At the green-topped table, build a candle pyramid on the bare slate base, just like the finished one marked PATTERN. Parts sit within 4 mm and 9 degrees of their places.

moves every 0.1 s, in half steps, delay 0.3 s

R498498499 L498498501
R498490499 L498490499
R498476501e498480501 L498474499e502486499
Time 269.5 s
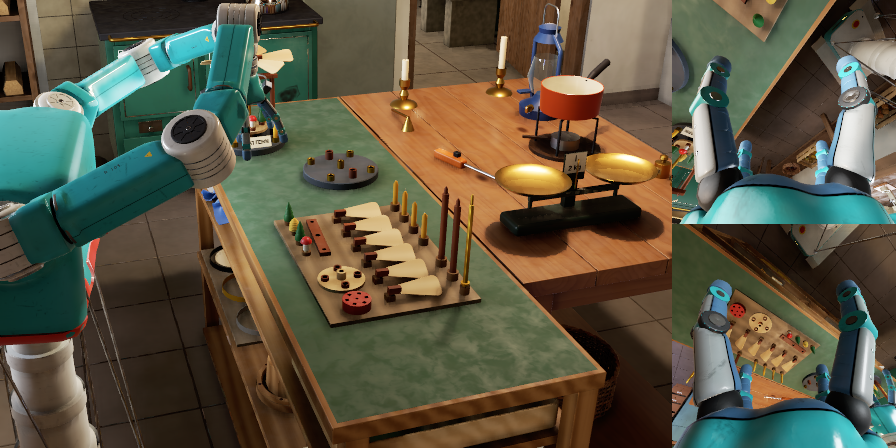C528 R457652623500600500485500599126t500427623i572500623m500572623r428500623e446630559 L445678708500600500515500401126t500573623i573500623m500427623r427500623e389653743

R496458501e496462501 L498458499e501470498
R496448499e496452501 L498448501e501460498
R498448499e496454501 L498448499e501458498
R500452500e496456501 L498452501e499460498
R500462500e499462498 L498462501e498464501
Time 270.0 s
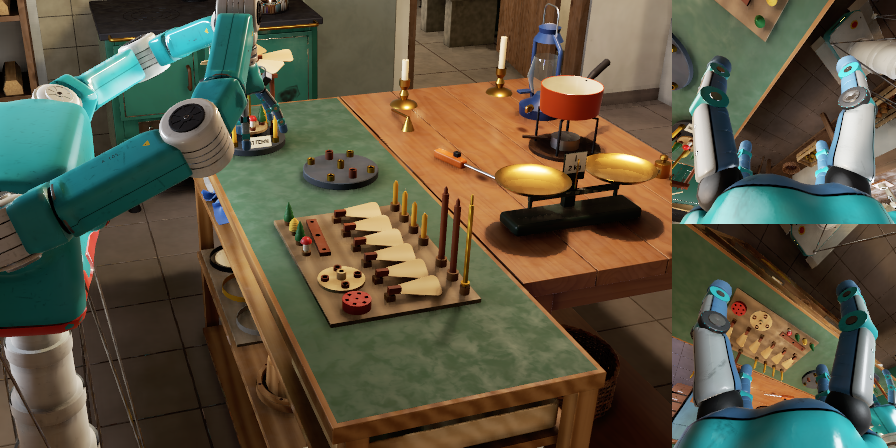C528 R457647623500600500485500599126t500427623i572500623m500572623r428500623e446625559 L445673708500600500515500401126t500573623i573500623m500427623r427500623e389649743

R498478501e501478498 L498478501e500478500
L499492498
hold
hold
hold
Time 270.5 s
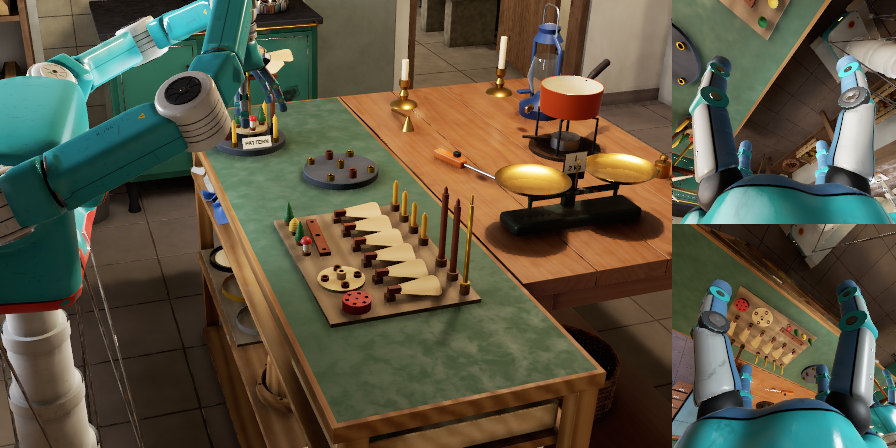C528 R457637623500600500485500599126t500427623i572500623m500572623r428500623e445615559 L445663708500600500515500401126t500573623i573500623m500427623r427500623e389639743

hold
B500500498
L498496501 B500500494
B500500487
B500500479
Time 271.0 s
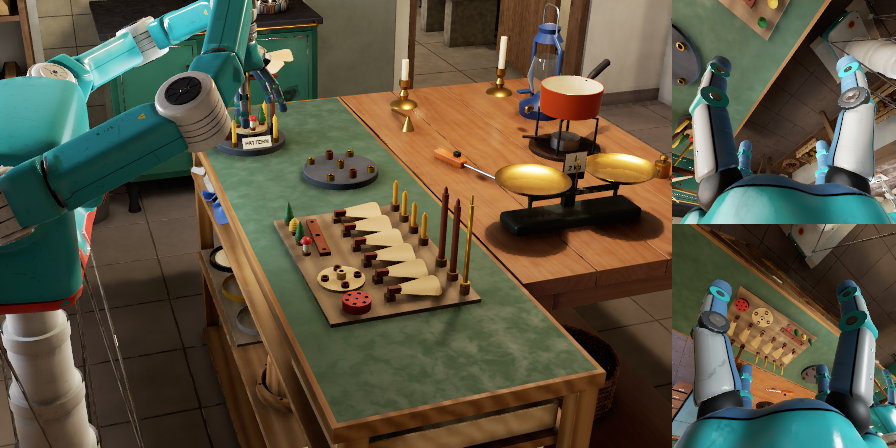C528 R457637623500600500485500599126t500427623i572500623m500572623r428500623e445615559 L445663708500600500515500401126t500573623i573500623m500427623r427500623e389640743

R497496497 L498496499 B500499472
B500498467
L501498498 B500497462
B500496457
R500498500 B500495452
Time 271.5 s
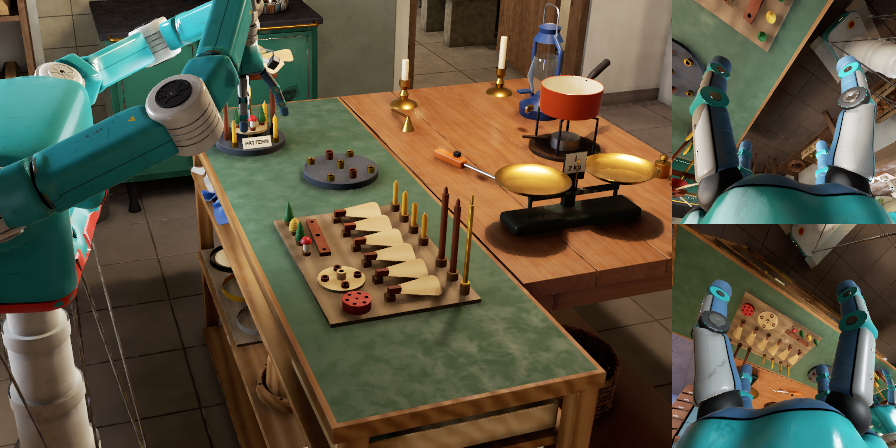C528 R458636616500600500491500600126t500427623i572500623m500572623r428500623e443615555 L452663703500600500509500400126t500573623i573500623m500427623r427500623e397640741

B500493446
B500491443
B500489437
R498496499 B501487433
L499496498 B502485428
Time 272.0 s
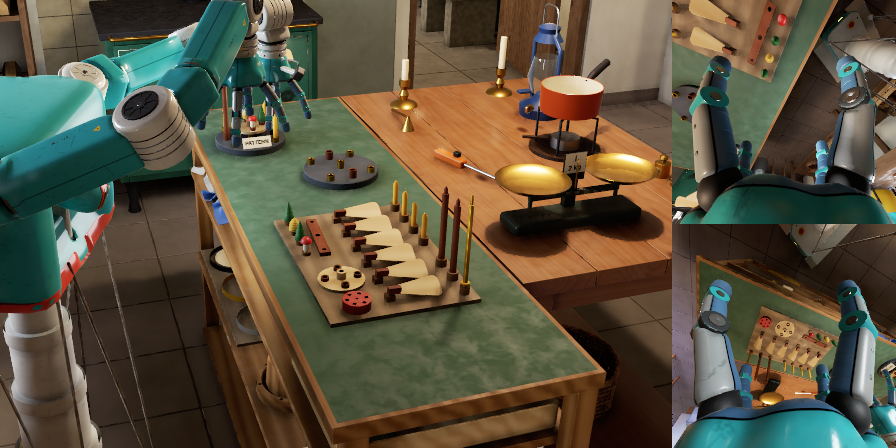C528 R459637600500600500509500600126t500427623i572500623m500572623r428500623e433615542 L469663686500600500491500400126t500573623i573500623m500427623r427500623e420640734

B502483426
R501498498 B503481426
B503478423
L499498498 B503475427
B502473427
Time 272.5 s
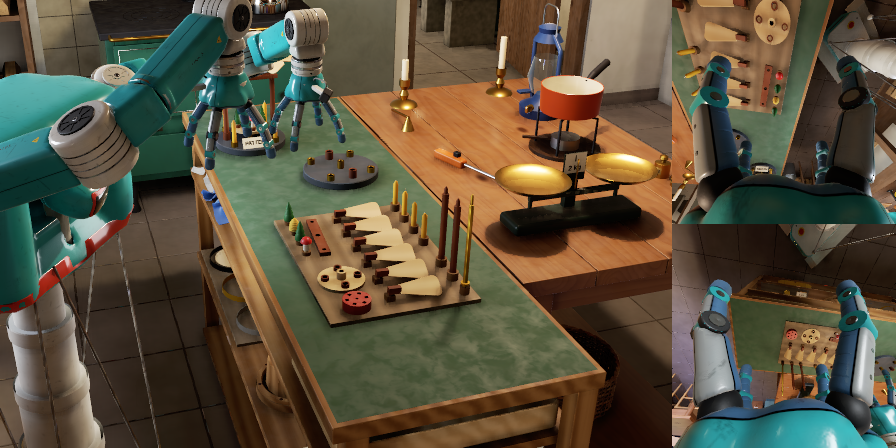C528 R455637575500600500535500594126t500427623i572500623m500572623r428500623e416615527 L487663655500600500465500406126t500573623i573500623m500427623r427500623e452640715

B502470425
L498496501 B502467425
B502465426
B502462430
B502459437
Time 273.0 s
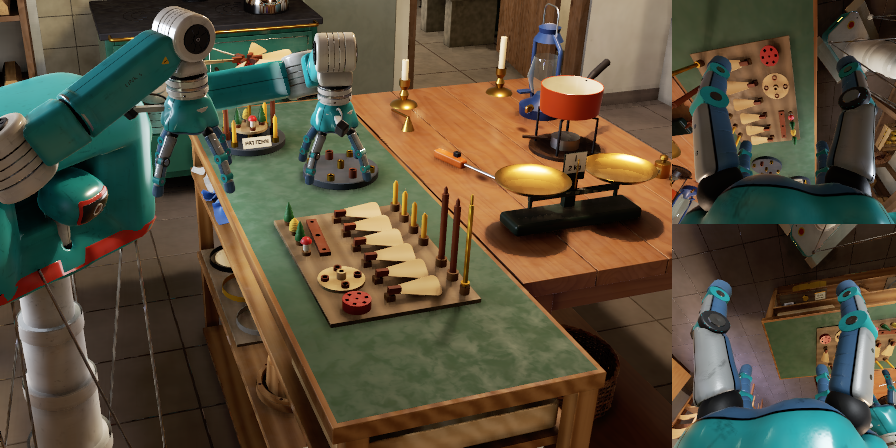C528 R443636547500600500563500578126t500427623i572500623m500572623r428500623e391615514 L499663613500600500437500422126t500573623i573500623m500427623r427500623e484640682

B501455441
B500452444
B500450447
B500447450
B499444453
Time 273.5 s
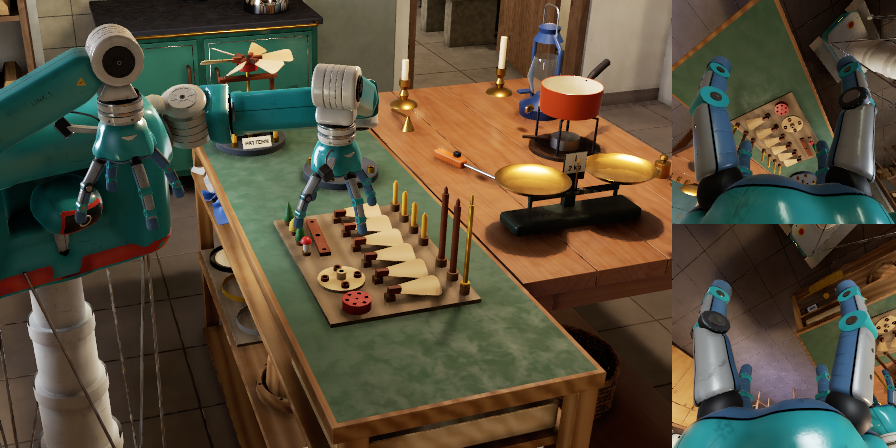C528 R424637523500600500585500553126t500427623i572500623m500572623r428500623e364615508 L498663567500600500415500447126t500573623i573500623m500427623r427500623e507640636

B499442457
B499439461
B498437465
B498435470
L499496504 B498432475
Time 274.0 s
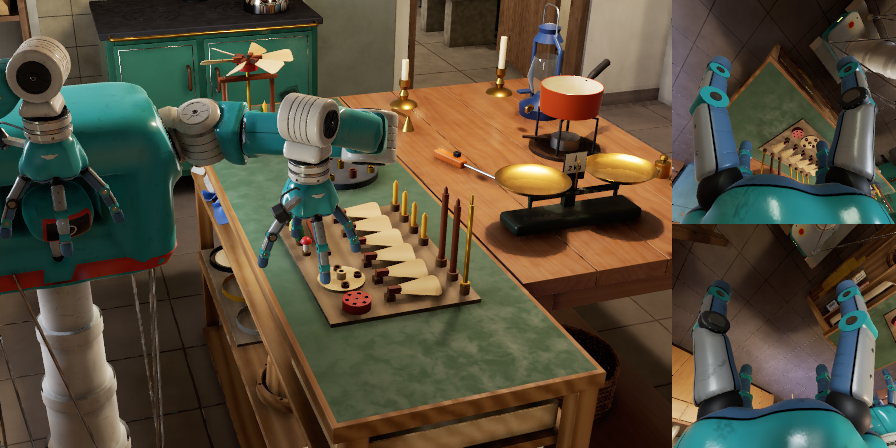C528 R405637508500600500595500530126t500427623i572500623m500572623r428500623e342615510 L488663532500600500405500470126t500573623i573500623m500427623r427500623e513640596

B499431478
B499431466
L497496505 B500431455
R496498499 B502430454
B505429467
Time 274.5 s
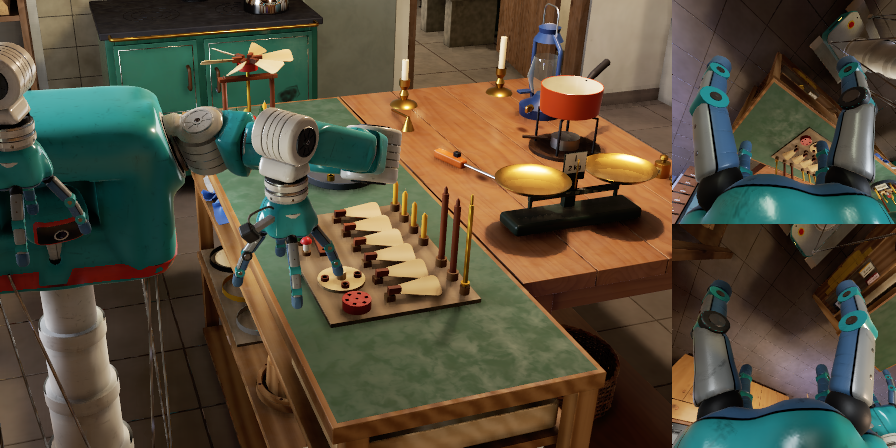C528 R396637504500600500598500520126t500427623i572500623m500572623r428500623e332615513 L481663520500600500402500480126t500573623i573500623m500427623r427500623e513640578

B508428494
hold
R505494511 L505494511
hold
hold
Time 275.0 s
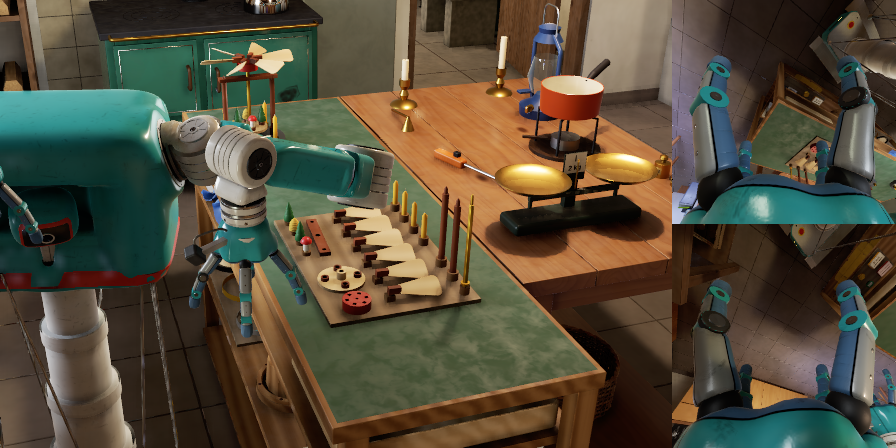C528 R382637499500600501600500506126t500427623i572500623m500572623r428500623e320615519 L469663503500600501400500494126t500573623i573500623m500427623r427500623e509640556

L496500493
hold
hold
L504496505
hold
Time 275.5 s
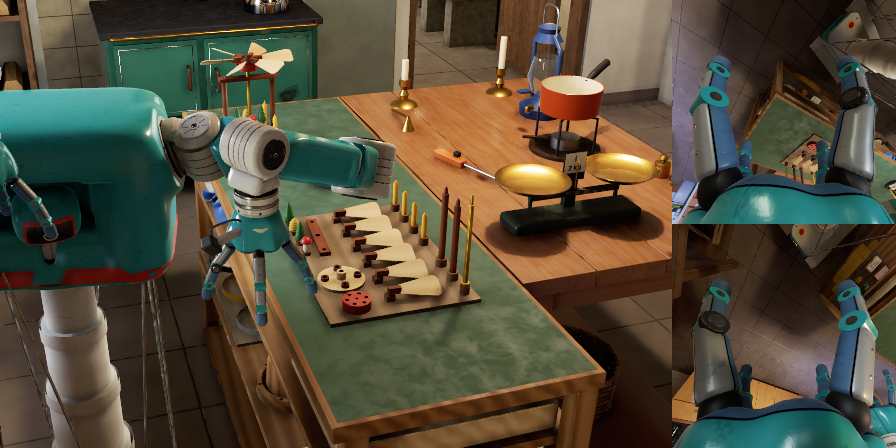C528 R384637501500600500600500508126t500427623i572500623m500572623r428500623e323615517 L470663507500600500400500492126t500573623i573500623m500427623r427500623e510640563

hold
B500501490
B497501489
B488501498
B479499508
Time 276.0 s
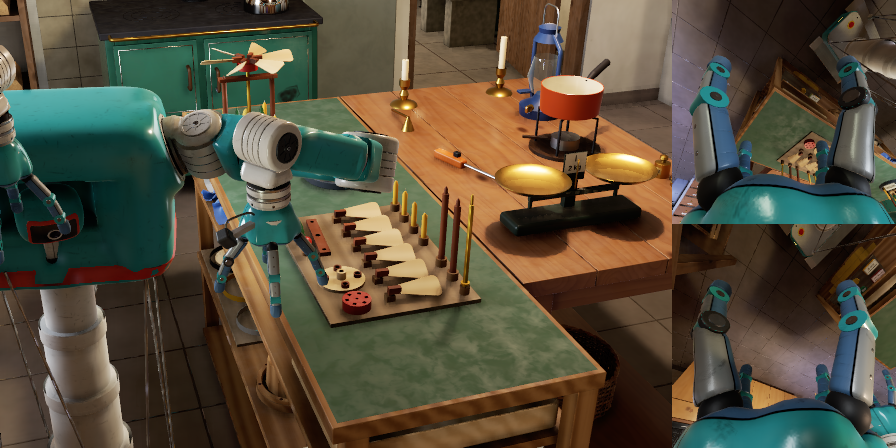C528 R390636503499600500599501514126t500427623i572500623m500572623r428500623e326615515 L476662514500600500401500486126t500573623i573500623m500427623r427500623e511640568

B467502488
B458503487
B449503487
B442503490
B437502492
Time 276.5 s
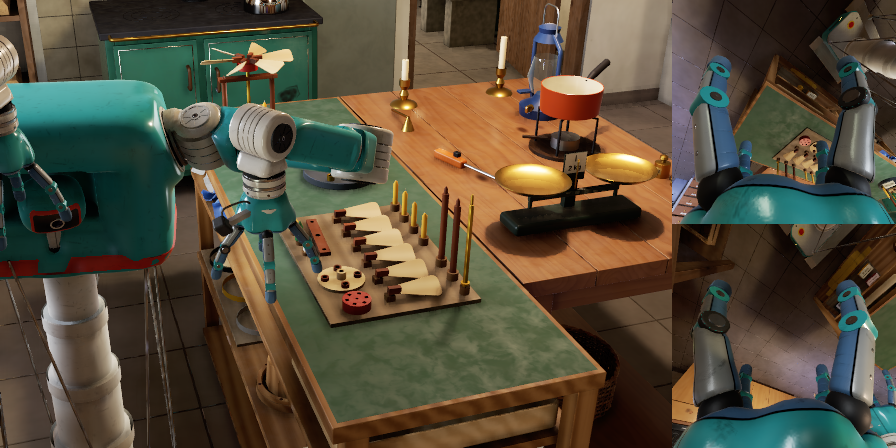C528 R387637515500600500599500513126t500427623i572500623m500572623r428500623e324615526 L473663525500600500401500487126t500573623i573500623m500427623r427500623e509640578

B434502493
B433502492
B434502493
B437502494
B441501495
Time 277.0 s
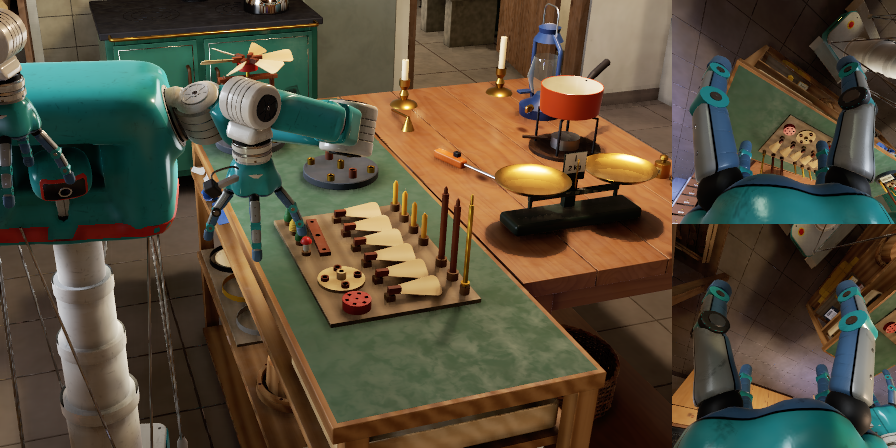C528 R380637548500600500599500511126t500427623i572500623m500572623r428500623e318615559 L467663555500600500401500490126t500573623i573500623m500427623r427500623e505640606

B447501497
B456501497
B465501497
B474501498
B485500499
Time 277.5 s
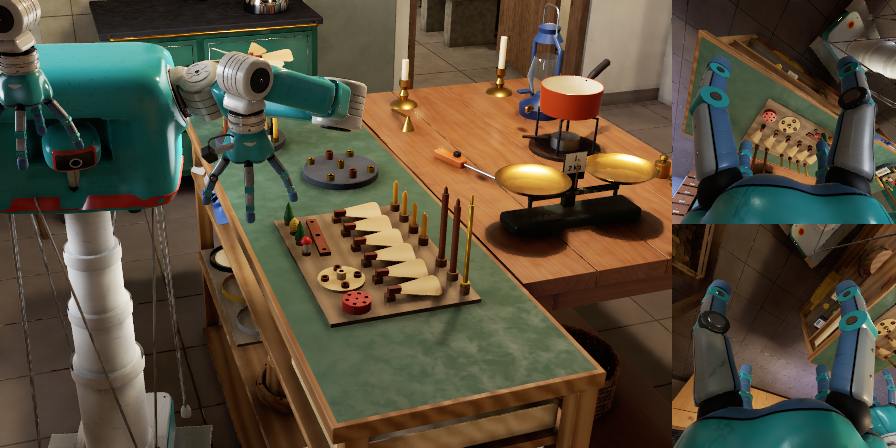C528 R376636579500600500600500509126t500427623i572500623m500572623r428500623e313615593 L462662586500600500400500491126t500573623i573500623m500427623r427500623e501640636

R500498500
hold
hold
hold
hold
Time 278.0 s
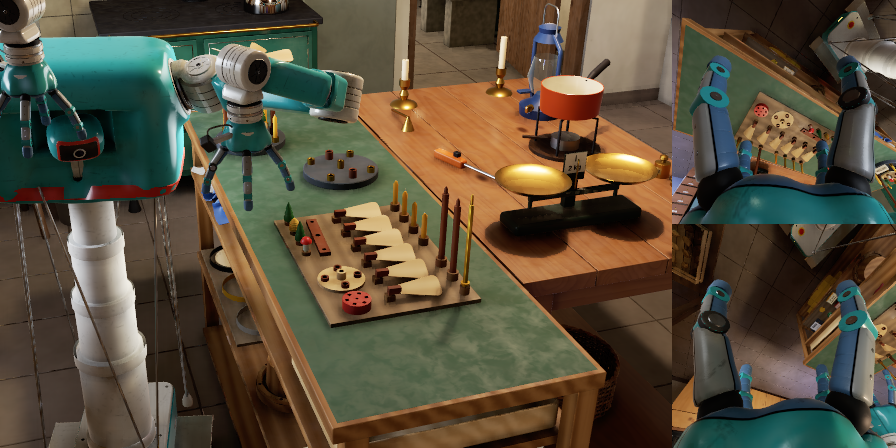C528 R375637588500600500600500508126t500427623i572500623m500572623r428500623e312615605 L461663594500600500400500492126t500573623i573500623m500427623r427500623e500640647

hold
hold
B501500502
B505500510
B511500523
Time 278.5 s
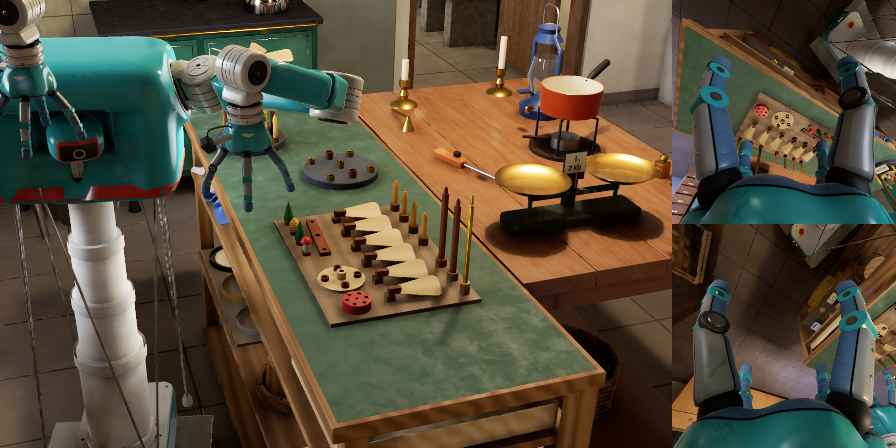C528 R375637588500600500600500508126t500427623i572500623m500572623r428500623e312615605 L461663594500600500400500492126t500573623i573500623m500427623r427500623e500640647

R502498499 L502498499 B517501538
B524502550
L502498501 B529504557
R501498498 B533506561
L501498502 B537508561
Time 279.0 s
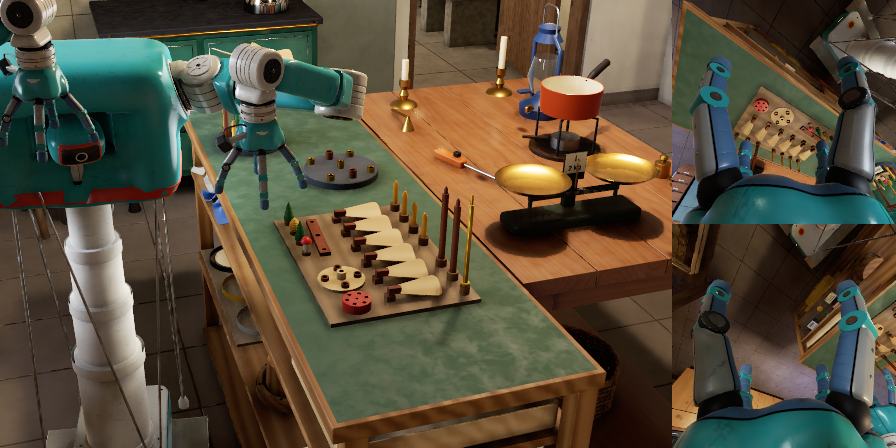C528 R383637584500600500599500516126t500427623i572500623m500572623r428500623e317615597 L469663597500600500401500484126t500573623i573500623m500427623r427500623e502640651

L502498501 B539510555
B538511553
R499496502 B537513551
B535516545
B531518538
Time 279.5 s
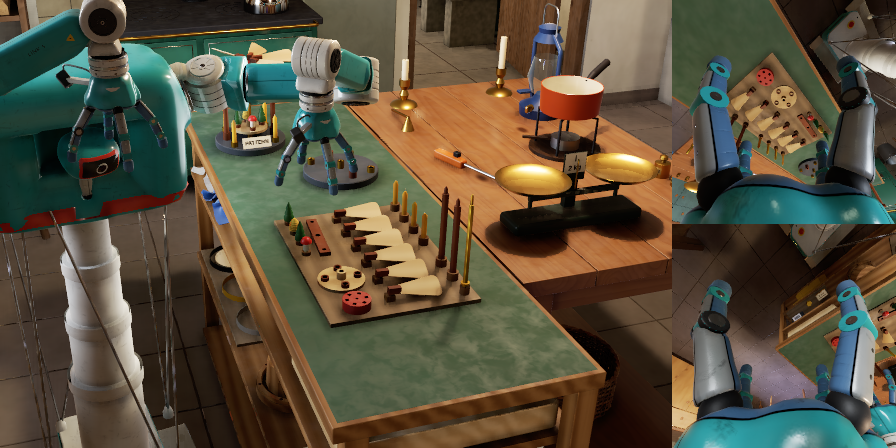C528 R415637574500600500590500544126t500427623i572500623m500572623r428500623e346615570 L493663611500600500410500457126t500573623i573500623m500427623r427500623e509640673

B527519528
B522521516
L496494501 B516522505
R495496504 B510523492
hold
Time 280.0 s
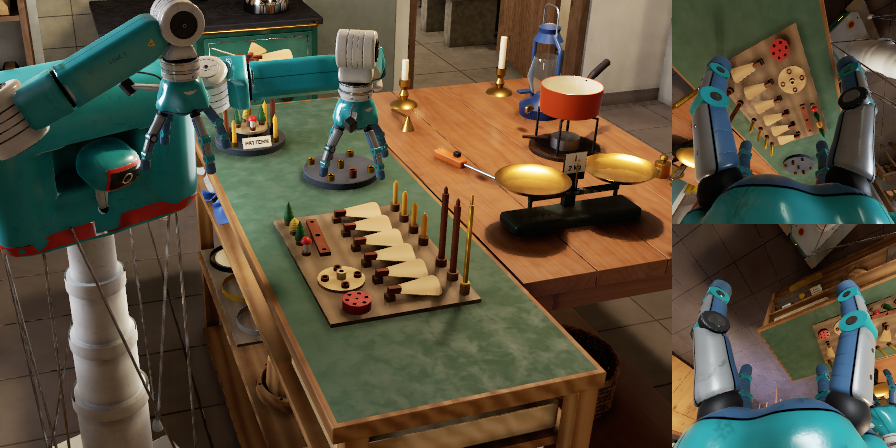C528 R441637571499600500578500563126t500427623i572500623m500572623r428500623e377615551 L509663625500600500422500437126t500573623i573500623m500427623r427500623e511640690

hold
hold
hold
hold
hold
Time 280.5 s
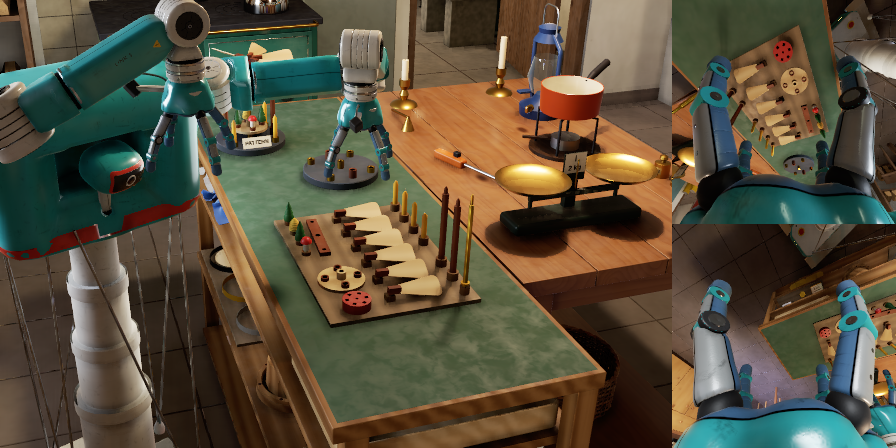C528 R442637569500600500578500562126t500427623i572500623m500572623r428500623e380615548 L510663622500600500422500438126t500573623i573500623m500427623r427500623e513640688

L504482501t500495500i495500500m500505500r505500500e499486502 B500500500
L516468504t500488500i488500500m500512500r512500500e497470503
L537472512t500488500i488500500m500512500r512500500e495460510
L559490508t500490500i489500500m500511500r511500500e494466514
L562502505t500494500i489500500m500511500r511500500e495476512
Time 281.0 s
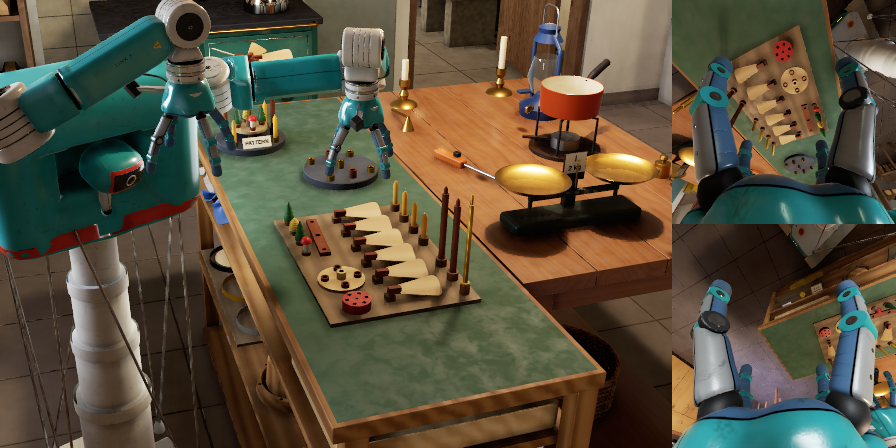C528 R442637570499600500578500562126t500427623i572500623m500572623r428500623e380615549 L511661623500600500422500438126t500570623i570500623m500430624r430500624e512638688

L551504504t500495500i489500500m500511500r511500500e496482507
L544504508t500495500i489500500m500511500r511500500e497488505
L549508511t500494500i489500500m500511500r511500500e498488501
L572516511t500493500i489500500m500511500r511500500e499492496
L591520512t500492500i488500500m500512500r512500500e502502485
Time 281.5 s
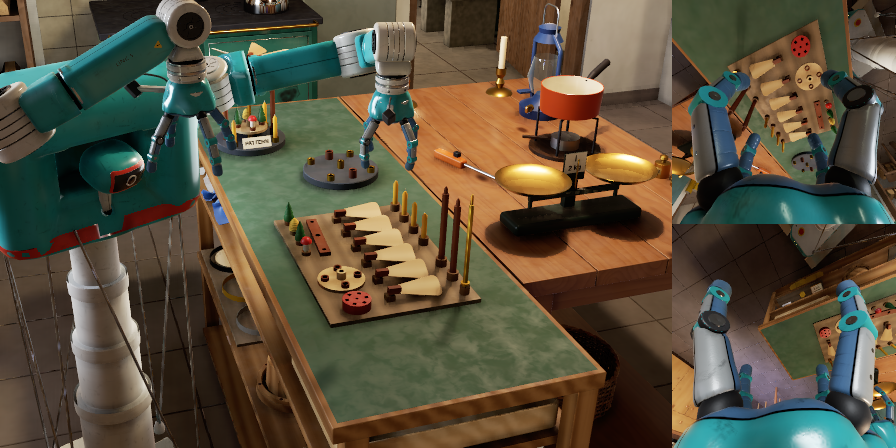C528 R442637570500600500578500562126t500427623i572500623m500572623r428500623e380615548 L525660624500600500422500438094t500556624i552500623m500448623r448500623e511631691

L589518512499502498500t500491500i488500500m500512500r512500500e504510478
L576516510t500491500i488500500m500512500r512500500e503508474
L557510509t500490500i487500500m500513500r513500500
L543508506t500488500i494500500m500506500r506500500
L550512507t500487500i494500500m500506500r506500500
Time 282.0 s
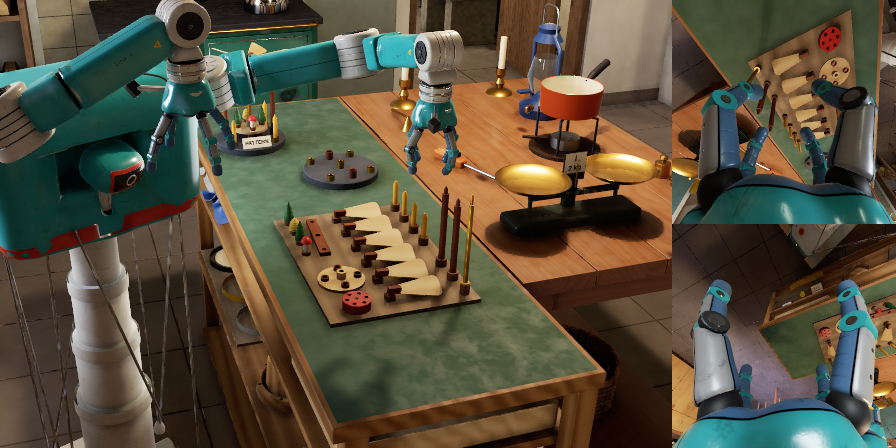C528 R442637569500600500578500562126t500427623i572500623m500572623r428500623e380615548 L546665626500600500421500438067t500545624i536500624m500464624r464500624e511630688

L560518508t500487499i496500499m500504499r504500499
L554526505t500492497i485500495m500515495r515500495
L538532504t500497500i498500500m500502500r502500500
L520534505t500493497i490500496m500510496r510500496
L507530502t500484494i481500490m500519490r519500490
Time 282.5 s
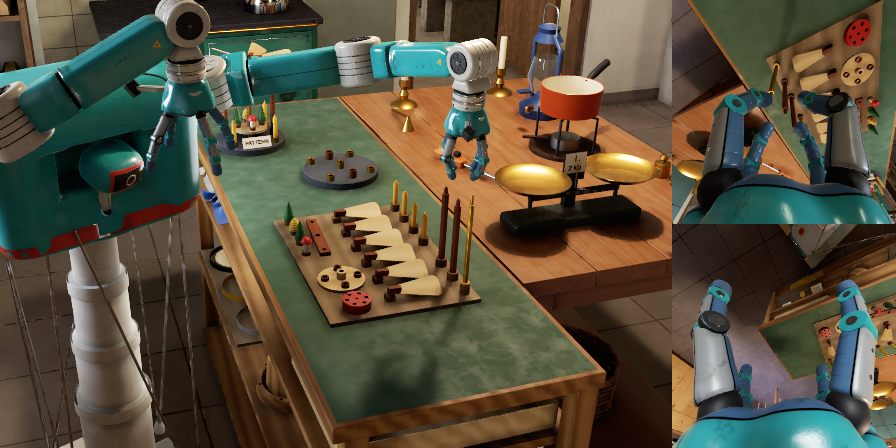C528 R442637569500600500578500562126t500427623i572500623m500572623r428500623e380615548 L561670628500600500421500438039t500527623i525500623m500475623r475500623e512632680

L499518502t500499500i500500501m500499500r499500500
L498506501t500505503i510500504m500490504r490500504
Li515500506
L498496501
hold
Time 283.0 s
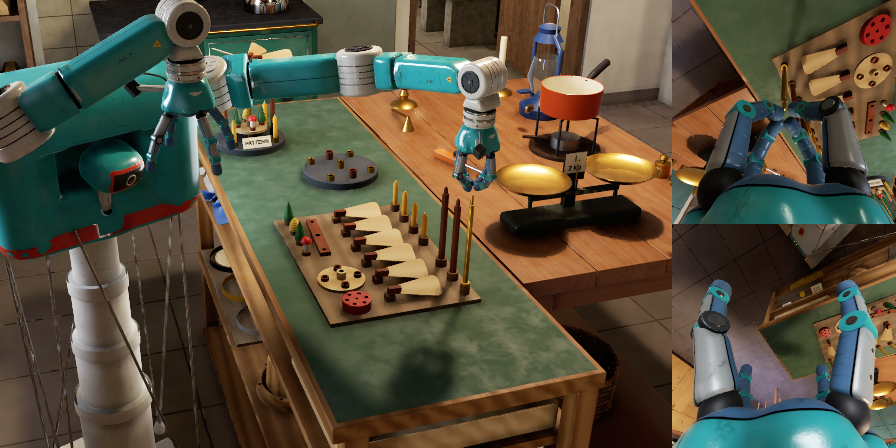C528 R442637569500600500578500562126t500427623i572500623m500572623r428500623e380615548 L565678629500600500421500438015t500517620i511500619m500488618r489500618e512636676

hold
L497494503
L497492503
hold
L499494502
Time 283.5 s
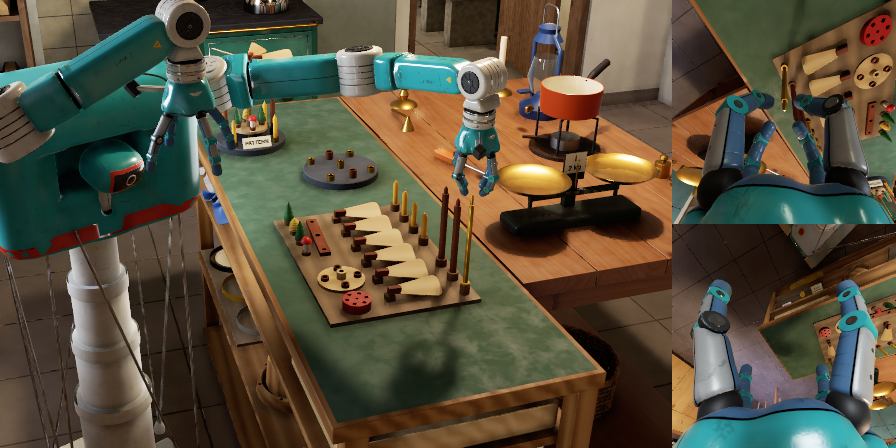C528 R442637569500600500578500562126t500427623i572500623m500572623r428500623e380615548 L565678628500600500421500438034t500524623i523500623m500476623r476500623e512636676

hold
hold
L499514504
L500532506
L500548506
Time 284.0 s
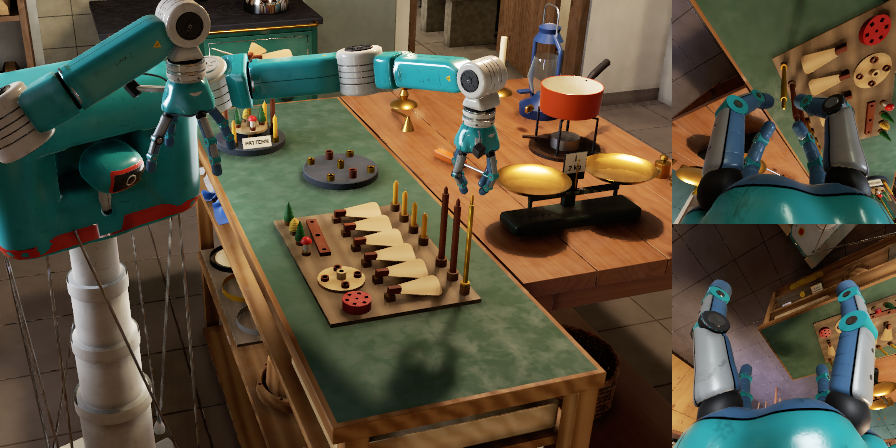C528 R442637569500600500578500562126t500427623i572500623m500572623r428500623e380615548 L565677629500600500421500438034t500524623i524500623m500476623r476500623e512635677

L499554502
L497556503
L497548503
L499536502
L498524501
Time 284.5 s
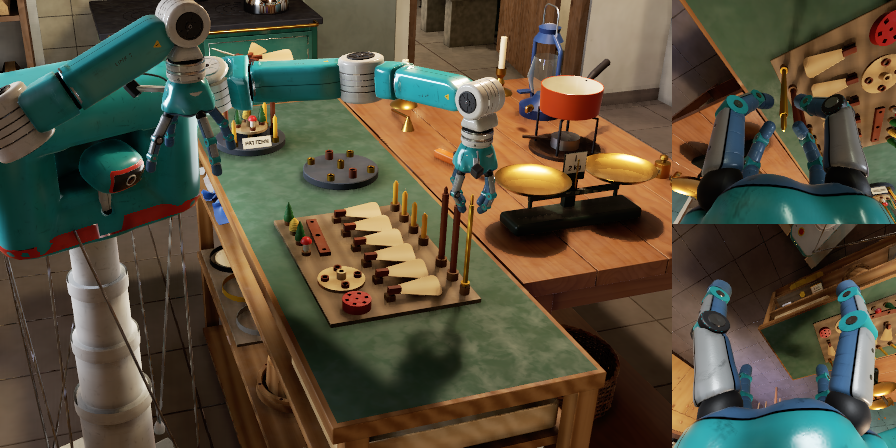C528 R442637569500600500578500562126t500427623i572500623m500572623r428500623e380615548 L565689629500600500421500438034t500524623i524500623m500476623r476500623e513640679

L498510501
hold
L501496502
hold
hold
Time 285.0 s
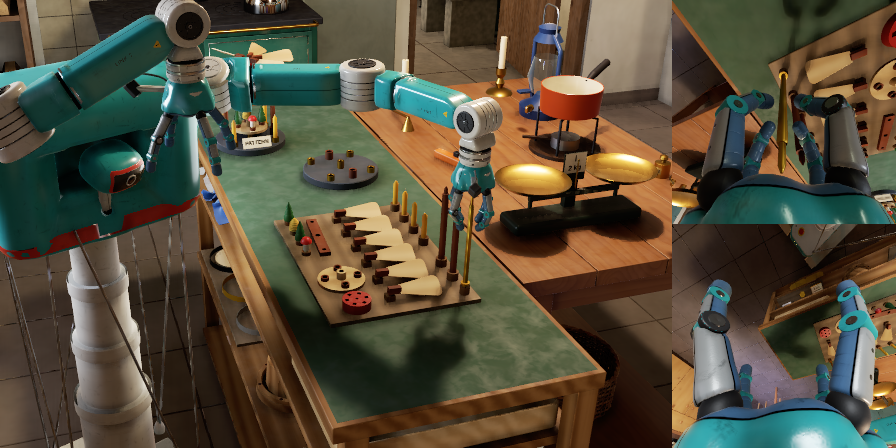C528 R442637569500600500578500562126t500427623i572500623m500572623r428500623e380615548 L565697629500600500421500438034t500524623i524500623m500476623r476500623e513644680

Lt500496500i496500500m500504500r504500500
Lt500495500m500505500r505500500
Lt500495500i496500500m500505500r505500500
Lt500495500i495500500m500505500r505500500
Lt500495500m500505500r505500500
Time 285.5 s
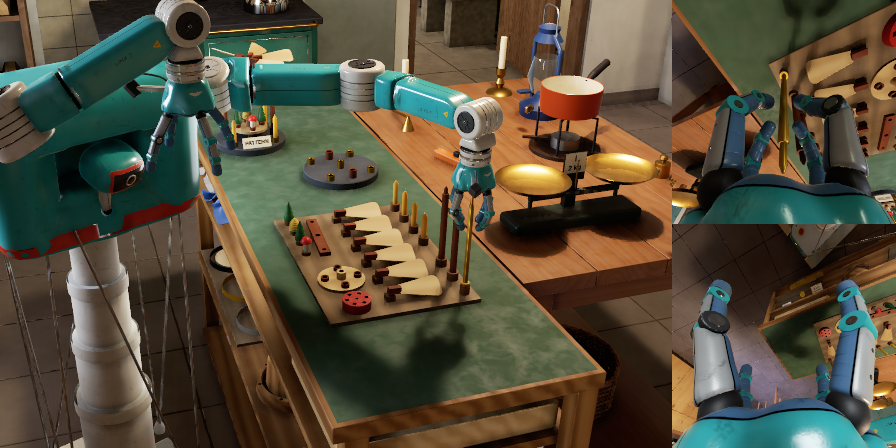C528 R442637569500600500578500562126t500427623i572500623m500572623r428500623e380615548 L565697629500600500421500438031t500522623i522500623m500477623r477500623e513644680

Lt500495500i495500500m500505500r505500500
Lt500495500i495500500m500505500r505500500
Lt500495500i495500500m500506500r506500500
Lt500495500i495500500m500506500r506500500
Lt500495500i495500500m500506500r506500500
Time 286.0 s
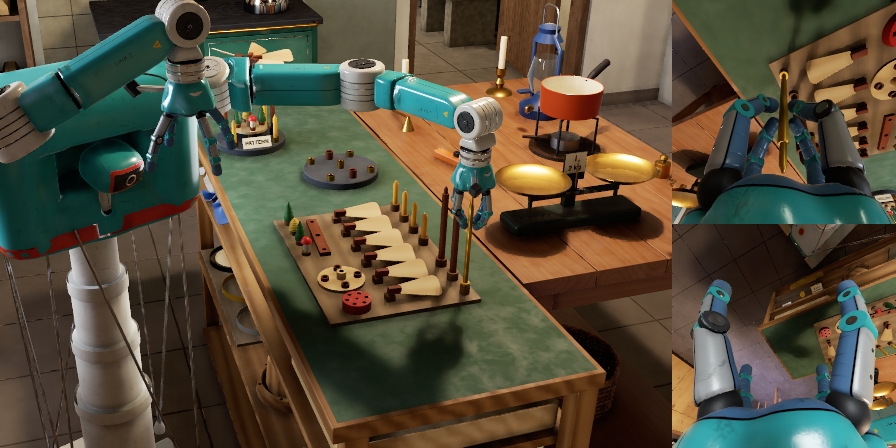C528 R442637569500600500578500562126t500427623i572500623m500572623r428500623e380615548 L565697629500600500421500438017t500514623i516500623m500484623r484500623e513644680

Lt500495500i495500500m500506500r506500500
Lt500500499i499500500m500501499r506500500
Lt500495497i493500496m500509495r507500496
Lt500488493i484500490m500518489r516500489
Lt500483489i476500483m500525483r523500482
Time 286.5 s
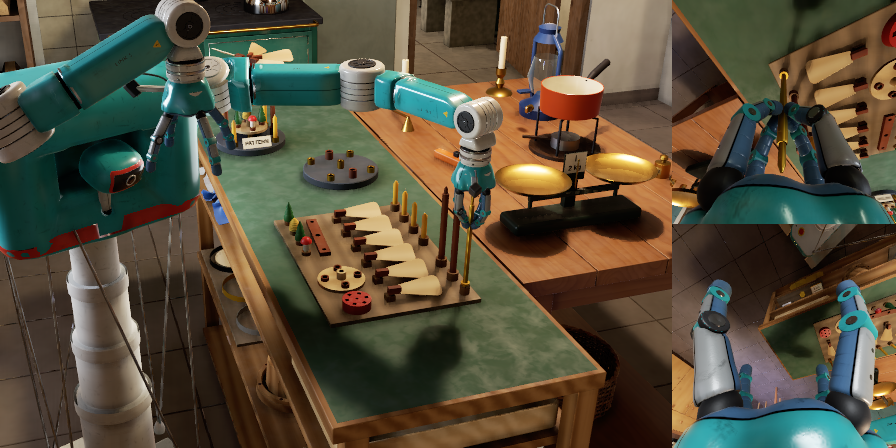C528 R442637569500600500578500562126t500427623i572500623m500572623r428500623e380615548 L565697629500600500421500438007t500509624i511500624m500489625r491500625e513644680

Lt500483489i475500483m500525482r523500483
L498494501m500525482
L498482501
L498468501m500525483
L499458502t500485490
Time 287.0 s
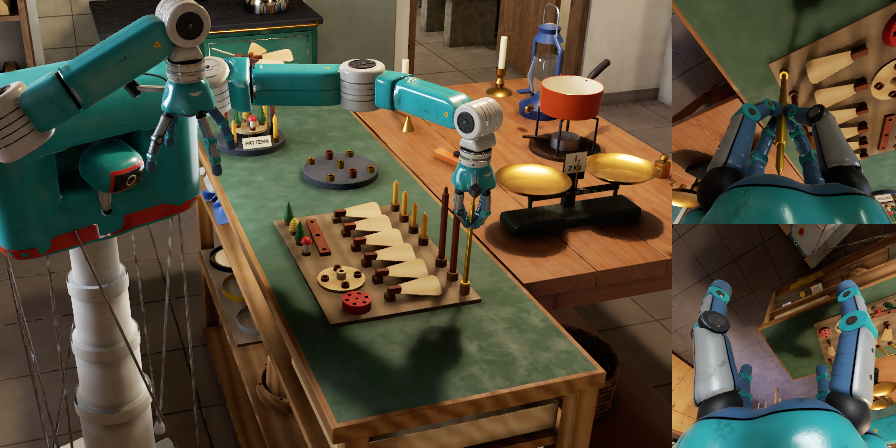C528 R442637569500600500578500562126t500427623i572500623m500572623r428500623e380615548 L565697629500600500421500438004t500507623i510500623m500491623r493500623e513644680

L499456502
L493456504
L483458507
L461464517
L439468528501502502500
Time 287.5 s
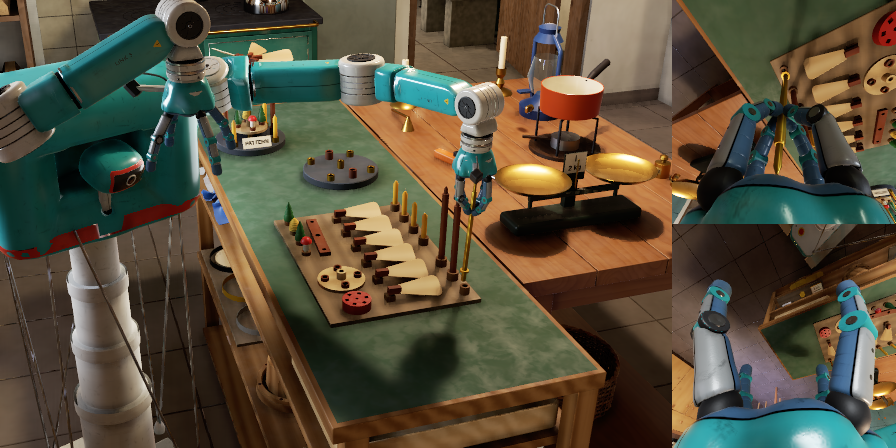C528 R442637569500600500578500562126t500427623i572500623m500572623r428500623e380615548 L565689629500600500421500438004t500507622i510500623m500491623r493500623e513641680

L426474534
L424478532
L441484525
L461488517m501525483r521500485
L479492508m501525483
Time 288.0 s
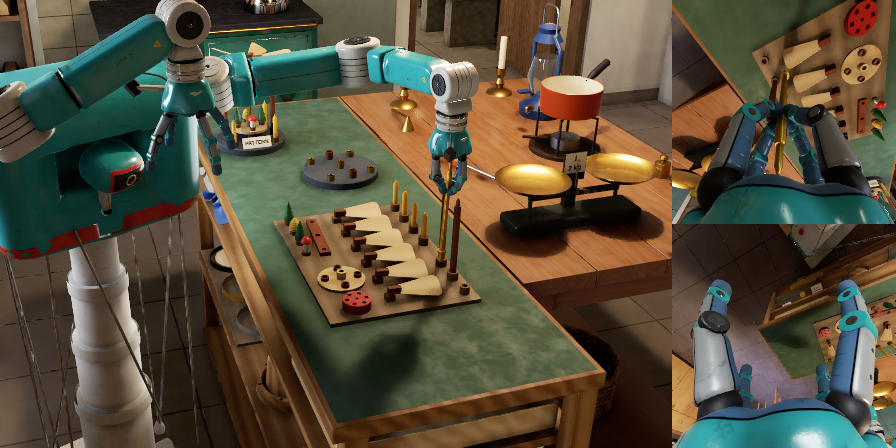C528 R442637570500600500578500562126t500427623i572500623m500572623r428500623e380615548 L552681635500600500421500439004t500507622i510500623m500491623r493500623e512636693

Lm502525483
Lm502525483
Lm502525483
Lt501485491m502525483r521499485 B500500501
Lt501485491i475499483m502525483r521499485 B496500510
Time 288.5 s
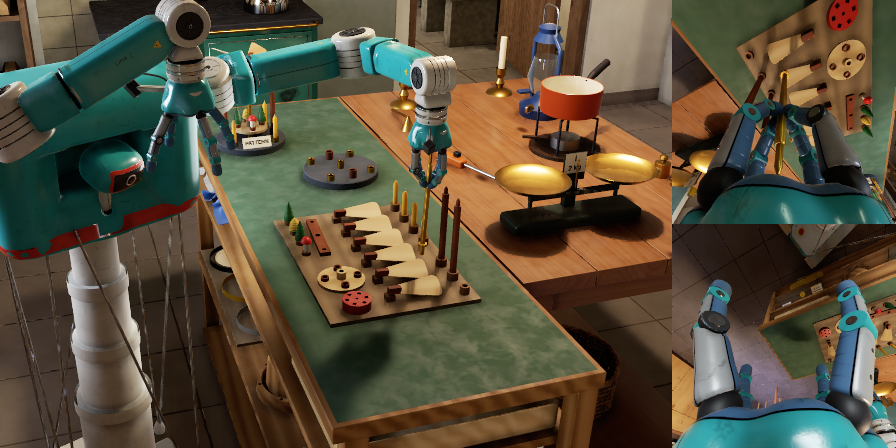C528 R442637569500600500578500562126t500427623i572500623m500572623r428500623e380615548 L544680638500600500421500439004t500507622i510500623m500491623r493500623e510634702

Lt501485491i475499483m502525483r521499485 B490500526
L496494509t501485490i475499483m502525482r521499485 B485500543
R496494509 Lt501485490i475499483m502525482r521499485 B481501556
R499496504 L499496504t501485490i475499483m502525482r521499485 B478502564
L500498500t501485491i475499483m502525483r521499485 B479504568
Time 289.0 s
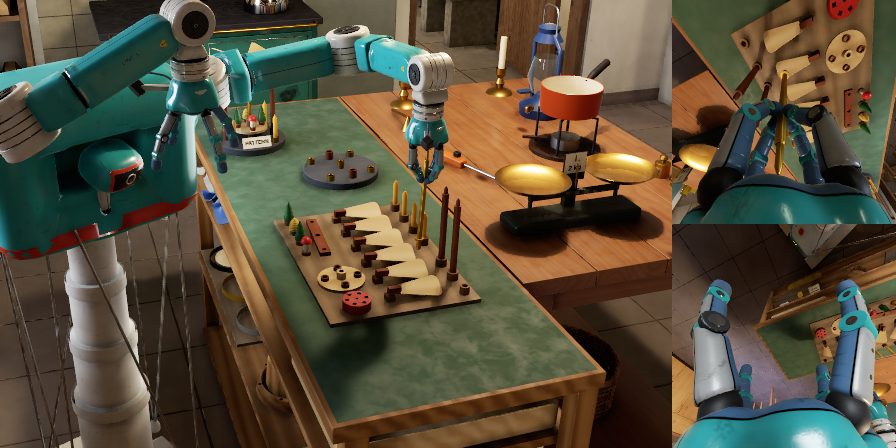C528 R443637574500600500575500566126t500427623i572500623m500572623r428500623e382615550 L542680648499600501424500435004t500507623i510500623m500491623r493500623e506634707

R500498500 L498496501500498500500t501485491i475499483m502525483r521499485 B482505566
Lt501485491i475499483m503525483r521499485 B486507556
L499496498t501485490i475499482m503525482r521499485 B493509540
Lt501485490i475499482m503525482r521499485
L503498497t501485490i475499482m503525482r521499485
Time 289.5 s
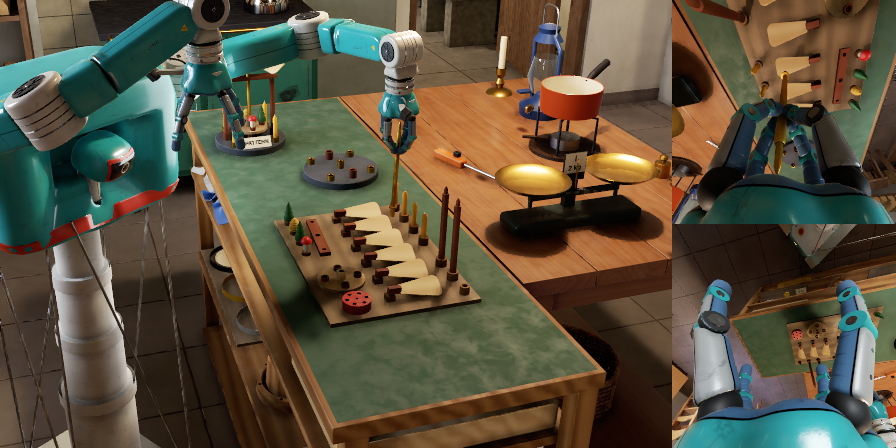C528 R446637594500600500563500578126t500427623i572500623m500572623r428500623e390615559 L531679684500600500436500423004t500507623i510500623m500491623r493500623e486634736

R497498497 L500496494500502500500t501485490i475499482m503525482r521499485
L496492499t501485490i476499483m503525482r521499485
Lt501485490i476499483m503525482r521499485
Lt501485491i476499483m503525482r521499485
Lt501486491i475499483m503525482r521499485
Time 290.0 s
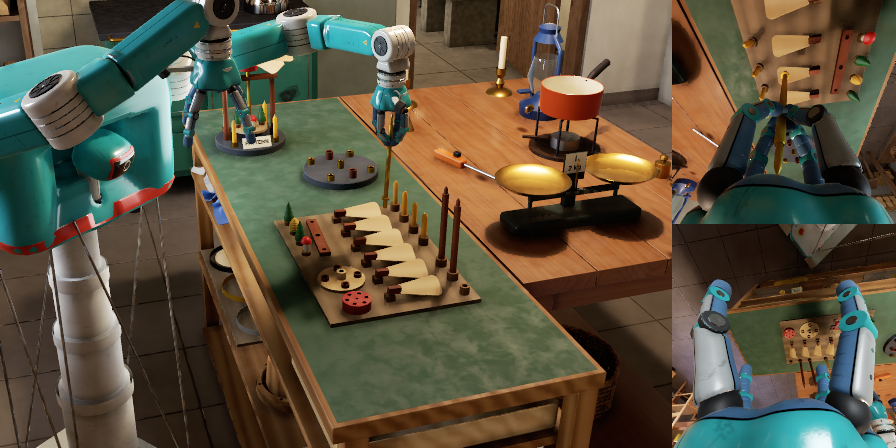C528 R448637599500600500558500581126t500427623i572500623m500572623r428500623e395615562 L529680693499600500440500420003t500507623i510500623m500491623r493500623e478634744

Lt501486491i475499483m503525482r521499485
Lt501485490i476499483m503525482r521499485
Lt501485490i476499483m503525482r521499485 B500500500
L497484505t501485491i475499483m504525482r520499486
L494468514t501486491i475499483m504525482r520499486
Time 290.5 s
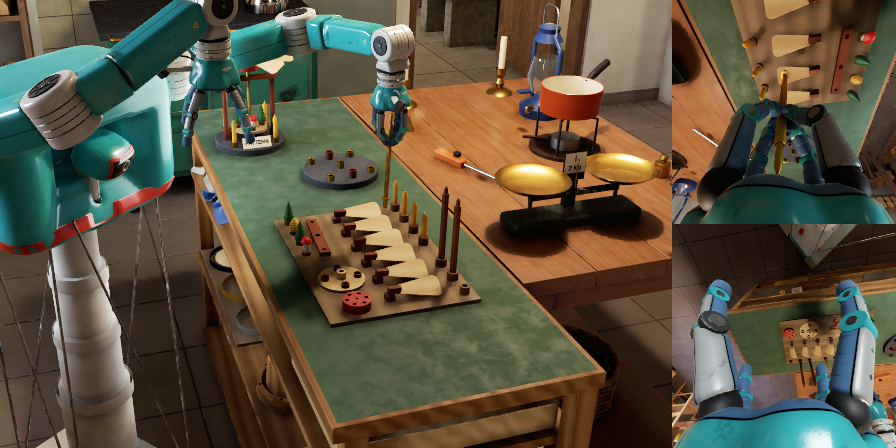C528 R448637599500600500558500581126t500427623i572500623m500572623r428500623e395615562 L529680693500600500440500420004t500507623i510500623m500491623r493500623e478634744

L486464537t501486491i475499483m504525482r520499486
L477470567t501485491i475499483m504525482r520499486
L474480584t501486491i475499483m504525482r520498486
R497496503 L474490582499500498500t501486491i475499483m504525482r520498486
L477496567t501486491i475499483m504525482r520498486
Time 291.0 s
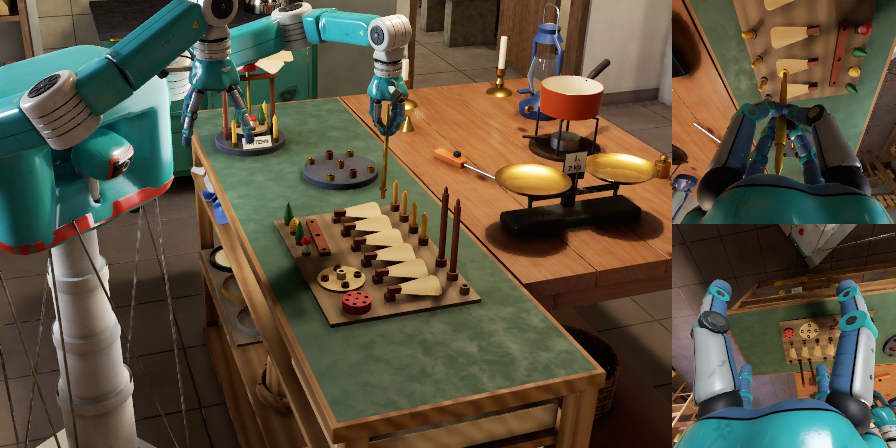C528 R448637599500600500558500581126t500427623i572500623m500572623r428500623e395615562 L527675698500600500440500420004t500507623i510500623m500491623r493500623e476632747

L485496548502500499500t501486491i475498483m504525482r520498486
L485498550t501486491i475498483m504525482r520498486
L481500566t501486491i475498483m504525482r520498486
L476500584t501486491i475498483m504525482r520498486
L469500596t501486491i475498483m504525482r520498487
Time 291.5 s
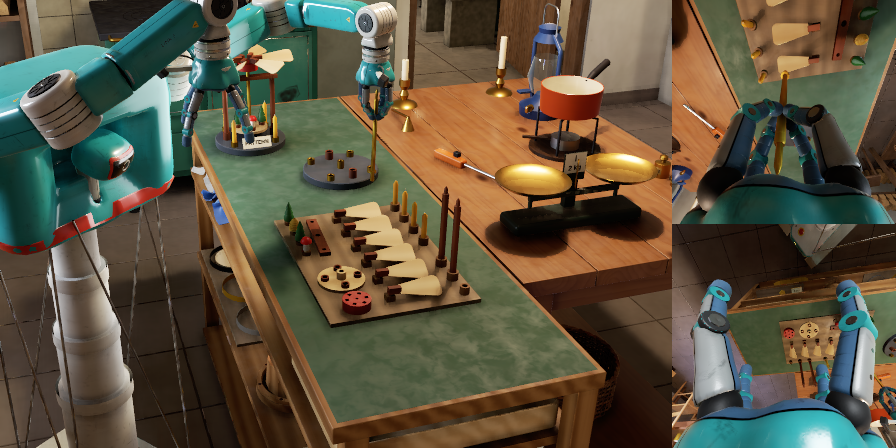C528 R448637599500600500558500581126t500427623i572500623m500572623r428500623e395615562 L521673716501600501440501420004t500507623i510500623m500491623r493500623e465626760

L468500601501502498500t501486491i475498483m504525482r520498487
L469498602t501486491i475498483m504525482r520498487
L470498598t501486491i475498483m504526482r520498487
L471498589t501486491i475498483m504526482r520498487e452482516
L478498569t501486491i475498483m504526482r519498487
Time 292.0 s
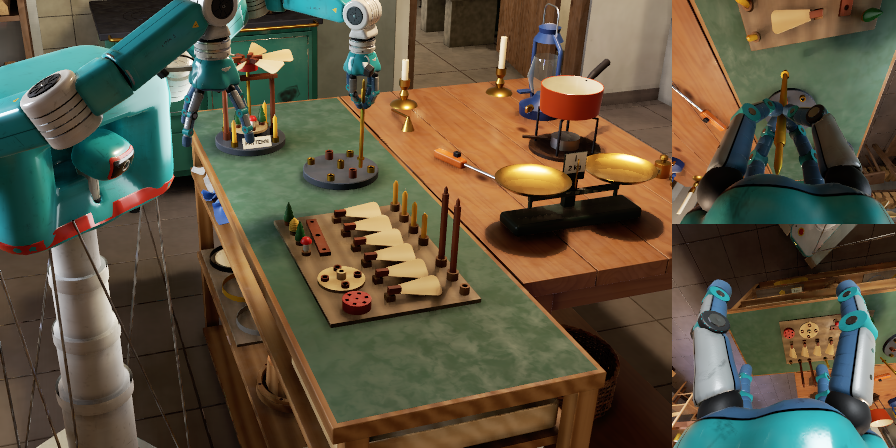C528 R448637599500600500558500581126t500427623i572500623m500572623r428500623e395615562 L515675741502600501440502420004t500507623i510500623m500491623r493500623e449618769

L487498548t501486491i475498483m504526482r519498487
L487500548502500499500t501486491i475498483m504526482r519498487
L482500561t502486491i475498482m504526481r519498486
L476504577t502486491i475498482m504526482r519498487
L473510587t502486491i475498482m504526482r519498487
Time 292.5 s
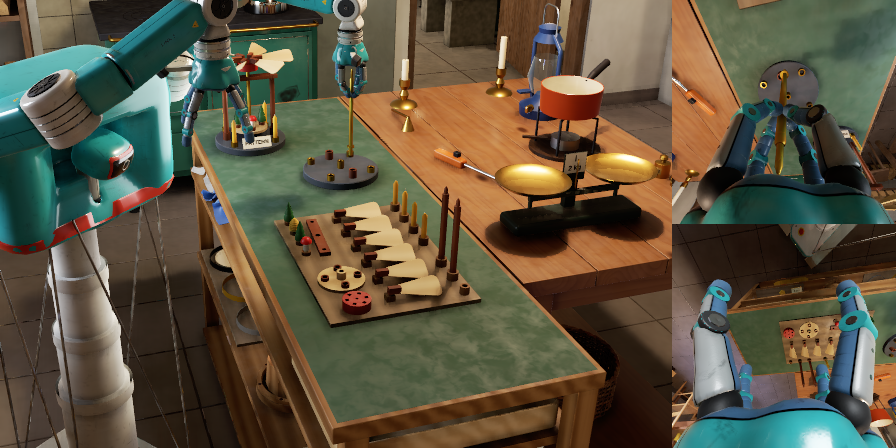C528 R448637599500600500558500581126t500427623i572500623m500572623r428500623e395615562 L509676760502600501440502420004t500507623i510500623m500491623r493500623e438612772

L478518569501500498500t502486491i475498482m504526481r519498487
L487524543t502486491i475498482m505526481r519498487
L493530521t502486491i475498482m505526481r519498487
L498534507t502486491i475498482m505526481r519498487
L498524501t502486491i475498482m505526481r518498487
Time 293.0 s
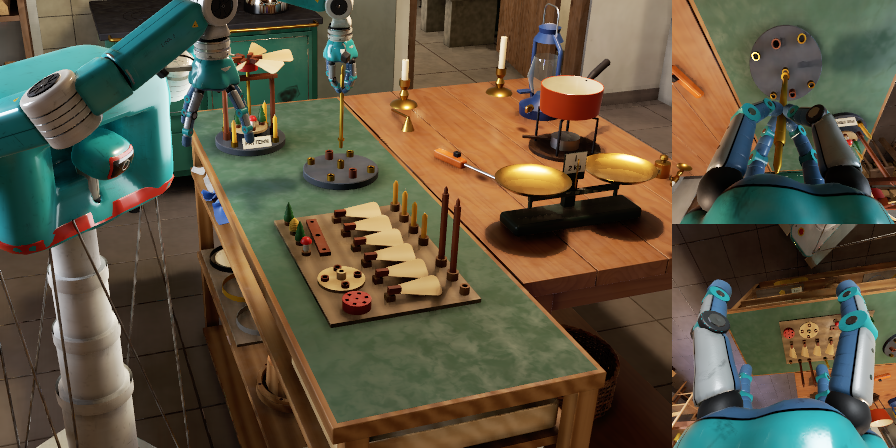C528 R448637599500600500558500581126t500427623i572500623m500572623r428500623e395615562 L503680779503600502440503420004t500507623i510500623m500491623r493500623e431610774

Lt502486491i475498482m505526481r518498487
Lt502486491i475498482m505526481r518498487
Lt502486491i475498482m505526481r518498488
Lt502486491i475498482m505526481r518498488
Lt502486491i475498482m505526481r518498488
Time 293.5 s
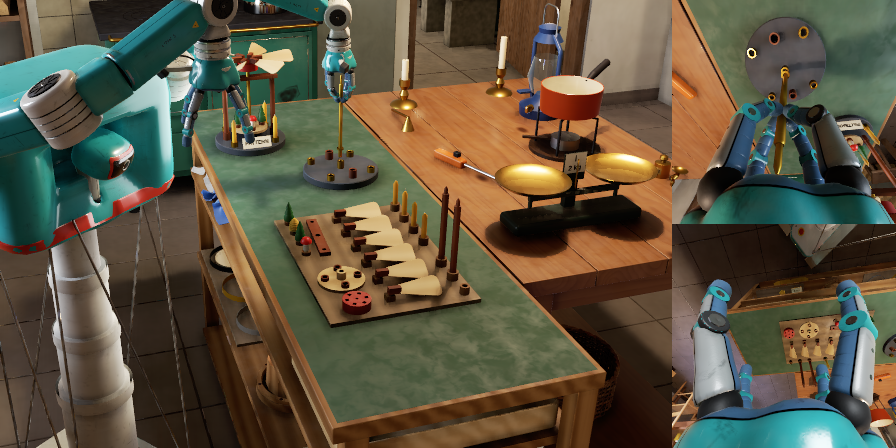C528 R448637599500600500558500581126t500427623i572500623m500572623r428500623e395615562 L503686781503600502440504420004t500507623i510500623m500490623r493500622e432611774

L500496500t502486491i475498482m505526481r518498488
L499496498t502486491i475498482m505526481r518498488
Lt502486491i475498482m505526481r518498488
L500496500t502486492i475498482m505526481r518498489
Lt502486492i475498482m505526481r517498489
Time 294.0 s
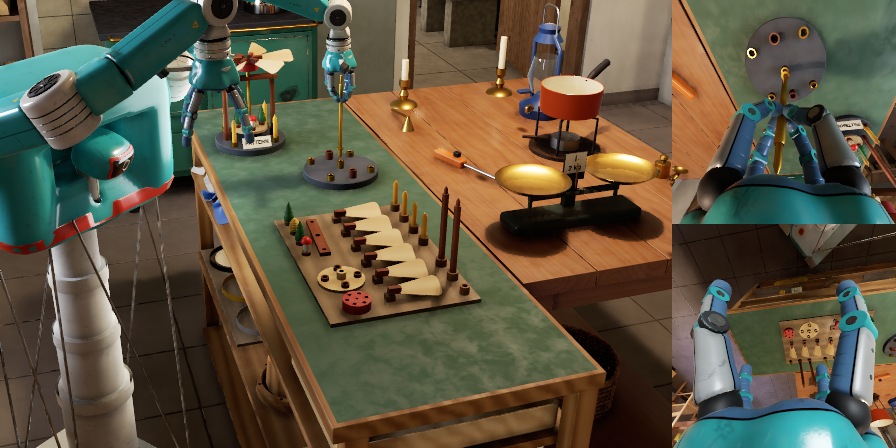C528 R448637599500600500558500581126t500427623i572500623m500572623r428500623e395615562 L503686781503600502440504420004t500507623i510500623m500491623r493500622e432611774

Lt502486492i475498482m505526481r518498489
L498498501t502486491i475498482m505526481r518498488
L499504504t502486491i475498482m505526481r518498489
L498510507498500499500t502486491i475498482m505526481r517498489
L500510506t502486491i475498482m505526481r517498489
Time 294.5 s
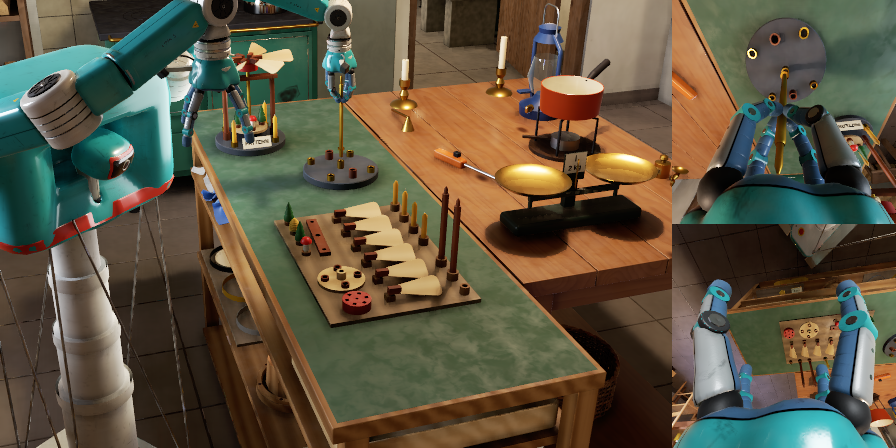C528 R448637599500600500558500581126t500427623i572500623m500572623r428500623e395615562 L503686780503600502440504420004t500507623i510500623m500491623r493500623e432611774

L499508504t502487491i475498482m505526481r517498489
L498510501t502487491i475498482m505526481r517497489
L498508501t502487491i475498482m505526481r517497489
Lt502487492i475498482m505526481r517497489
Lt502487492i475498482m505526481r517497489
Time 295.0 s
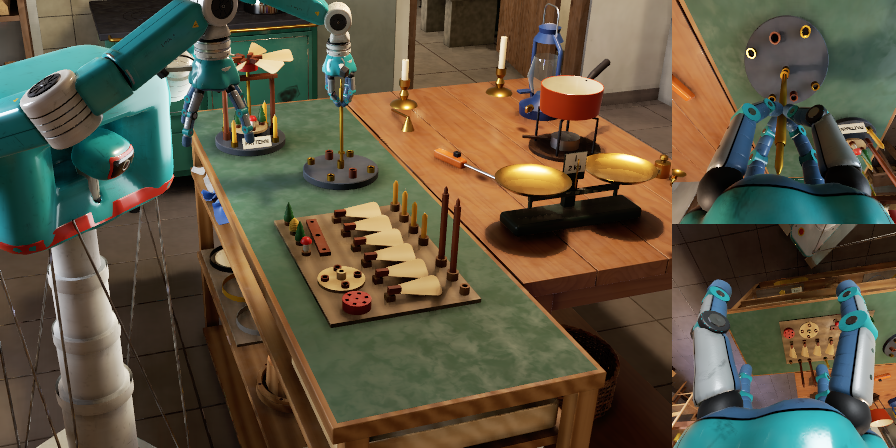C528 R448637599500600500558500581126t500427623i572500623m500572623r428500623e395615562 L503690782504600501440503420004t500507623i510500623m500491623r493500623e433612774

L498496501t502487492i475498482m505526481r517497489
Lt502487492i475498482m505526481r517497489
L500498500t502487492i475498482m505526481r517497489
L500504500t502487492i475498482m506526481r517497489
L498510501t502487492i475498482m506526481r517497489
L498512501t502487492i475498482m506526481r517497489
L498508501t502487492i475498482m506526481r517497489
L500502500t502487492i475498481m506526480r517497489
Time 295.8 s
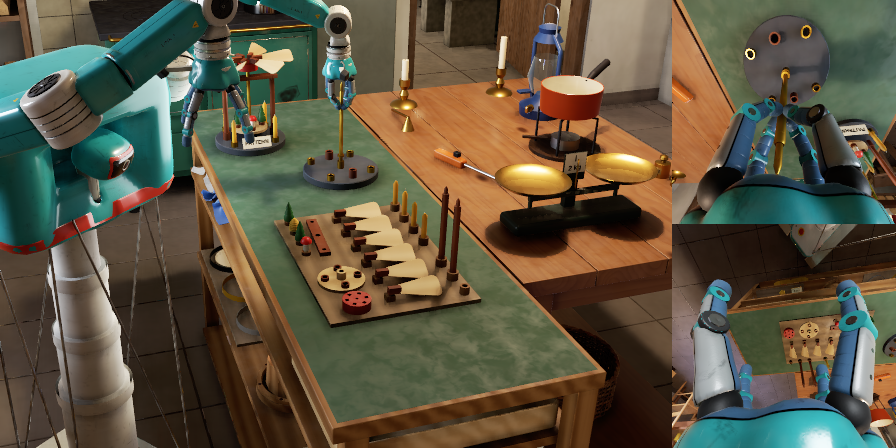C528 R448637599500600500558500581126t500427623i572500623m500572623r428500623e395615562 L503692782504600501440503420004t500507622i510500623m500491623r493500623e434612774

Lt502487492i475498481m506526480r517497489
Lt502487493i475498482m506526481r516497490
Lt502487492i475498482m506526481r516497489
L498498501t501491495i482498489m502518489r511498494
Lt500498499i496500498m501505498r503500499
Lt500501500i501500500m500499500r499500500
Lt500503500i502500500m500498500r498500500
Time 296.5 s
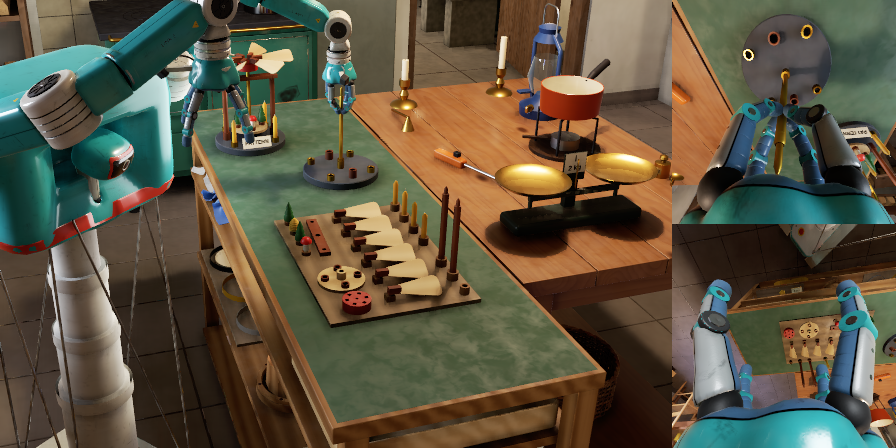C528 R448637599500600500558500581126t500427623i572500623m500572623r428500623e395615562 L503694782504600501440503420004t500508623i510500623m500490623r493500623e435613774

Lt500504499i503500499m500497499r496500499
Lt500506499i505500499m500495499r493500499
Lt500513500i514500500m500487499r485500500
Li510500501m500489500r487500501
Lt500508501
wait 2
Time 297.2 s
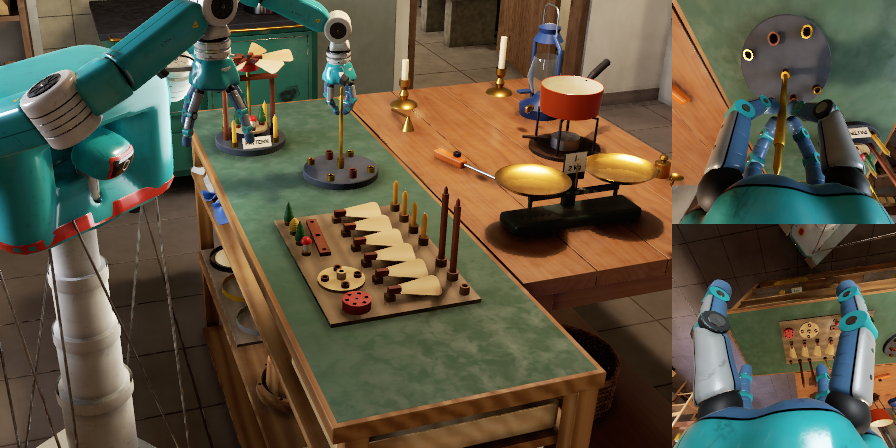C528 R448637599500600500558500581126t500427623i572500623m500572623r428500623e395615562 L503694782504600501440503420018t500515622i517500622m500484623r486500622e435613774

hold
hold
L498476501t500503500i503500500m500497500r497500500
L499454502t500504500i504500500m500496500r496500500
L499442502t500504500
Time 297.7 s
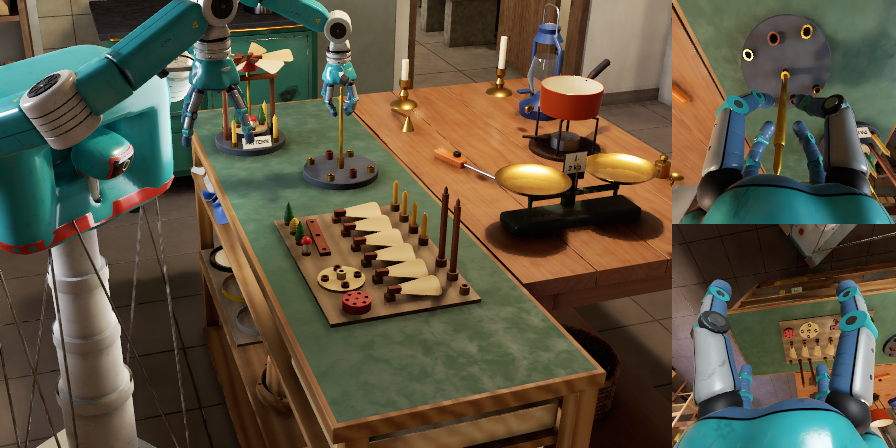C528 R448637599500600500558500581126t500427623i572500623m500572623r428500623e395615562 L503694782504600501440503420034t500523623i524500623m500476623r476500623e435613774

L500440500e486498502
L500438500
L498440501
L498446499
L500454492
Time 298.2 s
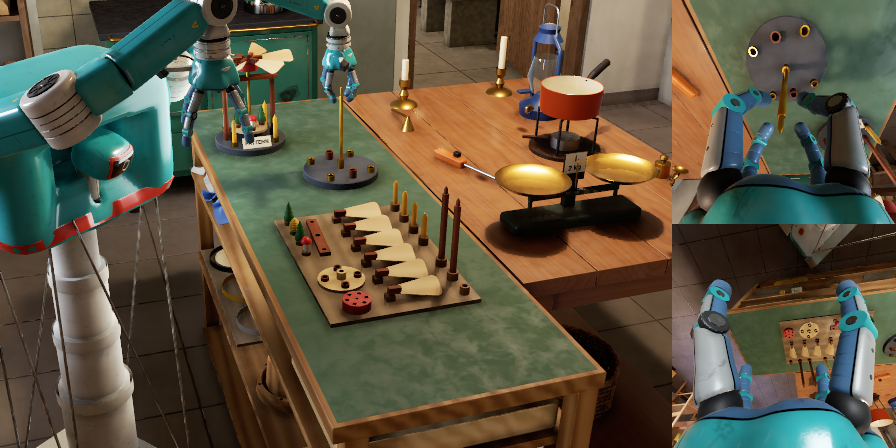C528 R448637599500600500558500581126t500427623i572500623m500572623r428500623e395615562 L503685782504600501440503420041t500527623i527500623m500473623r473500623e432611774

L506476471
L511498445
L515516421
L515526408501500502500
L513528415
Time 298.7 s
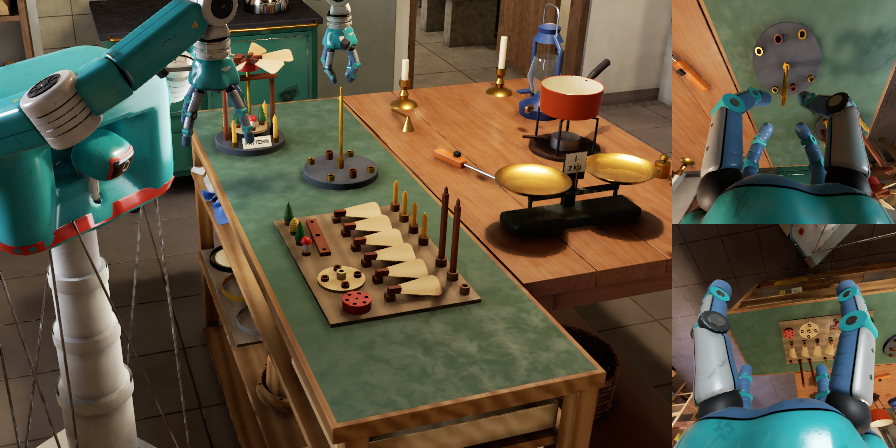C528 R448637599500600500558500581126t500427623i572500623m500572623r428500623e395615562 L504672779504600501440503420042t500528623i528500623m500472623r472500623e430610773

L511522430498500501500
L508516448
L505512459
L505520446
L506528426
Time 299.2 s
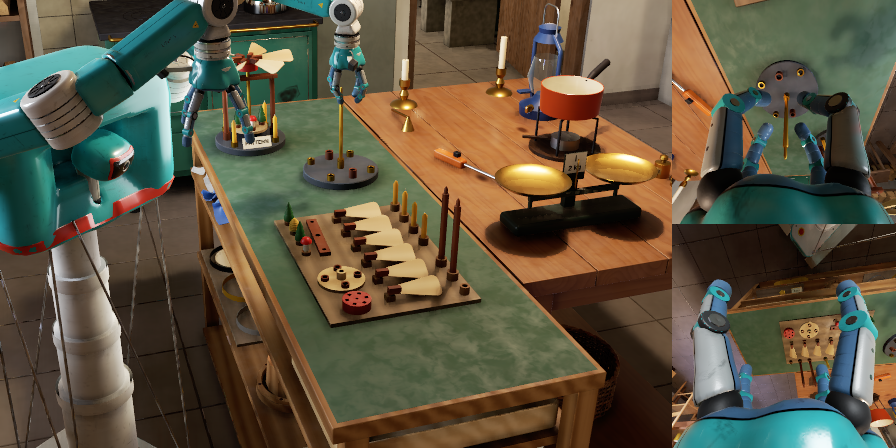C528 R448637599500600500558500581126t500427623i572500623m500572623r428500623e395615562 L508678757503600501440503420042t500528623i528500623m500472623r472500623e437611772

L499534409
L492534400499500502500
L485534398
L482536399
L474534401
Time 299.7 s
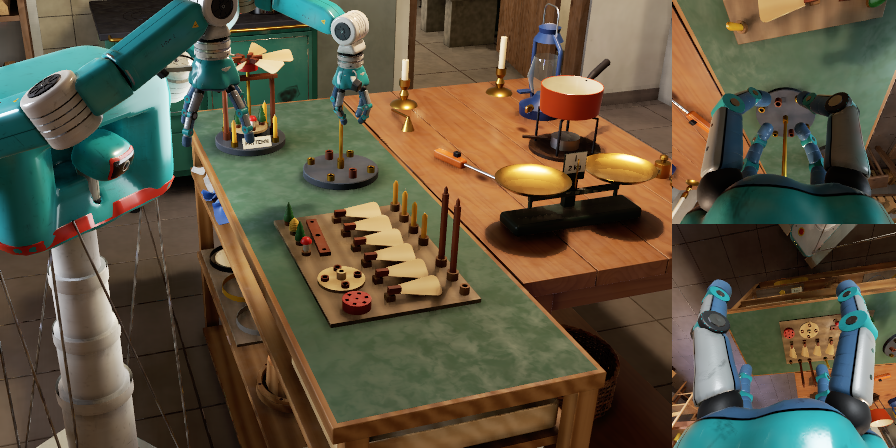C528 R448637599500600500558500581126t500427623i572500623m500572623r428500623e395615562 L509686739503600501440502420042t500528623i528500623m500472623r472500623e444615770

L468532403
L466528412
L468524424
L474514447e529518479
L481508462e522508481
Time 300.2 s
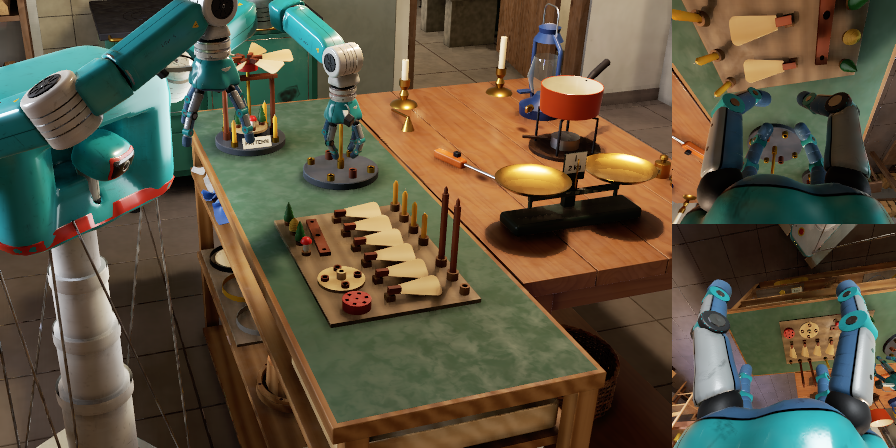C528 R448637599500600500558500581126t500427623i572500623m500572623r428500623e395615562 L503696712502600501440502420042t500528623i528500623m500472623r472500623e458624765

L478510459498500501500e524516481
L471518444499500502500e534526472
L465526427e545540460
L459530414e552548443
L454534413
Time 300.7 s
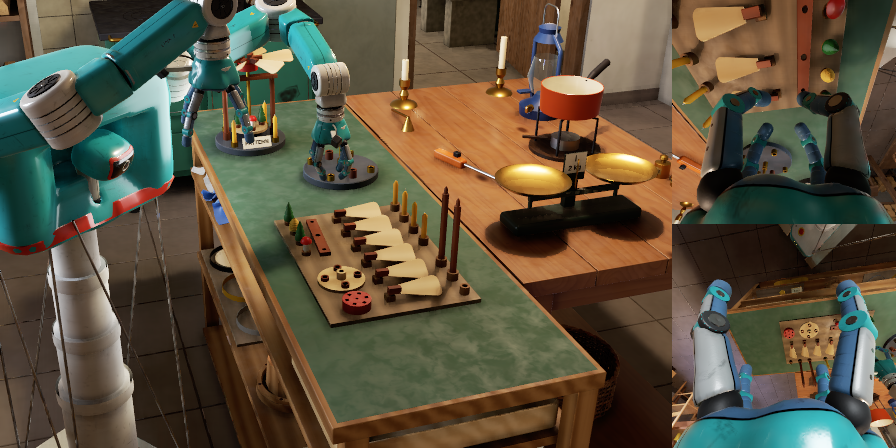C528 R448637599500600500558500581126t500427623i572500623m500572623r428500623e395615562 L497701696501600500440501420042t500528623i528500623m500472623r472500623e466630760

L459534420
L469534442
L482532466
L490534486
L495532497
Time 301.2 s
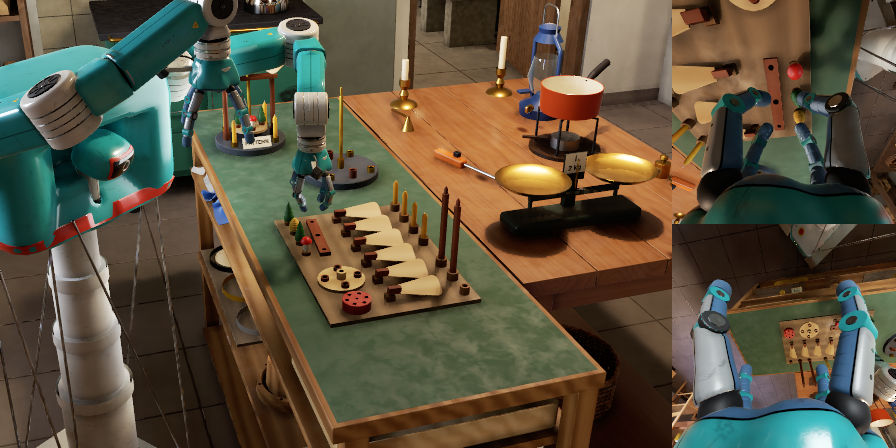C528 R448637599500600500558500581126t500427623i572500623m500572623r428500623e395615562 L486710674501600500440501420042t500528623i528500623m500472623r472500623e479642745

L498520501
L500504500498500501500
hold
hold
L499514502
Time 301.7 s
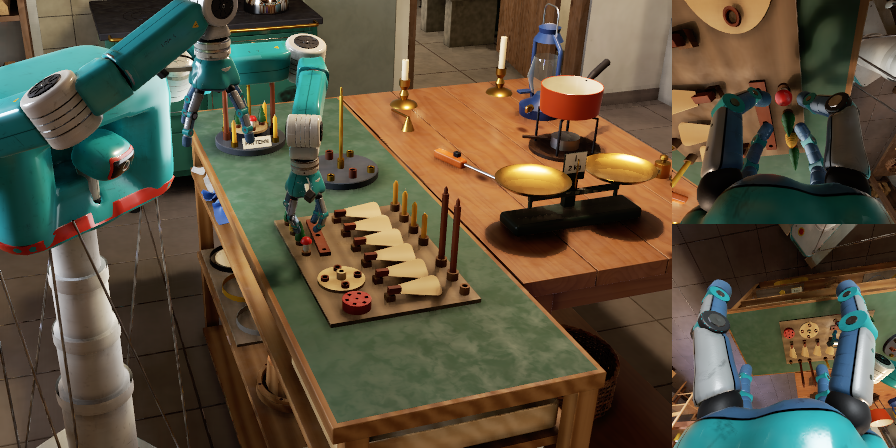C528 R448637599500600500558500581126t500427623i572500623m500572623r428500623e395615562 L484719669501600500440501420042t500528623i528500623m500472623r472500623e482649740

L499534504502500501500
L497546503
L498548501
L498538501
L499524502
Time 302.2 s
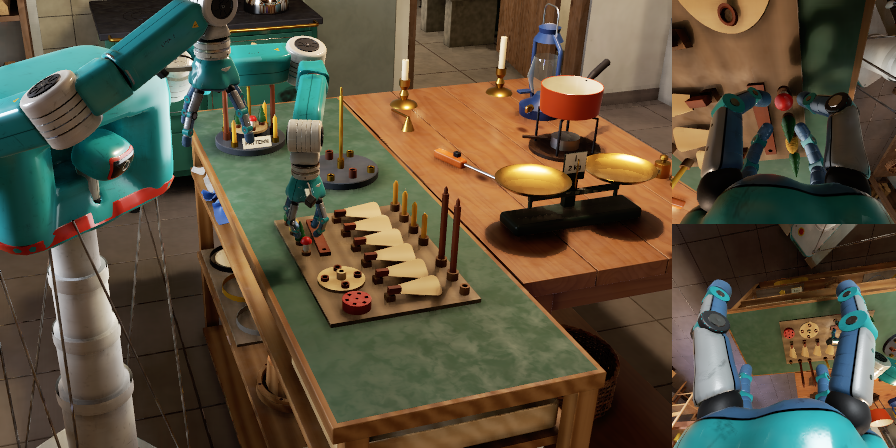C528 R448637599500600500558500581126t500427623i572500623m500572623r428500623e395615562 L484723670500600501440500420042t500528623i528500623m500472623r472500623e482651740

L499510502
hold
L500496500
hold
Lt500495500i496500500m500504500r504500500
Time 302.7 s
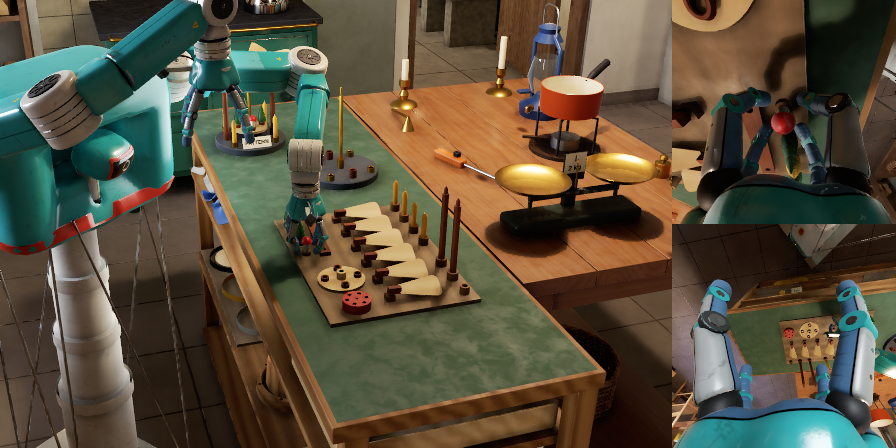C528 R448637599500600500558500581126t500427623i572500623m500572623r428500623e395615562 L484733670499600501440500420042t500528623i528500623m500472623r472500623e482656738

L498496501i495500500m500505500r505500500
Lt500495500i495500500r505500500
Lt500495500i495500500m500505500r505500500
Lt500495500i495500500m500505500r505500500
Lt500495500i495500500m500505500r505500500
Lt500495500i495500500m500505500r506500500
Lt500495500i495500500m500505500r506500500
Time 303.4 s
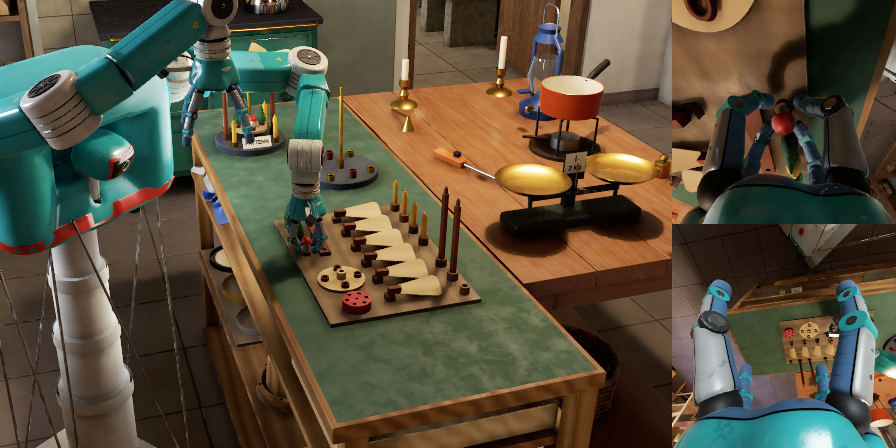C528 R448637599500600500558500581126t500427623i572500623m500572623r428500623e395615562 L484733670500600501440500420033t500523623i523500623m500476623r477500623e482656738

Lt500495500i494500500m500505500r506500500
Lt500495500i494500500m500505500r506500500
Lt500495500i494500500m500505500r506500500
Lt500495500i494500500m500506500r506500500
L498494501t500500499i499500499m500504499r502500499
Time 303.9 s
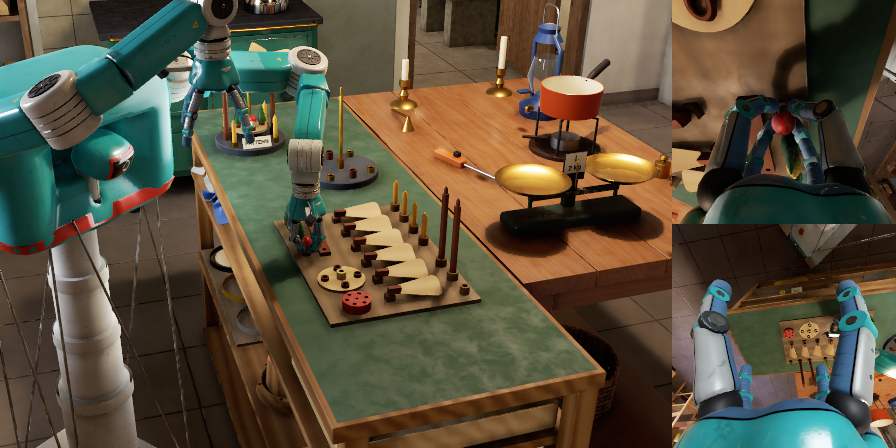C528 R448637599500600500558500581126t500427623i572500623m500572623r428500623e395615562 L484733670500600501440500420017t500514623i516500624m500484623r485500624e482656738

L498486501t500495497i492500495m500507496r508500495
L500474500t500491494i486500491m500513492r514500491
L500462500t500488493i482500489m500516490r518500489
L498458501i483500490r517500490
L498462501
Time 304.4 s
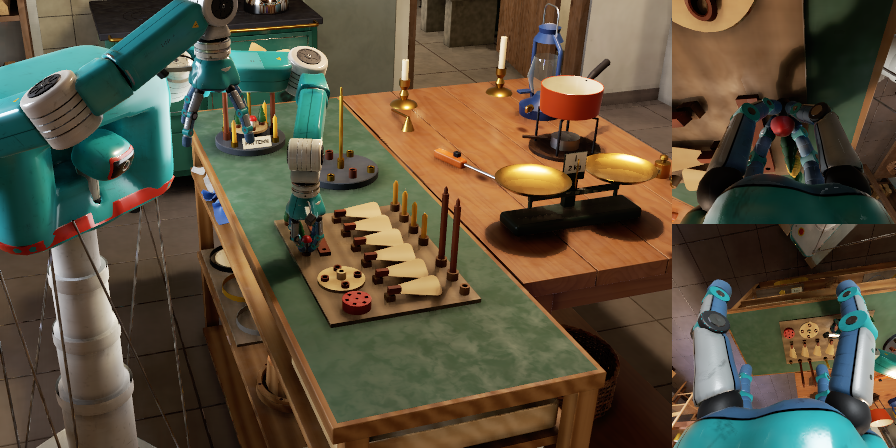C528 R448637599500600500558500581126t500427623i572500623m500572623r428500623e395615562 L484732670500600501440500420011t500511623i512500624m500488624r489500624e482656738

L498470501
L499480502
hold
L500496500
hold
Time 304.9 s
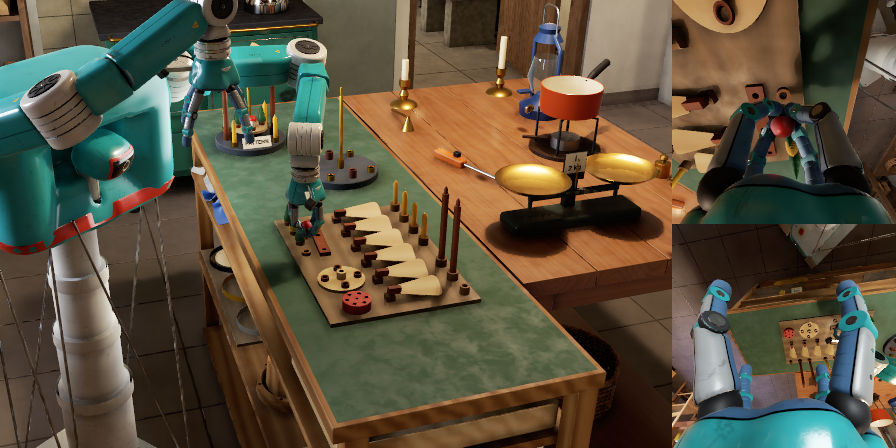C528 R448637599500600500558500581126t500427623i572500623m500572623r428500623e395615562 L484723670500600501440500420008t500510622i511500623m500488623r490500623e482651740

L500496500
L502486493500498500500
L505476482
L509480466499498498500
L511492457499496498500e515504465
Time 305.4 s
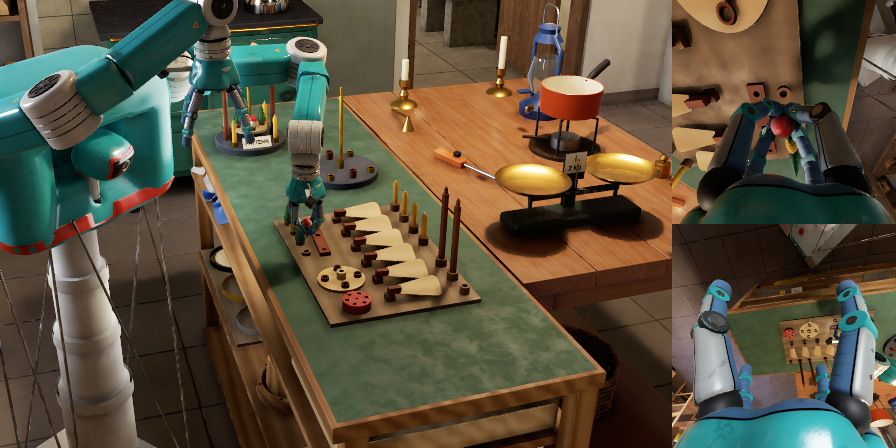C528 R448637599500600500558500581126t500427623i572500623m500572623r428500623e395615562 L484722670500600501440500420008t500510622i511500623m500488623r490500623e482651740

L511498459499496498500
L510500464
L515504452498496499500
L520506438497494497500
L516504441
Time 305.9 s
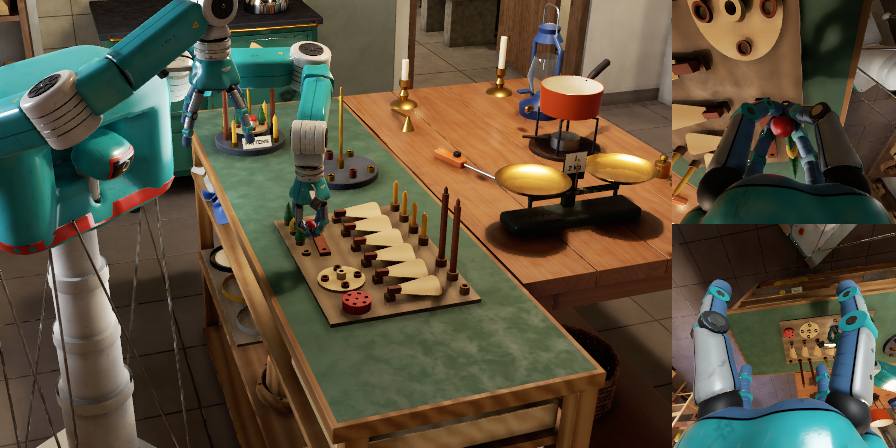C528 R448637599500600500558500581126t500427623i572500623m500572623r428500623e395615562 L487720661500600501442501418008t500510622i511500623m500488623r490500623e485651732

L513502452499496498500
L512500463
L511502466499498498500
L509510466499498496500
L508516469
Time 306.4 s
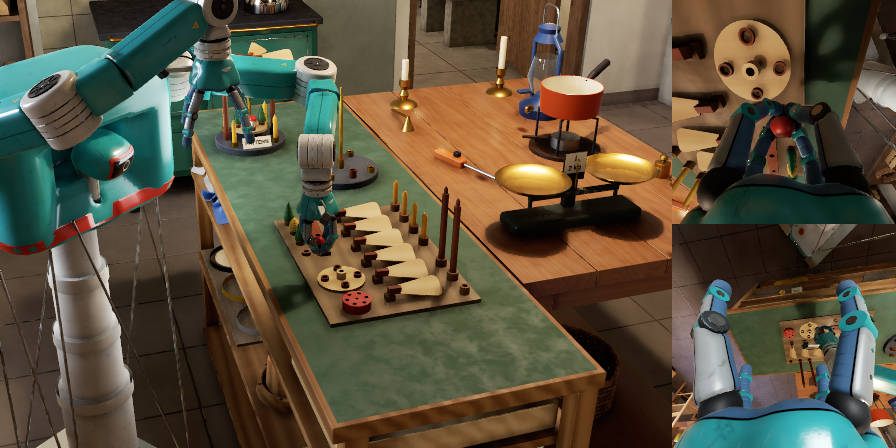C528 R448637599500600500558500581126t500427623i572500623m500572623r428500623e395615562 L491722647502600500445501416008t500510622i511500623m500488623r490500623e487656719

L503522482498498499500
L501524496
L499516502
L498504501500500500500
hold
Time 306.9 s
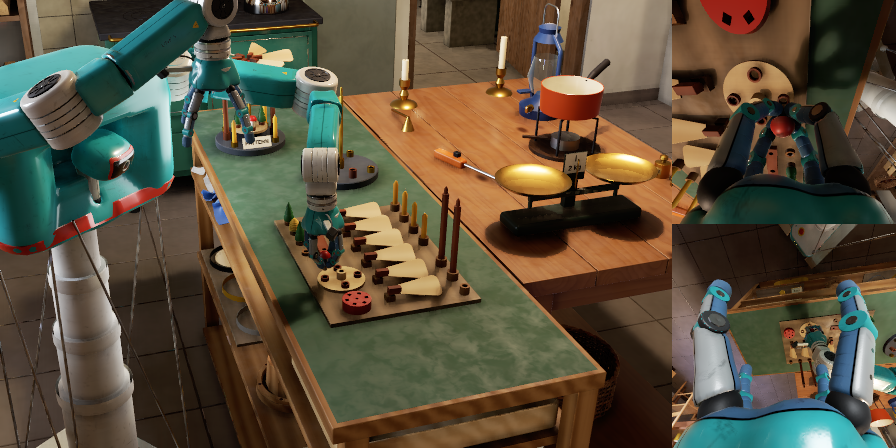C528 R448637599500600500558500581126t500427623i572500623m500572623r428500623e395615562 L494726638503600499447501415008t500510622i511500623m500488623r490500623e488660711

hold
L499502502
L499508504i483501491r516501490
L499512504i483501491r516501490
L499510502i484501491r516501490
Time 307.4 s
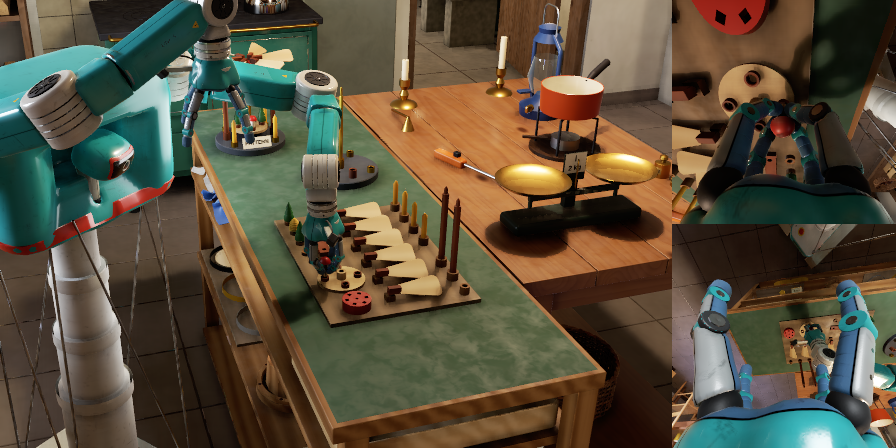C528 R448637599500600500558500581126t500427623i572500623m500572623r428500623e395615562 L494728638503600499447501415008t500510622i511500623m500488623r490500623e487661710

L499510502t500490495i484501491r516501491
L499510502502500501500i484501491r516501491
Li484501492r516501491
Li484501491r517501490
Lt500489494i484501491r516501491
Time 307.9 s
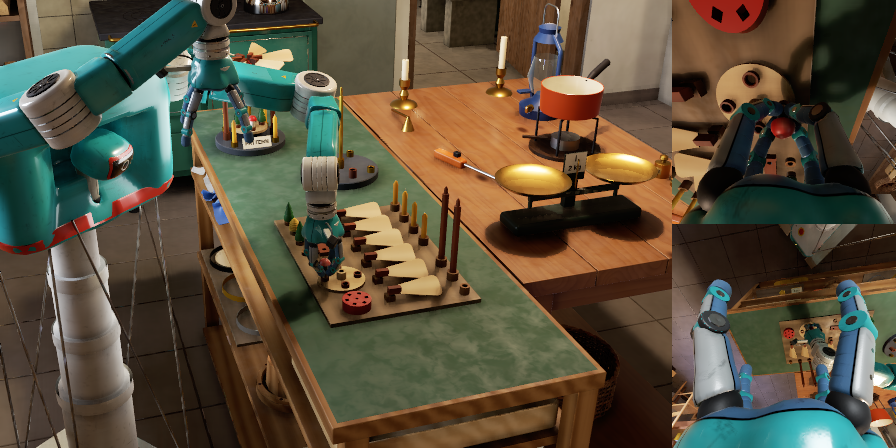C528 R448637599500600500558500581126t500427623i572500623m500572623r428500623e395615562 L494730639504600498447501415008t500510622i511500623m500488622r490500623e487662711

Li483502491r516502491
L498498501t500494497i491501496m500508496r509501496
Lt500501500i499500500m500501500r501500500
Lt500502500i501500500m500499500r499500500
Lt500503500i503500500m500497500r497500500
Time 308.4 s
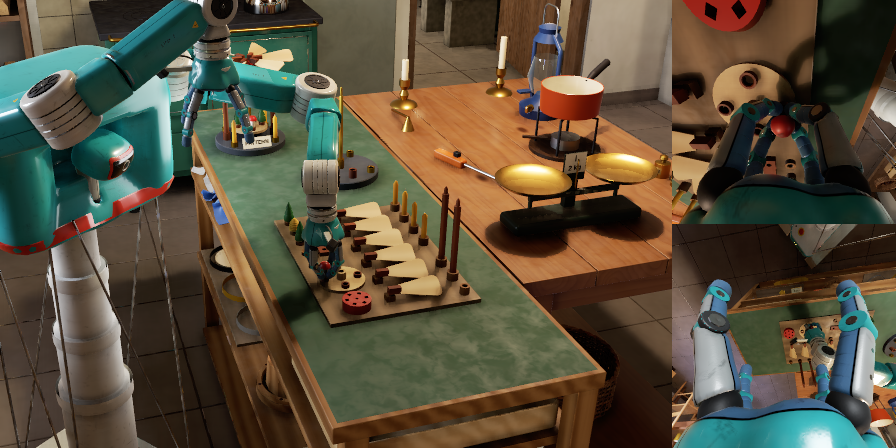C528 R448637599500600500558500581126t500427623i572500623m500572623r428500623e395615562 L494731639503600499447501415008t500510623i511500623m500489622r490500623e487662710

Lt500503499i503500499m500496499r496500499
Lt500508500i508500499m500492500r491500500
Lt500511500i511500499m500490500r489500500
Li509500500m500492501
hold
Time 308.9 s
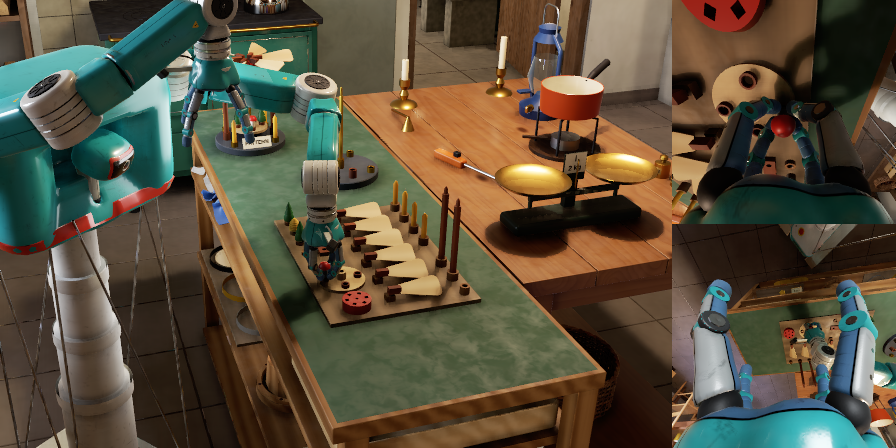C528 R448637599500600500558500581126t500427623i572500623m500572623r428500623e395615562 L494732639503600500447501415014t500513623i514500623m500486622r487500623e487663710

hold
hold
hold
L501476502t500504500i504500500m500496500r496500500
L501458502
L498446501
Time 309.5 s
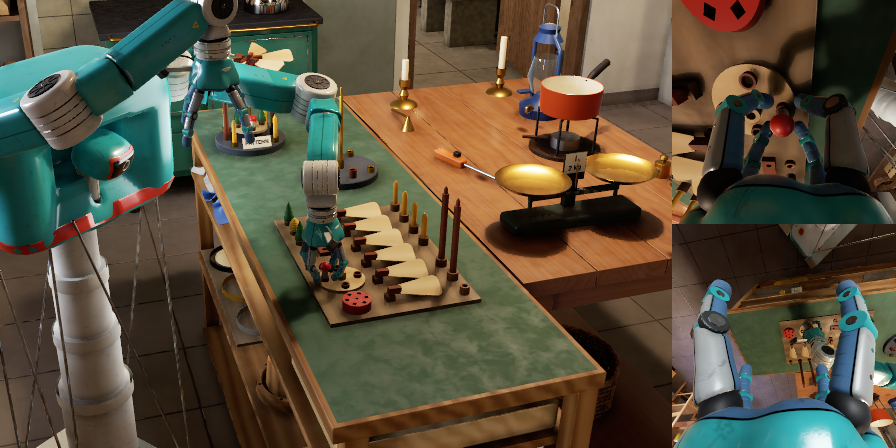C528 R448637599500600500558500581126t500427623i572500623m500572623r428500623e395615562 L494732639503600499447501415034t500524623i524500623m500477623r476500623e487663710

L496442501t500501500
L497446511
L494456523
L488468545501502502500
L484478561501504502500
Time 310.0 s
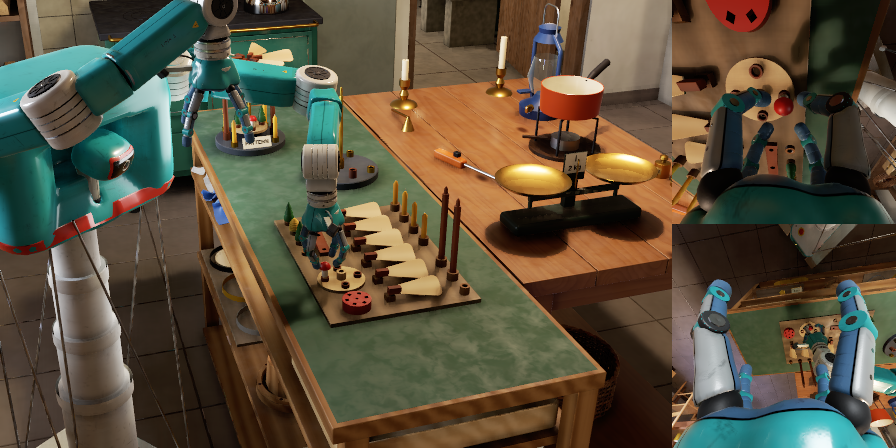C528 R448637599500600500558500581126t500427623i572500623m500572623r428500623e395615562 L494722639503600499447501415042t500528623i528500623m500473623r473500623e488657711

L485488556
L487492543500502500500
L487492548501502502500
L483492563501502502500
L476490582501504502500
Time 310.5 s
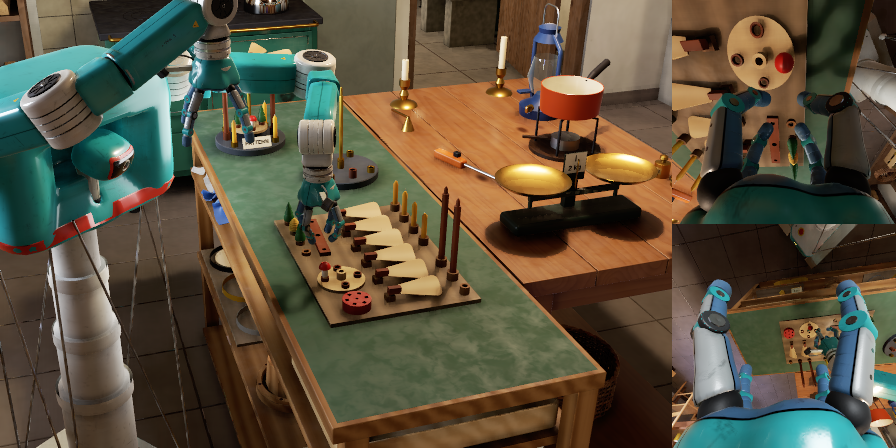C528 R448637599500600500558500581126t500427623i572500623m500572623r428500623e395615562 L491714651503600499446501416042t500528623i528500623m500473623r472500623e487652723

L470490592501504502500
L470490584501504502500
L474490570501504502500
L480492554
L482494545
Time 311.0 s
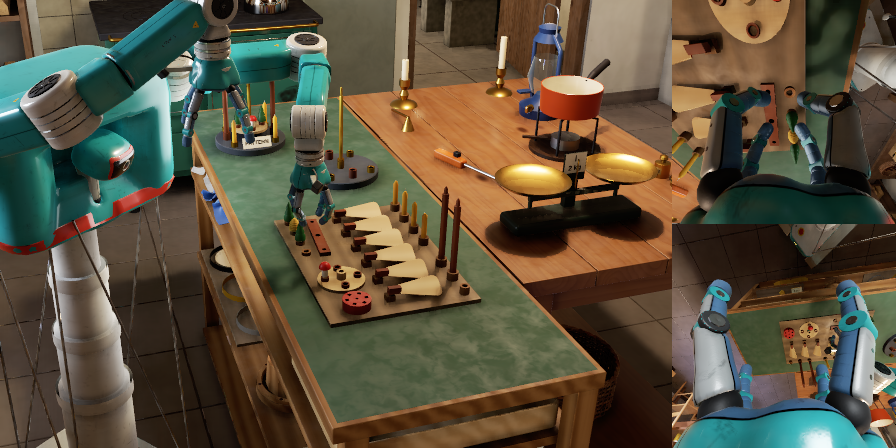C528 R448637599500600500558500581126t500427623i572500623m500572623r428500623e395615562 L486713669502600500443501418042t500528623i528500623m500473623r472500623e481646741

L477498552501502502500
L474500563501504502500
L478510554
L485520535
L493528519
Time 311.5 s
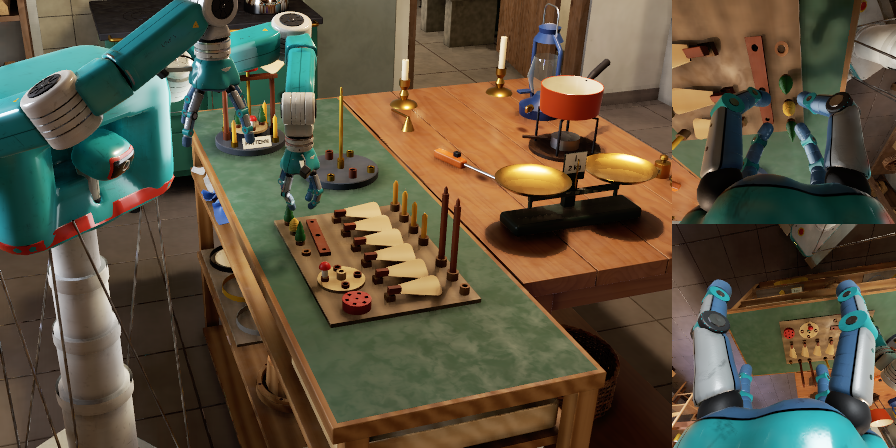C528 R448637599500600500558500581126t500427623i572500623m500572623r428500623e395615562 L480712685500600500441500419042t500528623i528500623m500473623r472500623e472639754

L498528507
L498516501
L498504501
hold
hold
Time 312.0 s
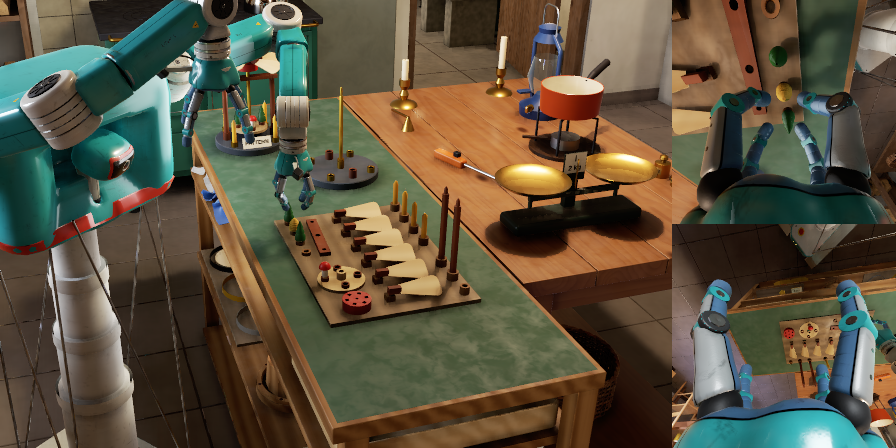C528 R448637599500600500558500581126t500427623i572500623m500572623r428500623e395615562 L477718693500600500440500420042t500528623i528500623m500473623r472500623e468636760

L500514500500502500500
L500532500
L498542501
L498544501e513524486
L499536502
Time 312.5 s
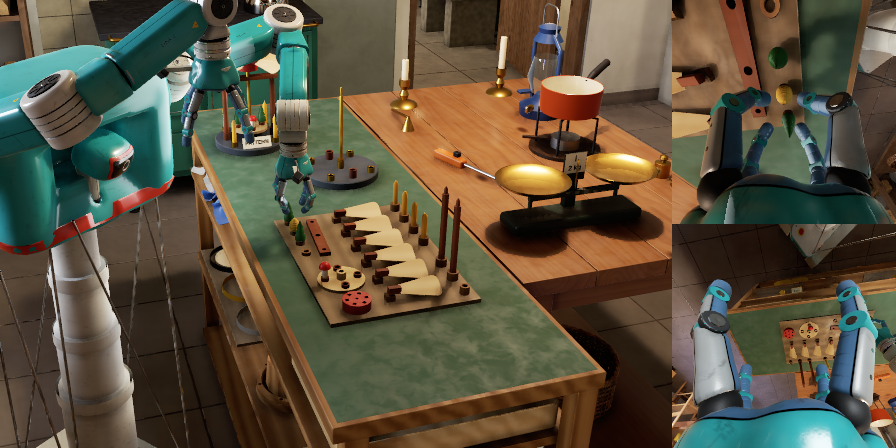C528 R448637599500600500558500581126t500427623i572500623m500572623r428500623e395615562 L477721693500600500440500420042t500528623i528500623m500473623r472500623e468638759

L500524500
L498512501
hold
hold
hold
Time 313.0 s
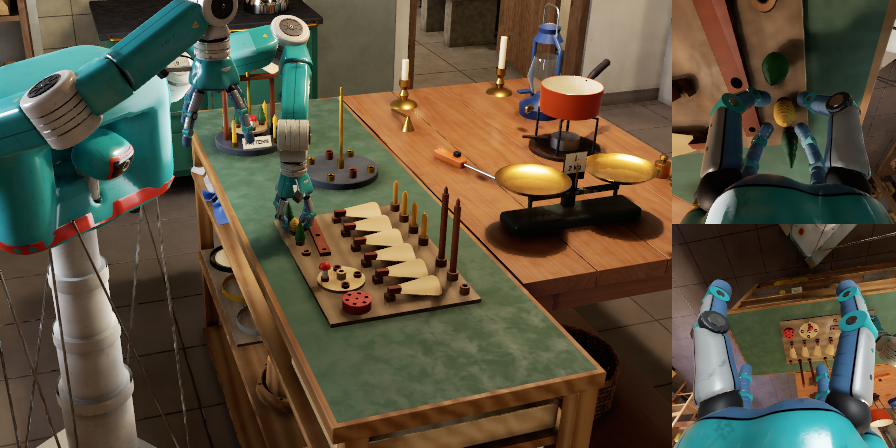C528 R448637599500600500558500581126t500427623i572500623m500572623r428500623e395615562 L477732693500600500440500420042t500528623i528500623m500473623r472500623e471644757

Lt500496500i496500500m500504500r504500500
Lm500505500r505500500
Lt500496500i496500500m500505500
Lt500496500i495500500m500505500r505500500
Lt500496500m500505500r505500500
Lt500496500i495500500m500505500r505500500
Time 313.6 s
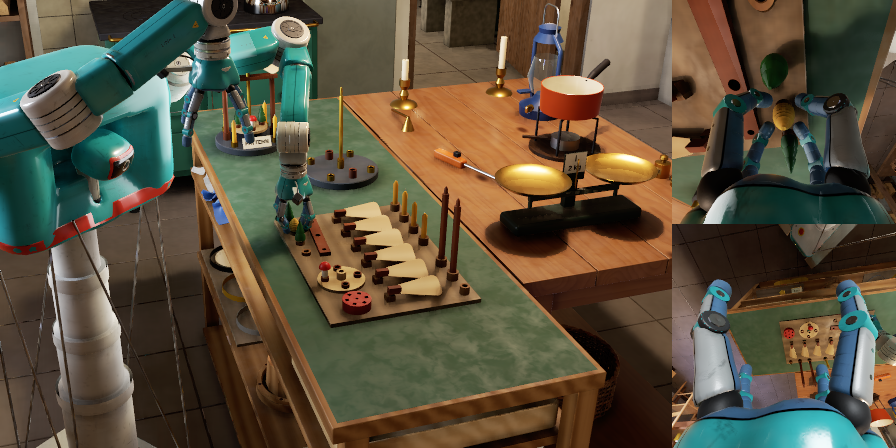C528 R448637599500600500558500581126t500427623i572500623m500572623r428500623e395615562 L476732693500600500440500420036t500525623i525500623m500476623r476500623e471644757

Lt500496500i495500500m500505500r505500500
Lt500496500i495500500m500505500r505500500
Lt500496500i495500500m500505500r505500500
Lt500495500i495500500m500501500r505500500
Lt500497499i495500498m500506498r505500498
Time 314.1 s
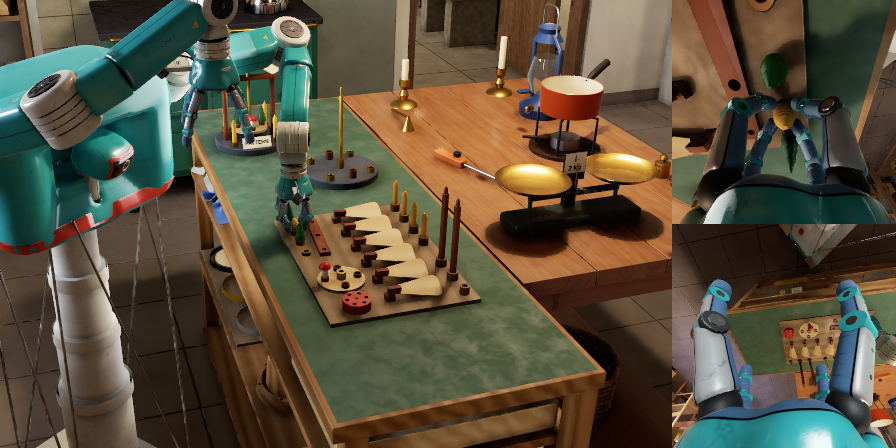C528 R448637599500600500558500581126t500427623i572500623m500572623r428500623e395615562 L476732693500600500440500420024t500519623i519500623m500482623r482500623e471644757

Lt500494496i489500494m500512493r511500493
Lt500490494i484500491m500518490r517500490
Li484500491
L498494501
L501484502
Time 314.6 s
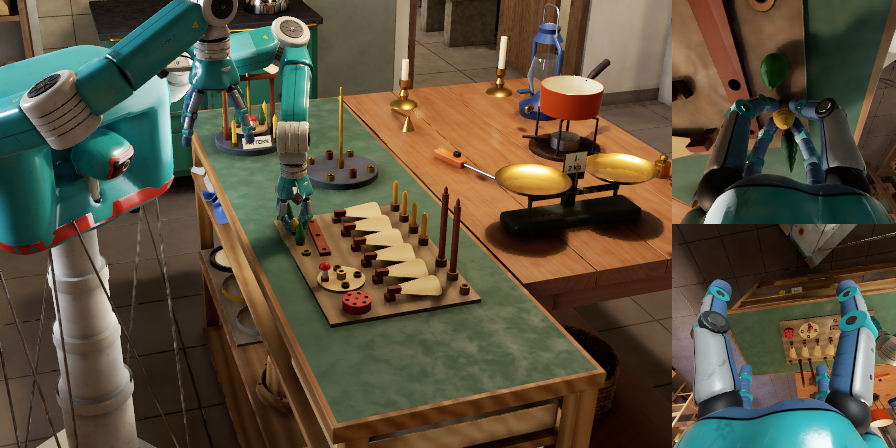C528 R448637599500600500558500581126t500427623i572500623m500572623r428500623e395615562 L476732693500600500440500420019t500517623i517500623m500484623r484500623e471644757

L501472502
L498464501
L498460501
L498462501
L498468501
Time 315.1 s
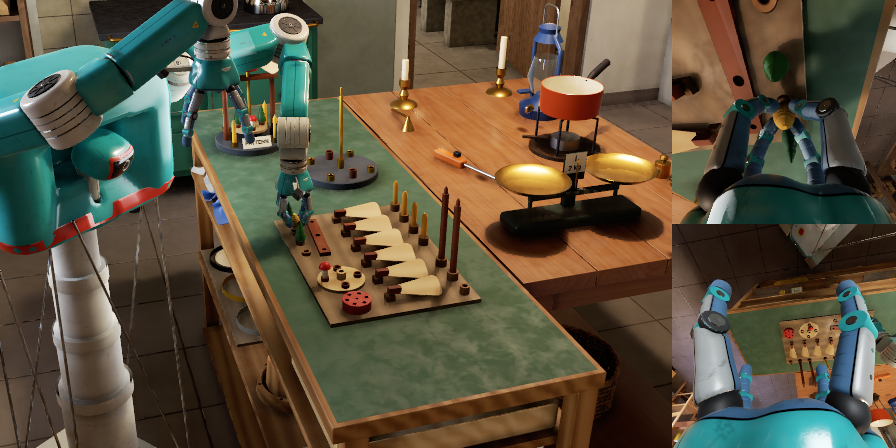C528 R448637599500600500558500581126t500427623i572500623m500572623r428500623e395615562 L477729694500600500440500420019t500517622i516500623m500485623r484500623e470642758

hold
L500492500
hold
hold
L501480496
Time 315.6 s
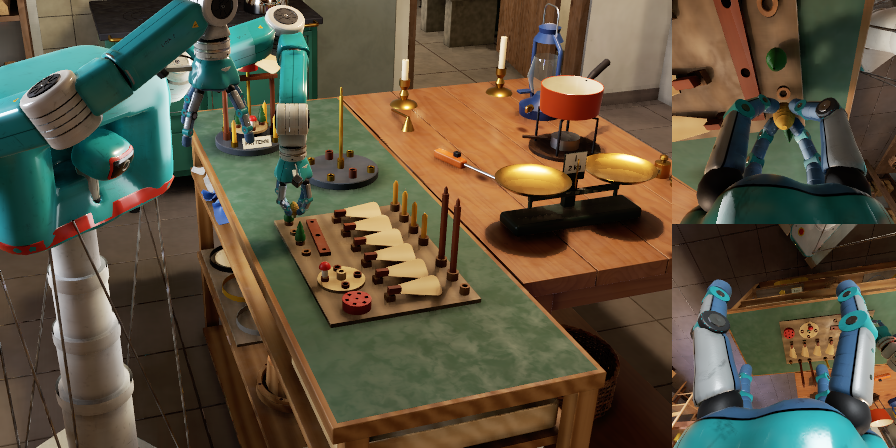C528 R448637599500600500558500581126t500427623i572500623m500572623r428500623e395615562 L476722693500600500440500420019t500517622i516500623m500485623r484500623e469638759

L507464488
L524464468
L537474448
L538486445
L532494453498500501500
L527496463
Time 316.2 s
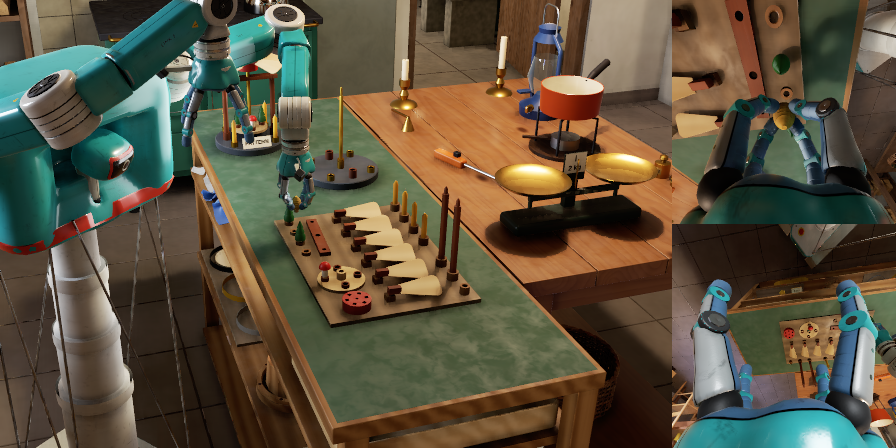C528 R448637599500600500558500581126t500427623i572500623m500572623r428500623e395615562 L479717690500600500440500420019t500517622i516500623m500485623r484500623e470637757

L524498468
L534500453
L546500435498500499500
L553500423e534526428
L551502425498500499500e529522427
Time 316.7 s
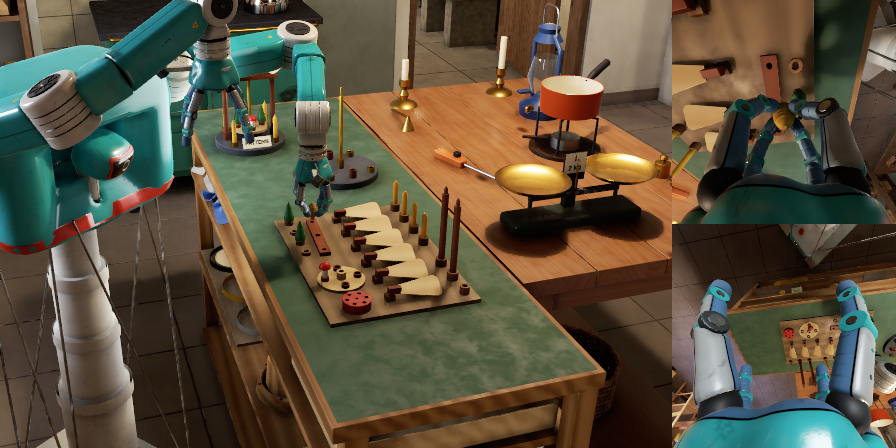C528 R448637599500600500558500581126t500427623i572500623m500572623r428500623e395615562 L488715678499600499440499420019t500517622i516500623m500485623r484500623e478644748

L543500434e522518438
L532500451
L523498464498500499500
L520500467
L527504457
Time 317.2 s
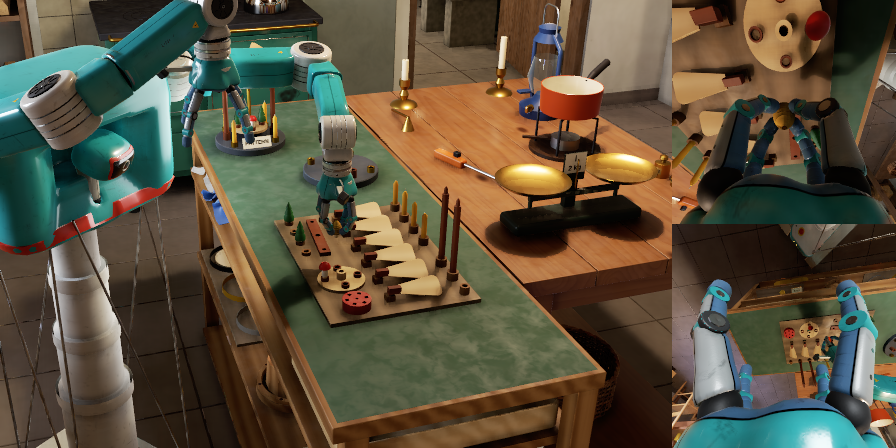C528 R448637599500600500558500581126t500427623i572500623m500572623r428500623e395615562 L501717659500600498440498420019t500517622i516500623m500485623r484500623e485651730

L535510446
L529520454498500501500
L515528473
L504532491
L500532500
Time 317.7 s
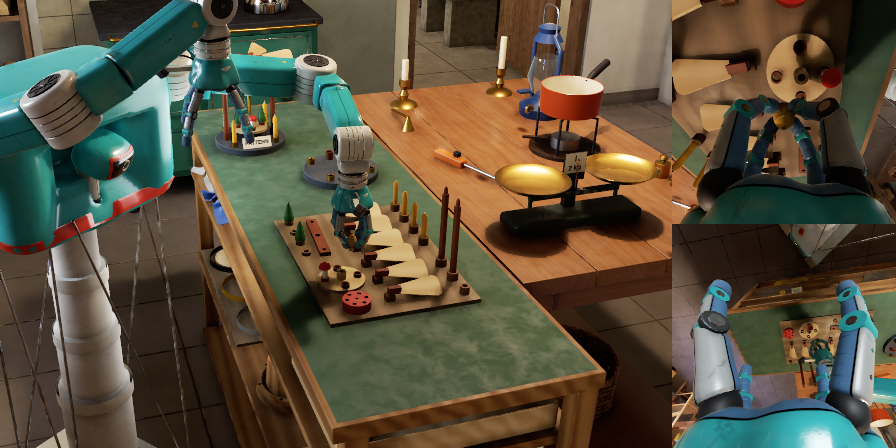C528 R448637599500600500558500581126t500427623i572500623m500572623r428500623e395615562 L509719647500600497440497420019t500517622i516500623m500485623r484500623e488655717

L499518502
L498504501
hold
L498496501
hold
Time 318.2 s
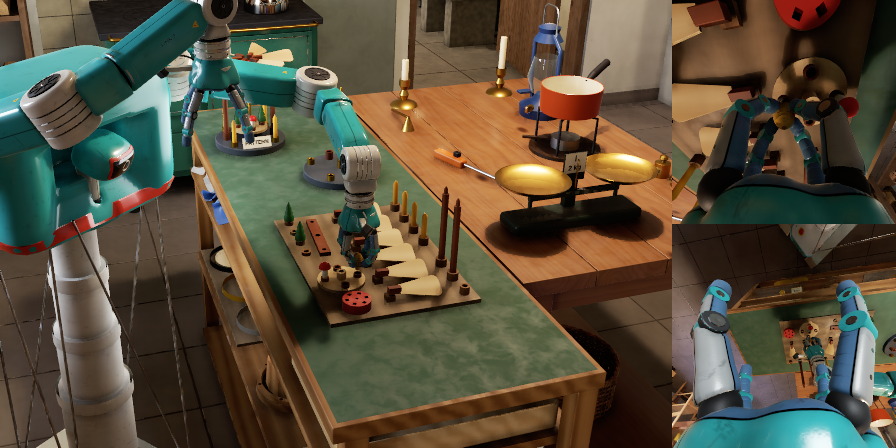C528 R448637599500600500558500581126t500427623i572500623m500572623r428500623e395615562 L511727643499600496440496420019t500517622i516500623m500485623r484500623e488659712

L500504500
L498512501
L498514501
L498512501
L498508501
hold
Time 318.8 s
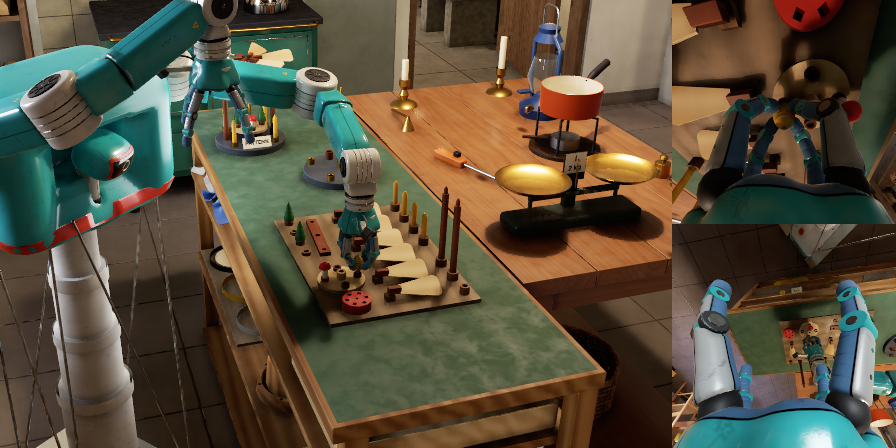C528 R448637599500600500558500581126t500427623i572500623m500572623r428500623e395615562 L511728643499600496440496420019t500517622i516500623m500485623r484500623e488660712

hold
Lt500492496i488500494m500512494r512500494
Lt500497499i496500498m500504498r504500498
Lt500501500i501500500m500499500r499500500
Lt500502500i502500500m500498500r498500500
Lt500503500i503500500m500497500r497500500
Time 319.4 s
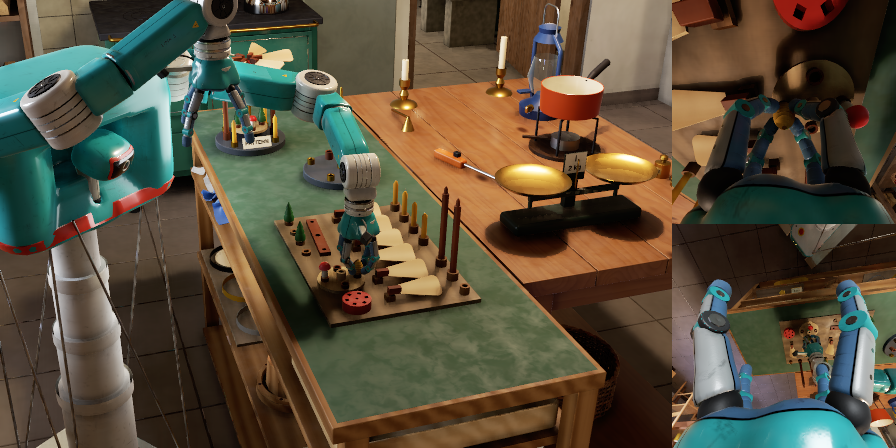C528 R448637599500600500558500581126t500427623i572500623m500572623r428500623e395615562 L511731643499600496440496420019t500517622i516500623m500485623r484500623e487661712

Lt500504500i504500500m500496500r496500500
Lt500505500i505500500m500494500r494500500
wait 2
Lm500498500
Li501500500
hold
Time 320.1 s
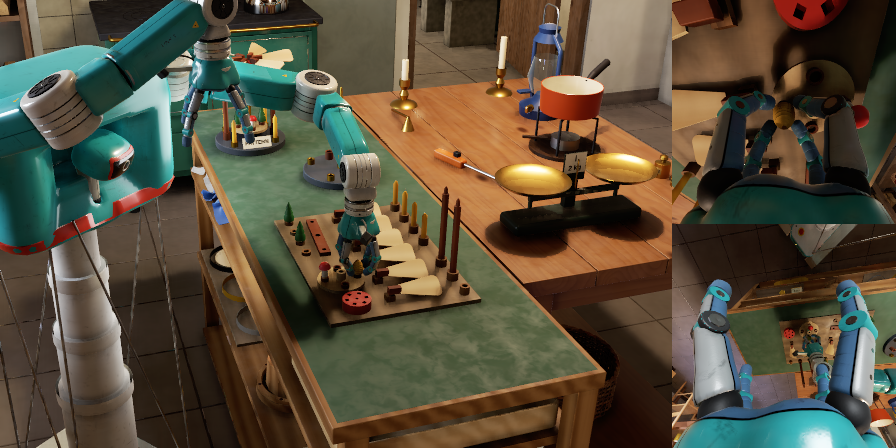C528 R448637599500600500558500581126t500427623i572500623m500572623r428500623e395615562 L511731643499600496440496420032t500523623i522500623m500478623r478500623e487661712

hold
L499478502t500504500i504500500m500496500r496500500
L499458502
L499446502
L497444503
L487454514
L475466528
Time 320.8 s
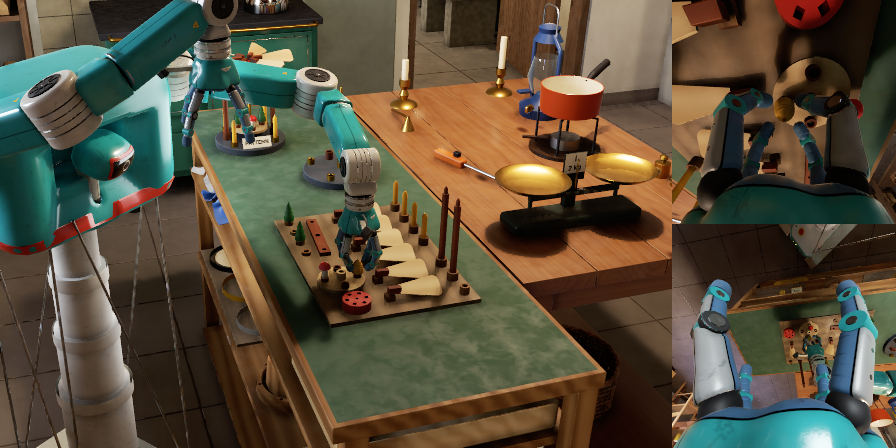C528 R448637599500600500558500581126t500427623i572500623m500572623r428500623e395615562 L511727643500600496440496420039t500526623i526500623m500474623r474500623e488659713

L466478541502498499500
L463484546
L468490540
L473492535502500501500
L463490544
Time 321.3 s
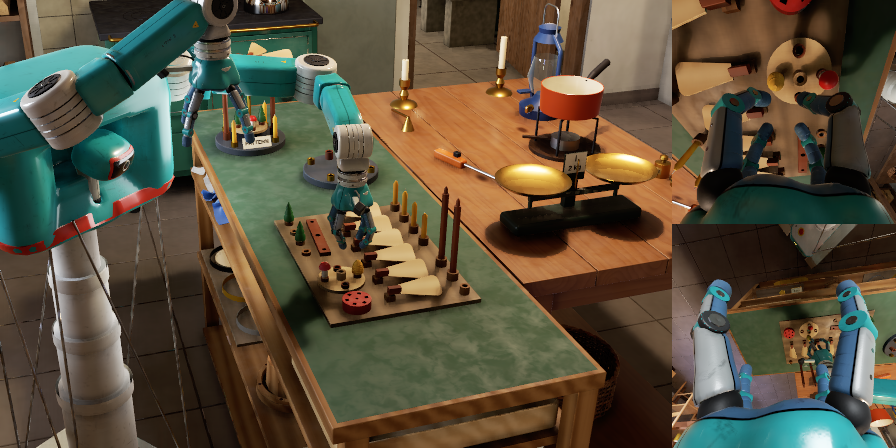C528 R448637599500600500558500581126t500427623i572500623m500572623r428500623e395615562 L507716648500600496440497420042t500528623i528500623m500472623r472500623e487653720

L450488558
L445488568502500499500
L446488565
L457492552502500501500
L469494538
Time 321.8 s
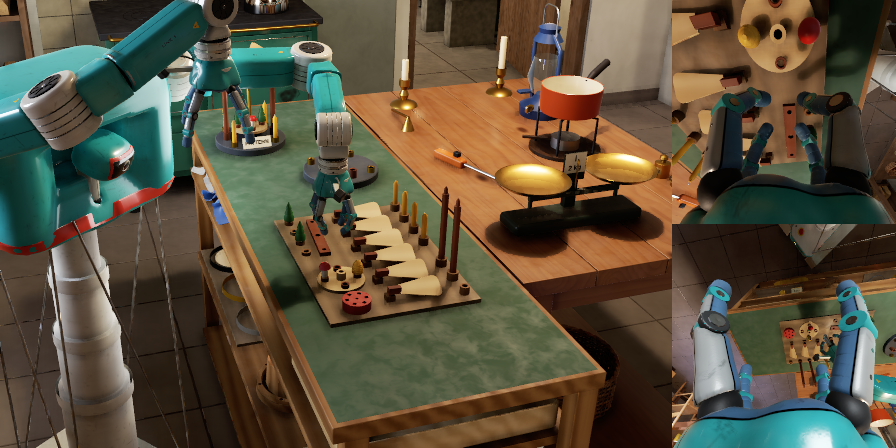C528 R448637599500600500558500581126t500427623i572500623m500572623r428500623e395615562 L497714661500600498440498420042t500528623i528500623m500472623r472500623e484650733

L467496538
L463496544502500499500
L466504541
L474514532
L484526517
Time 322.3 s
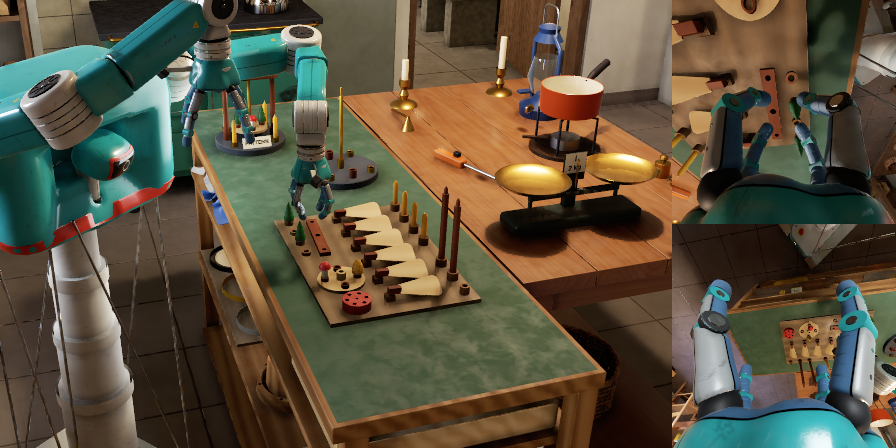C528 R448637599500600500558500581126t500427623i572500623m500572623r428500623e395615562 L486713674500600499440499420042t500528623i528500623m500472623r472500623e479644746

L493528506
L498518501
hold
hold
hold
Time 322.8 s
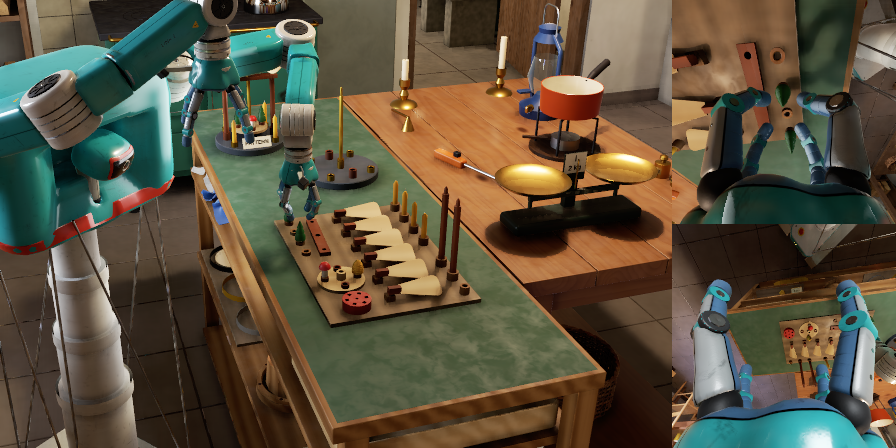C528 R448637599500600500558500581126t500427623i572500623m500572623r428500623e395615562 L480718681500600500440500420042t500528623i528500623m500472623r472500623e476644751

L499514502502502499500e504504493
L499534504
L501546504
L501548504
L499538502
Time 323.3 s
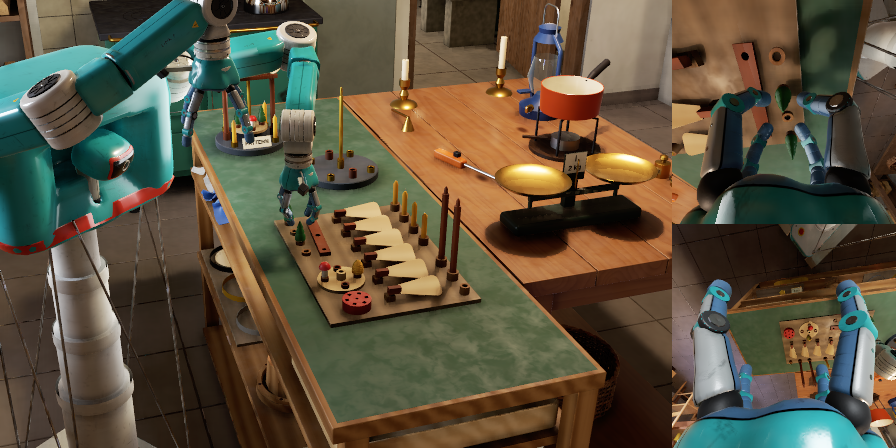C528 R448637599500600500558500581126t500427623i572500623m500572623r428500623e395615562 L480722682500600501440501420042t500528623i528500623m500472623r472500623e476645750

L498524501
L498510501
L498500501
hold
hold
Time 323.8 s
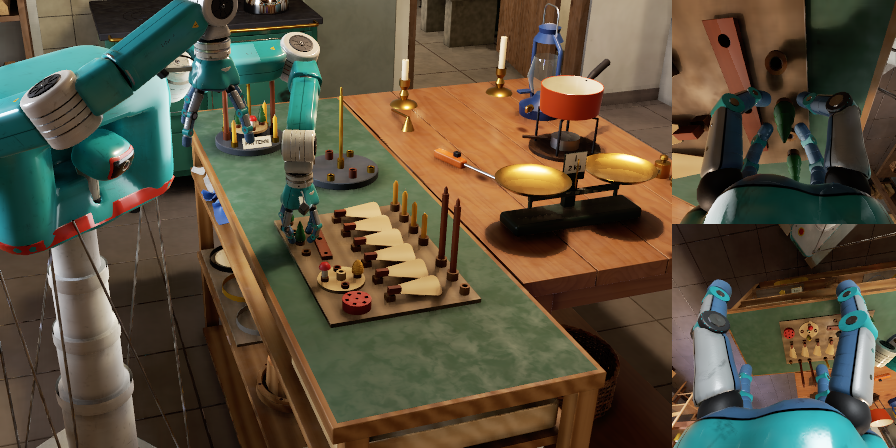C528 R448637599500600500558500581126t500427623i572500623m500572623r428500623e395615562 L480733682500600501440501420042t500528623i528500623m500472623r472500623e477651749

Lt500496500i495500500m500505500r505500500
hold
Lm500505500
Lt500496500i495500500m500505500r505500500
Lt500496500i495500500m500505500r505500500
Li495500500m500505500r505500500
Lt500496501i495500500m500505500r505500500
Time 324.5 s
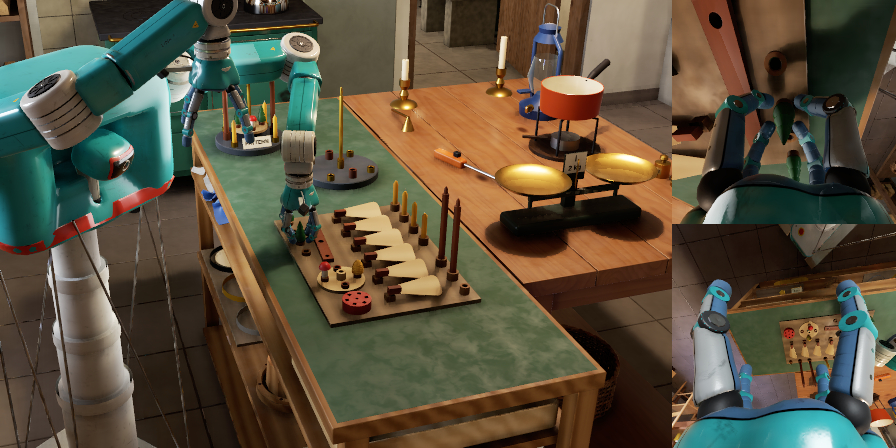C528 R448637599500600500558500581126t500427623i572500623m500572623r428500623e395615562 L480733682500600501440501420034t500524623i523500623m500477623r477500623e477651749

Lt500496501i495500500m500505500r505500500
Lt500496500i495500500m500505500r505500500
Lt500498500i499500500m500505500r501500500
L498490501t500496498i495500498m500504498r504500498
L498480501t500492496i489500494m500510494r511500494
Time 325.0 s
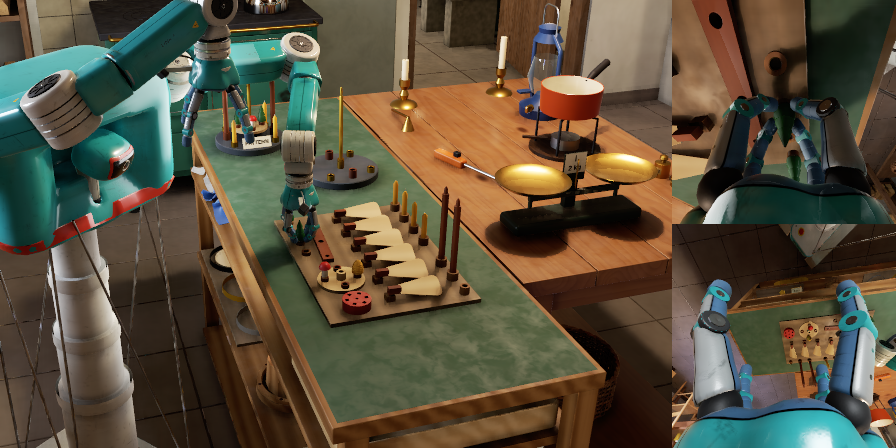C528 R448637599500600500558500581126t500427623i572500623m500572623r428500623e395615562 L480733682500600501440501420022t500518624i518500624m500483623r483500624e477651749

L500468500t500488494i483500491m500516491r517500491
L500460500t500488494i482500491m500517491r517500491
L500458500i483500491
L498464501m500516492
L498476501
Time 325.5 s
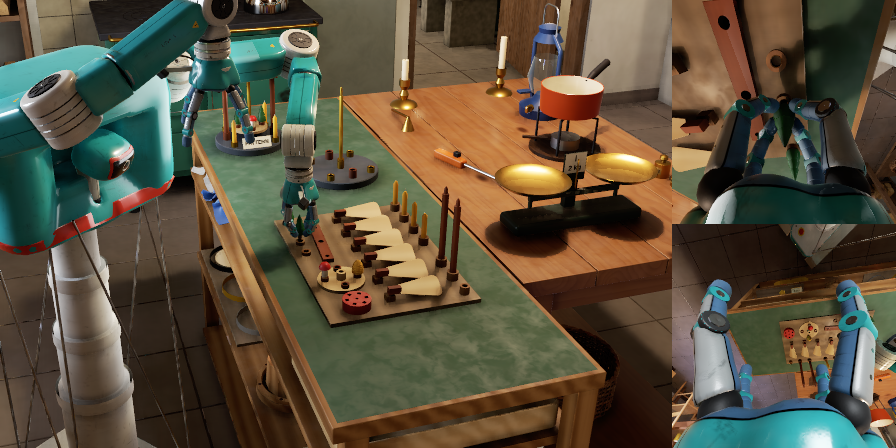C528 R448637599500600500558500581126t500427623i572500623m500572623r428500623e395615562 L480729682500600501440501420019t500517623i516500623m500485623r484500623e477649749

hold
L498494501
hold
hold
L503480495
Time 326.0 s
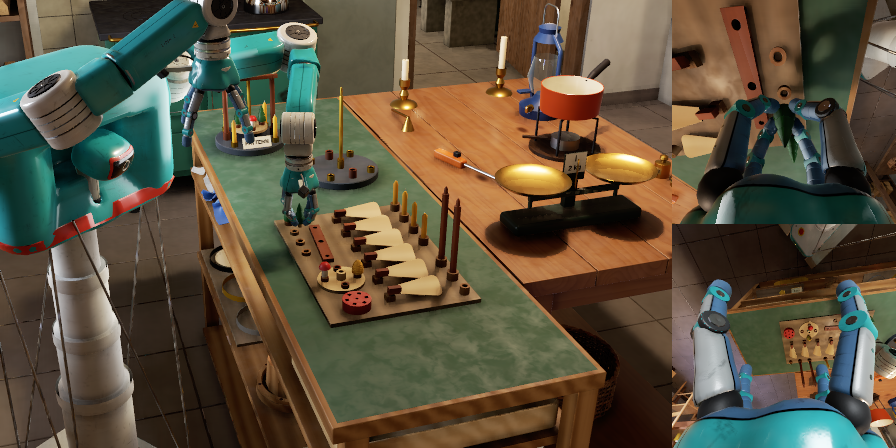C528 R448637599500600500558500581126t500427623i572500623m500572623r428500623e395615562 L480722682500600501440501420018t500517623i516500623m500485623r484500623e476645750

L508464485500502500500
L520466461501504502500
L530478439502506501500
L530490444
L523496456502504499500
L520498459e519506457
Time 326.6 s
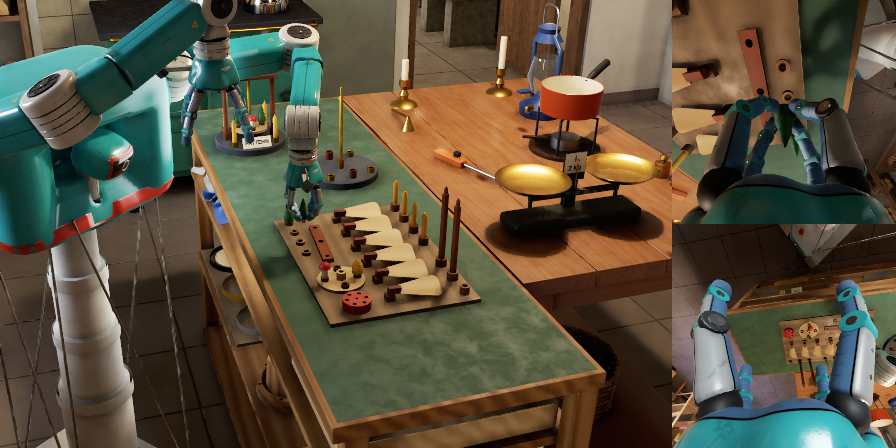C528 R448637599500600500558500581126t500427623i572500623m500572623r428500623e395615562 L483717676499600501438500422018t500517623i516500623m500485623r484500623e478645747

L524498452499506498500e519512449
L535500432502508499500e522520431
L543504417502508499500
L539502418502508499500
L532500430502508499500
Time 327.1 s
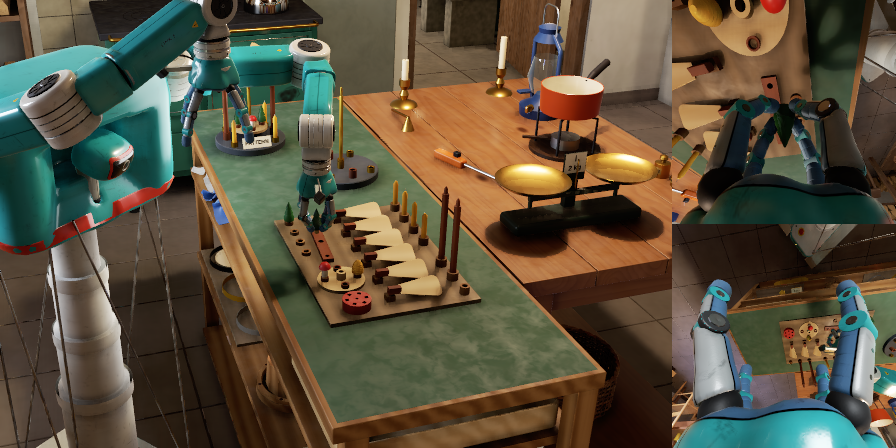C528 R448637599500600500558500581126t500427623i572500623m500572623r428500623e395615562 L491717662500600503434502425018t500517623i516500623m500485623r484500623e484650734

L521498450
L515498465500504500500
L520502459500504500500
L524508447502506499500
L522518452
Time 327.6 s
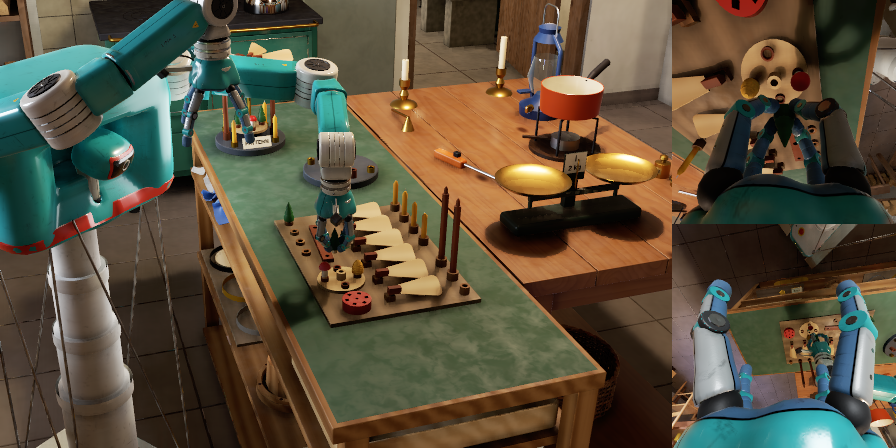C528 R448637599500600500558500581126t500427623i572500623m500572623r428500623e395615562 L500718643499600505430503429018t500517623i516500623m500485623r484500623e488654713

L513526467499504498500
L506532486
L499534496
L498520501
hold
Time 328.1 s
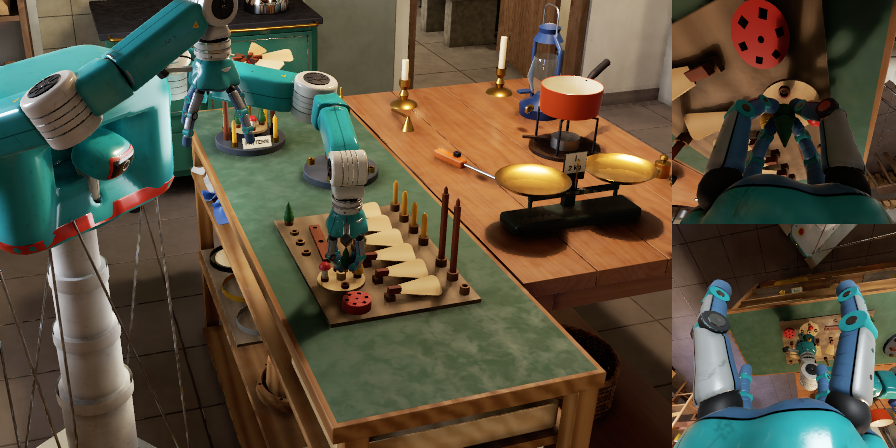C528 R448637599500600500558500581126t500427623i572500623m500572623r428500623e395615562 L505723632500600506427504432018t500517623i516500623m500485623r484500623e488658699

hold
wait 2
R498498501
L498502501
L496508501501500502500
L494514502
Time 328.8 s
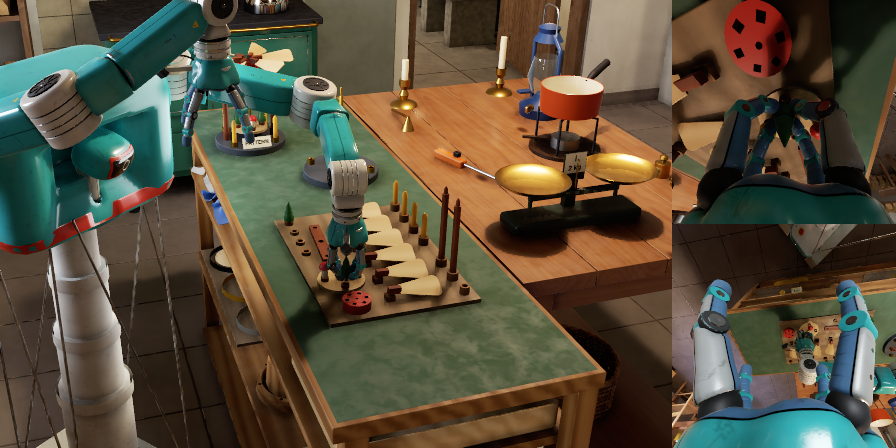C528 R448637599500600500558500581126t500427623i572500623m500572623r428500623e395615562 L505727632500600505427504432018t500517623i516500623m500485623r484500623e487660698

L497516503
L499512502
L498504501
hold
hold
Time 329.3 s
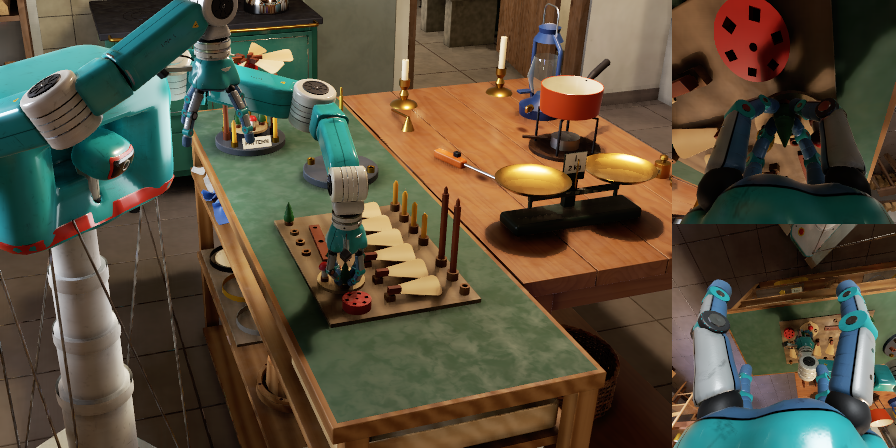C528 R448637599500600500558500581126t500427623i572500623m500572623r428500623e395615562 L505731632499600506427503432018t500517623i516500623m500485623r485500623e487662698

Lt500494497i491500496m500508496r508500496
Lt500501500i499500500m500501500r501500500
Lt500502500i501500500m500499500r499500500
Lt500503500i503500500m500497500r497500500
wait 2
Li502500500m500497500r498500500
hold
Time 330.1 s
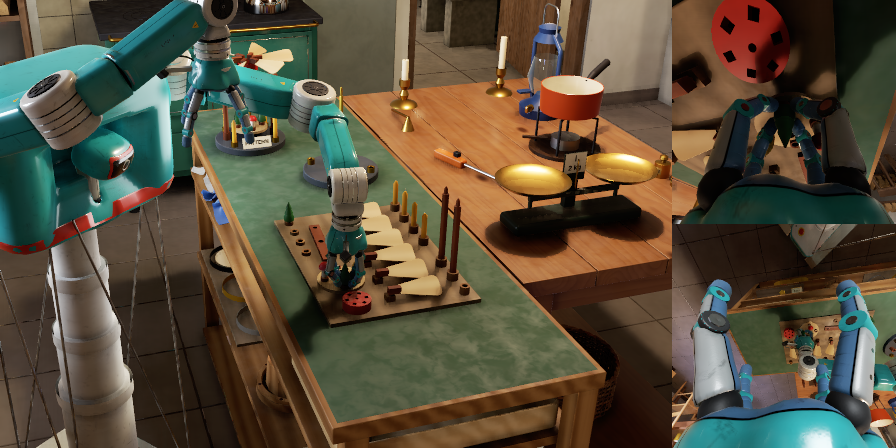C528 R448637599500600500558500581126t500427623i572500623m500572623r428500623e395615562 L505731632499600506427503432022t500519623i518500623m500483623r482500623e487662698

hold
hold
L500476500t500504500i504500500m500495500r495500500
L500456500t500508500i507500500m500493500r492500500
L498444501t500507500m500493500
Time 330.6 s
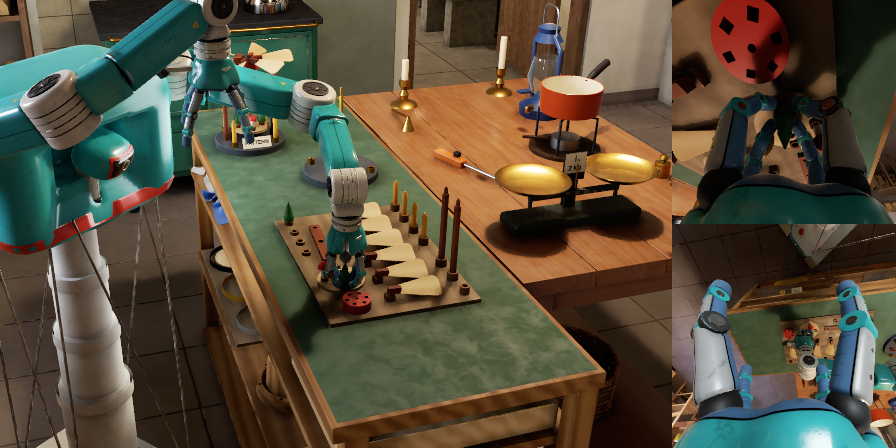C528 R448637599500600500558500581126t500427623i572500623m500572623r428500623e395615562 L504731632499600506427503432027t500520623i520500623m500480623r480500623e487662698

L499440502
L499440502
L496446507
L488456530
L481468557500502500500
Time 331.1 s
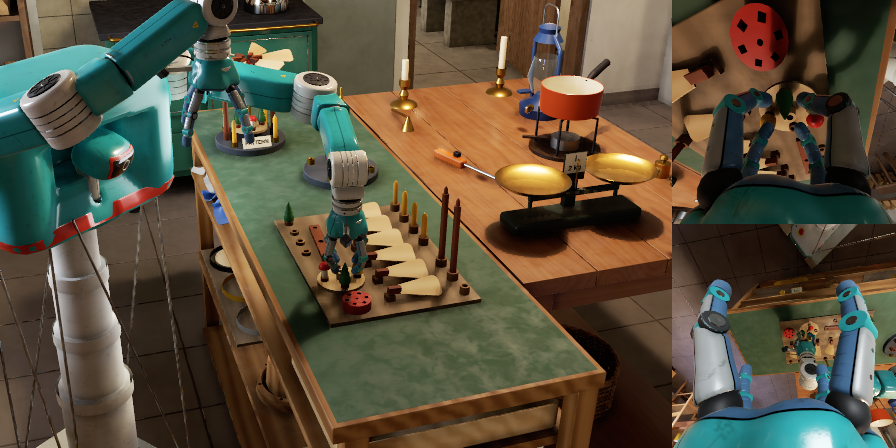C528 R448637599500600500558500581126t500427623i572500623m500572623r428500623e395615562 L505721632499600505427503432041t500527623i526500623m500473623r473500623e488657699

L477482573
L475492574498502501500
L480496560498502501500
L482496547
L480496555500502500500
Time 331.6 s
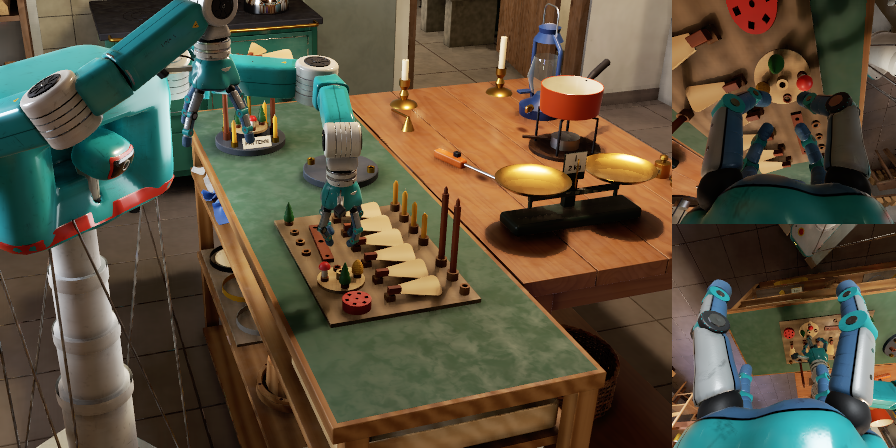C528 R448637599500600500558500581126t500427623i572500623m500572623r428500623e395615562 L501711643500600505426503433042t500528623i527500623m500472623r472500623e489651711

L473496574498504501500
L464496591
L458496599498502501500
L455496596498504501500
L455494590498504501500
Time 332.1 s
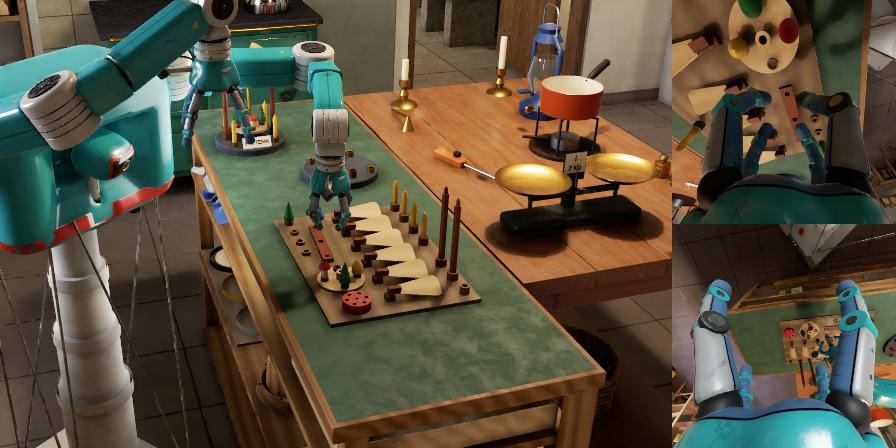C528 R448637599500600500558500581126t500427623i572500623m500572623r428500623e395615562 L496711659500600504425502434042t500528623i527500623m500472623r472500623e486648729

L462494571
L470494554500502500500
L474496547
L472498554498502501500
L463502569
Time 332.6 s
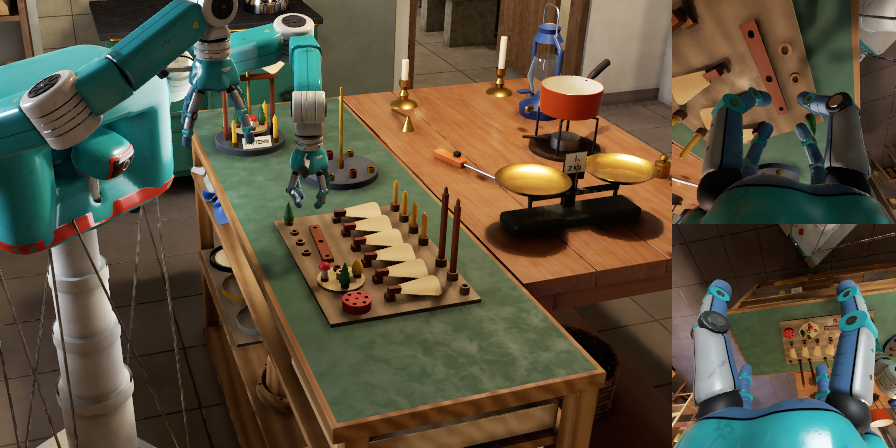C528 R448637599500600500558500581126t500427623i572500623m500572623r428500623e395615562 L485710684500600502423501436042t500528623i527500623m500472623r472500623e474639752

L456506579498502501500
L464514564
L478522540500502500500
L489532520
L496534507
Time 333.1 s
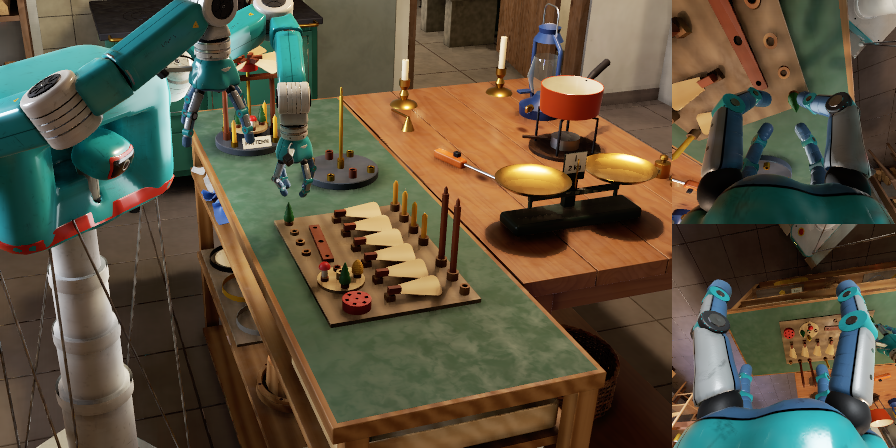C528 R448637599500600500558500581126t500427623i572500623m500572623r428500623e395615562 L476712700500600500422500438042t500528623i527500623m500472623r472500623e461628764

L498520501
hold
hold
hold
L502514501
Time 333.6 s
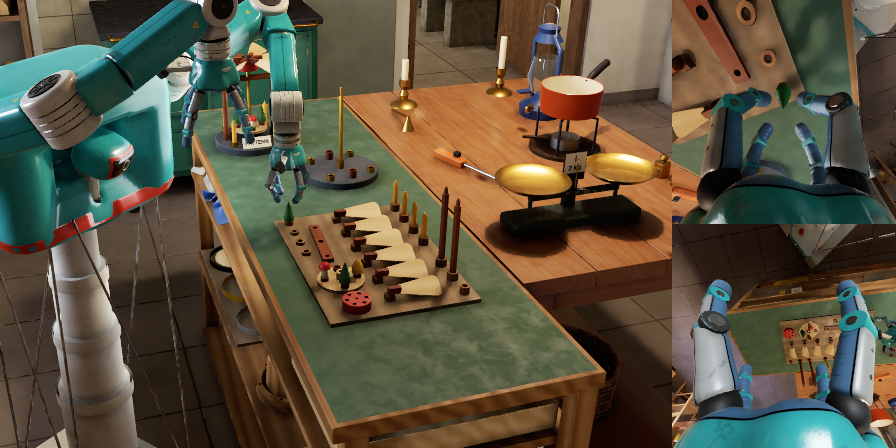C528 R448637599500600500558500581126t500427623i572500623m500572623r428500623e395615562 L473719706500600500421500439042t500528623i527500623m500472623r472500623e459628766

L503534503
L501546502
L498548501
L498540501
L498526501
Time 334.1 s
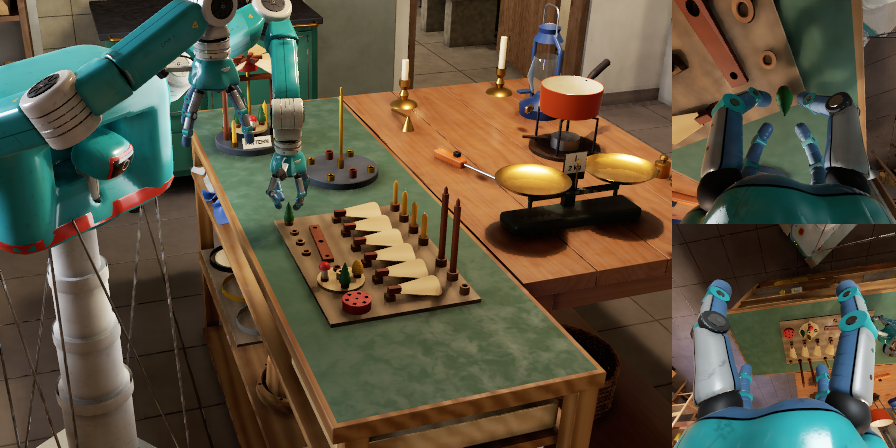C528 R448637599500600500558500581126t500427623i572500623m500572623r428500623e395615562 L473725706500600501421500438042t500528623i527500623m500472623r472500623e461630765

L498512501
hold
hold
hold
Lt500495500i495500500m500505500r505500500
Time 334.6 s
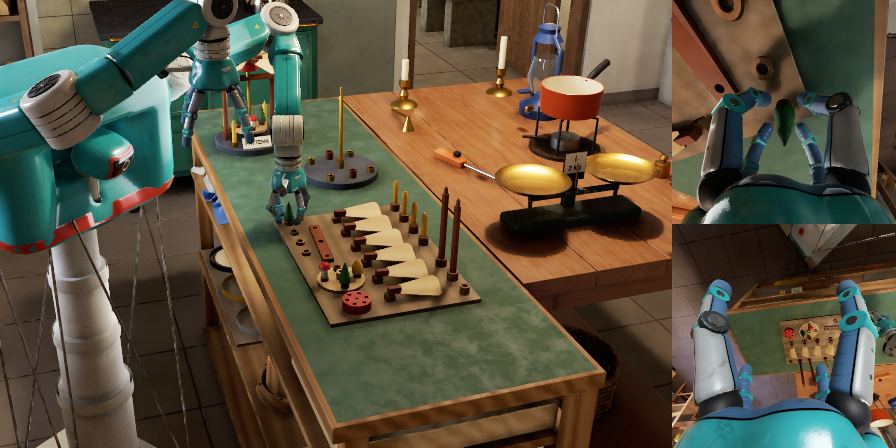C528 R448637599500600500558500581126t500427623i572500623m500572623r428500623e395615562 L473733706500600501421500438042t500528623i527500623m500472623r472500623e464637764

hold
Li495500500m500505500
Lt500495500i495500500m500505500r505500500
Lt500495500i495500500m500505500r505500500
Li495500500m500505500r505500500
Lt500495500i495500500m500505500r505500500
Lt500495500i495500500m500505500r505500500
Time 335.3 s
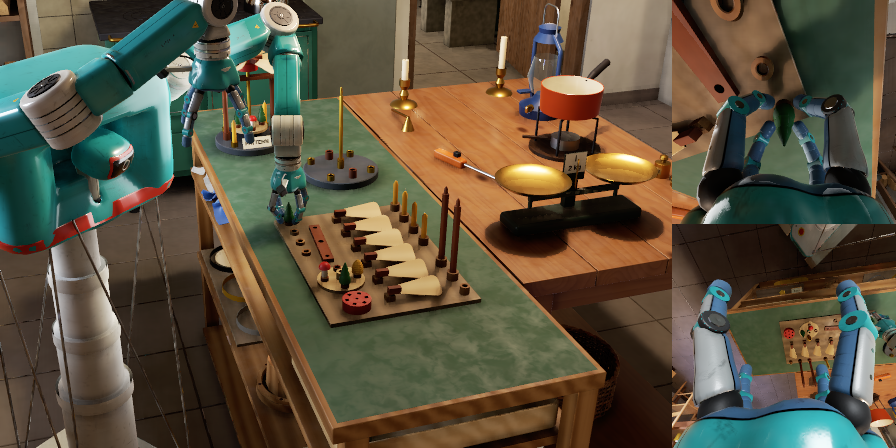C528 R448637599500600500558500581126t500427623i572500623m500572623r428500623e395615562 L473733706500600500421500438032t500522623i522500623m500477623r477500623e464637764

Li495500500m500505500r505500500
Lt500499500i498500500m500501500r501500500
Lt500495497i492500496m500507496r507500496
Lt500491495i486500492m500514493r513500493
Lt500488494i482500490m500517491r517500491
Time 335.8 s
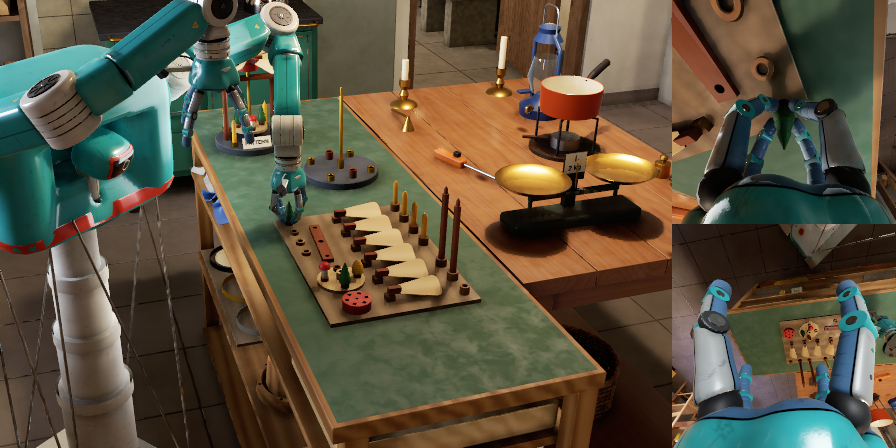C528 R448637599500600500558500581126t500427623i572500623m500572623r428500623e395615562 L473733706500600500421500438021t500517624i517500624m500483624r483500624e464637764

Li483500491r516500492
L499490502
L501478502
L500466500
L500460500
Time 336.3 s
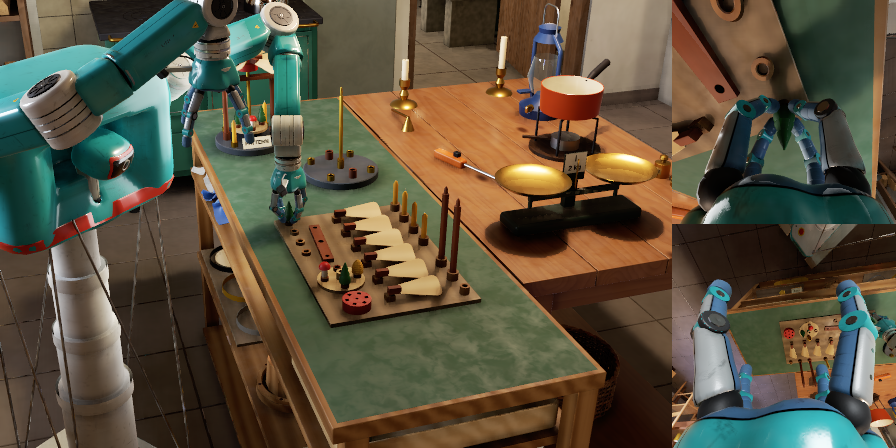C528 R448637599500600500558500581126t500427623i572500623m500572623r428500623e395615562 L473733706500600500421500438018t500516623i516500623m500484623r484500623e464637764

L498460501
L498466501
L498476501
hold
hold
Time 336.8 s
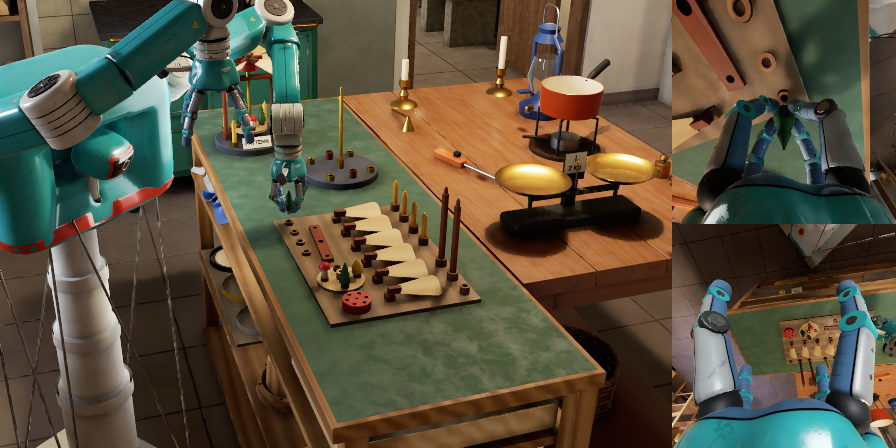C528 R448637599500600500558500581126t500427623i572500623m500572623r428500623e395615562 L473725706500600501421500438018t500516623i516500623m500484623r484500623e461632765

L500496500
hold
hold
L503480495
L506466486
L521466463
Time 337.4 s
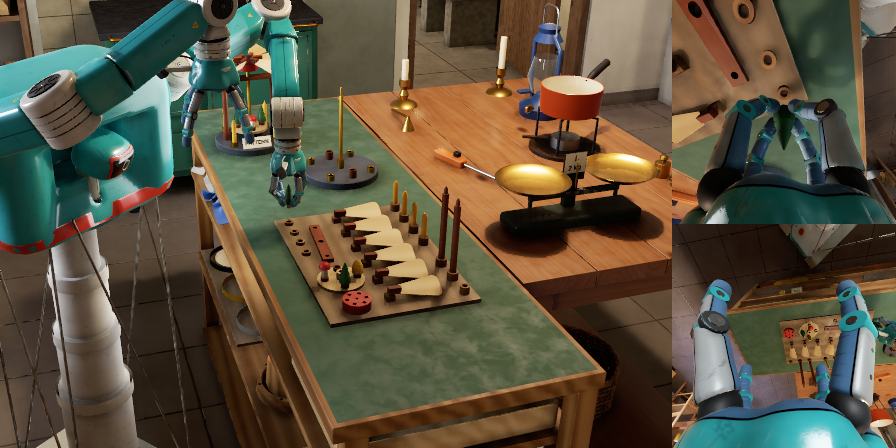C528 R448637599500600500558500581126t500427623i572500623m500572623r428500623e395615562 L473722706500600500421500438018t500516623i516500623m500484623r484500623e460630765

L533474441
L536484438e547534462
L531494448
L524496460
L519498465
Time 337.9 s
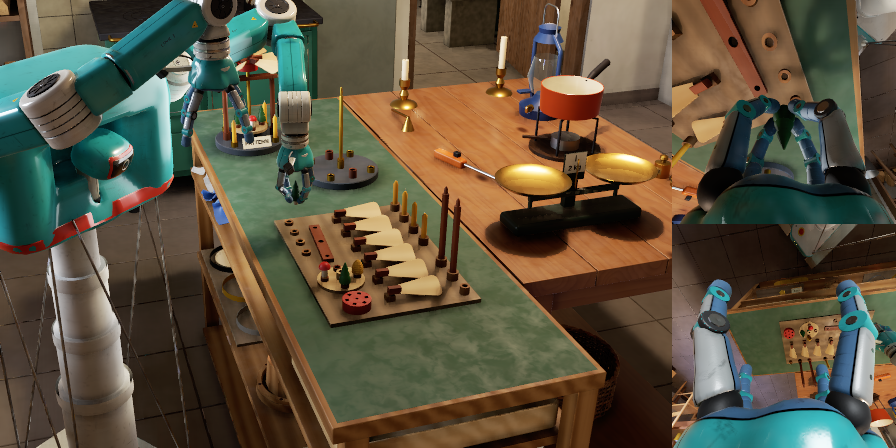C528 R448637599500600500558500581126t500427623i572500623m500572623r428500623e395615562 L478716696500600500421500438018t500515623i516500623m500484623r484500623e464633762

L527500451
L536502429
L542504415500500500500
L542504413
L533502426
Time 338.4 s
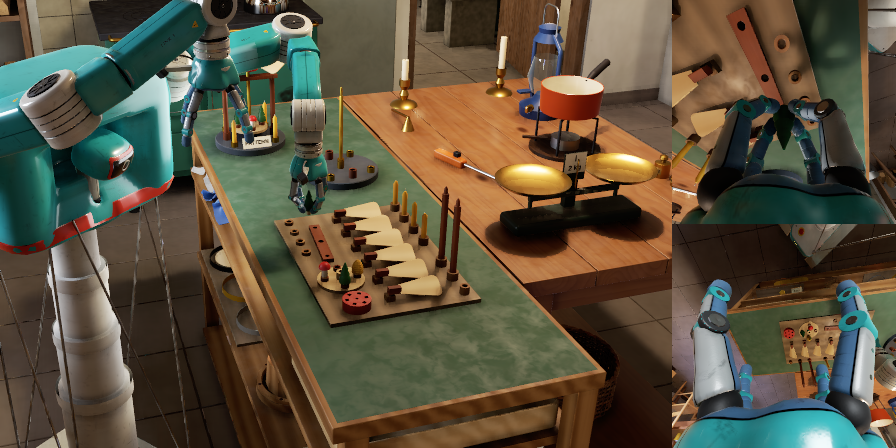C528 R448637599500600500558500581126t500427623i572500623m500572623r428500623e395615562 L486717683500600501421500438018t500515623i516500623m500484623r484500623e474640753

L525500441
L516498456
L514500463500500500500
L516504454
L519510443
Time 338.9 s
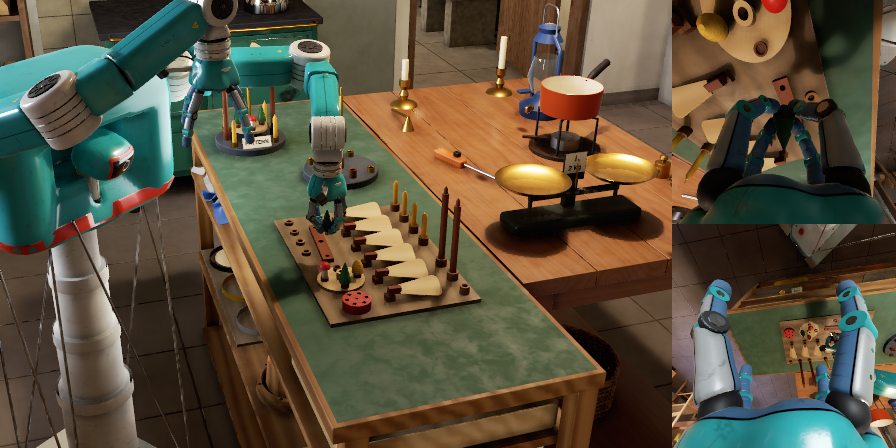C528 R448637599500600500558500581126t500427623i572500623m500572623r428500623e395615562 L496718663499600501421500438018t500515623i516500623m500484623r484500623e484650734

L517522451
L512532470
L505536488
L499532498
L498518501
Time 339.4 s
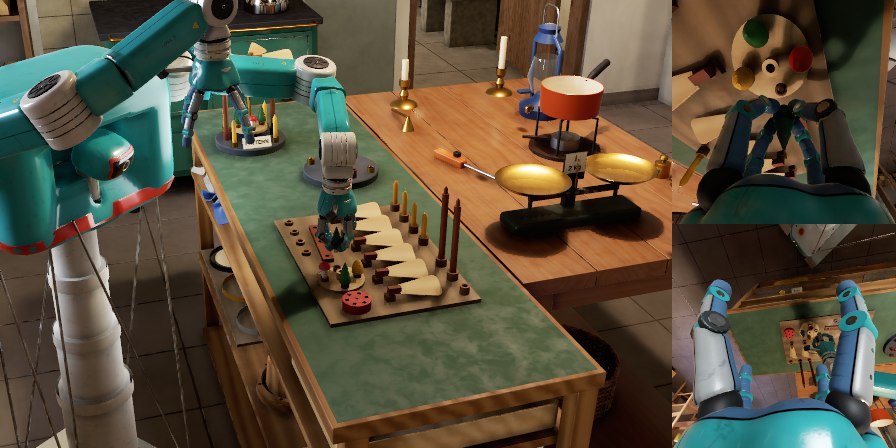C528 R448637599500600500558500581126t500427623i572500623m500572623r428500623e395615562 L500721651499600501421500438018t500515623i516500623m500484623r484500623e487655721

L498504501
hold
hold
hold
hold
L498502501
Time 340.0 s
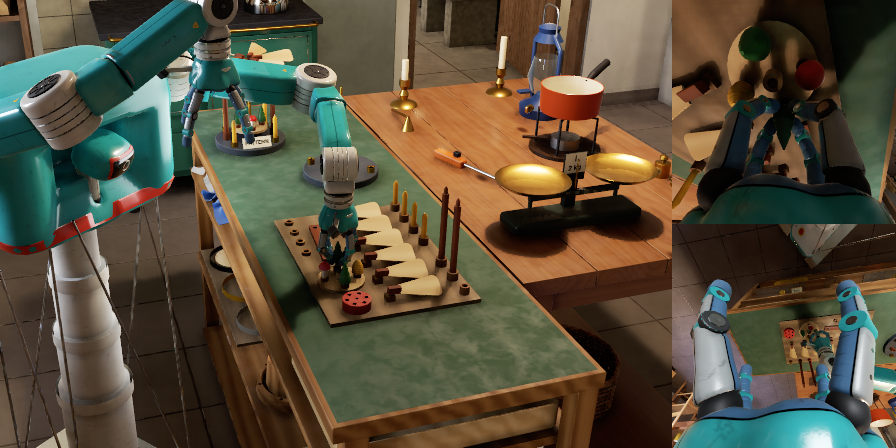C528 R448637599500600500558500581126t500427623i572500623m500572623r428500623e395615562 L501729649499600501421500438018t500515623i516500623m500484623r484500623e487659718

L498506499
L498510499
L498510499
L498506501
hold
hold
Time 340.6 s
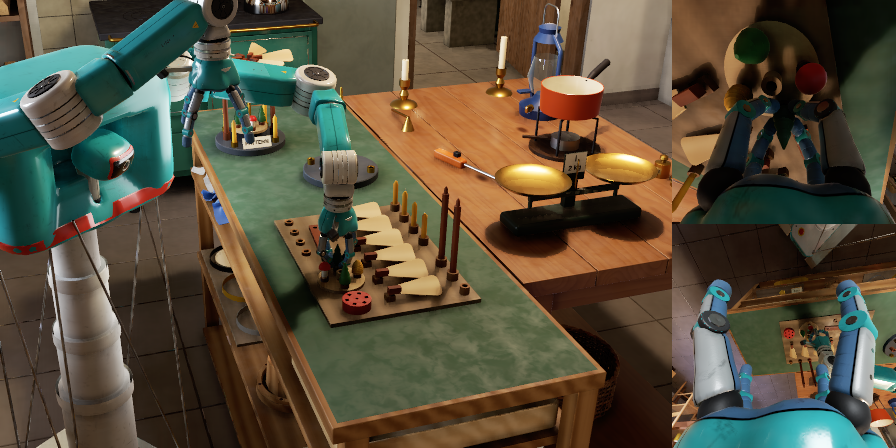C528 R448637599500600500558500581126t500427623i572500623m500572623r428500623e395615562 L500731649499600501421500438018t500515623i516500623m500484623r484500623e487660718

L499502502
L499504502
hold
hold
Lt500492496i487501494m500512494r511501495
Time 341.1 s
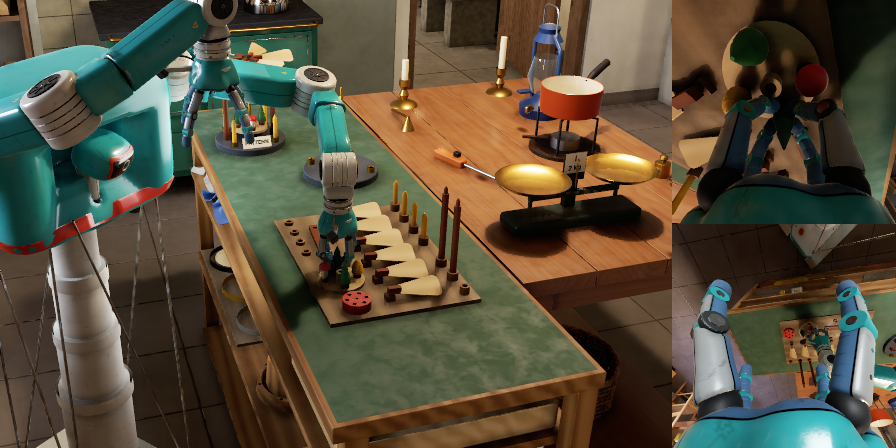C528 R448637599500600500558500581126t500427623i572500623m500572623r428500623e395615562 L500732649499600501421500438018t500515623i515500623m500484623r484500623e487661718

Lt500497498i496500498m500504498r504500498
Lt500501500i501500500m500499500r499500500
Lt500502500i502500500m500498500r498500500
Lt500503500i503500500m500497500r497500500
hold
Lr498500500
Lt500501500i502500500r499500500
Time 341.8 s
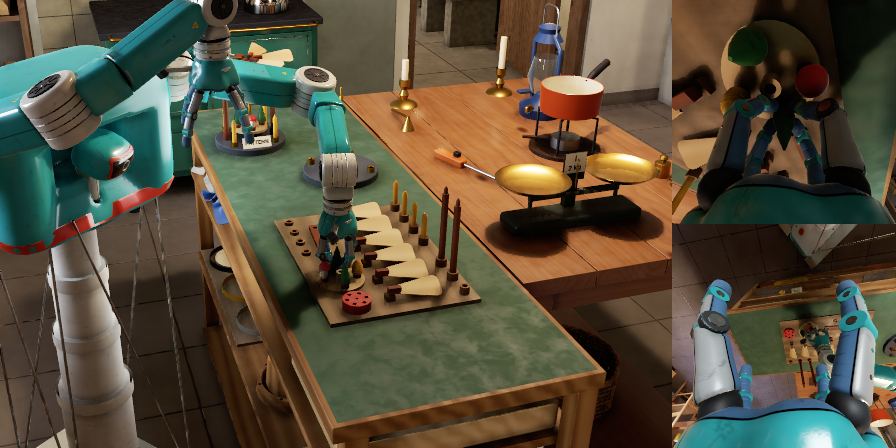C528 R448637599500600500558500581126t500427623i572500623m500572623r428500623e395615562 L500732649499600501421500438021t500517623i517500623m500483623r483500623e487661718

Li501500500
hold
hold
L500478500
L500458500
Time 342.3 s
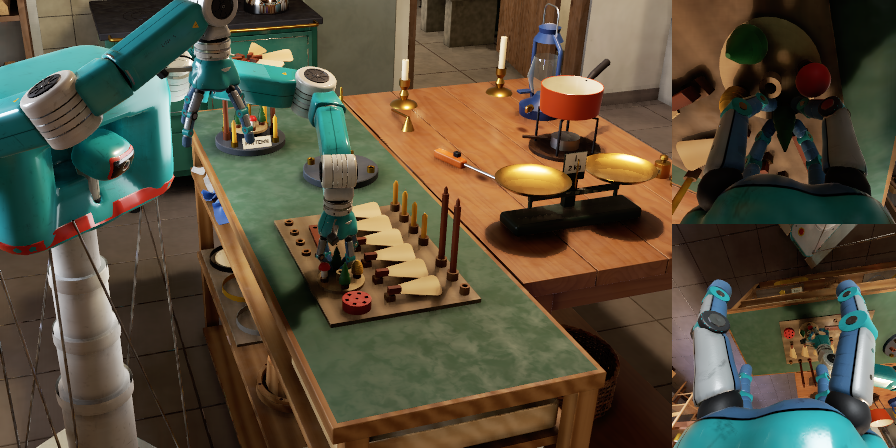C528 R448637599500600500558500581126t500427623i572500623m500572623r428500623e395615562 L500732649499600501421500438026t500520623i519500623m500480623r480500623e487661718

L500446500i501500500
L499444502m500499500
L501446502502498499500t500501500r499500500
L499454498502496499500
L505466490500484500500
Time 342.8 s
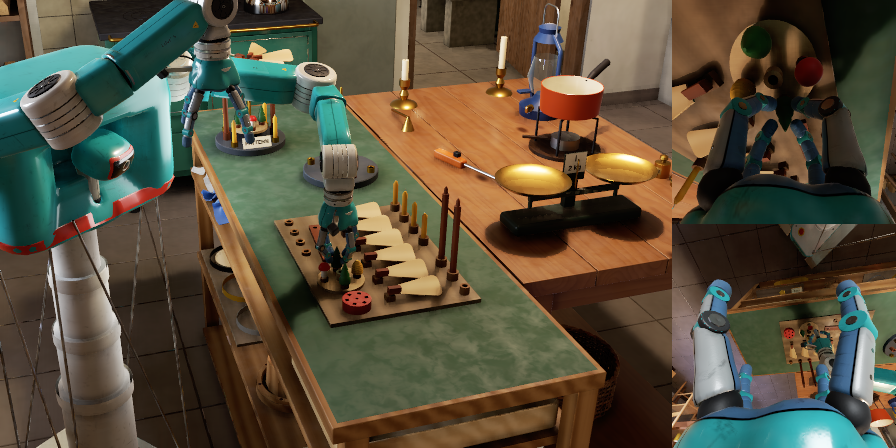C528 R448637599500600500558500581126t500427623i572500623m500572623r428500623e395615562 L501726649499600501421500438026t500520623i520500623m500480623r480500623e487658719

L512478484500470500500
L515486479500464500500
L515490479500466500500
L515490479500464500500
L516490477500460500500
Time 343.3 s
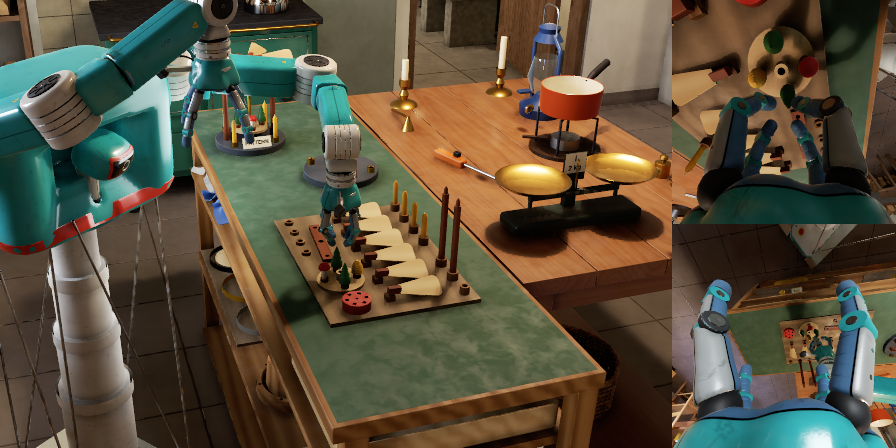C528 R448637599500600500558500581126t500427623i572500623m500572623r428500623e395615562 L502716648499600501427501432028t500521623i520500623m500480623r479500623e488654717

L521488471502452499500
L524488468502446499500
L521490471502452499500
L517490479500462500500
L515494481499466498500
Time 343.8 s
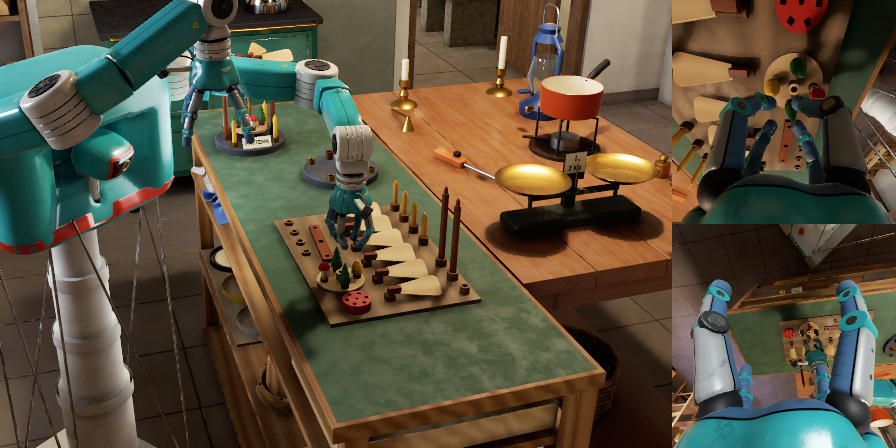C528 R448637599500600500558500581126t500427623i572500623m500572623r428500623e395615562 L507714641498600502461501408028t500521623i520500623m500479623r479500623e488654709

L515500479501464498500
L513518482502468499500
L509534487500476500500
L503540495500488500500
L499534498
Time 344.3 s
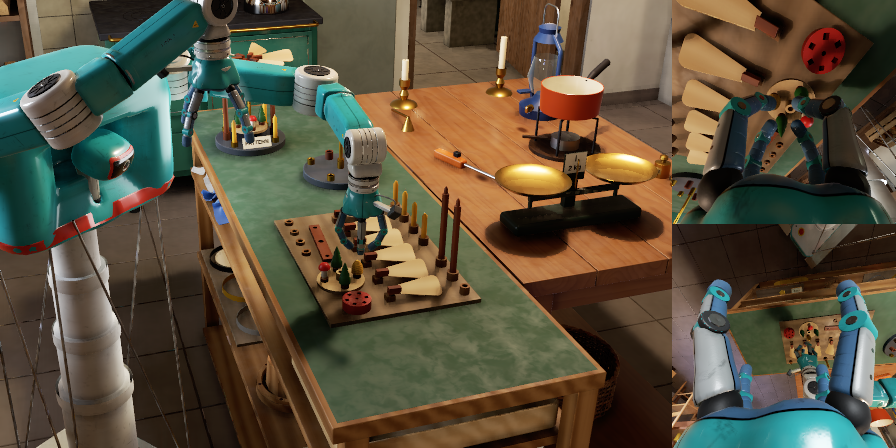C528 R448637599500600500558500581126t500427623i572500623m500572623r428500623e395615562 L513713634498600502499502400028t500521623i520500623m500479623r479500623e488655700

L498520501
hold
hold
hold
Lt500511500i511500500m500489500r489500500
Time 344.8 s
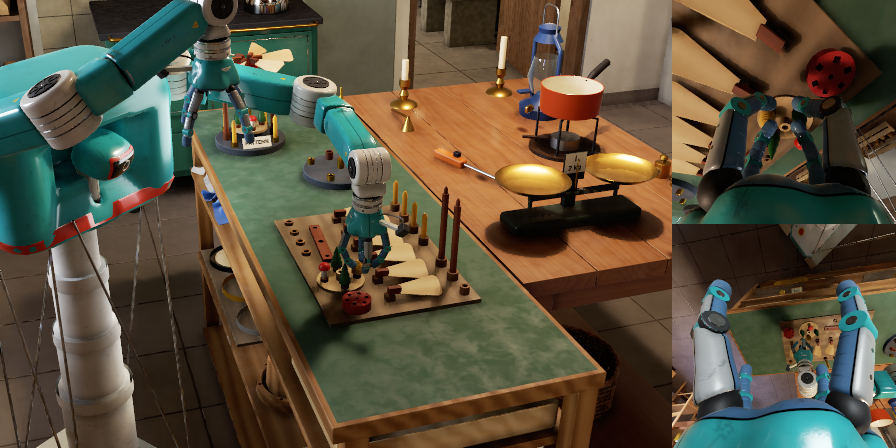C528 R448637599500600500558500581126t500427623i572500623m500572623r428500623e395615562 L514722632497600502510503401028t500521623i520500623m500479623r479500623e487659697

Lt500525502i515500502m500485502r484500502
L498498501t500531502i520500503m500480503r480500503
Lt500532499i520500502m500480502r480500502
Lt500532494i521500501m500479501r479500501
Lt500531490i521500499m500479499r479500499
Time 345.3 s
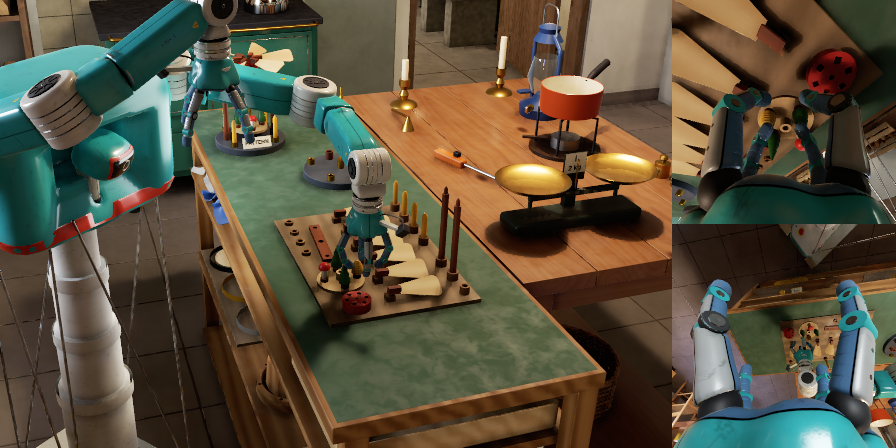C528 R448637599500600500558500581126t500427623i572500623m500572623r428500623e395615562 L514722632497600502510503401053t500536624i530500624m500470624r469500624e487659697

Lt500523491i521500497m500479497r479500497
Lt500516493i521500495m500479495r479500495
Lt500510496i521500494m500481495r481500495
Lt500508496i520500492m500486495r486500495
Lt500508496i519500491m500489497r490500497
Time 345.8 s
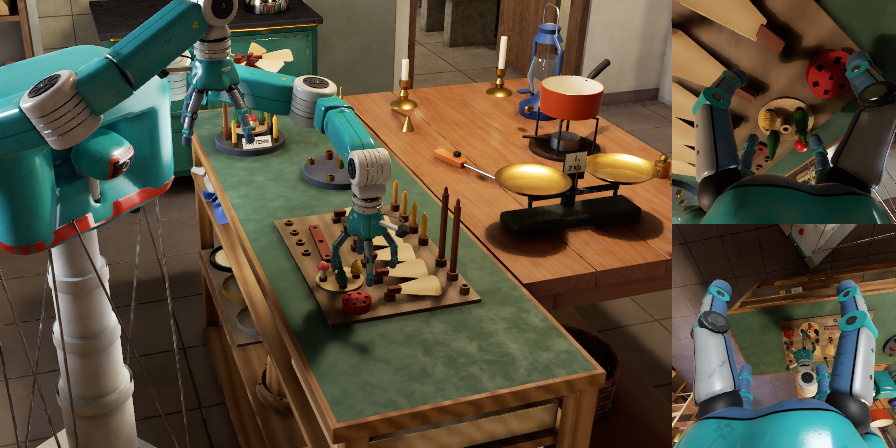C528 R448637599500600500558500581126t500427623i572500623m500572623r428500623e395615562 L514722632497600502510503401126t500581616i560500625m500440624r440500624e487659697

Lt500508495i517500490m500492497r492500497
L498500501t500507494i513500492m500493498r494500498
L495514497499504498500i510500493m500494497r494500497
L491534496499506498500i507500495r495500498
L491550498t500501499i506500496
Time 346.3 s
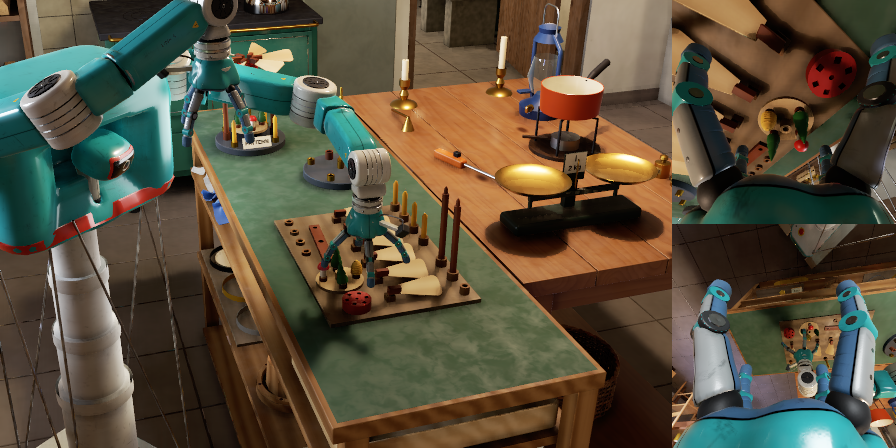C528 R448637599500600500558500581126t500427623i572500623m500572623r428500623e395615562 L514722632497600502510503401126t500595609i588500613m500420619r420500619e487659697

L494556502500502500500m500498499
L497546503
L499530502
L499512502
hold
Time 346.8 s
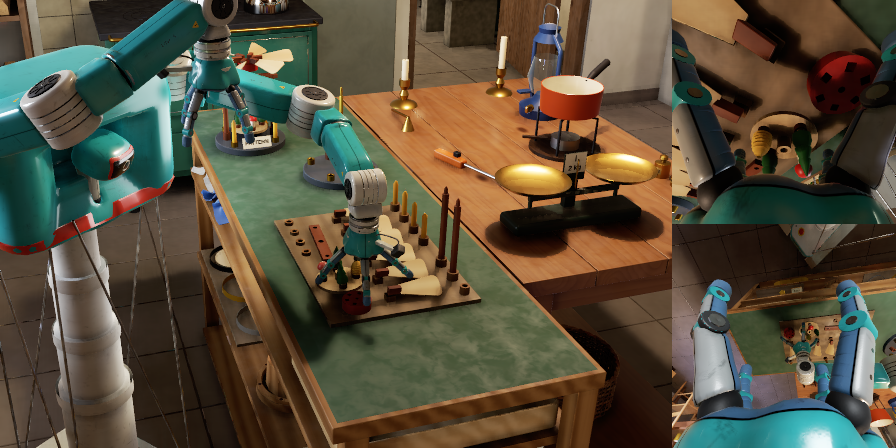C528 R448637599500600500558500581126t500427623i572500623m500572623r428500623e395615562 L513734631498600502507502400126t500598606i599500606m500414616r414500616e486664696

hold
hold
L498500501
L498502501
hold
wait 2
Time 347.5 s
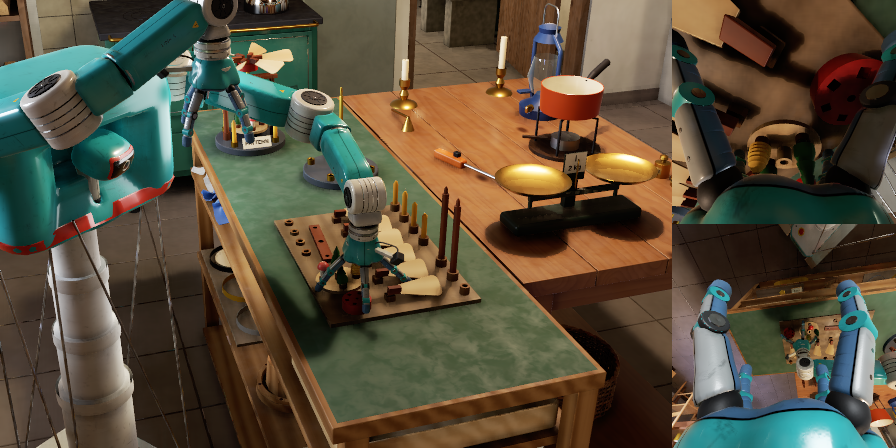C528 R448637599500600500558500581126t500427623i572500623m500572623r428500623e395615562 L513737631498600502507502400126t500598606i599500606m500414616r414500616e485667695

Lm500511507r511500506
Lm500515508r514500507
Lm500514507r516500508
Lm500514506r520500508
Lm500516506r521500508
Lm500518506r521500507
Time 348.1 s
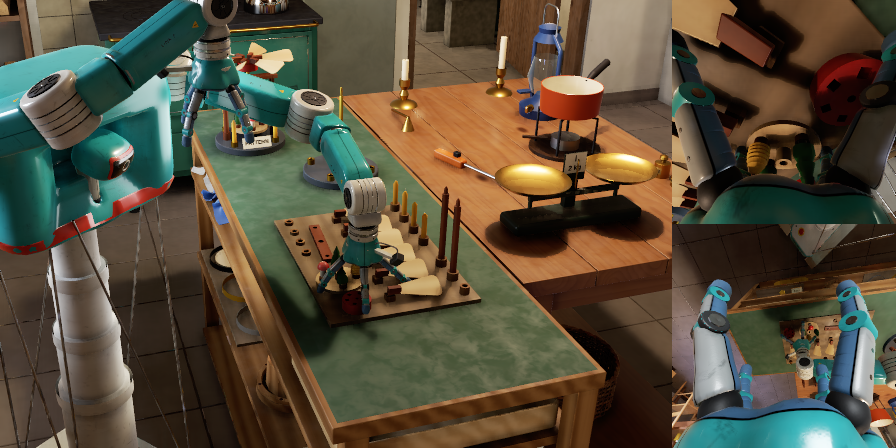C528 R448637599500600500558500581126t500427623i572500623m500572623r428500623e395615562 L512737631498600502507502400126t500598606i599500606m500420620r420500620e485667695

Lm500519507r521500507
Lm500521507
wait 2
L502498499
L502494499
L500484500
L498474501
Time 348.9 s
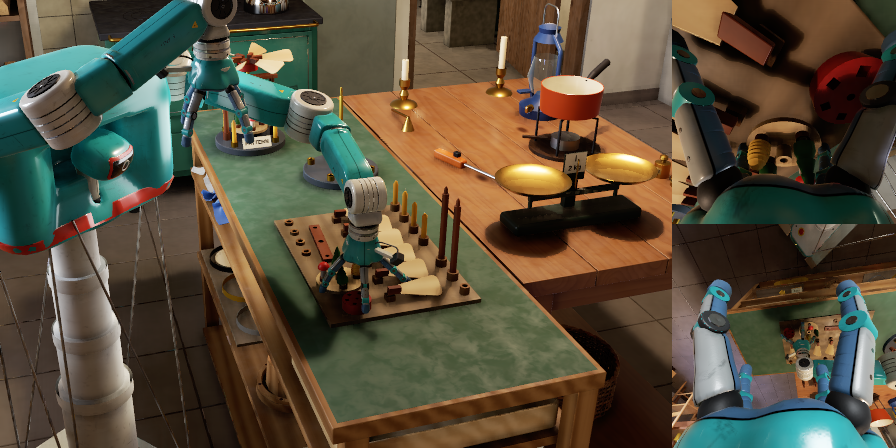C528 R448637599500600500558500581126t500427623i572500623m500572623r428500623e395615562 L512737631497600503507503400126t500598606i599500606m500424622r423500621e485667695

L498468501
L498470501
L498482501
L498492501
hold
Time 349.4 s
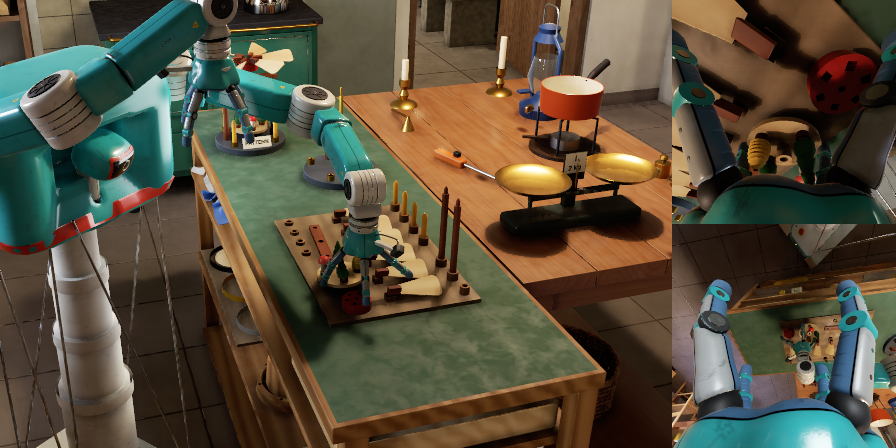C528 R448637599500600500558500581126t500427623i572500623m500572623r428500623e395615562 L513732631498600502507502400126t500598606i599500606m500424622r424500622e486665696

hold
L499482504
L499468511
L499460525
L499458542500498500500
L501456560500496500500
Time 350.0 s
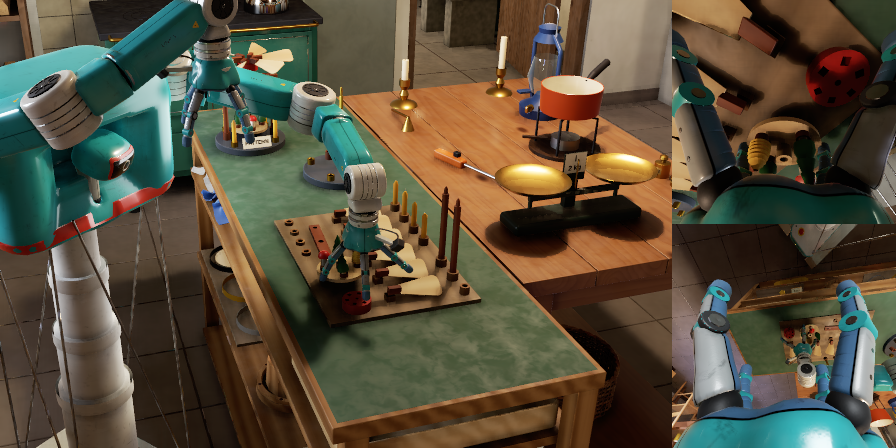C528 R448637599500600500558500581126t500427623i572500623m500572623r428500623e395615562 L513729632498600502507502400126t500598606i599500606m500424622r424500622e486663697

L499456571501496502500
L501456575501496502500
L501458577501494502500
L499460577
L498462573500496500500
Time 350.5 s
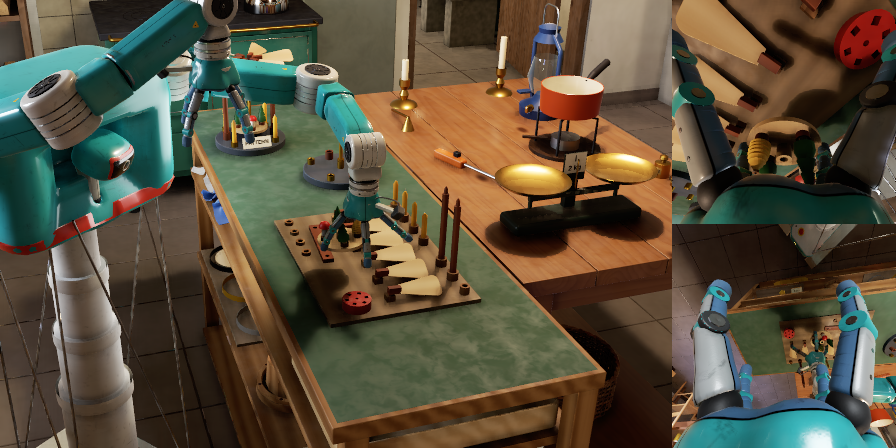C528 R448637599500600500558500581126t500427623i572500623m500572623r428500623e395615562 L513718646498600502509502400126t500598606i599500606m500424622r424500622e488657710

L499468563500496500500
L500476550
L500480537502498501500
L501482531
L499480534501498502500
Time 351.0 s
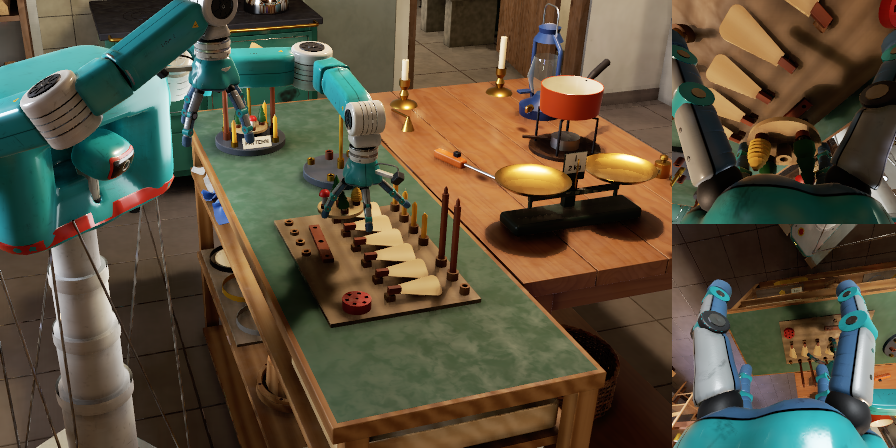C528 R448637599500600500558500581126t500427623i572500623m500572623r428500623e395615562 L513709665498600501513502401126t500598606i599500606m500424622r424500622e486649729

L499476546500496500500
L501470560500496500500
L499466571500496500500
L499464577500496500500
L500462581501496502500
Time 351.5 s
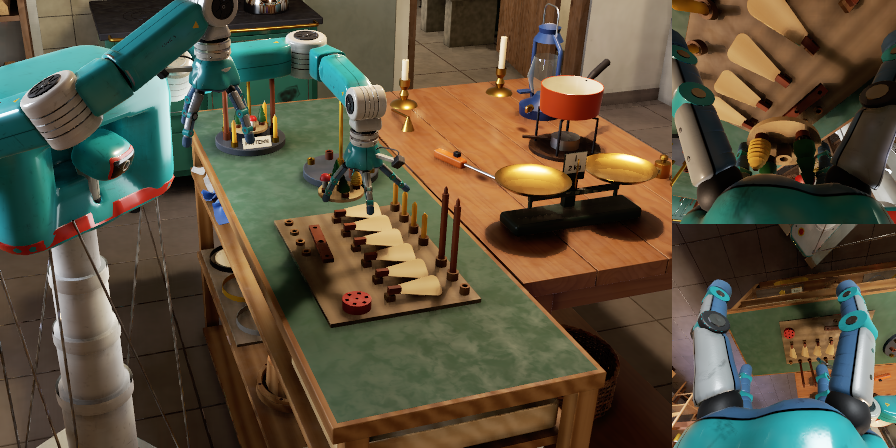C528 R448637599500600500558500581126t500427623i572500623m500572623r428500623e395615562 L514704676497600502516503401126t500598606i599500606m500424622r424500622e483645738

L501460583501496502500
L501462583502494501500
L501462583
L501462583500496500500
L500460581500494500500
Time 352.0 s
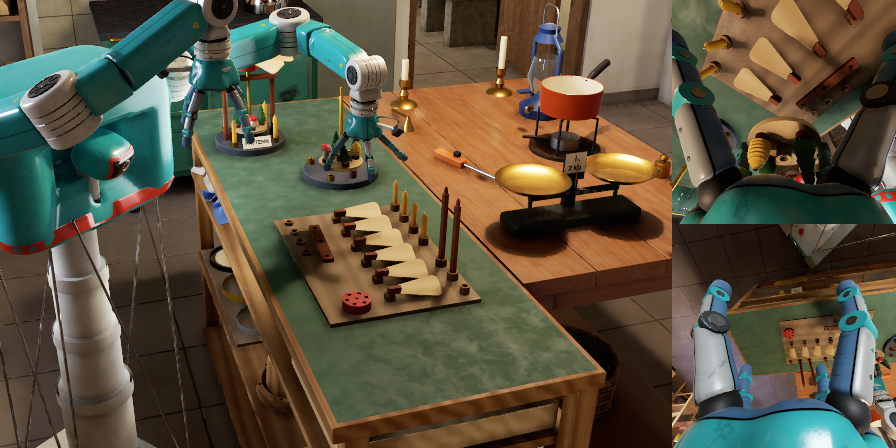C528 R448637599500600500558500581126t500427623i572500623m500572623r428500623e395615562 L514695697497600502520503402126t500598606i599500606m500424622r424500622e473636752

L500460581
L500462581501496502500
L500462581501494502500
L502462579502494499500
L502464572502496499500
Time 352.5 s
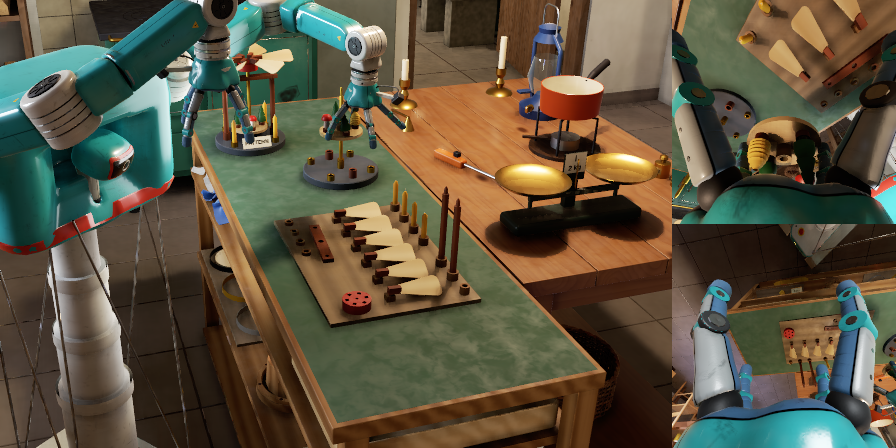C528 R448637599500600500558500581126t500427623i572500623m500572623r428500623e395615562 L514685719497600502524503403126t500598606i599500606m500424622r424500622e461626763

L502470558
L501476546500498500500
L501480539500496500500
L500480537
L500478544500498500500
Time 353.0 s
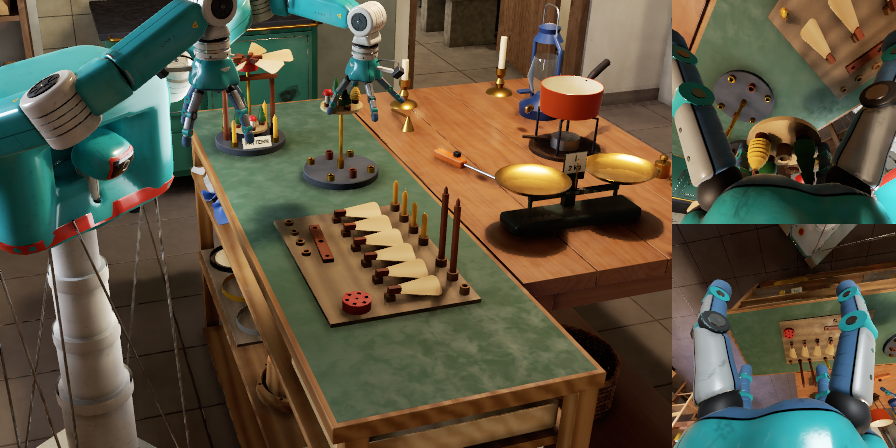C528 R448637599500600500558500581126t500427623i572500623m500572623r428500623e395615562 L515677738496600503527504404126t500598606i599500606m500424622r424500622e452619767

L499474554500496500500
L498470567502496501500e486498508
L499468577502496501500
L502470580500496500500
L500472581500494500500
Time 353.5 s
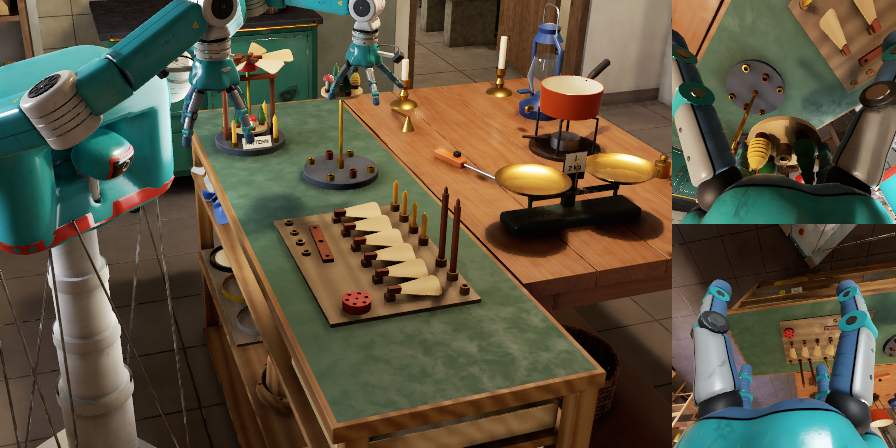C528 R448637599500600500558500581126t500427623i572500623m500572623r428500623e395615562 L515672750496600503530504405126t500598606i599500606m500424622r424500622e448616769

L500478573
L501488562502496499500
L501500546
L499512527
L499526513
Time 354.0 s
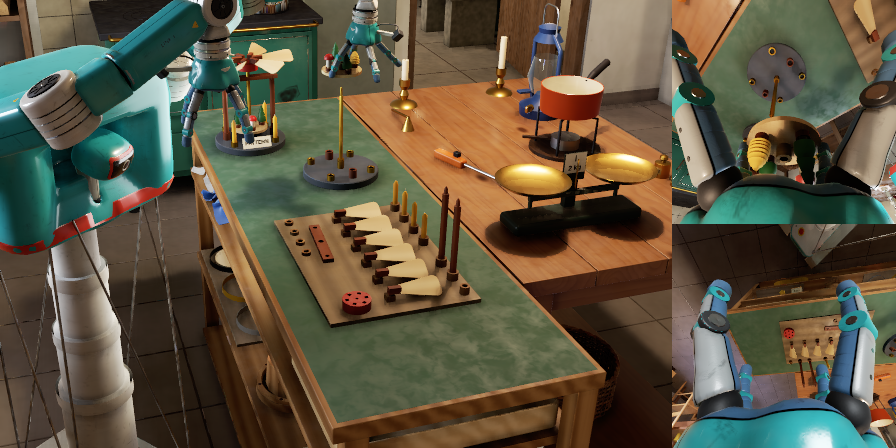C528 R448637599500600500558500581126t500427623i572500623m500572623r428500623e395615562 L516666771496600503534504406126t500598606i599500606m500424622r424500622e446616770

L497536505
L498534501
L500526500
L499514498
hold
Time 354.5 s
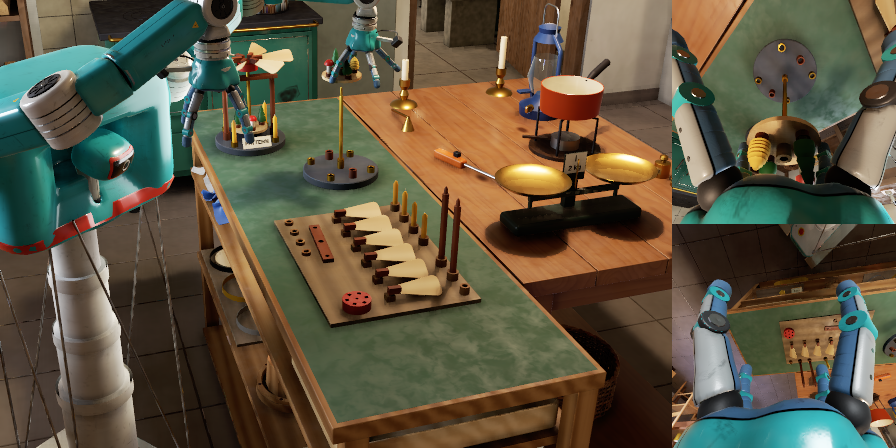C528 R448637599500600500558500581126t500427623i572500623m500572623r428500623e395615562 L516673776496600503535505406126t500598606i599500606m500424622r424500622e446616770

L498496501
hold
hold
L499504502498498501500
L499512502
L498516501
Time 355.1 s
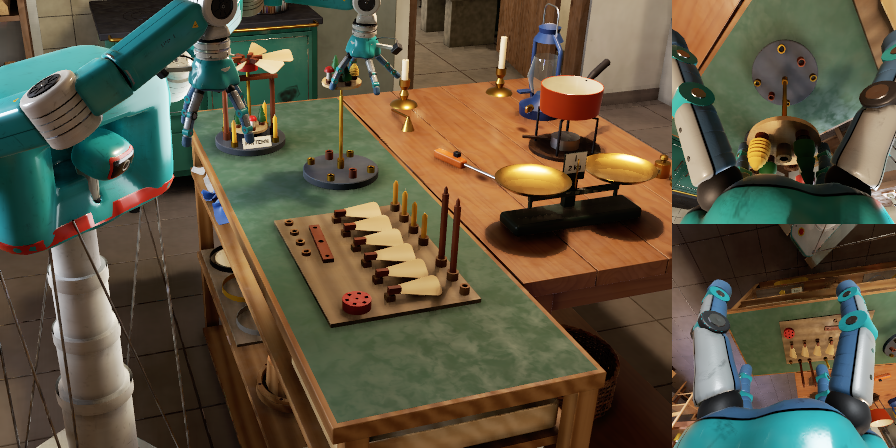C528 R448637599500600500558500581126t500427623i572500623m500572623r428500623e395615562 L516676776496600503535505406126t500598606i599500606m500424622r424500622e446617770

L498518501
L498516501
L499516502
L499516502
L498516501
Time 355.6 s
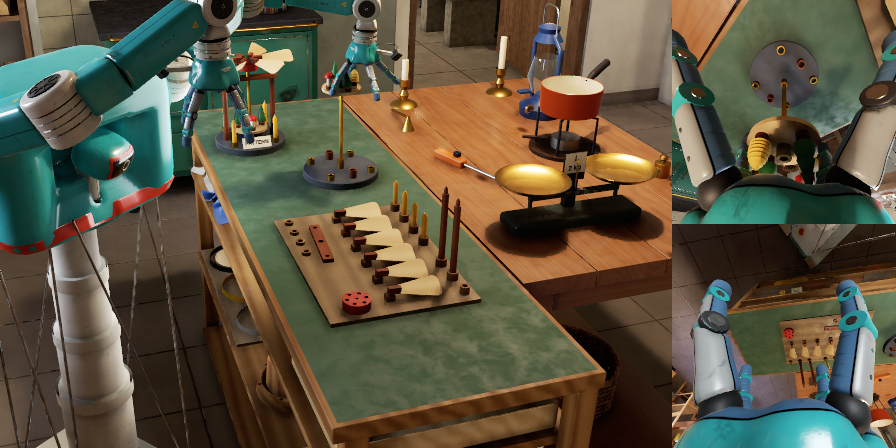C528 R448637599500600500558500581126t500427623i572500623m500572623r428500623e395615562 L516680776495600502536504407126t500598606i599500606m500424622r424500622e447617770

L500516500
L500514500
L498508501
hold
hold
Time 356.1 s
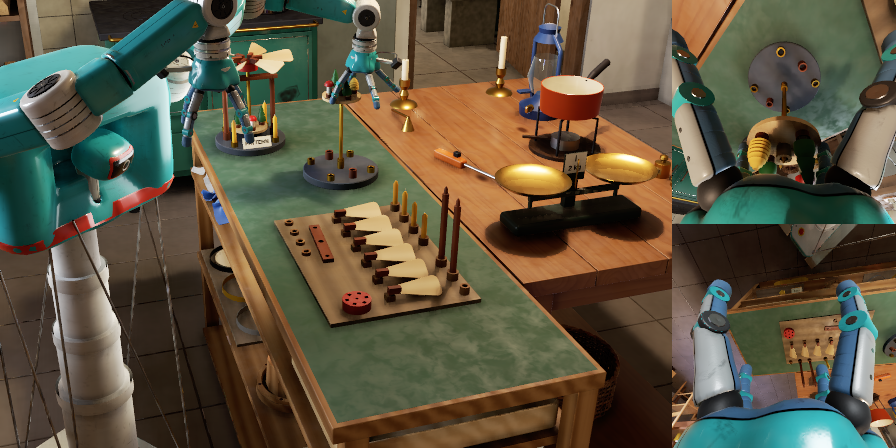C528 R448637599500600500558500581126t500427623i572500623m500572623r428500623e395615562 L516686776496600502536504407126t500598606i599500606m500424622r424500622e447618770

hold
L500512500
L500528500
L498546501
L498558501
L498564501
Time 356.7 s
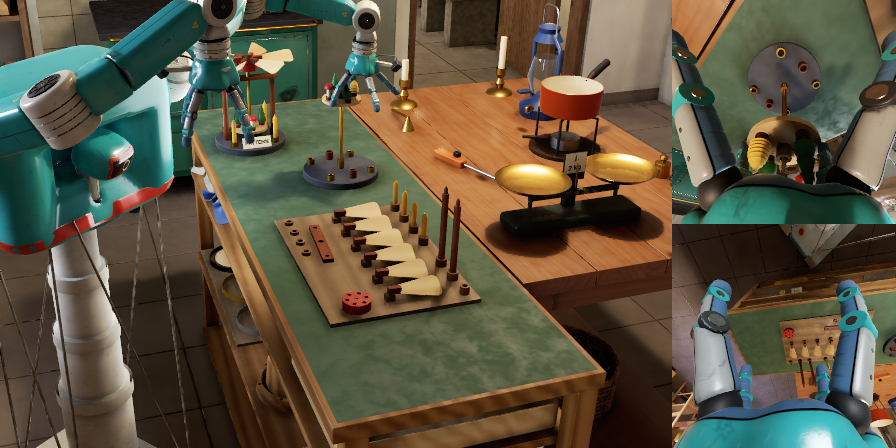C528 R448637599500600500558500581126t500427623i572500623m500572623r428500623e395615562 L516688776496600503536504407126t500598606i599500606m500424622r424500622e448618770

L500566500
L500568500
L500568500
L499566502
L499560502
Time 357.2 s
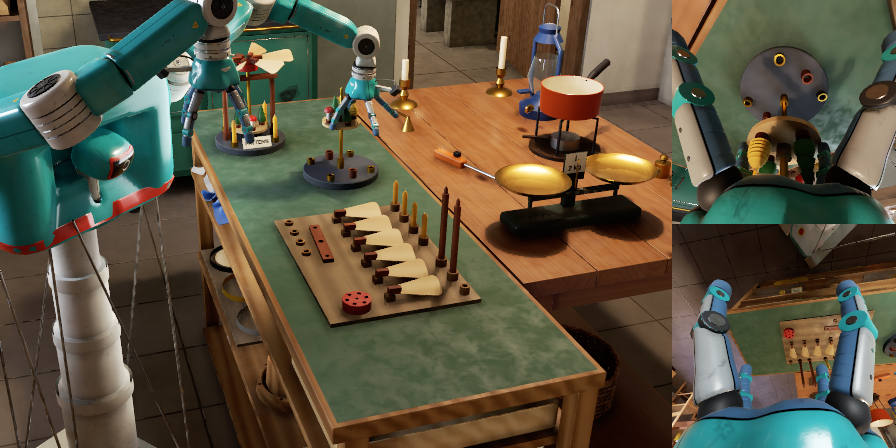C528 R448637599500600500558500581126t500427623i572500623m500572623r428500623e395615562 L516704776495600502536504407126t500598606i599500606m500424622r424500622e452622769

L498548501
L498536501
L498528501
L498520501
L498508501
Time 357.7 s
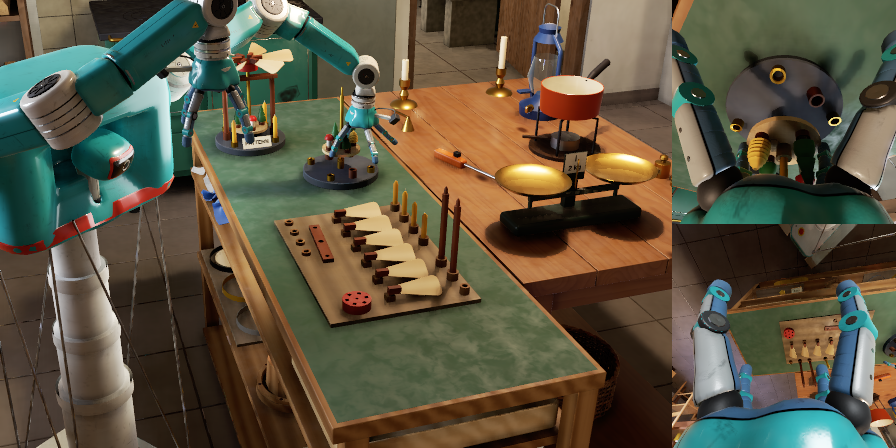C528 R448637599500600500558500581126t500427623i572500623m500572623r428500623e395615562 L516722776495600502536504407126t500598606i599500606m500424622r424500622e458630767

L498500501
hold
hold
Lm500488493r488500493
Lm500482489r483500489
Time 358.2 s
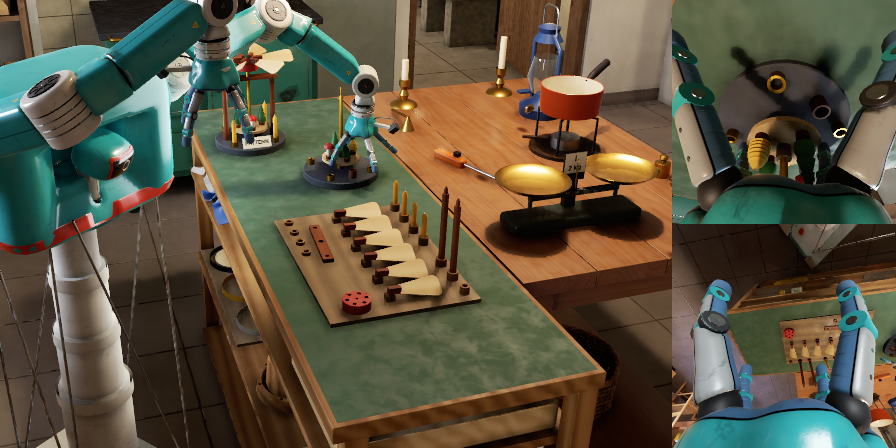C528 R448637599500600500558500581126t500427623i572500623m500572623r428500623e395615562 L516727776495600503536504407126t500598606i599500606m500424622r424500622e459632767

Lm500481488r481500488
Lm500487490r486500490
Lm500499499r498500499
Lm500502501r505500503
Lm500500499r506500504
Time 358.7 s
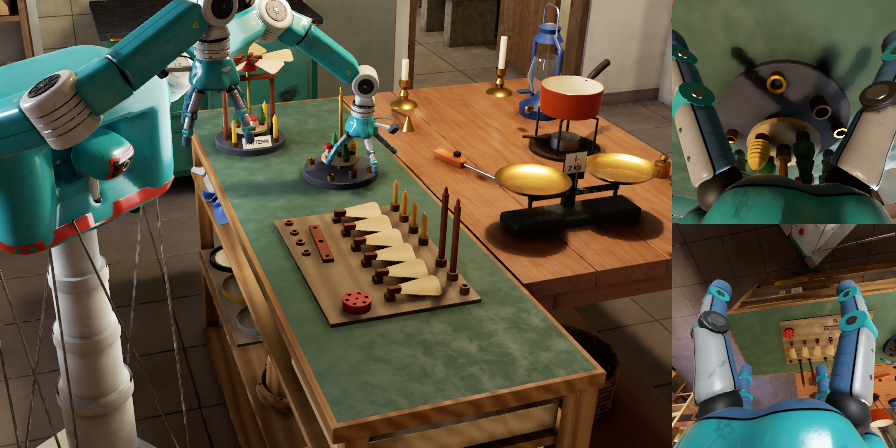C528 R448637599500600500558500581126t500427623i572500623m500572623r428500623e395615562 L516727776495600503536504407126t500598606i599500606m500410614r411500614e459632767

Lr505500503
hold
hold
L500482500
L500464500
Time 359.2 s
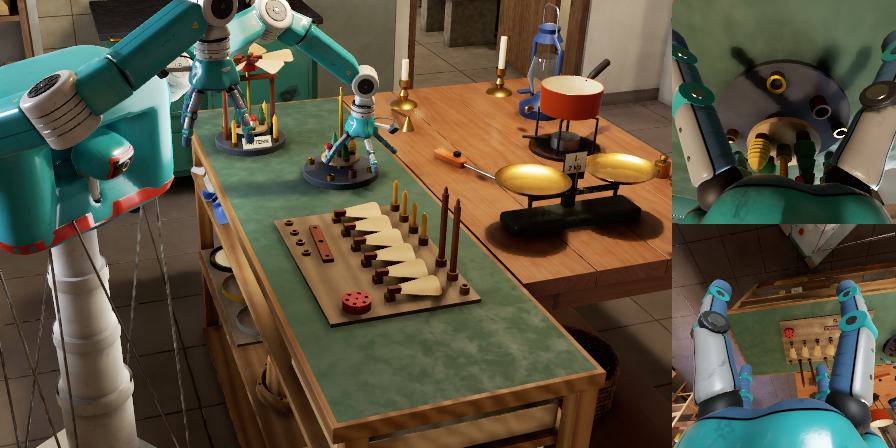C528 R448637599500600500558500581126t500427623i572500623m500572623r428500623e395615562 L516727776495600503536504407126t500598606i599500606m500411614r411500614e459632767

L498448501
L498440501
L500438500
L498442501
L498452501
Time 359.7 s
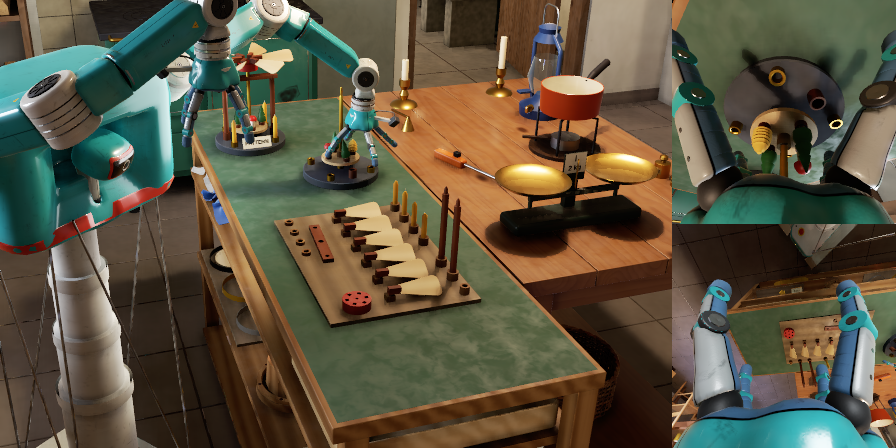C528 R448637599500600500558500581126t500427623i572500623m500572623r428500623e395615562 L516721776495600503536504407126t500598606i599500606m500411614r412500615e457629768

L498466501
L500480500
hold
hold
L498498501
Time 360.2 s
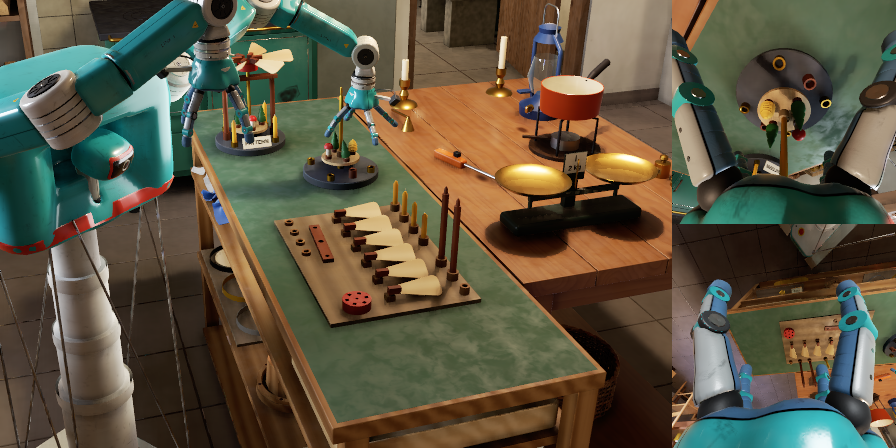C528 R448637599500600500558500581126t500427623i572500623m500572623r428500623e395615562 L516708776496600503536504407126t500598606i599500606m500411614r412500615e453623769

L498496501t500484512i476500515m500517508r519500509
L501482496499502498500t500465518i462500517m500529509r527500509
L506466484499504498500t500465515r525500507
L514468461498510501500i479500505r517500502
L523478441498516501500t500489501i486500500m500511499r512500500
L524490445499516498500i488500500m500511499r512500500
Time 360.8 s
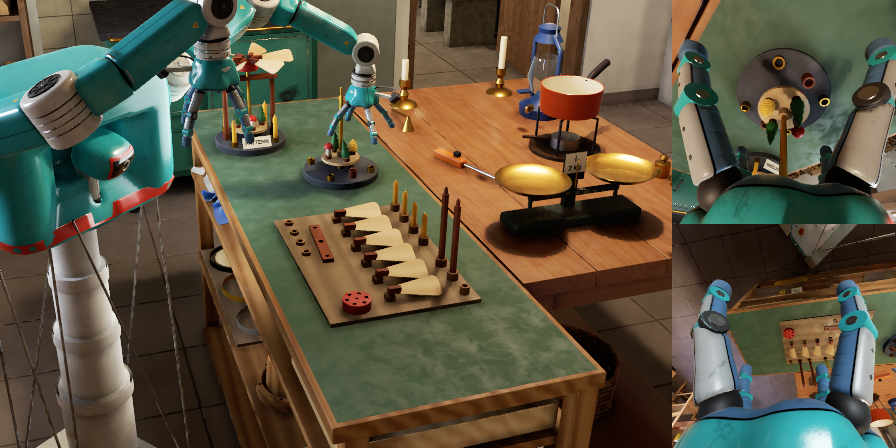C528 R448637599500600500558500581126t500427623i572500623m500572623r428500623e395615562 L516707776496600502536504407126t500591612i589500614m500418619r420500619e452623769

L517496458499512498500i488500500m500511500r512500500
L515500456498512499500t500498500i487500500m500513500r512500500
L519500449498514499500t500496500i487500500m500513500r512500500
L526502430499520498500t500493500i488500500m500512500r512500500
L532502416499524498500t500490500i488500500m500512500r512500500
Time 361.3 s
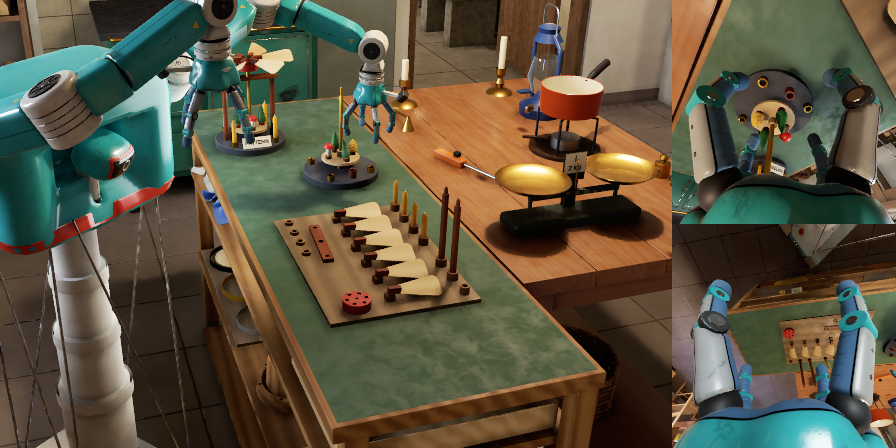C528 R448637599500600500558500581126t500427623i572500623m500572623r428500623e395615562 L521702763497600502524503403097t500559623i553500623m500448623r449500623e455624768

L532502416498522499500t500488500i488500500m500512500r512500500
L528502430498518499500t500488500i488500500m500512500r512500500e534518474
L519500449499514498500t500489500i489500500m500511500r511500500
L514498463499512498500t500488500i495500500m500505500r505500500
L515504458500512500500t500488500i495500500m500505500r504500500
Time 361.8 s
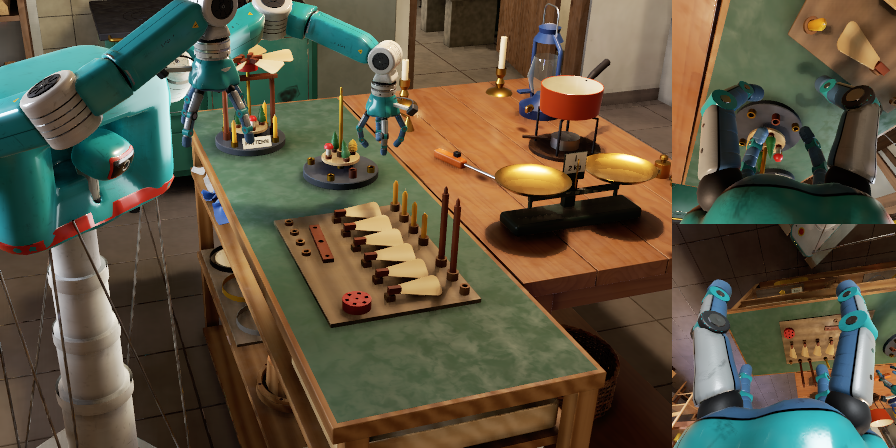C528 R448637599500600500558500581126t500427623i572500623m500572623r428500623e395615562 L529703744498600501506501400070t500548623i535500623m500465623r465500623e462630763

L520508446499516498500t500488500
L519516449499514498500t500497499i494500498m500506498r506500498
L512526463499510498500t500487495i478500490m500521490r522500490
L507532481t500497500i499500500m500501500r501500500
L501532496t500489497i488500495m500512495r512500495
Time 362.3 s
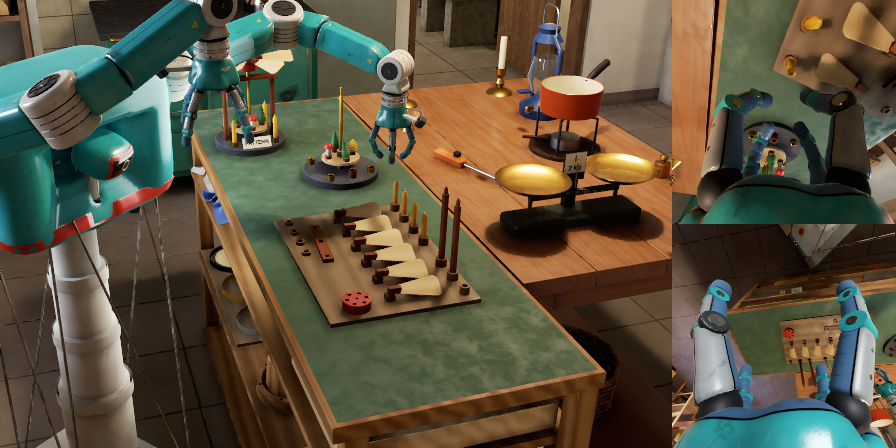C528 R448637599500600500558500581126t500427623i572500623m500572623r428500623e395615562 L534705731499600501493501400041t500530623i525500623m500475623r475500623e469634757

L498518501t500503503i511500505m500489505r489500505
Lt500502502r491500503
L498496501
hold
L498500501
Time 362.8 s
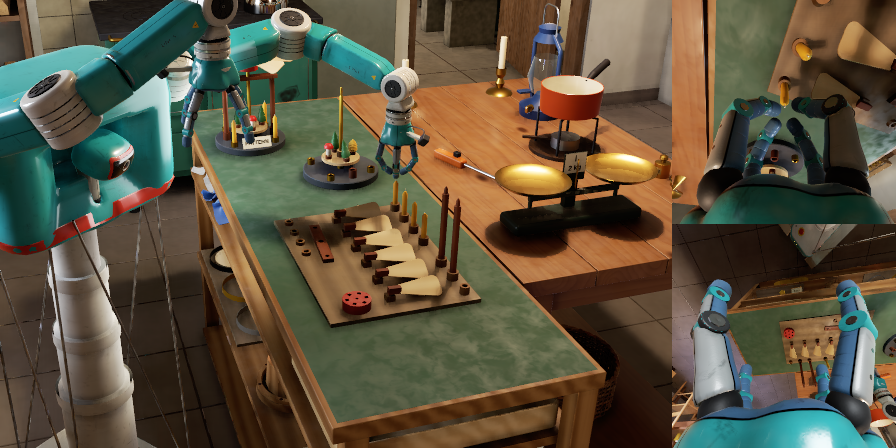C528 R448637599500600500558500581126t500427623i572500623m500572623r428500623e395615562 L536713725500600500488500401020t500520621i513500619m500487619r487500619e473638754

L498512501498502501500
L498526499
L498534499
L498534501
L501528502
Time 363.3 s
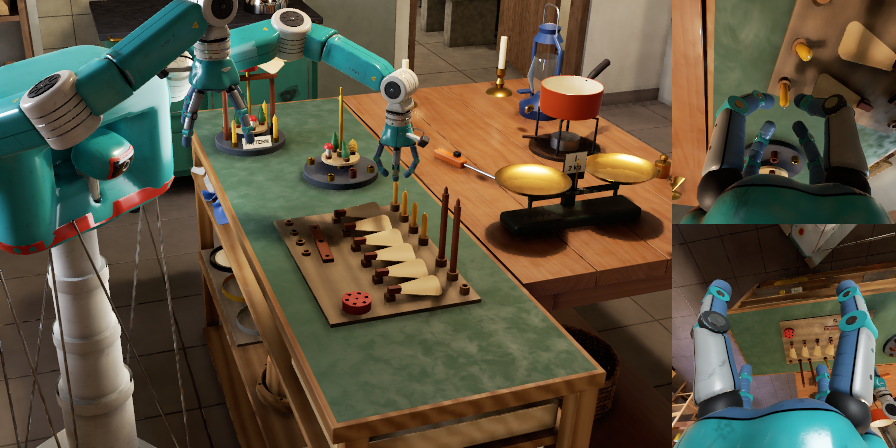C528 R448637599500600500558500581126t500427623i572500623m500572623r428500623e395615562 L536714725500600500488500401034t500524623i523500623m500477623r476500623e473639754

L500518500
L498508501
L498500501
hold
hold
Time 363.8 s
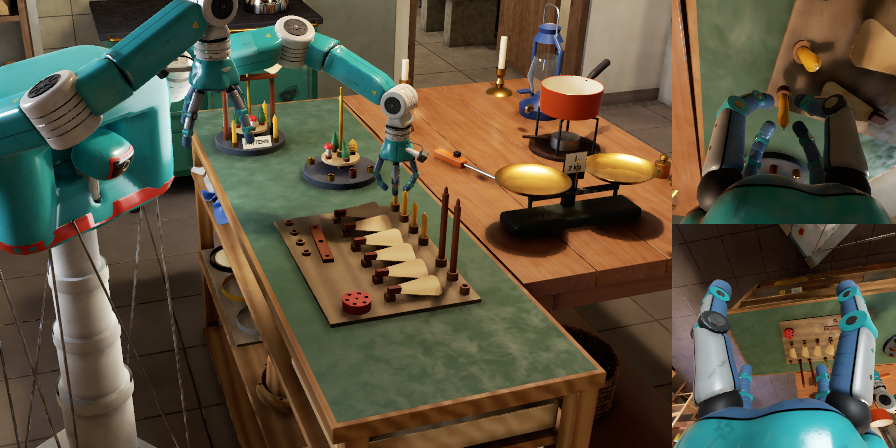C528 R448637599500600500558500581126t500427623i572500623m500572623r428500623e395615562 L536723725500600500487500401034t500524623i523500623m500476623r476500623e474643752

Lt500494500i495500500m500505500r505500500
hold
Lt500494500i494500500m500506500
Lt500494500i494500500m500506500r505500500
Lt500494500i494500500m500506500r505500500
Lt500494500i494500500m500506500r505500500
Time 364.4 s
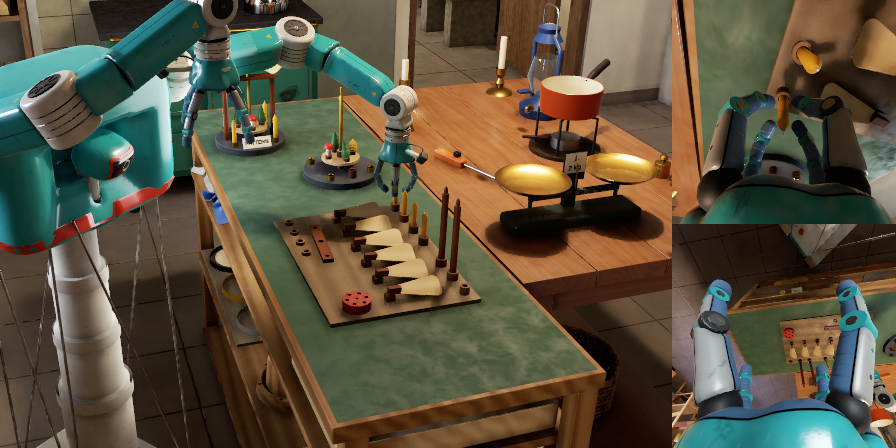C528 R448637599500600500558500581126t500427623i572500623m500572623r428500623e395615562 L536724725500600500487500401028t500520624i521500623m500479623r479500623e474643752

Lt500494500i494500500m500506500r505500500
Lt500494500i494500500m500506500r505500500
Lt500494500i494500500m500506500r505500500
Lt500500499i498500499m500501499r505500500
L499492502r506500500
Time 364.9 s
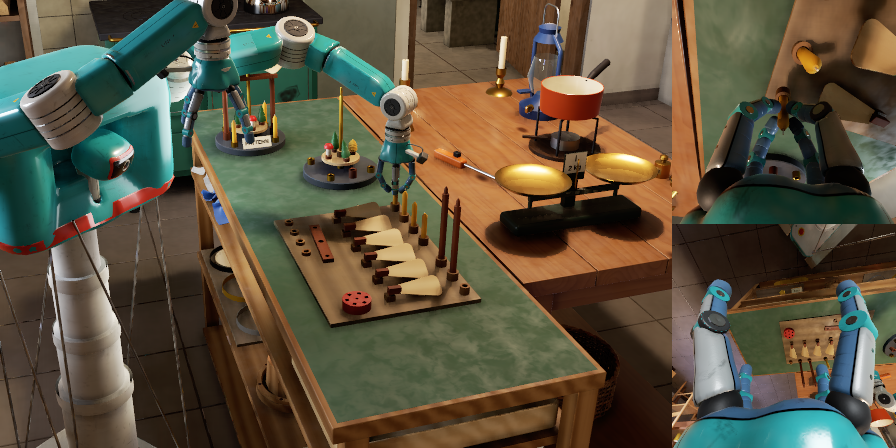C528 R448637599500600500558500581126t500427623i572500623m500572623r428500623e395615562 L536723725500600500487500401012t500512624i513500624m500487624r485500623e474643752

L499482502t500493497i491500496m500510496r506500497
L498468501t500487494i484500491m500517491r512500492
L498462501t500486494i481500490m500519490r513500491
L498464501r514500491
L500468500t500488494r513500492
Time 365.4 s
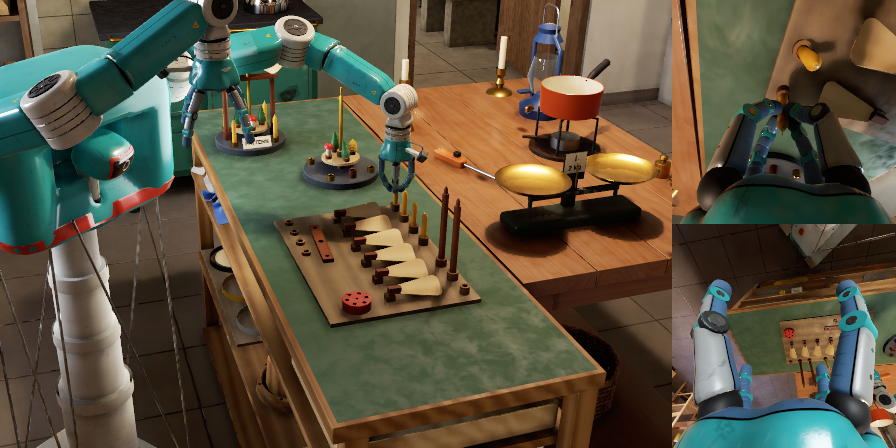C528 R448637599500600500558500581126t500427623i572500623m500572623r428500623e395615562 L536722725500600500488500401009t500510624i512500624m500488624r490500624e474642753

L500476500
hold
hold
hold
L502476506
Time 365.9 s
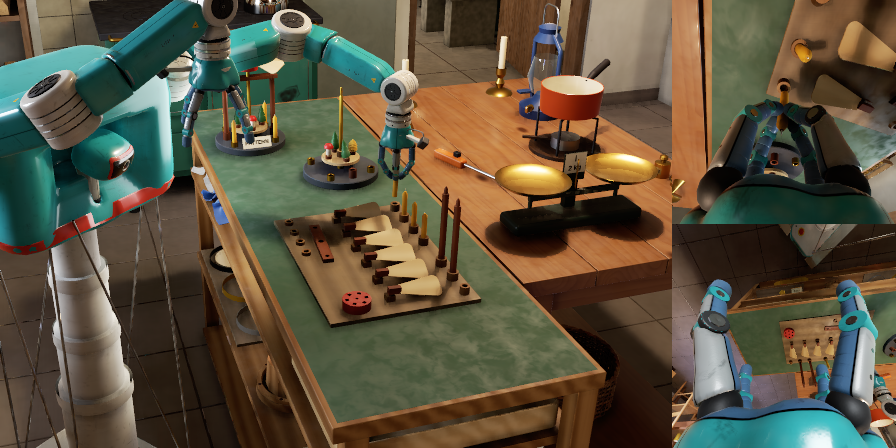C528 R448637599500600500558500581126t500427623i572500623m500572623r428500623e395615562 L536714725500600500488500401007t500508624i510500624m500488624r490500623e473639754

L508458512
L523458531
L534470546
L533482543
L523490537502500499500
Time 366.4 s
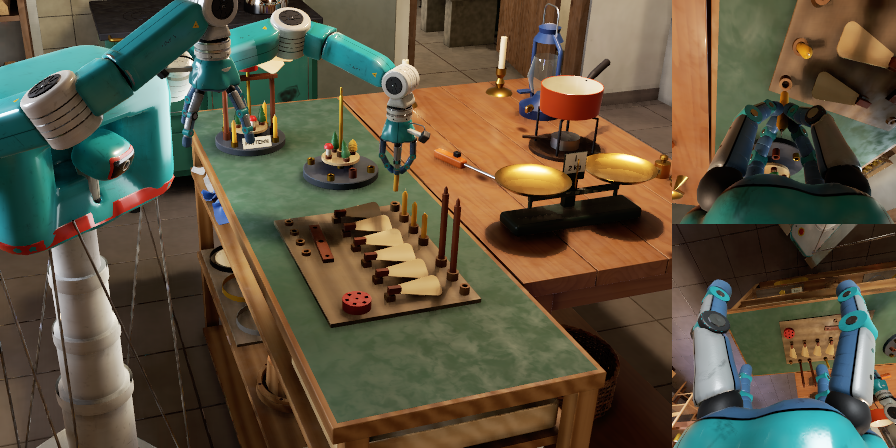C528 R448637599500600500558500581126t500427623i572500623m500572623r428500623e395615562 L537710726500600500488500401007t500508624i510500624m500488624r490500623e472637754

L512492549
L501490570
L484490588501500498500
L468488599
L455488598
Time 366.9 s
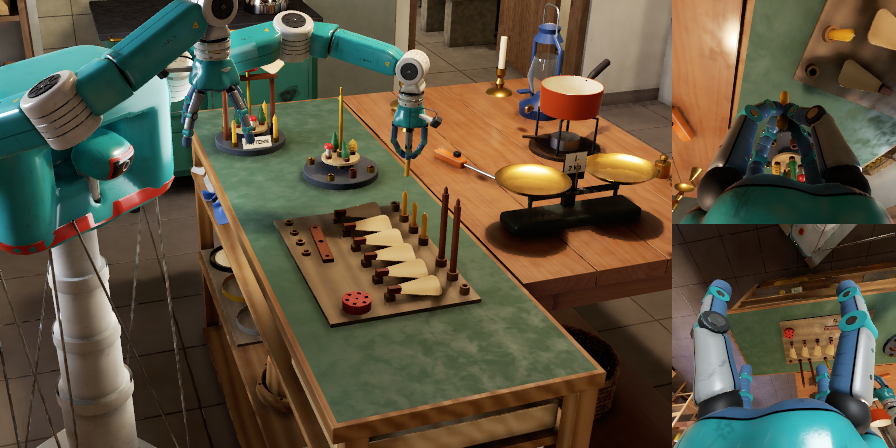C528 R448637599500600500558500581126t500427623i572500623m500572623r428500623e395615562 L544706736500600500488500401007t500508624i510500624m500488624r490500623e474639752

L450488593501500498500
L452490578
L458490564
L468492549
L472492541
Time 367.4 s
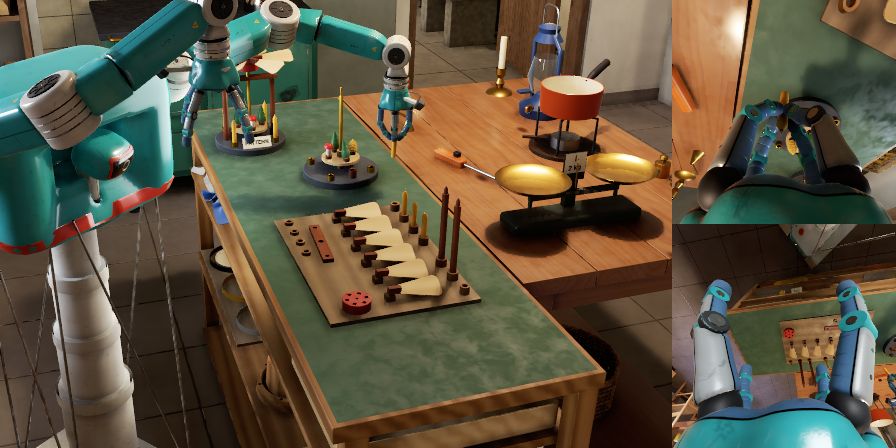C528 R448637599500600500558500581126t500427623i572500623m500572623r428500623e395615562 L536704763502600501488502401007t500508624i510500624m500488624r490500623e464633762

L464492550m501519490r513499493
L453492568i483499491m501519490r513499493
L441494584501498498500i483499491m501519490r513499493
L439500586i483499490m501519489r513499492
L444508580i483499490m501519489r513499492
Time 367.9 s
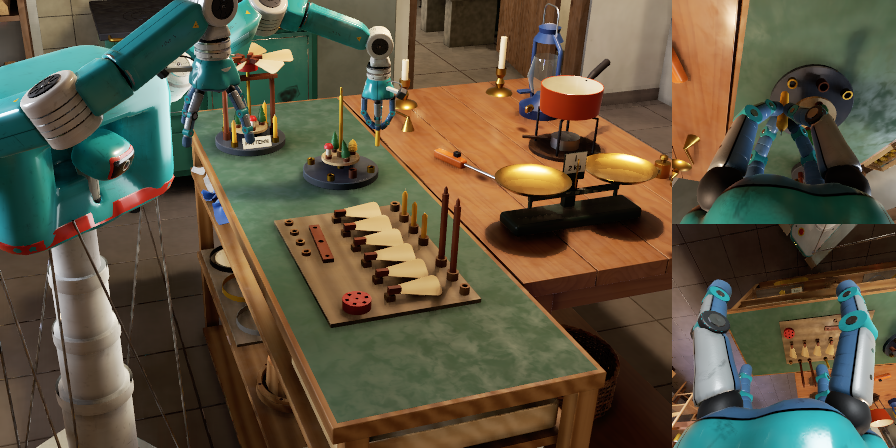C528 R448637599500600500558500581126t500427623i572500623m500572623r428500623e395615562 L526702777502600502487502401007t500508624i510500624m500488624r490500623e457627767

L453520570i483499490m502519489r513499492
L473534543i483499490m502519489r513499492
L488546518i483499490m502519489r513499492
L495546505i483499490m502519489r513499492
L498538501502500499500i483499490m502519489r513499492
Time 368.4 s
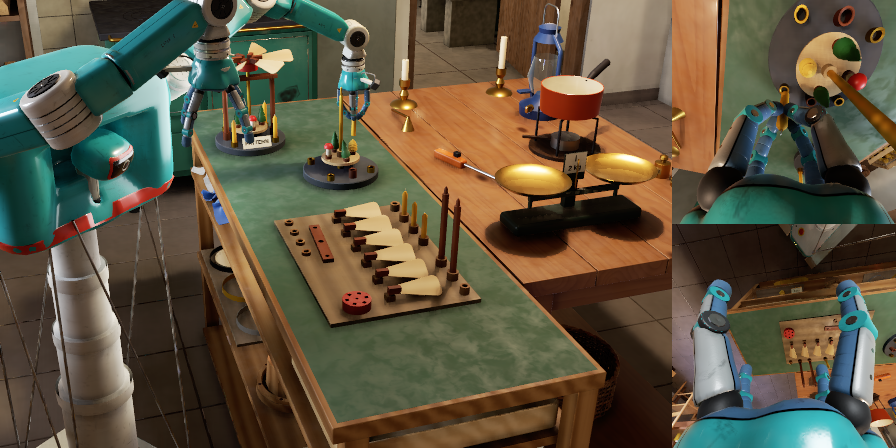C528 R448637599500600500558500581126t500427623i572500623m500572623r428500623e395615562 L513704797503600502488502401007t500508624i510500624m500488625r490500623e450621770

L498520501i483499490m502519489r513499493
L498504501i483499490m502519489r513499493
Li483499490m502519489r513499493
Li483499490m502519489r513499492
L500498500i483499490m502519489r514499492
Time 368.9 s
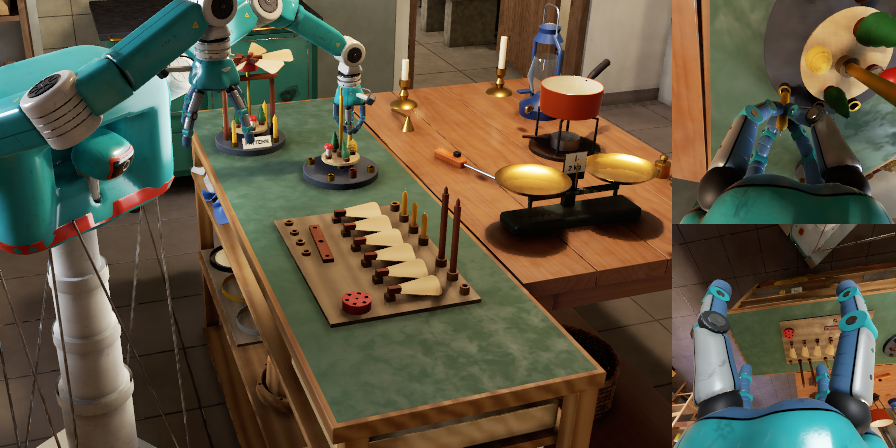C528 R448637599500600500558500581126t500427623i572500623m500572623r428500623e395615562 L510715801503600503488503401007t500508624i510500624m500488625r490500623e453626770

L501502498499500496500t501488493i482499489m502520488r514499492
L501506498i482499489m502520488r514499492
L499508498499500498500i482498489m502520488r514498492
L500512500i482498489m502521488r515498492
L500514500t501487493i481498489m502521488r515498492
L500518500t501487492i480498488m502522487r516498491
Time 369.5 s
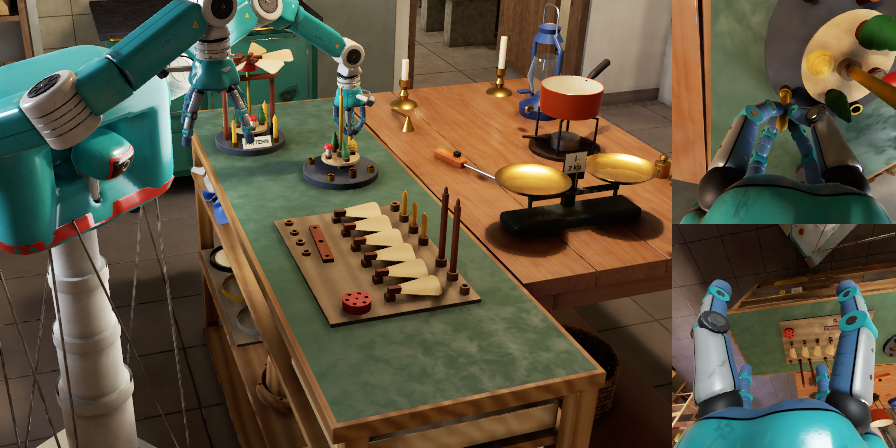C528 R448637599500600500558500581126t500427623i572500623m500572623r428500623e395615562 L511716801505600502488503401007t500508624i510500624m500488625r490500623e453626770

Lt501486492i480498488m502522487r517498490
Lt501486492i480498487m502522487r517498490
L498496499t501486492i479498487m502523486r517498490
Li479498487m502523486r517498490
Lt500489494i484499490m502518490r513499492
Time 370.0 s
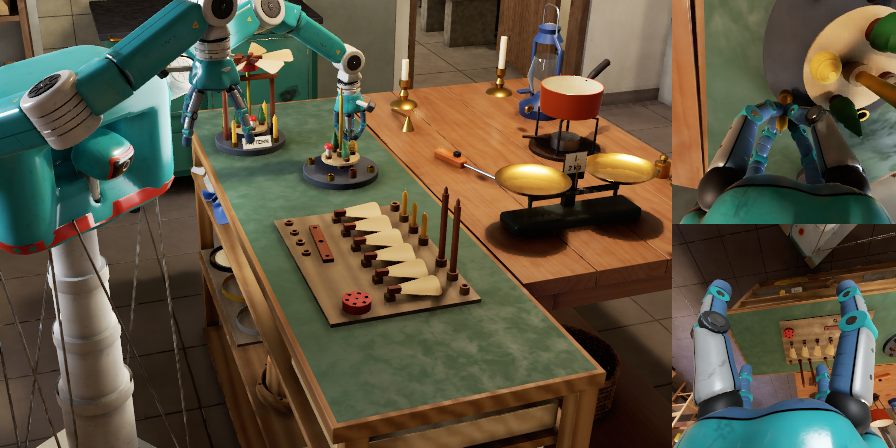C528 R448637599500600500558500581126t500427623i572500623m500572623r428500623e395615562 L511720801505600502488503401006t500508624i509500624m500488625r490500623e454628770

Lt500496498i494499497m501506497r505499498
Lt500501500i501500500m500499500r499500500
Lt500502500i502500500m500498500r498500500
Lt500503500i503500500m500497500r497500500
Lt500504499i504500499m500496499r496500499
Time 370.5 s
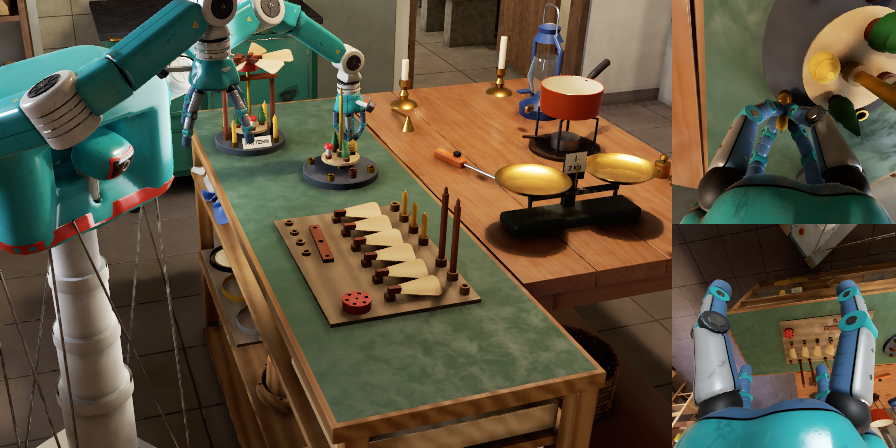C528 R448637599500600500558500581126t500427623i572500623m500572623r428500623e395615562 L511720801505600502488503401007t500508624i510500624m500488625r490500623e454628770

Lt500512499i511500499m500490499r488500500
Lt500513499i511500499m500490499
Lm500493499
Lt500504500
hold
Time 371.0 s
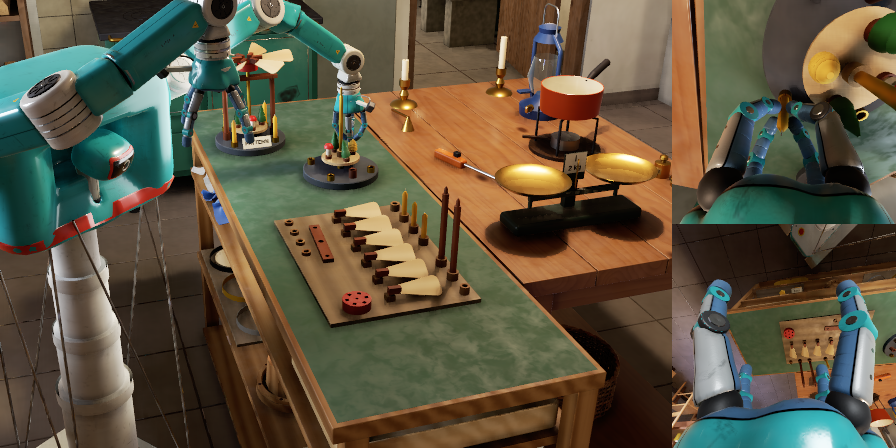C528 R448637599500600500558500581126t500427623i572500623m500572623r428500623e395615562 L511720801505600502488503401018t500514624i515500624m500483624r485500623e454628770

hold
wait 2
L500476500
L501456502
L499440502
L498436501
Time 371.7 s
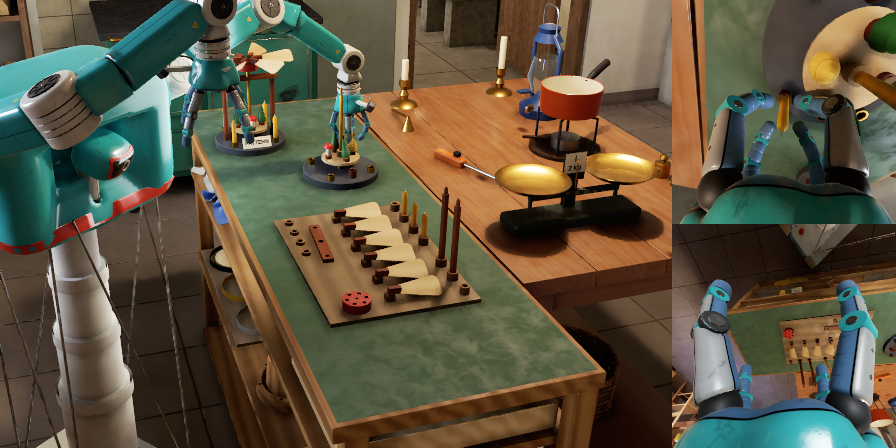C528 R448637599500600500558500581126t500427623i572500623m500572623r428500623e395615562 L511720801505600502488503401034t500524623i524500623m500476623r476500623e454628770

L500444500
L500458500500500500500
L500476500
L498490501
hold
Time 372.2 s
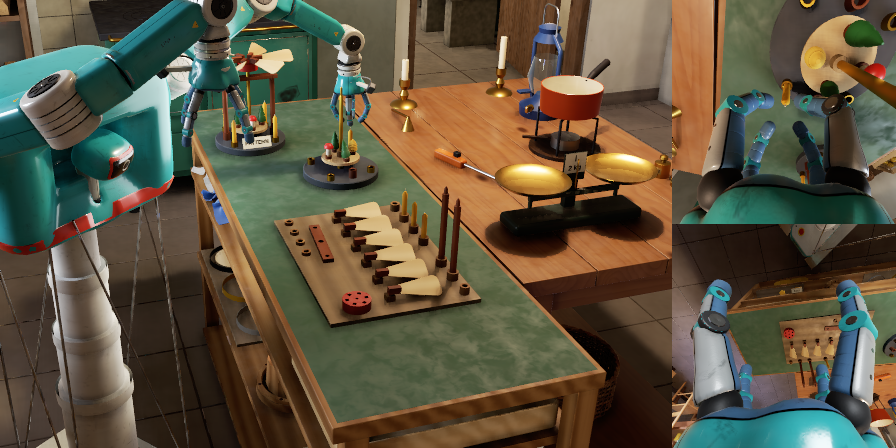C528 R448637599500600500558500581126t500427623i572500623m500572623r428500623e395615562 L511707801505600502488503401034t500524623i524500623m500476623r476500623e450621770

hold
L498474501t500504500i504500500m500496500r496500500
L498448501t500513500i512500500m500488500r488500500
L497420497500498500500t500520500i520500500m500480500r480500500
L495400491500494500500t500525500i526500500m500474500r474500500
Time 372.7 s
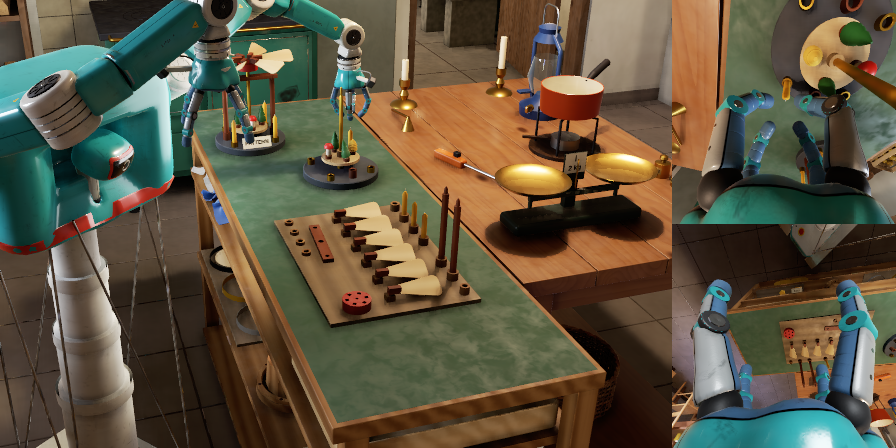C528 R448637599500600500558500581126t500427623i572500623m500572623r428500623e395615562 L511703801505600502488503401034t500524623i524500623m500476623r476500623e449620770

L490392480498486501500t500527500i528500500m500472500r472500500
L485400469498476501500t500528499i529500499m500471499r471500499
L481426462498470501500t500519500i523500499m500476499r477500499
L478454459496468501500m500485499
L481474464496472501500t500506500
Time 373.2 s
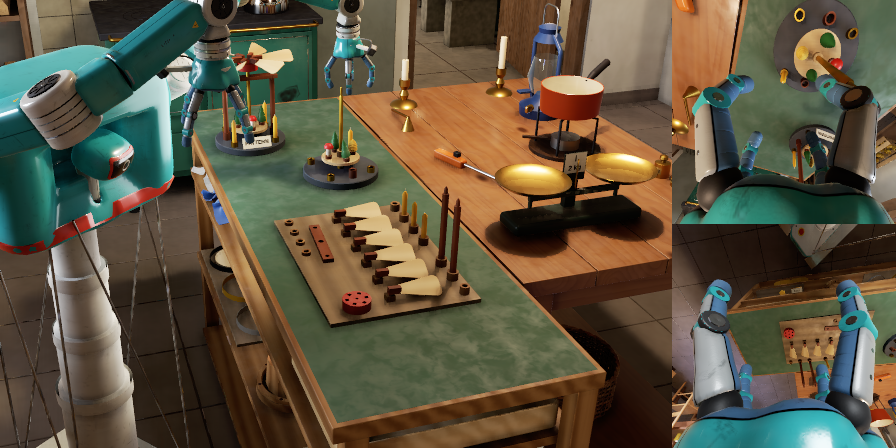C528 R448637599500600500558500581126t500427623i572500623m500572623r428500623e395615562 L509680797505600502496502400096t500555624i554500624m500446624r446500624e443611769

L484482467498474501500i502500500r498500500
L478482452499464502500t500502499
L467478437497452503500
L464474431496448501500
L467474437496450501500
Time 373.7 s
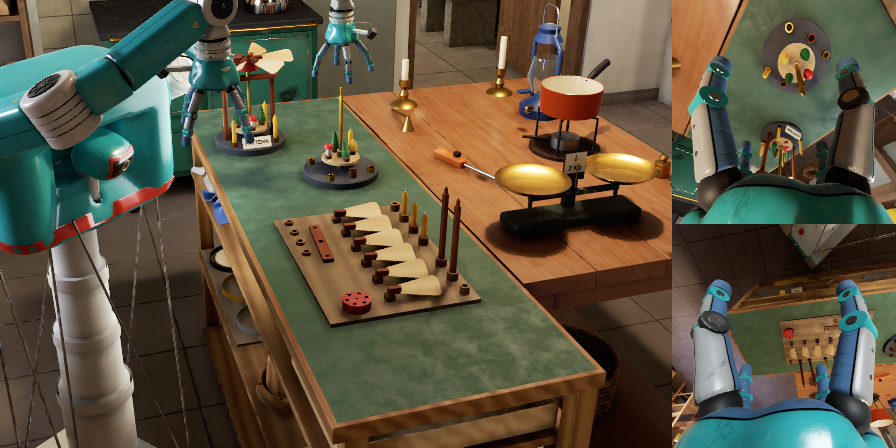C528 R448637599500600500558500581126t500427623i572500623m500572623r428500623e395615562 L505670787504600502524501403126t500573623i573500623m500427623r427500623e435601765

L476480451499460502500e477478484
L482490466499472502500e482494501
L482502466499472502500e480502510
L478518460499466502500e483506513
L479552462498470501500e494512514
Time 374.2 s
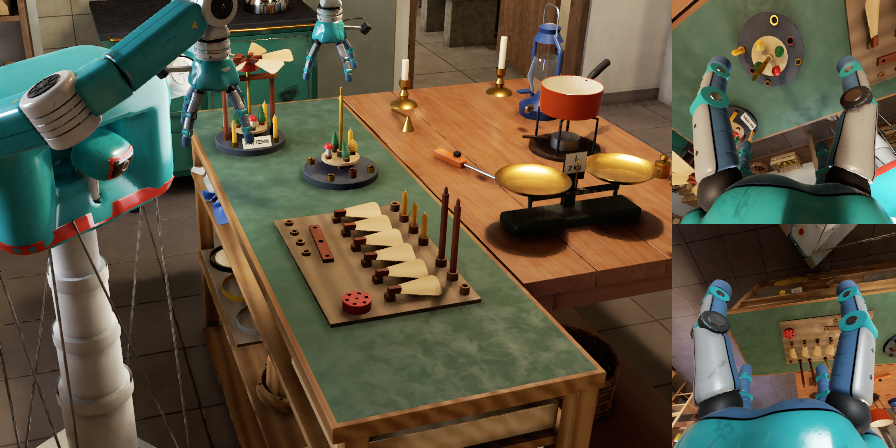C528 R448637599500600500558500581126t500427623i572500623m500572623r428500623e395615562 L497665772502600501560500420126t500573623i573500623m500427623r427500623e428591759

L484584471498478501500e513514511
L491602484498488501500
L496606495500494500500
L500604500500498500500
L500594500
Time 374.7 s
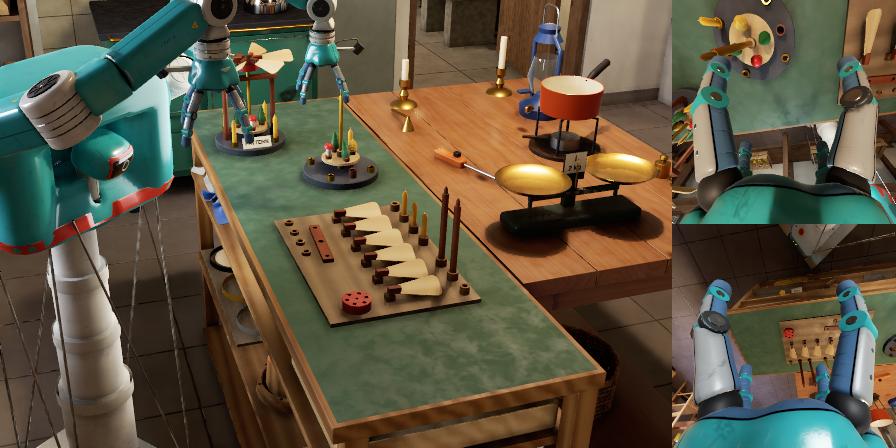C528 R448637599500600500558500581126t500427623i572500623m500572623r428500623e395615562 L492679762500600500579500439126t500573623i573500623m500427623r427500623e426593762

L500572500
L499546502
L499520502
hold
hold
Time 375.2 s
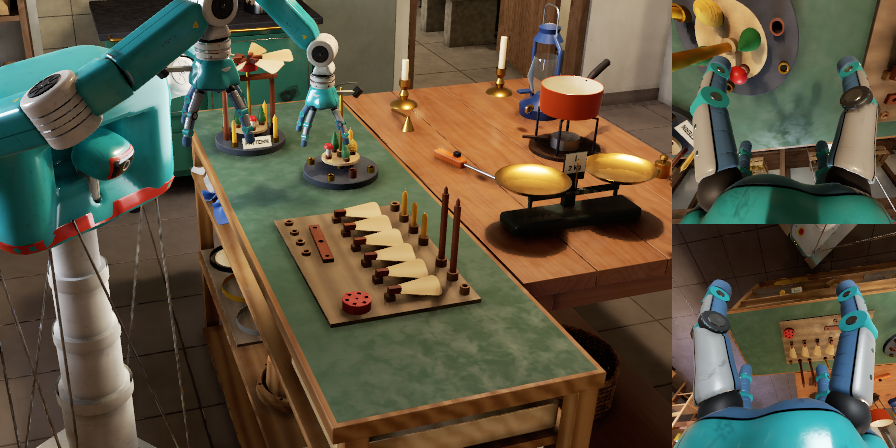C528 R448637599500600500558500581126t500427623i572500623m500572623r428500623e395615562 L492705761500600500580500440126t500573623i573500623m500427623r427500623e438602765

hold
L498508499
L496518499
L496520501
L498516501
L500510500
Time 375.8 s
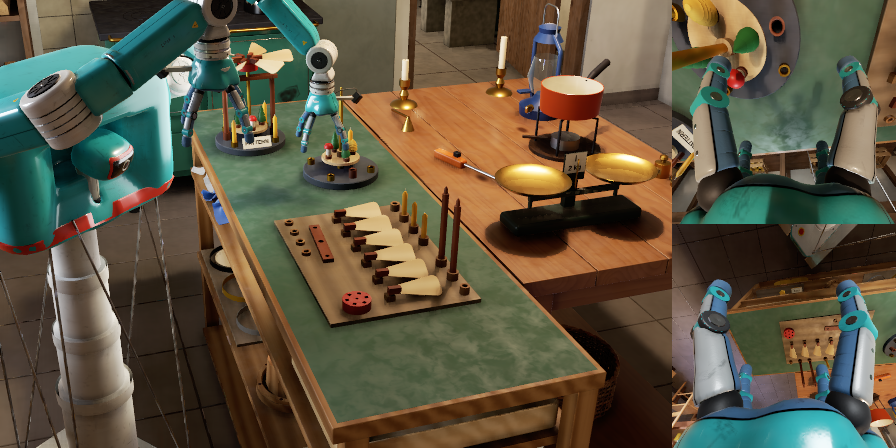C528 R448637599500600500558500581126t500427623i572500623m500572623r428500623e395615562 L492708761500600500580500440126t500573623i573500623m500427623r427500623e440603765

L502504499
L506500498
L509498495
L511496495
L510494497
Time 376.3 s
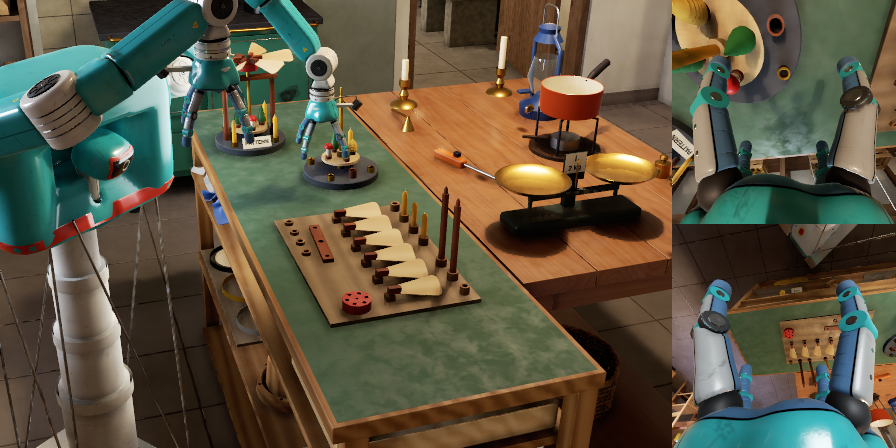C528 R448637599500600500558500581126t500427623i572500623m500572623r428500623e395615562 L492712761500600500580500440126t500573623i573500623m500427623r427500623e442606766

L502486499
L498478501
L496474501
L494474502
L496482501
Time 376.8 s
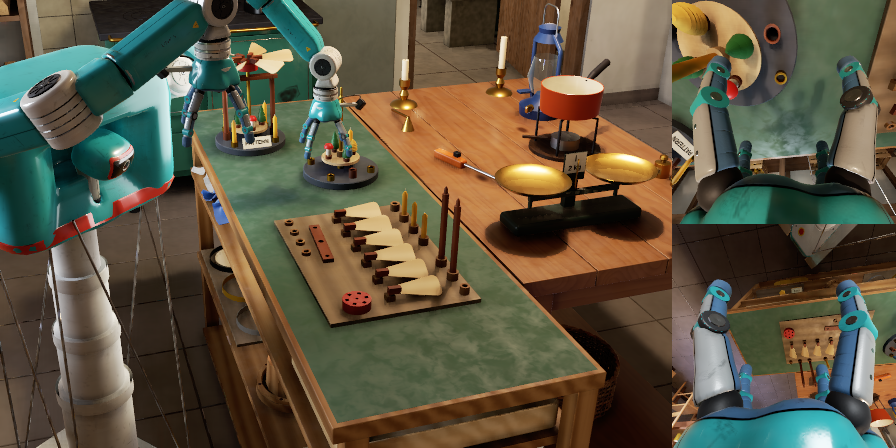C528 R448637599500600500558500581126t500427623i572500623m500572623r428500623e395615562 L494710760500600500580500440126t500573623i573500623m500427623r427500623e443606766

hold
hold
hold
L498482501
L498466501
L500452500
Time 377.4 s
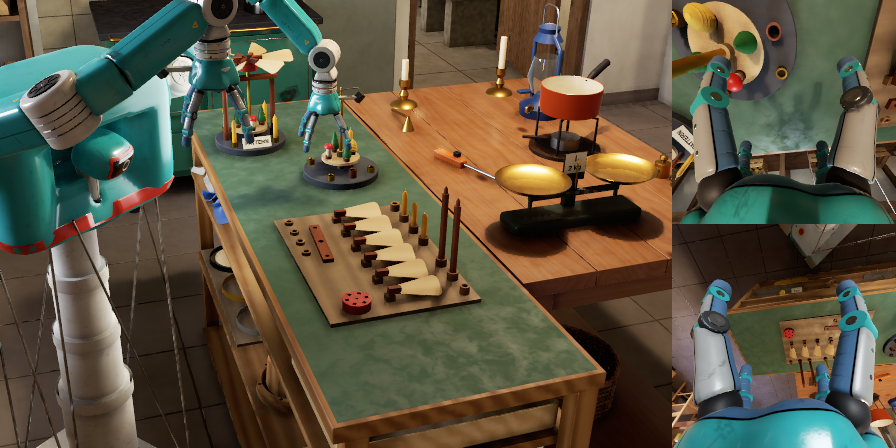C528 R448637599500600500558500581126t500427623i572500623m500572623r428500623e395615562 L493707760500600500580500440126t500573623i573500623m500427623r427500623e440604765

L498448501
L498456501
L498468501
L501482502
hold
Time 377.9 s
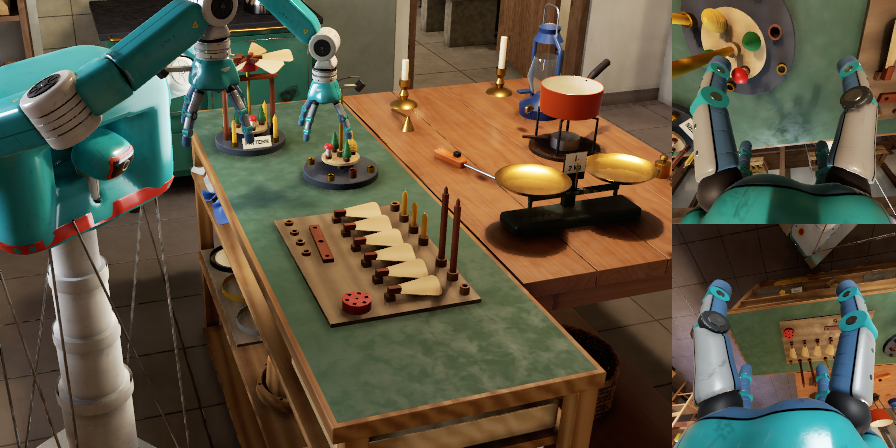C528 R448637599500600500558500581126t500427623i572500623m500572623r428500623e395615562 L493698760500600500580500440126t500573623i573500623m500427623r427500623e436600764

hold
hold
L498474501
L498450501
L502422501500498500500
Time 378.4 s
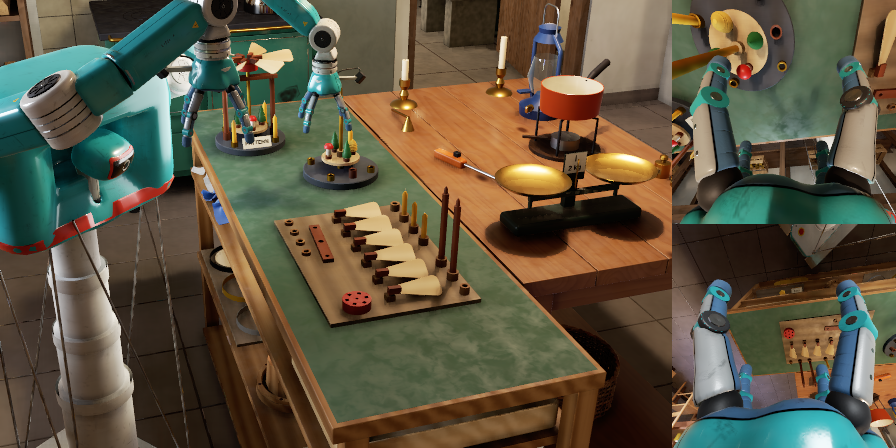C528 R448637599500600500558500581126t500427623i572500623m500572623r428500623e395615562 L493694760500600500580500440126t500573623i573500623m500427623r427500623e434598763

L505404503500494500500
L514404506500484500500
L522418510500474500500e492500502
L526452511500470500500e506514513
L529482513500468500500e519516509
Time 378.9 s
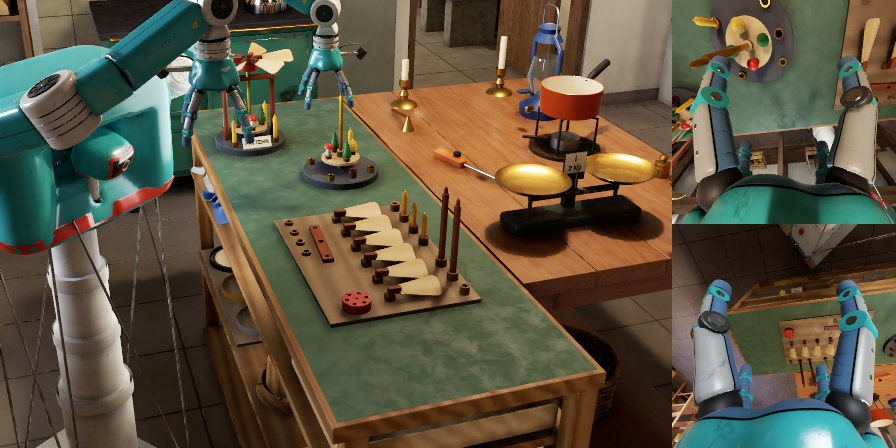C528 R448637599500600500558500581126t500427623i572500623m500572623r428500623e395615562 L494676761500600500582500443126t500573623i573500623m500427623r427500623e429594762

L536496517500460500500
L543498519500452500500
L542500517500454500500
L535502515500462500500
L529508513500466500500
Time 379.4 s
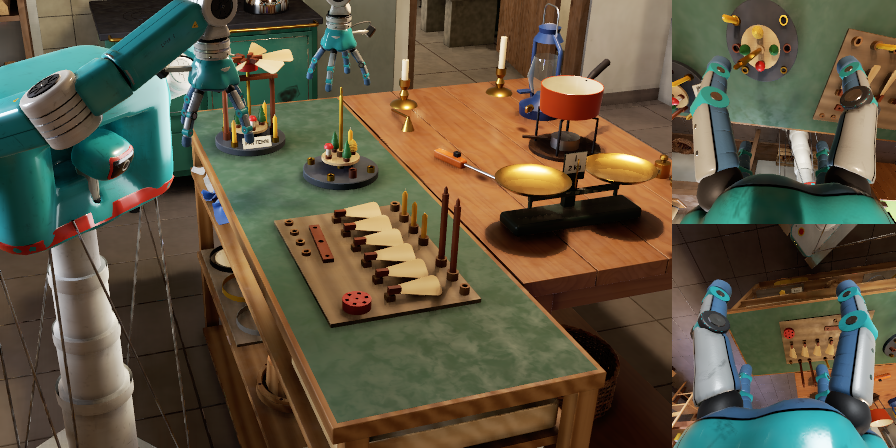C528 R448637599500600500558500581126t500427623i572500623m500572623r428500623e395615562 L503668764500600500596500473126t500573623i573500623m500427623r427500623e432596762

L526524511500470500500
L524556510500474500500
L517586510501480498500
L508602506501490498500
L501604502500496500500
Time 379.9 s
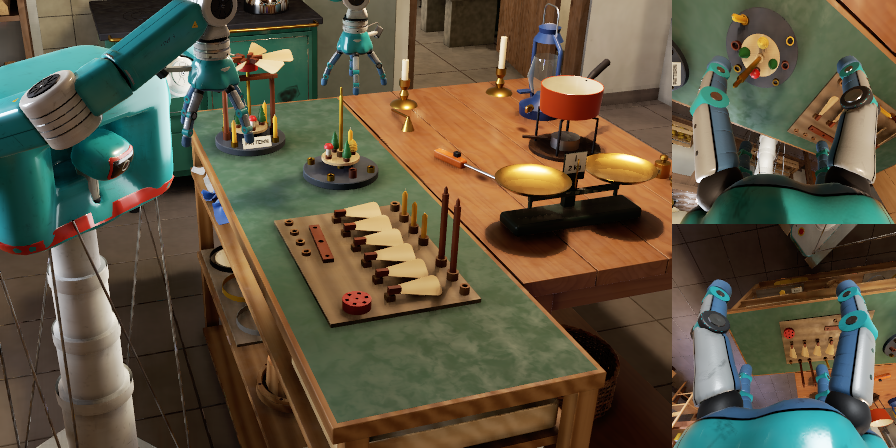C528 R448637599500600500558500581126t500427623i572500623m500572623r428500623e395615562 L512673768499600500600501507126t500573623i573500623m500427623r427500623e441602763

L500602500
L501596502
L501572502
L498544501
L498520501
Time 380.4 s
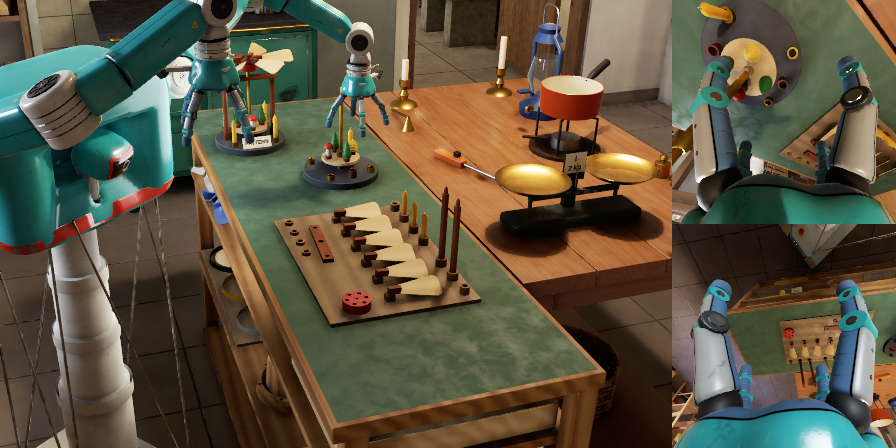C528 R448637599500600500558500581126t500427623i572500623m500572623r428500623e395615562 L514701769499600500599501514126t500573623i573500623m500427623r427500623e449613766

hold
L498498501
hold
L500492500t500495500i496500500m500505500r504500500
L503478495500502500500t500487500i488500500m500512500r512500500
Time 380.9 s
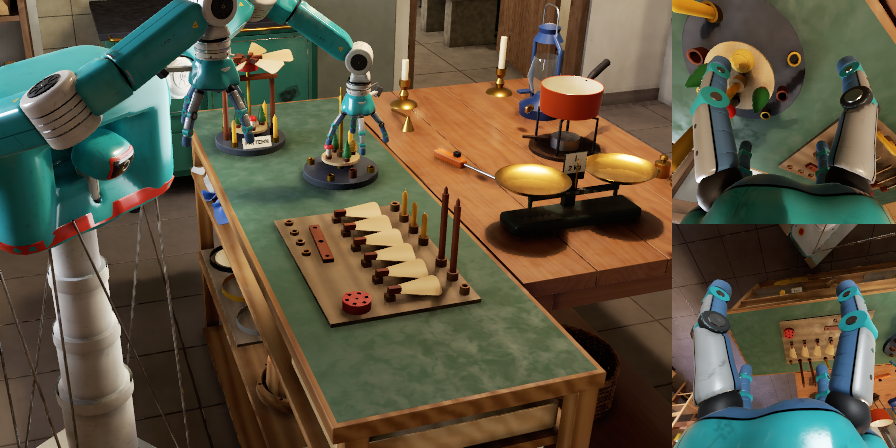C528 R448637599500600500558500581126t500427623i572500623m500572623r428500623e395615562 L514710769500600500599500514126t500573623i573500623m500427623r427500623e452619767

L506464486500504500500t500487500i488500500m500512500r512500500
L516462462500510500500t500490500i489500500m500511500r511500500
L525470441499516498500t500494500i489500500m500511500r511500500
L526484438500516500500t500495500i489500500m500511500r511500500
L523492448500512500500t500496500i489500500m500511500r511500500
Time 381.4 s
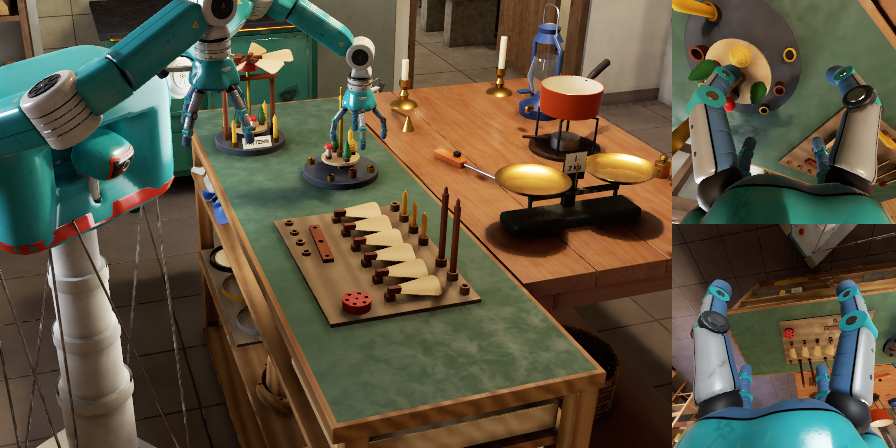C528 R448637599500600500558500581126t500427623i572500623m500572623r428500623e395615562 L515706766500600500599500512108t500560623i561500624m500439623r439500623e452618767

L519494457500510500500t500495500i489500500m500511500r511500500
L518496460500512500500t500494500i489500500m500511500r511500500
L525498443500516500500t500492500i489500500m500512500r512500500
L534498424500520500500t500491500i488500500m500512500r512500500
L539496412500522500500t500491500i488500500m500512500r512500500
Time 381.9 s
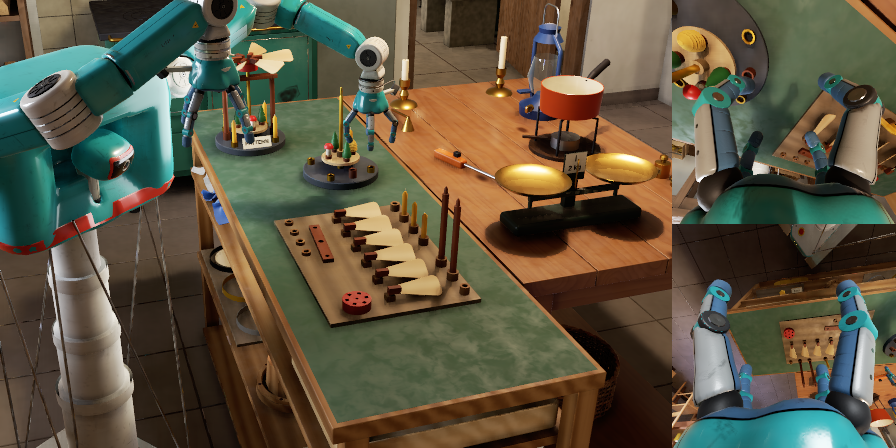C528 R448637599500600500558500581126t500427623i572500623m500572623r428500623e395615562 L522703752500600500600500499086t500553623i546500624m500454623r454500623e455623767

L537496410499522498500t500490500i487500500m500513500r513500500
L530498425499518498500t500488500i492500500m500508500r508500500
L524498445500514500500t500488500i494500500m500506500r506500500
L518498460500512500500t500488500i495500500m500504500r504500500
L517498464500510500500t500497499i492500498m500508498r508500498
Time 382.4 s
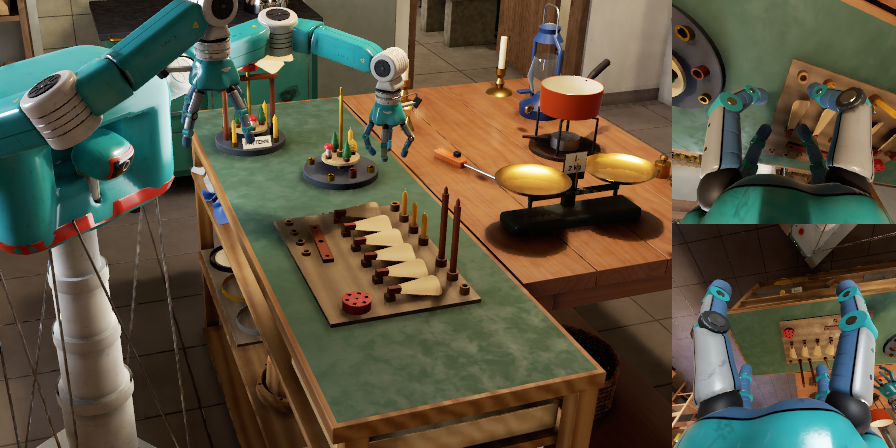C528 R448637599500600500558500581126t500427623i572500623m500572623r428500623e395615562 L531703730500600500598500480055t500539623i530500624m500471624r471500624e465639763

L522502452500514500500t500487495i477500490m500523490r523500490
L526508438500516500500t500498500i496500499m500504499r504500499
L522518446500514500500t500488496i487500494m500512494r513500494
L515526465499510498500t500502502i512500504m500488504r488500504
L506532484t500502502
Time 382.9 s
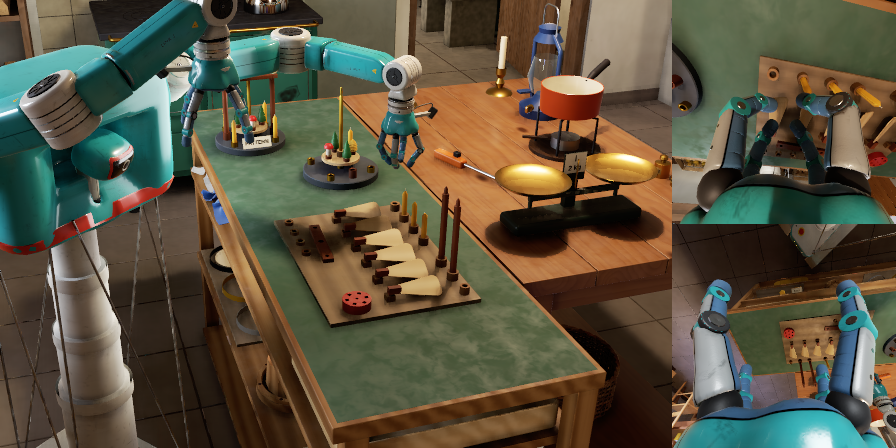C528 R448637599500600500558500581126t500427623i572500623m500572623r428500623e395615562 L537704717500600500595500468024t500523621i514500620m500486619r486500620e473648754

L499532496
L498520501
Li502500501m500498501r498500501
hold
hold
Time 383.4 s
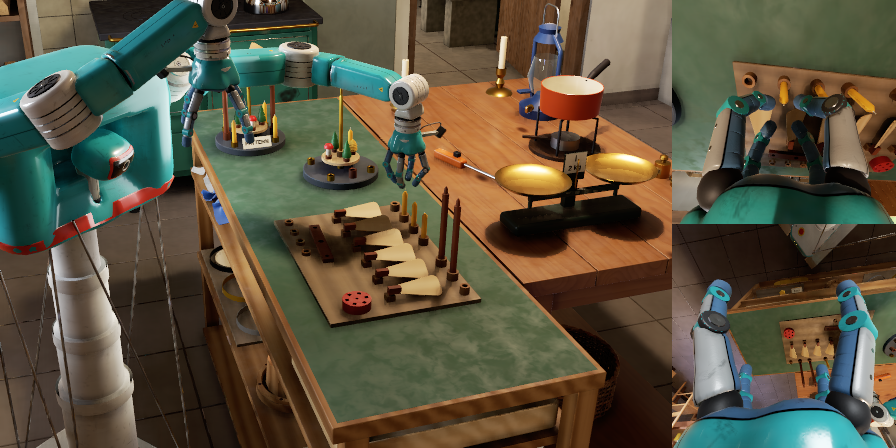C528 R448637599500600500558500581126t500427623i572500623m500572623r428500623e395615562 L540713710500600500593500462033t500524623i523500622m500478622r477500622e478654747

hold
L499512502
L499526502499500502500
L499534502
L501536502
L498530501
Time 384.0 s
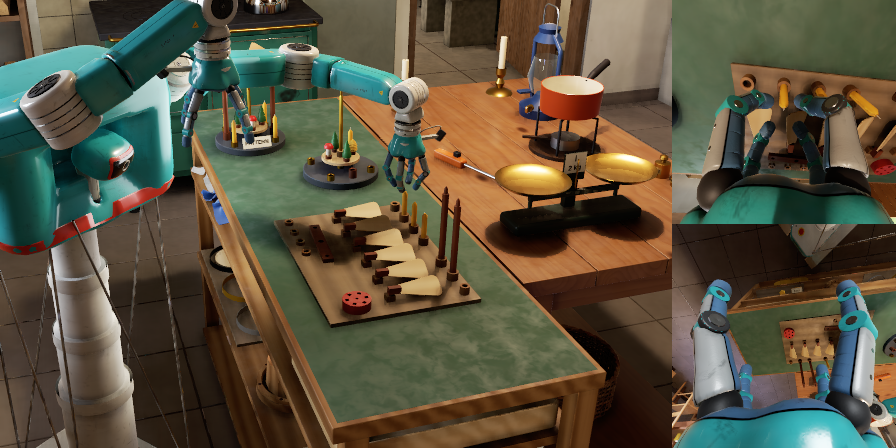C528 R448637599500600500558500581126t500427623i572500623m500572623r428500623e395615562 L540715711500600500593500462035t500524623i524500623m500476623r476500623e478655747

L498520501
L498508501
hold
hold
Lt500495500i496500500m500504500r504500500
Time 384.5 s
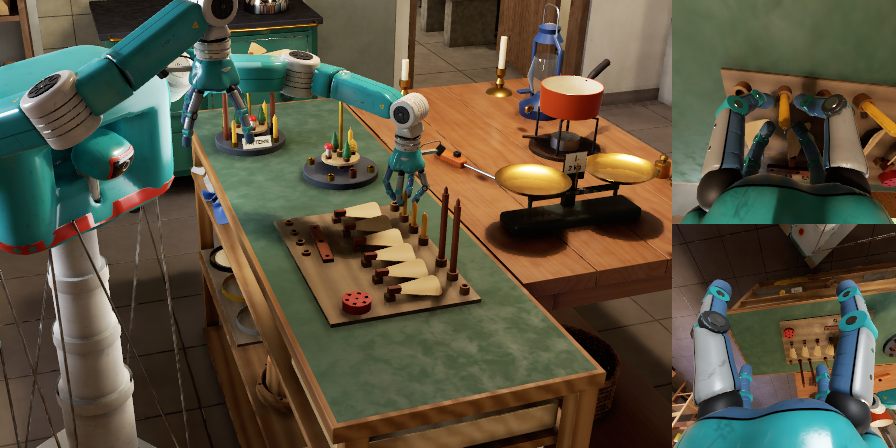C528 R448637599500600500558500581126t500427623i572500623m500572623r428500623e395615562 L540723711499600500593501462035t500524623i524500623m500476623r476500623e478659746

Lt500494500i495500500m500505500r505500500
Lt500494500i495500500m500505500r505500500
Lt500494500i495500500m500505500r505500500
Lt500494500i495500500m500505500r505500500
Lt500494500i495500500m500505500r505500500
Lt500494500i494500500m500505500r505500500
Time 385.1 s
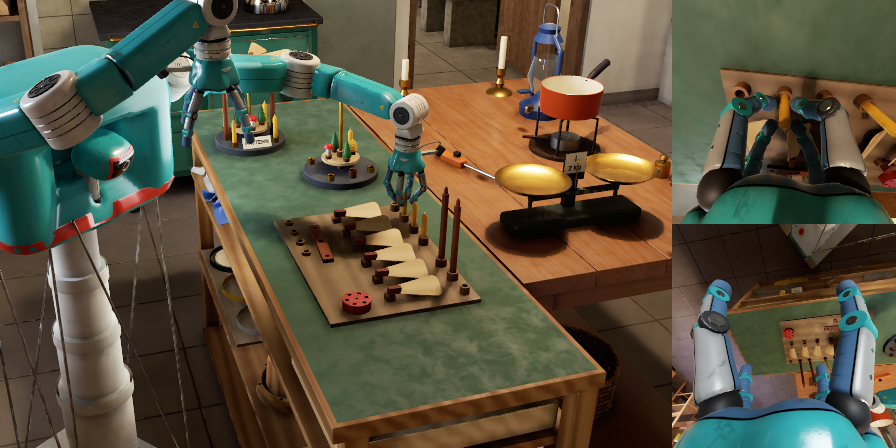C528 R448637599500600500558500581126t500427623i572500623m500572623r428500623e395615562 L540723711499600500593501462024t500518623i519500623m500481623r481500623e478660746

Lt500494500i494500500m500505500r505500500
Lt500494500i494500500m500505500r506500500
Lt500499500i494500500m500506500r506500500
L499496502t500500499i498500499m500501499r506500499
L499486502t500494496i493500496m500507496r506500496
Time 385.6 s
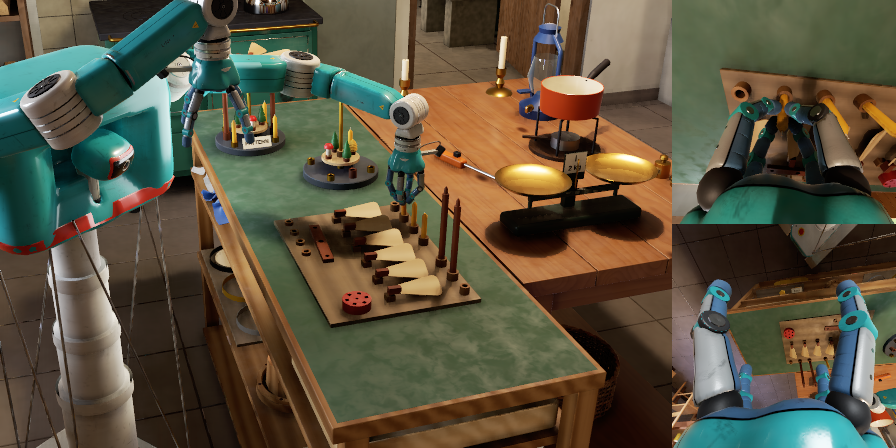C528 R448637599500600500558500581126t500427623i572500623m500572623r428500623e395615562 L540723711499600500593501462010t500510624i512500624m500487624r487500624e478659746

L499476502t500488494i486500492m500514492r513500492
L500464500t500484491i479500487m500521487r519500487
L498462501i479500487m500521487
L498466501r519500488
L500470500m500521487
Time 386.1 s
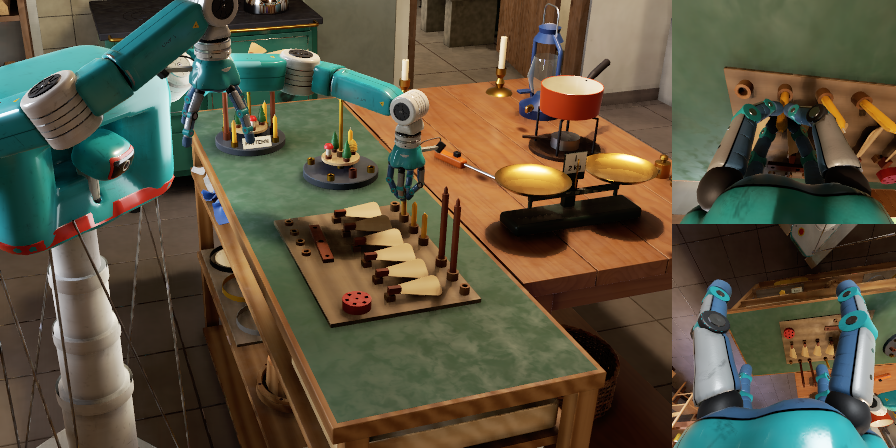C528 R448637599500600500558500581126t500427623i572500623m500572623r428500623e395615562 L540720711499600500593501462007t500508623i510500624m500488624r490500623e478658746

L500482500
L498492501
hold
hold
L498478507
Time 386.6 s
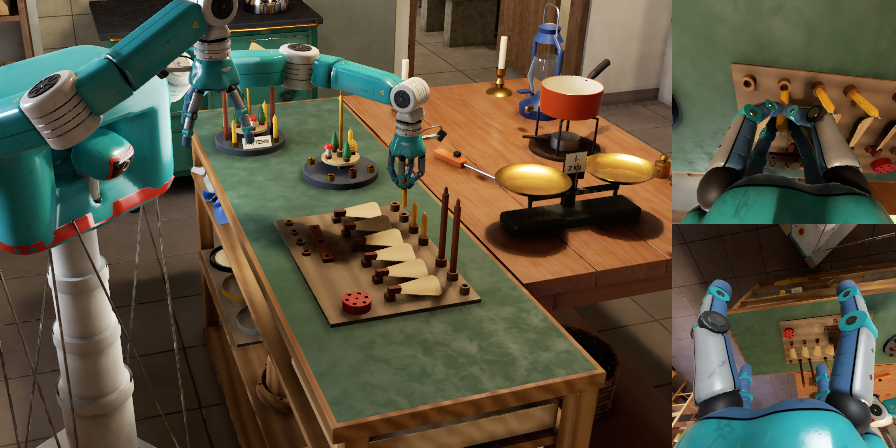C528 R448637599500600500558500581126t500427623i572500623m500572623r428500623e395615562 L540714711499600500593501462006t500508623i510500623m500488623r490500623e478655747

L495462518
L487460543
L479468566502500501500
L481480570
L485490556
L488496547
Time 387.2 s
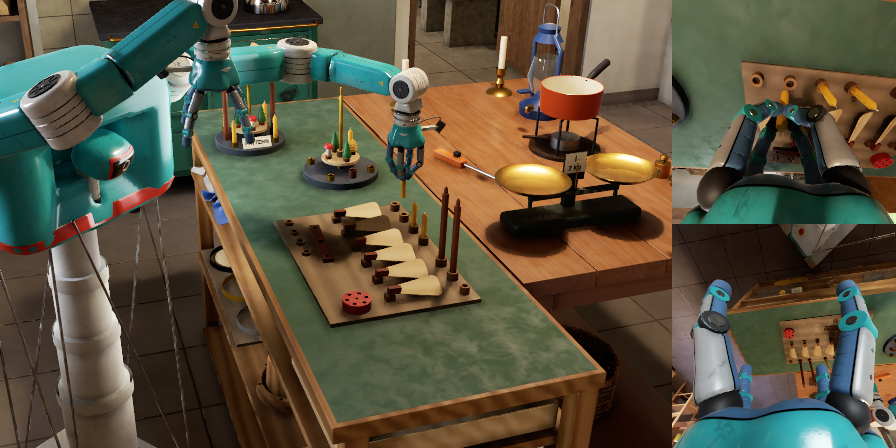C528 R448637599500600500558500581126t500427623i572500623m500572623r428500623e395615562 L539709715499600500593501462006t500508623i510500623m500488623r490500623e476651750

L487496549502500501500
L484496567
L479496585502500501500
L475494595
L475494595502500501500
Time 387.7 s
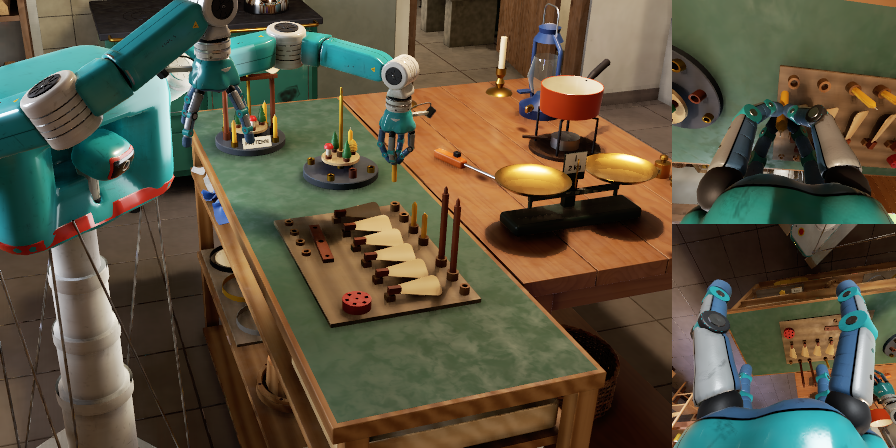C528 R448637599500600500558500581126t500427623i572500623m500572623r428500623e395615562 L535706731498600501593502463006t500508623i510500623m500488623r490500623e470645759

L480494583
L484496567
L486496552501500502500
L487496549502500501500
L484502561
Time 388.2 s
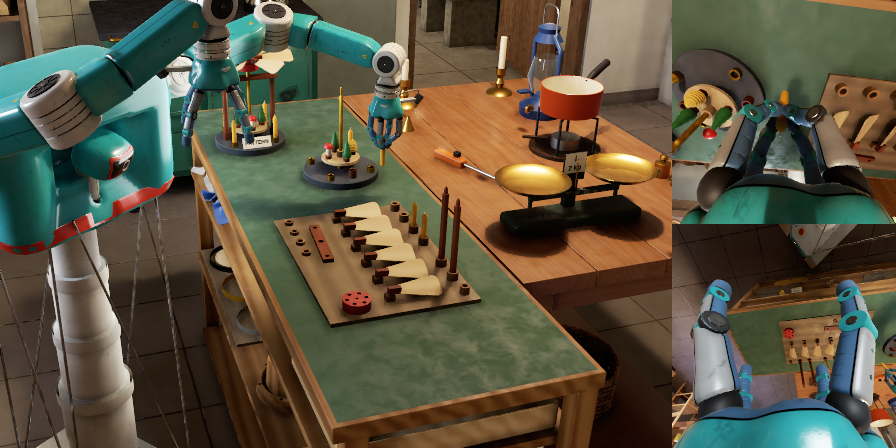C528 R448637599500600500558500581126t500427623i572500623m500572623r428500623e395615562 L530706755497600503593504463006t500507623i510500623m500488623r490500623e462636766

L481508570
L484518554
L491526534502500501500
L494534516
L497532505t500487493i480499487r519499488
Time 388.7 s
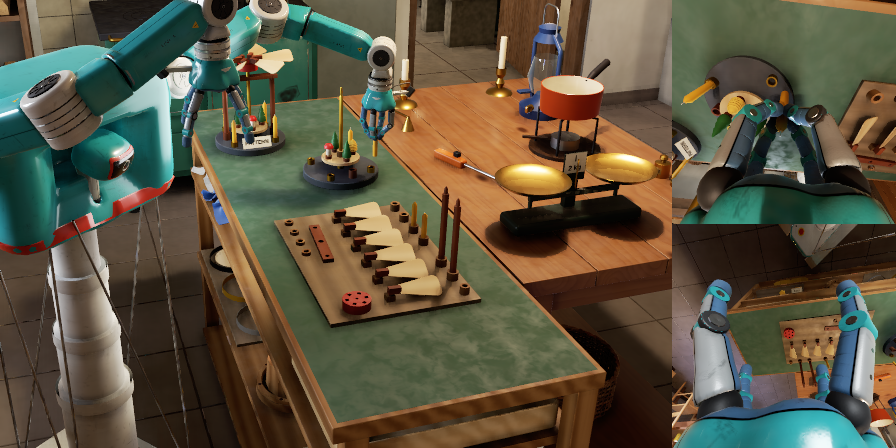C528 R448637599500600500558500581126t500427623i572500623m500572623r428500623e395615562 L526707771496600504593505463006t500507623i510500623m500488623r490500623e458632768

L498520501
hold
hold
hold
L499502498498500499500
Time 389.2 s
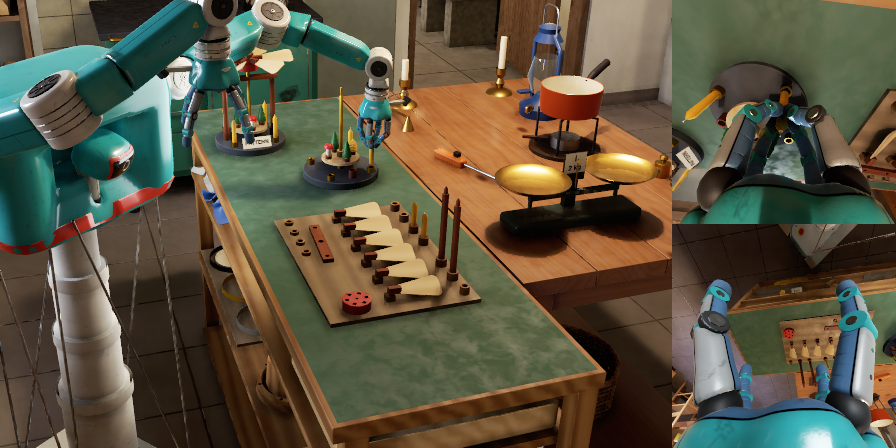C528 R448637599500600500558500581126t500427623i572500623m500572623r428500623e395615562 L524715775496600505593506463006t500507623i510500623m500488623r490500623e459636768

L499508498i480499487r519499489
L498512501498500499500i480499486r519499488
L498512501i480499486r519499488
L500512500i480499487m501522487r519499488
L500512500i480499487m501522487r519499488
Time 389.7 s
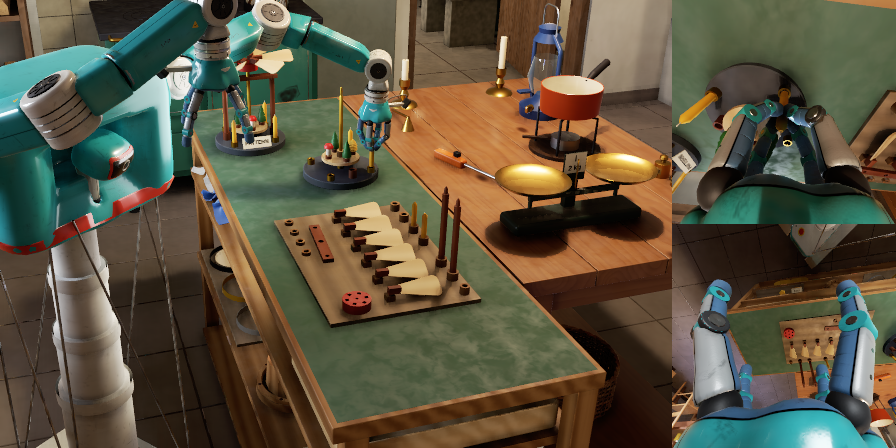C528 R448637599500600500558500581126t500427623i572500623m500572623r428500623e395615562 L525717775496600504593505463006t500507623i510500623m500488623r490500623e459637768

Li480498487m501522487r519498488
Li480498487m501522487r519498488
Li480498487m501522487r519498488
Li480498487r519498488
Lt500490495i485499491m501517491r514499492
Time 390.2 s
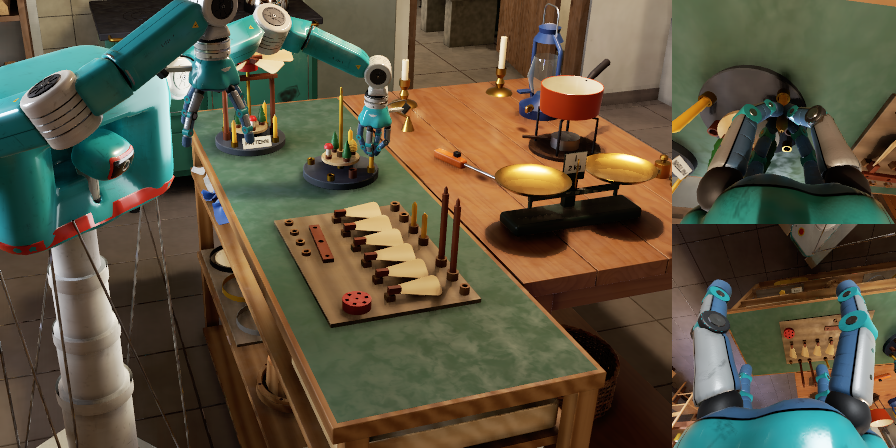C528 R448637599500600500558500581126t500427623i572500623m500572623r428500623e395615562 L525720775497600504593504463006t500507623i509500623m500488623r490500623e459639768

Lt500497498i495500497m500506497r505500497
Lt500501500i501500500m500499500r499500500
Lt500502500i502500500m500498500r498500500
Lt500503500i503500500m500497500r497500500
Lt500504500i504500500m500496500r496500500
Lt500513500i511500500m500489500r489500500
Lt500513500i511500500
Lm500494500
Lt500504499m500498499
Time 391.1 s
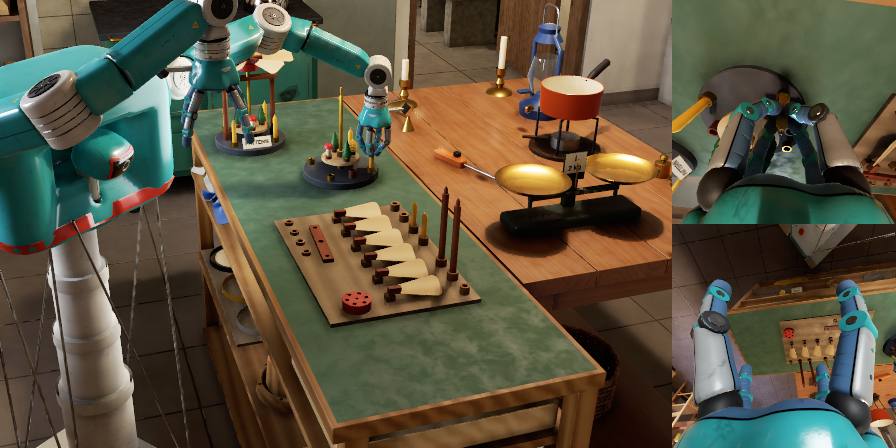C528 R448637599500600500558500581126t500427623i572500623m500572623r428500623e395615562 L525720775497600504593504463014t500511624i513500623m500484624r487500623e459639768

Lr498500500
hold
hold
hold
L498478501
L498456501
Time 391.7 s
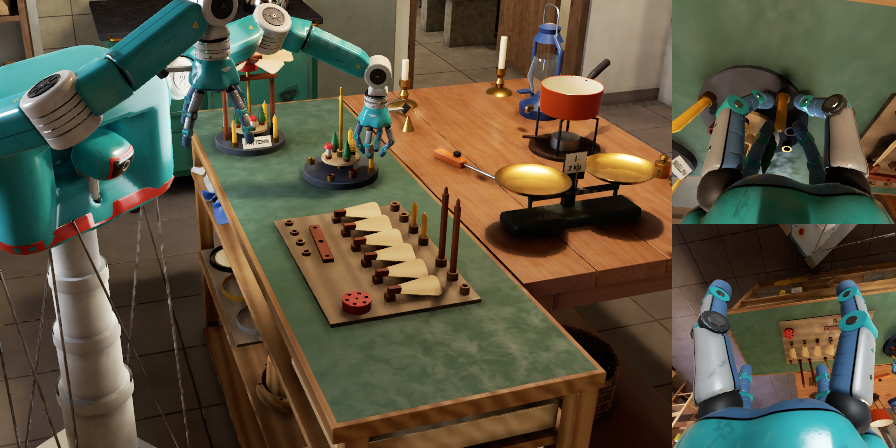C528 R448637599500600500558500581126t500427623i572500623m500572623r428500623e395615562 L525720775497600504593504463034t500524623i524500623m500476623r477500623e459639768

L498442501
L499438498
L500446492500502500500
L505458480500504500500
L512470453498508501500
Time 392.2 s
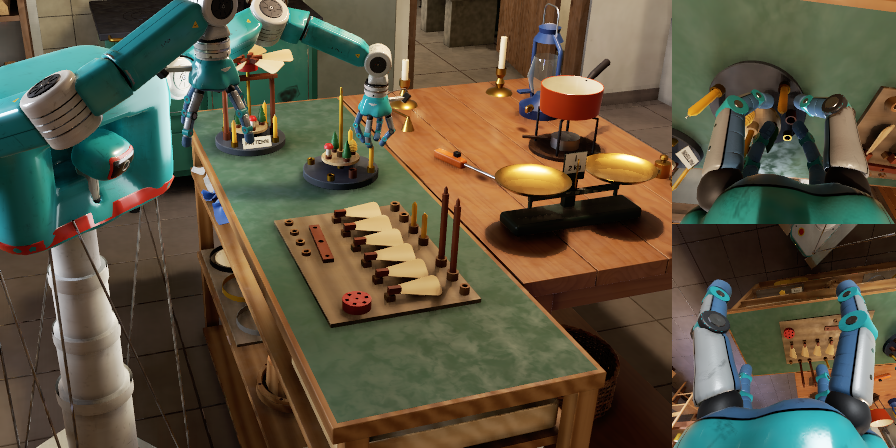C528 R448637599500600500558500581126t500427623i572500623m500572623r428500623e395615562 L524711775497600504593504463034t500524623i524500623m500476623r477500623e458634768

L517478429498514501500
L519488422499516498500
L518494430499514498500
L512496449498510501500
L511496457498508501500
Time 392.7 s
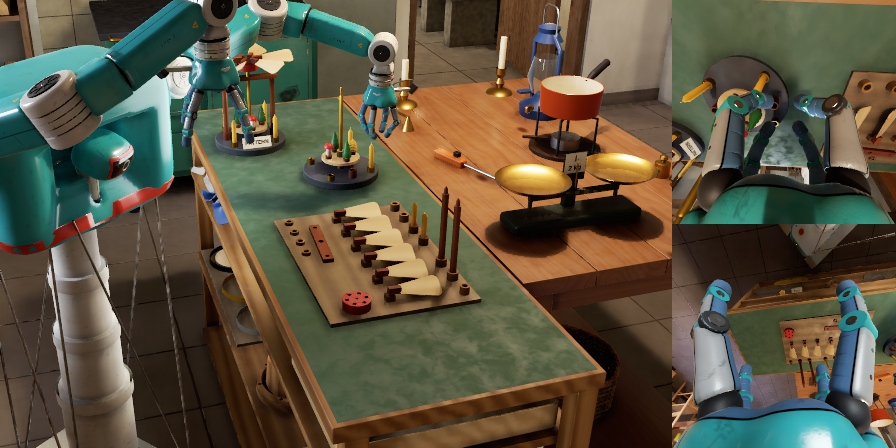C528 R448637599500600500558500581126t500427623i572500623m500572623r428500623e395615562 L527703763497600503589504455034t500524623i524500623m500476623r477500623e458631767

L513498444498510499500
L518498424498514499500
L524496408500518500500
L527496397500520500500
L525498397498520499500
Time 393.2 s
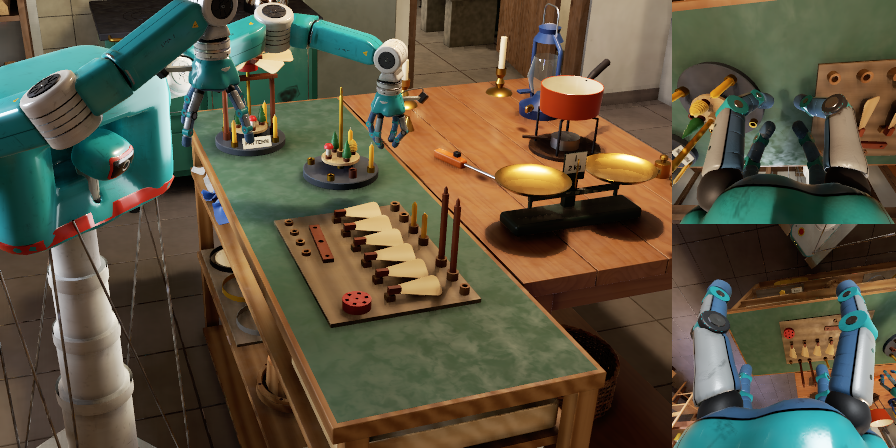C528 R448637599500600500558500581126t500427623i572500623m500572623r428500623e395615562 L532703747498600502584503446034t500524623i524500623m500476623r477500623e463637765

L523500406498518499500
L518500426498514499500
L514498446498510499500
L510498455499510498500
L512500453500510500500
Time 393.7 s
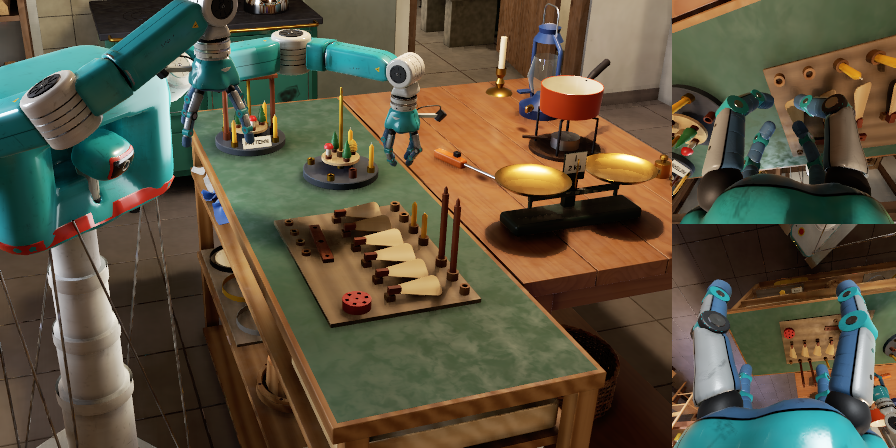C528 R448637599500600500558500581126t500427623i572500623m500572623r428500623e395615562 L539703720499600501573502432034t500524623i524500623m500476623r477500623e474649754

L517504435498512501500
L519508422498514499500
L514516432499514498500
L508524456499508498500
L503530480499504498500
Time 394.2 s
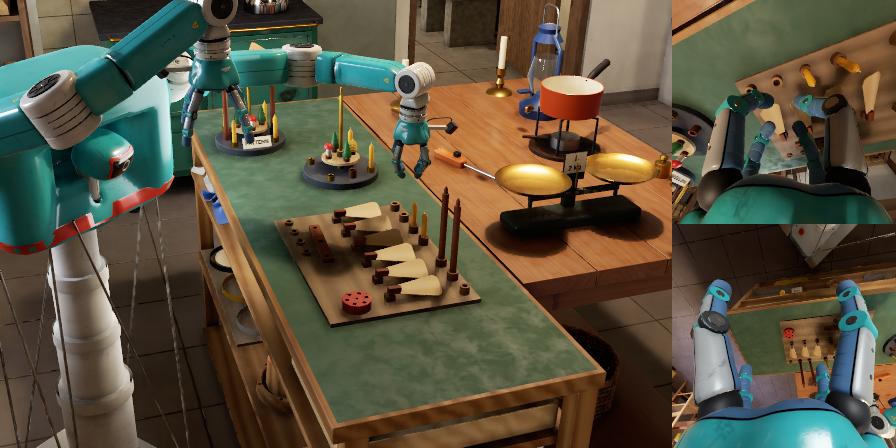C528 R448637599500600500558500581126t500427623i572500623m500572623r428500623e395615562 L543704704499600500566501425034t500524623i524500623m500476623r477500623e480653743

L499532496
L499520502500500500500
L499504502
hold
hold
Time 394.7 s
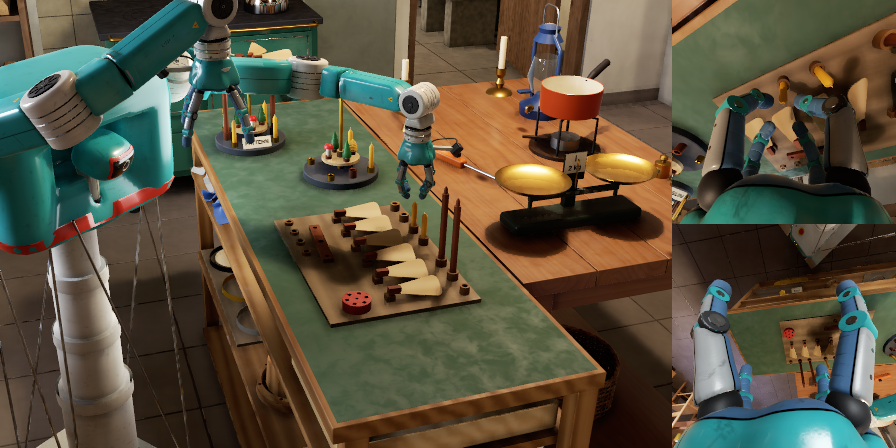C528 R448637599500600500558500581126t500427623i572500623m500572623r428500623e395615562 L545713696500600500561500421034t500524623i524500623m500476623r477500623e483658735

L499510502
L501526502
L500534500
L500534500
L498528501
L498518501
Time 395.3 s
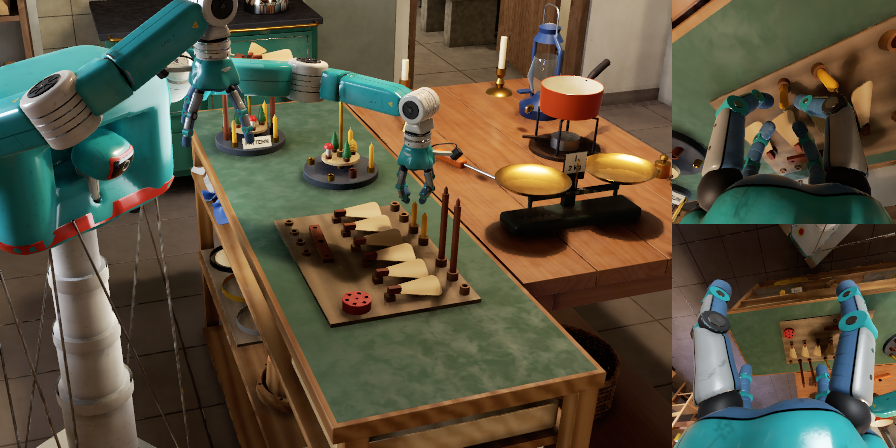C528 R448637599500600500558500581126t500427623i572500623m500572623r428500623e395615562 L545716696500600500562500421034t500524623i524500623m500476623r477500623e483660734

L499508502
hold
hold
hold
Lt500496500i494500500m500504500r505500500
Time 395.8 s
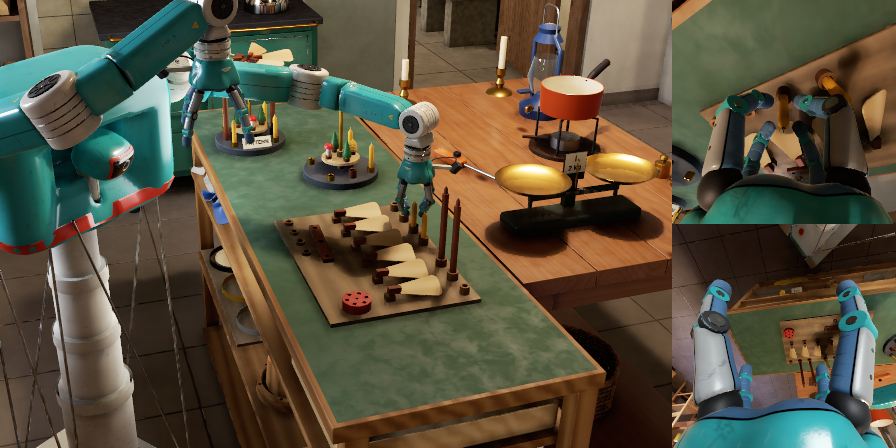C528 R448637599500600500558500581126t500427623i572500623m500572623r428500623e395615562 L545723696500600500562500421034t500524623i524500623m500476623r477500623e483663733

hold
L498496501t500496500m500504500r505500500
Lt500496500i494500499m500504500r506500499
Lt500496501i494500500m500504501r505500500
Lt500496500m500504500r505500500
Lt500495500i495500500m500505500r505500500
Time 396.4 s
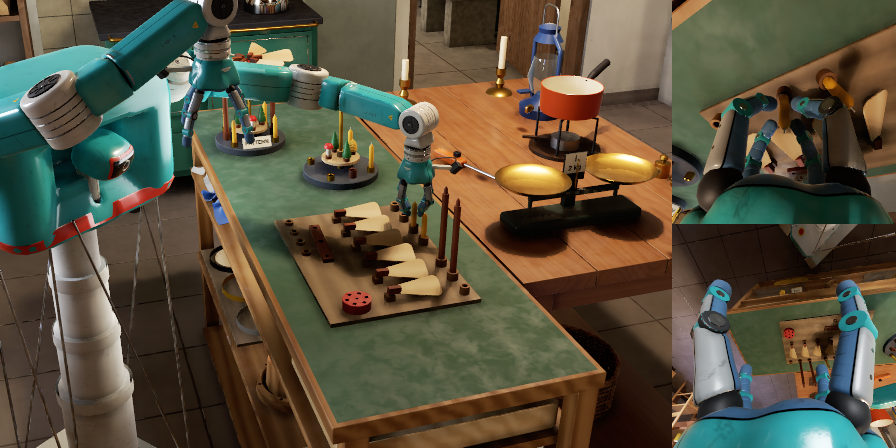C528 R448637599500600500558500581126t500427623i572500623m500572623r428500623e395615562 L545723696500600500562500421026t500519623i519500623m500480623r481500623e483663733

Lt500494500i494500500m500506500r505500500
Li494500500m500505500r505500500
Lt500495500i494500500m500505500r505500500
Lt500500499i499500499m500506499r500500499
Lt500500499m500506499r500500499
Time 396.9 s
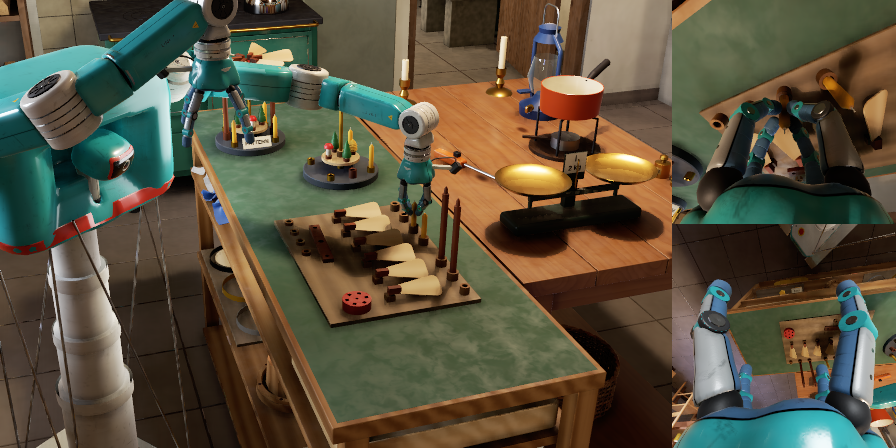C528 R448637599500600500558500581126t500427623i572500623m500572623r428500623e395615562 L545723696500600500562500421013t500512623i512500624m500486624r488500623e483663733

L498492501t500495497i491500496m500506497r508500496
L498480501t500488495i484500492m500511493r516500492
L498468501t500487494i482500491m500512492r517500491
L498462501
L498462501m500513493
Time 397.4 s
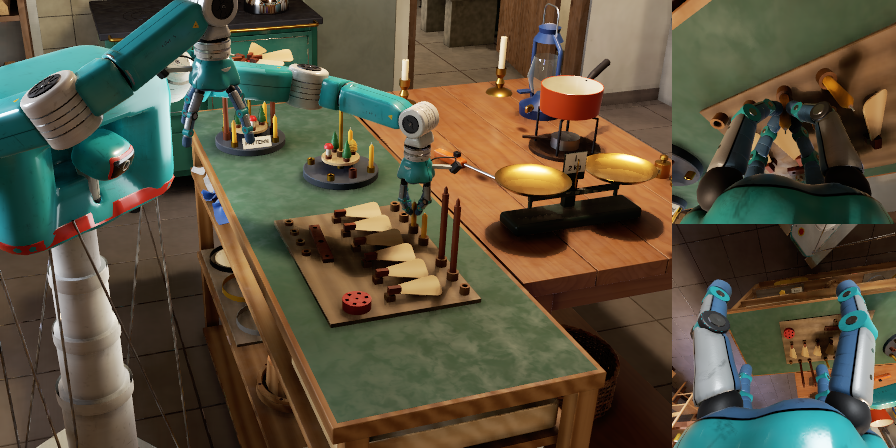C528 R448637599500600500558500581126t500427623i572500623m500572623r428500623e395615562 L545722696500600500562500421008t500512623i510500624m500490623r489500623e483663733

L499466502
L500476500i483501490r517501491
Lt500488494i483501490m500514492r517501491
L498496501t500488493i482501489r518501490
Lt500487493i482501489r518501490
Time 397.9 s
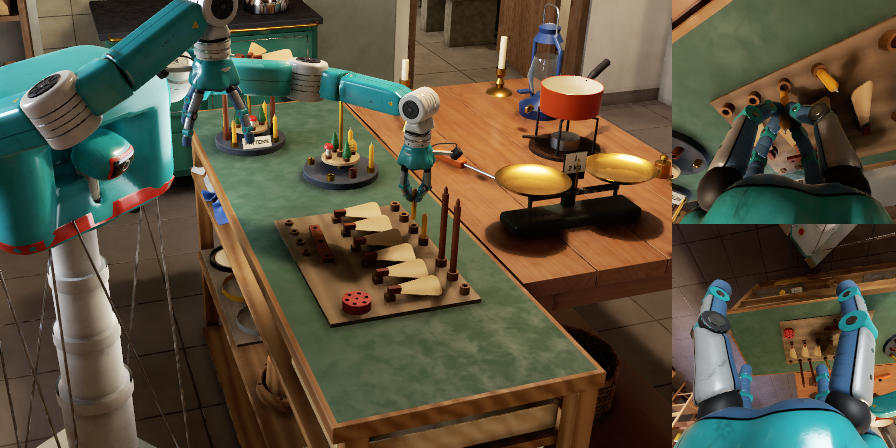C528 R448637599500600500558500581126t500427623i572500623m500572623r428500623e395615562 L545714696500600500562500421007t500511623i509500624m500490623r489500623e483659735

Li481501489m500515491r518501490
L495488505i481501488r519501489
L490474509t500487492i481501488r519501489
L476464524500498500500t500486492i480501488m500516490r520501488
L454462544498496501500i480501488r520501488
L439466563498496499500i480501488m500517490r520501488
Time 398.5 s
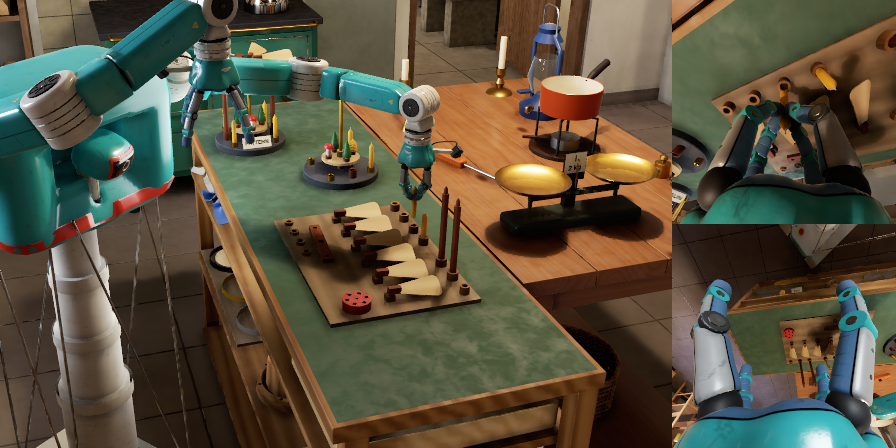C528 R448637599500600500558500581126t500427623i572500623m500572623r428500623e395615562 L545713697500600500562500421007t500510623i509500624m500490623r489500624e483658735

L430472574499494498500t500485491i479501486m500518489r521501487
L426474577500494500500i479502486r521502487
L424476576499494502500i479502486r521502487
L427478573498494501500i479502486r521502487
L431480570500496500500i479502486r521502487
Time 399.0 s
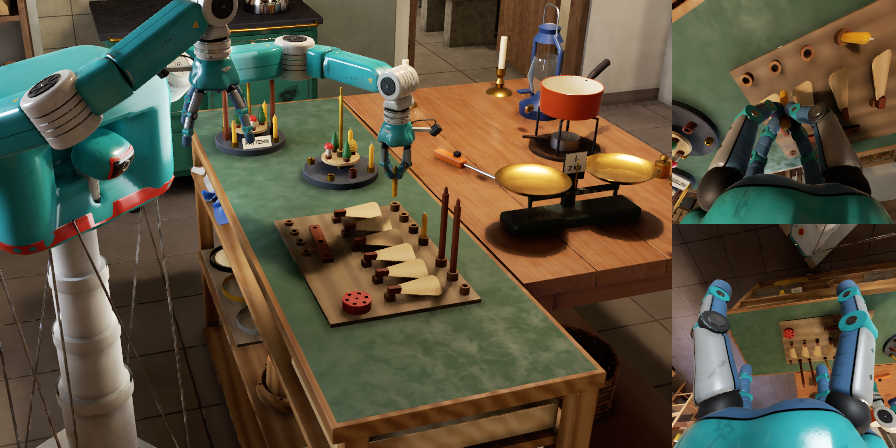C528 R448637599500600500558500581126t500427623i572500623m500572623r428500623e395615562 L532705709501600500564499423007t500510623i509500624m500490623r489500623e474650753

L440484559500496500500i479502487r521502487
L456488542i479502487r521502487
L464490535499496502500i479502487r521502487
L463490540i479502486r521502487
L453488553500496500500i479502486r521502487
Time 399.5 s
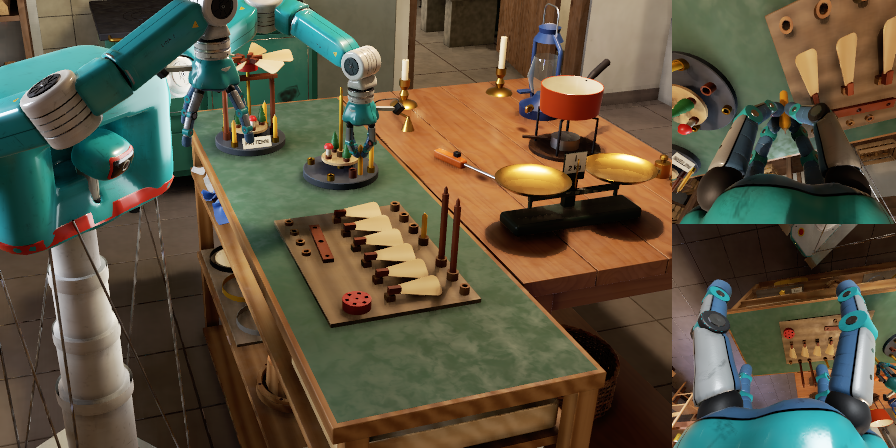C528 R448637599500600500558500581126t500427623i572500623m500572623r428500623e395615562 L513701728502600500568499427006t500510623i509500624m500490623r490500623e456623766

L438484566500494500500i479502486r521502487
L430482576500494500500i479502487m499517489r521502487
L431484580500494500500i479502487m499517489r521502487
L434484583500494500500i479502487m499517489r521502487
L437484587498494501500i479502487m499517489r521502487
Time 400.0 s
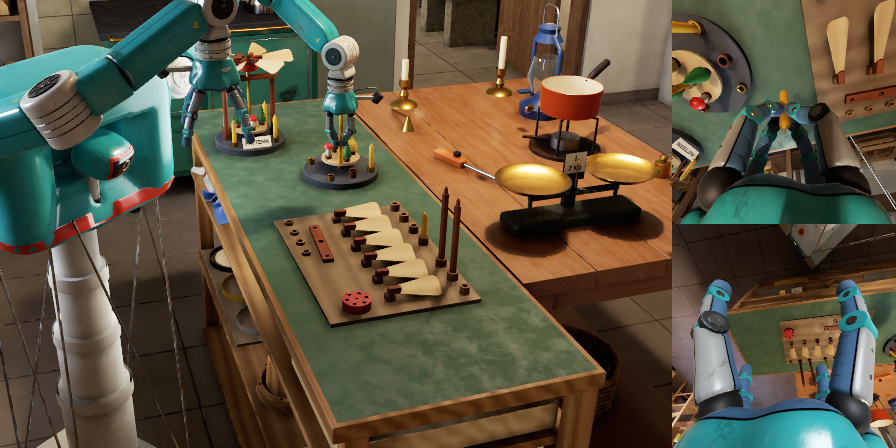C528 R448637599500600500558500581126t500427623i572500623m500572623r428500623e395615562 L501698741501600499571499429006t500510623i509500624m500490623r490500623e444604762

L444484589498494501500i479503487m499517489r521503487
L457484589500492500500i479503487m499517489r521503487
L473486579i479503487m499517489r521503487
L487490558500496500500i479503486m499517489r521503487
L501496548500494500500i479503486m499517489r521503487
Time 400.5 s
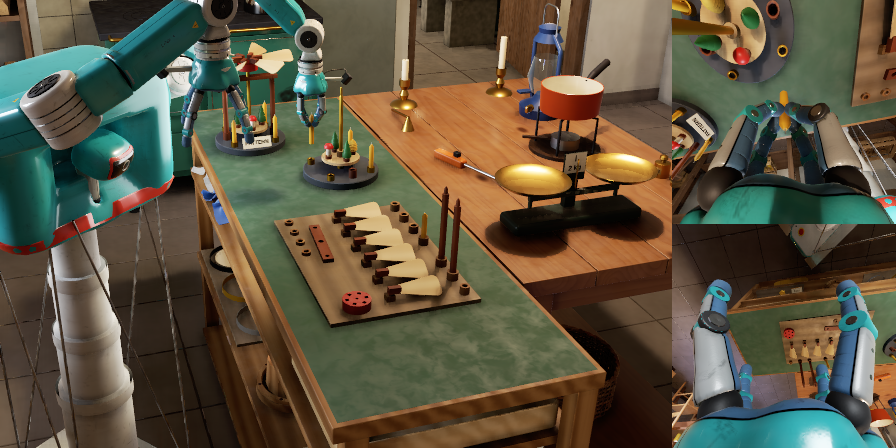C528 R448637599500600500558500581126t500427623i572500623m500572623r428500623e395615562 L485695761501600498574498433006t500510623i509500624m500490623r490500623e428594761

L511500553i479503486m499517489r521503487
L513516554501496502500i479503487m499517490r521503487
L515540552500494500500i479503487m499517490r521503487
L511562538i479503487m499517490r521503487
L505578519502498499500i479503487m499517490r521503487
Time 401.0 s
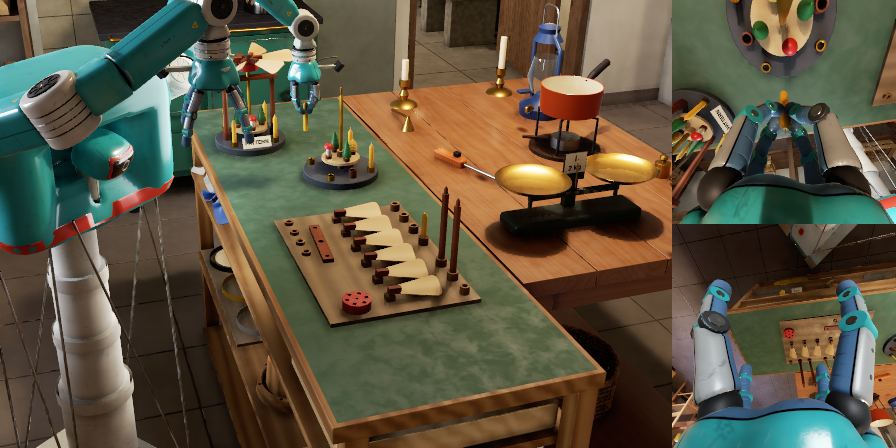C528 R448637599500600500558500581126t500427623i572500623m500572623r428500623e395615562 L481693779502600498578497438006t500510623i509500624m500490623r490500623e426596764

L499574504i479503487m499517490r521503487
L496556501i479503487m499517490r521503487
L498530501i479503487m499517490r521503487
L498510501t500485491i479503487m499517490r521503487
L498500501i479503487m499517490r521503487
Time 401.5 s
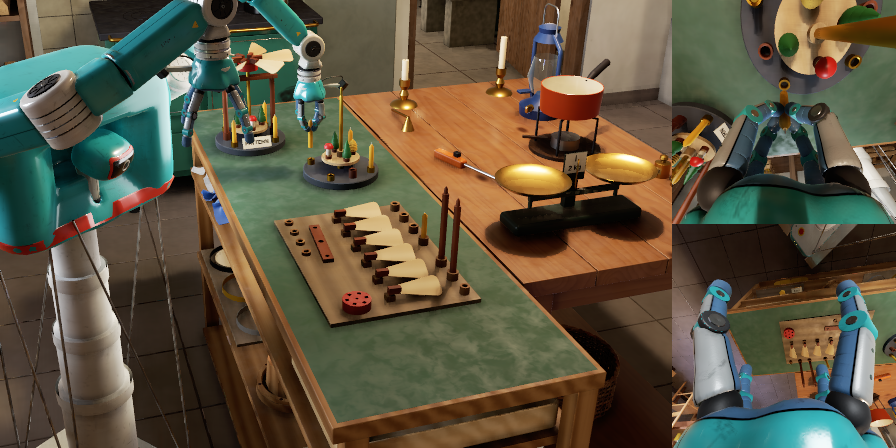C528 R448637599500600500558500581126t500427623i572500623m500572623r428500623e395615562 L484711789502600498580498440006t500510623i509500624m500490623r490500623e436606769

Li479503487m499517490r521503487
Li479503487m499517490r521503487
L501500498i479503487m499517490r521503487
L503506495i479503487m499517490r521503487
L503510497i479503487m499517490r521503487
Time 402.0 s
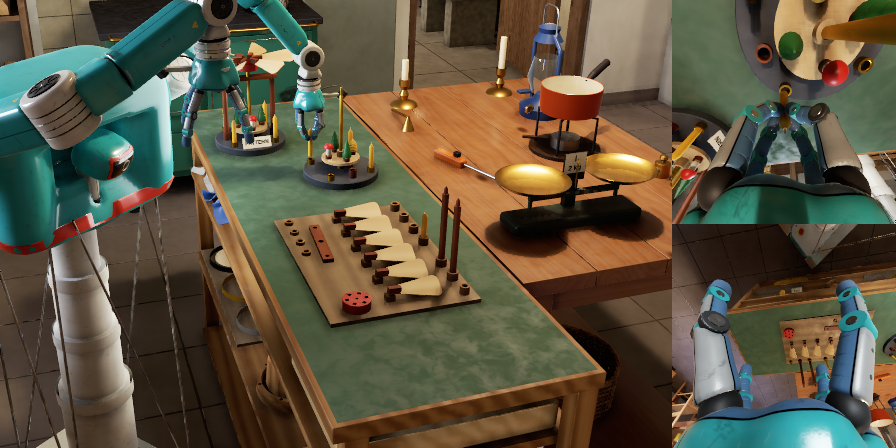C528 R448637599500600500558500581126t500427623i572500623m500572623r428500623e395615562 L484715789502600499580498440006t500510623i509500624m500490623r490500623e438608770

L502512499i479503487m499517490r521503487
L500514500i479503487m499517490r521503487
L498516501i479503487m499517490r521503487
L498510501i479504487m499517490r521503487
L500502500i479504487m499517490r521503487
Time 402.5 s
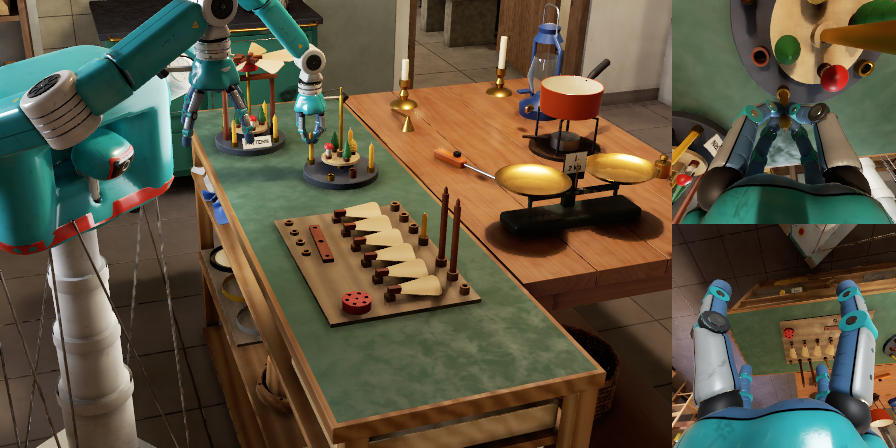C528 R448637599500600500558500581126t500427623i572500623m500572623r428500623e395615562 L485718788502600499580498440006t500510623i509500624m500490623r490500623e439610770

L500498500i479504487m499517490r521504487
Li479504487m499516490r521504487
Li479504487m499516490r521504487
Li479504487m499516490r521504487
Lt500488493i484502491m499513493r516502491
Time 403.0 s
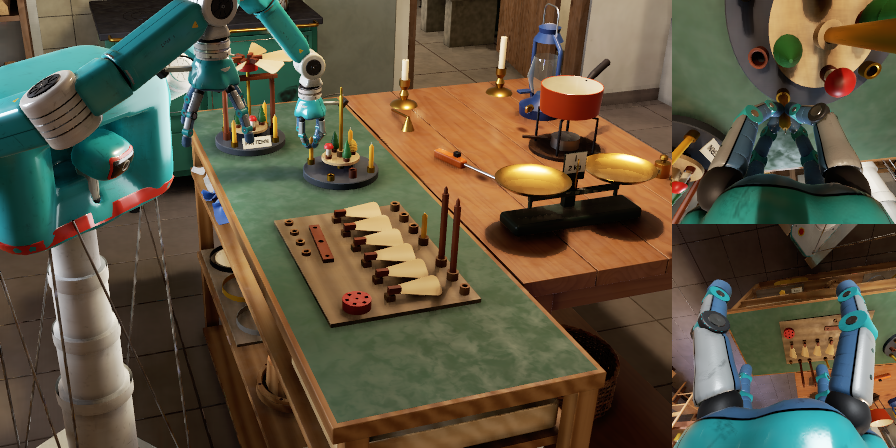C528 R448637599500600500558500581126t500427623i572500623m500572623r428500623e395615562 L484720788502600499580498440006t500510623i509500624m500490623r490500623e441611770

Lt500496498i494501497m500504498r506501497
Lt500501500i501500500m500499500r499500500
Lt500502500i502500500m500498500r498500500
Lt500503500i503500500m500497500r497500500
Lt500504500i504500500m500496500r496500500
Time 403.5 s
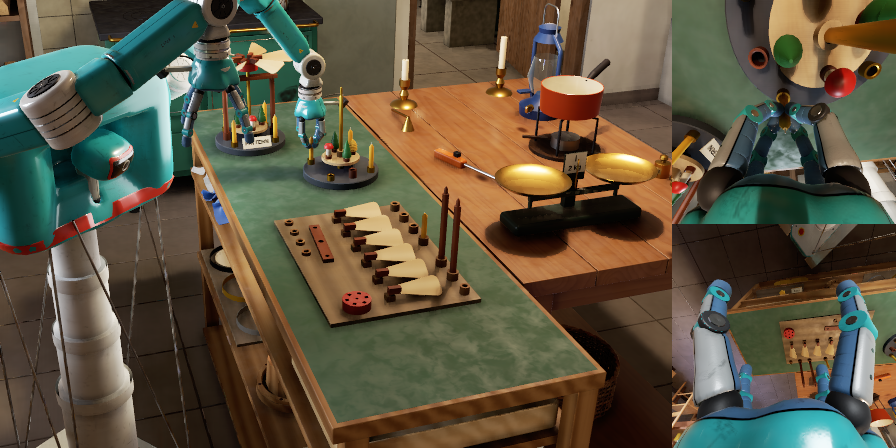C528 R448637599500600500558500581126t500427623i572500623m500572623r428500623e395615562 L484720788502600499580498440007t500510623i509500624m500490623r489500623e441611770

Lt500511500i513500499m500488500r488500500
Lr490500499
Li509500499
hold
hold
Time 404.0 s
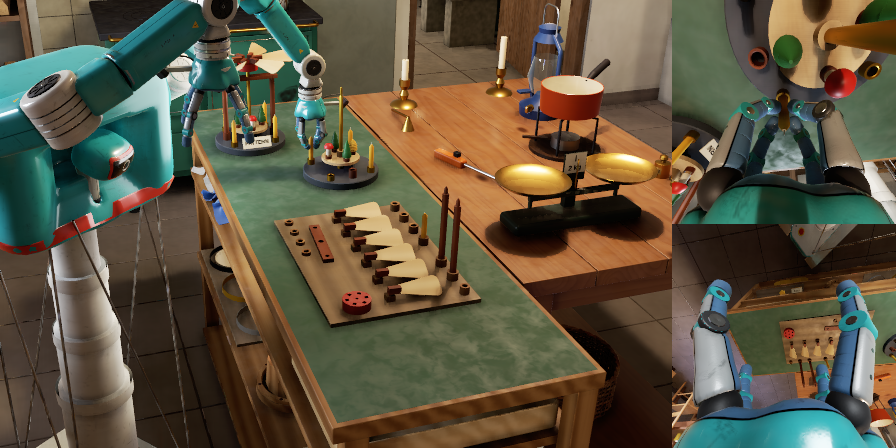C528 R448637599500600500558500581126t500427623i572500623m500572623r428500623e395615562 L485720788502600499580498440018t500516624i515500624m500485623r484500624e441611770

hold
hold
hold
L500478500
L500456500
L498444501
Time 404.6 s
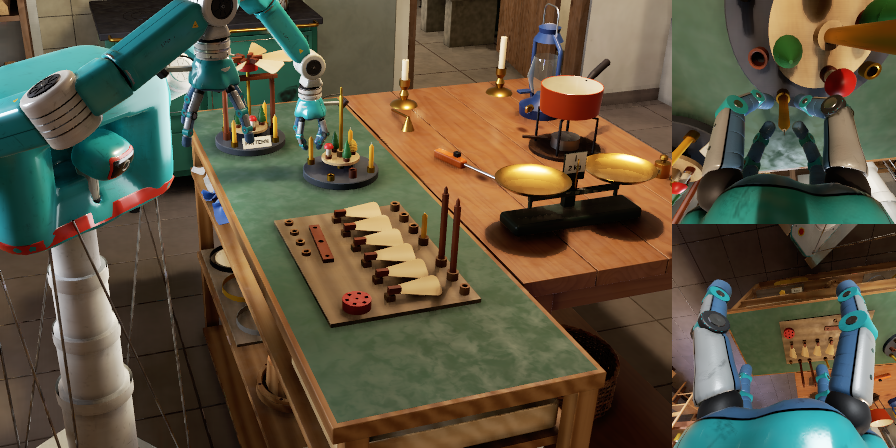C528 R448637599500600500558500581126t500427623i572500623m500572623r428500623e395615562 L485720788502600499580498440034t500523624i524500623m500476623r476500623e441611770

L498438501
L499424502e461468495
L499410498
L495414481500502500500
L490426463500504500500
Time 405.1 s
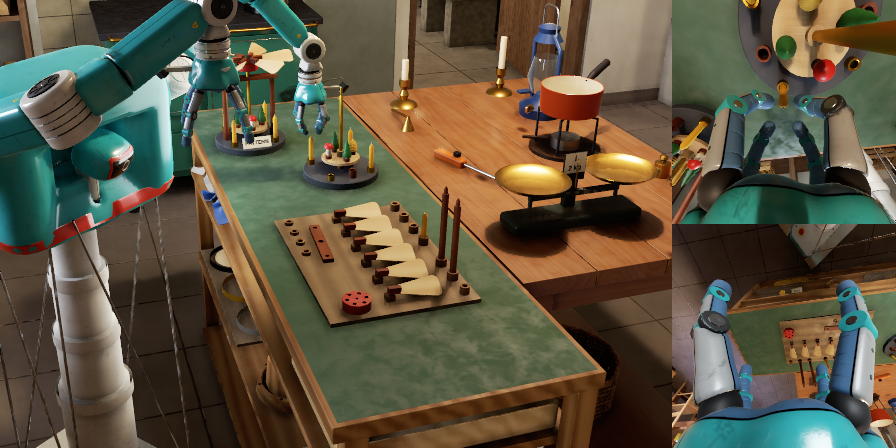C528 R448637599500600500558500581126t500427623i572500623m500572623r428500623e395615562 L485708788502600499580498440034t500524624i524500623m500476623r476500623e436606769

L485452448500504500500
L485478442498506501500
L490492449
L496500455500504500500
L506504442500506500500
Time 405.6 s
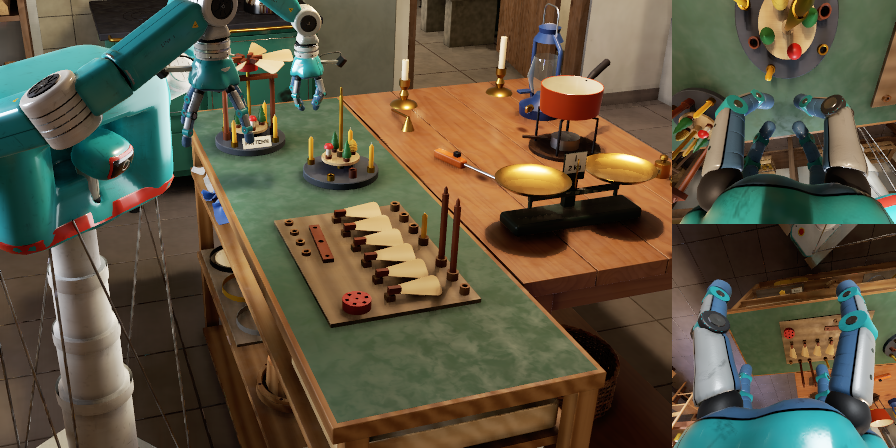C528 R448637599500600500558500581126t500427623i572500623m500572623r428500623e395615562 L482690779502600499578498438034t500524624i524500623m500476623r476500623e425595764

L520506426500510500500
L535508413500512500500
L546510406500512500500
L553510408500512500500
L558510413500512500500
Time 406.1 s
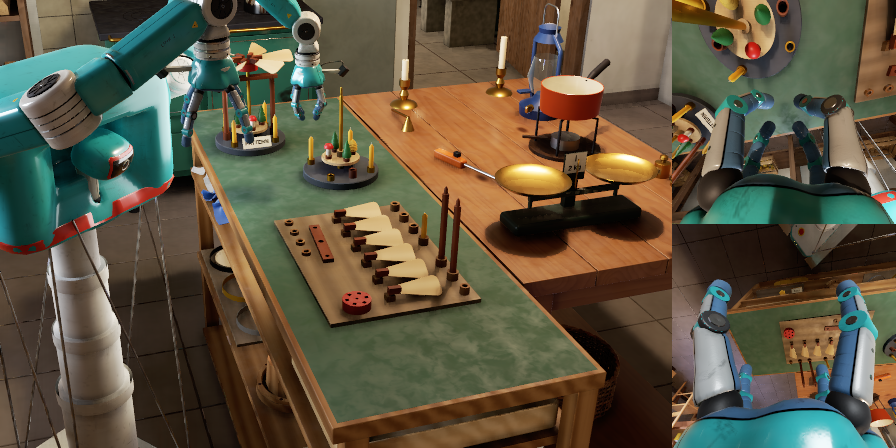C528 R448637599500600500558500581126t500427623i572500623m500572623r428500623e395615562 L485691762502600499574498432034t500524624i524500623m500476623r476500623e426593761

L563510415500512500500
L566510417500514500500
L566510419500514500500
L562508426500512500500
L550504442499508498500
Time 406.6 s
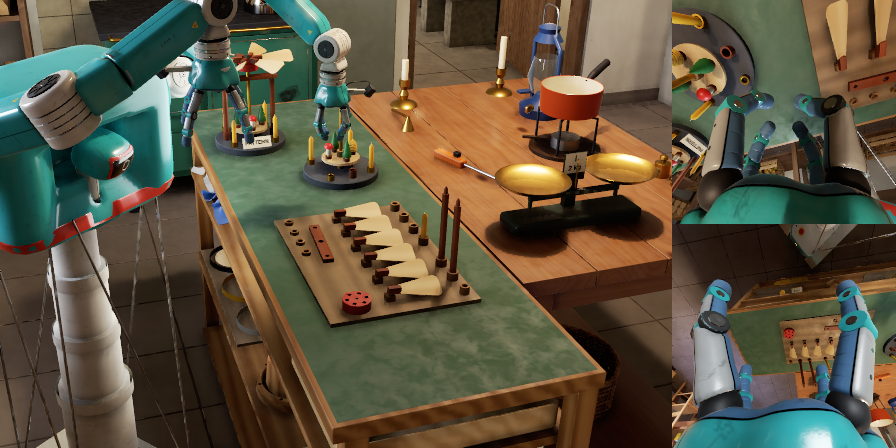C528 R448637599500600500558500581126t500427623i572500623m500572623r428500623e395615562 L500695738501600500565499424034t500524624i524500623m500476623r476500623e442600761

L538502458499506498500
L533500463499506498500
L536502459500508500500
L549506445500510500500
L561512429500510500500
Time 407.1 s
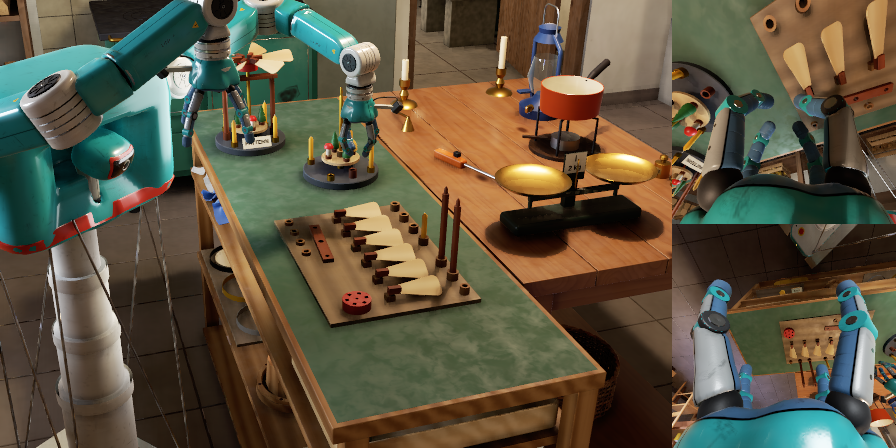C528 R448637599500600500558500581126t500427623i572500623m500572623r428500623e395615562 L514697723501600500559499419034t500524624i524500623m500476623r476500623e458627766

L567512421500512500500
L568510418500514500500
L568512418502514499500
L566514419501512498500
L564516426499512498500
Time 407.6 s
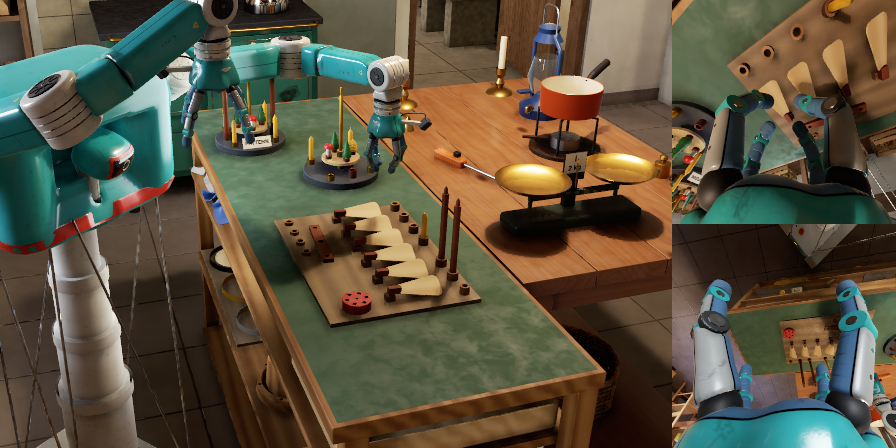C528 R448637599500600500558500581126t500427623i572500623m500572623r428500623e395615562 L530701704500600499550499413034t500524624i524500623m500476623r476500623e473652754

L559518435499512498500
L539520455499508498500
L523522477499504498500
L510530493
L502532499
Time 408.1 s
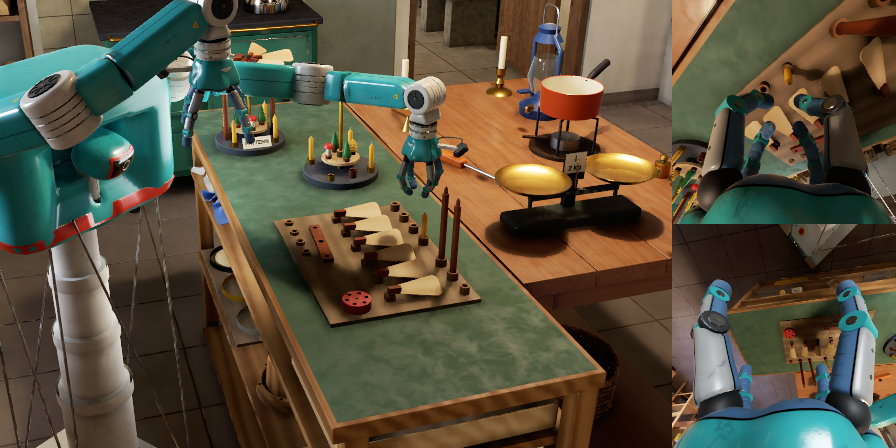C528 R448637599500600500558500581126t500427623i572500623m500572623r428500623e395615562 L547706684499600500540500408034t500524624i524500623m500476623r476500623e486658725

L499520502
hold
hold
hold
hold
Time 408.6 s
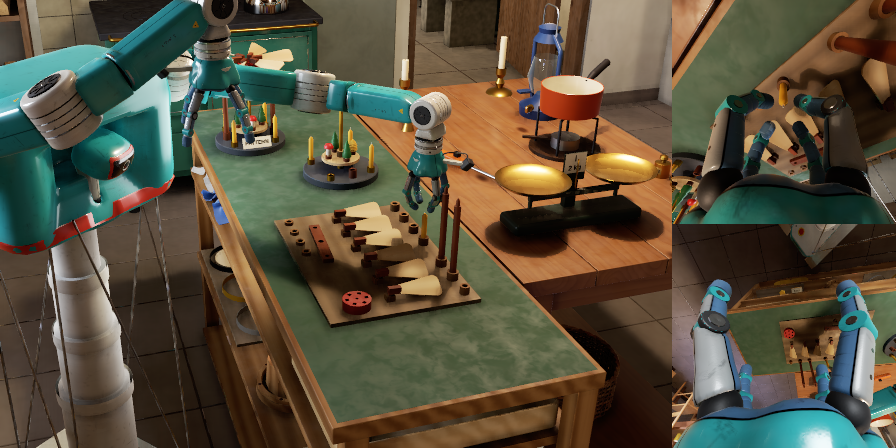C528 R448637599500600500558500581126t500427623i572500623m500572623r428500623e395615562 L549713682500600500539500408034t500524624i524500623m500476623r476500623e487661719

L499512502
L499528502
L498536501
L498536499
L498530501
L499520502
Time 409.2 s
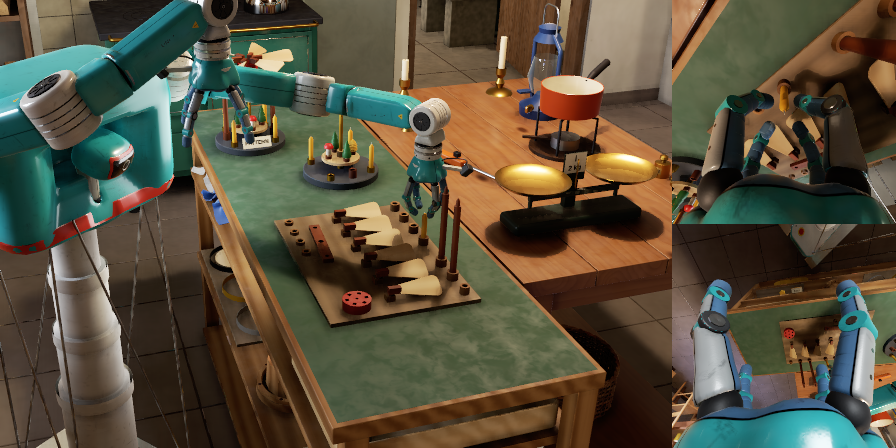C528 R448637599500600500558500581126t500427623i572500623m500572623r428500623e395615562 L549717682500600500539500408034t500524624i524500623m500476623r476500623e486662719

L498508501
L498500501
hold
hold
Lt500494499i495500500m500505500r504500500
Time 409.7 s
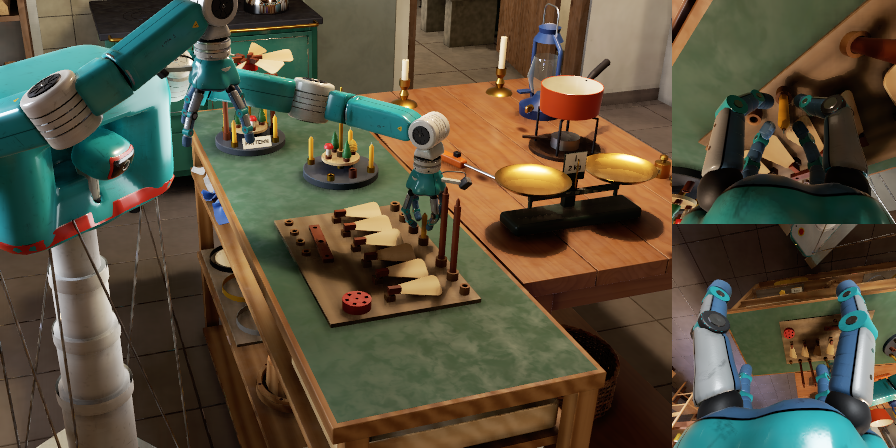C528 R448637599500600500558500581126t500427623i572500623m500572623r428500623e395615562 L549724682500600500539500408034t500524624i524500623m500476623r476500623e486666718

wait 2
Lt500496500i495500500m500505500r504500500
Lt500496500i495500500m500505500r504500500
Li495500500m500505500r504500500
Lt500496500i495500500m500505500r504500500
Lt500496500i495500500m500505500r504500500
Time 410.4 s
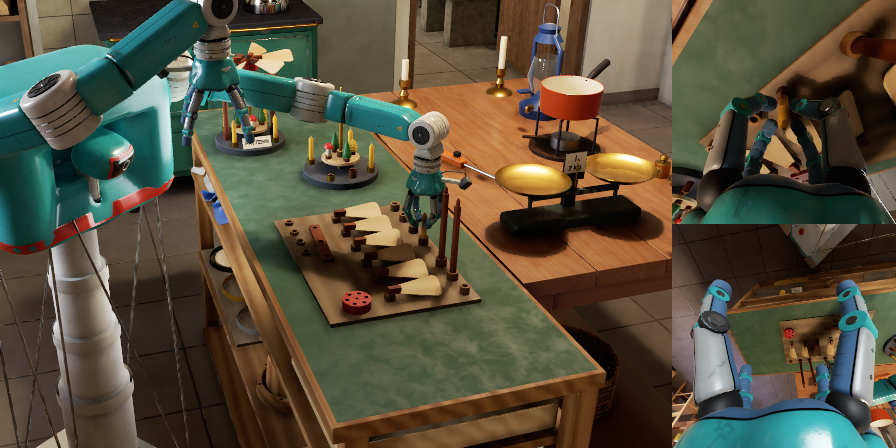C528 R448637599500600500558500581126t500427623i572500623m500572623r428500623e395615562 L549724682500600500539500408023t500517623i519500623m500481623r480500623e486666718

Lt500496500i495500500m500505500r504500500
Lt500496500i495500500m500505500r505500500
Li494500499r505500500
Lt500501500i499500499m500501499r505500500
L498492501t500499499i497500498m500504498r501500499
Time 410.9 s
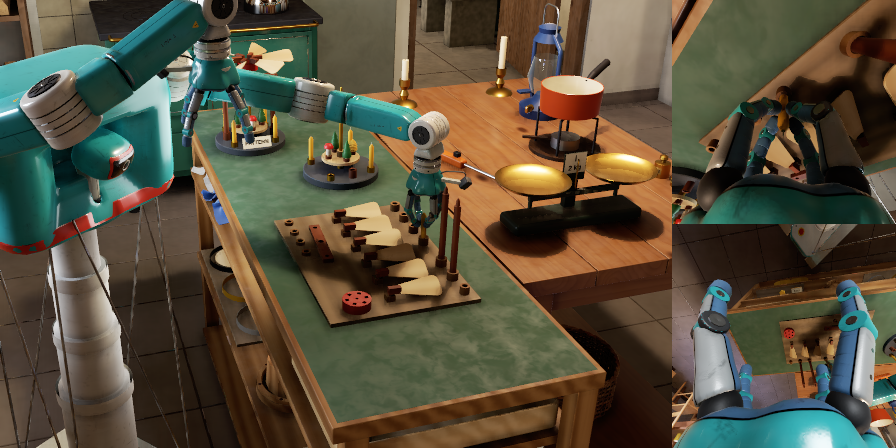C528 R448637599500600500558500581126t500427623i572500623m500572623r428500623e395615562 L549724682500600500539500408011t500512623i512500623m500488624r486500623e486666718

L498480501t500493497i490500495m500511495r508500496
L500468500t500488494i483500491m500517491r514500491
L498462501
L499464502i485500492
L499468502r513500493
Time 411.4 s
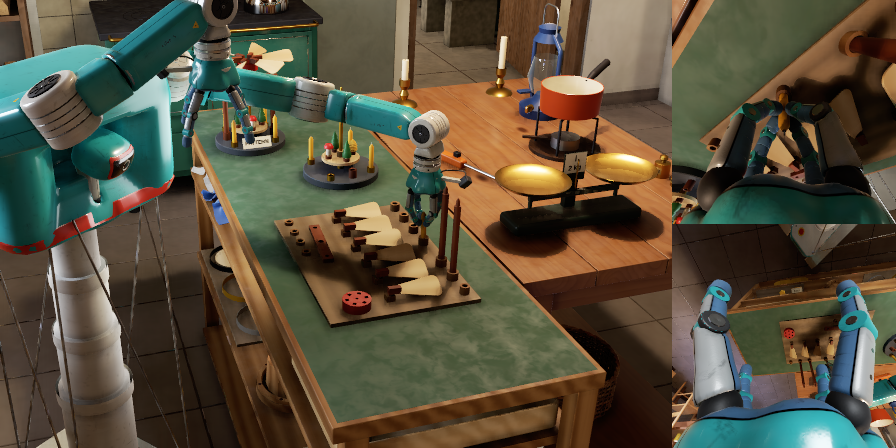C528 R448637599500600500558500581126t500427623i572500623m500572623r428500623e395615562 L549722682500600500539500408009t500511623i511500623m500489624r489500623e486665718

L498478501
L498488501
hold
hold
L496478507
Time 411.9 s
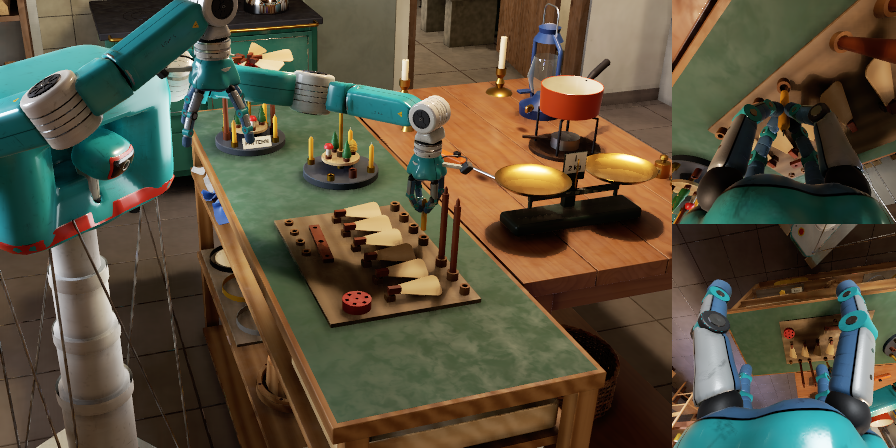C528 R448637599500600500558500581126t500427623i572500623m500572623r428500623e395615562 L549714682500600500539500408007t500510623i510500623m500490624r490500623e486662719

L489462520502500499500
L470462546
L453472570
L450482579i484500491m500516491r514500492
L452490572t500488493i483500489m500518489r515500491
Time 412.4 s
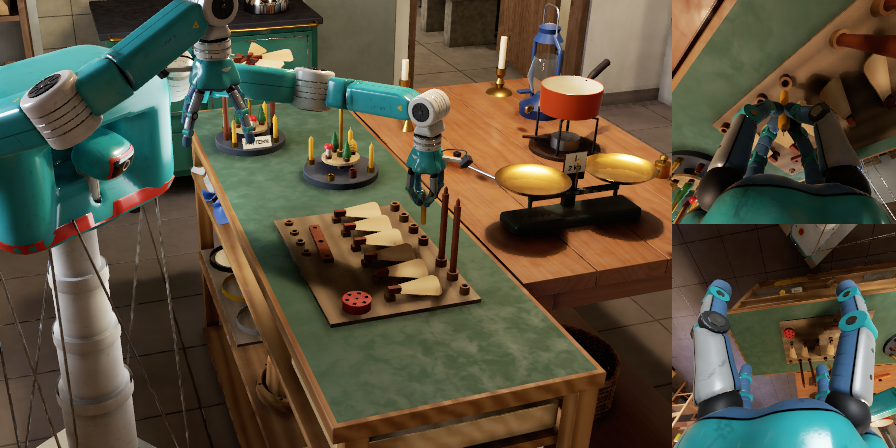C528 R448637599500600500558500581126t500427623i572500623m500572623r428500623e395615562 L548710684500600500539500408007t500510623i510500623m500490624r490500623e486660722

L463496554501500502500t500490494i484500491m500516491r513500492
L474496541i485500492m500515492r512500493
L470496546
L457496562
L448496581e450460573
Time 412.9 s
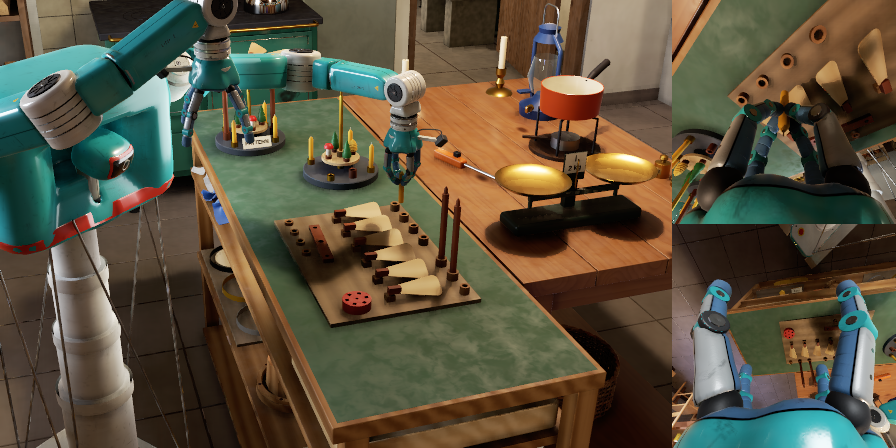C528 R448637599500600500558500581126t500427623i572500623m500572623r428500623e395615562 L537707700501600501539501408007t500510623i510500623m500490623r490500623e479656745

L443494591e440442573
L439494592
L438494590501500502500
L441496585
L449496577
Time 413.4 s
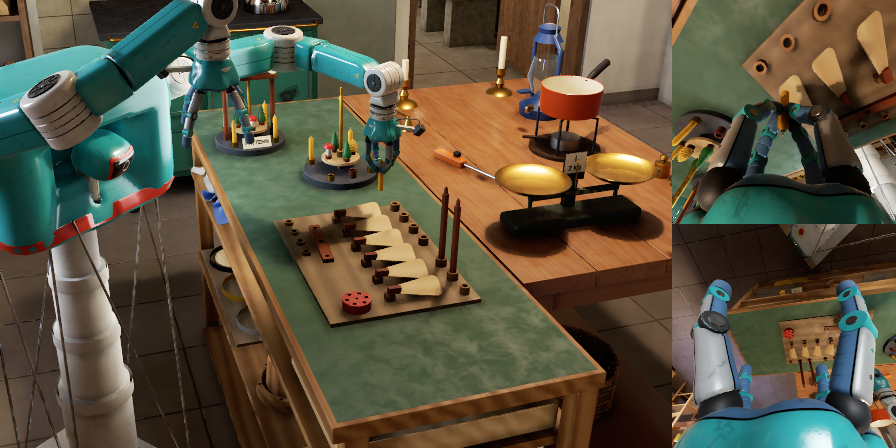C528 R448637599500600500558500581126t500427623i572500623m500572623r428500623e395615562 L525707720500600501539501408007t500510623i510500624m500490624r490500622e467647762

L463496560t500489494i483500490m501517490r514500492
L471494546t500491495i485500491m501516491r512500493
L468498549
L461498559m501516491
L452500572502500499500
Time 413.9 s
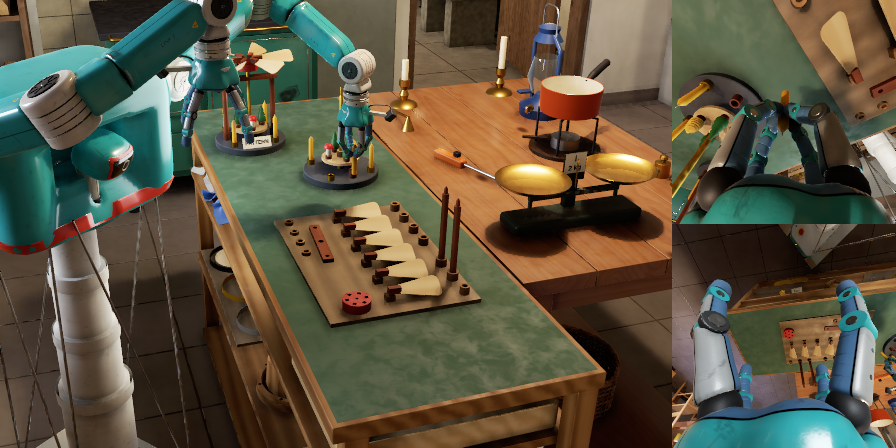C528 R448637599500600500558500581126t500427623i572500623m500572623r428500623e395615562 L511706741500600502539502408007t500510623i510500623m500490624r490500622e454615763

L447506577
L460516557
L478526533
L490534515
L495534505
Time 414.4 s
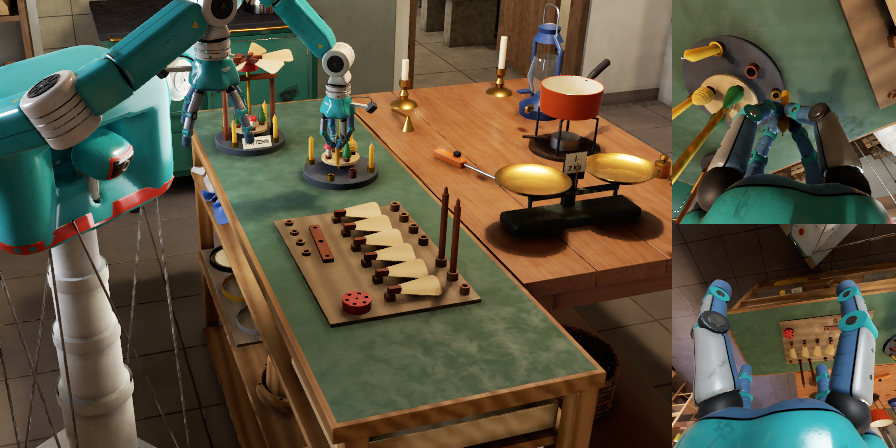C528 R448637599500600500558500581126t500427623i572500623m500572623r428500623e395615562 L502707756500600502539502408007t500510623i510500623m500490624r489500622e448604760

L498520501
L500504500
hold
hold
L500502500504500499500
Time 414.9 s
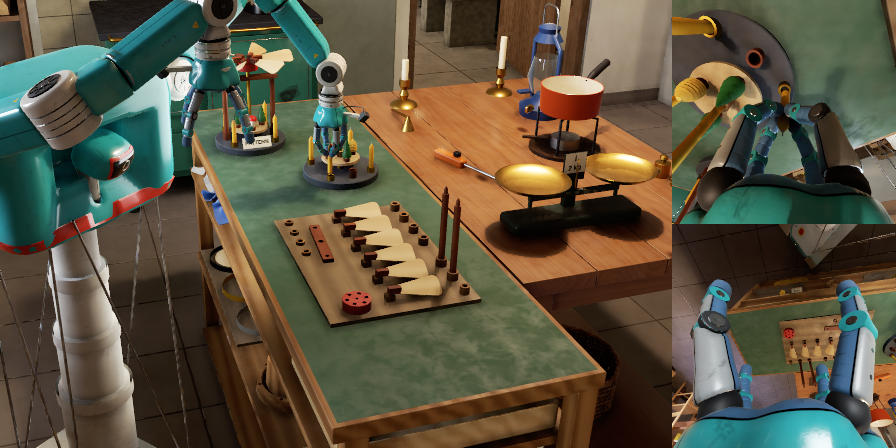C528 R448637599500600500558500581126t500427623i572500623m500572623r428500623e395615562 L497716762499600502539502408007t500510623i510500623m500490624r489500622e449608762

L502508499505500496500
L501512498
L499512498
L498514501
L499514502
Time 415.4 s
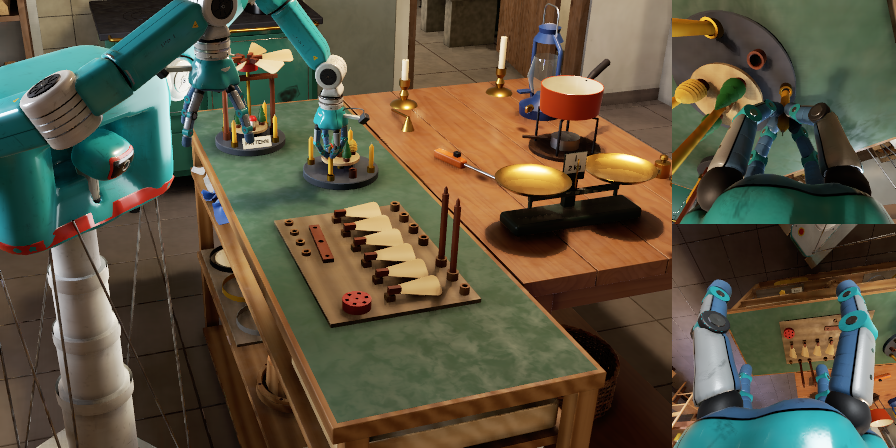C528 R448637599500600500558500581126t500427623i572500623m500572623r428500623e395615562 L498717762501600504539504408007t500510623i510500623m500490624r489500622e450608762

hold
hold
Lt500490495i484501491m501517490r513501493
Lt500491495i485501492m501516491r512501494
Lt500493496i489500494m501512493r509500495
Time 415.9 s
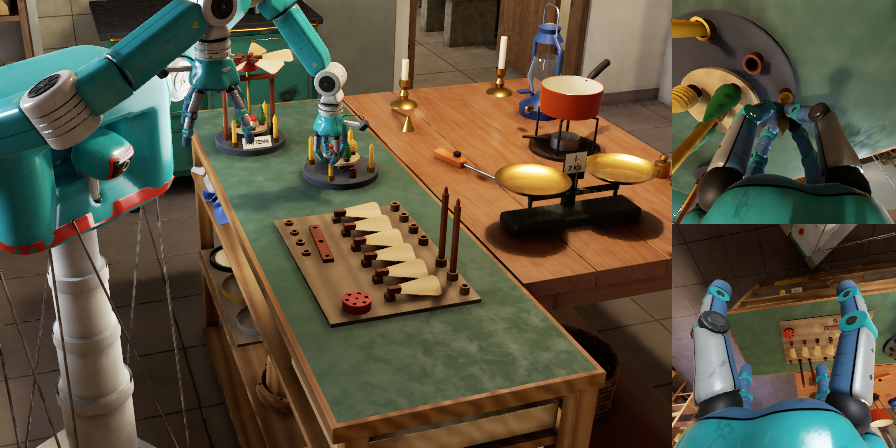C528 R448637599500600500558500581126t500427623i572500623m500572623r428500623e395615562 L498721762501600504539504408007t500510623i510500623m500490624r489500622e451611763

Lt500498499i496500498m500504498r503500499
Lt500501500i501500500m500499500r499500500
Lt500502500i502500500m500498500r498500500
Lt500503500i503500500m500497500r497500500
Lt500504500i504500500m500496500r496500500
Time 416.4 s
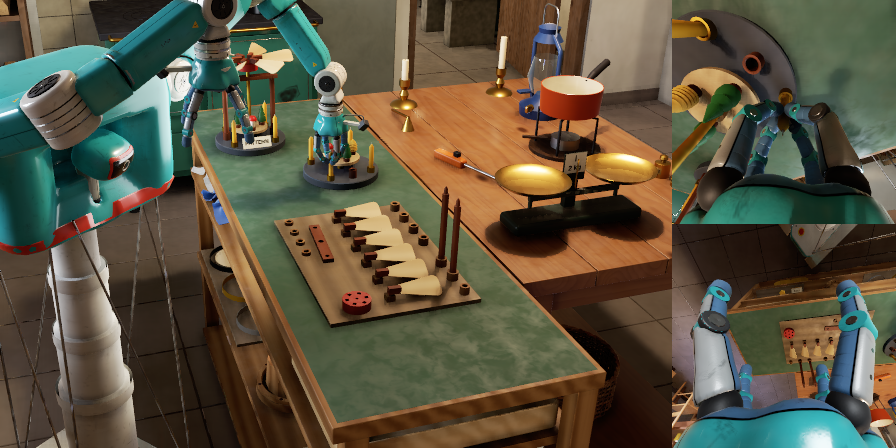C528 R448637599500600500558500581126t500427623i572500623m500572623r428500623e395615562 L498721762501600504539504408008t500510623i510500624m500489624r489500623e451611763

Lt500512500i512500499m500488499r488500500
Lt500510500r490500500
Lm500492500
Lm500496500
Lt500501500m500499500
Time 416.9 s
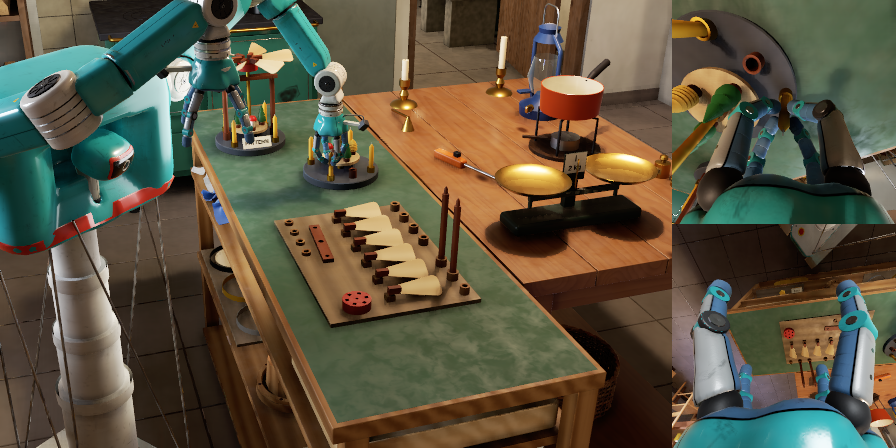C528 R448637599500600500558500581126t500427623i572500623m500572623r428500623e395615562 L498721762501600504539504408019t500516623i515500624m500484624r484500623e451611763

hold
hold
L498478501t500501500i501500500m500499500r499500500
L498458501
L498446501t500501500
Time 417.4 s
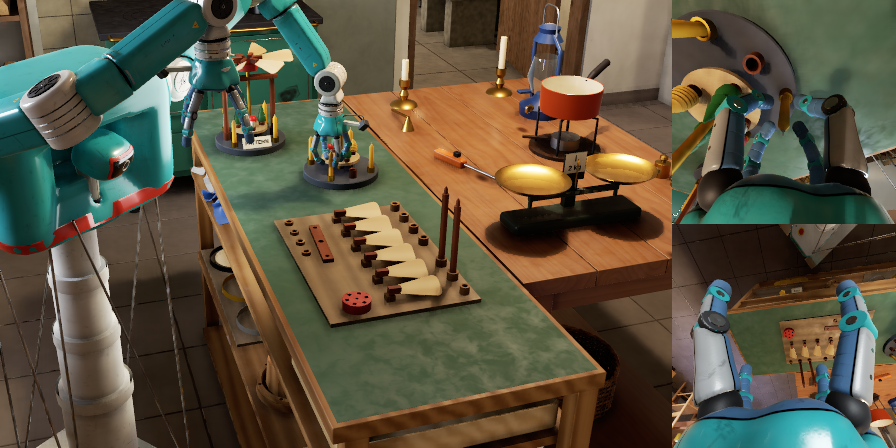C528 R448637599500600500558500581126t500427623i572500623m500572623r428500623e395615562 L498721762501600504539504408034t500523623i524500623m500476623r476500623e451611763

L498444501
L501446498
L505448490501502502500
L521452471501504502500
L536456450498508501500
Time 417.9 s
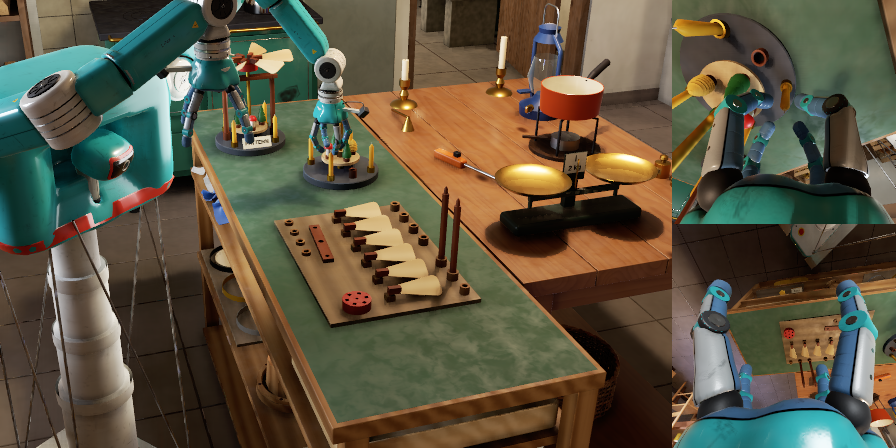C528 R448637599500600500558500581126t500427623i572500623m500572623r428500623e395615562 L498711762501600505539504408036t500524623i525500623m500476623r476500623e447604760

L544462437498510501500
L545466433498510501500
L535474448500506500500
L527480463500504500500
L526484466498506501500
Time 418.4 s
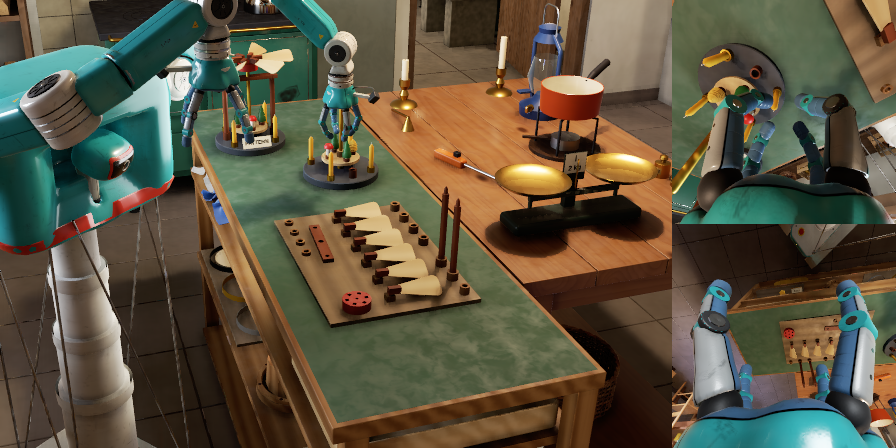C528 R448637599500600500558500581126t500427623i572500623m500572623r428500623e395615562 L505699752501600504534504406036t500525623i525500623m500475623r476500623e447602758

L528484461498506501500
L528484459498506501500
L528482459500506500500e522562525
L526482461500506500500
L529482463498506499500e532644541
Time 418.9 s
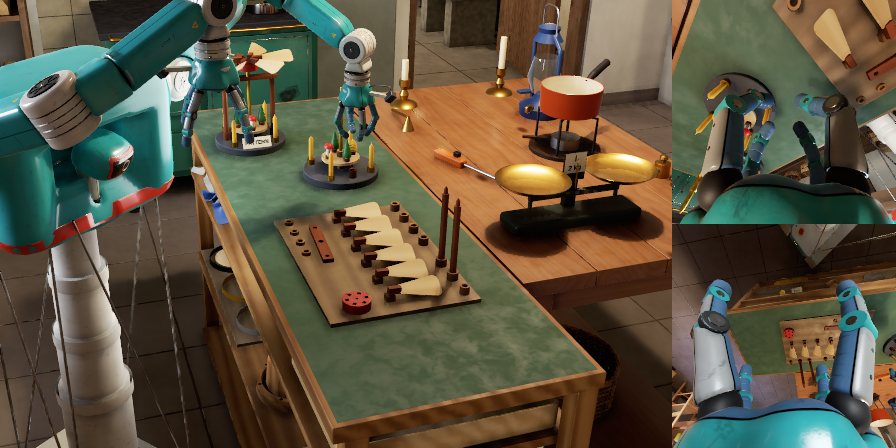C528 R448637599500600500558500581126t500427623i572500623m500572623r428500623e395615562 L513694740500600503529503404036t500525623i525500623m500475623r476500623e452608760

L533480462498506499500e544632508
L535476448500508500500e551592475
L536476444500508500500e554566457
L543474438500508500500e558546442
L549472432500510500500e561524429
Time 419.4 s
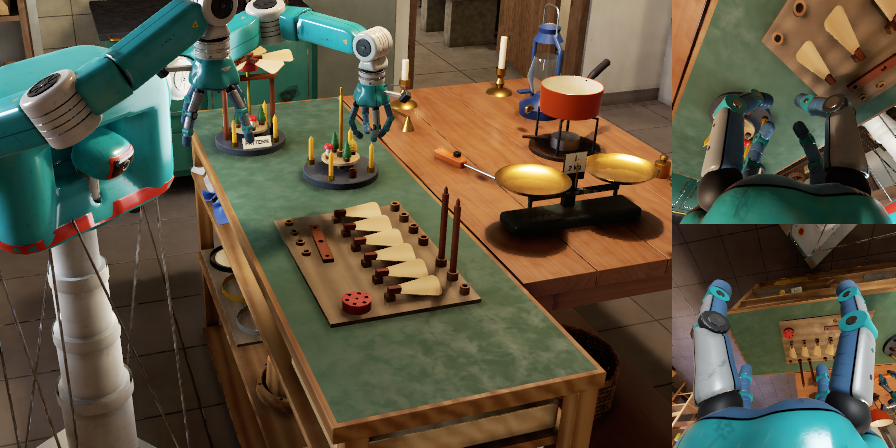C528 R448637599500600500558500581126t500427623i572500623m500572623r428500623e395615562 L522690729500600502523502403036t500525623i525500623m500475623r476500623e460637767

L544472435499510498500e550500436
L533474449498508499500e534492451
L524478462498506499500e528490459
L520482467500506500500e521490465
L529482456500506500500e527492449
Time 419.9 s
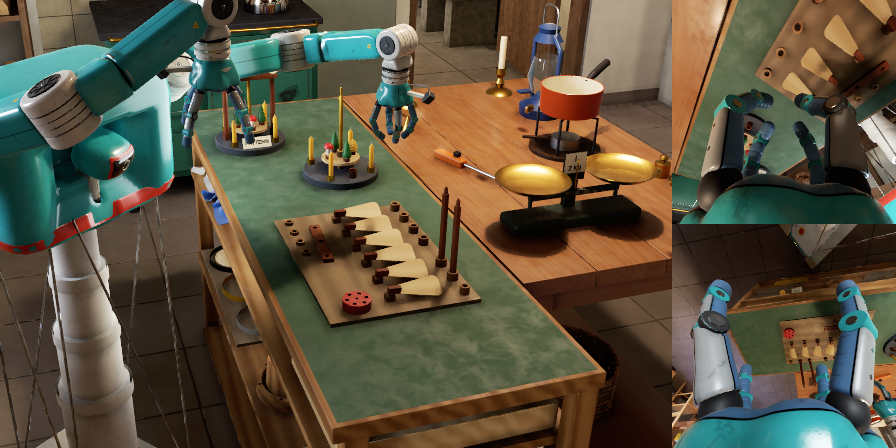C528 R448637599500600500558500581126t500427623i572500623m500572623r428500623e395615562 L533684712500600502515502401036t500525623i525500623m500475623r476500623e475647751

L541480440498508499500e532494430
L544486435498510499500
L539496441500510500500
L524510462500506500500
L510520483
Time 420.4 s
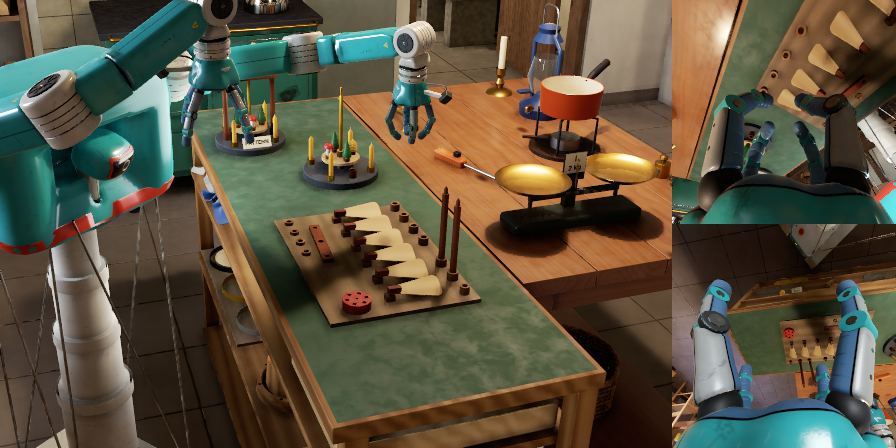C528 R448637599500600500558500581126t500427623i572500623m500572623r428500623e395615562 L542679699500600501509501400036t500525623i525500623m500475623r476500623e483645737

L501516498
hold
hold
hold
B500500499
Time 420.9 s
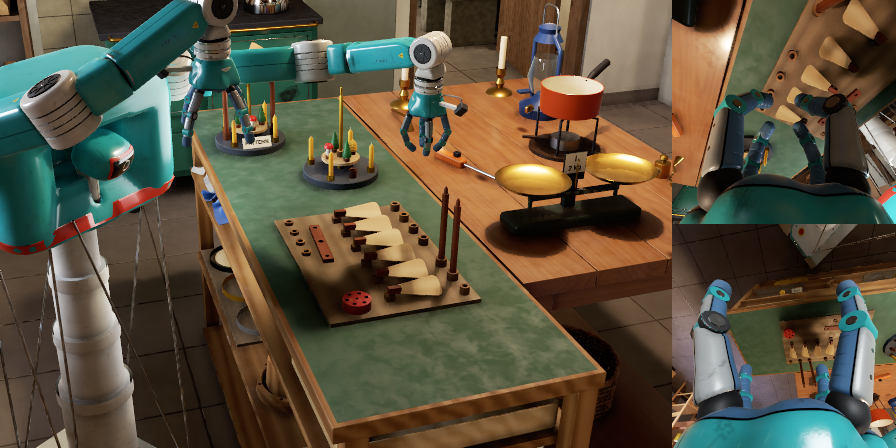C528 R448637599500600500558500581126t500427623i572500623m500572623r428500623e395615562 L548683690499600500504500400036t500525623i525500623m500475623r476500623e487646725

B502500490
B506500474
L501498496 B509499457
L502498493 B510498449
R499498496 B509497454
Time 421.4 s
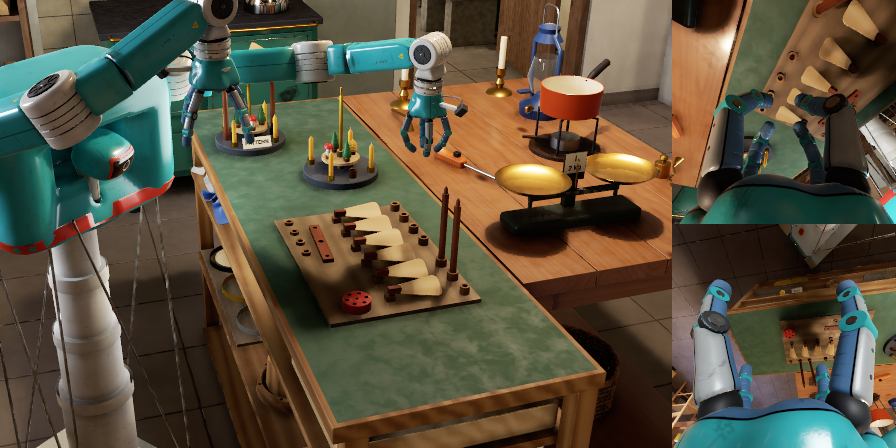C528 R448637598500600500559500581126t500427623i572500623m500572623r428500623e395615561 L549683689500600500503500400036t500525623i525500623m500475623r476500623e488646724

B506495473
hold
R496494509 L497494511
hold
hold
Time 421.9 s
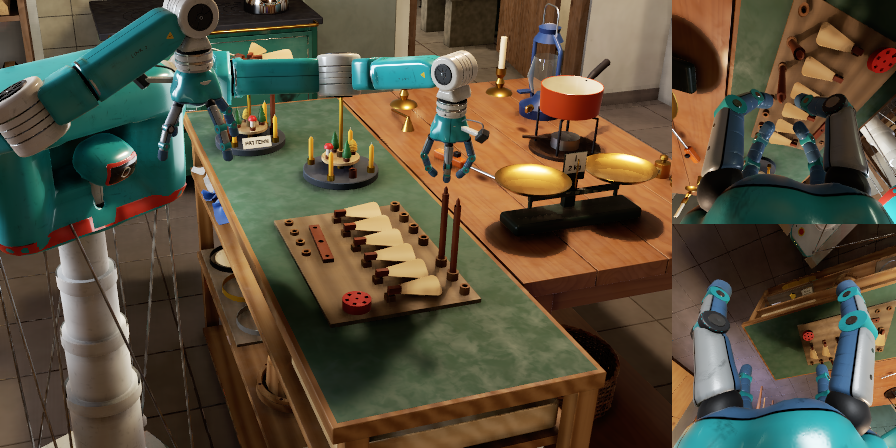C528 R443637583500600500571500571126t500427623i572500623m500572623r428500623e384615555 L556683656499600501488501401036t500525623i525500623m500475623r476500623e501646701

hold
L498496501
hold
hold
hold
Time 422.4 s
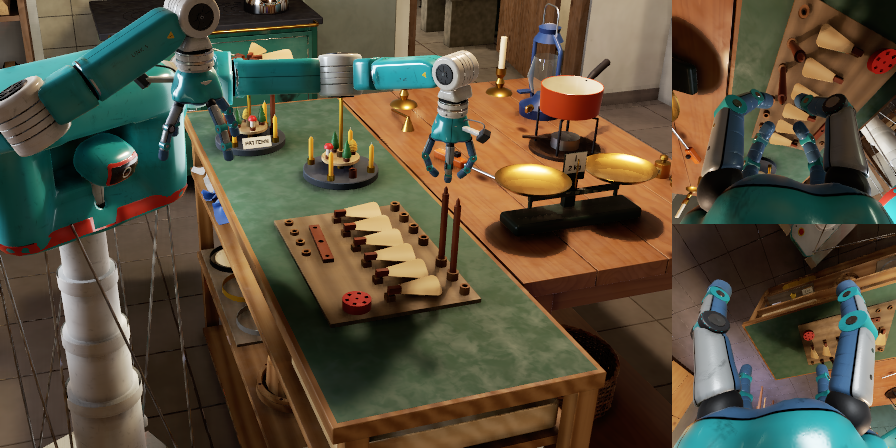C528 R443637583500600500571500571126t500427623i572500623m500572623r428500623e385615555 L557683657500600500488500401036t500525623i525500623m500475623r476500623e502646701

hold
L499520504 B500500500
L498544507
L499560504
L499560504
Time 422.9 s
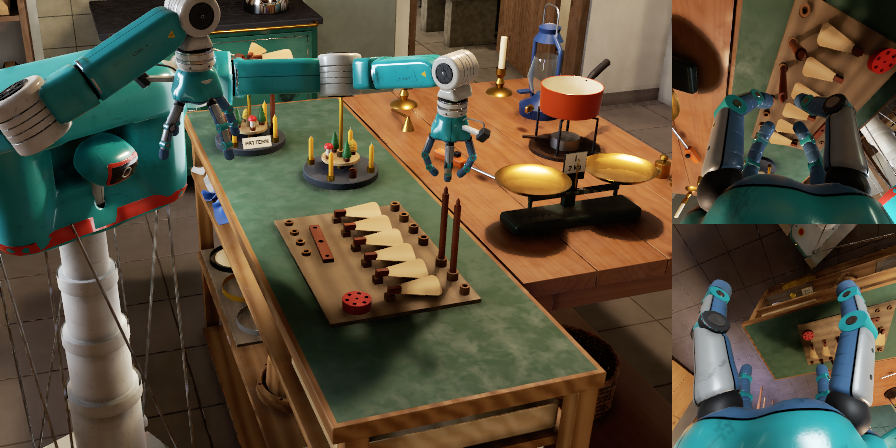C528 R443637583500600500571500571126t500427623i572500623m500572623r428500623e385615555 L557683657500600500488500401036t500525623i525500623m500475623r476500623e502646701

L497548503
L498534499
L499518498
hold
hold
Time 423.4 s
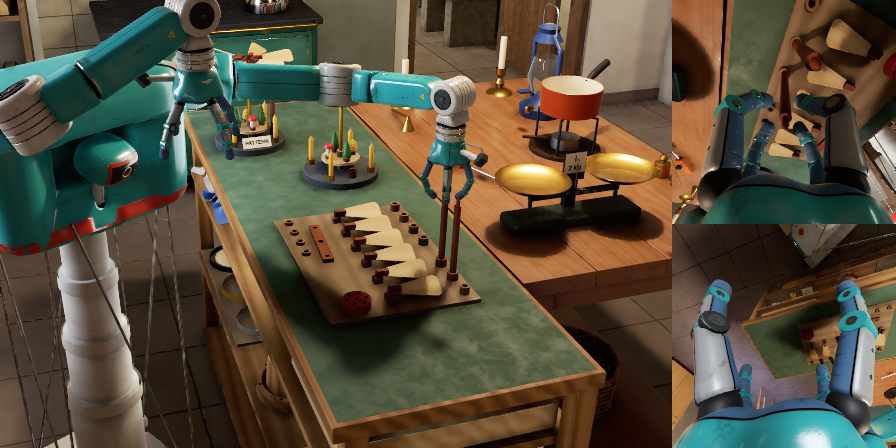C528 R443637584500600500570500571126t500427623i572500623m500572623r428500623e385615555 L557697658500600500488500401036t500525623i525500623m500475623r476500623e501652704

hold
L498496501t500496500i496500500m500504500r503500500
Lt500495500m500505500r504500500
Lt500495500i496500500m500505500r504500500
R496496501 Lt500495500i496500500m500505500r504500500
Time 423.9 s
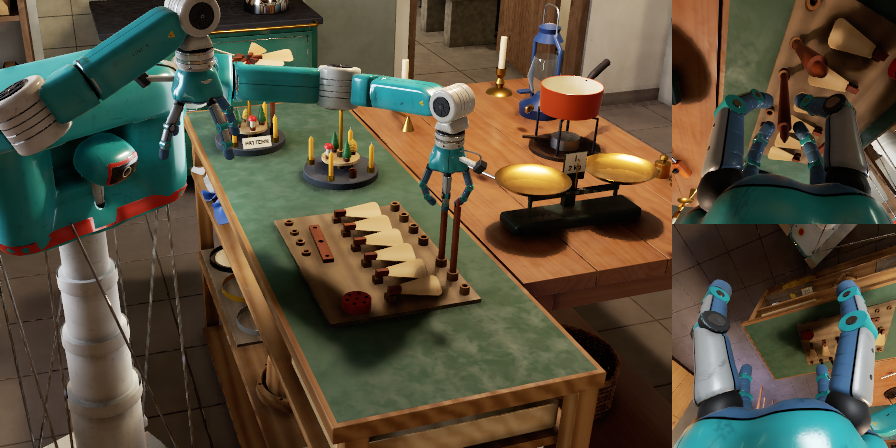C528 R443637583500600500570500571126t500427623i572500623m500572623r428500623e385615555 L557700658500600500488500401036t500525623i525500623m500475623r476500623e501653704

Lt500495500i496500500m500505500r504500500
Lt500495500i496500500m500505500r504500500
Lt500495500i495500500m500505500r504500500
Lt500495500i495500500m500506500r505500500
Lt500495500i495500500m500506500r505500500
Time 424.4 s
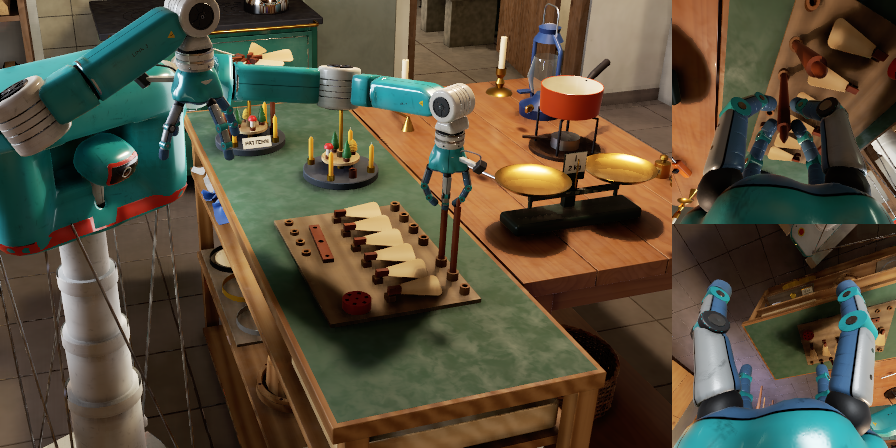C528 R443637583500600500570500571126t500427623i572500623m500572623r428500623e385615555 L557700658500600500488500401022t500517623i519500623m500482623r480500623e501653704

Lt500495500i495500500m500506500r505500500
L498494501t500500499i495500500m500501499r505500500
L498484501i495500500r505500500
L499470502t500495498i496500498m500508497r504500498
R499496502 L499460502t500488495i487500492m500517492r513500492
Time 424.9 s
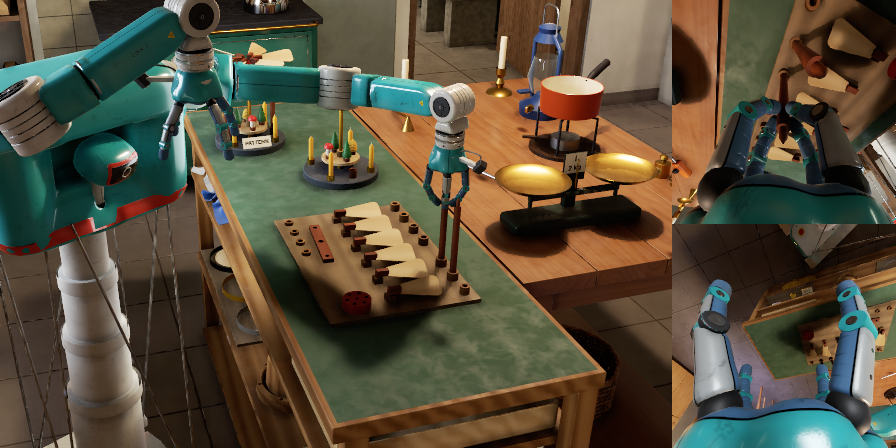C528 R443637583500600500570500571126t500427623i572500623m500572623r428500623e385615555 L557700658500600500488500401012t500512624i514500623m500487624r486500623e501653704

L498458501t500483491i479500485m500525485r521500485
L499460502t500482489i476500483m500527482r523500484
L501464502i477500484
L499478502
L498490501i478500485
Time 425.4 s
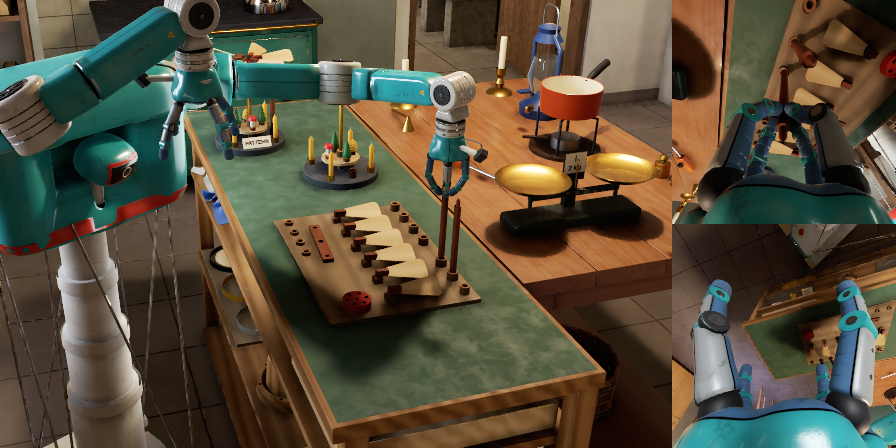C528 R443637583500600500571500571126t500427623i572500623m500572623r428500623e385615555 L557694658500600500488500401009t500510623i511500623m500488624r489500623e501650703

hold
hold
B500500501
B497500511
B494500528
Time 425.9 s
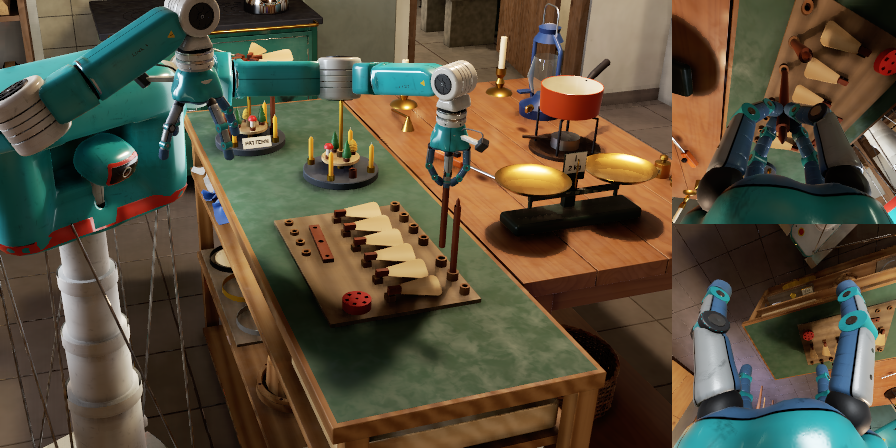C528 R443637583500600500571500571126t500427623i572500623m500572623r428500623e385615555 L557688658500600500488500401008t500510623i511500623m500488624r489500622e501648703

R496496507 L496494509 B491500543
R498496509 B490502546
B492504539
B496505526
R501498496
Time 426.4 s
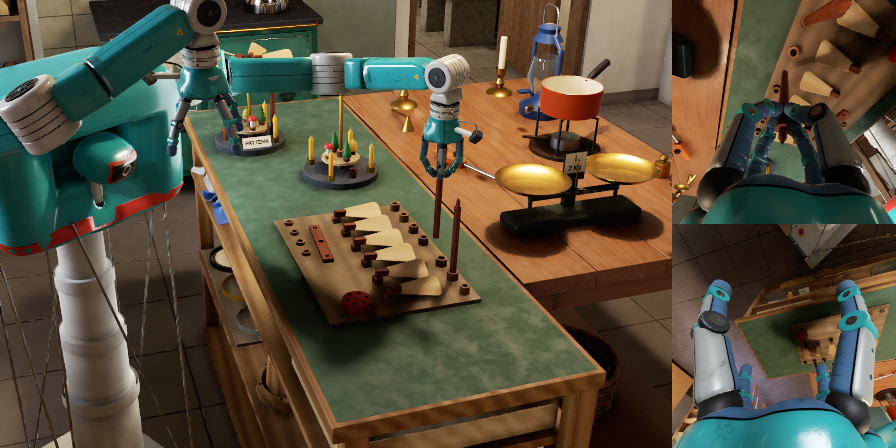C528 R446637590500600500565500576126t500427623i572500623m500572623r428500623e389615557 L554688672500600501495501400008t500510623i511500623m500488624r489500622e495648713

L501496496
hold
hold
L499498502
hold
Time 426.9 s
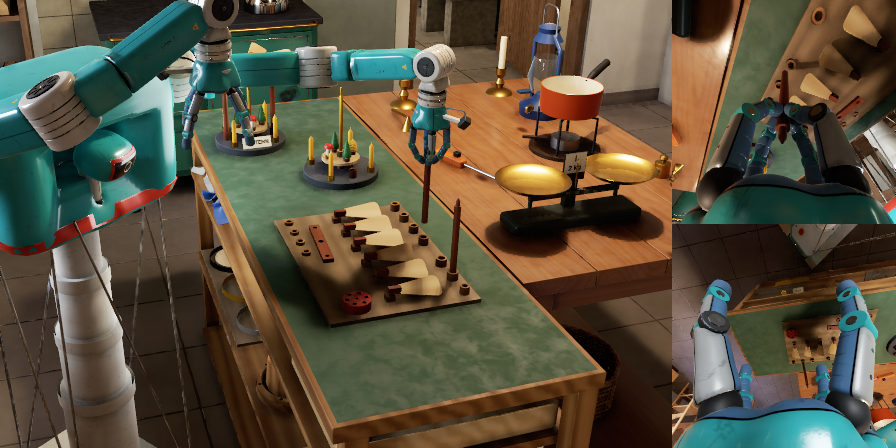C528 R449637597499600500560500580126t500427623i572500623m500572623r428500623e395615560 L550688687500600500502500400008t500510623i511500623m500488624r489500622e489648724

L498498501
hold
hold
L496482507 B500500500
L493468519
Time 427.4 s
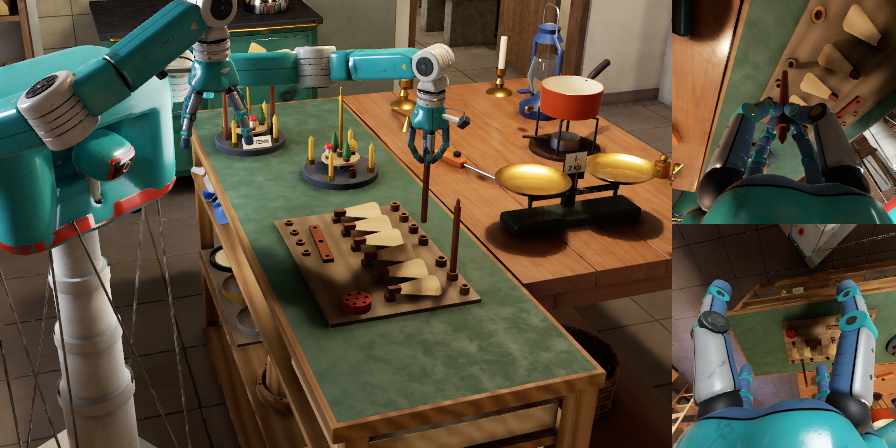C528 R448637597500600500560500580126t500427623i572500623m500572623r428500623e394615561 L550688687500600500502500400008t500510623i511500623m500488624r489500622e488648724

L484460546
L477466571500498500500
L474470591
L472472599500498500500
L471476602500498500500
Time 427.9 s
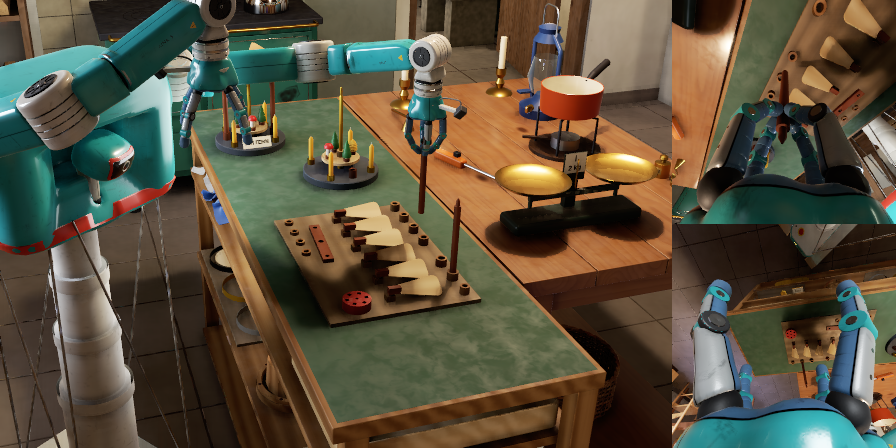C528 R448637597500600500560500580126t500427623i572500623m500572623r428500623e394615561 L548683692500600500502500400008t500510623i511500623m500488624r489500622e487646728

L471478602
L469482602501498502500
L470484600500496500500
L474486584
L479486566502498499500
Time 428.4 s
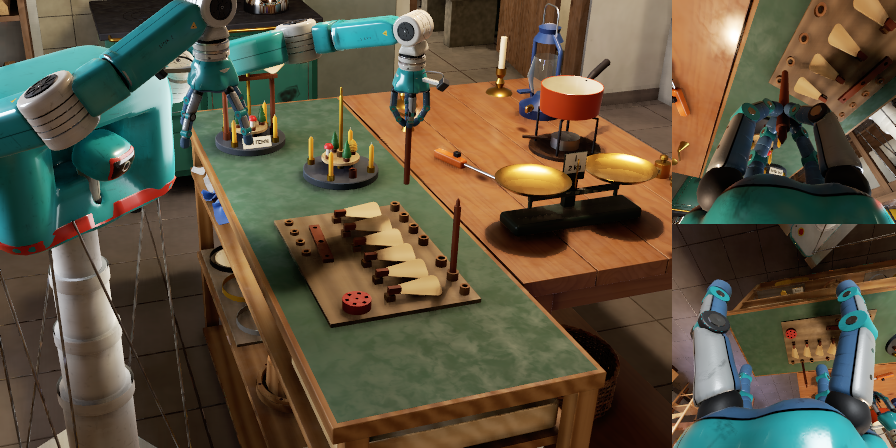C528 R448637597500600500560500580126t500427623i572500623m500572623r428500623e394615561 L541677718500600501504501400008t500510623i511500623m500488624r489500622e477640749

L482490555
L484492554
L478488569501498502500
L472486585
L467484597500498500500
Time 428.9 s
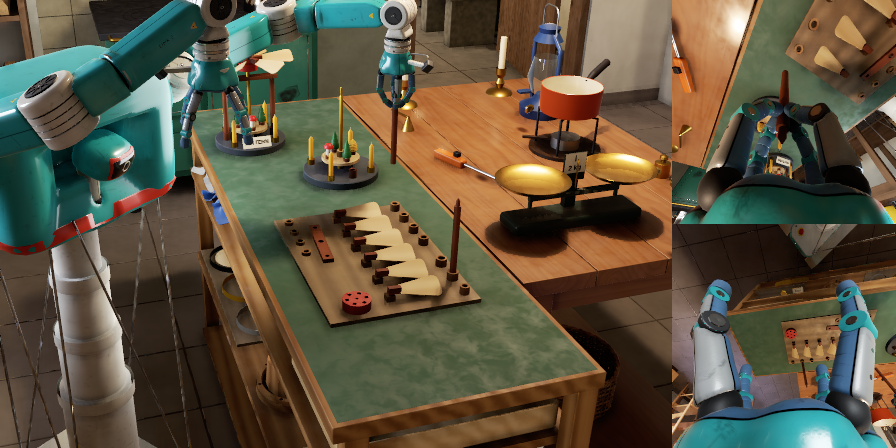C528 R448637597500600500560500580126t500427623i572500623m500572623r428500623e394615561 L535674739500600501507501400008t500510623i511500623m500488624r489500622e466631760

L464484600500498500500
L462482600502496499500
L460482599t500484491r522499485
L455482596500498500500
L451484591500498500500
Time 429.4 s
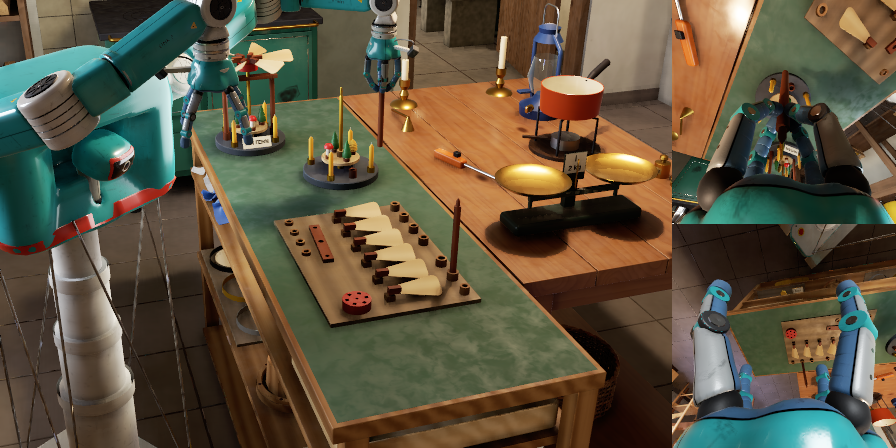C528 R448637597500600500560500580126t500427623i572500623m500572623r428500623e394615561 L527672762500600502508502400008t500510623i511500623m500488624r489500622e455618764

L447486577500496500500
L445488563
L454490542502498501500
L463494523
L459500516500498500500
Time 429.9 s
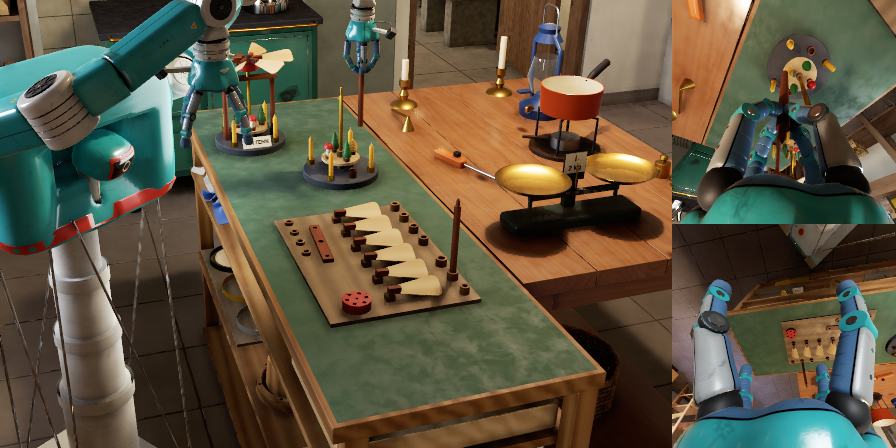C528 R448637597500600500560500580126t500427623i572500623m500572623r428500623e394615561 L515668787500600502511502401008t500510623i511500623m500488624r489500622e446608765

L449506517
L445526518500498500500
L452550516t500484490i477499484r522499484
L474570510
L490578503
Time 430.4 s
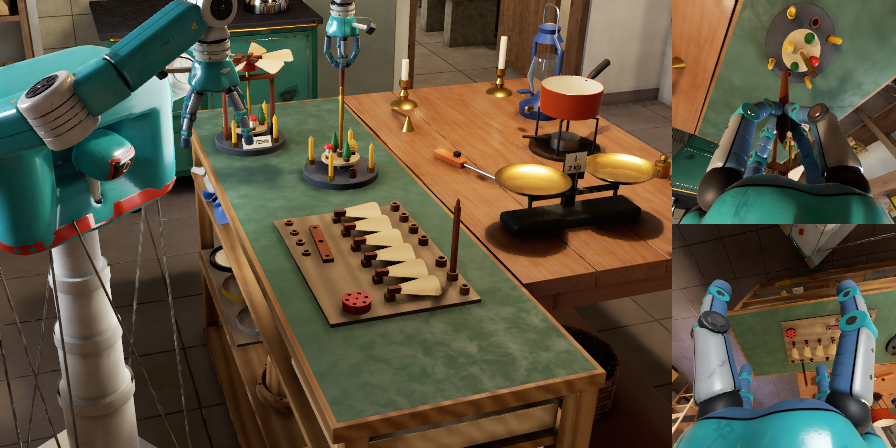C528 R448637597500600500560500580126t500427623i572500623m500572623r428500623e394615561 L503668794500600502513502401008t500510623i511500623m500488624r489500622e437602764

L498568499i477499484r522499485
L500546500
L498520501
L498504501
hold
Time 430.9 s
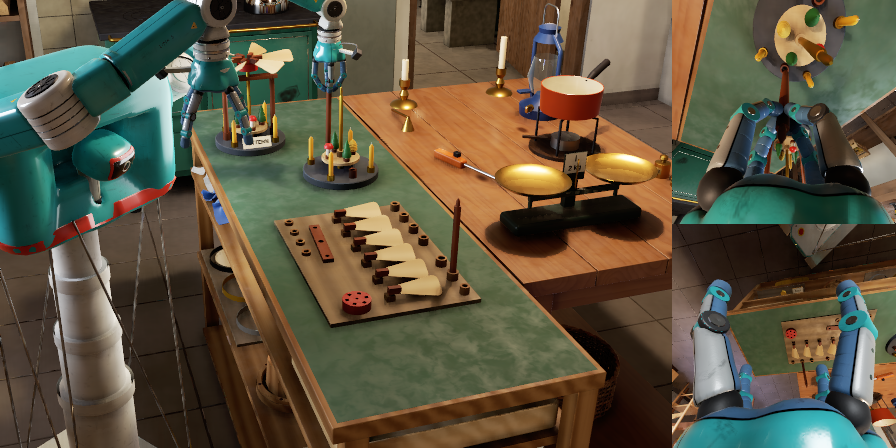C528 R448637597500600500560500580126t500427623i572500623m500572623r428500623e394615561 L496686796500600502513503401008t500509623i511500623m500488624r489500622e437604766

hold
L500502500501498498500
L502508499
L500510500501500498500i477499484r522499485
L500510500i477499484r522499485
Li477499484r522499485
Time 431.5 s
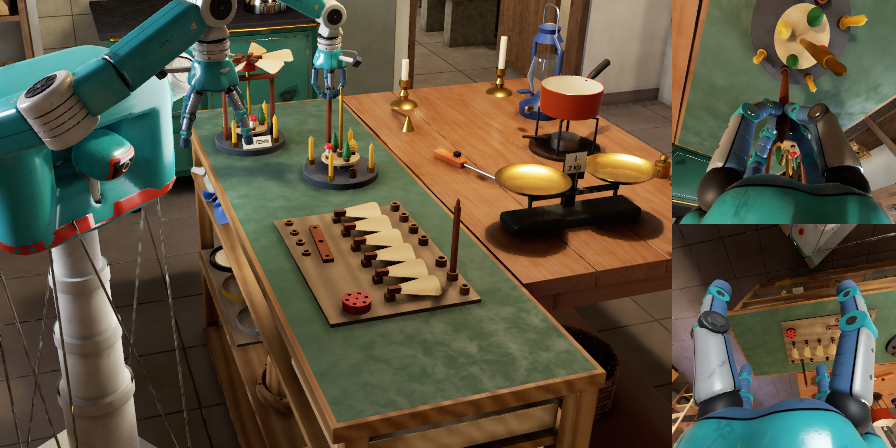C528 R448637597500600500560500580126t500427623i572500623m500572623r428500623e394615561 L496690796500600503514503401008t500509623i511500623m500488624r489500622e437604767

L498500501i477499484r522499485
Li477499484r522499485
Li477499484r522499485
L500498500i477499484r522499485
L500504500i477499484r522499485
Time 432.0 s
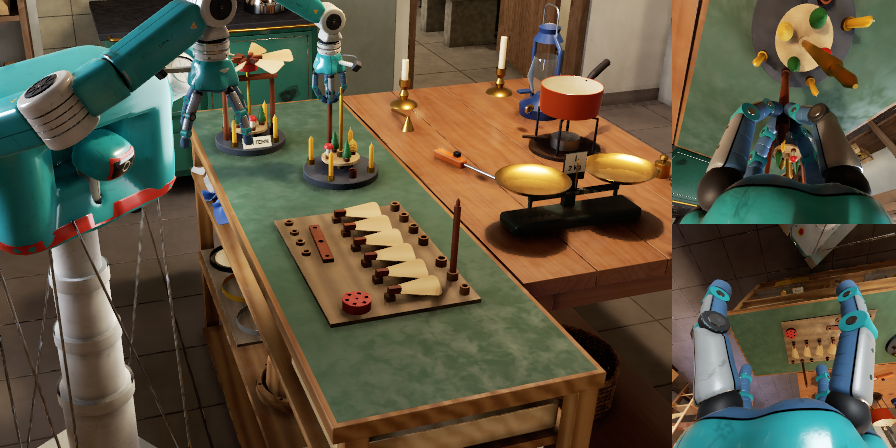C528 R448637597500600500560500580126t500427623i572500623m500572623r428500623e394615561 L496693796501600504514503401008t500509623i511500623m500488624r489500622e438605767

L498514501i477499484r522498485
L498518501i477498484r522498485
L500514500i477498484r522498485
L500506500i477498484r522498486
Li477498484r522498486
Li477498484r522498486
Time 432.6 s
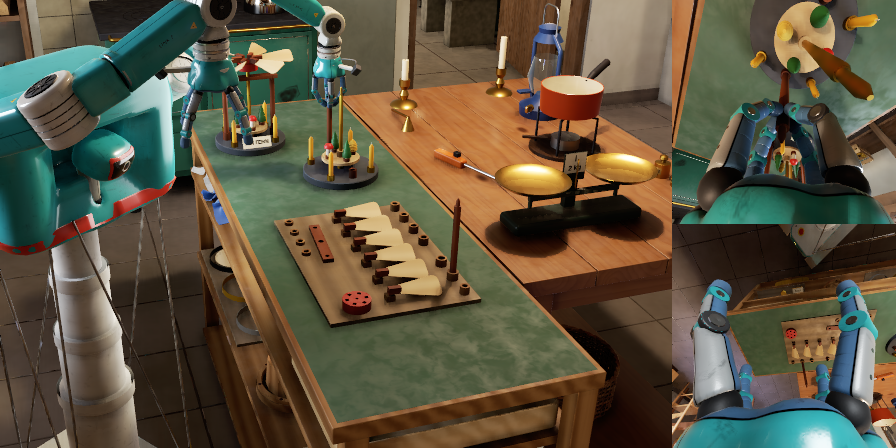C528 R448637597500600500560500580126t500427623i572500623m500572623r428500623e394615561 L496695796501600504514503401008t500509623i511500623m500488624r489500622e439606767

Li477498484r522498485
Lt500488493i482499489m500521488r517499490
Lt500496498i494499497m500508497r506499497
Lt500501500i501500500m500499500r499500500
Lt500502500i502500500m500498500r498500500
Lt500503500i503500500m500497500r497500500
Lt500504499i504500499m500496499r496500499
Lt500512500i512500500m500489499r488500500
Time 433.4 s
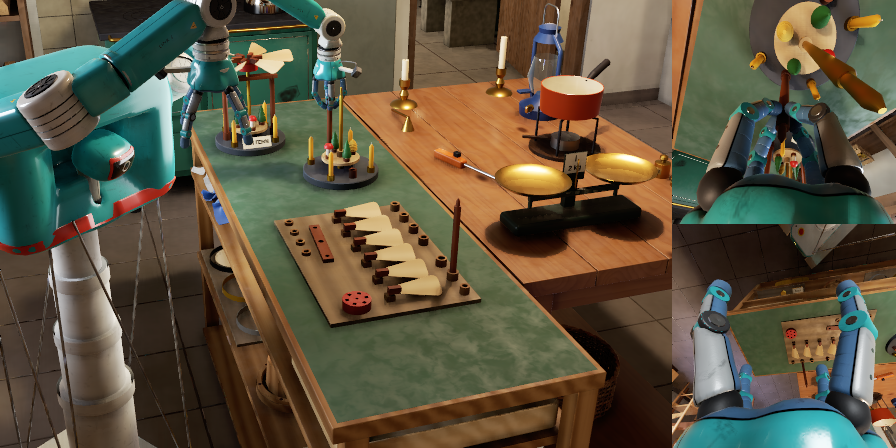C528 R448637597500600500560500580126t500427623i572500623m500572623r428500623e394615561 L497697796501600504514503401011t500511624i512500623m500487625r488500623e439607767

Li509500500m500491499r490500500
Lr493500501
hold
Lm500499500
Li501500500
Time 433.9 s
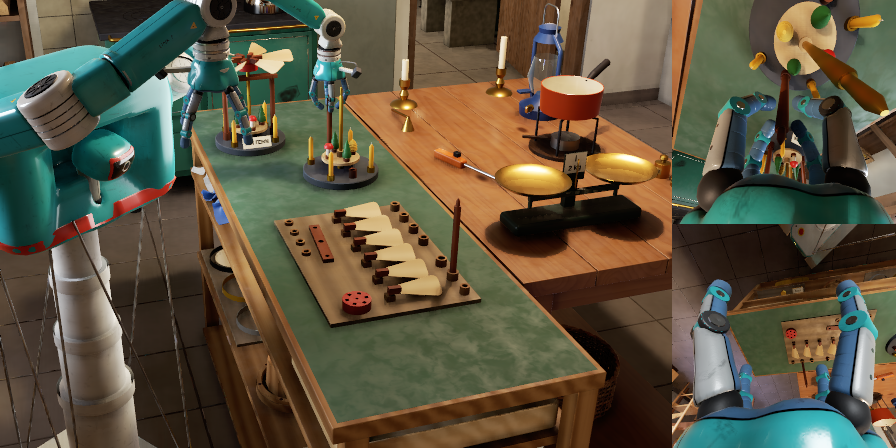C528 R448637597500600500560500580126t500427623i572500623m500572623r428500623e394615561 L497697796501600504514503401031t500522623i522500623m500478623r478500622e439607767

hold
hold
L499478502t500501500i501500500m500499500r499500500
L499458502
L500446500
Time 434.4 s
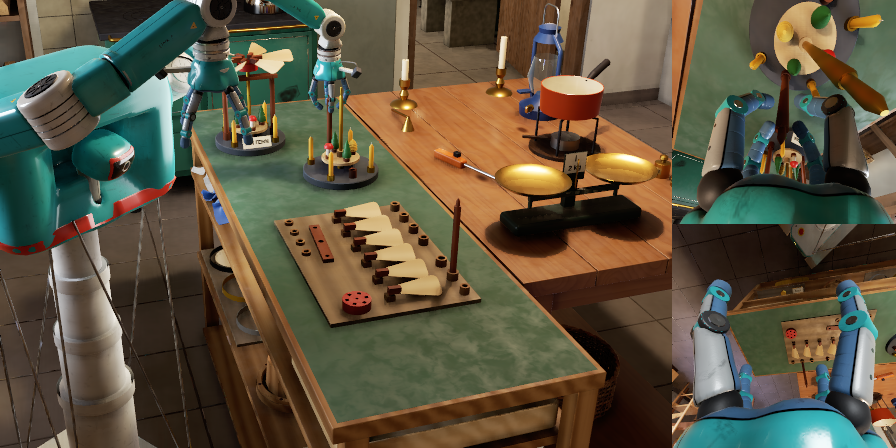C528 R448637597500600500560500580126t500427623i572500623m500572623r428500623e394615561 L497697796501600504514503401035t500524623i523500623m500476623r477500623e439607767

L498442501r499500500
L500436500
L501432498
L506442484500502500500
L515454466e493492496
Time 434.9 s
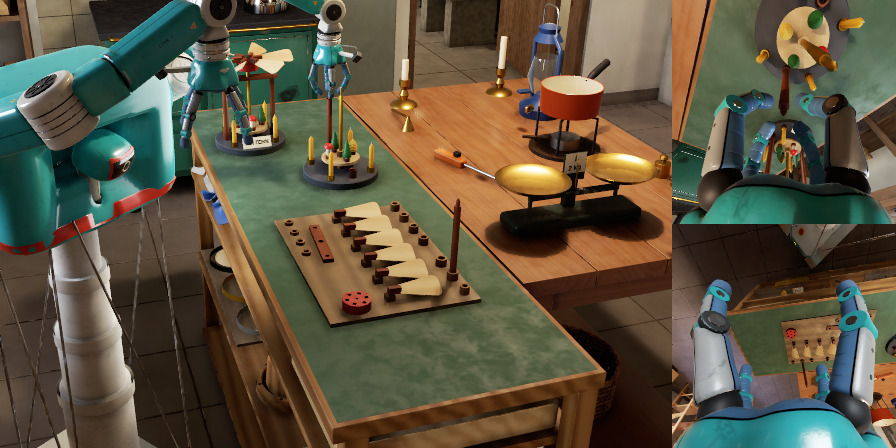C528 R448637597500600500560500580126t500427623i572500623m500572623r428500623e394615561 L497685796501600504514503401036t500525623i524500623m500475623r476500623e436603766

L530470439499504502500
L541482418498508501500
L541492411500508500500
L540496414500508500500
L531500433498506501500
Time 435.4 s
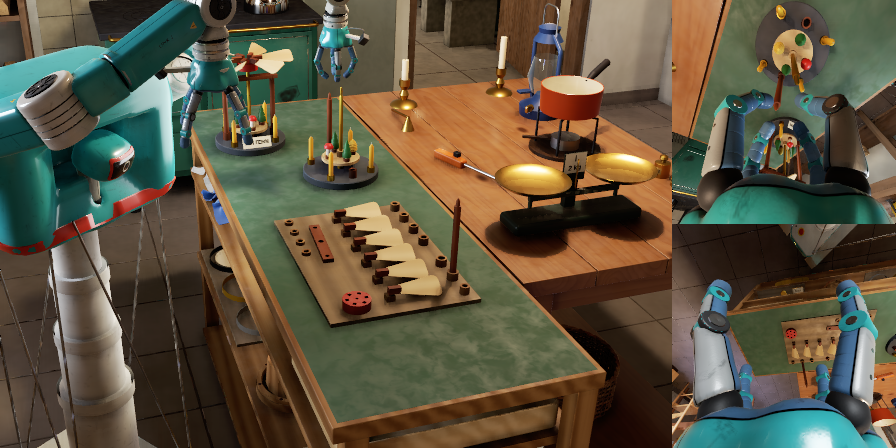C528 R448637597500600500560500580126t500427623i572500623m500572623r428500623e394615561 L501673789501600503512503401036t500525623i524500623m500475623r475500623e434600764

L522500454498504501500
L520500459
L522500452500504500500
L529504435498506501500
L540504420498508501500
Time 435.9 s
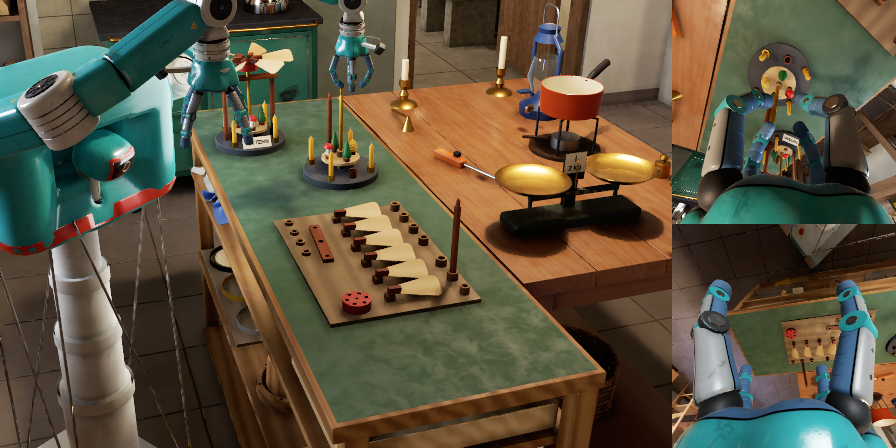C528 R448637597500600500560500580126t500427623i572500623m500572623r428500623e394615561 L511673768501600503506503400036t500525623i524500623m500475623r475500623e440601762

L543504411500508500500
L543504404500508500500
L545504404498508499500
L546504406498508499500
L546504408498508501500e585630478
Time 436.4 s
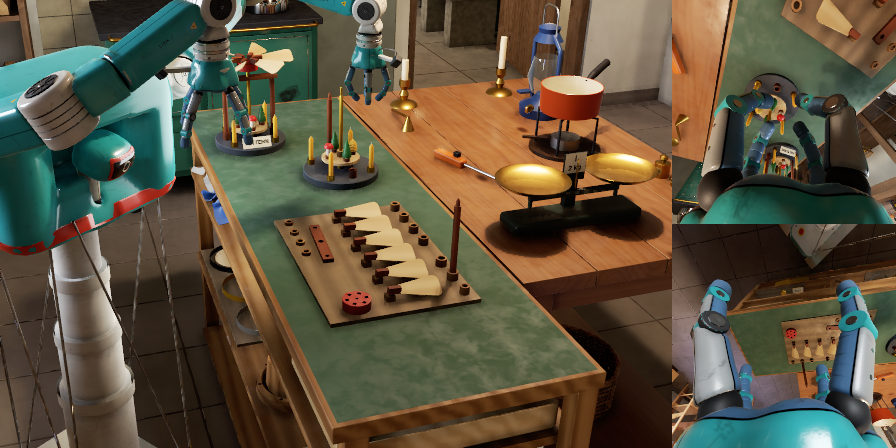C528 R448637597500600500560500580126t500427623i572500623m500572623r428500623e394615561 L520675747500600503499503400036t500525623i524500623m500475623r475500623e449608762

L546502408498506501500e581604450
L540500414499508498500
L530500431
L521500450500504500500
L517500464500504500500e524502466
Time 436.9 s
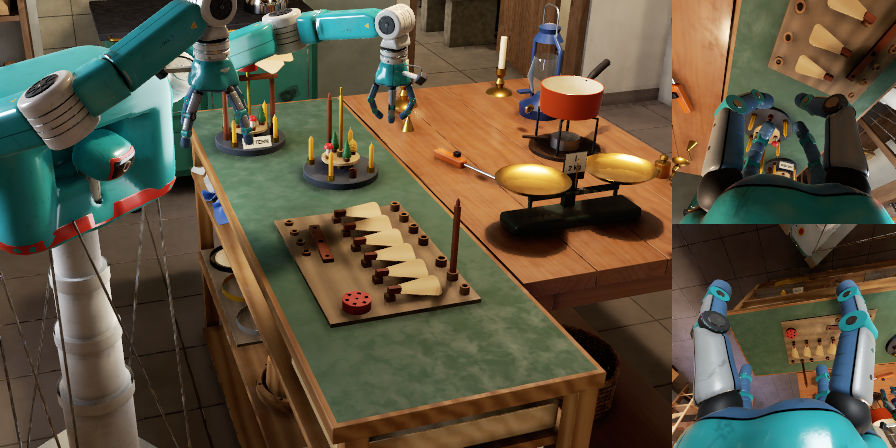C528 R448637597500600500560500580126t500427623i572500623m500572623r428500623e394615561 L533677721500600501492501400036t500525623i524500623m500475623r475500623e470637758

L520502455500504500500e524504460
L528502438499506498500e530504446
Re500500500 L535508426498508501500e535504432
L538510423498506501500
L534520424500506500500
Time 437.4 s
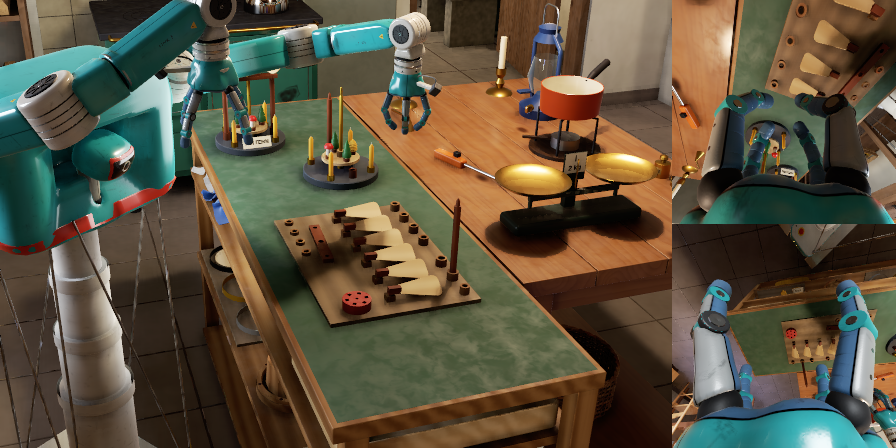C528 R448637597500600500560500580126t500427623i572500623m500572623r428500623e394615561 L540678707500600501488501401036t500525623i524500623m500475623r475500623e480643745

L531524435499506498500
L520528459499504498500
L508526483
L501516498
L500504500
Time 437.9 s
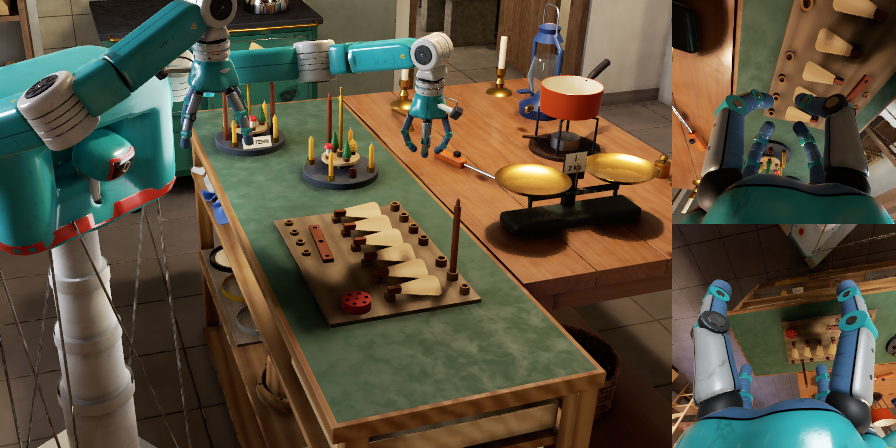C528 R448637597500600500560500580126t500427623i572500623m500572623r428500623e394615561 L549683688500600500482500402036t500525623i524500623m500475623r475500623e488645725

hold
hold
B500500499
B504500489
B510500472
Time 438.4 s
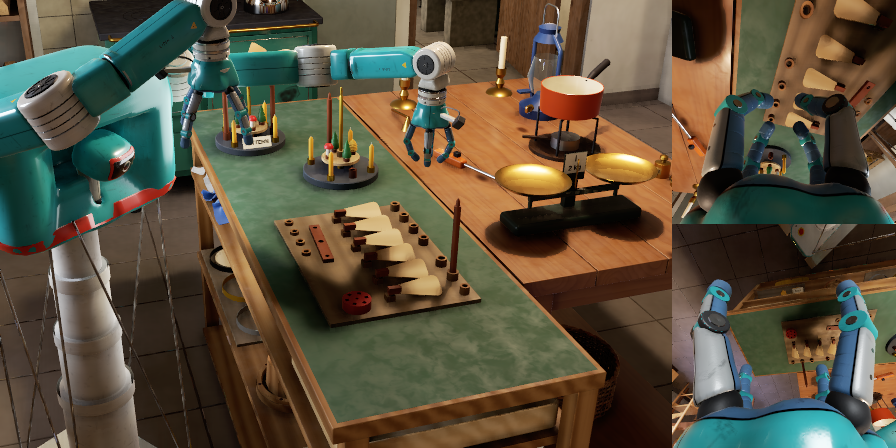C528 R448637597500600500560500580126t500427623i572500623m500572623r428500623e394615561 L550687686500600501482501402036t500525623i524500623m500475623r475500623e489647722

R501500496 L501498496 B514499454
L502498493 B517498444
B517497445
R498496501 B515495459
L497496505 B510492481
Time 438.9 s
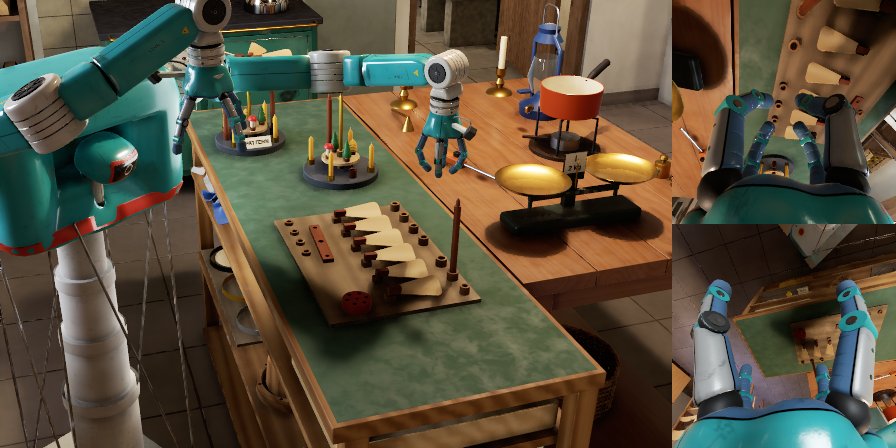C528 R447637590500600500565500576126t500427623i572500623m500572623r428500623e391615557 L555687671500600500475500403036t500525623i524500623m500475623r475500623e496647712

L496496507
R496494509 L497494511
L498496507
hold
hold
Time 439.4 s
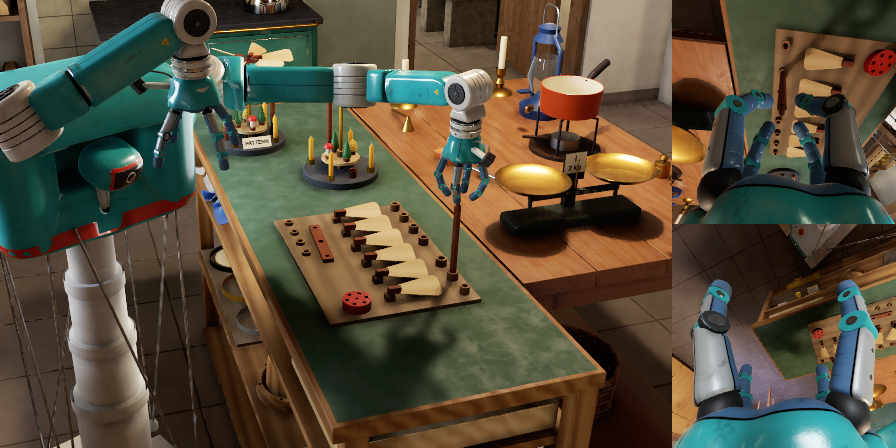C528 R443637575500600500575500566126t500427623i572500623m500572623r428500623e383615551 L561687642500600501462501407036t500525623i524500623m500475623r475500623e509647689

hold
hold
hold
hold
hold
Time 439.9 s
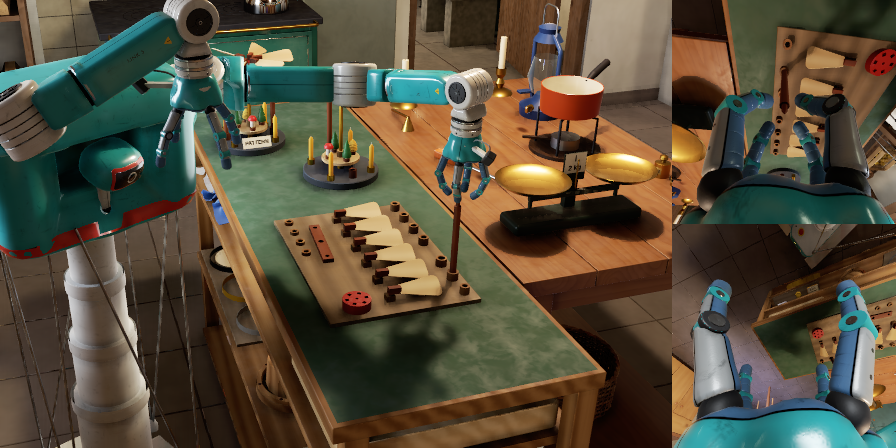C528 R444637575500600500575500567126t500427623i572500623m500572623r428500623e384615550 L562687642500600500463500407036t500525623i524500623m500475623r475500623e509647690

L496512507 B500500500
L493528512
L496546507
L496548507
L495538505
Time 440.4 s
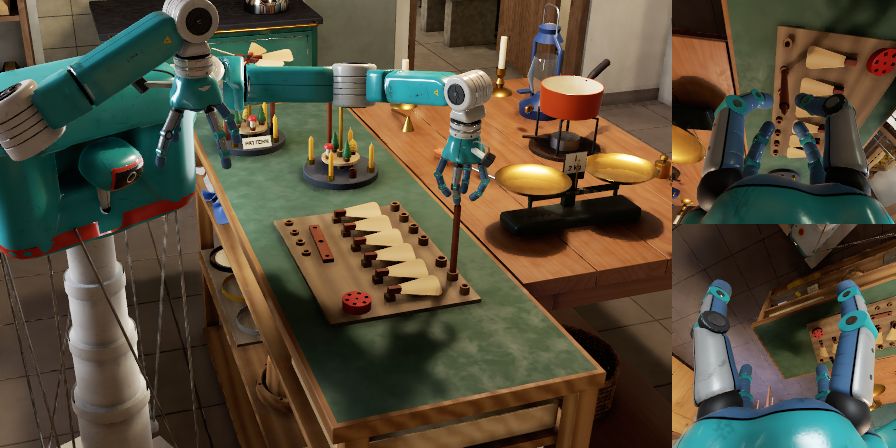C528 R444637575500600500574500567126t500427623i572500623m500572623r428500623e384615550 L562689643500600501463501407036t500525623i524500623m500475623r475500623e509648690

L498526501
L499514498
hold
hold
hold
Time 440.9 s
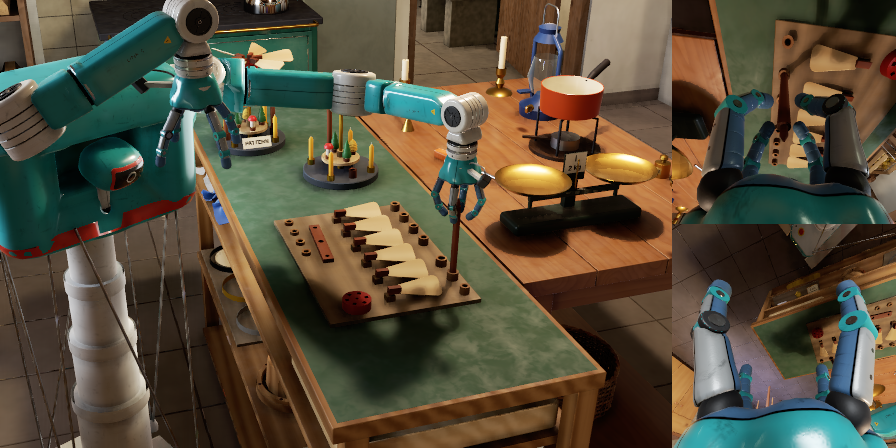C528 R444637575500600500574500567126t500427623i572500623m500572623r428500623e384615550 L561700644500600501463501407036t500525623i524500623m500475623r475500623e509653693

Lt500495500i496500500m500505500r504500500
Lt500494500r505500500
Lt500494500i496500500m500506500r505500500
Lt500494500i495500500m500506500r505500500
Lt500494500m500506500r505500500
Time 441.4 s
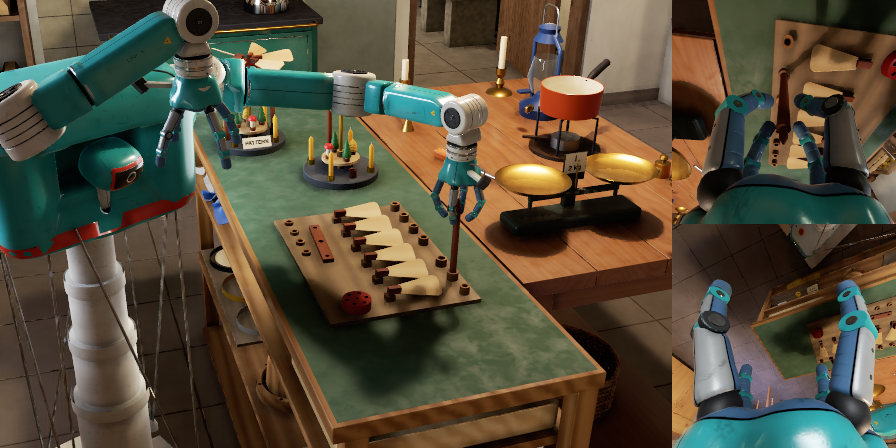C528 R444637575500600500574500567126t500427623i572500623m500572623r428500623e384615550 L561700644500600500463501407033t500523624i523500623m500477623r477500623e508653694

L500496500t500494500i495500500m500506500r505500500
Lt500494500i495500500m500506500r505500500
L499496502t500494500i495500500m500506500r505500500
Lt500494500i495500500m500506500r505500500
Lt500499499i495500500m500502499r506500500
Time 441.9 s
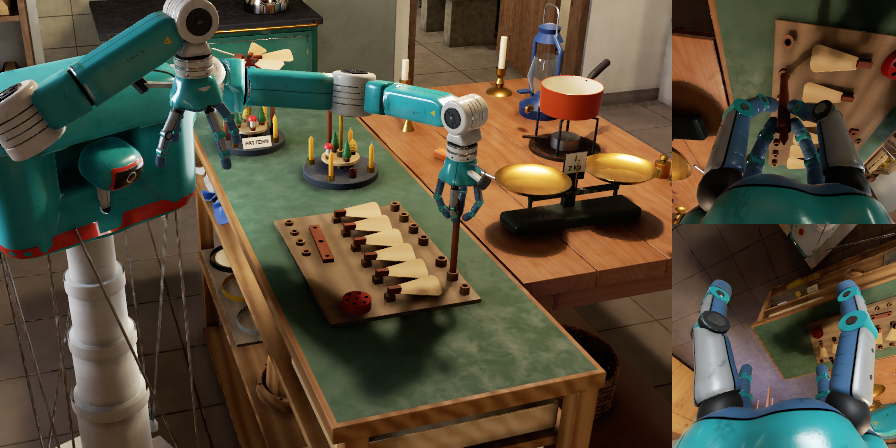C528 R444637575500600500574500567126t500427623i572500623m500572623r428500623e384615550 L561700644500600500463500407015t500514624i517500623m500485624r484500623e508653693

L498494501i495500500r506500500
L498484501t500494497i496500498m500509496r505500498
L501470502t500487494i487500492m500518491r513500492
L501460502t500482490i478500485m500526485r521500485
L498456501t500481489i476500484m500528482r524500483
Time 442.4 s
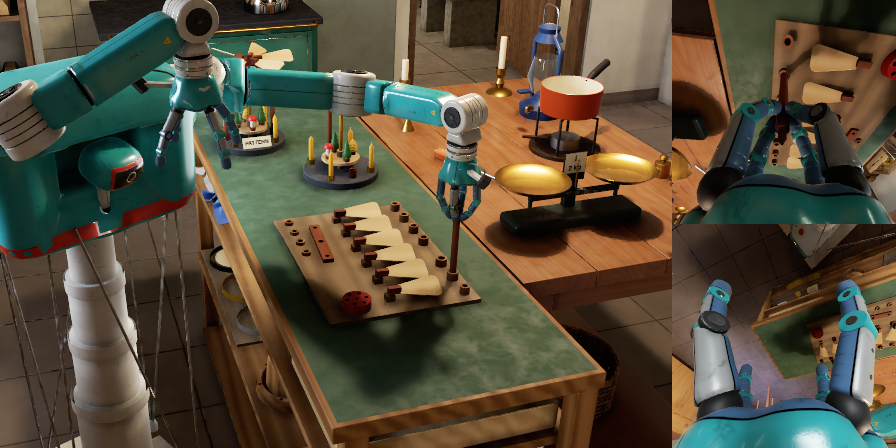C528 R444637575500600500575500567126t500427623i572500623m500572623r428500623e384615550 L561700644500600501463501407012t500511624i513500624m500486624r488500625e508653693

L498458501r523500484
L499464502
L499476502
hold
hold
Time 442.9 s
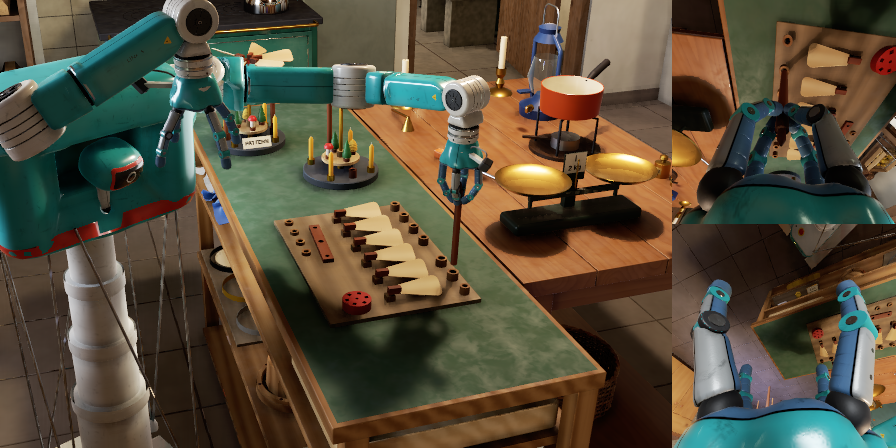C528 R444637575500600500575500567126t500427623i572500623m500572623r428500623e384615550 L561690644500600500463500407008t500509623i511500623m500488624r490500623e509649693

hold
B498500504
B493500518
R497496505 B486500537
L497494511 B481500550
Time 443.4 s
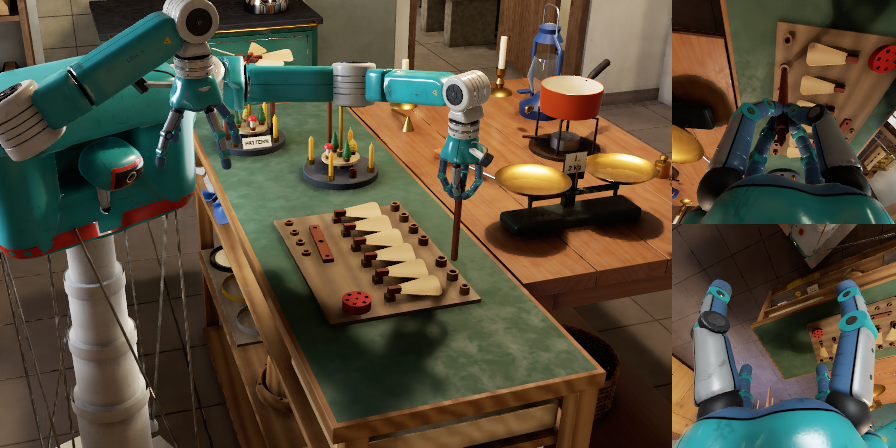C528 R444637575500600500575500567126t500427623i572500623m500572623r428500623e384615550 L561689644500600501463501407008t500509623i511500623m500488624r490500623e509648692

B480502554
R500498500 B482504553
B487505545
B493506530
hold
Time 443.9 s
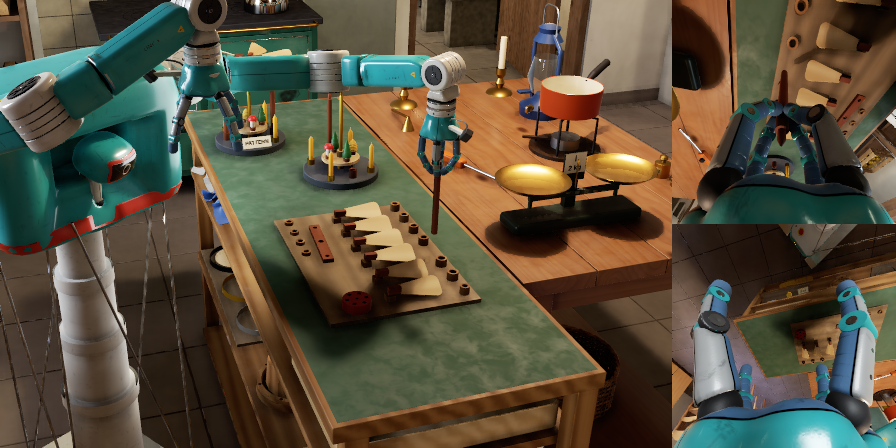C528 R445636591500600500565500576126t500427623i572500623m500572623r428500623e389615557 L552688675500600500476500403008t500509623i511500623m500488624r490500623e496648713

R497498497 L500496494
hold
hold
hold
hold
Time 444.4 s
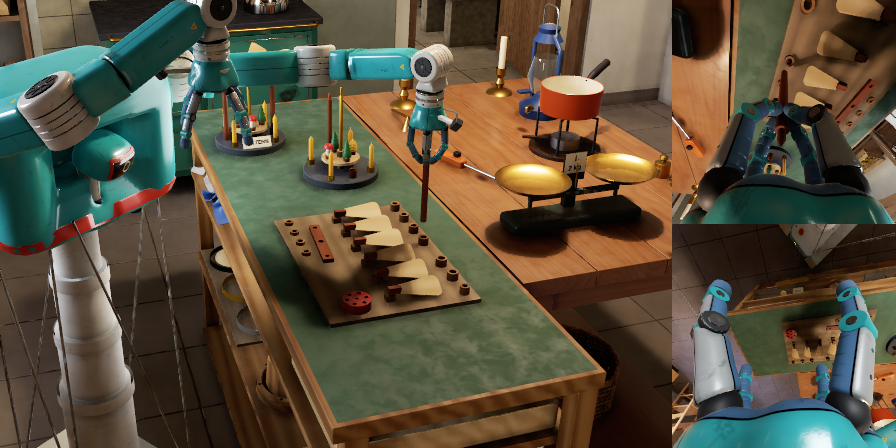C528 R448637597500600500560500580126t500427623i572500623m500572623r428500623e394615561 L549689688500600500482500402008t500509623i511500623m500488624r490500623e488648725

hold
hold
L494478508 B500500500
L487462520
L473460549
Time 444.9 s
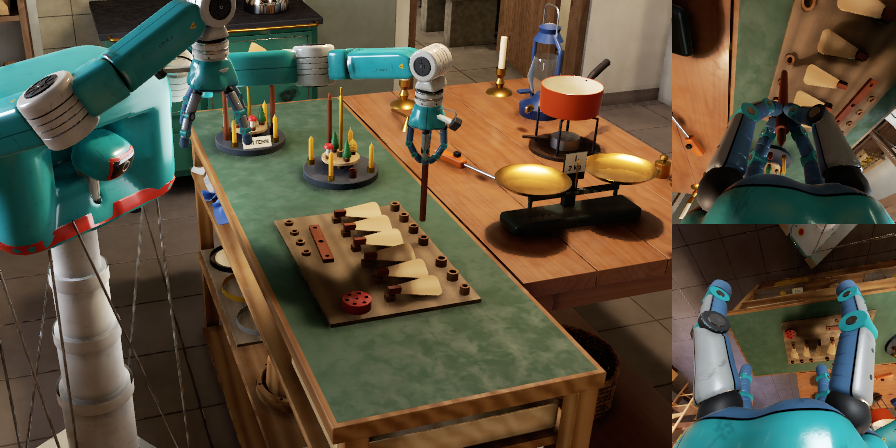C528 R448637598500600500559500580126t500427623i572500623m500572623r428500623e394615561 L549688688500600501482501402008t500509623i511500623m500488624r490500623e487648725

L463472575500498500500
L462484579
L466492570501498502500
L474494553
L477494544
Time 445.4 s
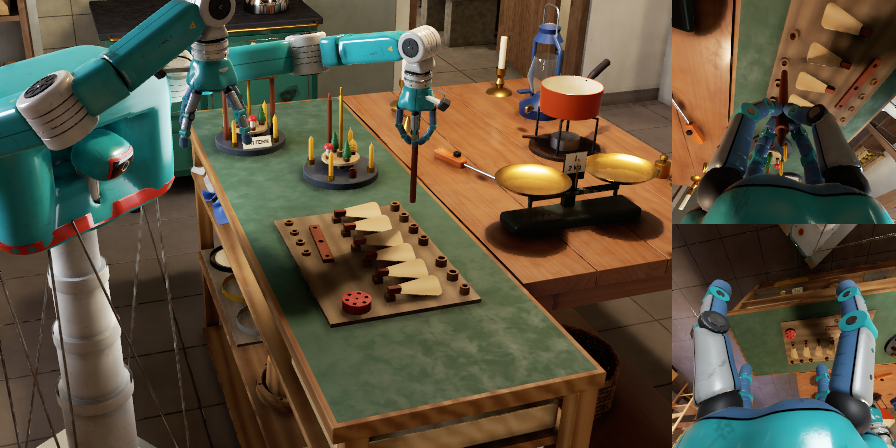C528 R447637598500600500559500580126t500427623i572500623m500572623r428500623e394615561 L543681701500600501483501401008t500509623i511500623m500488624r490500623e484644736

L472496556502498499500
L464498577t500483490i477499484m501527482r523499484
L454498594500498500500
L449496600
L451494597501498502500
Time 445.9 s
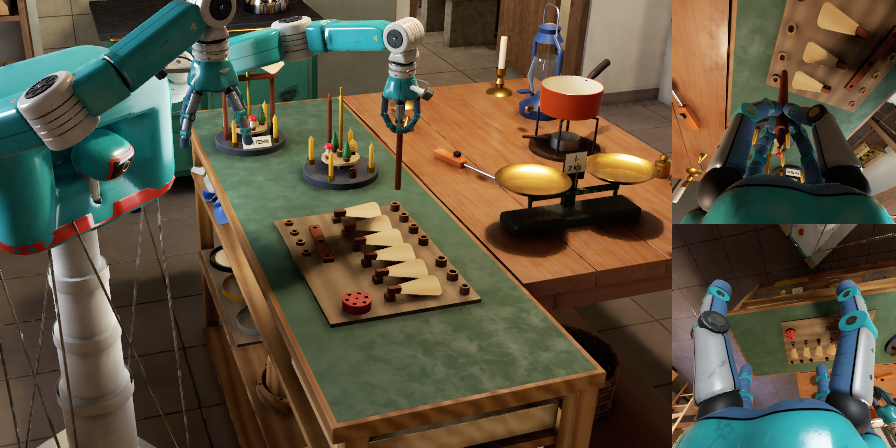C528 R448637598500600500559500580126t500427623i572500623m500572623r428500623e394615561 L535681716500600502485502401008t500509623i511500623m500488624r490500623e475640751

L455494590
L465496573500498500500
L472496556i477499484m501528482r523499483
L475496551
L474498555502498501500
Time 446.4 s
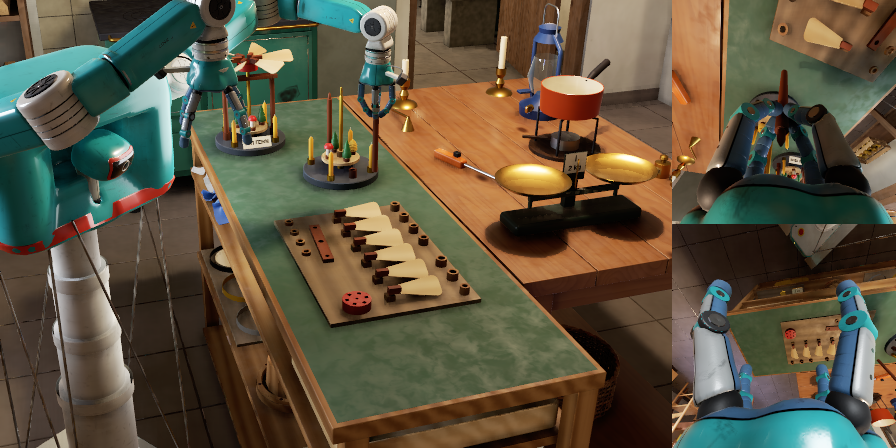C528 R448637598500600500559500580126t500427623i572500623m500572623r428500623e394615561 L523681742500600502486502401008t500509623i511500623m500488624r490500623e457621765

L468502570i477499484m501528482r523499484
R498496501 L462508579i477499484m501528482r523499484
L468516563500498500500i477499484m501528482r523499484
L479526537i477499484m501528482r523499484
L490534517i477498484m501528482r523498484
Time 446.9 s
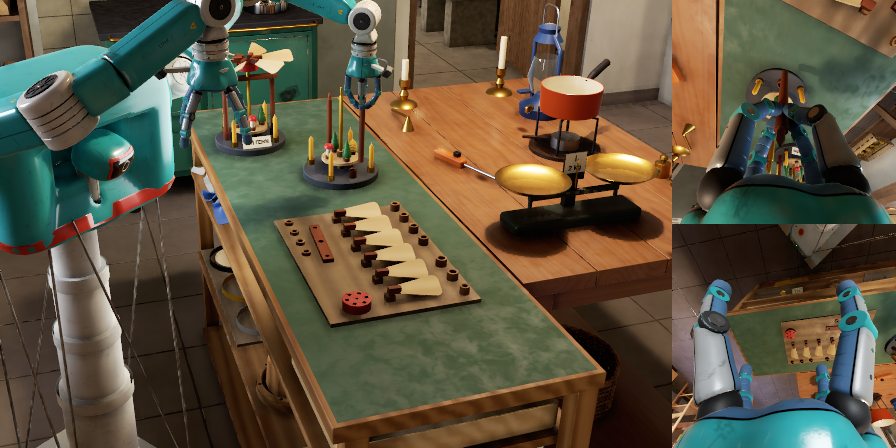C528 R448637598500600500559500580126t500427623i572500623m500572623r428500623e394615561 L515682758499600503487503401008t500508623i511500623m500487624r490500623e447609764

L497534505i477498484m501528482r523498484
L498520501i477498484m501528481r523498484
L498504501i477498484m501528481r523498484
Li477498484m501528481r523498484
Li477498484m501528481r523498484
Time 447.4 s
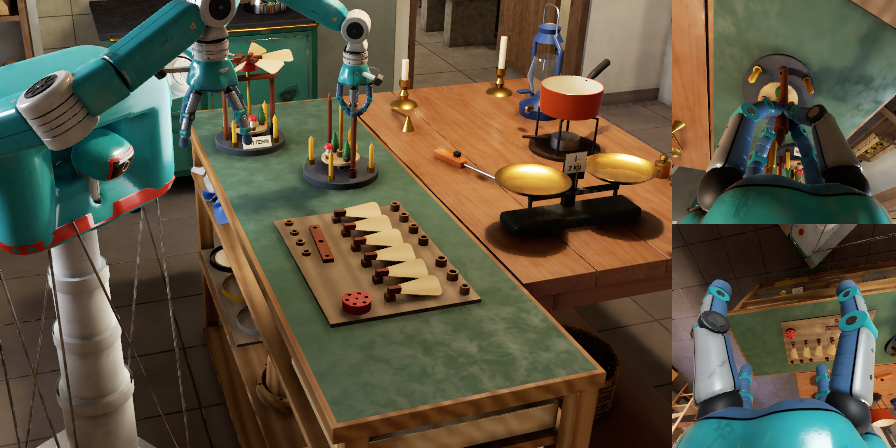C528 R448637598500600500559500580126t500427623i572500623m500572623r428500623e394615561 L512690765499600503488503401008t500508623i511500623m500487624r490500623e445608765

Li477498484m501528481r523498484
L499500504501500498500i477498484m501528481r523498484
L498504507503500497500i477498484m501528481r523498484
L497508505i477498484m501528481r523498484
L497510503i477498484m501528481r523498484
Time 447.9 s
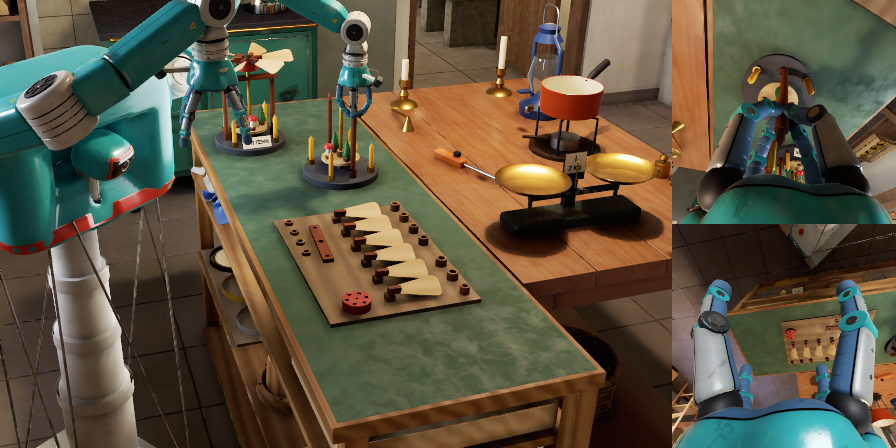C528 R448637598500600500559500580126t500427623i572500623m500572623r428500623e394615561 L512691765500600503488503401008t500508623i511500623m500487624r490500623e445608765

Li477498484m501528481r523498484
Li477498484m501528481r523498484
Li477498484m501528481r523498484
Li477498484m501528481r523498484
L498498501i477498484m501528481r523498484
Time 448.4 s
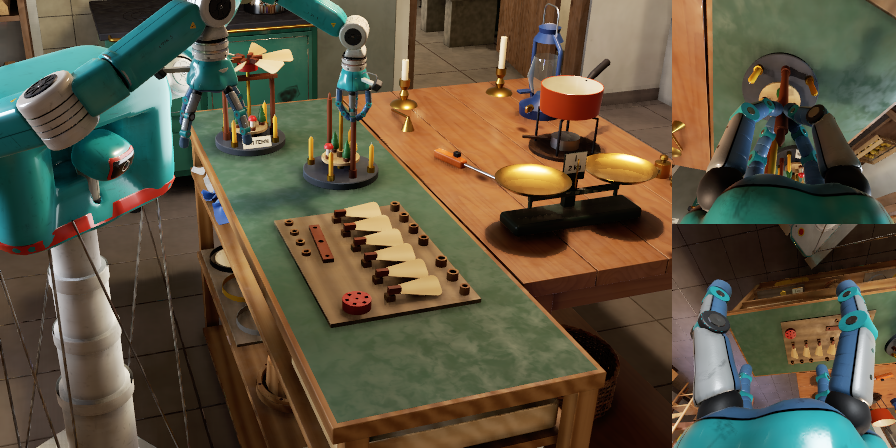C528 R447637598500600500559500580126t500427623i572500623m500572623r428500623e394615561 L511693766500600504488504401008t500508623i511500623m500487624r490500623e446608765

L498506501t501484490i477497484m501528481r523497484
L500512500i477497484m501528481r523497484
L500514500i477497484m502528481r523497484
L499512502i477497484m502528481r523497484
L498508501i477497484m502528481r523497484
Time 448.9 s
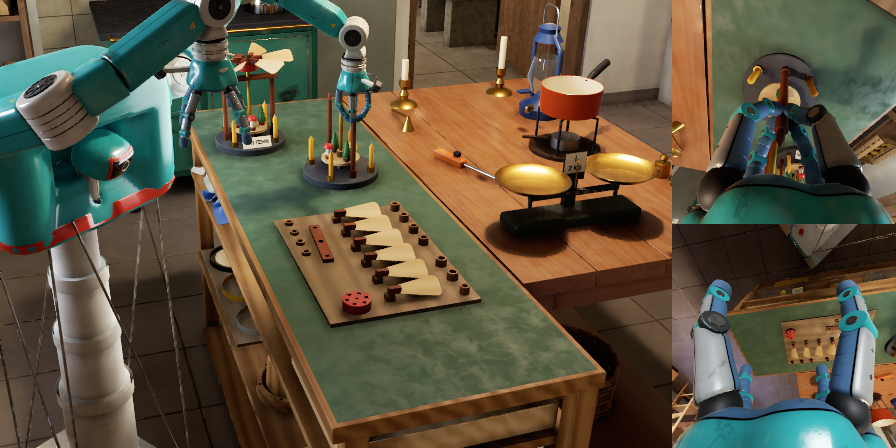C528 R447637598500600500559500580126t500427623i572500623m500572623r428500623e394615561 L511694766501600504488504401008t500508623i511500623m500487624r490500623e446608765

Li477497484m502528481r523497484
Li477497484m502528481r523497484
Li477497484m502528481r523497484
Lt500488494i482498489m501522487r518498489
Lt500496498i493499497m501508497r506499497
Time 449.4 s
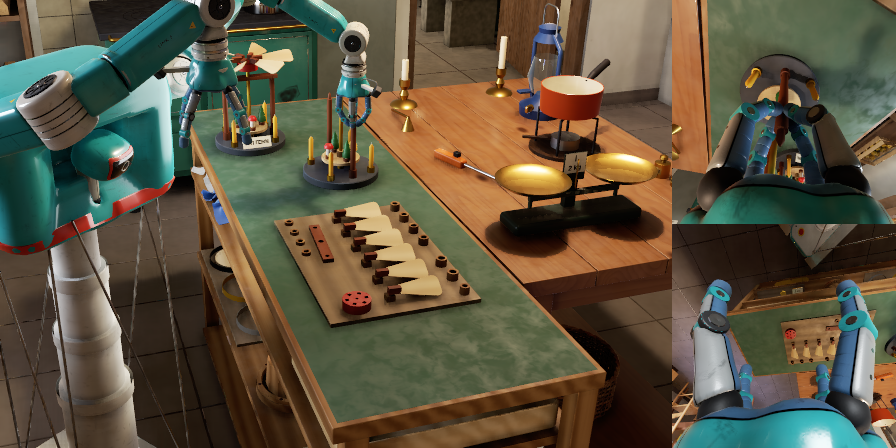C528 R447637598500600500559500580126t500427623i572500623m500572623r428500623e394615561 L511697766500600504488504401008t500508623i511500623m500487624r490500623e447610765

Lt500501500i501500500m500499500r499500500
Lt500502500i502500500m500498500r498500500
Lt500503499i503500499m500497499r497500499
Lt500504499i504500499m500496499r496500499
Lt500513500i513500500m500490499r488500500
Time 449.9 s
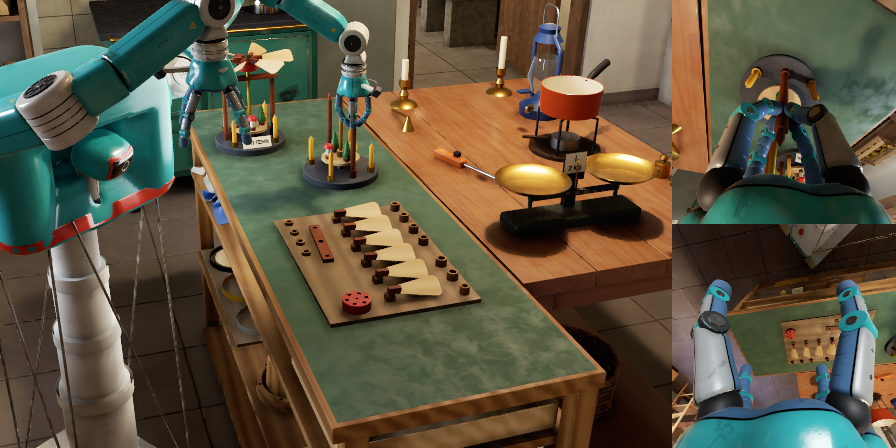C528 R447637598500600500559500580126t500427623i572500623m500572623r428500623e394615561 L511697766501600504488504401011t500510624i513500623m500486625r488500623e447609765

Lt500512500i511500501m500491499r490500501
Li507500501m500494499r492500501
hold
hold
hold
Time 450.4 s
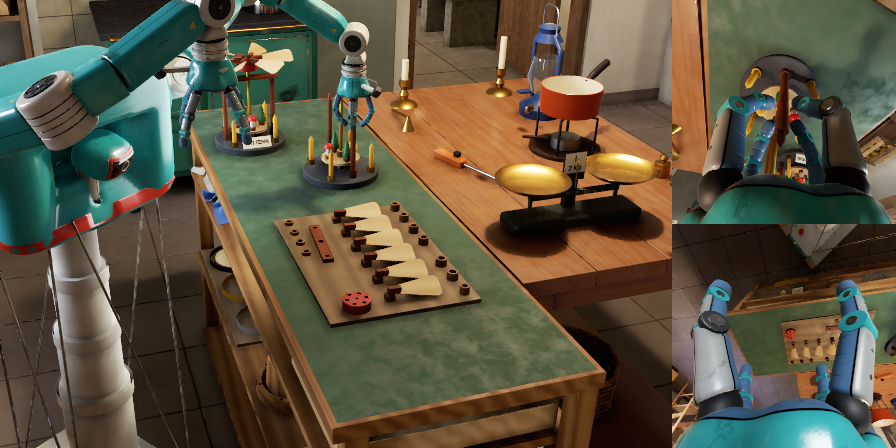C528 R447637598500600500559500580126t500427623i572500623m500572623r428500623e394615561 L511697766500600504488504401032t500522623i523500623m500477624r479500623e447610765

L501476502t500504500i504500500m500496500r495500500
L500454500t500511500i511500500m500489500r489500500
L498442501t500510500i510500500
L498442501
L498442499
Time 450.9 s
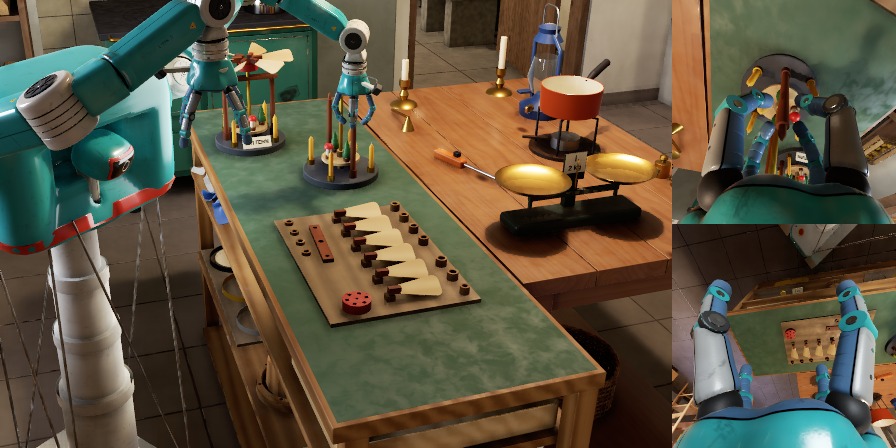C528 R448637598500600500559500580126t500427623i572500623m500572623r428500623e394615561 L512694766501600504488505401038t500526623i526500623m500475623r475500623e447609765

L498448494500498500500
L499466473499488498500
L500486448498478499500
L500500427498472501500
L502510418498468501500
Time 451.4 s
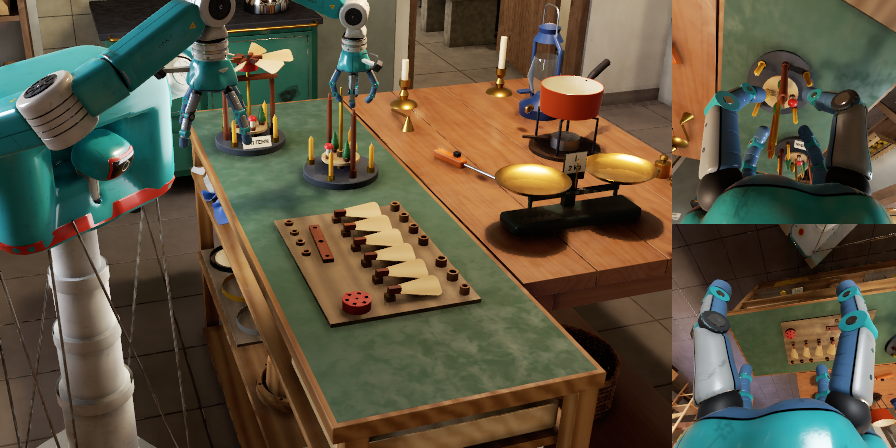C528 R447637598500600500559500580126t500427623i572500623m500572623r428500623e394615561 L511680765501600504490505401056t500535623i534500623m500465623r466500623e442604764

L502510433499472498500e515512500
L500508450499480498500
L499508452498482499500
L496514443498478501500
L493522423498470501500
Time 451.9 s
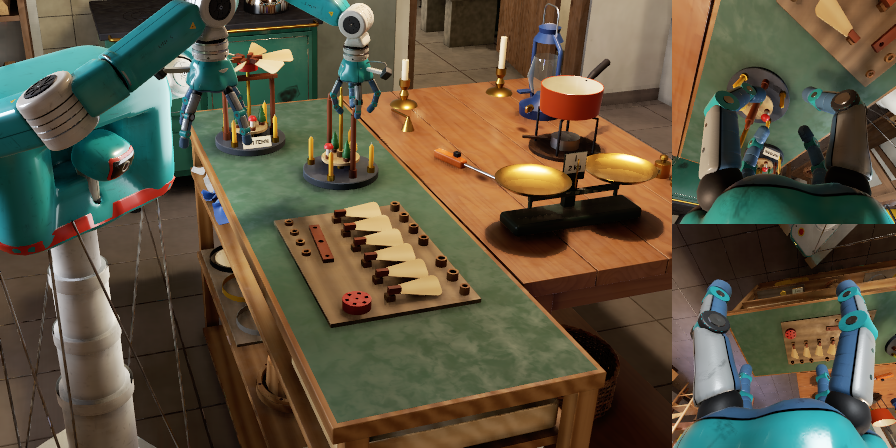C528 R447637597500600500559500580126t500427623i572500623m500572623r428500623e394615561 L512682746501600504515504401056t500535623i534500623m500465623r466500623e445604762

L487532410498464499500
L481540404498462499500
L477542405498464499500
L472546408498466499500
L469546415498468499500
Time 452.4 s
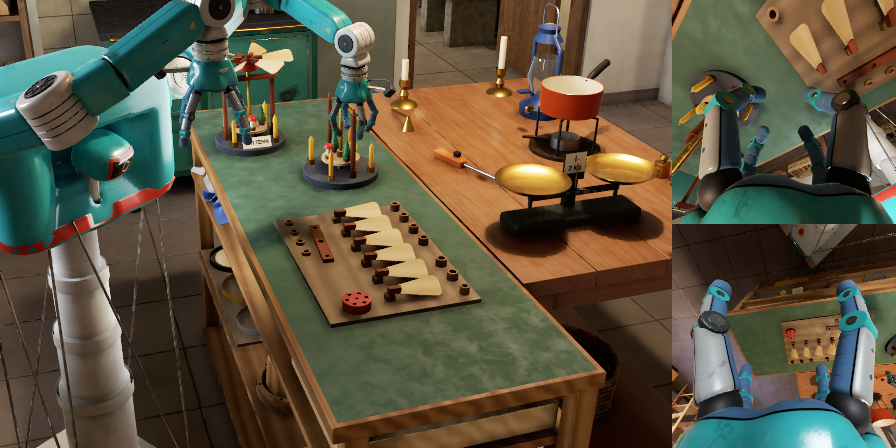C528 R447637598500600500559500580126t500427623i572500623m500572623r428500623e394615561 L510689726500600502540502408056t500535623i534500623m500465623r466500623e451610762

L474536430498474501500
L479528448500480500500
L481522464500484500500
L482520468498486501500
L476530453498484501500
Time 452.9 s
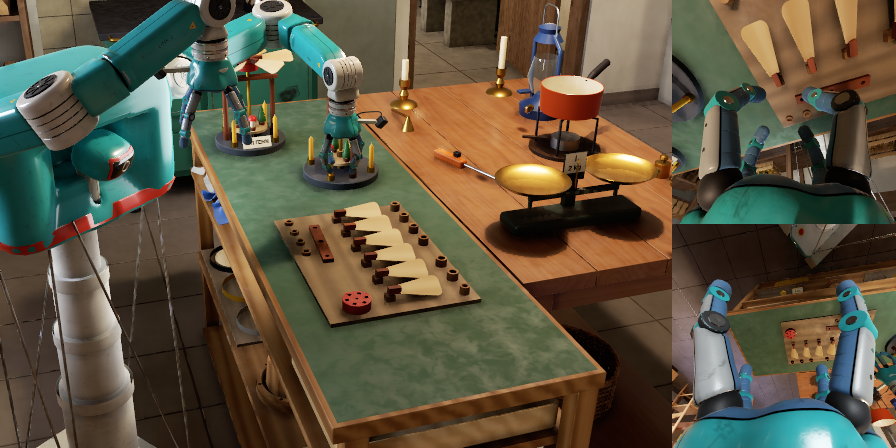C528 R447637598500600500559500580126t500427623i572500623m500572623r428500623e394615561 L504700706500600501563501422056t500535623i534500623m500465623r466500623e463635764

L469542436499478498500
L467552428500474500500
L468554430498474501500
L474550445498480501500
L482544466499488498500
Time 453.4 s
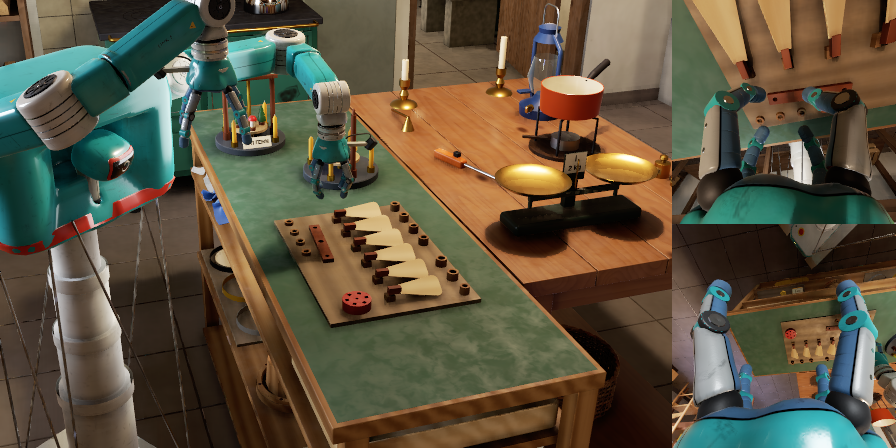C528 R447637598500600500559500580126t500427623i572500623m500572623r428500623e394615561 L497711691500600501576500435056t500535623i534500623m500465623r466500623e470650759

L492540486499494498500
L495536497
L499520502
hold
hold
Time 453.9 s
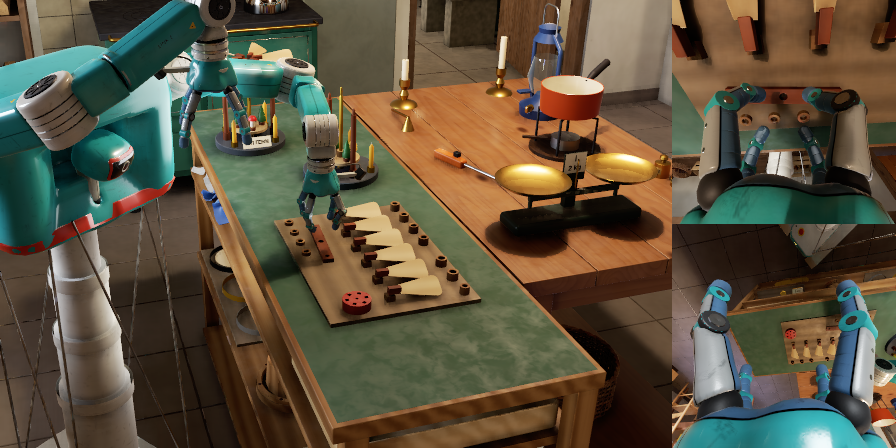C528 R447637598500600500559500580126t500427623i572500623m500572623r428500623e394615561 L492724680501600500584500446056t500535623i534500623m500465623r466500623e474665750

L498496501
L498498501
L498508501
L498520499501500502500
L498528499
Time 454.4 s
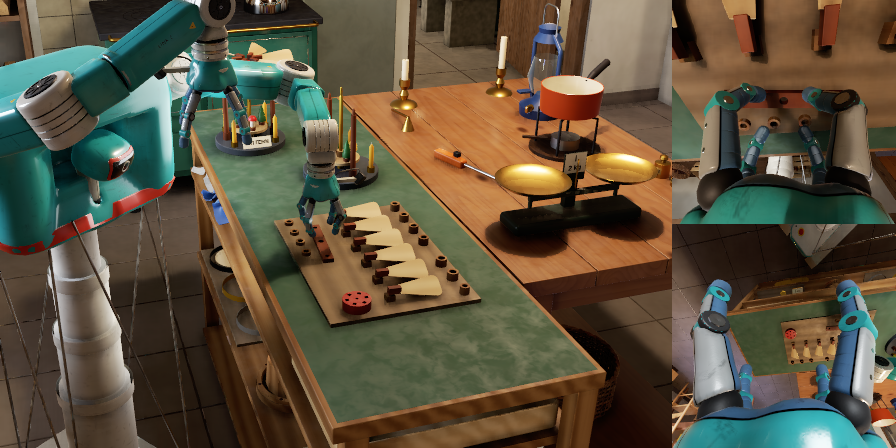C528 R447637598500600500559500580126t500427623i572500623m500572623r428500623e394615561 L492726680501600500584499446056t500535623i534500623m500465623r466500623e474667750

L498530501
L499526502
L499518502
L498508501
hold
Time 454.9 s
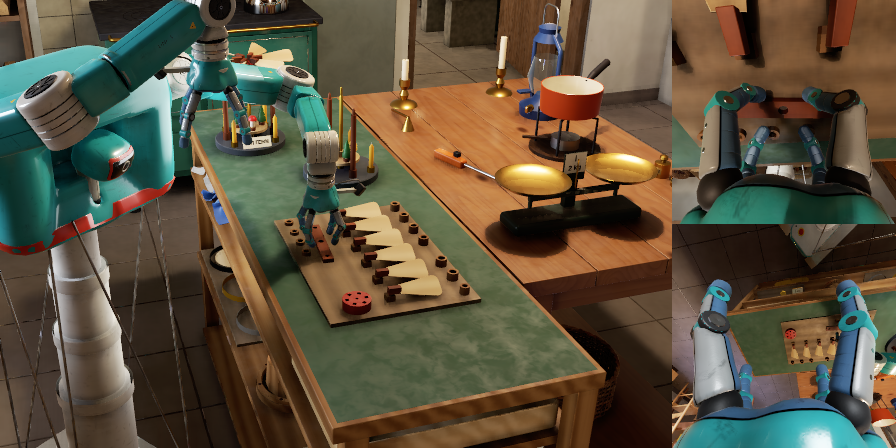C528 R447637598500600500559500580126t500427623i572500623m500572623r428500623e394615561 L492733680499600500584501446056t500535623i534500623m500465623r466500623e473670749

Lr499500500
hold
Lt500496500i496500500m500504500r504500500
Lt500495500i495500500m500505500r505500500
Lt500495500i495500500m500505500
Lt500495500i495500500m500505500r505500500
Lt500495500i495500500m500505500r505500500
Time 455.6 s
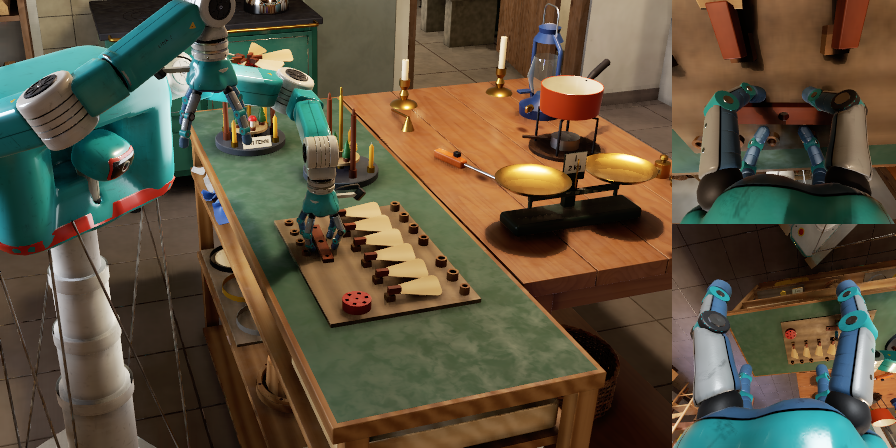C528 R447637598500600500559500580126t500427623i572500623m500572623r428500623e394615561 L492735680500600500584500446055t500534623i534500623m500466623r467500623e473672749

Lt500495500i495500500m500505500r505500500
Lt500495500i495500500m500505500r505500500
Lt500495500i495500500m500505500r505500500
L500494500t500500499i495500500m500505500r501500500
L501482502t500497499i496500499m500504499r504500499
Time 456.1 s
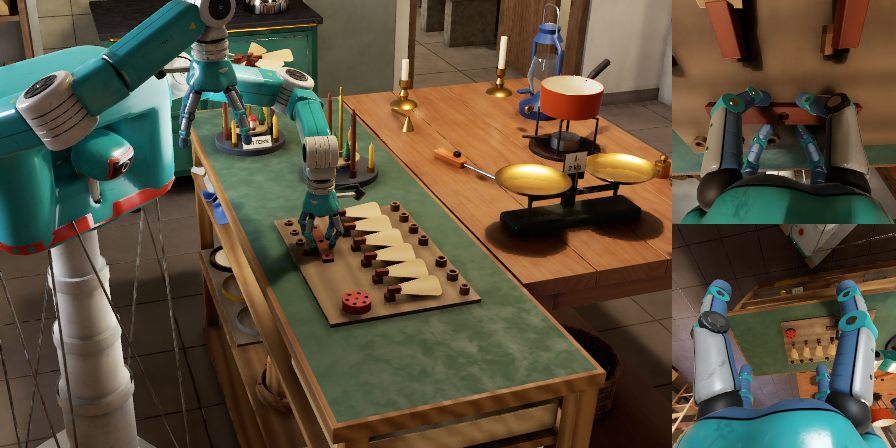C528 R447637598500600500559500580126t500427623i572500623m500572623r428500623e394615561 L492735680500600500584500446040t500526623i527500623m500473623r474500623e473672749

L501470502t500490496i488500495m500512495r513500495
L498462501t500484494i480500490m500520490r522500490
L498464501t500483492i477500488m500523488r524500488
L498478501m500521490r522500489
Li479500490
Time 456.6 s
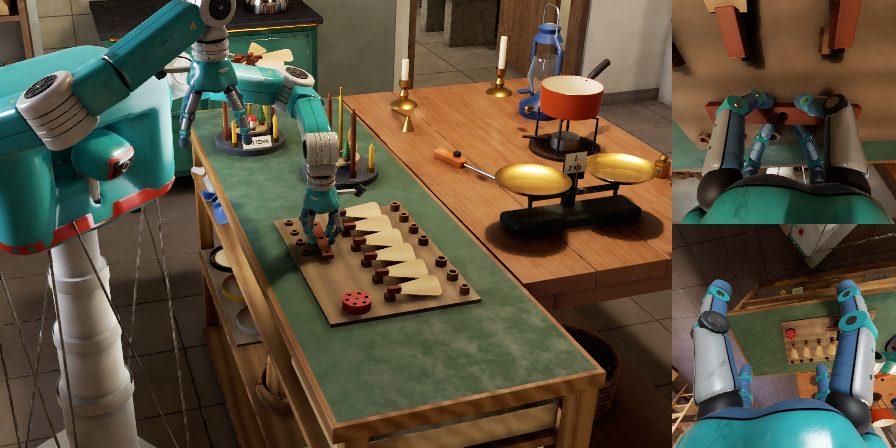C528 R448637598500600500559500580126t500427623i572500623m500572623r428500623e394615561 L492732680500600500584500446034t500523623i524500623m500476623r476500623e473670750

L500496500t500485493
hold
L498492501
L499476502
L502454508
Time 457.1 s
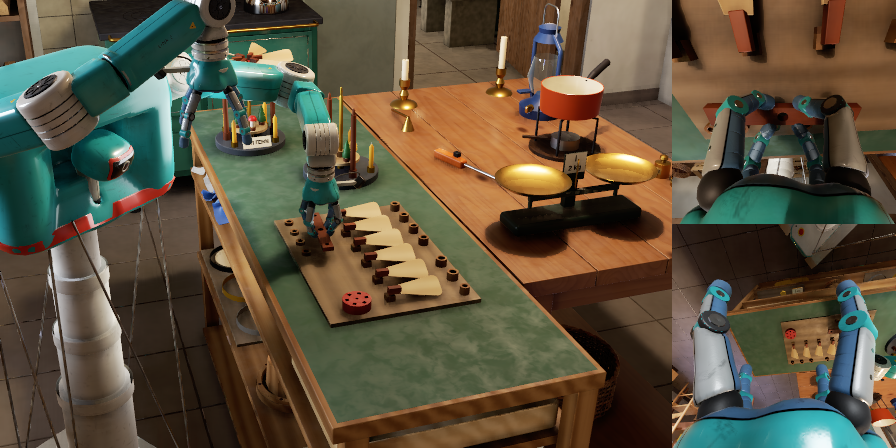C528 R447637598500600500559500580126t500427623i572500623m500572623r428500623e394615561 L492728680500600500584500446031t500522623i523500622m500478622r478500623e474668750

L507434525
L513420544500498500500
L520420563500496500500
L527424573500494500500
L529432579499494502500
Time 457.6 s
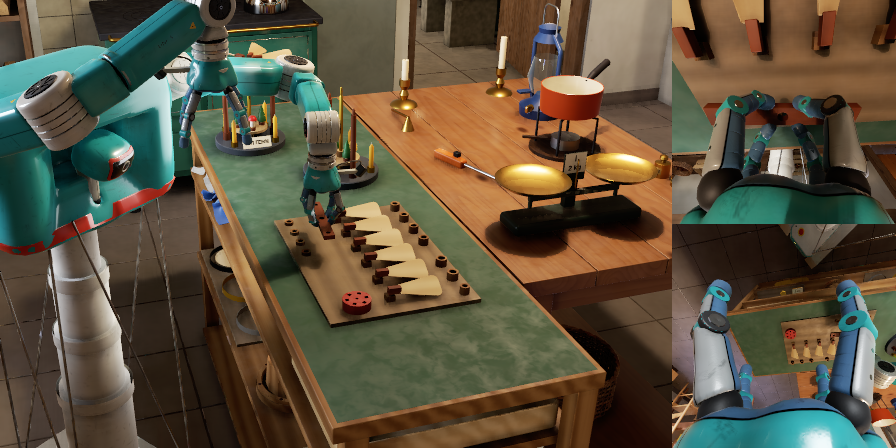C528 R448637597500600500559500580126t500427623i572500623m500572623r428500623e394615561 L493719682500600500584500446031t500522623i523500622m500478622r478500623e474662752

L527438580499494502500
L524448568500496500500
L520458557
L519460559500496500500
L520458569500494500500
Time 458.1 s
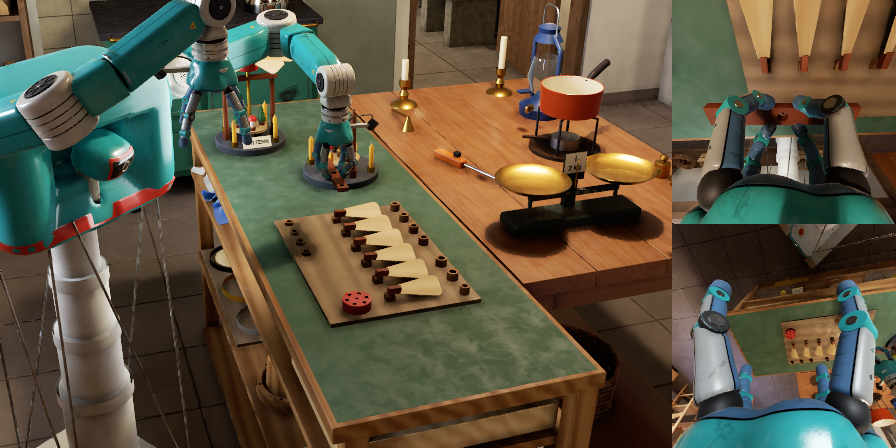C528 R447637598500600500559500580126t500427623i572500623m500572623r428500623e394615561 L500701702499600499587501450031t500522623i522500622m500478622r478500623e464637764

L521452579500494500500e455410482
L523448589500494500500
L518448593500494500500
L513450596500494500500
L507452598500492500500
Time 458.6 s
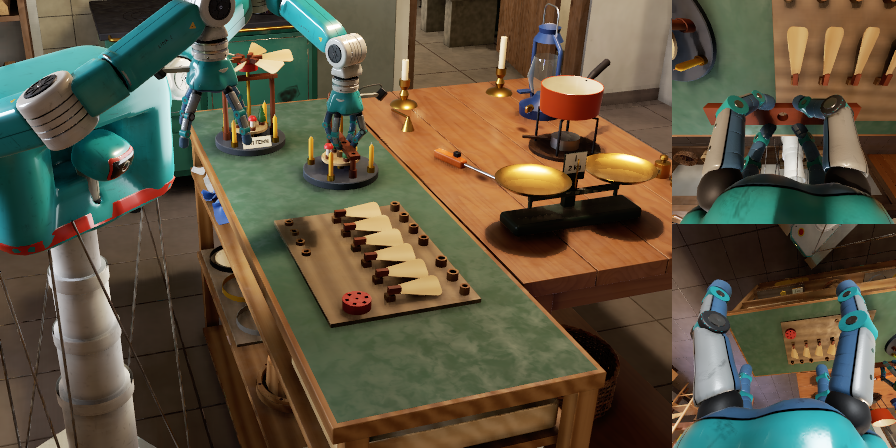C528 R447637597500600500559500580126t500427623i572500623m500572623r428500623e394615561 L506690720499600499589500454031t500522623i522500622m500478622r478500623e452610762

L501456599500492500500
L497462592500494500500
L494468581502494499500i480501490r522501489
L491474563
L491480550501496502500
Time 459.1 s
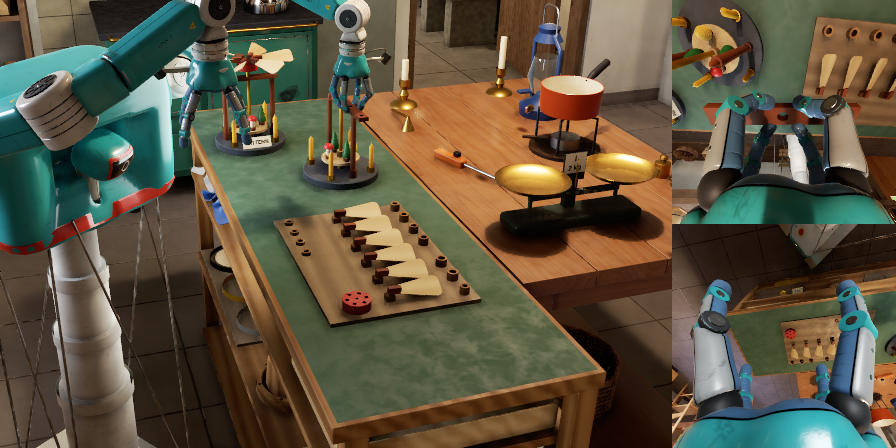C528 R447637598500600500559500580126t500427623i572500623m500572623r428500623e394615561 L509677746499600499592500460031t500522623i522500622m500478622r478500623e442600761

L489482557501496502500
L487478572500494500500
L486478581500494500500
L484482582500494500500i480501491r522501489
L488498562500494500500i480501491r522501489
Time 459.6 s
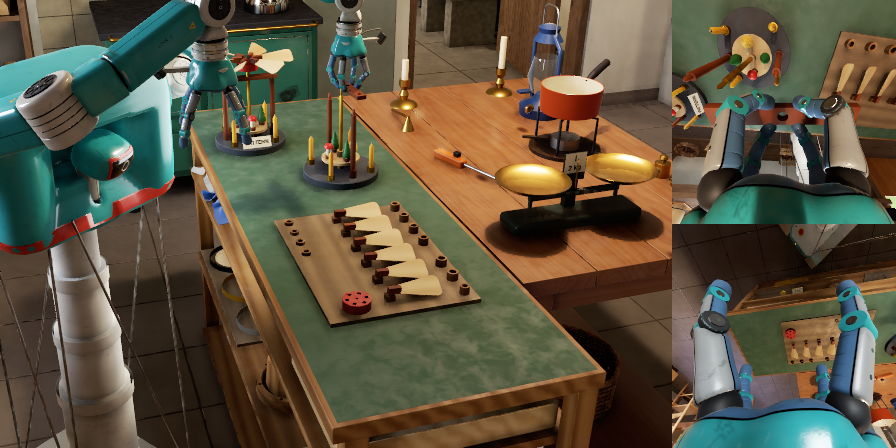C528 R447637598500600500559500580126t500427623i572500623m500572623r428500623e394615561 L507671764499600499593501464031t500522623i522500622m500478622r478500623e438598761

L491514536i480501491r522501489
L496526516i480501491r522501489
L499528504i480501491m499520490r522501489
L498518501i480501491m499520490r522501489
Li480501491m499520490r522501489
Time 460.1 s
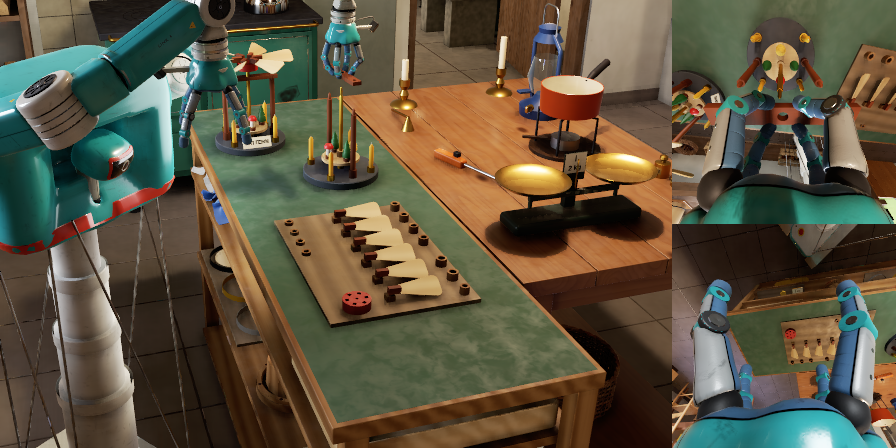C528 R447637598500600500559500580126t500427623i572500623m500572623r428500623e394615561 L504670781499600498595500469031t500522623i522500622m500478622r478500623e436600763

L498498501i480502490m499520490r522501489
Li480502490m499520490r522502489
Li480502491m499520490r522502489
L500506500i480502491m499520490r522502489
L499516498i480502490m499520490r522502488
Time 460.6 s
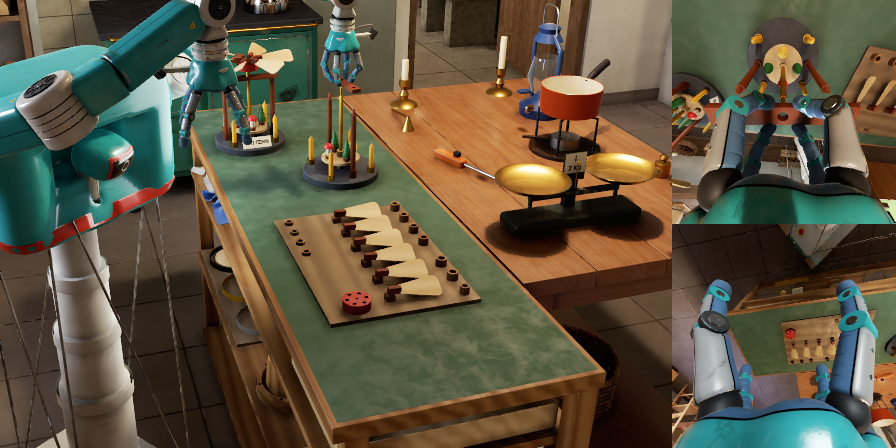C528 R447637598500600500559500580126t500427623i572500623m500572623r428500623e394615561 L504674782499600499595500469031t500522623i522500622m500478622r478500623e437601764

L498520501i480502490m499520490r522502488
L498520501499502498500i480502491m499520490r522502489
L498520501i480502491m499520490r522502489
L500520500500500500500i480502491m499520490r522502489
L500520500i480502491m499520490r522502489
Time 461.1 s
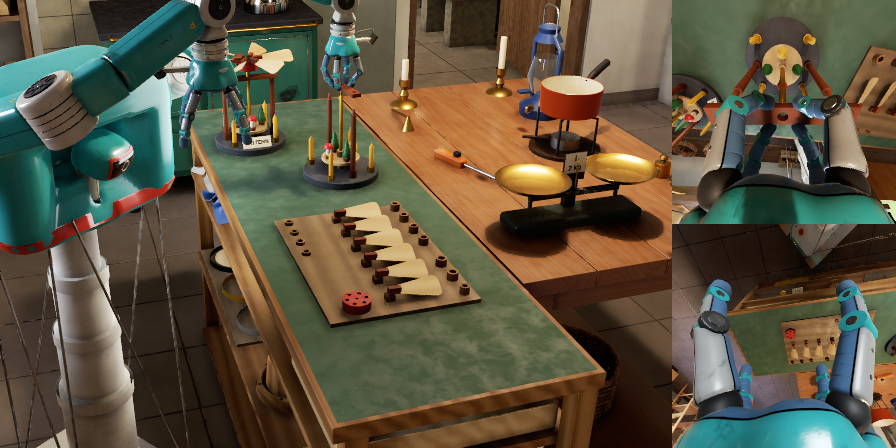C528 R447637598500600500559500580126t500427623i572500623m500572623r428500623e394615561 L504678781499600499595500469031t500522623i522500622m500478622r478500623e438602764

L500518500i480502491m499520490r522502489
L498510501i480502490m499520490r522502488
Li480502490m499520490r522502488
Li480502491r522502489
Li480502491m499520490r522502489
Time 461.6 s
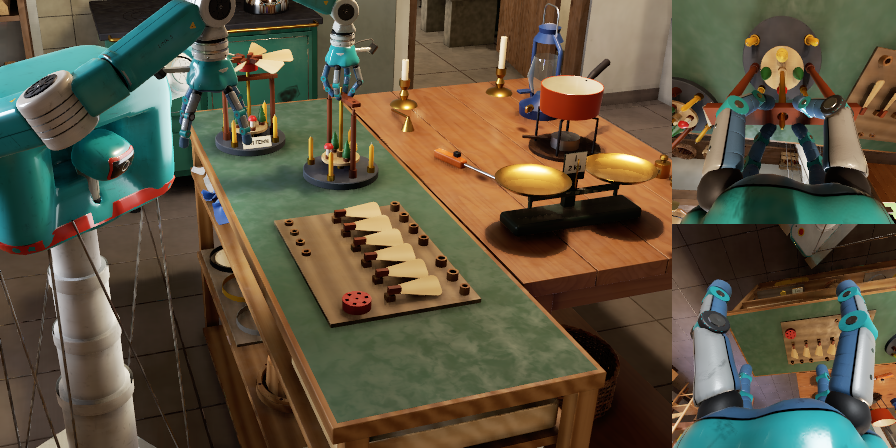C528 R447637598500600500559500580126t500427623i572500623m500572623r428500623e394615561 L504684781499600498595500468031t500522623i522500622m500478622r478500623e439603765

L501496502i480502491m499520490r522502489
L501504502i480502490m499520490r522502488
L501514502501500498500i480502490m499520490r522502488
L501520502i480502491r522502489
L498518501i480502490m499520490r522502489
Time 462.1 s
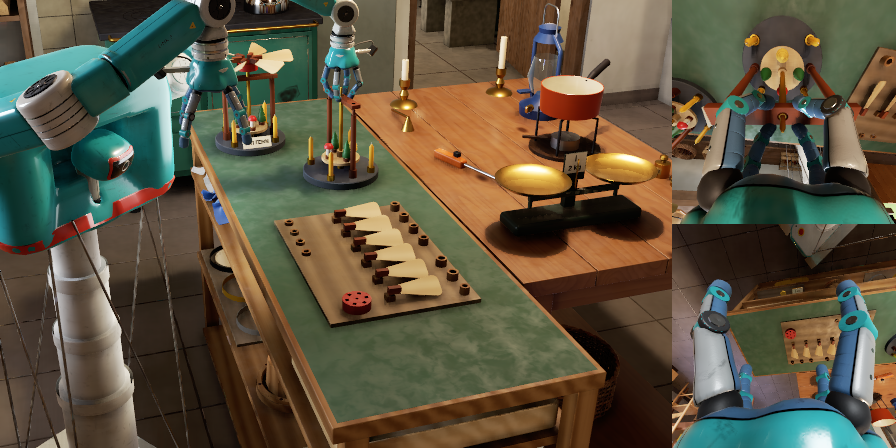C528 R447637598500600500559500580126t500427623i572500623m500572623r428500623e394615561 L504685781499600499595500468031t500522623i522500622m500478622r478500623e440603765

L498510499i480502490m499520490r522502489
Li480502491r522502489
Li480502491r522502489
Li480502491m499520491r522502489
Lt500488494i485502493m499515493r517502492
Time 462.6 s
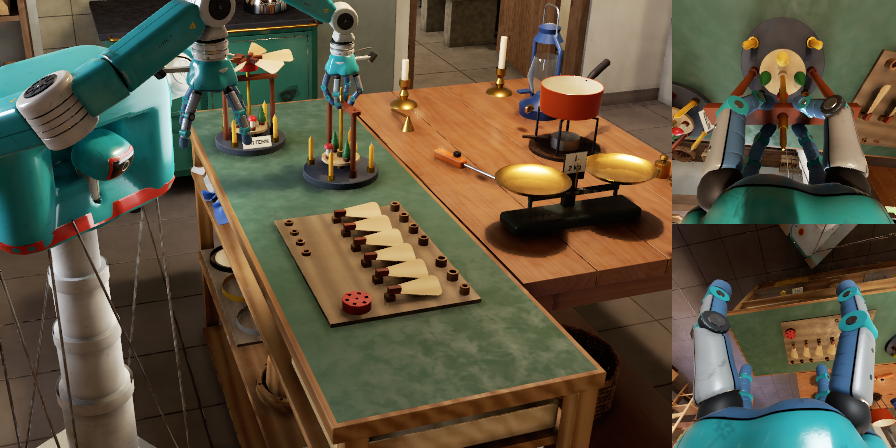C528 R447637598500600500559500580126t500427623i572500623m500572623r428500623e394615561 L504689782500600499595499468031t500522623i522500622m500478622r478500623e441605765

Lt500496498i495501498m500505498r506501498
Lt500501500i501500500m500499500r499500500
Lt500502500i502500500m500498500r498500500
Lt500503500i503500500m500497500r497500500
Lt500504500i504500500m500496500r497500500
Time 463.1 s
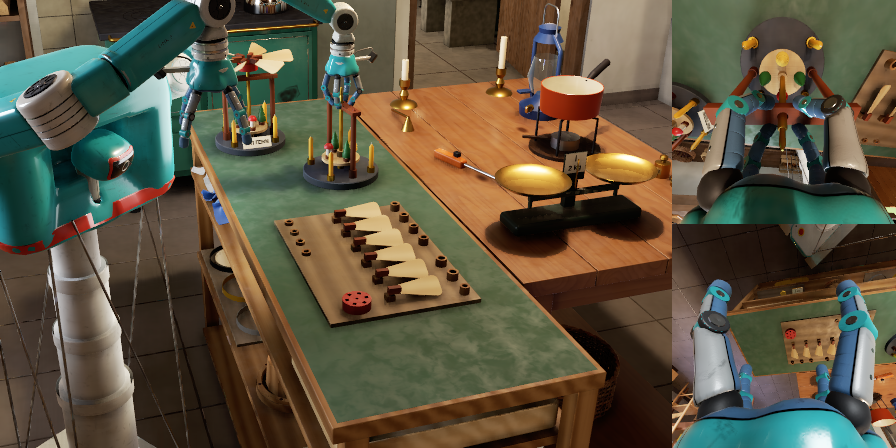C528 R447637598500600500559500580126t500427623i572500623m500572623r428500623e394615561 L504689781500600499595499468031t500522623i523500622m500478622r478500623e441605765

Lt500509500i509500500m500491500r491500500
Li509500500m500491500r491500500
Li506500500m500494500r494500500
Li502500500
hold
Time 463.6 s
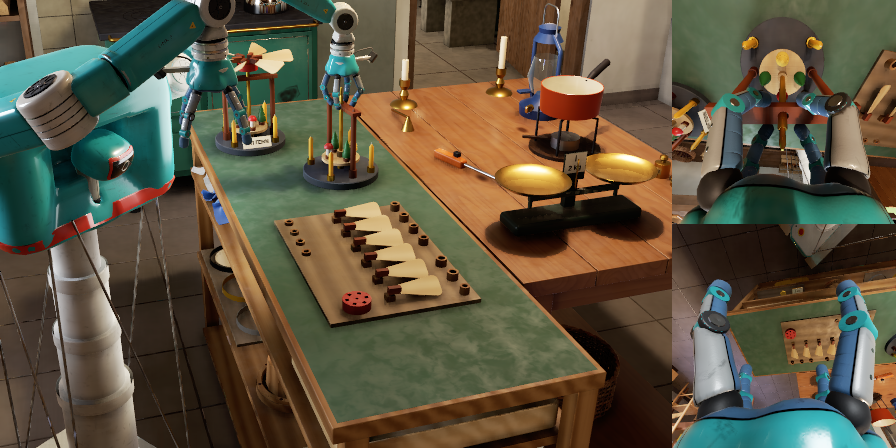C528 R447637598500600500559500580126t500427623i572500623m500572623r428500623e394615561 L504689781500600499595499468043t500528623i528500623m500472623r472500623e441605765

hold
L499478502t500509500i509500500m500491500r491500500
L499458502t500511500i511500500m500489500r489500500
L498444501
L498440501
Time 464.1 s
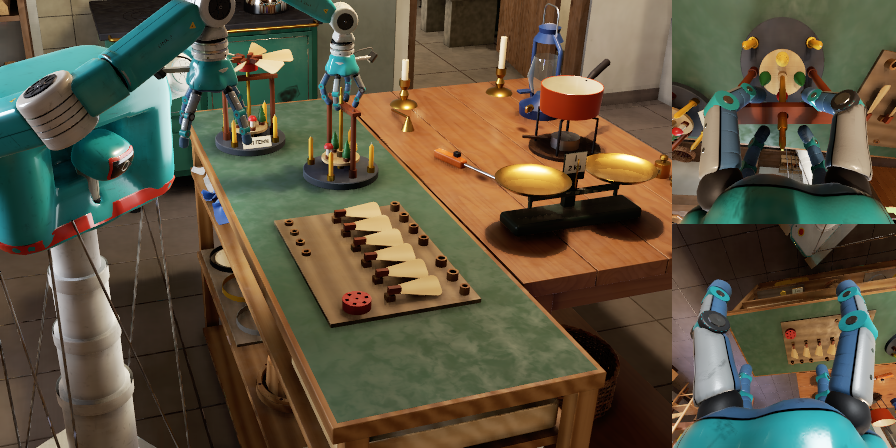C528 R447637598500600500559500580126t500427623i572500623m500572623r428500623e394615561 L504689781500600499595499468055t500534623i534500623m500466623r467500623e441605765

L501440502
L500442500
L499458490
L502474477500502500500
L507492452500506500500
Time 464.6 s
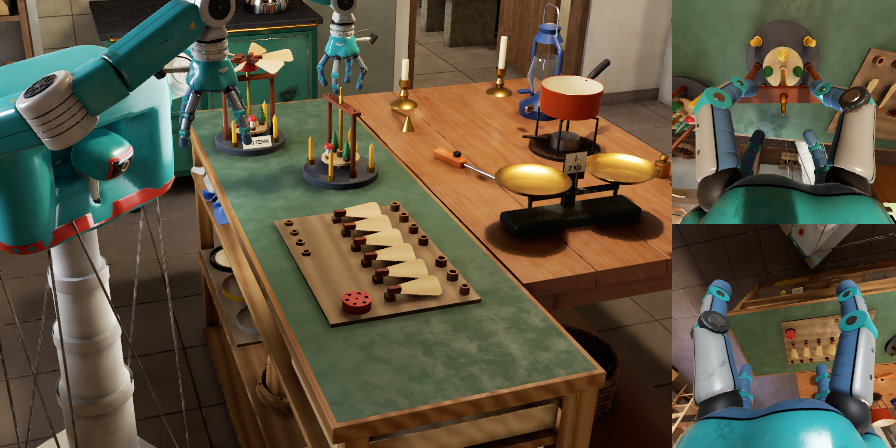C528 R447637598500600500559500580126t500427623i572500623m500572623r428500623e394615561 L504676782500600499595499468076t500545623i544500623m500456623r456500623e437601764

L513506428500508500500
L513516407500510500500
L513522399500510500500
L512524397500510500500
L513524399498510501500e527518501
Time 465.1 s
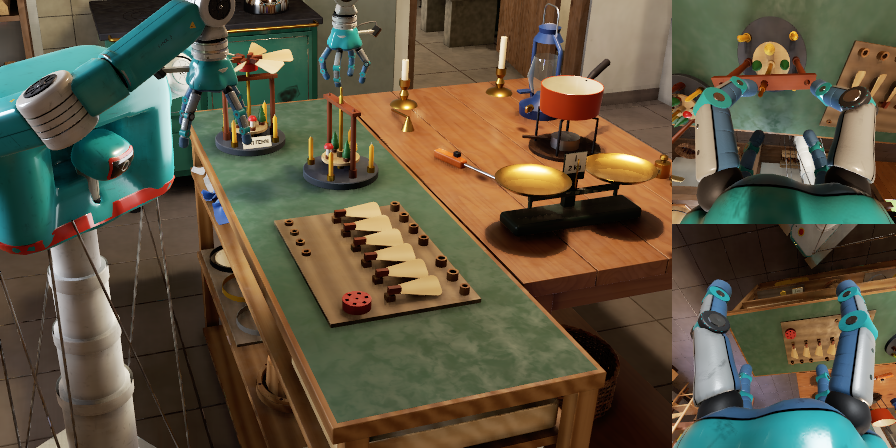C528 R447637598500600500559500580126t500427623i572500623m500572623r428500623e394615561 L506671772501600499594499465076t500545623i545500623m500456623r456500623e436598762

L511520414498508501500e528522504
L510516433500506500500
L507510452500504500500
L504508457499504498500
L504512443499506498500
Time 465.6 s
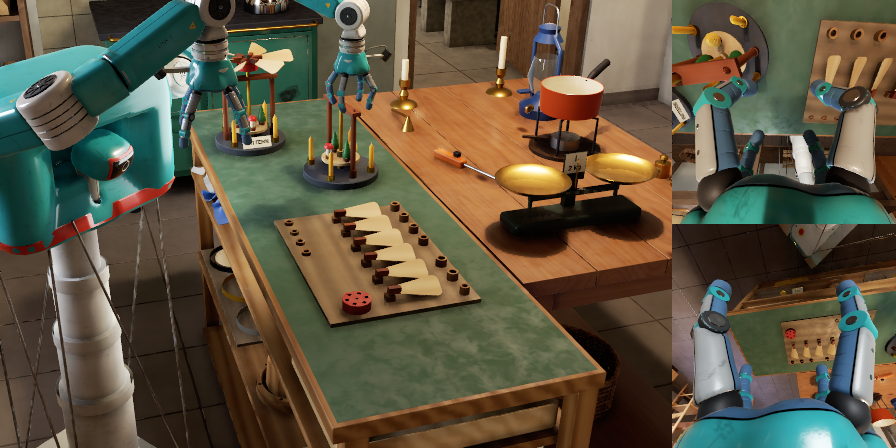C528 R447637598500600500559500580126t500427623i572500623m500572623r428500623e394615561 L510678745500600499590500456076t500545623i545500623m500456623r456500623e443601761

L507520423500508500500
L510524410499510502500
L510524410498510501500
L509524408499510498500e571648509
L507524400499510498500e577644478
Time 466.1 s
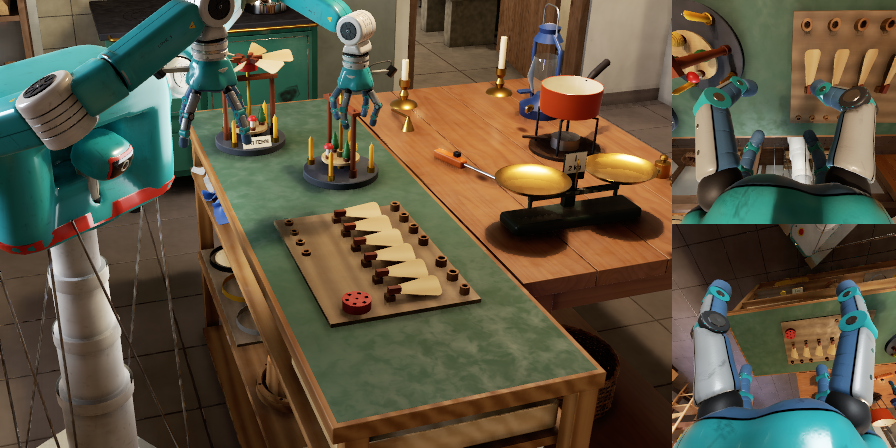C528 R447637598500600500559500580126t500427623i572500623m500572623r428500623e394615561 L512683728500600500587500452076t500545623i545500623m500456623r456500623e450608762

L505524393500510500500
L501526394500510500500
L499528394500510500500
L499528396500512500500
L499528396499512498500
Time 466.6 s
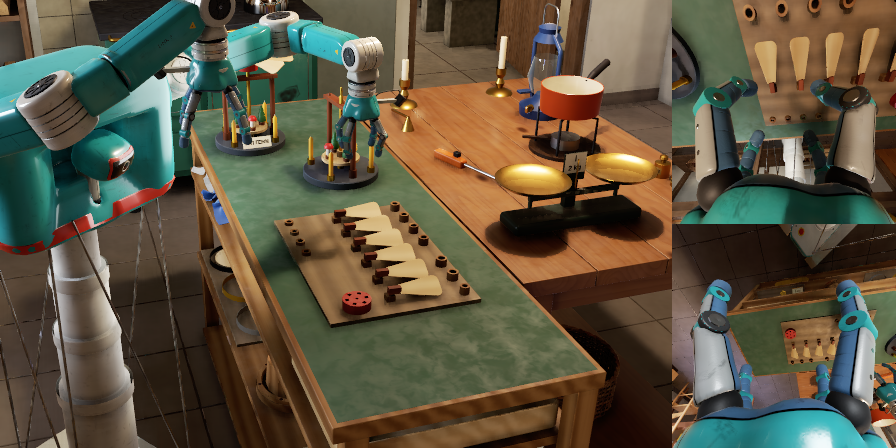C528 R447637598500600500559500580126t500427623i572500623m500572623r428500623e394615561 L514690702500600499583500444076t500545623i545500623m500456623r456500623e469643759

L498528397499510498500
L495526404500510500500
L494524408500510500500
L494518429
L495512452498504499500
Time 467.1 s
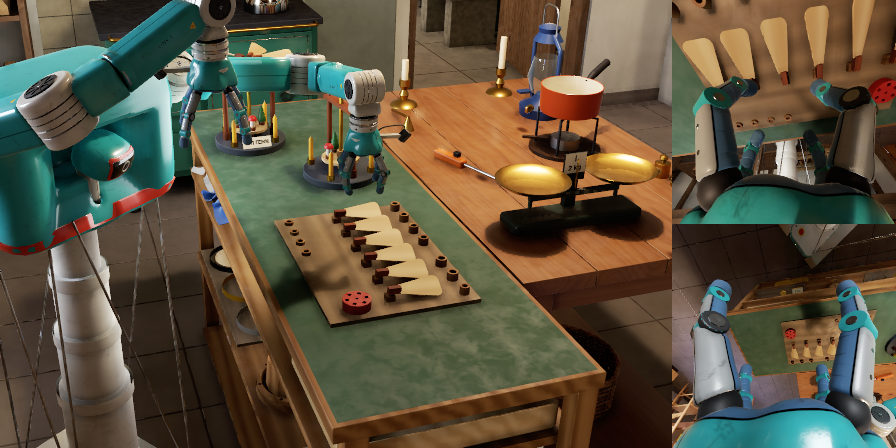C528 R448637598500600500559500580126t500427623i572500623m500572623r428500623e394615561 L514699673500600500576500436076t500545623i545500623m500456623r456500623e483658737

L495510462498506499500
L493510454500506500500
L491518434500506500500
L492524413500508500500
L491528403500510500500
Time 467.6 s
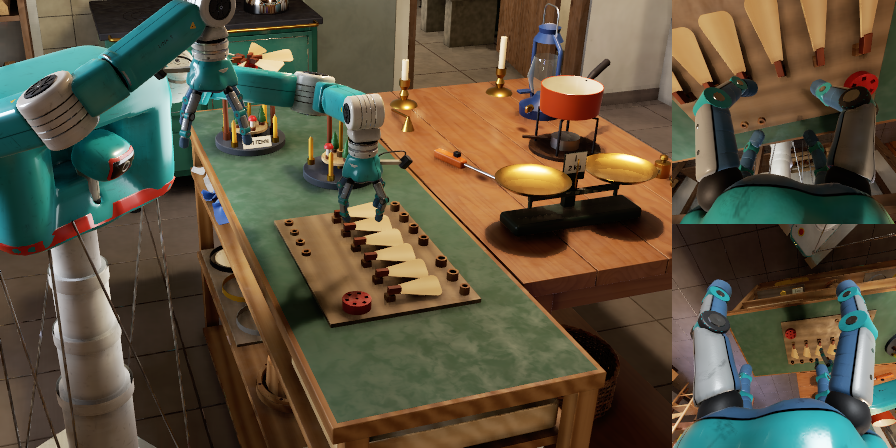C528 R447637598500600500559500580126t500427623i572500623m500572623r428500623e394615561 L513704655500600500572500431076t500545623i545500623m500456623r456500623e487664721

L490530401499512498500
L490532405499510498500
L491532411499508498500
L493532433499508498500
L495530460
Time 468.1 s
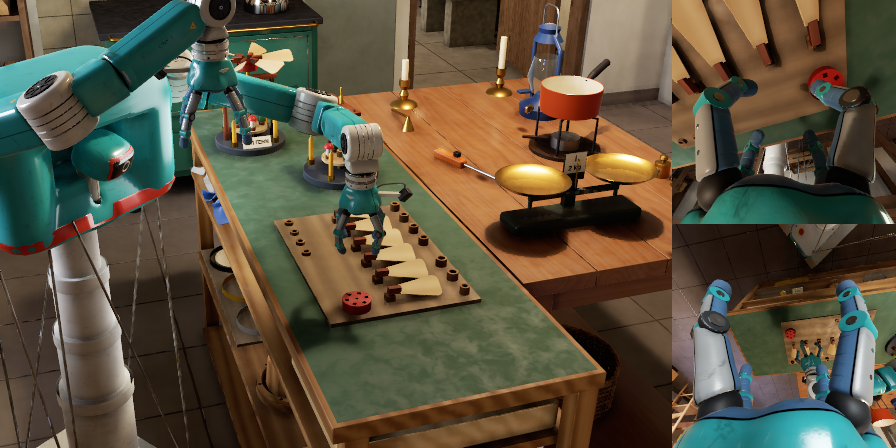C528 R448637597500600500559500580126t500427623i572500623m500572623r428500623e394615561 L511712631500600500566500425076t500545623i545500623m500456623r456500623e487667699

L498530484498502501500
L499532496
L501524502
hold
hold
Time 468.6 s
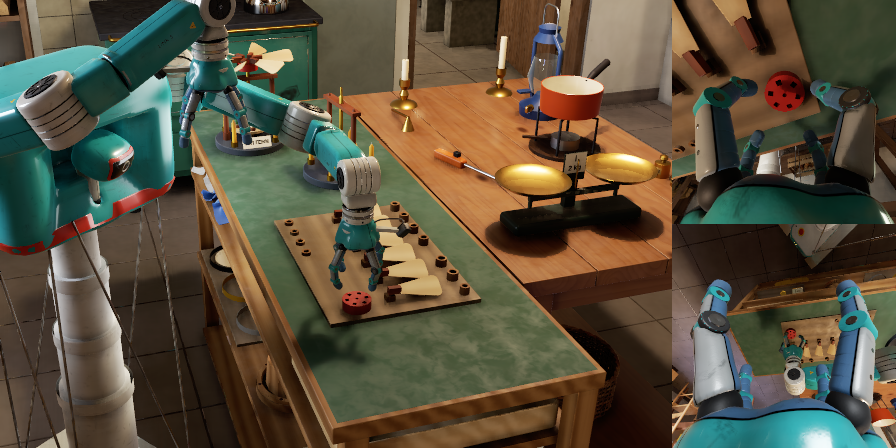C528 R447637598500600500559500580126t500427623i572500623m500572623r428500623e394615561 L510721616500600500562500421076t500545623i545500623m500456623r456500623e483669683

hold
hold
L498510501
L498524501
L498534501
L498534499499498498500
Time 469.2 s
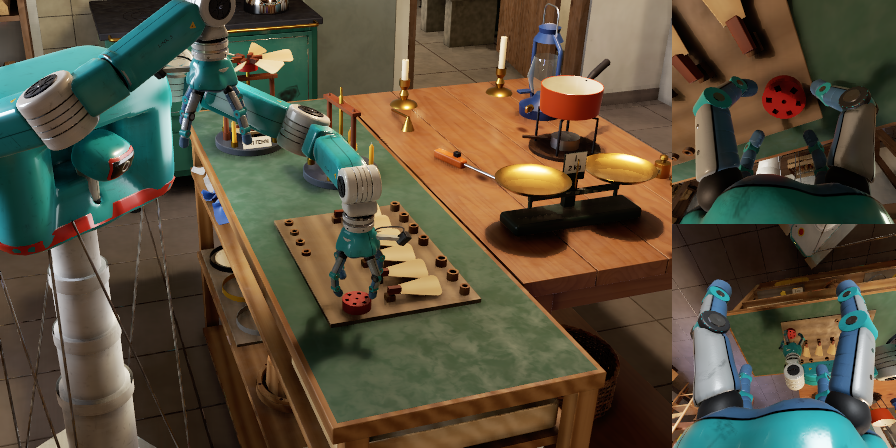C528 R447637598500600500559500580126t500427623i572500623m500572623r428500623e394615561 L510725616500600500562500421076t500545623i545500623m500456623r456500623e482671683

L498528501
L498520501
L498510501
hold
hold
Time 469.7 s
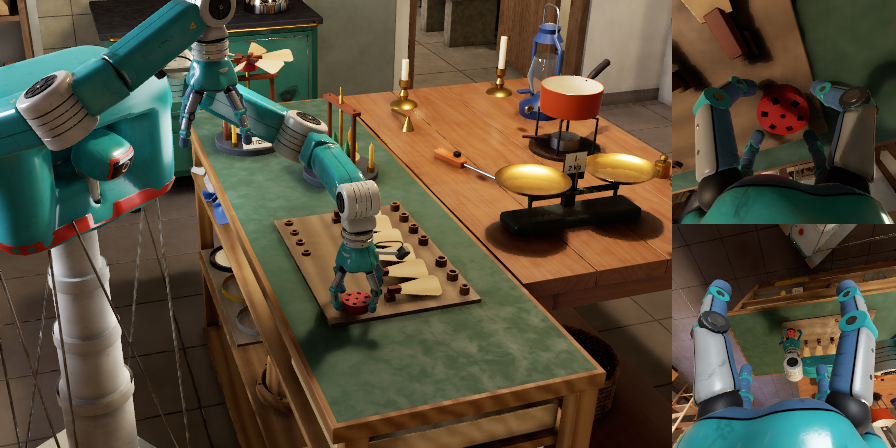C528 R447637598500600500559500580126t500427623i572500623m500572623r428500623e394615561 L510733616500600500562500422076t500545623i545500623m500456623r456500623e481674682

hold
Lt500495500i495500500m500505500r505500500
hold
Lt500495500i495500500r505500500
L499496502t500495500i495500500m500505500r505500500
Lt500495500i495500500m500505500r505500500
Lt500495500i495500500r505500500
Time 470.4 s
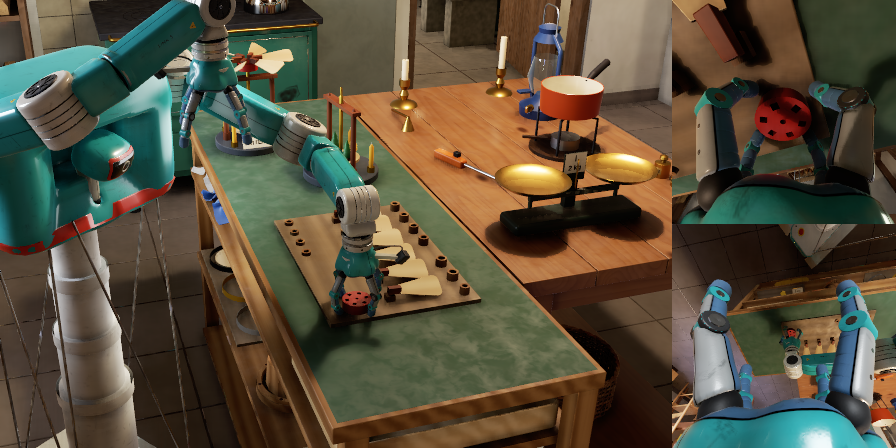C528 R447637598500600500559500580126t500427623i572500623m500572623r428500623e394615561 L510735616500600500562500422072t500543623i543500623m500457623r457500623e480675682

Lt500495500i495500500m500505500r505500500
Lt500495500i495500500m500505500r505500500
Lt500498500i495500500r505500500
Lt500497499i496500499r504500499
Lt500491497i488500496m500513496r513500496
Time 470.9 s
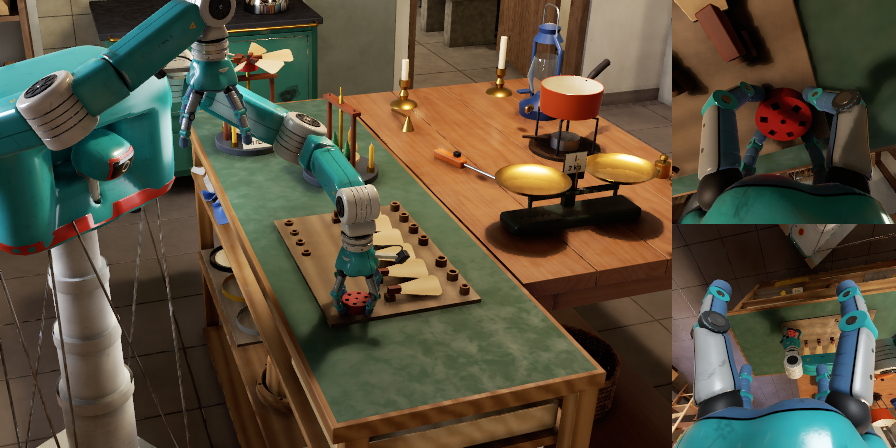C528 R447637598500600500559500580126t500427623i572500623m500572623r428500623e394615561 L510735616500600500562500422058t500535623i535500623m500464623r465500623e480675682

Lt500484495i479500493m500521493r521500492
L498488501t500483494i476500491m500524491r524500491
L498474501i477500492
L498464501m500523492r522500492
L498462501
L498470501
hold
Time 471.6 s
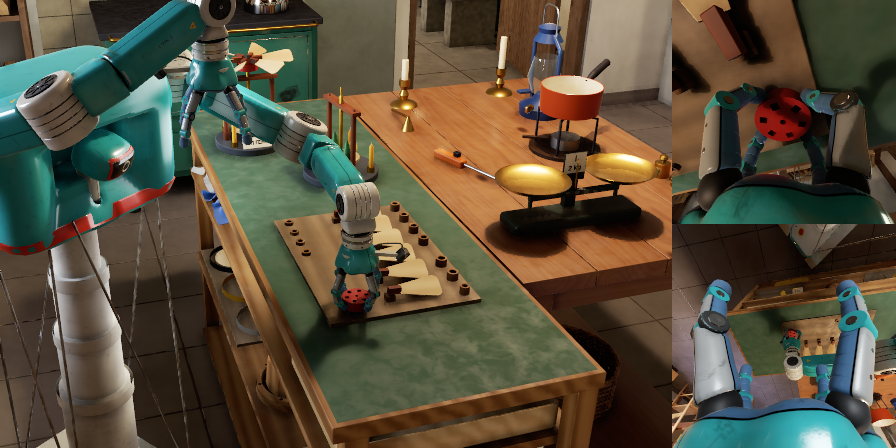C528 R448637598500600500559500580126t500427623i572500623m500572623r428500623e394615561 L510733616501600500562500422053t500532623i533500623m500466622r468500623e481674682

hold
hold
L498478509e502500508
L500460523500498500500
L503452553500494500500
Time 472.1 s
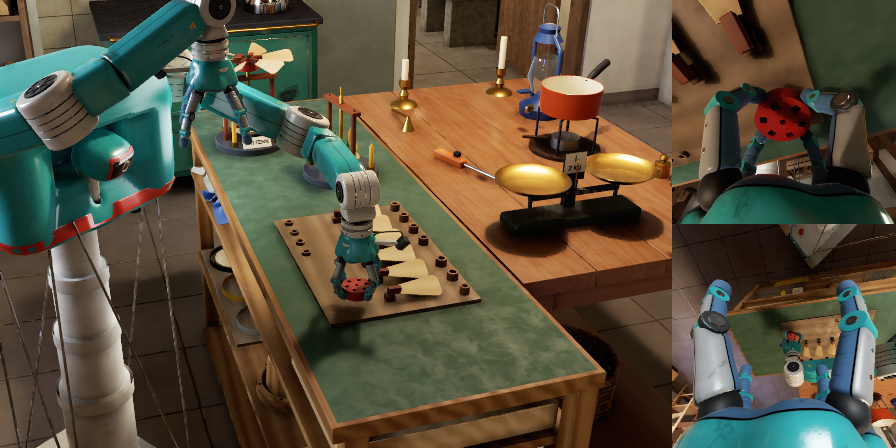C528 R447637598500600500559500580126t500427623i572500623m500572623r428500623e394615561 L510727616501600500562500422053t500532623i533500623m500466622r468500623e482672683

L504450580500490500500
L507452596500488500500
L506452602501488502500
L507456604501488502500
L506460600500488500500
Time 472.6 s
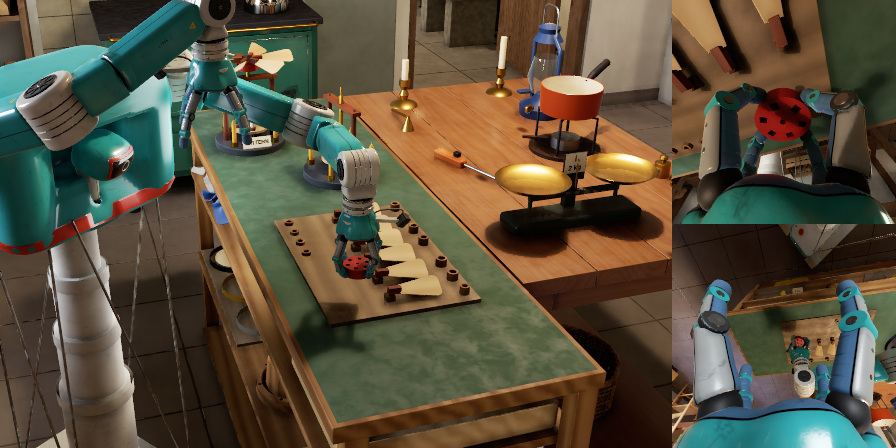C528 R448637598500600500559500580126t500427623i572500623m500572623r428500623e394615561 L511718626501600500566499425053t500532623i533500623m500466622r468500623e485670694

L506468586502488499500
L503474570502492501500
L502478560501494502500
L504476559500492500500
L503470576500490500500
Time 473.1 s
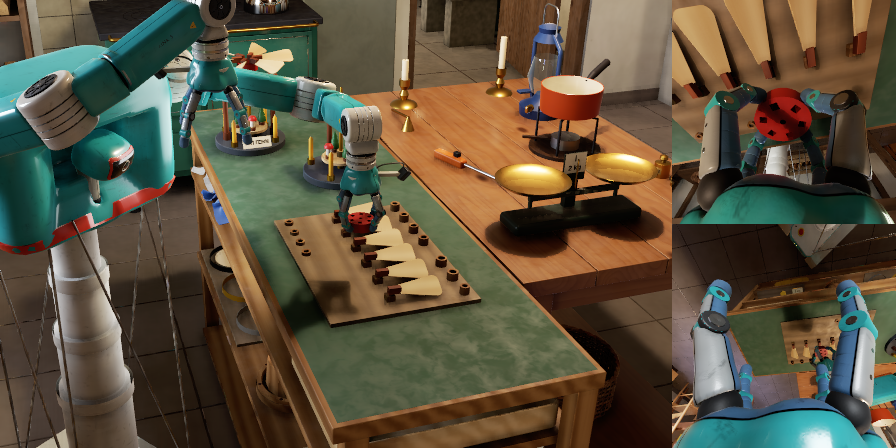C528 R447637598500600500559500580126t500427623i572500623m500572623r428500623e394615561 L513708653501600500574499433053t500532623i533500623m500466622r468500623e486665720

L502464595500488500500e475476580
L501462606500488500500e468466586
L500462608500488500500
L498460609500486500500
L498460609501486502500
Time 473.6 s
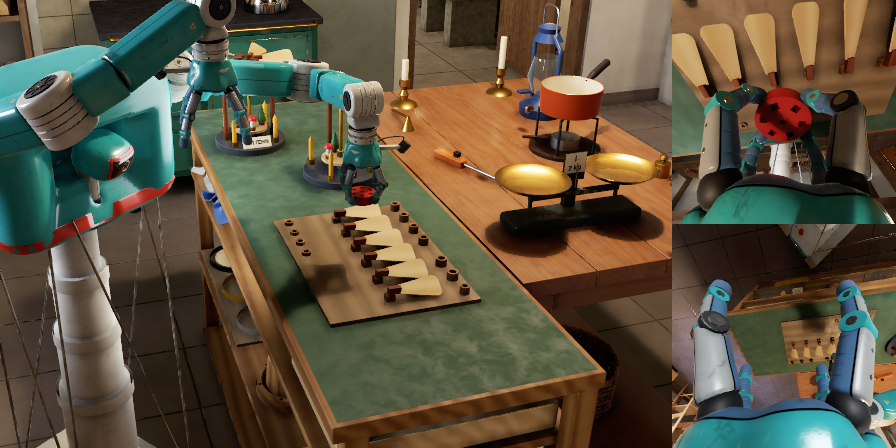C528 R448637597500600500559500580126t500427623i572500623m500572623r428500623e394615561 L514701672501600500579499439053t500532623i533500623m500466622r468500623e482659737

L495462607501488502500m501523492
L495462605500488500500m501523492
L493464600500488500500m501523492
L491464594500488500500m501523492
L490464595502488499500m502523492e430356487
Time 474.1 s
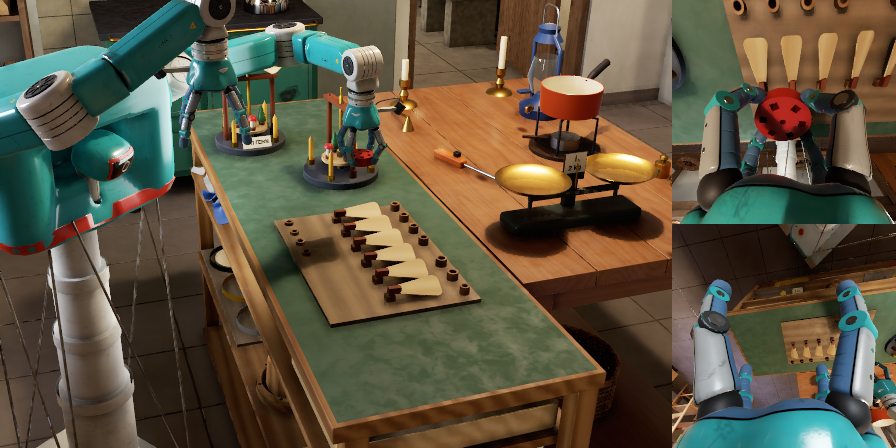C528 R447637598500600500559500580126t500427623i572500623m500572623r428500623e394615561 L514692702500600500586500449053t500532623i533500623m500466622r468500623e469643759

L489460601502488499500i476500491m502523492e434386481
L490464595500488500500m502523492
L490472582500490500500m502523492
L490476567500492500500m502523492
L490478559500492500500m502523492
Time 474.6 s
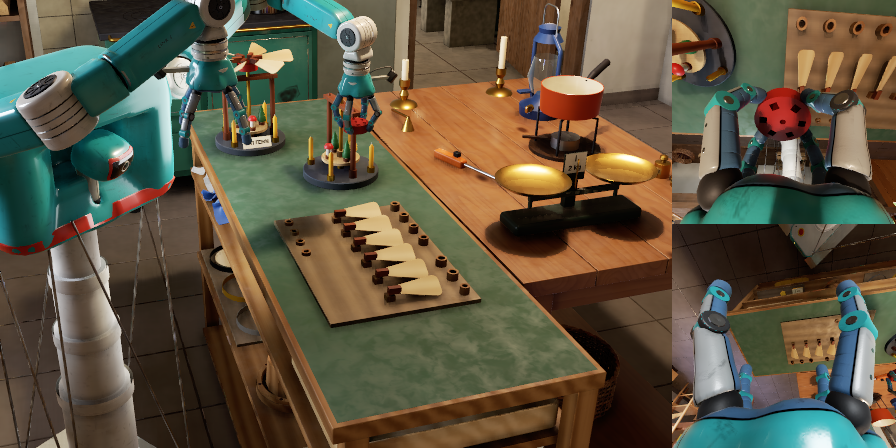C528 R447637597500600500559500580126t500427623i572500623m500572623r428500623e394615561 L512683728500600500591500459053t500532623i533500623m500466622r469500622e450608762

L488474568500492500500m502523492
L487470587502490499500m502523492
L485466602502488499500m502523492
L485466606501486502500m502523492
L485470602501488502500m502523492
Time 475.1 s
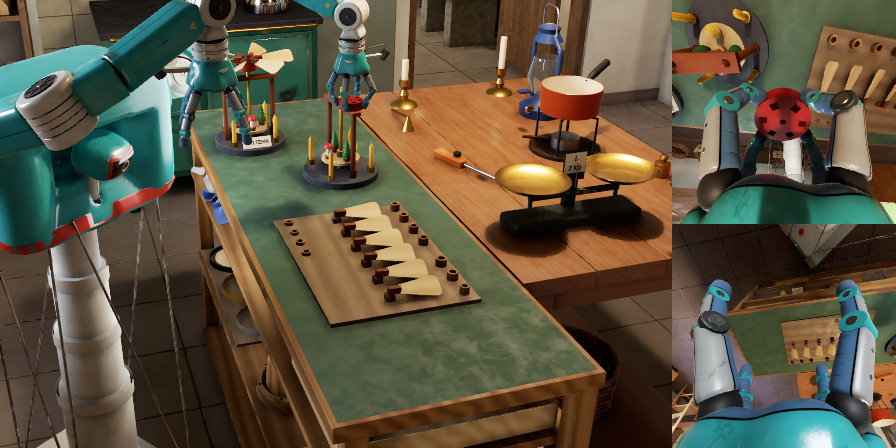C528 R447637598500600500559500580126t500427623i572500623m500572623r428500623e394615561 L509677748501600500594499467053t500532623i533500623m500466622r469500622e441600761

L486476596500490500500m502523492
L488488574500492500500m502523492
L490502546500494500500m502523492
L494518523m503523492
L498530507502498499500m503523492
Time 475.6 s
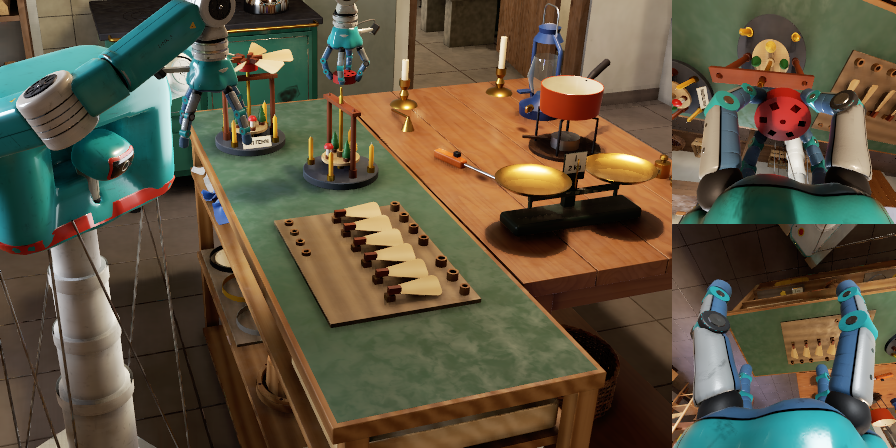C528 R447637598500600500559500580126t500427623i572500623m500572623r428500623e394615561 L505669775500600500598500478053t500532623i533500623m500466622r469500622e436598762

L498524501m503523492
L498508501m503523492
Lm503523492
Lm503523492
Lm503523492
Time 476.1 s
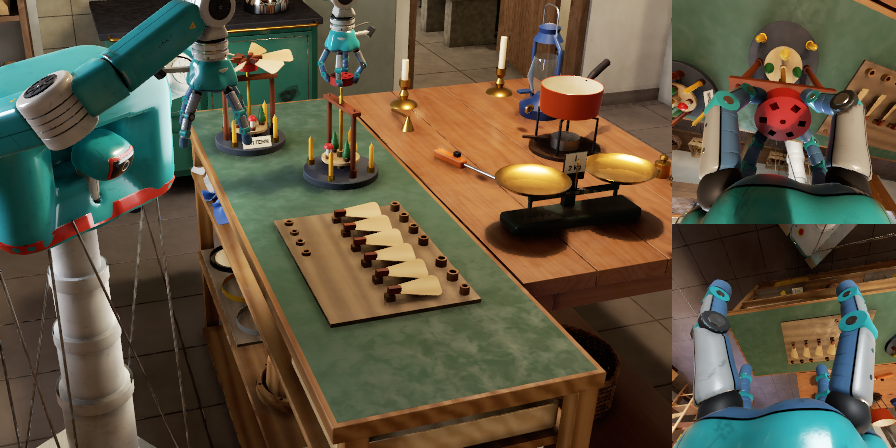C528 R447637598500600500559500580126t500427623i572500623m500572623r428500623e394615561 L504674782501600501598500481053t500532623i533500623m500466622r469500622e437600763

L498504499m503523492
L496514499500502500500m503523492
L498520501m503523492
L500522500m503523492
L498522501m503523492
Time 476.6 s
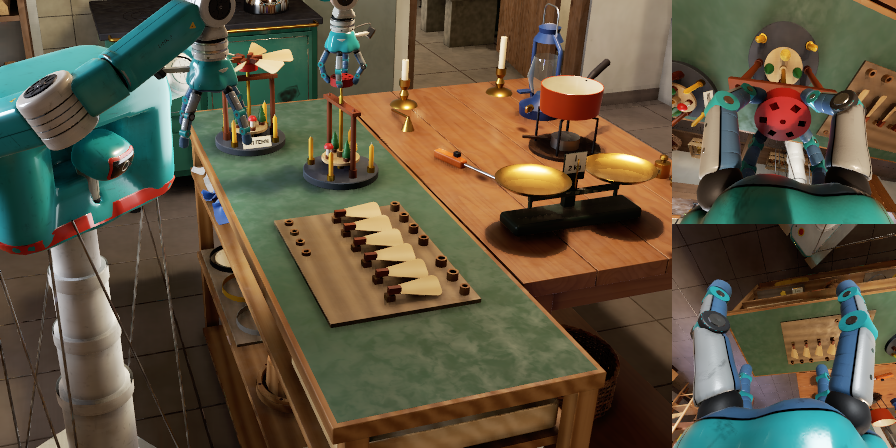C528 R447637598500600500559500580126t500427623i572500623m500572623r428500623e394615561 L504675781501600501598499481053t500532623i533500623m500466622r469500622e437600763

L498520501m503523492
L498512501m503523492
L498504501m503523492
Lm504523492
Lm504523492r521499493
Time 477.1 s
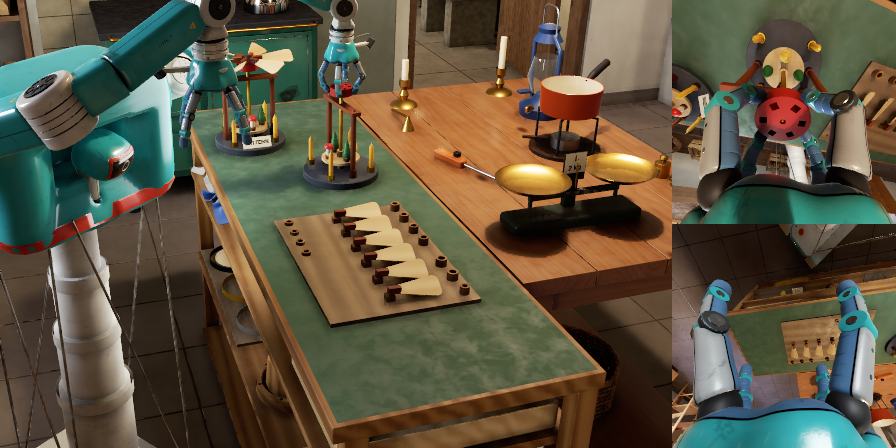C528 R447637598500600500559500580126t500427623i572500623m500572623r428500623e394615561 L504681781501600501598500480053t500532623i533500623m500466622r469500622e438602764

Lt500486496i478499493m503521493r519499494
Lt500494499i490500498m502510498r509500498
Lt500501500i501500500m500499500r499500500
Lt500502500i502500500m500498500r498500500
Lt500503500i502500500m500497500r497500500
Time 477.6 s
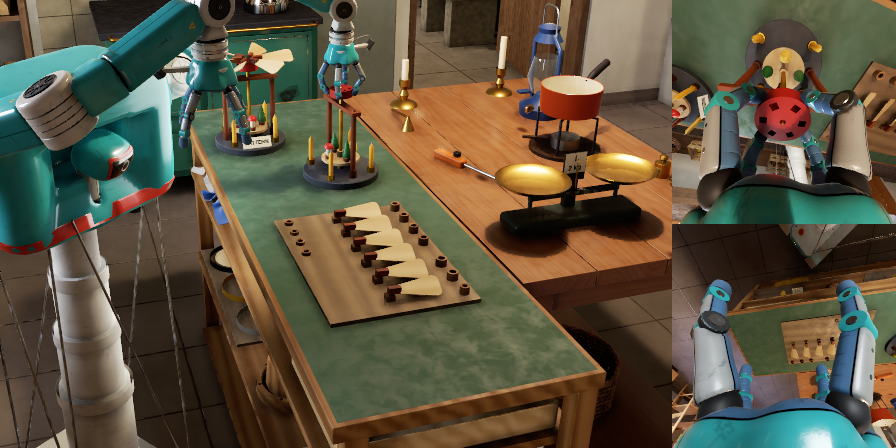C528 R447637598500600500559500580126t500427623i572500623m500572623r428500623e394615561 L504682781501600501598499480053t500532623i533500623m500466622r469500622e438602764

Lt500503500i503500500m500497500r496500500
Lt500508500i508500500m500492500r491500500
Li507500500m500493500
Lt500506500r493500500
hold
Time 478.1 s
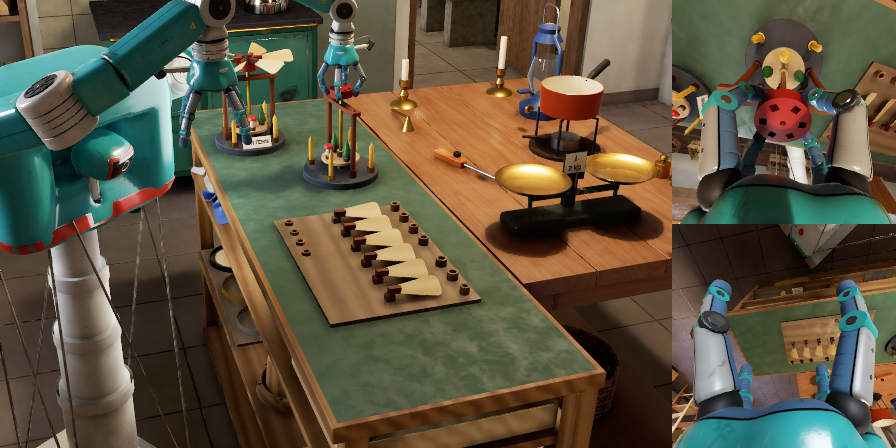C528 R447637598500600500559500580126t500427623i572500623m500572623r428500623e394615561 L504683781501600501598500480059t500536623i536500623m500463623r465500623e438602764

hold
hold
L501476502
L501456502
L499446498500502500500
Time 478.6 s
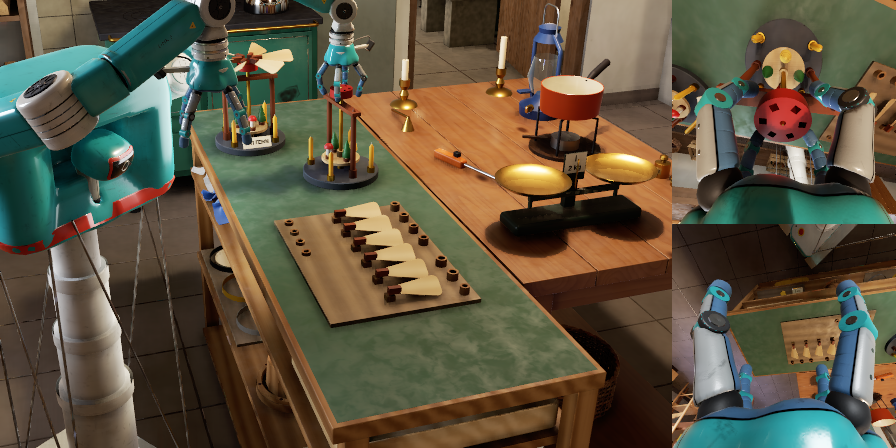C528 R447637598500600500559500580126t500427623i572500623m500572623r428500623e394615561 L504683781501600501598500480073t500543623i543500623m500457623r457500623e438602764

L500450494498508501500
L501468481498522501500
L503486466501538502500
L503498453501552502500
L504504447499560502500
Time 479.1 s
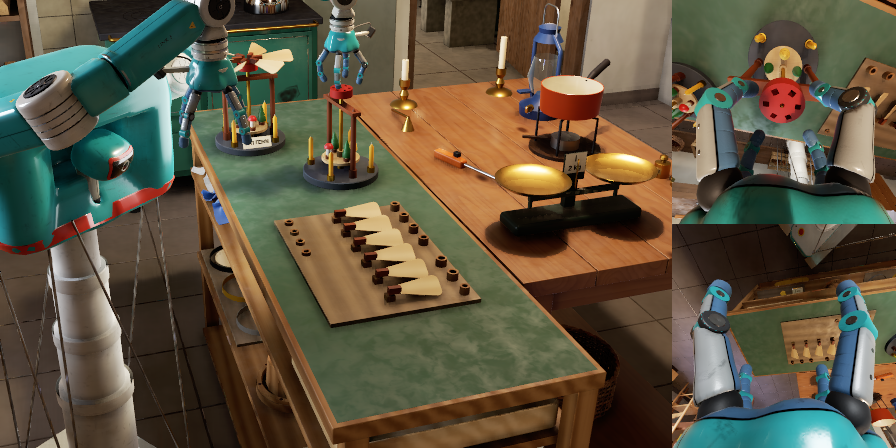C528 R447637598500600500559500580126t500427623i572500623m500572623r428500623e394615561 L504673781500600500597500478074t500543623i543500623m500457623r457500623e436600763

L504508447499558502500
L503510453498552501500
L502508464498540501500
L500506471498530501500
L501506468498536501500
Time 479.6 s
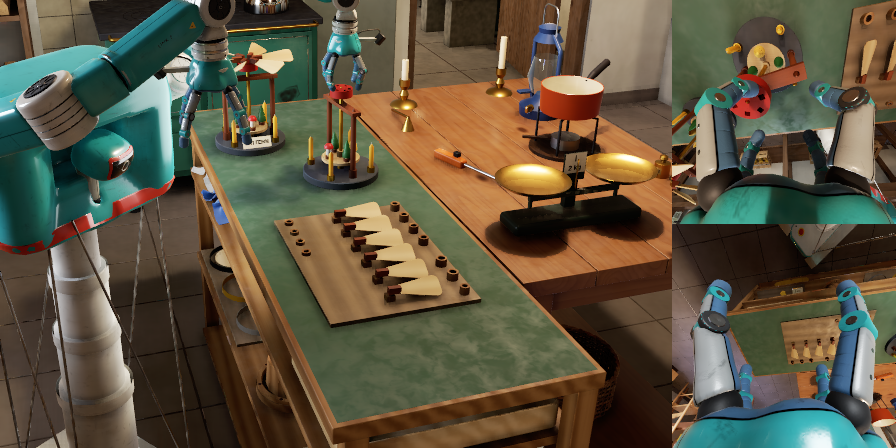C528 R447637598500600500559500580126t500427623i572500623m500572623r428500623e394615561 L505673768499600500577501436074t500543623i543500623m500457623r457500623e436600764

L503510460498546501500
L502516449499554502500
L502522443497562503500
L502526441496564501500
L499528440496564501500
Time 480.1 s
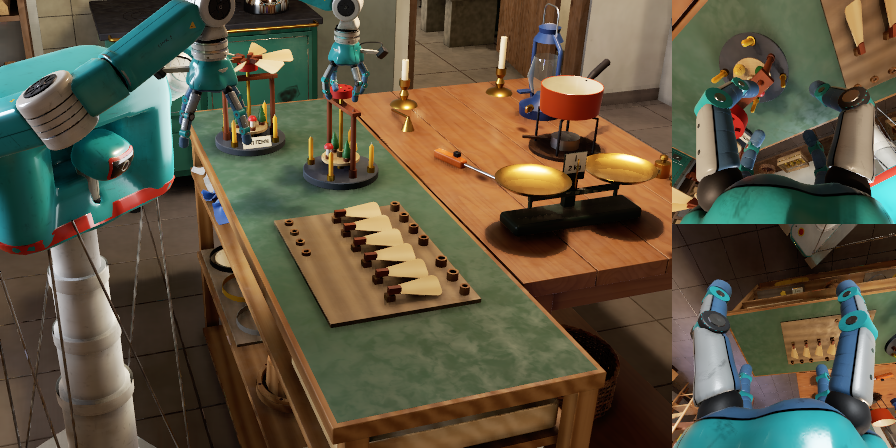C528 R447637598500600500559500580126t500427623i572500623m500572623r428500623e394615561 L506676758498600500547501412074t500543623i543500623m500457623r457500623e438602765

L498530440496564501500
L498532442496564501500
L498536442496562501500
L499536444496558501500
L498530455496548501500
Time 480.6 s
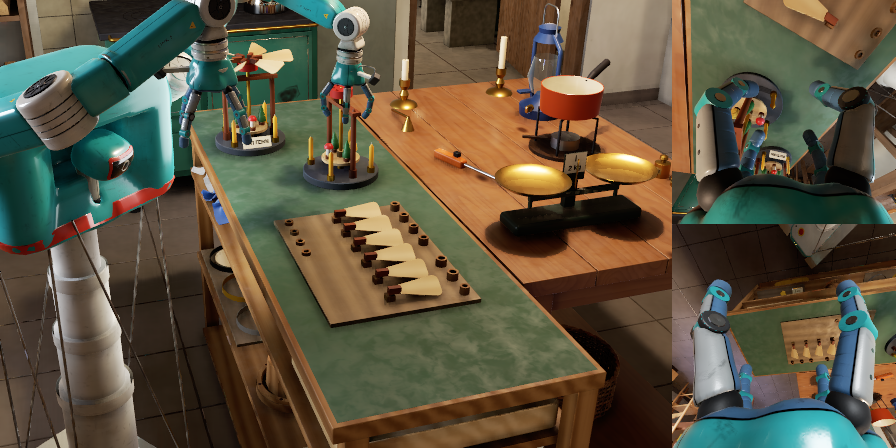C528 R447637598500600500559500580126t500427623i572500623m500572623r428500623e394615561 L506683744496600499495499400074t500543623i543500623m500457623r457500623e444608766

L496522466496538501500
L496520470496532499500
L496522470496532499500
L495532460496542501500
L495546447496554501500
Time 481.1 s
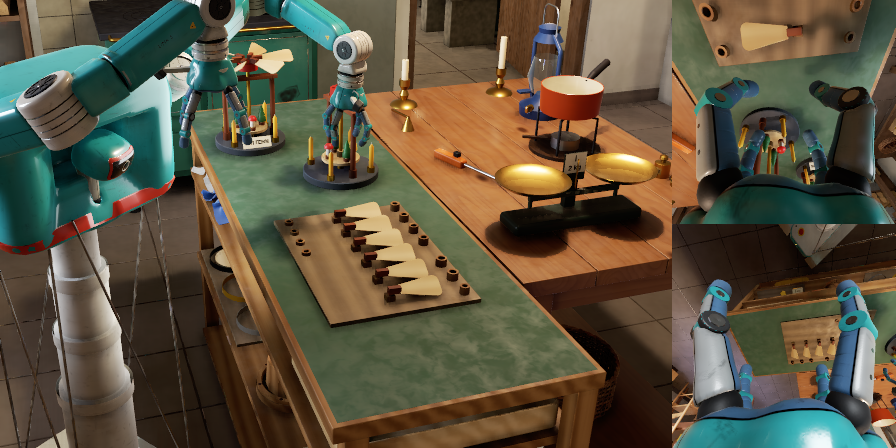C528 R447637598500600500559500580126t500427623i572500623m500572623r428500623e394615561 L506693729494600498443495418074t500543623i543500623m500457623r457500623e451616766

L498558440496560501500
L496566443496560499500
L497572459496544499500
L496572478496524501500
L498560492498510501500
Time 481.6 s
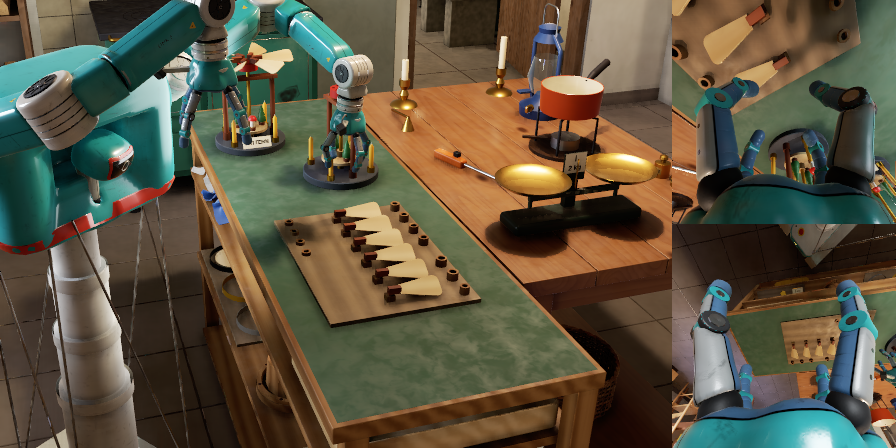C528 R447637598500600500559500580126t500427623i572500623m500572623r428500623e394615561 L505703718492600498416492446074t500543623i543500623m500457623r457500623e460626764

L498544499
L498522501
hold
hold
Lt500510500i490500500m500489500r509500500
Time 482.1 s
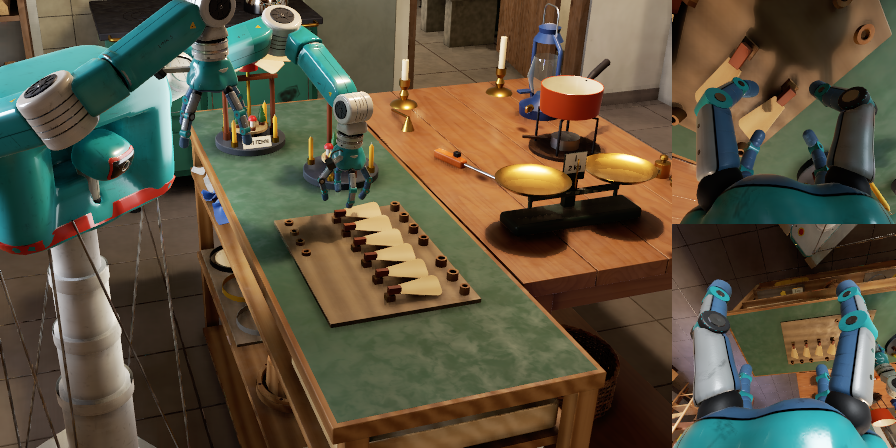C528 R447637598500600500559500580126t500427623i572500623m500572623r428500623e394615561 L505723710491600497404491472074t500543623i543500623m500457623r457500623e467639762

Lt500510502i490500503m500490502r510500503
Lt500518499i490500502m500481498
Lt500526494i489500501m500480496r510500501
Lt500527491i487500499m500480495r513500499
Lt500521492i486500498m500480493r514500498
Lt500514494i488500498m500484494r513500498
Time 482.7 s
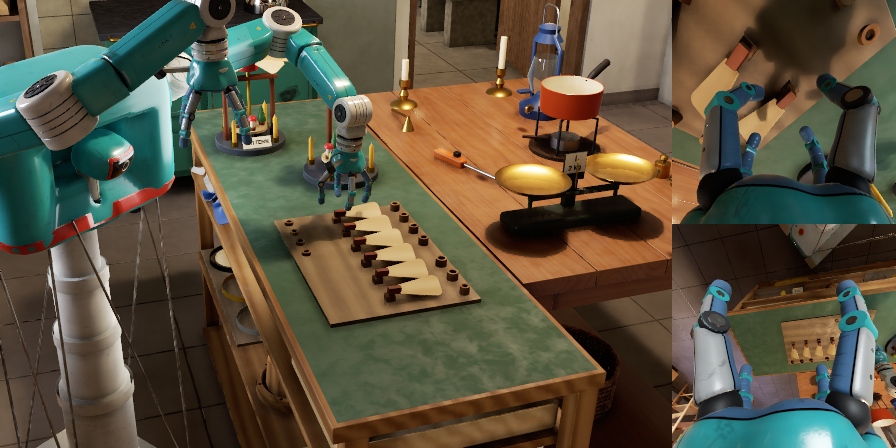C528 R447637598500600500559500580126t500427623i572500623m500572623r428500623e394615561 L505724710491600497405491472095t500554624i535500625m500446624r464500625e467639761

Lt500509497i492500499m500487495r509500499
Lt500508496m500491496
Lt500508496m500492497
Lt500508495m500493497
Lt500508495m500493497
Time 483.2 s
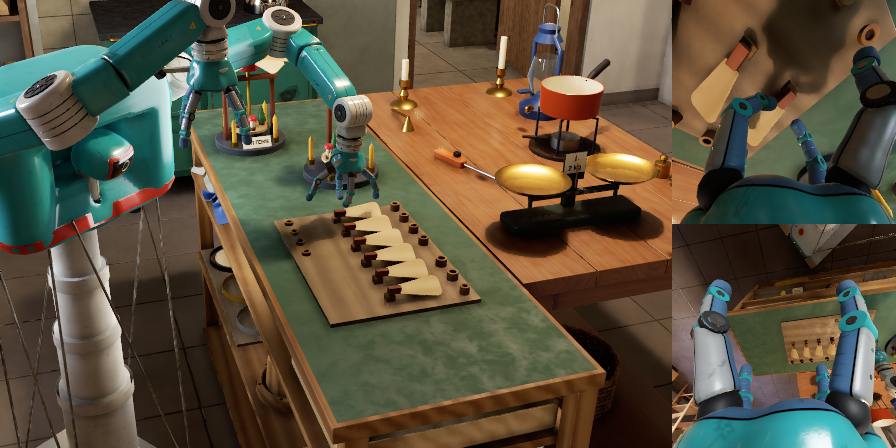C528 R447637598500600500559500580126t500427623i572500623m500572623r428500623e394615561 L505724710491600497405491472126t500585614i519500623m500419616r481500623e467639762

L498500501m500495497
L496514499t500505496m500495496
L491530498t500505495m500495496
L493532498t500505495e505512496
L496524499
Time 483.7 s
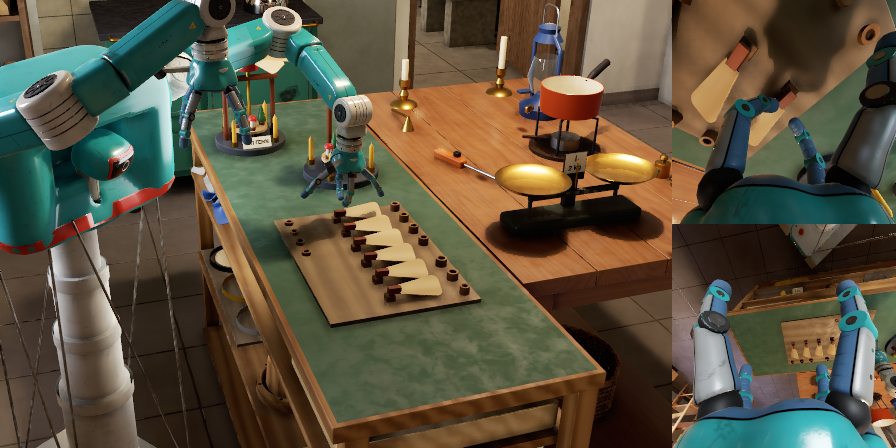C528 R447637598500600500559500580126t500427623i572500623m500572623r428500623e394615561 L505724710491600497405491472126t500597608i517500623m500408611r483500623e467639761

L498510499m500498498
hold
L499498502
Lm500498498
hold
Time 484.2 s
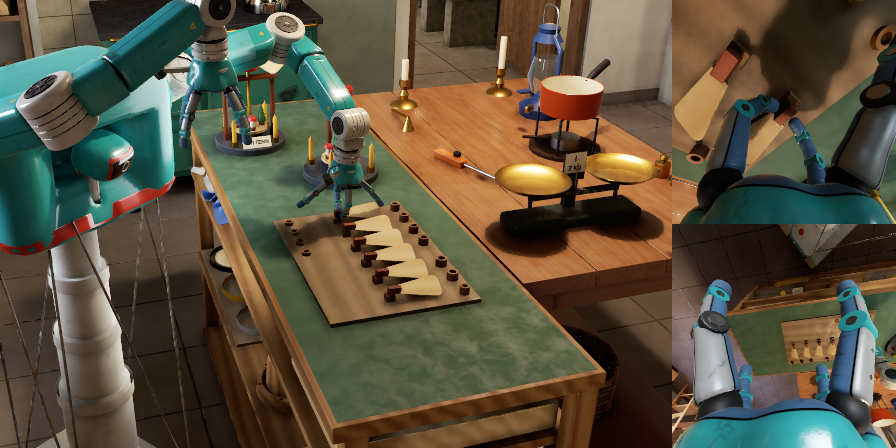C528 R447637598500600500559500580126t500427623i572500623m500572623r428500623e394615561 L503731709491600497405491472126t500603602i517500623m500403608r483500623e468642760

hold
Li493500499r507500499
hold
Li492500498r508500498
Li492500497r509500497
Li491500497r509500497
hold
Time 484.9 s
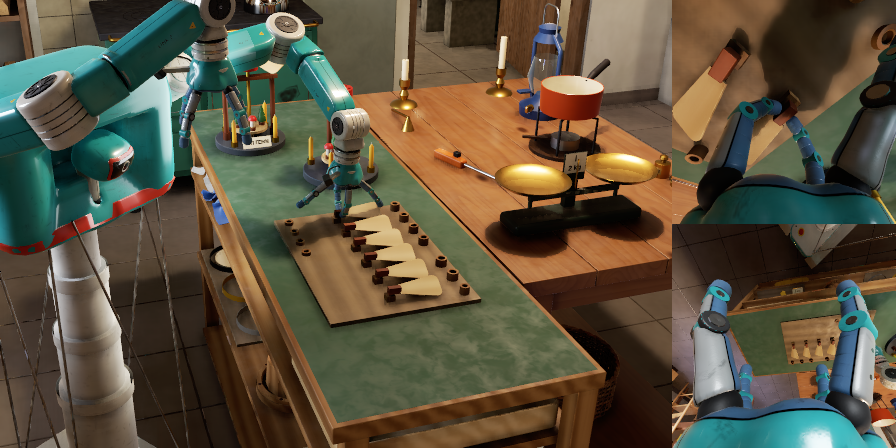C528 R447637598500600500559500580126t500427623i572500623m500572623r428500623e394615561 L503731710491600497405491472126t500603602i512500623m500404608r488500623e468643761

hold
Lr508500496
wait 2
L498486501
L498472501
L498462501
L498458501
L500462500
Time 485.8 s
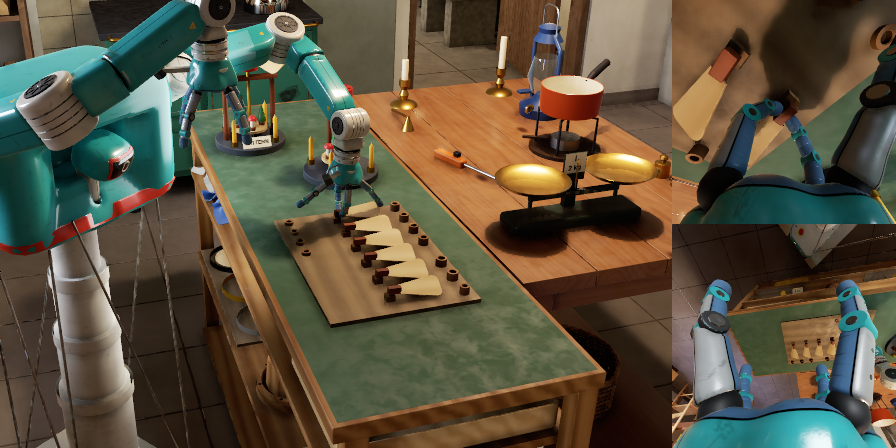C528 R447637598500600500559500580126t500427623i572500623m500572623r428500623e394615561 L503730710491600497405491472126t500603602i511500624m500404608r490500623e468642761

L501470502
L499482502
L498492501
hold
L500496500
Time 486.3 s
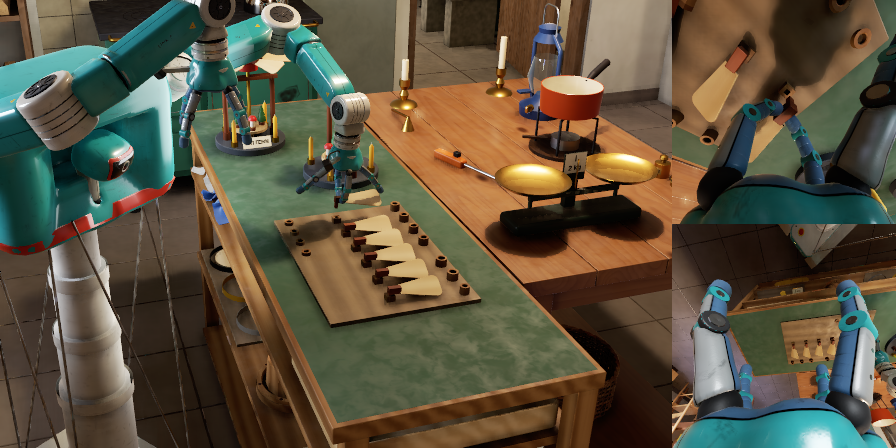C528 R447637598500600500559500580126t500427623i572500623m500572623r428500623e394615561 L503721710491600497405491472126t500603602i511500624m500404608r490500623e466637762

L500492500
L498474501
L499452504500498500500
L499424513502490499500
L500404523502478499500
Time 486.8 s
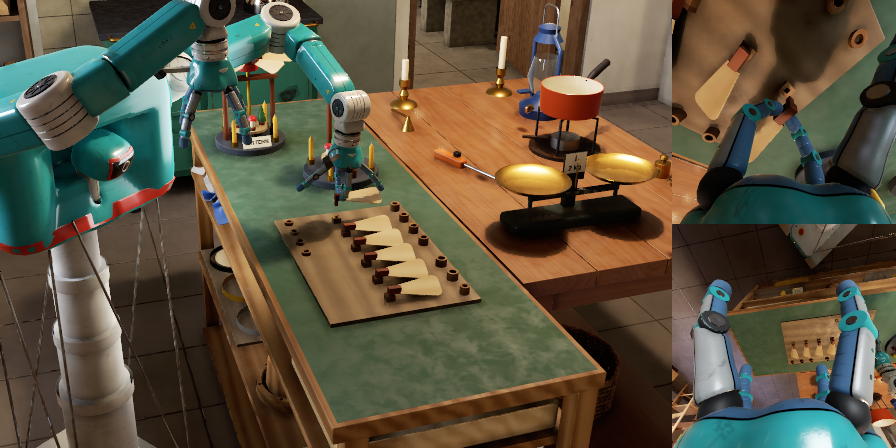C528 R447637598500600500559500580126t500427623i572500623m500572623r428500623e394615561 L503720710491600497405491472126t500603602i511500624m500404608r490500623e466636762

L500402537504462499500
L502406549504448501500
L502420558504442501500
L504432559506440498500
L503448553506446500500
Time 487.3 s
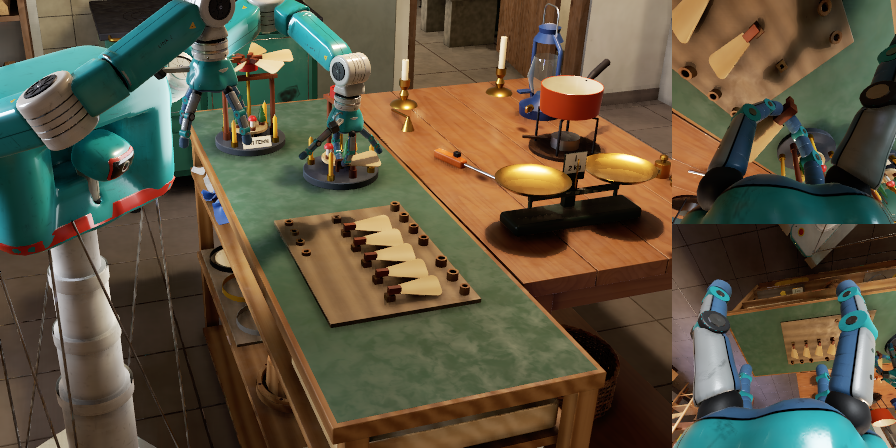C528 R447637598500600500559500580126t500427623i572500623m500572623r428500623e394615561 L504698716493600498413492452126t500603602i511500624m500404608r490500623e459624764

L502458545504454501500
L504464543502456499500
L502464545504454499500
L500460552504448499500
L498458559504442499500e470478502
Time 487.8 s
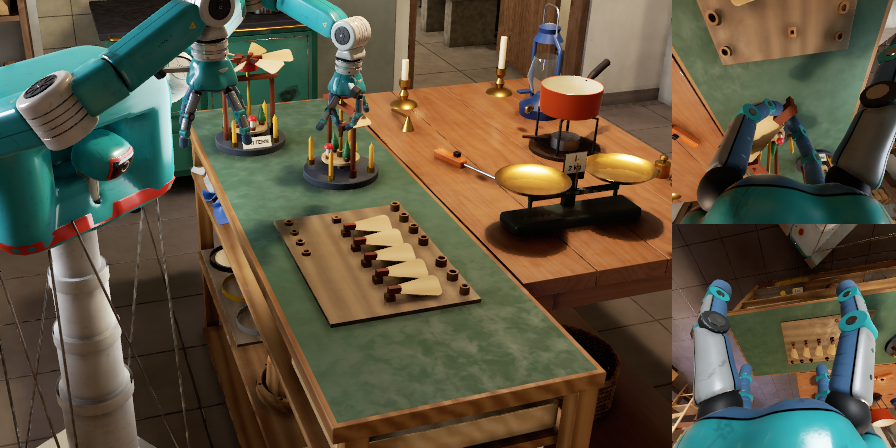C528 R447637598500600500559500580126t500427623i572500623m500572623r428500623e394615561 L505683730494600498447495415126t500603602i511500624m500404608r490500623e448613766

L498460559504438499500
L496462559504438499500
L492462559504436499500
L489464557504436499500
L489468555504438499500
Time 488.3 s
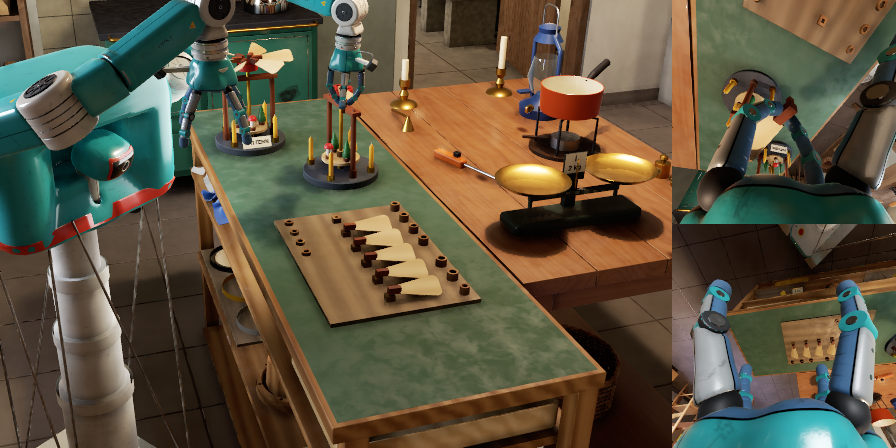C528 R447637598500600500559500580126t500427623i572500623m500572623r428500623e394615561 L505675743495600499492498400126t500603602i511500624m500404608r490500623e440606766

L489472555504438499500
L488476551504440499500
L487478549504444499500
L487482541501452498500
L487486535501458498500
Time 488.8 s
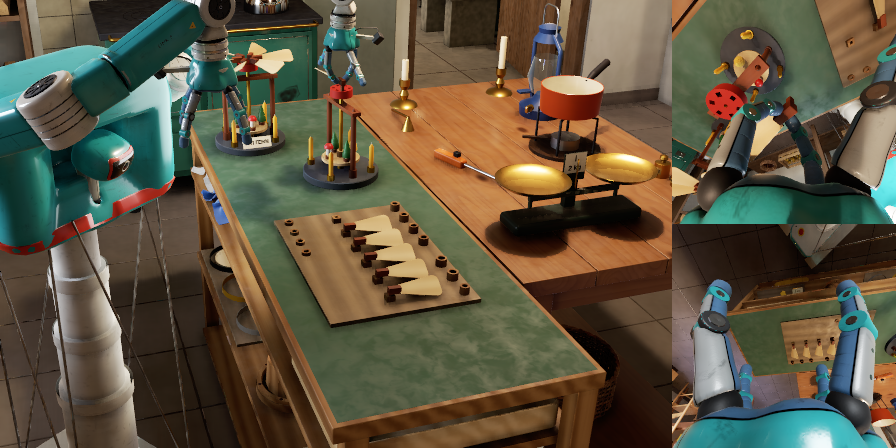C528 R447637598500600500559500580126t500427623i572500623m500572623r428500623e394615561 L503666760497600500555501416126t500603602i511500624m500404608r490500623e433600765

L486486539502452499500
L484484546502444499500
L483486551501440498500
L483488551501440498500
L487496541501450498500
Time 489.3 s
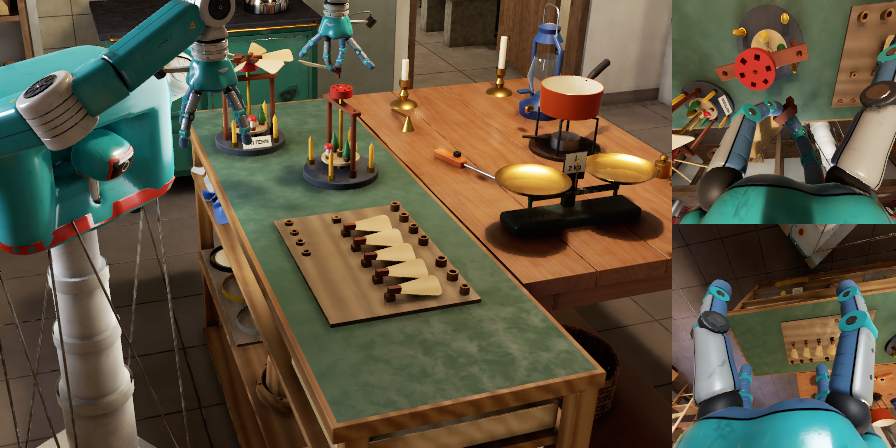C528 R447637598500600500559500580126t500427623i572500623m500572623r428500623e394615561 L500662770498600500584502446126t500603602i511500624m500404608r490500623e430596762

L490508530502464499500
L492526517500480500500
L497538505
L498540501
L498534501
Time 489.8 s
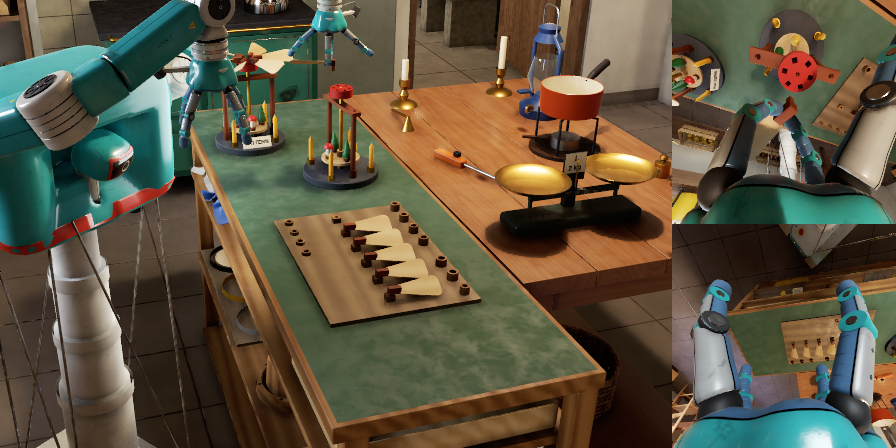C528 R447637598500600500559500580126t500427623i572500623m500572623r428500623e394615561 L496662782500600501600500494126t500603602i511500624m500404608r490500623e428594761

L498518501
L499504498
hold
hold
L501500502
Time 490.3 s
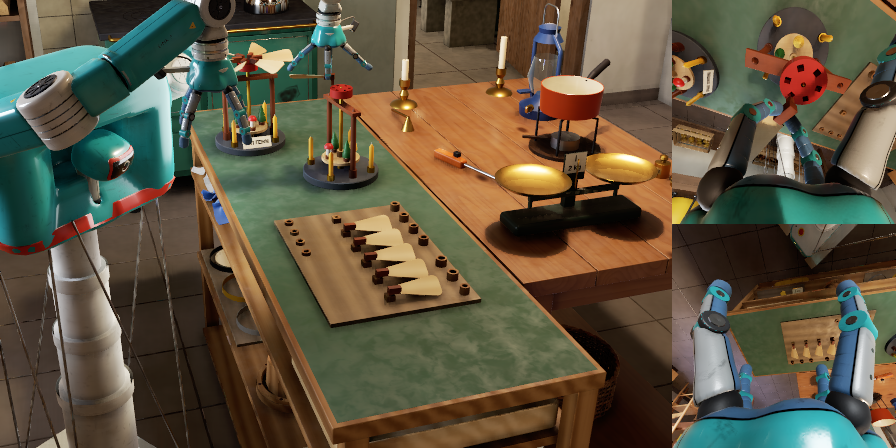C528 R447637598500600500559500580126t500427623i572500623m500572623r428500623e394615561 L496671782500600500600500495126t500603602i511500624m500404608r490500623e430595762

L503506503499502498500
L501508504
L501506502
L498502501
hold
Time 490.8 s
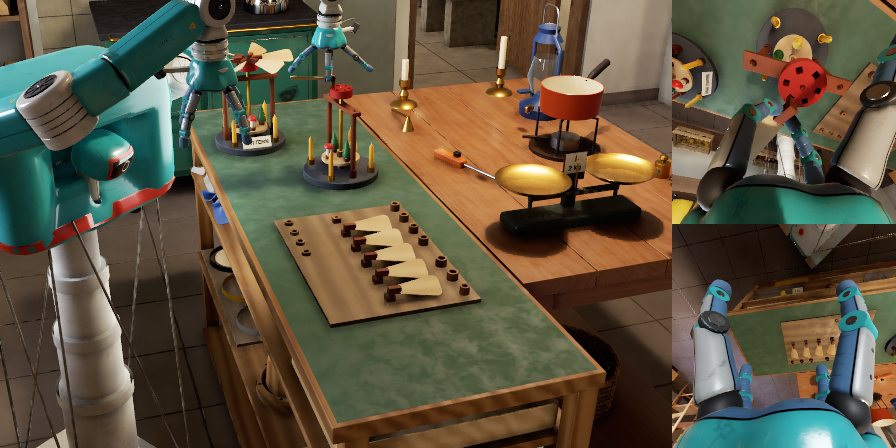C528 R447637598500600500559500580126t500427623i572500623m500572623r428500623e394615561 L496672782500600500600500494126t500603602i511500624m500404608r490500623e430596762

hold
hold
L501502502
L501508502
L500510500
L498510501
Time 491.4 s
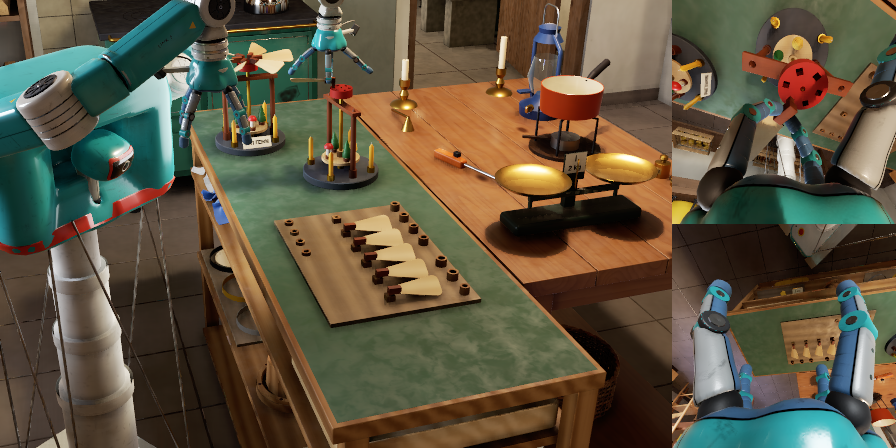C528 R447637598500600500559500580126t500427623i572500623m500572623r428500623e394615561 L496673782500600500600500494126t500603602i511500624m500404608r490500623e430596762

L498504501
hold
hold
Li504500500r495500500
Li506500500
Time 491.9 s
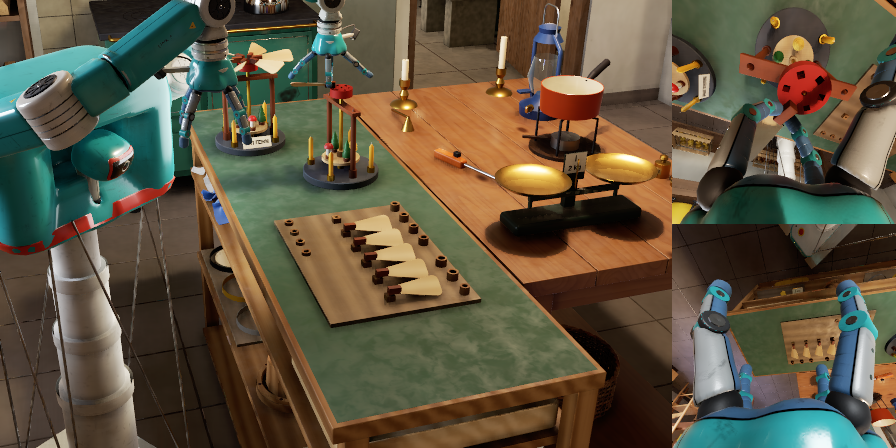C528 R447637598500600500559500580126t500427623i572500623m500572623r428500623e394615561 L496676782500600500600500494126t500603602i511500624m500404608r490500623e431597763

Lr494500500
Li506500500r494500500
Li502500500r497500500
Lr499500500
hold
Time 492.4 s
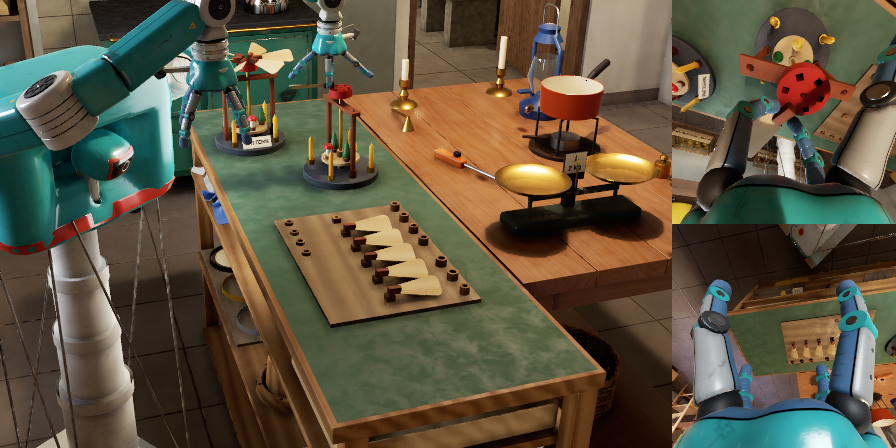C528 R447637598500600500559500580126t500427623i572500623m500572623r428500623e394615561 L496676782500600500600500494126t500603602i516500623m500404608r485500623e431597763

Lr501500500
hold
hold
L498476501t500499501
L498456501
L499452498
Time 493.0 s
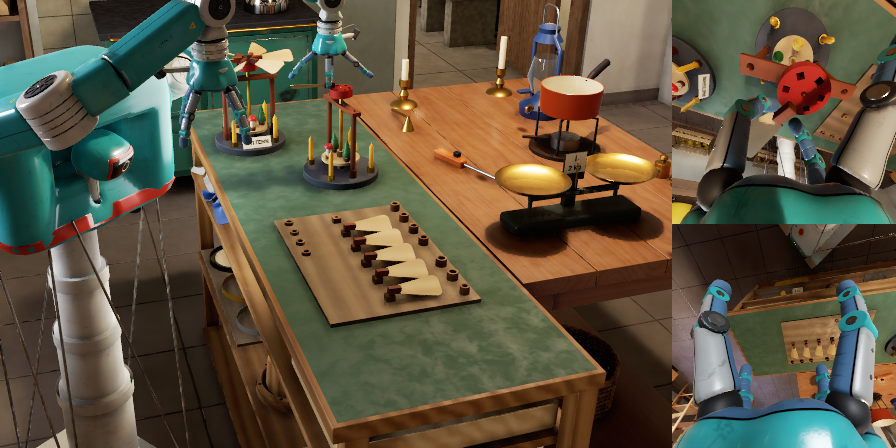C528 R447637598500600500559500580126t500427623i572500623m500572623r428500623e394615561 L496676782500600500600500494126t500603602i517500623m500404608r483500623e431597763

L502460491
L512484470499496502500
L520508446499494502500
L525530428499492502500
L526538422501490502500
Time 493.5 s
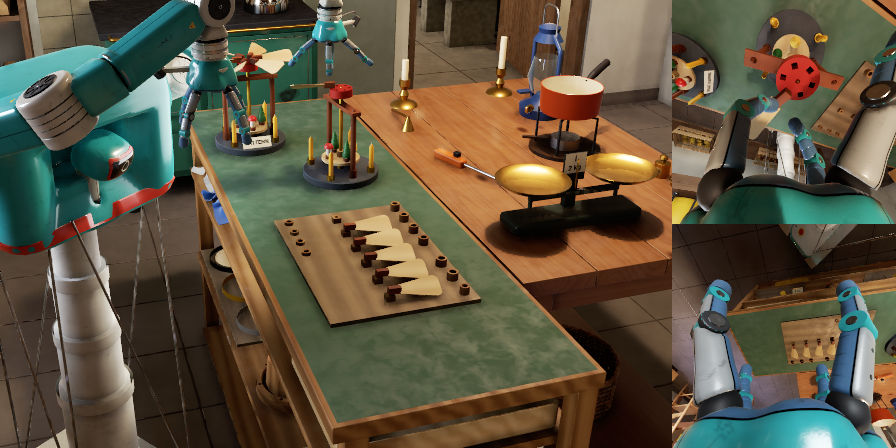C528 R447637598500600500559500580126t500427623i572500623m500572623r428500623e394615561 L497667781500600500600500494126t500601603i517500623m500404608r484500623e429595761

L521534436501492502500
L515526452498494501500
L513522459498494501500
L513524452498494501500e522516504
L517534435499492502500e531524506
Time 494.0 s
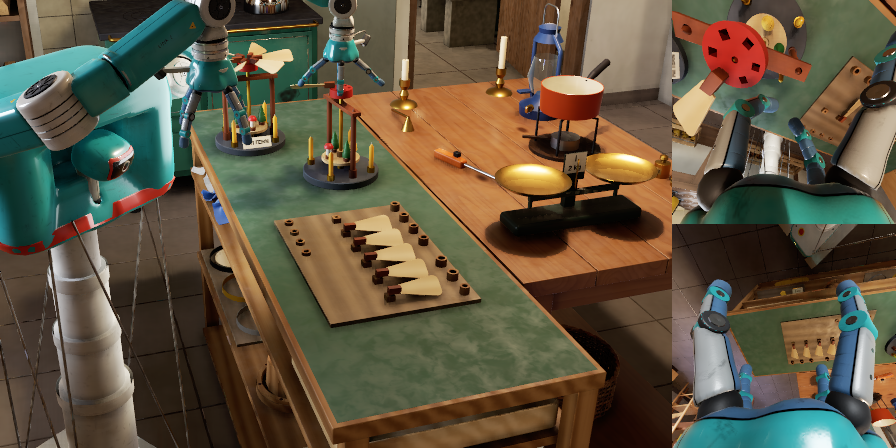C528 R447637598500600500559500580126t500427623i572500623m500572623r428500623e394615561 L503676763498600500600502502126t500601603i517500623m500404608r484500623e436596759

L521546419501492502500
L518552410501490502500
L515550406499488502500
L509550406499488502500
L504552405499490502500
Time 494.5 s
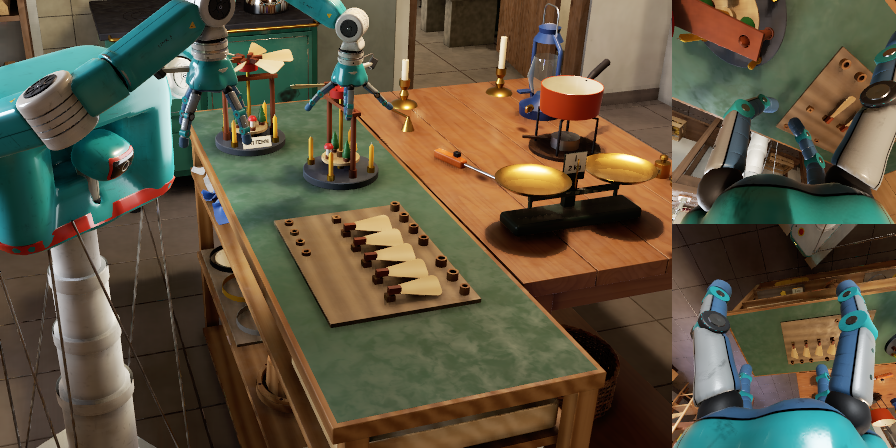C528 R447637598500600500559500580126t500427623i572500623m500572623r428500623e394615561 L508686745496600500600504509126t500601603i517500623m500404608r484500623e444601760

L503544416499492502500
L503534430498492501500
L502522449500492500500
L499516461
L497522453500496500500
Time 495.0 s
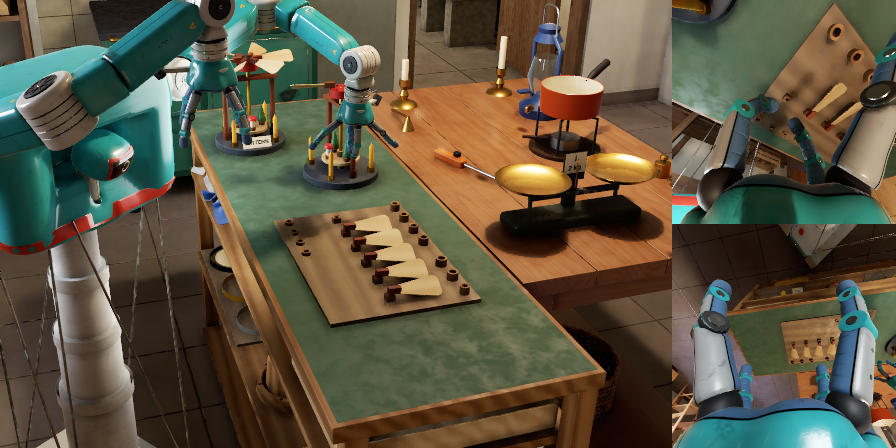C528 R448637598500600500559500580126t500427623i572500623m500572623r428500623e394615561 L510700721493600498598507518126t500601603i517500623m500404608r484500623e458623764

L495534437499492502500
L496546420499492502500
L497552416501492502500
L495550433501492502500
L497544459
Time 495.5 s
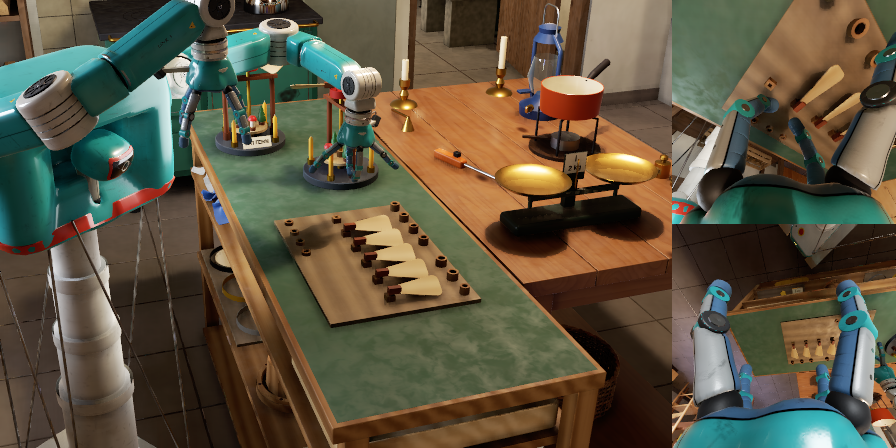C528 R447637598500600500559500580126t500427623i572500623m500572623r428500623e394615561 L510708706492600498597508524126t500601603i517500623m500404608r484500623e466645763

L498540484
L499536496
L498520501
hold
hold
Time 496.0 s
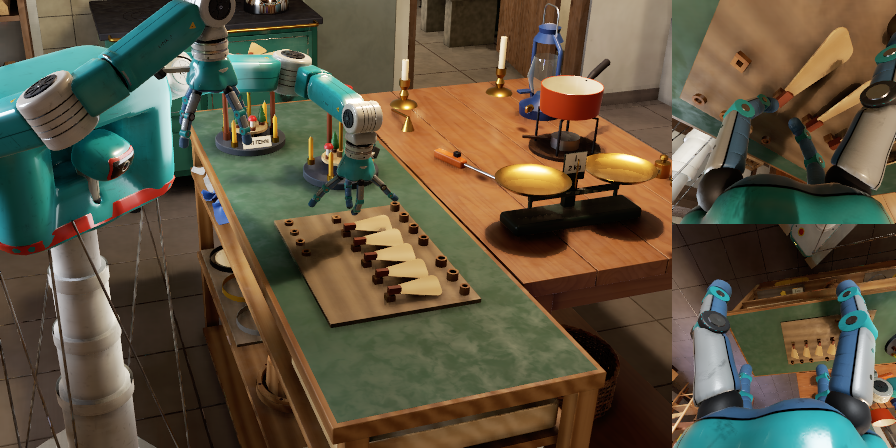C528 R447637598500600500559500580126t500427623i572500623m500572623r428500623e394615561 L509722693491600498595509528126t500601603i517500623m500404608r484500623e473661754

hold
hold
L498514501500498500500t500502499
L496530499
L495534497
L498526499
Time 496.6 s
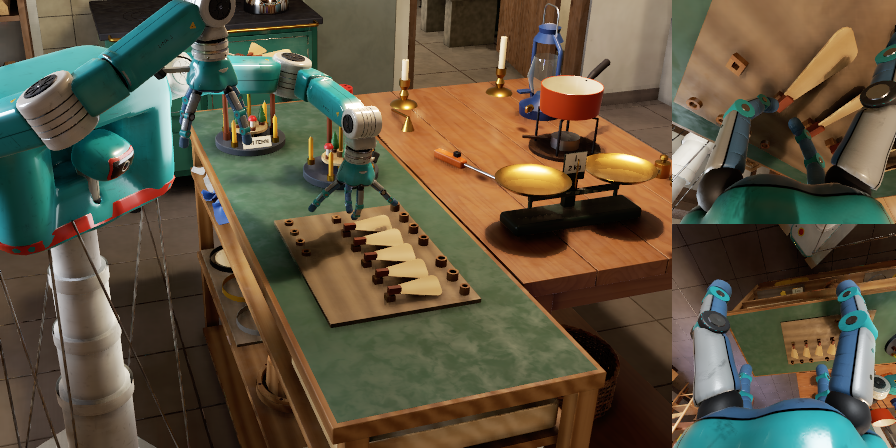C528 R447637598500600500559500580126t500427623i572500623m500572623r428500623e394615561 L509724693492600497595509528126t500602603i517500623m500404608r484500623e472663754

L498512501
hold
hold
Li494500500r506500500
Li492500499r507500499
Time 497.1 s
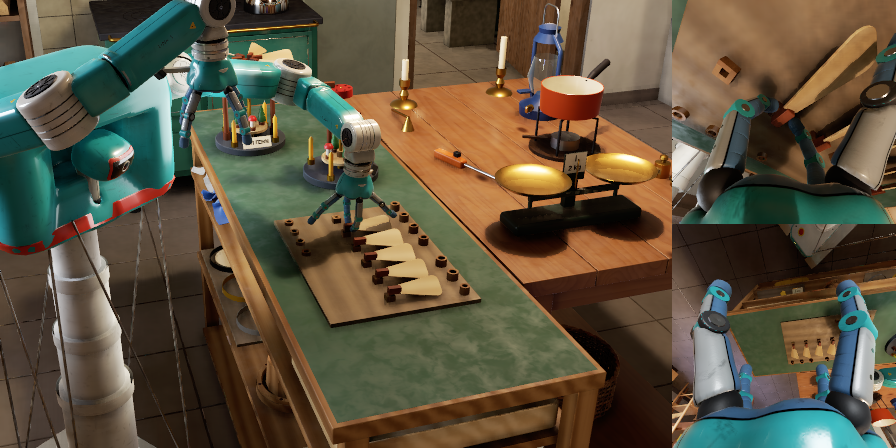C528 R447637598500600500559500580126t500427623i572500623m500572623r428500623e394615561 L509731693491600498595509529126t500602603i517500623m500404608r484500623e472667753

Li492500498r508500498
Li491500497r509500497
Li490500496r509500497
Li490500495
hold
Lr509500496
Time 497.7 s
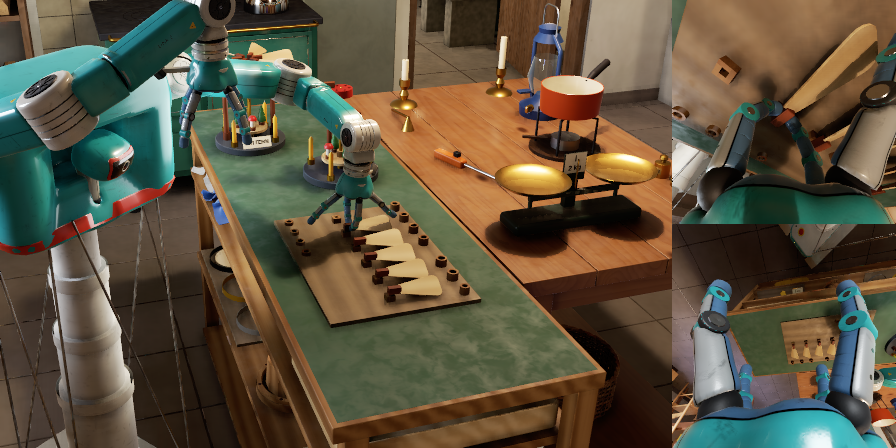C528 R447637598500600500559500580126t500427623i572500623m500572623r428500623e394615561 L509731693491600497595509529126t500602602i511500623m500404608r489500623e472667753

hold
Lr509500495
hold
hold
L498484501
L500470500
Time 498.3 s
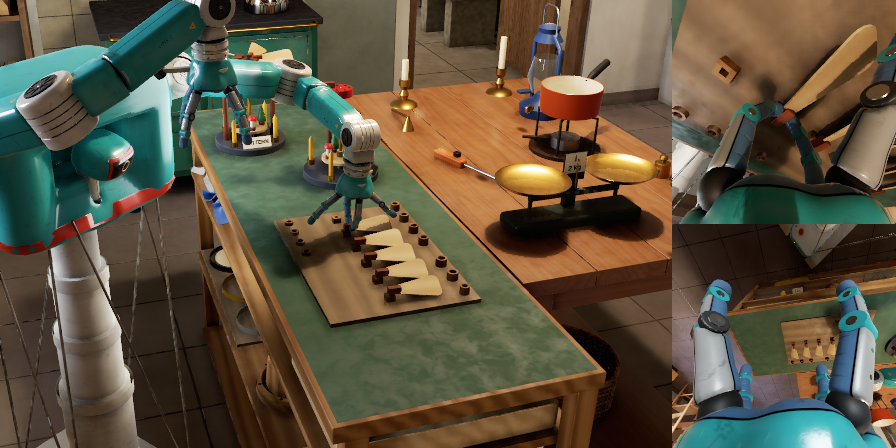C528 R447637598500600500559500580126t500427623i572500623m500572623r428500623e394615561 L509731693491600497595509529126t500602602i510500623m500404608r489500624e472667753

L500462500
L499458502
L499462502
L498470501
L498480501
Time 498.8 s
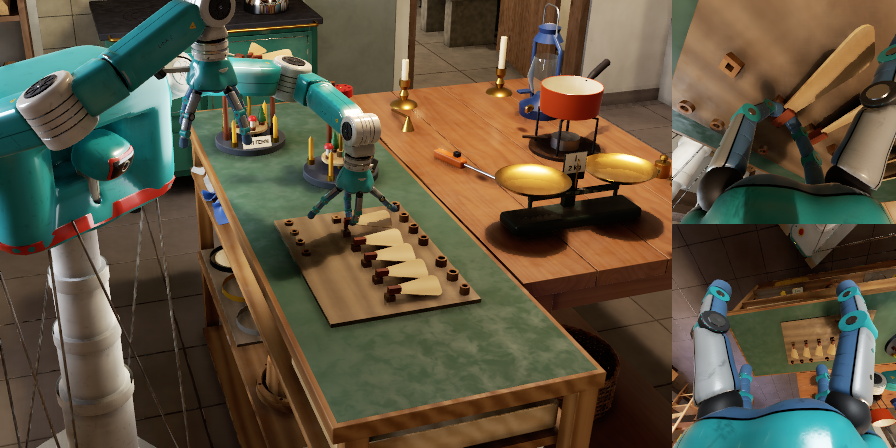C528 R447637598500600500559500580126t500427623i572500623m500572623r428500623e394615561 L509727692492600497595509529126t500603602i510500623m500404608r489500623e472664753

hold
hold
hold
L500476506
L499454517
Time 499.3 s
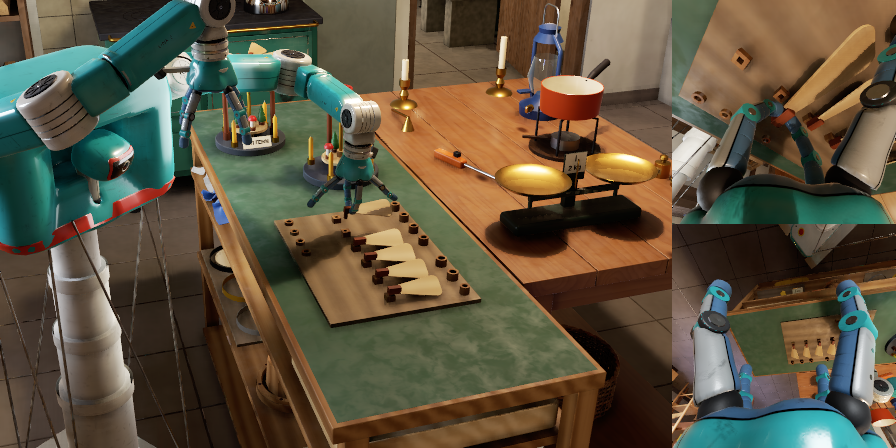C528 R447637598500600500559500580126t500427623i572500623m500572623r428500623e394615561 L509721693491600497595509529126t500603602i510500623m500404608r489500623e473661754

L499438542499504498500
L498432567499510498500
L500432581499510498500
L500440581499510498500
L500452566499508498500
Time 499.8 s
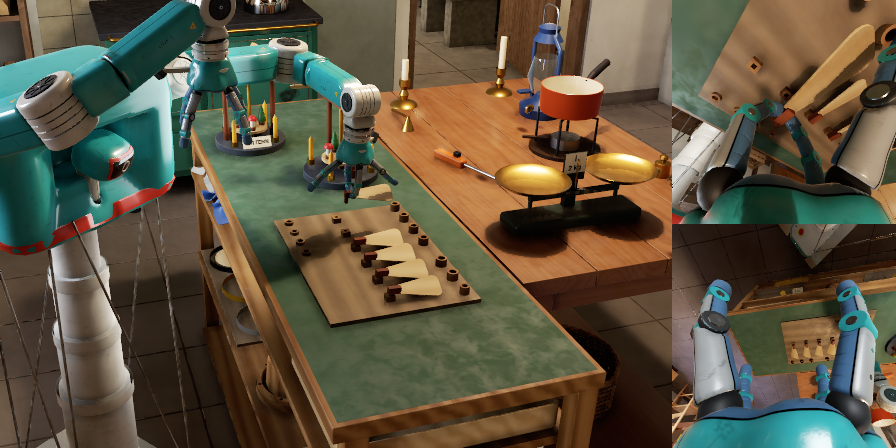C528 R448637597500600500559500580126t500427623i572500623m500572623r428500623e394615561 L509711699492600497596508527126t500603602i510500623m500404608r489500623e471655757

L500462552499506498500
L501464554501506498500
L502458564501508498500
L501446577501510498500
L502438589499512496500
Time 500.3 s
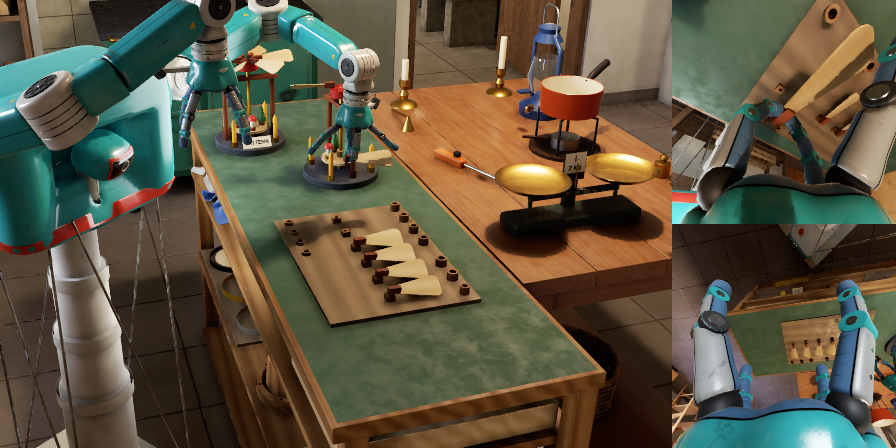C528 R447637598500600500559500580126t500427623i572500623m500572623r428500623e394615561 L509698717494600497598506519126t500603602i510500623m500404608r489500623e460631765

L502436595499512496500
L500440594501512496500
L500440596501512496500
L501442591501512498500
L501450577501510498500
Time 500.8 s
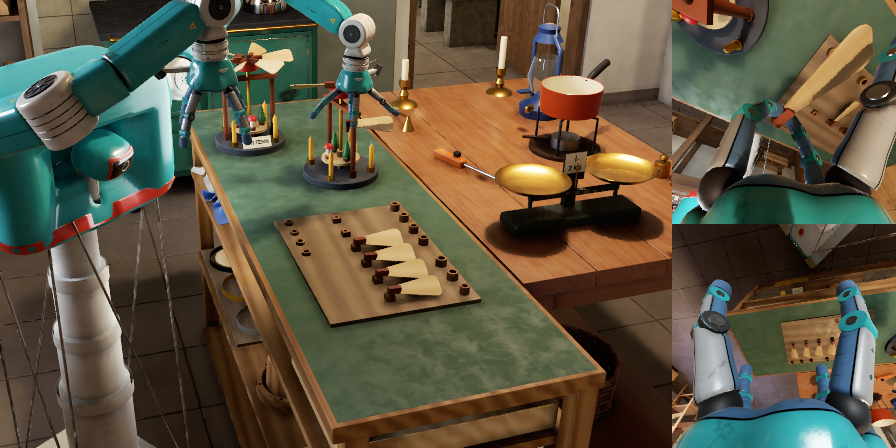C528 R447637598500600500559500580126t500427623i572500623m500572623r428500623e394615561 L510684740497600498599503510126t500603602i510500623m500404608r489500623e448603759

L501460562501508498500
L500462558502508499500
L499460563502508499500
L500456573501508498500
L500454581501510496500
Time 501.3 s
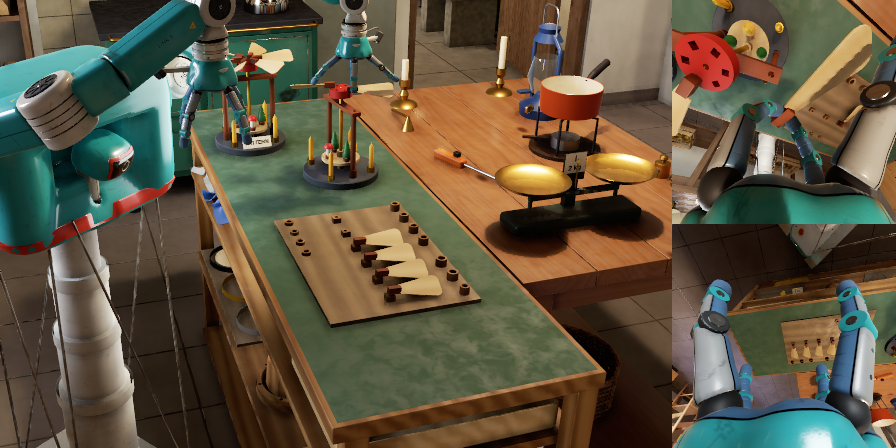C528 R447637598500600500559500580126t500427623i572500623m500572623r428500623e394615561 L511671761500600499600500500126t500603602i510500623m500404608r489500623e441599760

L501468568501510498500
L500488550
L499516527500502500500
L500536508
L501540502
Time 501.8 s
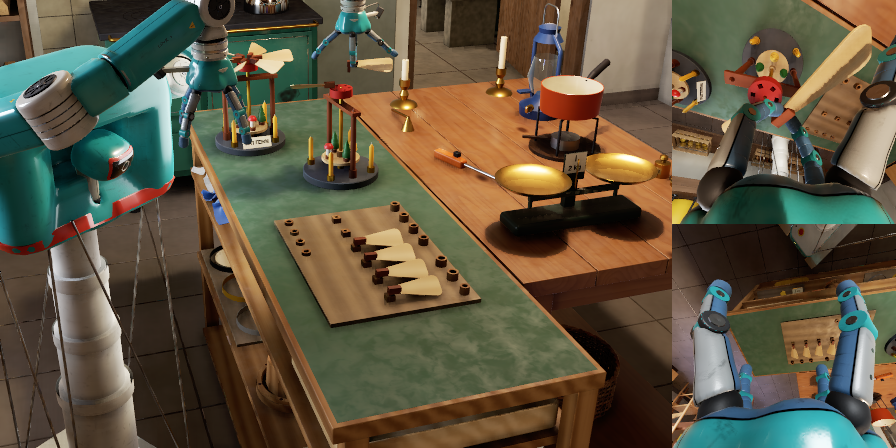C528 R447637598500600500559500580126t500427623i572500623m500572623r428500623e394615561 L511662779502600499600498492126t500603602i510500623m500404608r489500623e440600762

L498534501
L498520501
hold
hold
hold
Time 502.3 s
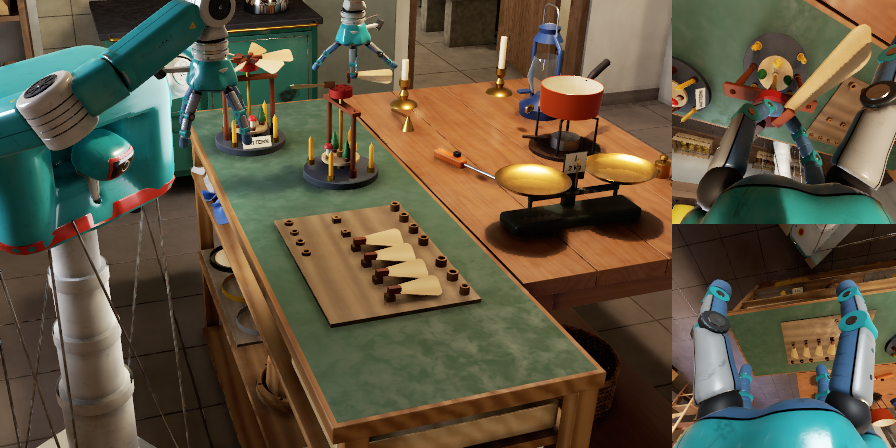C528 R447637598500600500559500580126t500427623i572500623m500572623r428500623e394615561 L511671782502600499600498491126t500603602i510500623m500404608r489500623e441603763

L498502499499500496500
L498508499498500494500
L498508499
L500508500
hold
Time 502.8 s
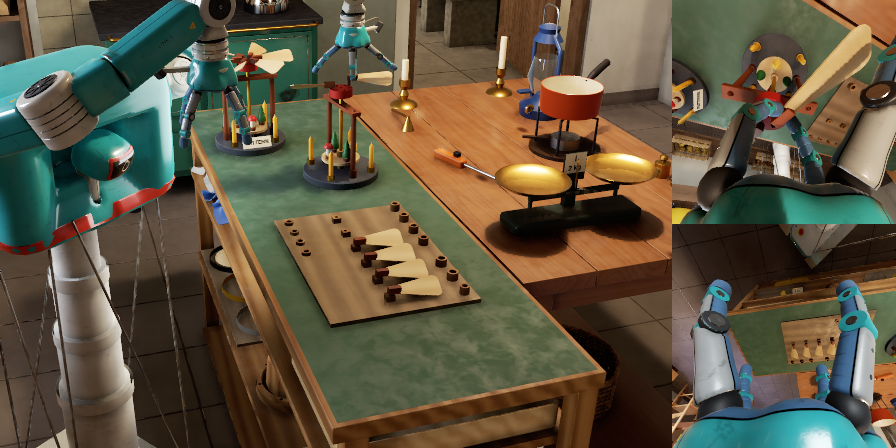C528 R447637598500600500559500580126t500427623i572500623m500572623r428500623e394615561 L511672781504600499600496492126t500603602i510500623m500404608r489500623e441603763

hold
hold
L498502501
L498508501
L498510501
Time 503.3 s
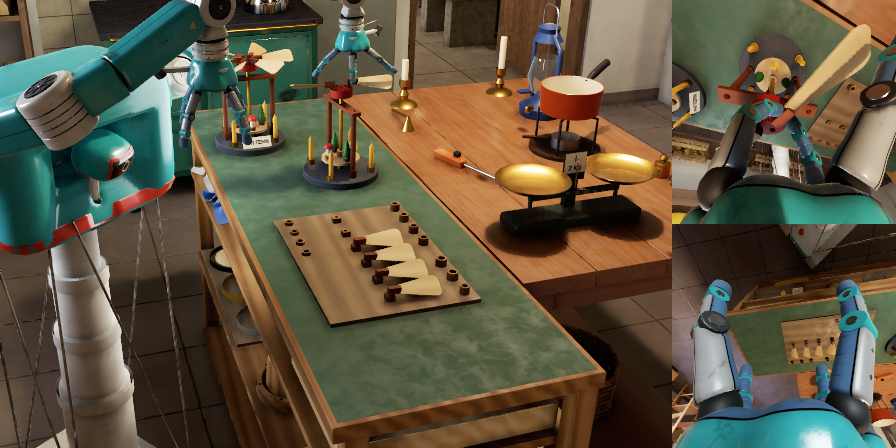C528 R447637598500600500559500580126t500427623i572500623m500572623r428500623e394615561 L511674781504600499600495492126t500603602i510500623m500404608r489500623e441603764

L499508502
hold
L500500500
hold
hold
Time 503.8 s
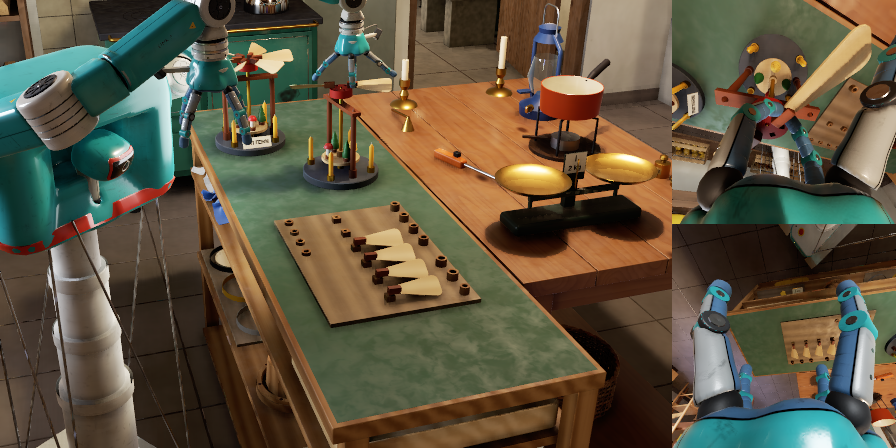C528 R447637598500600500559500580126t500427623i572500623m500572623r428500623e394615561 L511676781504600499600495492126t500603602i510500623m500404608r489500623e441603764

L498496501
Li506500500r494500500
hold
hold
Li506500500r495500500
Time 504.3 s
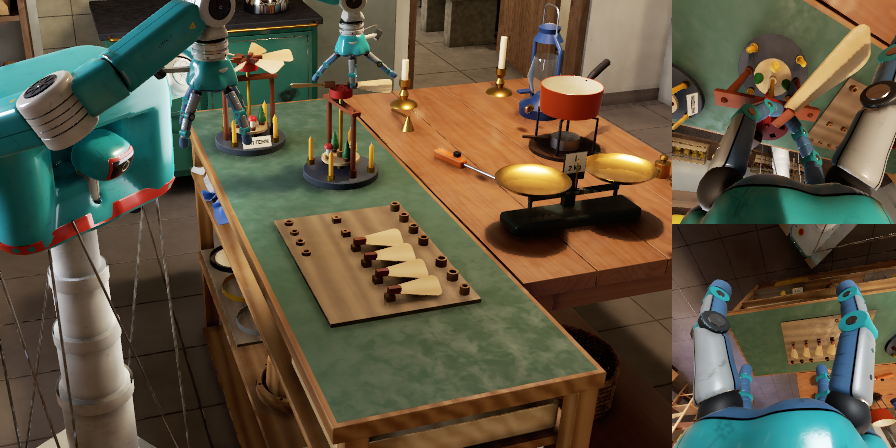C528 R447637598500600500559500580126t500427623i572500623m500572623r428500623e394615561 L511677781504600499600495492126t500603602i510500623m500404608r489500623e441604764

Li503500500r498500500
Li501500500
Lr501500500
hold
hold
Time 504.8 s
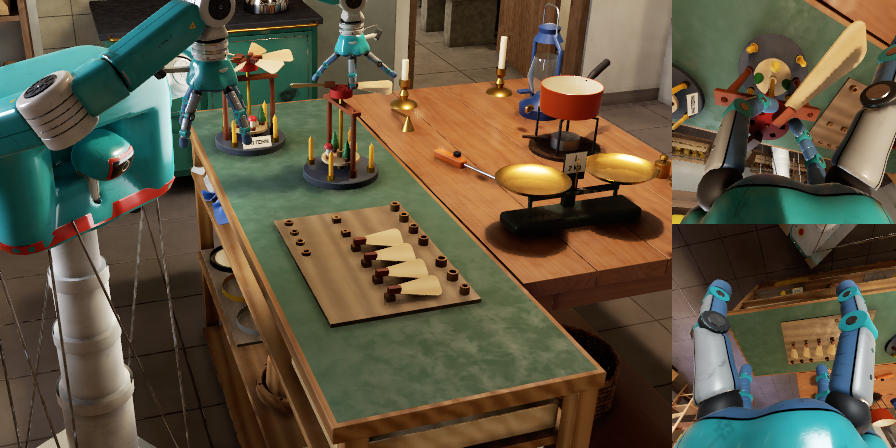C528 R447637598500600500559500580126t500427623i572500623m500572623r428500623e394615561 L511677781504600499600495492126t500603602i517500623m500404608r483500623e441604764

hold
L498476501t500499501
L498458501
L498450499
L498456492500506500500
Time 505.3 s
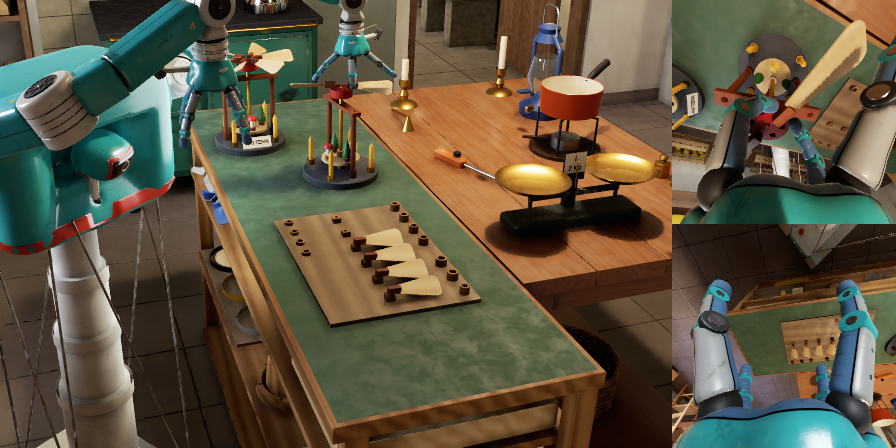C528 R447637598500600500559500580126t500427623i572500623m500572623r428500623e394615561 L511676781504600499600496491126t500603602i517500623m500404608r484500623e441604764

L501474475500520500500
L501490454502536499500
L502502433502550501500
L503510422502558501500
L503516422501560502500
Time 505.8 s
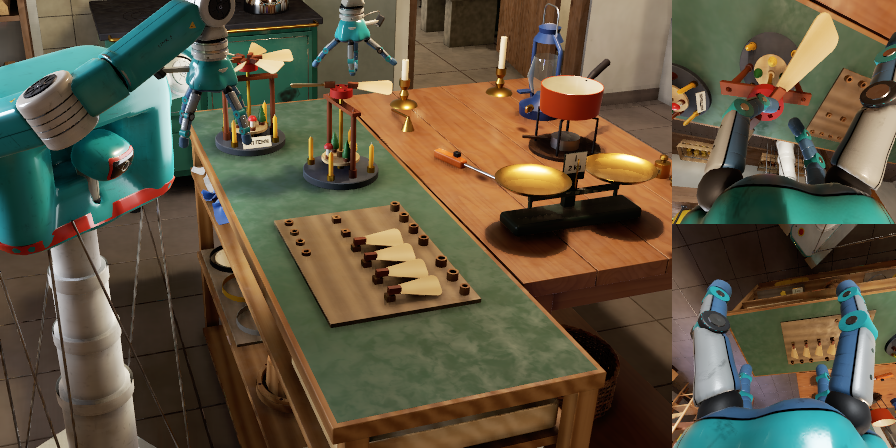C528 R447637598500600500559500580126t500427623i572500623m500572623r428500623e394615561 L511667777504600498598495481126t500601603i517500623m500404608r484500623e439601763

L502516429501554502500
L501512446501542502500
L499508461501530502500
L500508463498528501500
L499512454498534501500
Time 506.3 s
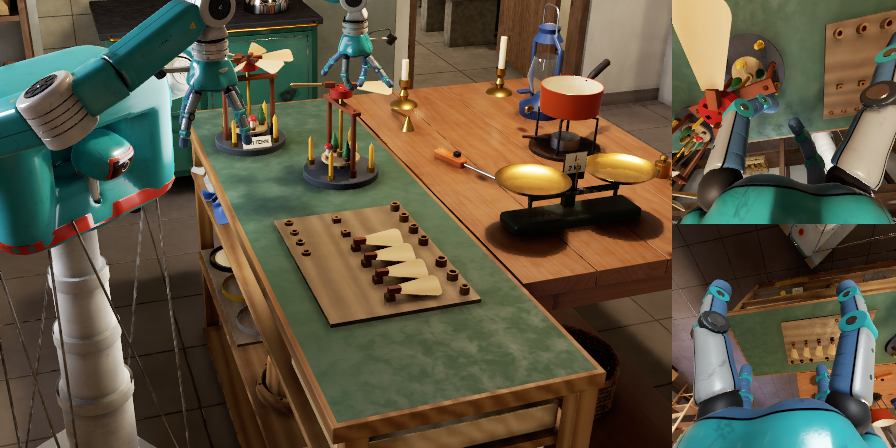C528 R447637598500600500559500580126t500427623i572500623m500572623r428500623e394615561 L512671758502600499576498436126t500601603i517500623m500404608r484500623e440601763

L501518439501546502500
L501524425501558502500
L502530418499562502500
L501532416499562502500
L499536417498564501500
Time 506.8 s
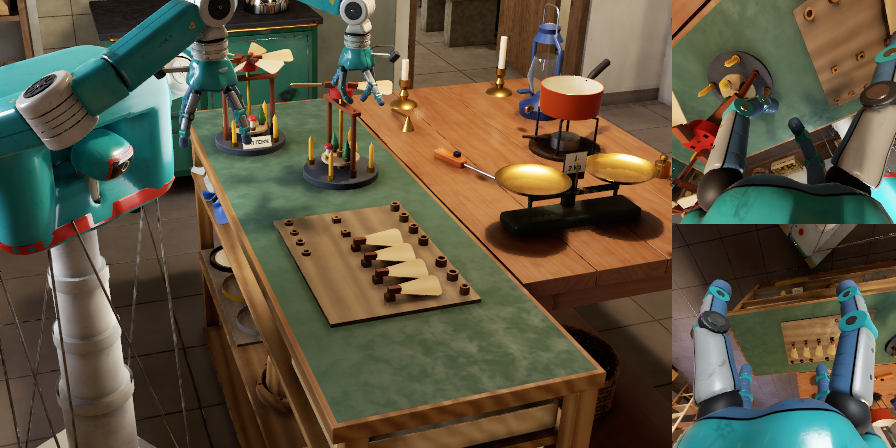C528 R447637598500600500559500580126t500427623i572500623m500572623r428500623e394615561 L513675744500600499548499413126t500601603i517500623m500404608r484500623e444605763

L499538417498564501500
L503542416496564501500
L505544417497562503500
L505542422496558501500
L501538431498552501500e545564475
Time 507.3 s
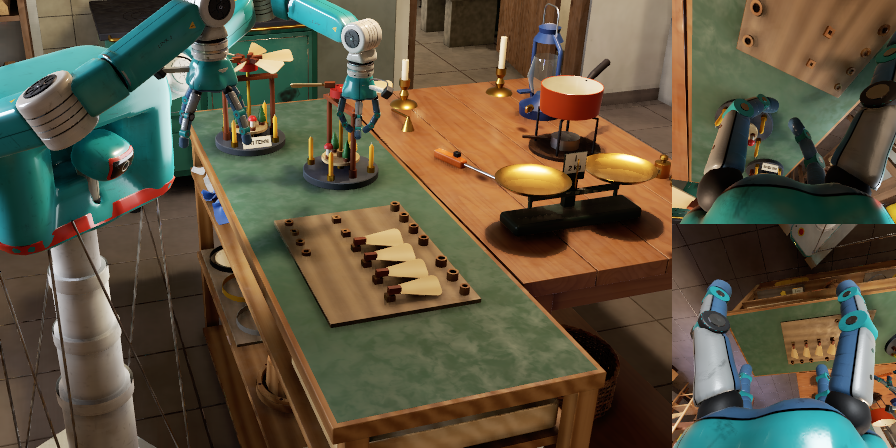C528 R447637598500600500559500580126t500427623i572500623m500572623r428500623e394615561 L513686721498600498490498401126t500602603i517500623m500404608r484500623e455618764

L498528449498540501500
L500520463498528501500
L500522465498528501500
L499530454498534501500
L499540438496546501500
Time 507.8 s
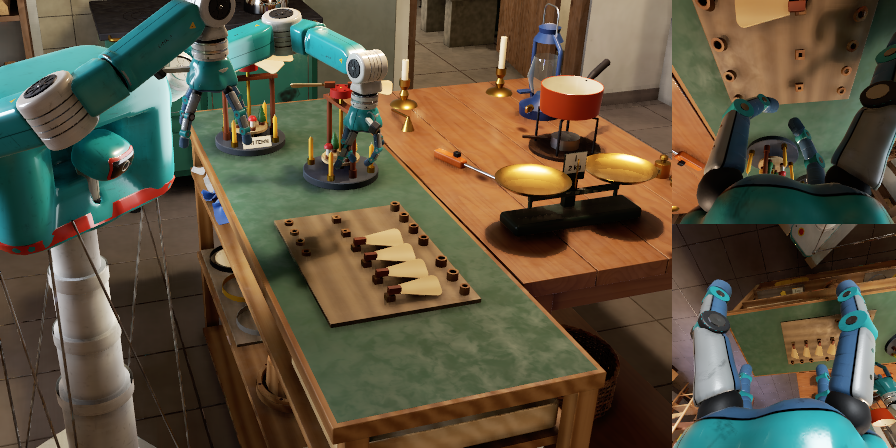C528 R447637598500600500559500580126t500427623i572500623m500572623r428500623e394615561 L514696703495600498448496415126t500602603i517500623m500404608r484500623e469638759

L501550423496556501500
L502556420496560501500
L499558425494558502500
L499552444496542499500
L499544467498526499500
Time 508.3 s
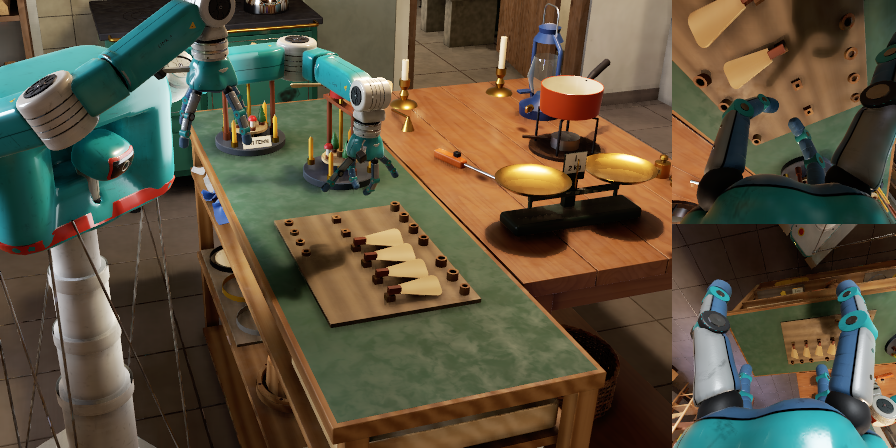C528 R447637598500600500559500580126t500427623i572500623m500572623r428500623e394615561 L514708686493600498416493445126t500602603i517500623m500404608r484500623e477651749

L498540486
L499536496
L499520502
hold
hold
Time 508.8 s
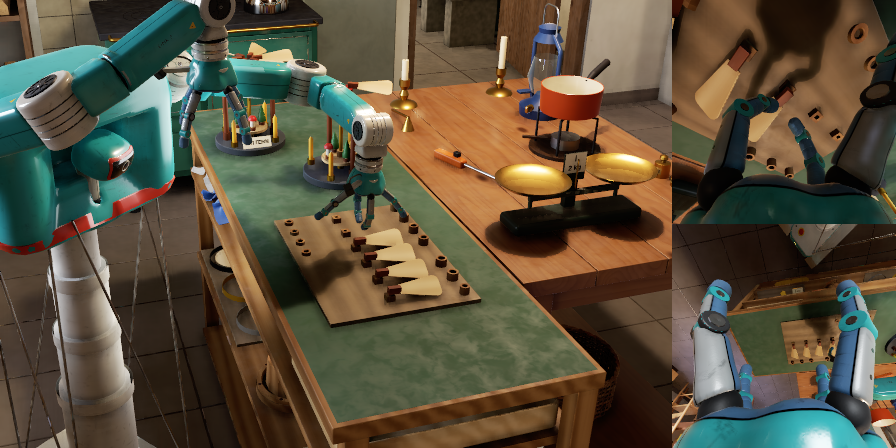C528 R447637598500600500559500580126t500427623i572500623m500572623r428500623e394615561 L514722675492600498405491471126t500602603i517500623m500404608r484500623e481662738

hold
L500512500498502501500t500501499
L501528502
L499532502
L496524501
L496512501
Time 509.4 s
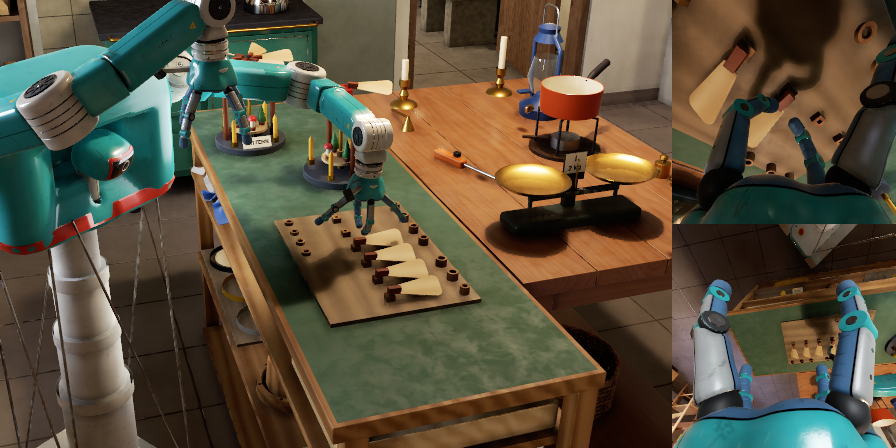C528 R447637598500600500559500580126t500427623i572500623m500572623r428500623e394615561 L514725675492600497405491472126t500602602i517500623m500404608r484500623e481664738

hold
hold
hold
Li494500500r507500499
hold
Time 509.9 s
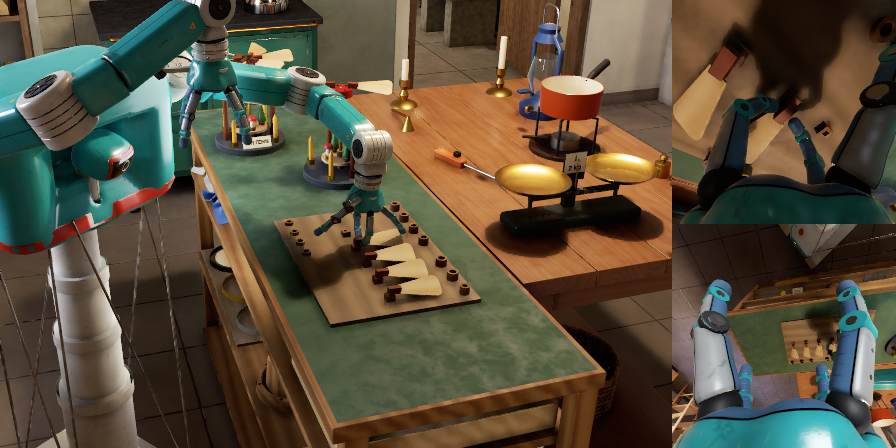C528 R447637598500600500559500580126t500427623i572500623m500572623r428500623e394615561 L514731676491600497404491472126t500603602i517500623m500404608r484500623e480667738

Li493500499r507500499
Li492500498r508500498
Li491500497r508500497
Li491500497r509500496
Li491500496
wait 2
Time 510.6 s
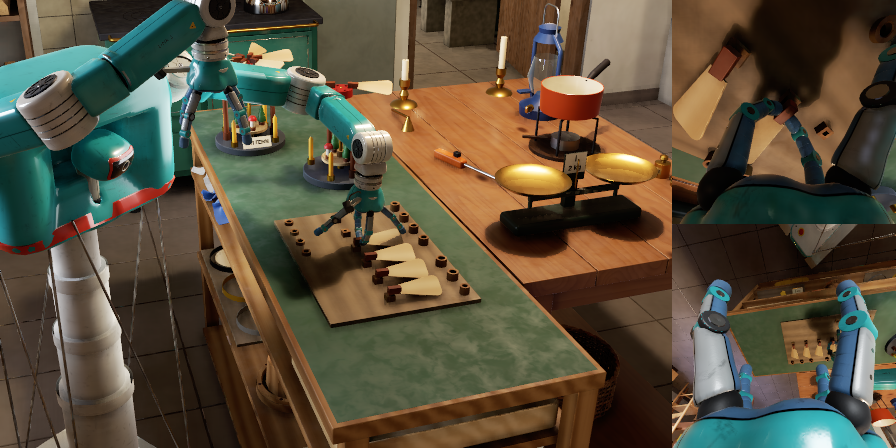C528 R447637598500600500559500580126t500427623i572500623m500572623r428500623e394615561 L514731675491600497404491472126t500603602i511500623m500404608r490500623e480667738

L498486501
L498472501
L500460500
L499456502
L499462502
L499470502
L498480501
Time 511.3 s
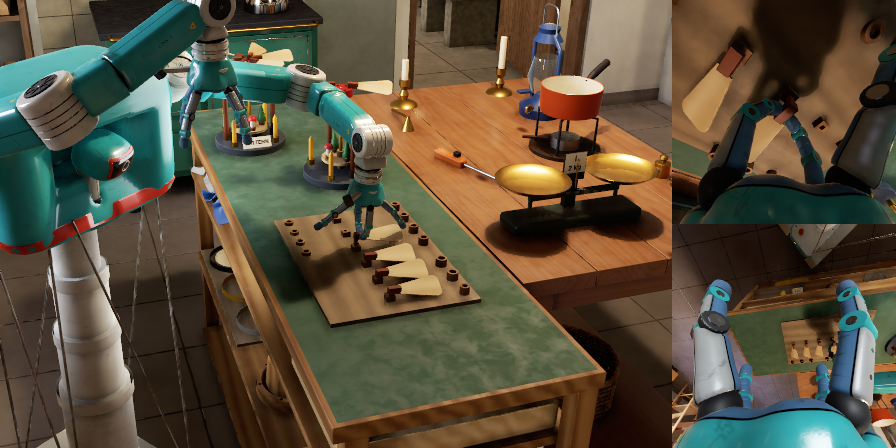C528 R447637598500600500559500580126t500427623i572500623m500572623r428500623e394615561 L514726675492600497404491472126t500603602i511500623m500404608r490500623e481665738

hold
hold
hold
L499476502
L500452508500498500500
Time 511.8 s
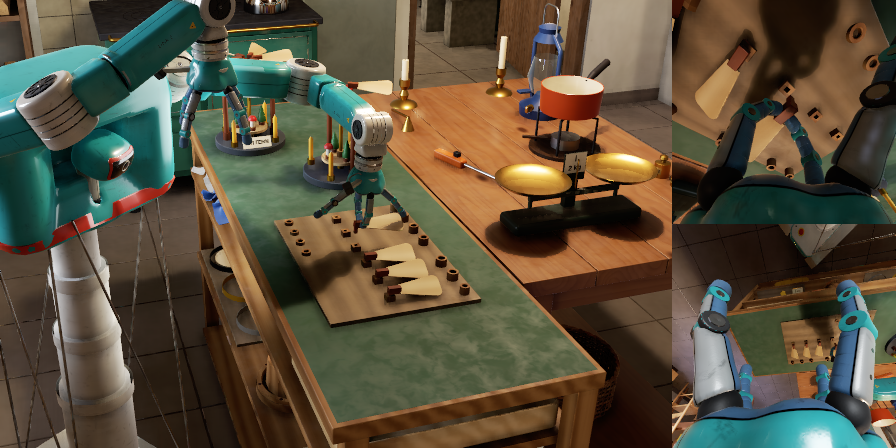C528 R447637598500600500559500580126t500427623i572500623m500572623r428500623e394615561 L514720676491600497404491472126t500603602i511500623m500404608r490500623e481662739

L499432527502490499500
L495420547502480499500
L494418566502472499500
L495426578504466499500
L497434584504464499500
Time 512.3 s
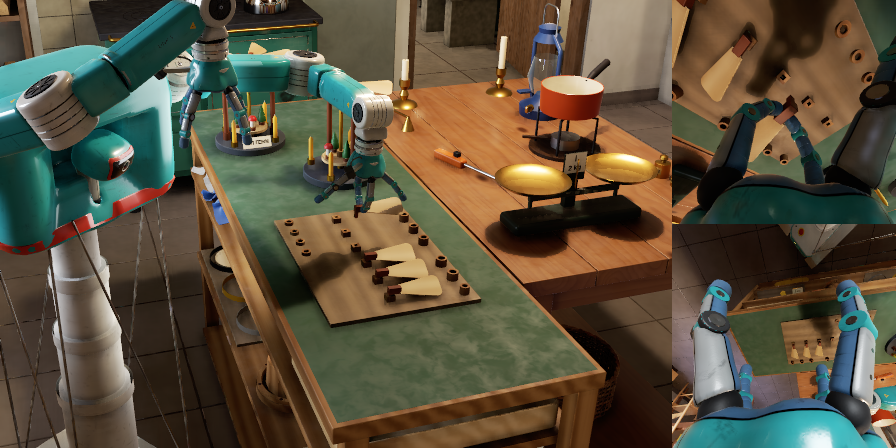C528 R448637597500600500559500580126t500427623i572500623m500572623r428500623e394615561 L514710679492600497406491467126t500603602i511500623m500404608r490500623e481657742

L496440580504466499500
L496452568504470499500
L496464553502476499500
L498468551502478499500
L496466557502476499500
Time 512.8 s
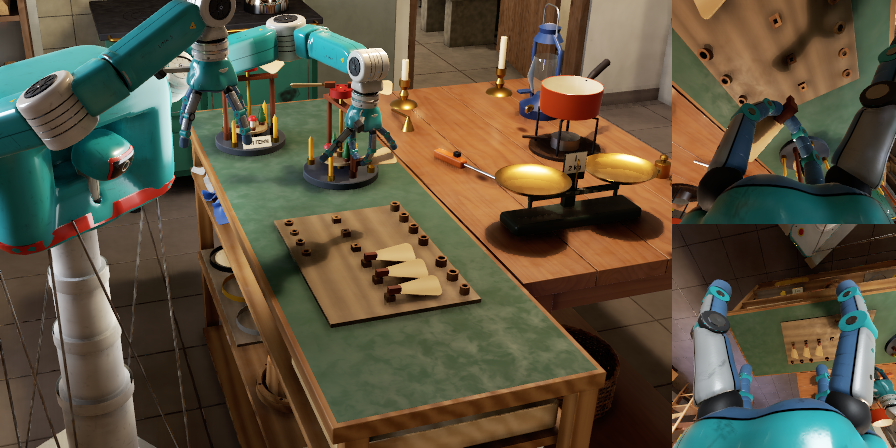C528 R447637598500600500559500580126t500427623i572500623m500572623r428500623e394615561 L513692700494600498421494439126t500603602i511500623m500404608r490500623e471641756

L493458571502470499500
L491450586504464499500
L491448594504460499500
L490450596504458499500
L488454597503456497500
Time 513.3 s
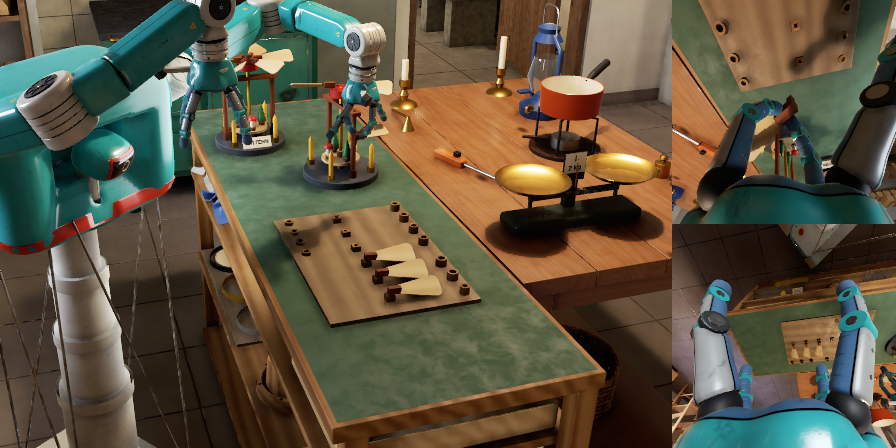C528 R447637598500600500559500580126t500427623i572500623m500572623r428500623e394615561 L512683717495600498439496421126t500603602i511500623m500404608r490500623e461626763

L487456599503456497500
L482456599503456497500
L482460597503456497500
L483468586501462498500
L486476568501468498500
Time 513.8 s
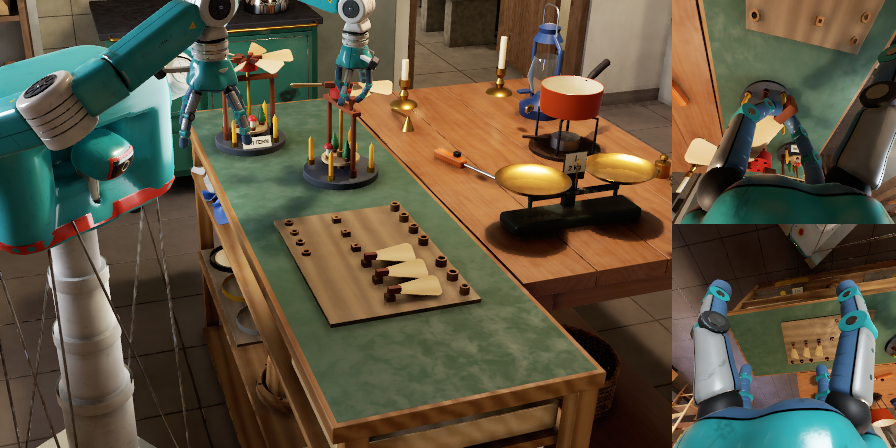C528 R447637598500600500559500580126t500427623i572500623m500572623r428500623e394615561 L510671743498600500475499403126t500603602i511500623m500404608r490500623e444605764

L489482555502476499500
L488486547502480499500
L487484558501474498500
L484480575501464498500
L480480589501460498500
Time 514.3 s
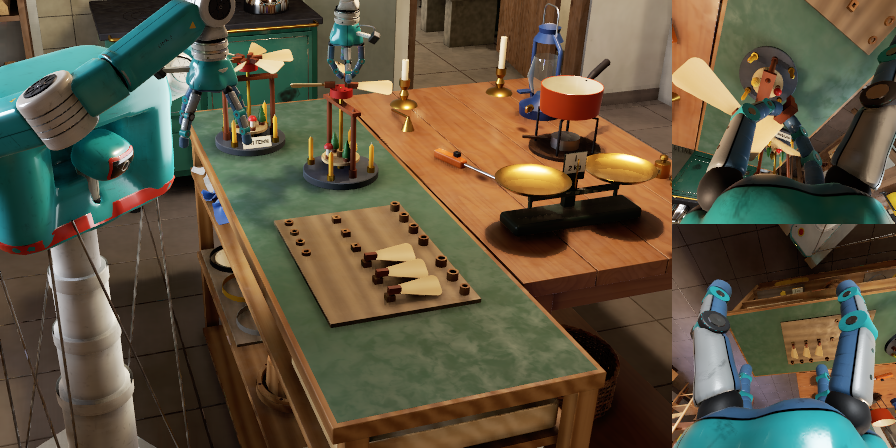C528 R447637598500600500559500580126t500427623i572500623m500572623r428500623e394615561 L506665762500600501504501400126t500603602i511500623m500404608r490500623e435599763

L478484591501460498500
L482492576501466498500
L488504551501476498500
L495524524
L498538507
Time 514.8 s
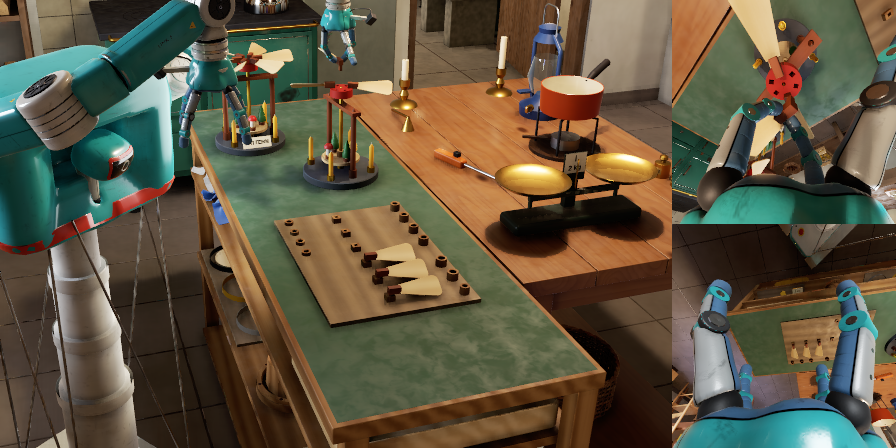C528 R447637598500600500559500580126t500427623i572500623m500572623r428500623e394615561 L501661784502600502539501408126t500603602i511500623m500404608r490500623e432597763

L498540501
L498532501500500500500
L498516501
L500502500
hold
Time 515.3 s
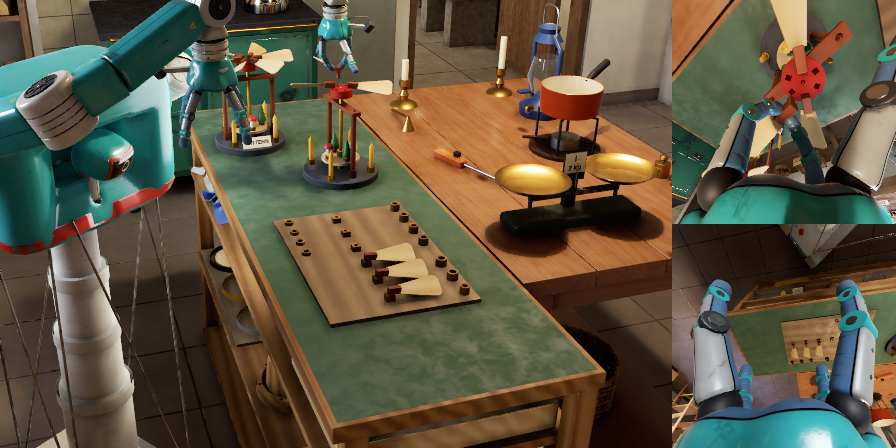C528 R447637598500600500559500580126t500427623i572500623m500572623r428500623e394615561 L500669789502600502545501411126t500603602i511500623m500404608r490500623e432599764

hold
L498500501
L496504501
L496508501498502499500
L498508501
L498506501
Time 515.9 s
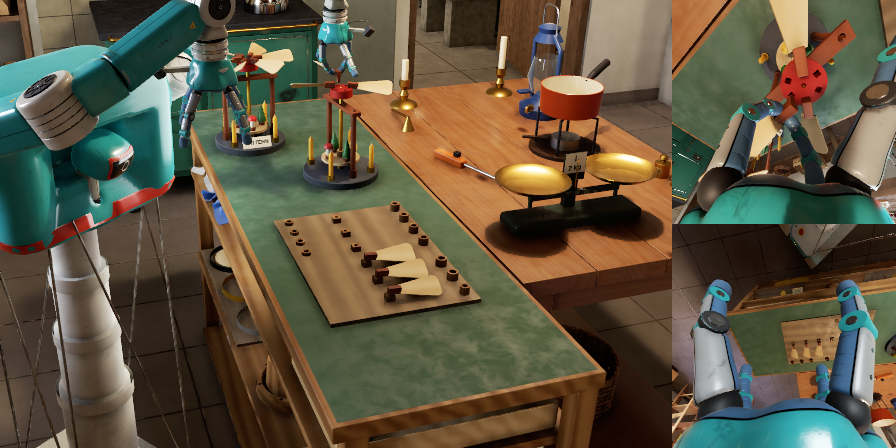C528 R447637598500600500559500580126t500427623i572500623m500572623r428500623e394615561 L500671789502600502545501411126t500603602i511500623m500404608r490500623e433600765

L498506501
hold
hold
hold
L498502501
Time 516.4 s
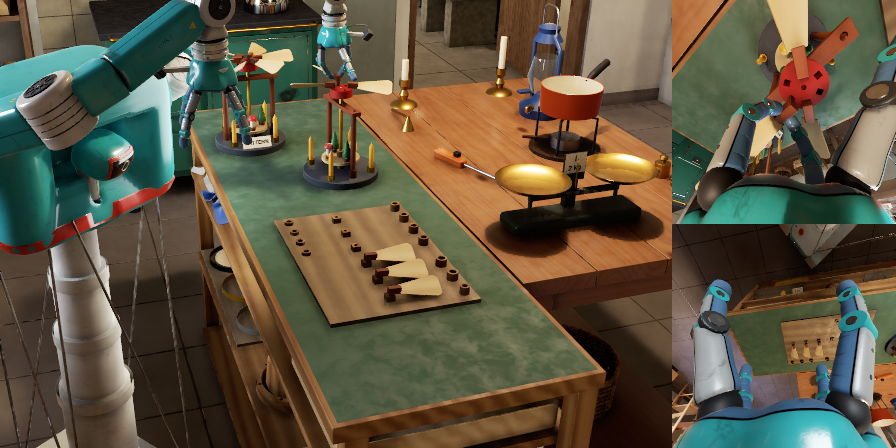C528 R447637598500600500559500580126t500427623i572500623m500572623r428500623e394615561 L500674789503600501545500410126t500603602i511500623m500404608r490500623e433600765

L500508500
L500510500
L498508501
L498504501
hold
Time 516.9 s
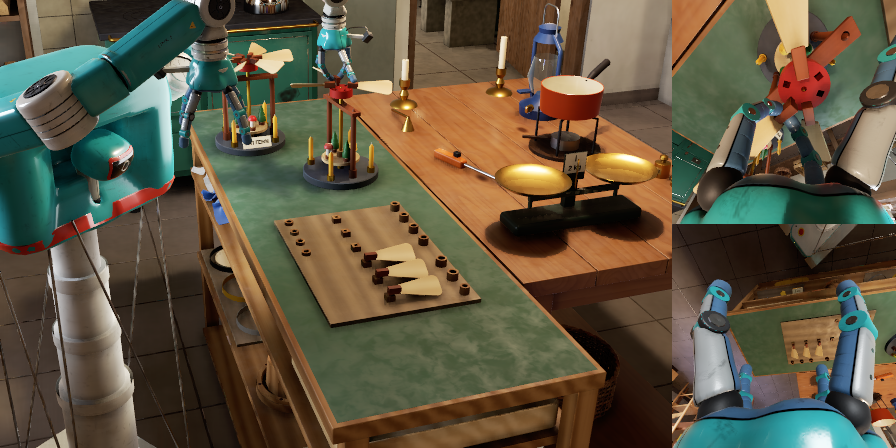C528 R447637598500600500559500580126t500427623i572500623m500572623r428500623e394615561 L500675789503600501545500410126t500603602i511500623m500404608r490500623e433600765

hold
hold
Li506500500r494500500
hold
hold
Li505500500r494500500
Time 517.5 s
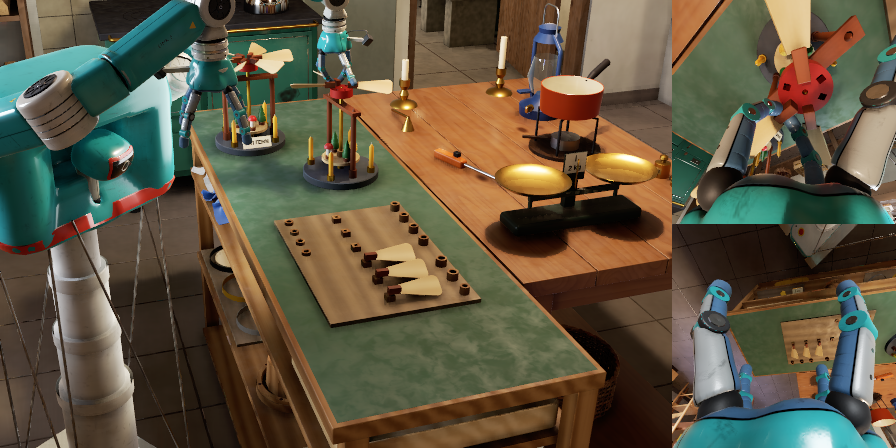C528 R447637598500600500559500580126t500427623i572500623m500572623r428500623e394615561 L500677789503600501545500410126t500603602i511500623m500404608r490500623e433601765

Li502500500r497500500
Li500500499
Li499500500r500500501
hold
hold
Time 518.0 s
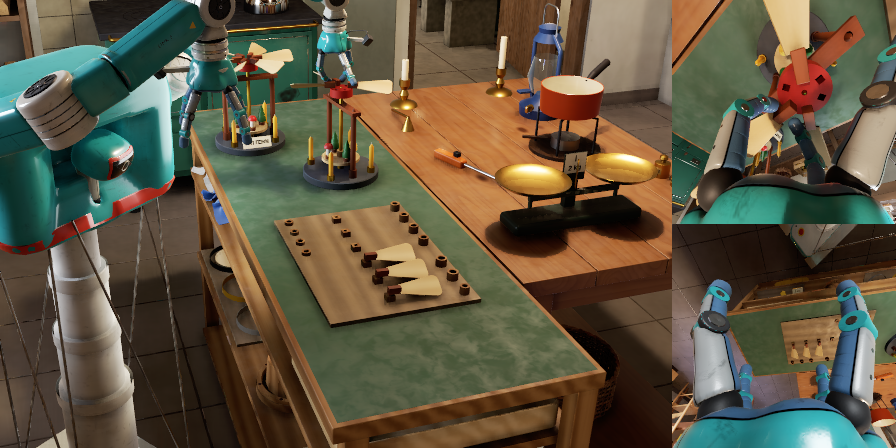C528 R447637598500600500559500580126t500427623i572500623m500572623r428500623e394615561 L500677789503600501545500410126t500603602i518500623m500404608r483500622e433601765

Lt500499501e496508507
Le492514515
Le490516517
Le490516515
Le490518515
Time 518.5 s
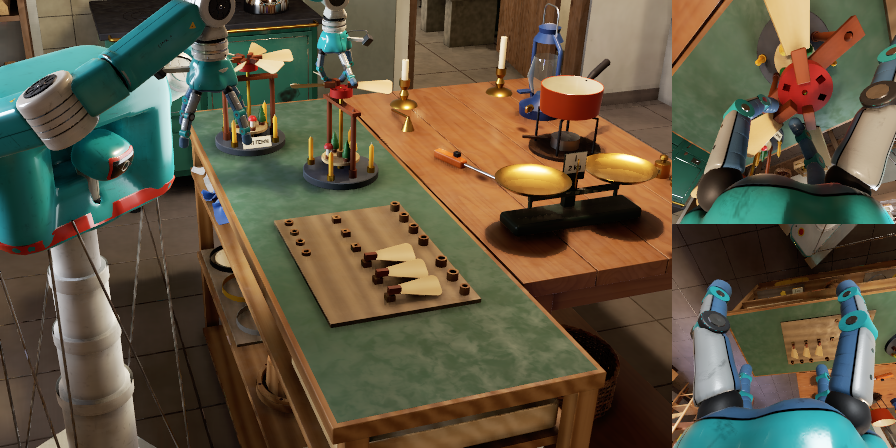C528 R447637598500600500559500580126t500427623i572500623m500572623r428500623e394615561 L500677789503600501545500410126t500602602i517500623m500404608r483500623e433601766

L498496501e492518515
L500480500e492510509
L500460500e491504505
L498452501e492500502
L500454494500498500500
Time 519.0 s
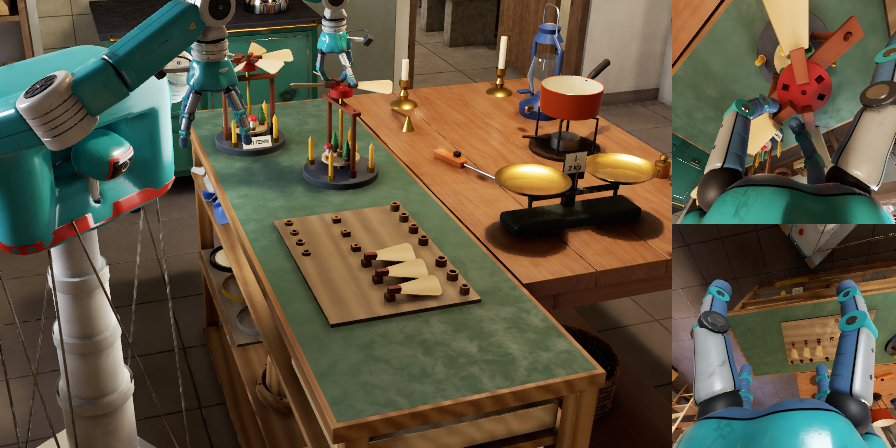C528 R447637598500600500559500580126t500427623i572500623m500572623r428500623e394615561 L500676789503600501544500410126t500601603i517500623m500404608r483500623e430606770

L505470474501492502500
L510488449499484502500
L515502423499476502500
L519510407499470502500
L521516405498470501500
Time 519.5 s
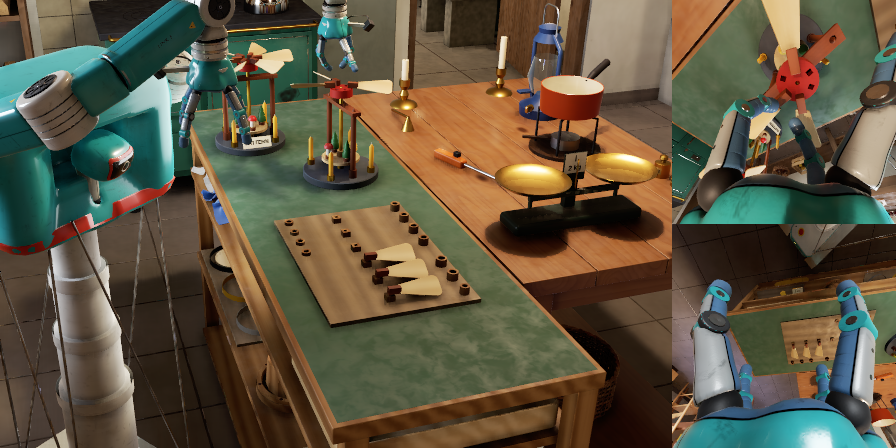C528 R447637598500600500559500580126t500427623i572500623m500572623r428500623e394615561 L501667786502600501547500412126t500601603i517500623m500404608r483500623e429606770

L520518409498472501500
L513514428499478502500
L509508450498484501500
L508506456498486501500
L511508451498484501500
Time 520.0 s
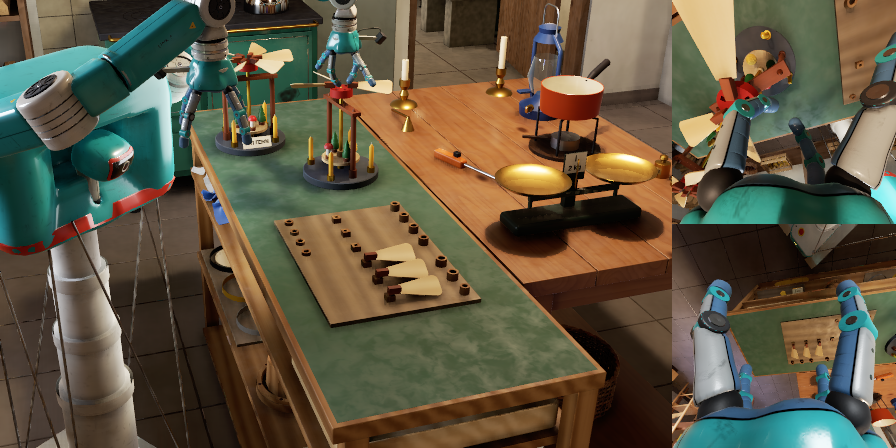C528 R447637598500600500559500580126t500427623i572500623m500572623r428500623e394615561 L506670763500600501568500426126t500601603i517500623m500404608r483500623e434605768

L516514431501478502500
L519520413501472502500
L517528406499470502500
L516532402499470502500
L516534402499470502500
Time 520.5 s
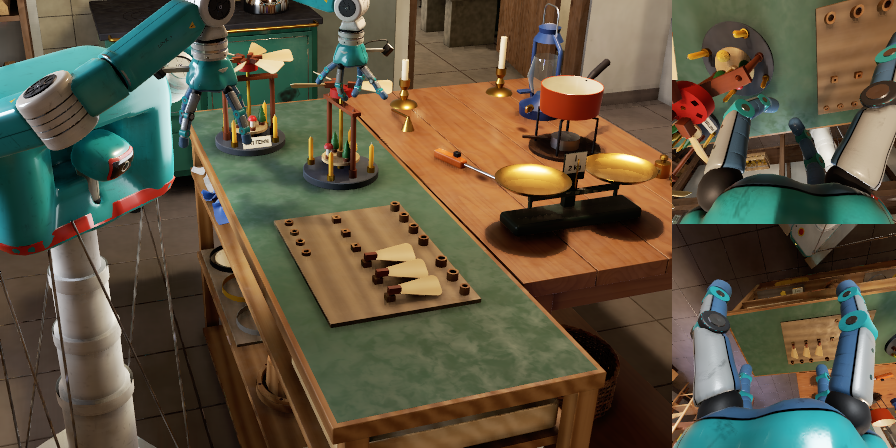C528 R447637598500600500559500580126t500427623i572500623m500572623r428500623e394615561 L509674747499600500579501439126t500601603i517500623m500404608r483500623e441607767

L514536402501468502500
L512536403501468502500
L512536405501470502500e564570469
L510538405501470502500e563564457
L509538408501472502500e557566452
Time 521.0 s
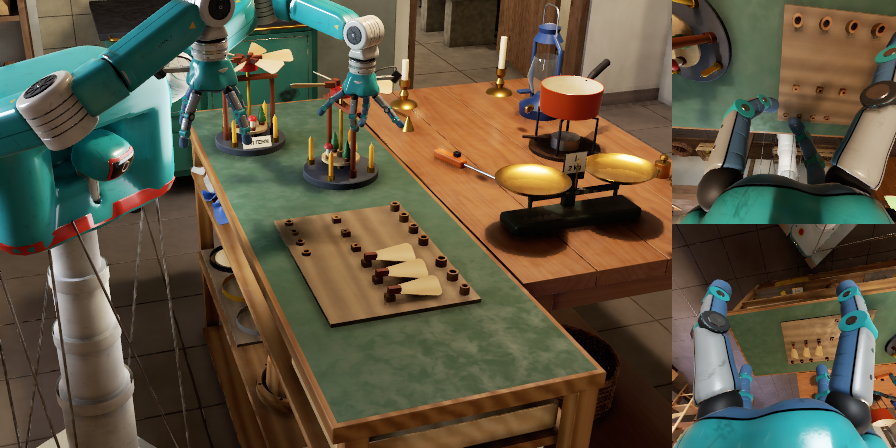C528 R447637598500600500559500580126t500427623i572500623m500572623r428500623e394615561 L514684721496600499593503464126t500601603i517500623m500404608r483500623e458622764

L507536423499476502500e547554453
L506528440498480501500
L502520458500486500500
L501516466500490500500
L503522453501486502500
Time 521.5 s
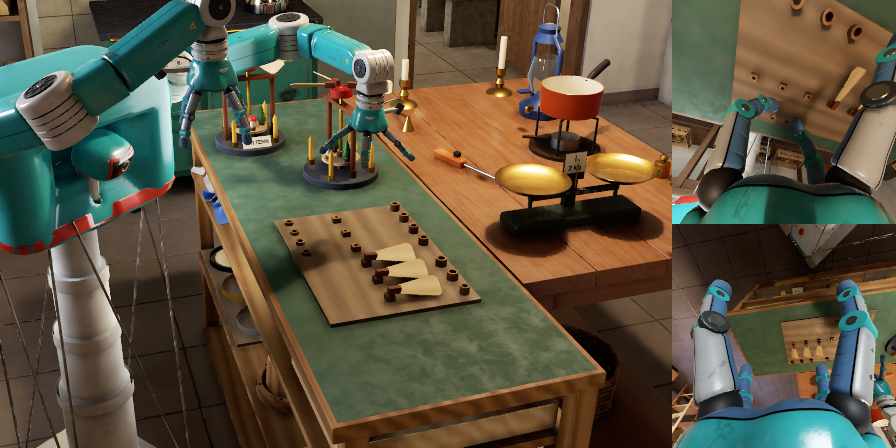C528 R448637598500600500559500580126t500427623i572500623m500572623r428500623e394615561 L517695696494600499599506489126t500602603i517500623m500404608r483500623e474640753

L504532434501480502500
L506544419501476502500
L506550413501472502500
L506552413501472502500
L506548419501476502500
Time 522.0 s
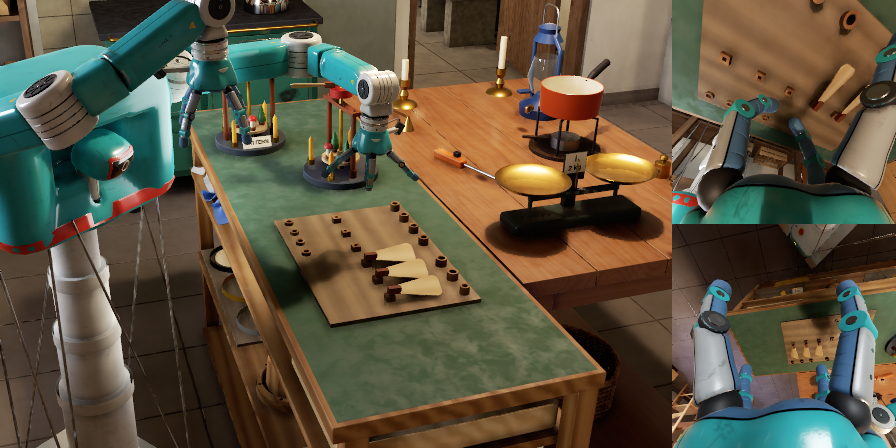C528 R447637598500600500559500580126t500427623i572500623m500572623r428500623e394615561 L518702682493600498600507504126t500602603i517500623m500404608r483500623e481648743

L502542443501482502500
L501538466500490500500
L500536485
L499534498
L499520502
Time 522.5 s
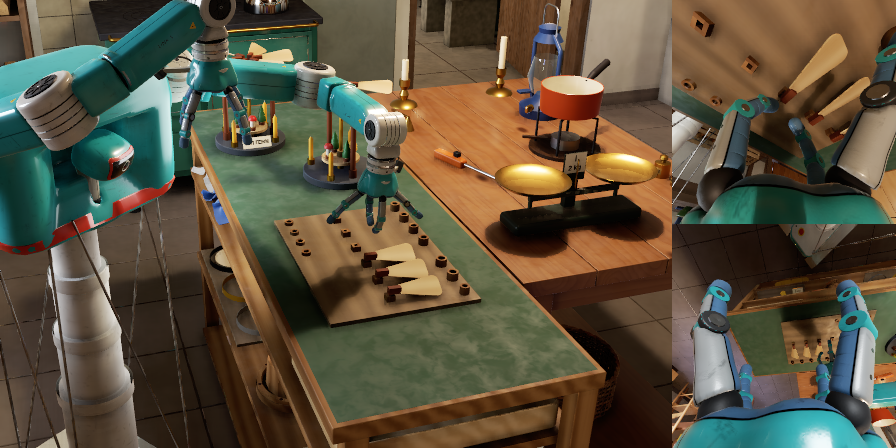C528 R448637597500600500559500580126t500427623i572500623m500572623r428500623e394615561 L520716660491600497596510527126t500602603i517500623m500404608r483500623e487660724

hold
L498496501
hold
L498498501t500501499
L496510501502498499500
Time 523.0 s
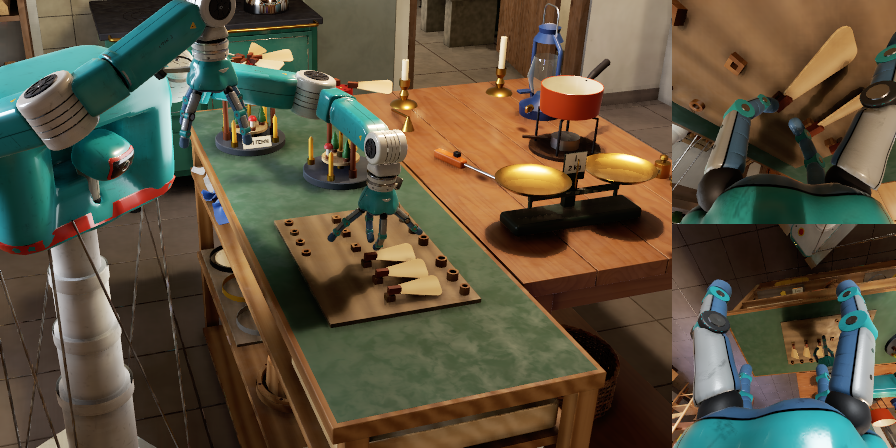C528 R448637598500600500559500580126t500427623i572500623m500572623r428500623e394615561 L520724658491600497596509528126t500602603i517500623m500404608r483500623e486664721

L496526501
L496530501500498500500
L496524501
L496512501
hold
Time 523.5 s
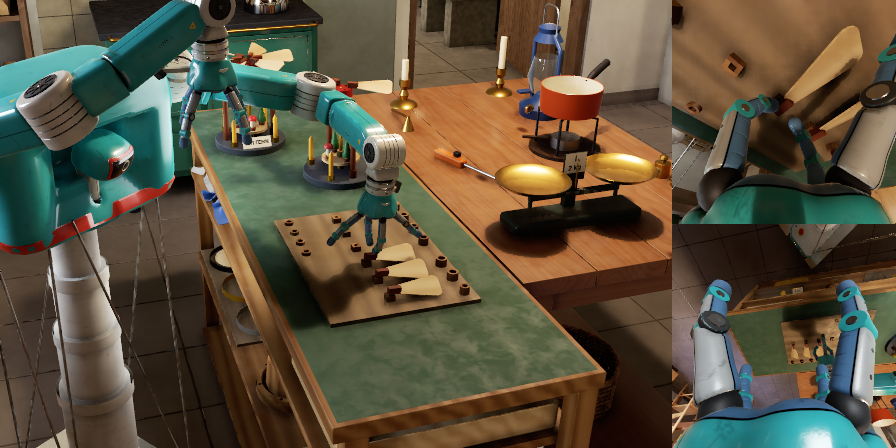C528 R447637598500600500559500580126t500427623i572500623m500572623r428500623e394615561 L520727658491600498595509529126t500603602i517500623m500404608r483500623e486665721

hold
Li494500500r506500500
Li493500499r508500499
Li492500498r508500498
Li491500497r510500496
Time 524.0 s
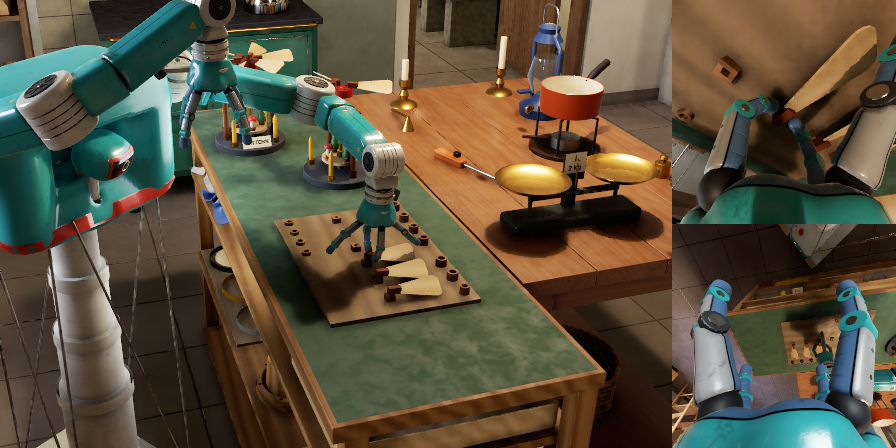C528 R447637598500600500559500580126t500427623i572500623m500572623r428500623e394615561 L519731658491600498595509529126t500603602i517500623m500404608r483500623e486667721

Li491500496r510500495
Lr510500495
Li491500496
hold
hold
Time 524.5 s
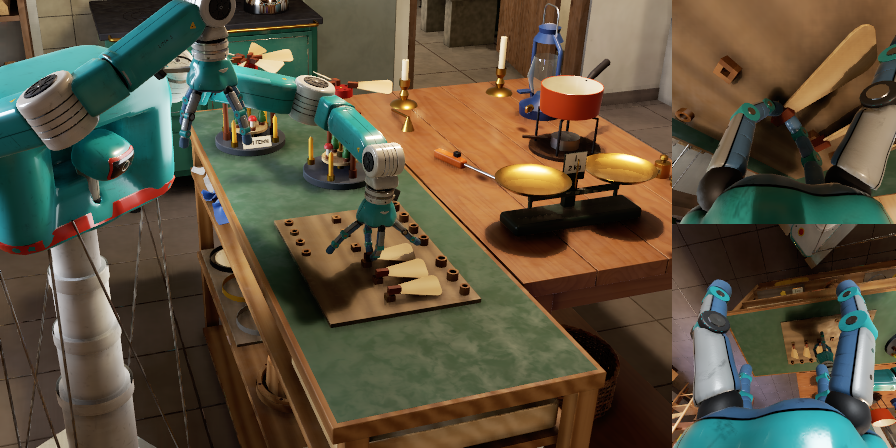C528 R447637598500600500559500580126t500427623i572500623m500572623r428500623e394615561 L519731658491600498595509529126t500603602i511500623m500404608r489500623e486667721

L498484501
L498472501
L498462501
L498458501
L498460501
L499468502
L498482501
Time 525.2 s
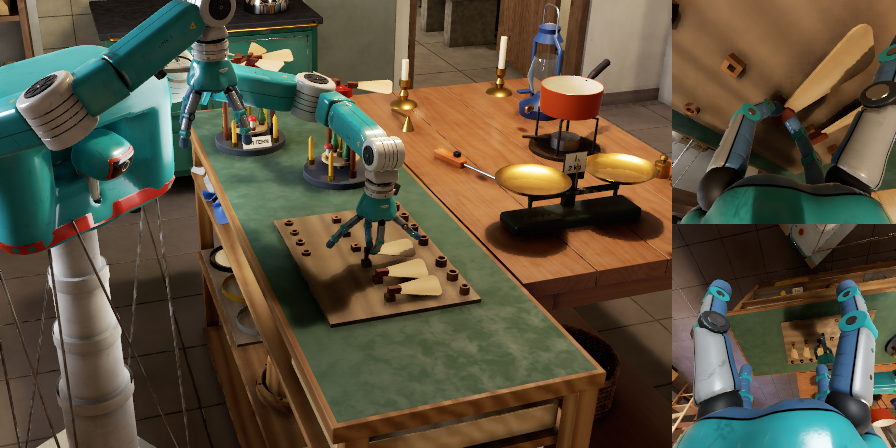C528 R447637598500600500559500580126t500427623i572500623m500572623r428500623e394615561 L519726658491600498595509529126t500603602i511500623m500404608r489500623e486665721

L498492501
hold
hold
L498476509500502500500
L498454521499508498500
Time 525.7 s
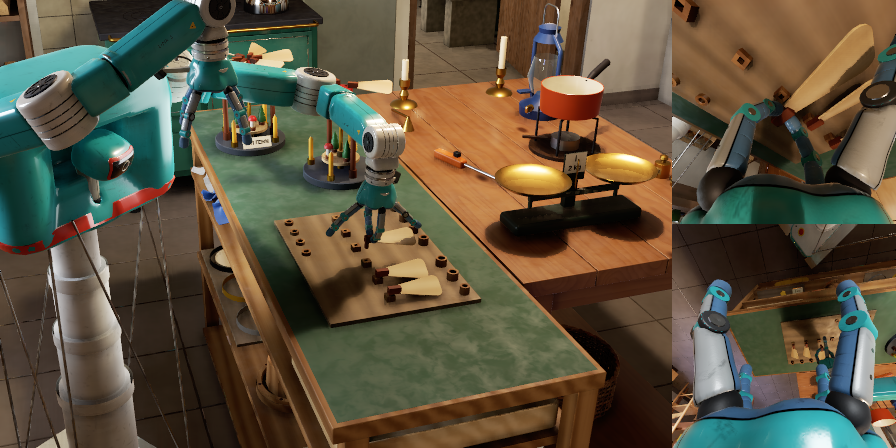C528 R447637598500600500559500580126t500427623i572500623m500572623r428500623e394615561 L519720658491600498595509529126t500603602i511500623m500404608r489500623e487662722

L495440549499516496500
L490436576499526496500
L489440593499530498500
L490444595497532497500
L492454581497528497500
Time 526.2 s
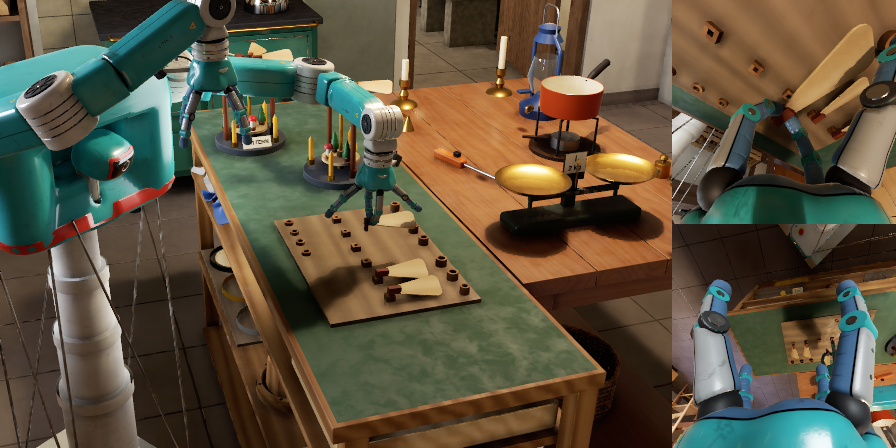C528 R448637597500600500559500580126t500427623i572500623m500572623r428500623e394615561 L519711666493600498598507521126t500603602i511500623m500404608r489500623e486657727

L495462568499524498500
L495470555502520499500
L495472554499518498500
L493466569499522498500
L491458586499528496500
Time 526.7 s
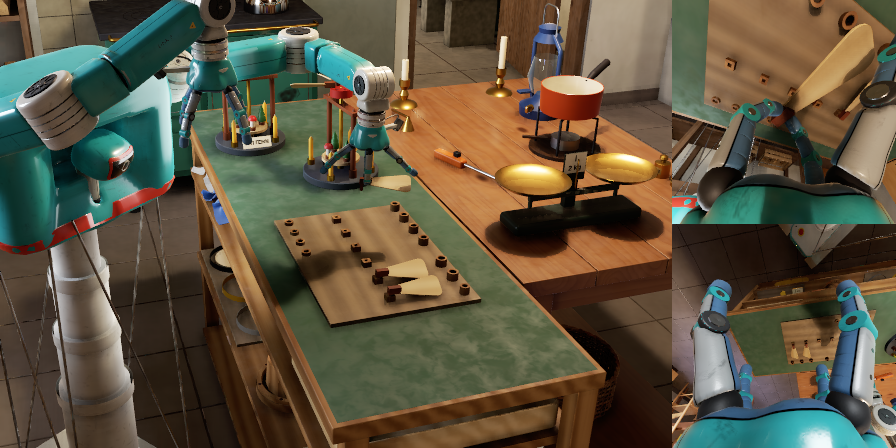C528 R447637598500600500559500580126t500427623i572500623m500572623r428500623e394615561 L517699688495600498600505495126t500603602i511500623m500404608r490500623e478646747

L490452595499532496500
L487448599501534496500
L487448599501534496500
L489448601501534498500
L490450603501536498500
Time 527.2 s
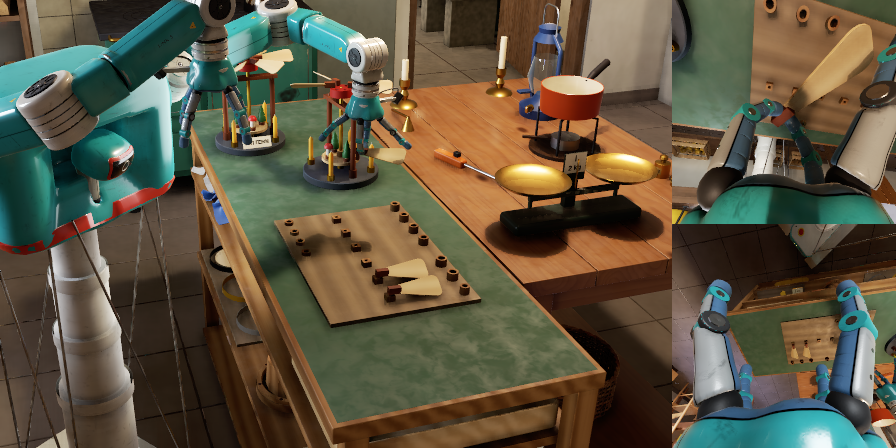C528 R447637598500600500559500580126t500427623i572500623m500572623r428500623e394615561 L515690706498600498596502473126t500603602i511500623m500404608r490500623e467632760

L487450601501536496500
L487454593501532496500
L490458582501528498500e454472507
L492466567501524498500
L493472556501520498500
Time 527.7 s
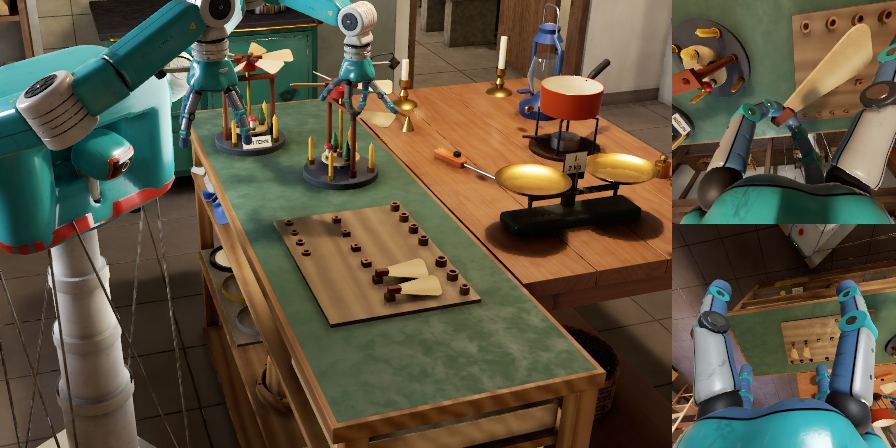C528 R447637598500600500559500580126t500427623i572500623m500572623r428500623e394615561 L512676736501600499581499441126t500603602i511500623m500404608r490500623e448611766

L492468567501522498500
L490462582501528498500
L489460593501532498500
L489462593503532497500
L491474577503526497500
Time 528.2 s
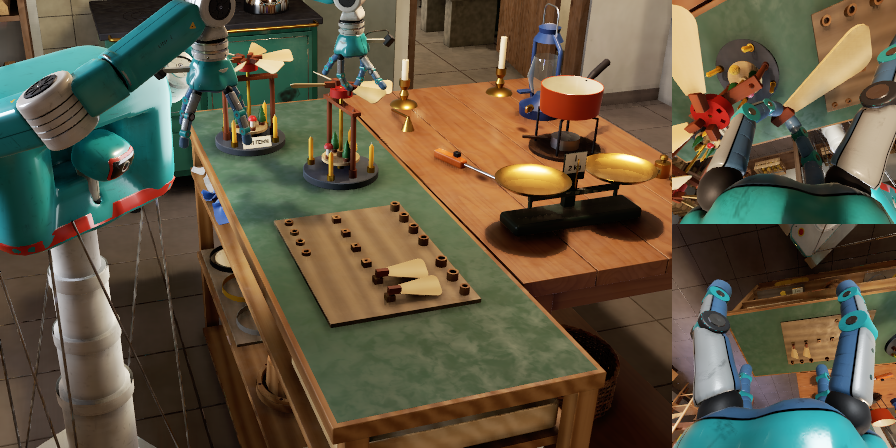C528 R447637598500600500559500580126t500427623i572500623m500572623r428500623e394615561 L510668755504600500566497425126t500603602i511500623m500404608r490500623e438605767

L493492554502518499500
L496516528502510499500
L498536509
L501540502
L500536500500500500500
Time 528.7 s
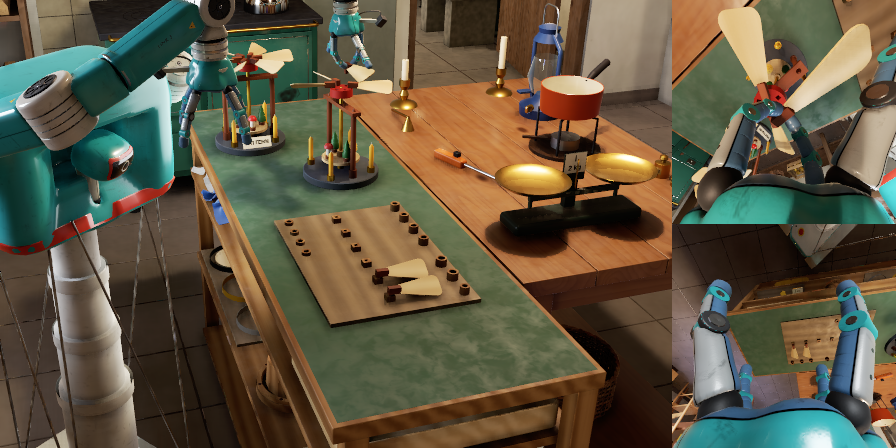C528 R447637598500600500559500580126t500427623i572500623m500572623r428500623e394615561 L508662775506600500546497411126t500603602i511500623m500404608r490500623e433605769

L498520501
hold
hold
hold
L498500501498500499500
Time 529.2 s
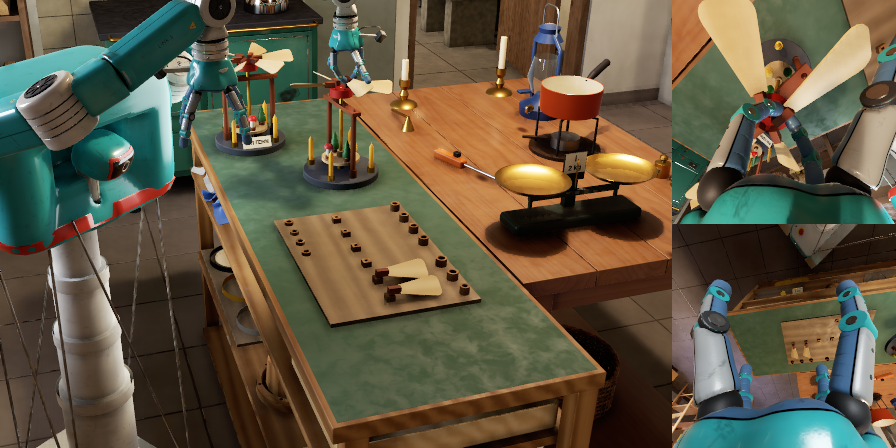C528 R447637598500600500559500580126t500427623i572500623m500572623r428500623e394615561 L508671775506600500546498411126t500603602i511500623m500404608r490500623e433606769

L496504499496502499500
L496506499
L498506501498500501500
hold
hold
L498498501
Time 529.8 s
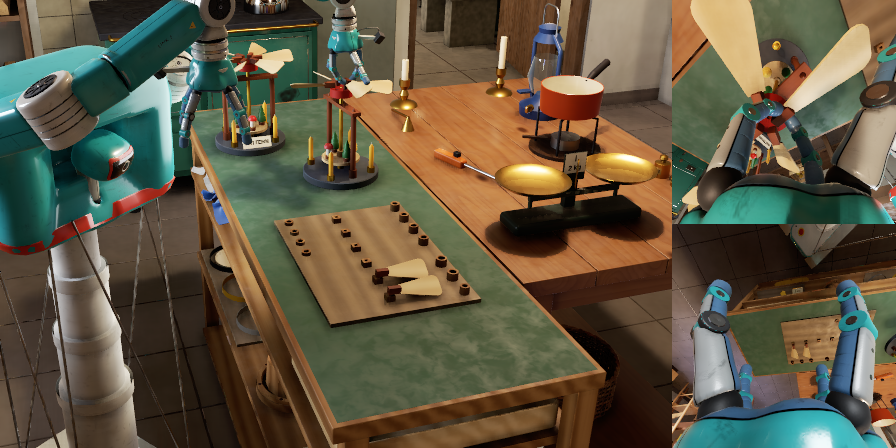C528 R447637598500600500559500580126t500427623i572500623m500572623r428500623e394615561 L507672775506600498545496411126t500603602i511500623m500404608r490500623e433606769

hold
hold
L498502501
L498508501
L498510501
L500508500
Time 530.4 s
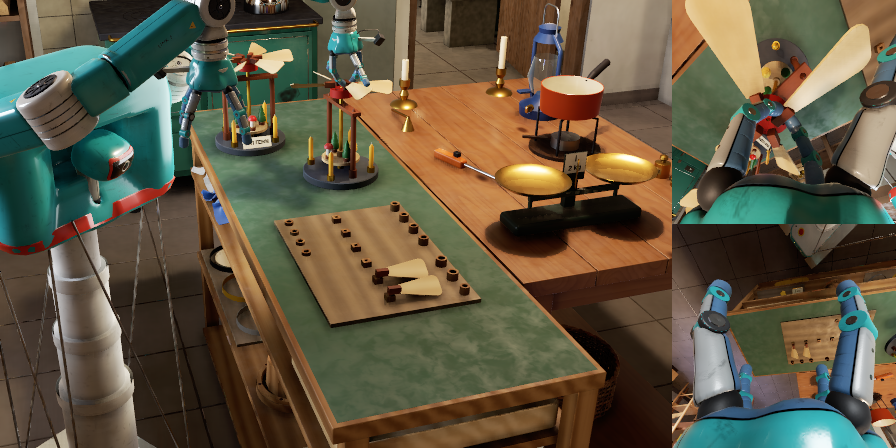C528 R447637598500600500559500580126t500427623i572500623m500572623r428500623e394615561 L507673775506600498545495411126t500603602i511500623m500404608r490500623e433606769

L500504500
hold
hold
hold
Li503500500r497500500
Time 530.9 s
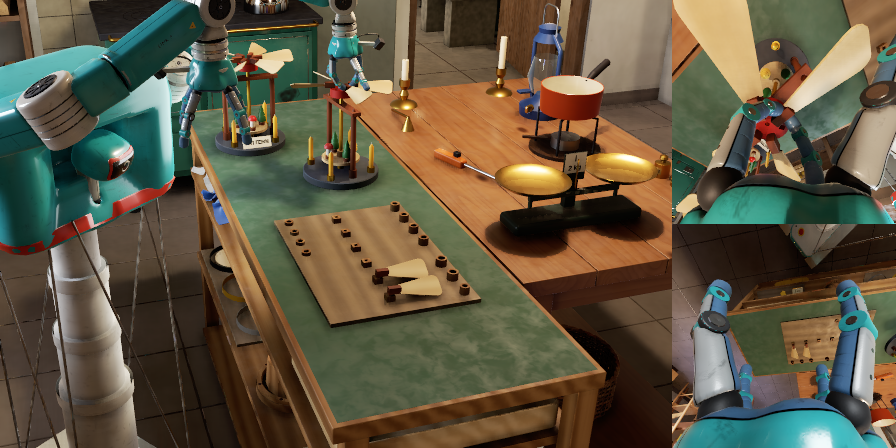C528 R447637598500600500559500580126t500427623i572500623m500572623r428500623e394615561 L507676775506600498545495411126t500603602i511500623m500404608r490500623e434607770

Li506500500r494500500
hold
Li506500500r494500500
Li503500500r497500500
Li501500500r499500500
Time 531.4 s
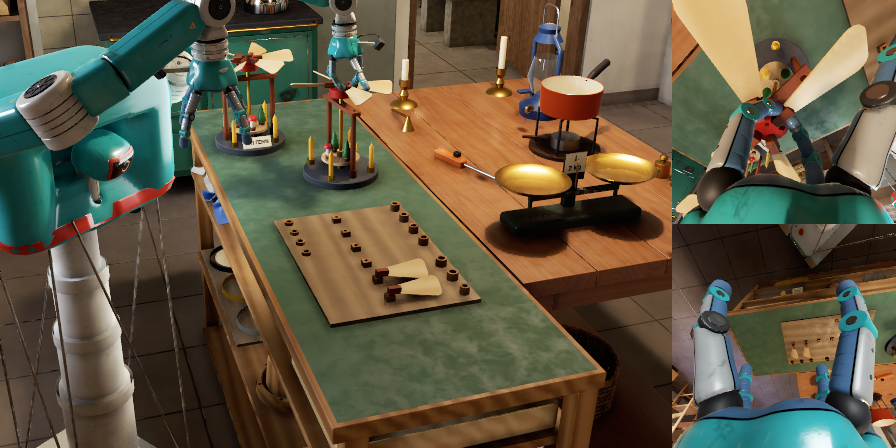C528 R447637598500600500559500580126t500427623i572500623m500572623r428500623e394615561 L507676775506600498545496411126t500603602i513500623m500404608r488500623e434607770

hold
Li499500500
hold
hold
hold
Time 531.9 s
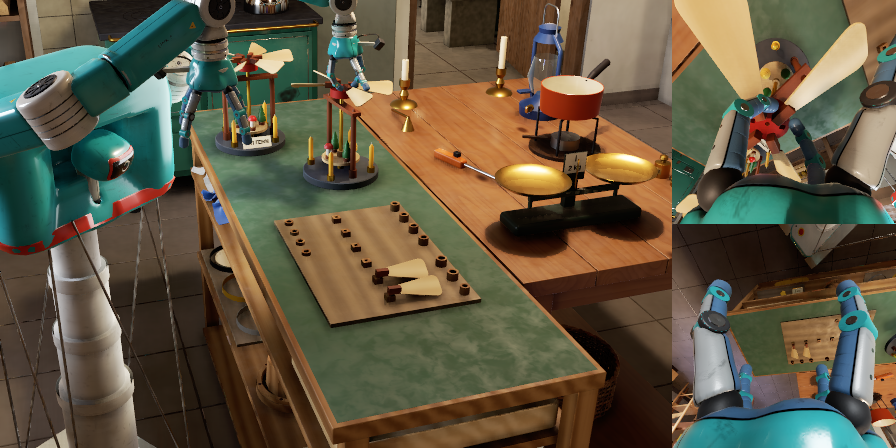C528 R447637598500600500559500580126t500427623i572500623m500572623r428500623e394615561 L507676775506600498545496411126t500603602i517500623m500404608r483500623e434607770

L498478501t500499501
L498458501
L499450498
L502456491500504500500
L503470468500512500500
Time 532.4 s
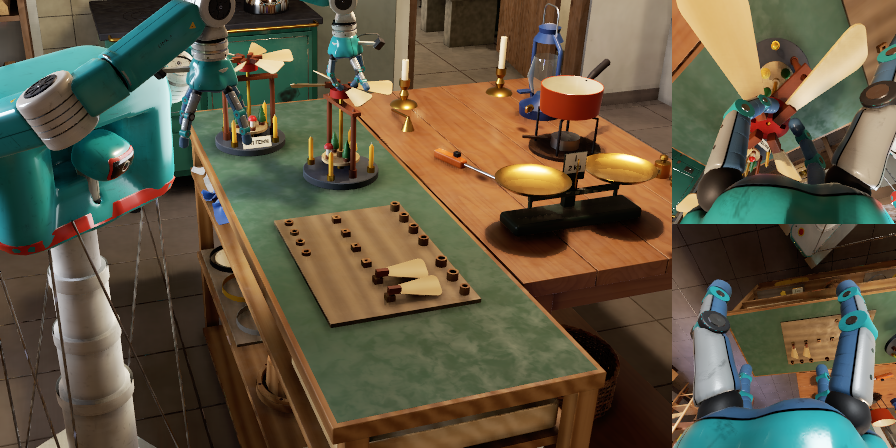C528 R447637598500600500559500580126t500427623i572500623m500572623r428500623e394615561 L507675775506600498545496411126t500602602i517500623m500404608r483500623e433606769

L506486442501522502500
L509500416502532501500
L514510402502538501500
L513512401501538502500e535522500
L512512409501534504500
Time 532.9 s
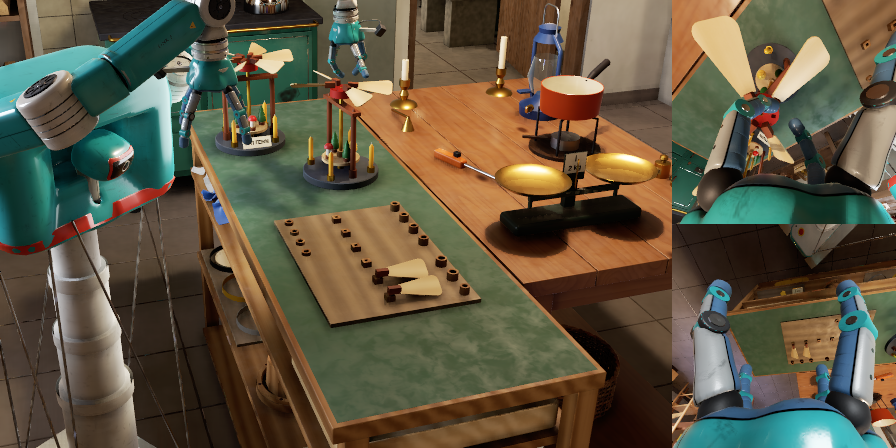C528 R447637598500600500559500580126t500427623i572500623m500572623r428500623e394615561 L508666768505600498537496407126t500601603i517500623m500405608r483500623e433605769

L509508429501526502500
L505506451500518500500
L503506453498518501500
L504508443499522502500
L510514424501528502500
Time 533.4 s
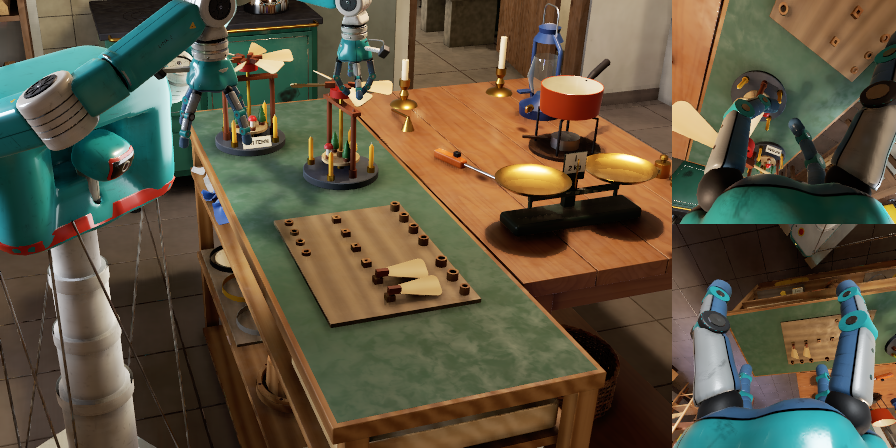C528 R447637598500600500559500580126t500427623i572500623m500572623r428500623e394615561 L511669745503600498508498400126t500601603i517500623m500405608r483500623e442610768

L515520406501534502500
L515522398499538502500
L511524399499538502500
L511528399499538502500
L513532399499540502500
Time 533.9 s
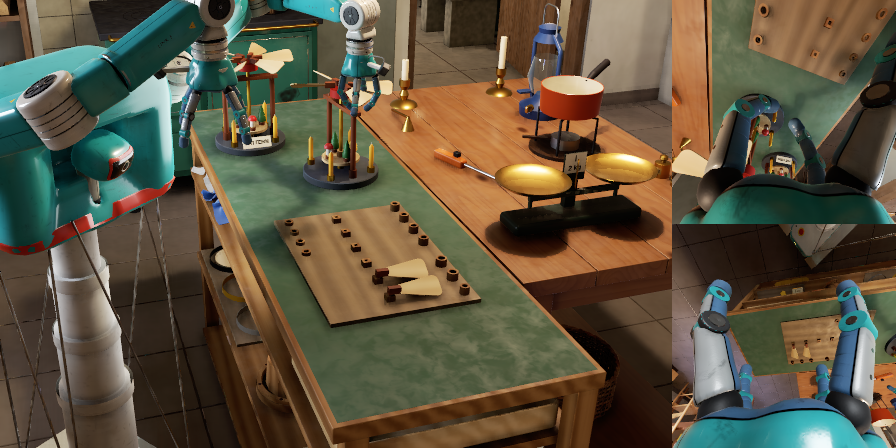C528 R447637598500600500559500580126t500427623i572500623m500572623r428500623e394615561 L514674725500600498482498402126t500601603i517500623m500405608r483500623e453618766

L513534399498540501500e566554441
L511534401498536501500
L511536401498536501500
L511536407499534502500
L510528426498528501500
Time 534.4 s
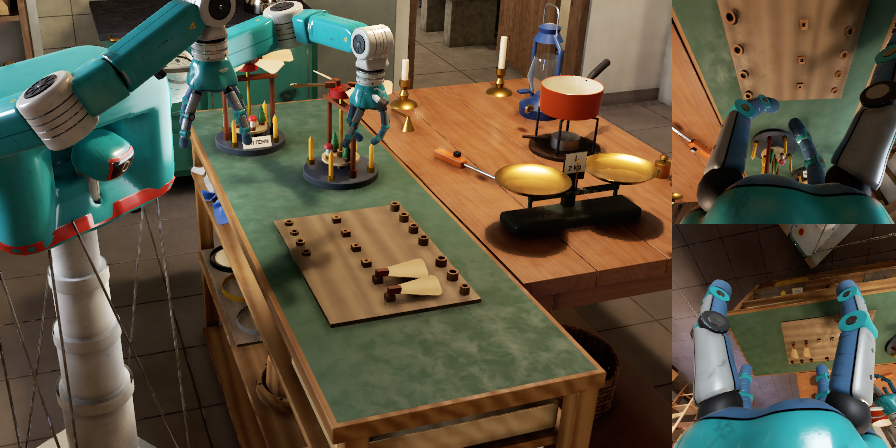C528 R447637598500600500559500580126t500427623i572500623m500572623r428500623e394615561 L517682700497600498451496413126t500601603i517500623m500405608r483500623e472634754

L507522446498520501500
L504516462498516501500
L504516462500516500500
L505524445498522501500
L508534425498528501500
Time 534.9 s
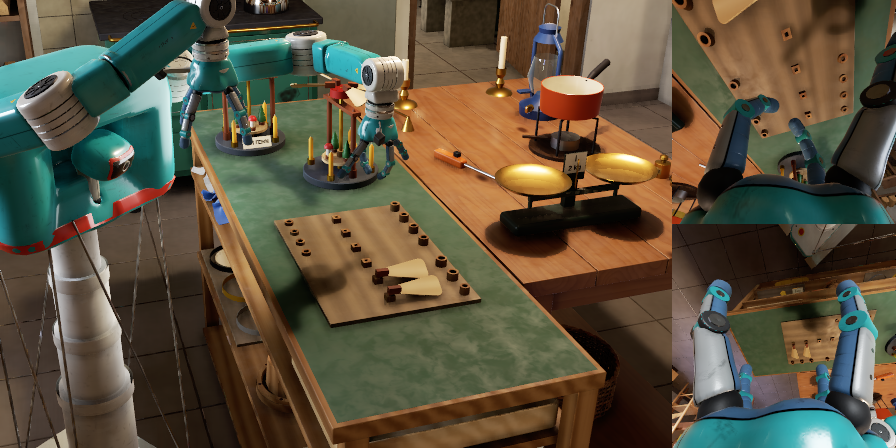C528 R448637597500600500559500580126t500427623i572500623m500572623r428500623e394615561 L521692675495600497426494433126t500601603i517500623m500405608r483500623e484645737

L508542412498532501500
L510550410496534501500
L511554416496532501500
L508560427498528501500
L505560453498518499500
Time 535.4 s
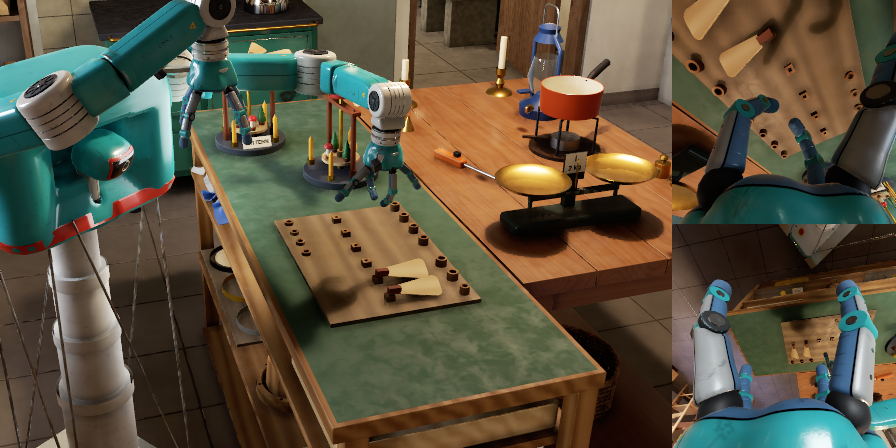C528 R448637598500600500559500580126t500427623i572500623m500572623r428500623e394615561 L523701657493600498413493452126t500601603i516500623m500405608r483500623e488652720

L502558477498508499500
L500550494
L498540501
L499522502
hold
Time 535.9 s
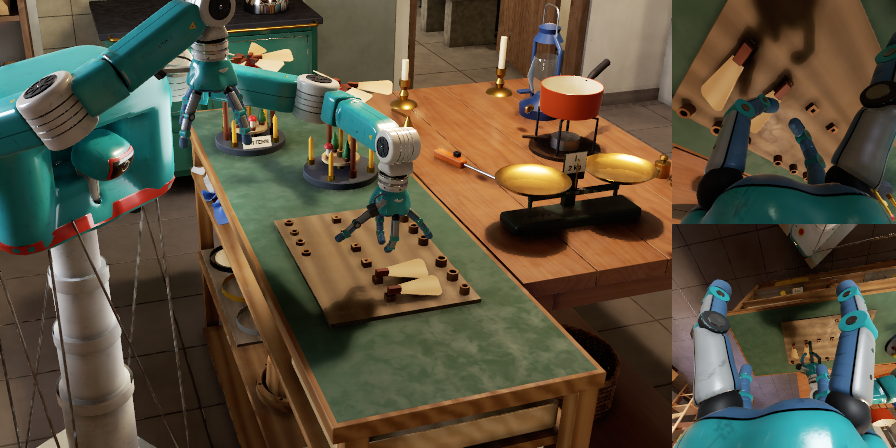C528 R447637597500600500559500580126t500427623i572500623m500572623r428500623e394615561 L525717641491600497405491471126t500601603i516500623m500405608r483500623e488660702

hold
L498496501
L498500501500502500500t500502499
L498516501
L498530501
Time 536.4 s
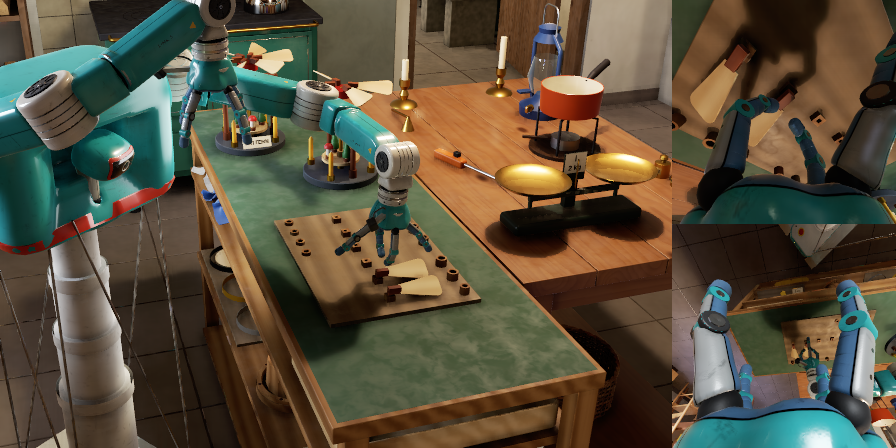C528 R447637598500600500559500580126t500427623i572500623m500572623r428500623e394615561 L525723641492600497405491471126t500601603i516500623m500405608r483500623e488663702

L498532501
L498526501
L496514501
hold
hold
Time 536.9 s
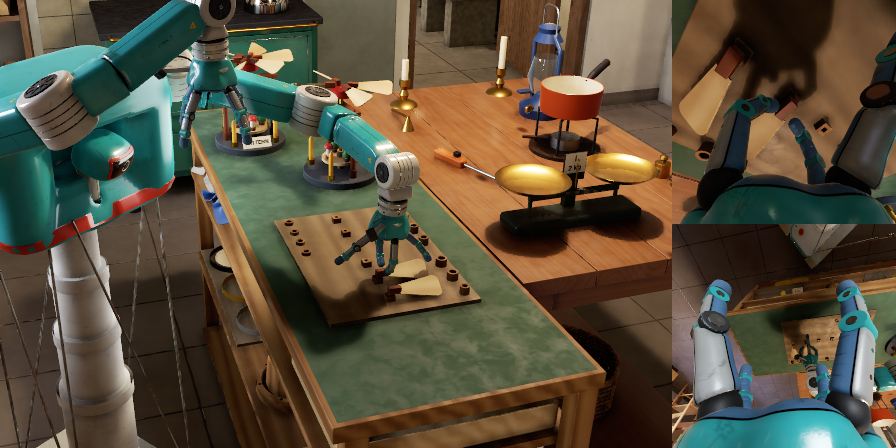C528 R448637598500600500559500580126t500427623i572500623m500572623r428500623e394615561 L525730641491600497404491472126t500601603i516500623m500405608r483500623e487666701

hold
Li493500499r506500500
hold
Li493500499r507500499
Li492500498r508500498
Li492500497r509500497
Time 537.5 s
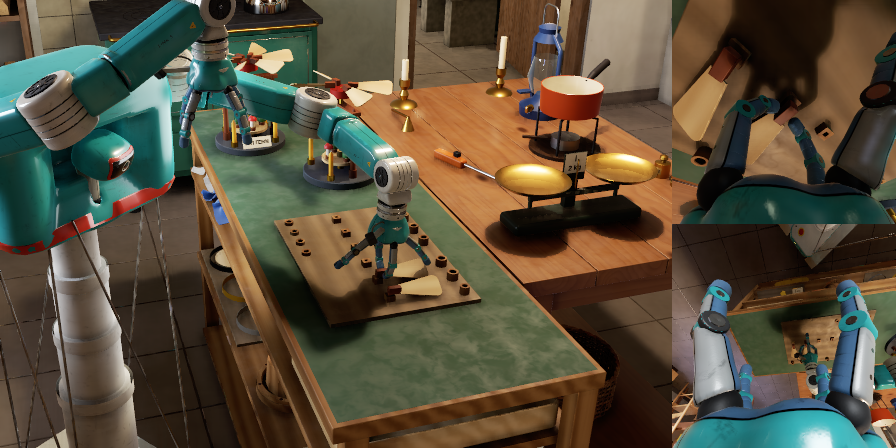C528 R447637598500600500559500580126t500427623i572500623m500572623r428500623e394615561 L525731641491600497404491472126t500601603i514500623m500405608r485500623e487667700

Li491500497r509500497
Li491500496r509500496
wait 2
L498486501
L498472501
L500462500
L500460500
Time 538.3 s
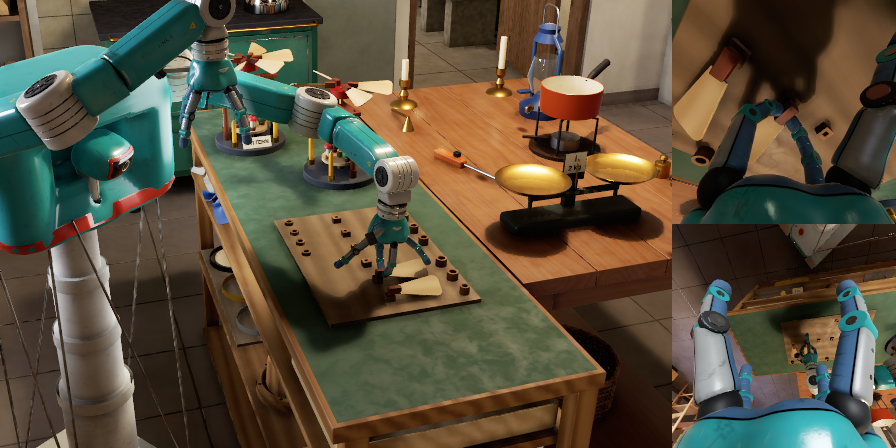C528 R447637598500600500559500580126t500427623i572500623m500572623r428500623e394615561 L525731641491600497404491472126t500602603i510500623m500405608r489500623e487667700

L498462501
L498468501
hold
L498492501
hold
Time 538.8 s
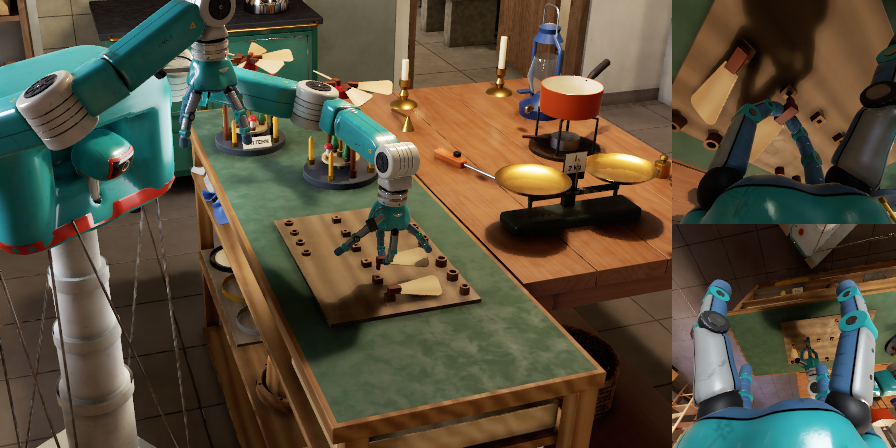C528 R447637598500600500559500580126t500427623i572500623m500572623r428500623e394615561 L525723641492600497404491472126t500602602i510500623m500405608r489500623e488663702

hold
L498478509
L497458520500498500500
L494444545500494500500
L491438569502490499500
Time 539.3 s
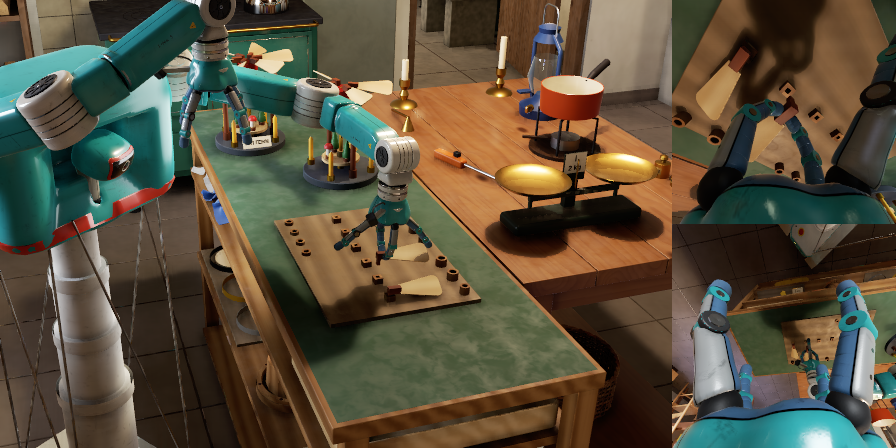C528 R448637598500600500559500580126t500427623i572500623m500572623r428500623e394615561 L525720641491600497404491472126t500602602i510500623m500405608r489500623e488662702

L489438586502488499500
L487440593502488499500
L488444595501488498500
L488448591502488499500
L489456578502488499500
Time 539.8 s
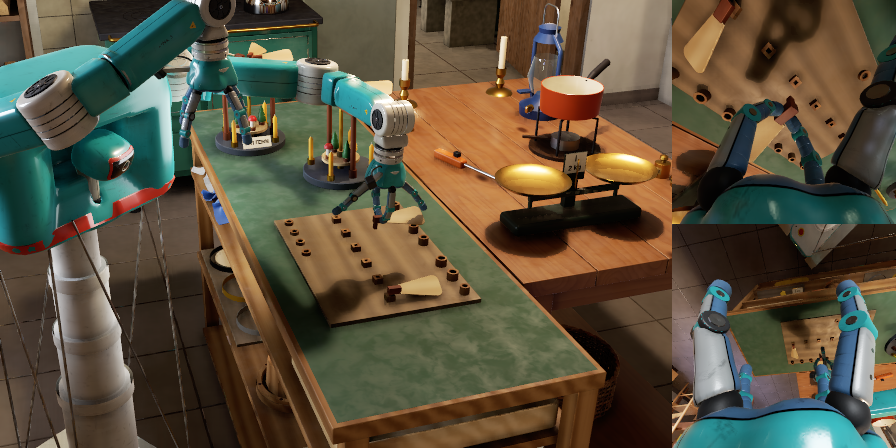C528 R447637598500600500559500580126t500427623i572500623m500572623r428500623e394615561 L523707655492600498407492465126t500603602i510500623m500405608r489500623e489655717

L490464561502492499500
L493470550500494500500
L493472550500492500500
L491464565502490499500
L491456584502488499500
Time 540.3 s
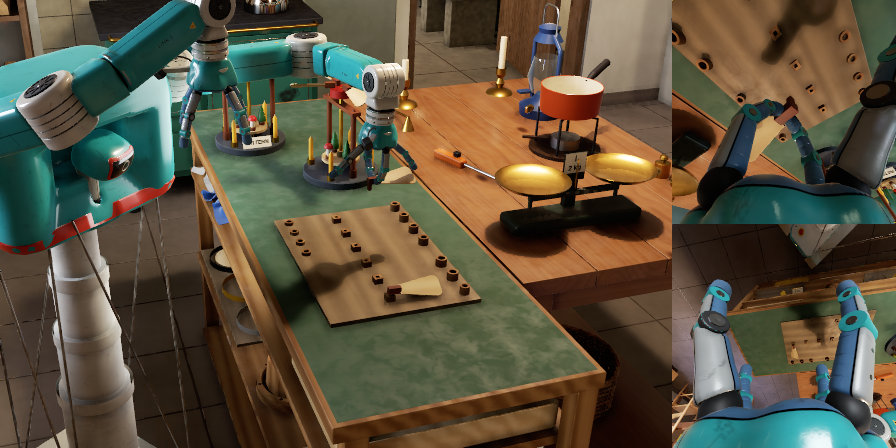C528 R447637598500600500559500580126t500427623i572500623m500572623r428500623e394615561 L520694678494600498411494456126t500603602i510500623m500405608r489500623e483646738

L490452596502488499500
L489454599502488499500
L487454599501486498500
L487456601501484498500
L487458601502486499500
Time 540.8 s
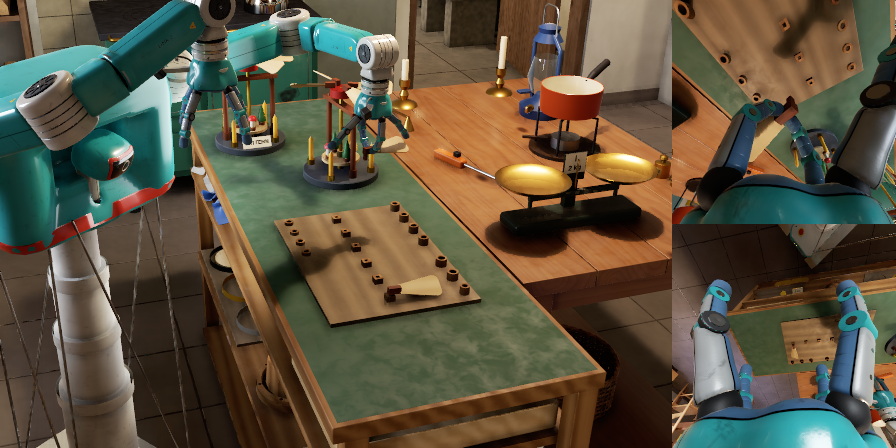C528 R447637598500600500559500580126t500427623i572500623m500572623r428500623e394615561 L519684699495600499416495447126t500603602i510500623m500405608r489500623e474636752

L487458601502486499500
L488460603501486498500
L486464604501486498500
L485468602502486499500
L488472595502486499500
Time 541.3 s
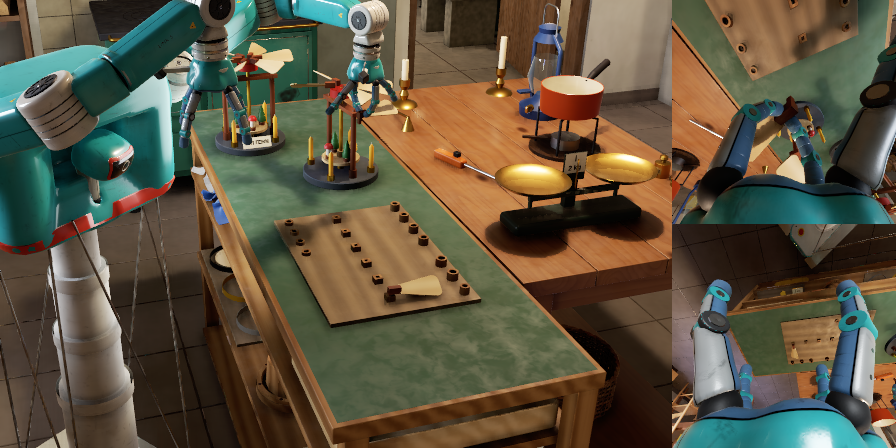C528 R447637598500600500559500580126t500427623i572500623m500572623r428500623e394615561 L516674724497600499423497436126t500603602i510500623m500405608r489500623e457621764

L491476577499488498500
L492480560499492498500
L494482558502492499500
L493482569502490499500
L489478586501488498500e477494507
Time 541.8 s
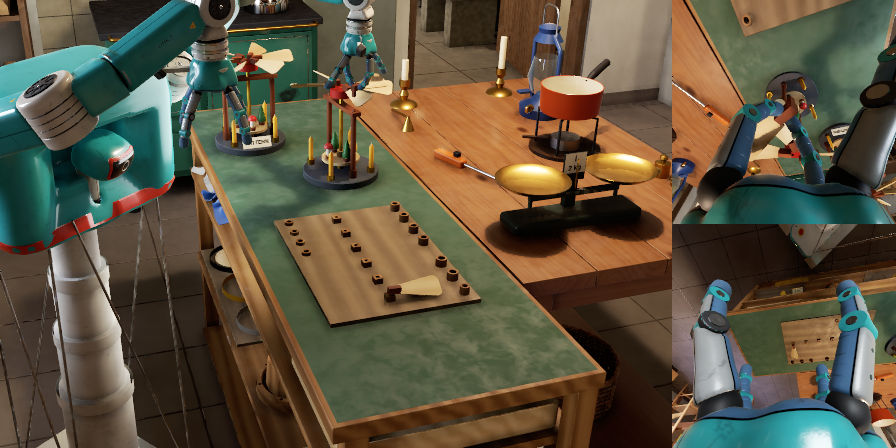C528 R447637598500600500559500580126t500427623i572500623m500572623r428500623e394615561 L513667749499600500432499427126t500603602i510500623m500405608r489500623e443610767

L487476599501486498500
L485478606501486498500
L486482598501486498500
L490492576501488498500
L494504552502492499500
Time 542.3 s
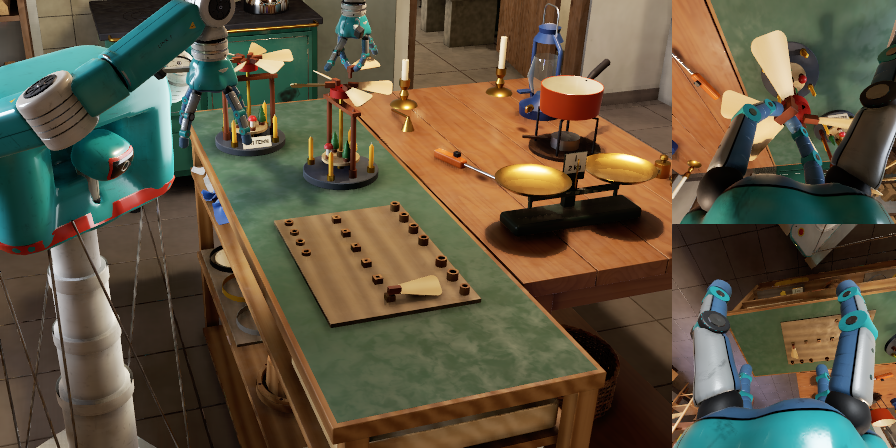C528 R447637598500600500559500580126t500427623i572500623m500572623r428500623e394615561 L510662773500600500440500420126t500603602i510500623m500405608r489500623e438608769

L497522526
L500536508
L500540500
L500534500
L498518501
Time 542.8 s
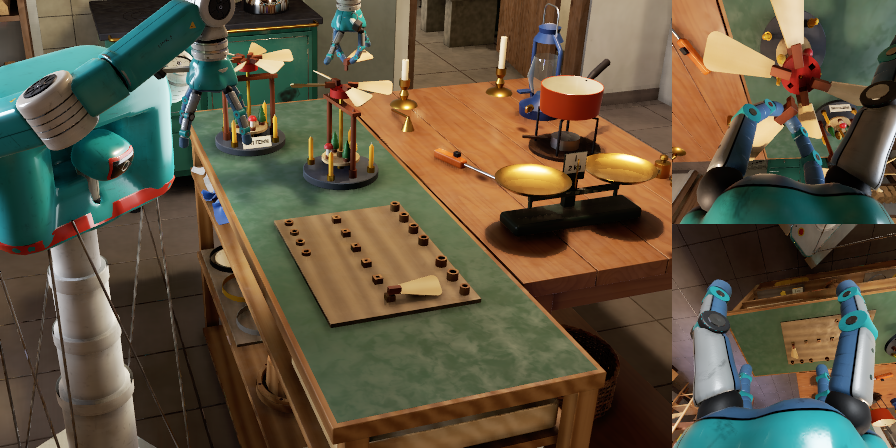C528 R447637598500600500559500580126t500427623i572500623m500572623r428500623e394615561 L508664788501600501447502415126t500603602i510500623m500405608r489500623e438608769

hold
hold
hold
L500502500498500501500
L500506500497500503500
L500508500497500505500
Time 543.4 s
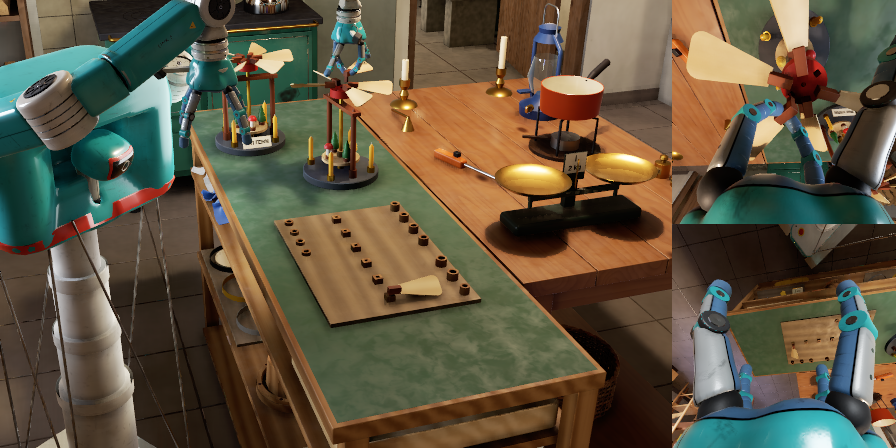C528 R447637598500600500559500580126t500427623i572500623m500572623r428500623e394615561 L509670788501600501447502415126t500603602i510500623m500405608r489500623e438609770

L498506501
L498506501
L498506501
hold
hold
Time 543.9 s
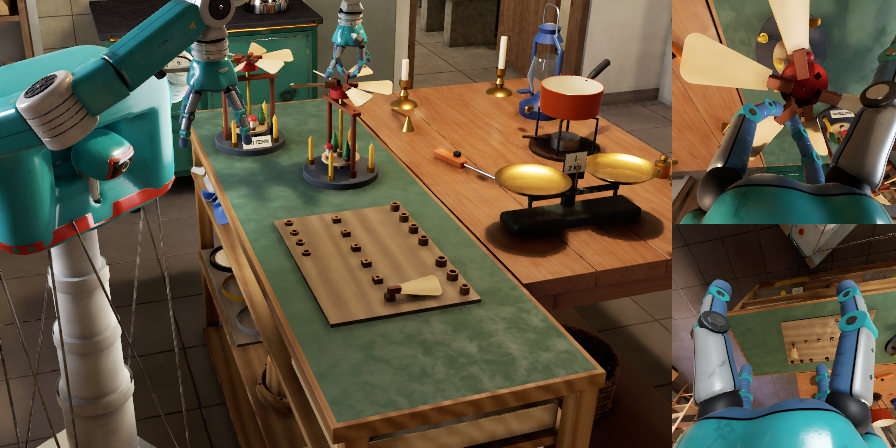C528 R447637598500600500559500580126t500427623i572500623m500572623r428500623e394615561 L509673788499600500447499415126t500603602i510500623m500405608r489500623e440610770

hold
hold
L499502502
L499508502
L500510500
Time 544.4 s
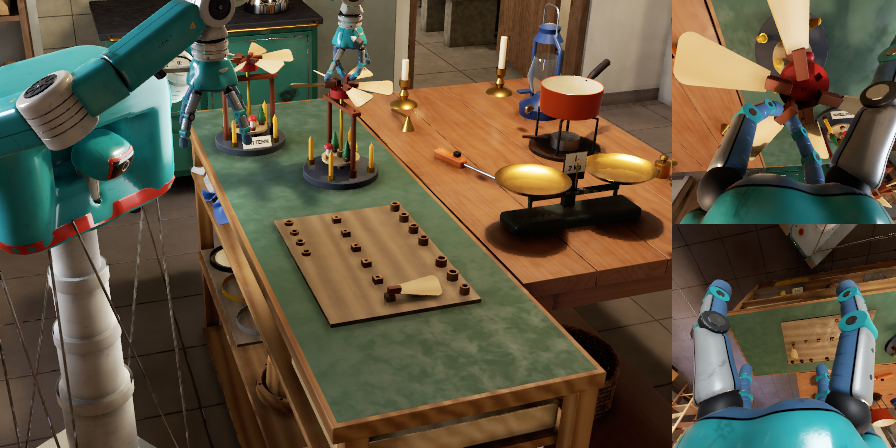C528 R447637598500600500559500580126t500427623i572500623m500572623r428500623e394615561 L509674788499600500447499415126t500603602i510500623m500405608r489500623e440610770

L500508500
L498504501
hold
hold
hold
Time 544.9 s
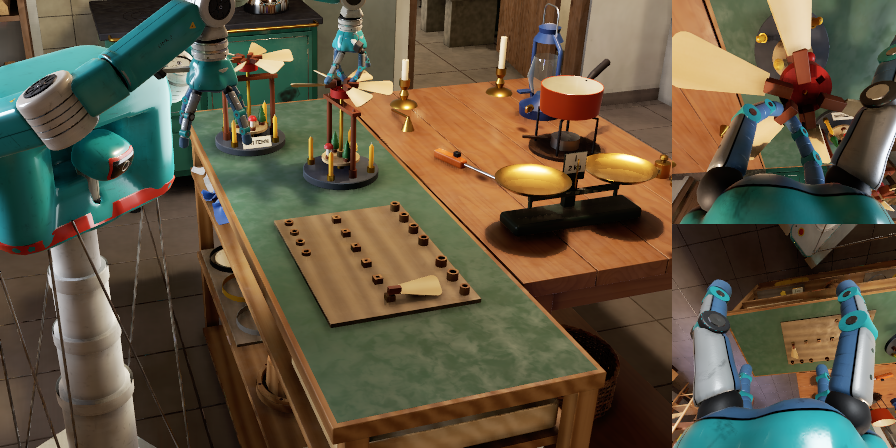C528 R447637598500600500559500580126t500427623i572500623m500572623r428500623e394615561 L509676788499600500447499415126t500603602i510500623m500405608r489500623e440611770

L500496500i506500500r494500500
hold
hold
Li505500500r495500500
Li502500500r498500500
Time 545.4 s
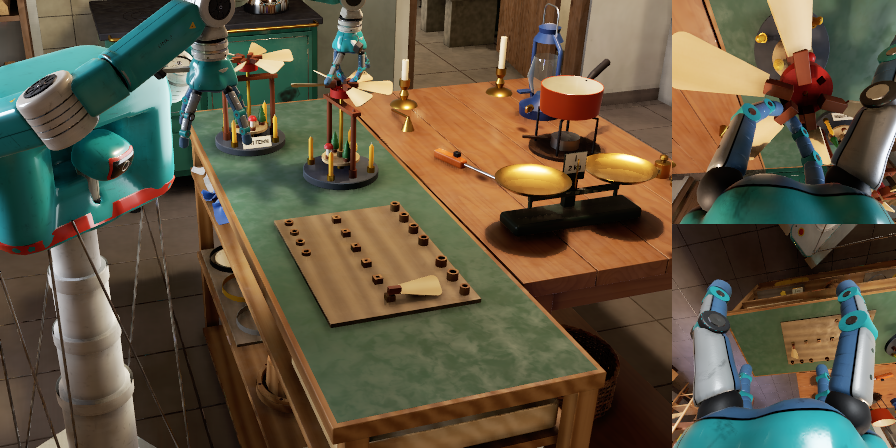C528 R447637598500600500559500580126t500427623i572500623m500572623r428500623e394615561 L509676788499600500447499415126t500603602i512500623m500405608r487500623e440611770

hold
Lr501500500
hold
hold
hold
hold
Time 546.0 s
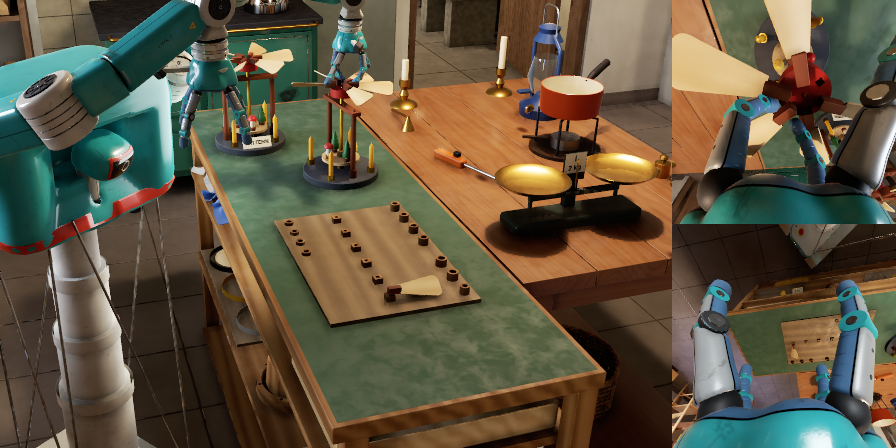C528 R447637598500600500559500580126t500427623i572500623m500572623r428500623e394615561 L509676788499600500447499415126t500603602i517500623m500405608r483500623e440611770

hold
hold
hold
L498476501t500499501
L498456501
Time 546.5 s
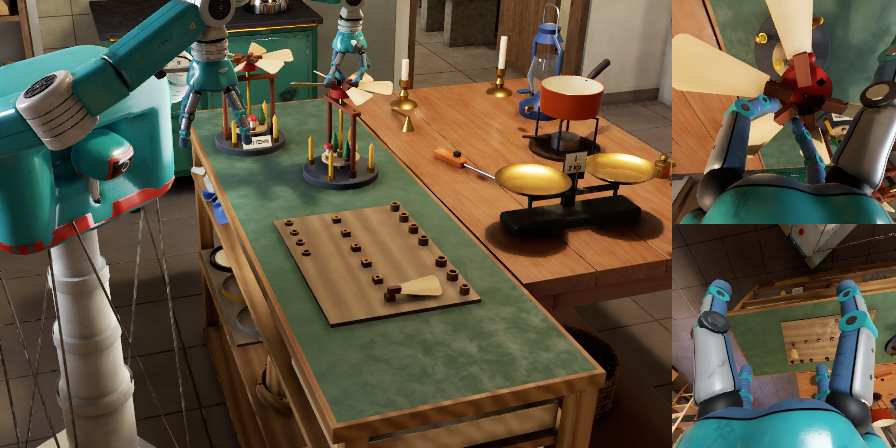C528 R447637598500600500559500580126t500427623i572500623m500572623r428500623e394615561 L509676788499600500447499415126t500603602i517500623m500405608r483500623e440611770

L499452498500502500500t500499501
L500458492
L503474468501504502500
L508490440499506502500
L511504414498510501500
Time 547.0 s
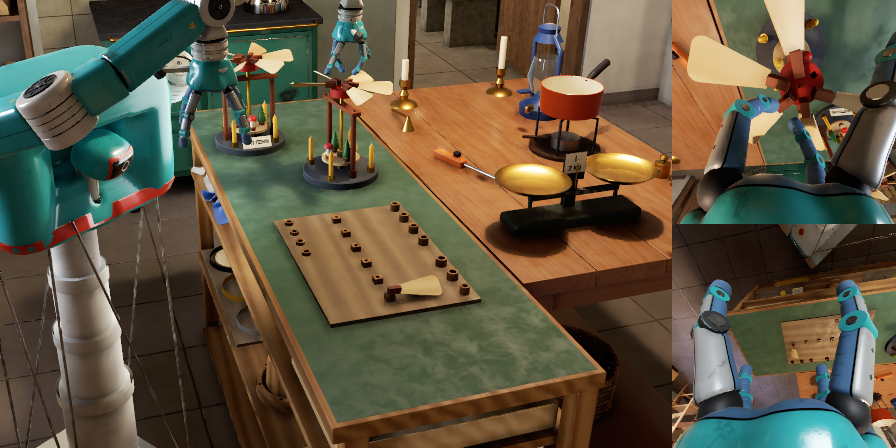C528 R447637598500600500559500580126t500427623i572500623m500572623r428500623e394615561 L509670788499600500446499416126t500601603i517500623m500405608r483500623e439610769

L513512401498512501500
L512514397498512501500
L512516403498512501500
L510512424498510501500
L507510446500506500500
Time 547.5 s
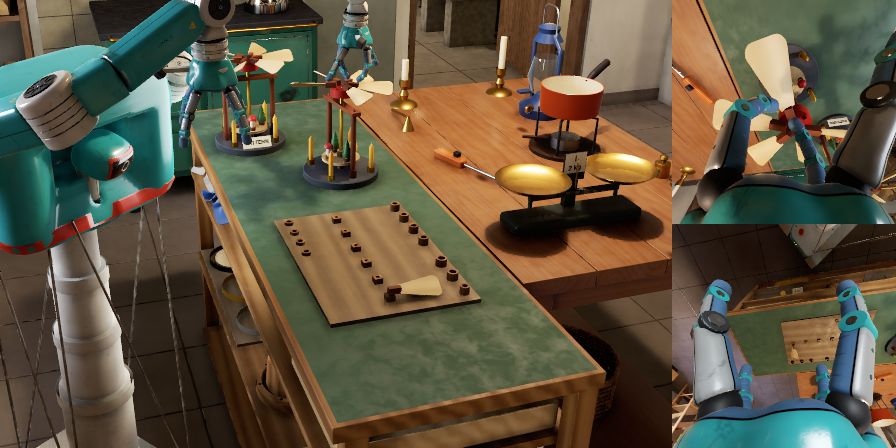C528 R447637598500600500559500580126t500427623i572500623m500572623r428500623e394615561 L511669767497600499439498421126t500601604i517500623m500405608r483500623e440609768

L505508453500506500500
L505510445498508501500
L508516427499508502500
L513522409499510502500
L515528398498512501500
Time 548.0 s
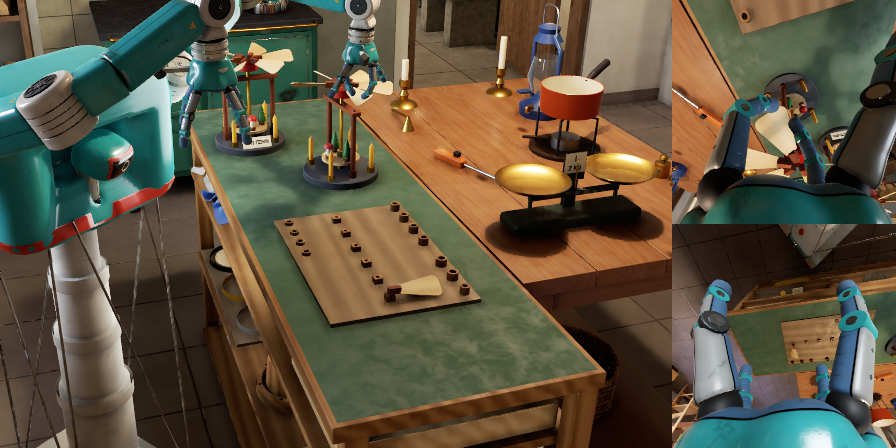C528 R447637598500600500559500580126t500427623i572500623m500572623r428500623e394615561 L514673749497600499433497426126t500601603i517500623m500405608r483500623e445612768

L513530394498512501500
L514530396498512501500
L515532398498514501500
L515534398498514501500e559550458
L513536399498512501500e560548448
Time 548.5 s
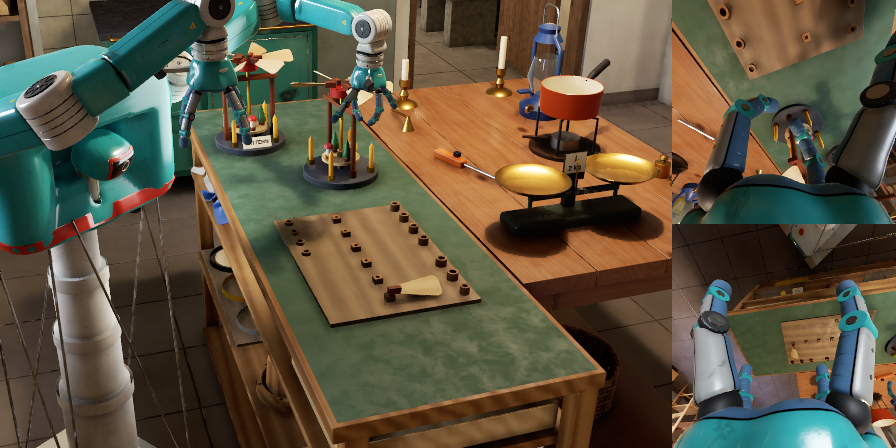C528 R447637598500600500559500580126t500427623i572500623m500572623r428500623e394615561 L517681723495600498426495433126t500601603i517500623m500405608r483500623e458622764

L513538399498512501500
L510540405498512501500
L511538414498510501500
L508532427498508501500
L506522448498506499500
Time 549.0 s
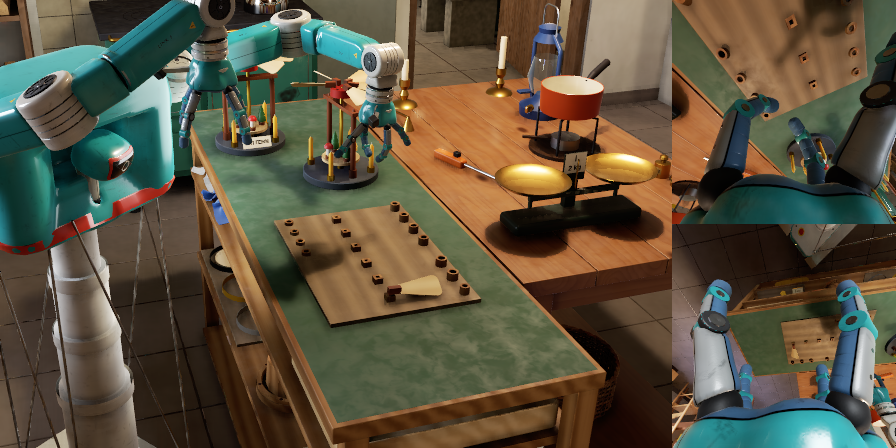C528 R447637598500600500559500580126t500427623i572500623m500572623r428500623e394615561 L521692695494600498418494443126t500601603i517500623m500405608r483500623e475637751

L505514465499504498500
L504520457500506500500
L506530440498508501500
L508538425498508501500
L510542418498510501500
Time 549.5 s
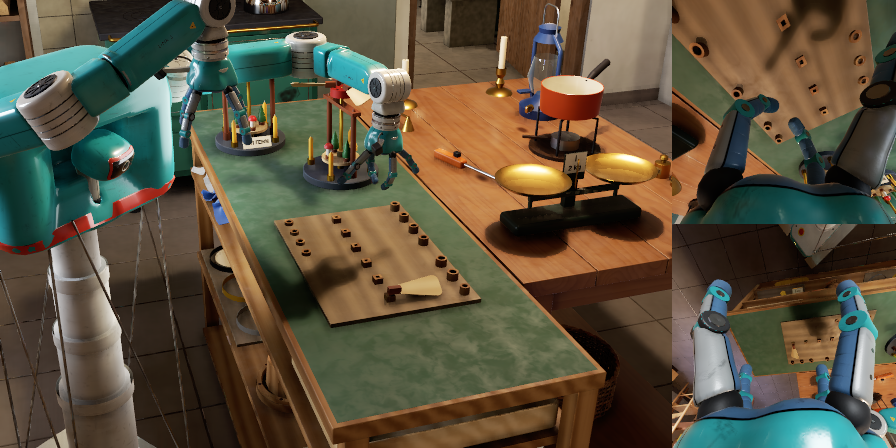C528 R447637598500600500559500580126t500427623i572500623m500572623r428500623e394615561 L524699678493600497415493448126t500601603i517500623m500405608r483500623e483646739

L510544418498510501500
L509546423498510499500
L509544429498508499500
L505546438500508500500
L503542460
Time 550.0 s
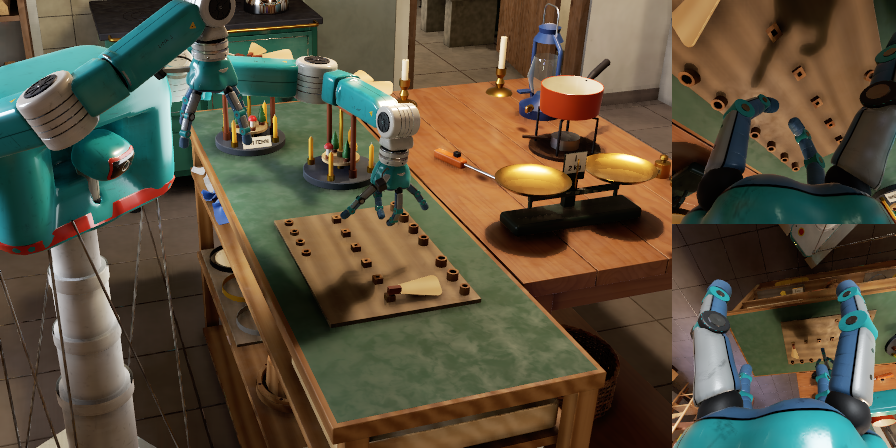C528 R447637598500600500559500580126t500427623i572500623m500572623r428500623e394615561 L526711657492600497411491456126t500601603i517500623m500405608r483500623e488655720

L501536481499502498500
L499520496
L498504501
hold
hold
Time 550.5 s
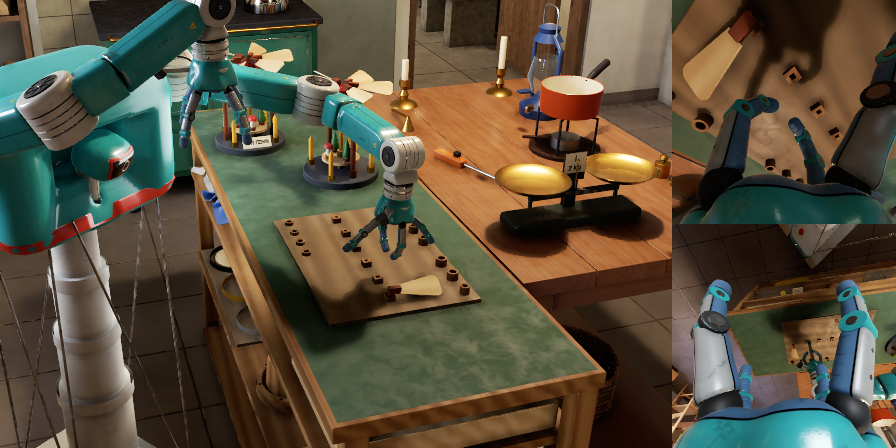C528 R448637597500600500559500580126t500427623i572500623m500572623r428500623e394615561 L528723646492600497409491460126t500601603i517500623m500405608r483500623e488661705

B501500495
B505500481
B510500464
L500498494 B512499456
B510498460
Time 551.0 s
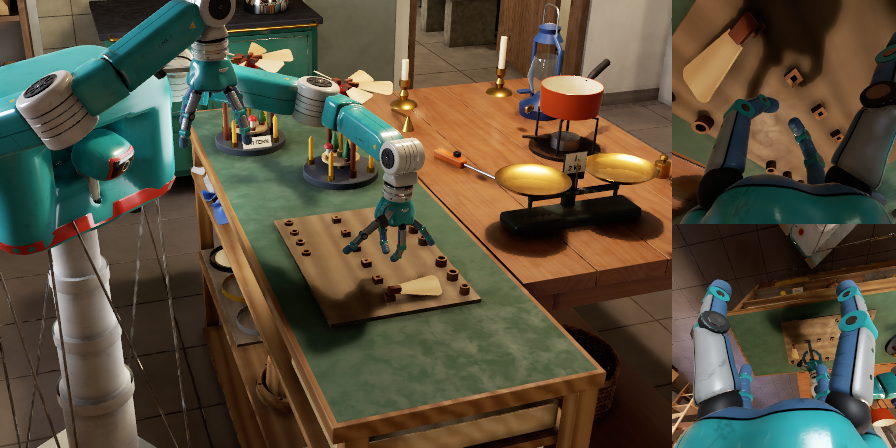C528 R447637597500600500560500580126t500427623i572500623m500572623r428500623e394615561 L528723644492600497408491461126t500601603i517500623m500405608r483500623e488662704

B506496479
L498494507
L496494509
hold
L500498500
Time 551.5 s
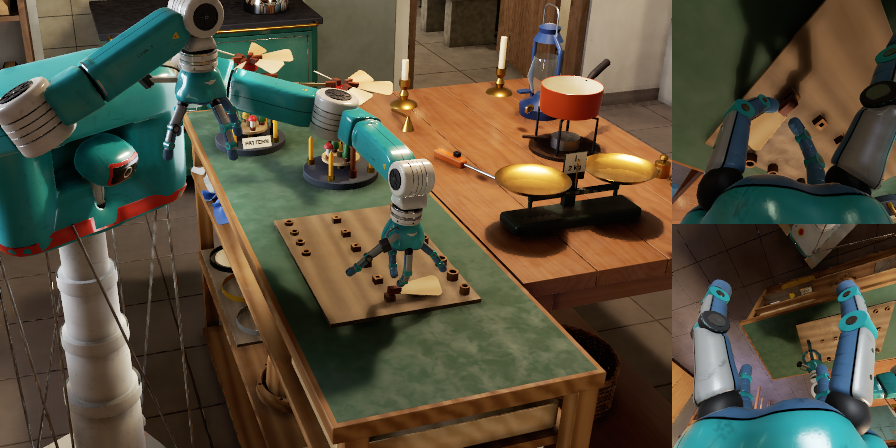C528 R444637584500600500569500572126t500427623i572500623m500572623r428500623e386615555 L530724622492600498404491472126t500601603i517500623m500405608r484500623e498662686

hold
hold
hold
L498496501
hold
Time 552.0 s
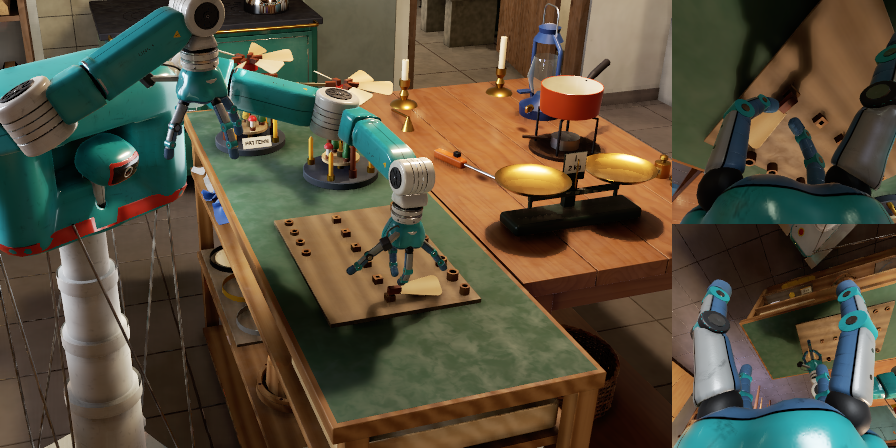C528 R445637585500600500569500572126t500427623i572500623m500572623r428500623e387615555 L531724622492600498404491472126t500602603i517500623m500405608r483500623e498662686

Lt500501499 B500500500
L497510505
L495528505t500501499
L494534508
L495528504
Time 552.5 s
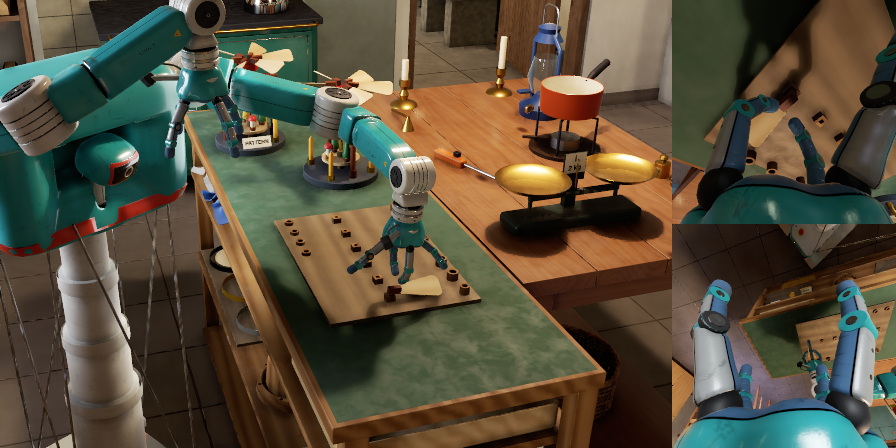C528 R445637585500600500569500573126t500427623i572500623m500572623r428500623e388615555 L531723623492600497405491471126t500602602i517500623m500405608r484500623e499662686

L498516499
hold
R498498501
L499496502
Li497500500r503500500
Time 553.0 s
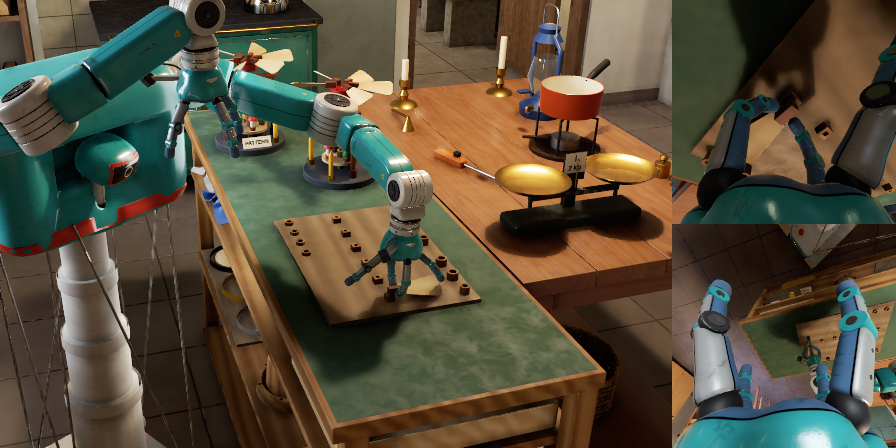C528 R445637585500600500569500573126t500427623i572500623m500572623r428500623e388615555 L530731623492600498405491471126t500603602i517500623m500405608r483500623e498665686

Li493500499r507500499
Li493500499r508500499
Li492500498r508500498
Li492500498r509500497
Li491500497r510500496
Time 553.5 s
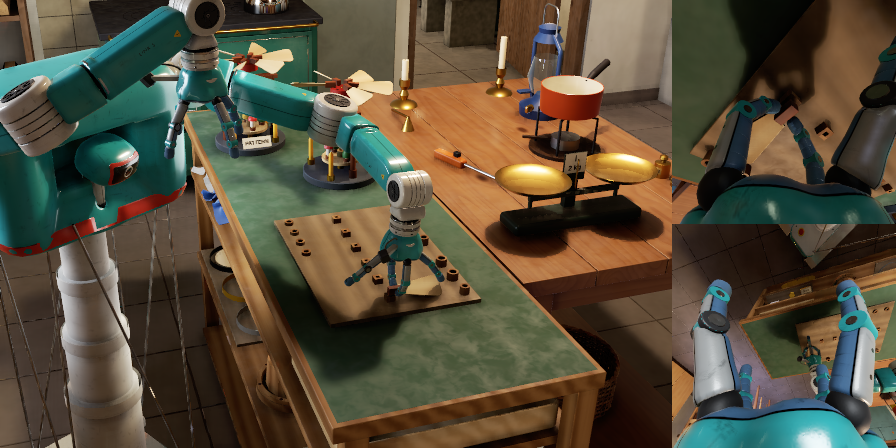C528 R445637585500600500569500573126t500427623i572500623m500572623r428500623e387615555 L530731624492600498405491471126t500603602i513500623m500405608r487500623e498665686

Li491500496
hold
hold
hold
L499482502
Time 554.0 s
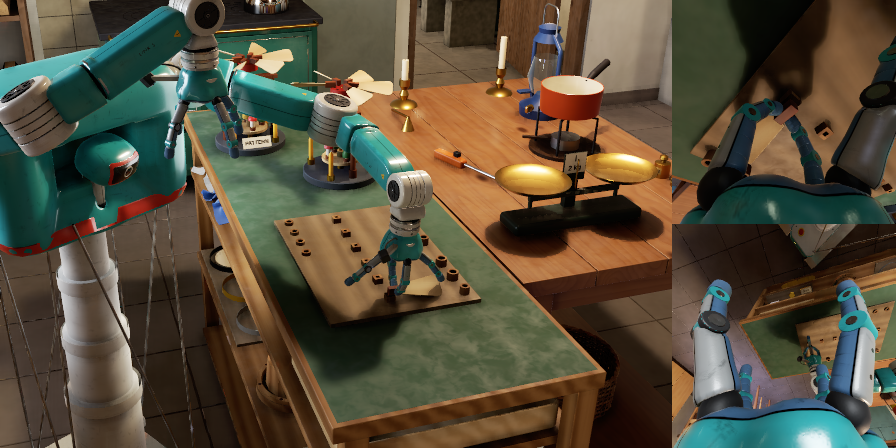C528 R445637585500600500569500573126t500427623i572500623m500572623r428500623e387615555 L530731624492600498405491471126t500603602i511500623m500405609r490500623e498665686

L499468502
L498458501
R499496502 L498454501
L499454502
L499462502
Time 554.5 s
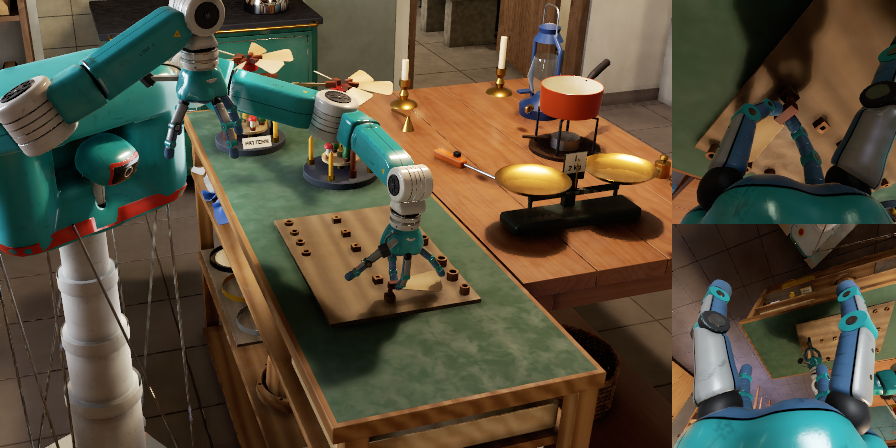C528 R445637585500600500569500573126t500427623i572500623m500572623r428500623e387615555 L530727624492600498405491471126t500603602i511500623m500405609r490500624e498664687

L498476501
hold
hold
hold
hold
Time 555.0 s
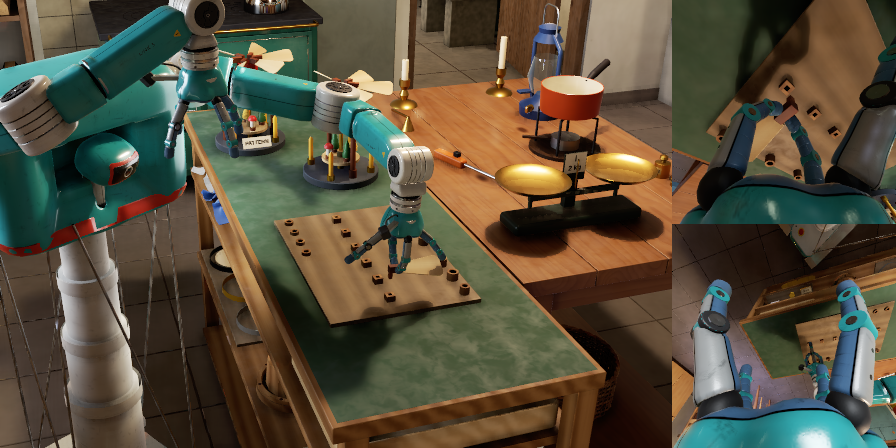C528 R445637585500600500569500573126t500427623i572500623m500572623r428500623e387615555 L530719624492600497405491471126t500603602i511500623m500405609r490500624e499659688

B500500501
B497500511
B493500527
R496496507 L498494507 B491500541
L498494507 B491502542
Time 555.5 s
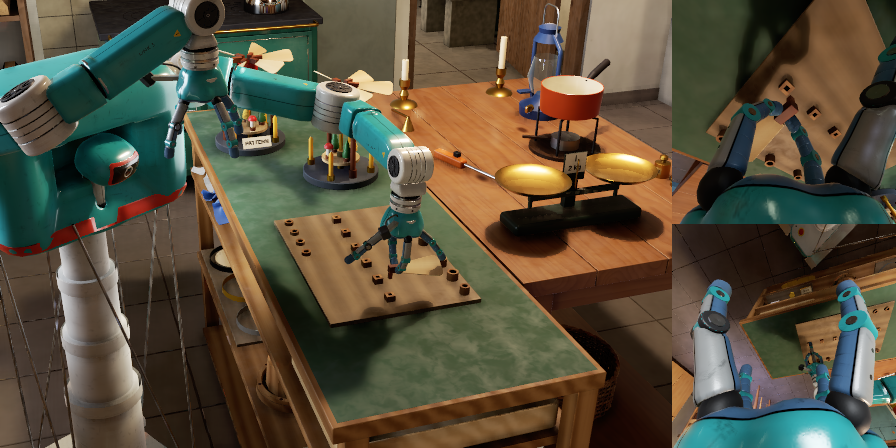C528 R445637585500600500569500573126t500427623i572500623m500572623r428500623e387615555 L530719624492600498405491471126t500603602i511500623m500405609r490500623e499659688

B493504533
hold
hold
L498496499
hold
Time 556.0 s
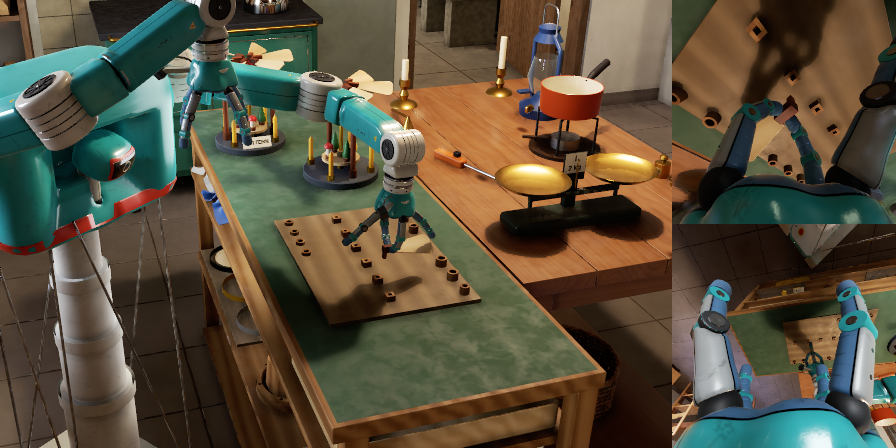C528 R448637597500600500560500580126t500427623i572500623m500572623r428500623e394615560 L528719645492600496409491460126t500603602i511500623m500405609r490500624e490659705

hold
hold
R499498498
hold
hold
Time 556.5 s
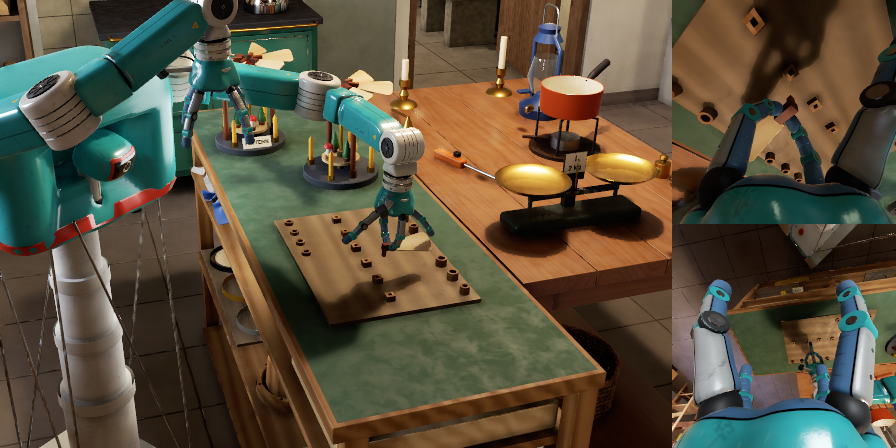C528 R449637597500600500559500581126t500427623i572500623m500572623r428500623e395615560 L528718646492600497409491460126t500603602i511500623m500405609r490500624e490659706

hold
L498478509500494500500 B500500500
L495460520502484499500
L489450543502466499500
L487448562502450501500
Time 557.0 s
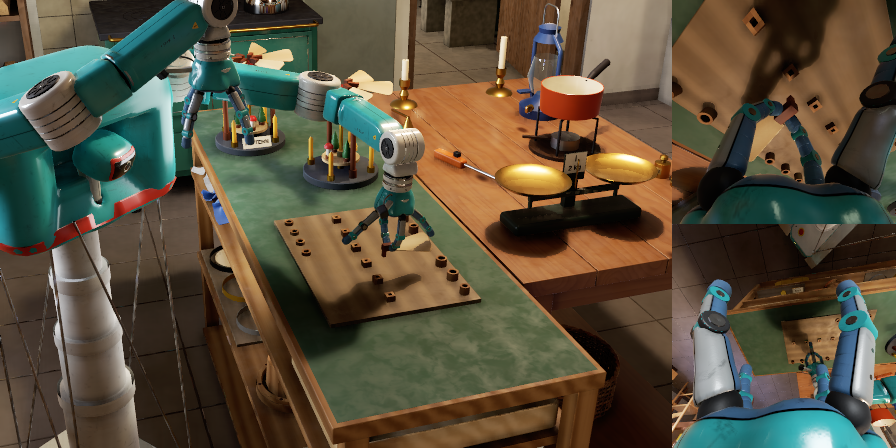C528 R449637597500600500559500581126t500427623i572500623m500572623r428500623e395615560 L528718646492600497409491459126t500603602i511500623m500405609r490500624e489659707

L486452575505442503500
L485456579505438503500
L485460579505436503500
L487462577504438501500
L488470566504446501500
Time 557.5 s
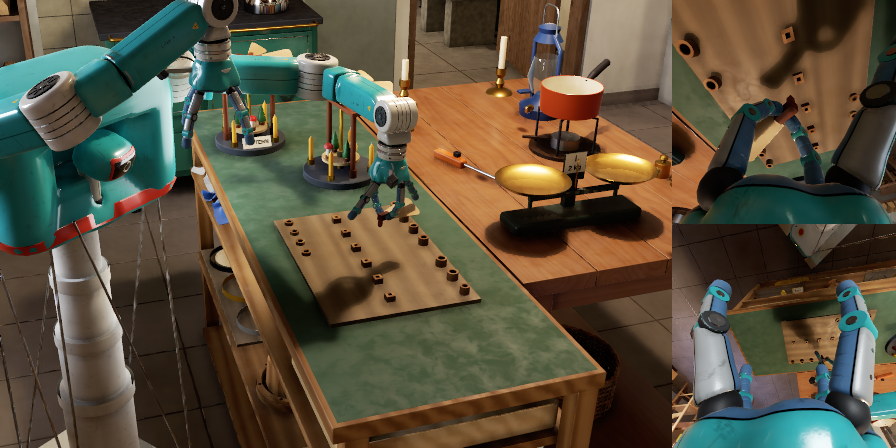C528 R449637597500600500559500581126t500427623i572500623m500572623r428500623e395615560 L525706661493600497432493427126t500603602i511500623m500405609r490500623e489653721

L490474553502456501500
L491478542502464501500
L492478538502468501500
L489476549502460501500
L487472564502450501500
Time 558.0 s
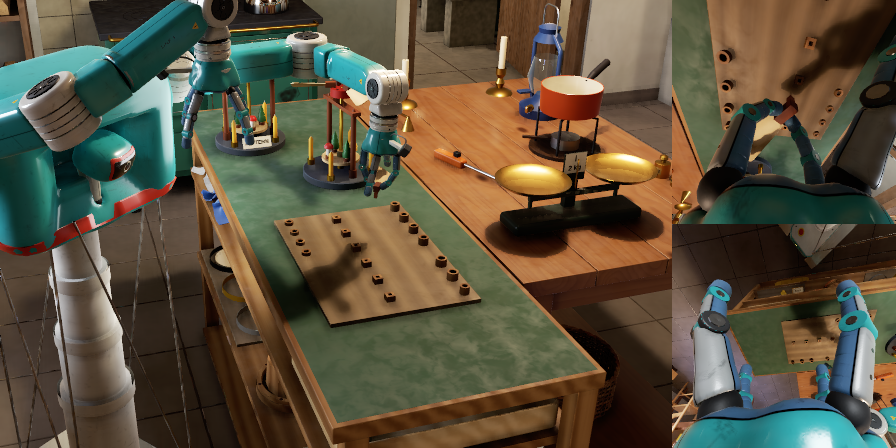C528 R449637597500600500559500581126t500427623i572500623m500572623r428500623e395615560 L522698678494600496477495403126t500603602i511500623m500405609r490500623e483646738

L484468573503442503500
L483466578505438503500
L485464577504438501500
L485464577504438501500
L483466578502436501500
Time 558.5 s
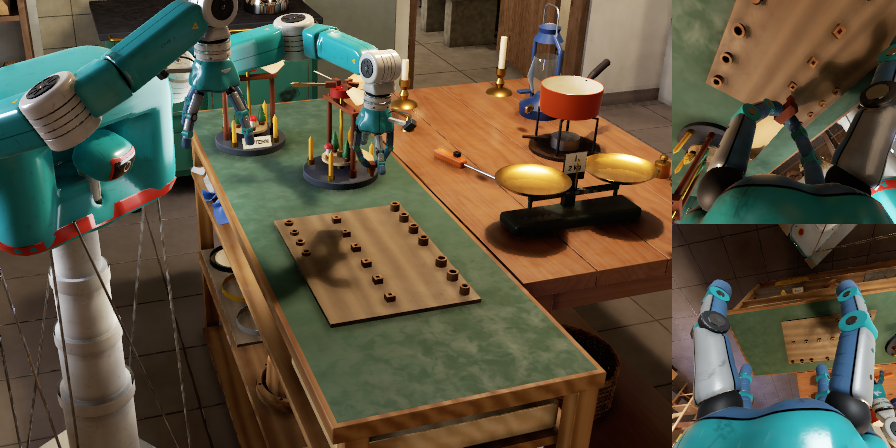C528 R448637597500600500559500581126t500427623i572500623m500572623r428500623e395615560 L519692694494600496522498402126t500603602i511500623m500405609r490500623e476639750

L483466578502436501500
L483466578505436503500
L482464576505438503500
L482464576502438501500
L481464578502438501500
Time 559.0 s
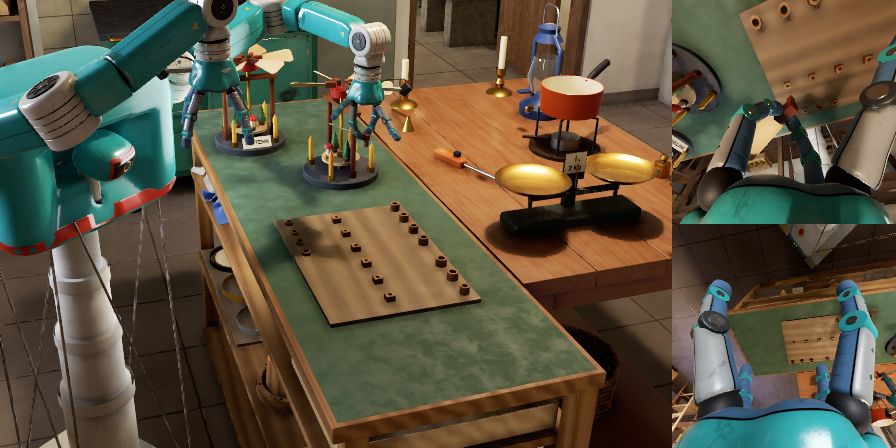C528 R448637597500600500559500581126t500427623i572500623m500572623r428500623e395615560 L515683715495600496573501432126t500603602i511500623m500405609r490500624e462626762

L480464576502438501500
L481466572502440501500
L485474558502452501500e463478509
L488478545502464501500
L489480543502468501500
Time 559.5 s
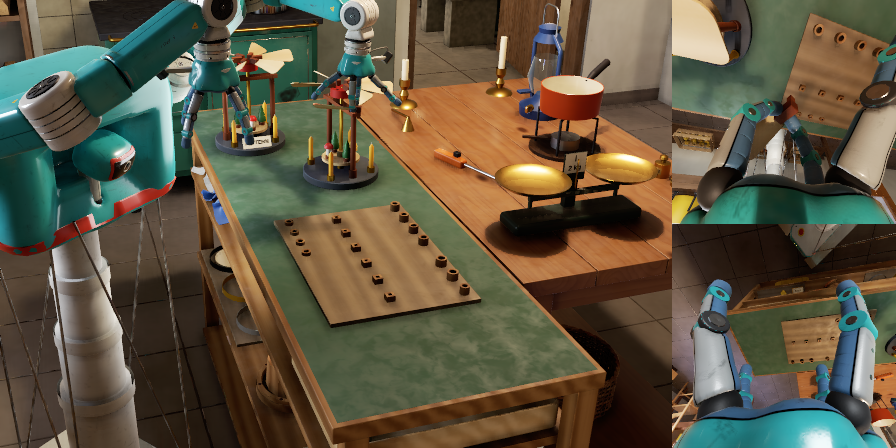C528 R448637597500600500559500581126t500427623i572500623m500572623r428500623e395615560 L510674736496600496599504484126t500603602i511500623m500405609r490500624e448613766

L486478546502464501500
L483474557502454499500
L482470568502444499500
L480468576502438501500
L478470577502438501500
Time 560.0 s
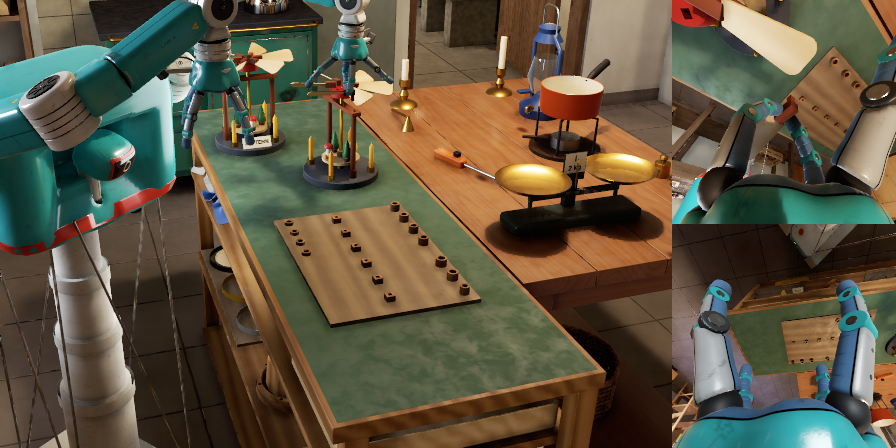C528 R449637597500600500559500581126t500427623i572500623m500572623r428500623e395615560 L507669749496600497597504522126t500603602i511500623m500405609r490500624e440608768

L482474574502440501500
L482478570501444502500
L486488554501456502500
L490500536502470501500
L495520518502486499500
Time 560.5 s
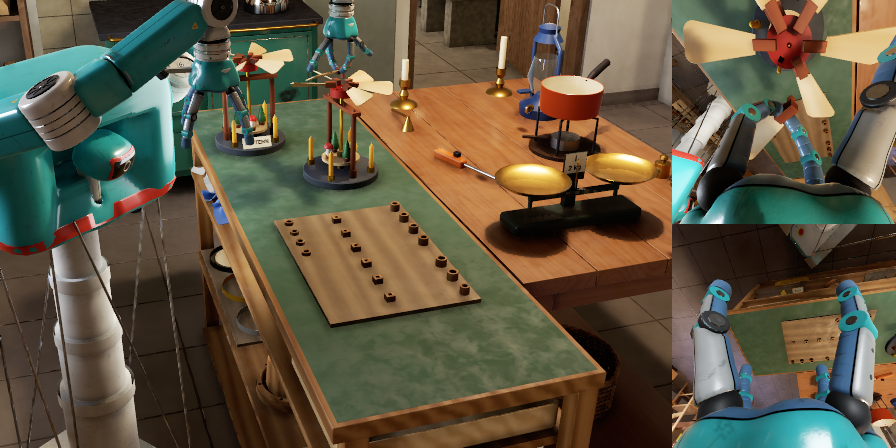C528 R448637597500600500559500581126t500427623i572500623m500572623r428500623e395615560 L502662769498600497570504571126t500603602i511500623m500405609r490500624e432602766

L497536505e500512508
L498540501500500500500e504514507
L500534500
L500518500
hold
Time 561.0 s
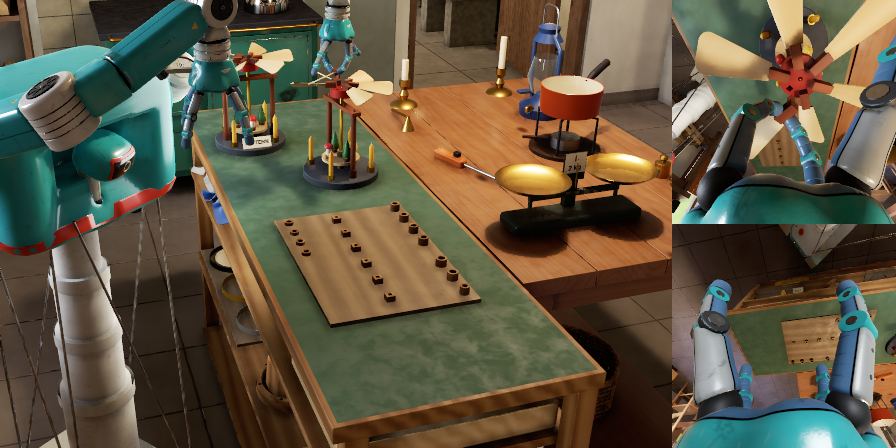C528 R448637597500600500559500581126t500427623i572500623m500572623r428500623e395615560 L500666776498600497555504583126t500603602i511500623m500405609r490500624e430602767

hold
hold
L498502499498500501500
L496506499
L496508499498500499500
L496506501
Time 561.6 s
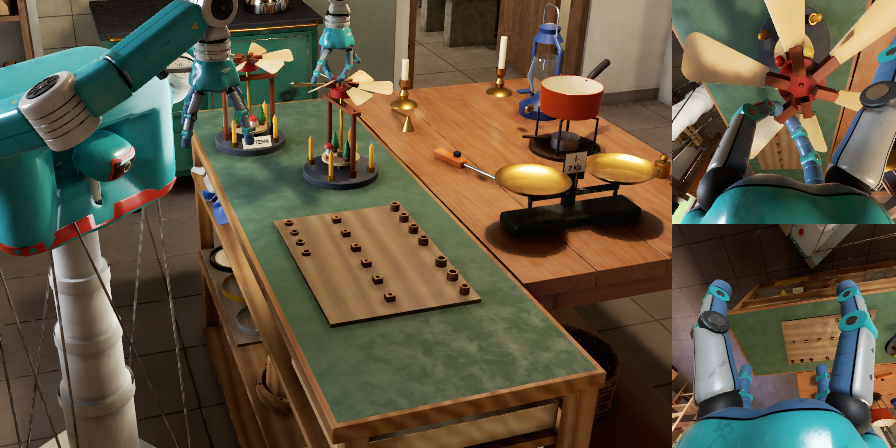C528 R448637597500600500559500581126t500427623i572500623m500572623r428500623e395615560 L500671776498600497555504583126t500603602i511500623m500405609r490500624e431603767

L498502501
hold
L500498500
hold
hold
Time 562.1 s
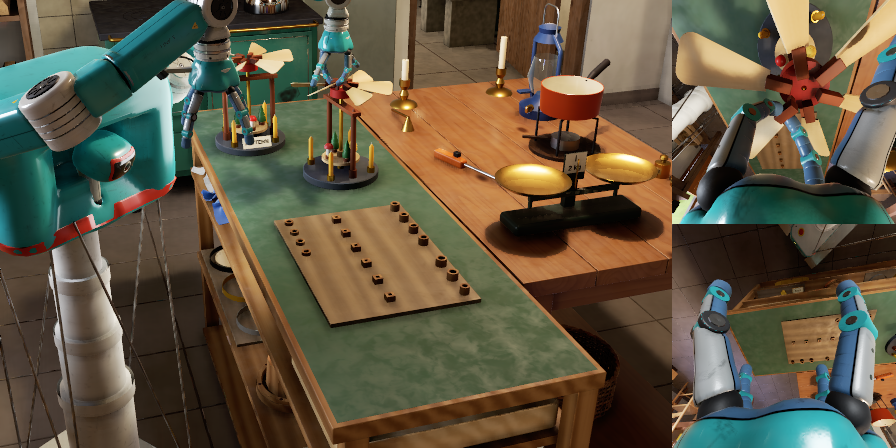C528 R448637597500600500559500581126t500427623i572500623m500572623r428500623e395615560 L500673775498600495555505583126t500603602i511500623m500405609r490500624e431603767

L498504501
L498510501
L498510501500502500500
L501506502
L500502500500502500500
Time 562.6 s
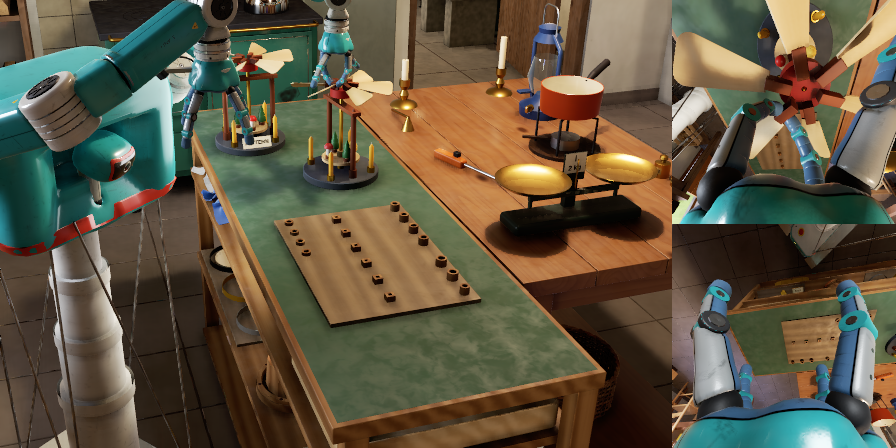C528 R448637597500600500559500581126t500427623i572500623m500572623r428500623e395615560 L500674775498600495555505583126t500603602i511500623m500405609r490500624e431603767

L498498501
hold
hold
hold
Li506500500r494500500
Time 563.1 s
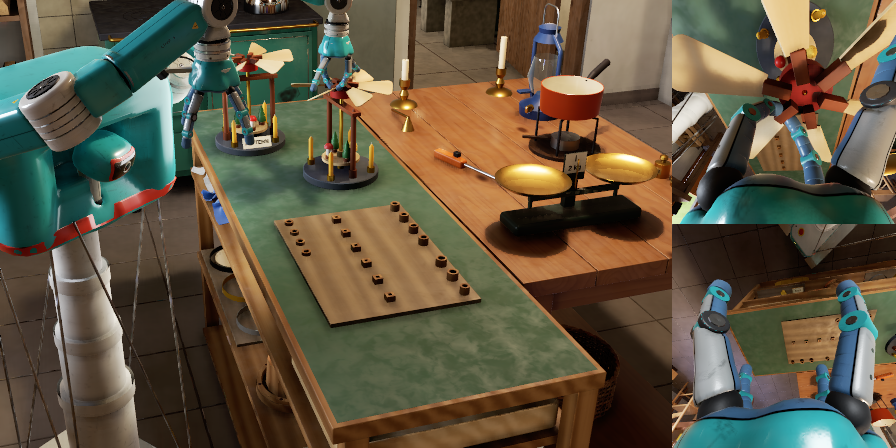C528 R448637597500600500559500581126t500427623i572500623m500572623r428500623e395615560 L500676775498600495556505583126t500603602i511500623m500405609r490500624e432603767

hold
hold
Li505500500r495500500
Li502500500r498500500
hold
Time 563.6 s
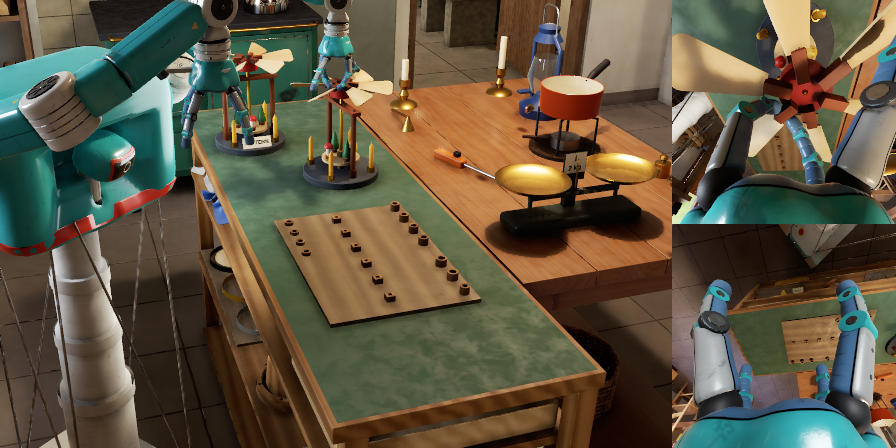C528 R448637597500600500559500581126t500427623i572500623m500572623r428500623e395615560 L500676775498600495556505583126t500603602i515500623m500405609r486500623e432603767

Li499500500
hold
hold
hold
hold
hold
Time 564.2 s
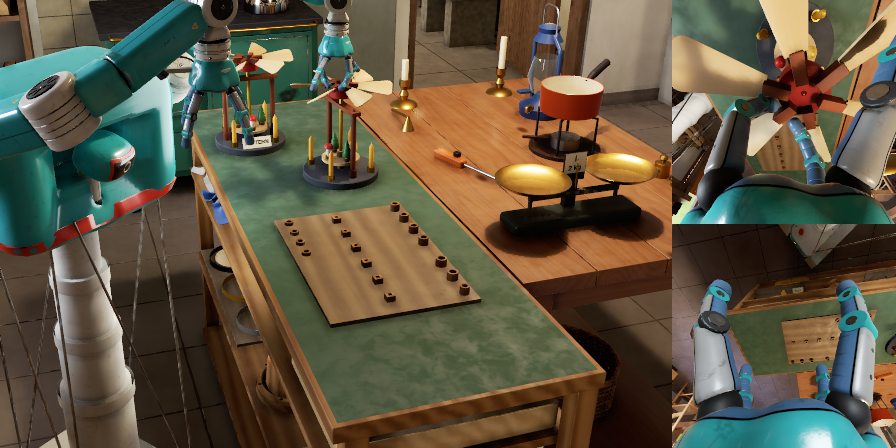C528 R448637597500600500559500581126t500427623i572500623m500572623r428500623e395615560 L500676775498600495556505583126t500603602i517500623m500405609r483500623e432603767

hold
L498480501
L498460501
L499450498
L502450491500502500500
L510460470500506500500
L516472448500510500500
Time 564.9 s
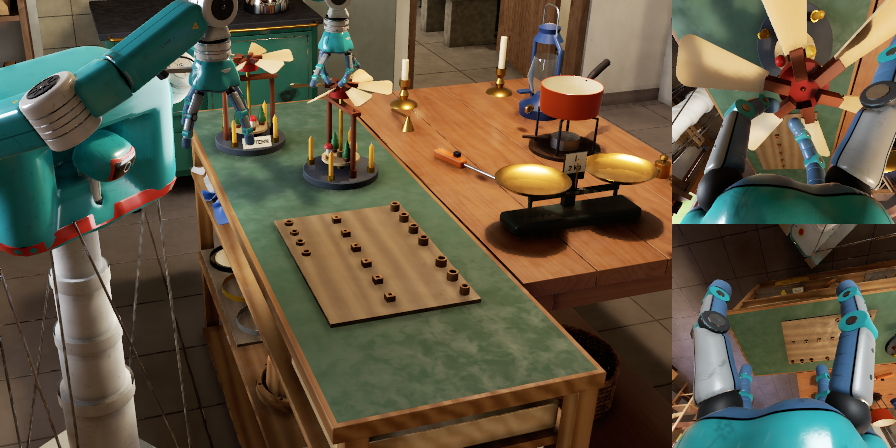C528 R448637597500600500559500581126t500427623i572500623m500572623r428500623e395615560 L500672775498600495556505583126t500603602i516500623m500405609r483500623e431603767

L517482437502514499500
L518488441502512499500
L513494452500510500500
L510498462499508498500
L512496449499510498500e516510504
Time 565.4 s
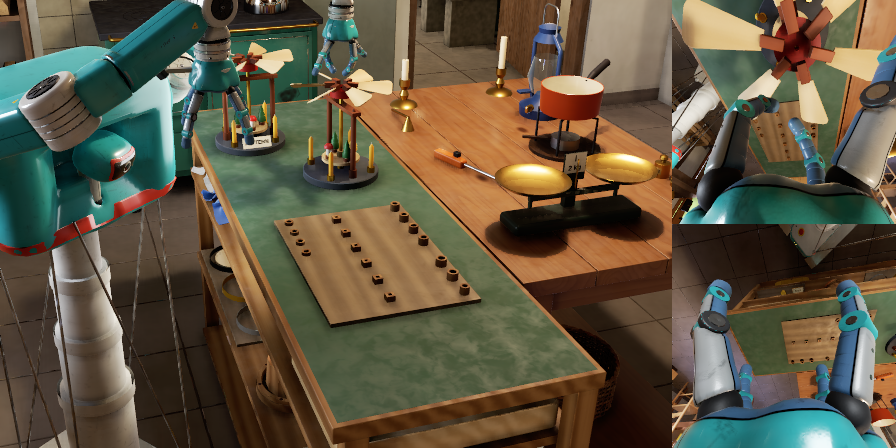C528 R448637597500600500559500581126t500427623i572500623m500572623r428500623e395615560 L503663765498600496562504578126t500603602i516500623m500405609r483500623e432601766

L515494429501514498500
L518494412502518499500
L516494404502518499500
L512492411499516498500
L507492423499514498500
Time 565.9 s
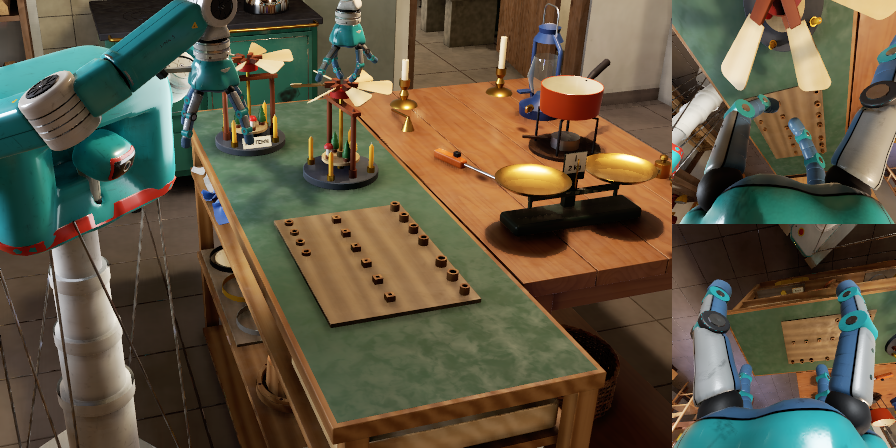C528 R448637597500600500559500581126t500427623i572500623m500572623r428500623e395615560 L507663750499600497570503572126t500603602i516500623m500405609r483500623e437603766

L505494445500510500500
L502496462500508500500
L501496458500508500500
L501500444501510498500
L502510433501512498500
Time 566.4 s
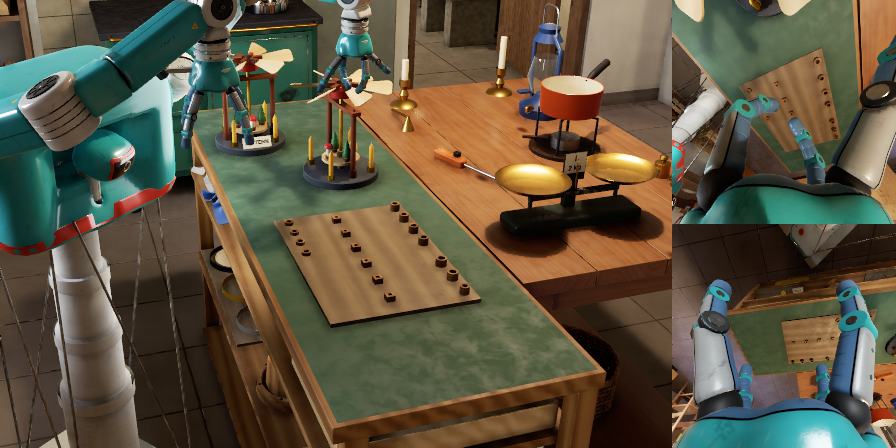C528 R448637597500600500559500581126t500427623i572500623m500572623r428500623e395615560 L510662728499600499579501561126t500603602i516500623m500405609r483500623e447610765

L504520432500512500500
L503526453500508500500
L500528479500504500500
L497516497
hold
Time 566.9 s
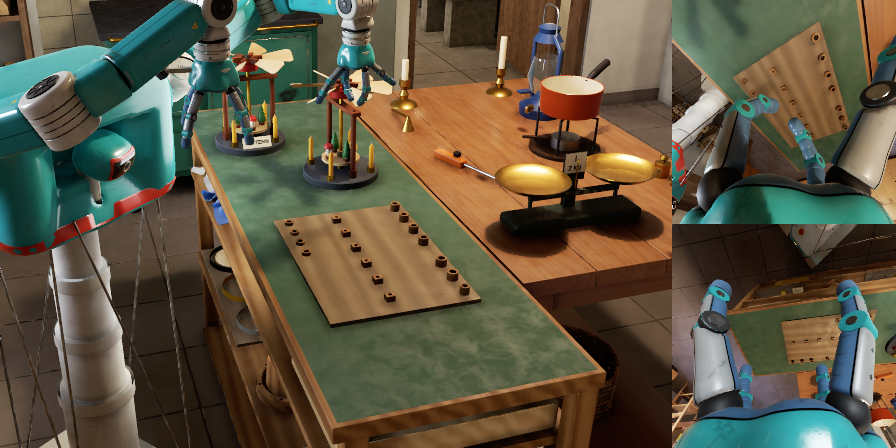C528 R448637597500600500559500581126t500427623i572500623m500572623r428500623e395615560 L511665713500600500585500553126t500603602i516500623m500405609r483500623e459622763

L498498501
hold
L498496501t500490509i518500502m500518510r482500502
Lt500468521i547500501m500526515r453500501
Lt500472519i552500500m500519512r448500500
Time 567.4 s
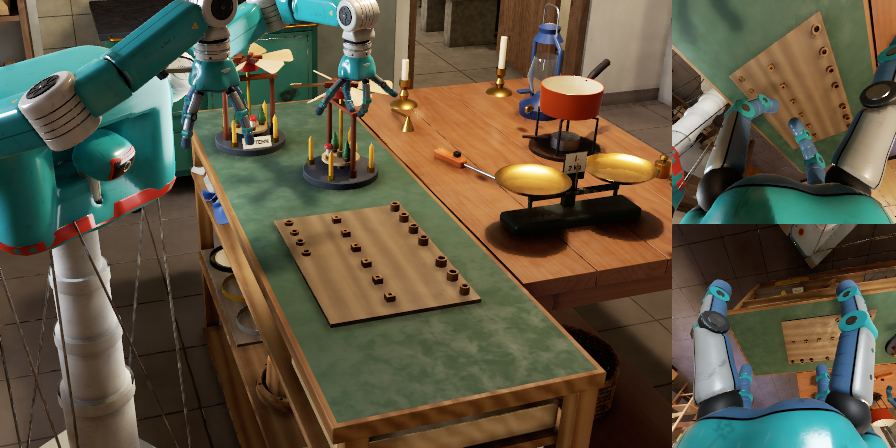C528 R448637597500600500559500581126t500427623i572500623m500572623r428500623e395615560 L511669710500600500586500552126t500603602i516500623m500405609r483500623e461625762

Li540500498m500511507
Li522500496m500503503r479500496
hold
Lt500499501
hold
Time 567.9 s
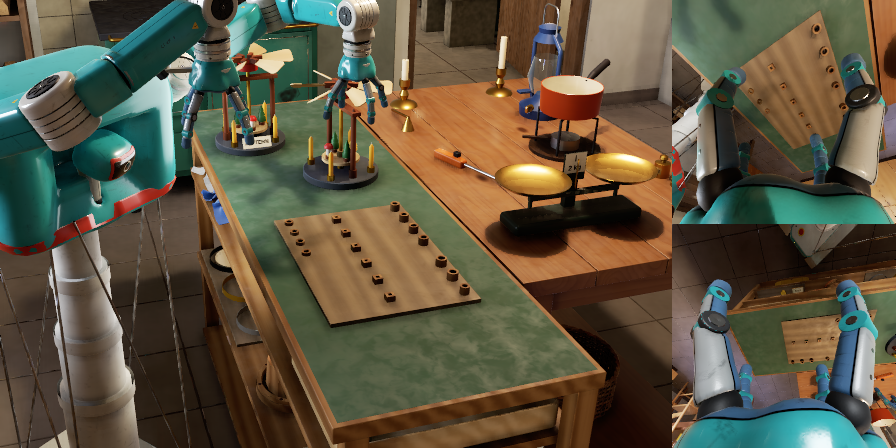C528 R448637597500600500559500581126t500427623i572500623m500572623r428500623e395615560 L511669710500600500586500552126t500576621i559500626m500425621r441500627e461625762

hold
hold
hold
hold
hold
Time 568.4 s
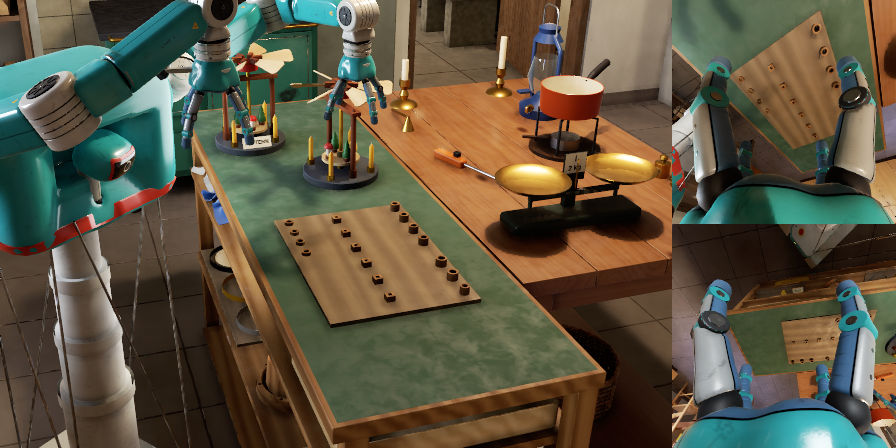C528 R448637597500600500559500581126t500427623i572500623m500572623r428500623e395615560 L511669710500600500586500552126t500573623i573500623m500427623r428500623e461625762

hold
hold
hold
hold
hold
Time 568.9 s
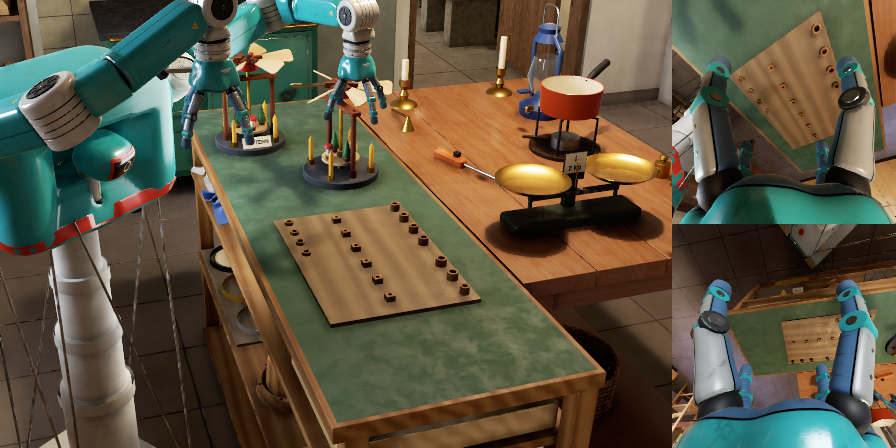C528 R448637597500600500559500581126t500427623i572500623m500572623r428500623e395615560 L511669710500600500586500552126t500573623i573500623m500427623r428500623e461625762

done
